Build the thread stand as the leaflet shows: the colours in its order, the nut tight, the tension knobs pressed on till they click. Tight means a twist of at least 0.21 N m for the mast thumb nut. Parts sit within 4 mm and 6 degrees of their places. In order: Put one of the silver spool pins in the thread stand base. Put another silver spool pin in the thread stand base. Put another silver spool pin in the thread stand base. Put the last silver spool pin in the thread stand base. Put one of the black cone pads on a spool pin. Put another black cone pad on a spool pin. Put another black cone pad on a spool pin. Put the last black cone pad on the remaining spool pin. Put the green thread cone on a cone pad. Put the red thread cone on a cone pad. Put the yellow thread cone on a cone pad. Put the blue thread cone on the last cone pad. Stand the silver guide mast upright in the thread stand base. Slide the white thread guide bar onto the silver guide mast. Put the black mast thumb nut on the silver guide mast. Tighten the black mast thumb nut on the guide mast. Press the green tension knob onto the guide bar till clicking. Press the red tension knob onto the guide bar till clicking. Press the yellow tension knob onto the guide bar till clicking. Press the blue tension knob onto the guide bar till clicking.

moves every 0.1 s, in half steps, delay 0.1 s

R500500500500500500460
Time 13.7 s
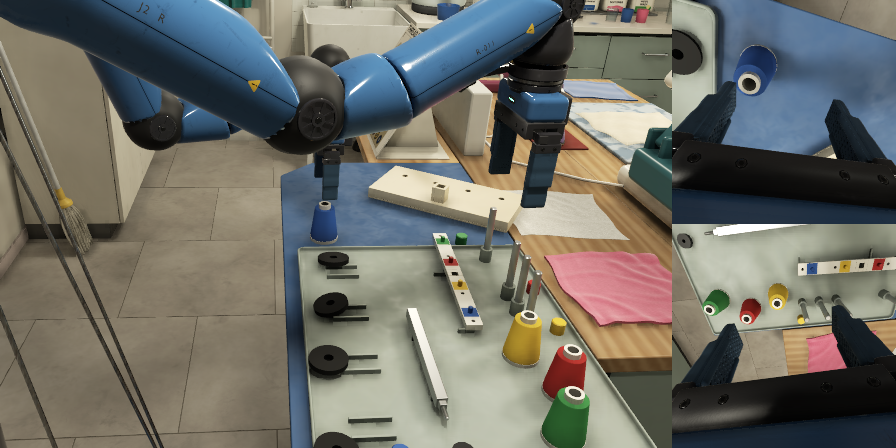C528 R563586438500600500481500598094e494551403 L500630529500600500481500598094e432586489

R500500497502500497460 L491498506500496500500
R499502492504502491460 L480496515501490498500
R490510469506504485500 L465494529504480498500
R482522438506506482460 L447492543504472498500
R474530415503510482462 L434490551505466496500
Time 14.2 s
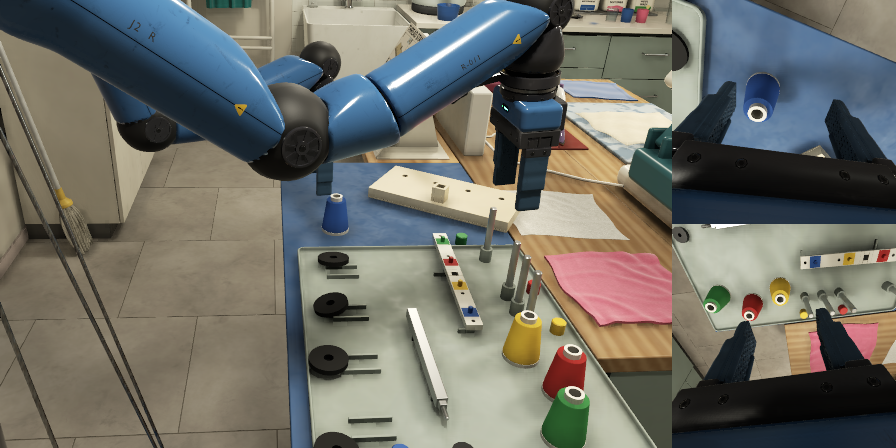C528 R561589431510599504484498599050e488561397 L492629536501600502468499595094e427587489

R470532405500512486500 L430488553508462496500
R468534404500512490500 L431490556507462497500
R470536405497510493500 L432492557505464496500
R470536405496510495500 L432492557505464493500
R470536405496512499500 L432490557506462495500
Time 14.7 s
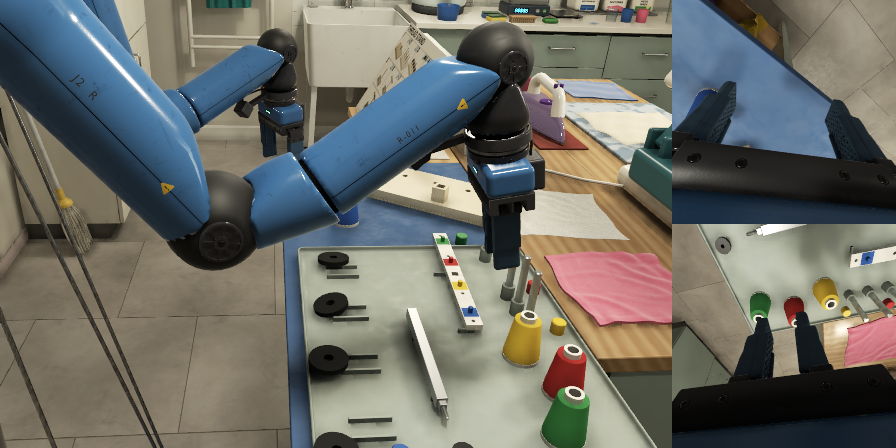C528 R553598405520598502494500600026e473577383 L473627551505600508437497577094e419589489

R468534404496512502500 L431492556505462496500
R466534402497512505500 L432496555505462493500
R466534402498512503500 L433510553505464493500
R466534402499510502500 L435528550505464493500
R468534404500510497500 L436552535501466496500
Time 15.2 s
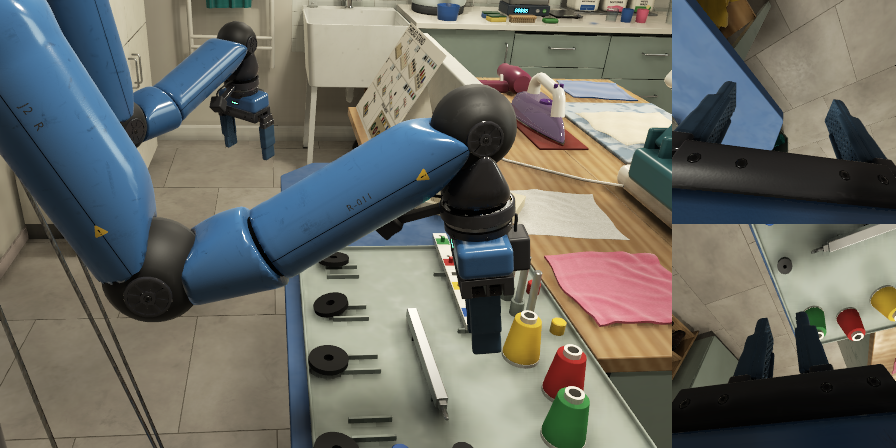C528 R544608378518598498505501600026e461584372 L455629566507599514413499550094e415589489

R468536406500512493500 L436576514497472498500
R469534409499510492500 L440590499496478499500
R472530411499510492500 L442594488494482501500
R478524428500508493500 L444596482493486503500
R484518450501506496500 L446596479492486504500
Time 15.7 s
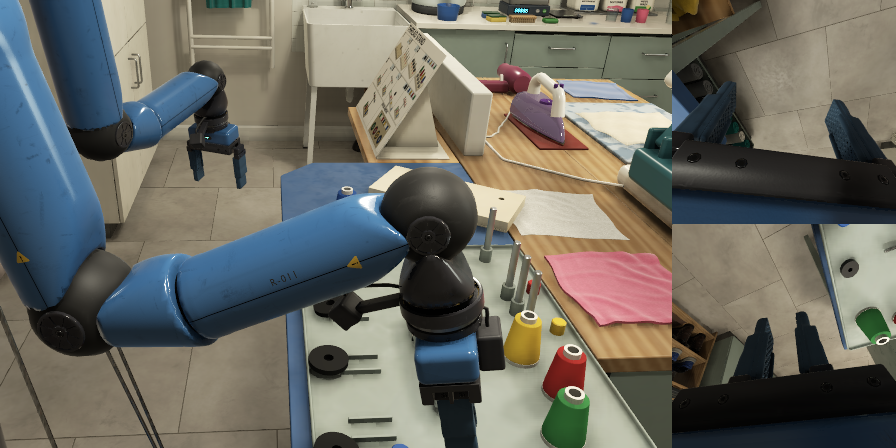C528 R536616355524597496514500599026e449588367 L440650566505599510405502532094e411590485

R491510474 L446596479492486504500
R497504490 L449596478493486503500
L450594474493486503500
L452592468493488503500
L455590456495490504500
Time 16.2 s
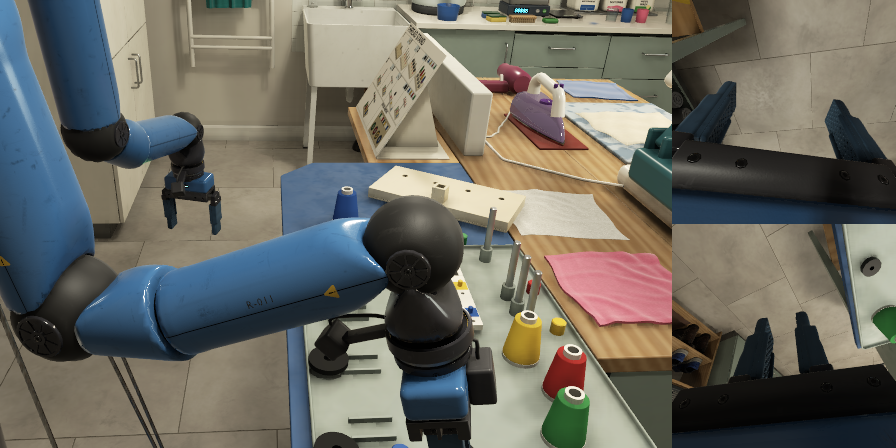C528 R535618350525597496516500599026e446588366 L424679559502600502402501518094e409590485

L459588447498490503500
L465584438499490502500
L471578430497492500500
L476574424
L481570420500496500500
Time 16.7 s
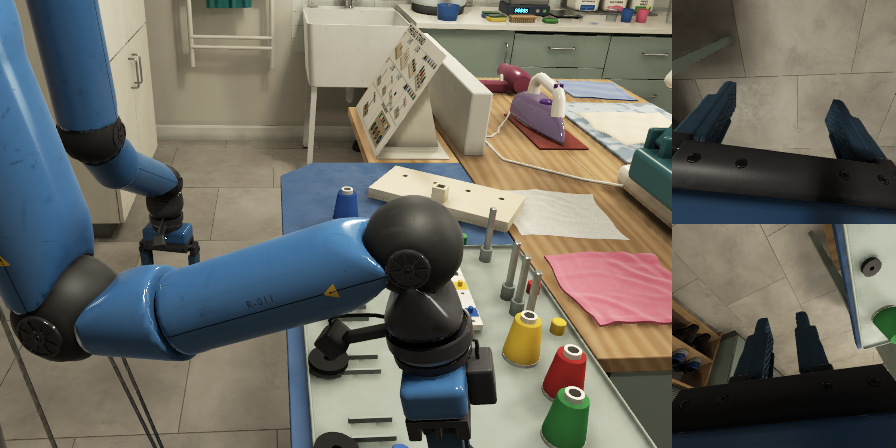C528 R535618350525597496516500599026e446588366 L415702541500600500401500511094e408590482

L484566420
L485562421502496501500
L489550436
L491534454500498500500
L495518477
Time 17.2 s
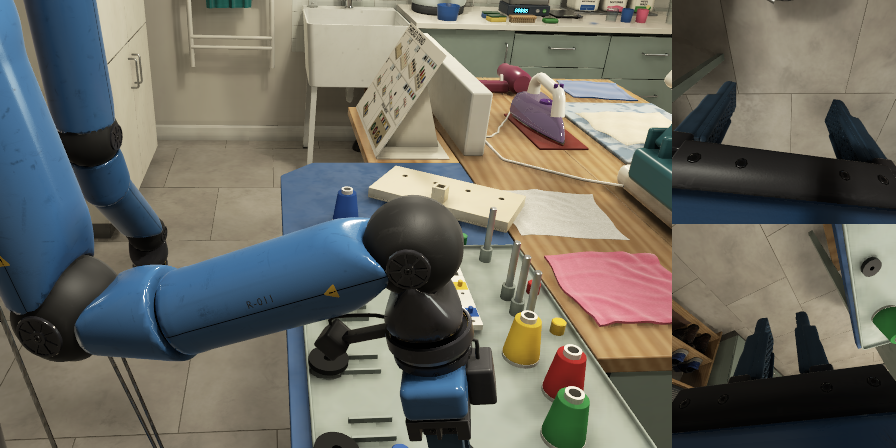C528 R535618350525597496516500599026e446588366 L411716524500600500400500508094e408590480

L499508492
hold
hold
hold
B502502502
B506507506
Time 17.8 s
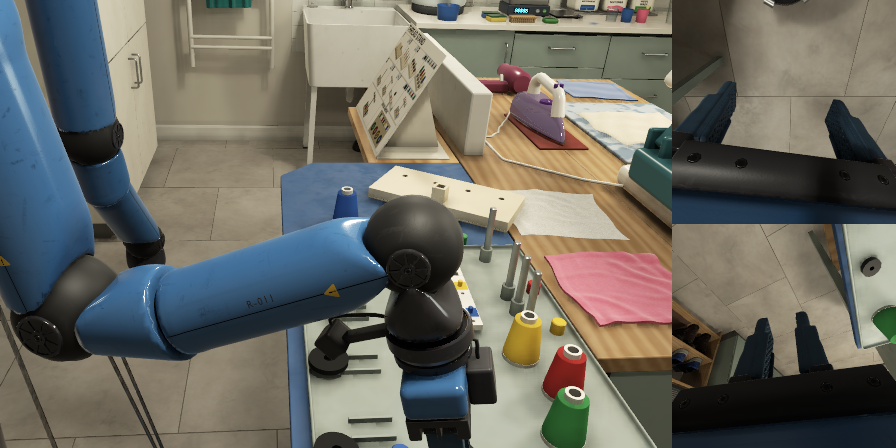C528 R535618350525597496516500599026e446588366 L411718522500600500400500507094e408590482

B511514512
B517521519
B522527525
B526533530
B530538534
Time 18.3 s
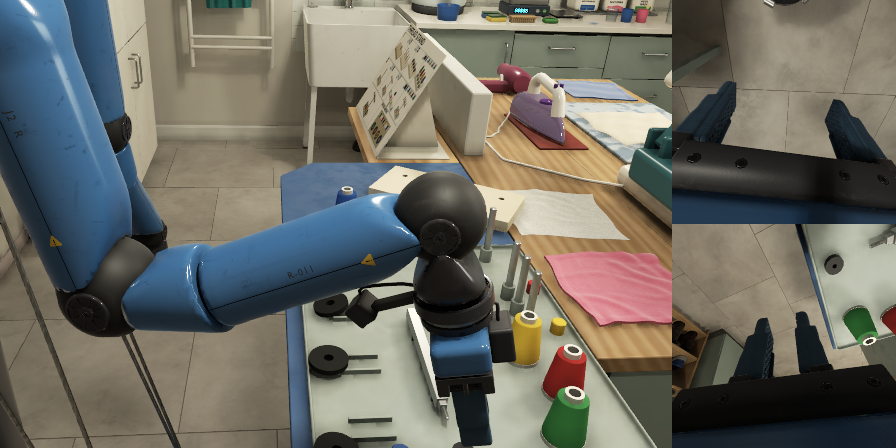C528 R545618371526597498509500600026e457588384 L410718534500600500400500501094e410590496

B533542537
B535545540
B536548543
B537549544
B537548543
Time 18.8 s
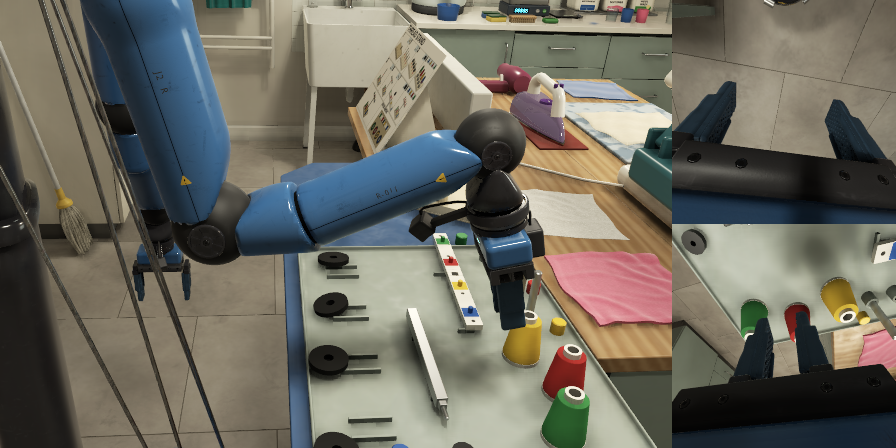C528 R564618423526597502494500600026e475588423 L406718563500600500401500486094e411590526

B536547542
R498498499 B535545540
B532542537
B529537534
B525532530
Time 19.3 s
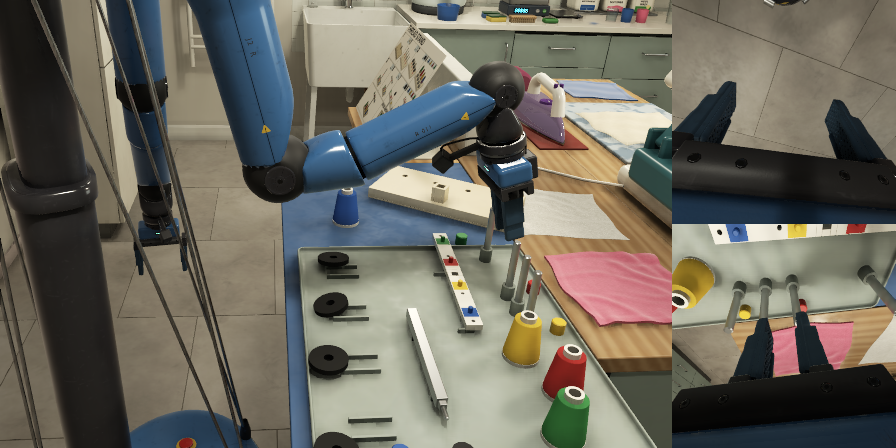C528 R574618477525597505479500598026e486588462 L397718591500600500404500471094e408590554

B521526524
B516520518
B511514512
B506506506
hold
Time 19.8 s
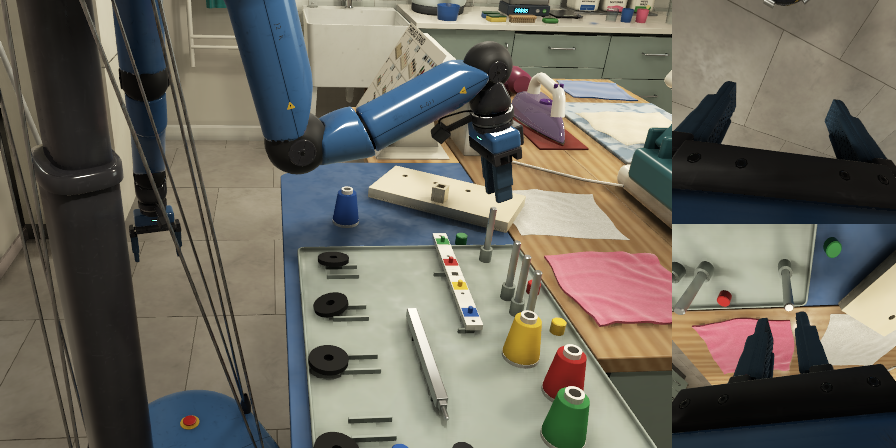C528 R576618503525597507472500596026e489588478 L390718604500600500407500464094e405590566

hold
hold
hold
hold
R499512509
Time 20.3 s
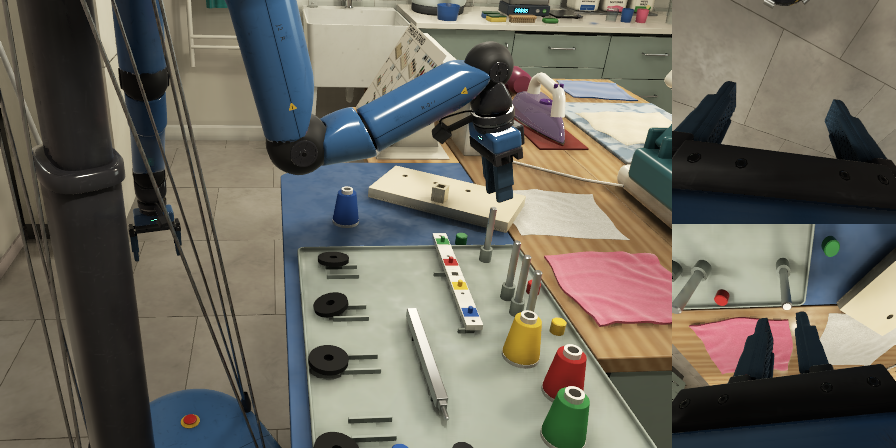C528 R576618502525597508471500596026e489588478 L391718603500600500407500464094e405590566

R499526509500498500500
R499538504501498498500
R499546502
R498546499
R500538500
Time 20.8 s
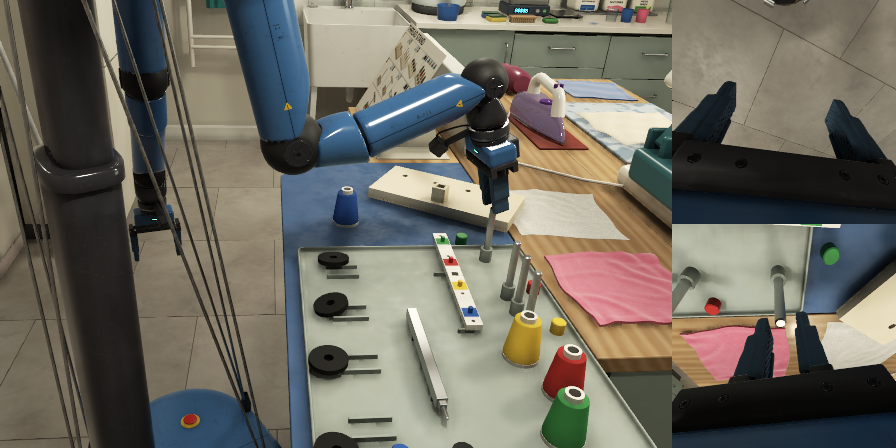C528 R576627504525597508471500596026e486589478 L391718603500600500407500464094e405590566

R499528502
R499518502
hold
R498502499
R498500499500500500474
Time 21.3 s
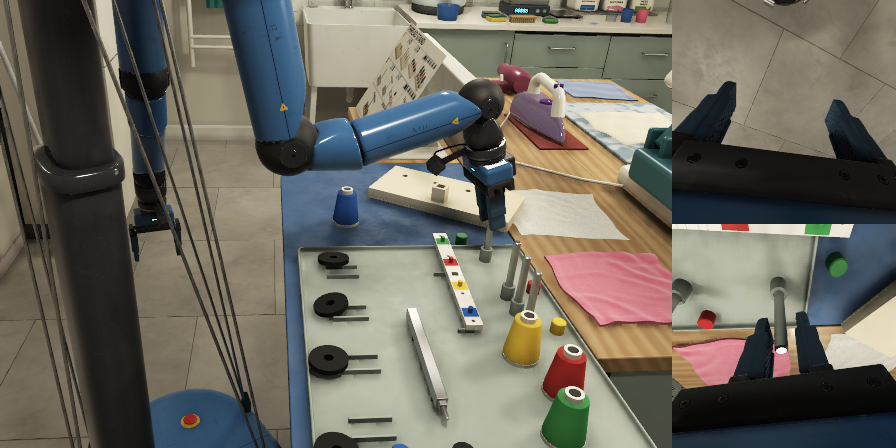C528 R576633504525596508471500596026e485589477 L391718603500600500407500464094e405590566

hold
hold
hold
hold
hold
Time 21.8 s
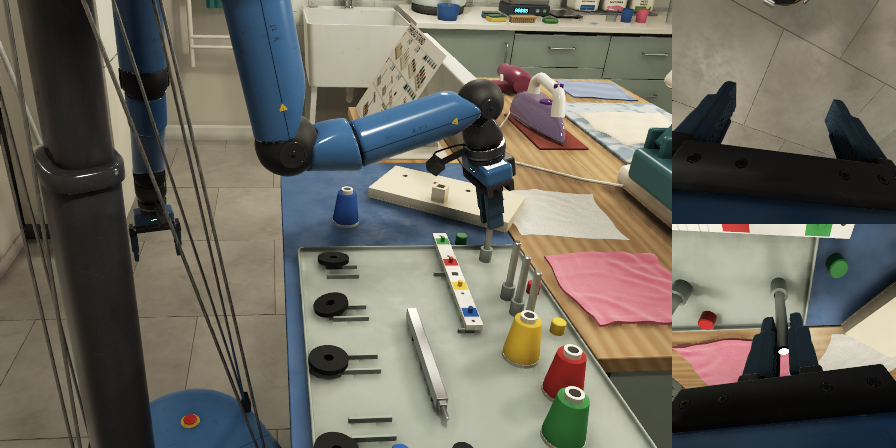C528 R576633504525596508471500596012e485589477 L391718603500600500407500464094e405590566

hold
hold
R500482500
R502464501
R502450501
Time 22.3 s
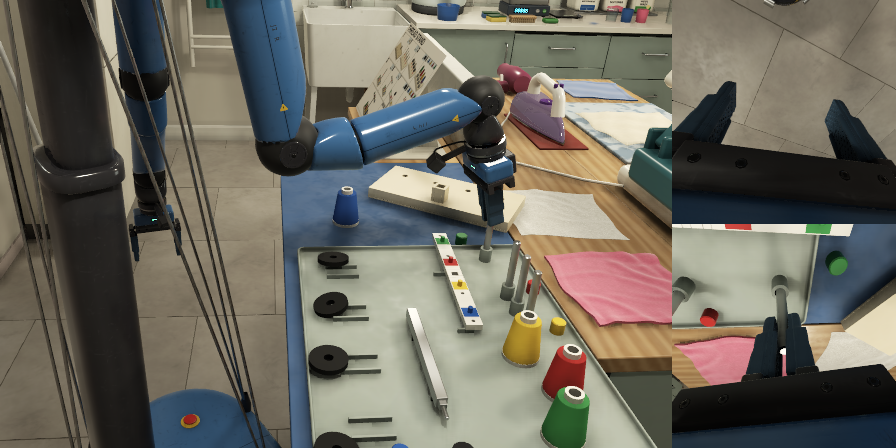C528 R576629504525596508471500596011e486589477 L391718603500600500407500464094e405590566

R501448508500498500500
R512460538500494500500
R525476572500490500500
R532492594500488500500
R535502603500486500500
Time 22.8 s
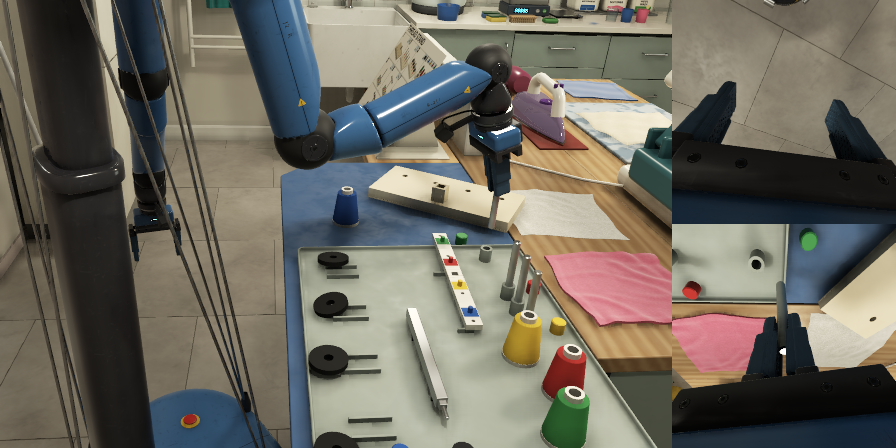C528 R580620517525596509464500593011e495587483 L391718603500600500407500464094e405590566

R536504604502486501500
R535502603502486501500
R533502602500486500500
R533504602501486498500
R534504598501486498500
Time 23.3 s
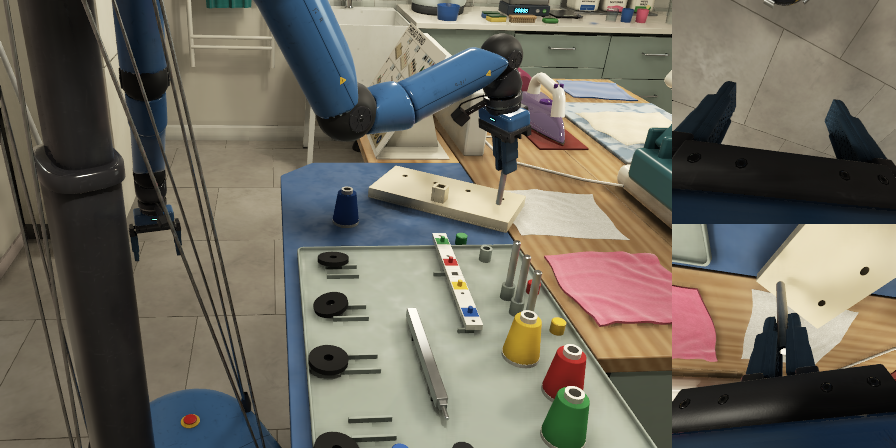C528 R590622546522597512452500588011e510578497 L391718603500600500407500464094e405590566

R531502591501488498500
R525500569503490500500
R515500545502492501500
R508500520
hold
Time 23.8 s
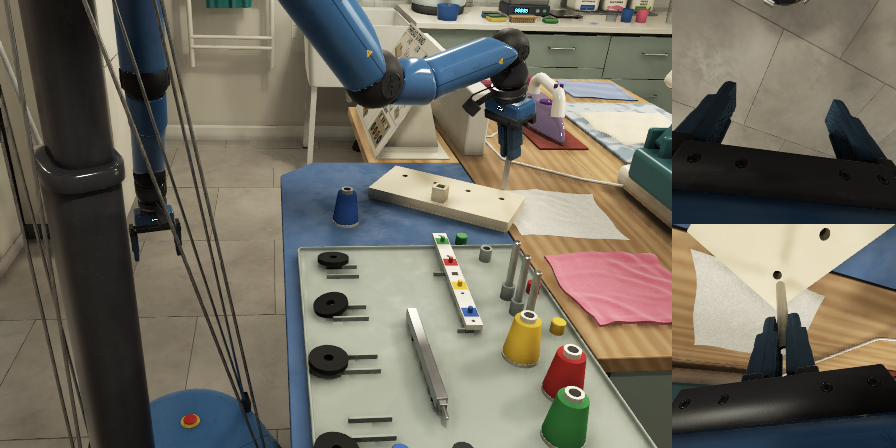C528 R595622562521597514445500584011e518570507 L391718603500600500407500464094e405590566

hold
hold
hold
R499512494
R496524488498500499500
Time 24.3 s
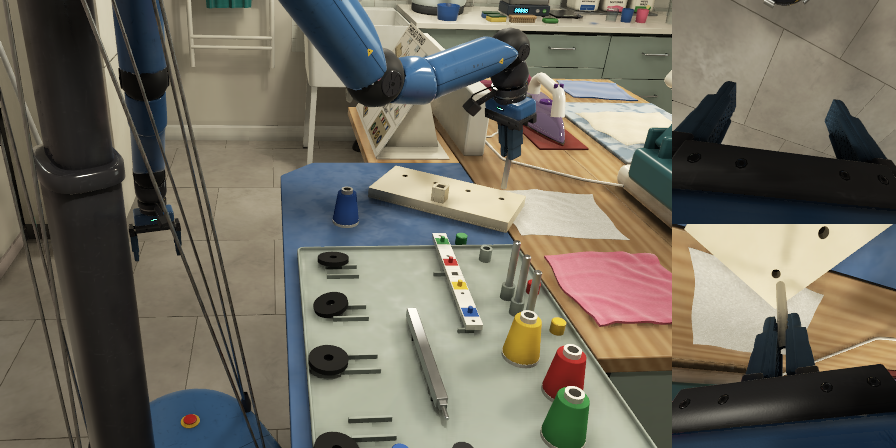C528 R595623562521597514445499584011e518570507 L391718603500600500407500464094e405590566

R495524489
R498516496
R500514500
R500512500
R500510500
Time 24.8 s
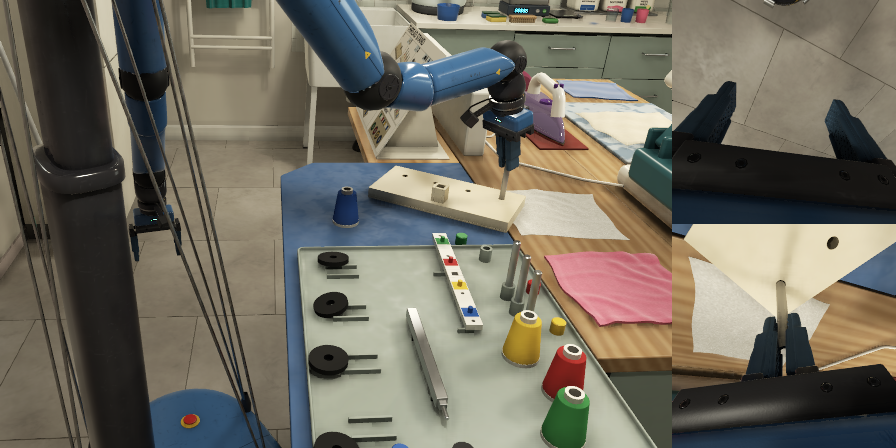C528 R595628561521597514445500584011e517571506 L391718603500600500407500464094e405590566

R500508500
R500504500
hold
hold
R498506499
R498512499
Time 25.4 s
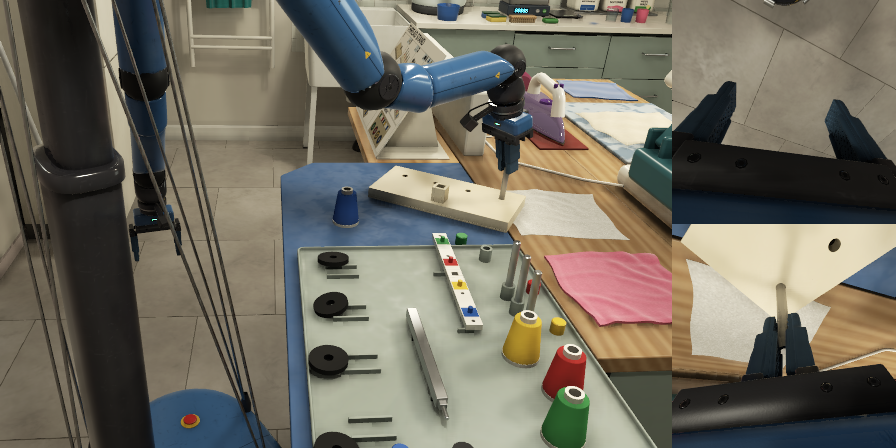C528 R595630561522597514445500584011e517571506 L391718603500600500407500464094e405590566

R500514500
R500512500500500500515
R500506500500500500509
hold
hold
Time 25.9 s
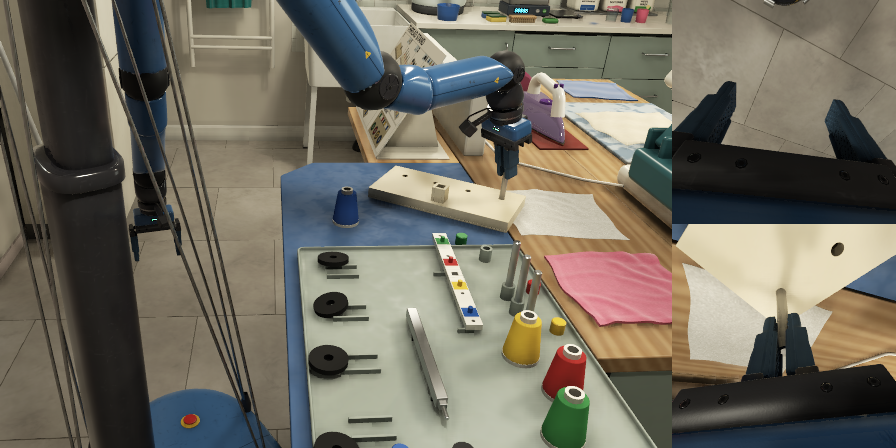C528 R595632561522597514445500584011e517571506 L391718603500600500407500464094e405590566

hold
hold
hold
hold
R501496498
R500482500
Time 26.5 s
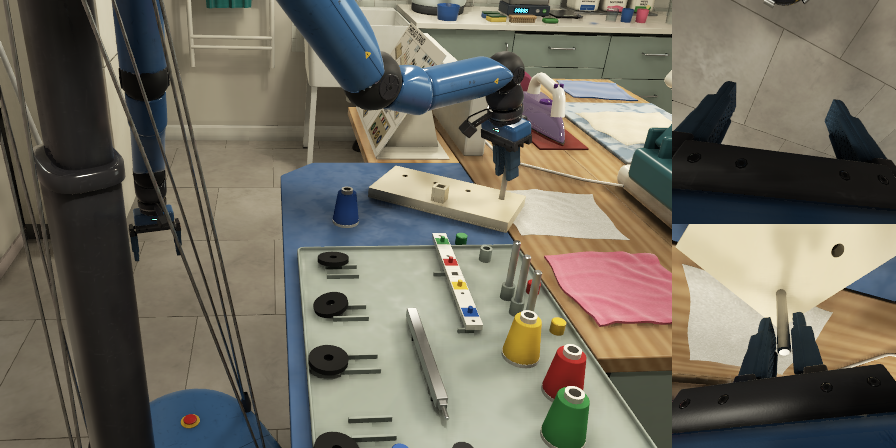C528 R595633561521597514445500584020e517571506 L391718603500600500407500464094e405590566

R500468500
R500456500
R500450497500500500506
R496448485500502500500
R494454467500506500500
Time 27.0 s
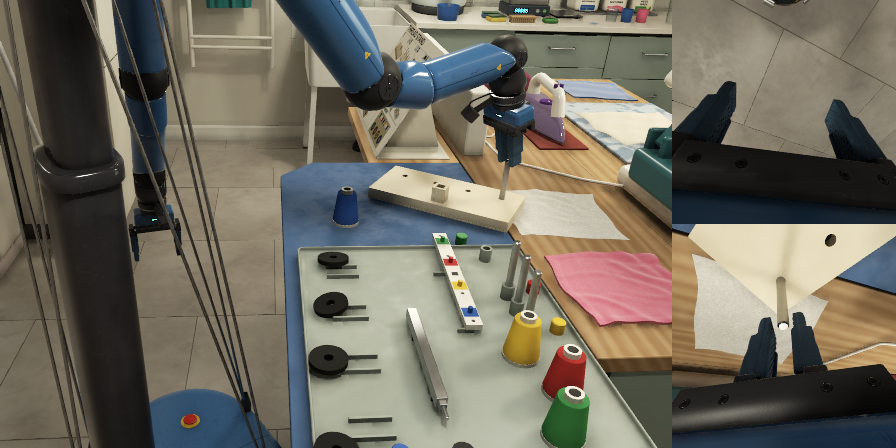C528 R595622560522597514445500584020e517571505 L391718603500600500407500464094e405590566

R489472436500510500500
R484492408500514500500
R481502396499516502500
R481502393499516502500
R482502394499516502500
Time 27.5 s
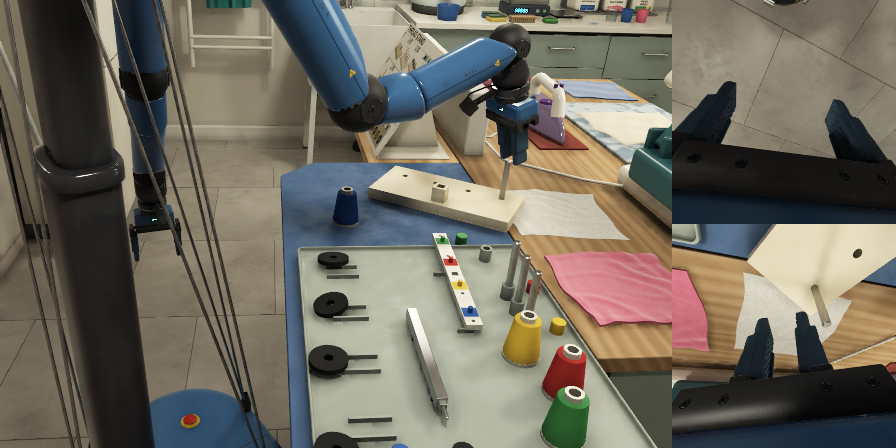C528 R591617539523597511455500589026e508580493 L391718603500600500407500464094e405590566

R481502396500516500500
R481502396500516500500
R481502396499516502500
R481502396499516502500
R482504394500516500500
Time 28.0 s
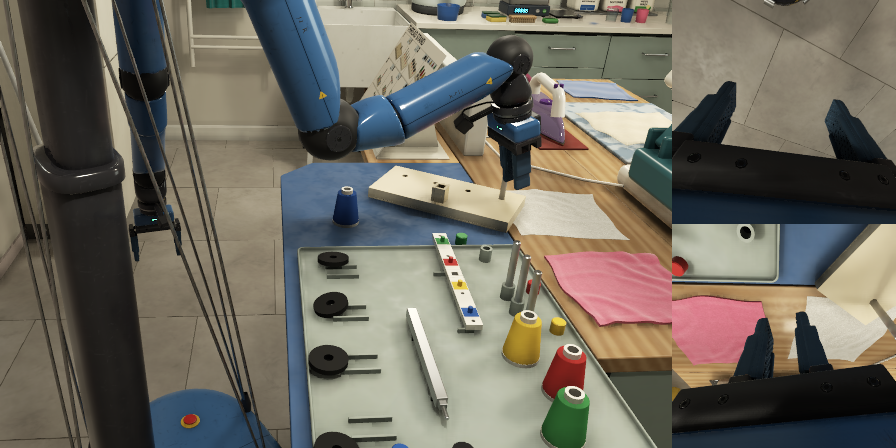C528 R586618510524597508469500595026e498586481 L391718603500600500407500464094e405590566

R482502394500518500500
R481502396498518499500
R484502402498516499500
R485500411498514499500
R489500433499510502500
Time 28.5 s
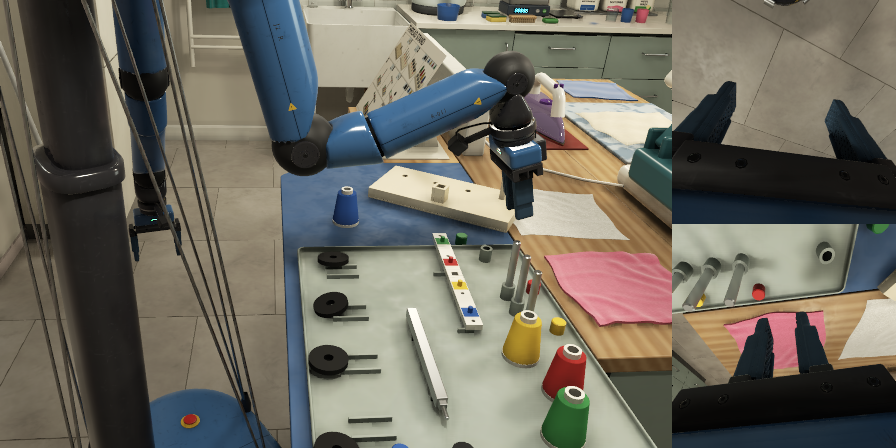C528 R581618482526597505484499599026e490588474 L391718603500600500407500464094e405590566

R491500457499506502500
R496500478
hold
hold
hold
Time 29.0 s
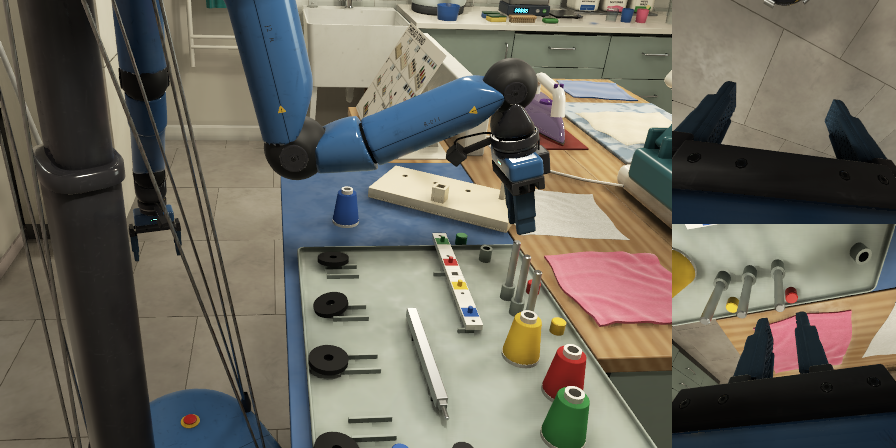C528 R579618473525597503488500599026e489589473 L391718603500600500407500464094e405590566

R501512498501502498500
R502526497500502497500
R500540497
R498546499
R500544500
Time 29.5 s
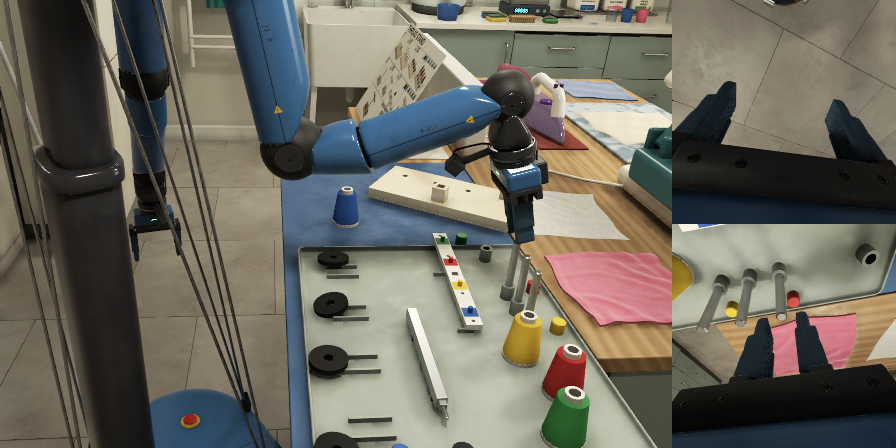C528 R579625473526597503489500599026e487589473 L391718603500600500407500464094e405590566

R500536500
R500528500
R500518500
R500508500
hold
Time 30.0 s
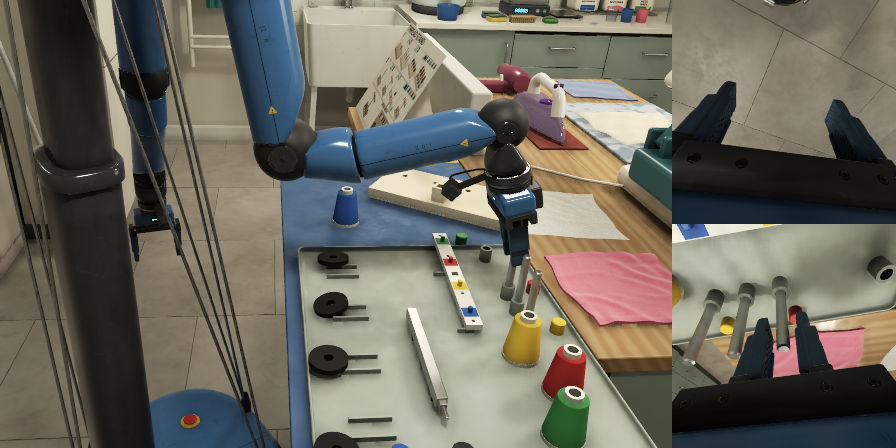C528 R580633473526596503489500599026e485589473 L391718603500600500407500464094e405590566

hold
R500498500500500500474
hold
hold
hold
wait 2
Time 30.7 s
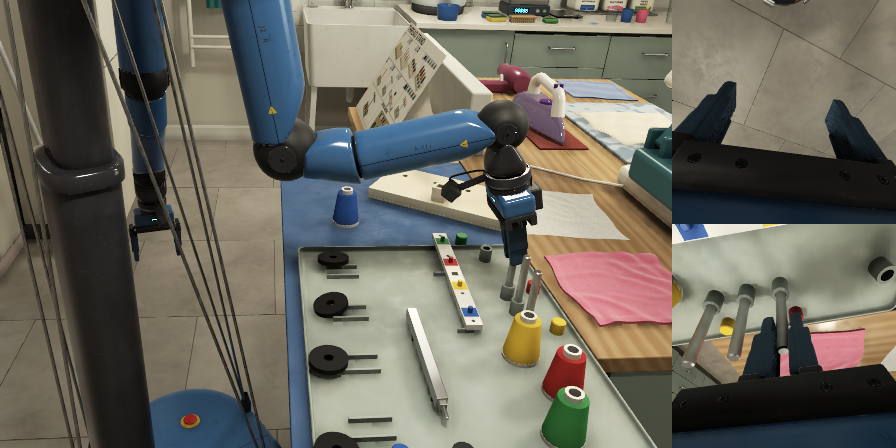C528 R580633473526596503489500599011e485589473 L391718603500600500407500464094e405590566

hold
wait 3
R500484500
R500464500
R500452500
R498448506
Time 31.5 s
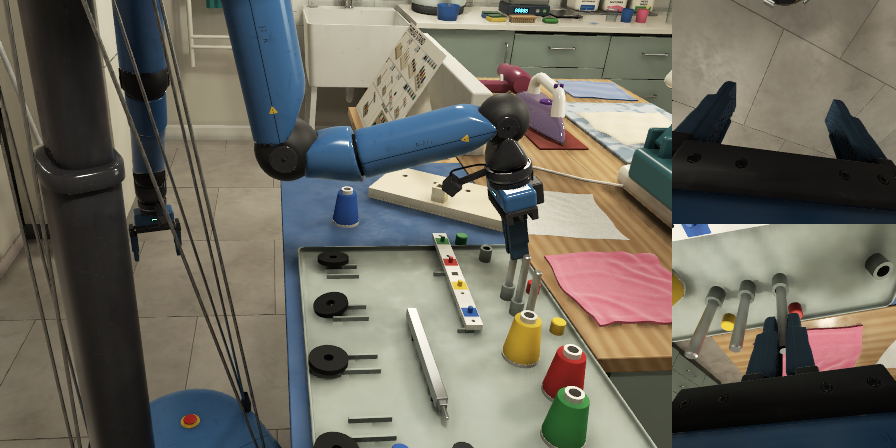C528 R580628473526596503489500599011e486589473 L391718603500600500407500464094e405590566

R499458539500494500500
R500474576500490500500
R501490599502488501500
R499498608502486501500
R500502610499484502500
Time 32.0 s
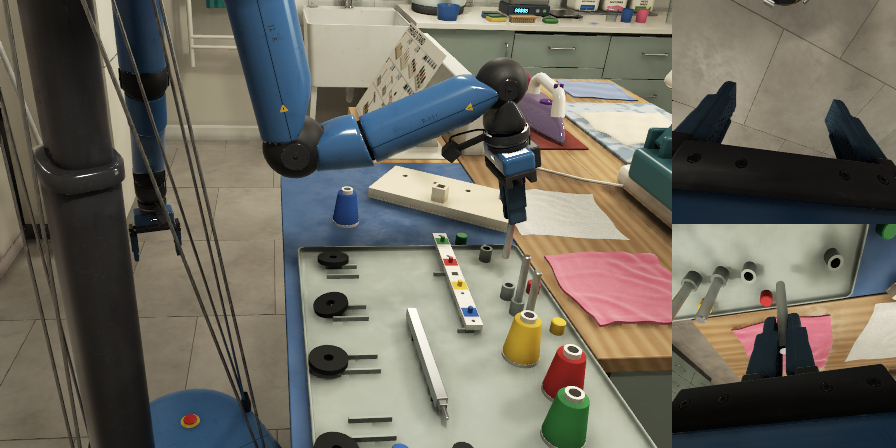C528 R580620490526596505482500598011e490588477 L391718603500600500407500464094e405590566

R500504610500484500500
R498502609502484501500
R498502609502484501500
R498502609502484501500
R498502609503484500500
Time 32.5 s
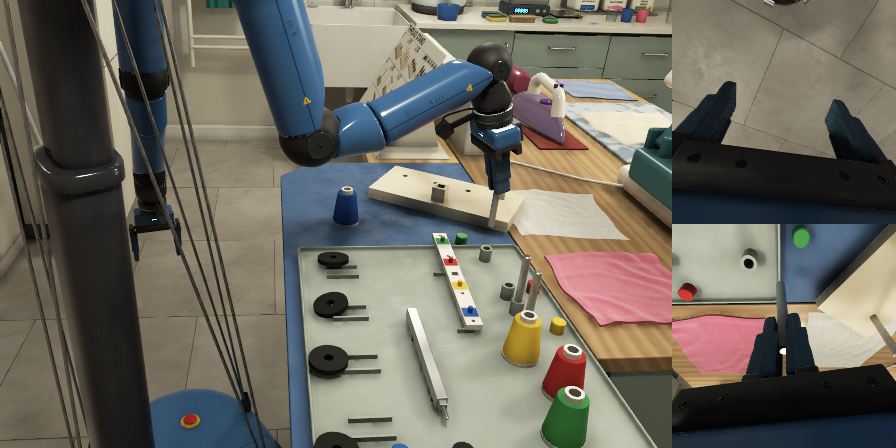C528 R579621517524597507469501595011e495587483 L391718603500600500407500464094e405590566

R498502609503484500500
R500500610500486500500
R499500608500486500500
R499502608503484500500
R500502603503486500500
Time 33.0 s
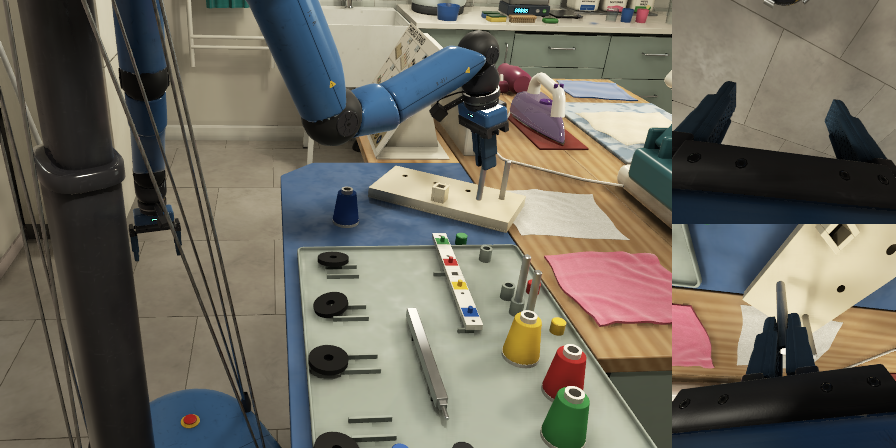C528 R579622551523597511454500589011e504581498 L391718603500600500407500464094e405590566

R499500595500486500500
R499500570500490500500
R499500546501494498500
R501498523503496500500
hold
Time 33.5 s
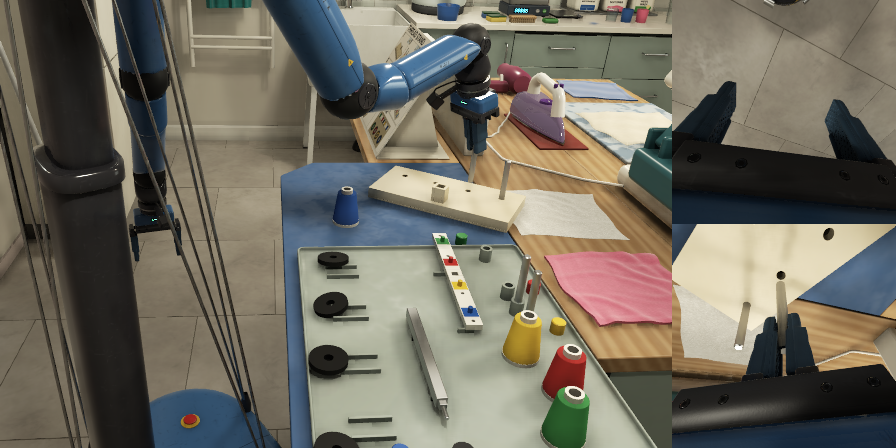C528 R579622571522597514446500584011e508575508 L391718603500600500407500464094e405590566

hold
hold
hold
hold
R497512493
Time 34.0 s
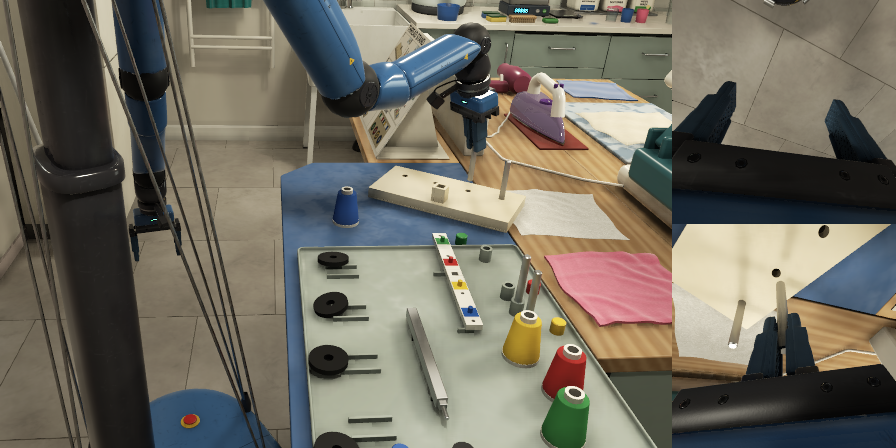C528 R579622571521597515445499584011e508575508 L391718603500600500407500464094e405590566

R495524489498500499500
R497526490
R498520496
R498514499
R500510500
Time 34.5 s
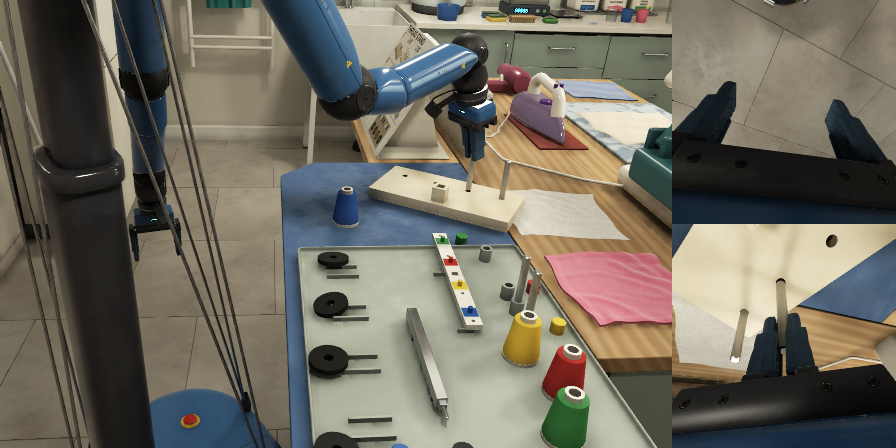C528 R578627569522597514445500584011e507576507 L391718603500600500407500464094e405590566

R500510500
R500510500
hold
hold
hold
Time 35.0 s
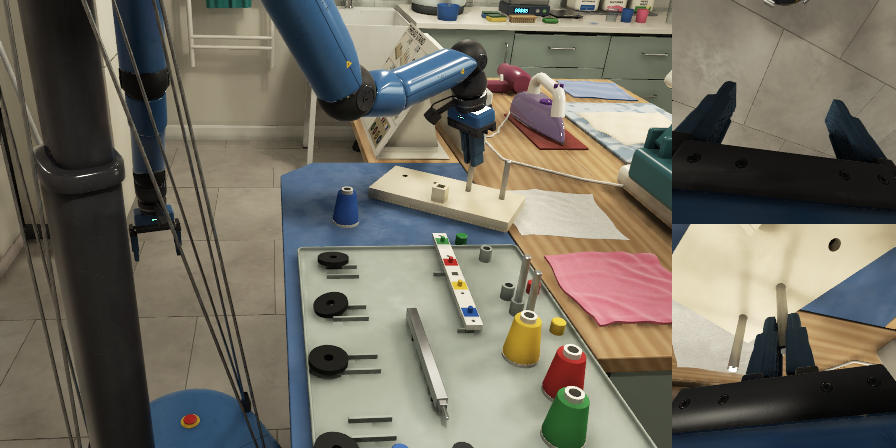C528 R578630569522597514445500584011e507576507 L391718603500600500407500464094e405590566

hold
R500506500
R500512500
R500514500
R500512500500500500514
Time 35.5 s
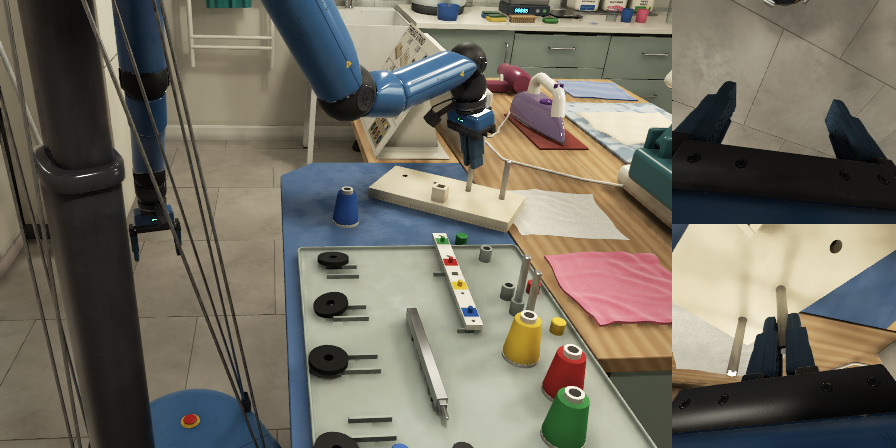C528 R578632569522597514445500584011e507576507 L391718603500600500407500464094e405590566

R500506500500500500509
hold
hold
hold
hold
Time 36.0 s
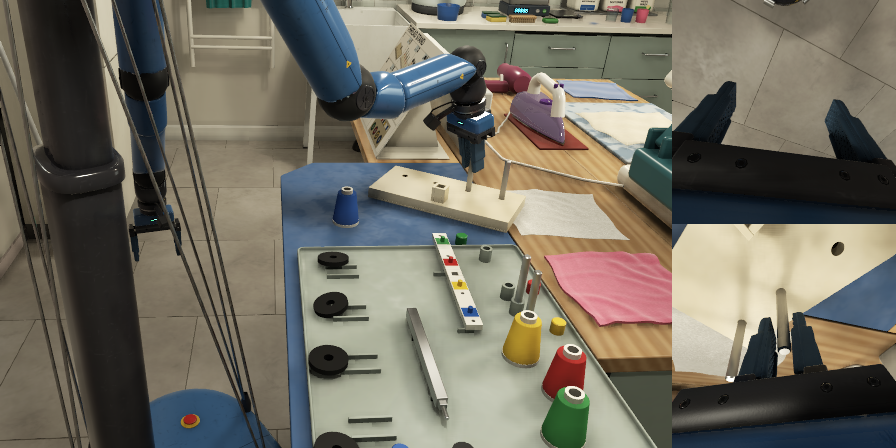C528 R578633569522597514445500584020e507576507 L391718603500600500407500464094e405590566

R498496499
R498482499
R500466500
R500454500
R501448496500502500506
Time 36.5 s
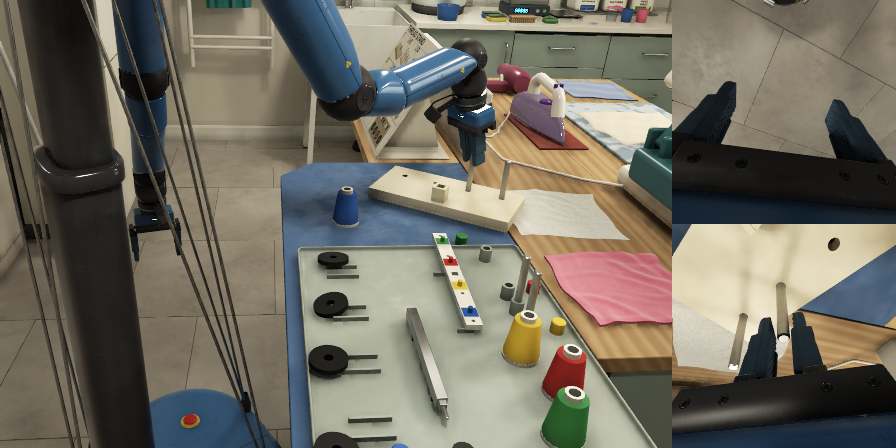C528 R578626569522597514445500584020e507576507 L391718603500600500407500464094e405590566

R501450478499504502500
R502456455499508502500
R503474424499512502500
R503492399500516500500
R501502388500518500500
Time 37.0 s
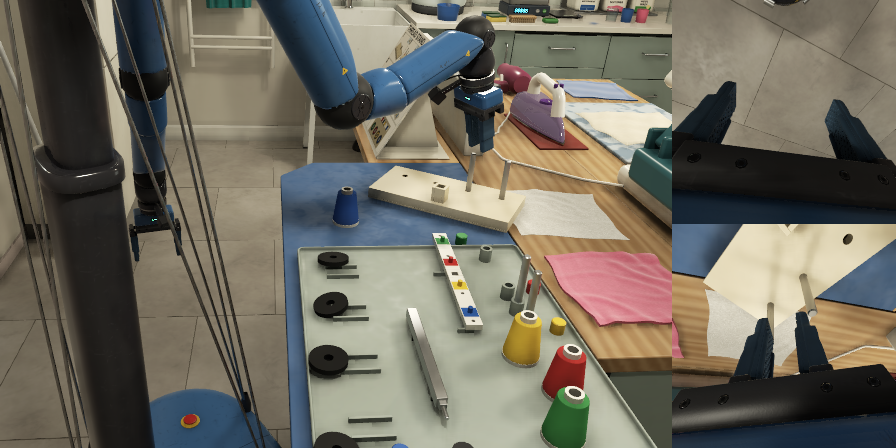C528 R579617554522597512453500588026e504580499 L391718603500600500407500464094e405590566

R502502386499520502500
R503502389499520502500
R503502389499520502500
R503502389500520500500
R501502388500518500500
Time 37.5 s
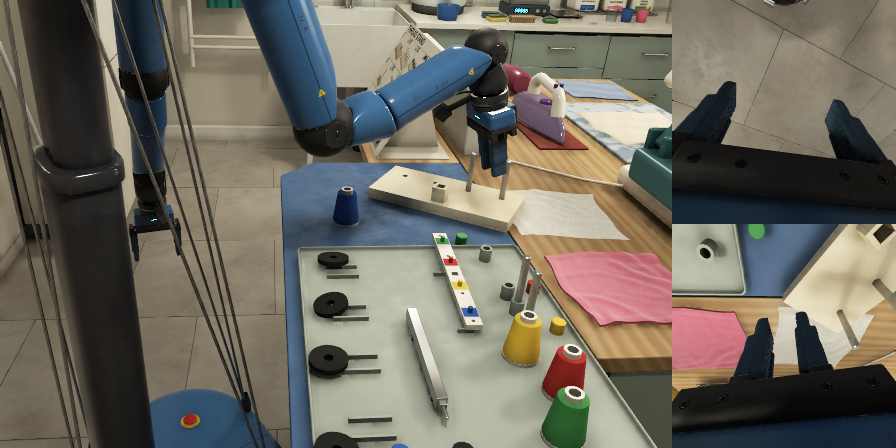C528 R579618523523597508471499596026e497586485 L391718603500600500407500464094e405590566

R501502388497518500500
R504500387497520500500
R504502387498520499500
R503502389500520500500
R503500389500520500500
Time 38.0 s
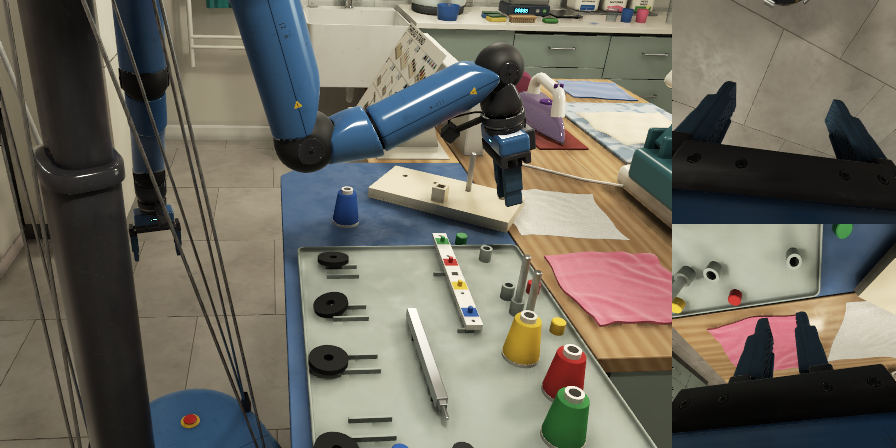C528 R580618492524597503488499599026e492588477 L391718603500600500407500464094e405590566

R503500389498518499500
R502502394498518499500
R502502404498518499500
R502500425498512499500
R502500450498508499500
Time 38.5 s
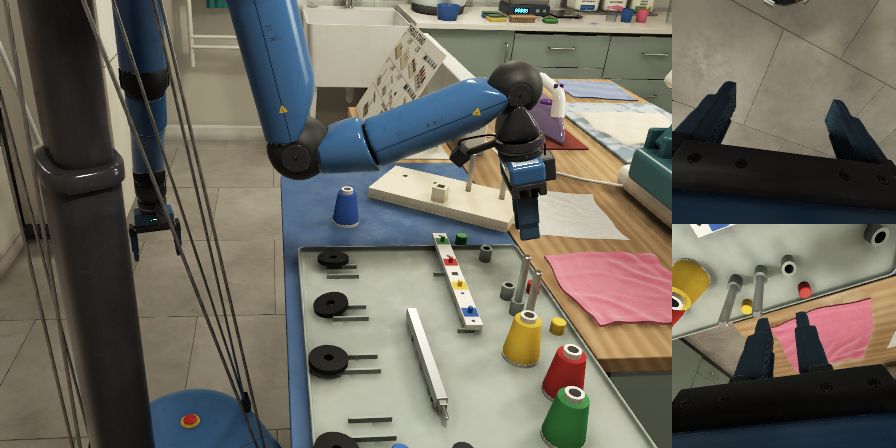C528 R580618465525597500504499600026e490588472 L391718603500600500407500464094e405590566

R502500477
hold
R500498500
hold
hold
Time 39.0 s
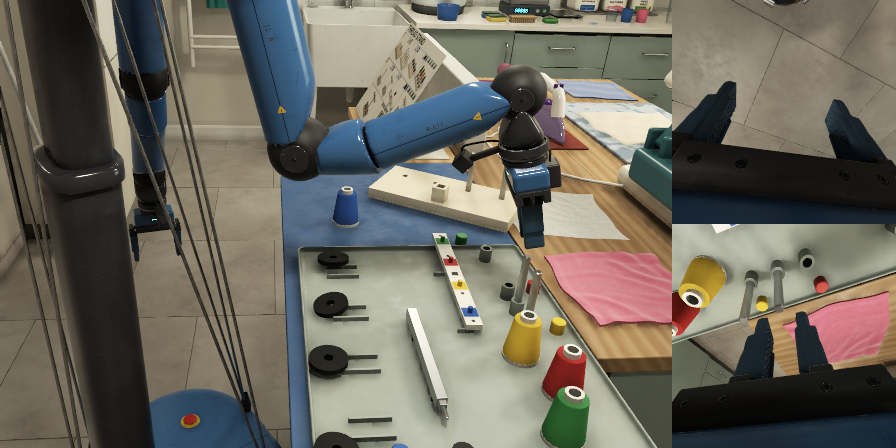C528 R581618462526597499506500600026e491588471 L391718603500600500407500464094e405590566

hold
R501512498
R501526496501502498500
R501538496
R500546497
R498544499
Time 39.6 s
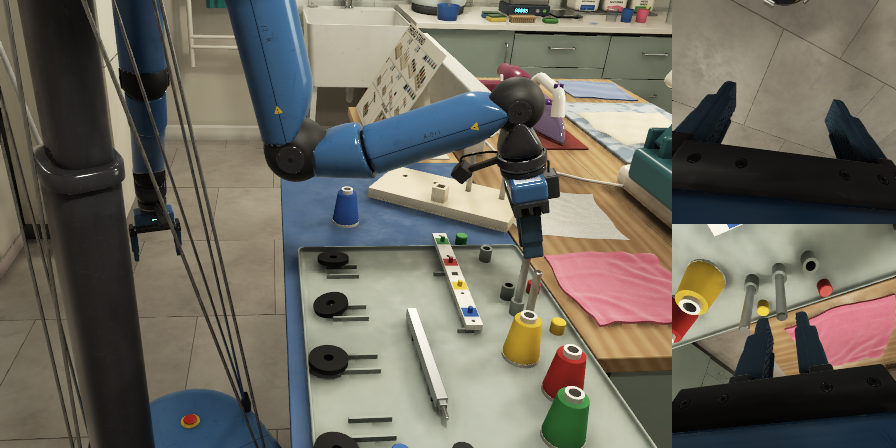C528 R581625461526596499507499600026e488589471 L391718603500600500407500464094e405590566

R500536500
R500526500
R500518500
R500508500
hold
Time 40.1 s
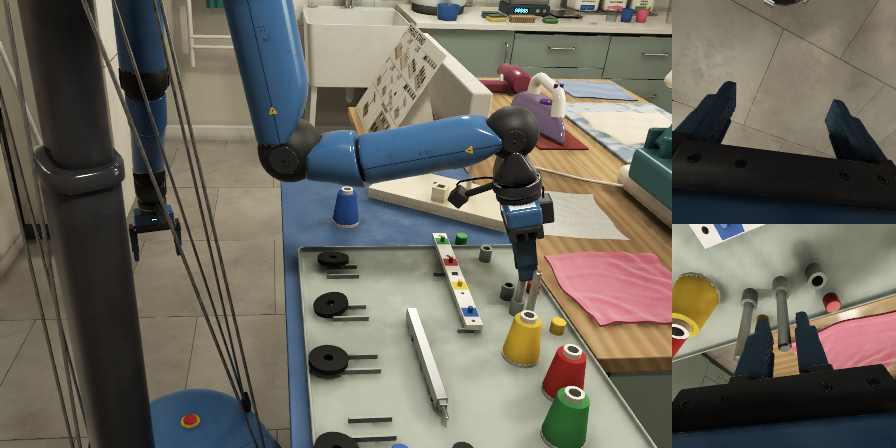C528 R581633461526596499507499600026e487589471 L391718603500600500407500464094e405590566

hold
R500500500500500500474
hold
hold
hold
hold
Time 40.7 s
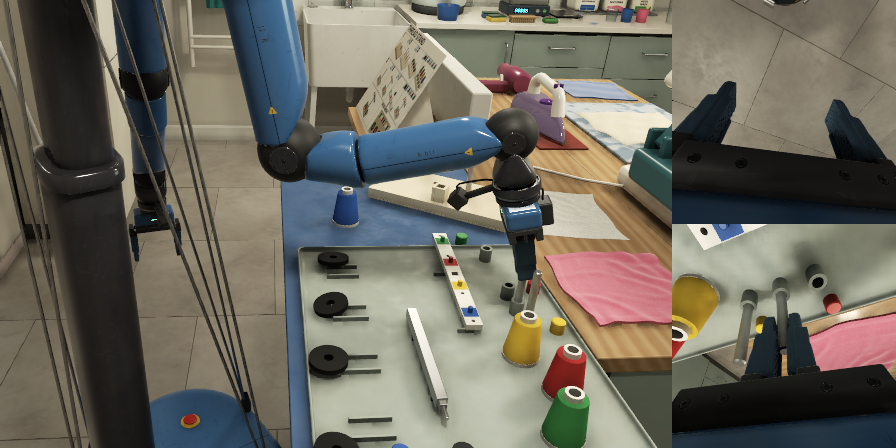C528 R581633461526596499507499600011e487589471 L391718603500600500407500464094e405590566

hold
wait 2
R500482500
R500464500
R500450500
R498446506
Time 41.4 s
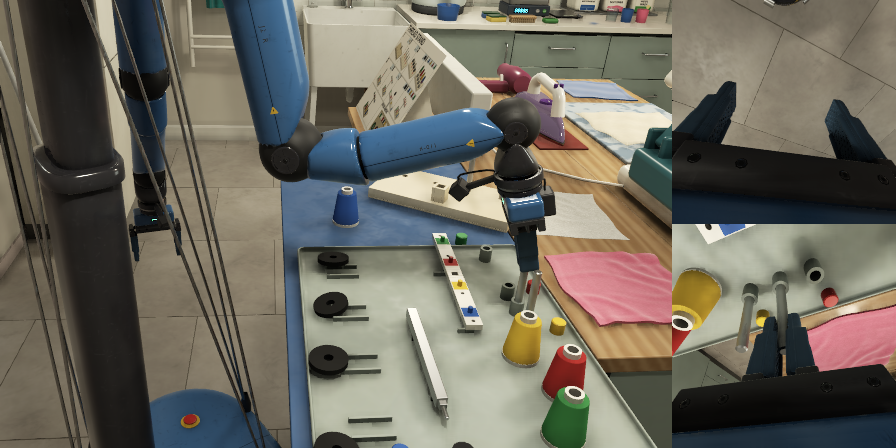C528 R581626461526596499507500600011e488589471 L391718603500600500407500464094e405590566

R494454540499492502500
R487468577499484502500
R484480599500478503500 L500500500
R482486608500476503500
R483488610500476503500
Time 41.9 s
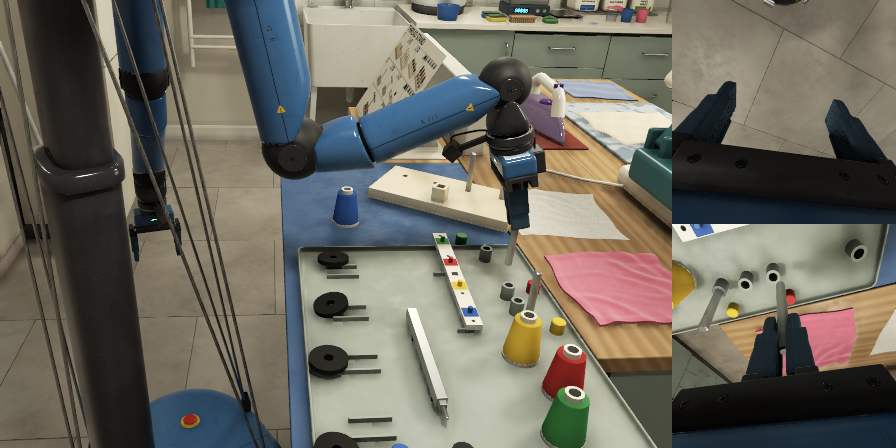C528 R578618481525597501492501600011e488589475 L391718603500600500407500464094e405590566

R483490610502478501500
R482490608502478501500
R482490608502476501500
R484488609502476501500
R483488610502476501500
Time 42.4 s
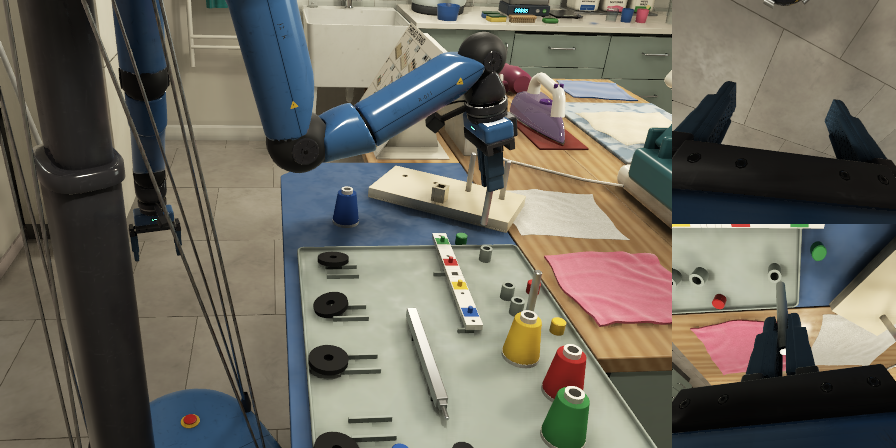C528 R573615511523597507470500596011e490588481 L391718603500600500407500464094e405590566

R483488610502476501500
R483490610502476501500
R481490609502476501500
R482488608502476501500
R484488609503478500500
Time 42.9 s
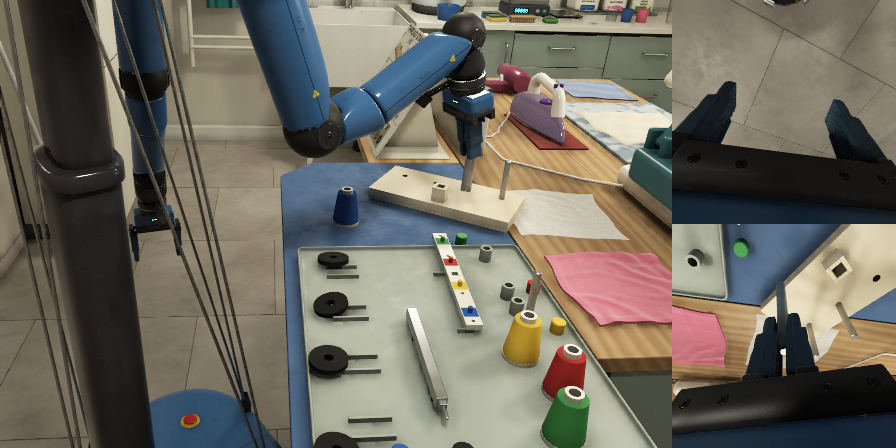C528 R568612542520597512450500586011e496585491 L391718603500600500407500464094e405590566

R484492609501478498500
R482504608501476498500
R482518605503474500500
R484534594503476500500
R486546581504480498500
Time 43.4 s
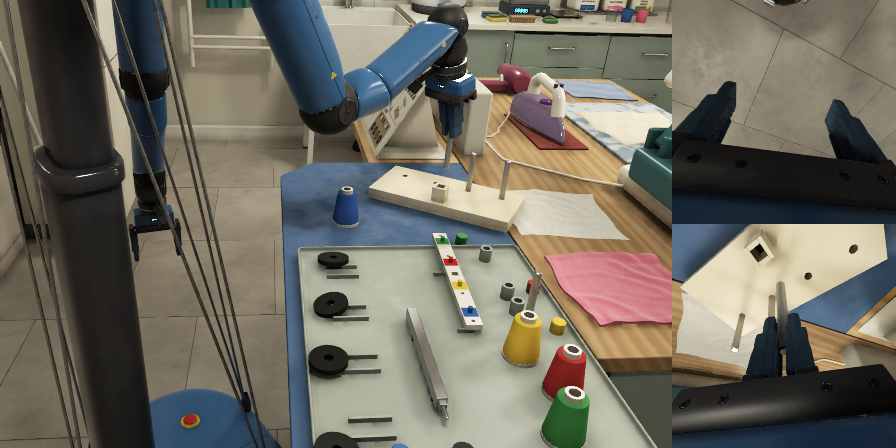C528 R563615571518597517432500573011e500580504 L391718603500600500407500464094e405590566

R491542557502484497500
R496528537501490498500
R498514516
R499504504503498500500
hold
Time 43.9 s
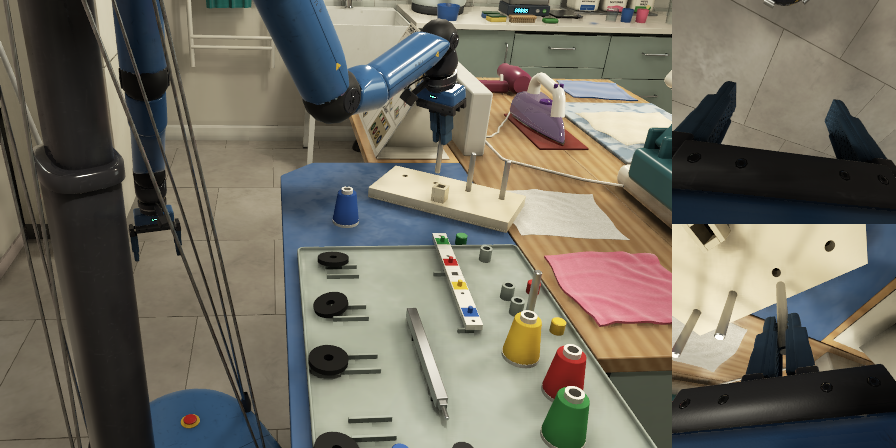C528 R562622580517597520426500567011e501578508 L391718603500600500407500464094e405590566

R501498498500500500500
R500500497
R499510492
R498518489
R500520490
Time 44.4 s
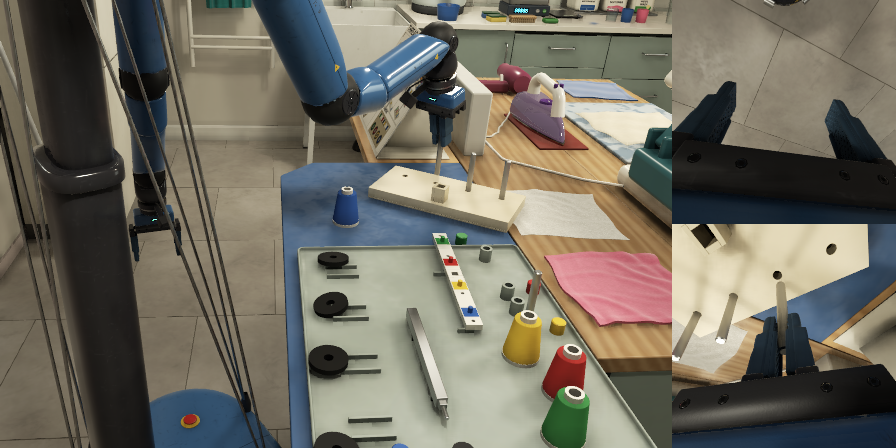C528 R562624579517597520426500567011e500579507 L391718603500600500407500464094e405590566

R497518493
R498514496
R500510500
R500508500
R500508500
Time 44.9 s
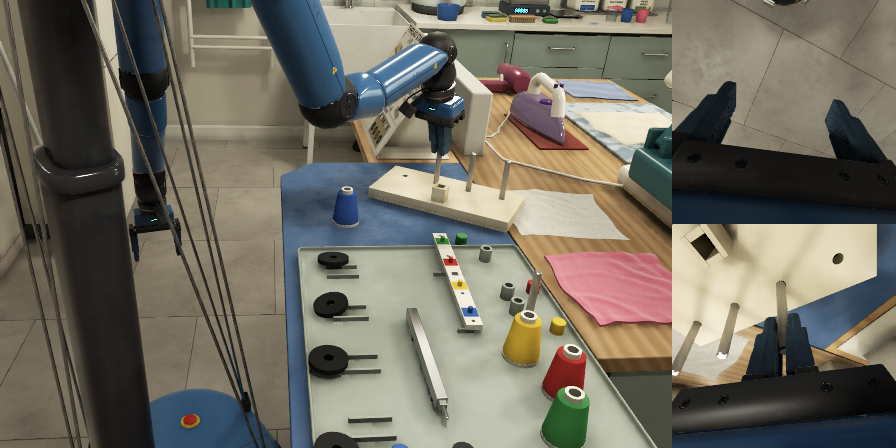C528 R561628578517597520426500567011e499580506 L391718603500600500407500464094e405590566

R500510500
R500508500
hold
hold
hold
R500506500
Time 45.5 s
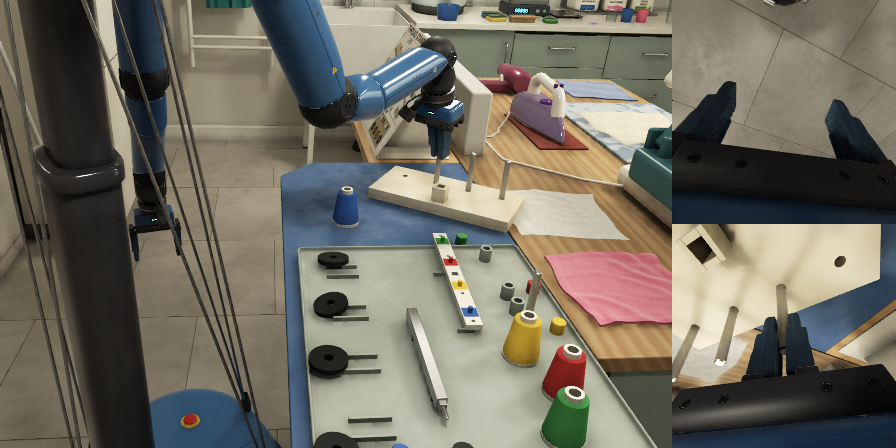C528 R561630578517597520426500567011e499580506 L391718603500600500407500464094e405590566

R500512500
R500514500
R498512499498500499515
R498506499498500499509
hold
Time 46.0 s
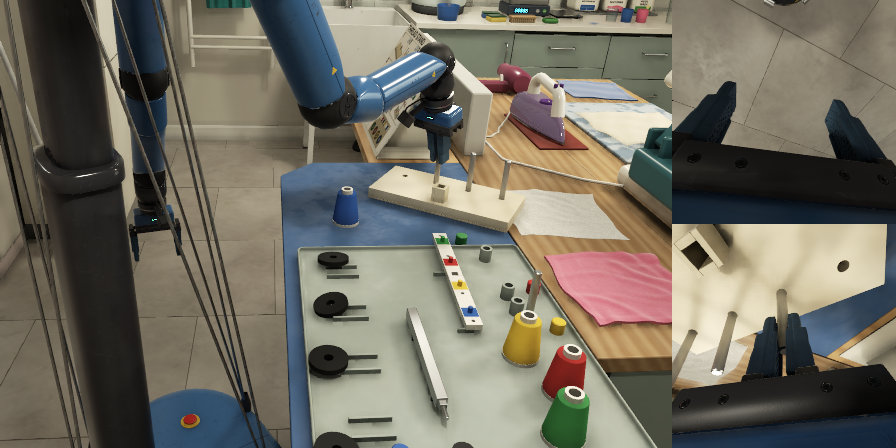C528 R561633578518597519426500567018e499580506 L391718603500600500407500464094e405590566

hold
hold
hold
R500496500
R500482500
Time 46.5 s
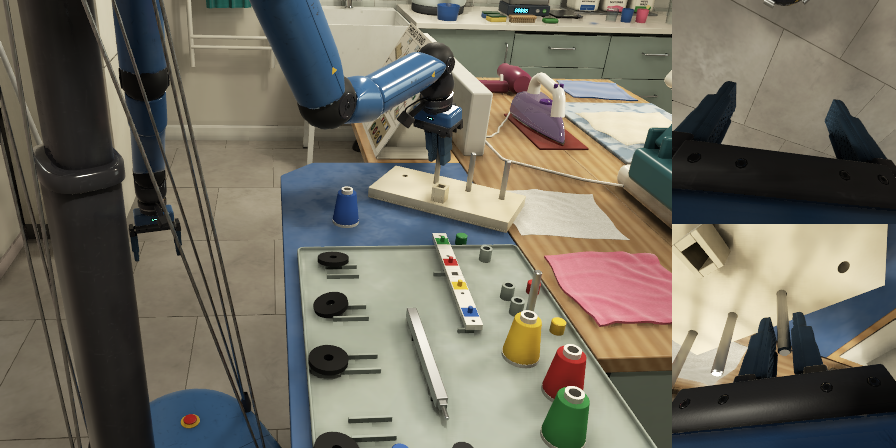C528 R561633578517597519426500567020e499580506 L391718603500600500407500464094e405590566

R500466500
R500454500
R502450497500500500506
R504450481
R506454460
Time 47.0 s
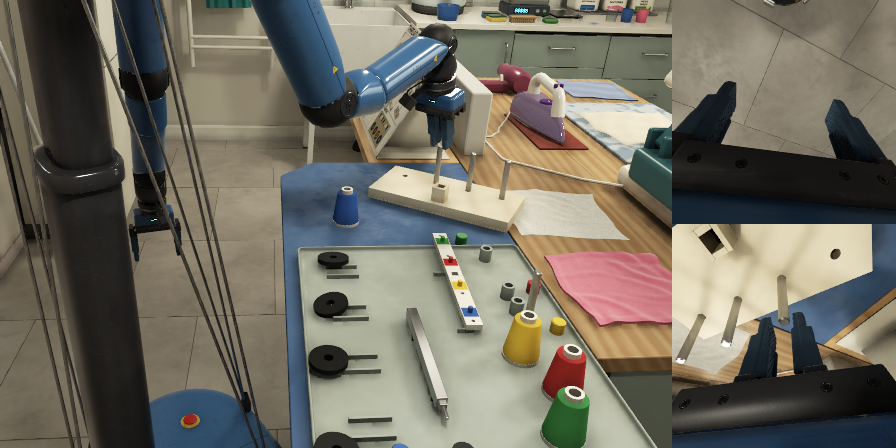C528 R562621576518597519426501567020e500580506 L391718603500600500407500464094e405590566

R511474429
R517492404
R517500394
R516502391
R516502391500502500500
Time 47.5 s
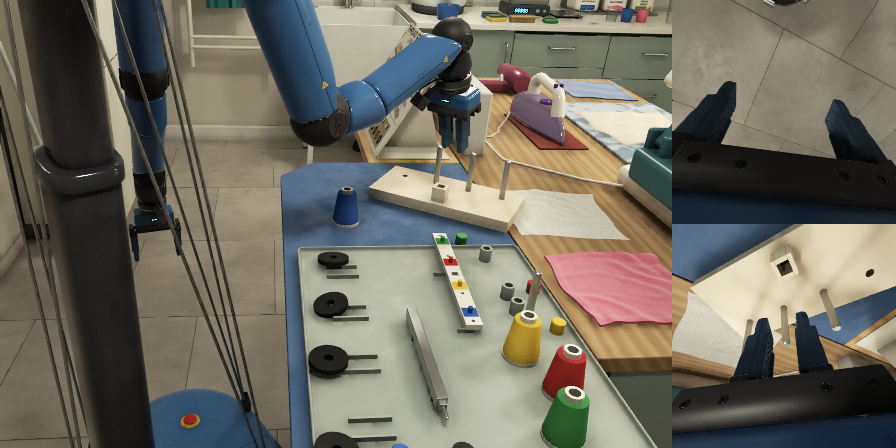C528 R566617551518597519426500567026e496585492 L391718603500600500407500464094e405590566

R517502394
R517502394
R518502392
R519500393
R518502392
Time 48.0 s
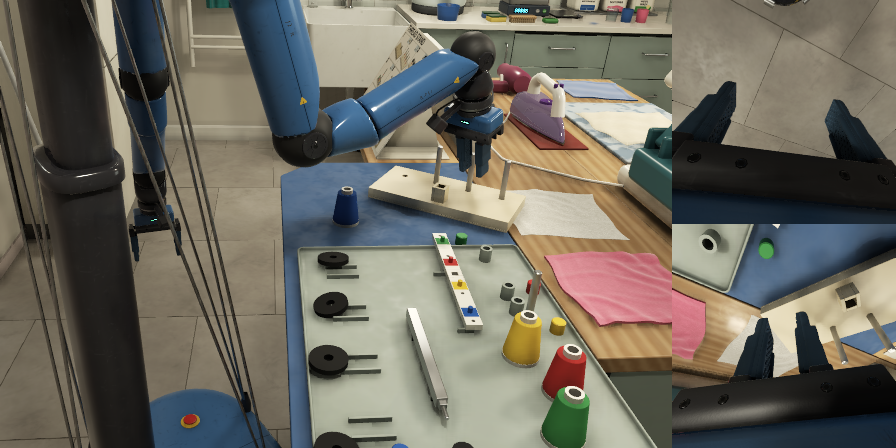C528 R570618522518596520426500567026e490588481 L391718603500600500407500464094e405590566

R518502392
R517500394
R517500394499502502500
R518502392
R519502393
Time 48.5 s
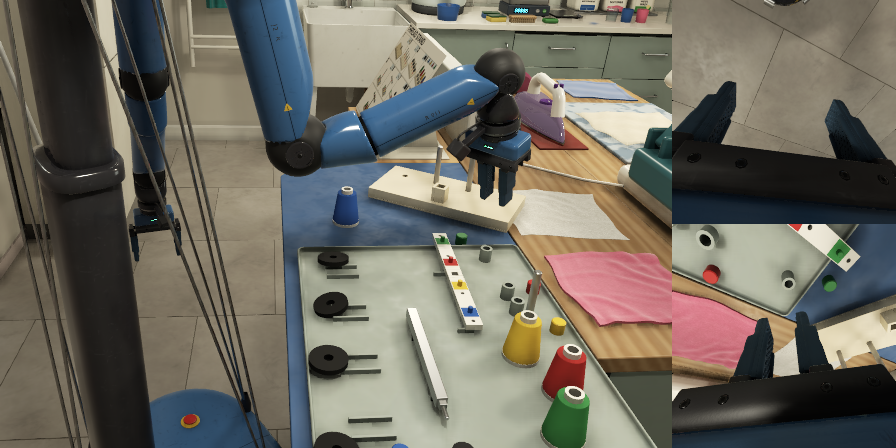C528 R575618492517597520427499568026e490588475 L391718603500600500407500464094e405590566

R519500393
R518500392498502499500
R517500394
R517500400
R517500407
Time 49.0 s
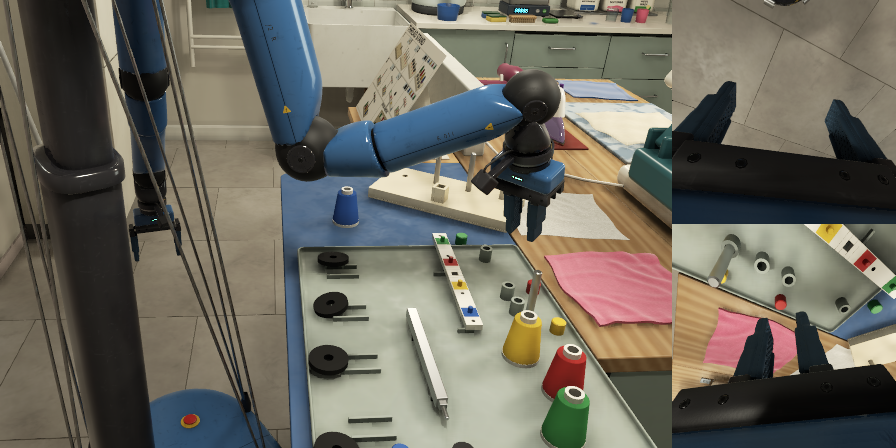C528 R580618463518596520427499568026e495587468 L391718603500600500407500464094e405590566

R511500429
R508500454
R503500478
hold
hold
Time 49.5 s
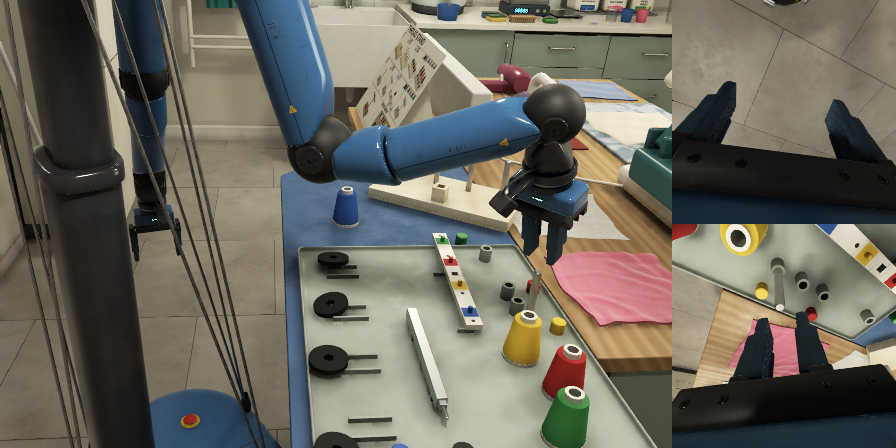C528 R581618452518597519427500569026e499586464 L391718603500600500407500464094e405590566

hold
R501512498
R503526495500502500500
R501538496
R500544497
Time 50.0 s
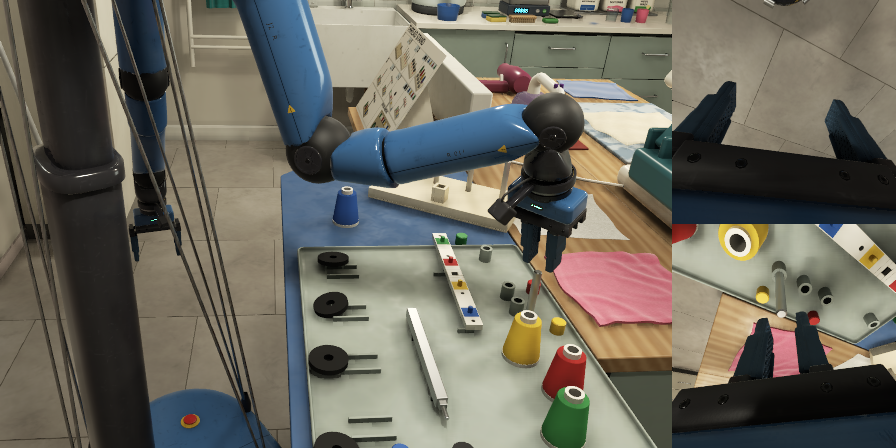C528 R582623451518597519428500569026e498586464 L391718603500600500407500464094e405590566

R501542498
R500536500
R500526500
R500516500
R500508500
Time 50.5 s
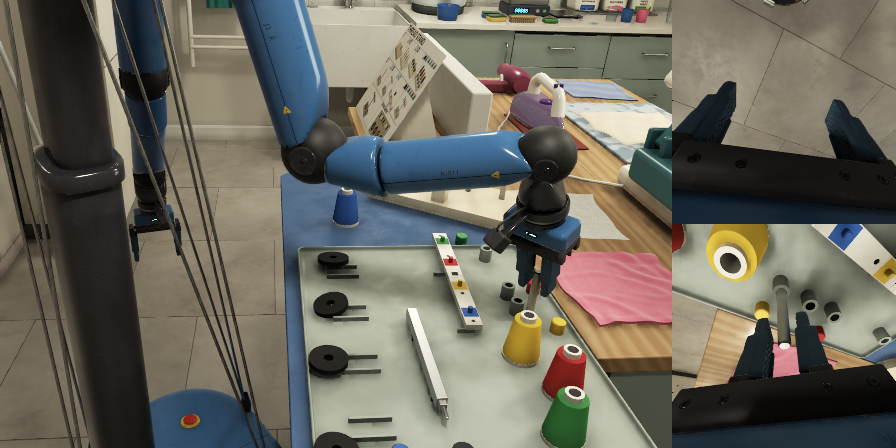C528 R582632451518597519428500569026e496587465 L391718603500600500407500464094e405590566

hold
hold
R500500500500500500474
hold
hold
hold
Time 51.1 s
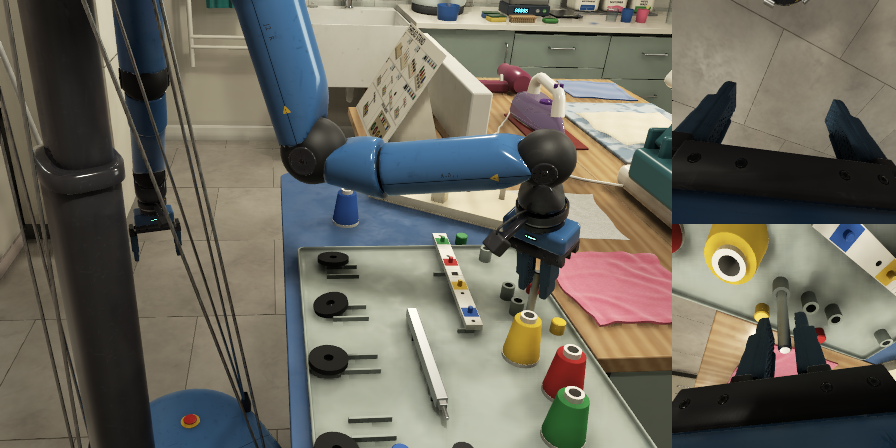C528 R582633451518597519428500569012e496587465 L391718603500600500407500464094e405590566

hold
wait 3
R498482499
R498464499
R500450500
R498446506
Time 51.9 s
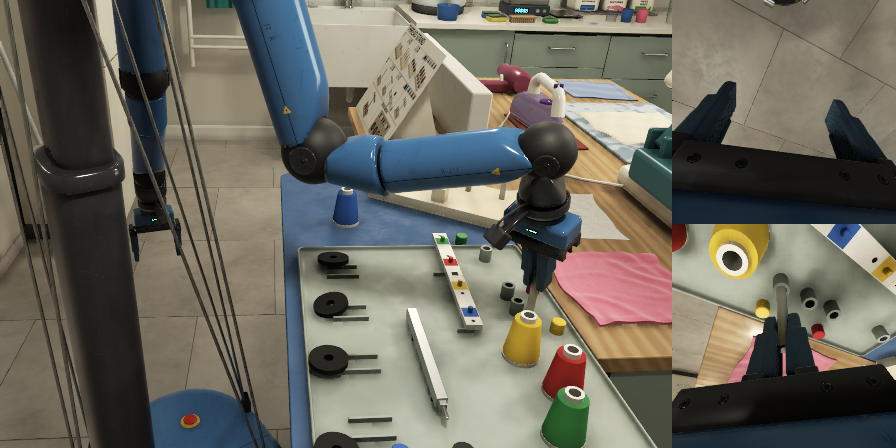C528 R582628451518597519428500569011e497586465 L391718603500600500407500464094e405590566

R489454539
R481468575
R474480595
R471488602
R471492607
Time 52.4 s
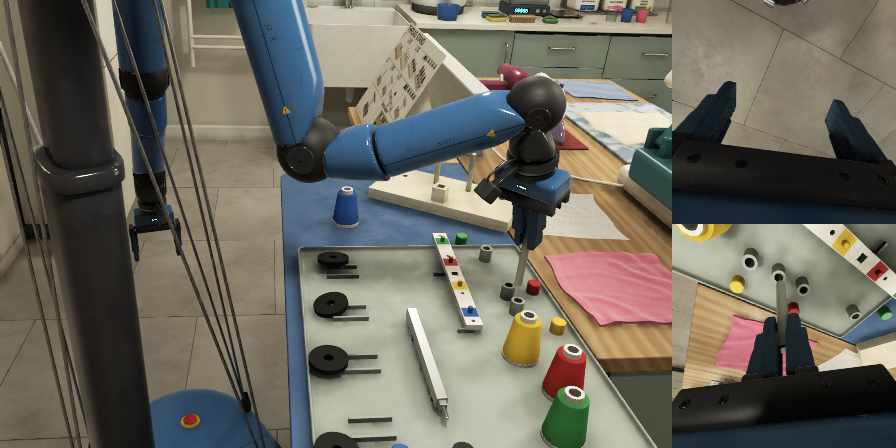C528 R577618467518597518428500569011e492588470 L391718603500600500407500464094e405590566

R472492605503498500500
R473492604
R472492605502498501500
R472490605
R472492605
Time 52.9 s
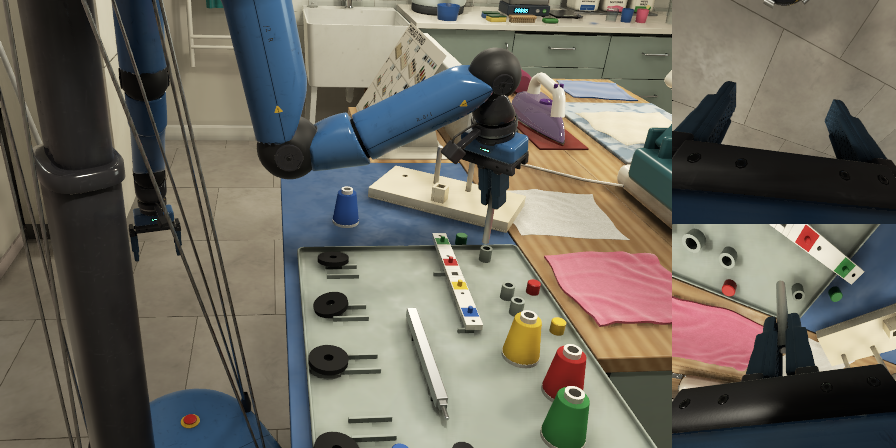C528 R570616496518597519427500568011e486589476 L391718603500600500407500464094e405590566

R472492608
R472490608
R472490605
R472492605502498501500
R473492606
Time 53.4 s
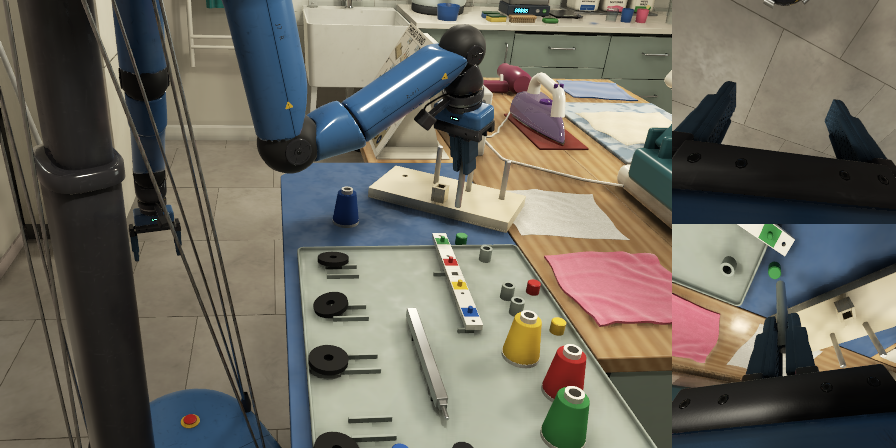C528 R562614525518597519427500568011e487589482 L391718603500600500407500464094e405590566

R473490606
R472490605
R472490605
R472492605500498500500
R472494605
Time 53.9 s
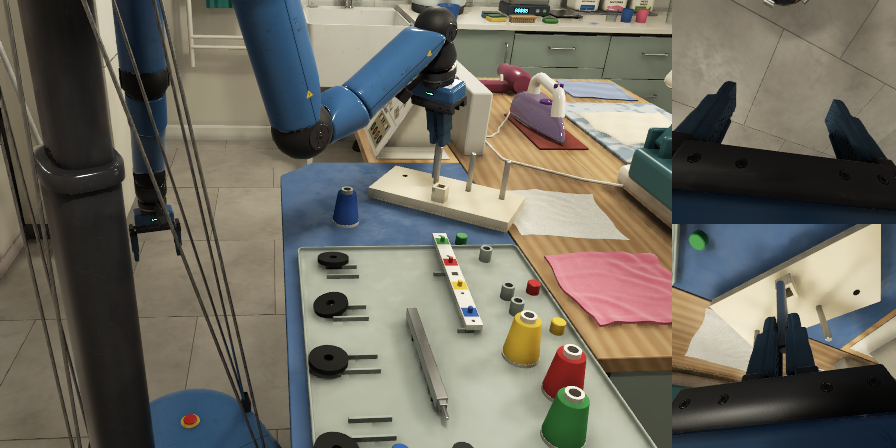C528 R554611555517597519427500568011e492586494 L391718603500600500407500464094e405590566

R473506604
R474520602503498500500
R475536590
R480544577
R485540556
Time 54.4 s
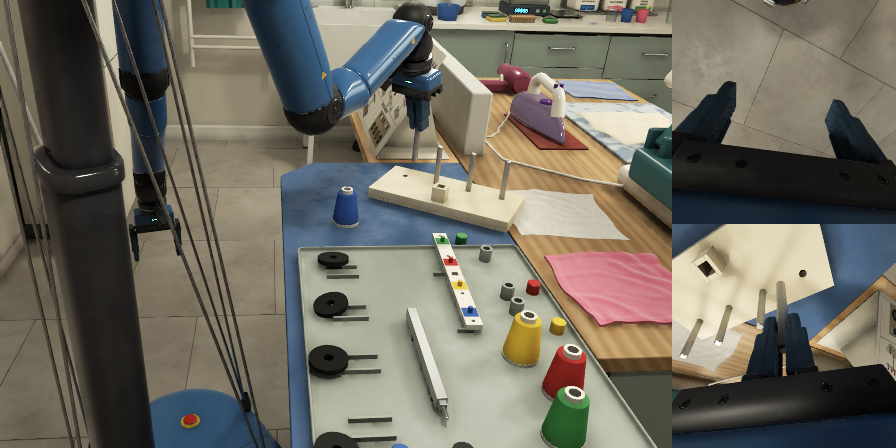C528 R547617581517597519426500567011e494581507 L391718603500600500407500464094e405590566

R490530535
R497516515
hold
R501498498
hold
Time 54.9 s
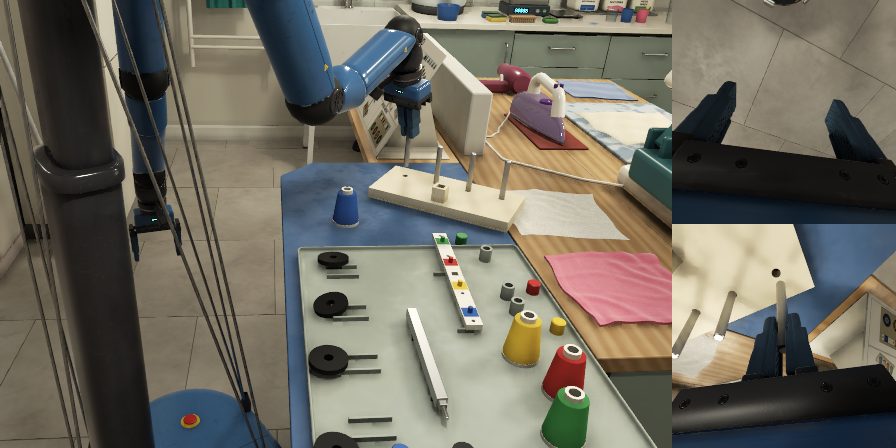C528 R545622588517597520426500567011e494580510 L391718603500600500407500464094e405590566

hold
hold
R499512494
R497524490498500499500
R497526490
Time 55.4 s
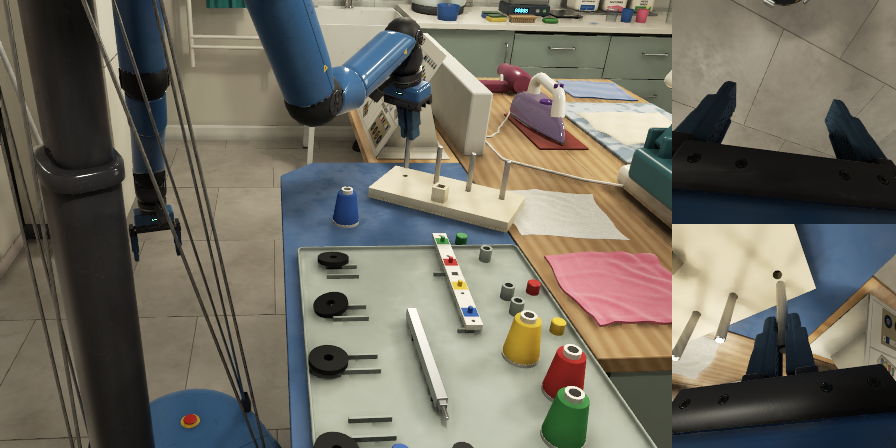C528 R545625587517597519426500567011e493580509 L391718603500600500407500464094e405590566

R498520496
R500514500
R500510500
R500510500
R500510500
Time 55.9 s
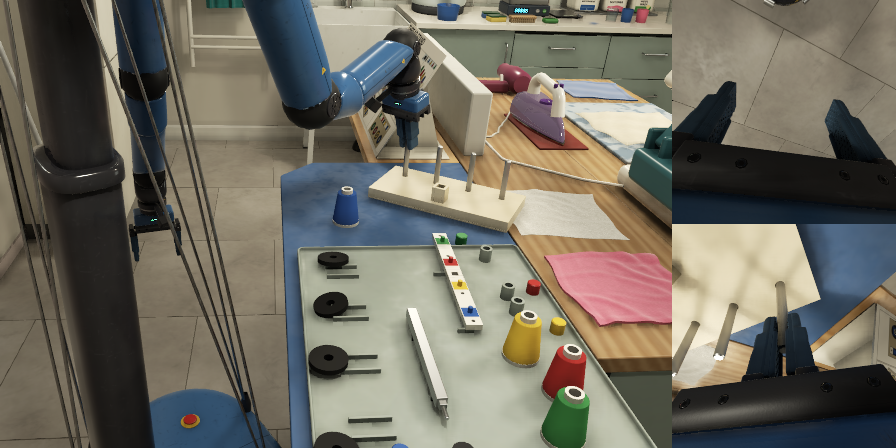C528 R545629587518597519426500567011e493581508 L391718603500600500407500464094e405590566

hold
hold
hold
hold
R500506500
R500512500
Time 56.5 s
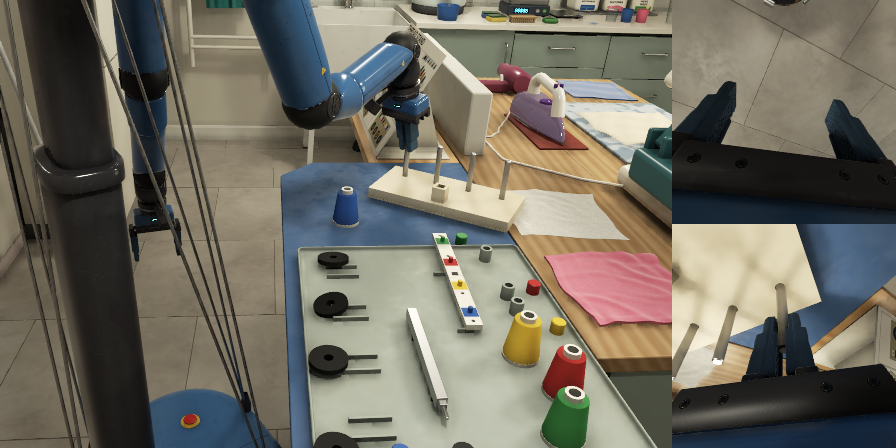C528 R545630587518597519426500567011e493581508 L391718603500600500407500464094e405590566

R500512500
R500512500500500500514
R500508500500500500509
hold
hold
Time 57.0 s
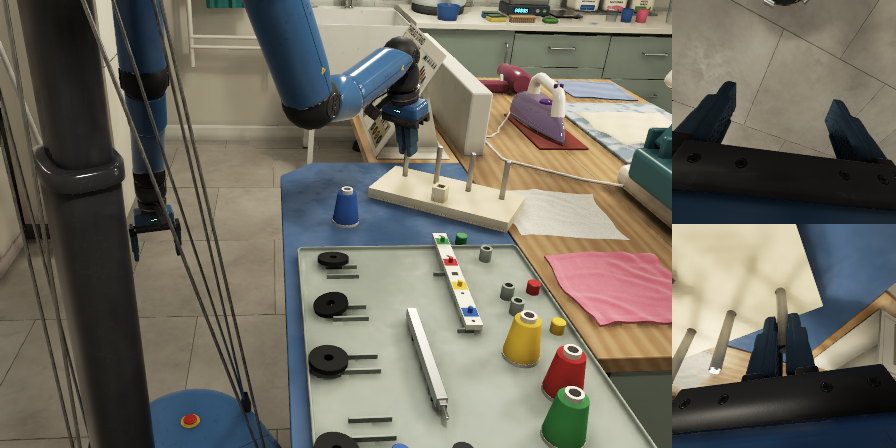C528 R545633587518597519426500567015e493581508 L391718603500600500407500464094e405590566

hold
hold
R500496500
R498482499
R498466499
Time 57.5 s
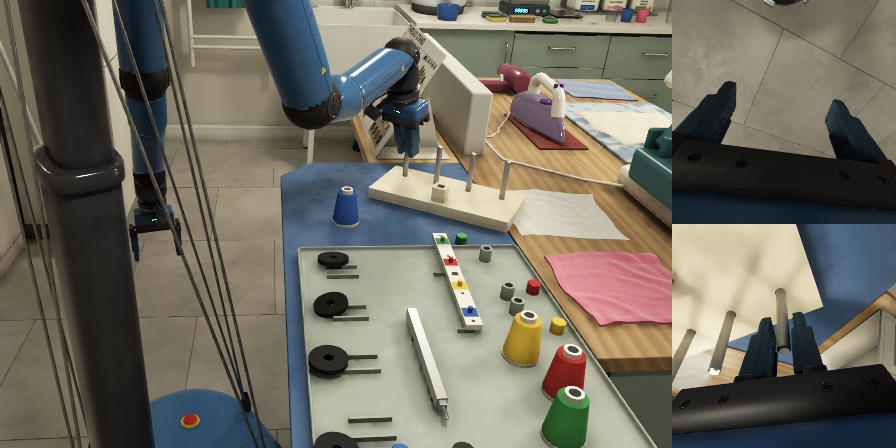C528 R545631587518597519426500567020e492581508 L391718603500600500407500464094e405590566

R500456500
R500450497500500500540
R494452484499496502540
R486462465497490500540
R474486437493482500540
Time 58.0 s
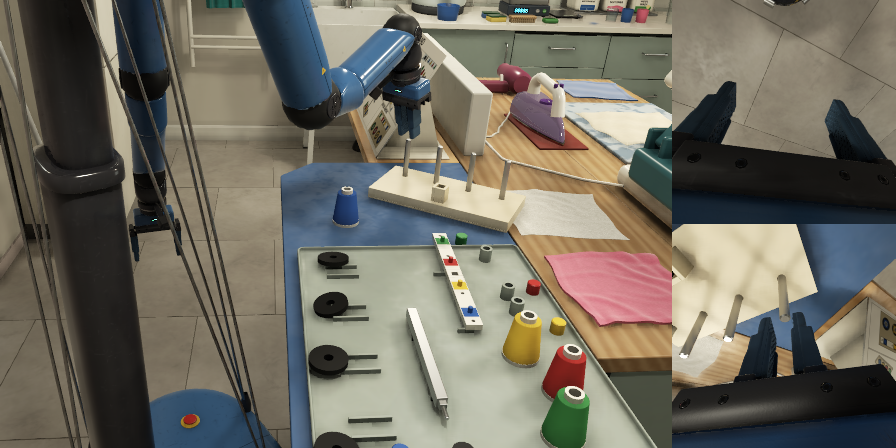C528 R543619583517597519423501564020e492582506 L391718603500600500407500464094e405590566

R461510413492476501540
R456520403492474501536
R458522401492472501500
R456524403490472503500
R456524403490472503500
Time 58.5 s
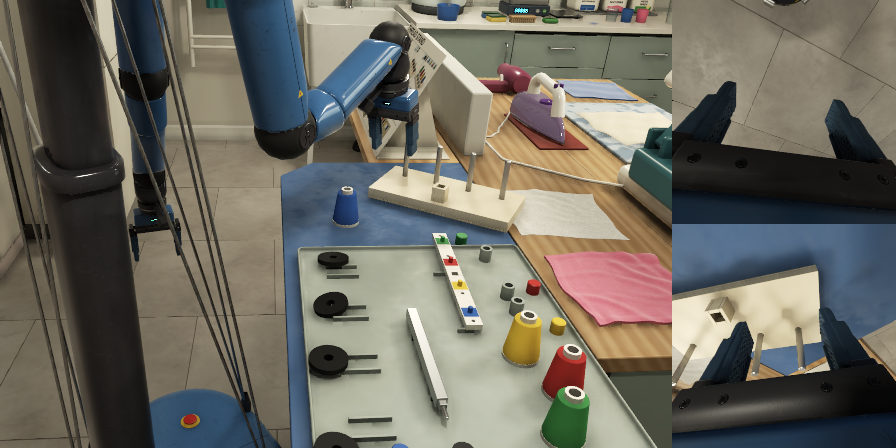C528 R532623558512598515410504543070e481589487 L391718603500600500407500464094e405590566

R456524403490472503500
R456522403490472503500
R456522403490472503500
R456522403493474503500
R458522404493474503500
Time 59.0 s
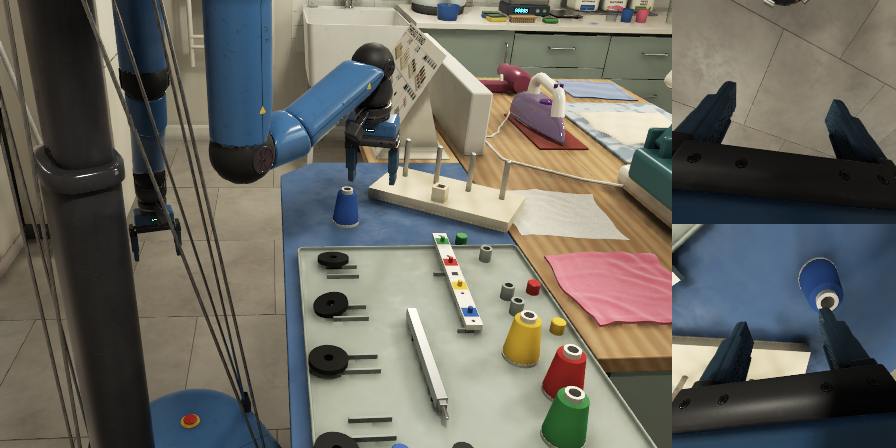C528 R520630531506599510402504518070e465590466 L391718603500600500407500464094e405590566

R458522404492472504500
R458524404494472505500
R458526404495472504500
R461530411493474503500
R465534421493476503500
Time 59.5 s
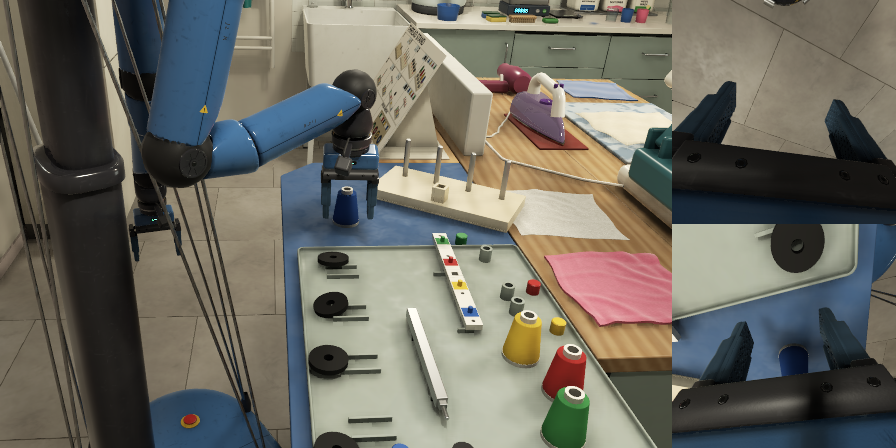C528 R508637505500600506400500491070e445584453 L391718603500600500407500464094e405590566

R475528443496482502500
R482520463498488503500
R493510483
R499504494
hold
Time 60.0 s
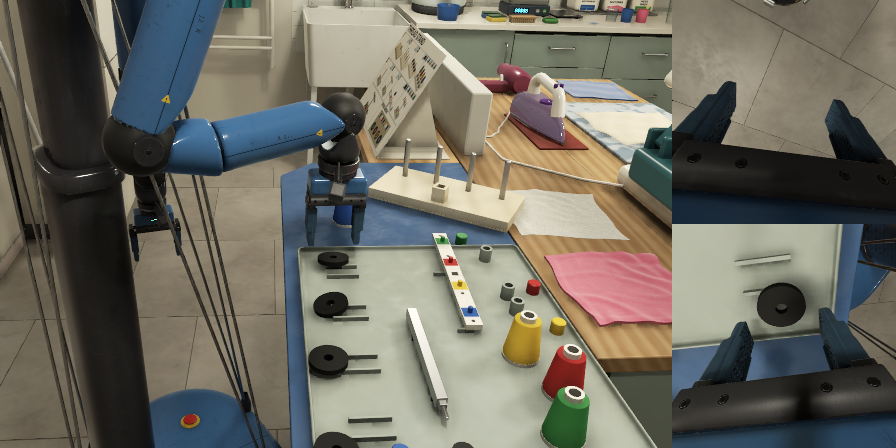C528 R504641496497600504402498481070e437581453 L391718603500600500407500464094e405590566

hold
R501510498498500499500
R502522497
R501528498498500499500
R501528498
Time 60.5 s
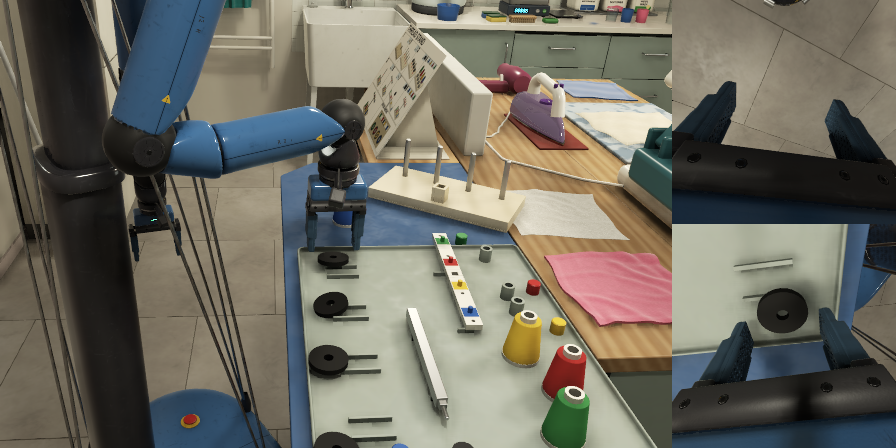C528 R505645495498600503402498481070e437581453 L391718603500600500407500464094e405590566

R501522498
R500516500
hold
R500502500
hold
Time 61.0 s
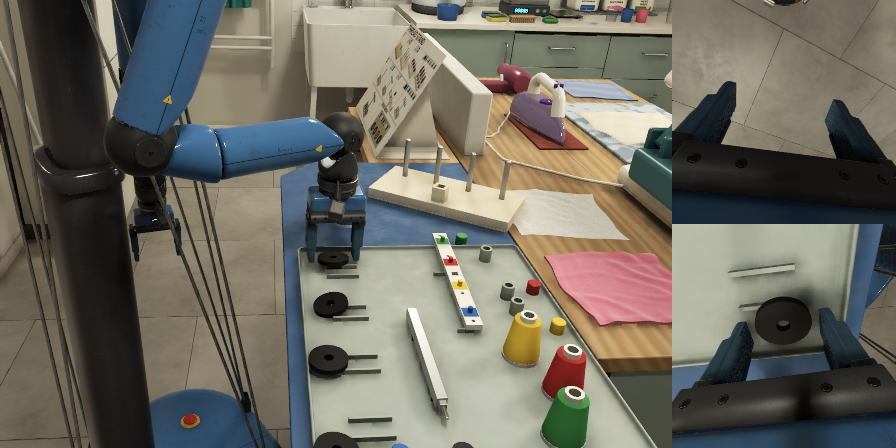C528 R505649495498600502402499481070e437581453 L391718603500600500407500464094e405590566

R500500500500500500475
hold
hold
hold
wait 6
R500484500
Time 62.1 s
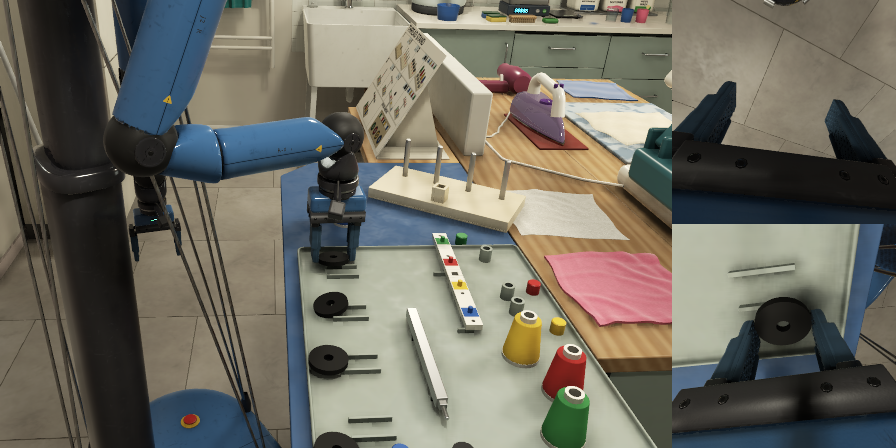C528 R505649495498600502402499481055e437581453 L391718603500600500407500464094e405590566

R503466502500502500500
R521456515501508498500
R542454530501514498500
R561460546501520498500
R575470556502526497500
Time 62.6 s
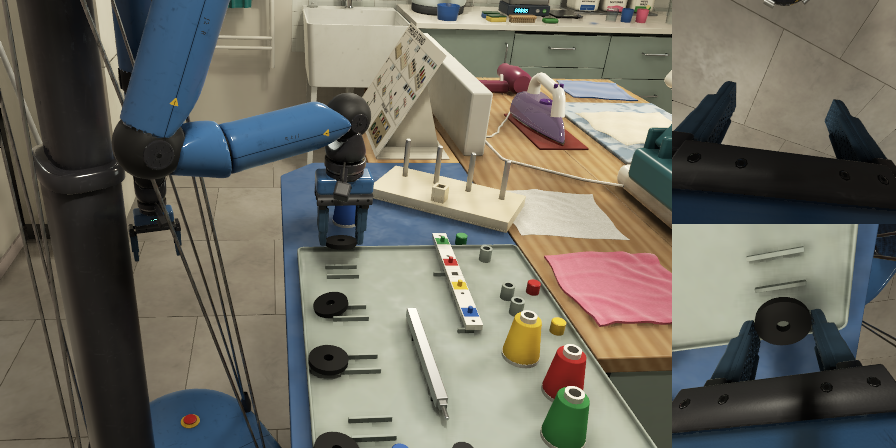C528 R511640500500600503401500489055e445585457 L391718603500600500407500464094e405590566

R582474561502528497500
R582474561502528497500
R581474558502528497500
R581472558505528496500
R580472560505528496500
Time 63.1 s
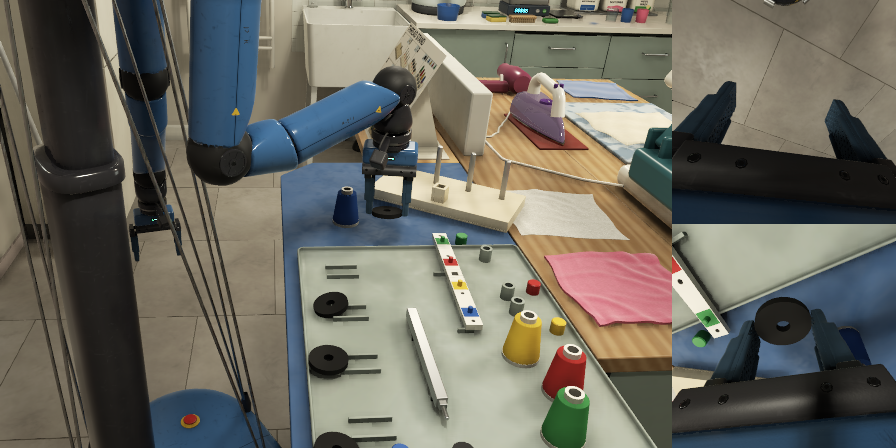C528 R533632516504600505401503516055e468590471 L391718603500600500407500464094e405590566

R580474560504528498500
R580474560504528498500
R580472560505528496500
R580472560505528496500
R581472558505528496500
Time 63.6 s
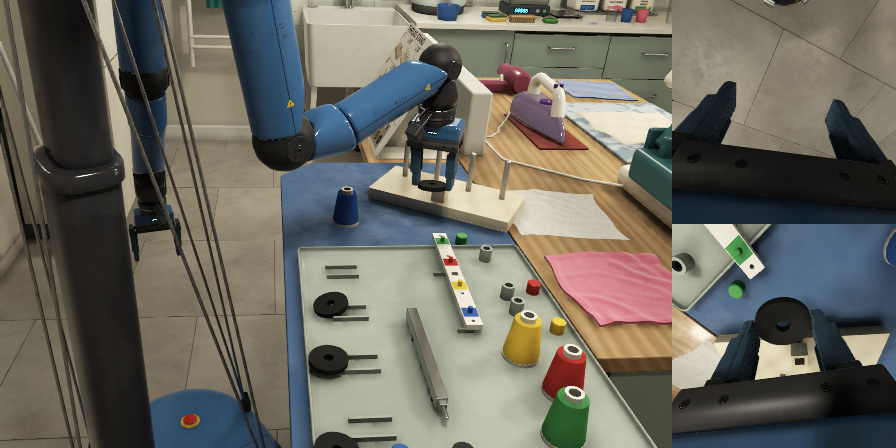C528 R556625533508599507409504542055e490588486 L391718603500600500407500464094e405590566

R581472558505528496500
R579474558505528496500
R580474560507528497500
R580474560507528497500
R581476558507528497500
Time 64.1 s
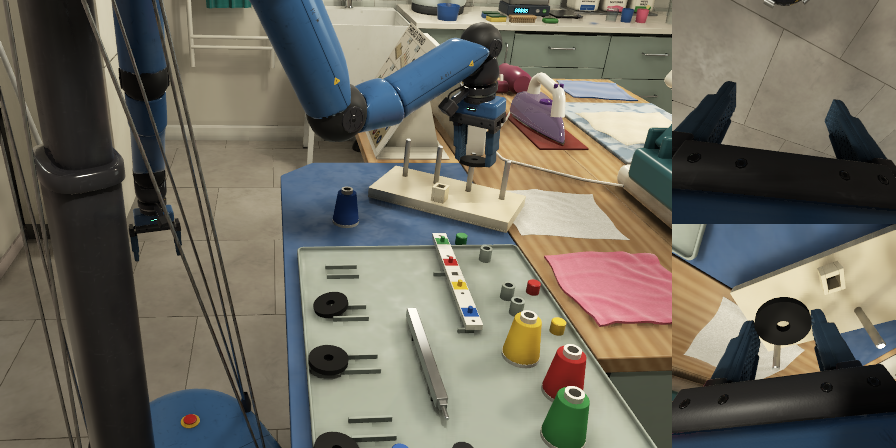C528 R578618549512599509424503565055e509578500 L391718603500600500407500464094e405590566

R581484558507528497500
R575500556507526497500
R567514550507524497500
R551520536505518496500
R531516522505512496500
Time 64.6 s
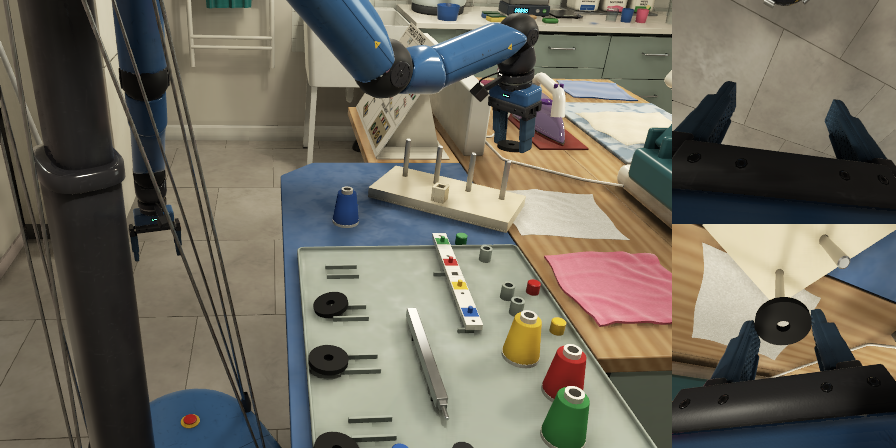C528 R598618564516598511442500582055e525562511 L391718603500600500407500464094e405590566

R513510509
hold
R498500499500500500500
hold
hold
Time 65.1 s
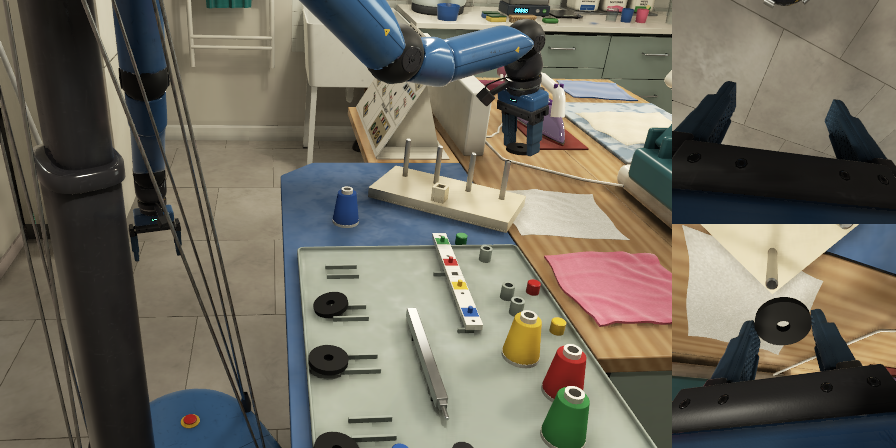C528 R601619566517598512445499584055e526561512 L391718603500600500407500464094e405590566

R489504492
R478506482
R471508475
R473506476500500503500
R482510484
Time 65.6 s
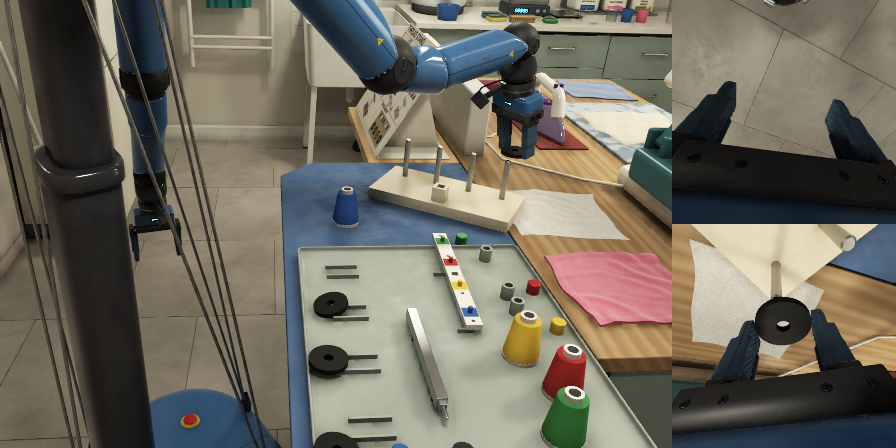C528 R596621562517598512445499584055e521567508 L391718603500600500407500464094e405590566

R493514493
R498514499
R500512500
R500510500
R500508500
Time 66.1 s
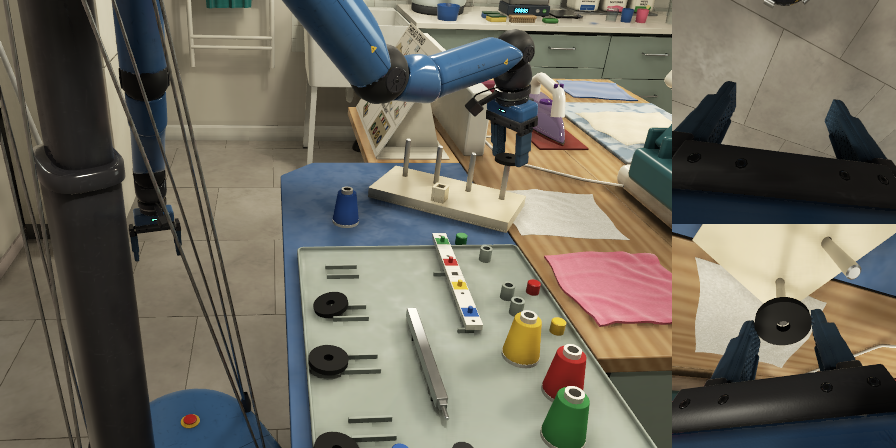C528 R595624561516598512445499584055e520568507 L391718603500600500407500464094e405590566

hold
hold
hold
R500516500
R498536499
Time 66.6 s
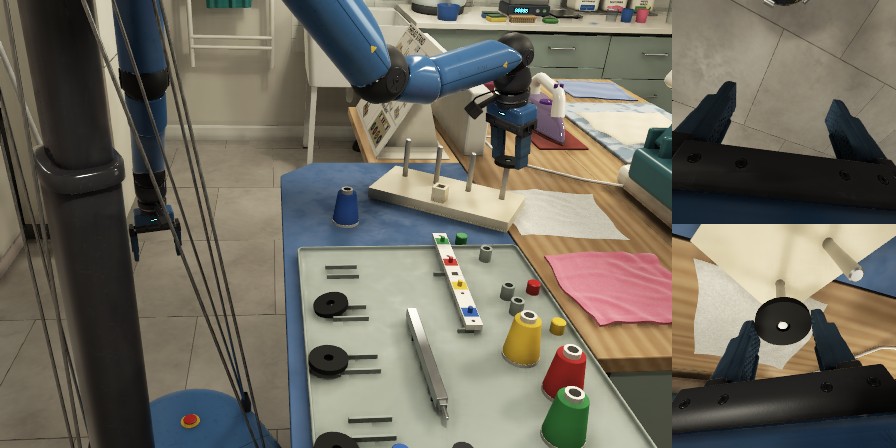C528 R595626561516598512445499584055e520568507 L391718603500600500407500464094e405590566

R500550500
R500556500
R500556500
R498552499
R498540499
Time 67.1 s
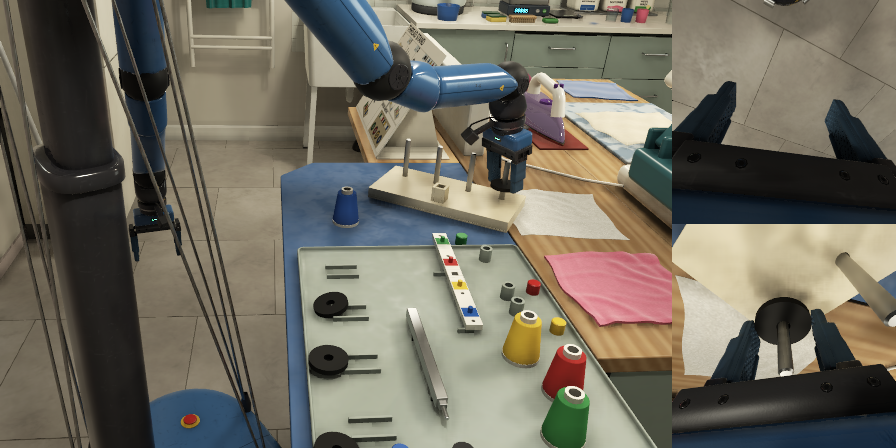C528 R595641561516598512445499584055e521567509 L391718603500600500407500464094e405590566

R500526500500500500514
R500512500500500500509
hold
hold
hold
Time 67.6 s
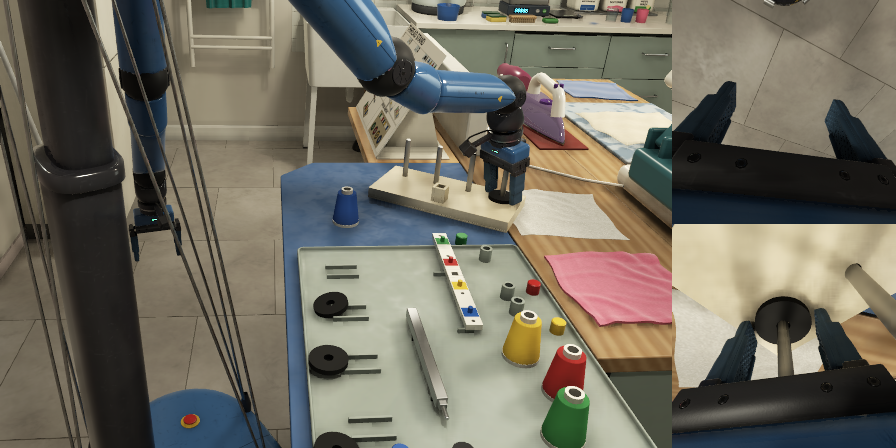C528 R595645561516598512445499584064e522566509 L391718603500600500407500464094e405590566

hold
R500496500
R500484500
R500470500
R500458500
R500448500
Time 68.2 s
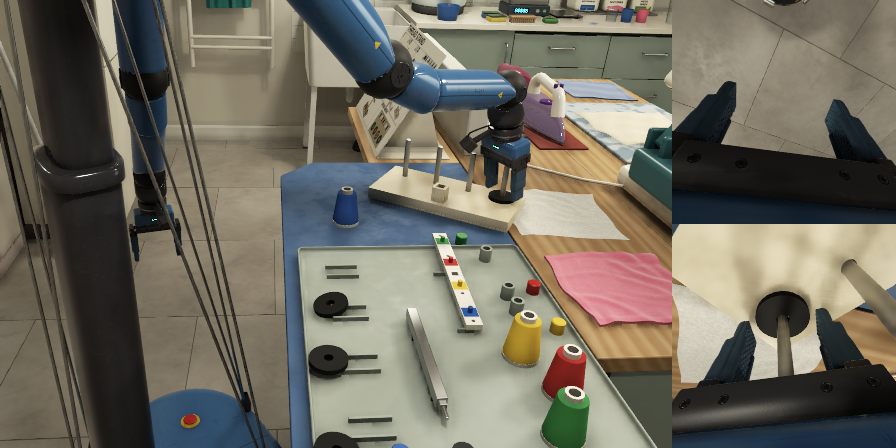C528 R595640561516598512445499584064e521567508 L391718603500600500407500464094e405590566

R500444500
R500444500
R500442500
R500442500
R500444500
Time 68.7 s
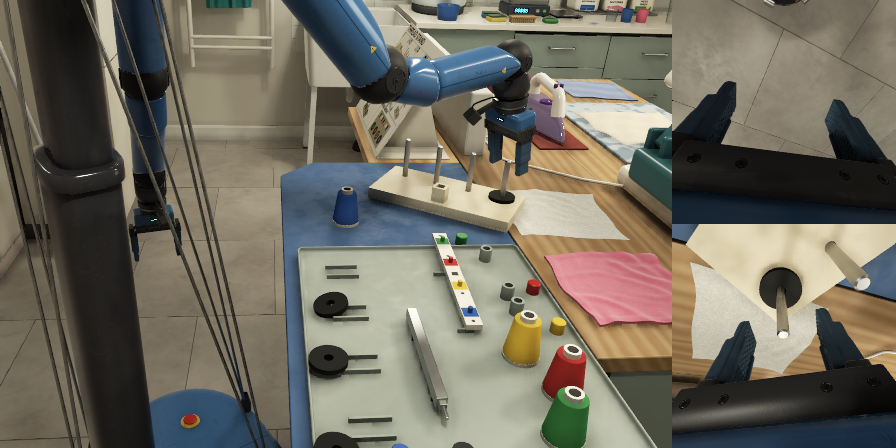C528 R595625561516598512445499584064e520568507 L391718603500600500407500464094e405590566

R500446500
R500454500
R500466500
R500484500
R500496500
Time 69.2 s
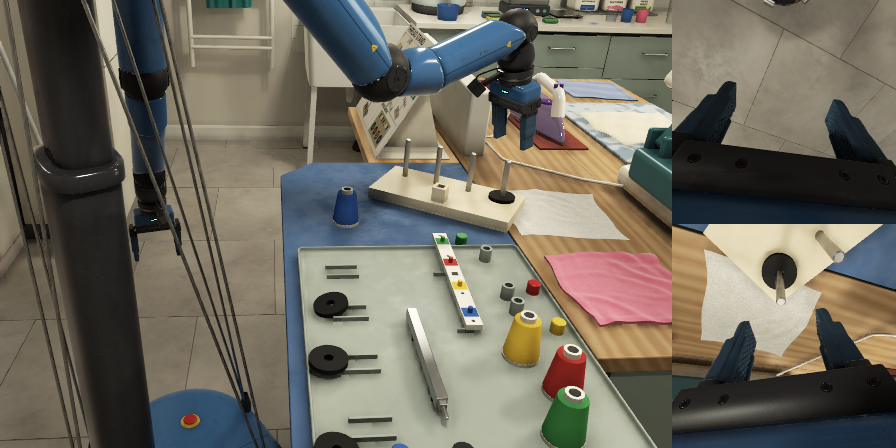C528 R595613561516598512445499584064e521568508 L391718603500600500407500464094e405590566

hold
hold
B500502500
B499510500
B497522500
B496533500
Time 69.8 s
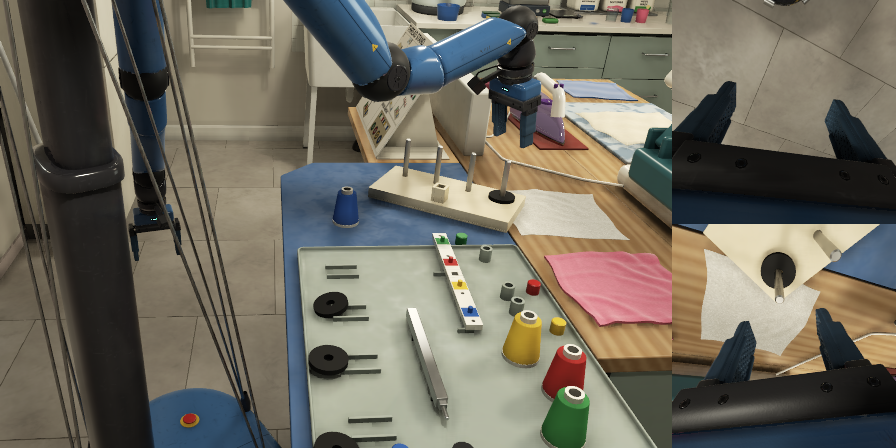C528 R594613562516598512445498584064e518567511 L389718605500600501407500464094e402590569

B495540500
B495545500
B495547501
B495544500
B495538500
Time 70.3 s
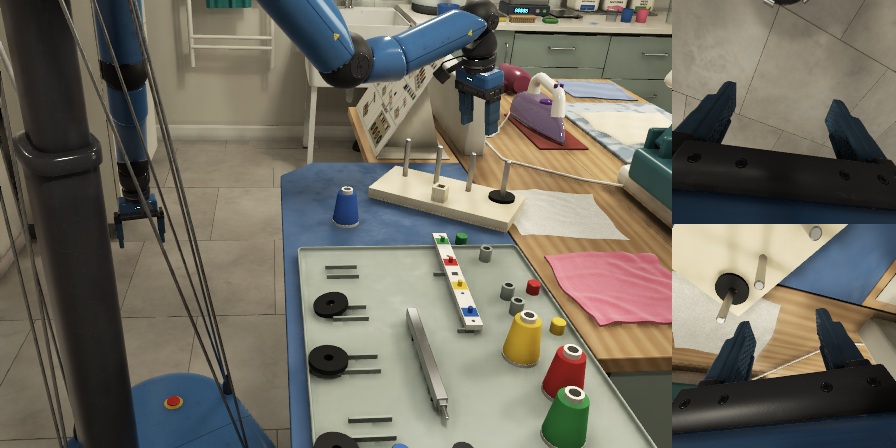C528 R576613581516598512445499584064e501567529 L372718623500600500407500463094e386590587

B497531500
R505500493 B498521500
B499509500
hold
hold
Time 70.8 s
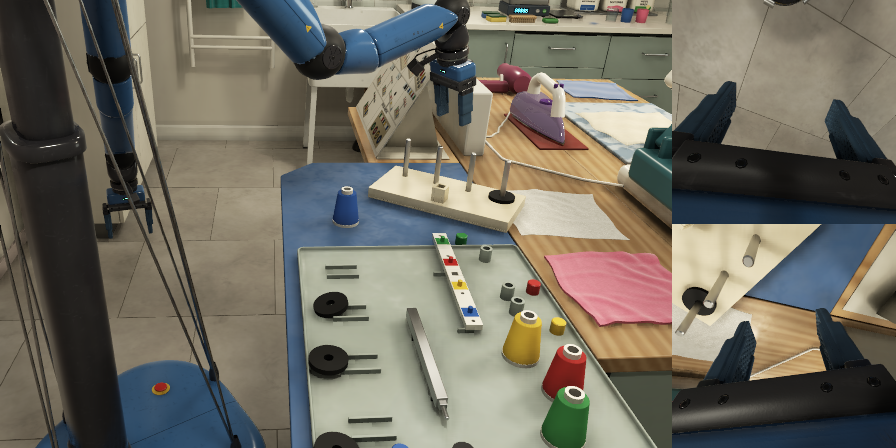C528 R568612590516598512445499584064e495567536 L364719632500600500407500464094e379590594

hold
hold
hold
hold
hold
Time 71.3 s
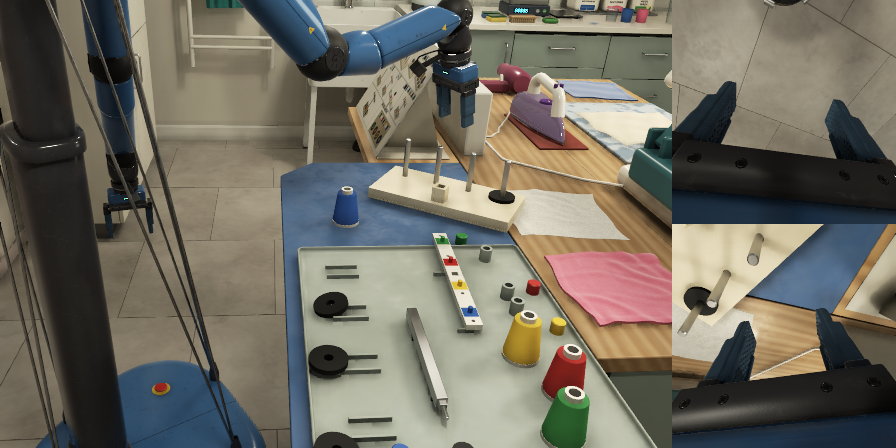C528 R569613589516598512445499584064e495567536 L365718631500600500407500464094e379590594

hold
hold
R497502490502506501506
R490502483503514502500
R484504474503524502500
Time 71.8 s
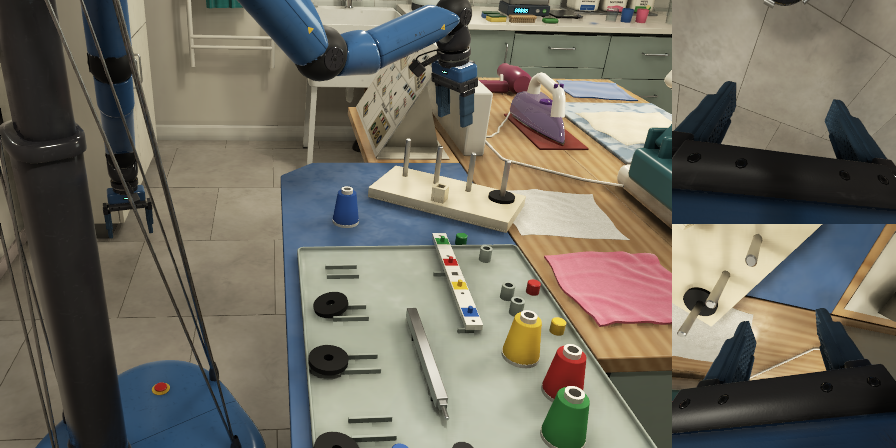C528 R568613587516598512448498585064e494569535 L365718631500600500407500464094e379590594

R483506466504532505500
R480508459505536506500
R480508456505536506500
R480510456505536506500
R479510458505538506500
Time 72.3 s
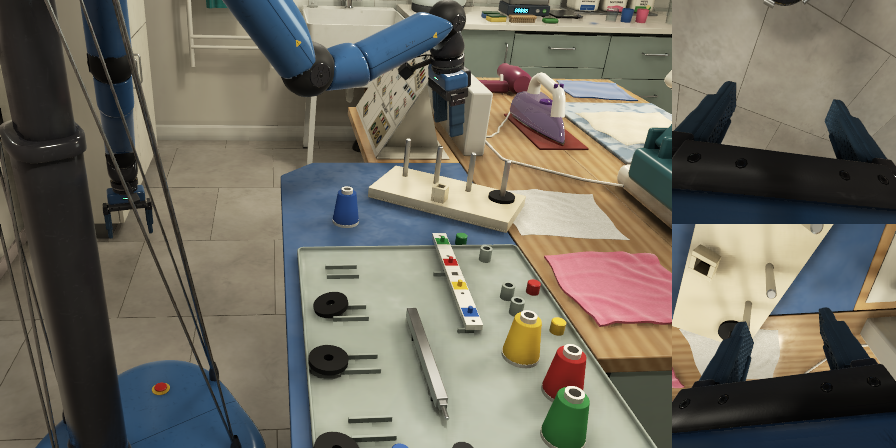C528 R563615577515598512477492597070e488575528 L365718631500600500407500464094e379590594

R479510458505538506500
R479508458505536506500
R477508457504536505500
R480508456504538505500
R480510456505538506500
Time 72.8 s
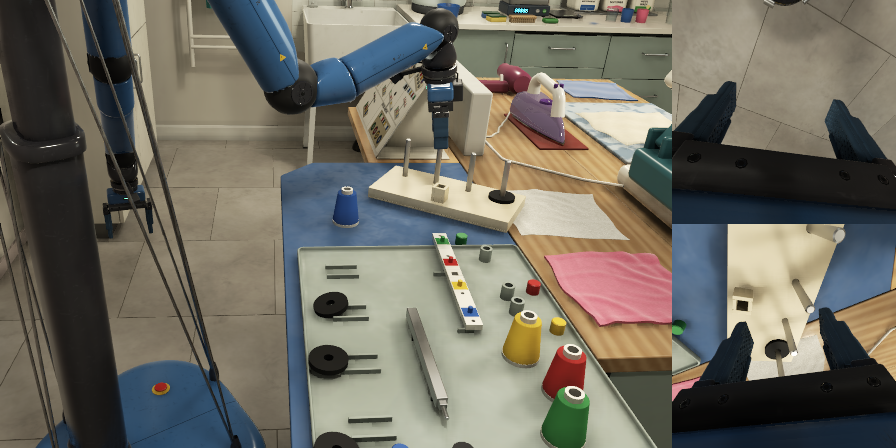C528 R557618566514598512513487598070e481581521 L365718631500600500407500464094e379590594

R479510458505538506500
R479510458505538506500
R479508458504536505500
R480508456504536505500
R479508458504536505500
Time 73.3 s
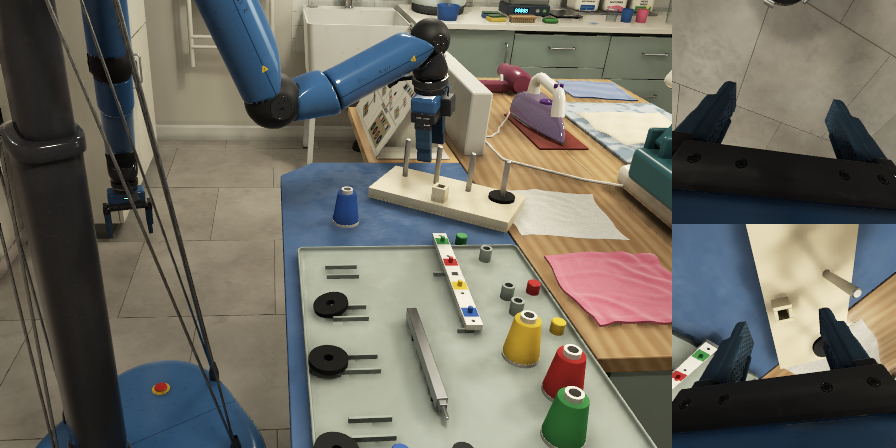C528 R551620554513598512548483586070e473585514 L365718631500600500407500464094e379590594

R479508458505538506500
R479508458505538506500
R480510456503538507500
R479510458503536507500
R479508458504536505500
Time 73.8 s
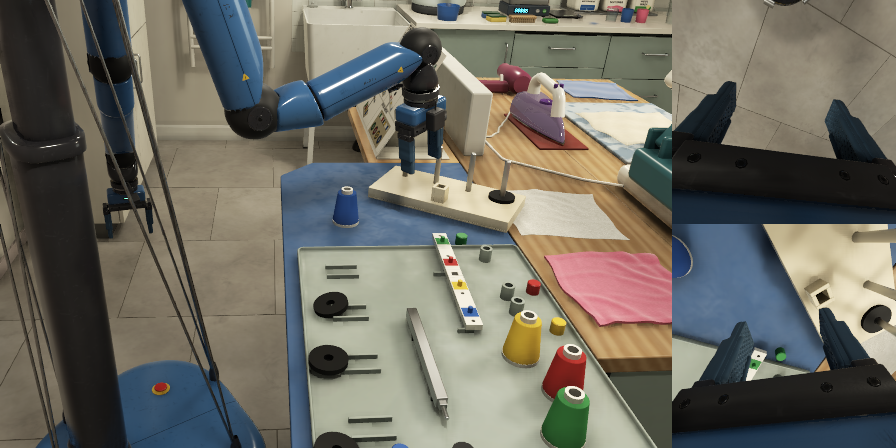C528 R546623542512599511576484563070e466588509 L365718631500600500407500464094e379590594

R479508458504538505500
R478510455504538505500
R480510456504538505500
R479508458504536505500
R479508458504536505500
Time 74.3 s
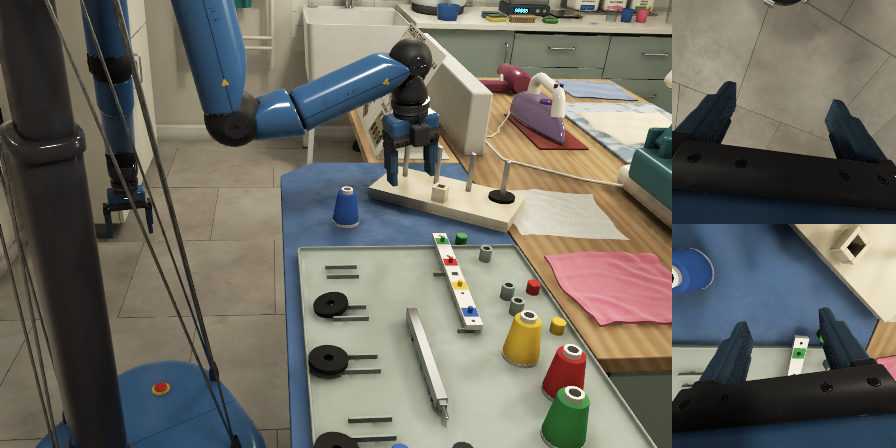C528 R540625530511599511594486531070e458589504 L365718631500600500407500464094e379590594

R479508458504538505500
R479510458503538507500
R479508458503538507500
R479508458503538507500
R480508456504536505500
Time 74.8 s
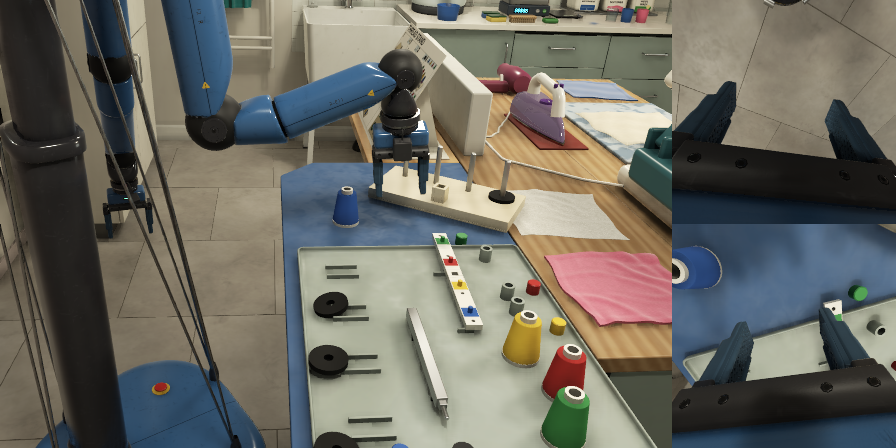C528 R534627518509599511599491495070e451590502 L365718631500600500407500464094e379590594

R480510456502536504500
R479510458501538506500
R479508458503538507500
R479508458504538505500
R479508458502538504500
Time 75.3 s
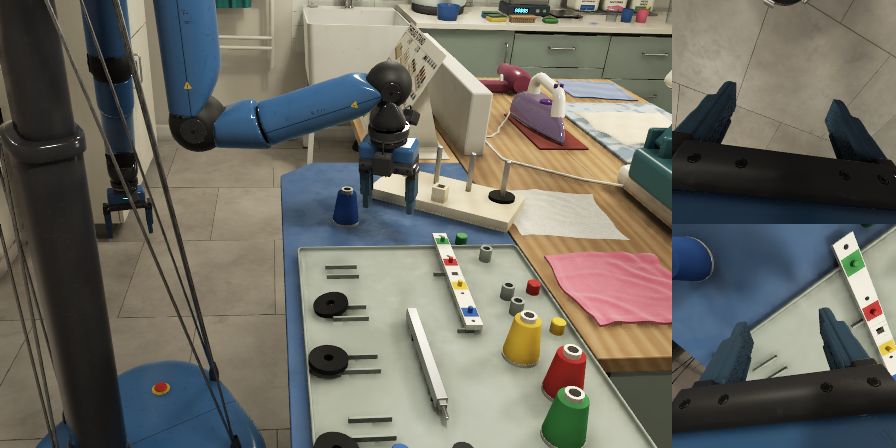C528 R528630506508599511592497460070e445590501 L365718631500600500407500464094e379590594

R479508458501536506500
R479510458503536507500
R479510458504538505500
R480508456502538504500
R480508456501538506500
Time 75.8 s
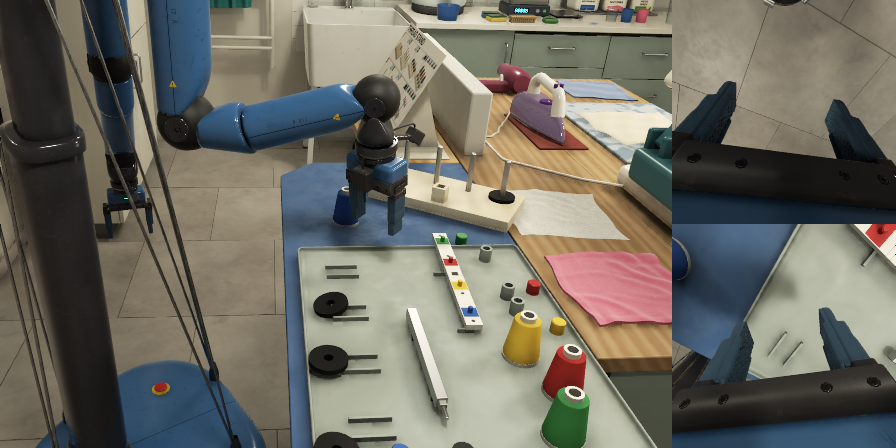C528 R522632495508599512572503430070e440590502 L365718631500600500407500464094e379590594

R479508458501536506500
R479508458501536506500
R479508458501538506500
R479508458501538506500
R480510456501538506500
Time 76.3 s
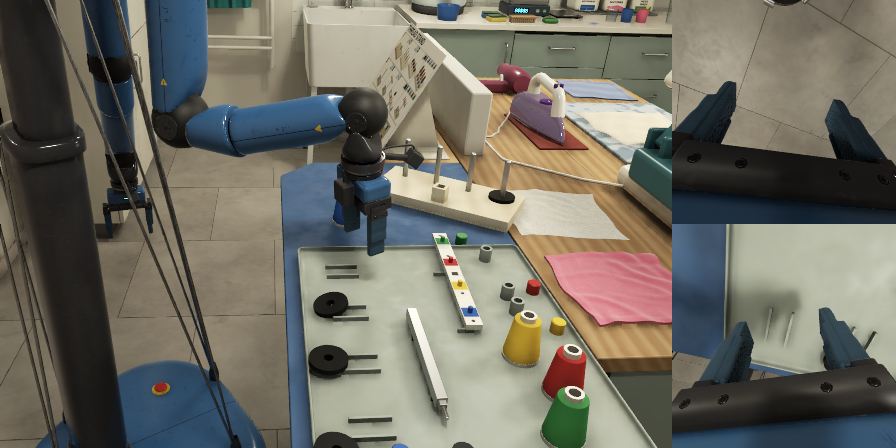C528 R516635483506599511542507410070e438590504 L365718631500600500407500464094e379590594

R480510456501538506500
R479508458501538506500
R479508458501538506500
R479508458501536506500
R479508458501536506500
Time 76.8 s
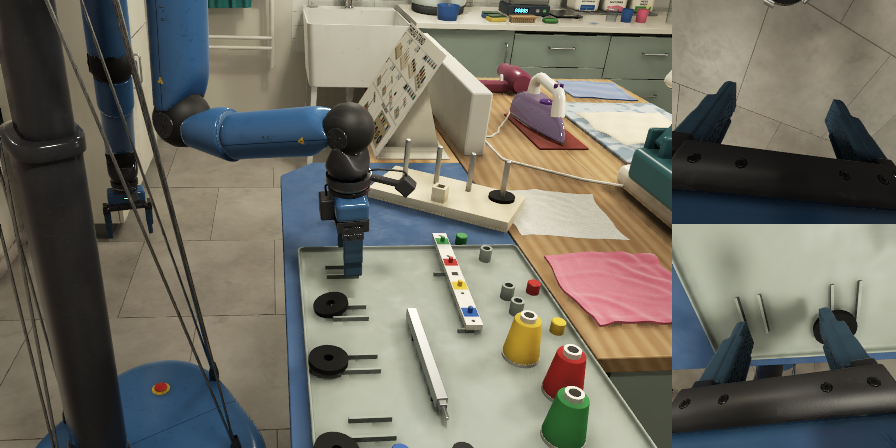C528 R510637471505599510507510401070e439590505 L365718631500600500407500464094e379590594

R479508458501538506500
R480508459501536506500
R482508463502532504500
R486506471500524503500
R490504480499516502500
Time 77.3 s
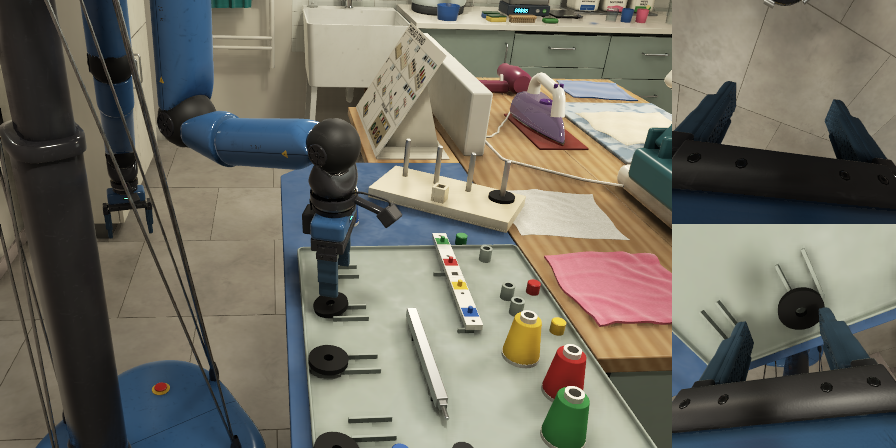C528 R505640460505599511474512404070e442590504 L365718631500600500407500464094e379590594

R494502491499508502500
hold
R500498500
hold
hold
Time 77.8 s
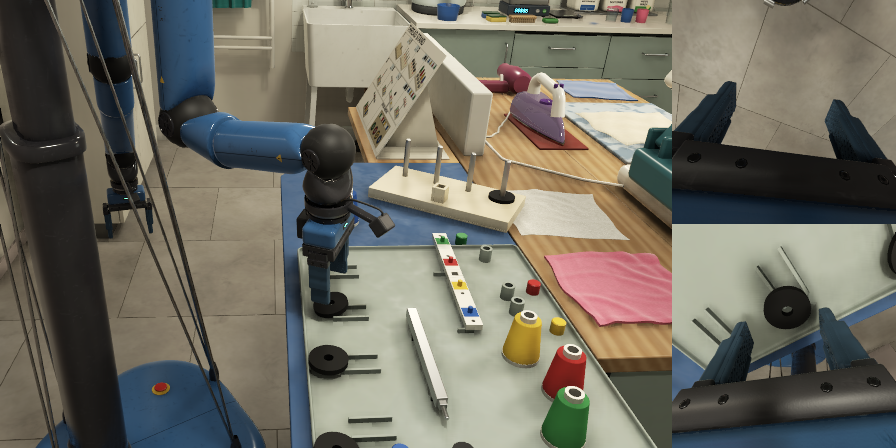C528 R504640458504599510469511406070e442590504 L365718631500600500407500464094e379590594

hold
R500512500503502502500
R498526499505502503500
R498534499503500502500
R500534500502500501500
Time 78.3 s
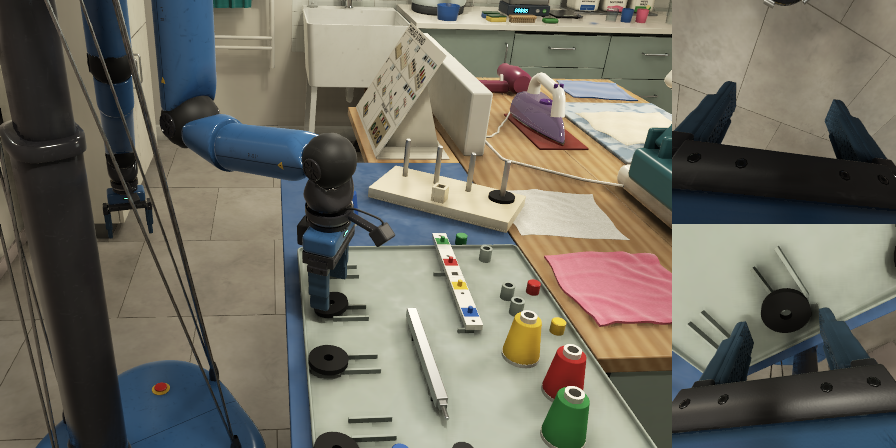C528 R504645458502599513468513406070e443590504 L365718631500600500407500464094e379590594

R500526500
R500516500
R500508500
hold
hold
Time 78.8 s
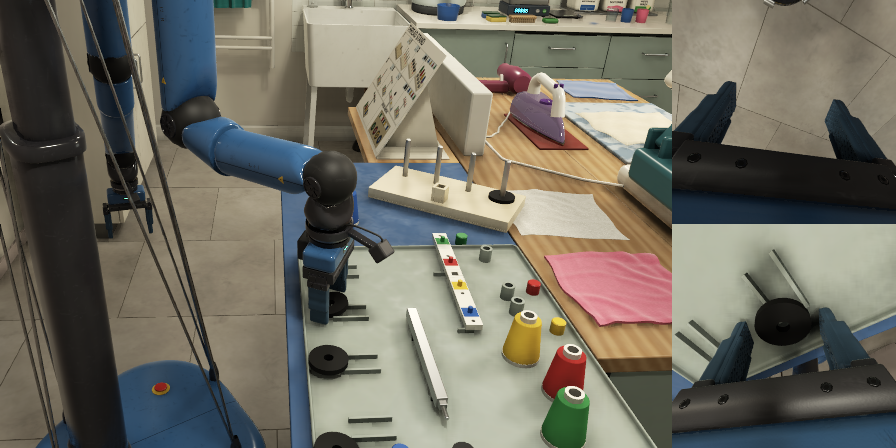C528 R504649458502599513468513406070e443590504 L365718631500600500407500464094e379590594

R500500500500500500475
hold
hold
hold
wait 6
R500482500
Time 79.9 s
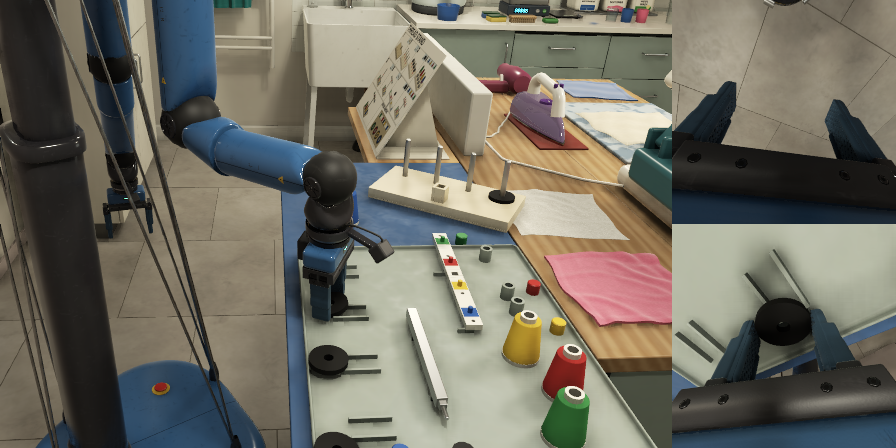C528 R504649458502599513468513406055e443590504 L365718631500600500407500464094e379590594

R500464503500498500500
R511458515500488497500
R522460528498476496500
R529470538498470496500
R535482544497466493500
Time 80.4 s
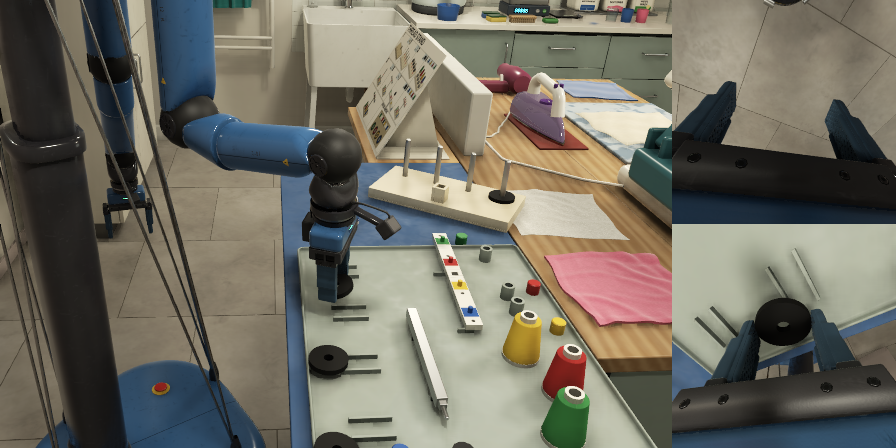C528 R507640462503599512480512403055e442590504 L365718631500600500407500464094e379590594

R536488546497464493500
R536488546497462493500
R536486546496462495500
R535486547496464495500
R535486547497464493500
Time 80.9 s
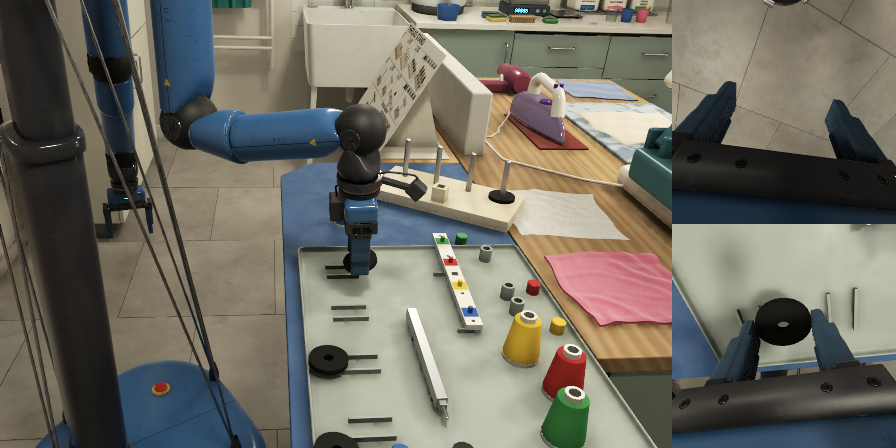C528 R517636475504600509515508402055e443590502 L365718631500600500407500464094e379590594

R535486544497464493500
R535486544496464495500
R535486547495464494500
R535486547495464494500
R535486544496462495500
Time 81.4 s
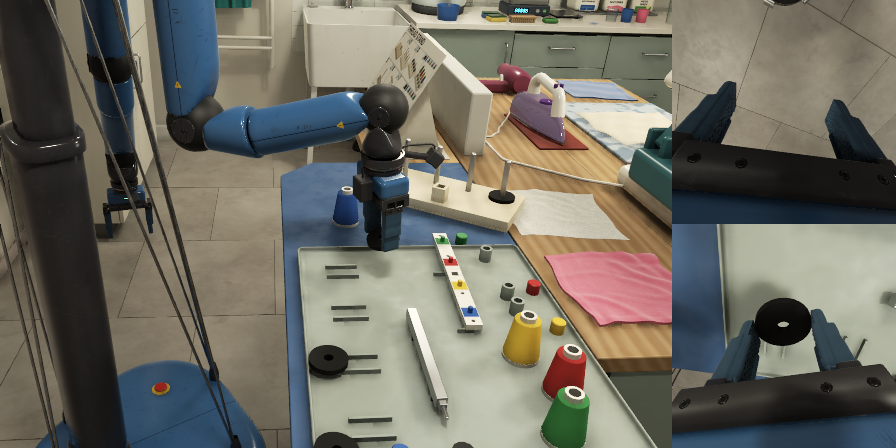C528 R527633488507600506548502412055e447590501 L365718631500600500407500464094e379590594

R535488544495462497500
R536488546495464497500
R536486546495464497500
R536486546495464497500
R534486546495464497500
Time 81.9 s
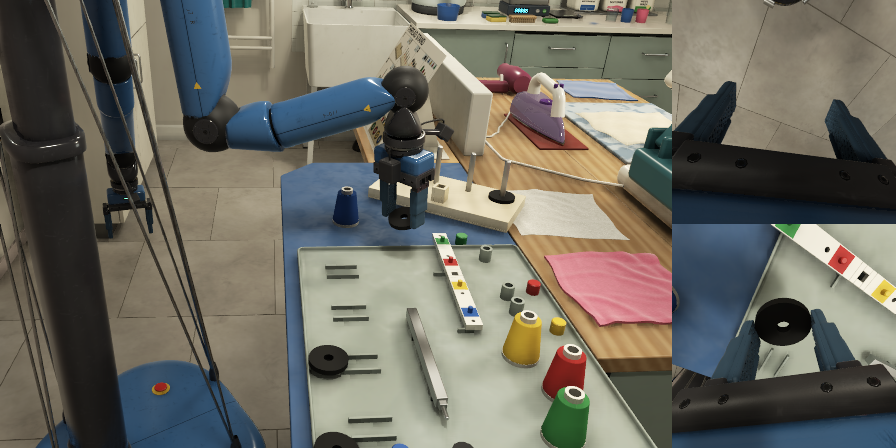C528 R537629500508600504576496435055e455590501 L365718631500600500407500464094e379590594

R534486546495464497500
R536486546495462497500
R536486546495462497500
R536486546495464497500
R535486547492464497500
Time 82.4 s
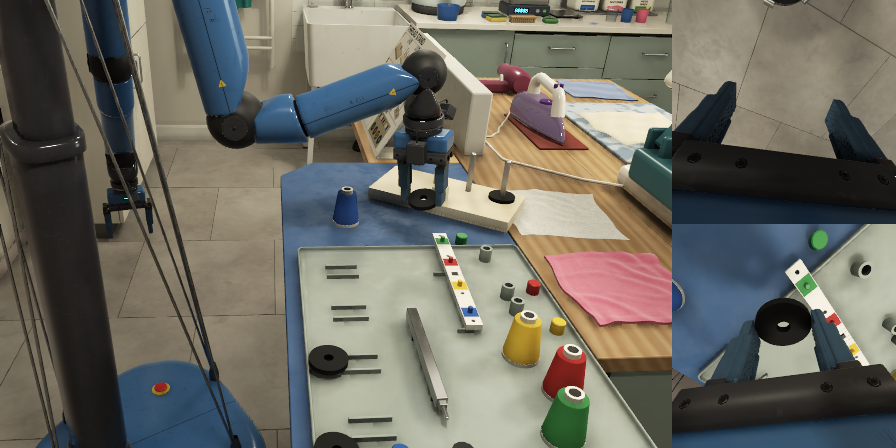C528 R547625513510599502593491466055e465588504 L365718631500600500407500464094e379590594

R535486547492464497500
R535486544494464498500
R535486544494464498500
R535486547494464498500
R535486547494462498500
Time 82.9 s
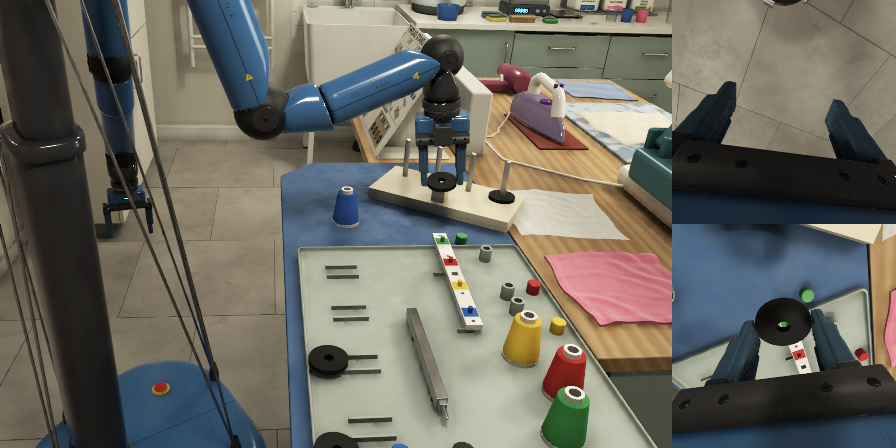C528 R556622526512599499599488500055e476585509 L365718631500600500407500464094e379590594

R535486544494462498500
R535486544492464497500
R536486546492464497500
R536486546493464500500
R535486547493464500500
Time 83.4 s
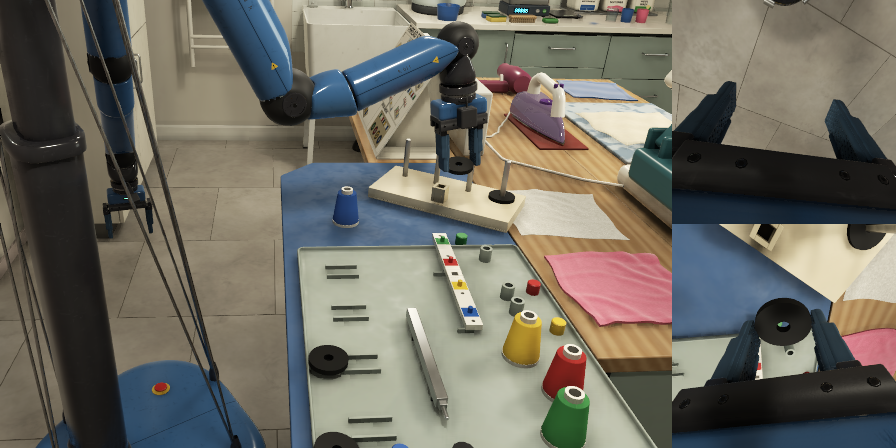C528 R566618539515599496593488536055e486580516 L365718631500600500407500464094e379590594

R534486546491464499500
R535486544491464499500
R535490544493464500500
R535494544493464500500
R535500544493464500500
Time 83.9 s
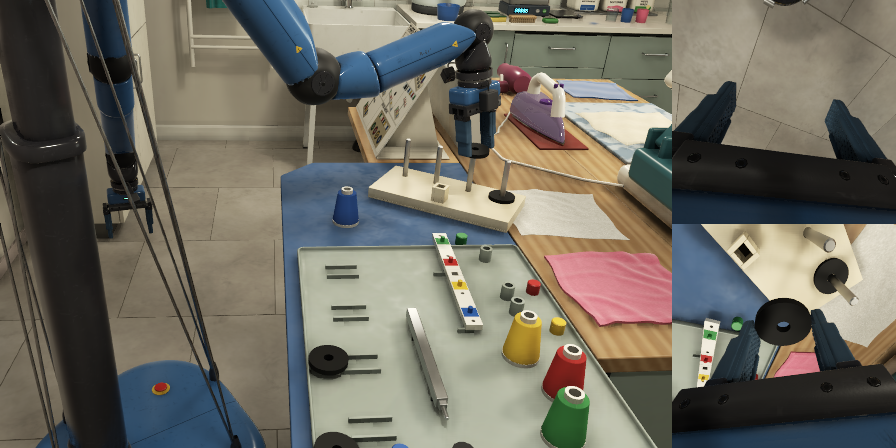C528 R576615551516598494575492566055e496572524 L365718631500600500407500464094e379590594

R533508543490464500500
R530514541490466500500
R526516536493468500500
R520514527496476499500
R512510518497484500500
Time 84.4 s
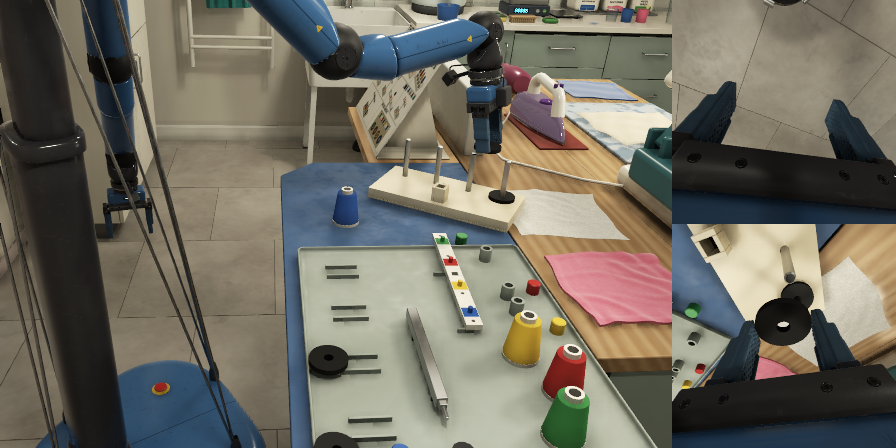C528 R584619562518598491550499587055e503563531 L365718631500600500407500464094e379590594

R504504508
R502500501500498500500
hold
hold
R488502506
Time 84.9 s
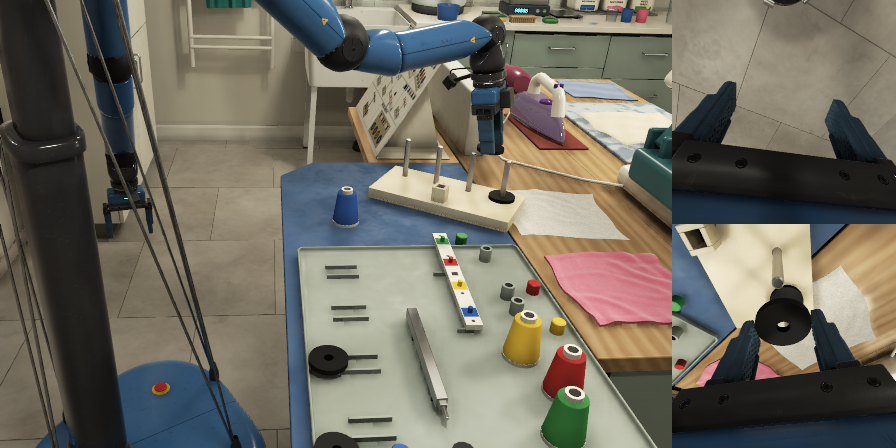C528 R586620564518598491545500589055e504562532 L365718631500600500407500464094e379590594

R475504514
R467506518
R467506518
R478510514
R489514505
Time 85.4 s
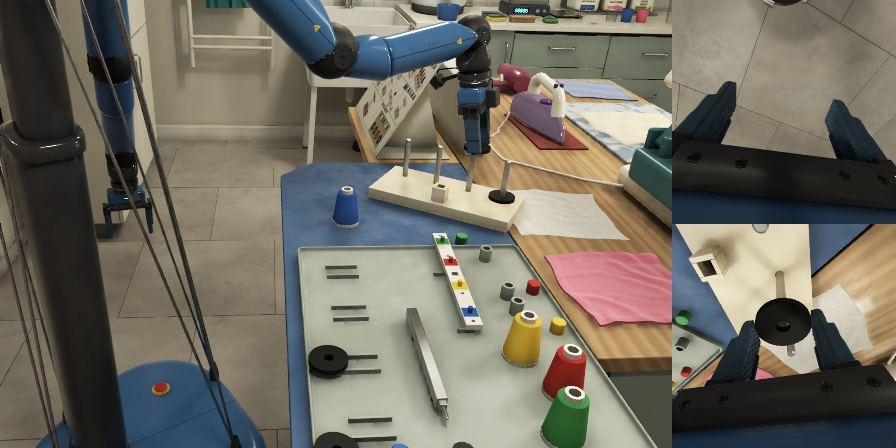C528 R578621568518598491545500589055e499566533 L365718631500600500407500464094e379590594

R497514500
R500512500
R500508500
R500506500501500498500
R500504500
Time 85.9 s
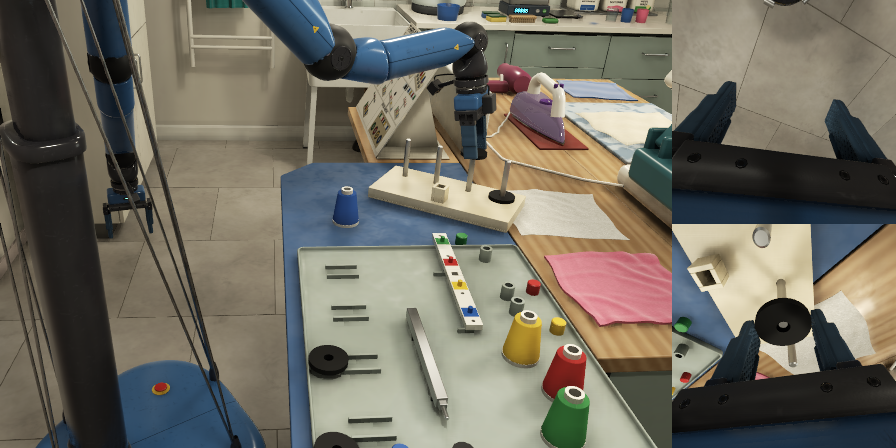C528 R578625568518598491545499589055e498566533 L365718631500600500407500464094e379590594

hold
hold
R500516500
R500536500
R500550500
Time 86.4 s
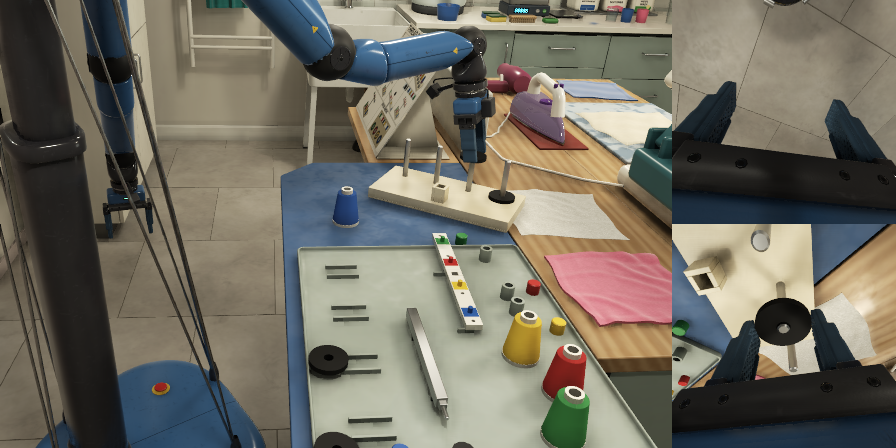C528 R578629568519598491546499589055e499566533 L365718631500600500407500464094e379590594

R500556500
R500556500
R500552500
R500540500
R500526500500500500514
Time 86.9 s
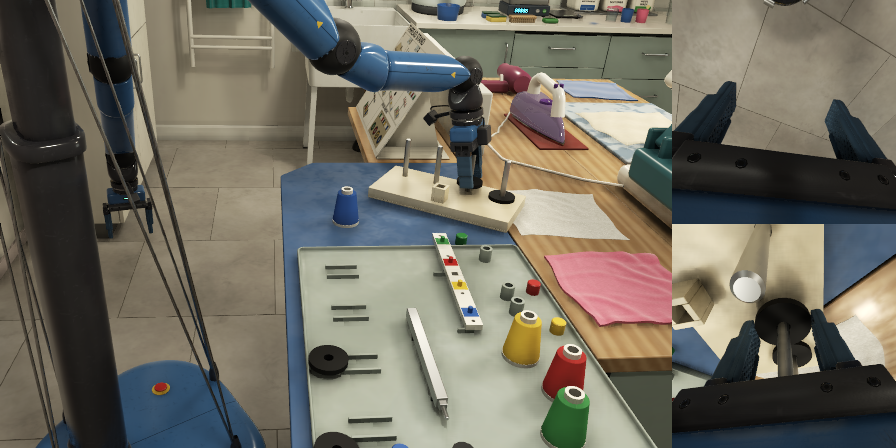C528 R578643568519598491545499589055e501563534 L365718631500600500407500464094e379590594

R498512499500500500509
hold
hold
R500496500
R500484500
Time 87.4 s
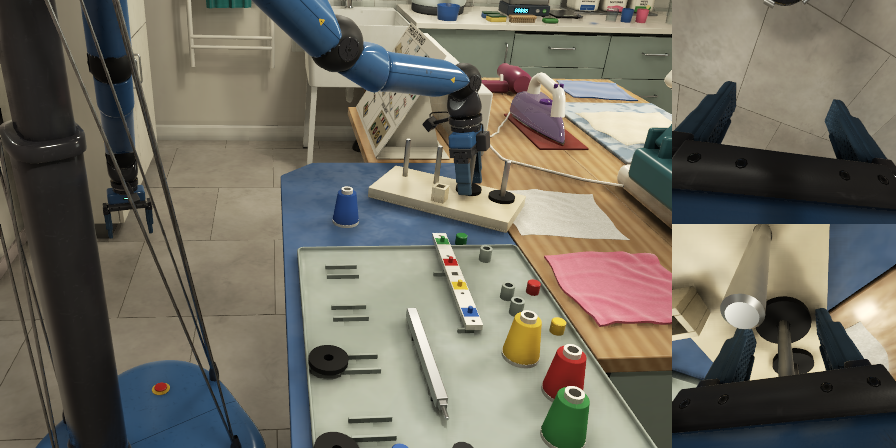C528 R578644568519598491545499589064e502563534 L365718631500600500407500464094e379590594

R500468500
R500454500
R500448500
R498446499
R498448499500500500506
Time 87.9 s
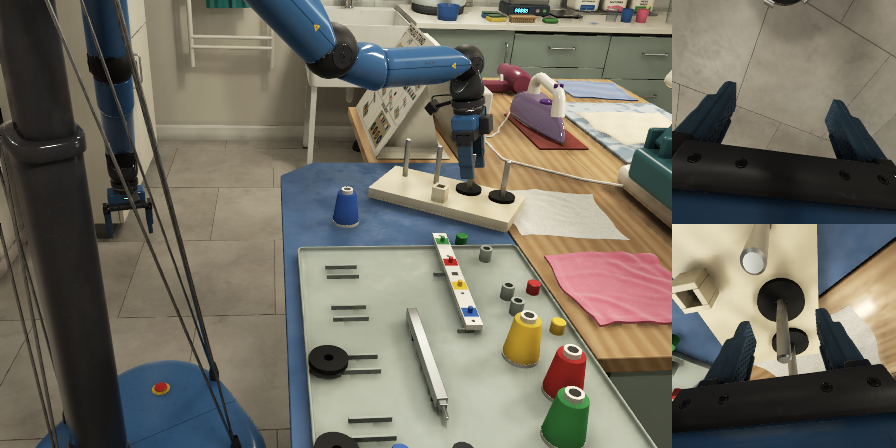C528 R578632568519598491545499589064e499566533 L365718631500600500407500464094e379590594

R500446500
R500448497
R491454479499496502500
R480466456499492504500
R467488430499490504500
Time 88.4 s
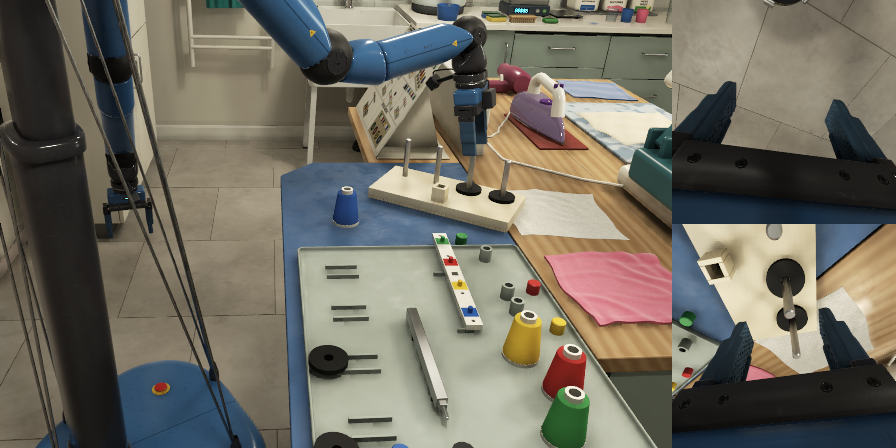C528 R576619564518598492543500590070e496570529 L365718631500600500407500464094e379590594

R456508410499488504500
R452518402498484506500
R451520399498484506500
R452520402498484506500
R452520402499484504500
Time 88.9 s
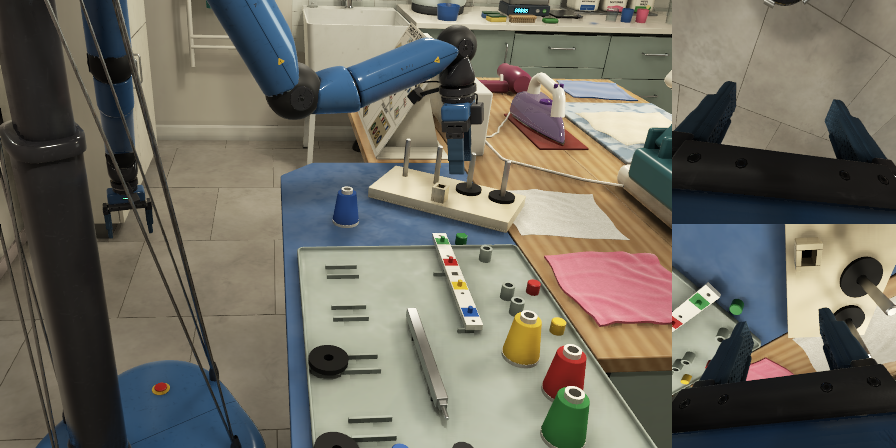C528 R563623538515599494529502596070e481582514 L365718631500600500407500464094e379590594

R452518402499486504500
R452518402498486506500
R454518403498484506500
R454518403498484503500
R452518402498484503500
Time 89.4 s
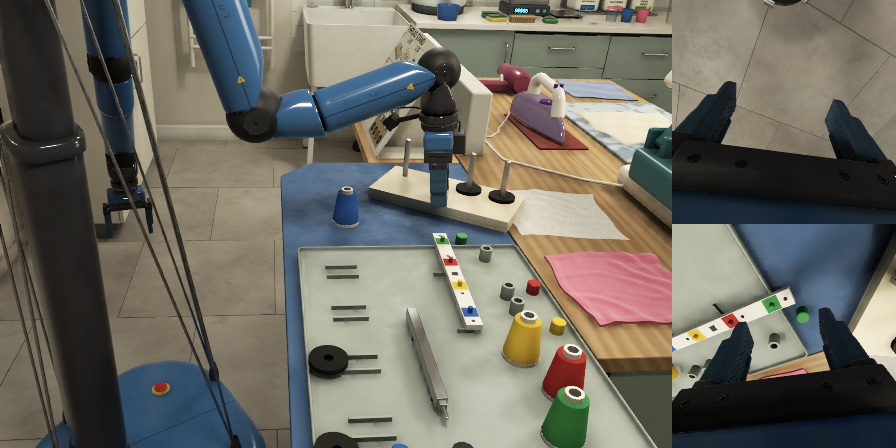C528 R550628511512599495515503599070e466588504 L365718631500600500407500464094e379590594

R451518404499486504500
R452516405499486504500
R454516403498484506500
R454518403498484506500
R454518403499484504500
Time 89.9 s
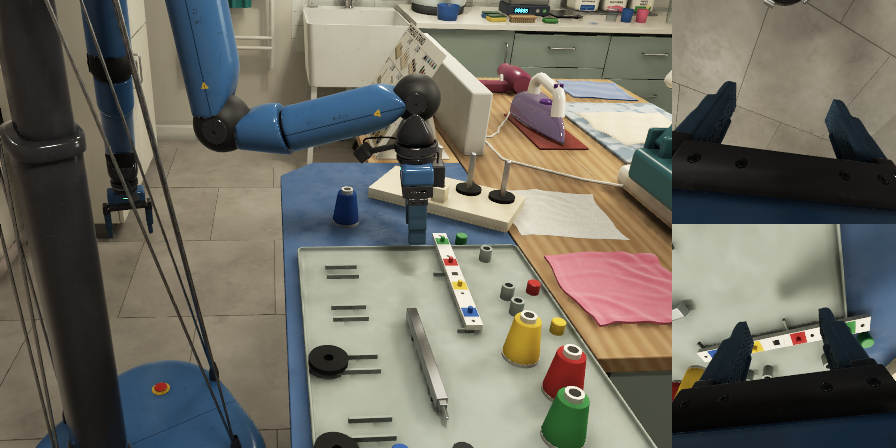C528 R537633484508600497499503600070e455590500 L365718631500600500407500464094e379590594

R455518402499484504500
R455518402499486504500
R454518403499486504500
R454516403499484504500
R453516400499484504500
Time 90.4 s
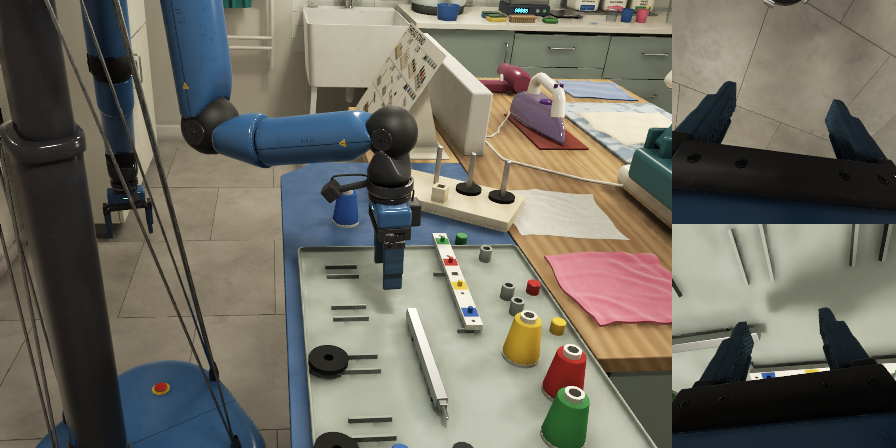C528 R524638458505600499484502599070e452590497 L365718631500600500407500464094e379590594

R453518400499484504500
R455518402499486504500
R455516402499486504500
R457514405499486504500
R459514412499486504500
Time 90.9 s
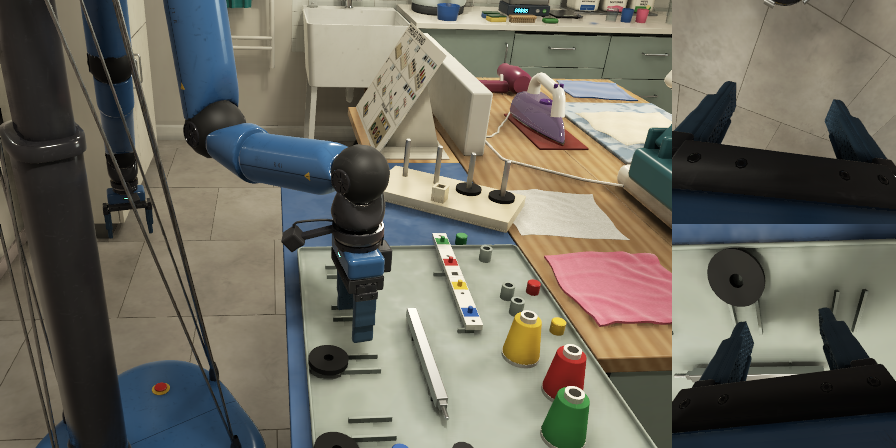C528 R511642431501600501470500595070e456589490 L365718631500600500407500464094e379590594

R469512434498488503500
R480506456499494502500
R492502477499498502500
hold
R500500500
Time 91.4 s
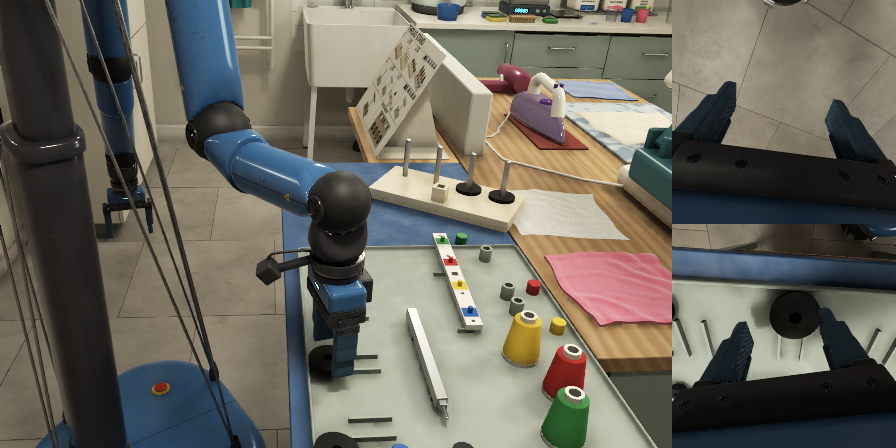C528 R506644421500600500465500594070e458588484 L365718631500600500407500464094e379590594

hold
hold
R499496502500504500500
R498494506500510500500
R495494511499518502500
R494498513500522503500
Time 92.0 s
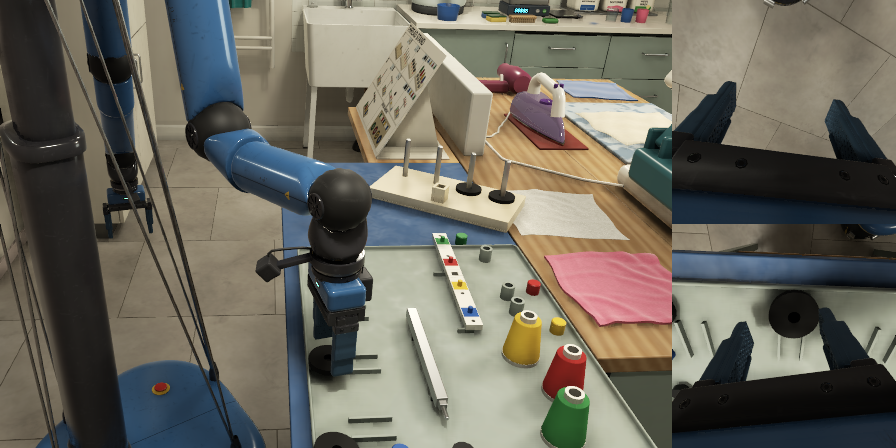C528 R506643422499600500470500595070e457588486 L365718631500600500407500464094e379590594

R496512512500518503500
R498526506499510502500
R499528502500504500500
R500520500
R500510500
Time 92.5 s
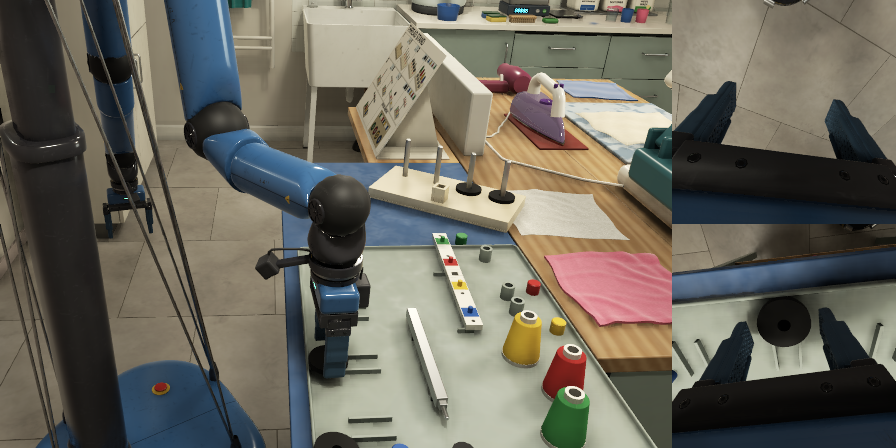C528 R505648424498600500481499598070e457588486 L365718631500600500407500464094e379590594

hold
hold
R500500500500500500475
R500500500
hold
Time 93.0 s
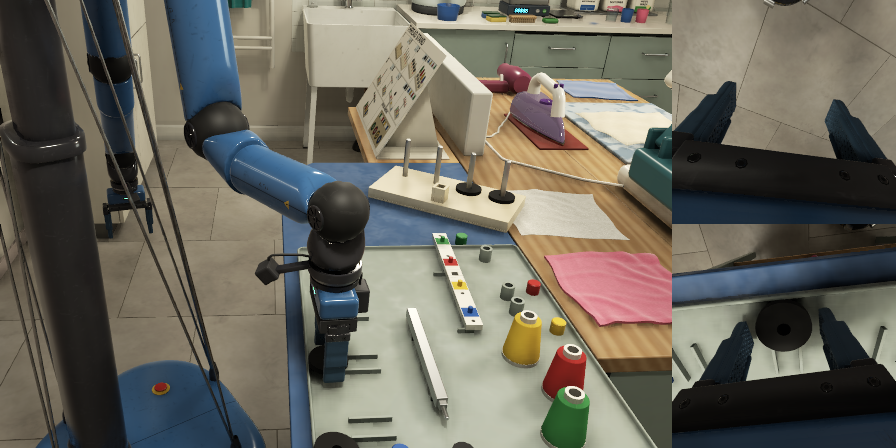C528 R505649424498600500481499598070e457588486 L365718631500600500407500464094e379590594

hold
hold
hold
hold
hold
R500482500
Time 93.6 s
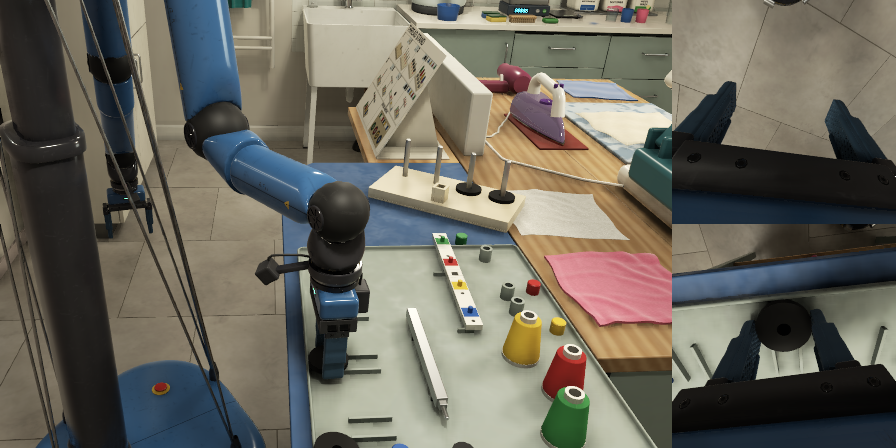C528 R505649424498600500481499598054e457588487 L365718631500600500407500464094e379590594

R502464504
R510458524500498500500
R519460553500496500500
R529468577500496500500
R536476592500494500500
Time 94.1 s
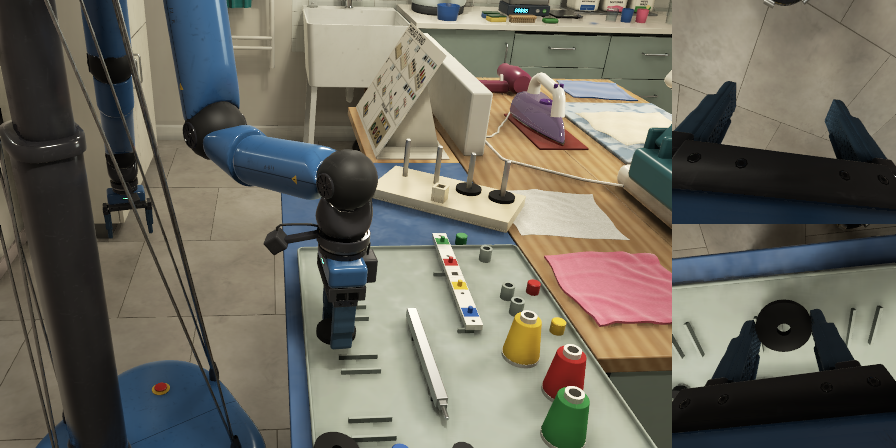C528 R509639434498600499479500598054e455589491 L365718631500600500407500464094e379590594

R539482597503492500500
R539484597503494500500
R538484595501494498500
R538484595501494498500
R539482597503492500500
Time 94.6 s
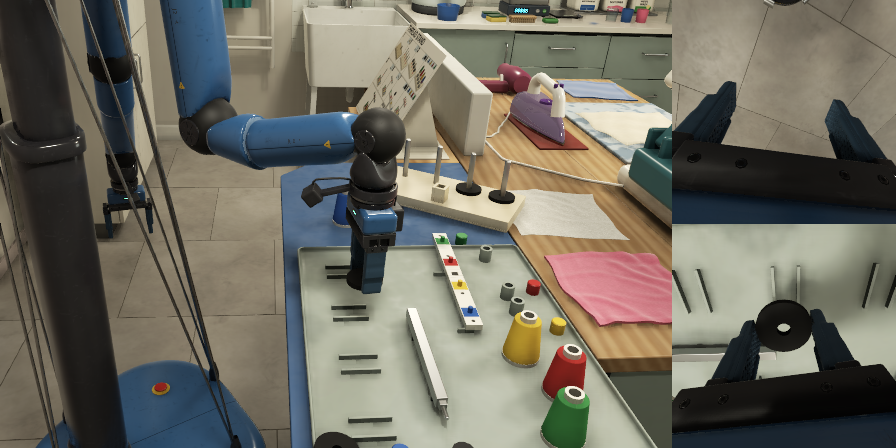C528 R520634460499600499473501596054e451590498 L365718631500600500407500464094e379590594

R539482597503492500500
R539482597503494500500
R539482597503494500500
R539484597501494498500
R539482597501492498500
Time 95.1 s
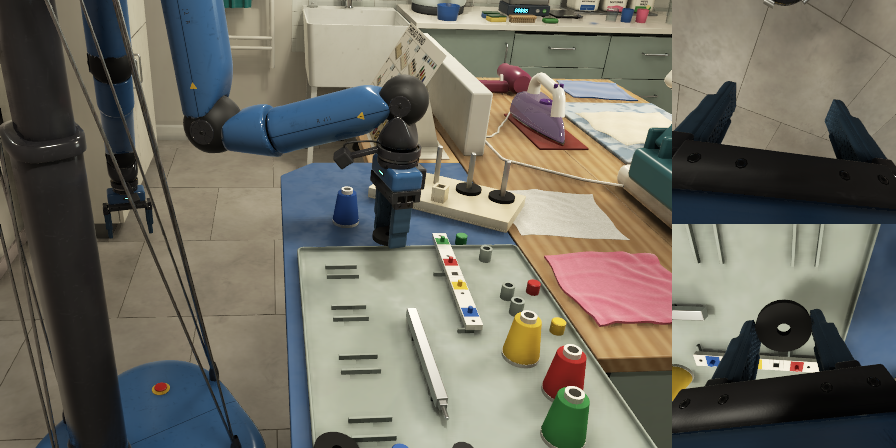C528 R530629487499600499467500594054e454590500 L365718631500600500407500464094e379590594

R539482597502492501500
R541482598503494500500
R541482598502494497500
R541482598502492494500
R542482599503492492500
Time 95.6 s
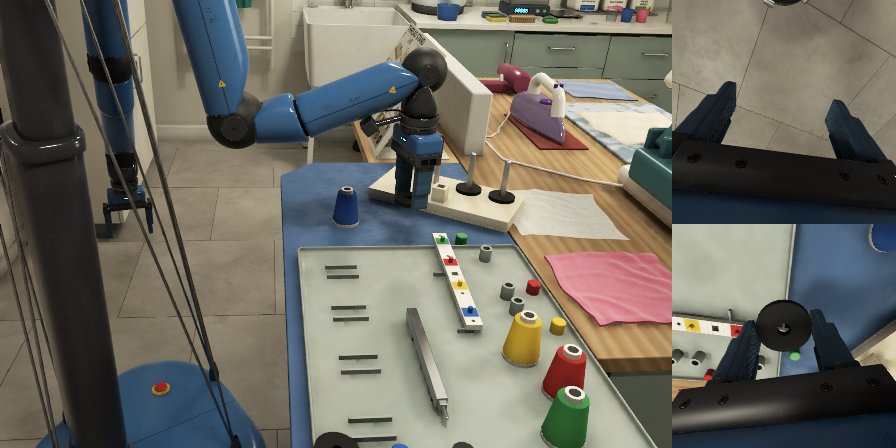C528 R541624513501600500460501592054e464588504 L365718631500600500407500464094e379590594

R541482598502494497500
R539482597502494501500
R538482595501494506500
R538482595501494506500
R538482598500492503500
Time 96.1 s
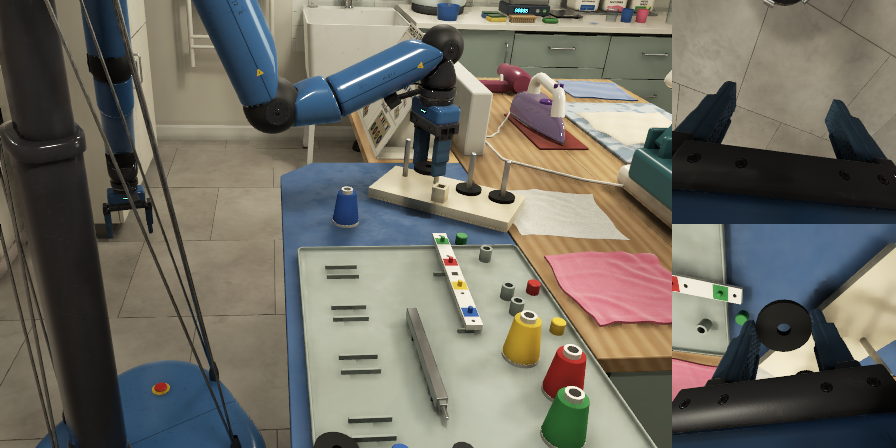C528 R551620540500600500455500589054e479583514 L365718631500600500407500464094e379590594

R538482598500492500500
R538482595501494498500
R538484595501494498500
R538490595501492498500
R537504590501492498500
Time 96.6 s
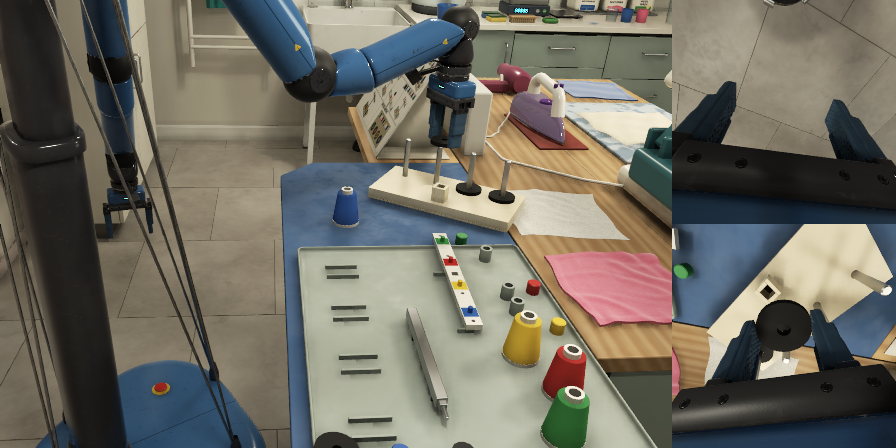C528 R562616567499600499449500586054e494572528 L365718631500600500407500464094e379590594

R532518579503494500500
R524522559503496500500
R516518536
R507508515501498498500
R500502503
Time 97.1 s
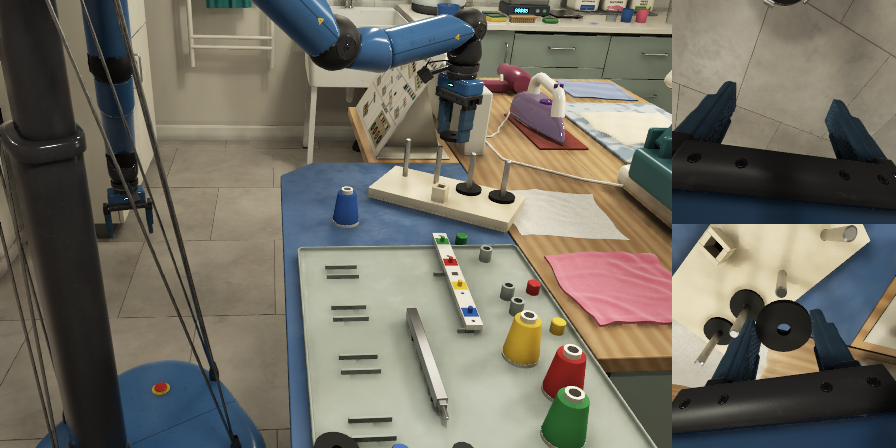C528 R567620581499600500445500584054e500562537 L365718631500600500407500464094e379590594

hold
hold
R489502492
R478504487
R471506482
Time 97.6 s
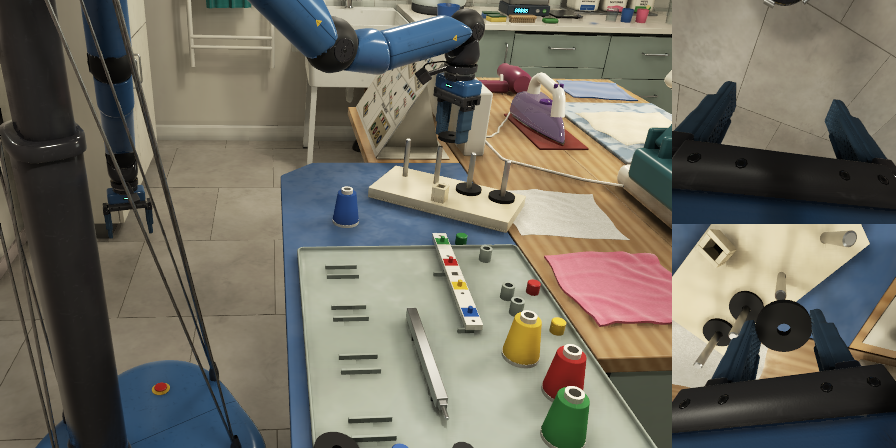C528 R565621579500600501445500584054e498565535 L365718631500600500407500464094e379590594

R471506482
R479510488
R491514496499500502500
R498514499
R502510501
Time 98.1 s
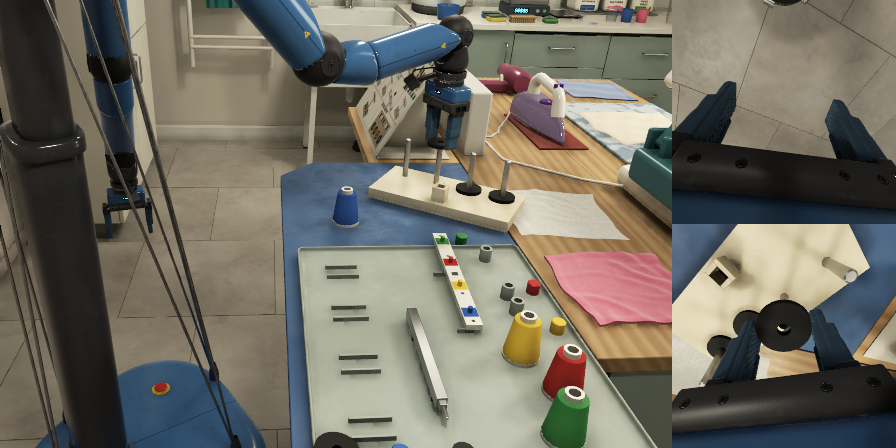C528 R561624577499600500445500584054e494569533 L365718631500600500407500464094e379590594

R500510500
R500508500
hold
hold
hold
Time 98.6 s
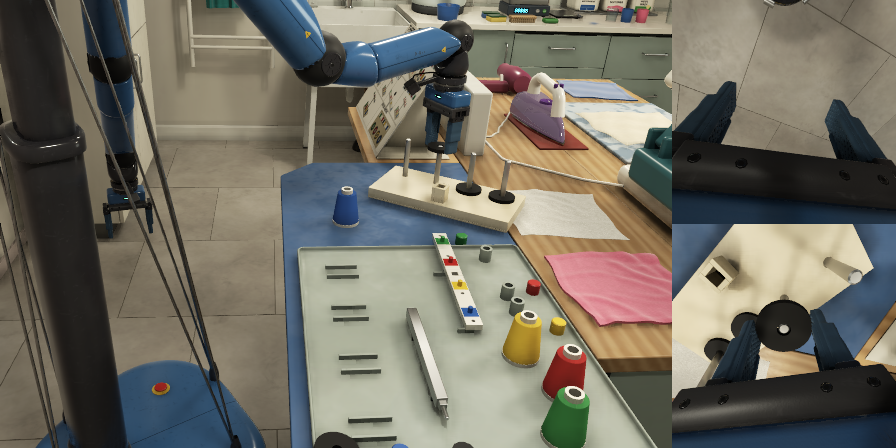C528 R561625577499600500445500584054e494569533 L365718631500600500407500464094e379590594

hold
R500516500
R498536499
R498550499
R500556500
R500556500
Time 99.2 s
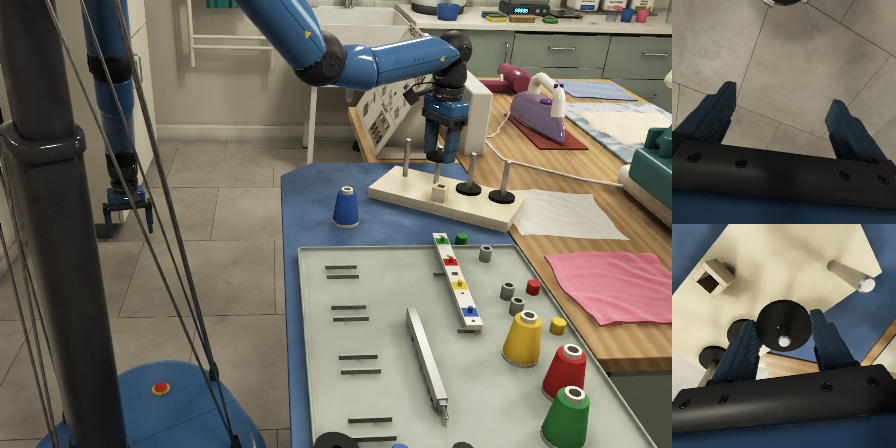C528 R561634577499600500445500584054e495569533 L365718631500600500407500464094e379590594

R500552500
R500540500
R500526500501500498514
R500512500501500498510
hold
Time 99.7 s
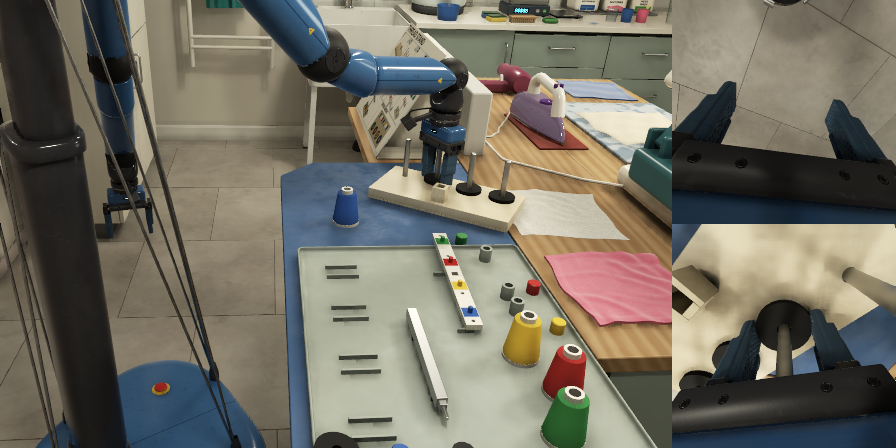C528 R561645577500600500445500584054e496568534 L365718631500600500407500464094e379590594

hold
R500496500
R500482500
R500466500
R500454500
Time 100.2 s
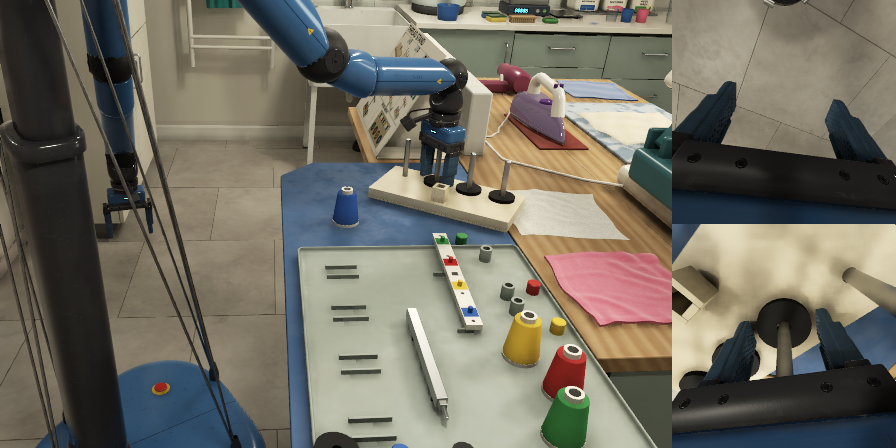C528 R561644577500600500445500584064e495568534 L365718631500600500407500464094e379590594

R498448499
R498448499
R500448500
R502446501
R500448497499502502500
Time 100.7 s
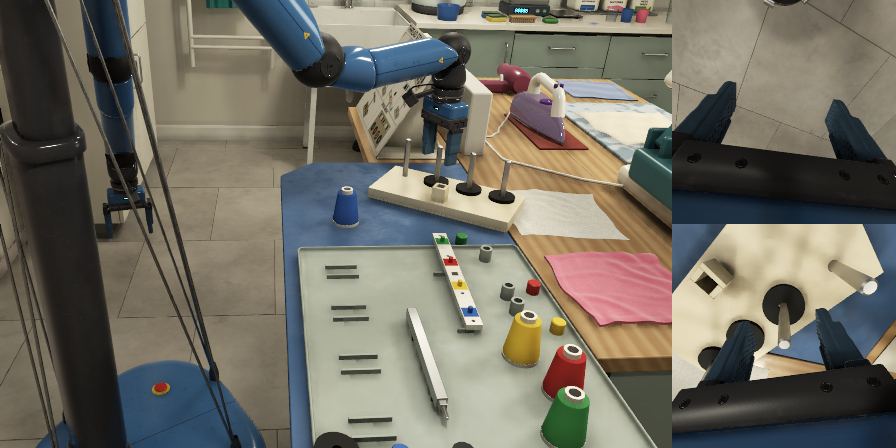C528 R561629577500600501445500584064e494570533 L365718631500600500407500464094e379590594

R493454478499506502500
R488462455499512502500
R481482427499522502500
R474502403500528503500
R471512393499530504500
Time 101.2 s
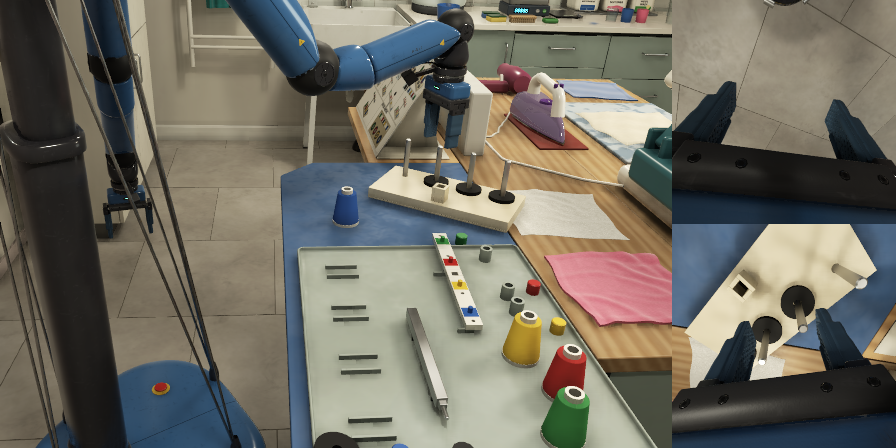C528 R557619565499600500456500590064e488576524 L365718631500600500407500464094e379590594

R471514393498530503500
R471514396498532503500
R471514396498532503500
R472512394498530499500
R472512394500530497500
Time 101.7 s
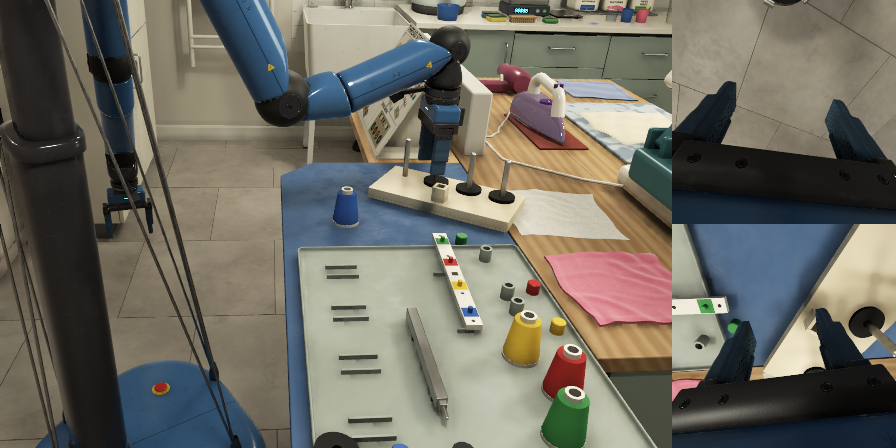C528 R550623536497600500484499599064e476585510 L365718631500600500407500464094e379590594

R472512394498530499500
R472514394497530500500
R472514394496532502500
R473512397498532503500
R473512397498530503500
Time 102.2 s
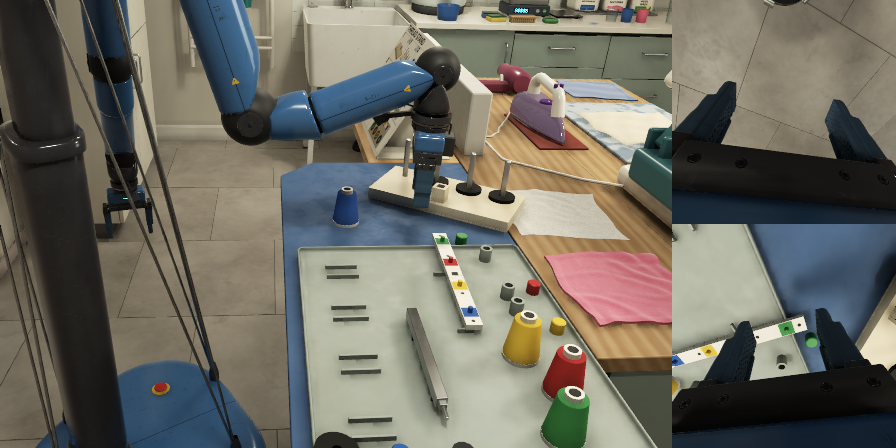C528 R542626507497600500514500599064e466588502 L365718631500600500407500464094e379590594

R471512396495530504500
R472512394495530504500
R472512394495530504500
R472512394495530504500
R472512394495530504500
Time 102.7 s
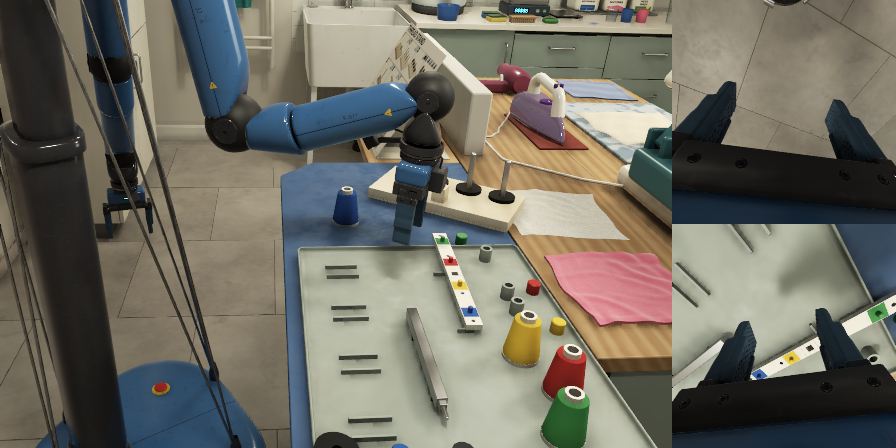C528 R534630478494600499542504591064e462589497 L365718631500600500407500464094e379590594

R472512394498530506500
R471512396499530509500
R471510396497530508500
R472510394494530505500
R473512393495530504500
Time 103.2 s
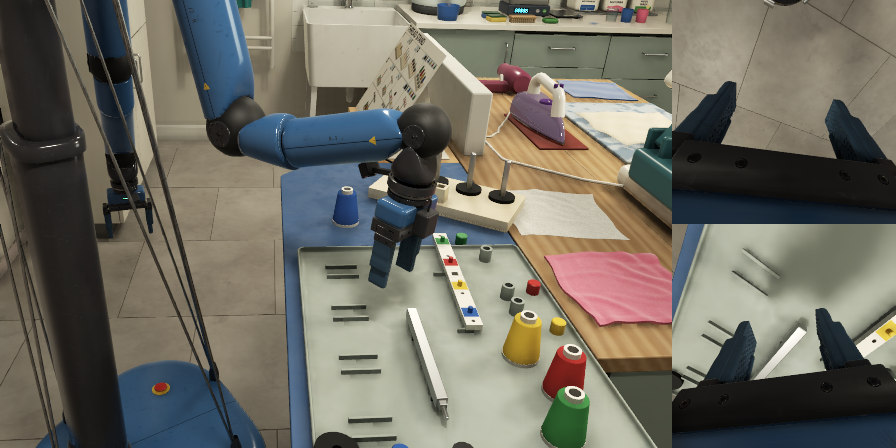C528 R526633449488599500566508575064e465587489 L365718631500600500407500464094e379590594

R473512393495530504500
R472510394493530503500
R474510395493530503500
R475510394493530503500
R475510394493530503500
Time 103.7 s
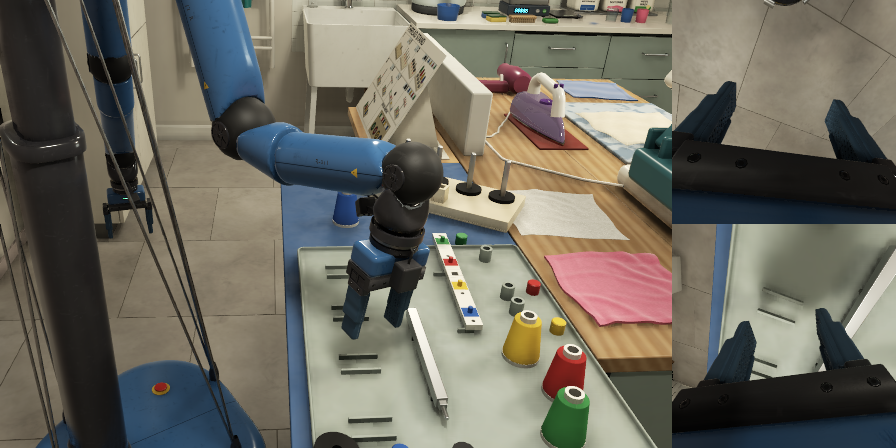C528 R518636421485599500584513553064e470583475 L365718631500600500407500464094e379590594

R473510393493530503500
R472510394493528503500
R476510399493528503500
R477508408494526501500
R484504430494520501500
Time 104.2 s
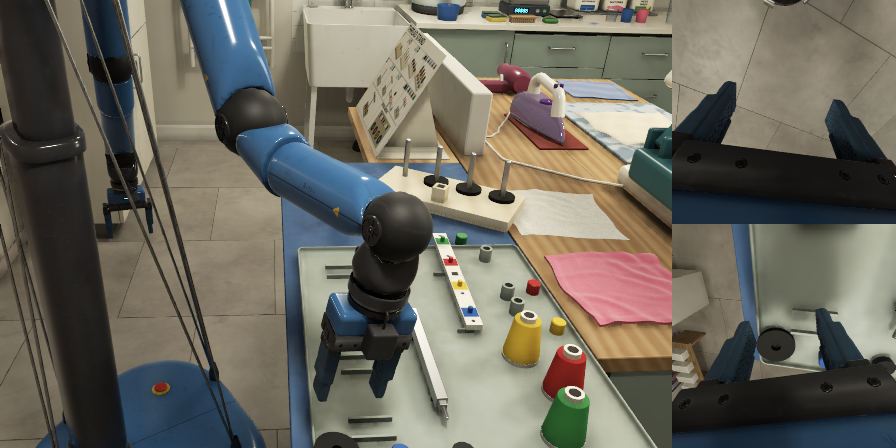C528 R510640392482598500595517526064e476573456 L365718631500600500407500464094e379590594

R489502453494512501500
R496500478497506500500
hold
hold
hold
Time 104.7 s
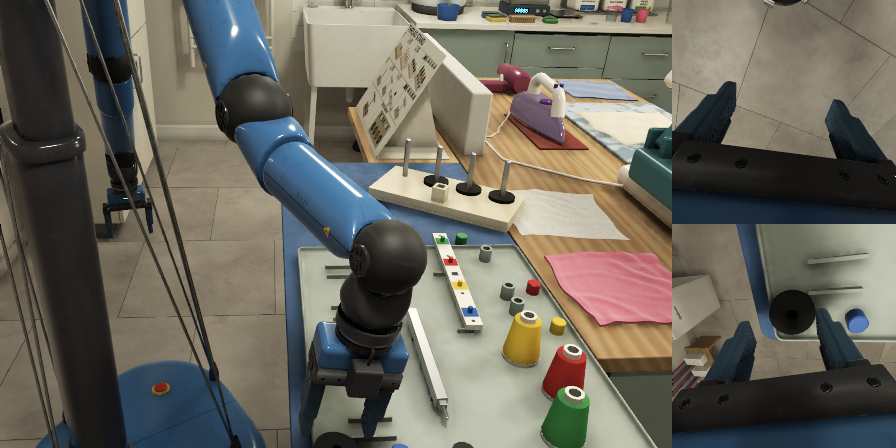C528 R508640384481598499597518518064e477569451 L365718631500600500407500464094e379590594

R502510497498504499506
R505522496497508498500
R504534498497508498500
R504540498497506498500
R501534498
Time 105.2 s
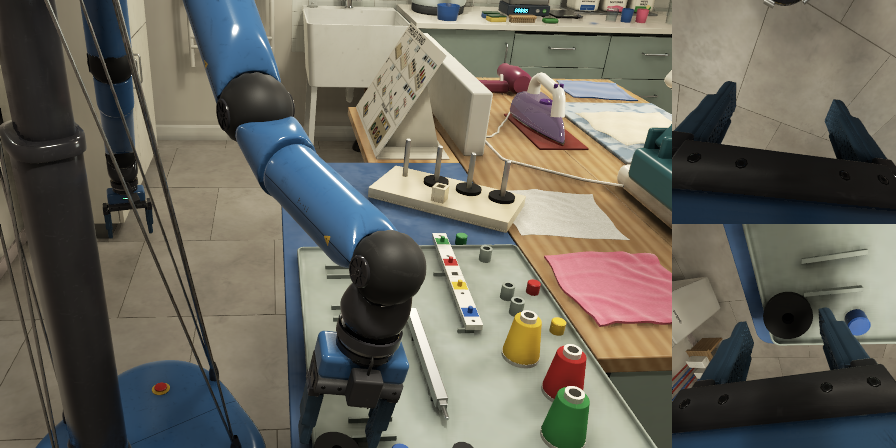C528 R509646383483598498598517513070e478567450 L365718631500600500407500464094e379590594

R500520500
R500508500
hold
hold
R500504500500502500475
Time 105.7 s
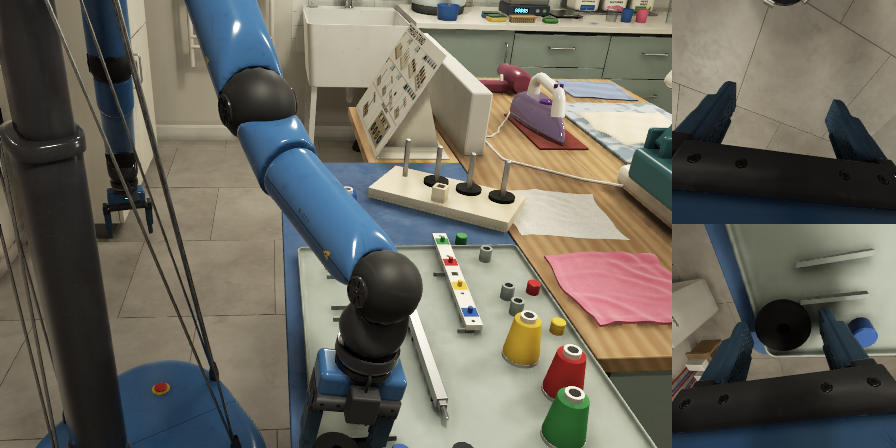C528 R509650383483599497598517512070e478566449 L365718631500600500407500464094e379590594

hold
R500502500500500500500
hold
hold
hold
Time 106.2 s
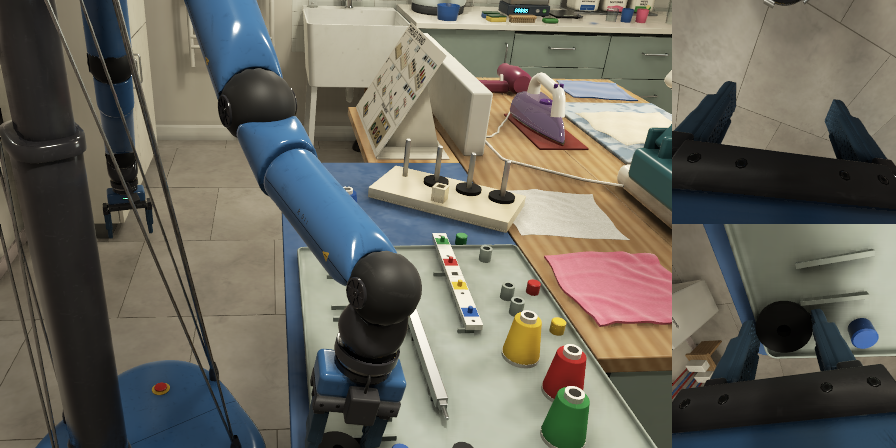C528 R509650383484599498598517512055e478566449 L365718631500600500407500464094e379590594

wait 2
R500482500
R502466504500498500500
R506460529500492500500
R512460560503484500500
R516468588506476499500
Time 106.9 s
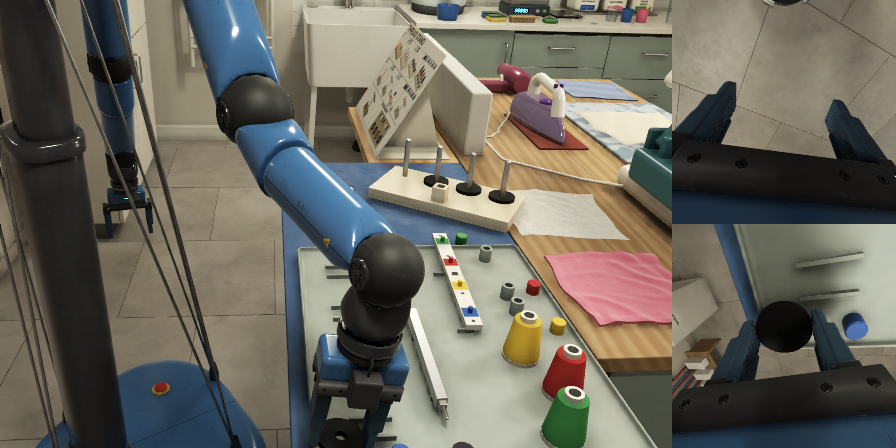C528 R510643387484599497597516516055e475573457 L365718631500600500407500464094e379590594

R519480602506472499500
R519486607506472499500
R522486607506472499500
R522486607507470500500
R521488606507470500500
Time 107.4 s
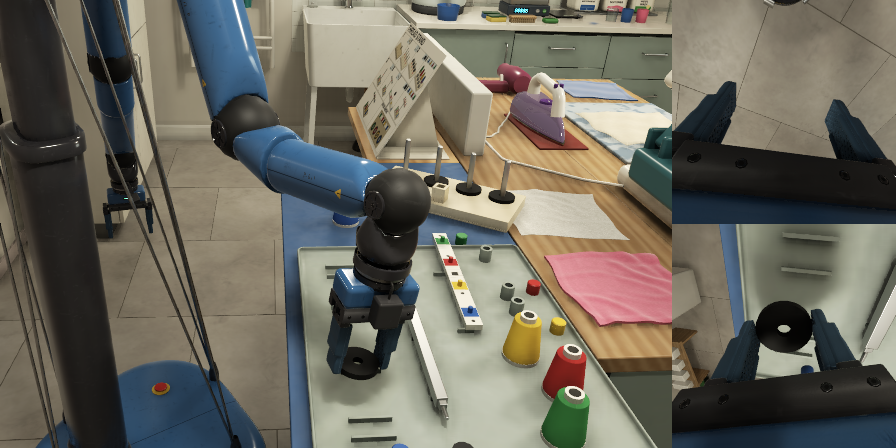C528 R515637415486599497590514541055e469584477 L365718631500600500407500464094e379590594

R521486606506470499500
R521486608504470498500
R521486608507470497500
R522486607507472497500
R523486605503472495500
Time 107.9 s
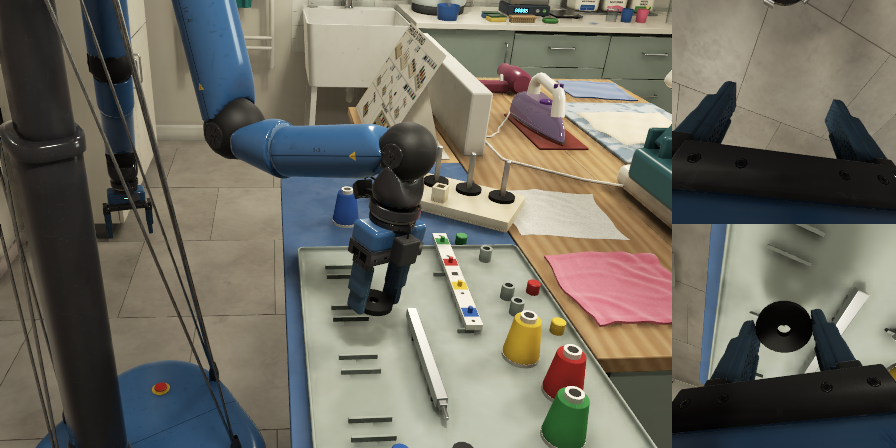C528 R521633444488599498575510565055e462588490 L365718631500600500407500464094e379590594

R522486607502470494500
R522486607503470492500
R523486605503470492500
R523486605501470491500
R522486607503470492500
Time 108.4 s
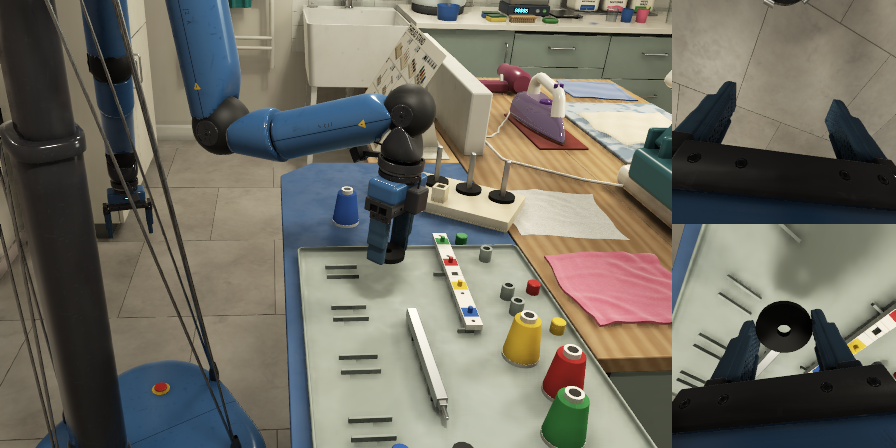C528 R527629473495600496555506583055e455590498 L365718631500600500407500464094e379590594

R524486608503470492500
R524486608503470492500
R524484608506470492500
R524484608506470492500
R524486608505470496500
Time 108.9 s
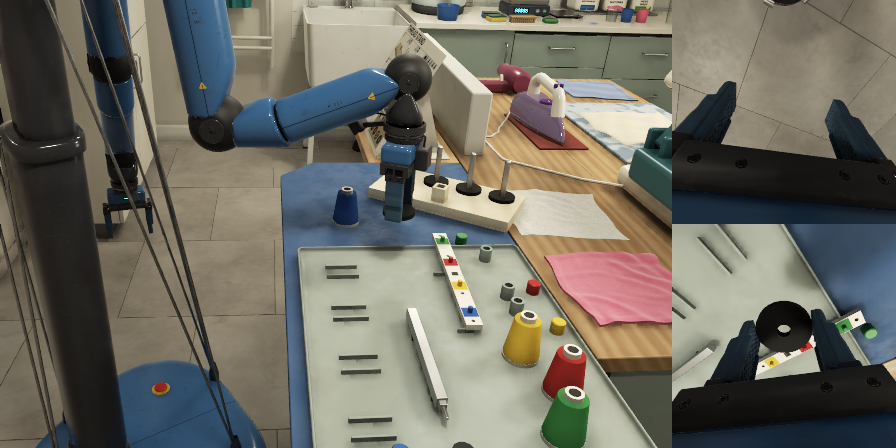C528 R534625502504600498530500596055e456590502 L365718631500600500407500464094e379590594

R522486607504470498500
R522484607504470498500
R524484608504470498500
R523484609504470498500
R521484608503470500500
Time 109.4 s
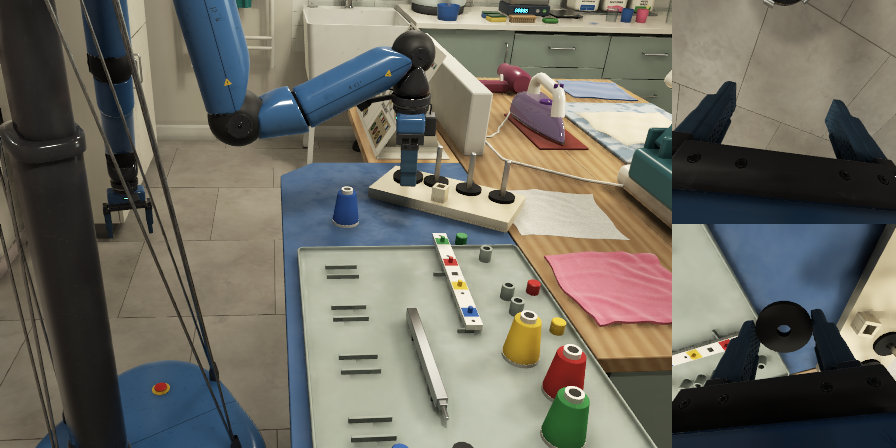C528 R540621531506600502502498600055e465588508 L365718631500600500407500464094e379590594

R519484607502470501500
R519484607499470504500
R521486606497470505500
R521486606497470505500
R519488604497470505500
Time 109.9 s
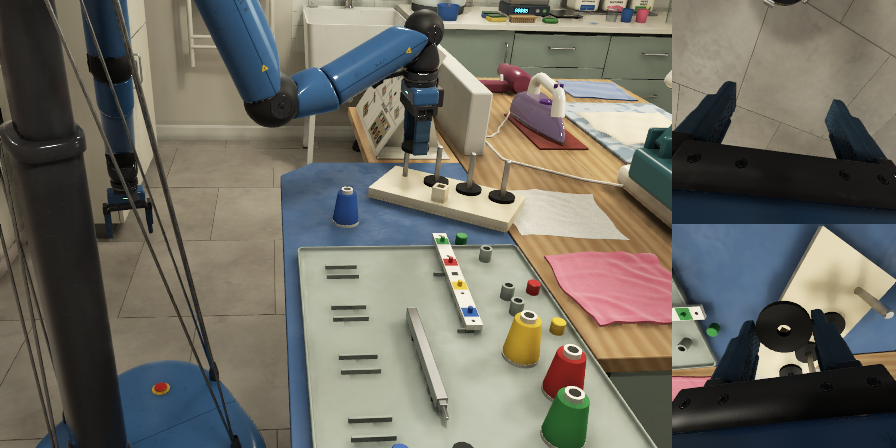C528 R545617560502600502474499596055e480581522 L365718631500600500407500464094e379590594

R519492604497470505500
R519504597499472502500
R516516588501474498500
R512522565501480498500
R508518540501486498500
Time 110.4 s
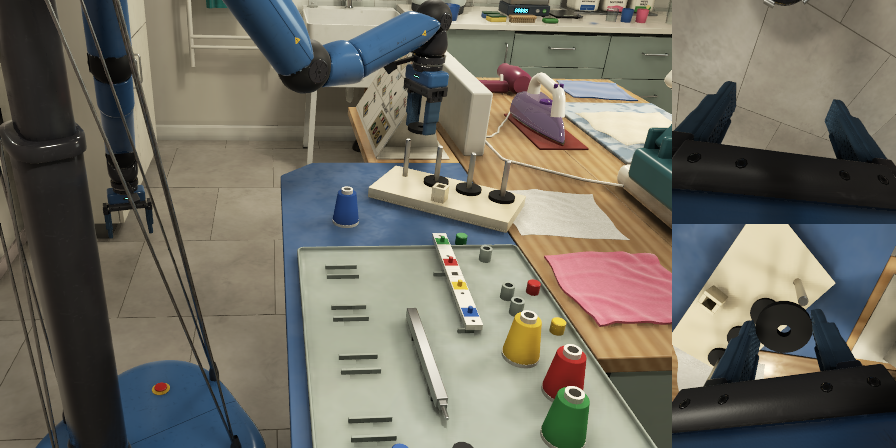C528 R550618586499600499449500586055e489570537 L365718631500600500407500464094e379590594

R504510518
hold
hold
hold
R487502494
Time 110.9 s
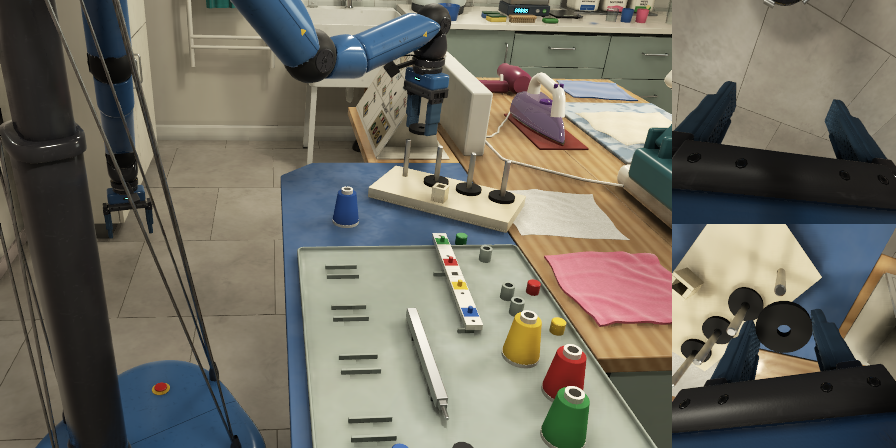C528 R551620590500600500446500584055e490569539 L365718631500600500407500464094e379590594

R475506487
R468508482
R470508481
R479510488
R492514494
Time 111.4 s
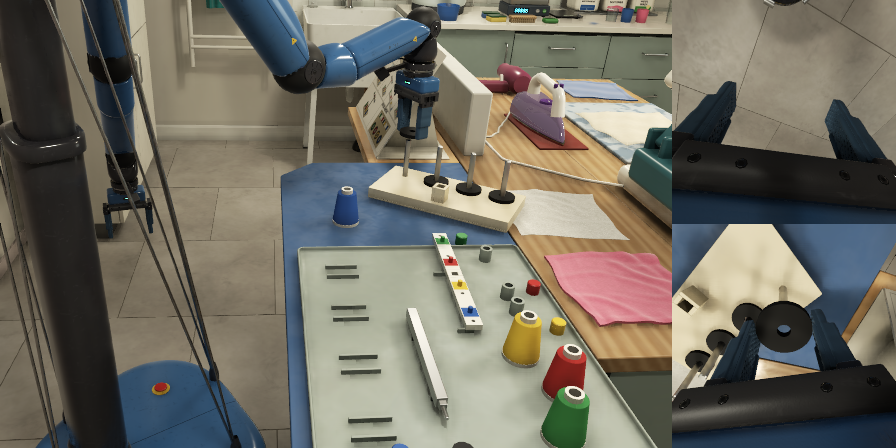C528 R544622586500600500446500584055e484575534 L365718631500600500407500464094e379590594

R498514499
R500510500
R500508500
R500508500
hold
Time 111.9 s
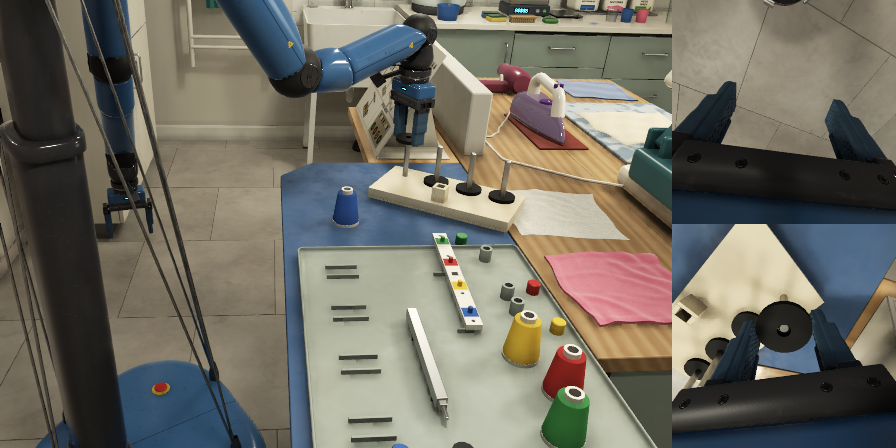C528 R544625586500600500446500584055e483575534 L365718631500600500407500464094e379590594

hold
R500500500
hold
R500502500
R500516500
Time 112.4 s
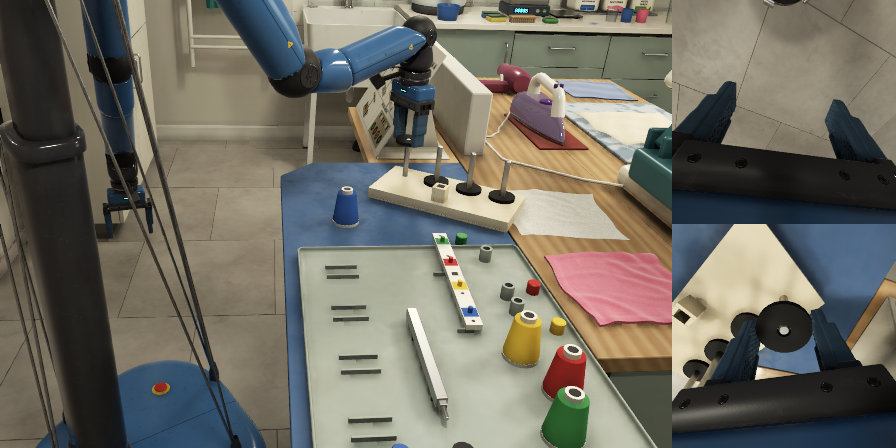C528 R544626586500600500446500584055e483575534 L365718631500600500407500464094e379590594

R498534499
R498548499
R500556500
R500558500
R500552500
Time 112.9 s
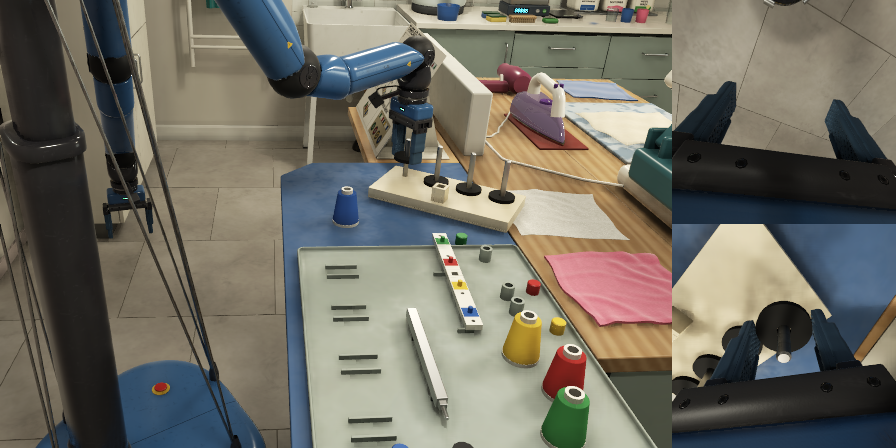C528 R544639586500600499446500584055e483575534 L365718631500600500407500464094e379590594

R500540500
R500526500501500498514
R500512500501500498509
hold
hold
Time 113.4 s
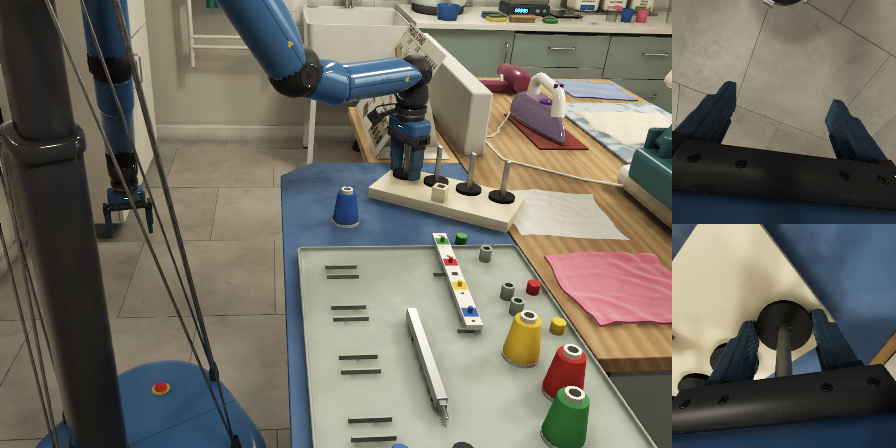C528 R544645586500600500446500584069e483575534 L365718631500600500407500464094e379590594

R500496500
R500482500
R500466500
R498454499
R498448499
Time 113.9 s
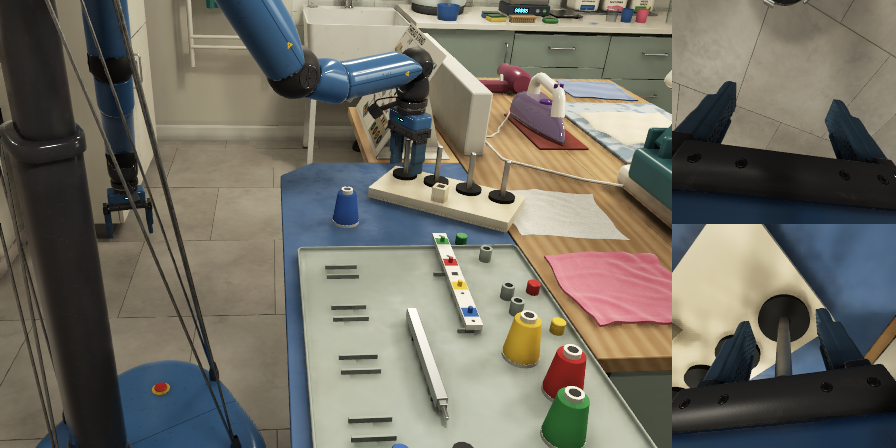C528 R544639586501600500446500584064e483576533 L365718631500600500407500464094e379590594

R500446500
R500446500499500502493
R500446500
R501448496
R506452475498504499500
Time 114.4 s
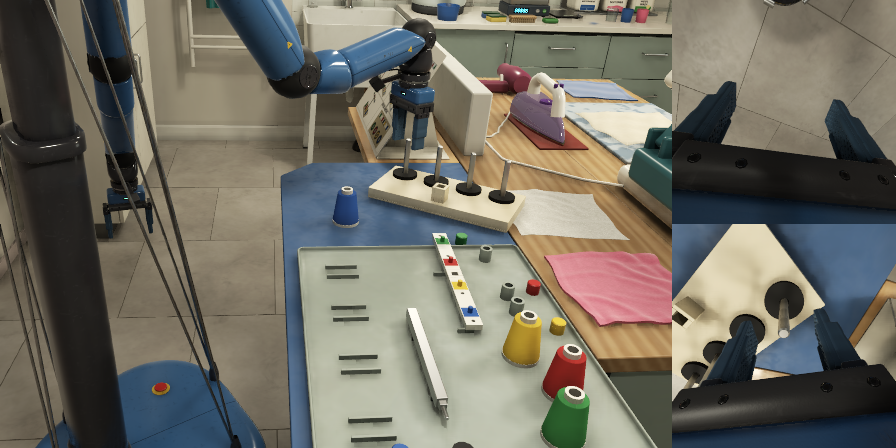C528 R544624585500600500446500584057e483575534 L365718631500600500407500464094e379590594

R510460448498510496500
R514480422498516496500
R517498400496520495500
R520506389495520494500
R520506389495520494500
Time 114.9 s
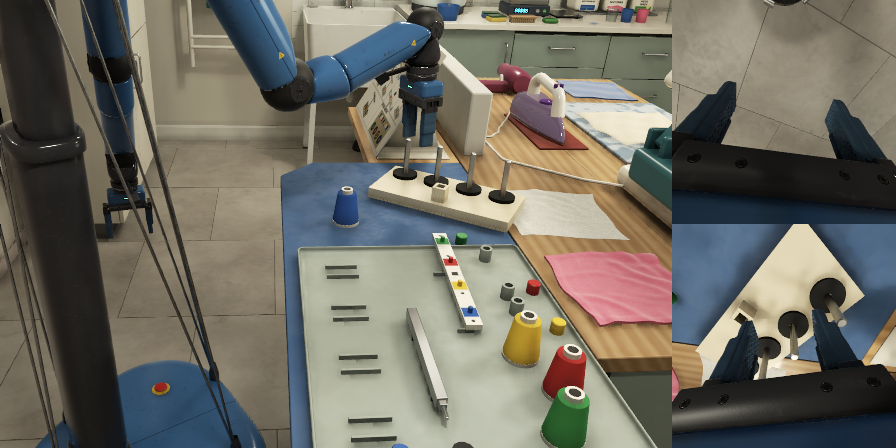C528 R548619563505600497459505591057e480581523 L365718631500600500407500464094e379590594

R522504390495520494500
R520504392495520494500
R522504390496522492500
R522504390496522492500
R519506391496520492500
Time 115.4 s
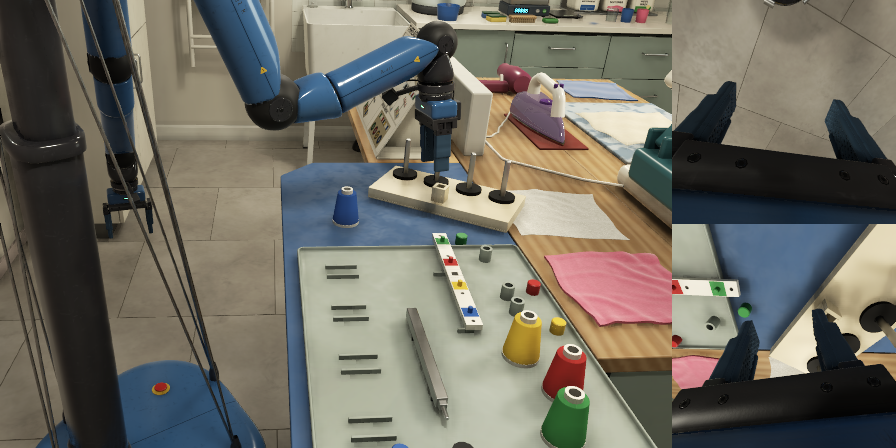C528 R554621533510599492479510597057e475585512 L365718631500600500407500464094e379590594

R519504391497520490500
R520504389497520490500
R522504390496520492500
R520504392496520492500
R520504392497522490500
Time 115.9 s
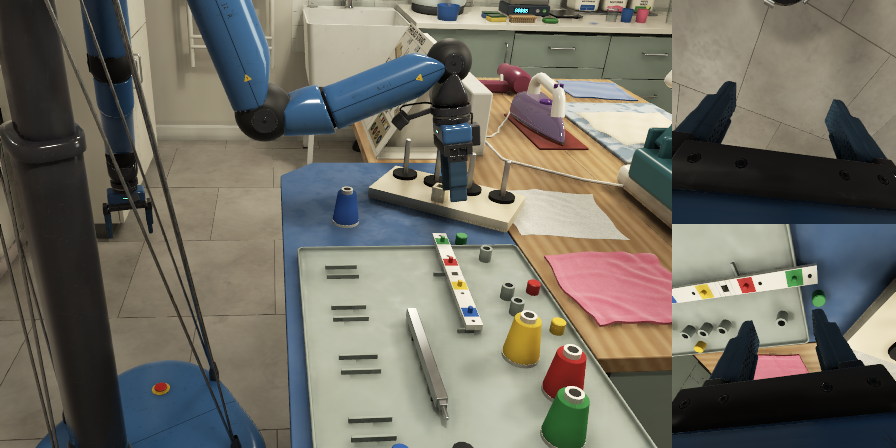C528 R559622503516598487498513599057e473586504 L365718631500600500407500464094e379590594

R520504392497520490500
R522504390497520490500
R520504389498520489500
R520504389498520489500
R522504390498520489500
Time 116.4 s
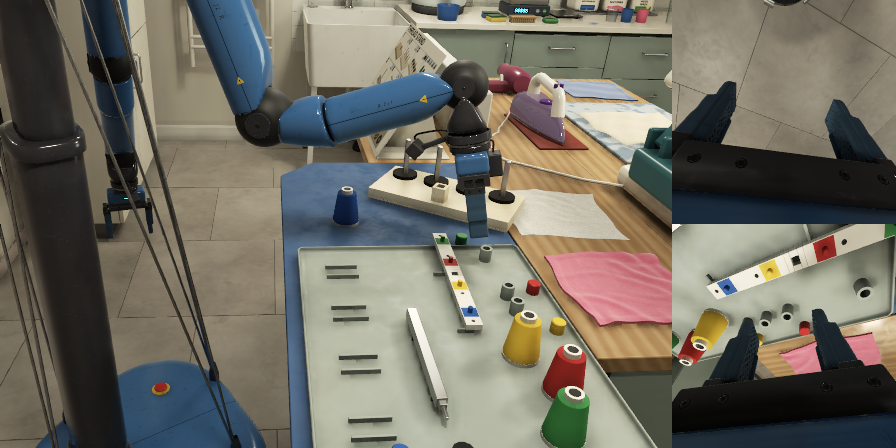C528 R565623472522596483519513597057e475585496 L365718631500600500407500464094e379590594

R523502391498520489500
R520502392498520489500
R520502392498520489500
R522504390501520488500
R523502391501520488500
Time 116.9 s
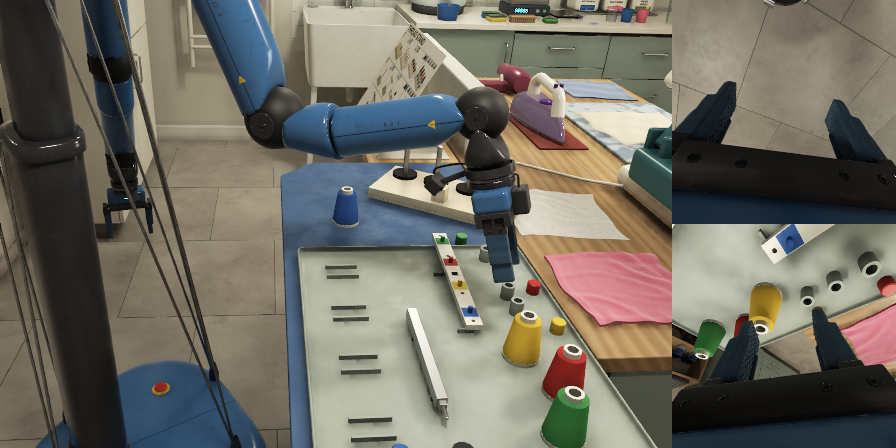C528 R570625442527594478538511592057e481582486 L365718631500600500407500464094e379590594

R523502391499520487500
R522502390499518487500
R520502392501518488500
R522502393501518488500
R521502397501518488500
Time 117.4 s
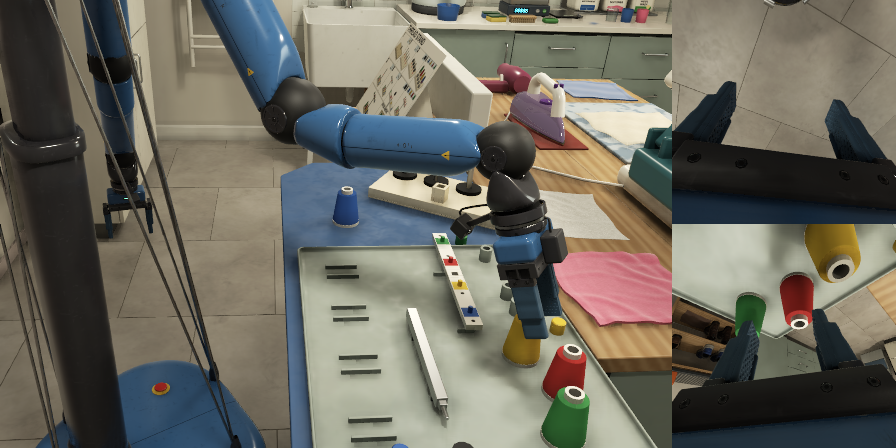C528 R576626412533591473555505583057e490573472 L365718631500600500407500464094e379590594

R518502405501518488500
R515500427501514491500
R511498454500508493500
R508498479
hold
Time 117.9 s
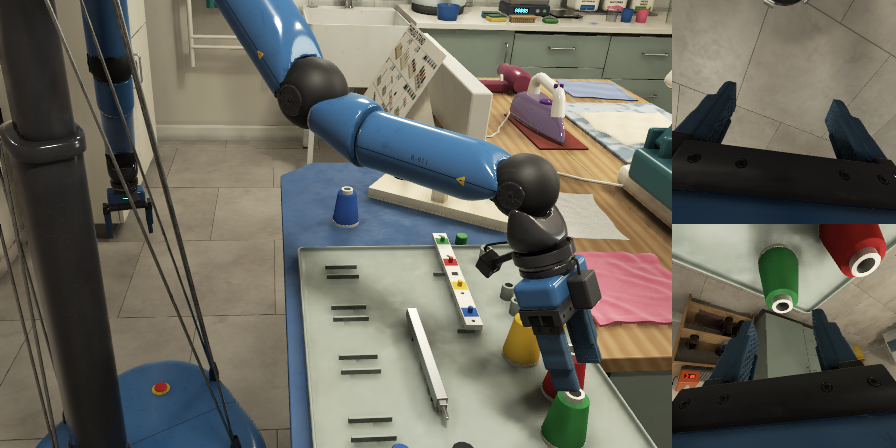C528 R579626394536588470563500577057e496564461 L365718631500600500407500464094e379590594

hold
hold
hold
hold
R500518500
R502538501
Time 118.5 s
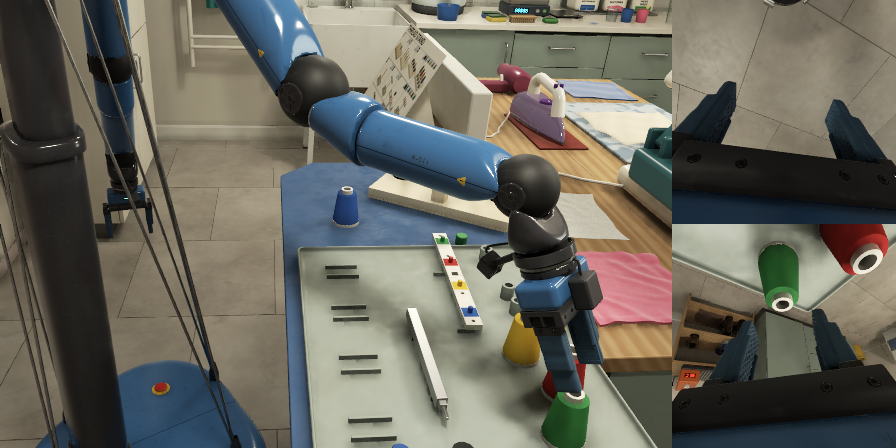C528 R579627394536588470563500577057e496564461 L365718631500600500407500464094e379590594

R502550501
R502552501
R502542501
R500528500
R500512500
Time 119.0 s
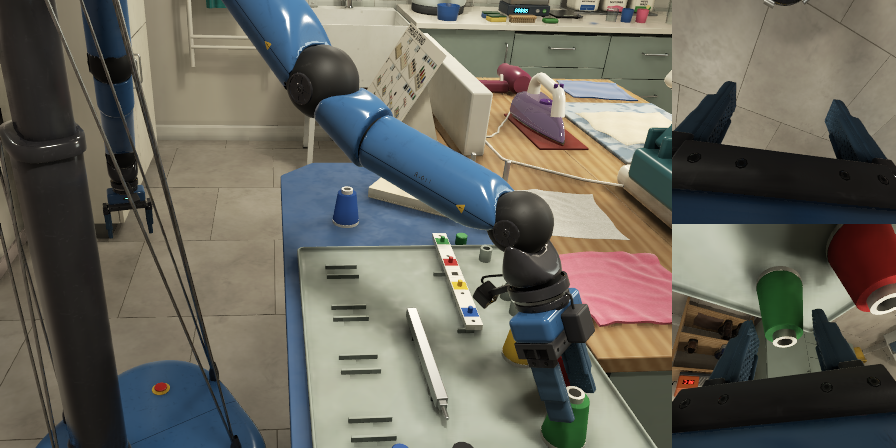C528 R580639395536588470563500577057e500558458 L365718631500600500407500464094e379590594

hold
hold
R499498502500500500475
R500500500
hold
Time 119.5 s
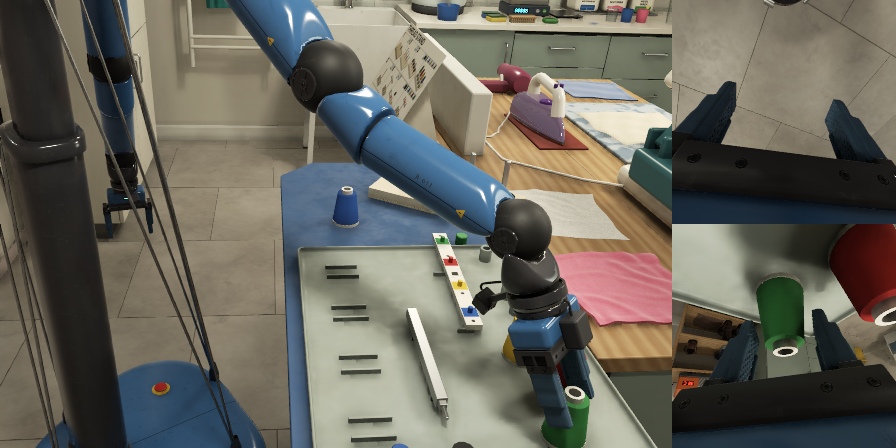C528 R580640395536588470563500577057e500558458 L365718631500600500407500464094e379590594

hold
hold
hold
hold
hold
R500482500
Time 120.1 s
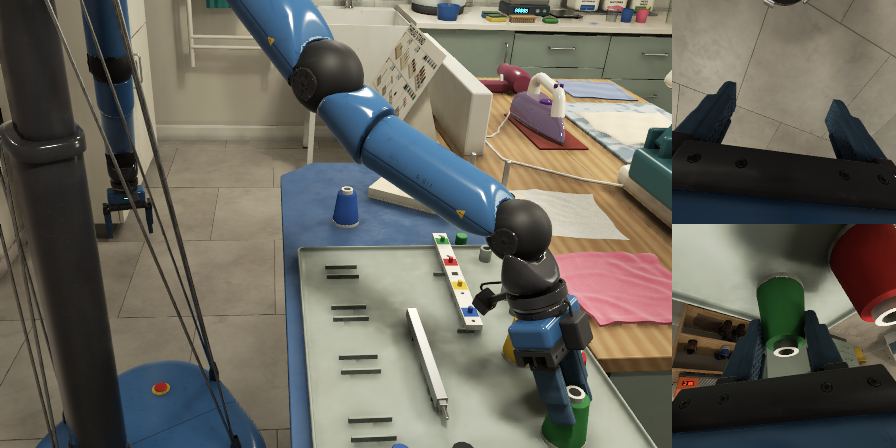C528 R580640395536588470563500577042e500558458 L365718631500600500407500464094e379590594

R500460500
R499434502
R500416507
R504416535502494501500
R510428566502490501500
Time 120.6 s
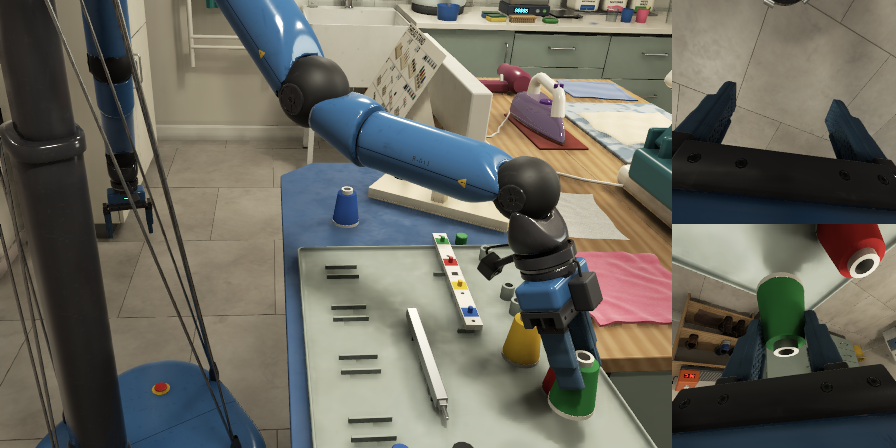C528 R580623398537588471562500578042e495566463 L365718631500600500407500464094e379590594

R514452591500486503500
R515472604502482504500
R516484609502480504500
R516490609502480504500
R514492611502482504500
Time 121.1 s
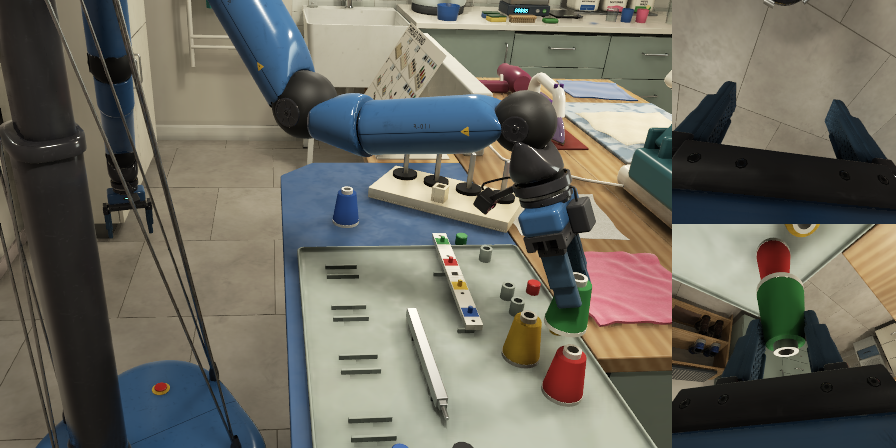C528 R584614425538590478549501587042e492574476 L365718631500600500407500464094e379590594

R514492611502482501500
R516490612502480501500
R516490612502480501500
R516490609502482501500
R514490608502482501500
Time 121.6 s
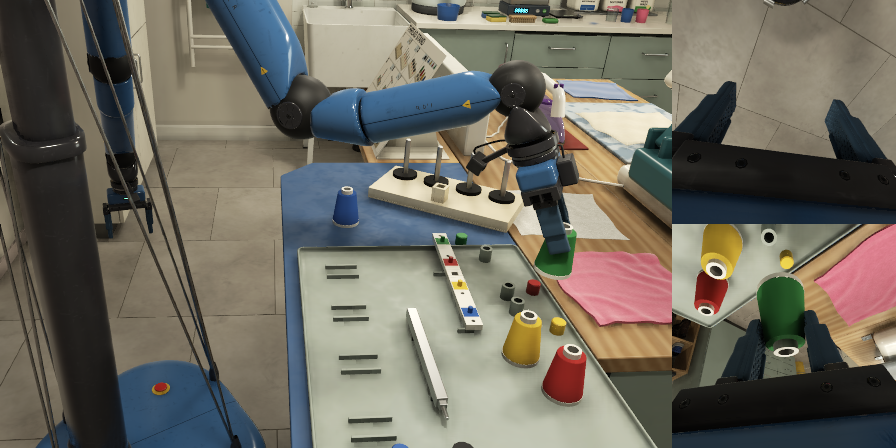C528 R588612456540590485533501594042e490577487 L365718631500600500407500464094e379590594

R514490608502480501500
R514492608502480501500
R516490609502480501500
R514490611502480501500
R514488608501482498500
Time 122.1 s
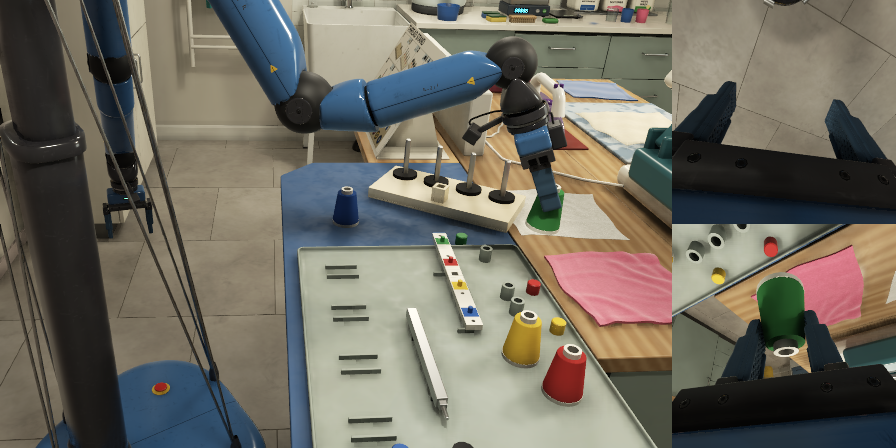C528 R592609486541591494515500599042e491578497 L365718631500600500407500464094e379590594

R514488608501482498500
R516488609501482498500
R516490609501480498500
R514490608501480498500
R514488608501482498500
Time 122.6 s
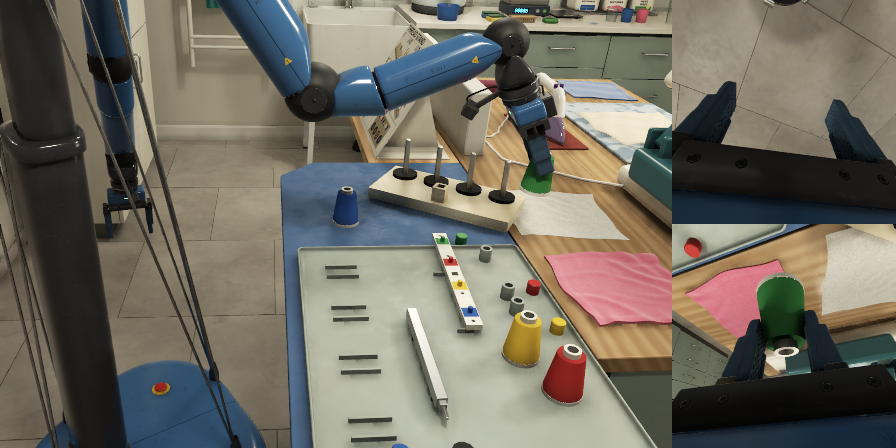C528 R596606516543590501497500600042e495576507 L365718631500600500407500464094e379590594

R514490608501482498500
R513490610502480497500
R514492608502480497500
R514496608501482496500
R511508601501482496500
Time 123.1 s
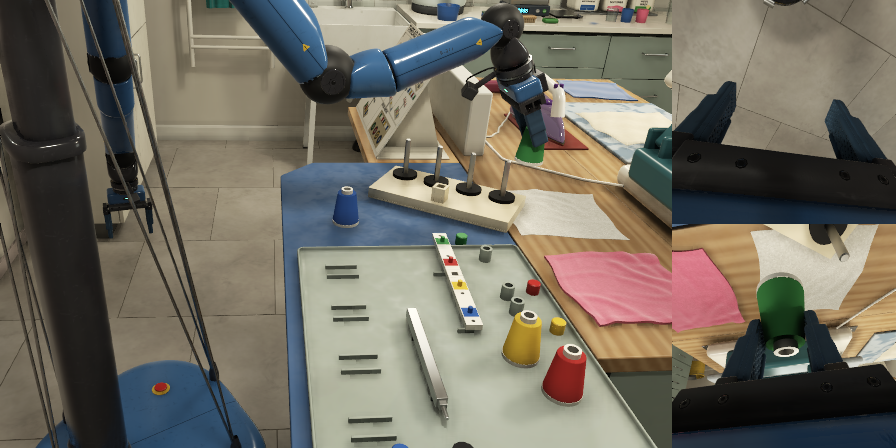C528 R600605546544589510480500598042e500571518 L365718631500600500407500464094e379590594

R509520590501484496500
R508522567500488497500
R505518541501492498500
R503508517
R499502504500498500500
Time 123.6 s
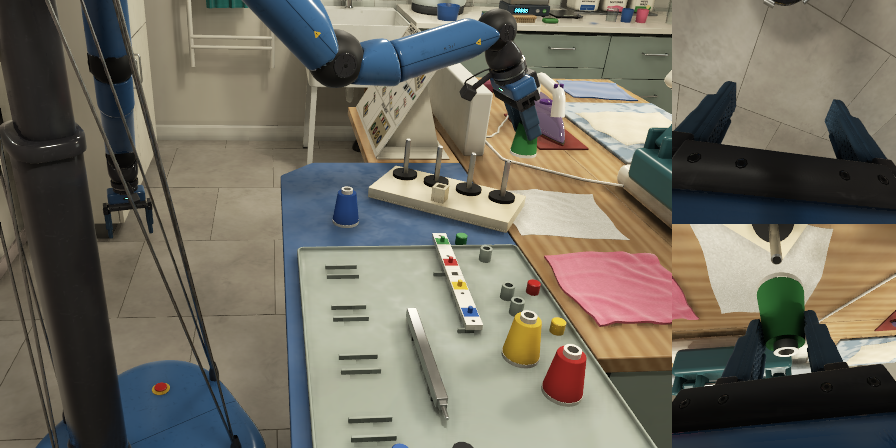C528 R602610562545588514470500595042e502567524 L365718631500600500407500464094e379590594

hold
hold
R486500495
R474502491501500498500
R468506490
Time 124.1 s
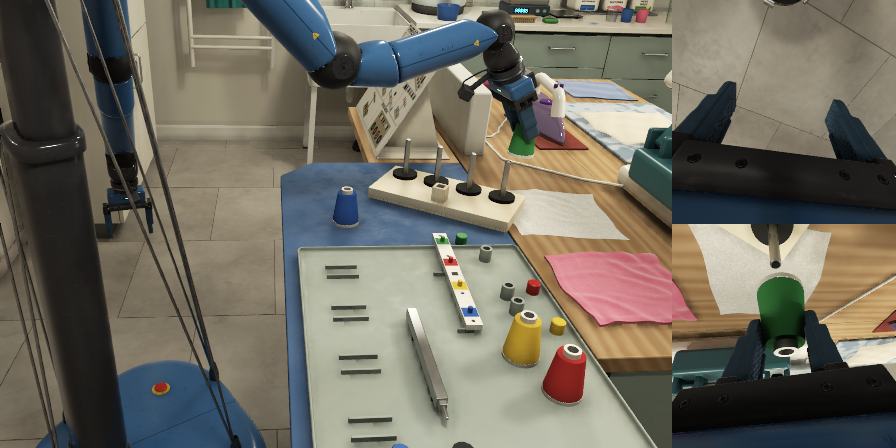C528 R599610561545588514470500595042e499569523 L365718631500600500407500464094e379590594

R468506490
R477510494
R490512497
R498512499
R500510500
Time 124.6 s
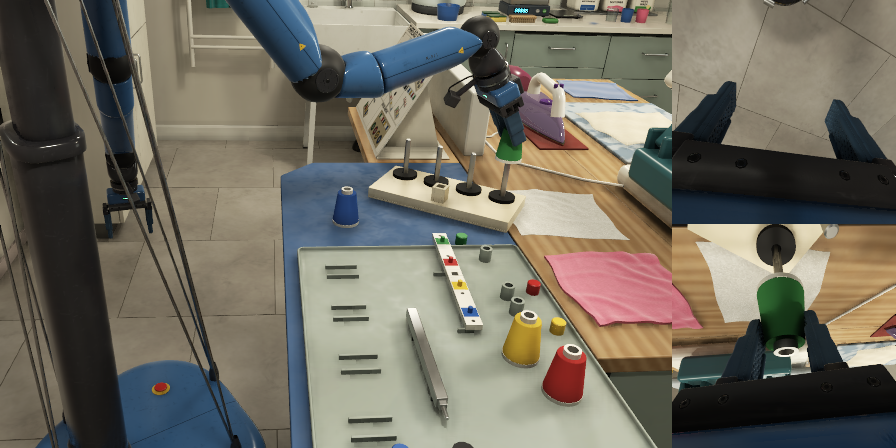C528 R594612560545588515469500595042e495573521 L365718631500600500407500464094e379590594

R500510500
R500508500
hold
hold
hold
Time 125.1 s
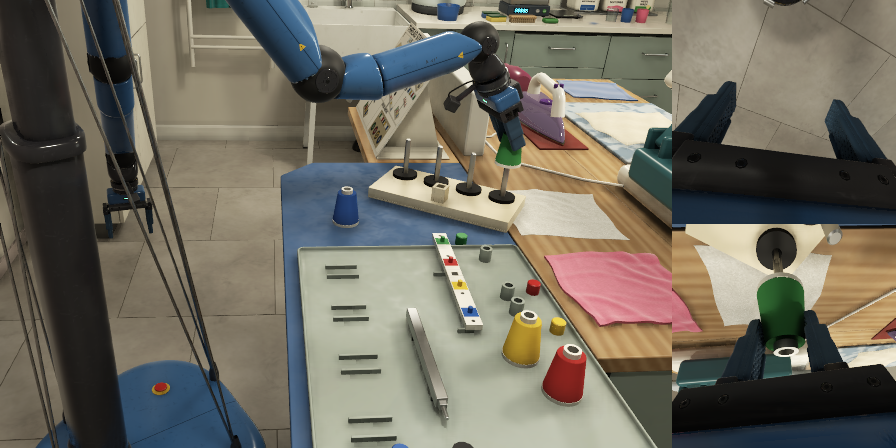C528 R594614560545588515470500595042e495573521 L365718631500600500407500464094e379590594

R500500500
R500508500
R498522499
R498538499
R500550500
R500554500
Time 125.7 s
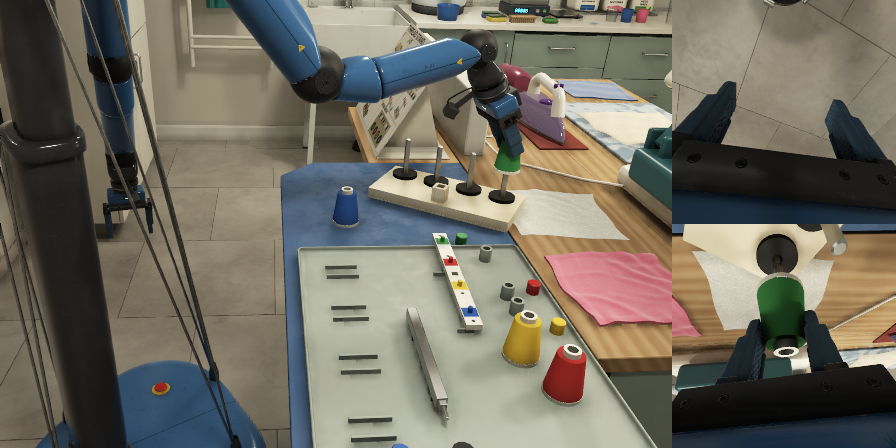C528 R594621560545588515470500595042e494574521 L365718631500600500407500464094e379590594

R498552499
R498544499
R500530500
R500516500500500500515
R498506499500500500509
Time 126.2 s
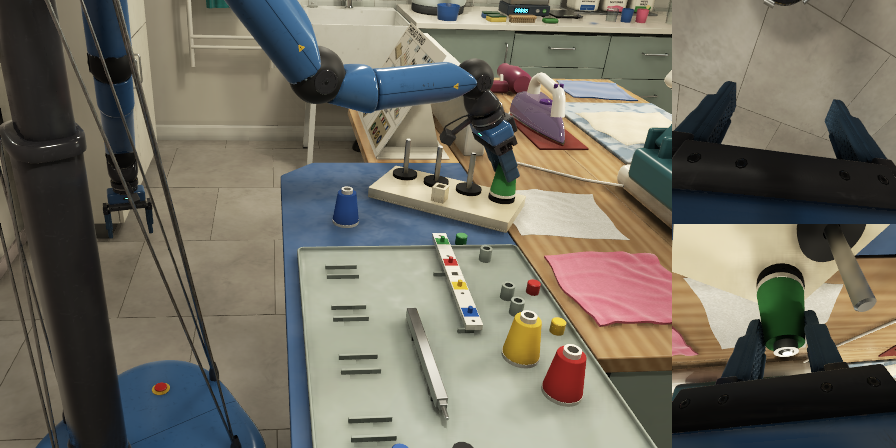C528 R595633560545588515470500595042e494573521 L365718631500600500407500464094e379590594

hold
R500500500
R500490500
R500472500
R500458500
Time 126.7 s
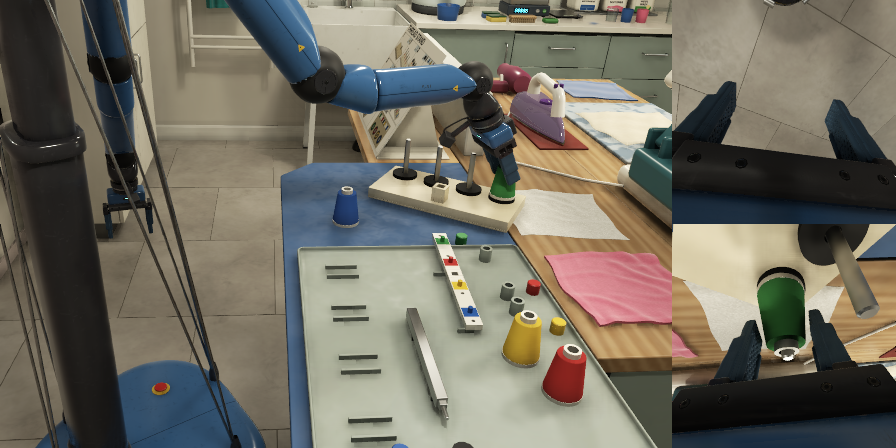C528 R594632560545588515470500595051e494574521 L365718631500600500407500464094e379590594

R500450500
R499448492500502500506
R497450473500504500500
R496466443499508502500
R495488410499514504500
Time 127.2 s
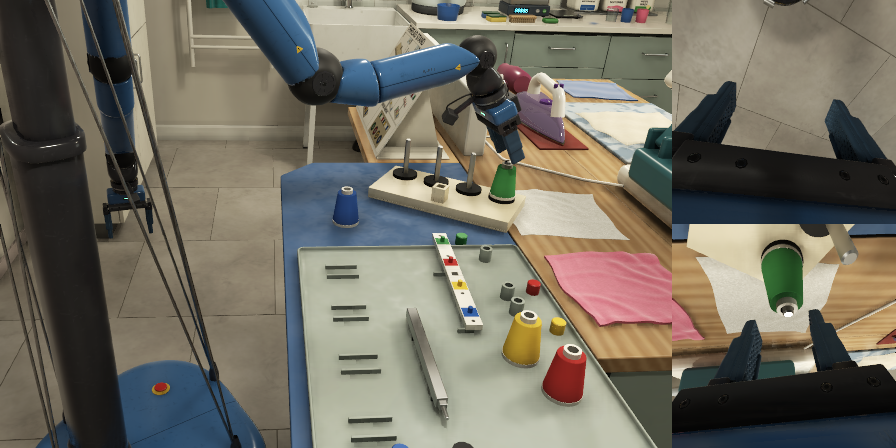C528 R594618556545588514472500596057e493575519 L365718631500600500407500464094e379590594

R494504391500518503500
R494510385500518503500
R492508387499518502500
R493506389499520502500
R493508389498520503500
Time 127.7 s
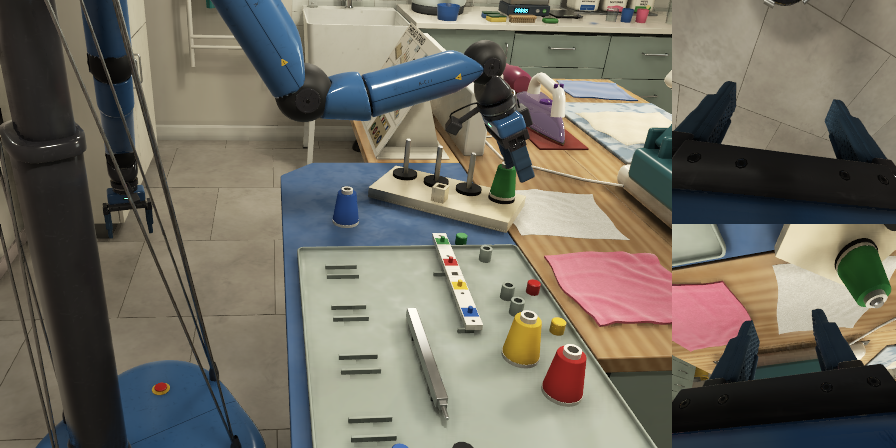C528 R592619526545589506488499599057e488580508 L365718631500600500407500464094e379590594

R494506388499518502500
R492508387499518502500
R492508387499520502500
R494506388499520502500
R494506388500518500500
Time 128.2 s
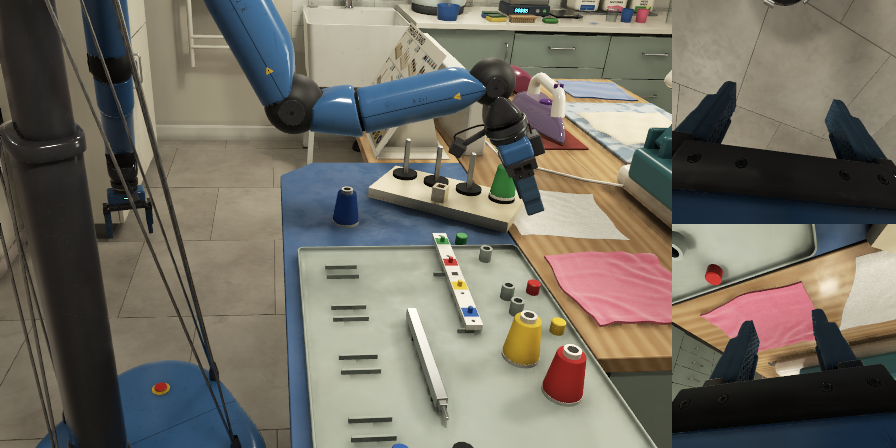C528 R590621495543590498506500600057e486581499 L365718631500600500407500464094e379590594

R494506388498518499500
R491506388498518499500
R491506388498520499500
R492506387498520499500
R492506387498518499500
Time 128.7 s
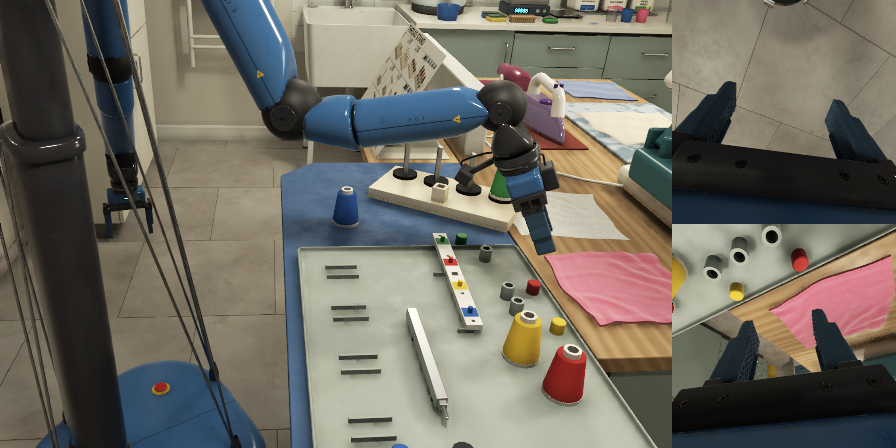C528 R588623467543590491522500598057e486580491 L365718631500600500407500464094e379590594

R493506389498518499500
R493506389498520499500
R492506387498520499500
R493504389498518499500
R493504397500516497500
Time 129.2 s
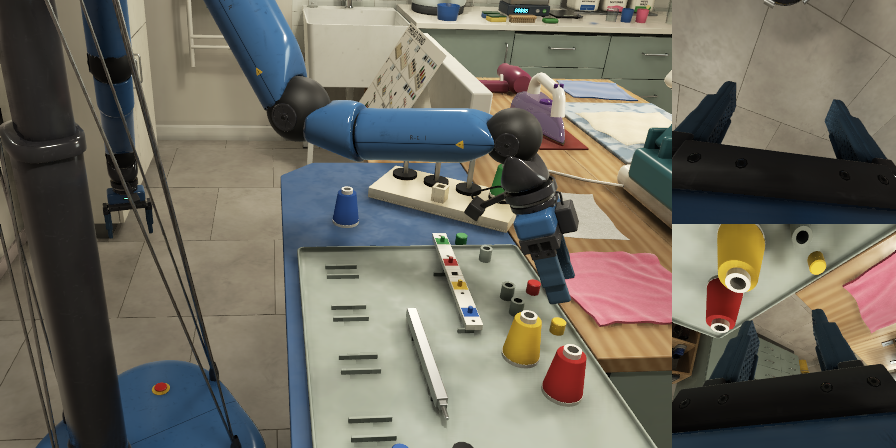C528 R586625433541589482540500591057e491574478 L365718631500600500407500464094e379590594

R494504415500514497500
R495502438498510499500
R497500463498506499500
hold
hold
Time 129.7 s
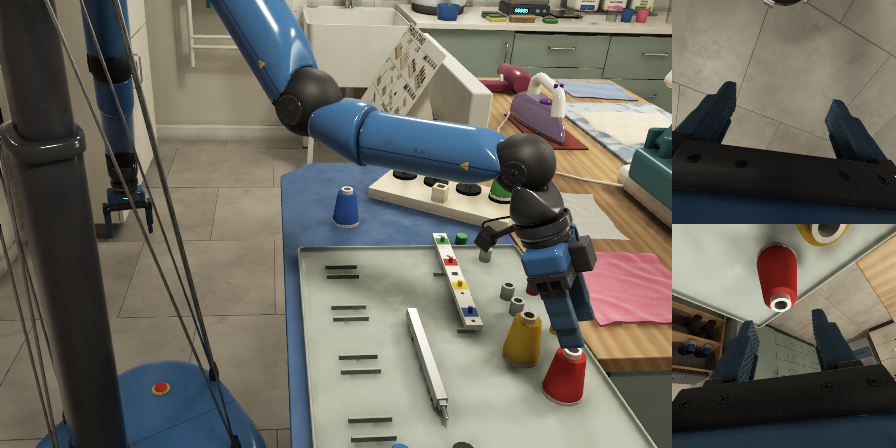C528 R585626415541588477549500587057e493570471 L365718631500600500407500464094e379590594

hold
hold
hold
R500512500
R502526501
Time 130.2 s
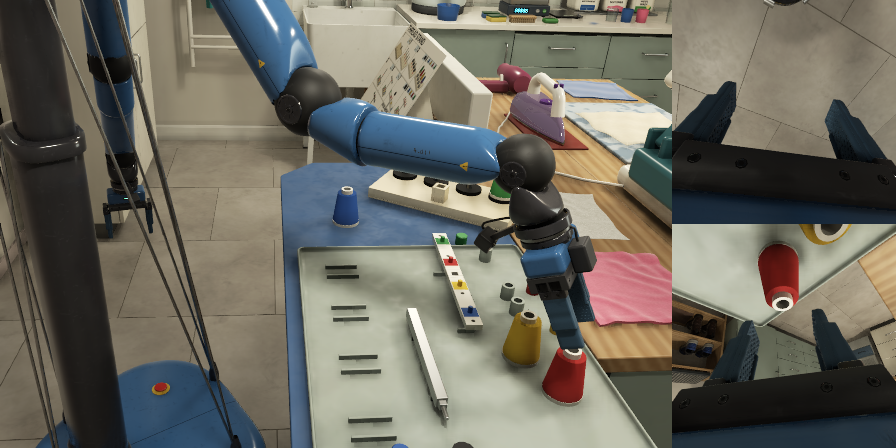C528 R585626415541588477549500587057e493570471 L365718631500600500407500464094e379590594

R502538501
R502544501
R502542501
R502534501
R500524500
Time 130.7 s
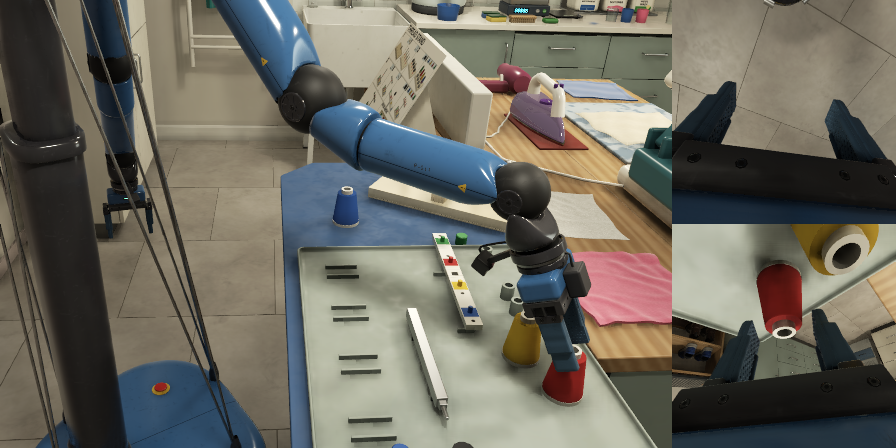C528 R586637415541588477549500587057e495569470 L365718631500600500407500464094e379590594

R499516502
R500508500
hold
R500498500498502499500
R498498499498502499475
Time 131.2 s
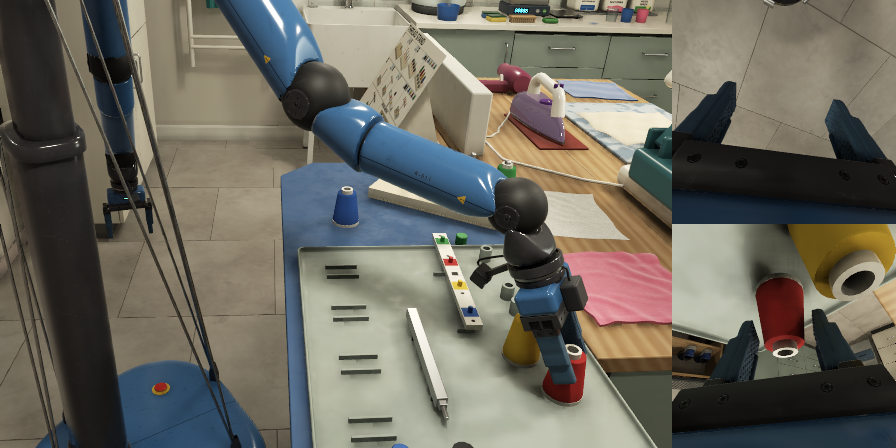C528 R586640415541588477549500587057e496568470 L365718631500600500407500464094e379590594

R498500499500500500500
hold
hold
hold
hold
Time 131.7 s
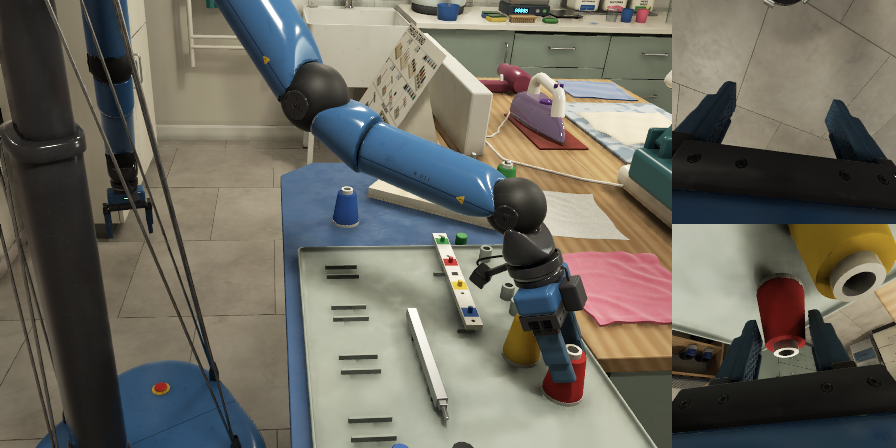C528 R585640415541588477549500587042e496568470 L365718631500600500407500464094e379590594

hold
hold
R500480500
R502460501
R500436503
R499418509
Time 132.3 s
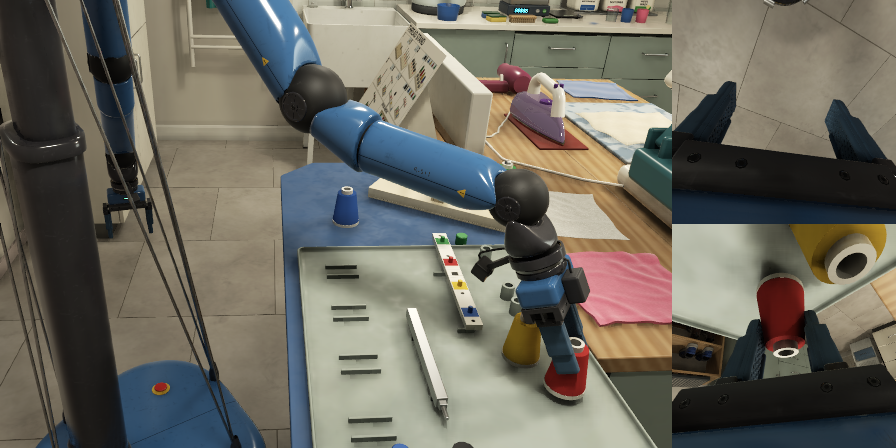C528 R586635415541588477549500587042e494570471 L365718631500600500407500464094e379590594

R498416533500494500500
R499428563500490503500
R501450589500486503500
R502470604500484503500
R500484610502484504500
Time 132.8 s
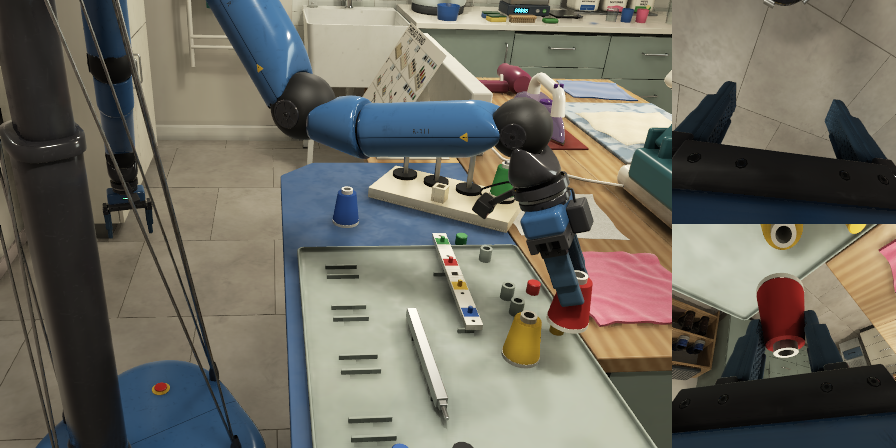C528 R586616431542589480542501591042e490576480 L365718631500600500407500464094e379590594

R500488610502484504500
R500490610502482501500
R499490612502482501500
R499490612502482501500
R500490610502484501500
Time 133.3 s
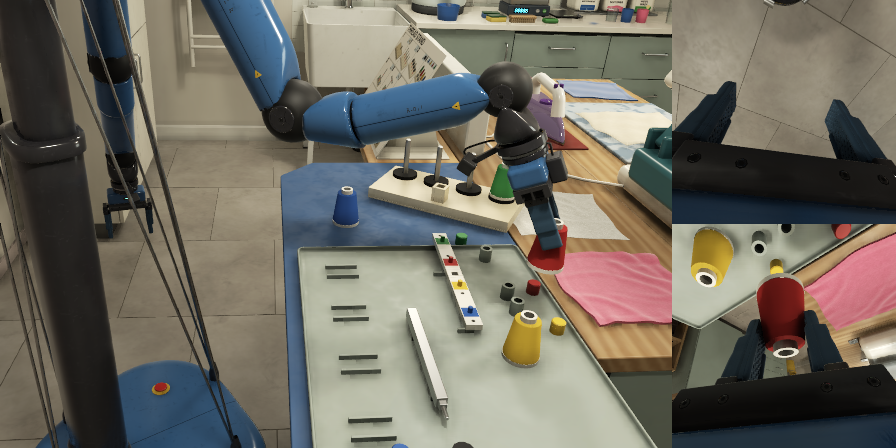C528 R585613458542590487529501596042e486580489 L365718631500600500407500464094e379590594

R500490610502484501500
R500490610502482501500
R501490609502482501500
R499490608502484501500
R498488609500484500500
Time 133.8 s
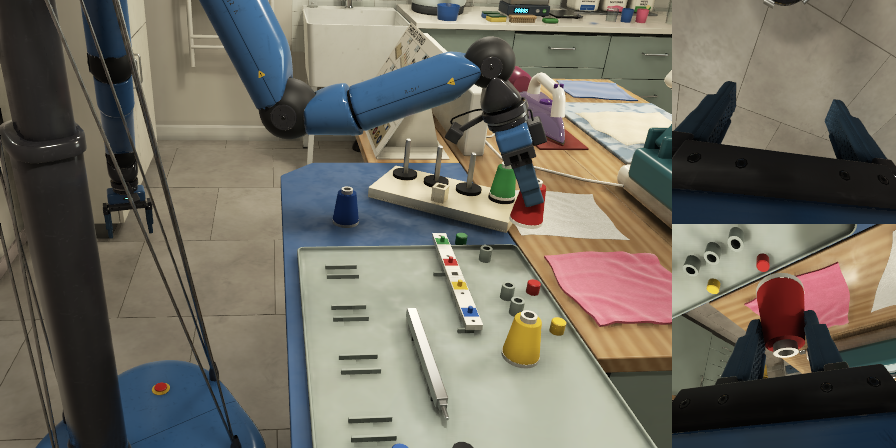C528 R586610491543590495512500599042e484582500 L365718631500600500407500464094e379590594

R498488609500482500500
R498488609501482498500
R501488609501484498500
R501488609501484498500
R499488608503482500500
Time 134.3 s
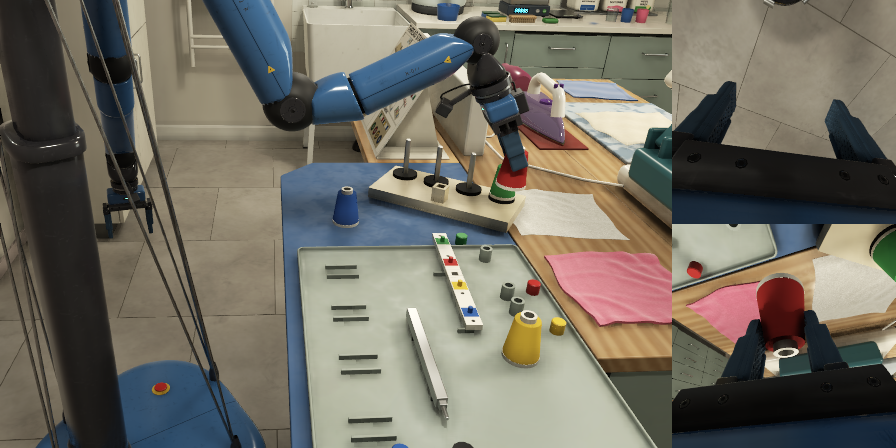C528 R585607521544590501496500600042e486581509 L365718631500600500407500464094e379590594

R499488608501482498500
R498490609501482498500
R500490610501484498500
R499496608501484498500
R500508600501484498500
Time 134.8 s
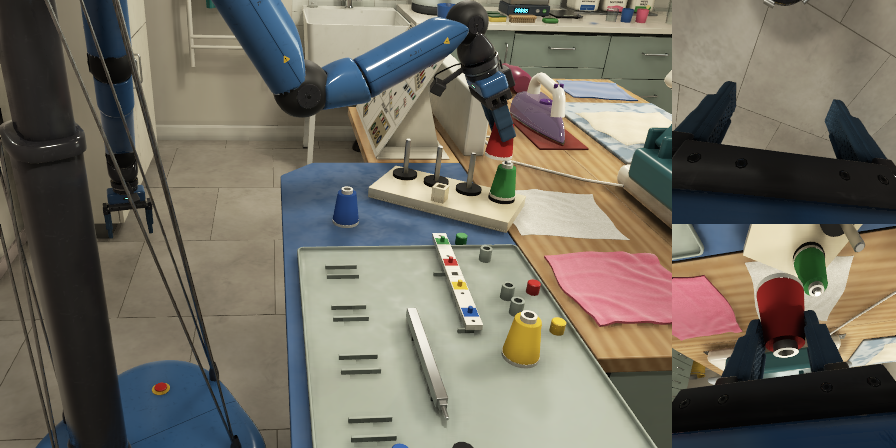C528 R585605552544589509480500598042e489577520 L365718631500600500407500464094e379590594

R499520590502484497500
R500522566501488496500
R498518540500492497500
R499508519
R499502504
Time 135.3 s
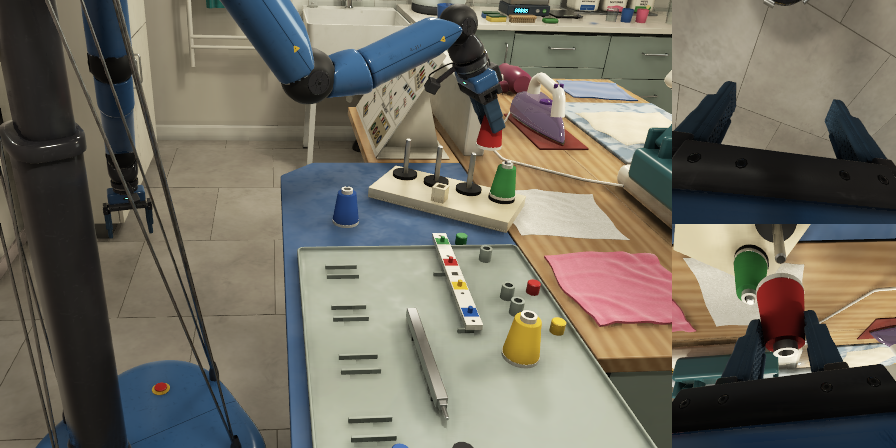C528 R585609570545588514470501595042e490575525 L365718631500600500407500464094e379590594

hold
hold
R486502495
R473504493
R467506491
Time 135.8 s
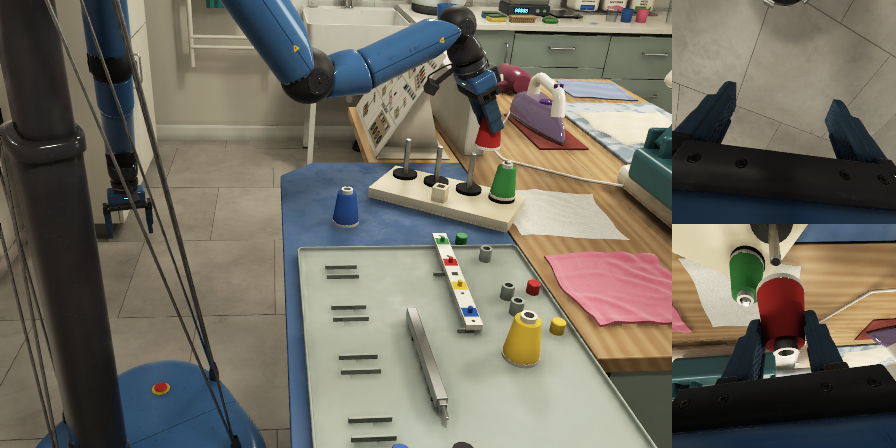C528 R583610570545588514470500595042e488577524 L365718631500600500407500464094e379590594

R468506490
R479510495
R491512499
R498514499
R500512500
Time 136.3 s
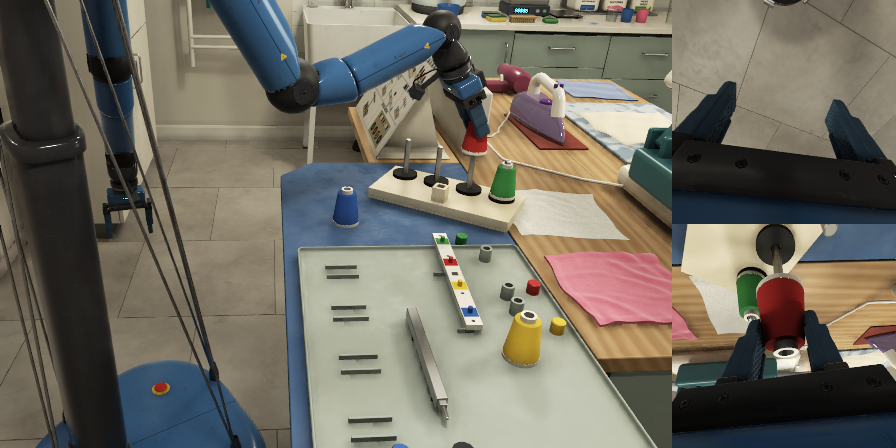C528 R578613569545588514470500595042e483579522 L365718631500600500407500464094e379590594

R500508500
R500506500
hold
hold
R500500500
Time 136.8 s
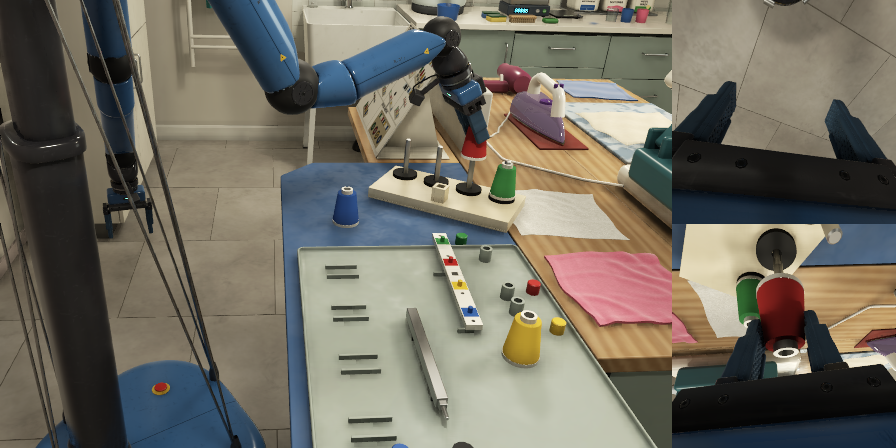C528 R578615569545588514470500595042e483579522 L365718631500600500407500464094e379590594

hold
R500502500
R500514500
R497530500
R497544500
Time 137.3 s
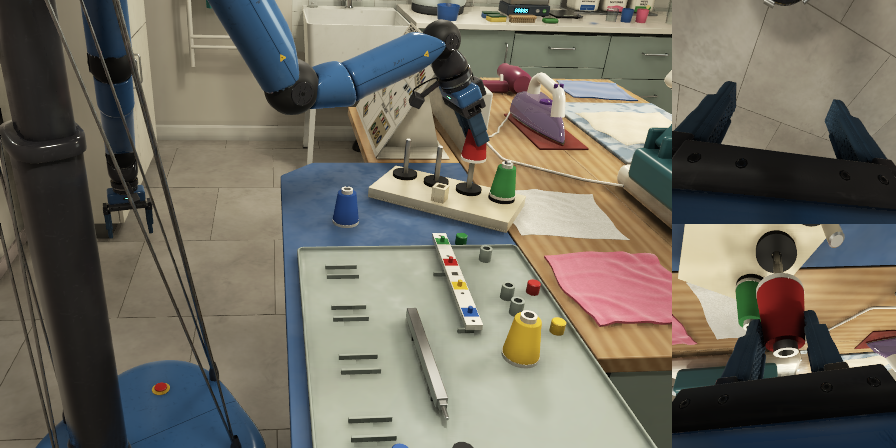C528 R578618569545588514470500595042e483580522 L365718631500600500407500464094e379590594

R500552500
R500554500
R500550500
R500538500
R498524499500500500514
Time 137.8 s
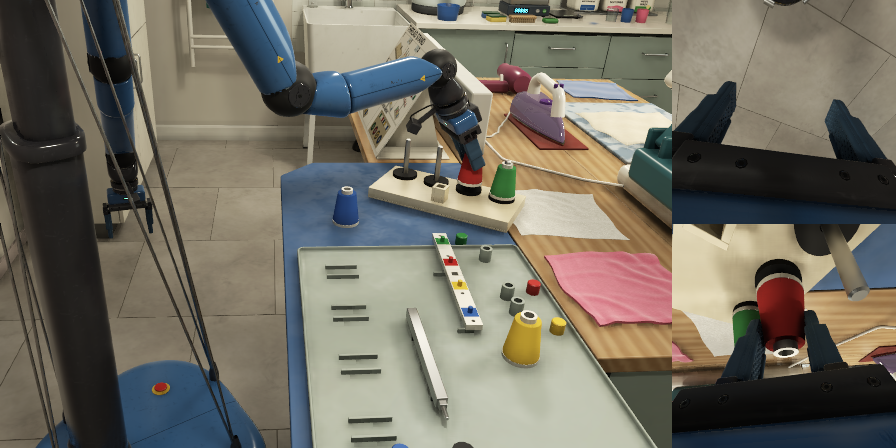C528 R578632569545588514470500595042e482580522 L365718631500600500407500464094e379590594

R498510499500500500509
hold
hold
hold
hold
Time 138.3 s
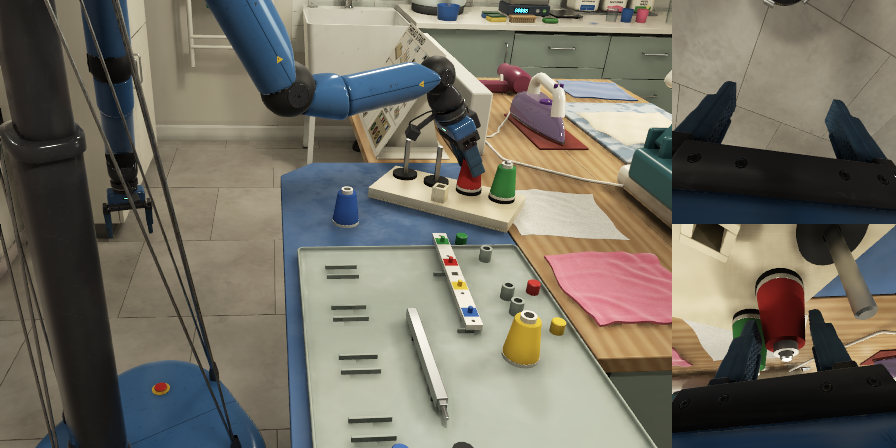C528 R578633569545588514470500595051e482580522 L365718631500600500407500464094e379590594

R500496500
R500482500
R500468500
R500456500
R500450497500500500506
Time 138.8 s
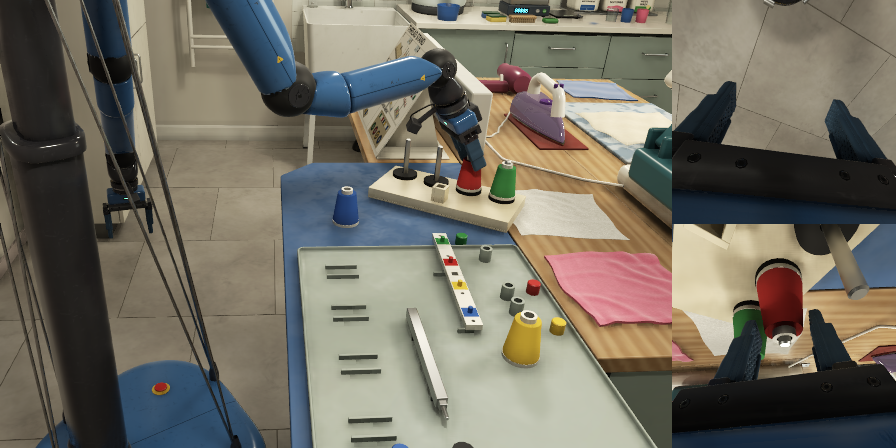C528 R578627569545588514470500595051e482580522 L365718631500600500407500464094e379590594

R499448487502502501500
R500454473500504503500
R498474440499508504500
R499496408501512506500
R498506393503514507500
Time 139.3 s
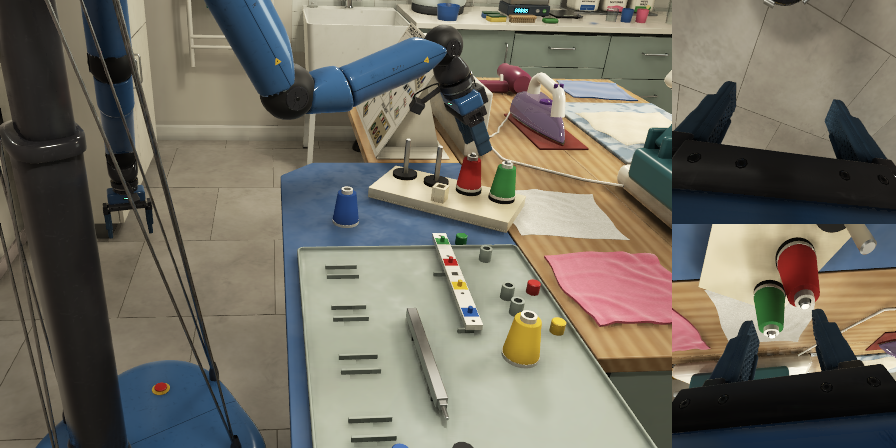C528 R578618556543589512475499597057e481582517 L365718631500600500407500464094e379590594

R499508391503514507500
R498508393500514507500
R497508394500514507500
R499506394499514504500
R499508394498514506500
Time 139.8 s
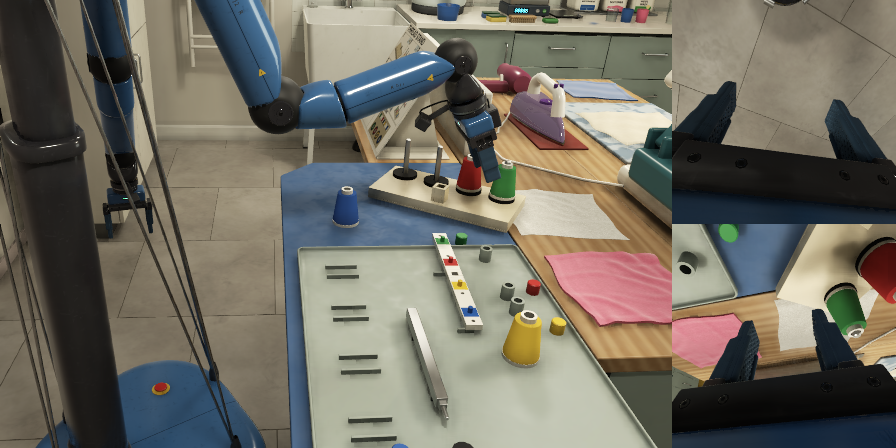C528 R577620526539592508488496599057e478584507 L365718631500600500407500464094e379590594

R499506394500516507500
R498506393501516506500
R497508394499514504500
R497508394498514506500
R498506393498516506500
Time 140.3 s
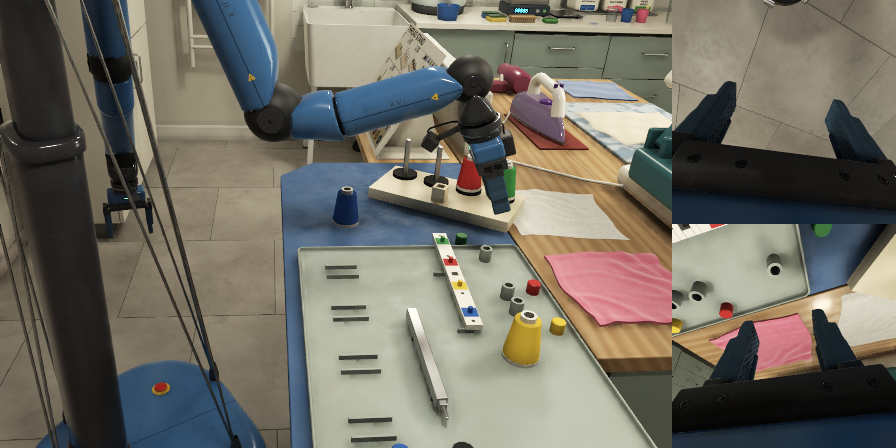C528 R576622497534594503502496600057e478584499 L365718631500600500407500464094e379590594

R499506394498516506500
R499508394498516506500
R498508393499516504500
R498506393499514504500
R497506394498514503500
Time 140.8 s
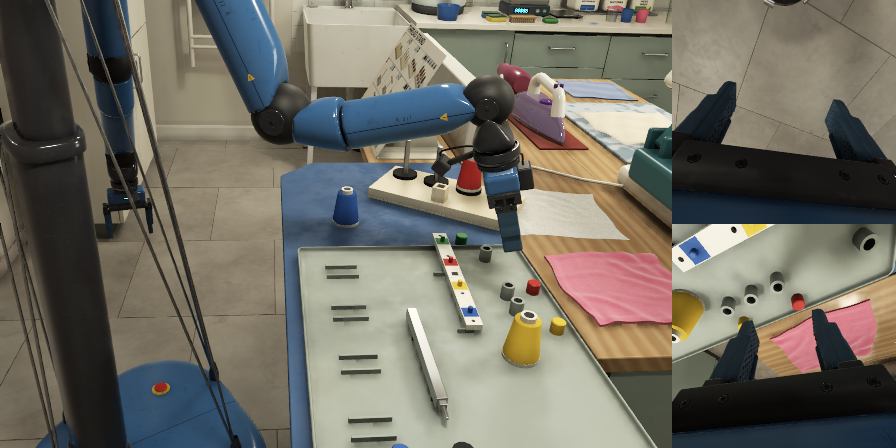C528 R576625468530595498517496598057e483582490 L365718631500600500407500464094e379590594

R497506394497516505500
R498506396497516505500
R499504401498514503500
R498506410498512503500
R498504430499510502500
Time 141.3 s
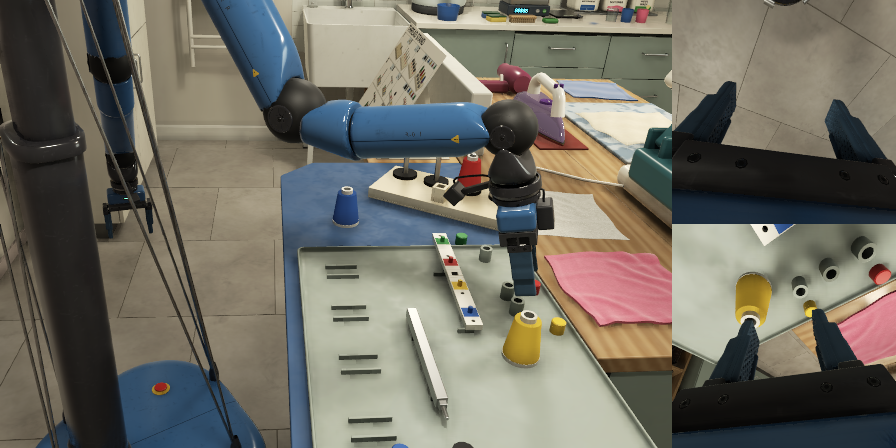C528 R575627440525596493530499595057e489576480 L365718631500600500407500464094e379590594

R498500454499508502500
R498500479
hold
R500500500
hold
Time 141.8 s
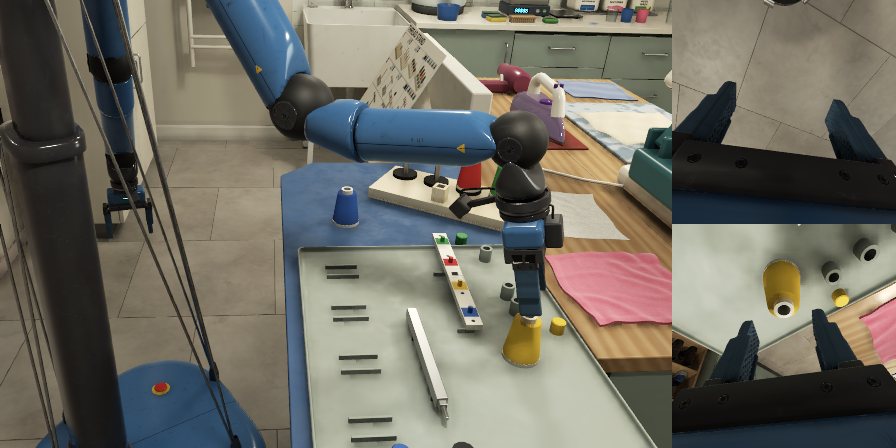C528 R575627434524597492533500594057e491574477 L365718631500600500407500464094e379590594

R500502500
R500518500
R499536502
R500548503
R500552503
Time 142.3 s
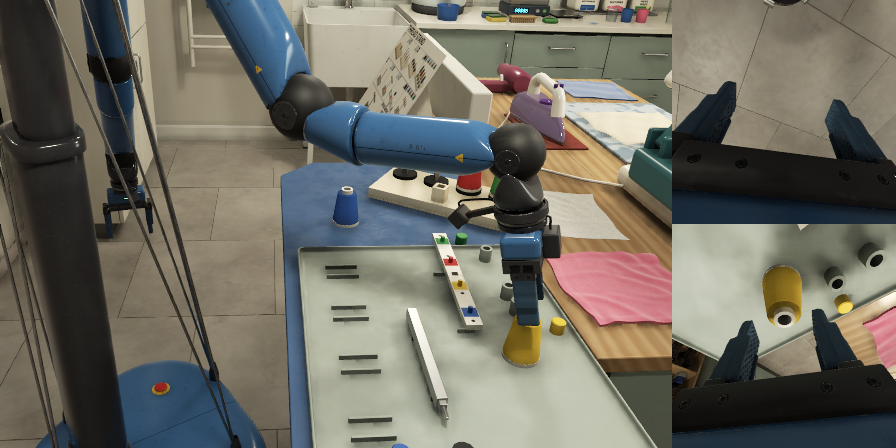C528 R575634434524597492533500594057e491574477 L365718631500600500407500464094e379590594

R502540501
R500526500
R500512500
hold
hold
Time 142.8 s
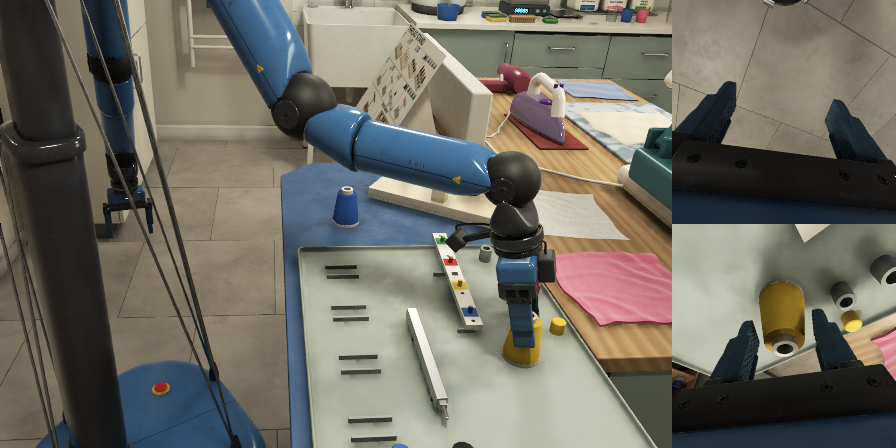C528 R576640434524597492533500594057e491574477 L365718631500600500407500464094e379590594

R499500502500500500475
hold
hold
hold
hold
R498498499
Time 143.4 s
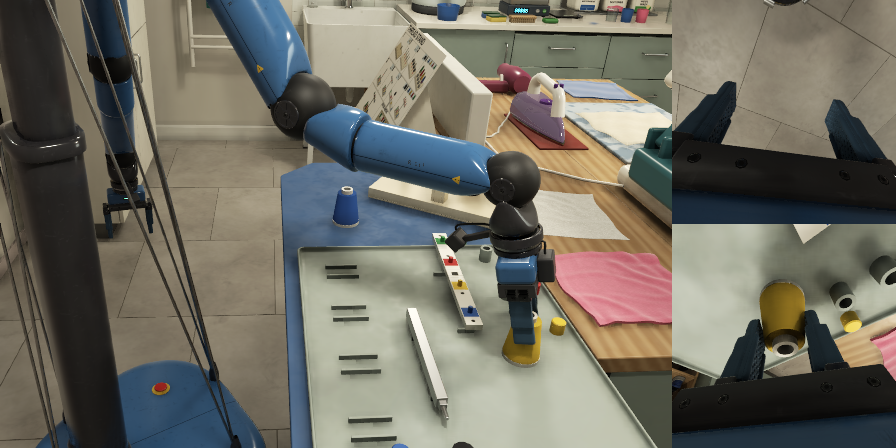C528 R576640434524597492533500594042e491574477 L365718631500600500407500464094e379590594

hold
hold
hold
R500482500
R501464506
R499456529500494500500
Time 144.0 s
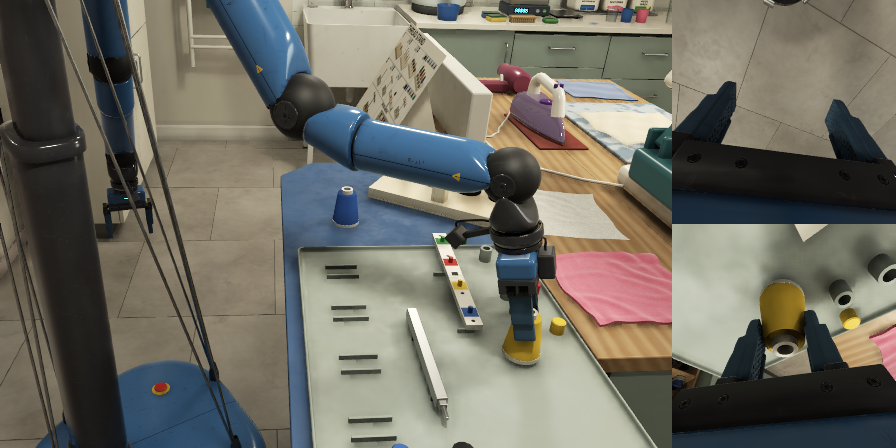C528 R576637434524597492533500594042e491575477 L365718631500600500407500464094e379590594

R497456557500490500500
R495462580499486502500
R495472597500482503500
R495478604502482501500
R496480605502482501500
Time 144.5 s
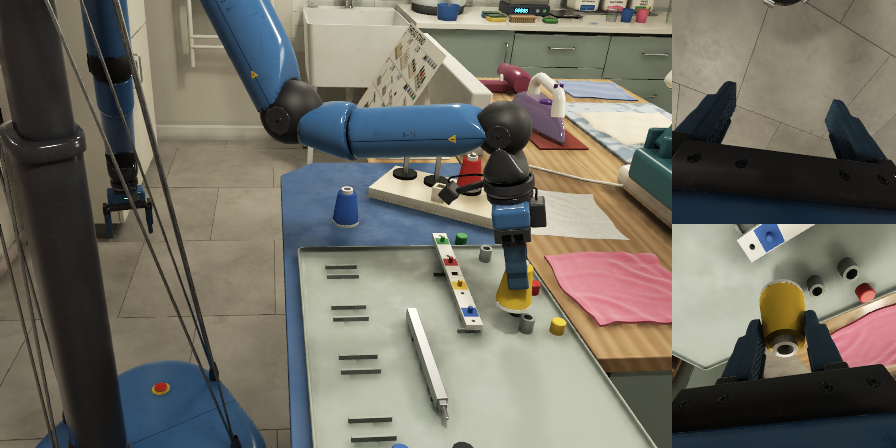C528 R574627457525597495520500598042e485580487 L365718631500600500407500464094e379590594

R495478604500480503500
R495478604500480503500
R495478604502482501500
R495478604502482501500
R495478604502482501500
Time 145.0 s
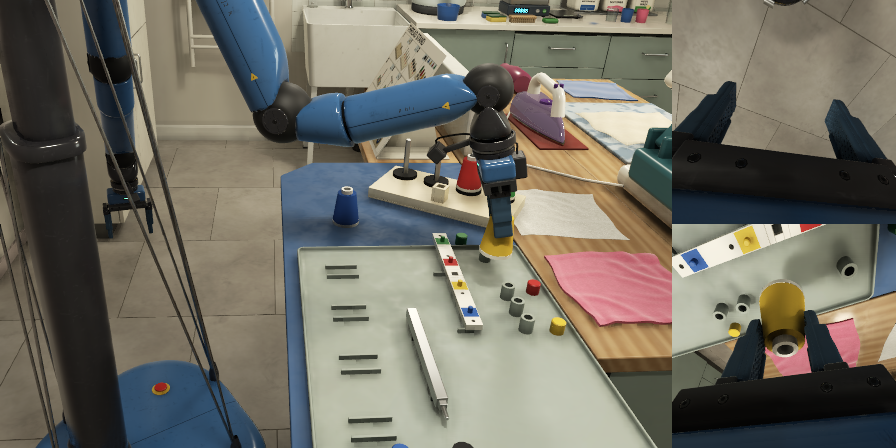C528 R573621485524597499503501600042e482583496 L365718631500600500407500464094e379590594

R495478604502482501500
R495478604500482500500
R495476604500480500500
R495476604503480500500
R495476604503482500500
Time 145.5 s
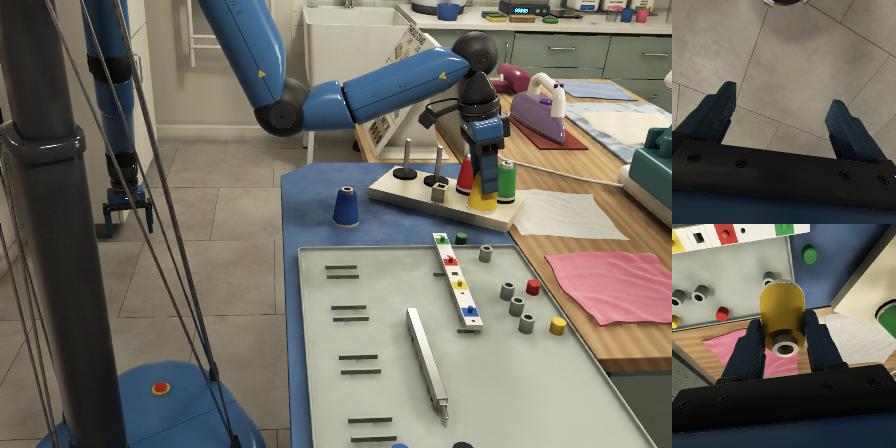C528 R571616511523597503486501599042e481583503 L365718631500600500407500464094e379590594

R494478601500482500500
R493478603500482500500
R495478604503482500500
R495478604503482500500
R493476603501482498500
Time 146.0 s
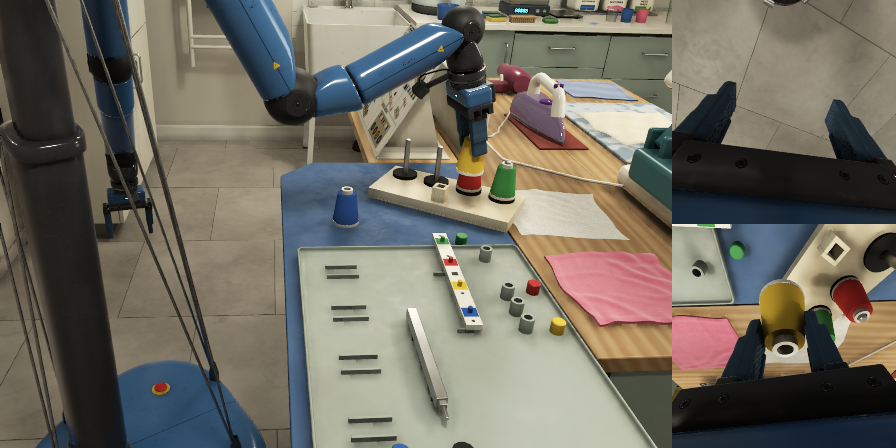C528 R570609543523597508468500595042e485580514 L365718631500600500407500464094e379590594

R493476603501480498500
R495480604501480498500
R496488603501482498500
R495502597501482498500
R495516587501484498500
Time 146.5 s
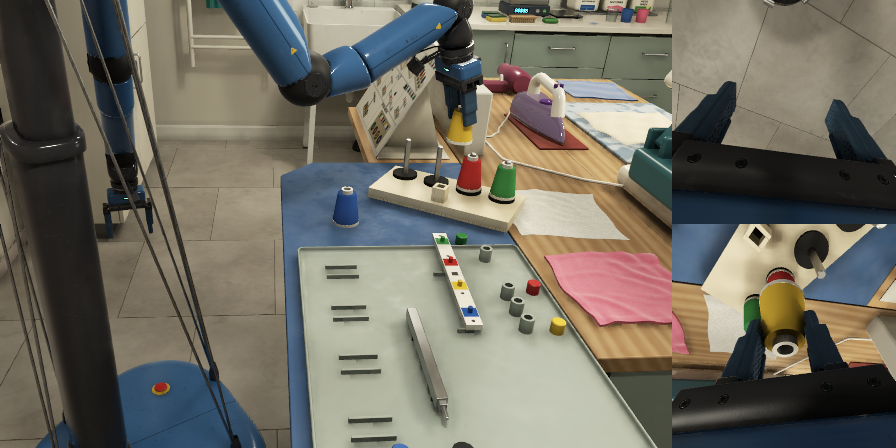C528 R568606571522597512452500588042e489575526 L365718631500600500407500464094e379590594

R496520564503488500500
R497516539503492500500
R497508518
R499502504500498500500
hold
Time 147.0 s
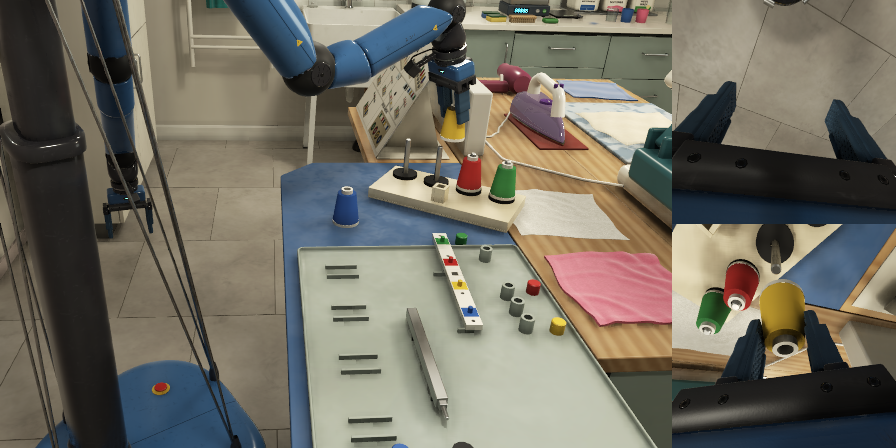C528 R567610581522597514446500584042e490573530 L365718631500600500407500464094e379590594

hold
R489502492
R477504484
R471506479
R471506482498500499500
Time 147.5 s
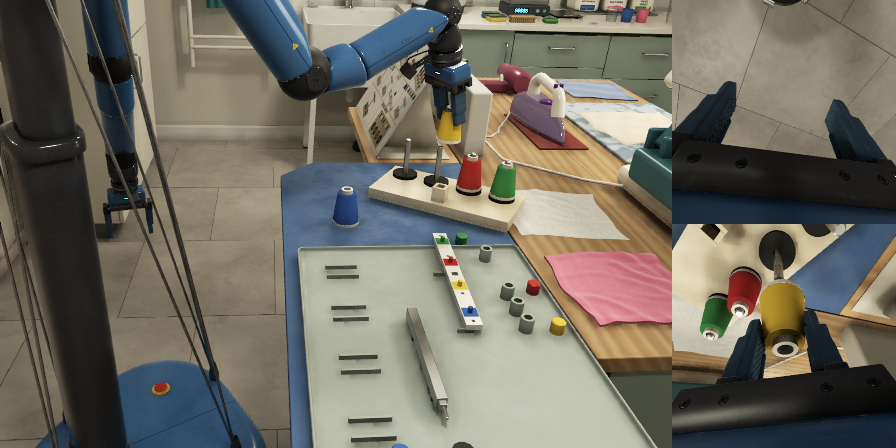C528 R564611578522597514446500584042e486576528 L365718631500600500407500464094e379590594

R481510489
R492514494500500500500
R498514499
R500510500
R500508500
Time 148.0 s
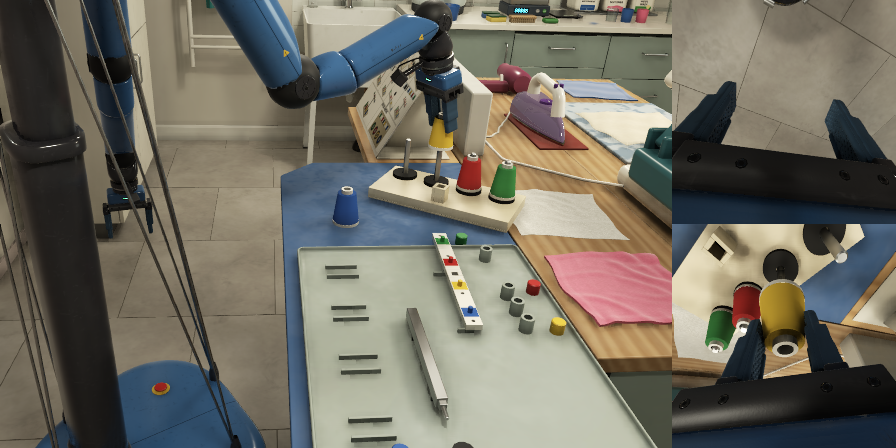C528 R561614577522597514446500584042e483578526 L365718631500600500407500464094e379590594

R500508500
hold
hold
hold
hold
R498514499
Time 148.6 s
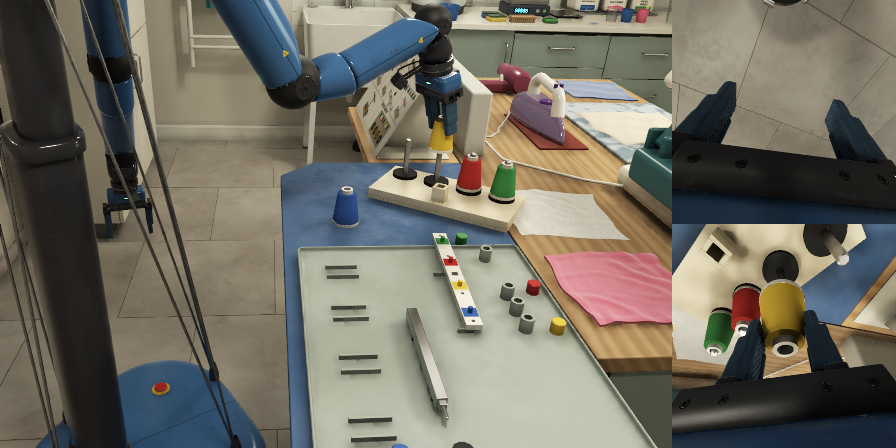C528 R561615577522597514446500584042e483578526 L365718631500600500407500464094e379590594

R498532499
R500546500
R500554500
R498554499
R498548499
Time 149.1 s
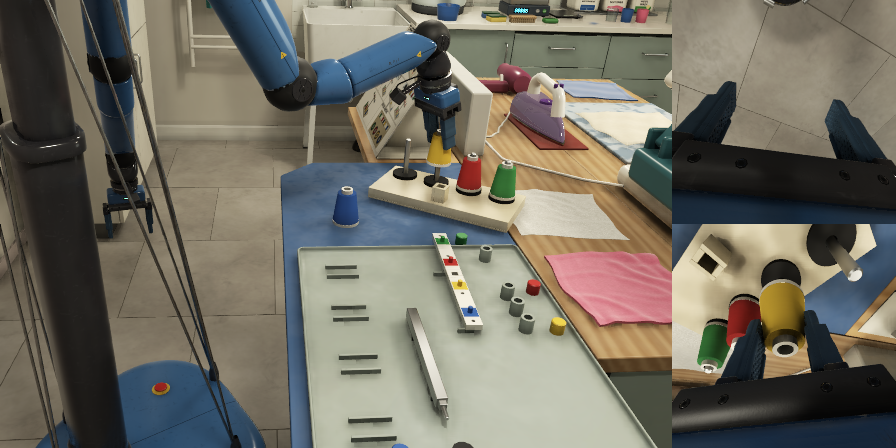C528 R561624577522597514446500584042e482579525 L365718631500600500407500464094e379590594

R500536500
R500524500500500500514
R500510500500500500509
hold
hold
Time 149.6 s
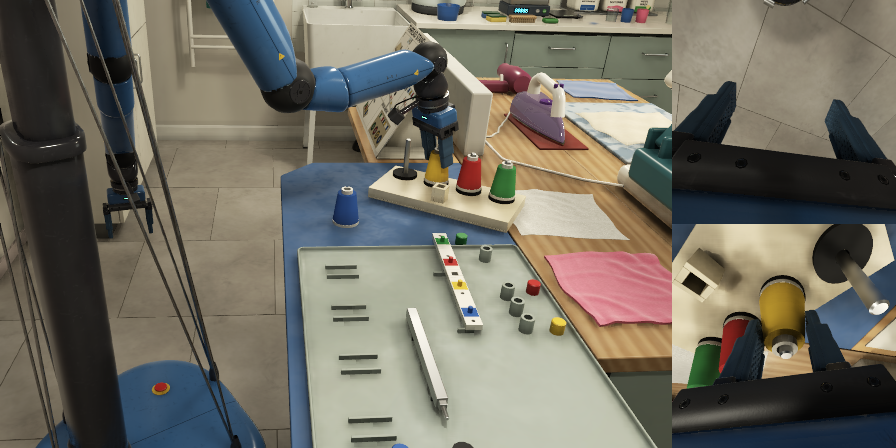C528 R561633577522597514446500584056e481580525 L365718631500600500407500464094e379590594

hold
hold
R498498499
R498484499
R500468500
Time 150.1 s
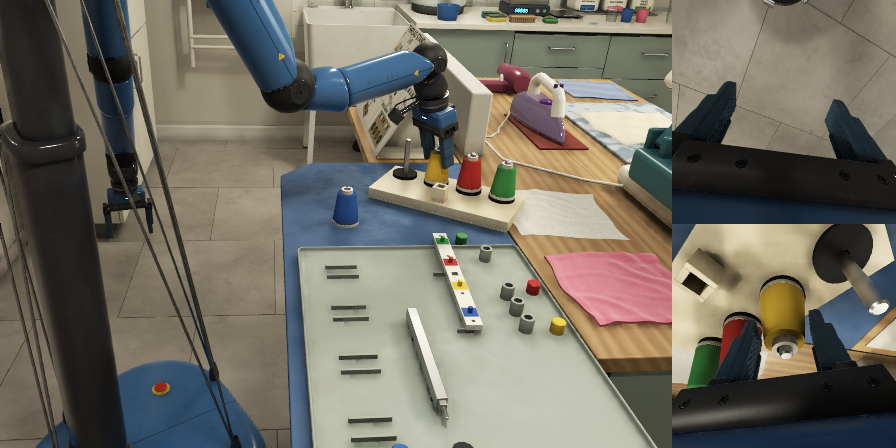C528 R561633577522597514446500584051e481580525 L365718631500600500407500464094e379590594

R502454501
R498450499500500500506
R489450492500502500500
R477456481
R453478462500506500500
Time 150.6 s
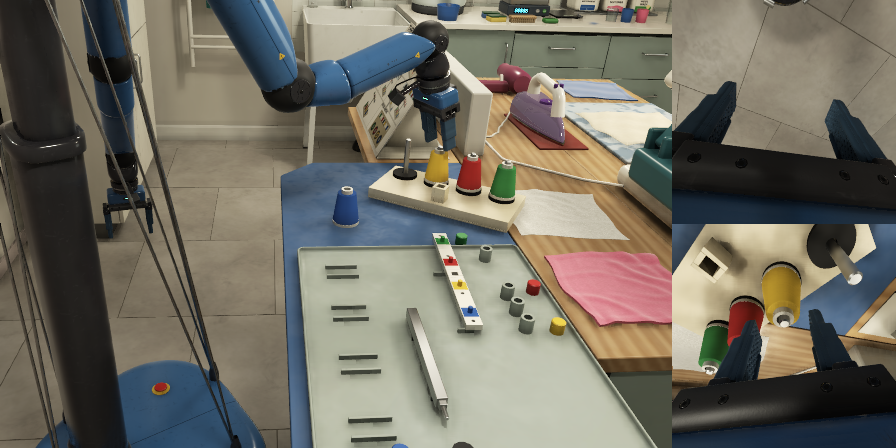C528 R559620576522597514446500584051e480580524 L365718631500600500407500464094e379590594

R430504443500508500500
R417516434500510500500
R415518432499510502500
R417520434499510502500
R417520434500510500500
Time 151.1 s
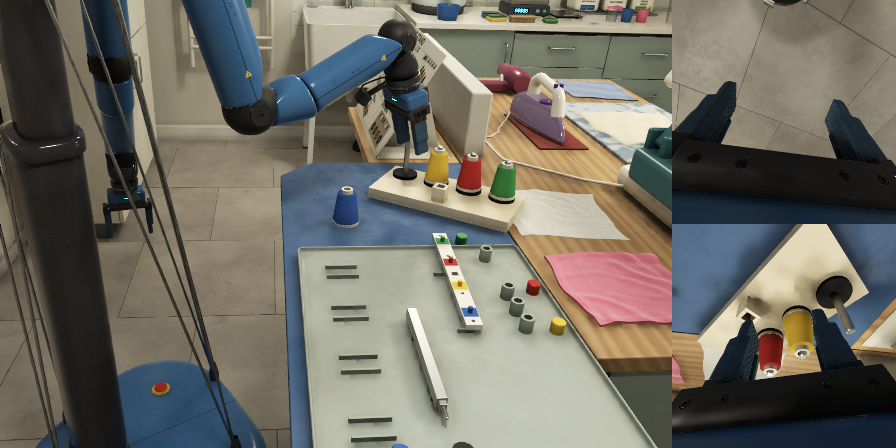C528 R539621560523597512453500588057e459589510 L365718631500600500407500464094e379590594

R419520435500510500500
R418518436499508502500
R421516439499508502500
R430516443500508500500
R447512457500506500500
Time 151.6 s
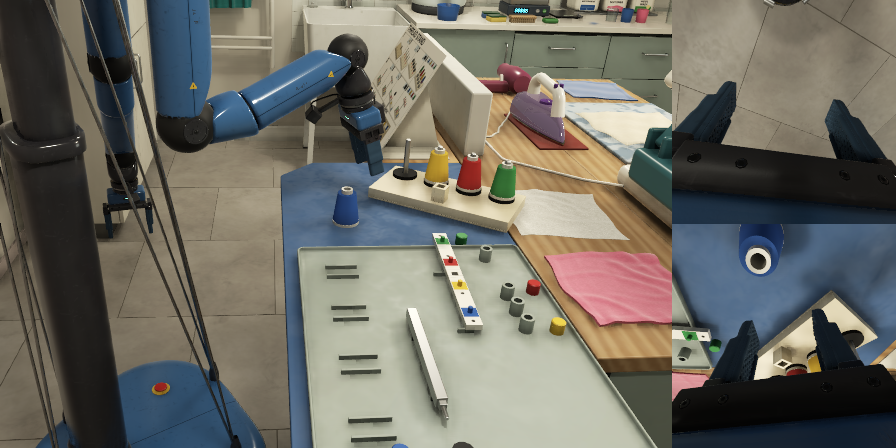C528 R517626542524597510461500592057e435590495 L365718631500600500407500464094e379590594

R465508473499504502500
R485504487
hold
hold
R500500500
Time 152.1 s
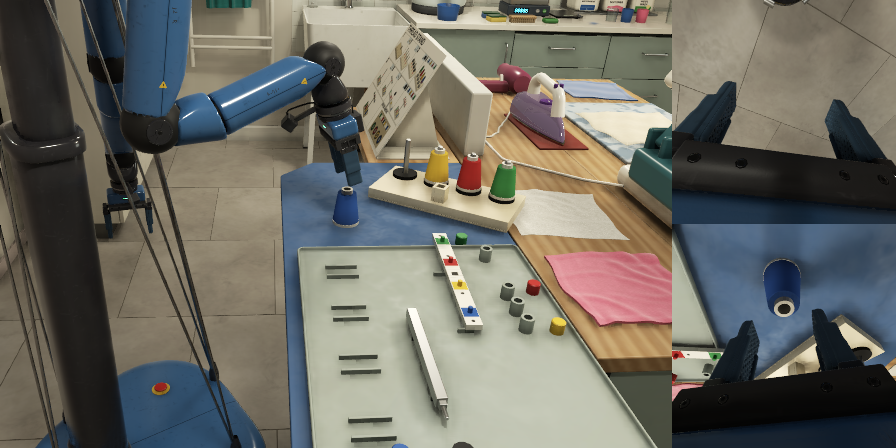C528 R511628537524597509463500593057e430589492 L365718631500600500407500464094e379590594

R498502499
R497518500
R499538502503502500500
R499550502
R499552502
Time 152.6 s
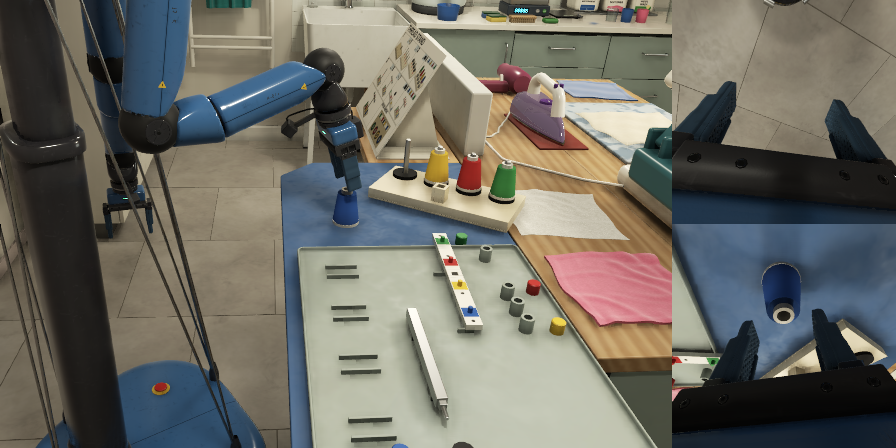C528 R511632537524597510464500593057e429588492 L365718631500600500407500464094e379590594

R499542502
R500528500
R498512499
hold
hold
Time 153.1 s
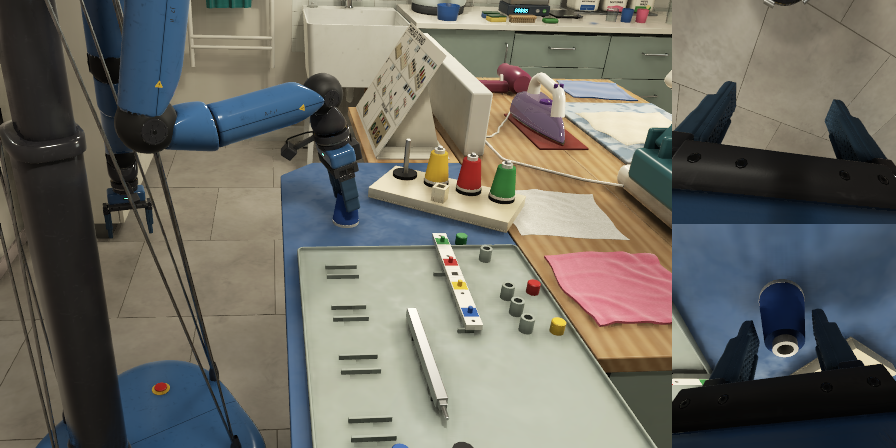C528 R510642537524597510464499593057e428588491 L365718631500600500407500464094e379590594

R500500500500500500475
hold
hold
hold
hold
hold
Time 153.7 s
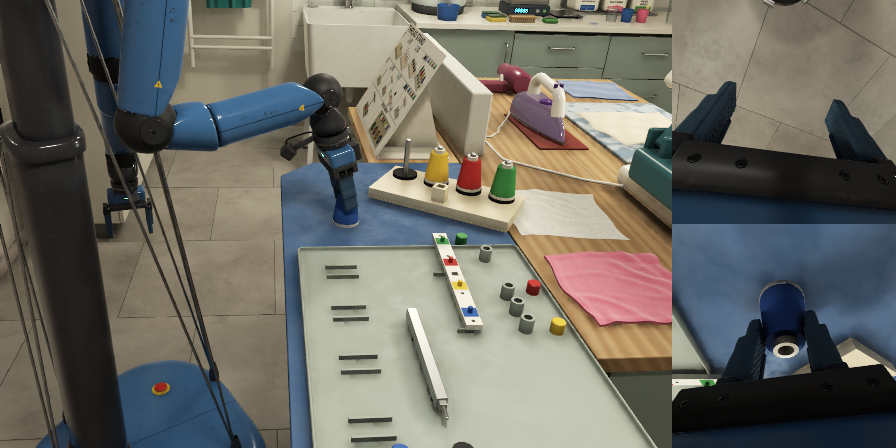C528 R510642537524597510464499593041e428588491 L365718631500600500407500464094e379590594

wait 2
R500484500
R503466502
R513452516500498500500
R524444532500496500500
R538444549500494500500
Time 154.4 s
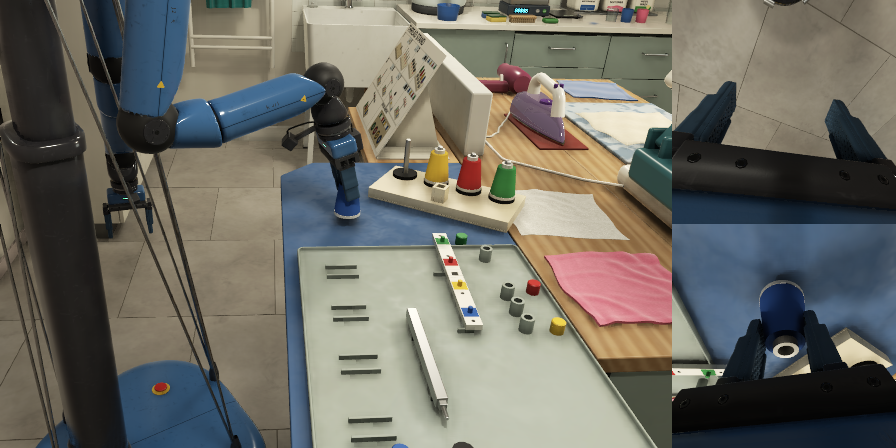C528 R512634540524596510463499593041e432589493 L365718631500600500407500464094e379590594

R549448562499494502500
R555452568499492502500
R553452570500492500500
R552450569500492500500
R552450569500492500500
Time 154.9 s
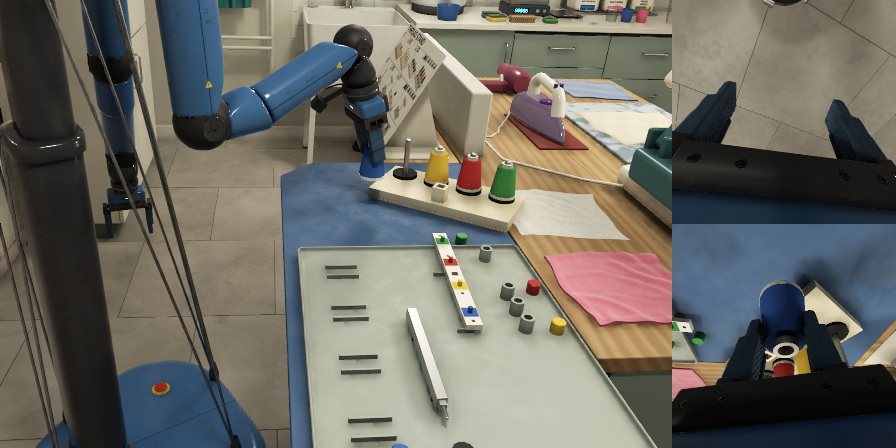C528 R526620557523597511457500590041e454590508 L365718631500600500407500464094e379590594

R553450567501492498500
R553452567501492498500
R555458571500492500500
R555466571500492500500
R552486569500492500500
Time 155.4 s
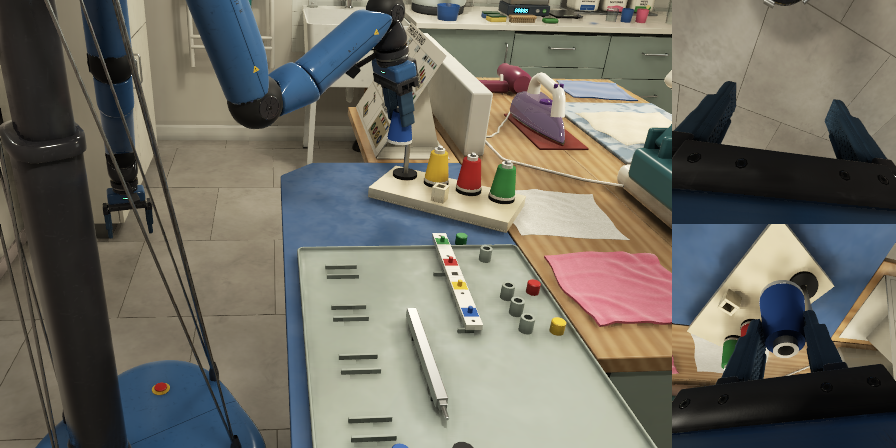C528 R541608577522597513450500587041e473583524 L365718631500600500407500464094e379590594

R548506564501492498500
R535514547
R522514528501498498500
R509510511
hold
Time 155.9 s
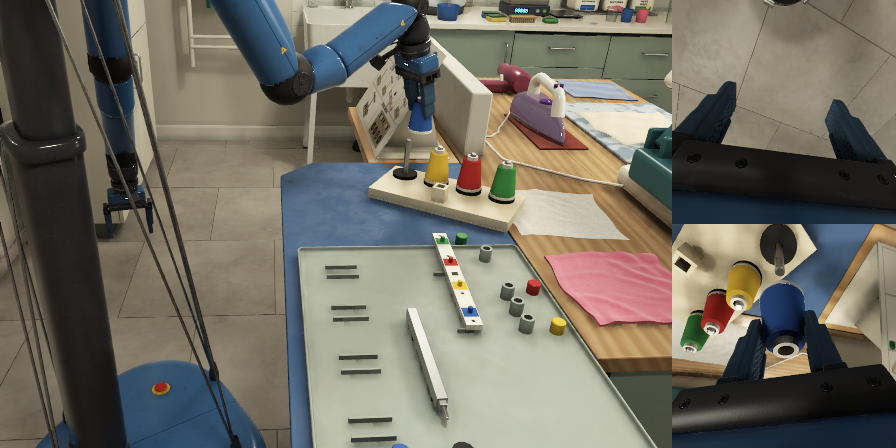C528 R551609590522597514446500584041e481578532 L365718631500600500407500464094e379590594

hold
hold
R489502492
R476504485
R468506482502500501500
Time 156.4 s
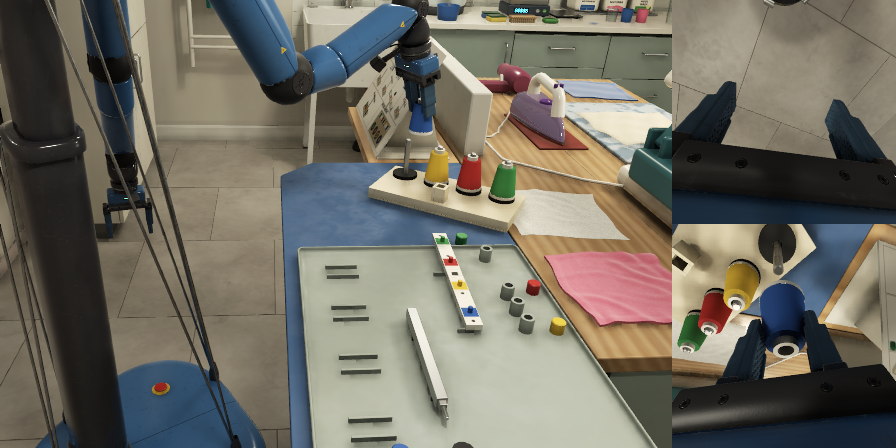C528 R549610589522596514446500584041e478579530 L365718631500600500407500464094e379590594

R468506482
R479510488
R492512497
R497514500
R500512500
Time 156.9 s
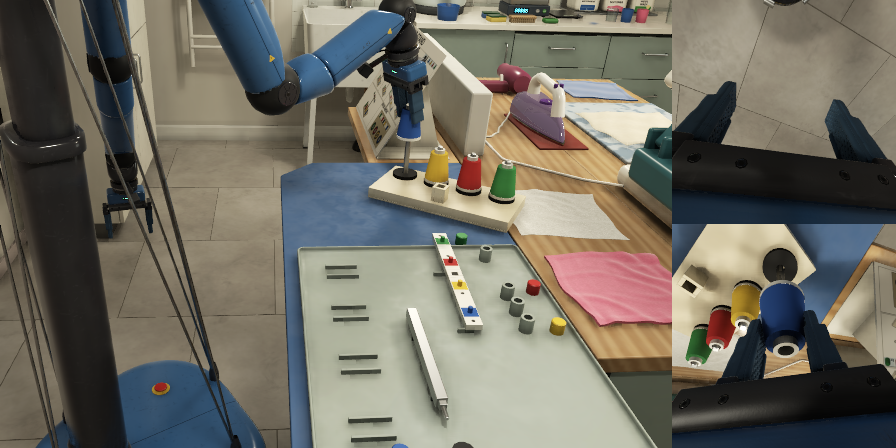C528 R544613586522596515446499584041e474582527 L365718631500600500407500464094e379590594

R500510500
R500506500
hold
R500500500
hold
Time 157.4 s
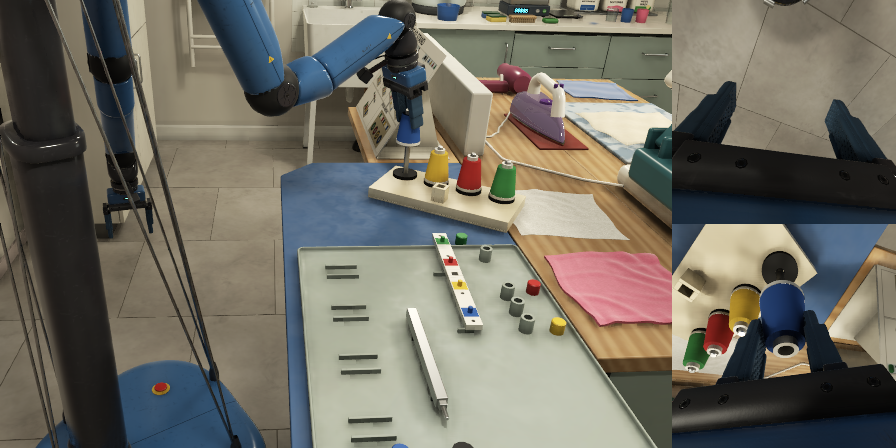C528 R544615586522597515446499584041e474582527 L365718631500600500407500464094e379590594

hold
R500514500
R498532499
R498546499
R500552500
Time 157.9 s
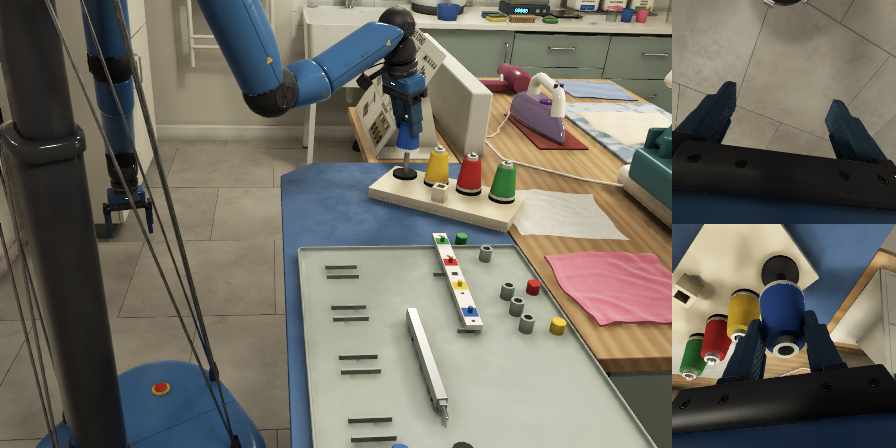C528 R544621586522597515446499584041e473583526 L365718631500600500407500464094e379590594

R498554499
R498550499
R500536500
R500524500500500500514
R498510499500500500510
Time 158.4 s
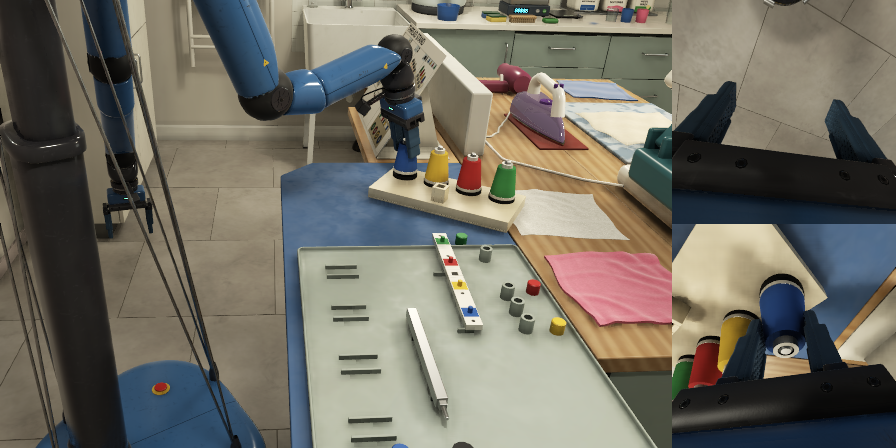C528 R544633586522597515446499584041e472583524 L365718631500600500407500464094e379590594

R498502499
hold
hold
hold
R500496500
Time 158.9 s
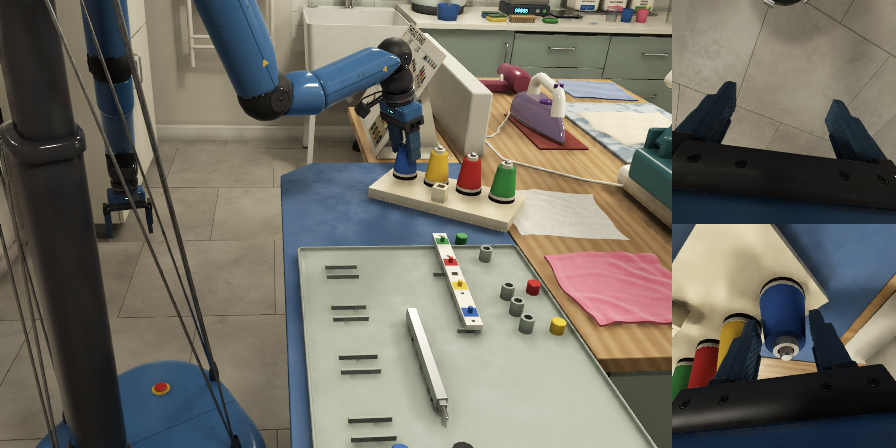C528 R544633586522597515446499584051e471584524 L365718631500600500407500464094e379590594

R500482500
R500466500
R500454500
R500448500500500500479
R497450493503504502500
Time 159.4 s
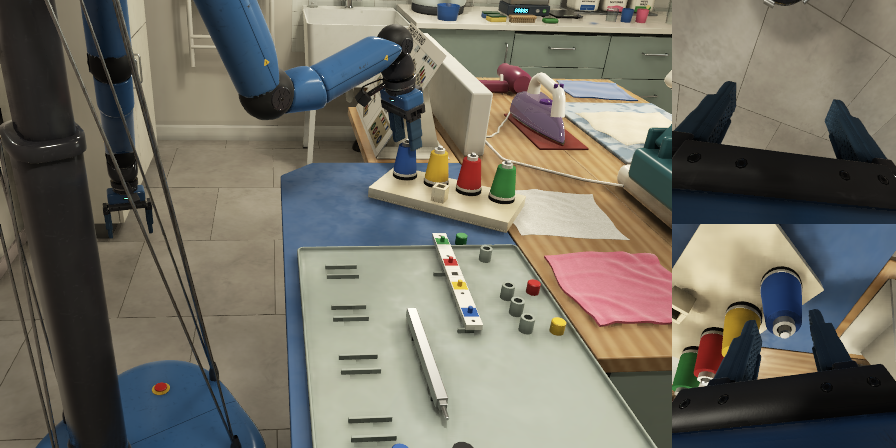C528 R544624586522596515446499584051e472583525 L365718631500600500407500464094e379590594

R494458484507512505500
R493480473510522510500
R489502463515528513500
R487512459517530514500
R487514459517530514500
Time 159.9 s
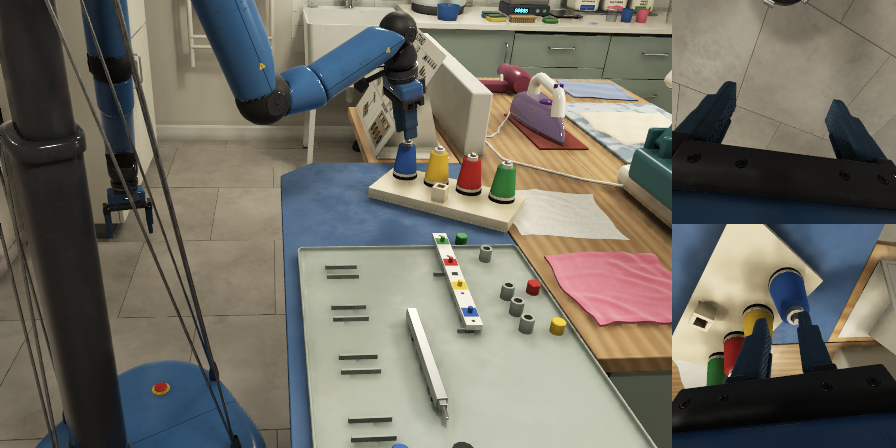C528 R541620578517596522465485593030e470585519 L365718631500600500407500464094e379590594

R486514461517532514500
R486512461516532516500
R486512461514530518500
R487514459514530518500
R487514459513530516500
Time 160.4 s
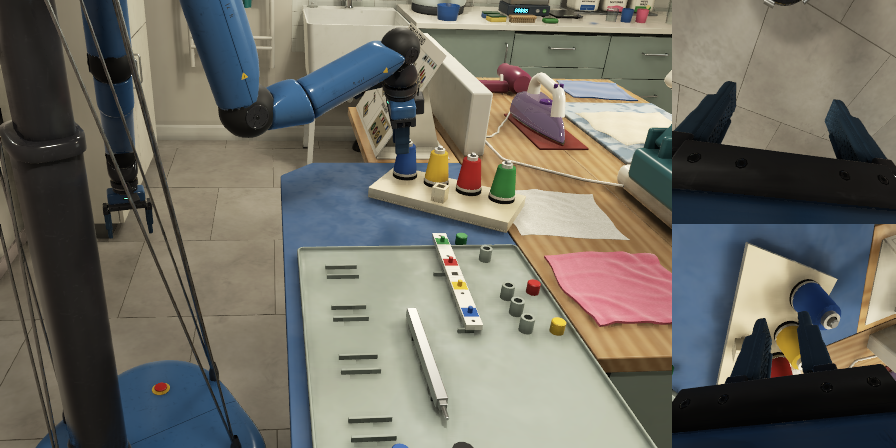C528 R538624567510594532497468595030e464588511 L365718631500600500407500464094e379590594

R487512459513530516500
R486512461513530519500
R488512462512528521500
R489512460512528521500
R487514459512530521500
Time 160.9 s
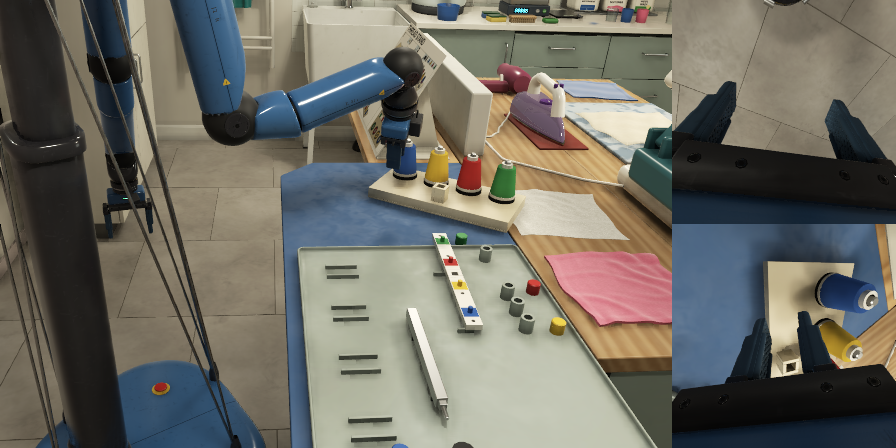C528 R534627556503591542530459586030e458589506 L365718631500600500407500464094e379590594

R486512461512530521500
R486512461511528523500
R487512459508526523500
R487512459508528523500
R486512461510528524500
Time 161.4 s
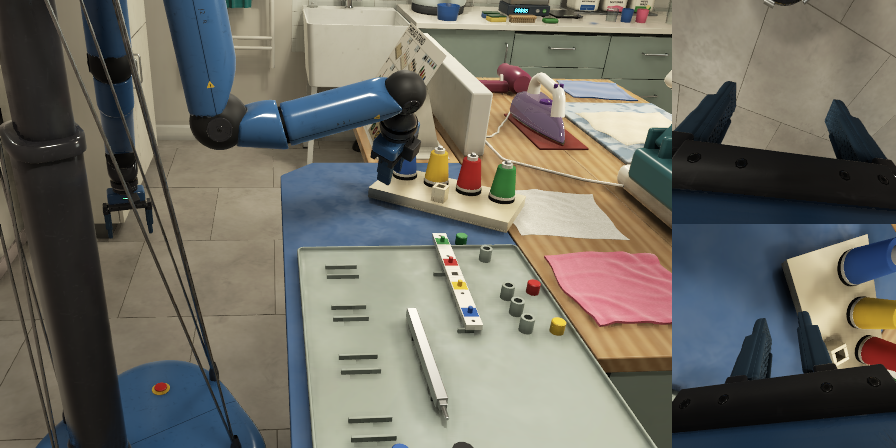C528 R531630545497586551560461569030e454590503 L365718631500600500407500464094e379590594

R486512461510526524500
R489512460509526526500
R487512459509526526500
R487512459509526526500
R487512459507526527500
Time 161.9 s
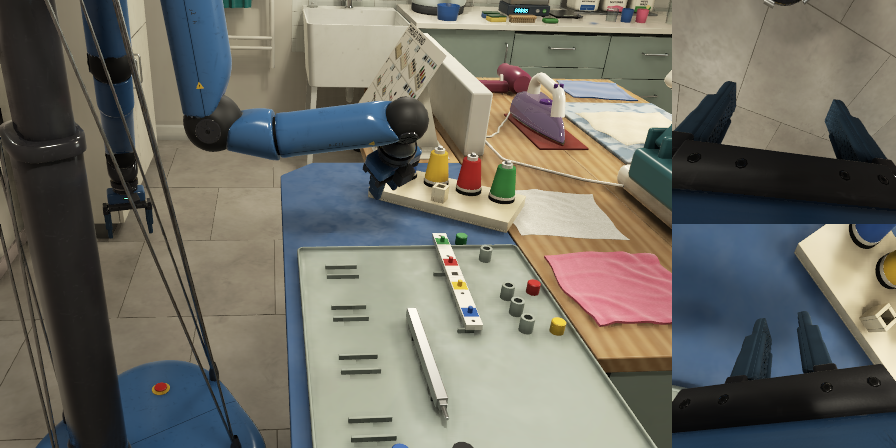C528 R527634534491579560584473548030e452590501 L365718631500600500407500464094e379590594

R489512460506524529500
R488510462505522528500
R488510462506522526500
R488510465504520525500
R491508474503516520500
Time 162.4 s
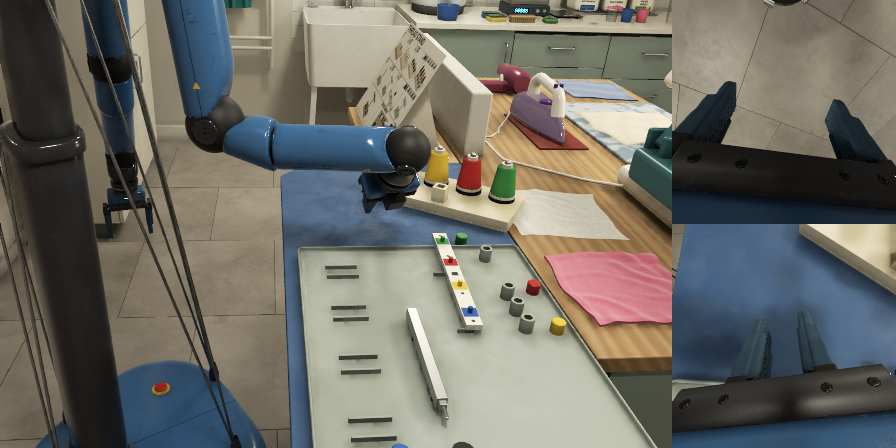C528 R524637523485572567596494527030e454590499 L365718631500600500407500464094e379590594

R496504482502510514500
R497502490
hold
hold
hold
B499499500
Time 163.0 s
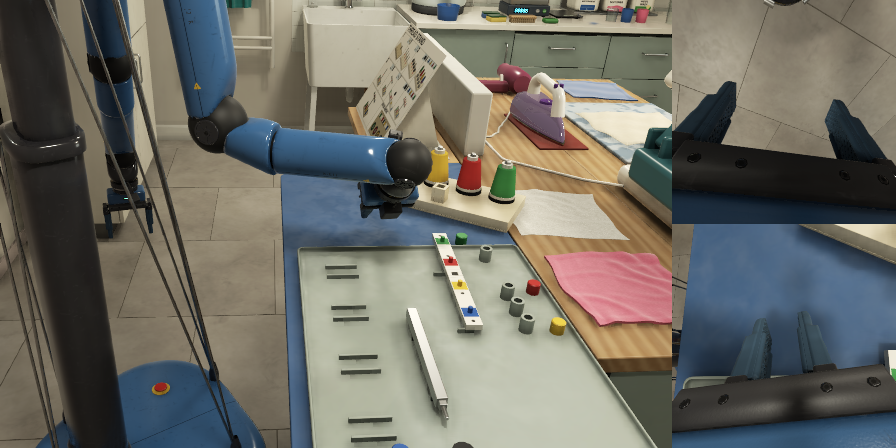C528 R523637521484571569597500523030e455590499 L365718631500600500407500464094e379590594

B498494499
B496487496
B493479494
B491473493
B489468492
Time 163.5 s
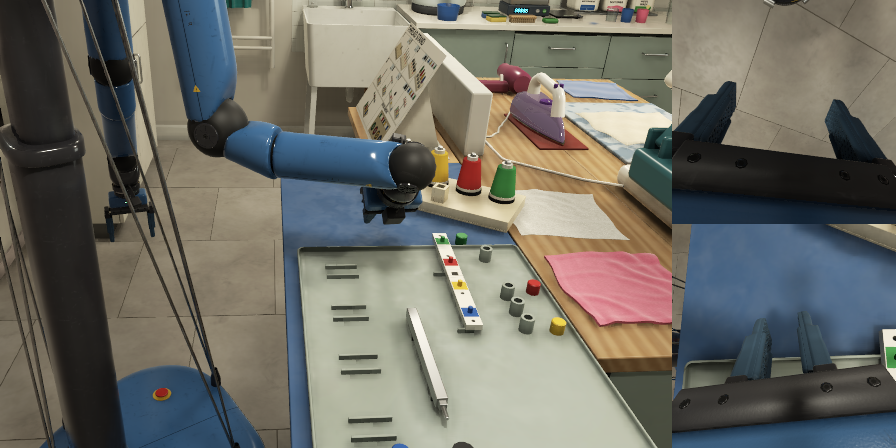C528 R525637513485571569598500521030e456590493 L368719625500600500406500465094e381590589

B488464491
B486459490
B486457489
B485455488
B484454487
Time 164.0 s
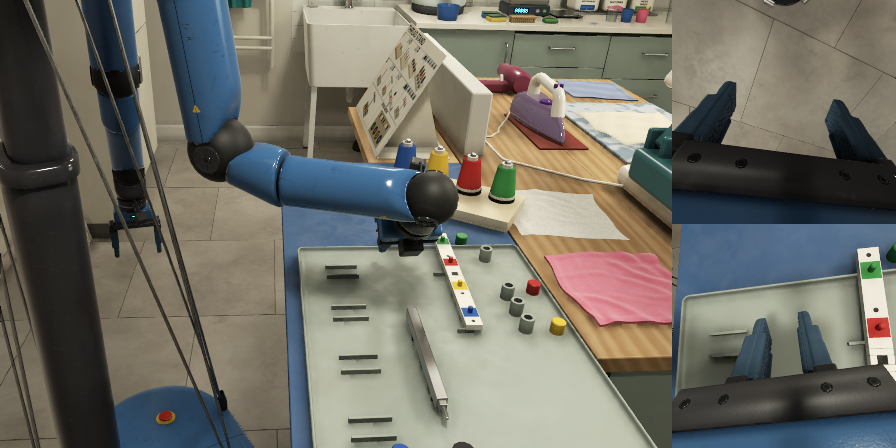C528 R532637483488571570599500517030e462590465 L380718602500600500405500469094e392590563

B484454488
B485456489
B486459489
B487463490
B489467491
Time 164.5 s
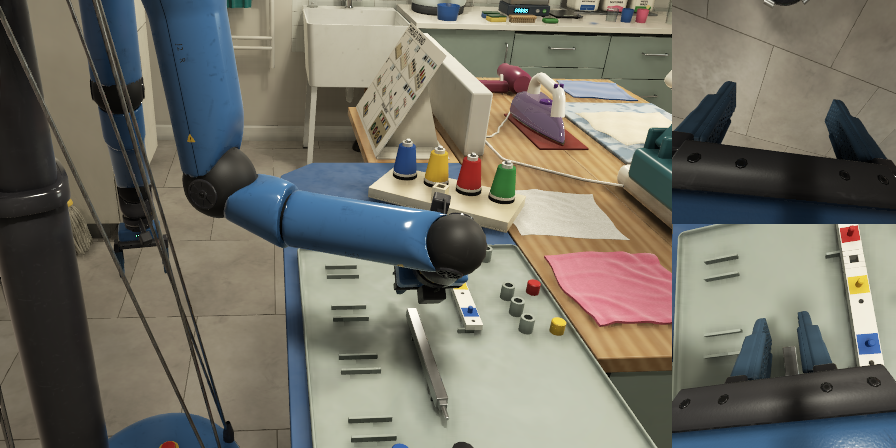C528 R537638452491570570599500513030e467590438 L390718578500600500404500473094e400590540

B491472493
B493478494
B495485496
B497491497
hold
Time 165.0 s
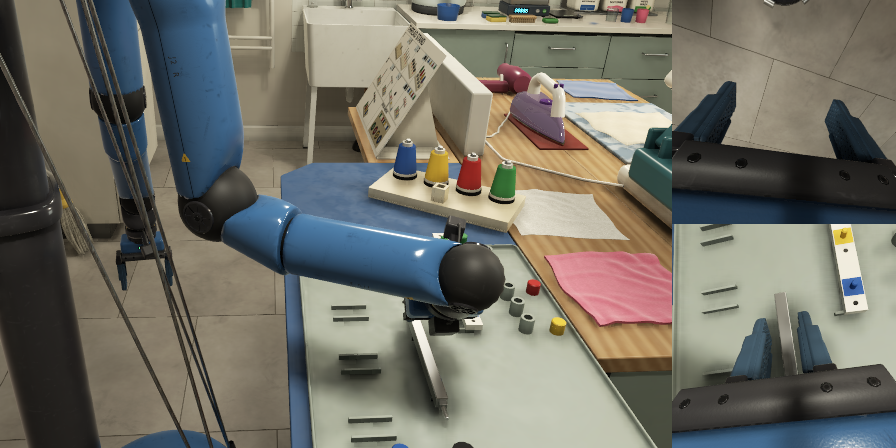C528 R539638439492570571599500511030e468590426 L394718567500600501403500475094e404590529

hold
hold
hold
hold
hold
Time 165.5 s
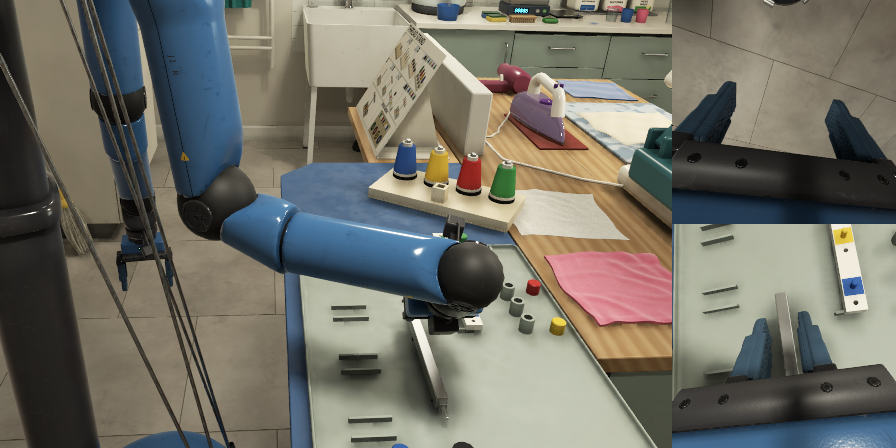C528 R538637439492571570599500511030e468590426 L394718568500600500403500475094e404590529

R501512496
R499524494500498500500
R500532497
R500534500
R500528500
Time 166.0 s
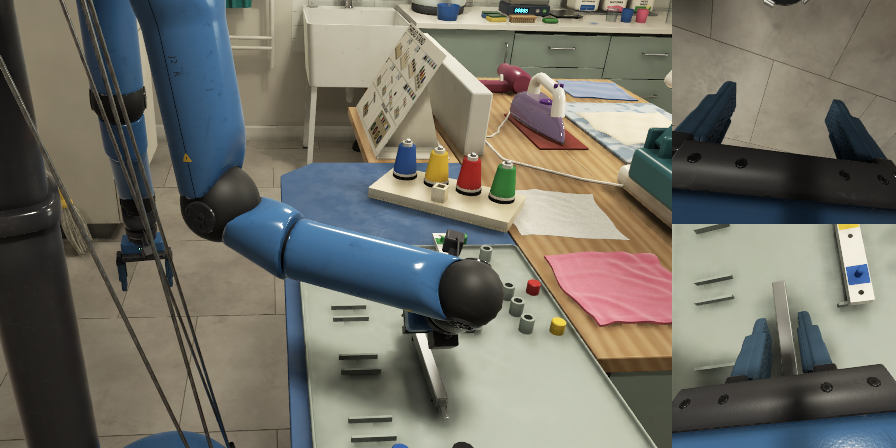C528 R538644439492571570599500512030e470590425 L394718568500600500403500475094e404590529

R500518497
R500508497
hold
R499500502
R499500502500500500478
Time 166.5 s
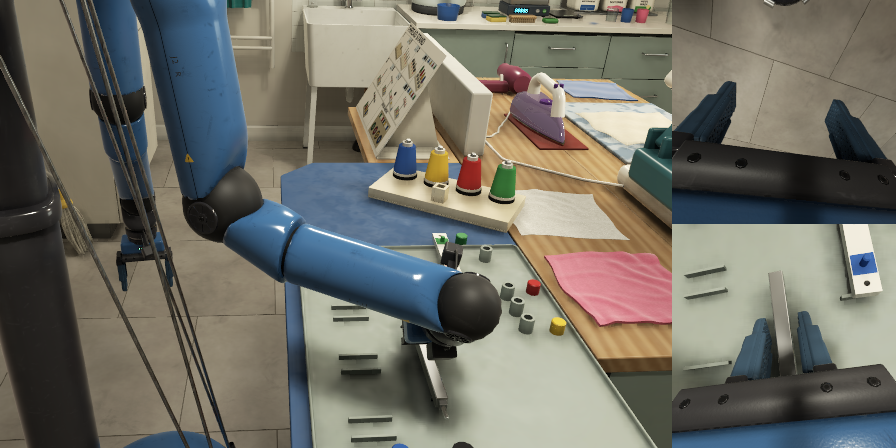C528 R538647438492571570599500512030e470590425 L394718568500600500403500475094e404590529

hold
hold
hold
hold
hold
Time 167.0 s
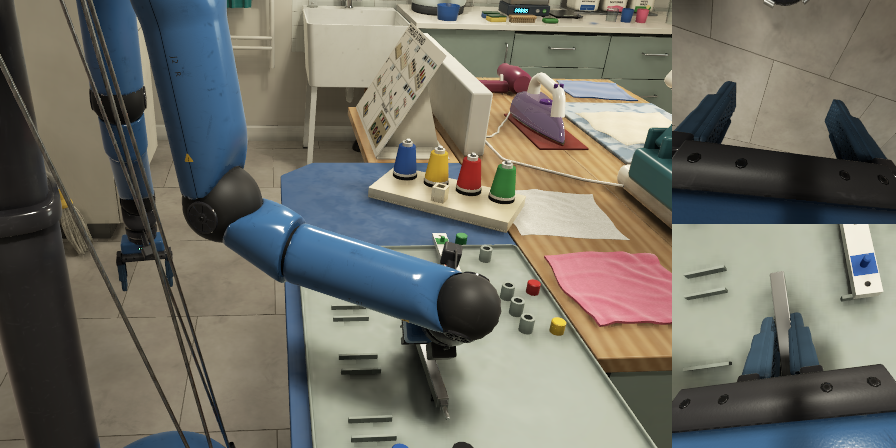C528 R538647438492571570599500512015e470590425 L394718568500600500403500475094e404590529

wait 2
R500482500
R500464503500498500500
R502452511500496493500
R504450522501490488500
R508462537502484480500
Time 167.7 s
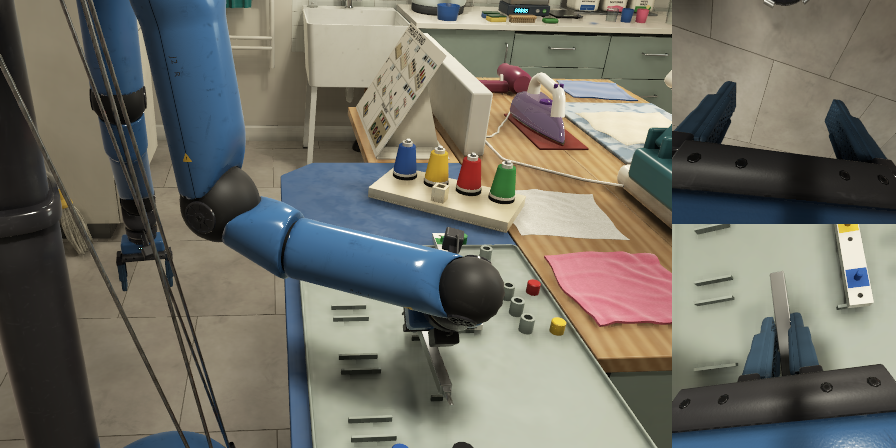C528 R539639440492571570599497514015e468590426 L394718568500600500403500475094e404590529

R508476550503480472500
R509484556502478470500
R511486557502478470500
R509486556499478470500
R509486556499476470500
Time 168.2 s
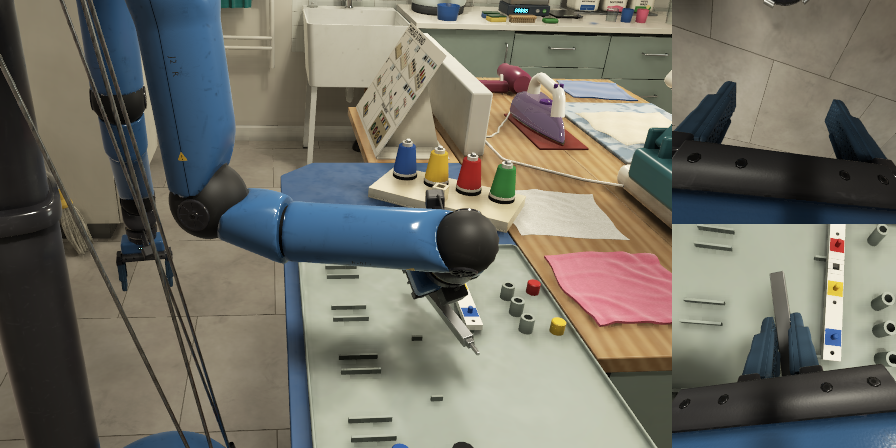C528 R541633454497572570590472533015e464590428 L394718568500600500403500475094e404590529

R511486554500476468500
R511486554500478468500
R509486556499478470500
R509486556499476470500
R509486556499476470500
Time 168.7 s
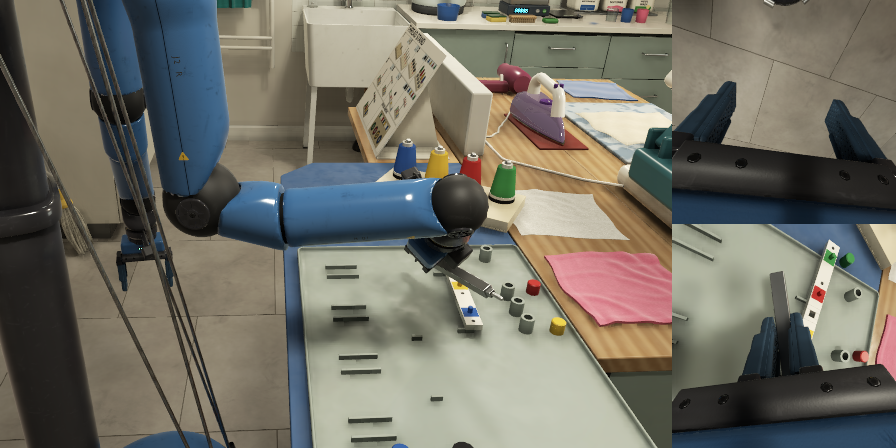C528 R544629470502573569568449552015e463590429 L394718568500600500403500475094e404590529

R511486554499478470500
R511486554496478470500
R509486556496476470500
R509484556496476470500
R511484554498476469500
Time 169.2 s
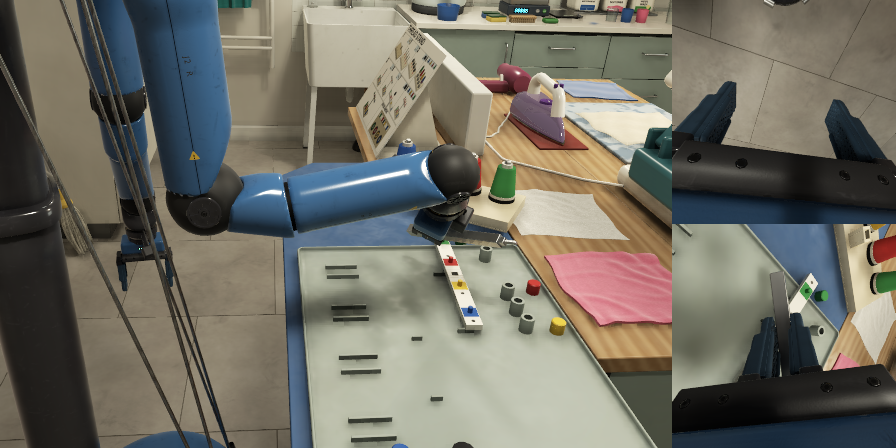C528 R547626485507573568538435566015e465590430 L394718568500600500403500475094e404590529

R511486554498476469500
R509486556496478470500
R509486556494478471500
R509486556494476471500
R509486556495476469500
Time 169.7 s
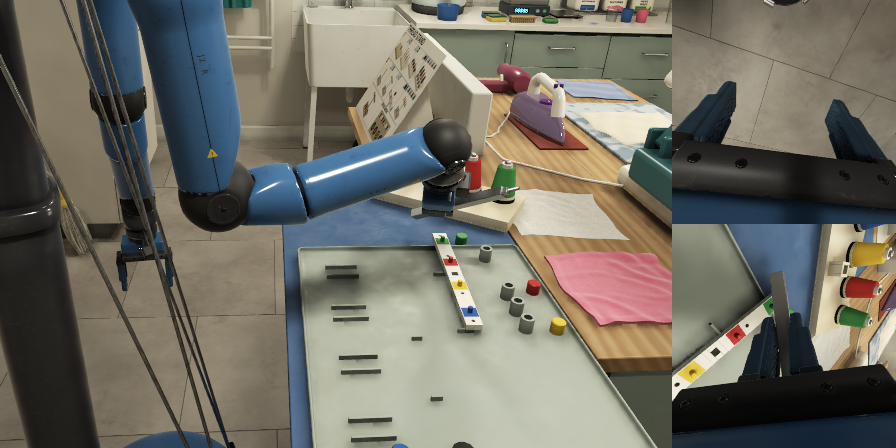C528 R550622501513573567503432574015e469590433 L394718568500600500403500475094e404590529

R511484554495476469500
R511484554494476471500
R509486556494478471500
R509486556494478471500
R509484556494476471500
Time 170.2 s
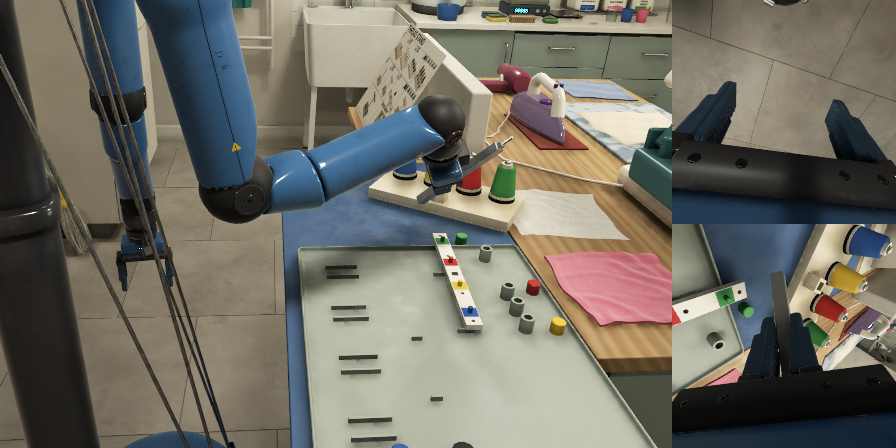C528 R552619516519573566468441574015e474589438 L394718568500600500403500475094e404590529

R509484556493476473500
R511486554491478471500
R511486554492478470500
R508486555491476471500
R508488555491476471500
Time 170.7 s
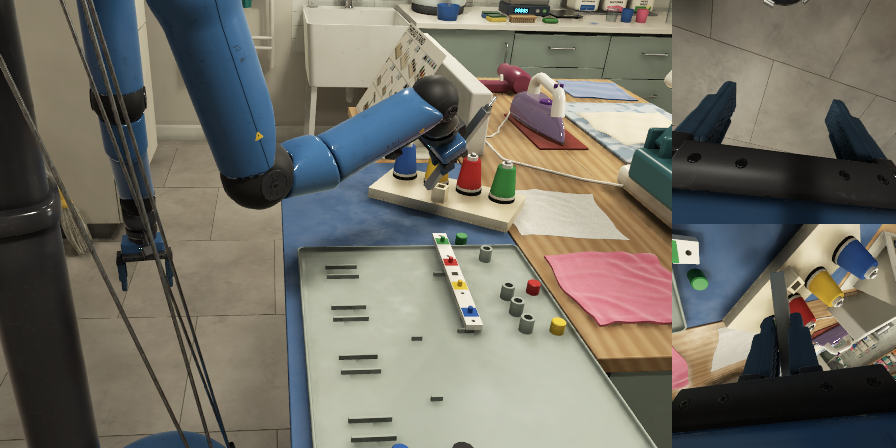C528 R555615532524572565438460567015e480586446 L394718568500600500403500475094e404590529

R509494553491476471500
R509502553491478471500
R510506551491478471500
R508512547490478473500
R508516545490480476500
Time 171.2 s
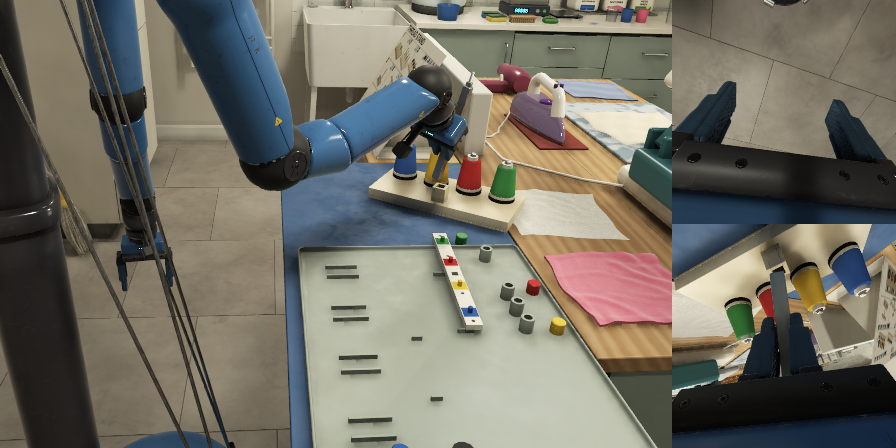C528 R558615547529571564417486553015e485583455 L394718568500600500403500475094e404590529

R506514533492486480500
R502510521495490487500
R501504508
hold
hold
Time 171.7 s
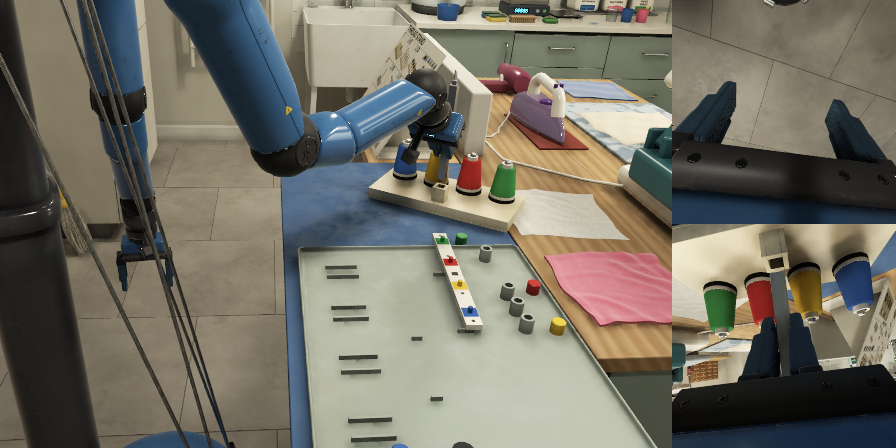C528 R559619554532571563411500545015e486581458 L394718568500600500403500475094e404590529

hold
R499506502
R499514504500502497500
R499516504
R499514502500500500500
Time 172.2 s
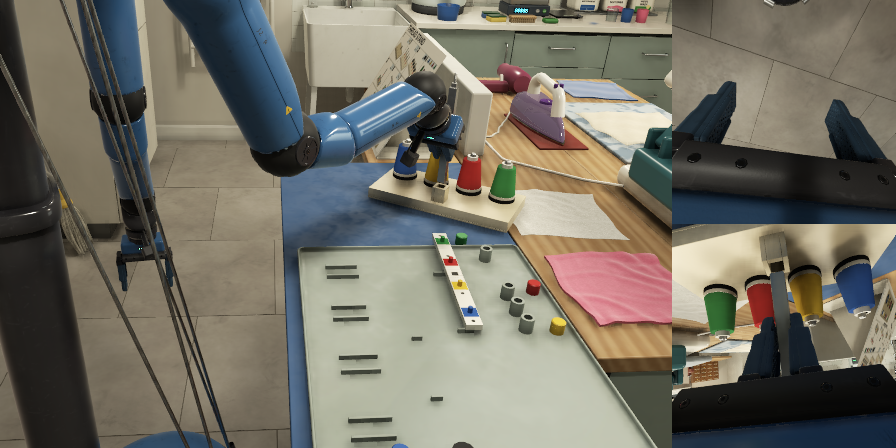C528 R559620554532571563411500546015e486581458 L394718568500600500403500475094e404590529

hold
hold
hold
R500502500
hold
R500504500
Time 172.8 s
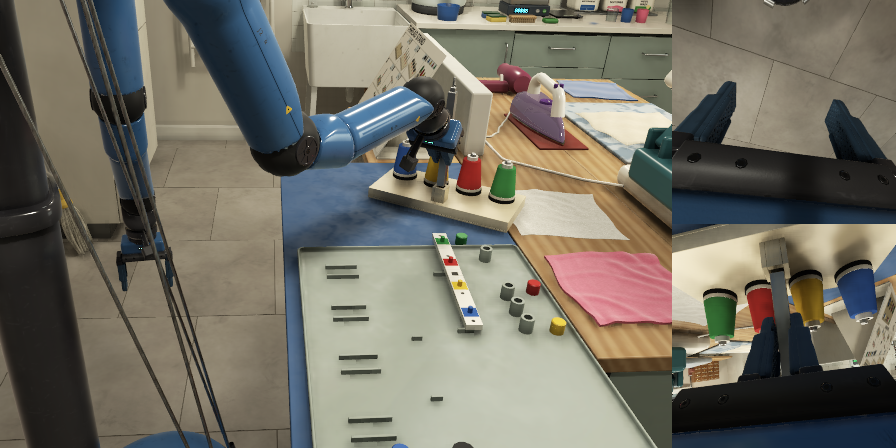C528 R559623554532571563411500546015e486581458 L394718568500600500403500475094e404590529

R501506498
R500510497
R498510499
R500506500
R500502500
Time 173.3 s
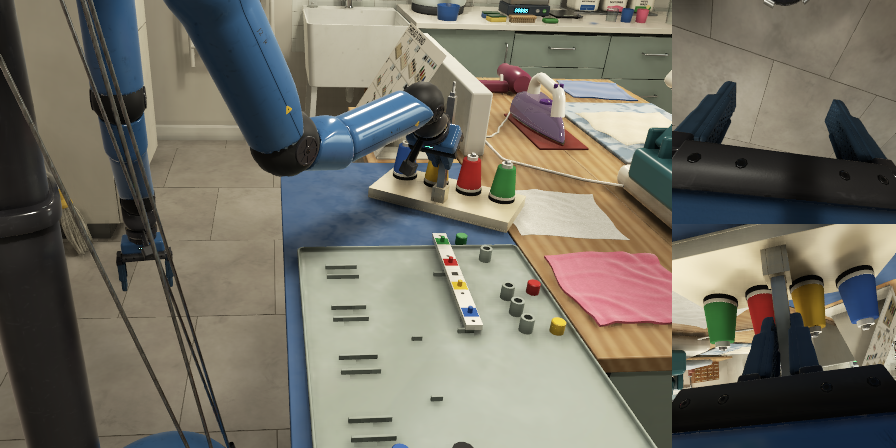C528 R559625554532571563411500546015e486581458 L394718568500600500403500475094e404590529

hold
hold
R500514500
R500526500
R500526500
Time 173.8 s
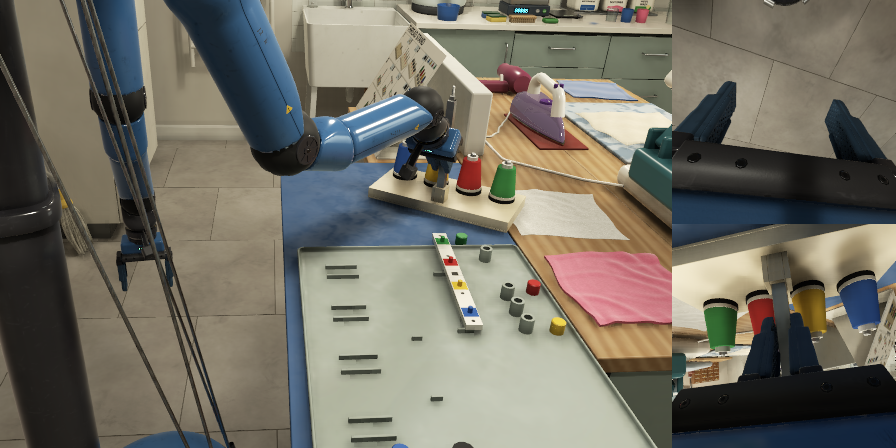C528 R559628554532571563411500546015e486581459 L394718568500600500403500475094e404590529

R498520499500500500514
R498512499500500500509
hold
hold
hold
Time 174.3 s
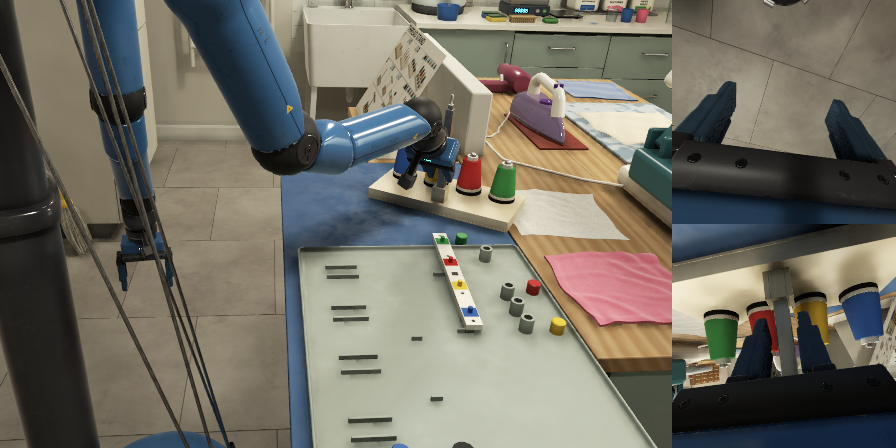C528 R559631554532571563411500546029e486581459 L394718568500600500403500475094e404590529

hold
R500498497
R495488489
R491476481500500500516
R487464476
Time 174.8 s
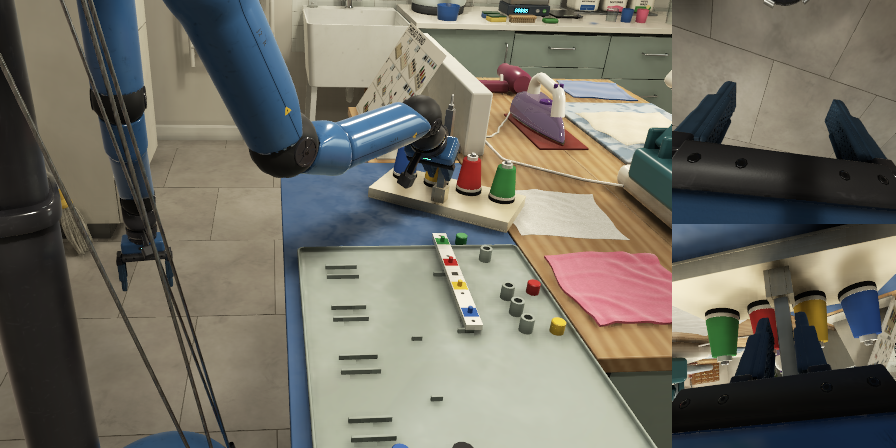C528 R558629552532571563411500546024e485582457 L394718568500600500403500475094e404590529

R490460473
R495472452494492501500
R499490428489486502500
R502508411486482502500
R502520401484478501500
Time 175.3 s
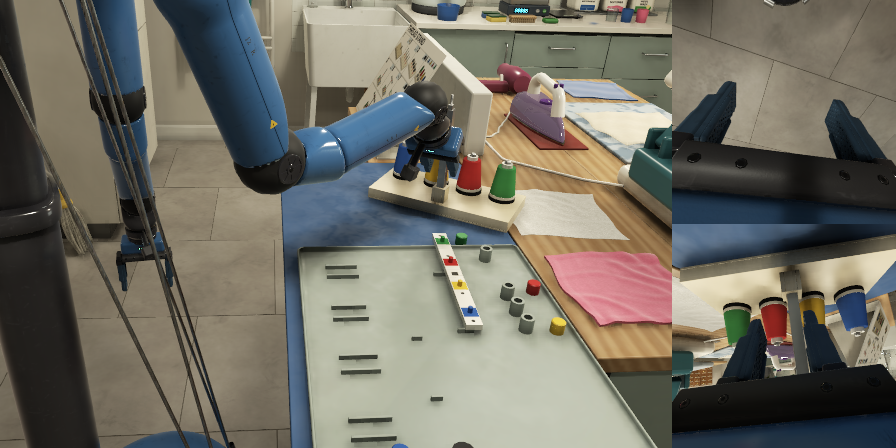C528 R557623536526575560407502538040e481585448 L394718568500600500403500475094e404590529

R501526398484476501500
R500526397486476502500
R501524398486476502500
R501526398488476504500
R501526398488476504500
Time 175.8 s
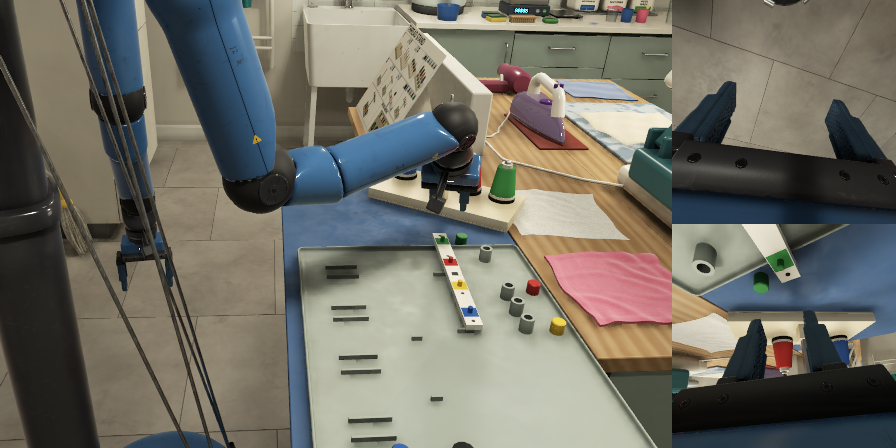C528 R557630508512583555401504515040e479587440 L394718568500600500403500475094e404590529

R501526398488476504500
R502522404489478505500
R501520412489480505500
R502516432493484503500
R501512457496488502500
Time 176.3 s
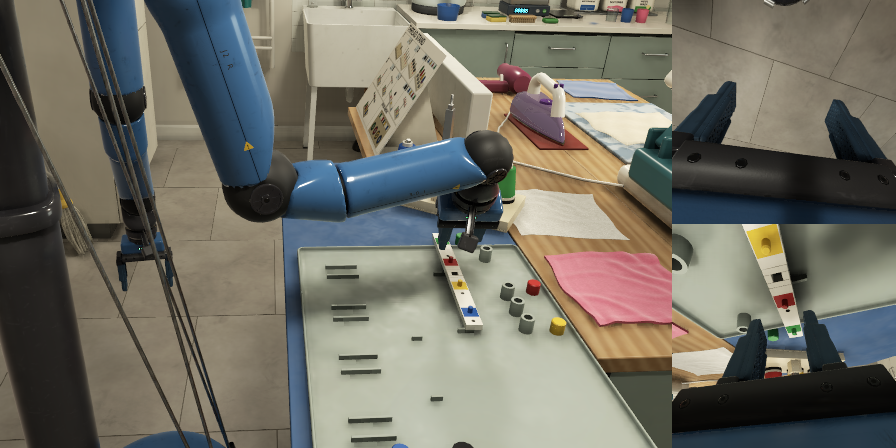C528 R557636484499587549400501496040e481588435 L394718568500600500403500475094e404590529

R501506478
hold
hold
hold
R500516507499500502500
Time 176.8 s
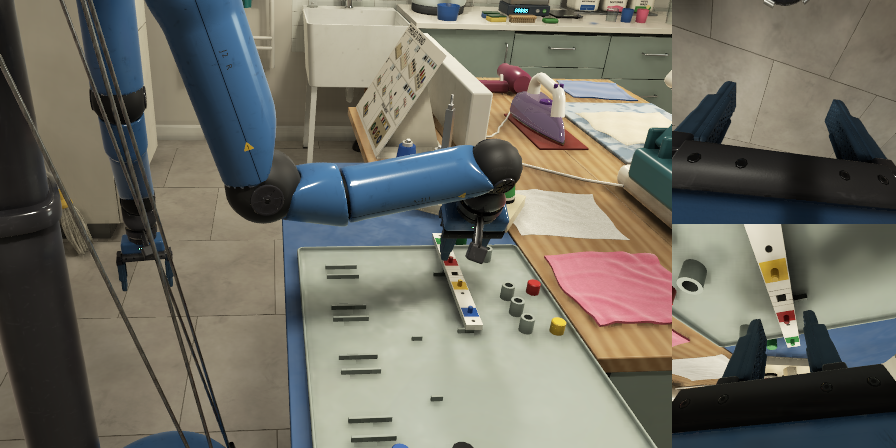C528 R558636481498588548400501493040e481587435 L394718568500600500403500475094e404590529

R499532512498500503500
R499544509
R499548504
R499538502
R500524500
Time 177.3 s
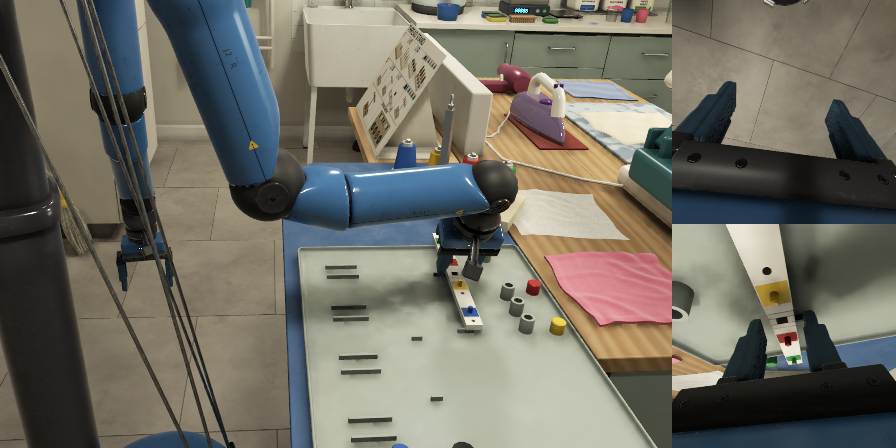C528 R557647483496588547400499493040e483587435 L394718568500600500403500475094e404590529

hold
R500502500
hold
R500500500500500500475
hold
hold
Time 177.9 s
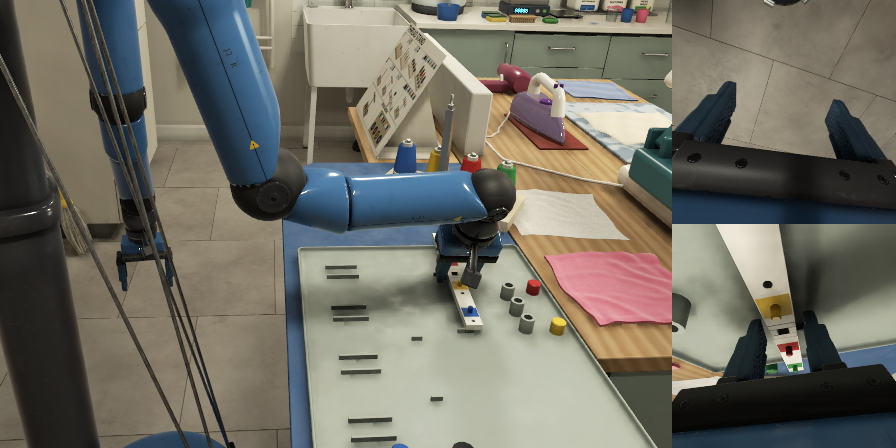C528 R557649483496588547400499493040e483587436 L394718568500600500403500475094e404590529

hold
hold
hold
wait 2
R500480500
R500462503500502500500
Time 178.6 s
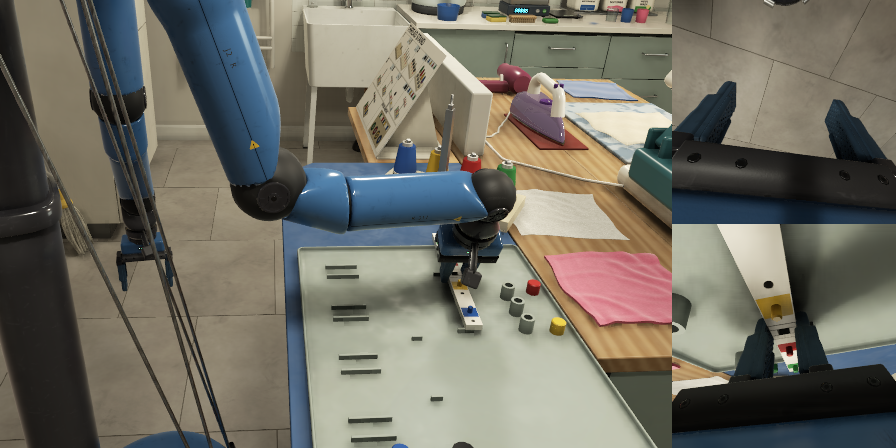C528 R557649483496588547400499493026e483587436 L394718568500600500403500475094e404590529

R499452512496512502500
R500448524491522506500
R501452533490528507500
R501462537490532507500
R501466537490534507500
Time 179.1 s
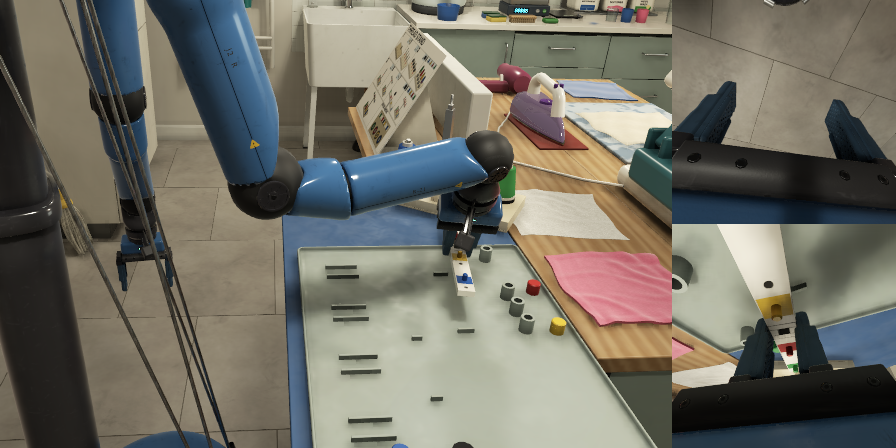C528 R558636489501591541401496511026e482587438 L394718568500600500403500475094e404590529

R503466537488536506500
R503466537489536505500
R501466537492536504500
R501466537492536504500
R501466537490536503500
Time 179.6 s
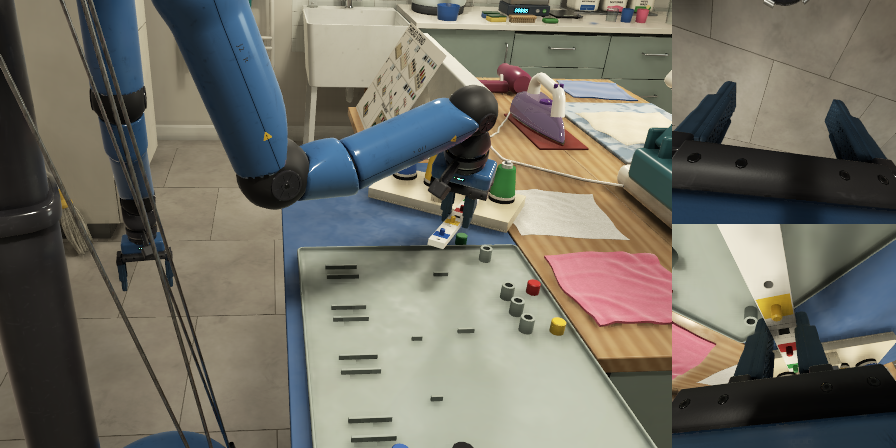C528 R558627499508595530411494545026e485585444 L394718568500600500403500475094e404590529

R501466537492536501500
R502466538493536503500
R502466538494536501500
R501466537494536498500
R501464537494536498500
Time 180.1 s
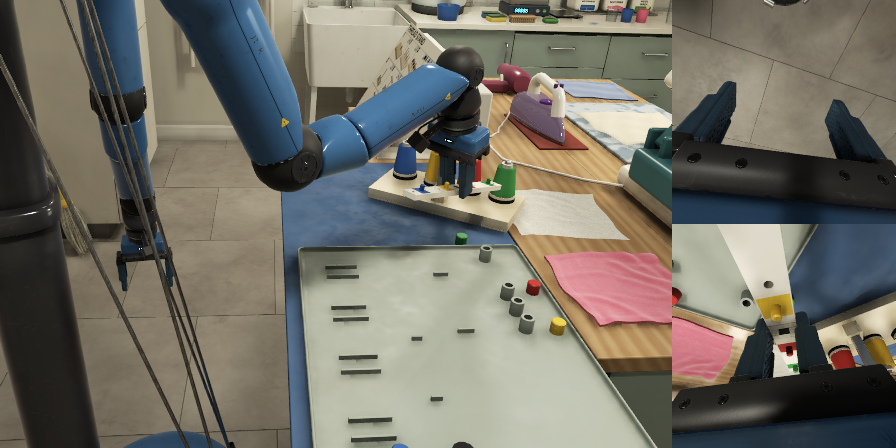C528 R559618510516597519432497573026e488582453 L394718568500600500403500475094e404590529

R501464537494538498500
R502464536495538497500
R502464536496536495500
R501466537496536495500
R501466537497536493500
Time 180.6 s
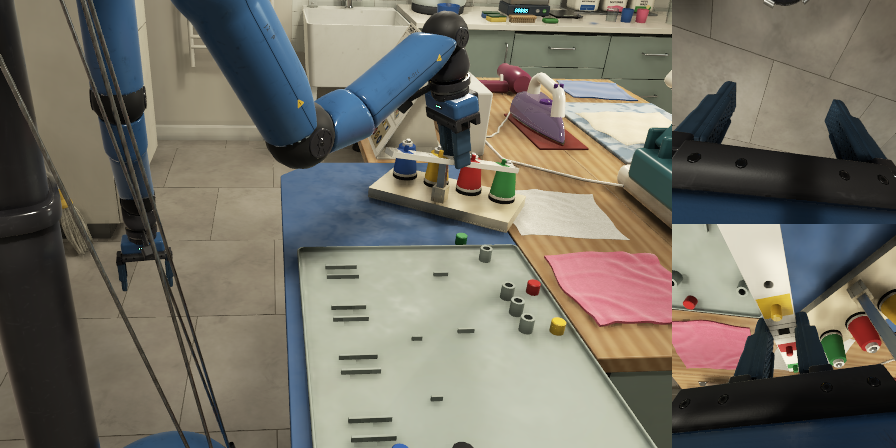C528 R559608520524597507462503592026e492577463 L394718568500600500403500475094e404590529

R501464537497536493500
R501464537499536492500
R502464538499536492500
R501464537500536490500
R501462537501536488500
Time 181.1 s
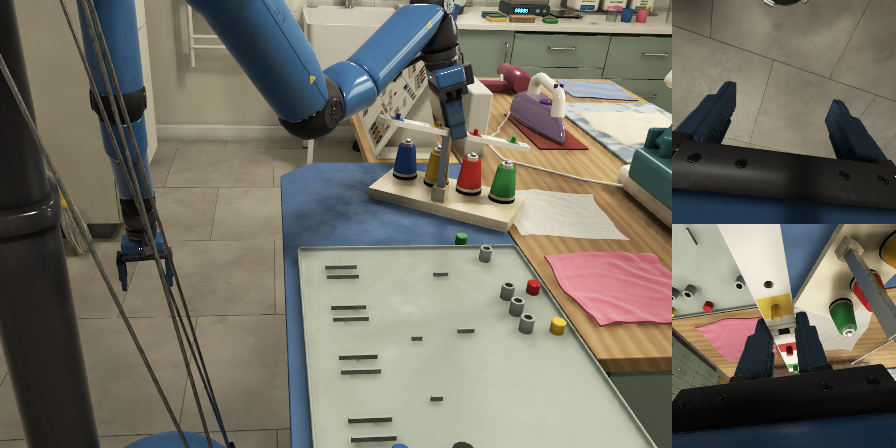C528 R560598530531595495497506600026e495569475 L394718568500600500403500475094e404590529

R502462536501536488500
R502462536501536488500
R501464537502534487500
R502466536502532487500
R501468533502530487500
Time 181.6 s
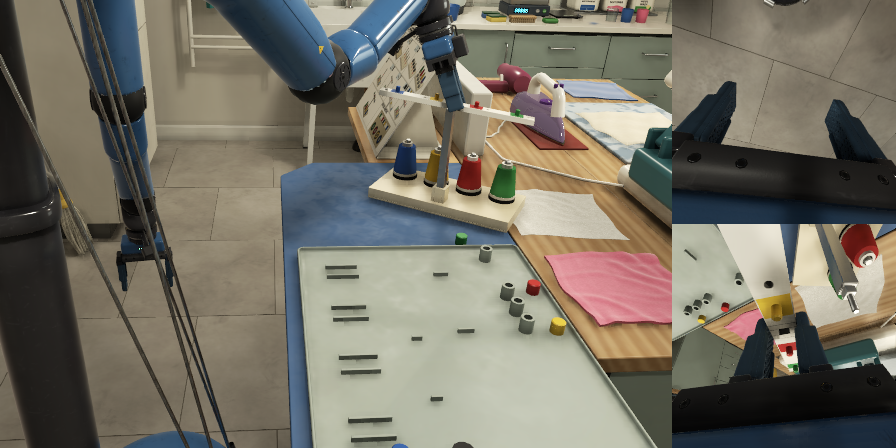C528 R560589540539591484531504595026e496559487 L394718568500600500403500475094e404590529

R500474524503522490500
R498482516502514494500
R500492507
R502496501501502498500
hold
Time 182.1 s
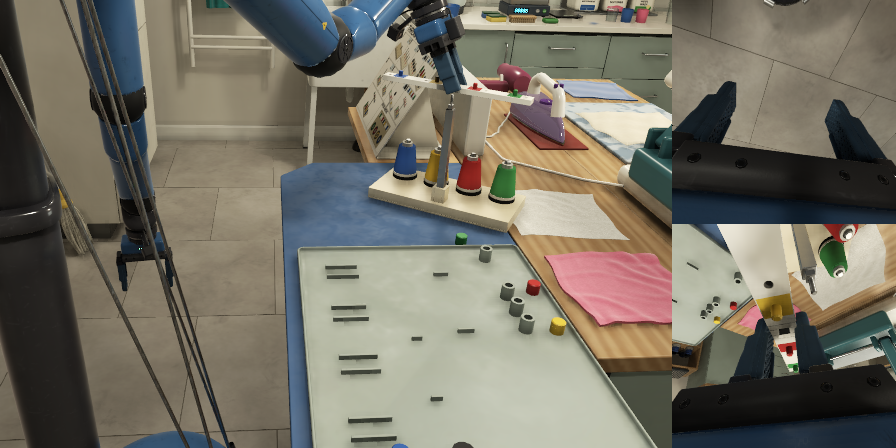C528 R560584545542588479545500589026e496554492 L394718568500600500403500475094e404590529

hold
R499504512
R500506527499502502500
R501506537
R501508540
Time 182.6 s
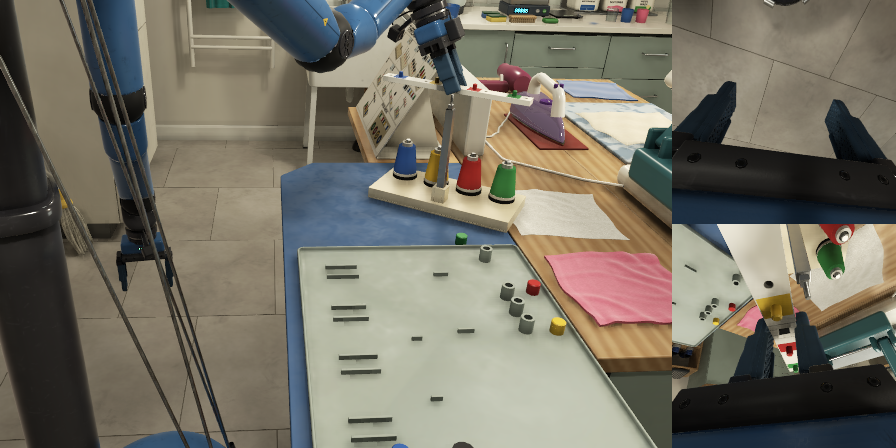C528 R560585549541588478546501589026e497549495 L394718568500600500403500475094e404590529

R499512529500500500500
R500514514
R499516504
R500518500
R500520500
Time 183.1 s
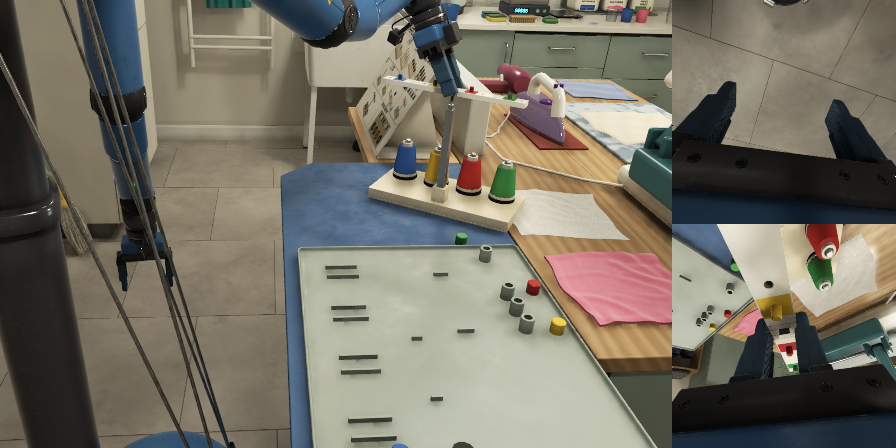C528 R560589555541588478546501589026e497545498 L394718568500600500403500475094e404590529

R497520500
R497512500
hold
R500498500
hold
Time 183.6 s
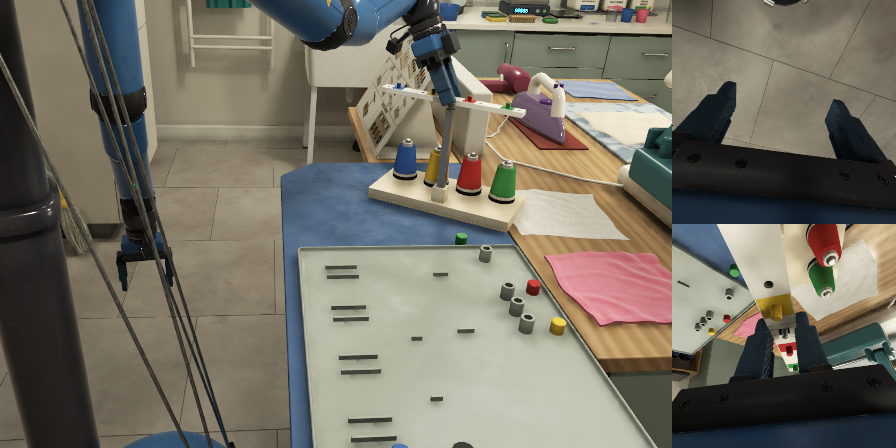C528 R560593555541588478546501589026e497545498 L394718568500600500403500475094e404590529

hold
R501502498
hold
R503504500
R503506500
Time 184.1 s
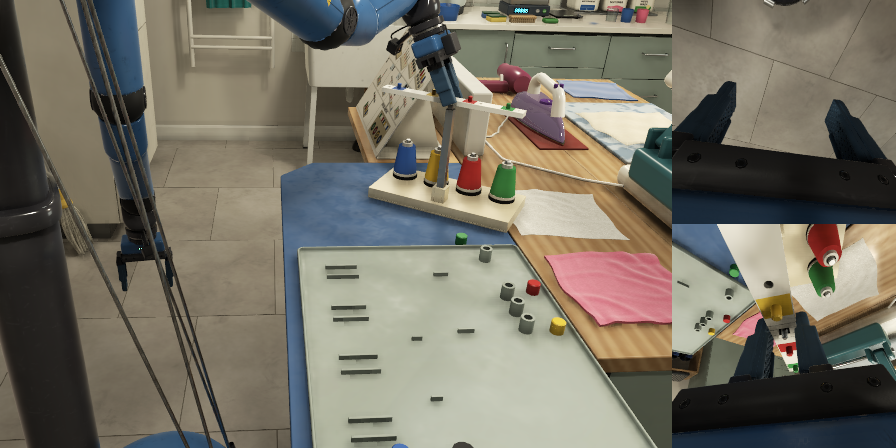C528 R560593555541588478546501589026e497545498 L394718568500600500403500475094e404590529

R501508498
R498508499
hold
hold
hold
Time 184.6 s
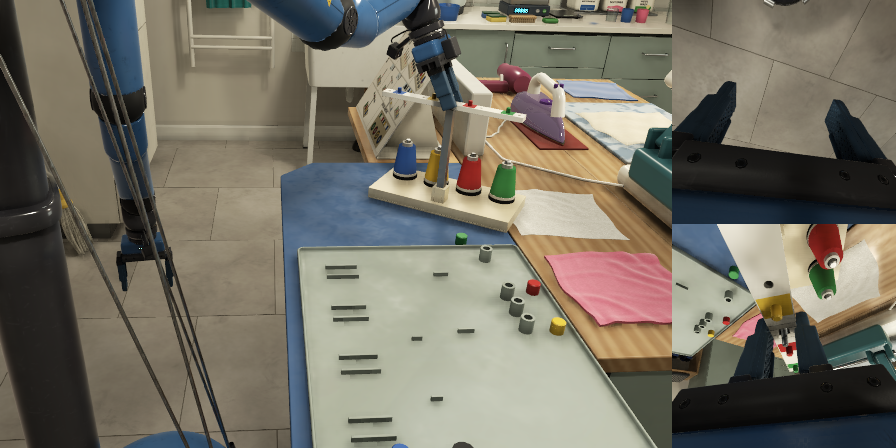C528 R561595554541588478546501589026e497545498 L394718568500600500403500475094e404590529

R500502500
R500506500500500500515
R500504500500500500508
hold
hold
hold
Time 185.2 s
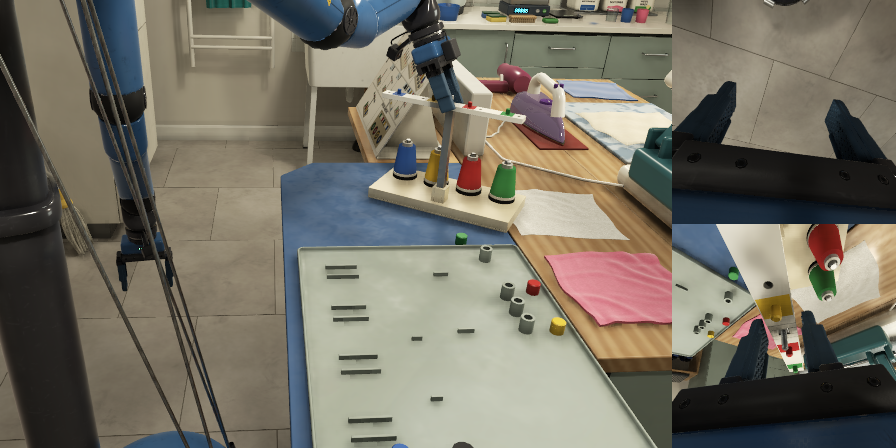C528 R561596555541588478546501589040e497545498 L394718568500600500403500475094e404590529

hold
R498496499
R498482499
R500466500500500500508
R500450500
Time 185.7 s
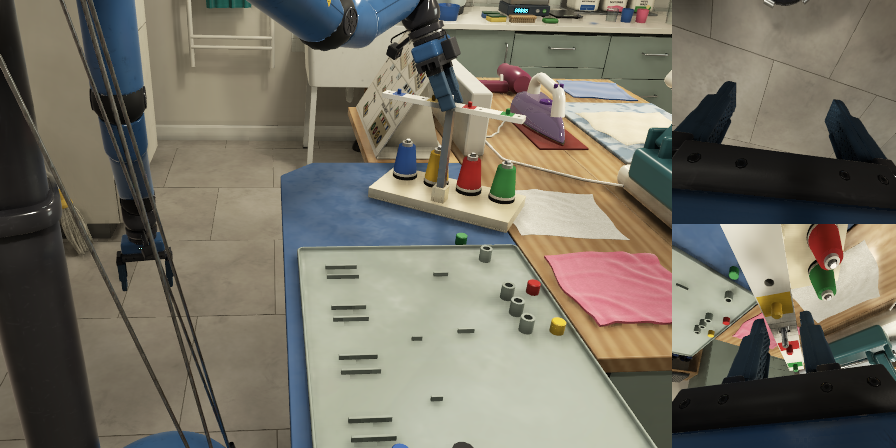C528 R560593555541588478546501589034e497545498 L394718568500600500403500475094e404590529

R500442493499498502500
R498452464495490507500
R494474432493480510500
R492504411492474511500
R494526402492470511500
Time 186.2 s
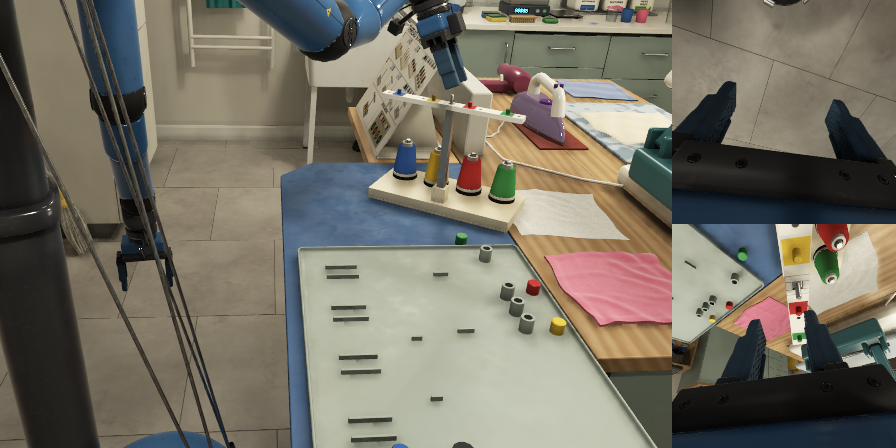C528 R560582545539590480536505593042e497556490 L394718568500600500403500475094e404590529

R495536401494468508500
R495538401498468503500
R494538402498470503500
R491538403497470505500
R492538401494468505500
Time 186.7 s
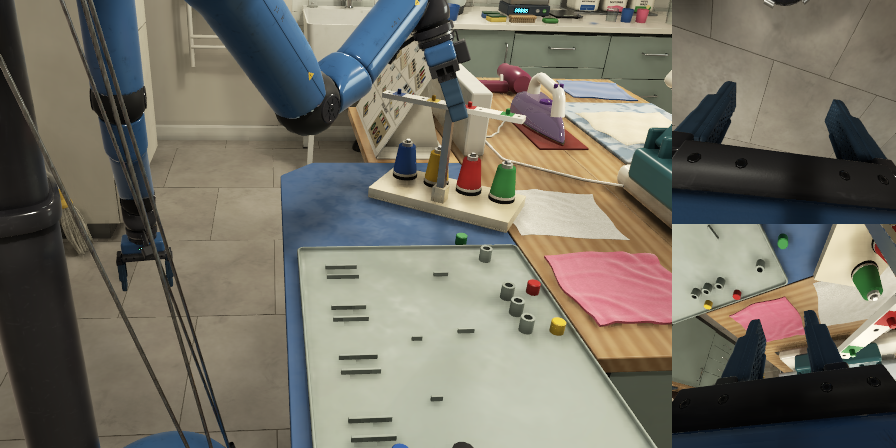C528 R558591521539591487510509599042e492573472 L394718568500600500403500475094e404590529

R494538402490468507500
R492536404489468509500
R491536405487470511500
R491536405486470512500
R491534405488470514500
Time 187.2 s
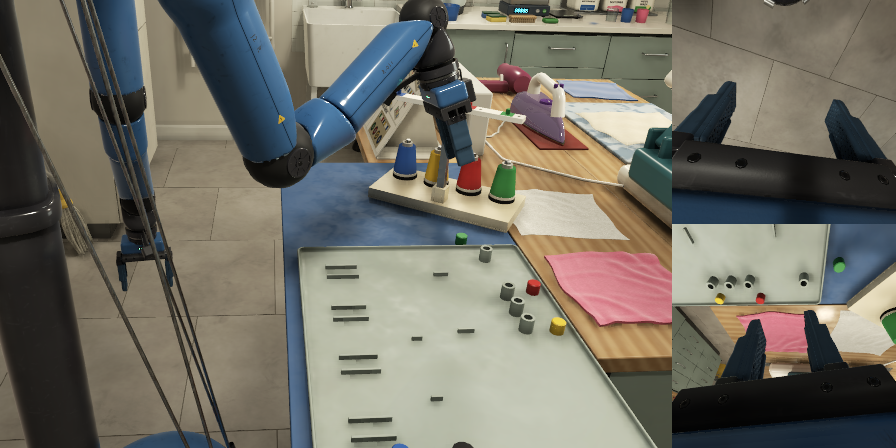C528 R556602491534594491476518595042e482585449 L394718568500600500403500475094e404590529

R491534405490470515500
R492534408488470516500
R492534408488470516500
R490534407491470516500
R490534407494468515500
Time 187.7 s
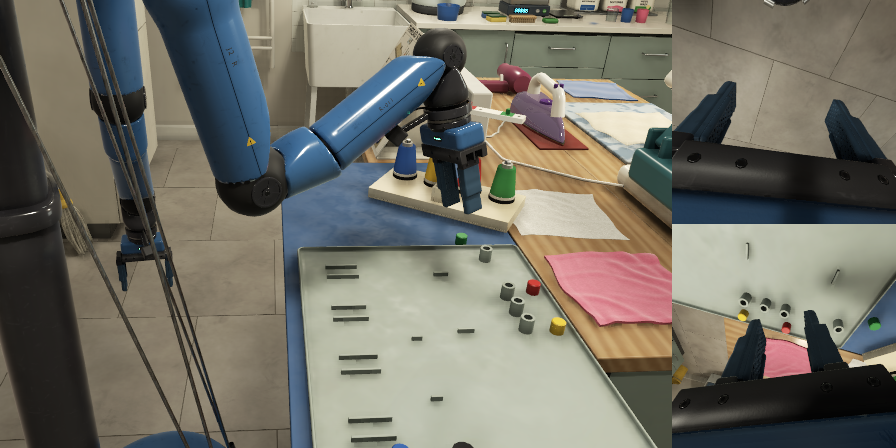C528 R553612466523597490447521582042e475589437 L394718568500600500403500475094e404590529

R492534404495466514500
R491534403496468512500
R489536401497468510500
R491536403497466508500
R492534404497466508500
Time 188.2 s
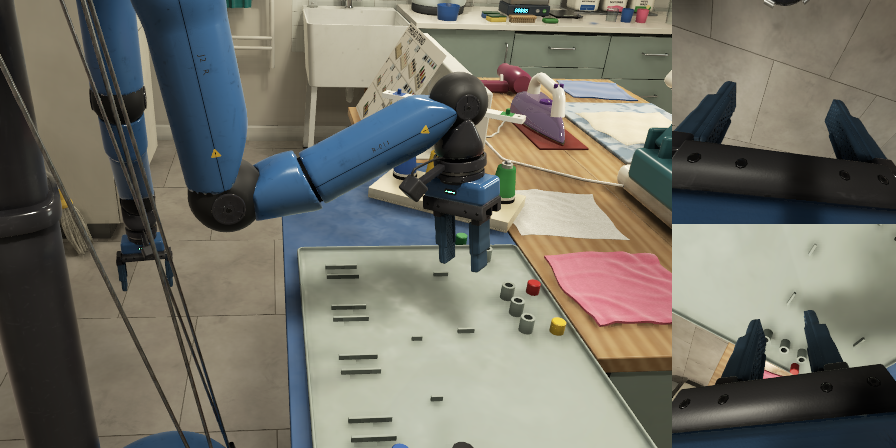C528 R551622439513599493422515561042e468590430 L394718568500600500403500475094e404590529

R494534402499466509500
R492536401499466509500
R492536401499466509500
R494534402500466507500
R494534402500466507500
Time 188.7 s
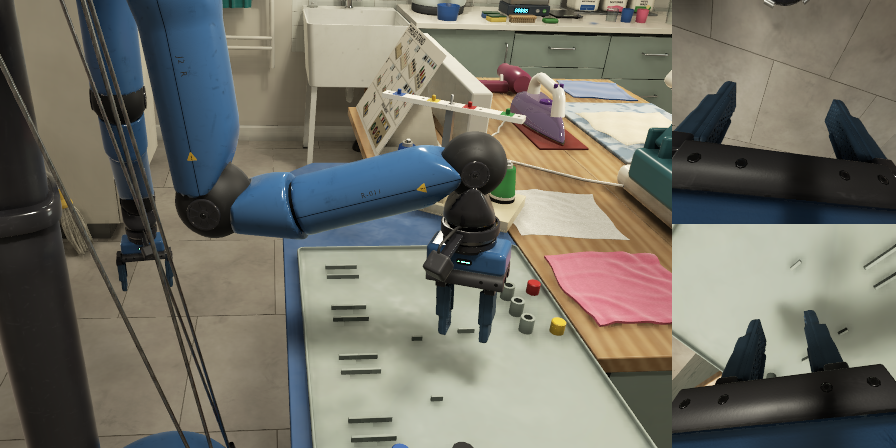C528 R549631412507600497406507532042e468590427 L394718568500600500403500475094e404590529

R491534403500466507500
R493532407500468507500
R494530415501472506500
R496522436501478506500
R497514459499484504500
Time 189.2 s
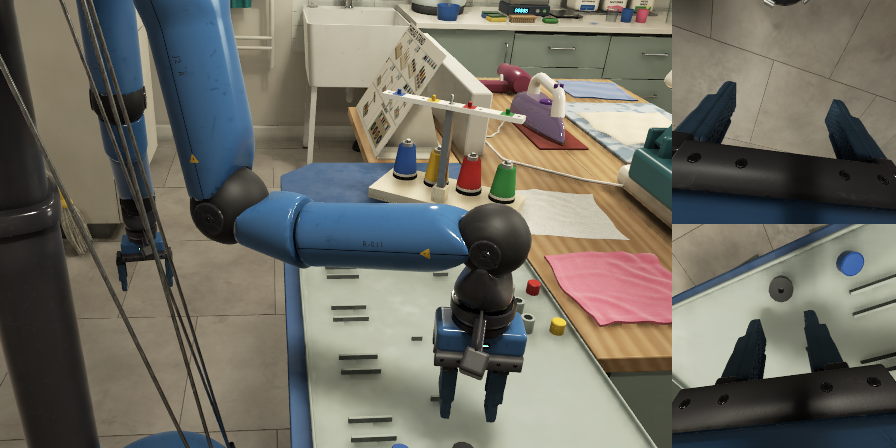C528 R546641387501600501400501504042e475589421 L394718568500600500403500475094e404590529

R499506480
hold
hold
hold
R500510503
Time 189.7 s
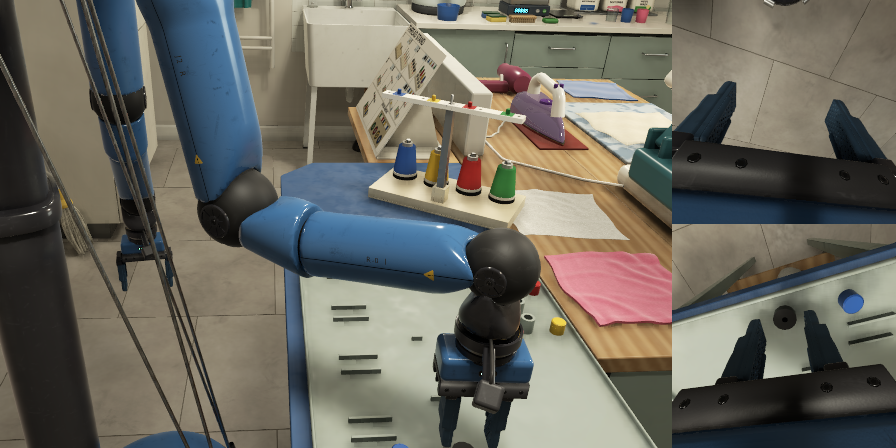C528 R546642384500600500400500498042e476588420 L394718568500600500403500475094e404590529

R502522504
R500530503
R499530502
R499524502
R499516502
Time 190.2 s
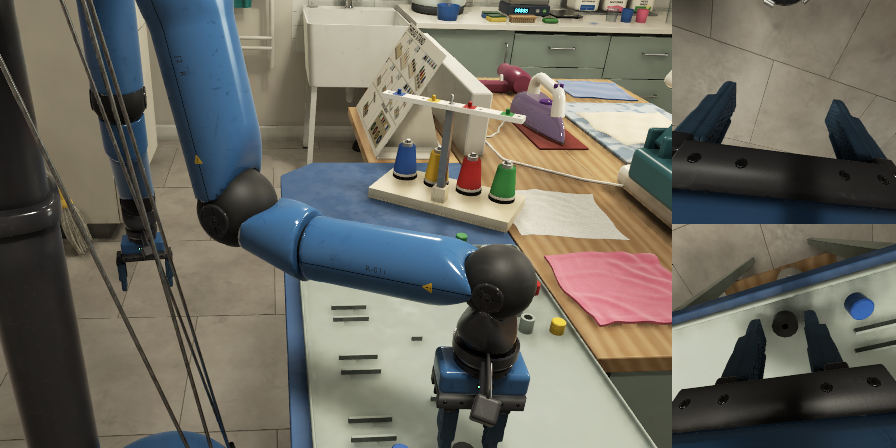C528 R546648384500600500400500498042e475589421 L394718568500600500403500475094e404590529

R500508500
hold
hold
R500500500501500498475
hold
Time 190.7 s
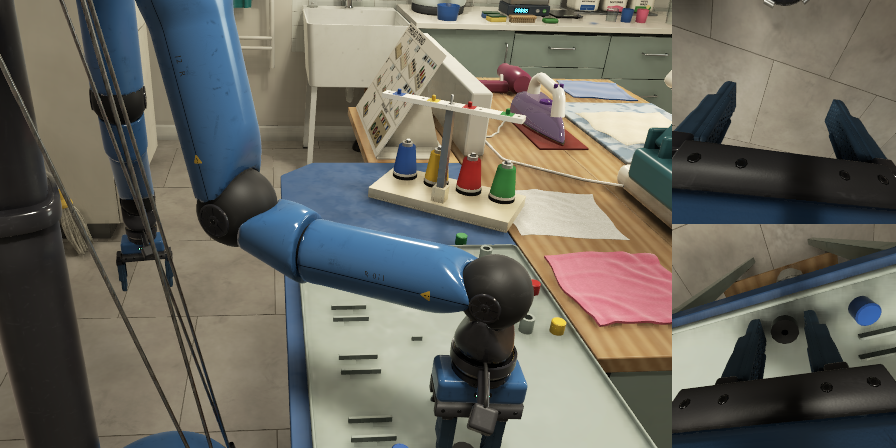C528 R546650384500600500400500498042e475589421 L394718568500600500403500475094e404590529

hold
hold
hold
hold
hold
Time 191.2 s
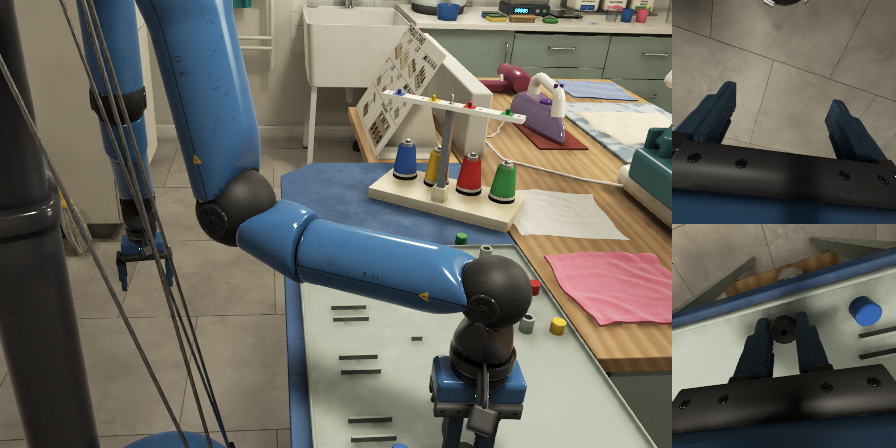C528 R546650384500600500400500498026e475589421 L394718568500600500403500475094e404590529

hold
R500480500
R501462506
R502452528500496500500
R502448556499490502500
R504450581499484502500
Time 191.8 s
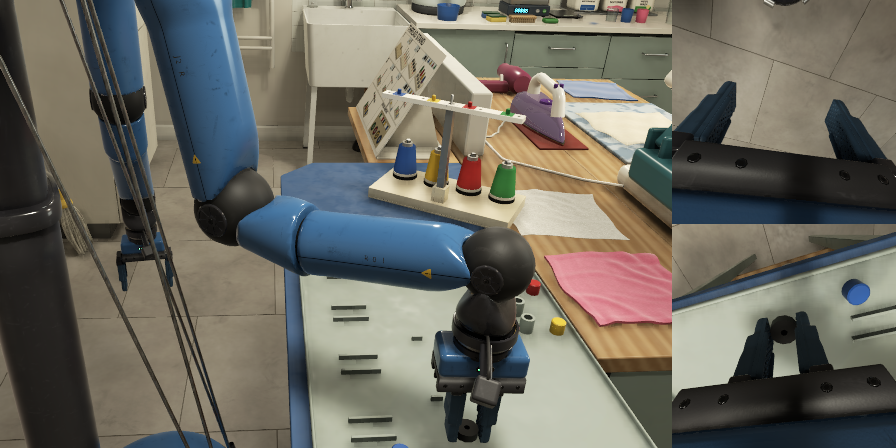C528 R547640390500600500400500495026e473589423 L394718568500600500403500475094e404590529

R505456597500482500500
R504460601502482501500
R506460602503482500500
R507460601501482498500
R507460601502482497500
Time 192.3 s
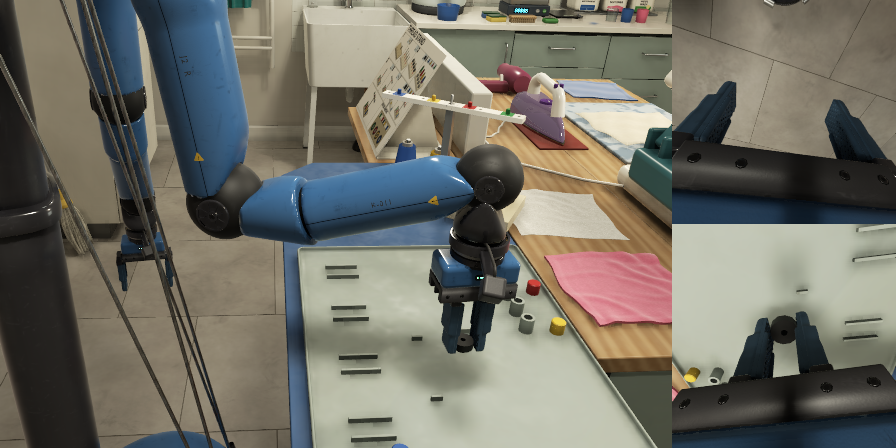C528 R548629418501600499402501478026e471590428 L394718568500600500403500475094e404590529

R509460602503482492500
R510460603502482487500
R509460605503480485500
R509460605506480485500
R510460603506482485500
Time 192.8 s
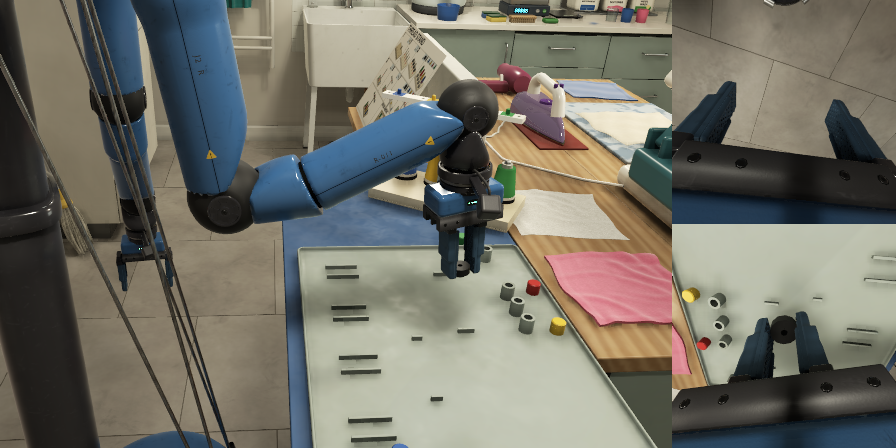C528 R550618446512599502409512461026e470590431 L394718568500600500403500475094e404590529

R510460603508482486500
R509460605508480489500
R511458606508480489500
R511458606507482490500
R508458606507482490500
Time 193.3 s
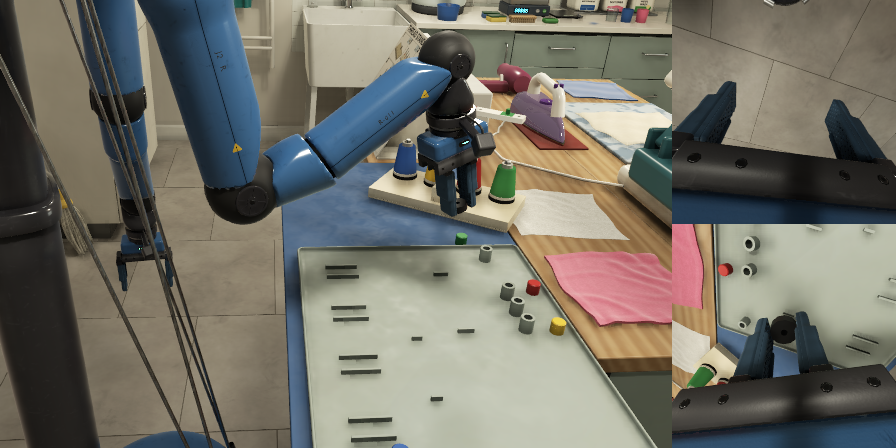C528 R553606474522597510419524447026e477588438 L394718568500600500403500475094e404590529

R506458605507482493500
R506458605507480493500
R507458603507480493500
R507458603506482495500
R506460602505482496500
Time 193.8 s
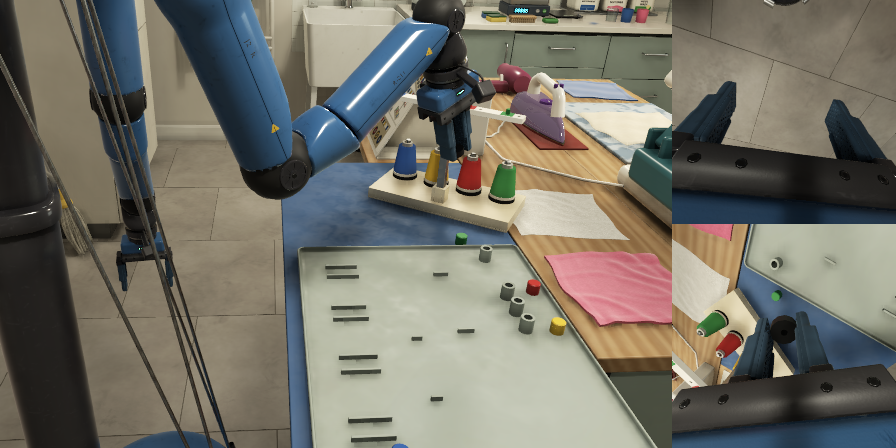C528 R554595503526595520431532435026e486584450 L394718568500600500403500475094e404590529

R505460604501482498500
R503458603499482502500
R503458600496482502500
R504460598495482504500
R503462600493482507500
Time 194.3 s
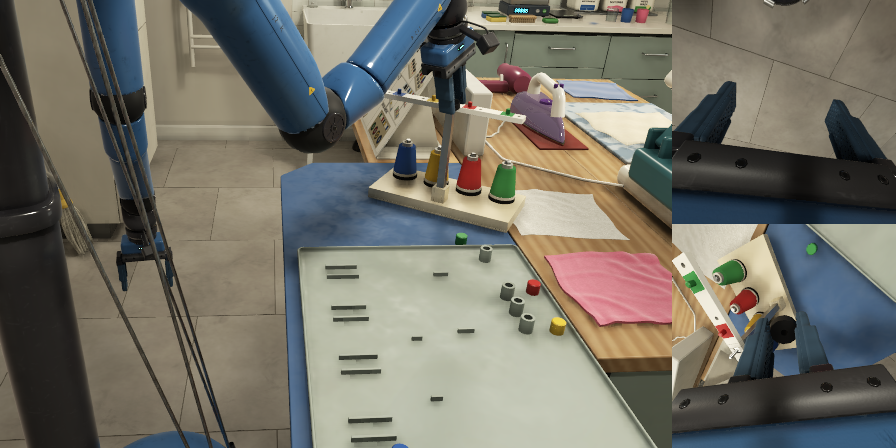C528 R555584531521595521443530424026e497572469 L394718568500600500403500475094e404590529

R503476600487480511500
R500492596481480513500
R500508576478484517500
R499518553477488518500
R498516530482494514500
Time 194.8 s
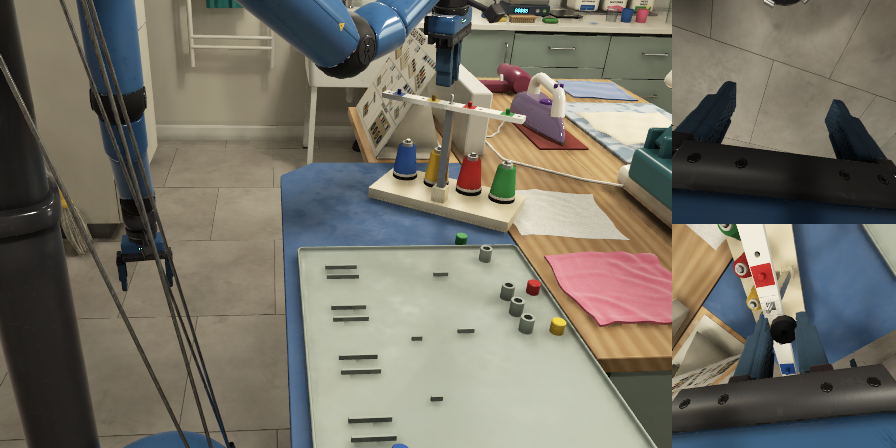C528 R555583554504600505453507412026e506548490 L394718568500600500403500475094e404590529

R500508514489498509500
R499504502
hold
R498500499500500500500
R500500500
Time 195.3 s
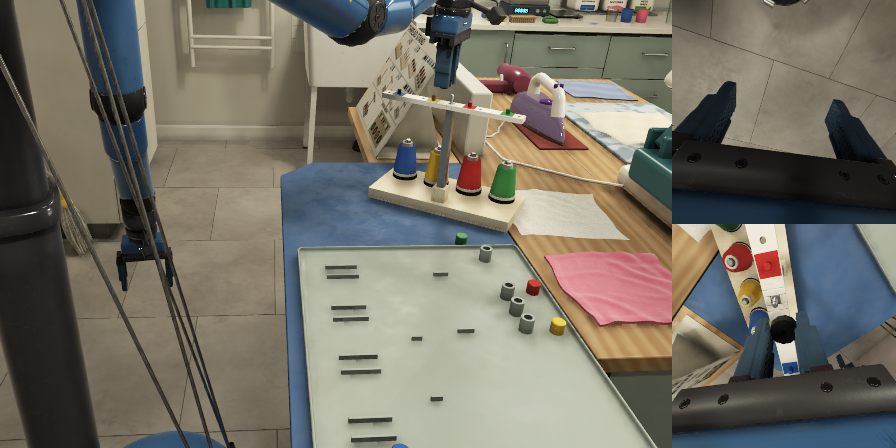C528 R555585555500600500454500411026e508542493 L394718568500600500403500475094e404590529

hold
R503502500
R514504498
R525506496
R522510496499500502500
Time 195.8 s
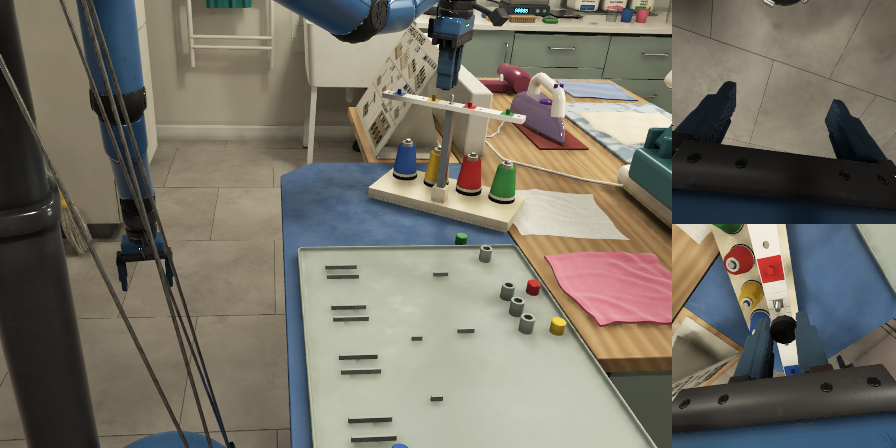C528 R558586555500600500454500411026e509540493 L394718568500600500403500475094e404590529

R513516499
R506514502
R502510501
R500508500
R498508499
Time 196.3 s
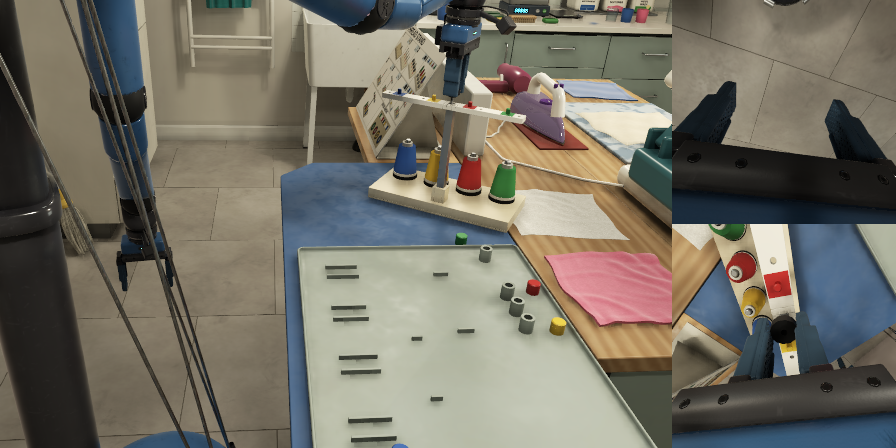C528 R560589555499600499454499411026e511538493 L394718568500600500403500475094e404590529

R498506499
hold
hold
hold
R500504500
R500508500
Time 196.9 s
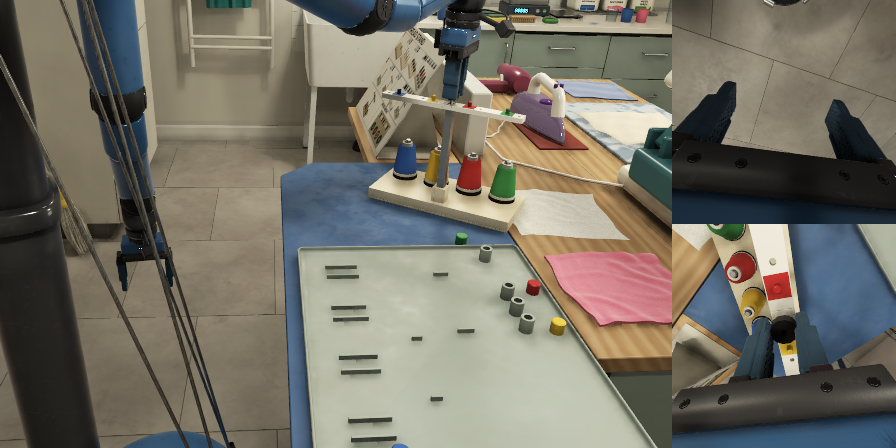C528 R560591555499600500454499411026e510538493 L394718568500600500403500475094e404590529

R501508498
R501508498500506500500
R498508499500542500500
R498508499500582500500
R500508500498600499500
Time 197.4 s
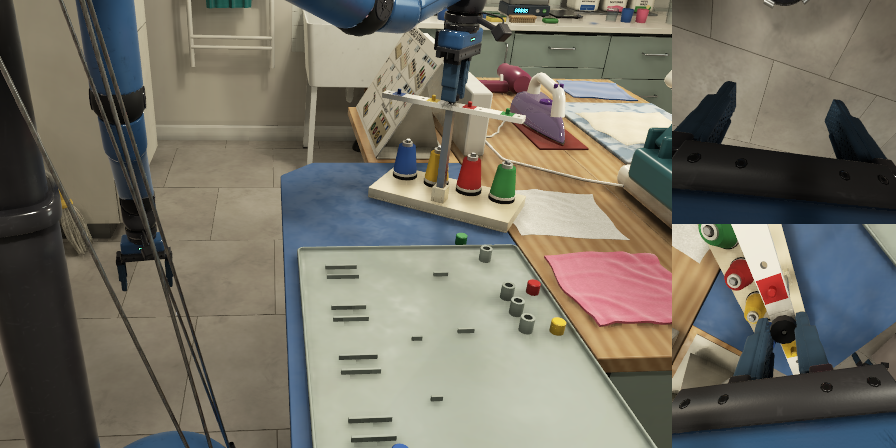C528 R560591555500600500429500430026e510539493 L394718568500600500403500475094e404590529

R500508500497602500500
R500508500499604502500
R500508500500604500500
R500508500500602500500
R498508499499604502500
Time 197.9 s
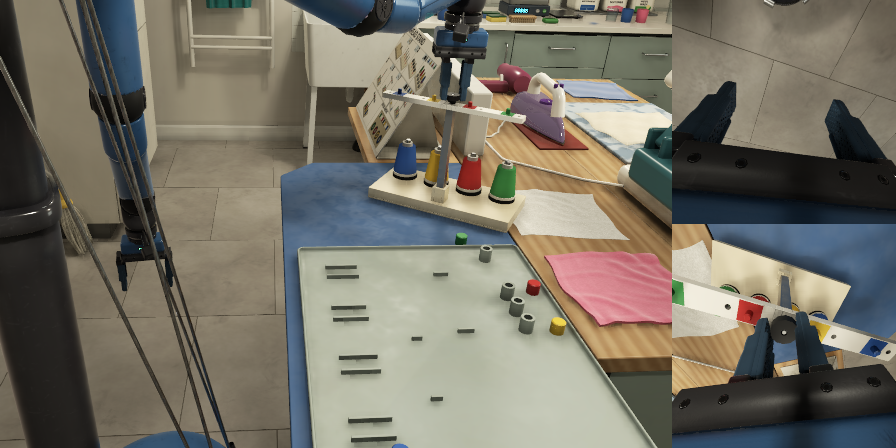C528 R560591555500600500402500518026e510539493 L394718568500600500403500475094e404590529

R500508497499604502500
R501508498500602500500
R500508500500604500500
R500508500499604502500
R500508500499604502500
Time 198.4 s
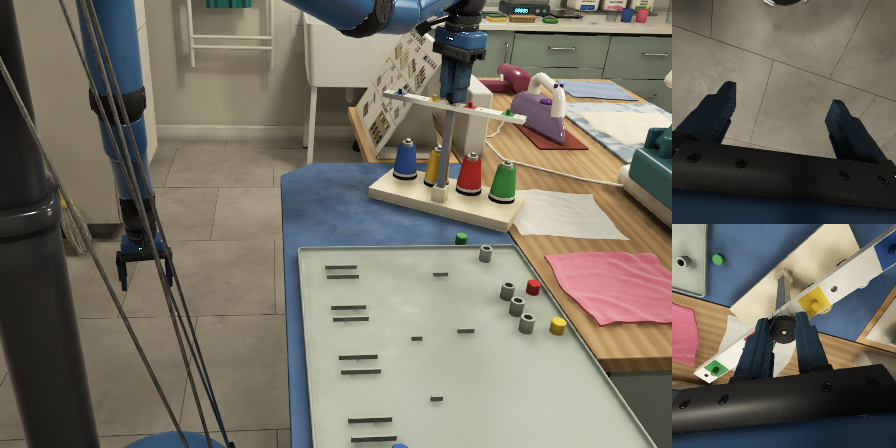C528 R560591555500600500460500592026e510539493 L394718568500600500403500475094e404590529

R500508500497604500500
R498508499497604500500
R498508499500602500500
R501508498500604500500
R501506498500604500500
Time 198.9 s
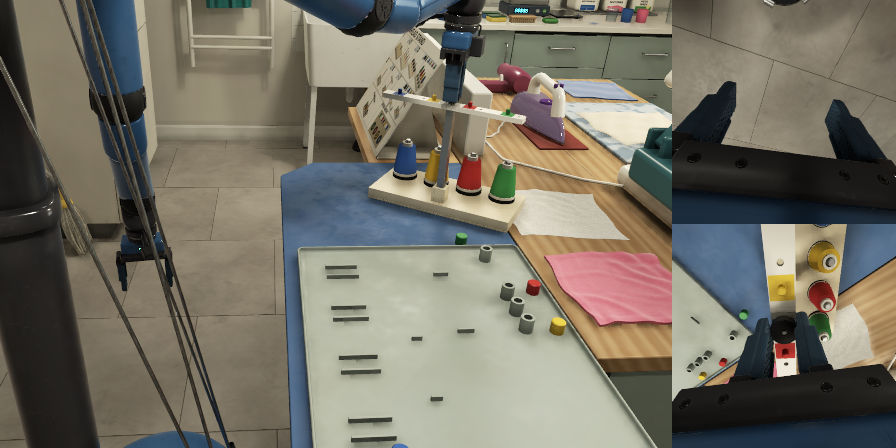C528 R560592555499600500553500585026e510539493 L394718568500600500403500475094e404590529

R501506498500604500500
R500506500498604499500
R500506500497602500500
R500506500499602502500
R500506497500604500500
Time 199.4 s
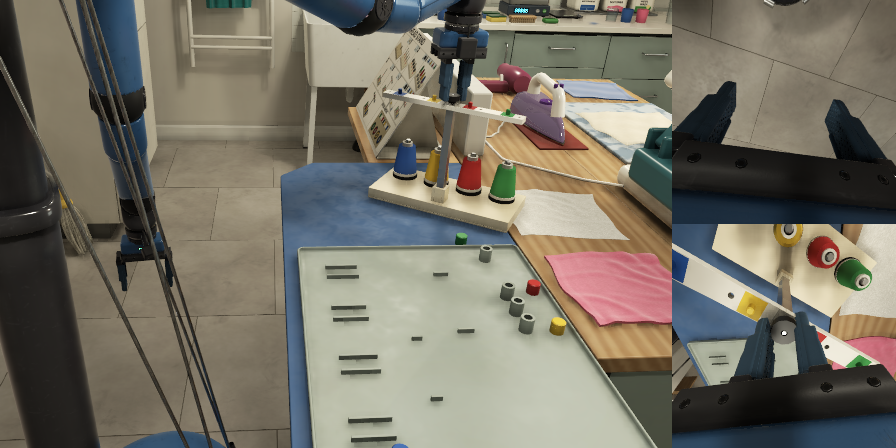C528 R560592555500600500600500504025e510538493 L394718568500600500403500475094e404590529

R498506499500598500500
R498506499499560502500
R500506500499520502500
hold
R498506499500502500500
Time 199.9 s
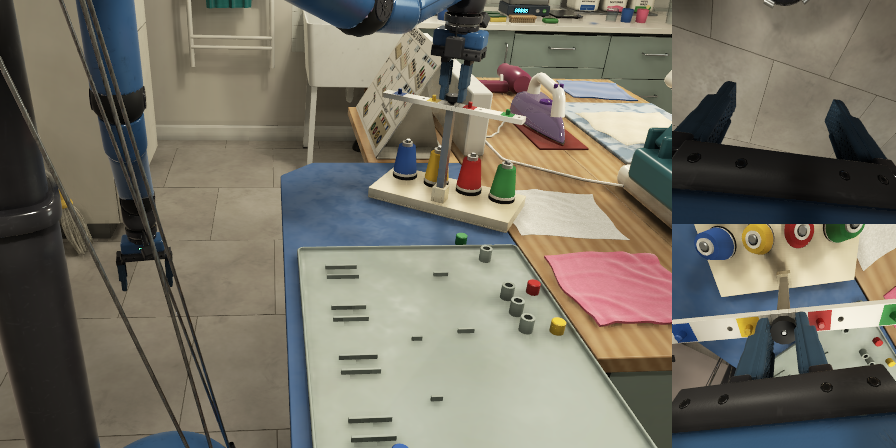C528 R560592555500600500591500459025e510539493 L394718568500600500403500475094e404590529

hold
hold
R500506500499500502514
R500506500499500502508
hold
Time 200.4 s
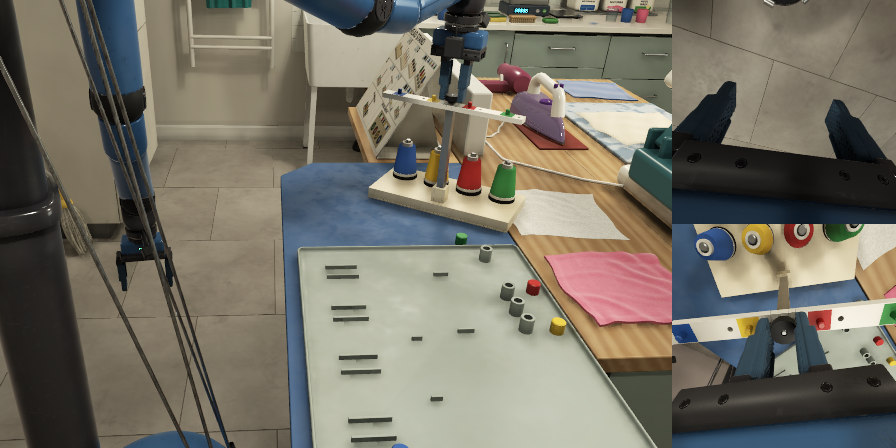C528 R560592555500600500591500458028e510539493 L394718568500600500403500475094e404590529

hold
R500500500500492500500
R500498500500454500500
R498498499502414501500
R500498500502394501500
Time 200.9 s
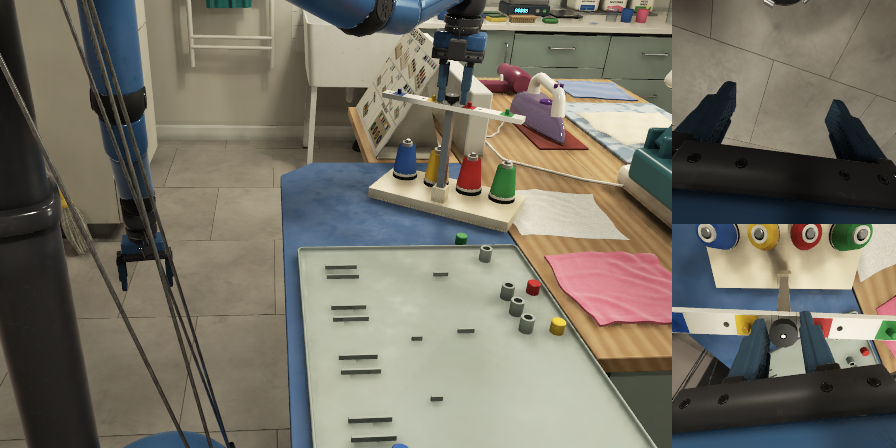C528 R560592555499600499600501491033e510539493 L394718568500600500403500475094e404590529

R500500500500390500500
R500500500500392500500
R500500500502392501500
R500498500502392501500
R498498499502390501500
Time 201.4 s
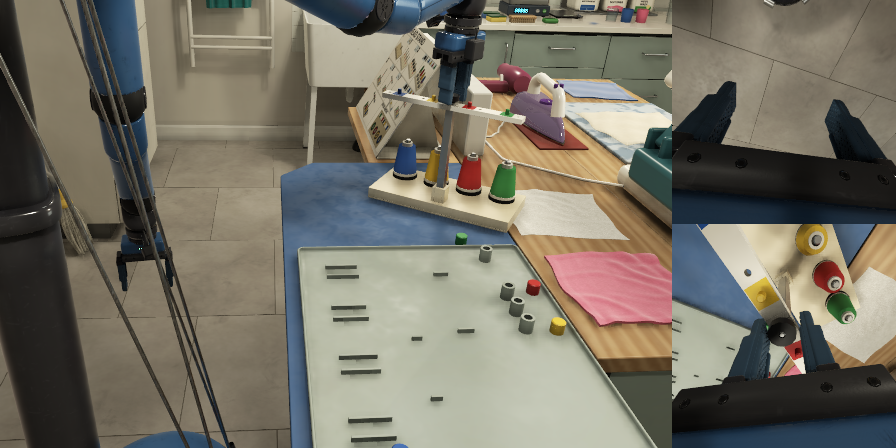C528 R560592555499600500559501581033e510539493 L394718568500600500403500475094e404590529

R498500499500390500500
R501500498500392500500
R500500500502392501500
R500500500502392501500
R500500500500390500500
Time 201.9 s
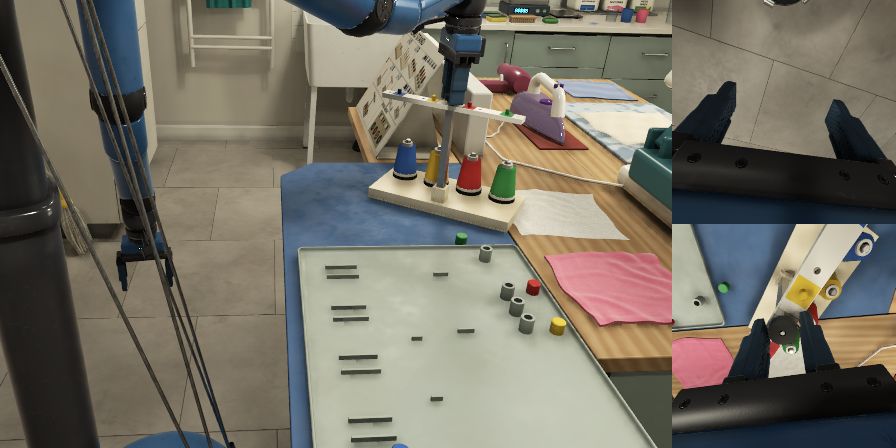C528 R560593555499600500460500592033e510539493 L394718568500600500403500475094e404590529

R500498500500390500500
R500498500500392500500
R498500499502392501500
R498500499502390501500
R501500498500390500500
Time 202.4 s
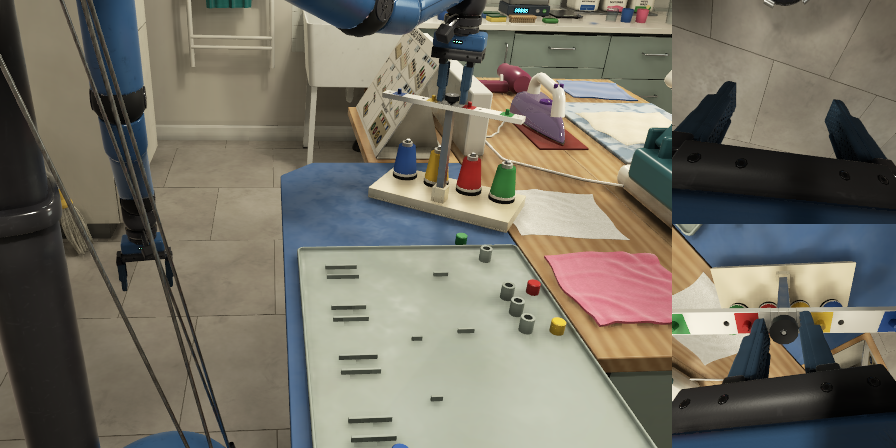C528 R560593555499600500401499512033e510539493 L394718568500600500403500475094e404590529

R500500500500392500500
R499498502502392501500
R500498500502392501500
R501500498501392498500
R498500499501390498500
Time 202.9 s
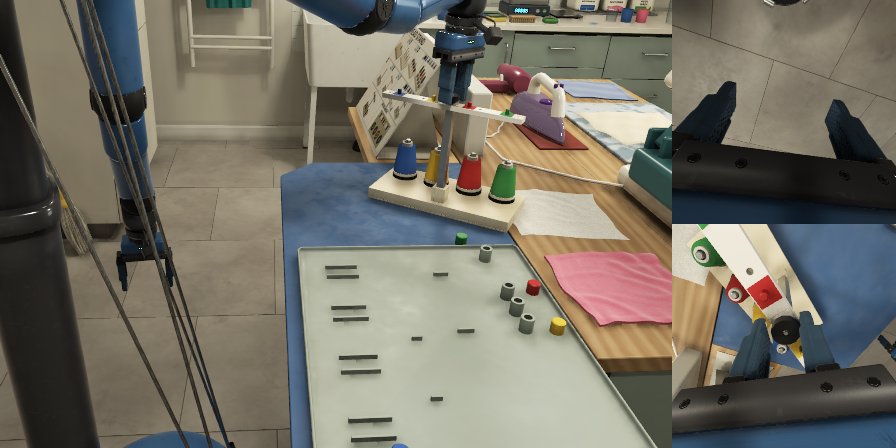C528 R560592555499600500439499421033e510539493 L394718568500600500403500475094e404590529

R498500499500390500500
R500500500500392500500
R500500500502400501500
R500498500502436501500
hold
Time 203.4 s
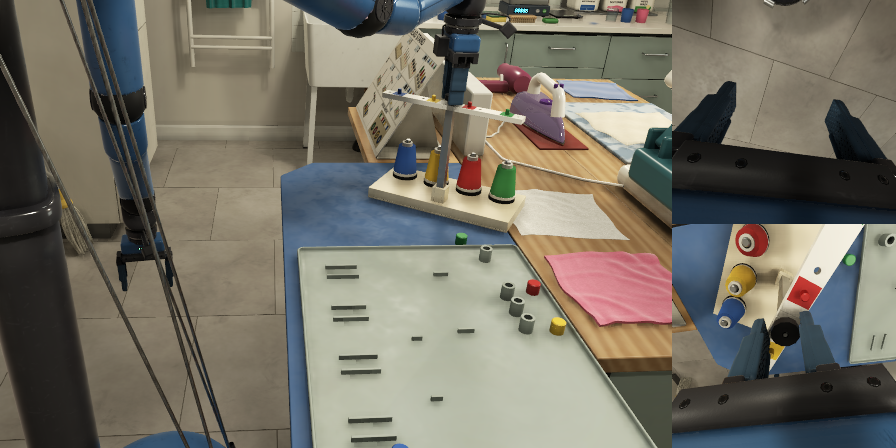C528 R560592555499600500523500403033e510539493 L394718568500600500403500475094e404590529

hold
R500500500500500500481
hold
hold
hold
hold
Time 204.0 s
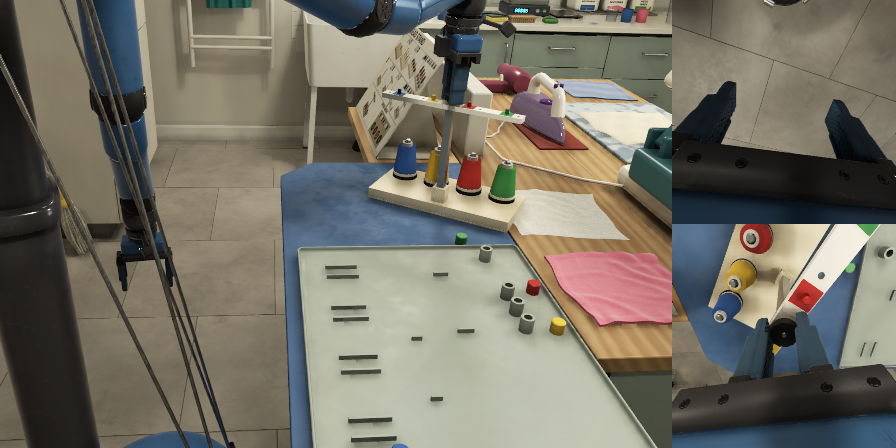C528 R560593555499600500525500403026e510539493 L394718568500600500403500475094e404590529

hold
R500498500500508500500
R500500500500546500500
R498500499498588499500
R498500499498606499500
R500500500500608500500
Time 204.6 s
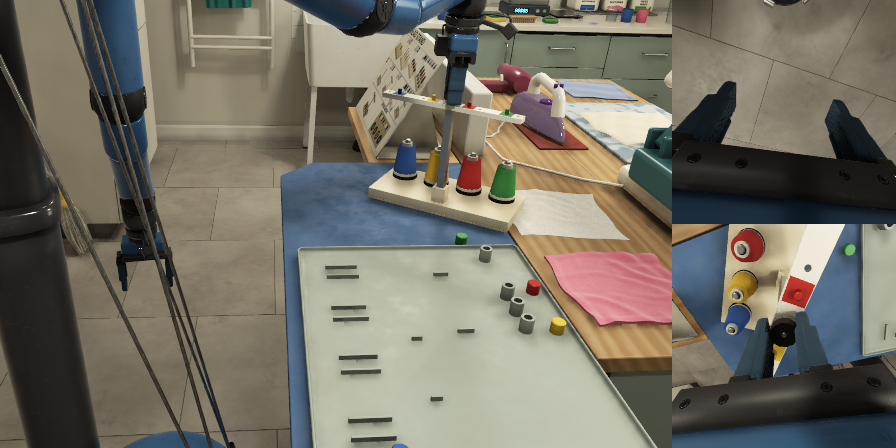C528 R560593555500600500480500402026e510539493 L394718568500600500403500475094e404590529

R500500500500608500500
R500500500500610500500
R500500500499610502500
R500500500499610502500
R498500499498608499500
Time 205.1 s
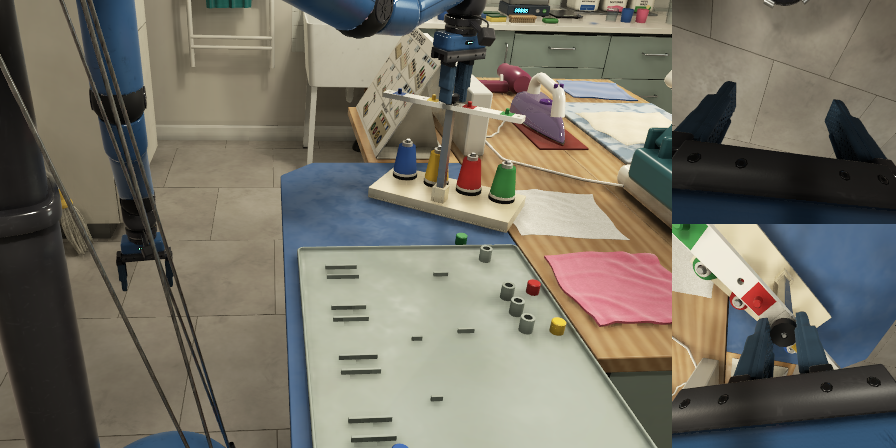C528 R560593555499600500410499457026e510539493 L394718568500600500403500475094e404590529

R498500499498608499500
R500500500500610500500
R500500500500610500500
R500500500500608500500
R500500500500608500500
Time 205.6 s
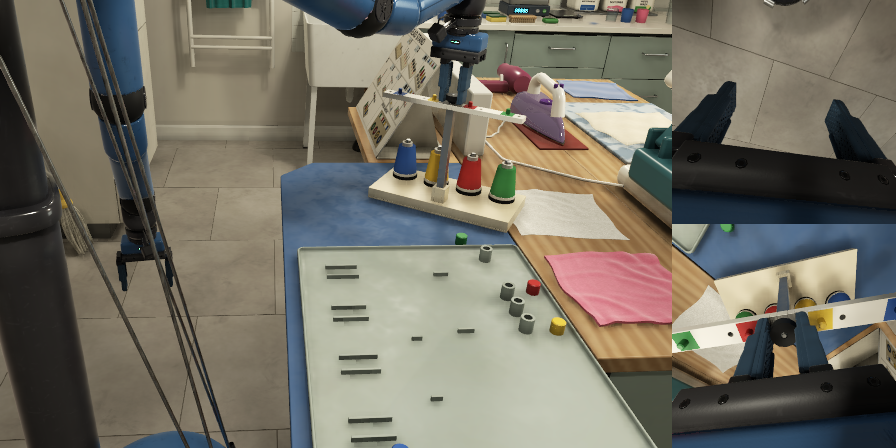C528 R560593555500600500423500564026e510539493 L394718568500600500403500475094e404590529

R500500500500610500500
R500500500500610500500
R500500500500608500500
R500500500500608500500
R500500500500610500500
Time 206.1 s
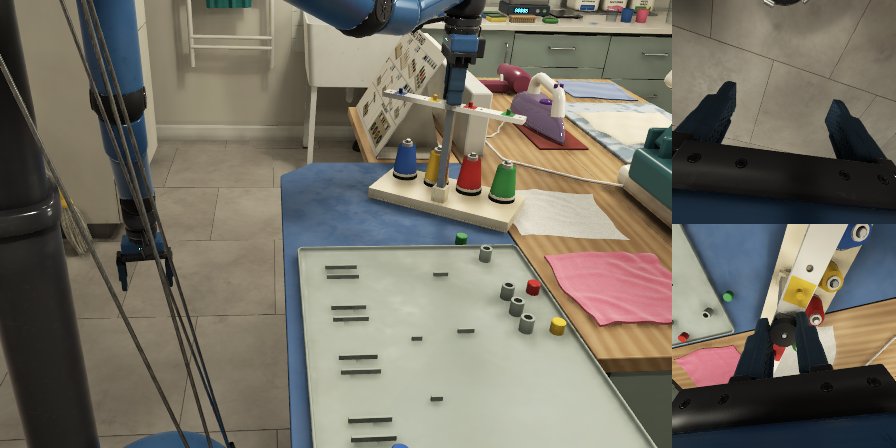C528 R560593555500600500516500599026e510539493 L394718568500600500403500475094e404590529

R500500500500610500500
R500500500500610500500
R500500500500610500500
R500500500500608500500
R498500499500608500500
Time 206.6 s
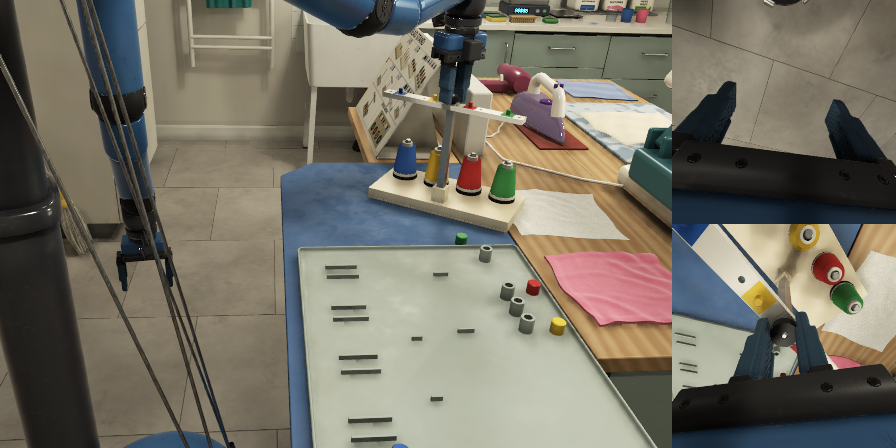C528 R560593555500600500593501536026e510539493 L394718568500600500403500475094e404590529

R498500499500610500500
R500500500500602500500
R500500500499562502500
R498498499499522502500
R500498500500504500500
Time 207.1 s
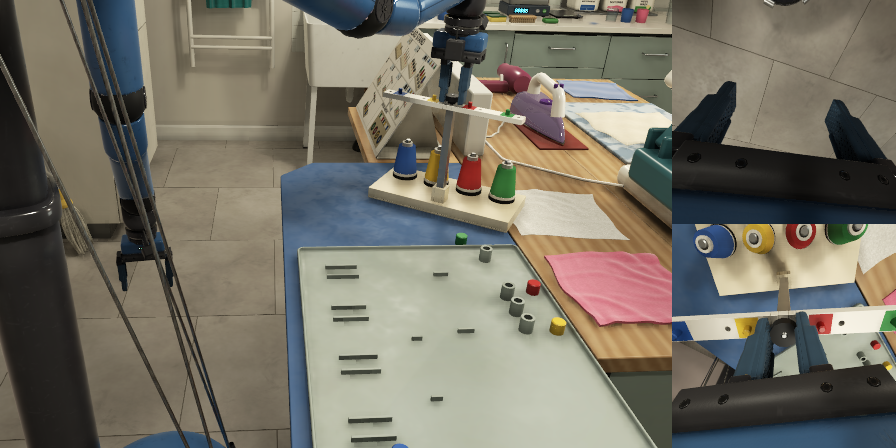C528 R560593555499600500591500459026e510539493 L394718568500600500403500475094e404590529

hold
hold
R500498500500500500514
R500500500500500500507
hold
R498498499
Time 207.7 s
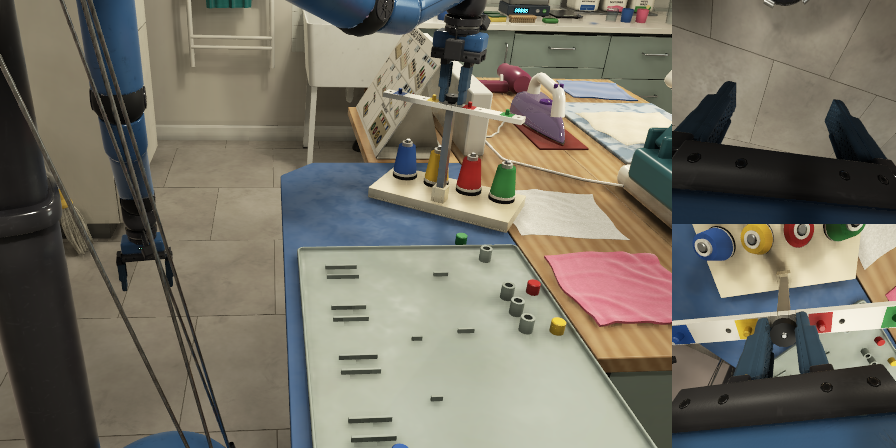C528 R560593555499600499591500458033e510539493 L394718568500600500403500475094e404590529

hold
hold
R500500500500492500500
R500500500500454500500
R500500500502414501500
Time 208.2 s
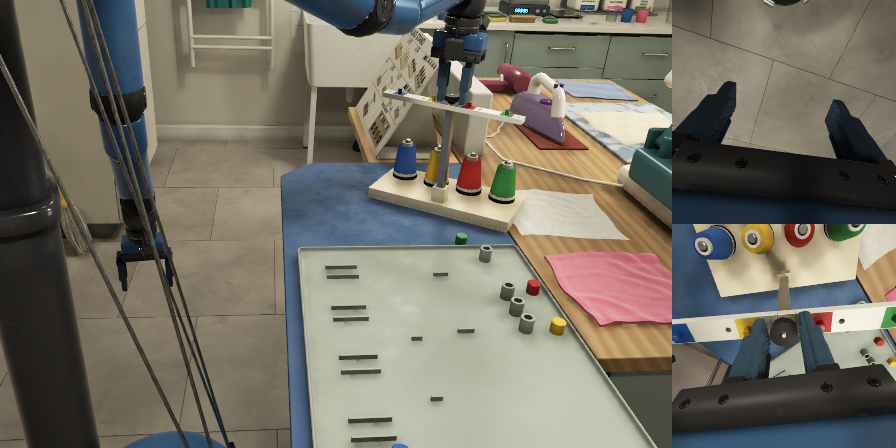C528 R560593555499600499594500465033e510539493 L394718568500600500403500475094e404590529

R500500500502396501500
R501500498500392500500
R500498500500390500500
R498498499502390501500
R498500499502392501500
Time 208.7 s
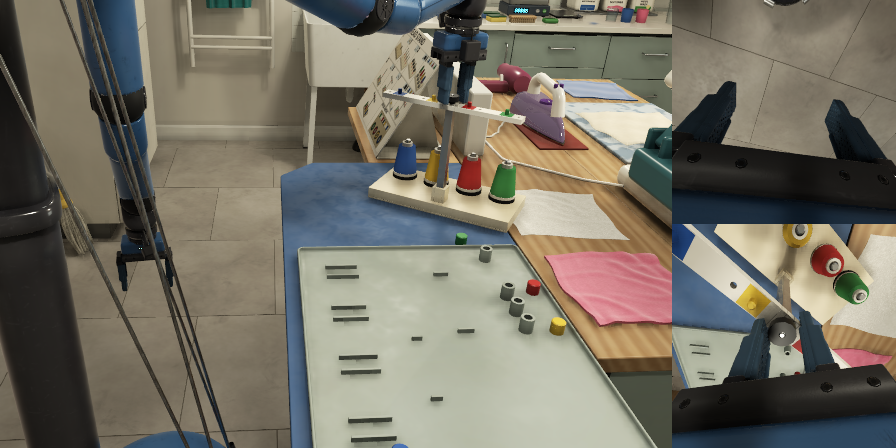C528 R560593555499600499581501559033e510539493 L394718568500600500403500475094e404590529

R500500500500392500500
R500498500500392500500
R500498500502390501500
R500500500502390501500
R500500500500392500500
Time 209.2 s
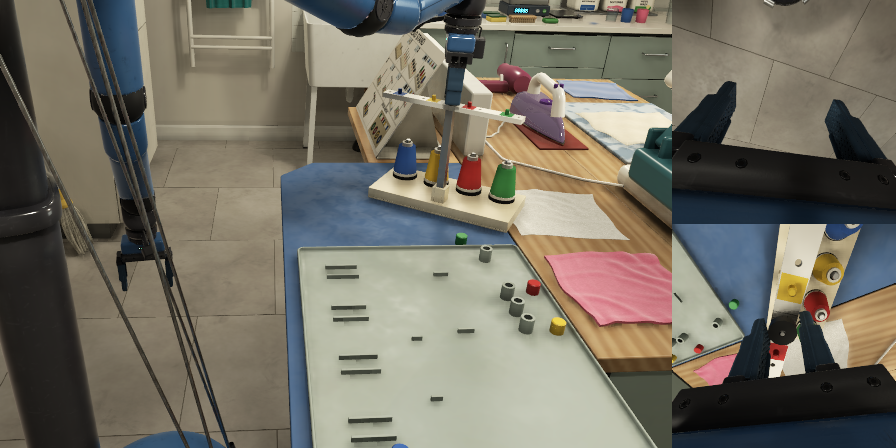C528 R560593555499600500490500600033e510539493 L394718568500600500403500475094e404590529

R498500499500392500500
R498500499502392501500
R500500500502392501500
R500498500500390500500
R500498500500390500500
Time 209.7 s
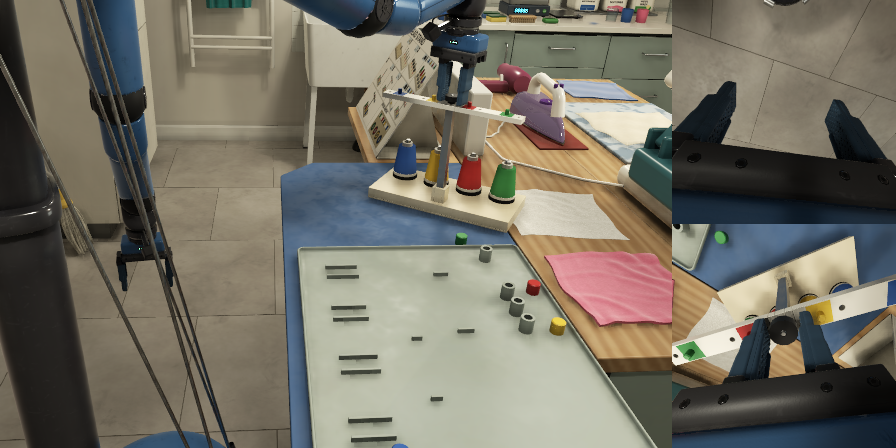C528 R560593555499600500410499543033e510539493 L394718568500600500403500475094e404590529

R500500500500392500500
R500500500502392501500
R498500499502392501500
R501498498501392498500
R501500498501392498500
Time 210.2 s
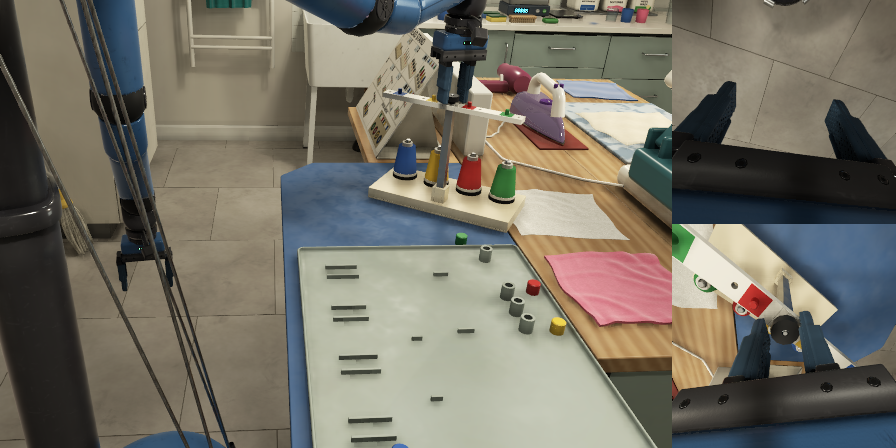C528 R560593555499600500417499444033e510539493 L394718568500600500403500475094e404590529

R500500500500390500500
R498500499500392500500
R499498502502392501500
R500500500502398501500
R500498500500438500500
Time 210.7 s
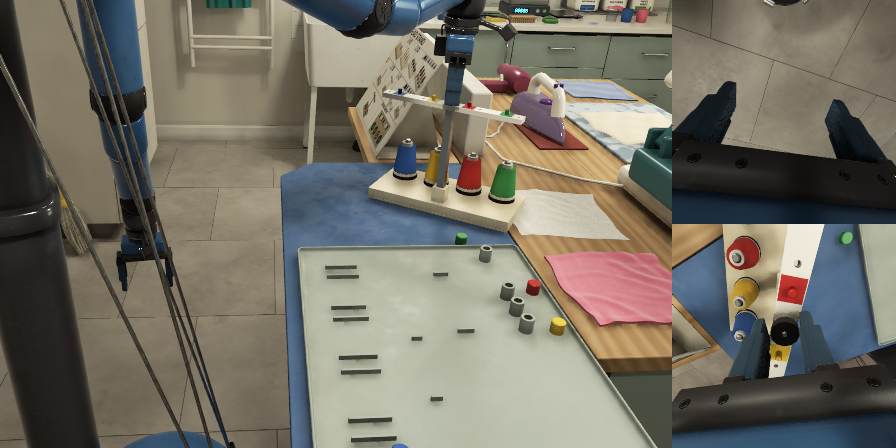C528 R560593555499600500505500400033e510539493 L394718568500600500403500475094e404590529

R498498499500478500500
hold
R501500498500500500481
hold
R500500500
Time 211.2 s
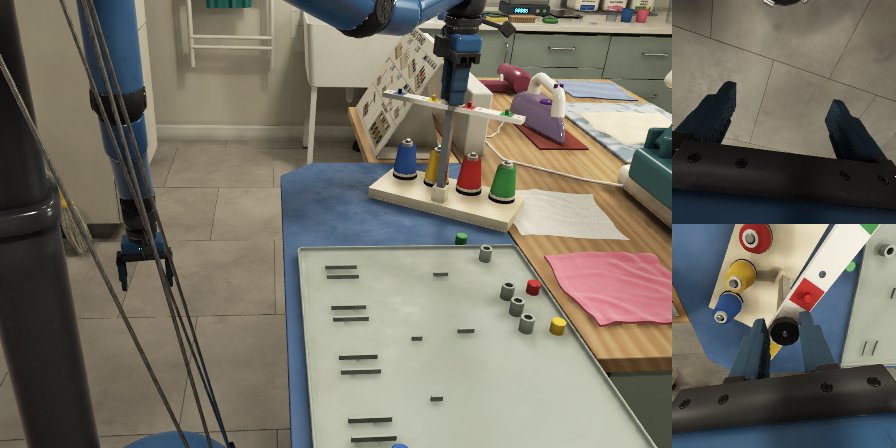C528 R560593555499600500524500403033e510539493 L394718568500600500403500475094e404590529

hold
hold
hold
R500500500500508500500
R500500500500546500500
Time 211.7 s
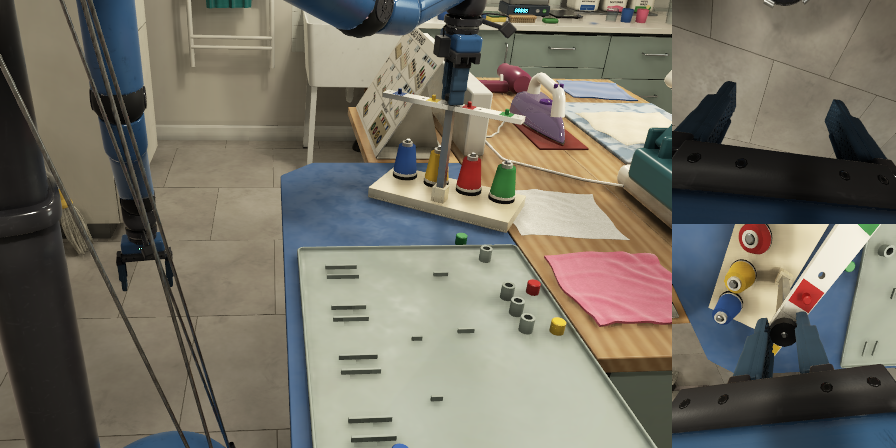C528 R560593555499600500523500403027e510539493 L394718568500600500403500475094e404590529

R500500500500588500500
R500500500500606500500
R500500500498608499500
R500500500498608499500
R500500500500608500500
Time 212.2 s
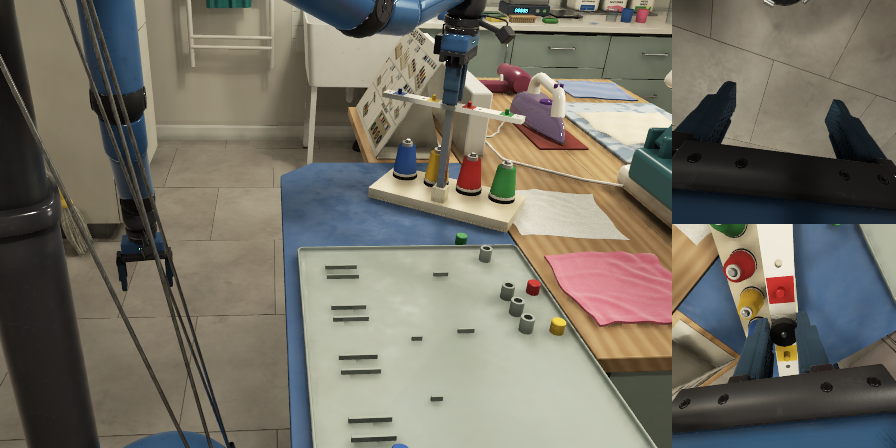C528 R560593555500600500442499419027e510539493 L394718568500600500403500475094e404590529

R500500500500608500500
R500500500500608500500
R500500500500610500500
R500500500500610500500
R500500500500608500500
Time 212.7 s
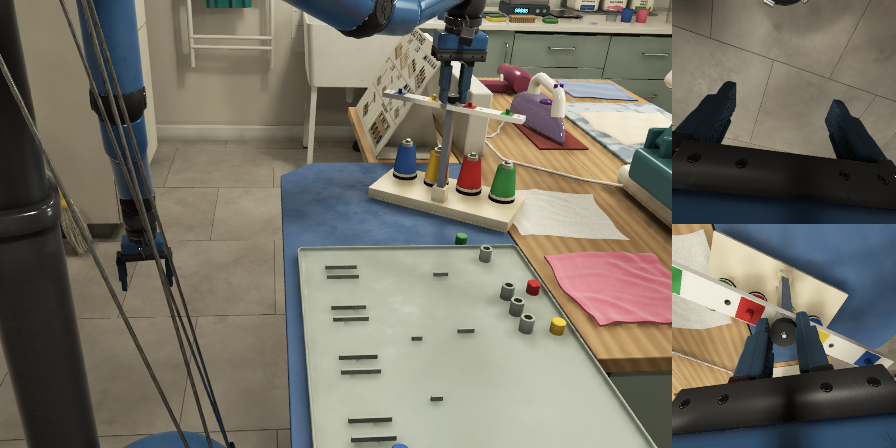C528 R560593555500600500400500509027e510539493 L394718568500600500403500475094e404590529

R500500500500608500500
R500500500499608502500
R500500500499610502500
R500500500500608500500
R500500500500608500500
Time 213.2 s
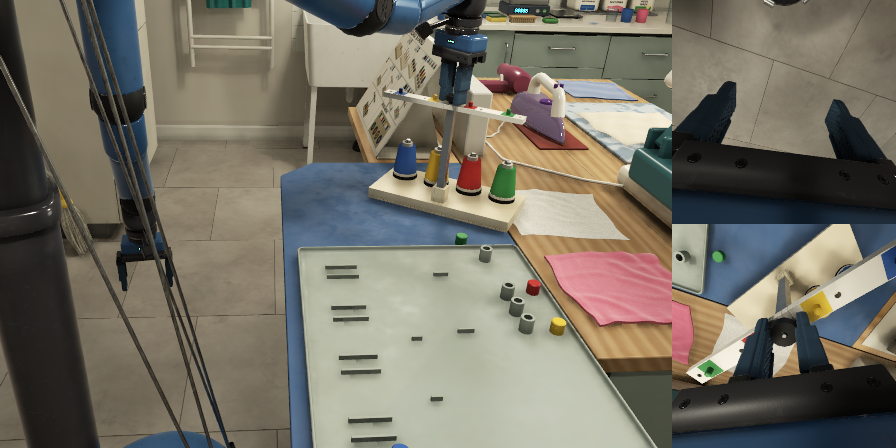C528 R560593555499600500456500590027e510539493 L394718568500600500403500475094e404590529

R500500500500608500500
R500500500498610499500
R500500500498610499500
R498500499500608500500
R498500499500608500500
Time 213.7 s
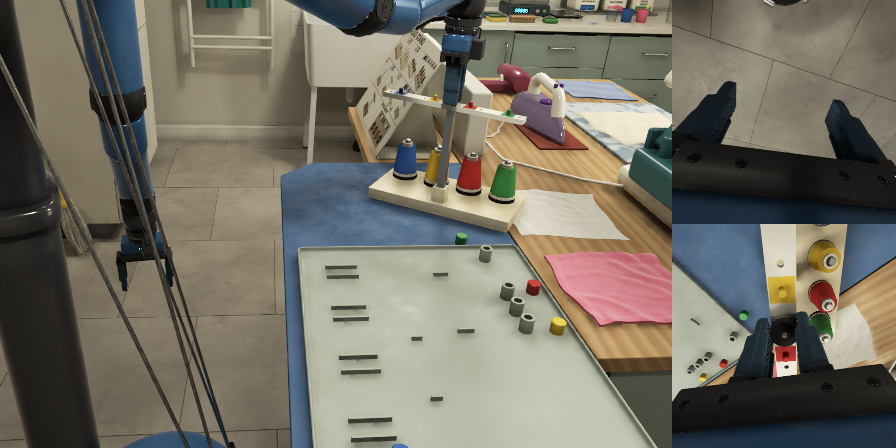C528 R560593555499600500546501589027e510539493 L394718568500600500403500475094e404590529

R500500500500608500500
R500500500500608500500
R500500500500610500500
R498500499499610502500
R498500499499600502500
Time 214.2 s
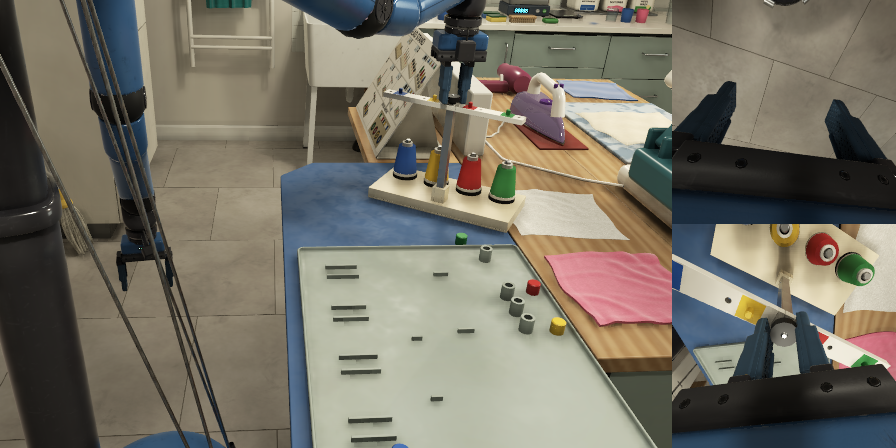C528 R560593555500600500600500495027e510539493 L394718568500600500403500475094e404590529

R500500500500562500500
R500500500500522500500
R500500500500504500500
hold
R500500500500500500514
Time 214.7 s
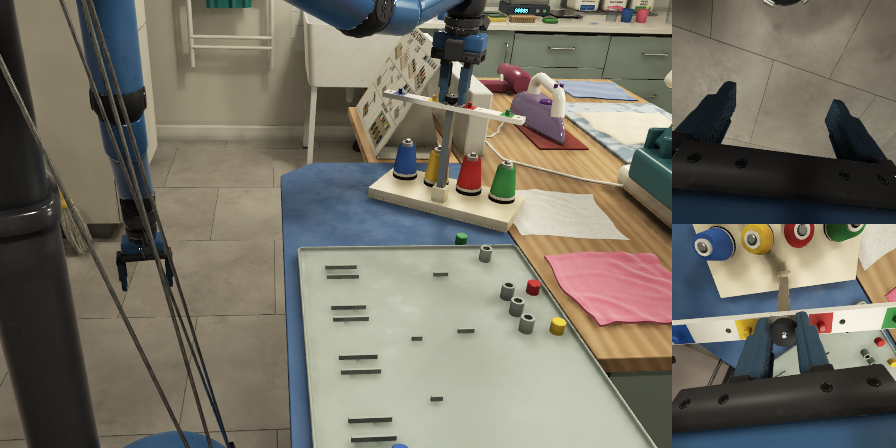C528 R560593555499600500591500458027e510539493 L394718568500600500403500475094e404590529

R500500500500500500506
hold
hold
hold
hold
R498498499500492500500
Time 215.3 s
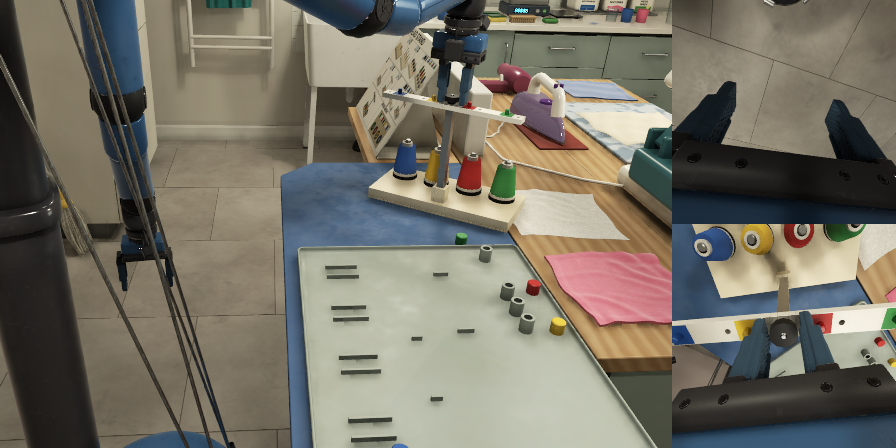C528 R560593555499600500591500458033e510539493 L394718568500600500403500475094e404590529

R498498499500454500500
R500500500500414500500
R500500500500396500500
R500500500502392501500
R500500500502390501500
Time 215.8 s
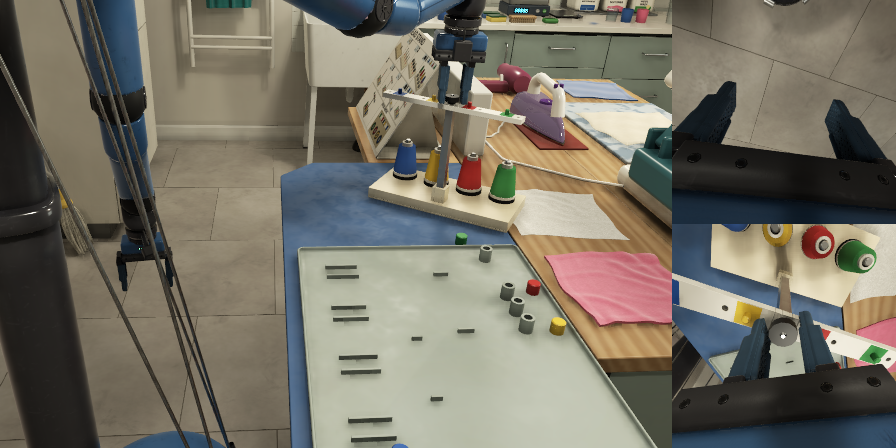C528 R560593555500600499599500511033e510539493 L394718568500600500403500475094e404590529

R500500500500390500500
R500498500500392500500
R500498500502392501500
R498498499502392501500
R498500499500392500500
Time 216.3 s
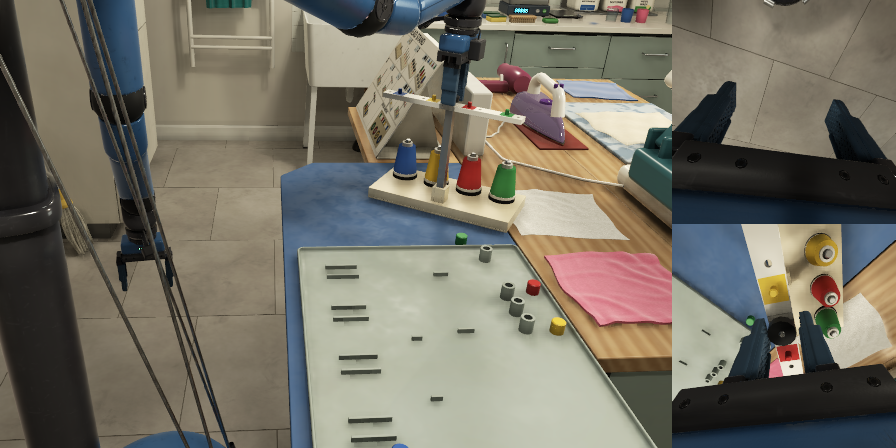C528 R560593555499600500531500595033e510539493 L394718568500600500403500475094e404590529

R500500500500392500500
R500500500500392500500
R500498500500392500500
R500500500500392500500
R500500500502390501500
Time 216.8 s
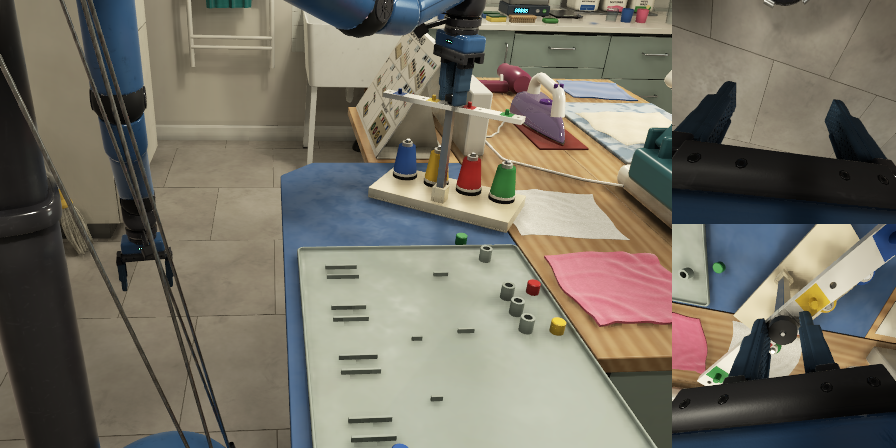C528 R560593555500600499435500576033e510539493 L394718568500600500403500475094e404590529

R498498499502390501500
R500498497500392500500
R501500498500392500500
R500500500500392500500
R500498500502392501500
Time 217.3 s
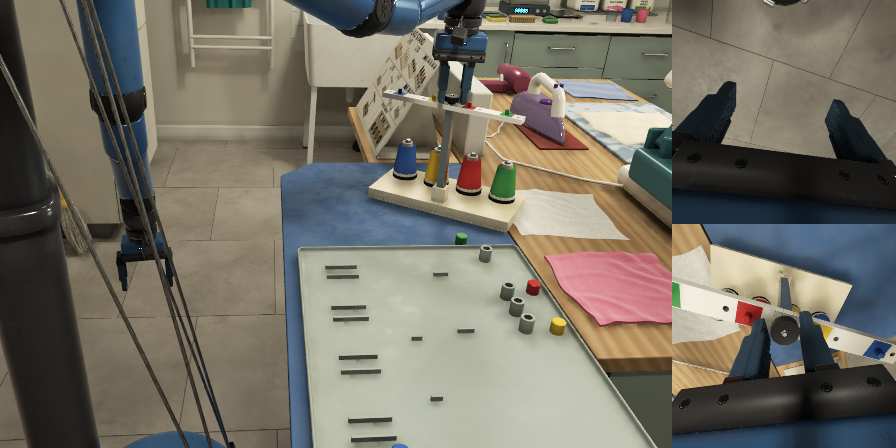C528 R560593555499600500400499493033e510539493 L394718568500600500403500475094e404590529

R499500502502390501500
R500500500500392500500
R498500499501392498500
R498498499502392501500
R500500500500392500500
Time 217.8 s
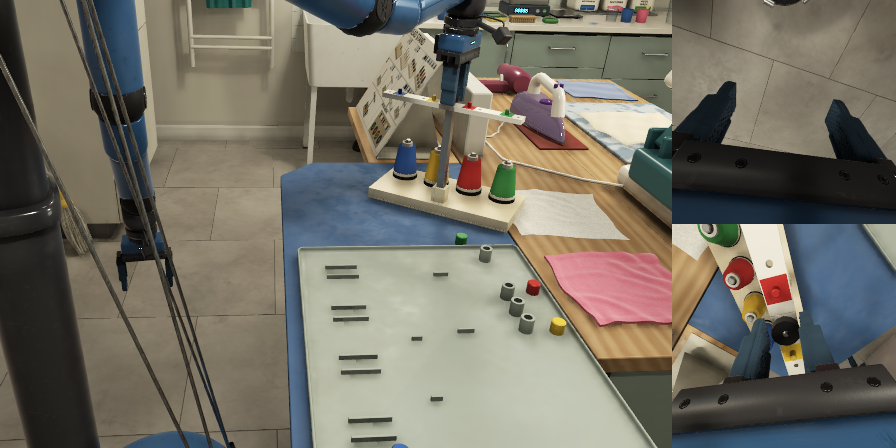C528 R560593555499600500465500406033e510539493 L394718568500600500403500475094e404590529

R502498501501398498500
R500500500500436500500
hold
R500500500500498500500
R500498500500500500481
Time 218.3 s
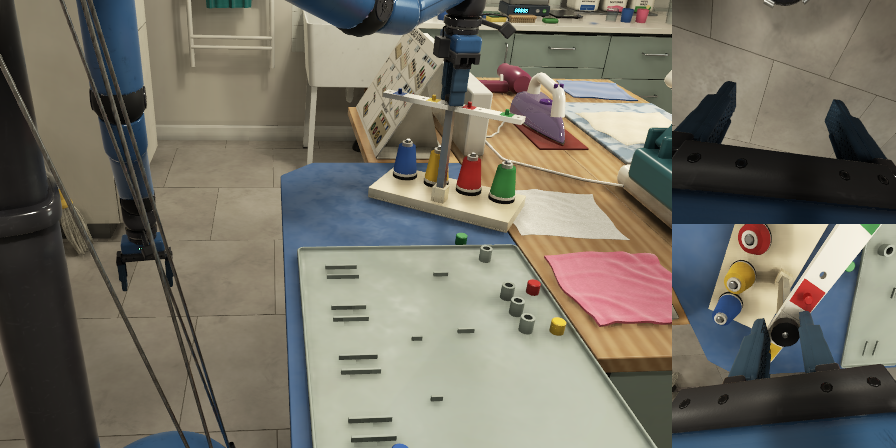C528 R560593555500600499523499403033e510539493 L394718568500600500403500475094e404590529

hold
hold
R498500499
R498500499500508500500
R498500499500546500500
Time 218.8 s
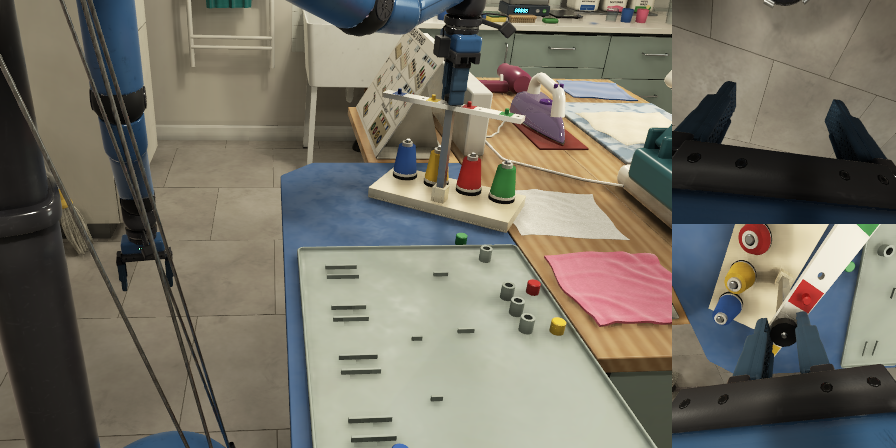C528 R560593555500600499523499403027e510539493 L394718568500600500403500475094e404590529

R500500500500586500500
R500500500500606500500
R500500500500608500500
R500500500500608500500
R500500500500610500500
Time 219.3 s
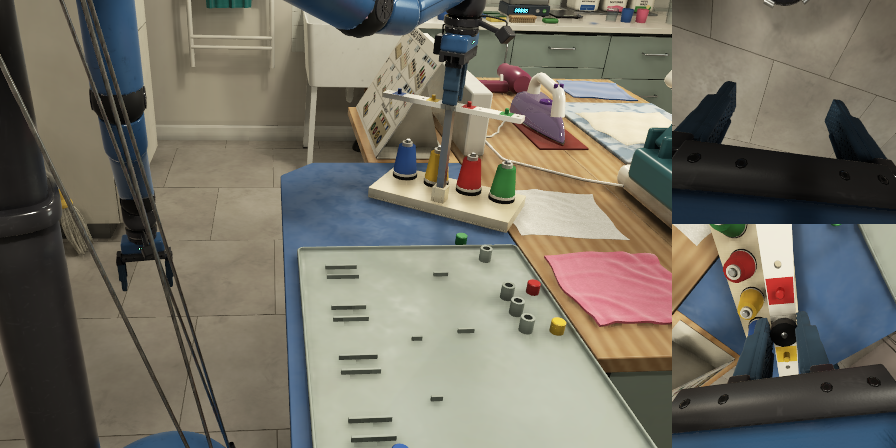C528 R560593555500600500442500419027e510539493 L394718568500600500403500475094e404590529

R500500500500610500500
R500500500500608500500
R500500500500608500500
R500500500500608500500
R500500500500610500500
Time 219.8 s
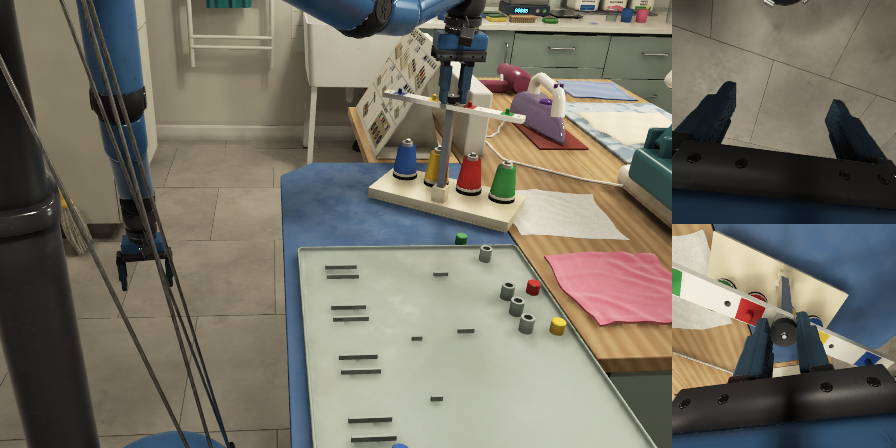C528 R560593555500600500400500509027e510539493 L394718568500600500403500475094e404590529

R500500500500610500500
R500500500500608500500
R500500500500608500500
R500500500500608500500
R500500500500608500500
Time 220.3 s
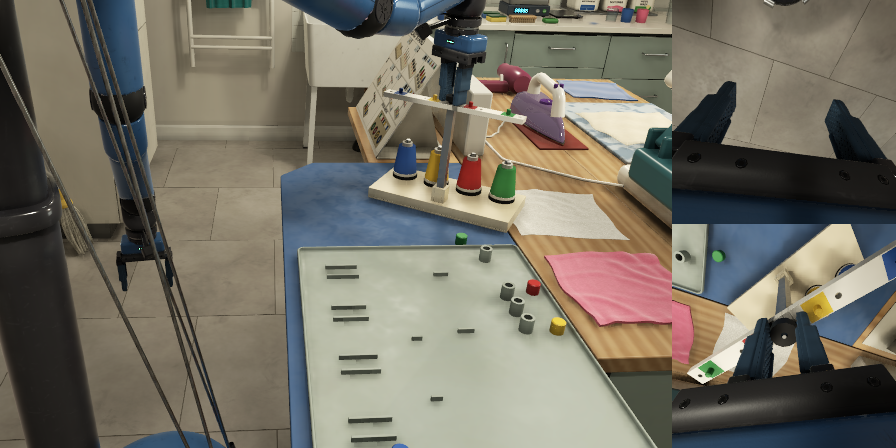C528 R560593555500600500457500590027e510539493 L394718568500600500403500475094e404590529

R500500500500610500500
R500500500500610500500
R500500500500608500500
R500500500500608500500
R500500500500610500500
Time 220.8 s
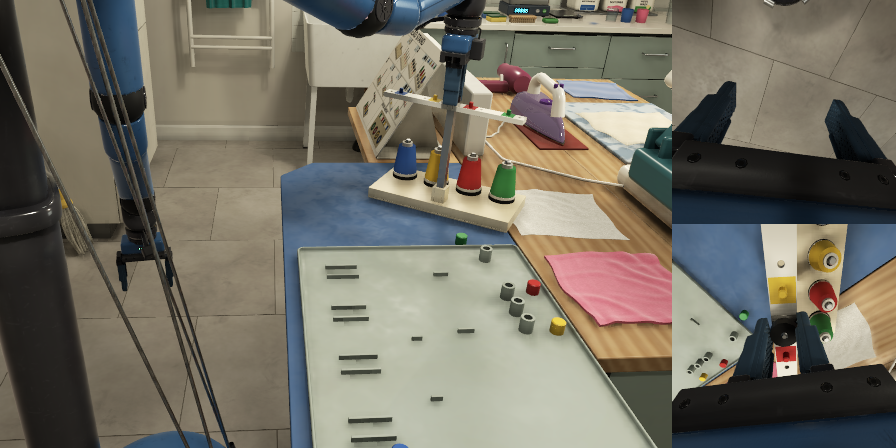C528 R560593555500600499555501584027e510539493 L394718568500600500403500475094e404590529

R500500500500610500500
R498500499500608500500
R498500499500608500500
R500500500500608500500
R500500500500602500500
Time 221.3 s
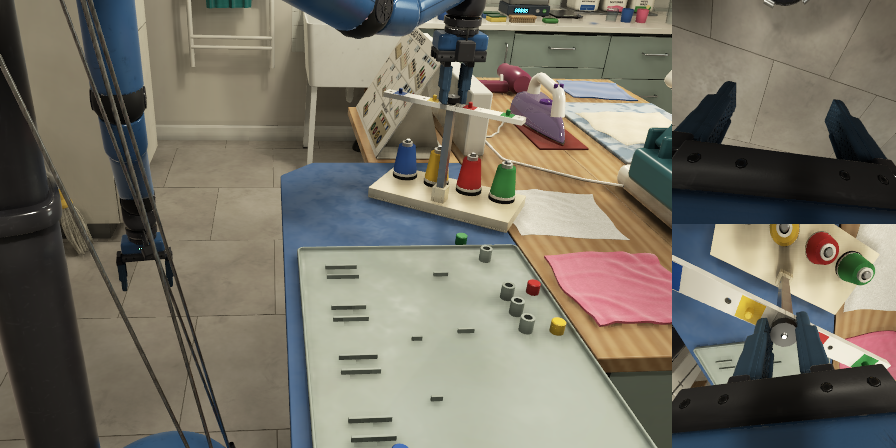C528 R560593555500600500600500495027e510539493 L394718568500600500403500475094e404590529

R500500500500564500500
R500500500500522500500
hold
hold
R500500500500500500515
R500500500500500500506
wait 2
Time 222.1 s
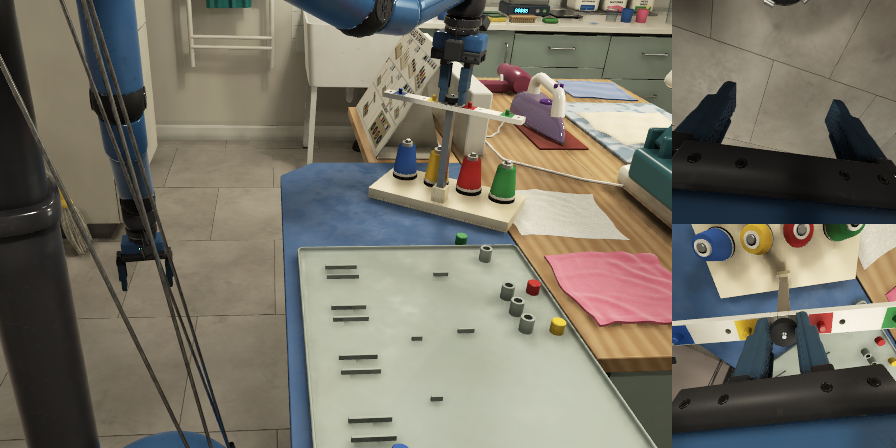C528 R560593555500600499591500458027e510539493 L394718568500600500403500475094e404590529

hold
hold
hold
hold
R498500499500476500500
R498500499502432501500
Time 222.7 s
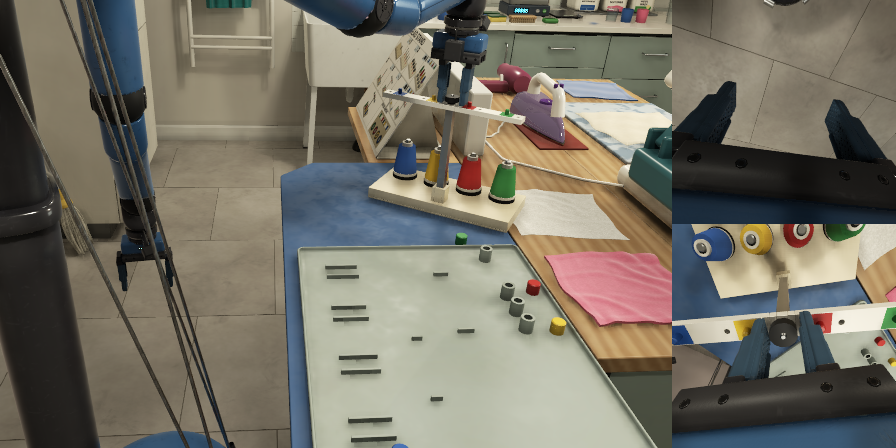C528 R560593555500600500592500460033e510539493 L394718568500600500403500475094e404590529

R500498500502402501500
R500498500500392500500
R500500500500392500500
R500500500500392500500
R500498500502392501500
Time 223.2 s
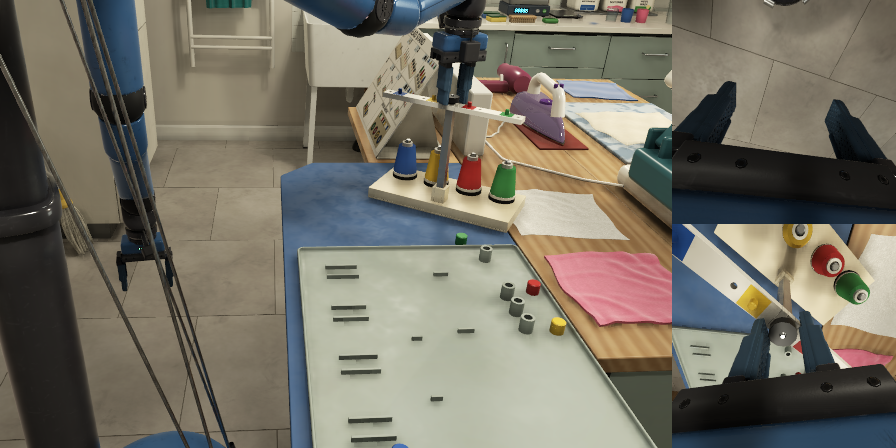C528 R560593555500600499581501558033e510539493 L394718568500600500403500475094e404590529

R498500499502392501500
R500500500500392500500
R500500500500392500500
R500498500502392501500
R498500499502392501500
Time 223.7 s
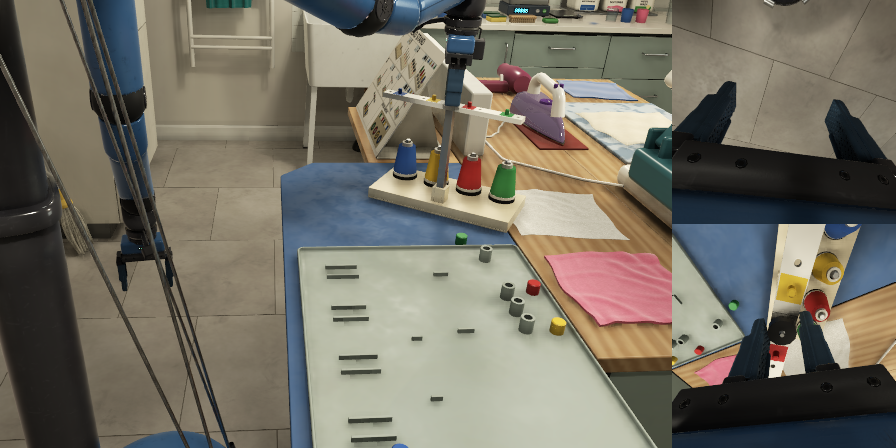C528 R560593555499600500492500600033e510539493 L394718568500600500403500475094e404590529

R500500500500394500500
R500500500500394500500
R500498500500392500500
R498498499500392500500
R498498499502392501500
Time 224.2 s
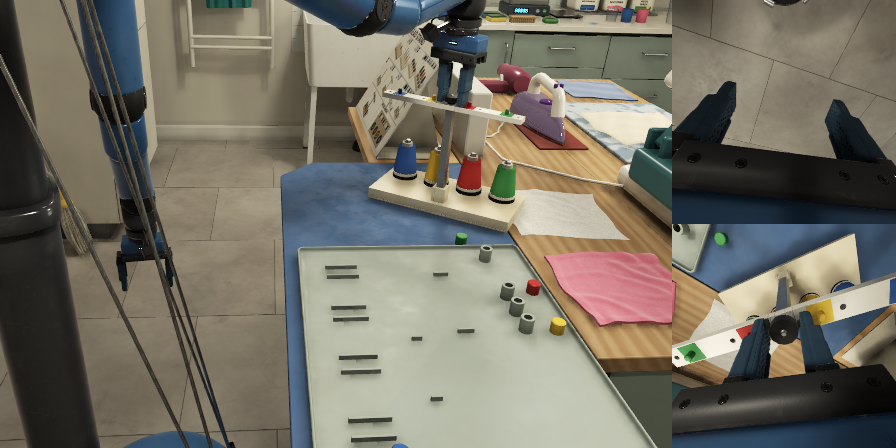C528 R560593555499600499411500545033e510539493 L394718568500600500403500475094e404590529

R500500500502392501500
R501500498500392500500
R500500500500392500500
R500500500500392500500
R500498500502392501500
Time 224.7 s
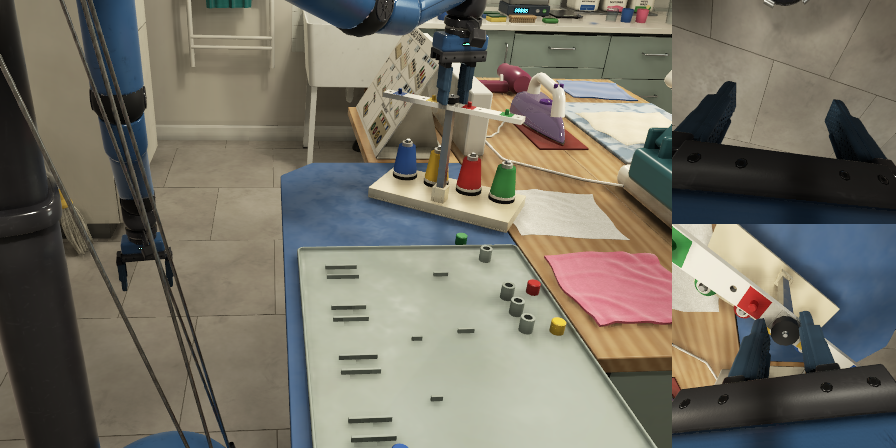C528 R560593555499600499415499447033e510539493 L394718568500600500403500475094e404590529

R498498499502392501500
R500500500501392498500
R500500500501394498500
R500498500502394501500
R500500500502392501500
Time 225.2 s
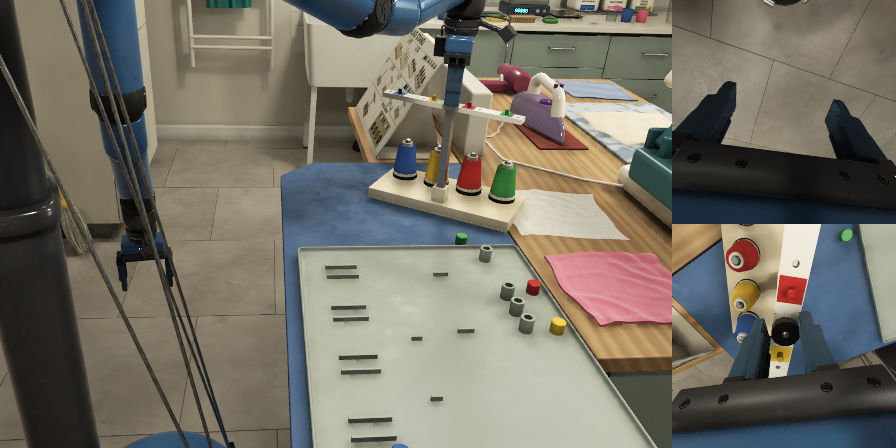C528 R560593555499600500501500400033e510539493 L394718568500600500403500475094e404590529

R500500500500392500500
R498500499500416500500
R500498500500460500500
hold
hold
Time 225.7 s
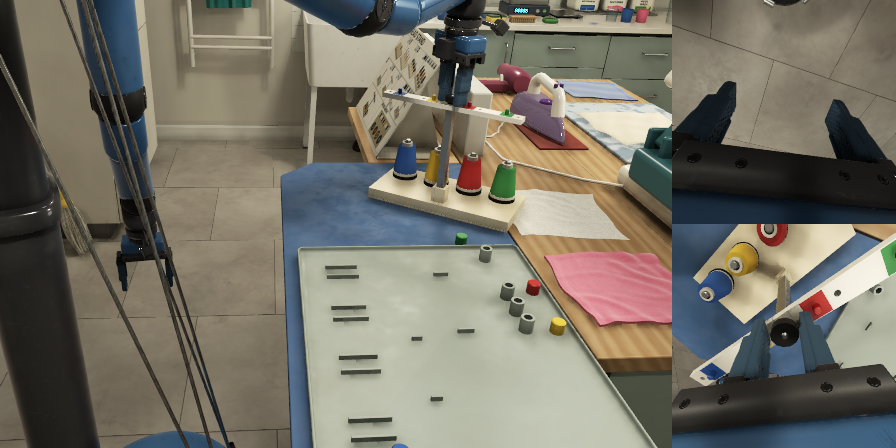C528 R560593555499600499557500418033e510539493 L394718568500600500403500475094e404590529

R498500499500500500481
hold
hold
hold
hold
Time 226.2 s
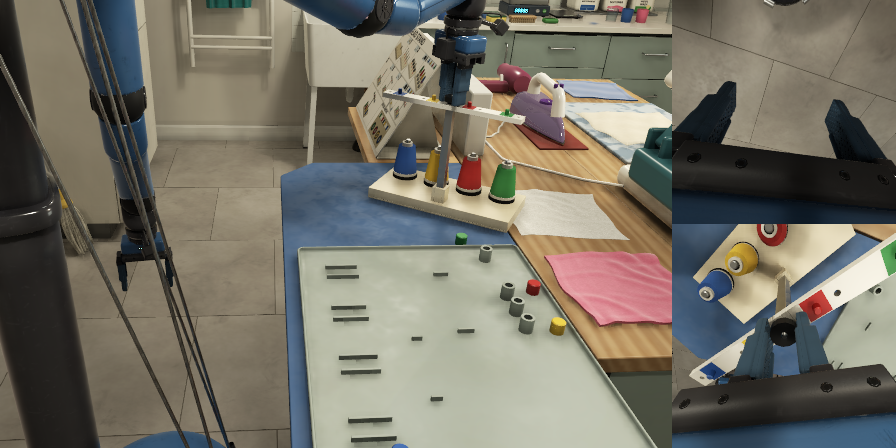C528 R560593555499600499557500418026e510539493 L394718568500600500403500475094e404590529

hold
R500500500500524500500
R500500500500566500500
R500500500500592500500
R500500500500600500500
R500500500500602500500
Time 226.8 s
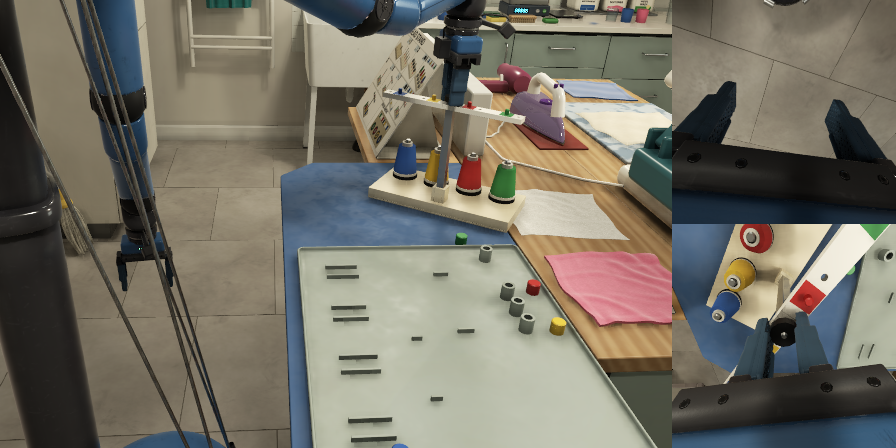C528 R560593555499600500509500400026e510539493 L394718568500600500403500475094e404590529

R500500500498602499500
R500500500498602499500
R500500500500602500500
R500500500500602500500
R500500500500602500500
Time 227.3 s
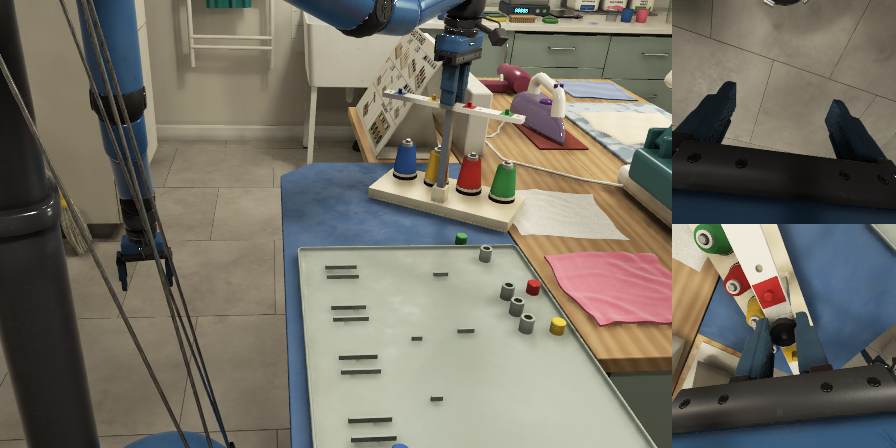C528 R560593555499600500423500437026e510539493 L394718568500600500403500475094e404590529

R500500500500602500500
R500500500500604500500
R500500500499604502500
R500500500499602502500
R498500499498602499500
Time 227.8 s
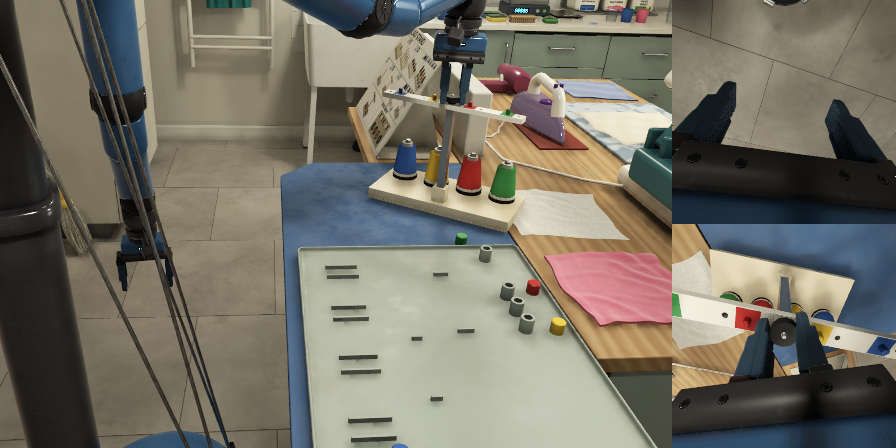C528 R560593555499600500404499529026e510539493 L394718568500600500403500475094e404590529

R498500499498602499500
R500500500500602500500
R500500500500602500500
R500500500500602500500
R500500500500602500500
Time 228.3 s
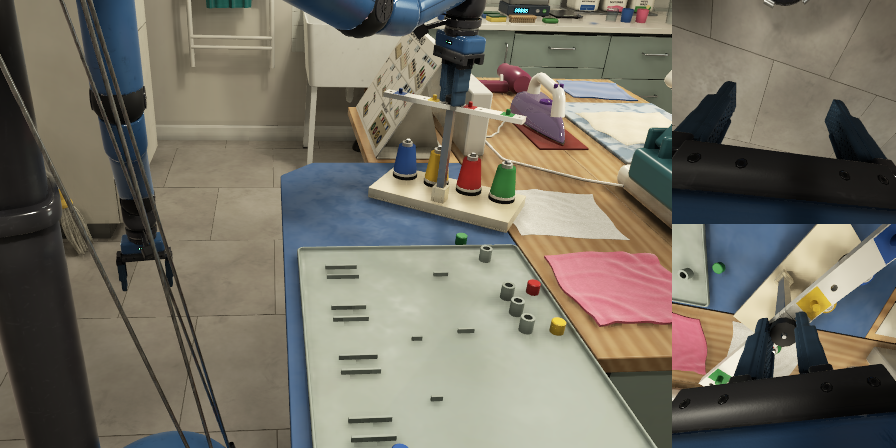C528 R560593555499600500470500595026e510539493 L394718568500600500403500475094e404590529

R500500500500602500500
R500500500500602500500
R500500500498602499500
R500500500498602499500
R500500500500604500500
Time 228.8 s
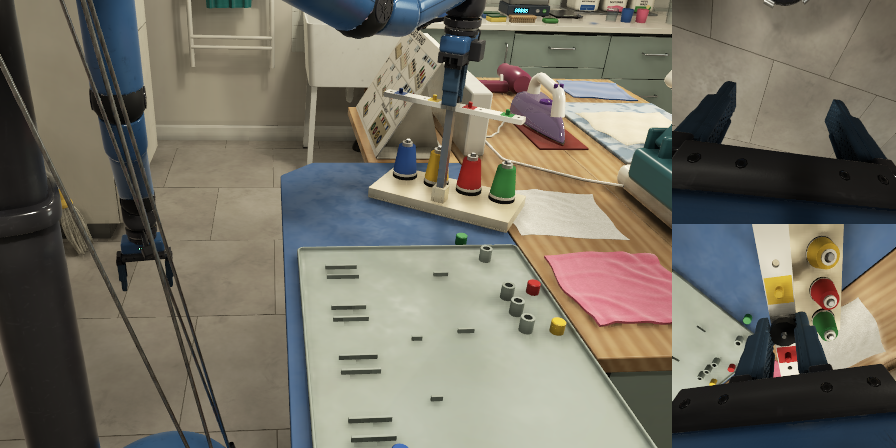C528 R560593555500600500561500579025e510539493 L394718568500600500403500475094e404590529

R501500498500604500500
R501500498499582502500
R500500500499540502500
R500498500500512500500
hold
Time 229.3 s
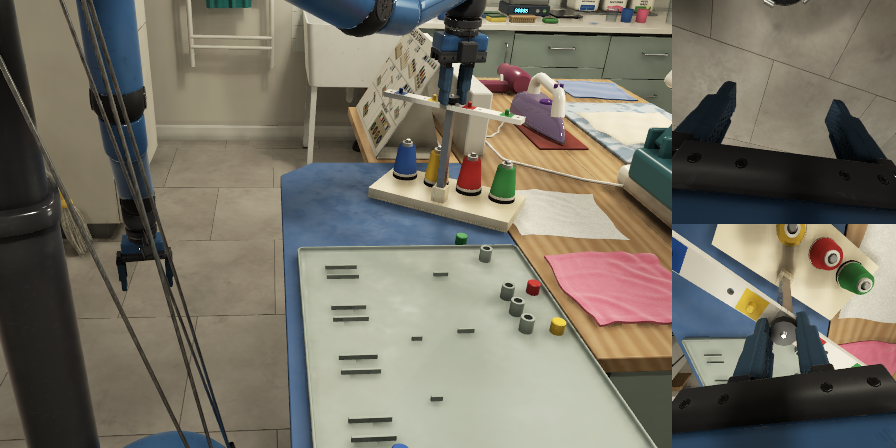C528 R560593555499600499596501526027e510539493 L394718568500600500403500475094e404590529

hold
R500498500500524500500
R500498500500544500500
R500500500500534500500
hold
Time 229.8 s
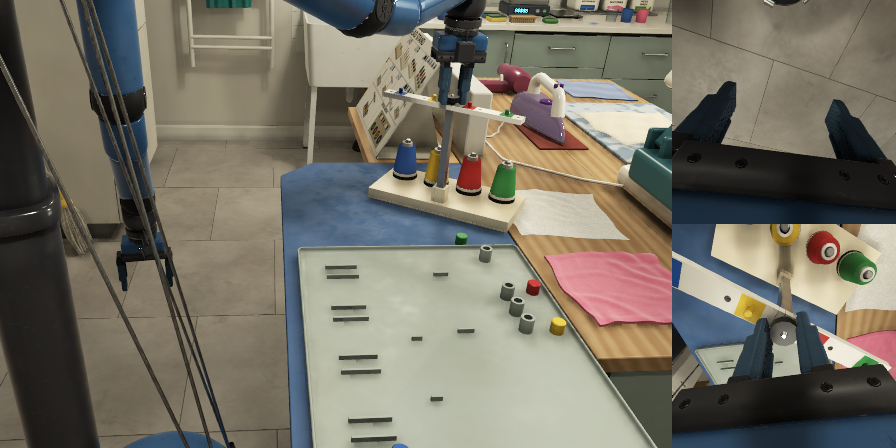C528 R560593555499600500600501507028e510539493 L394718568500600500403500475094e404590529

hold
R500500500500524500500
R500500500500544500500
R500500500500532500500
hold
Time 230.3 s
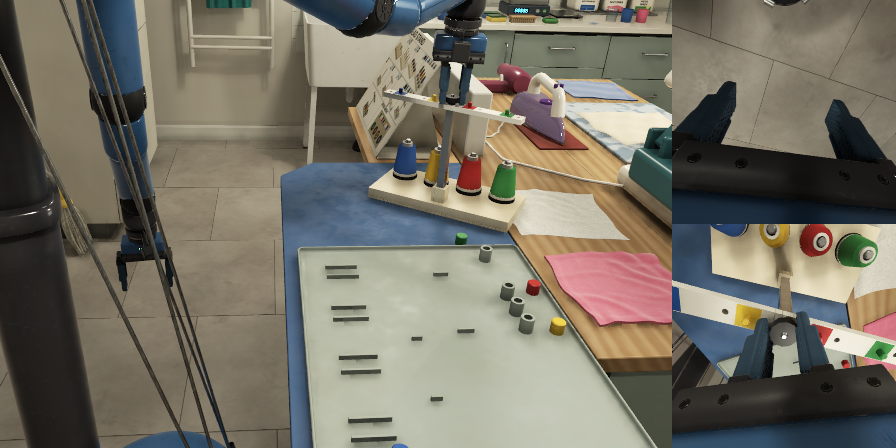C528 R560593555499600500599501486027e510539493 L394718568500600500403500475094e404590529

hold
R500498500498532499500
R500500500498558499500
R500500500500540500500
R500500500500516500500
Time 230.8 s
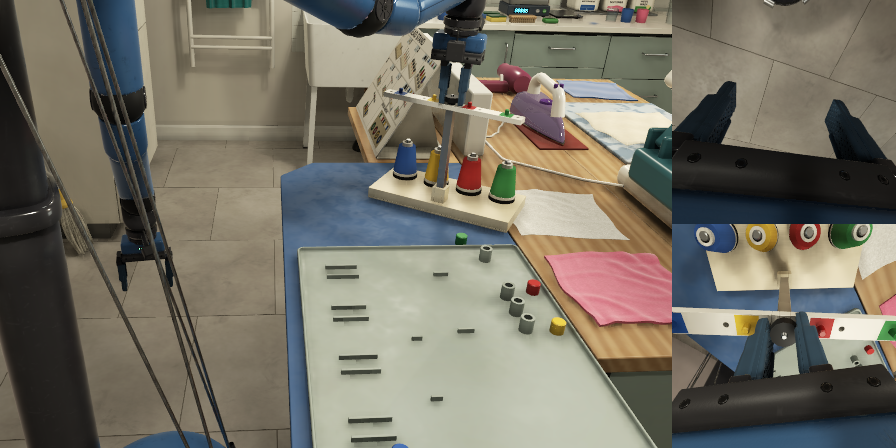C528 R560593555500600499592500461026e510539493 L394718568500600500403500475094e404590529

hold
hold
R500500497500502500515
R500498497500502500507
R500498500
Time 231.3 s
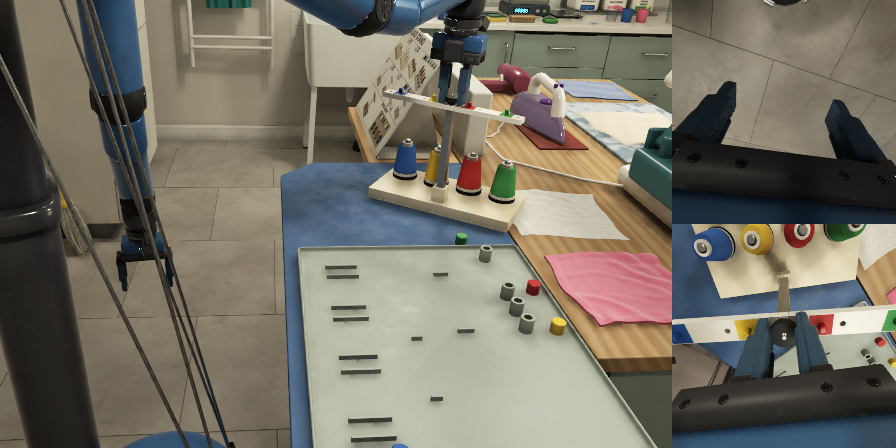C528 R560593555500600500591500458026e510539493 L394718568500600500403500475094e404590529

hold
hold
hold
R500500500500494500500
R500500500500456500500
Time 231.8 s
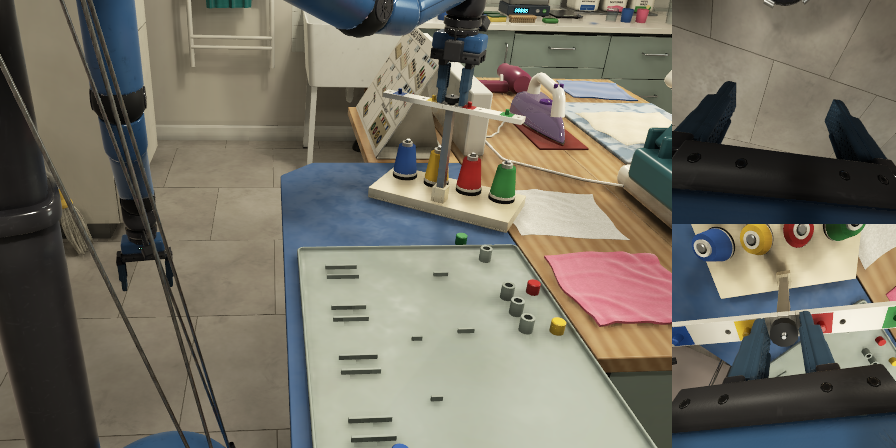C528 R560593555500600499591500458033e510539493 L394718568500600500403500475094e404590529

R500500500502418501500
R498500499502400501500
R500500497500398500500
R500498500500398500500
R500498500502396501500
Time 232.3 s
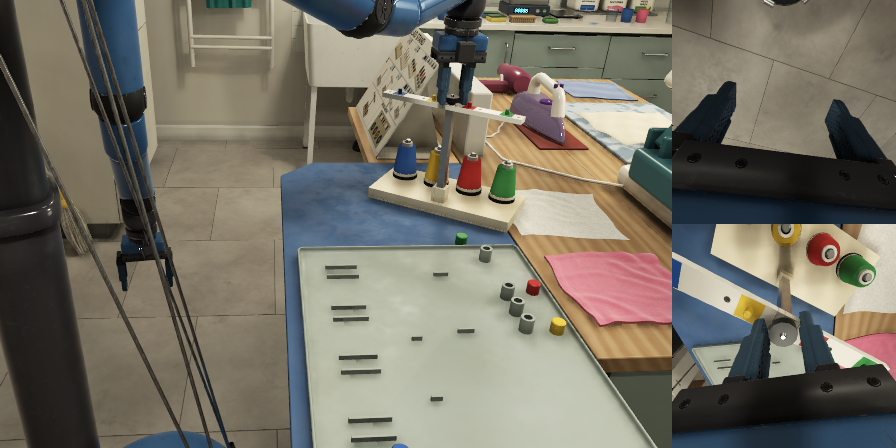C528 R560593555500600499593501536033e510539493 L394718568500600500403500475094e404590529

R500500500502396501500
R500500500500398500500
R500498500500398500500
R498500499500396500500
R498500499500396500500
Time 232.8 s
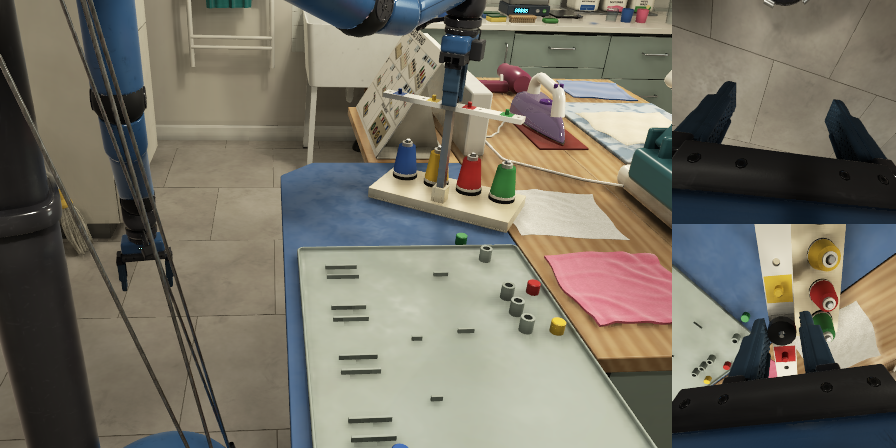C528 R560593555499600500522501598033e510539493 L394718568500600500403500475094e404590529

R500500500502404501500
R500498500502442501500
R500498500500480500500
R500500500
R500500500500500500481
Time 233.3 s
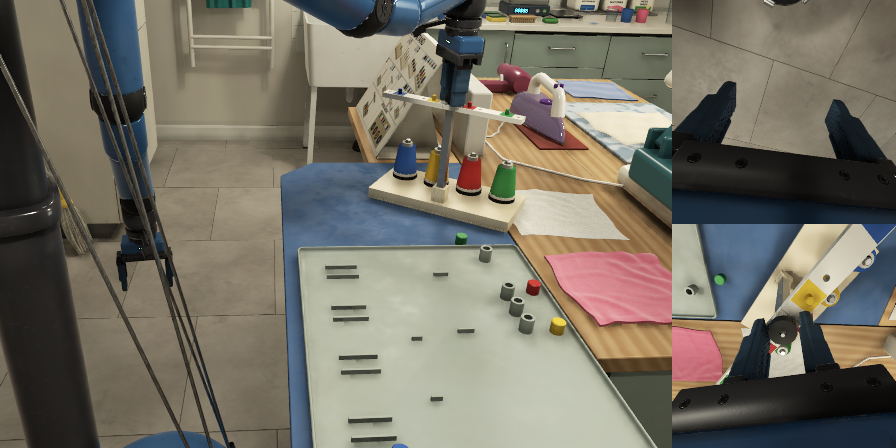C528 R560593555499600500466500594033e510539493 L394718568500600500403500475094e404590529

hold
hold
hold
hold
hold
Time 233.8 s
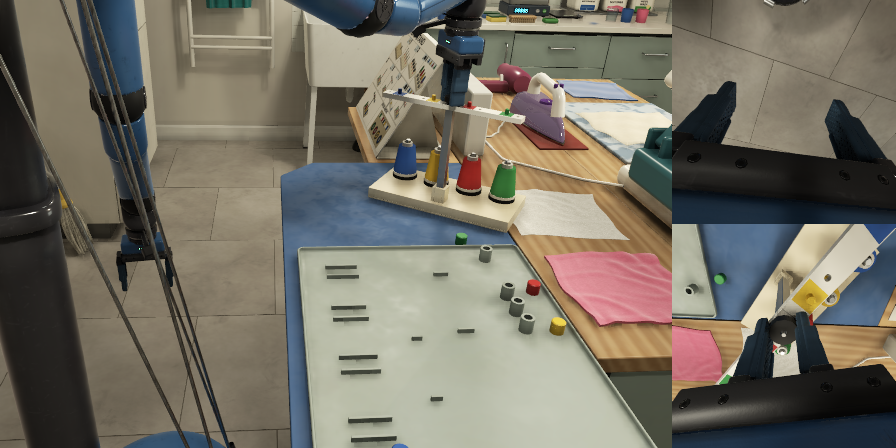C528 R560593555499600500466500594026e510539493 L394718568500600500403500475094e404590529

R498500499500508500500
R498500499500544500500
R500500500498576499500
R500500500498560499500
R500500500500524500500
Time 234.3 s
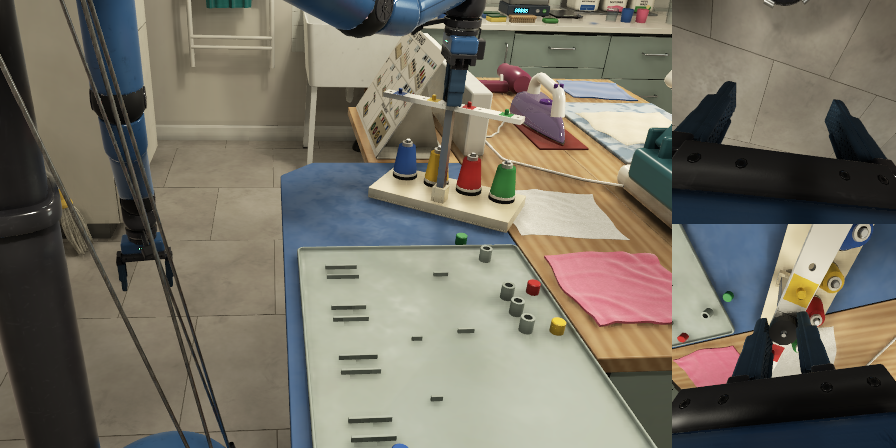C528 R560593555500600499504501600028e510539493 L394718568500600500403500475094e404590529

hold
hold
R500500500500544500500
R500500500500582500500
R500500500500560500500
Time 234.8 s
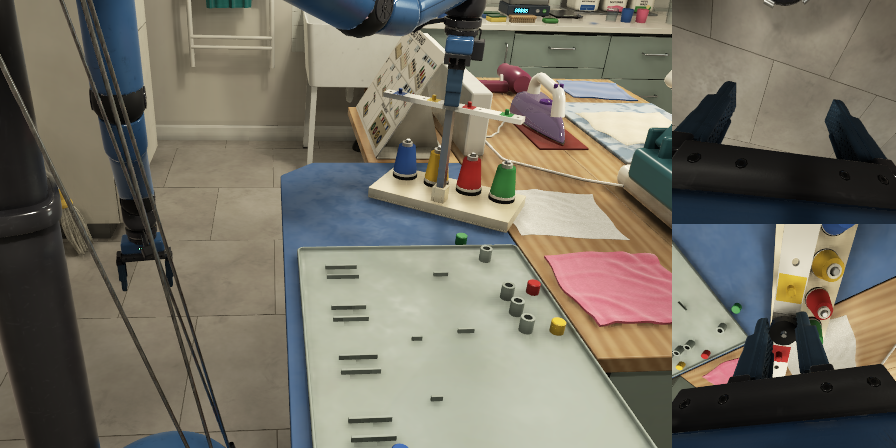C528 R560593555499600500536501593026e510539493 L394718568500600500403500475094e404590529

R500500500500522500500
hold
hold
R499500502500546500500
R499500502500584500500
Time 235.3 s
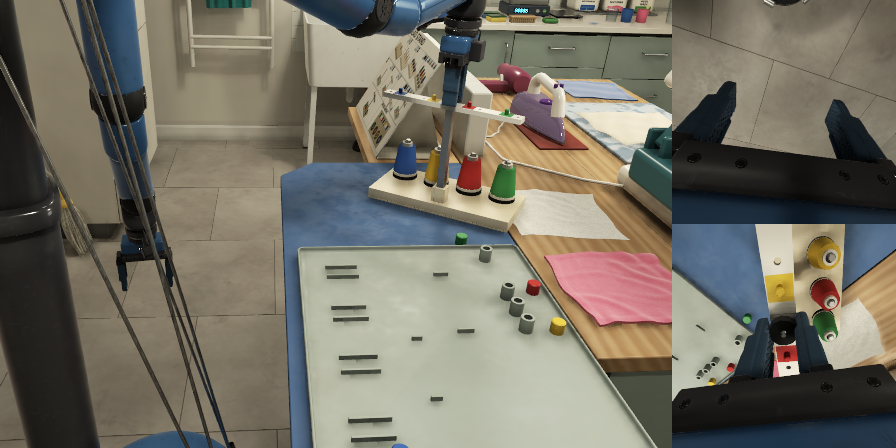C528 R560593555499600500555501583028e510539493 L394718568500600500403500475094e404590529

R500500500500562500500
hold
hold
hold
R500498500498546499500
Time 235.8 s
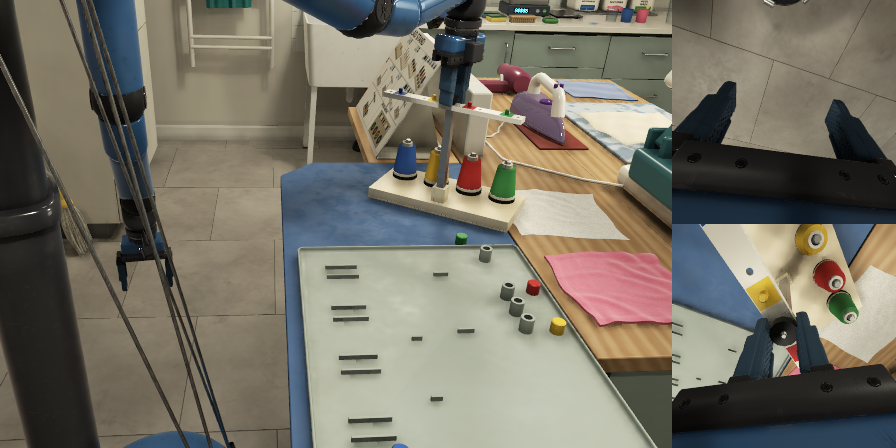C528 R560594555499600500575501566027e510539493 L394718568500600500403500475094e404590529

R500498500498584499500
R500500500500560500500
R500500500
R500500500500506500500
hold
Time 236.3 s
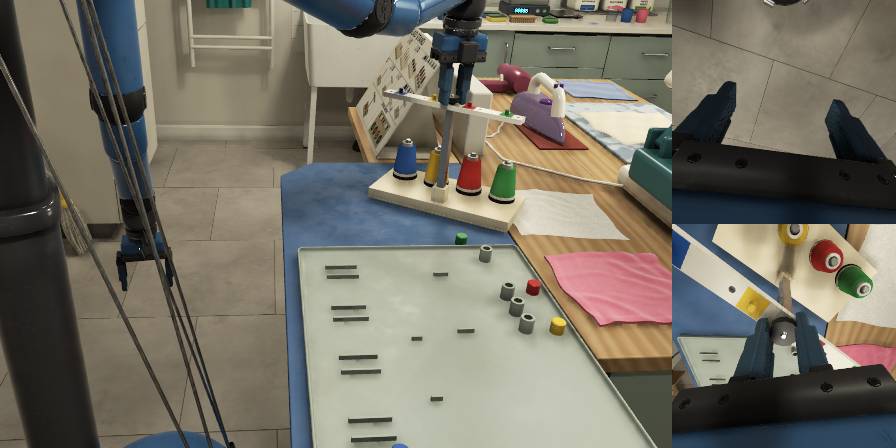C528 R560593555499600500595501531026e510539493 L394718568500600500403500475094e404590529

hold
R500500500500520500500
R500500500500538500500
R500500500500528500500
R500500500500510500500
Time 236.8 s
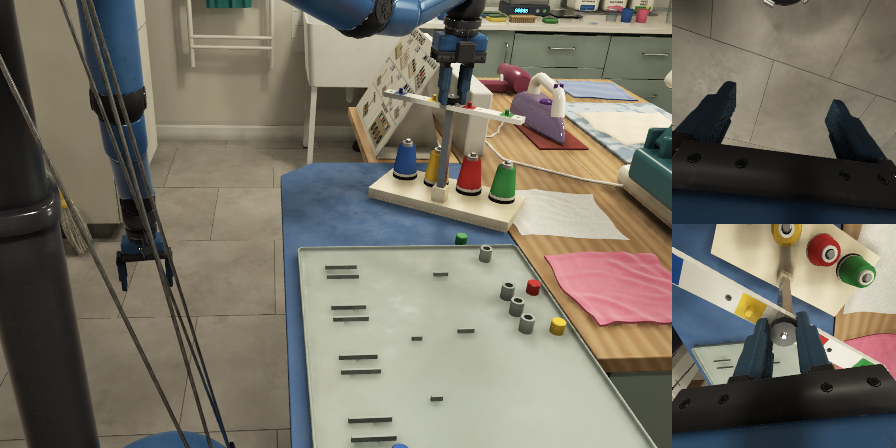C528 R560593555499600500599501515027e510539493 L394718568500600500403500475094e404590529

hold
hold
R500500500500498500500
R500500500500494500500
R500500500500492500500
R500500500500492500515
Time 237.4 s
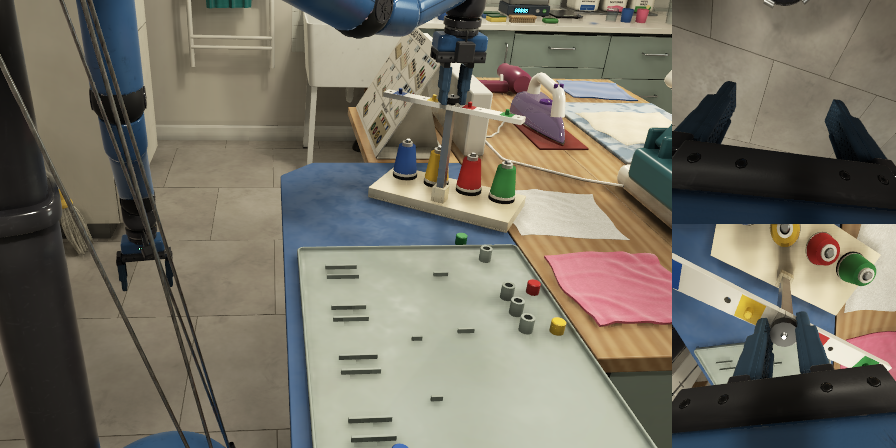C528 R560593555499600500599501517027e510539493 L394718568500600500403500475094e404590529

R500500500500496500509
R500500500500498500500
hold
R500496500
R501482498
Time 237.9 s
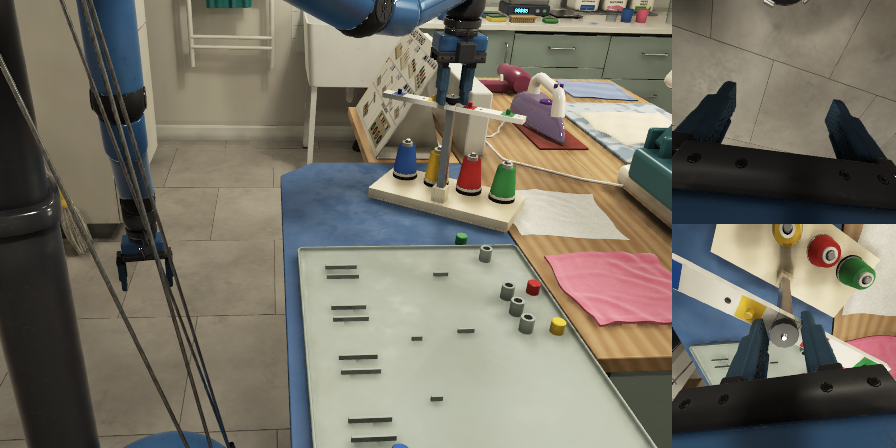C528 R560594555499600500598501520036e510539493 L394718568500600500403500475094e404590529

R500466497
R500458493500494500500
R502458484500486500500
R504474473503476500500
R506492465503466500500
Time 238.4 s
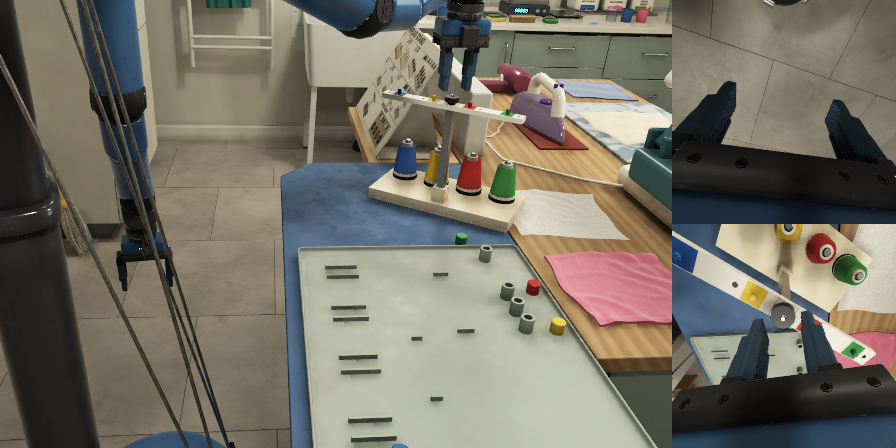C528 R560585554500600500597500525036e510540492 L394718568500600500403500475094e404590529

R506502460503462500500
R506504460504464498500
R508506461505464496500
R508504461505464496500
R506504465505464496500
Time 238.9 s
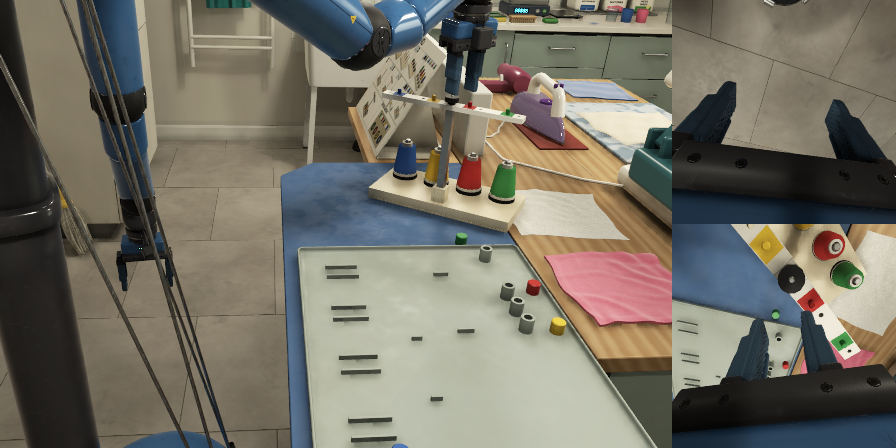C528 R562585542501600505581496559036e510552483 L394718568500600500403500475094e404590529

R504508466503464495500
R506512470503464495500
R504516473502464497500
R503520475501464498500
R503522478500462497500
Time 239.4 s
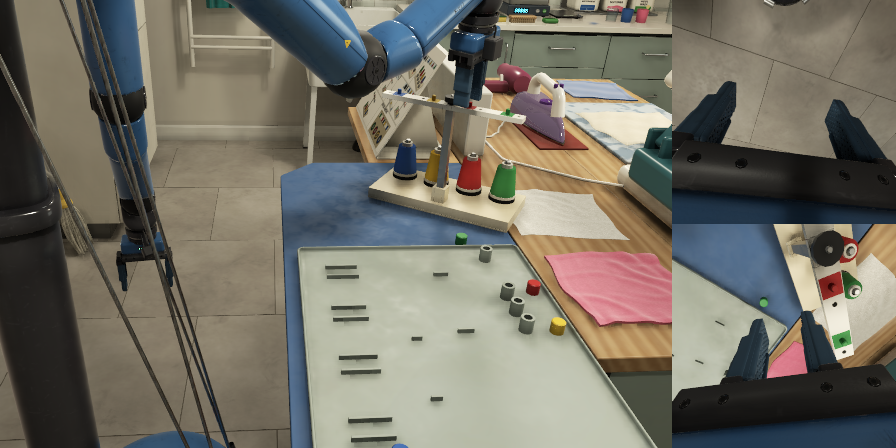C528 R563588534503600509556491583036e508559476 L394718568500600500403500475094e404590529

R504524481500462497500
R503526482501464498500
R501528481501464498500
R502528484502464497500
R502528487503464495500
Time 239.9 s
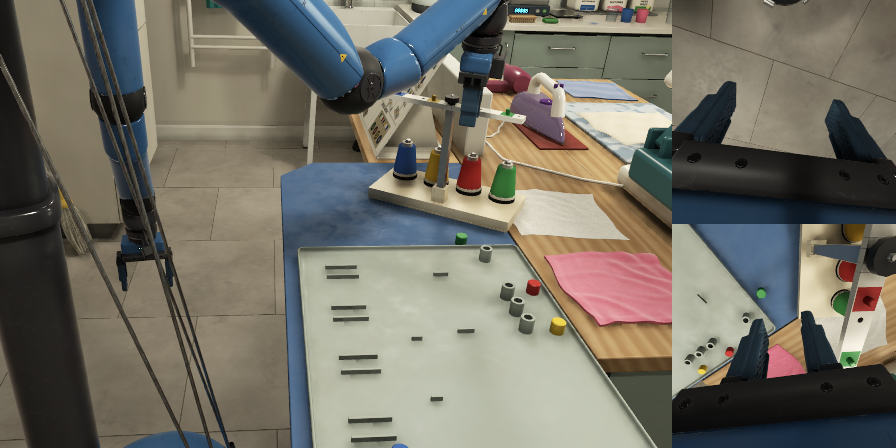C528 R564595529501599511523489597036e507564472 L394718568500600500403500475094e404590529

R502530487501464496500
R502530487502464494500
R502532487503464495500
R503534490503464495500
R501534488502464494500
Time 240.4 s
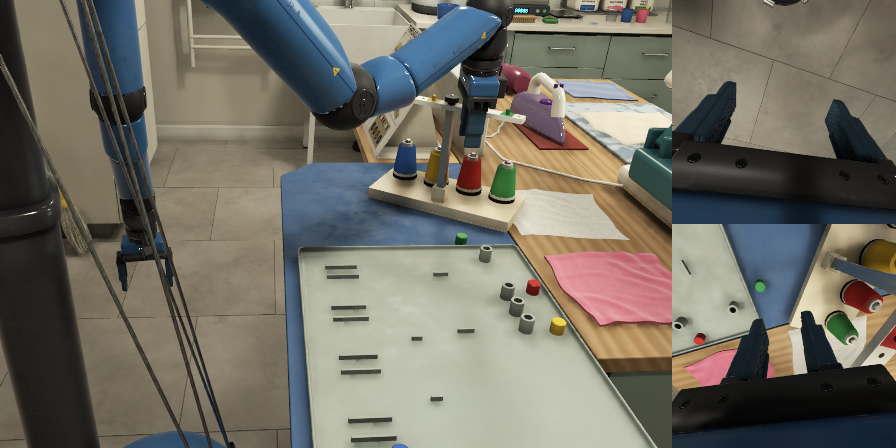C528 R565604525502599514488486598036e505568467 L394718568500600500403500475094e404590529

R501534488502464494500
R501532491503464492500
R501534491503464492500
R501534491503464492500
R501536491502464494500
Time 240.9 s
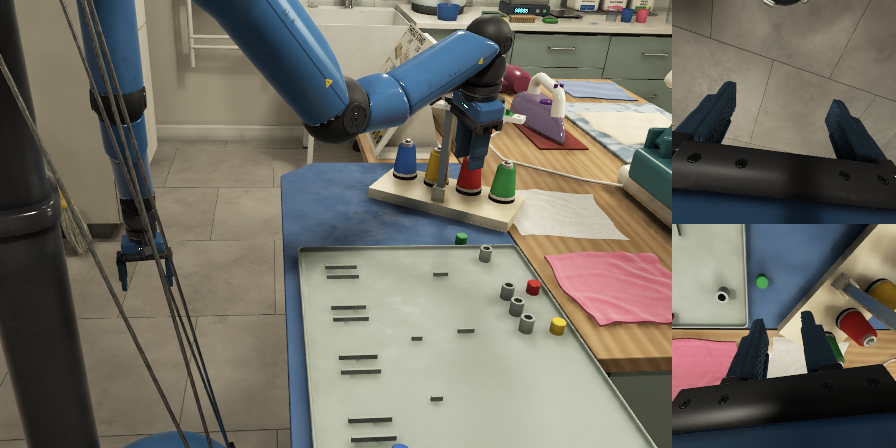C528 R565613523503599517454486588036e502572463 L394718568500600500403500475094e404590529

R502536494502464494500
R502536494503464492500
R500536493503464492500
R500538493503464492500
R502538494503464490500
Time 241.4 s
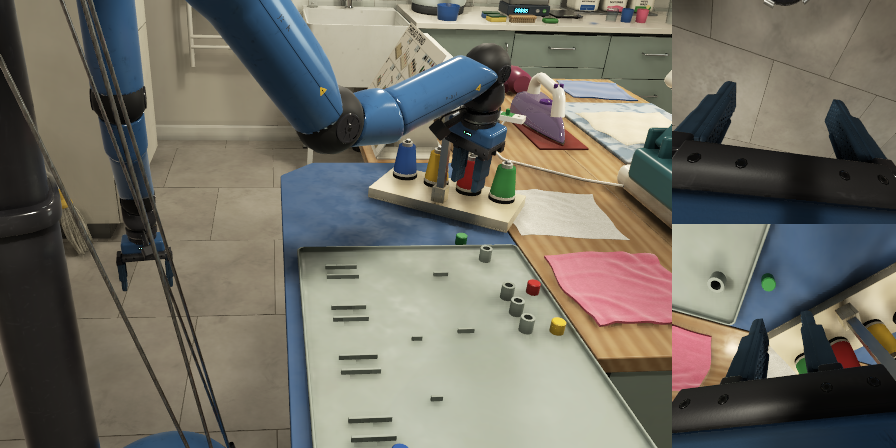C528 R566624521503598520426488566036e501574461 L394718568500600500403500475094e404590529

R502536494503464490500
R500538493503464492500
R499538494503466492500
R501536496503466490500
R501534496503468490500
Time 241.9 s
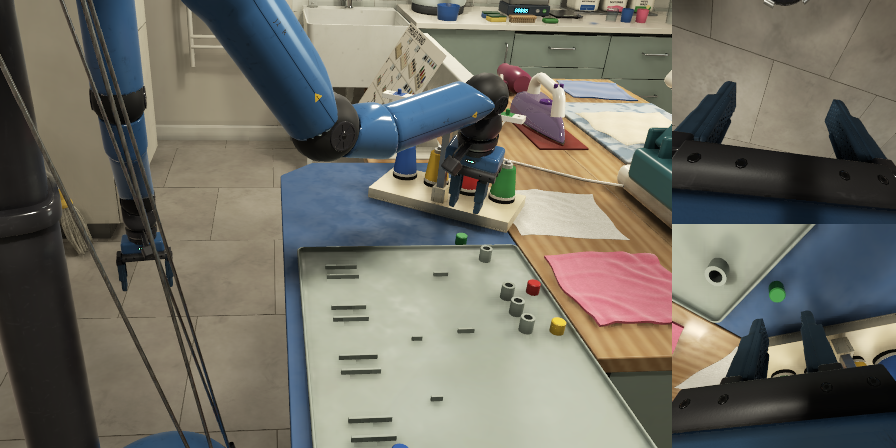C528 R566634519503597524407494537036e499576458 L394718568500600500403500475094e404590529

R501532496501470491500
R501524496502478494500
R500516497501486496500
R500508500500492497500
R500502500
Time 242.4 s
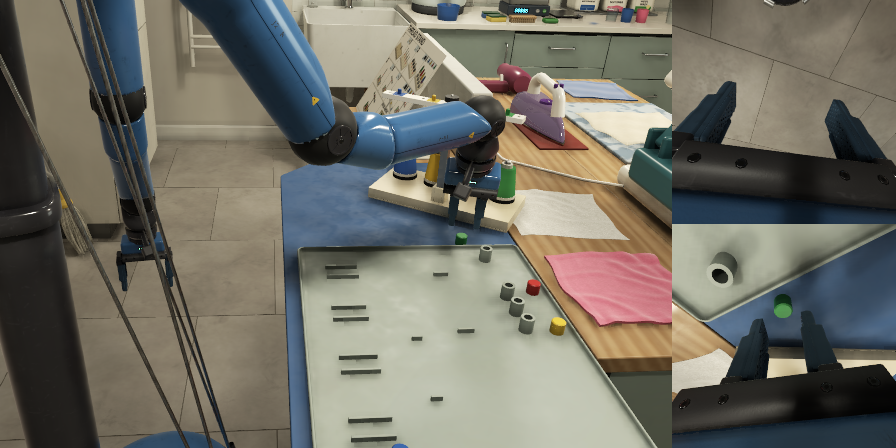C528 R566641518504597526401500516036e499576457 L394718568500600500403500475094e404590529

hold
hold
R499512504
R501526508502502501500
R501534508
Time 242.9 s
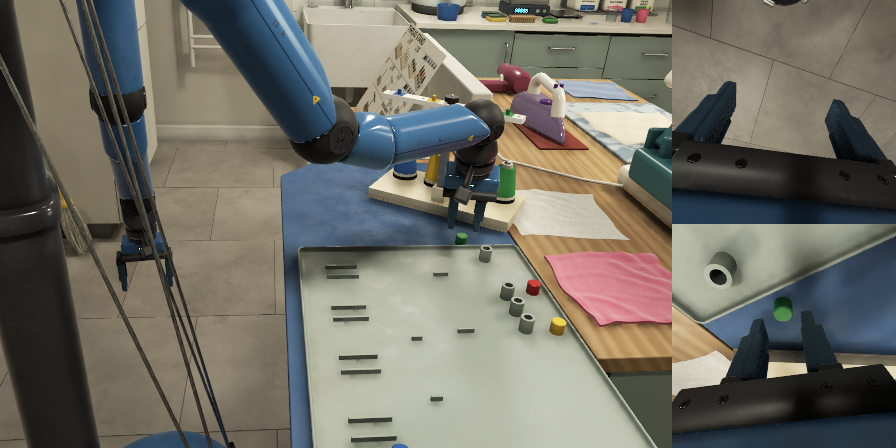C528 R566644519504597526401500516036e500575458 L394718568500600500403500475094e404590529

R502536504
R500528503
R500518500
R498508499
hold
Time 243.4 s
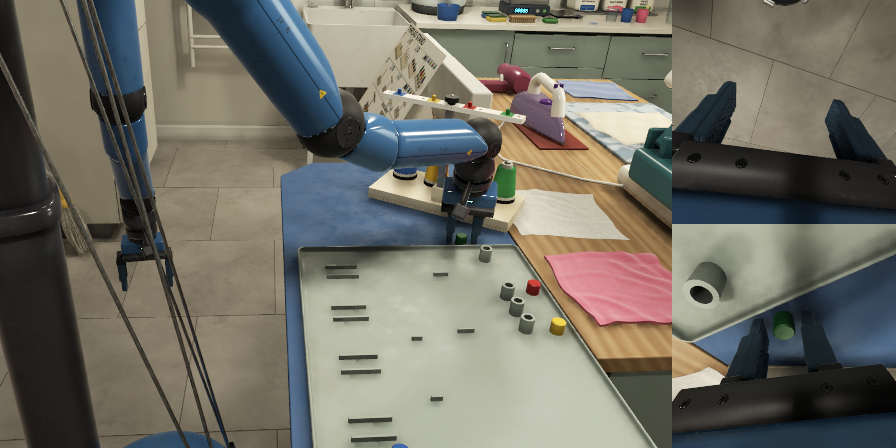C528 R567651520504596526401499516036e501574460 L394718568500600500403500475094e404590529

hold
R500500500500500500475
hold
hold
hold
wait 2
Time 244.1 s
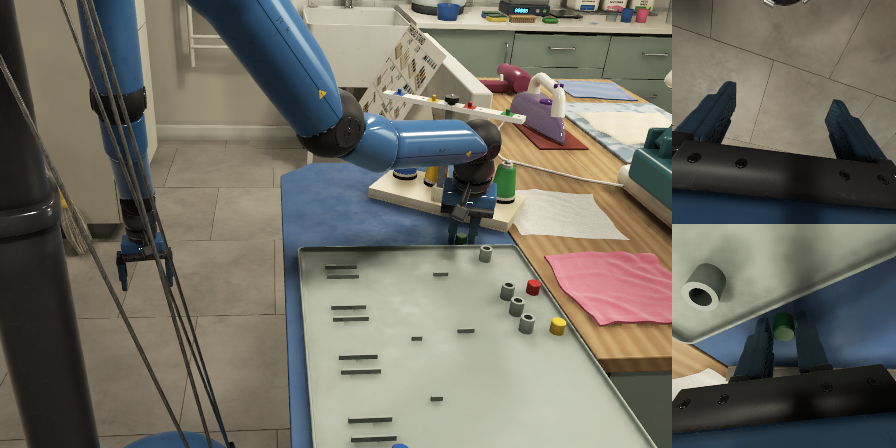C528 R567651520504596526401500516021e501574460 L394718568500600500403500475094e404590529

hold
hold
R500484500
R500464500
R505442503498504499500
R509424509497510500500
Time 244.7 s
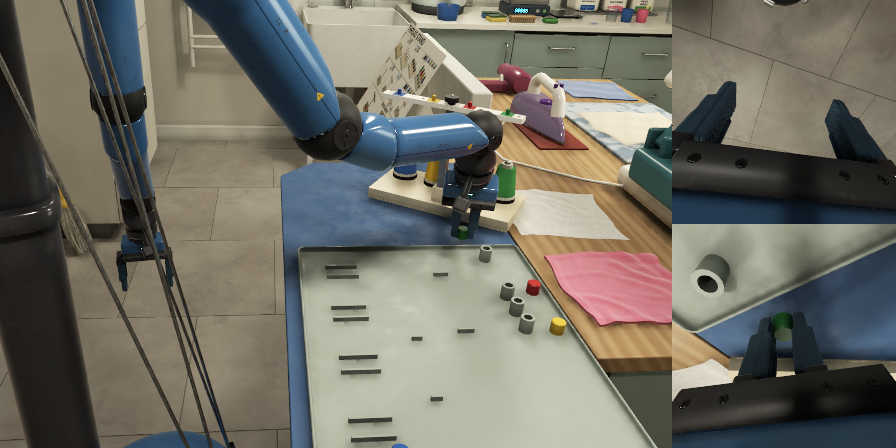C528 R567644520505596526402500518021e500575459 L394718568500600500403500475094e404590529

R513412516499516502500
R518406523499518502500
R520404524499520502500
R520402524500520500500
R519404521500520500500
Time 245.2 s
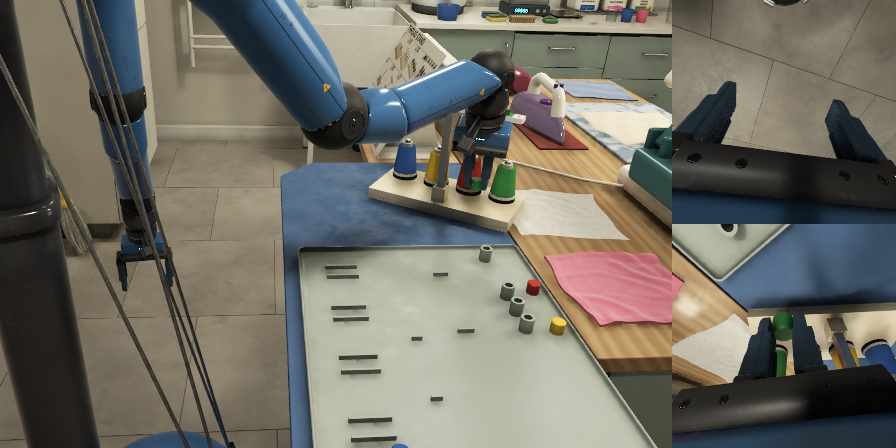C528 R572618526509597524406500534021e504571463 L394718568500600500403500475094e404590529

R521404522500520500500
R521404522499520502500
R520404524499522502500
R521404525500522500500
R526412529501522498500
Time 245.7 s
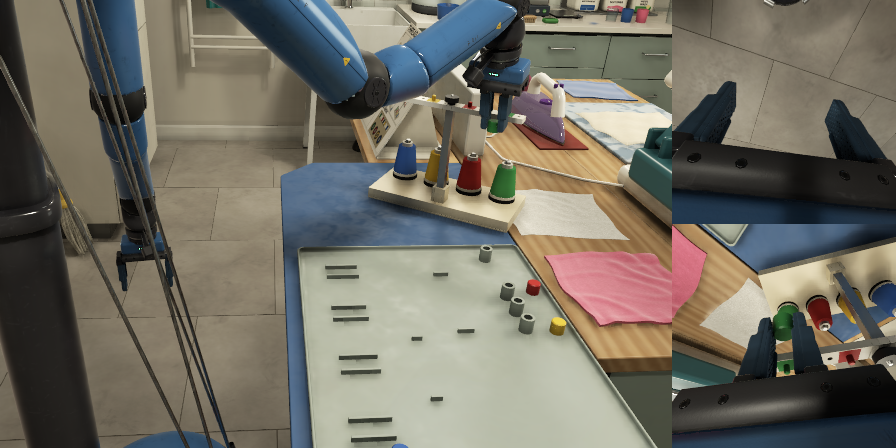C528 R577591532513597521415500553021e511560472 L394718568500600500403500475094e404590529

R535444540501522498500
R543478550500522500500
R538500544500516500500
R525510530501510498500
R512510514
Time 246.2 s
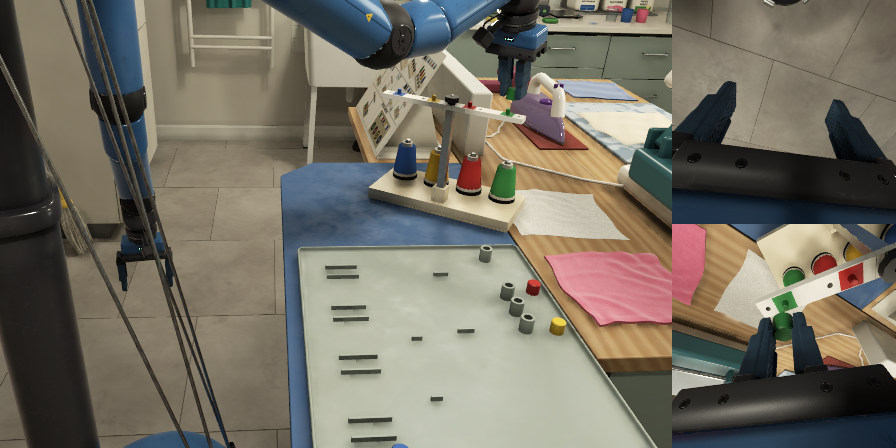C528 R587585543516597519425500566021e518546480 L394718568500600500403500475094e404590529

R502504504
hold
hold
R492506494
R487510491498500499500
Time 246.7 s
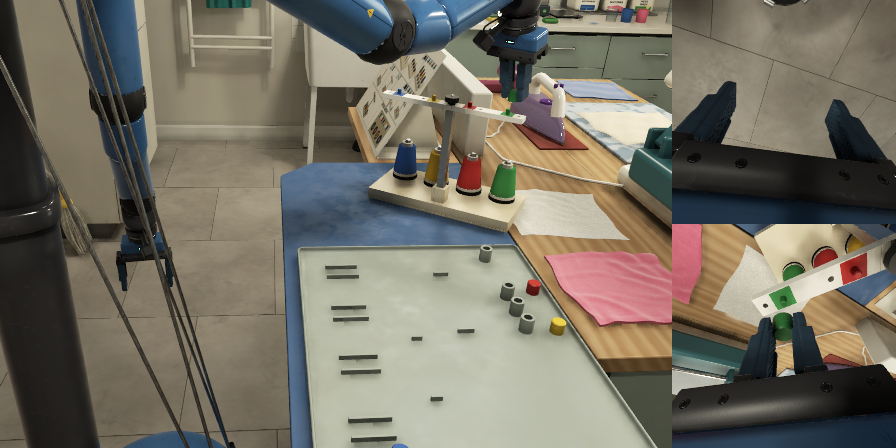C528 R586586543517597519425500567021e517547480 L394718568500600500403500475094e404590529

R489514492
R495514497499500502500
R498512499
R500508500
R500508500
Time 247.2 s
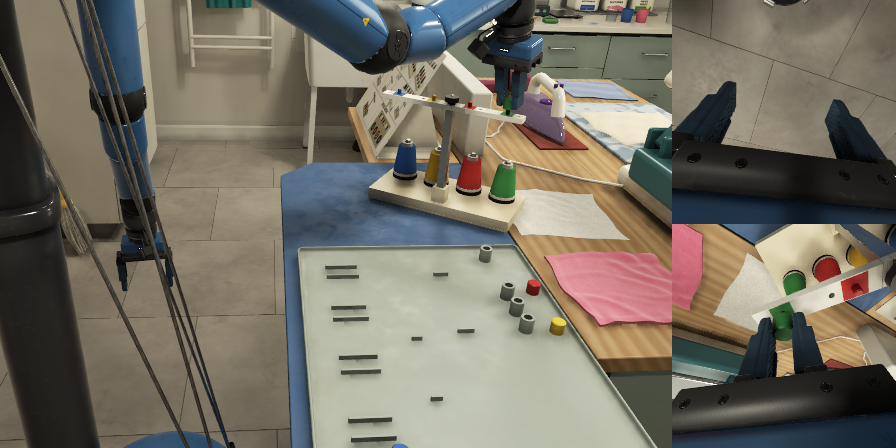C528 R585590542517597519425500567021e516549479 L394718568500600500403500475094e404590529

R500508500
hold
hold
R498500499
hold
hold
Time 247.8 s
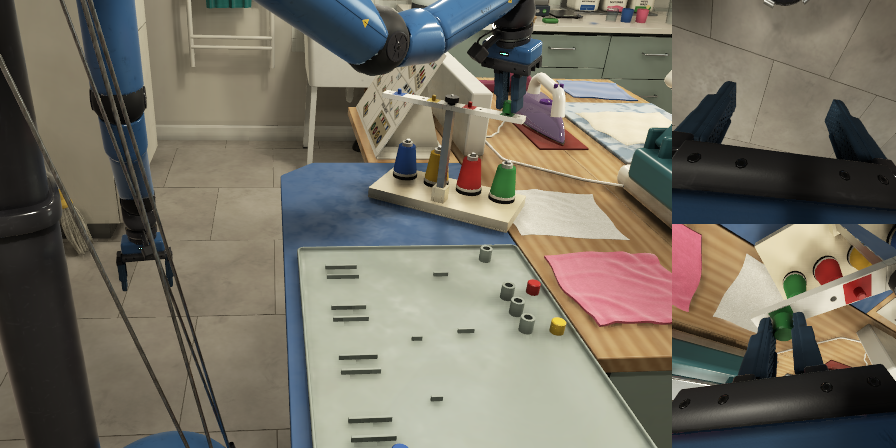C528 R585591542517597519425500567021e516550479 L394718568500600500403500475094e404590529

R500506500
R500512500
R500514500
R498514499
R497508500
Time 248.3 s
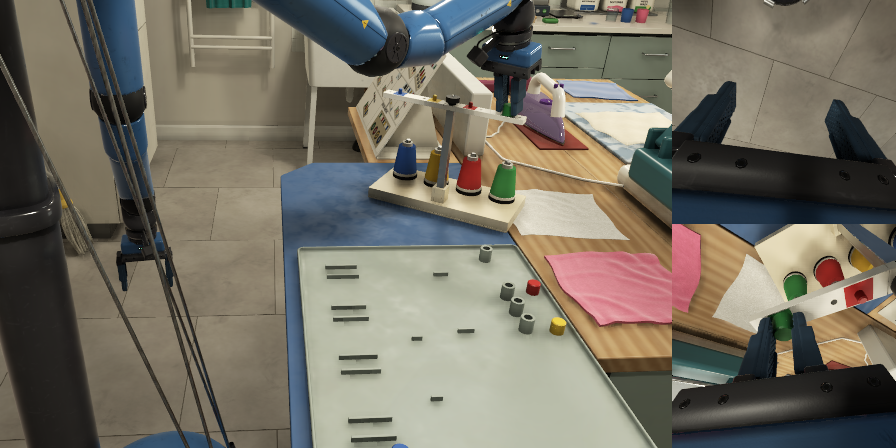C528 R585592542517597519425500567021e516550479 L394718568500600500403500475094e404590529

R497502500
R497496500
R497492500
R499492502
hold
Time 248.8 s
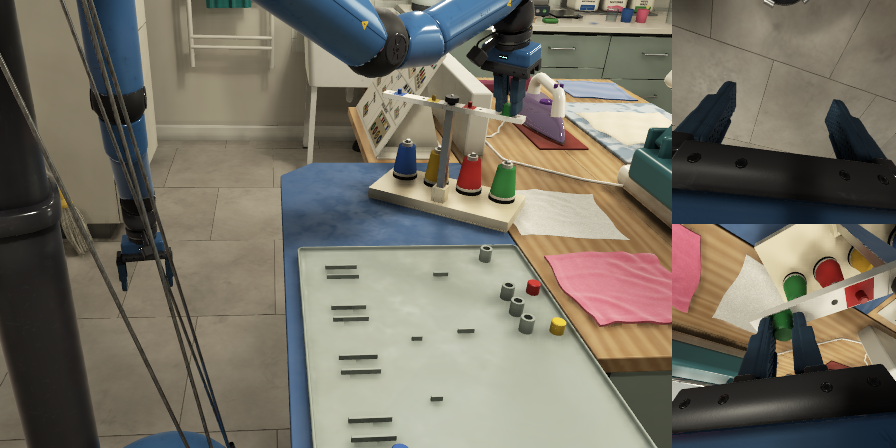C528 R585592542517597518425500567021e516550479 L394718568500600500403500475094e404590529

hold
R500496497
hold
hold
R500502500
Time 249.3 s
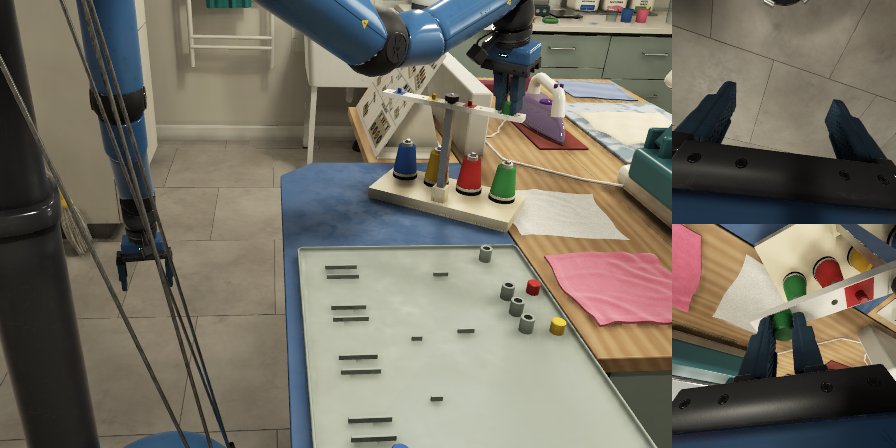C528 R585591542517597519425500567021e516550479 L394718568500600500403500475094e404590529

R500506500500500500515
R498504499500500500509
hold
hold
hold
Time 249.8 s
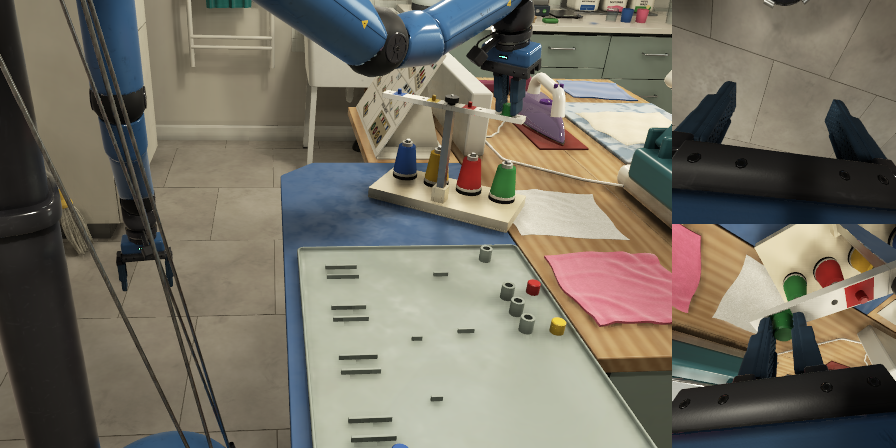C528 R585592542517597519425500567023e516550479 L394718568500600500403500475094e404590529

R500500500
R500496500
R500484500
R501468498500500500506
R501456491501502498500
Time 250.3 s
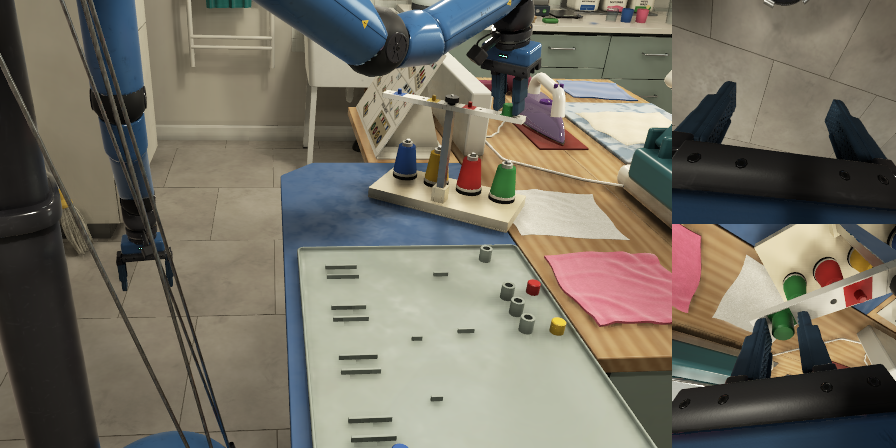C528 R585590542517597518425500567030e516549479 L394718568500600500403500475094e404590529

R502456480501504498500
R504484449500510497500
R509516418501518496500
R510532404502520494500
R509534401500520493500
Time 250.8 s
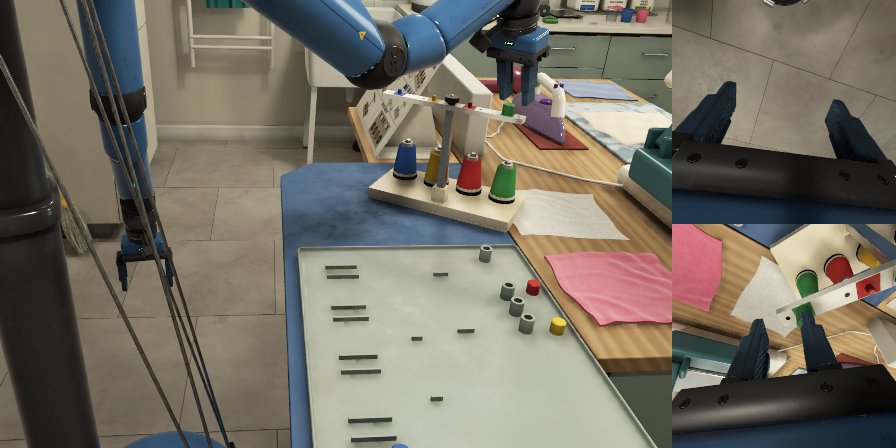C528 R586586529522596518432502574036e514559471 L394718568500600500403500475094e404590529

R510536404502520494500
R510538407503520492500
R509546411503520492500
R508554417503520492500
R507562424503522492500
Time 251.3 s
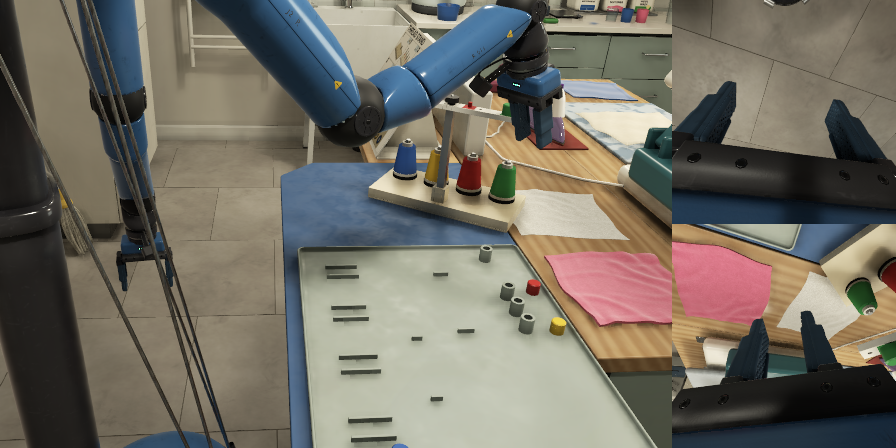C528 R589597503531594515448504585036e505573455 L394718568500600500403500475094e404590529

R508570430503522492500
R508576437504520491500
R507582441504520491500
R505586447506520492500
R505586455507520490500
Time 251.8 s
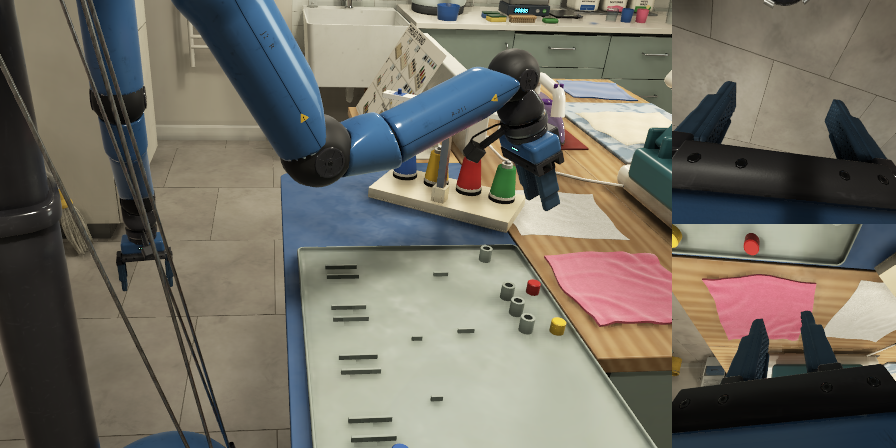C528 R591618485541590512466503594036e495582445 L394718568500600500403500475094e404590529

R504584463506518492500
R504576471505516493500
R503558478505512493500
R500538486503508495500
R499518494
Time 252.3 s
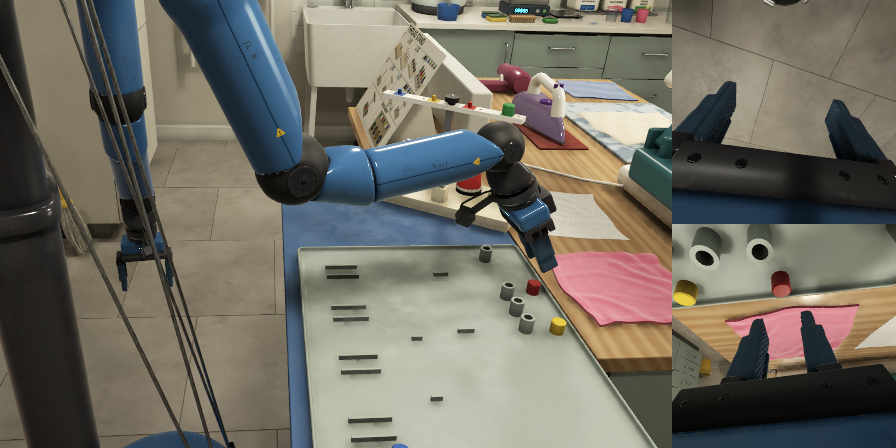C528 R592638476548587510480500598036e489584441 L394718568500600500403500475094e404590529

hold
hold
hold
hold
R499512504
R499526509
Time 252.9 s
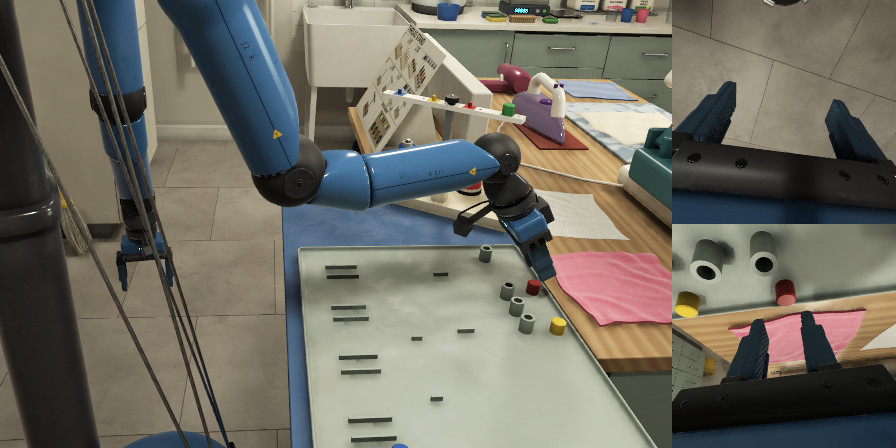C528 R592640476549587510481500598036e489584441 L394718568500600500403500475094e404590529

R500534507
R499536504
R499530502
R500518500
R500508500
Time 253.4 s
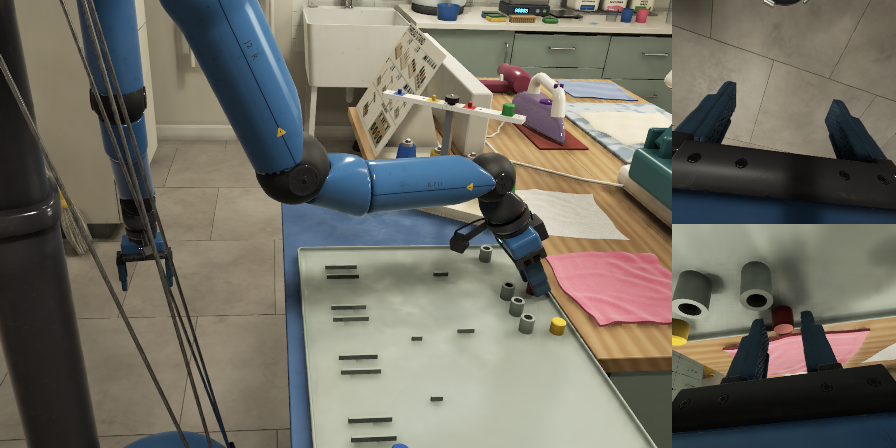C528 R592649478549587510481500598036e490584442 L394718568500600500403500475094e404590529

hold
hold
R500500500500502500475
hold
R500500500500500500500
hold
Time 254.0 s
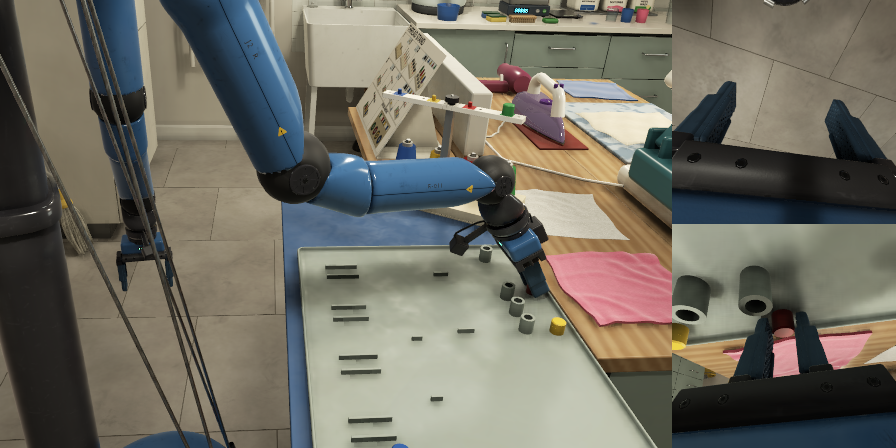C528 R592649478549587509482500598021e490584442 L394718568500600500403500475094e404590529

hold
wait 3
R500482500
R498464503
R496446517
R491432533500502500500
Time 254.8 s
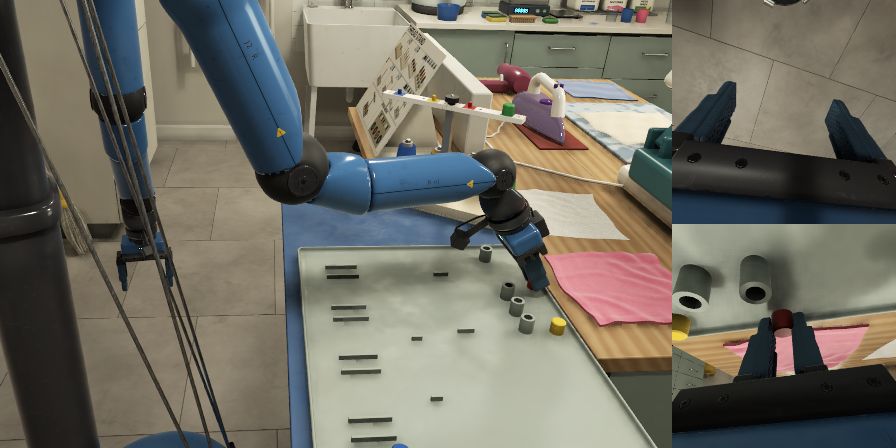C528 R592644478549587509481500598021e489584442 L394718568500600500403500475094e404590529

R486426551
R482428566500504500500
R482428570
R481428572500504500500
R481428572500504500500
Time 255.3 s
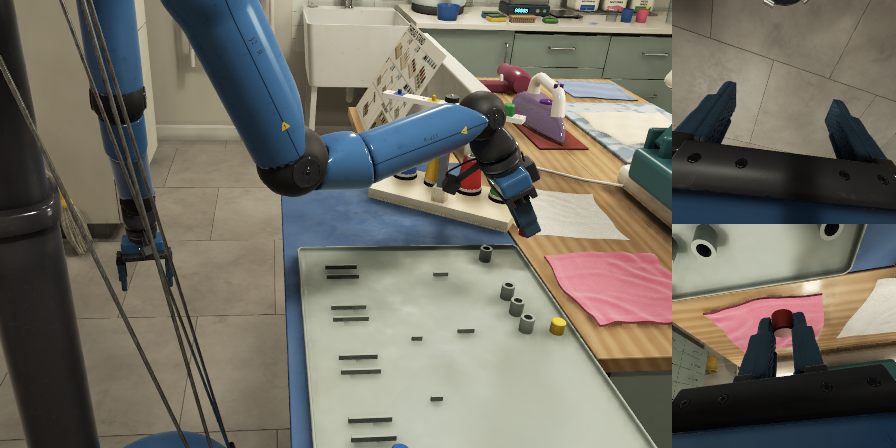C528 R587624494550586508484500599021e491582449 L394718568500600500403500475094e404590529

R480428569499504502500
R480428569499504502500
R482428570500504500500
R482428570500504500500
R482428570500504500500
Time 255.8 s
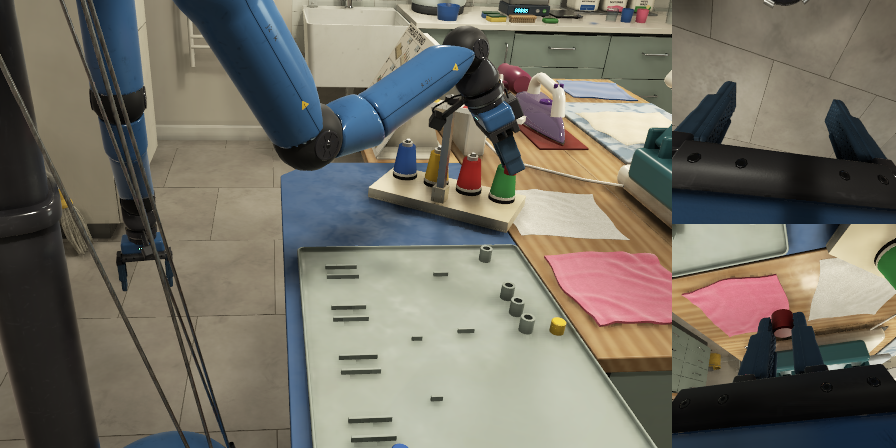C528 R582604514550587506488500599021e495576462 L394718568500600500403500475094e404590529

R480428569
R480428569502504501500
R481432572
R480440577500504500500
R478468580500504500500
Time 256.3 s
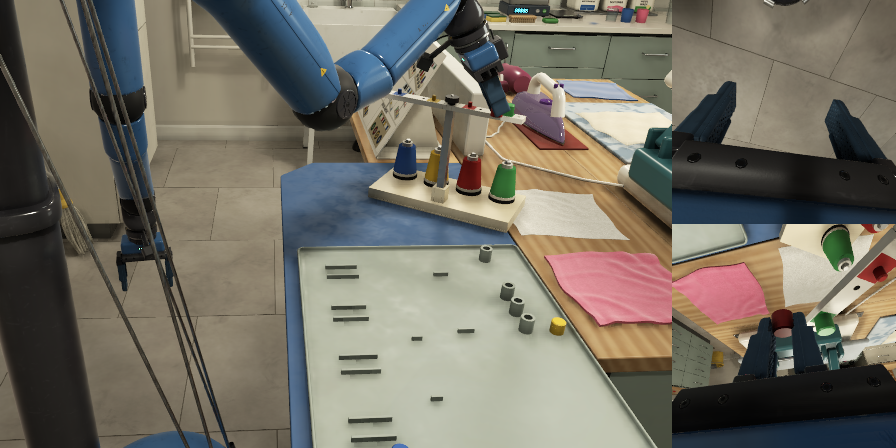C528 R576585534550587504492500600021e500565478 L394718568500600500403500475094e404590529

R477496577
R483510559500502500500
R489512536
R496508517
hold
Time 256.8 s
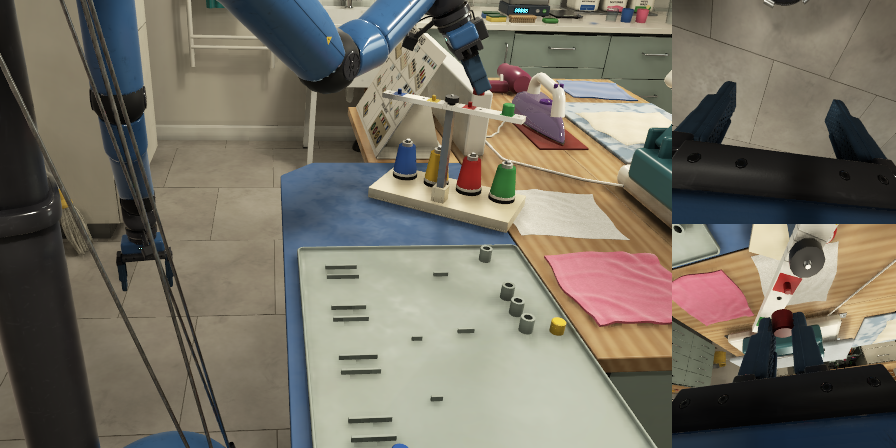C528 R572585549550587502495501600021e499558486 L394718568500600500403500475094e404590529

R500500500
hold
R497500500
R490504503
R484512506
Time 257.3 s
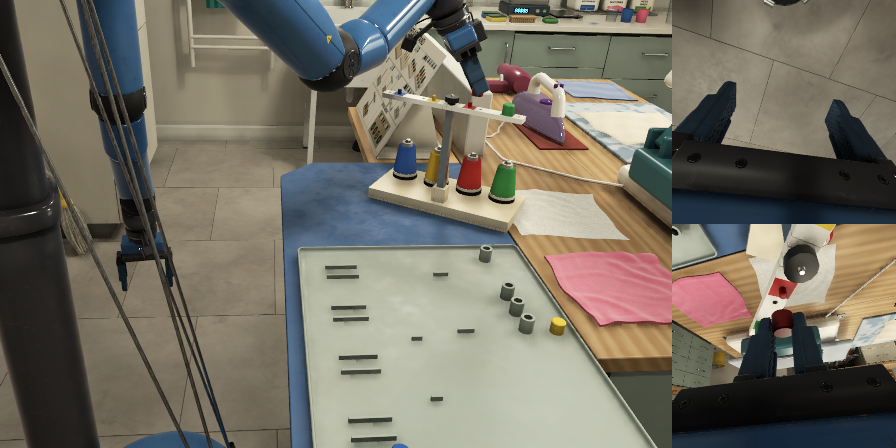C528 R572585550550587503494500600021e498559486 L394718568500600500403500475094e404590529

R488514504
R493514500
R498512499
R500512500
R500510500
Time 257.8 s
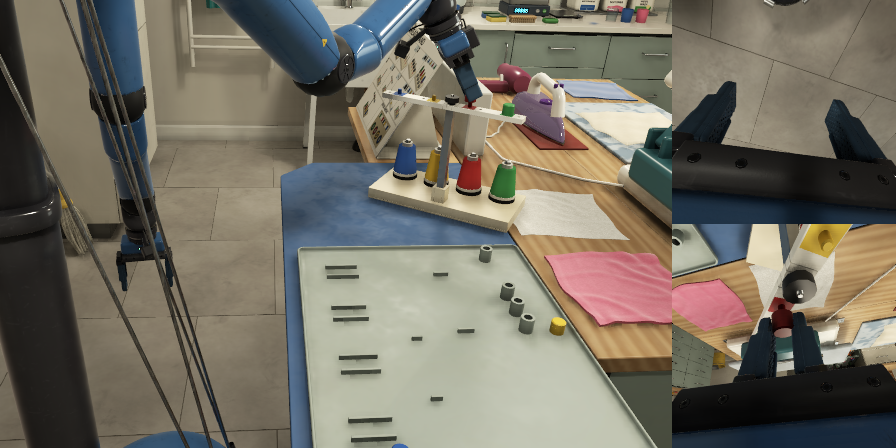C528 R569589550550587503494500600021e497560485 L394718568500600500403500475094e404590529

R500508500
hold
hold
hold
R500506500
R500512500
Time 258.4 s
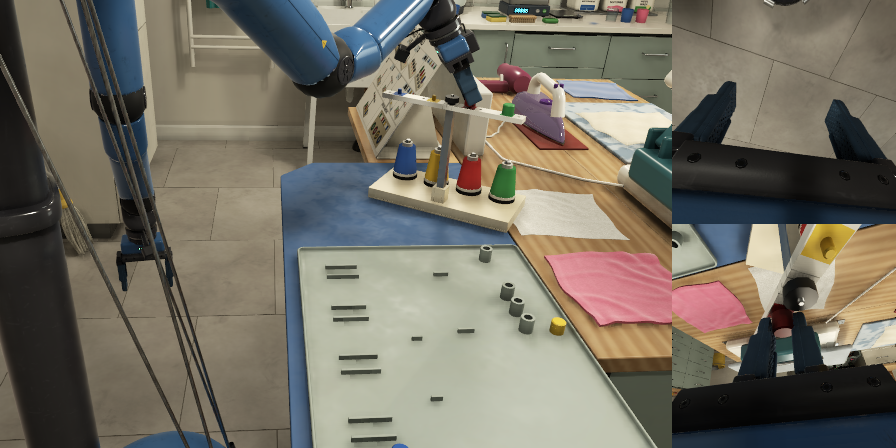C528 R569590551550587503494500600021e497560485 L394718568500600500403500475094e404590529

R498514499
R498514499
R498510499
R498504499
R500500500
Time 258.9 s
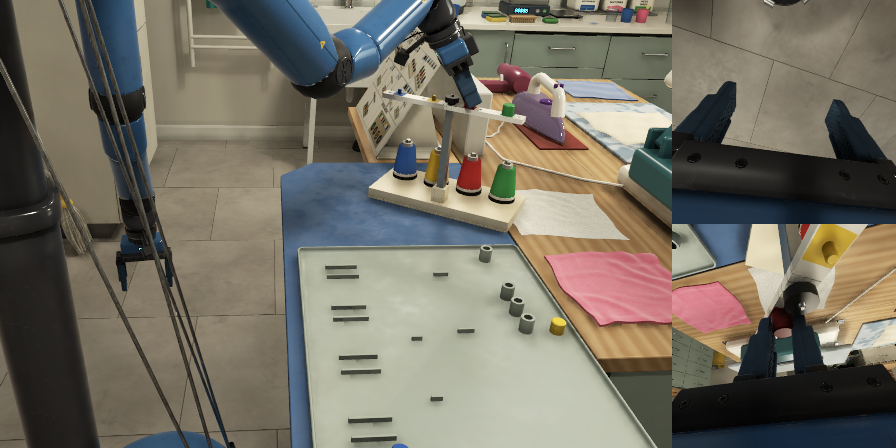C528 R569591550550586503494500600021e497561485 L394718568500600500403500475094e404590529

R500496500
R500494500
hold
hold
hold
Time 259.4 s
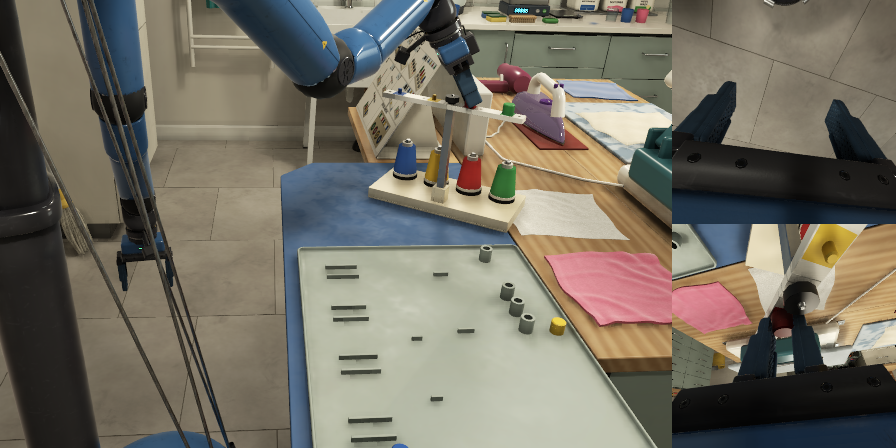C528 R570591551550587503494500600021e497561485 L394718568500600500403500475094e404590529

hold
hold
R498502499
R498506499499500502514
R498504499499500502509
hold
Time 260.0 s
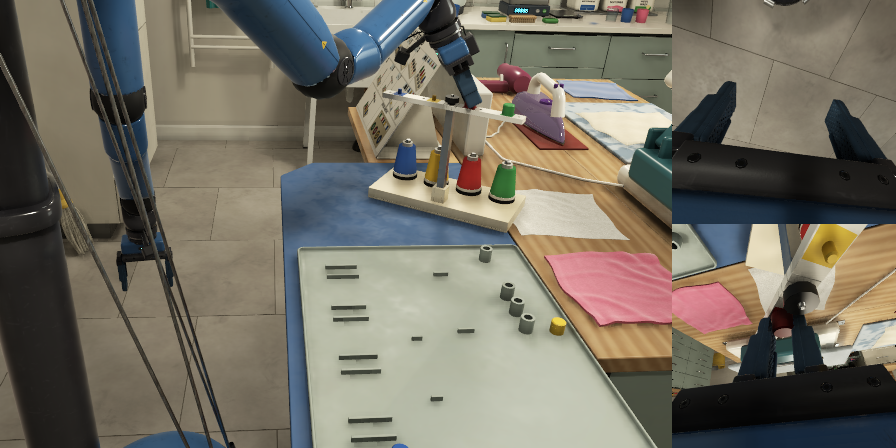C528 R570591551550587503494500600021e497561485 L394718568500600500403500475094e404590529

R498502499500500500500
R500498500
R500482500
R500464500500500500506
R501444498
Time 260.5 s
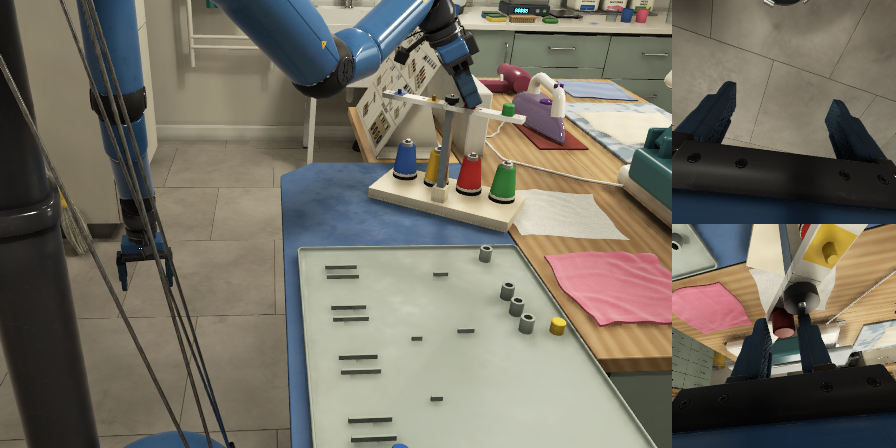C528 R569589550550587503494500600030e497560485 L394718568500600500403500475094e404590529

R501438491499500502500
R509468460498500506500
R519508425499498512500
R523538409498496513500
R524554407498496513500
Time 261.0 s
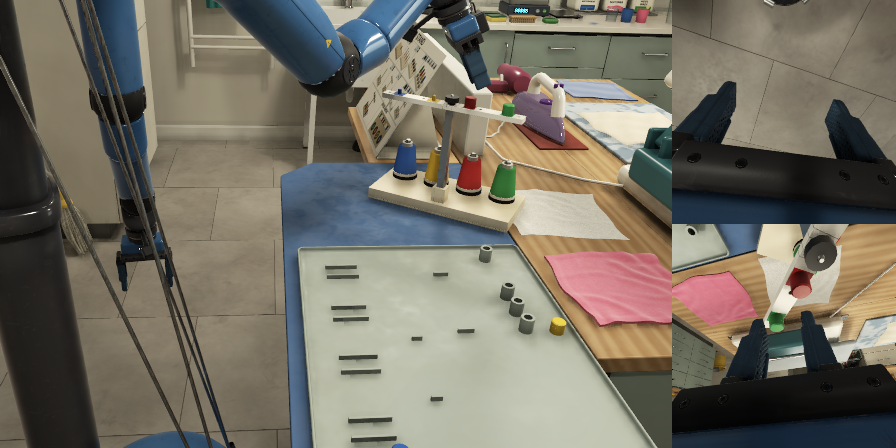C528 R572582540544590503493500600036e500563479 L394718568500600500403500475094e404590529

R522560407498498513500
R519558411498498513500
R520558413498498513500
R521558412496498512500
R521558409496496512500
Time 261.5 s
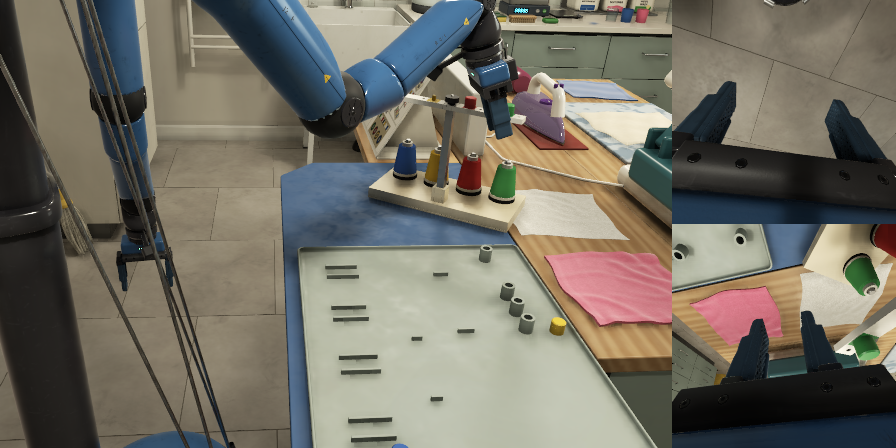C528 R578599515533594502490501600036e502572464 L394718568500600500403500475094e404590529

R521558409498496513500
R521558409498498513500
R521556412498498513500
R521556412498496513500
R521556412499496512500
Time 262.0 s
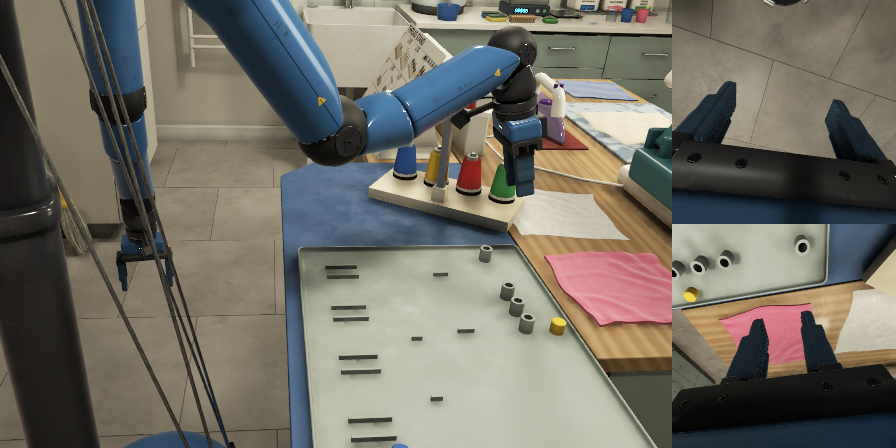C528 R584615490520598501487502599036e503576452 L394718568500600500403500475094e404590529

R519558411499496512500
R519558411498498513500
R521556409498498513500
R521556412499496512500
R520552416499496512500
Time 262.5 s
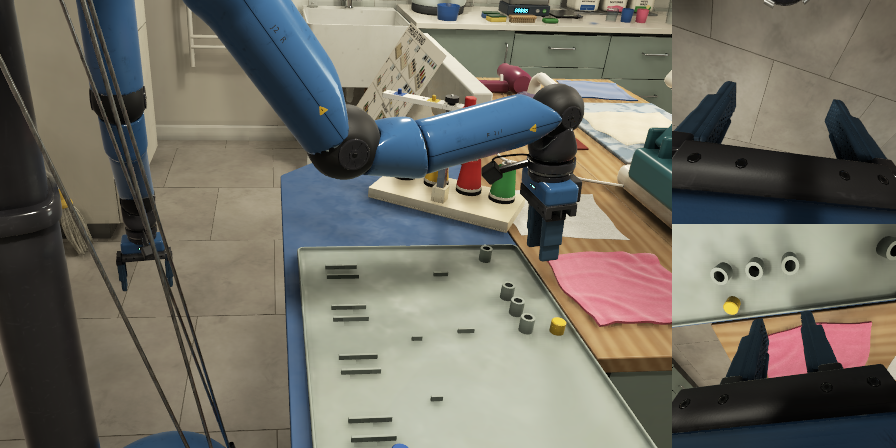C528 R589631465508600501483501599036e508575442 L394718568500600500403500475094e404590529

R518548422499498512500
R513536440499498509500
R508522461499498504500
R506510482
hold
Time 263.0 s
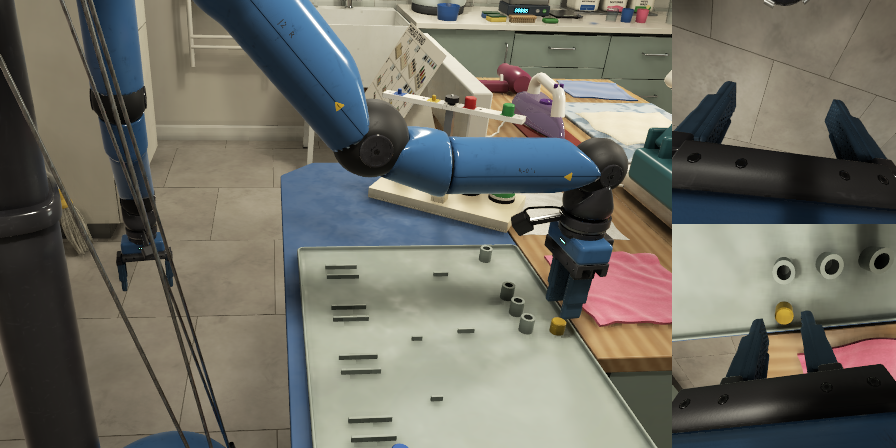C528 R593641449500600501481499598036e515571437 L394718568500600500403500475094e404590529

hold
hold
hold
hold
R499512504
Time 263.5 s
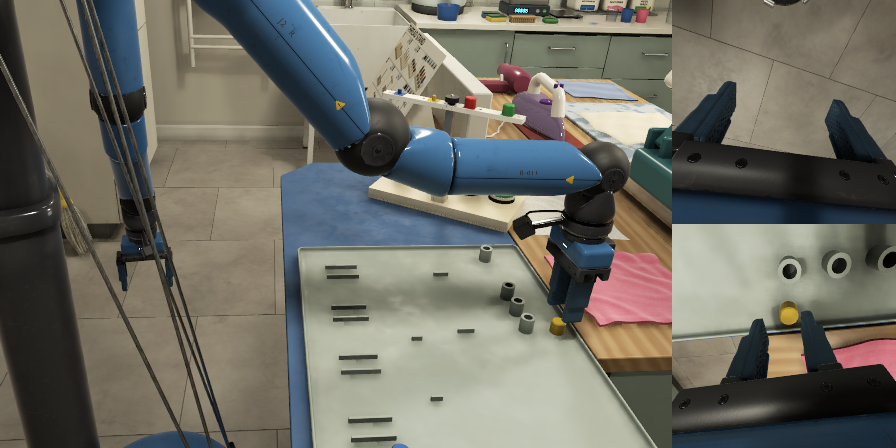C528 R593641449500600500481500598036e515571437 L394718568500600500403500475094e404590529

R497524508
R497532508
R499534504498502499500
R502528501
R500520500500500500500
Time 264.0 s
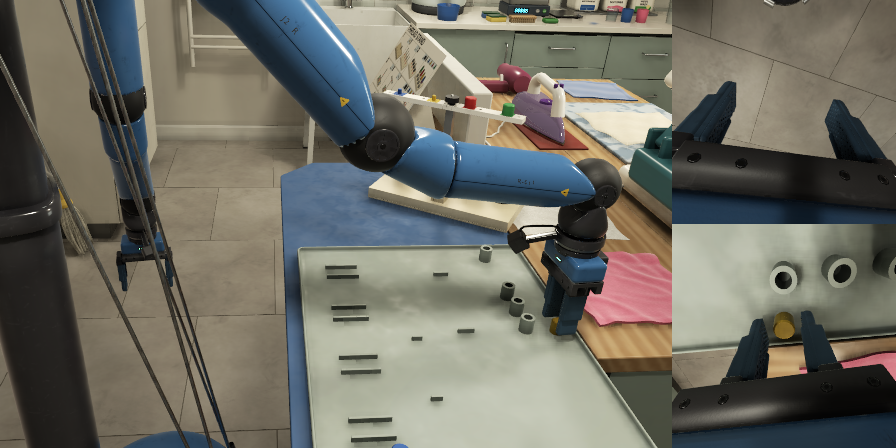C528 R593649450500600500482501598036e517569438 L394718568500600500403500475094e404590529

hold
hold
R500498500500500500475
hold
hold
R500500500
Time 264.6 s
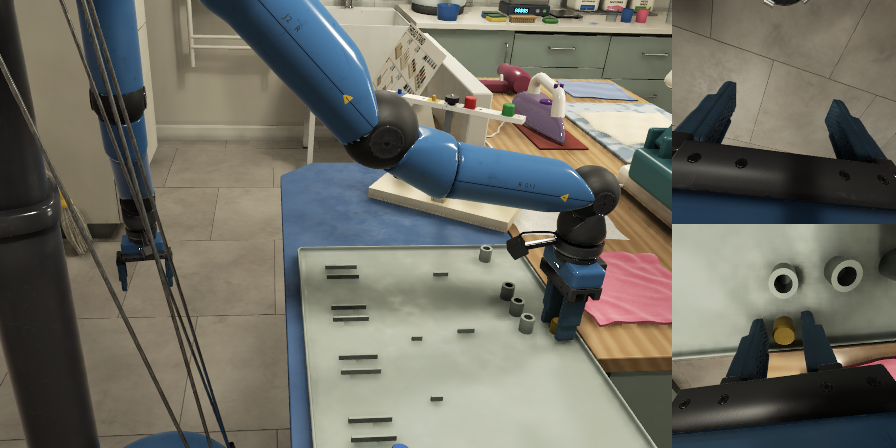C528 R593650450500600500482500598031e517568438 L394718568500600500403500475094e404590529

hold
hold
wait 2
R500482500
R499462504
R490446525
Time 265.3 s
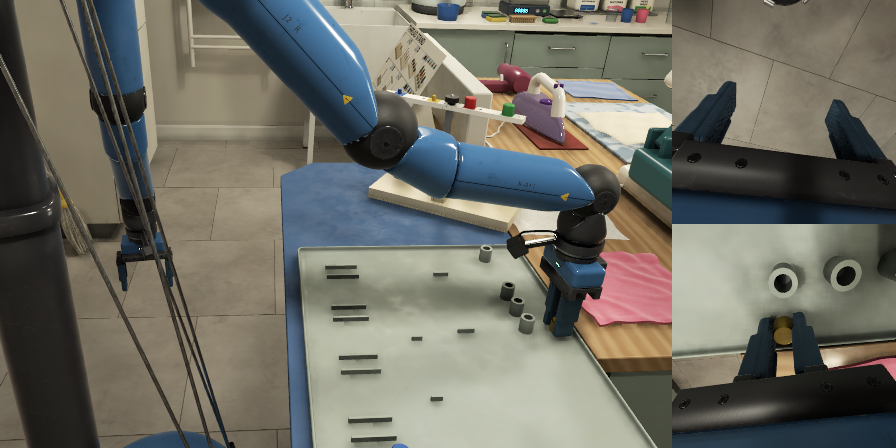C528 R593648450500600500482500598021e516570438 L394718568500600500403500475094e404590529

R481438548500502500500
R473438569
R470442584500502500500
R468444590499504502500
R468444590500504503500
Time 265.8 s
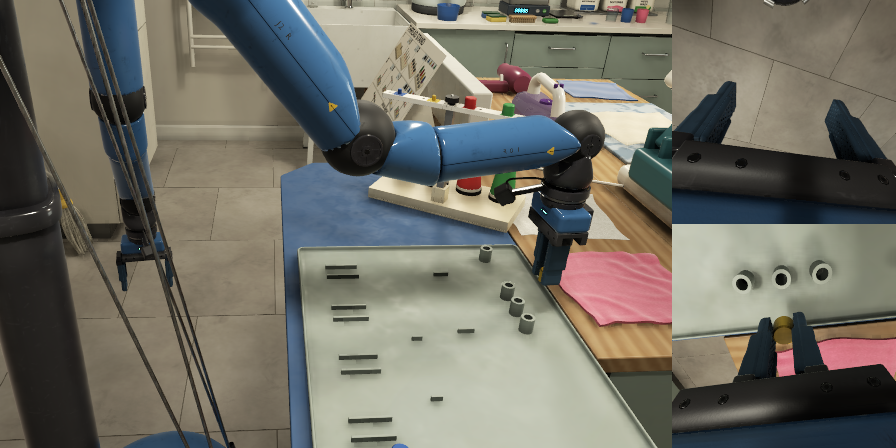C528 R587632467501600499483501599021e510573445 L394718568500600500403500475094e404590529

R469444588502504501500
R467444587
R466442589500502500500
R466442589502504501500
R467444587
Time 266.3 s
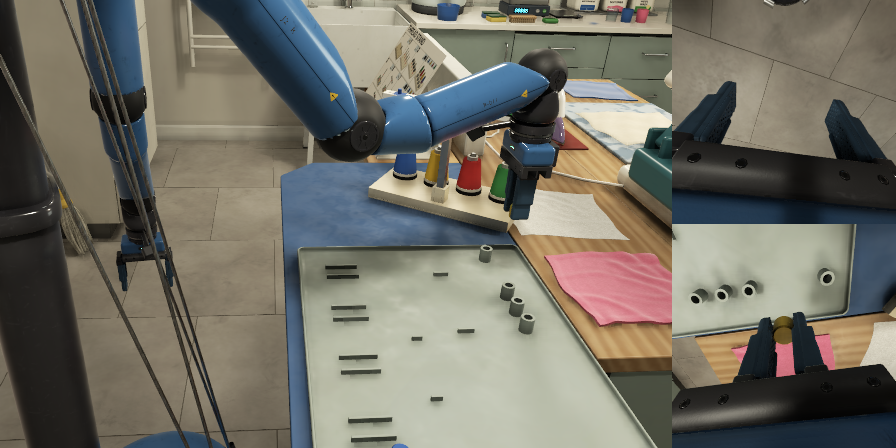C528 R579618489501600499486501599021e508572454 L394718568500600500403500475094e404590529

R467444587499502502500
R469444588500504500500
R469444588
R469442588505502496500
R468442590507502493500
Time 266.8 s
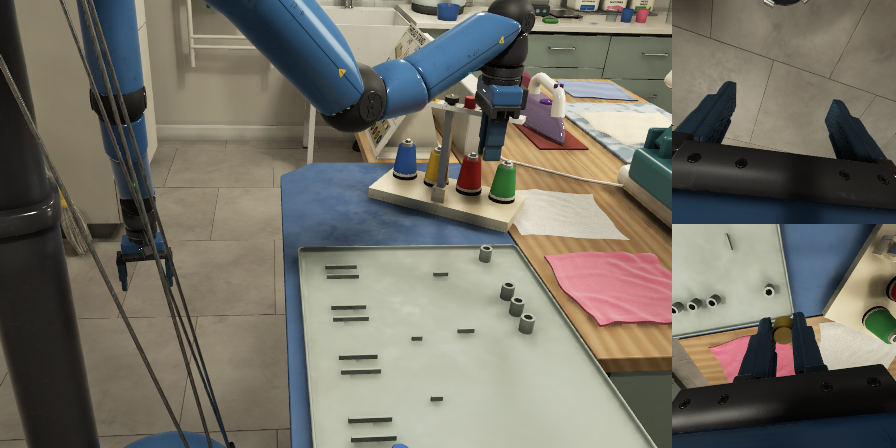C528 R569601516501600500489500599021e508564470 L394718568500600500403500475094e404590529

R468444590507504493500
R469444588507504497500
R469446588
R468454590498502503500
R466476589494504505500
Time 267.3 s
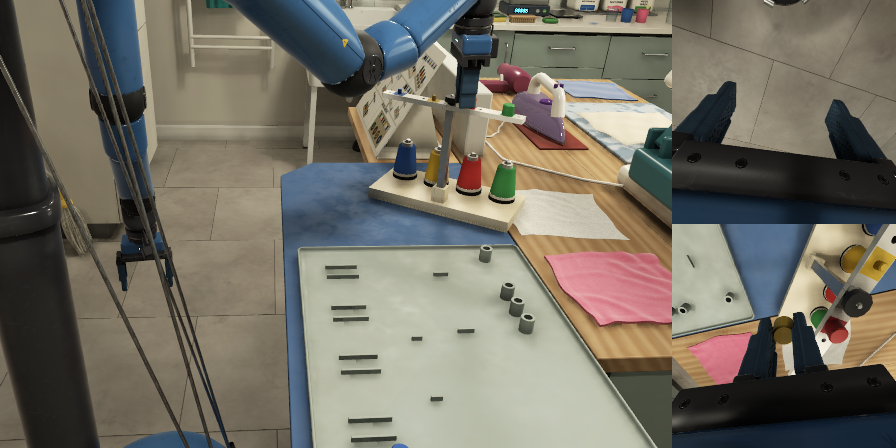C528 R561586541504600504492496600021e508553485 L394718568500600500403500475094e404590529

R465498583493504507500
R475512563
R485516538499500502500
R493512517
hold
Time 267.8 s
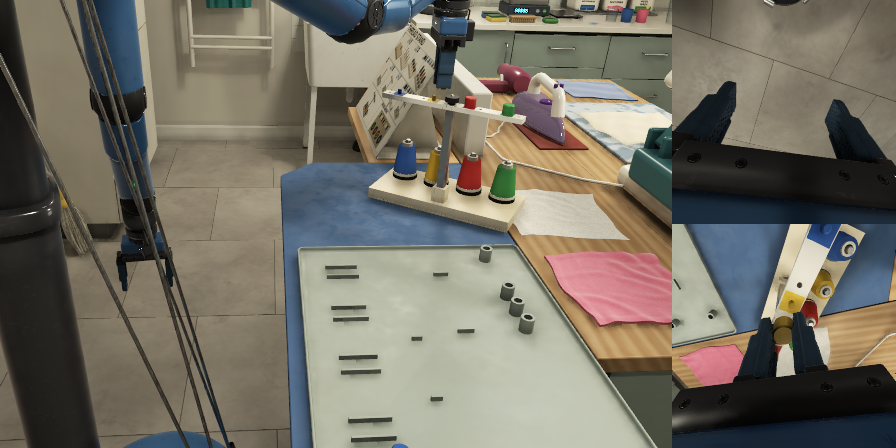C528 R554586558500600499494501600021e507541495 L394718568500600500403500475094e404590529

hold
hold
R492506504500500503500
R484512508
R488512506500500503500
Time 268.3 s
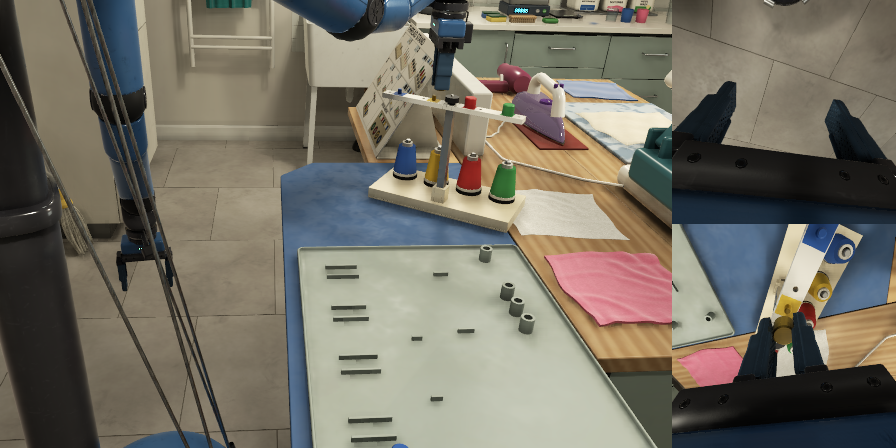C528 R553587559499600500494500600021e506541495 L394718568500600500403500475094e404590529

R494512501
R500512500
R500512500
R500508500
R498508499
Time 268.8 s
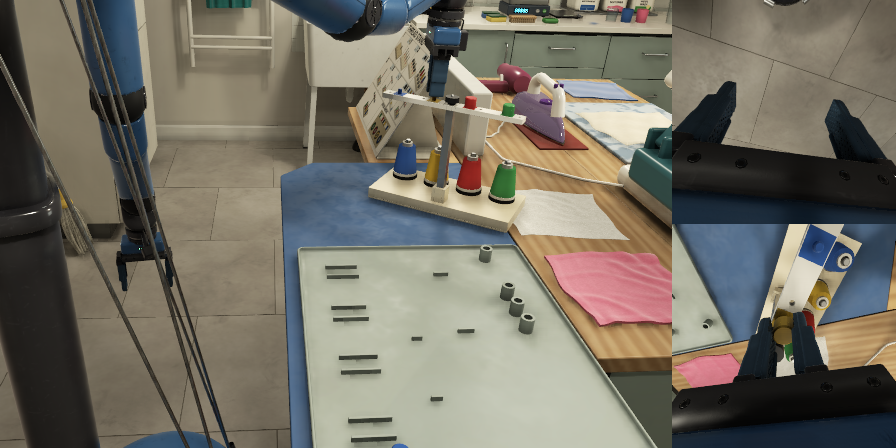C528 R552591559498600500494500600021e506541495 L394718568500600500403500475094e404590529

hold
R500500500
hold
hold
R500506500
R500512500
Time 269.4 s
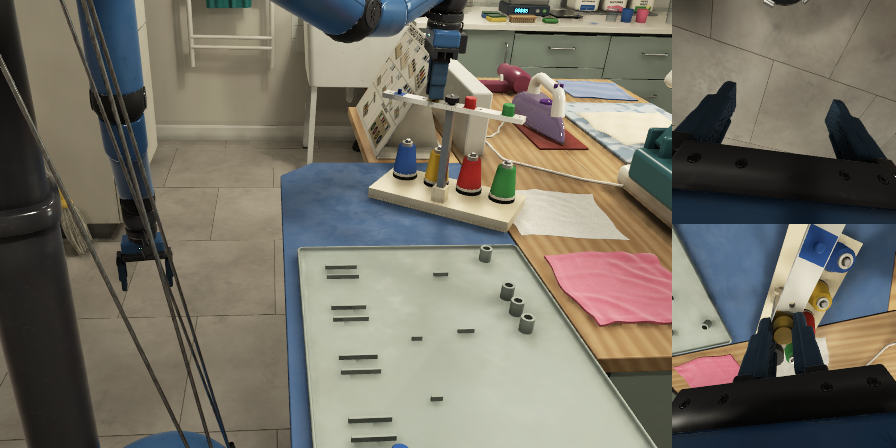C528 R552592559498600500494500600021e506542495 L394718568500600500403500475094e404590529

R500514500
R498514499
R500510497
R501504498
R504500498
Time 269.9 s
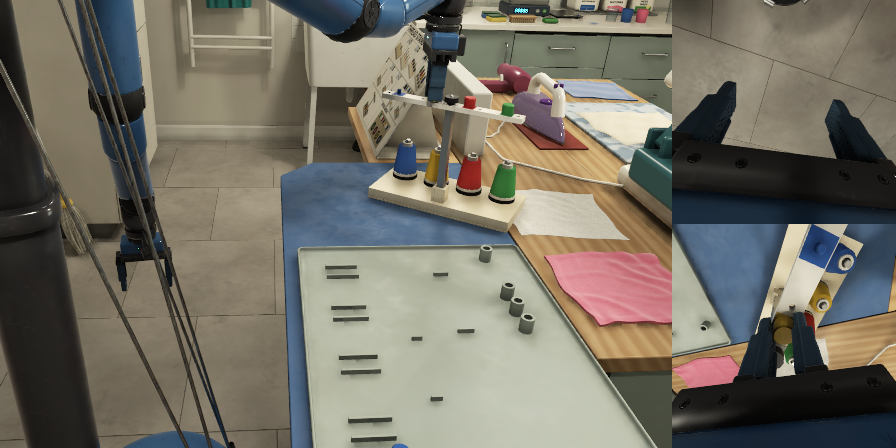C528 R551593559499600500494499600021e506542495 L394718568500600500403500475094e404590529

R503494500
hold
hold
hold
R498500499
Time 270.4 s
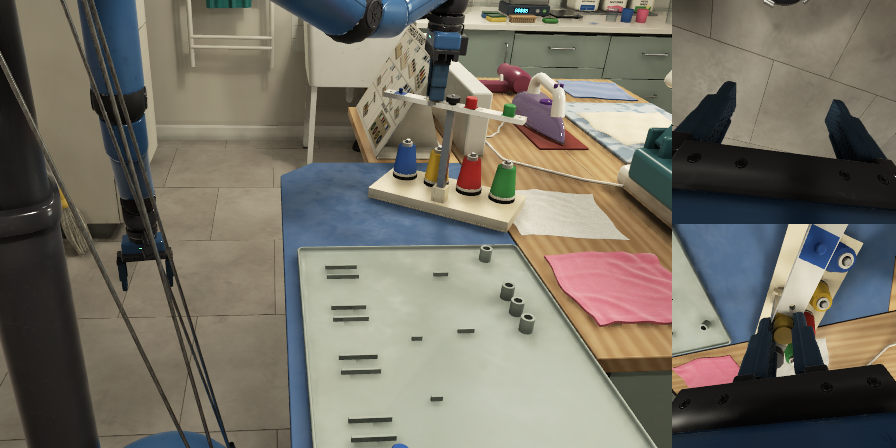C528 R552592559498600500494500600021e506542495 L394718568500600500403500475094e404590529

R498504499500500500515
R498504499500500500509
hold
hold
hold
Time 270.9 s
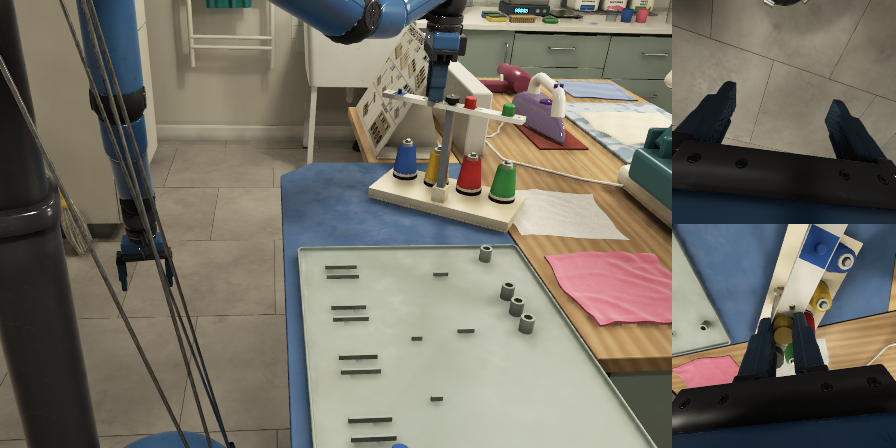C528 R551593559498600500494499600034e506542494 L394718568500600500403500475094e404590529

hold
R500496500
R500482500
R500466497500502500506
R499456487503504500500
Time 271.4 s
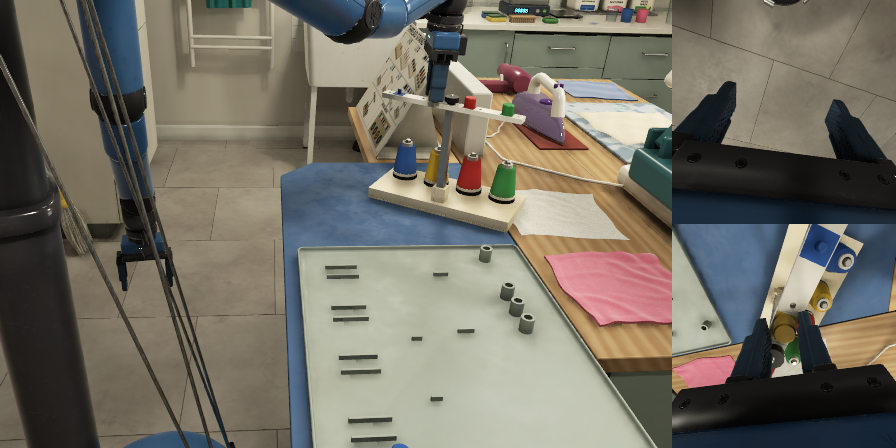C528 R551591559498600500494500600030e506542495 L394718568500600500403500475094e404590529

R499460474505504496500
R497486456510508493500
R494510439515514489500
R493524427518516488500
R491530415519518487500
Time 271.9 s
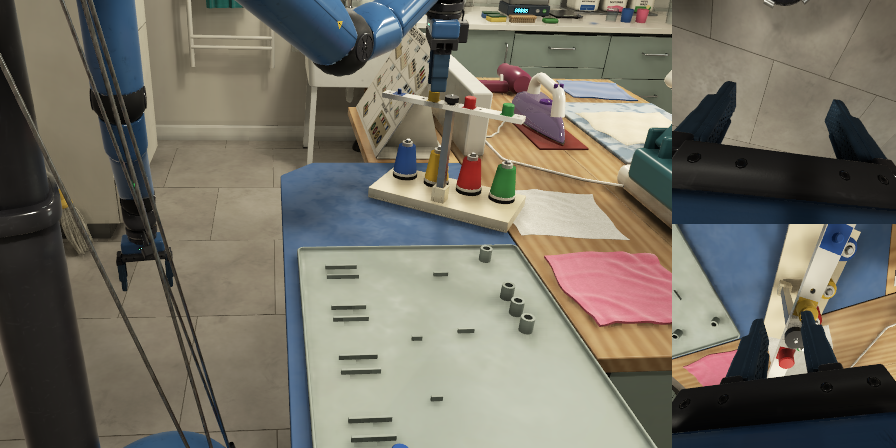C528 R551586548505599510502490599036e501561482 L394718568500600500403500475094e404590529

R491534403516520487500
R487534397514520490500
R488534396510522493500
R488536396506522495500
R488536396504522498500
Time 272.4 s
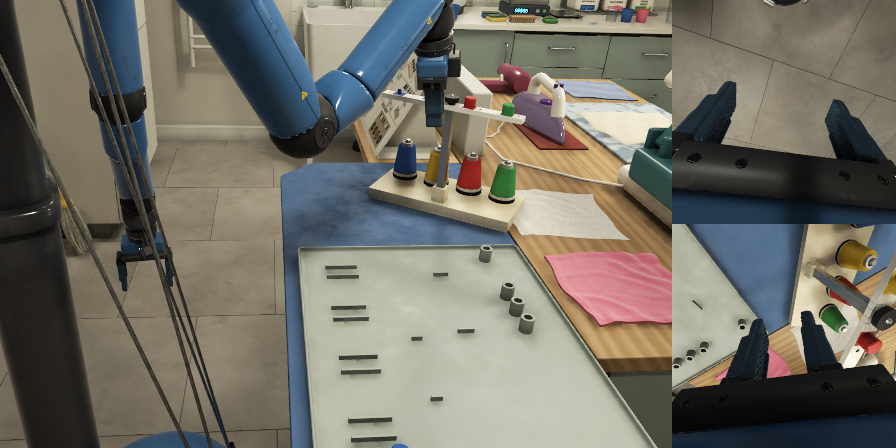C528 R548595522518596522519475595036e488581458 L394718568500600500403500475094e404590529

R487536395502522501500
R487536395499520502500
R486536392495522504500
R486536392494522505500
R485536394495522507500
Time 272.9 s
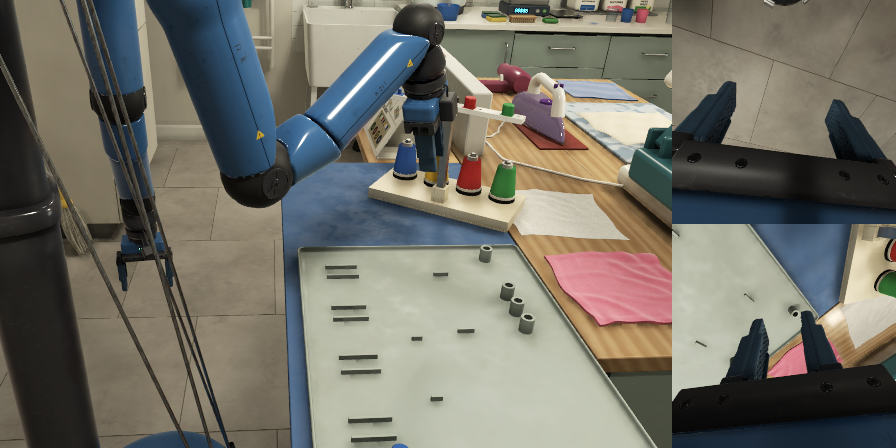C528 R544604492521596518539475589036e474588440 L394718568500600500403500475094e404590529

R485536394495522507500
R485536394493522507500
R485536394491522509500
R483536392492520511500
R483534392492520511500
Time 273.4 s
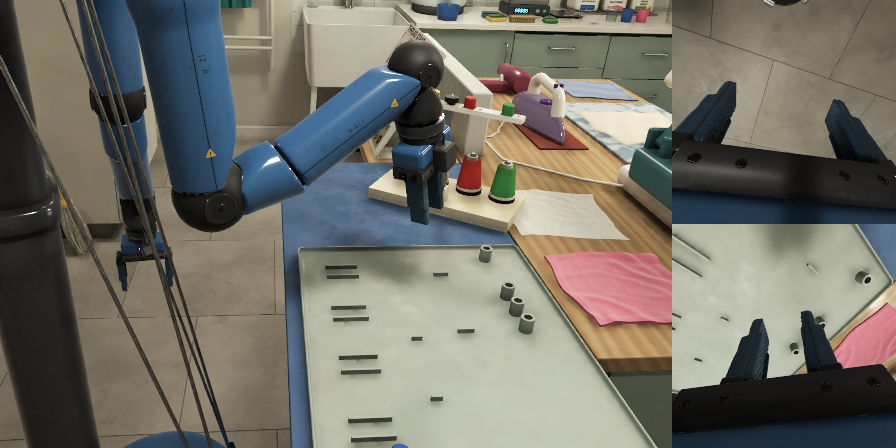C528 R540614463517598509557483580036e462590430 L394718568500600500403500475094e404590529

R485534394492522511500
R485536394492522511500
R482536394494522513500
R482534394495522514500
R482536394497520515500
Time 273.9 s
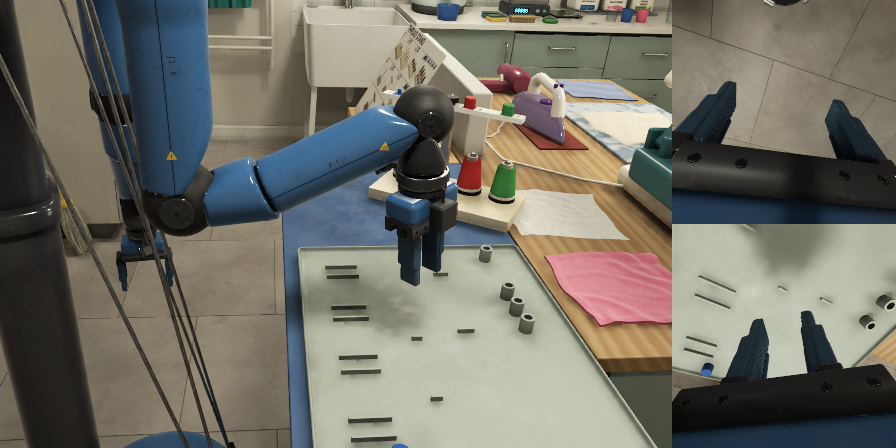C528 R535624434506600501574494567036e455590429 L394718568500600500403500475094e404590529

R485536394499520512500
R487534395498522506500
R487534395496522502500
R487534395497522500500
R488534396498520499500
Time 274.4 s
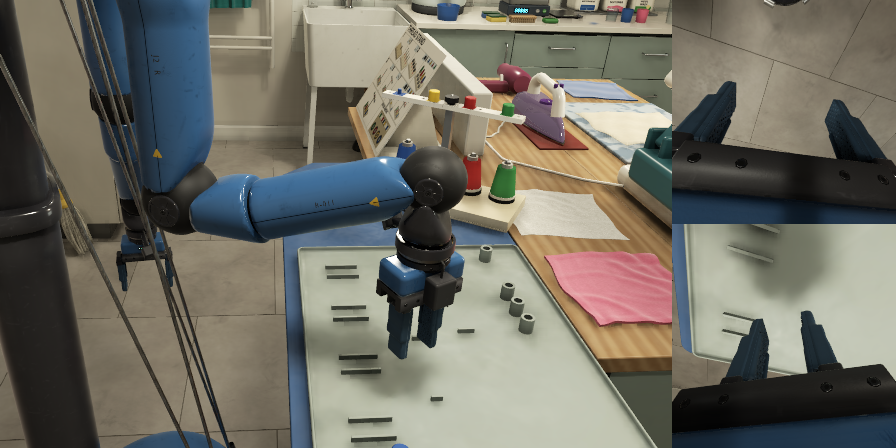C528 R530633405500600501586500551036e457590430 L394718568500600500403500475094e404590529

R489532399498520499500
R491528410497518500500
R494522432497512500500
R497514456498508499500
R498506479
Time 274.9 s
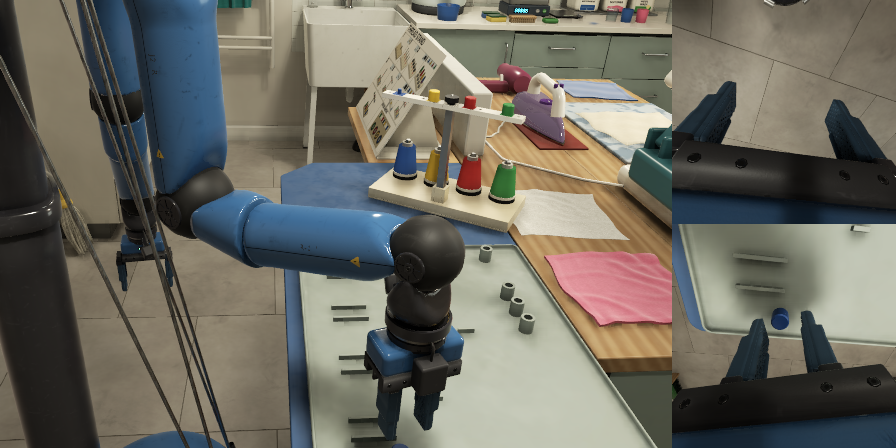C528 R528641383500600501593500537036e462590427 L394718568500600500403500475094e404590529

hold
R500500500499500502500
hold
hold
R501512506
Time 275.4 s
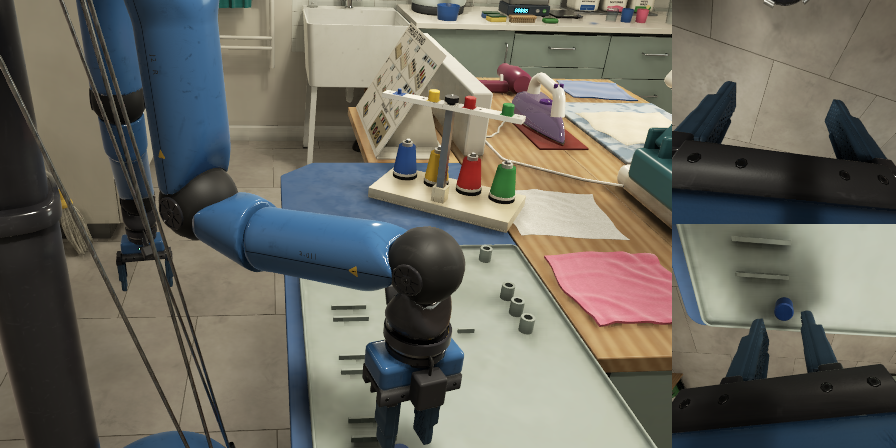C528 R527641381500600500593500536036e462590427 L394718568500600500403500475094e404590529

R500524510
R499532509
R498534503498502499500
R499530502
R500520500
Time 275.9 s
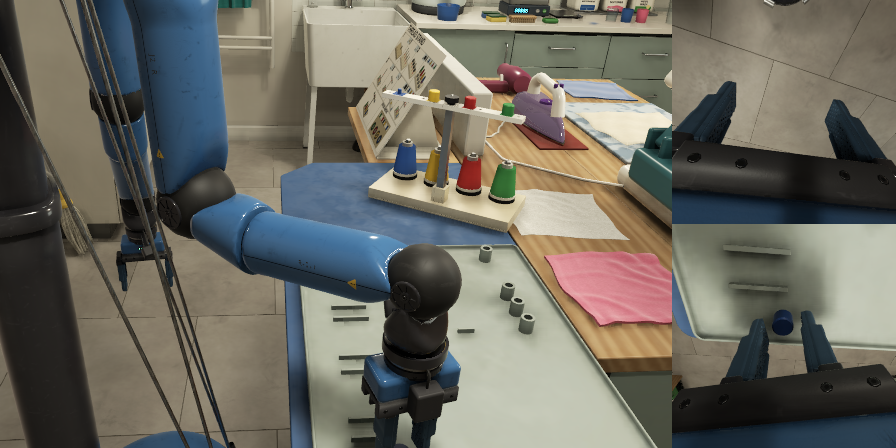C528 R527649383500600499594500535036e461590428 L394718568500600500403500475094e404590529

R500508500
hold
R500500500
R500500500500500500475
hold
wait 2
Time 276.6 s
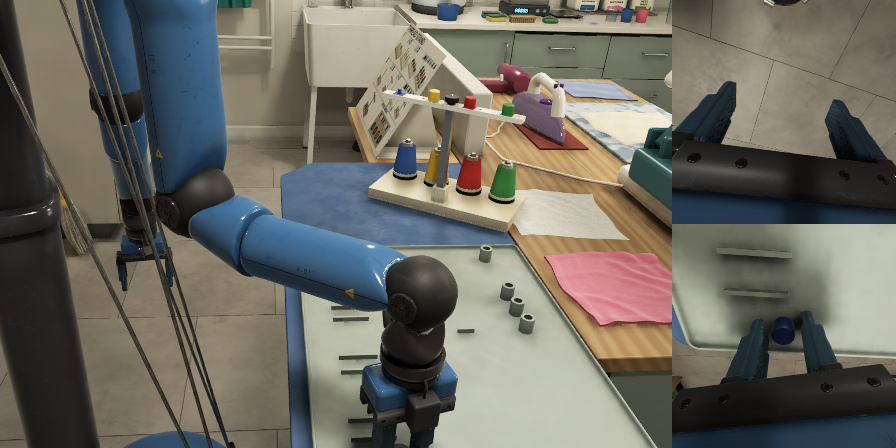C528 R527651383500600499594500535036e461590428 L394718568500600500403500475094e404590529

hold
hold
hold
hold
R500482500
R499462504500498500500
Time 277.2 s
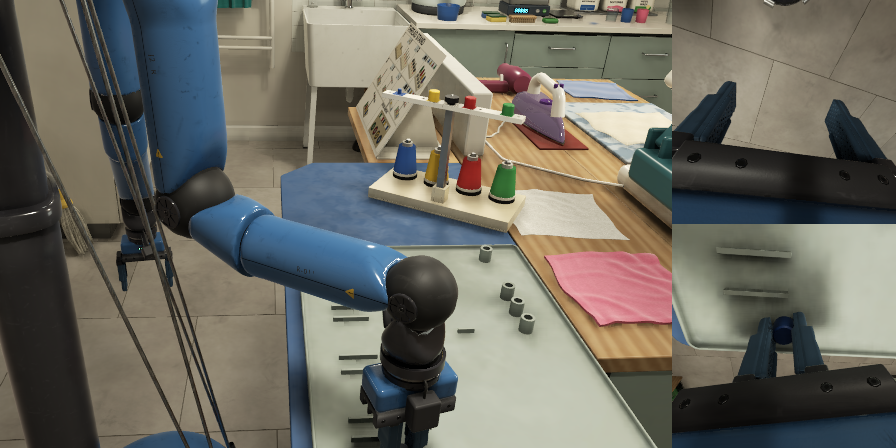C528 R527649383500600499594500535021e461590428 L394718568500600500403500475094e404590529

R502452528500490500500
R502450556500480500500
R502454580502472501500
R503460596502466501500
R504464601502464501500
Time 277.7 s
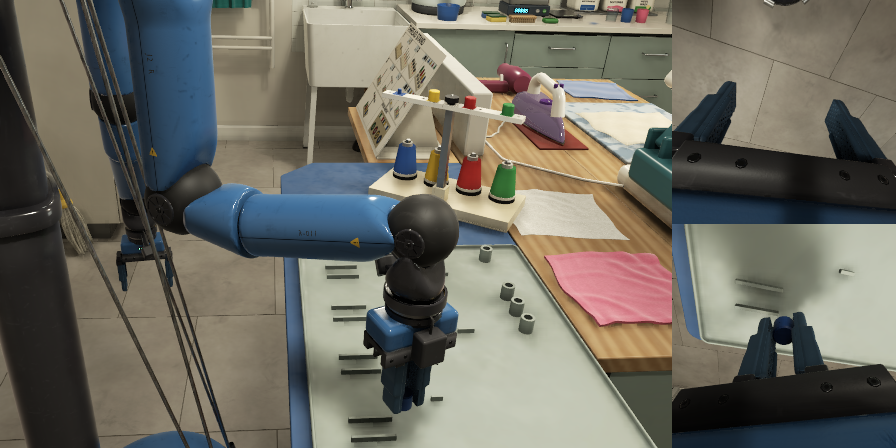C528 R528636399500600499585501553021e455590431 L394718568500600500403500475094e404590529

R506464602503464500500
R504464601503464500500
R504466601501464498500
R507466601502464494500
R507466601501464491500
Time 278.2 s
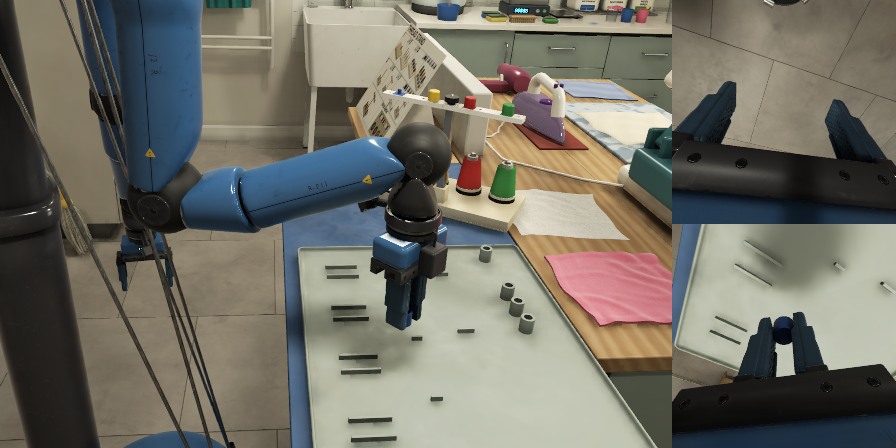C528 R530627427503600499562499579021e451590429 L394718568500600500403500475094e404590529

R508466599504464488500
R508466599505466486500
R508464599505466486500
R508464599506464487500
R509466602506464487500
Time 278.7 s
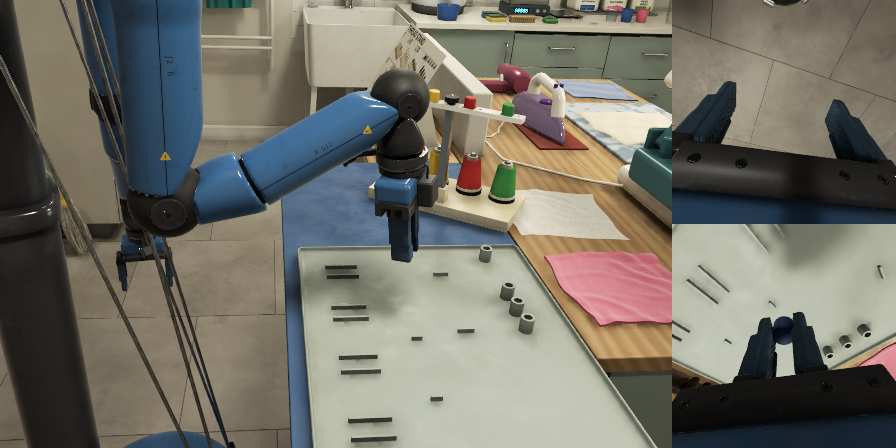C528 R531617454514599504532491594021e454590427 L394718568500600500403500475094e404590529

R509466602506466487500
R509464602506466487500
R507464603508464489500
R507464603508464489500
R507462603505464489500
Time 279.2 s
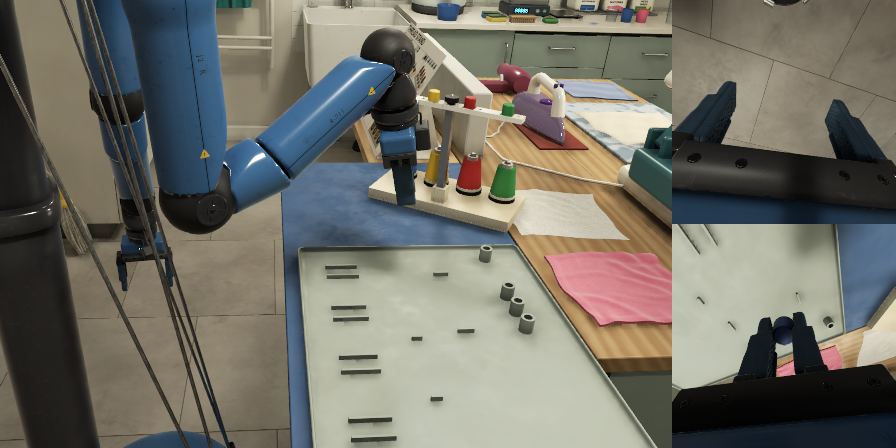C528 R533607482522596516498484599021e463590432 L394718568500600500403500475094e404590529

R506462605504464491500
R506464605504464491500
R506464605503464492500
R505462604499464494500
R505462604496466495500
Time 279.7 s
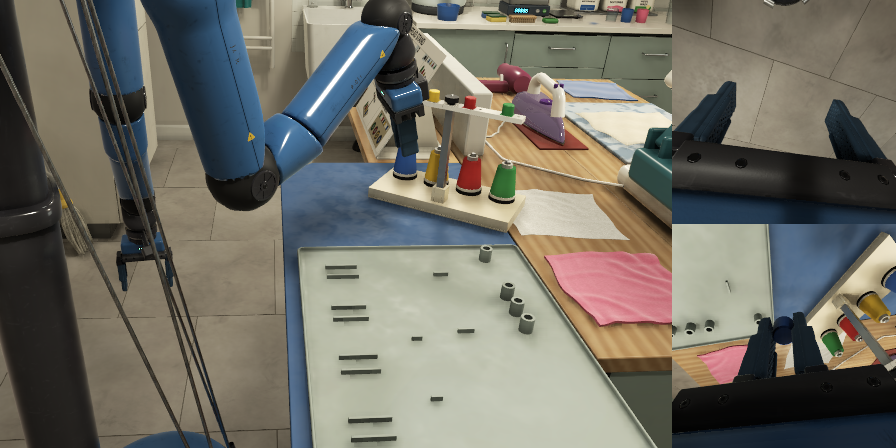C528 R535597510523594525464485592021e476587448 L394718568500600500403500475094e404590529

R503464603496466495500
R503462603497464493500
R504462601497464493500
R504464598495466497500
R502464597491466499500
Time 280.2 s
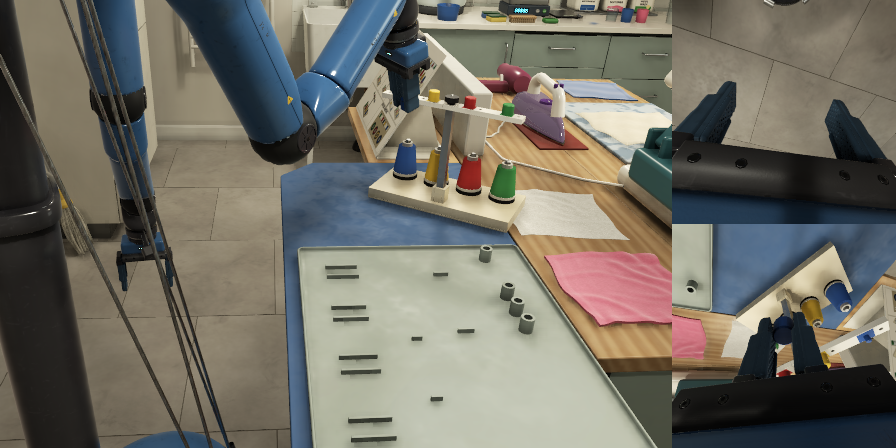C528 R536587539519595527435491576021e487577469 L394718568500600500403500475094e404590529

R502468594487468501500
R502476587483470503500
R500490579479470505500
R501502572477472508500
R501512557477476511500
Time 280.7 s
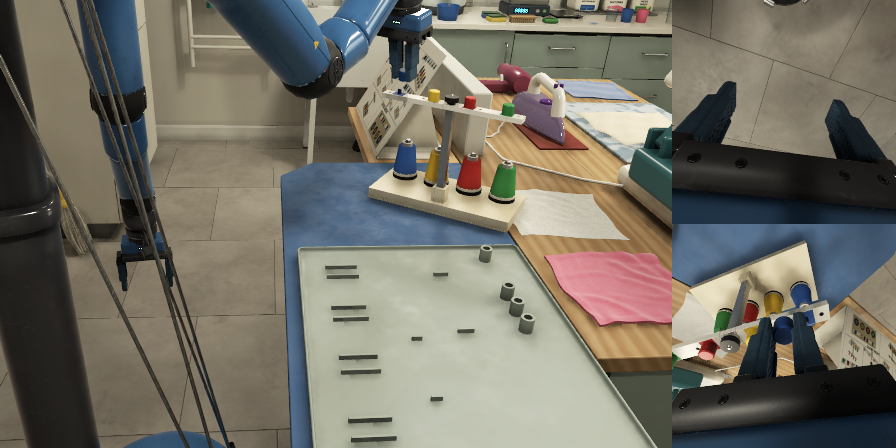C528 R536583562508599513416499555021e494557490 L394718568500600500403500475094e404590529

R500518544480480510500
R500516527484488508500
R499510512488494506500
R500504503
R500500500
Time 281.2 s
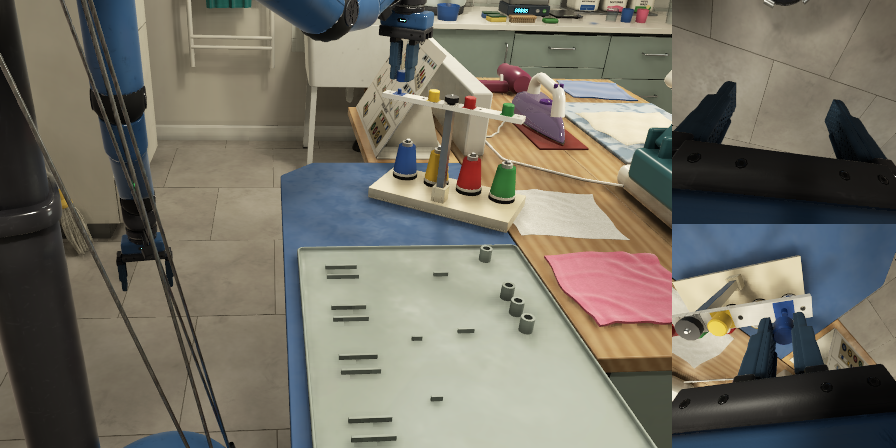C528 R535586569500600500411500545021e498542500 L394718568500600500403500475094e404590529

R501500498500500500500
hold
R500500500
hold
R497506498497500500500
R495512494496500502500
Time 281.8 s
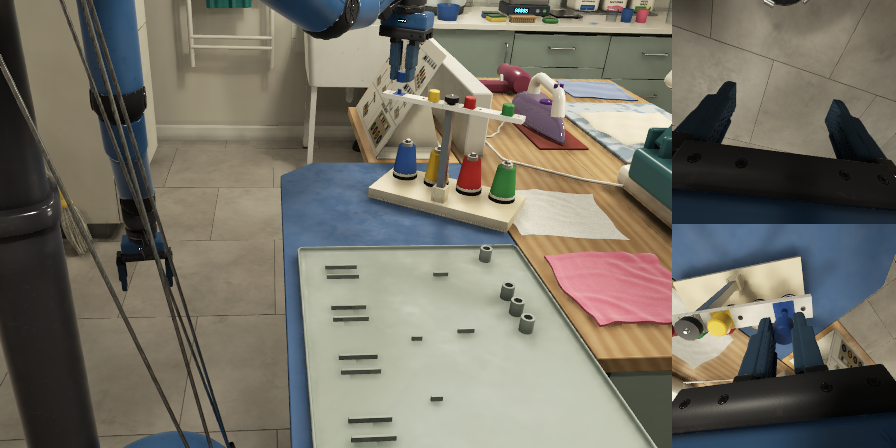C528 R535587569500600500411500545021e498542500 L394718568500600500403500475094e404590529

R496514495496500502500
R498514499
R500510500
R500510500
R500508500
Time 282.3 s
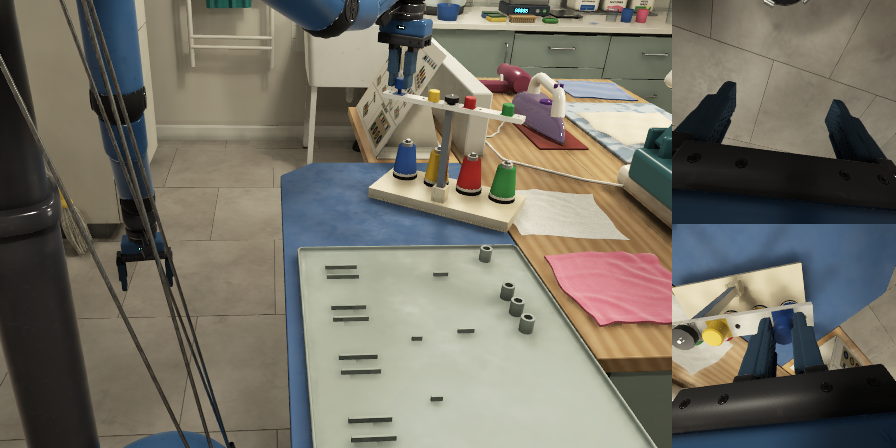C528 R535590568499600498411500545021e498542500 L394718568500600500403500475094e404590529

R498506499
R498504499
hold
hold
R500506500
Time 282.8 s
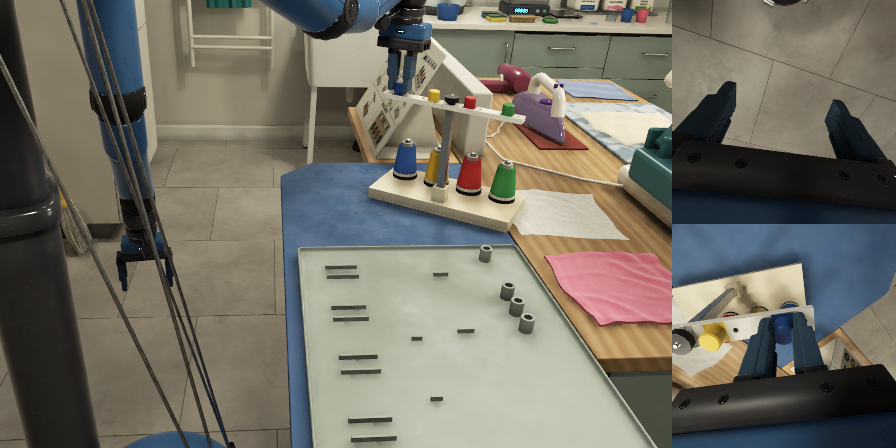C528 R535592568499600498411500545021e497542500 L394718568500600500403500475094e404590529

R500512500
R501514498
R500514497
R500508497
R502502497
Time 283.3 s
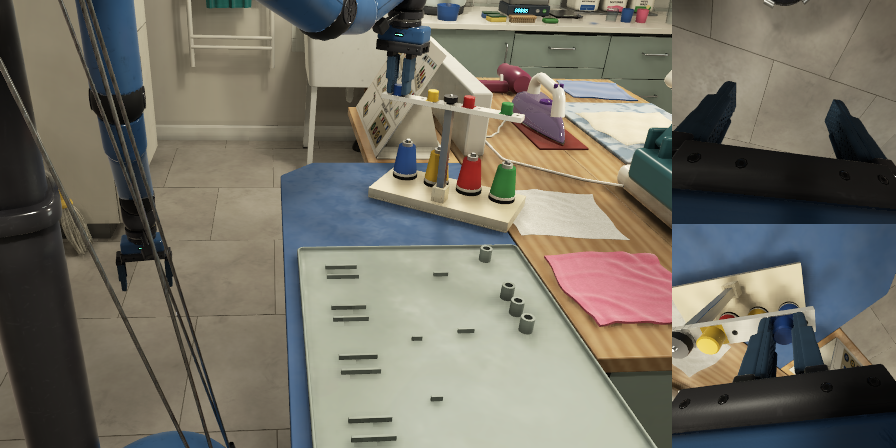C528 R534593569499600498411500545021e497542500 L394718568500600500403500475094e404590529

R504496498
R504492498
R501492498
hold
hold
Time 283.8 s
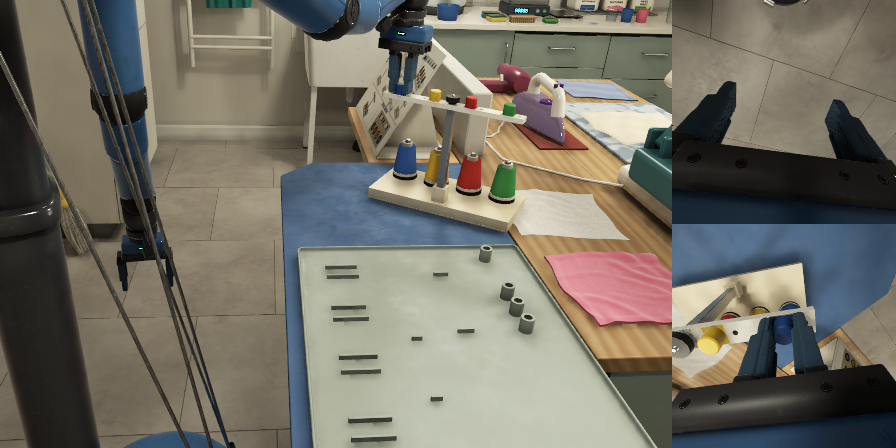C528 R535593568499600498411500545021e498542500 L394718568500600500403500475094e404590529

R497494500
R497492500
hold
hold
hold
R498504496500498500500
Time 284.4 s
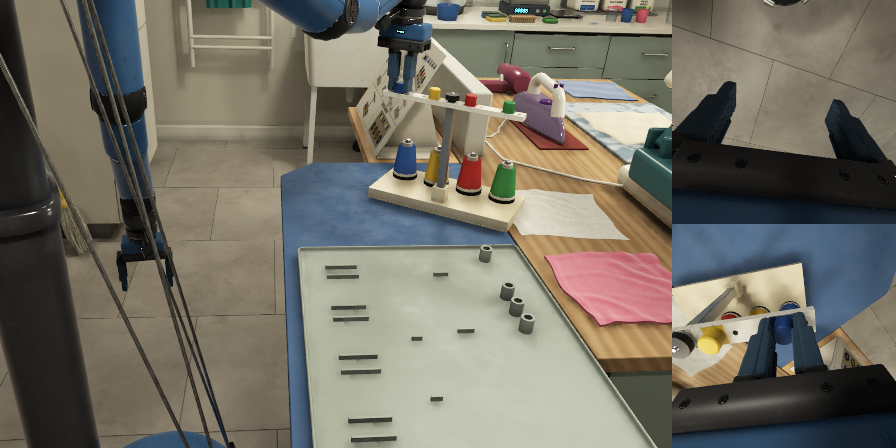C528 R535592568499600498411500545021e497542500 L394718568500600500403500475094e404590529

R496508495500496500515
R498506496500496500509
hold
hold
hold
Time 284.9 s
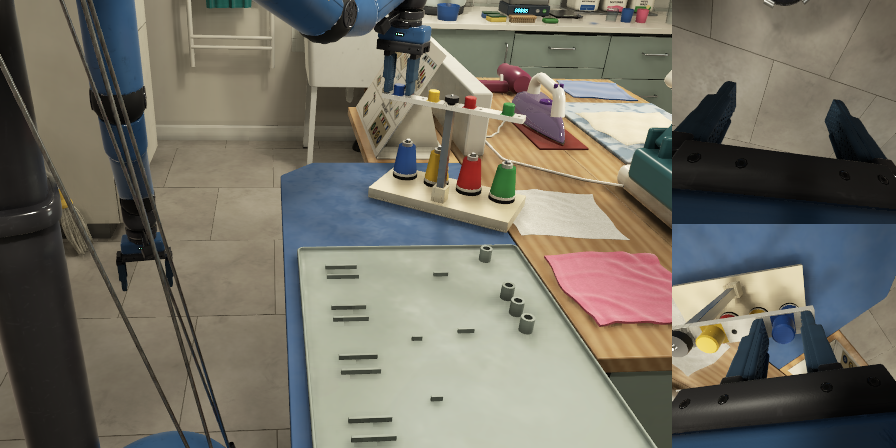C528 R534593568499600498410500543030e497543499 L394718568500600500403500475094e404590529

R500500500
R500498500
R500482500
R498464499500500500530
R496450495504500498500
R494446491508500496500
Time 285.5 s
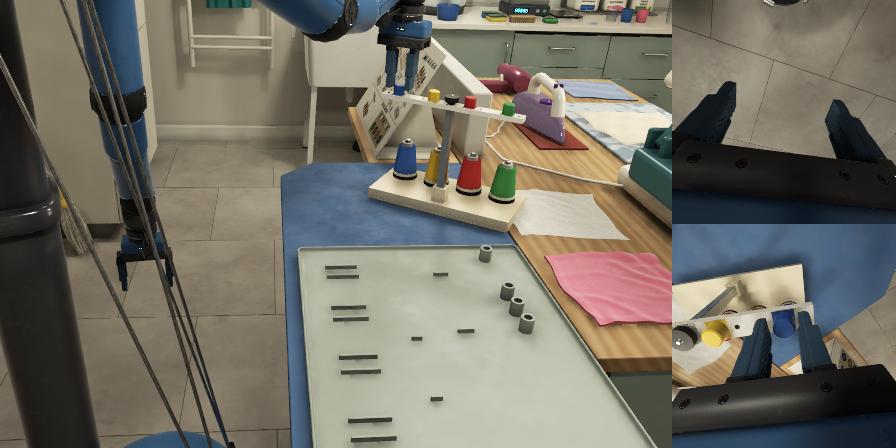C528 R534588568499600498410500543030e497543499 L394718568500600500403500475094e404590529

R492458484516500492500
R489472475524500487500
R482482463528500485500
R475484455530500485500
R473484449530500485500
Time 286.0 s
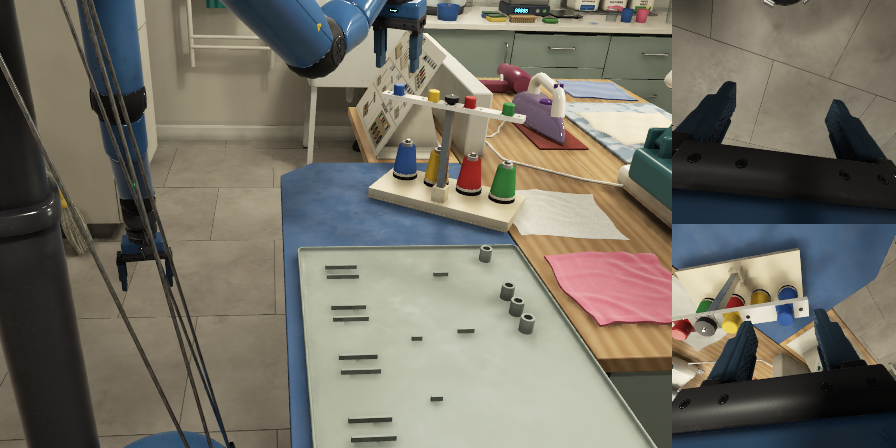C528 R531578561510598518410501543060e491562487 L394718568500600500403500475094e404590529

R473484449528500485500
R477488457516500492500
R482492467
R490498483500500500500
R498500496
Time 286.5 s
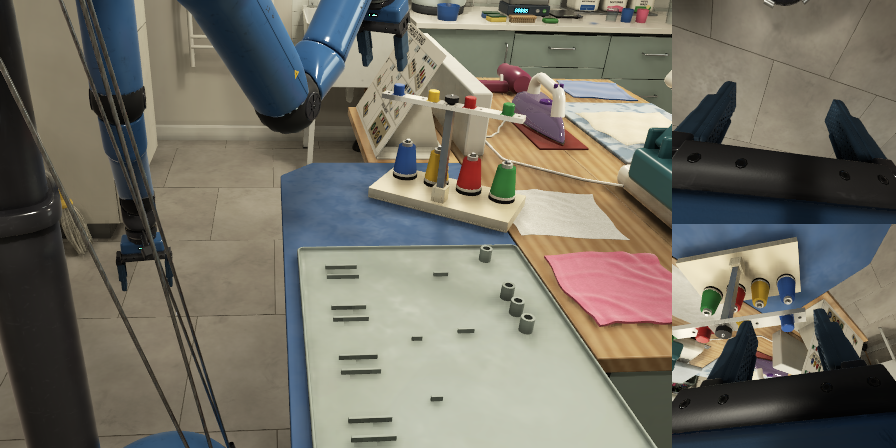C528 R525575550518592534410502543060e485573476 L394718568500600500403500475094e404590529

hold
hold
hold
hold
hold
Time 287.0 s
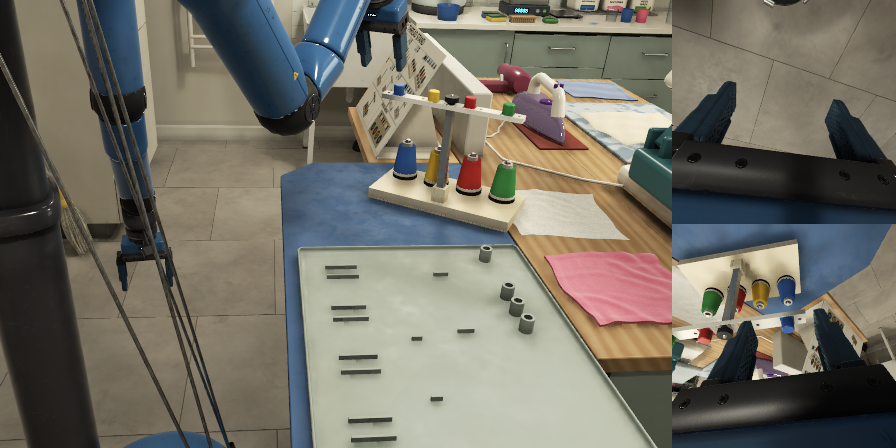C528 R525575550518592534410502543060e485573476 L394718568500600500403500475094e404590529

hold
hold
hold
hold
hold
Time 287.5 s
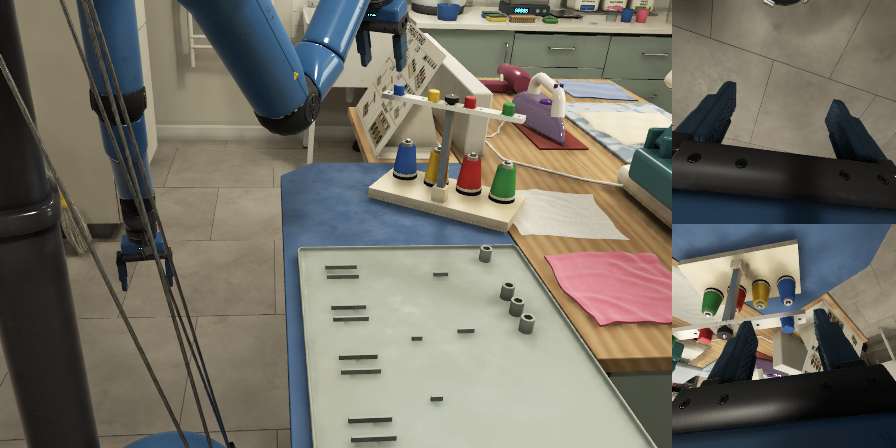C528 R525575550518592534410502543060e485573476 L394718568500600500403500475094e404590529

hold
hold
hold
hold
hold
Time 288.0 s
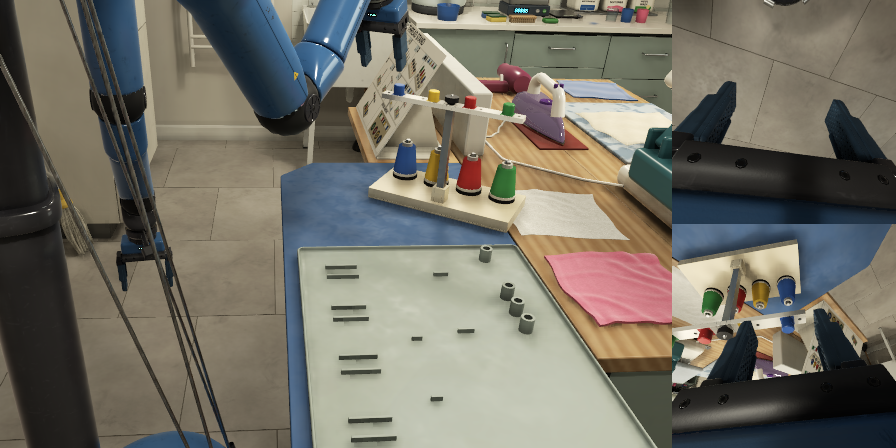C528 R525575550518592534410502543060e485573476 L394718568500600500403500475094e404590529

done
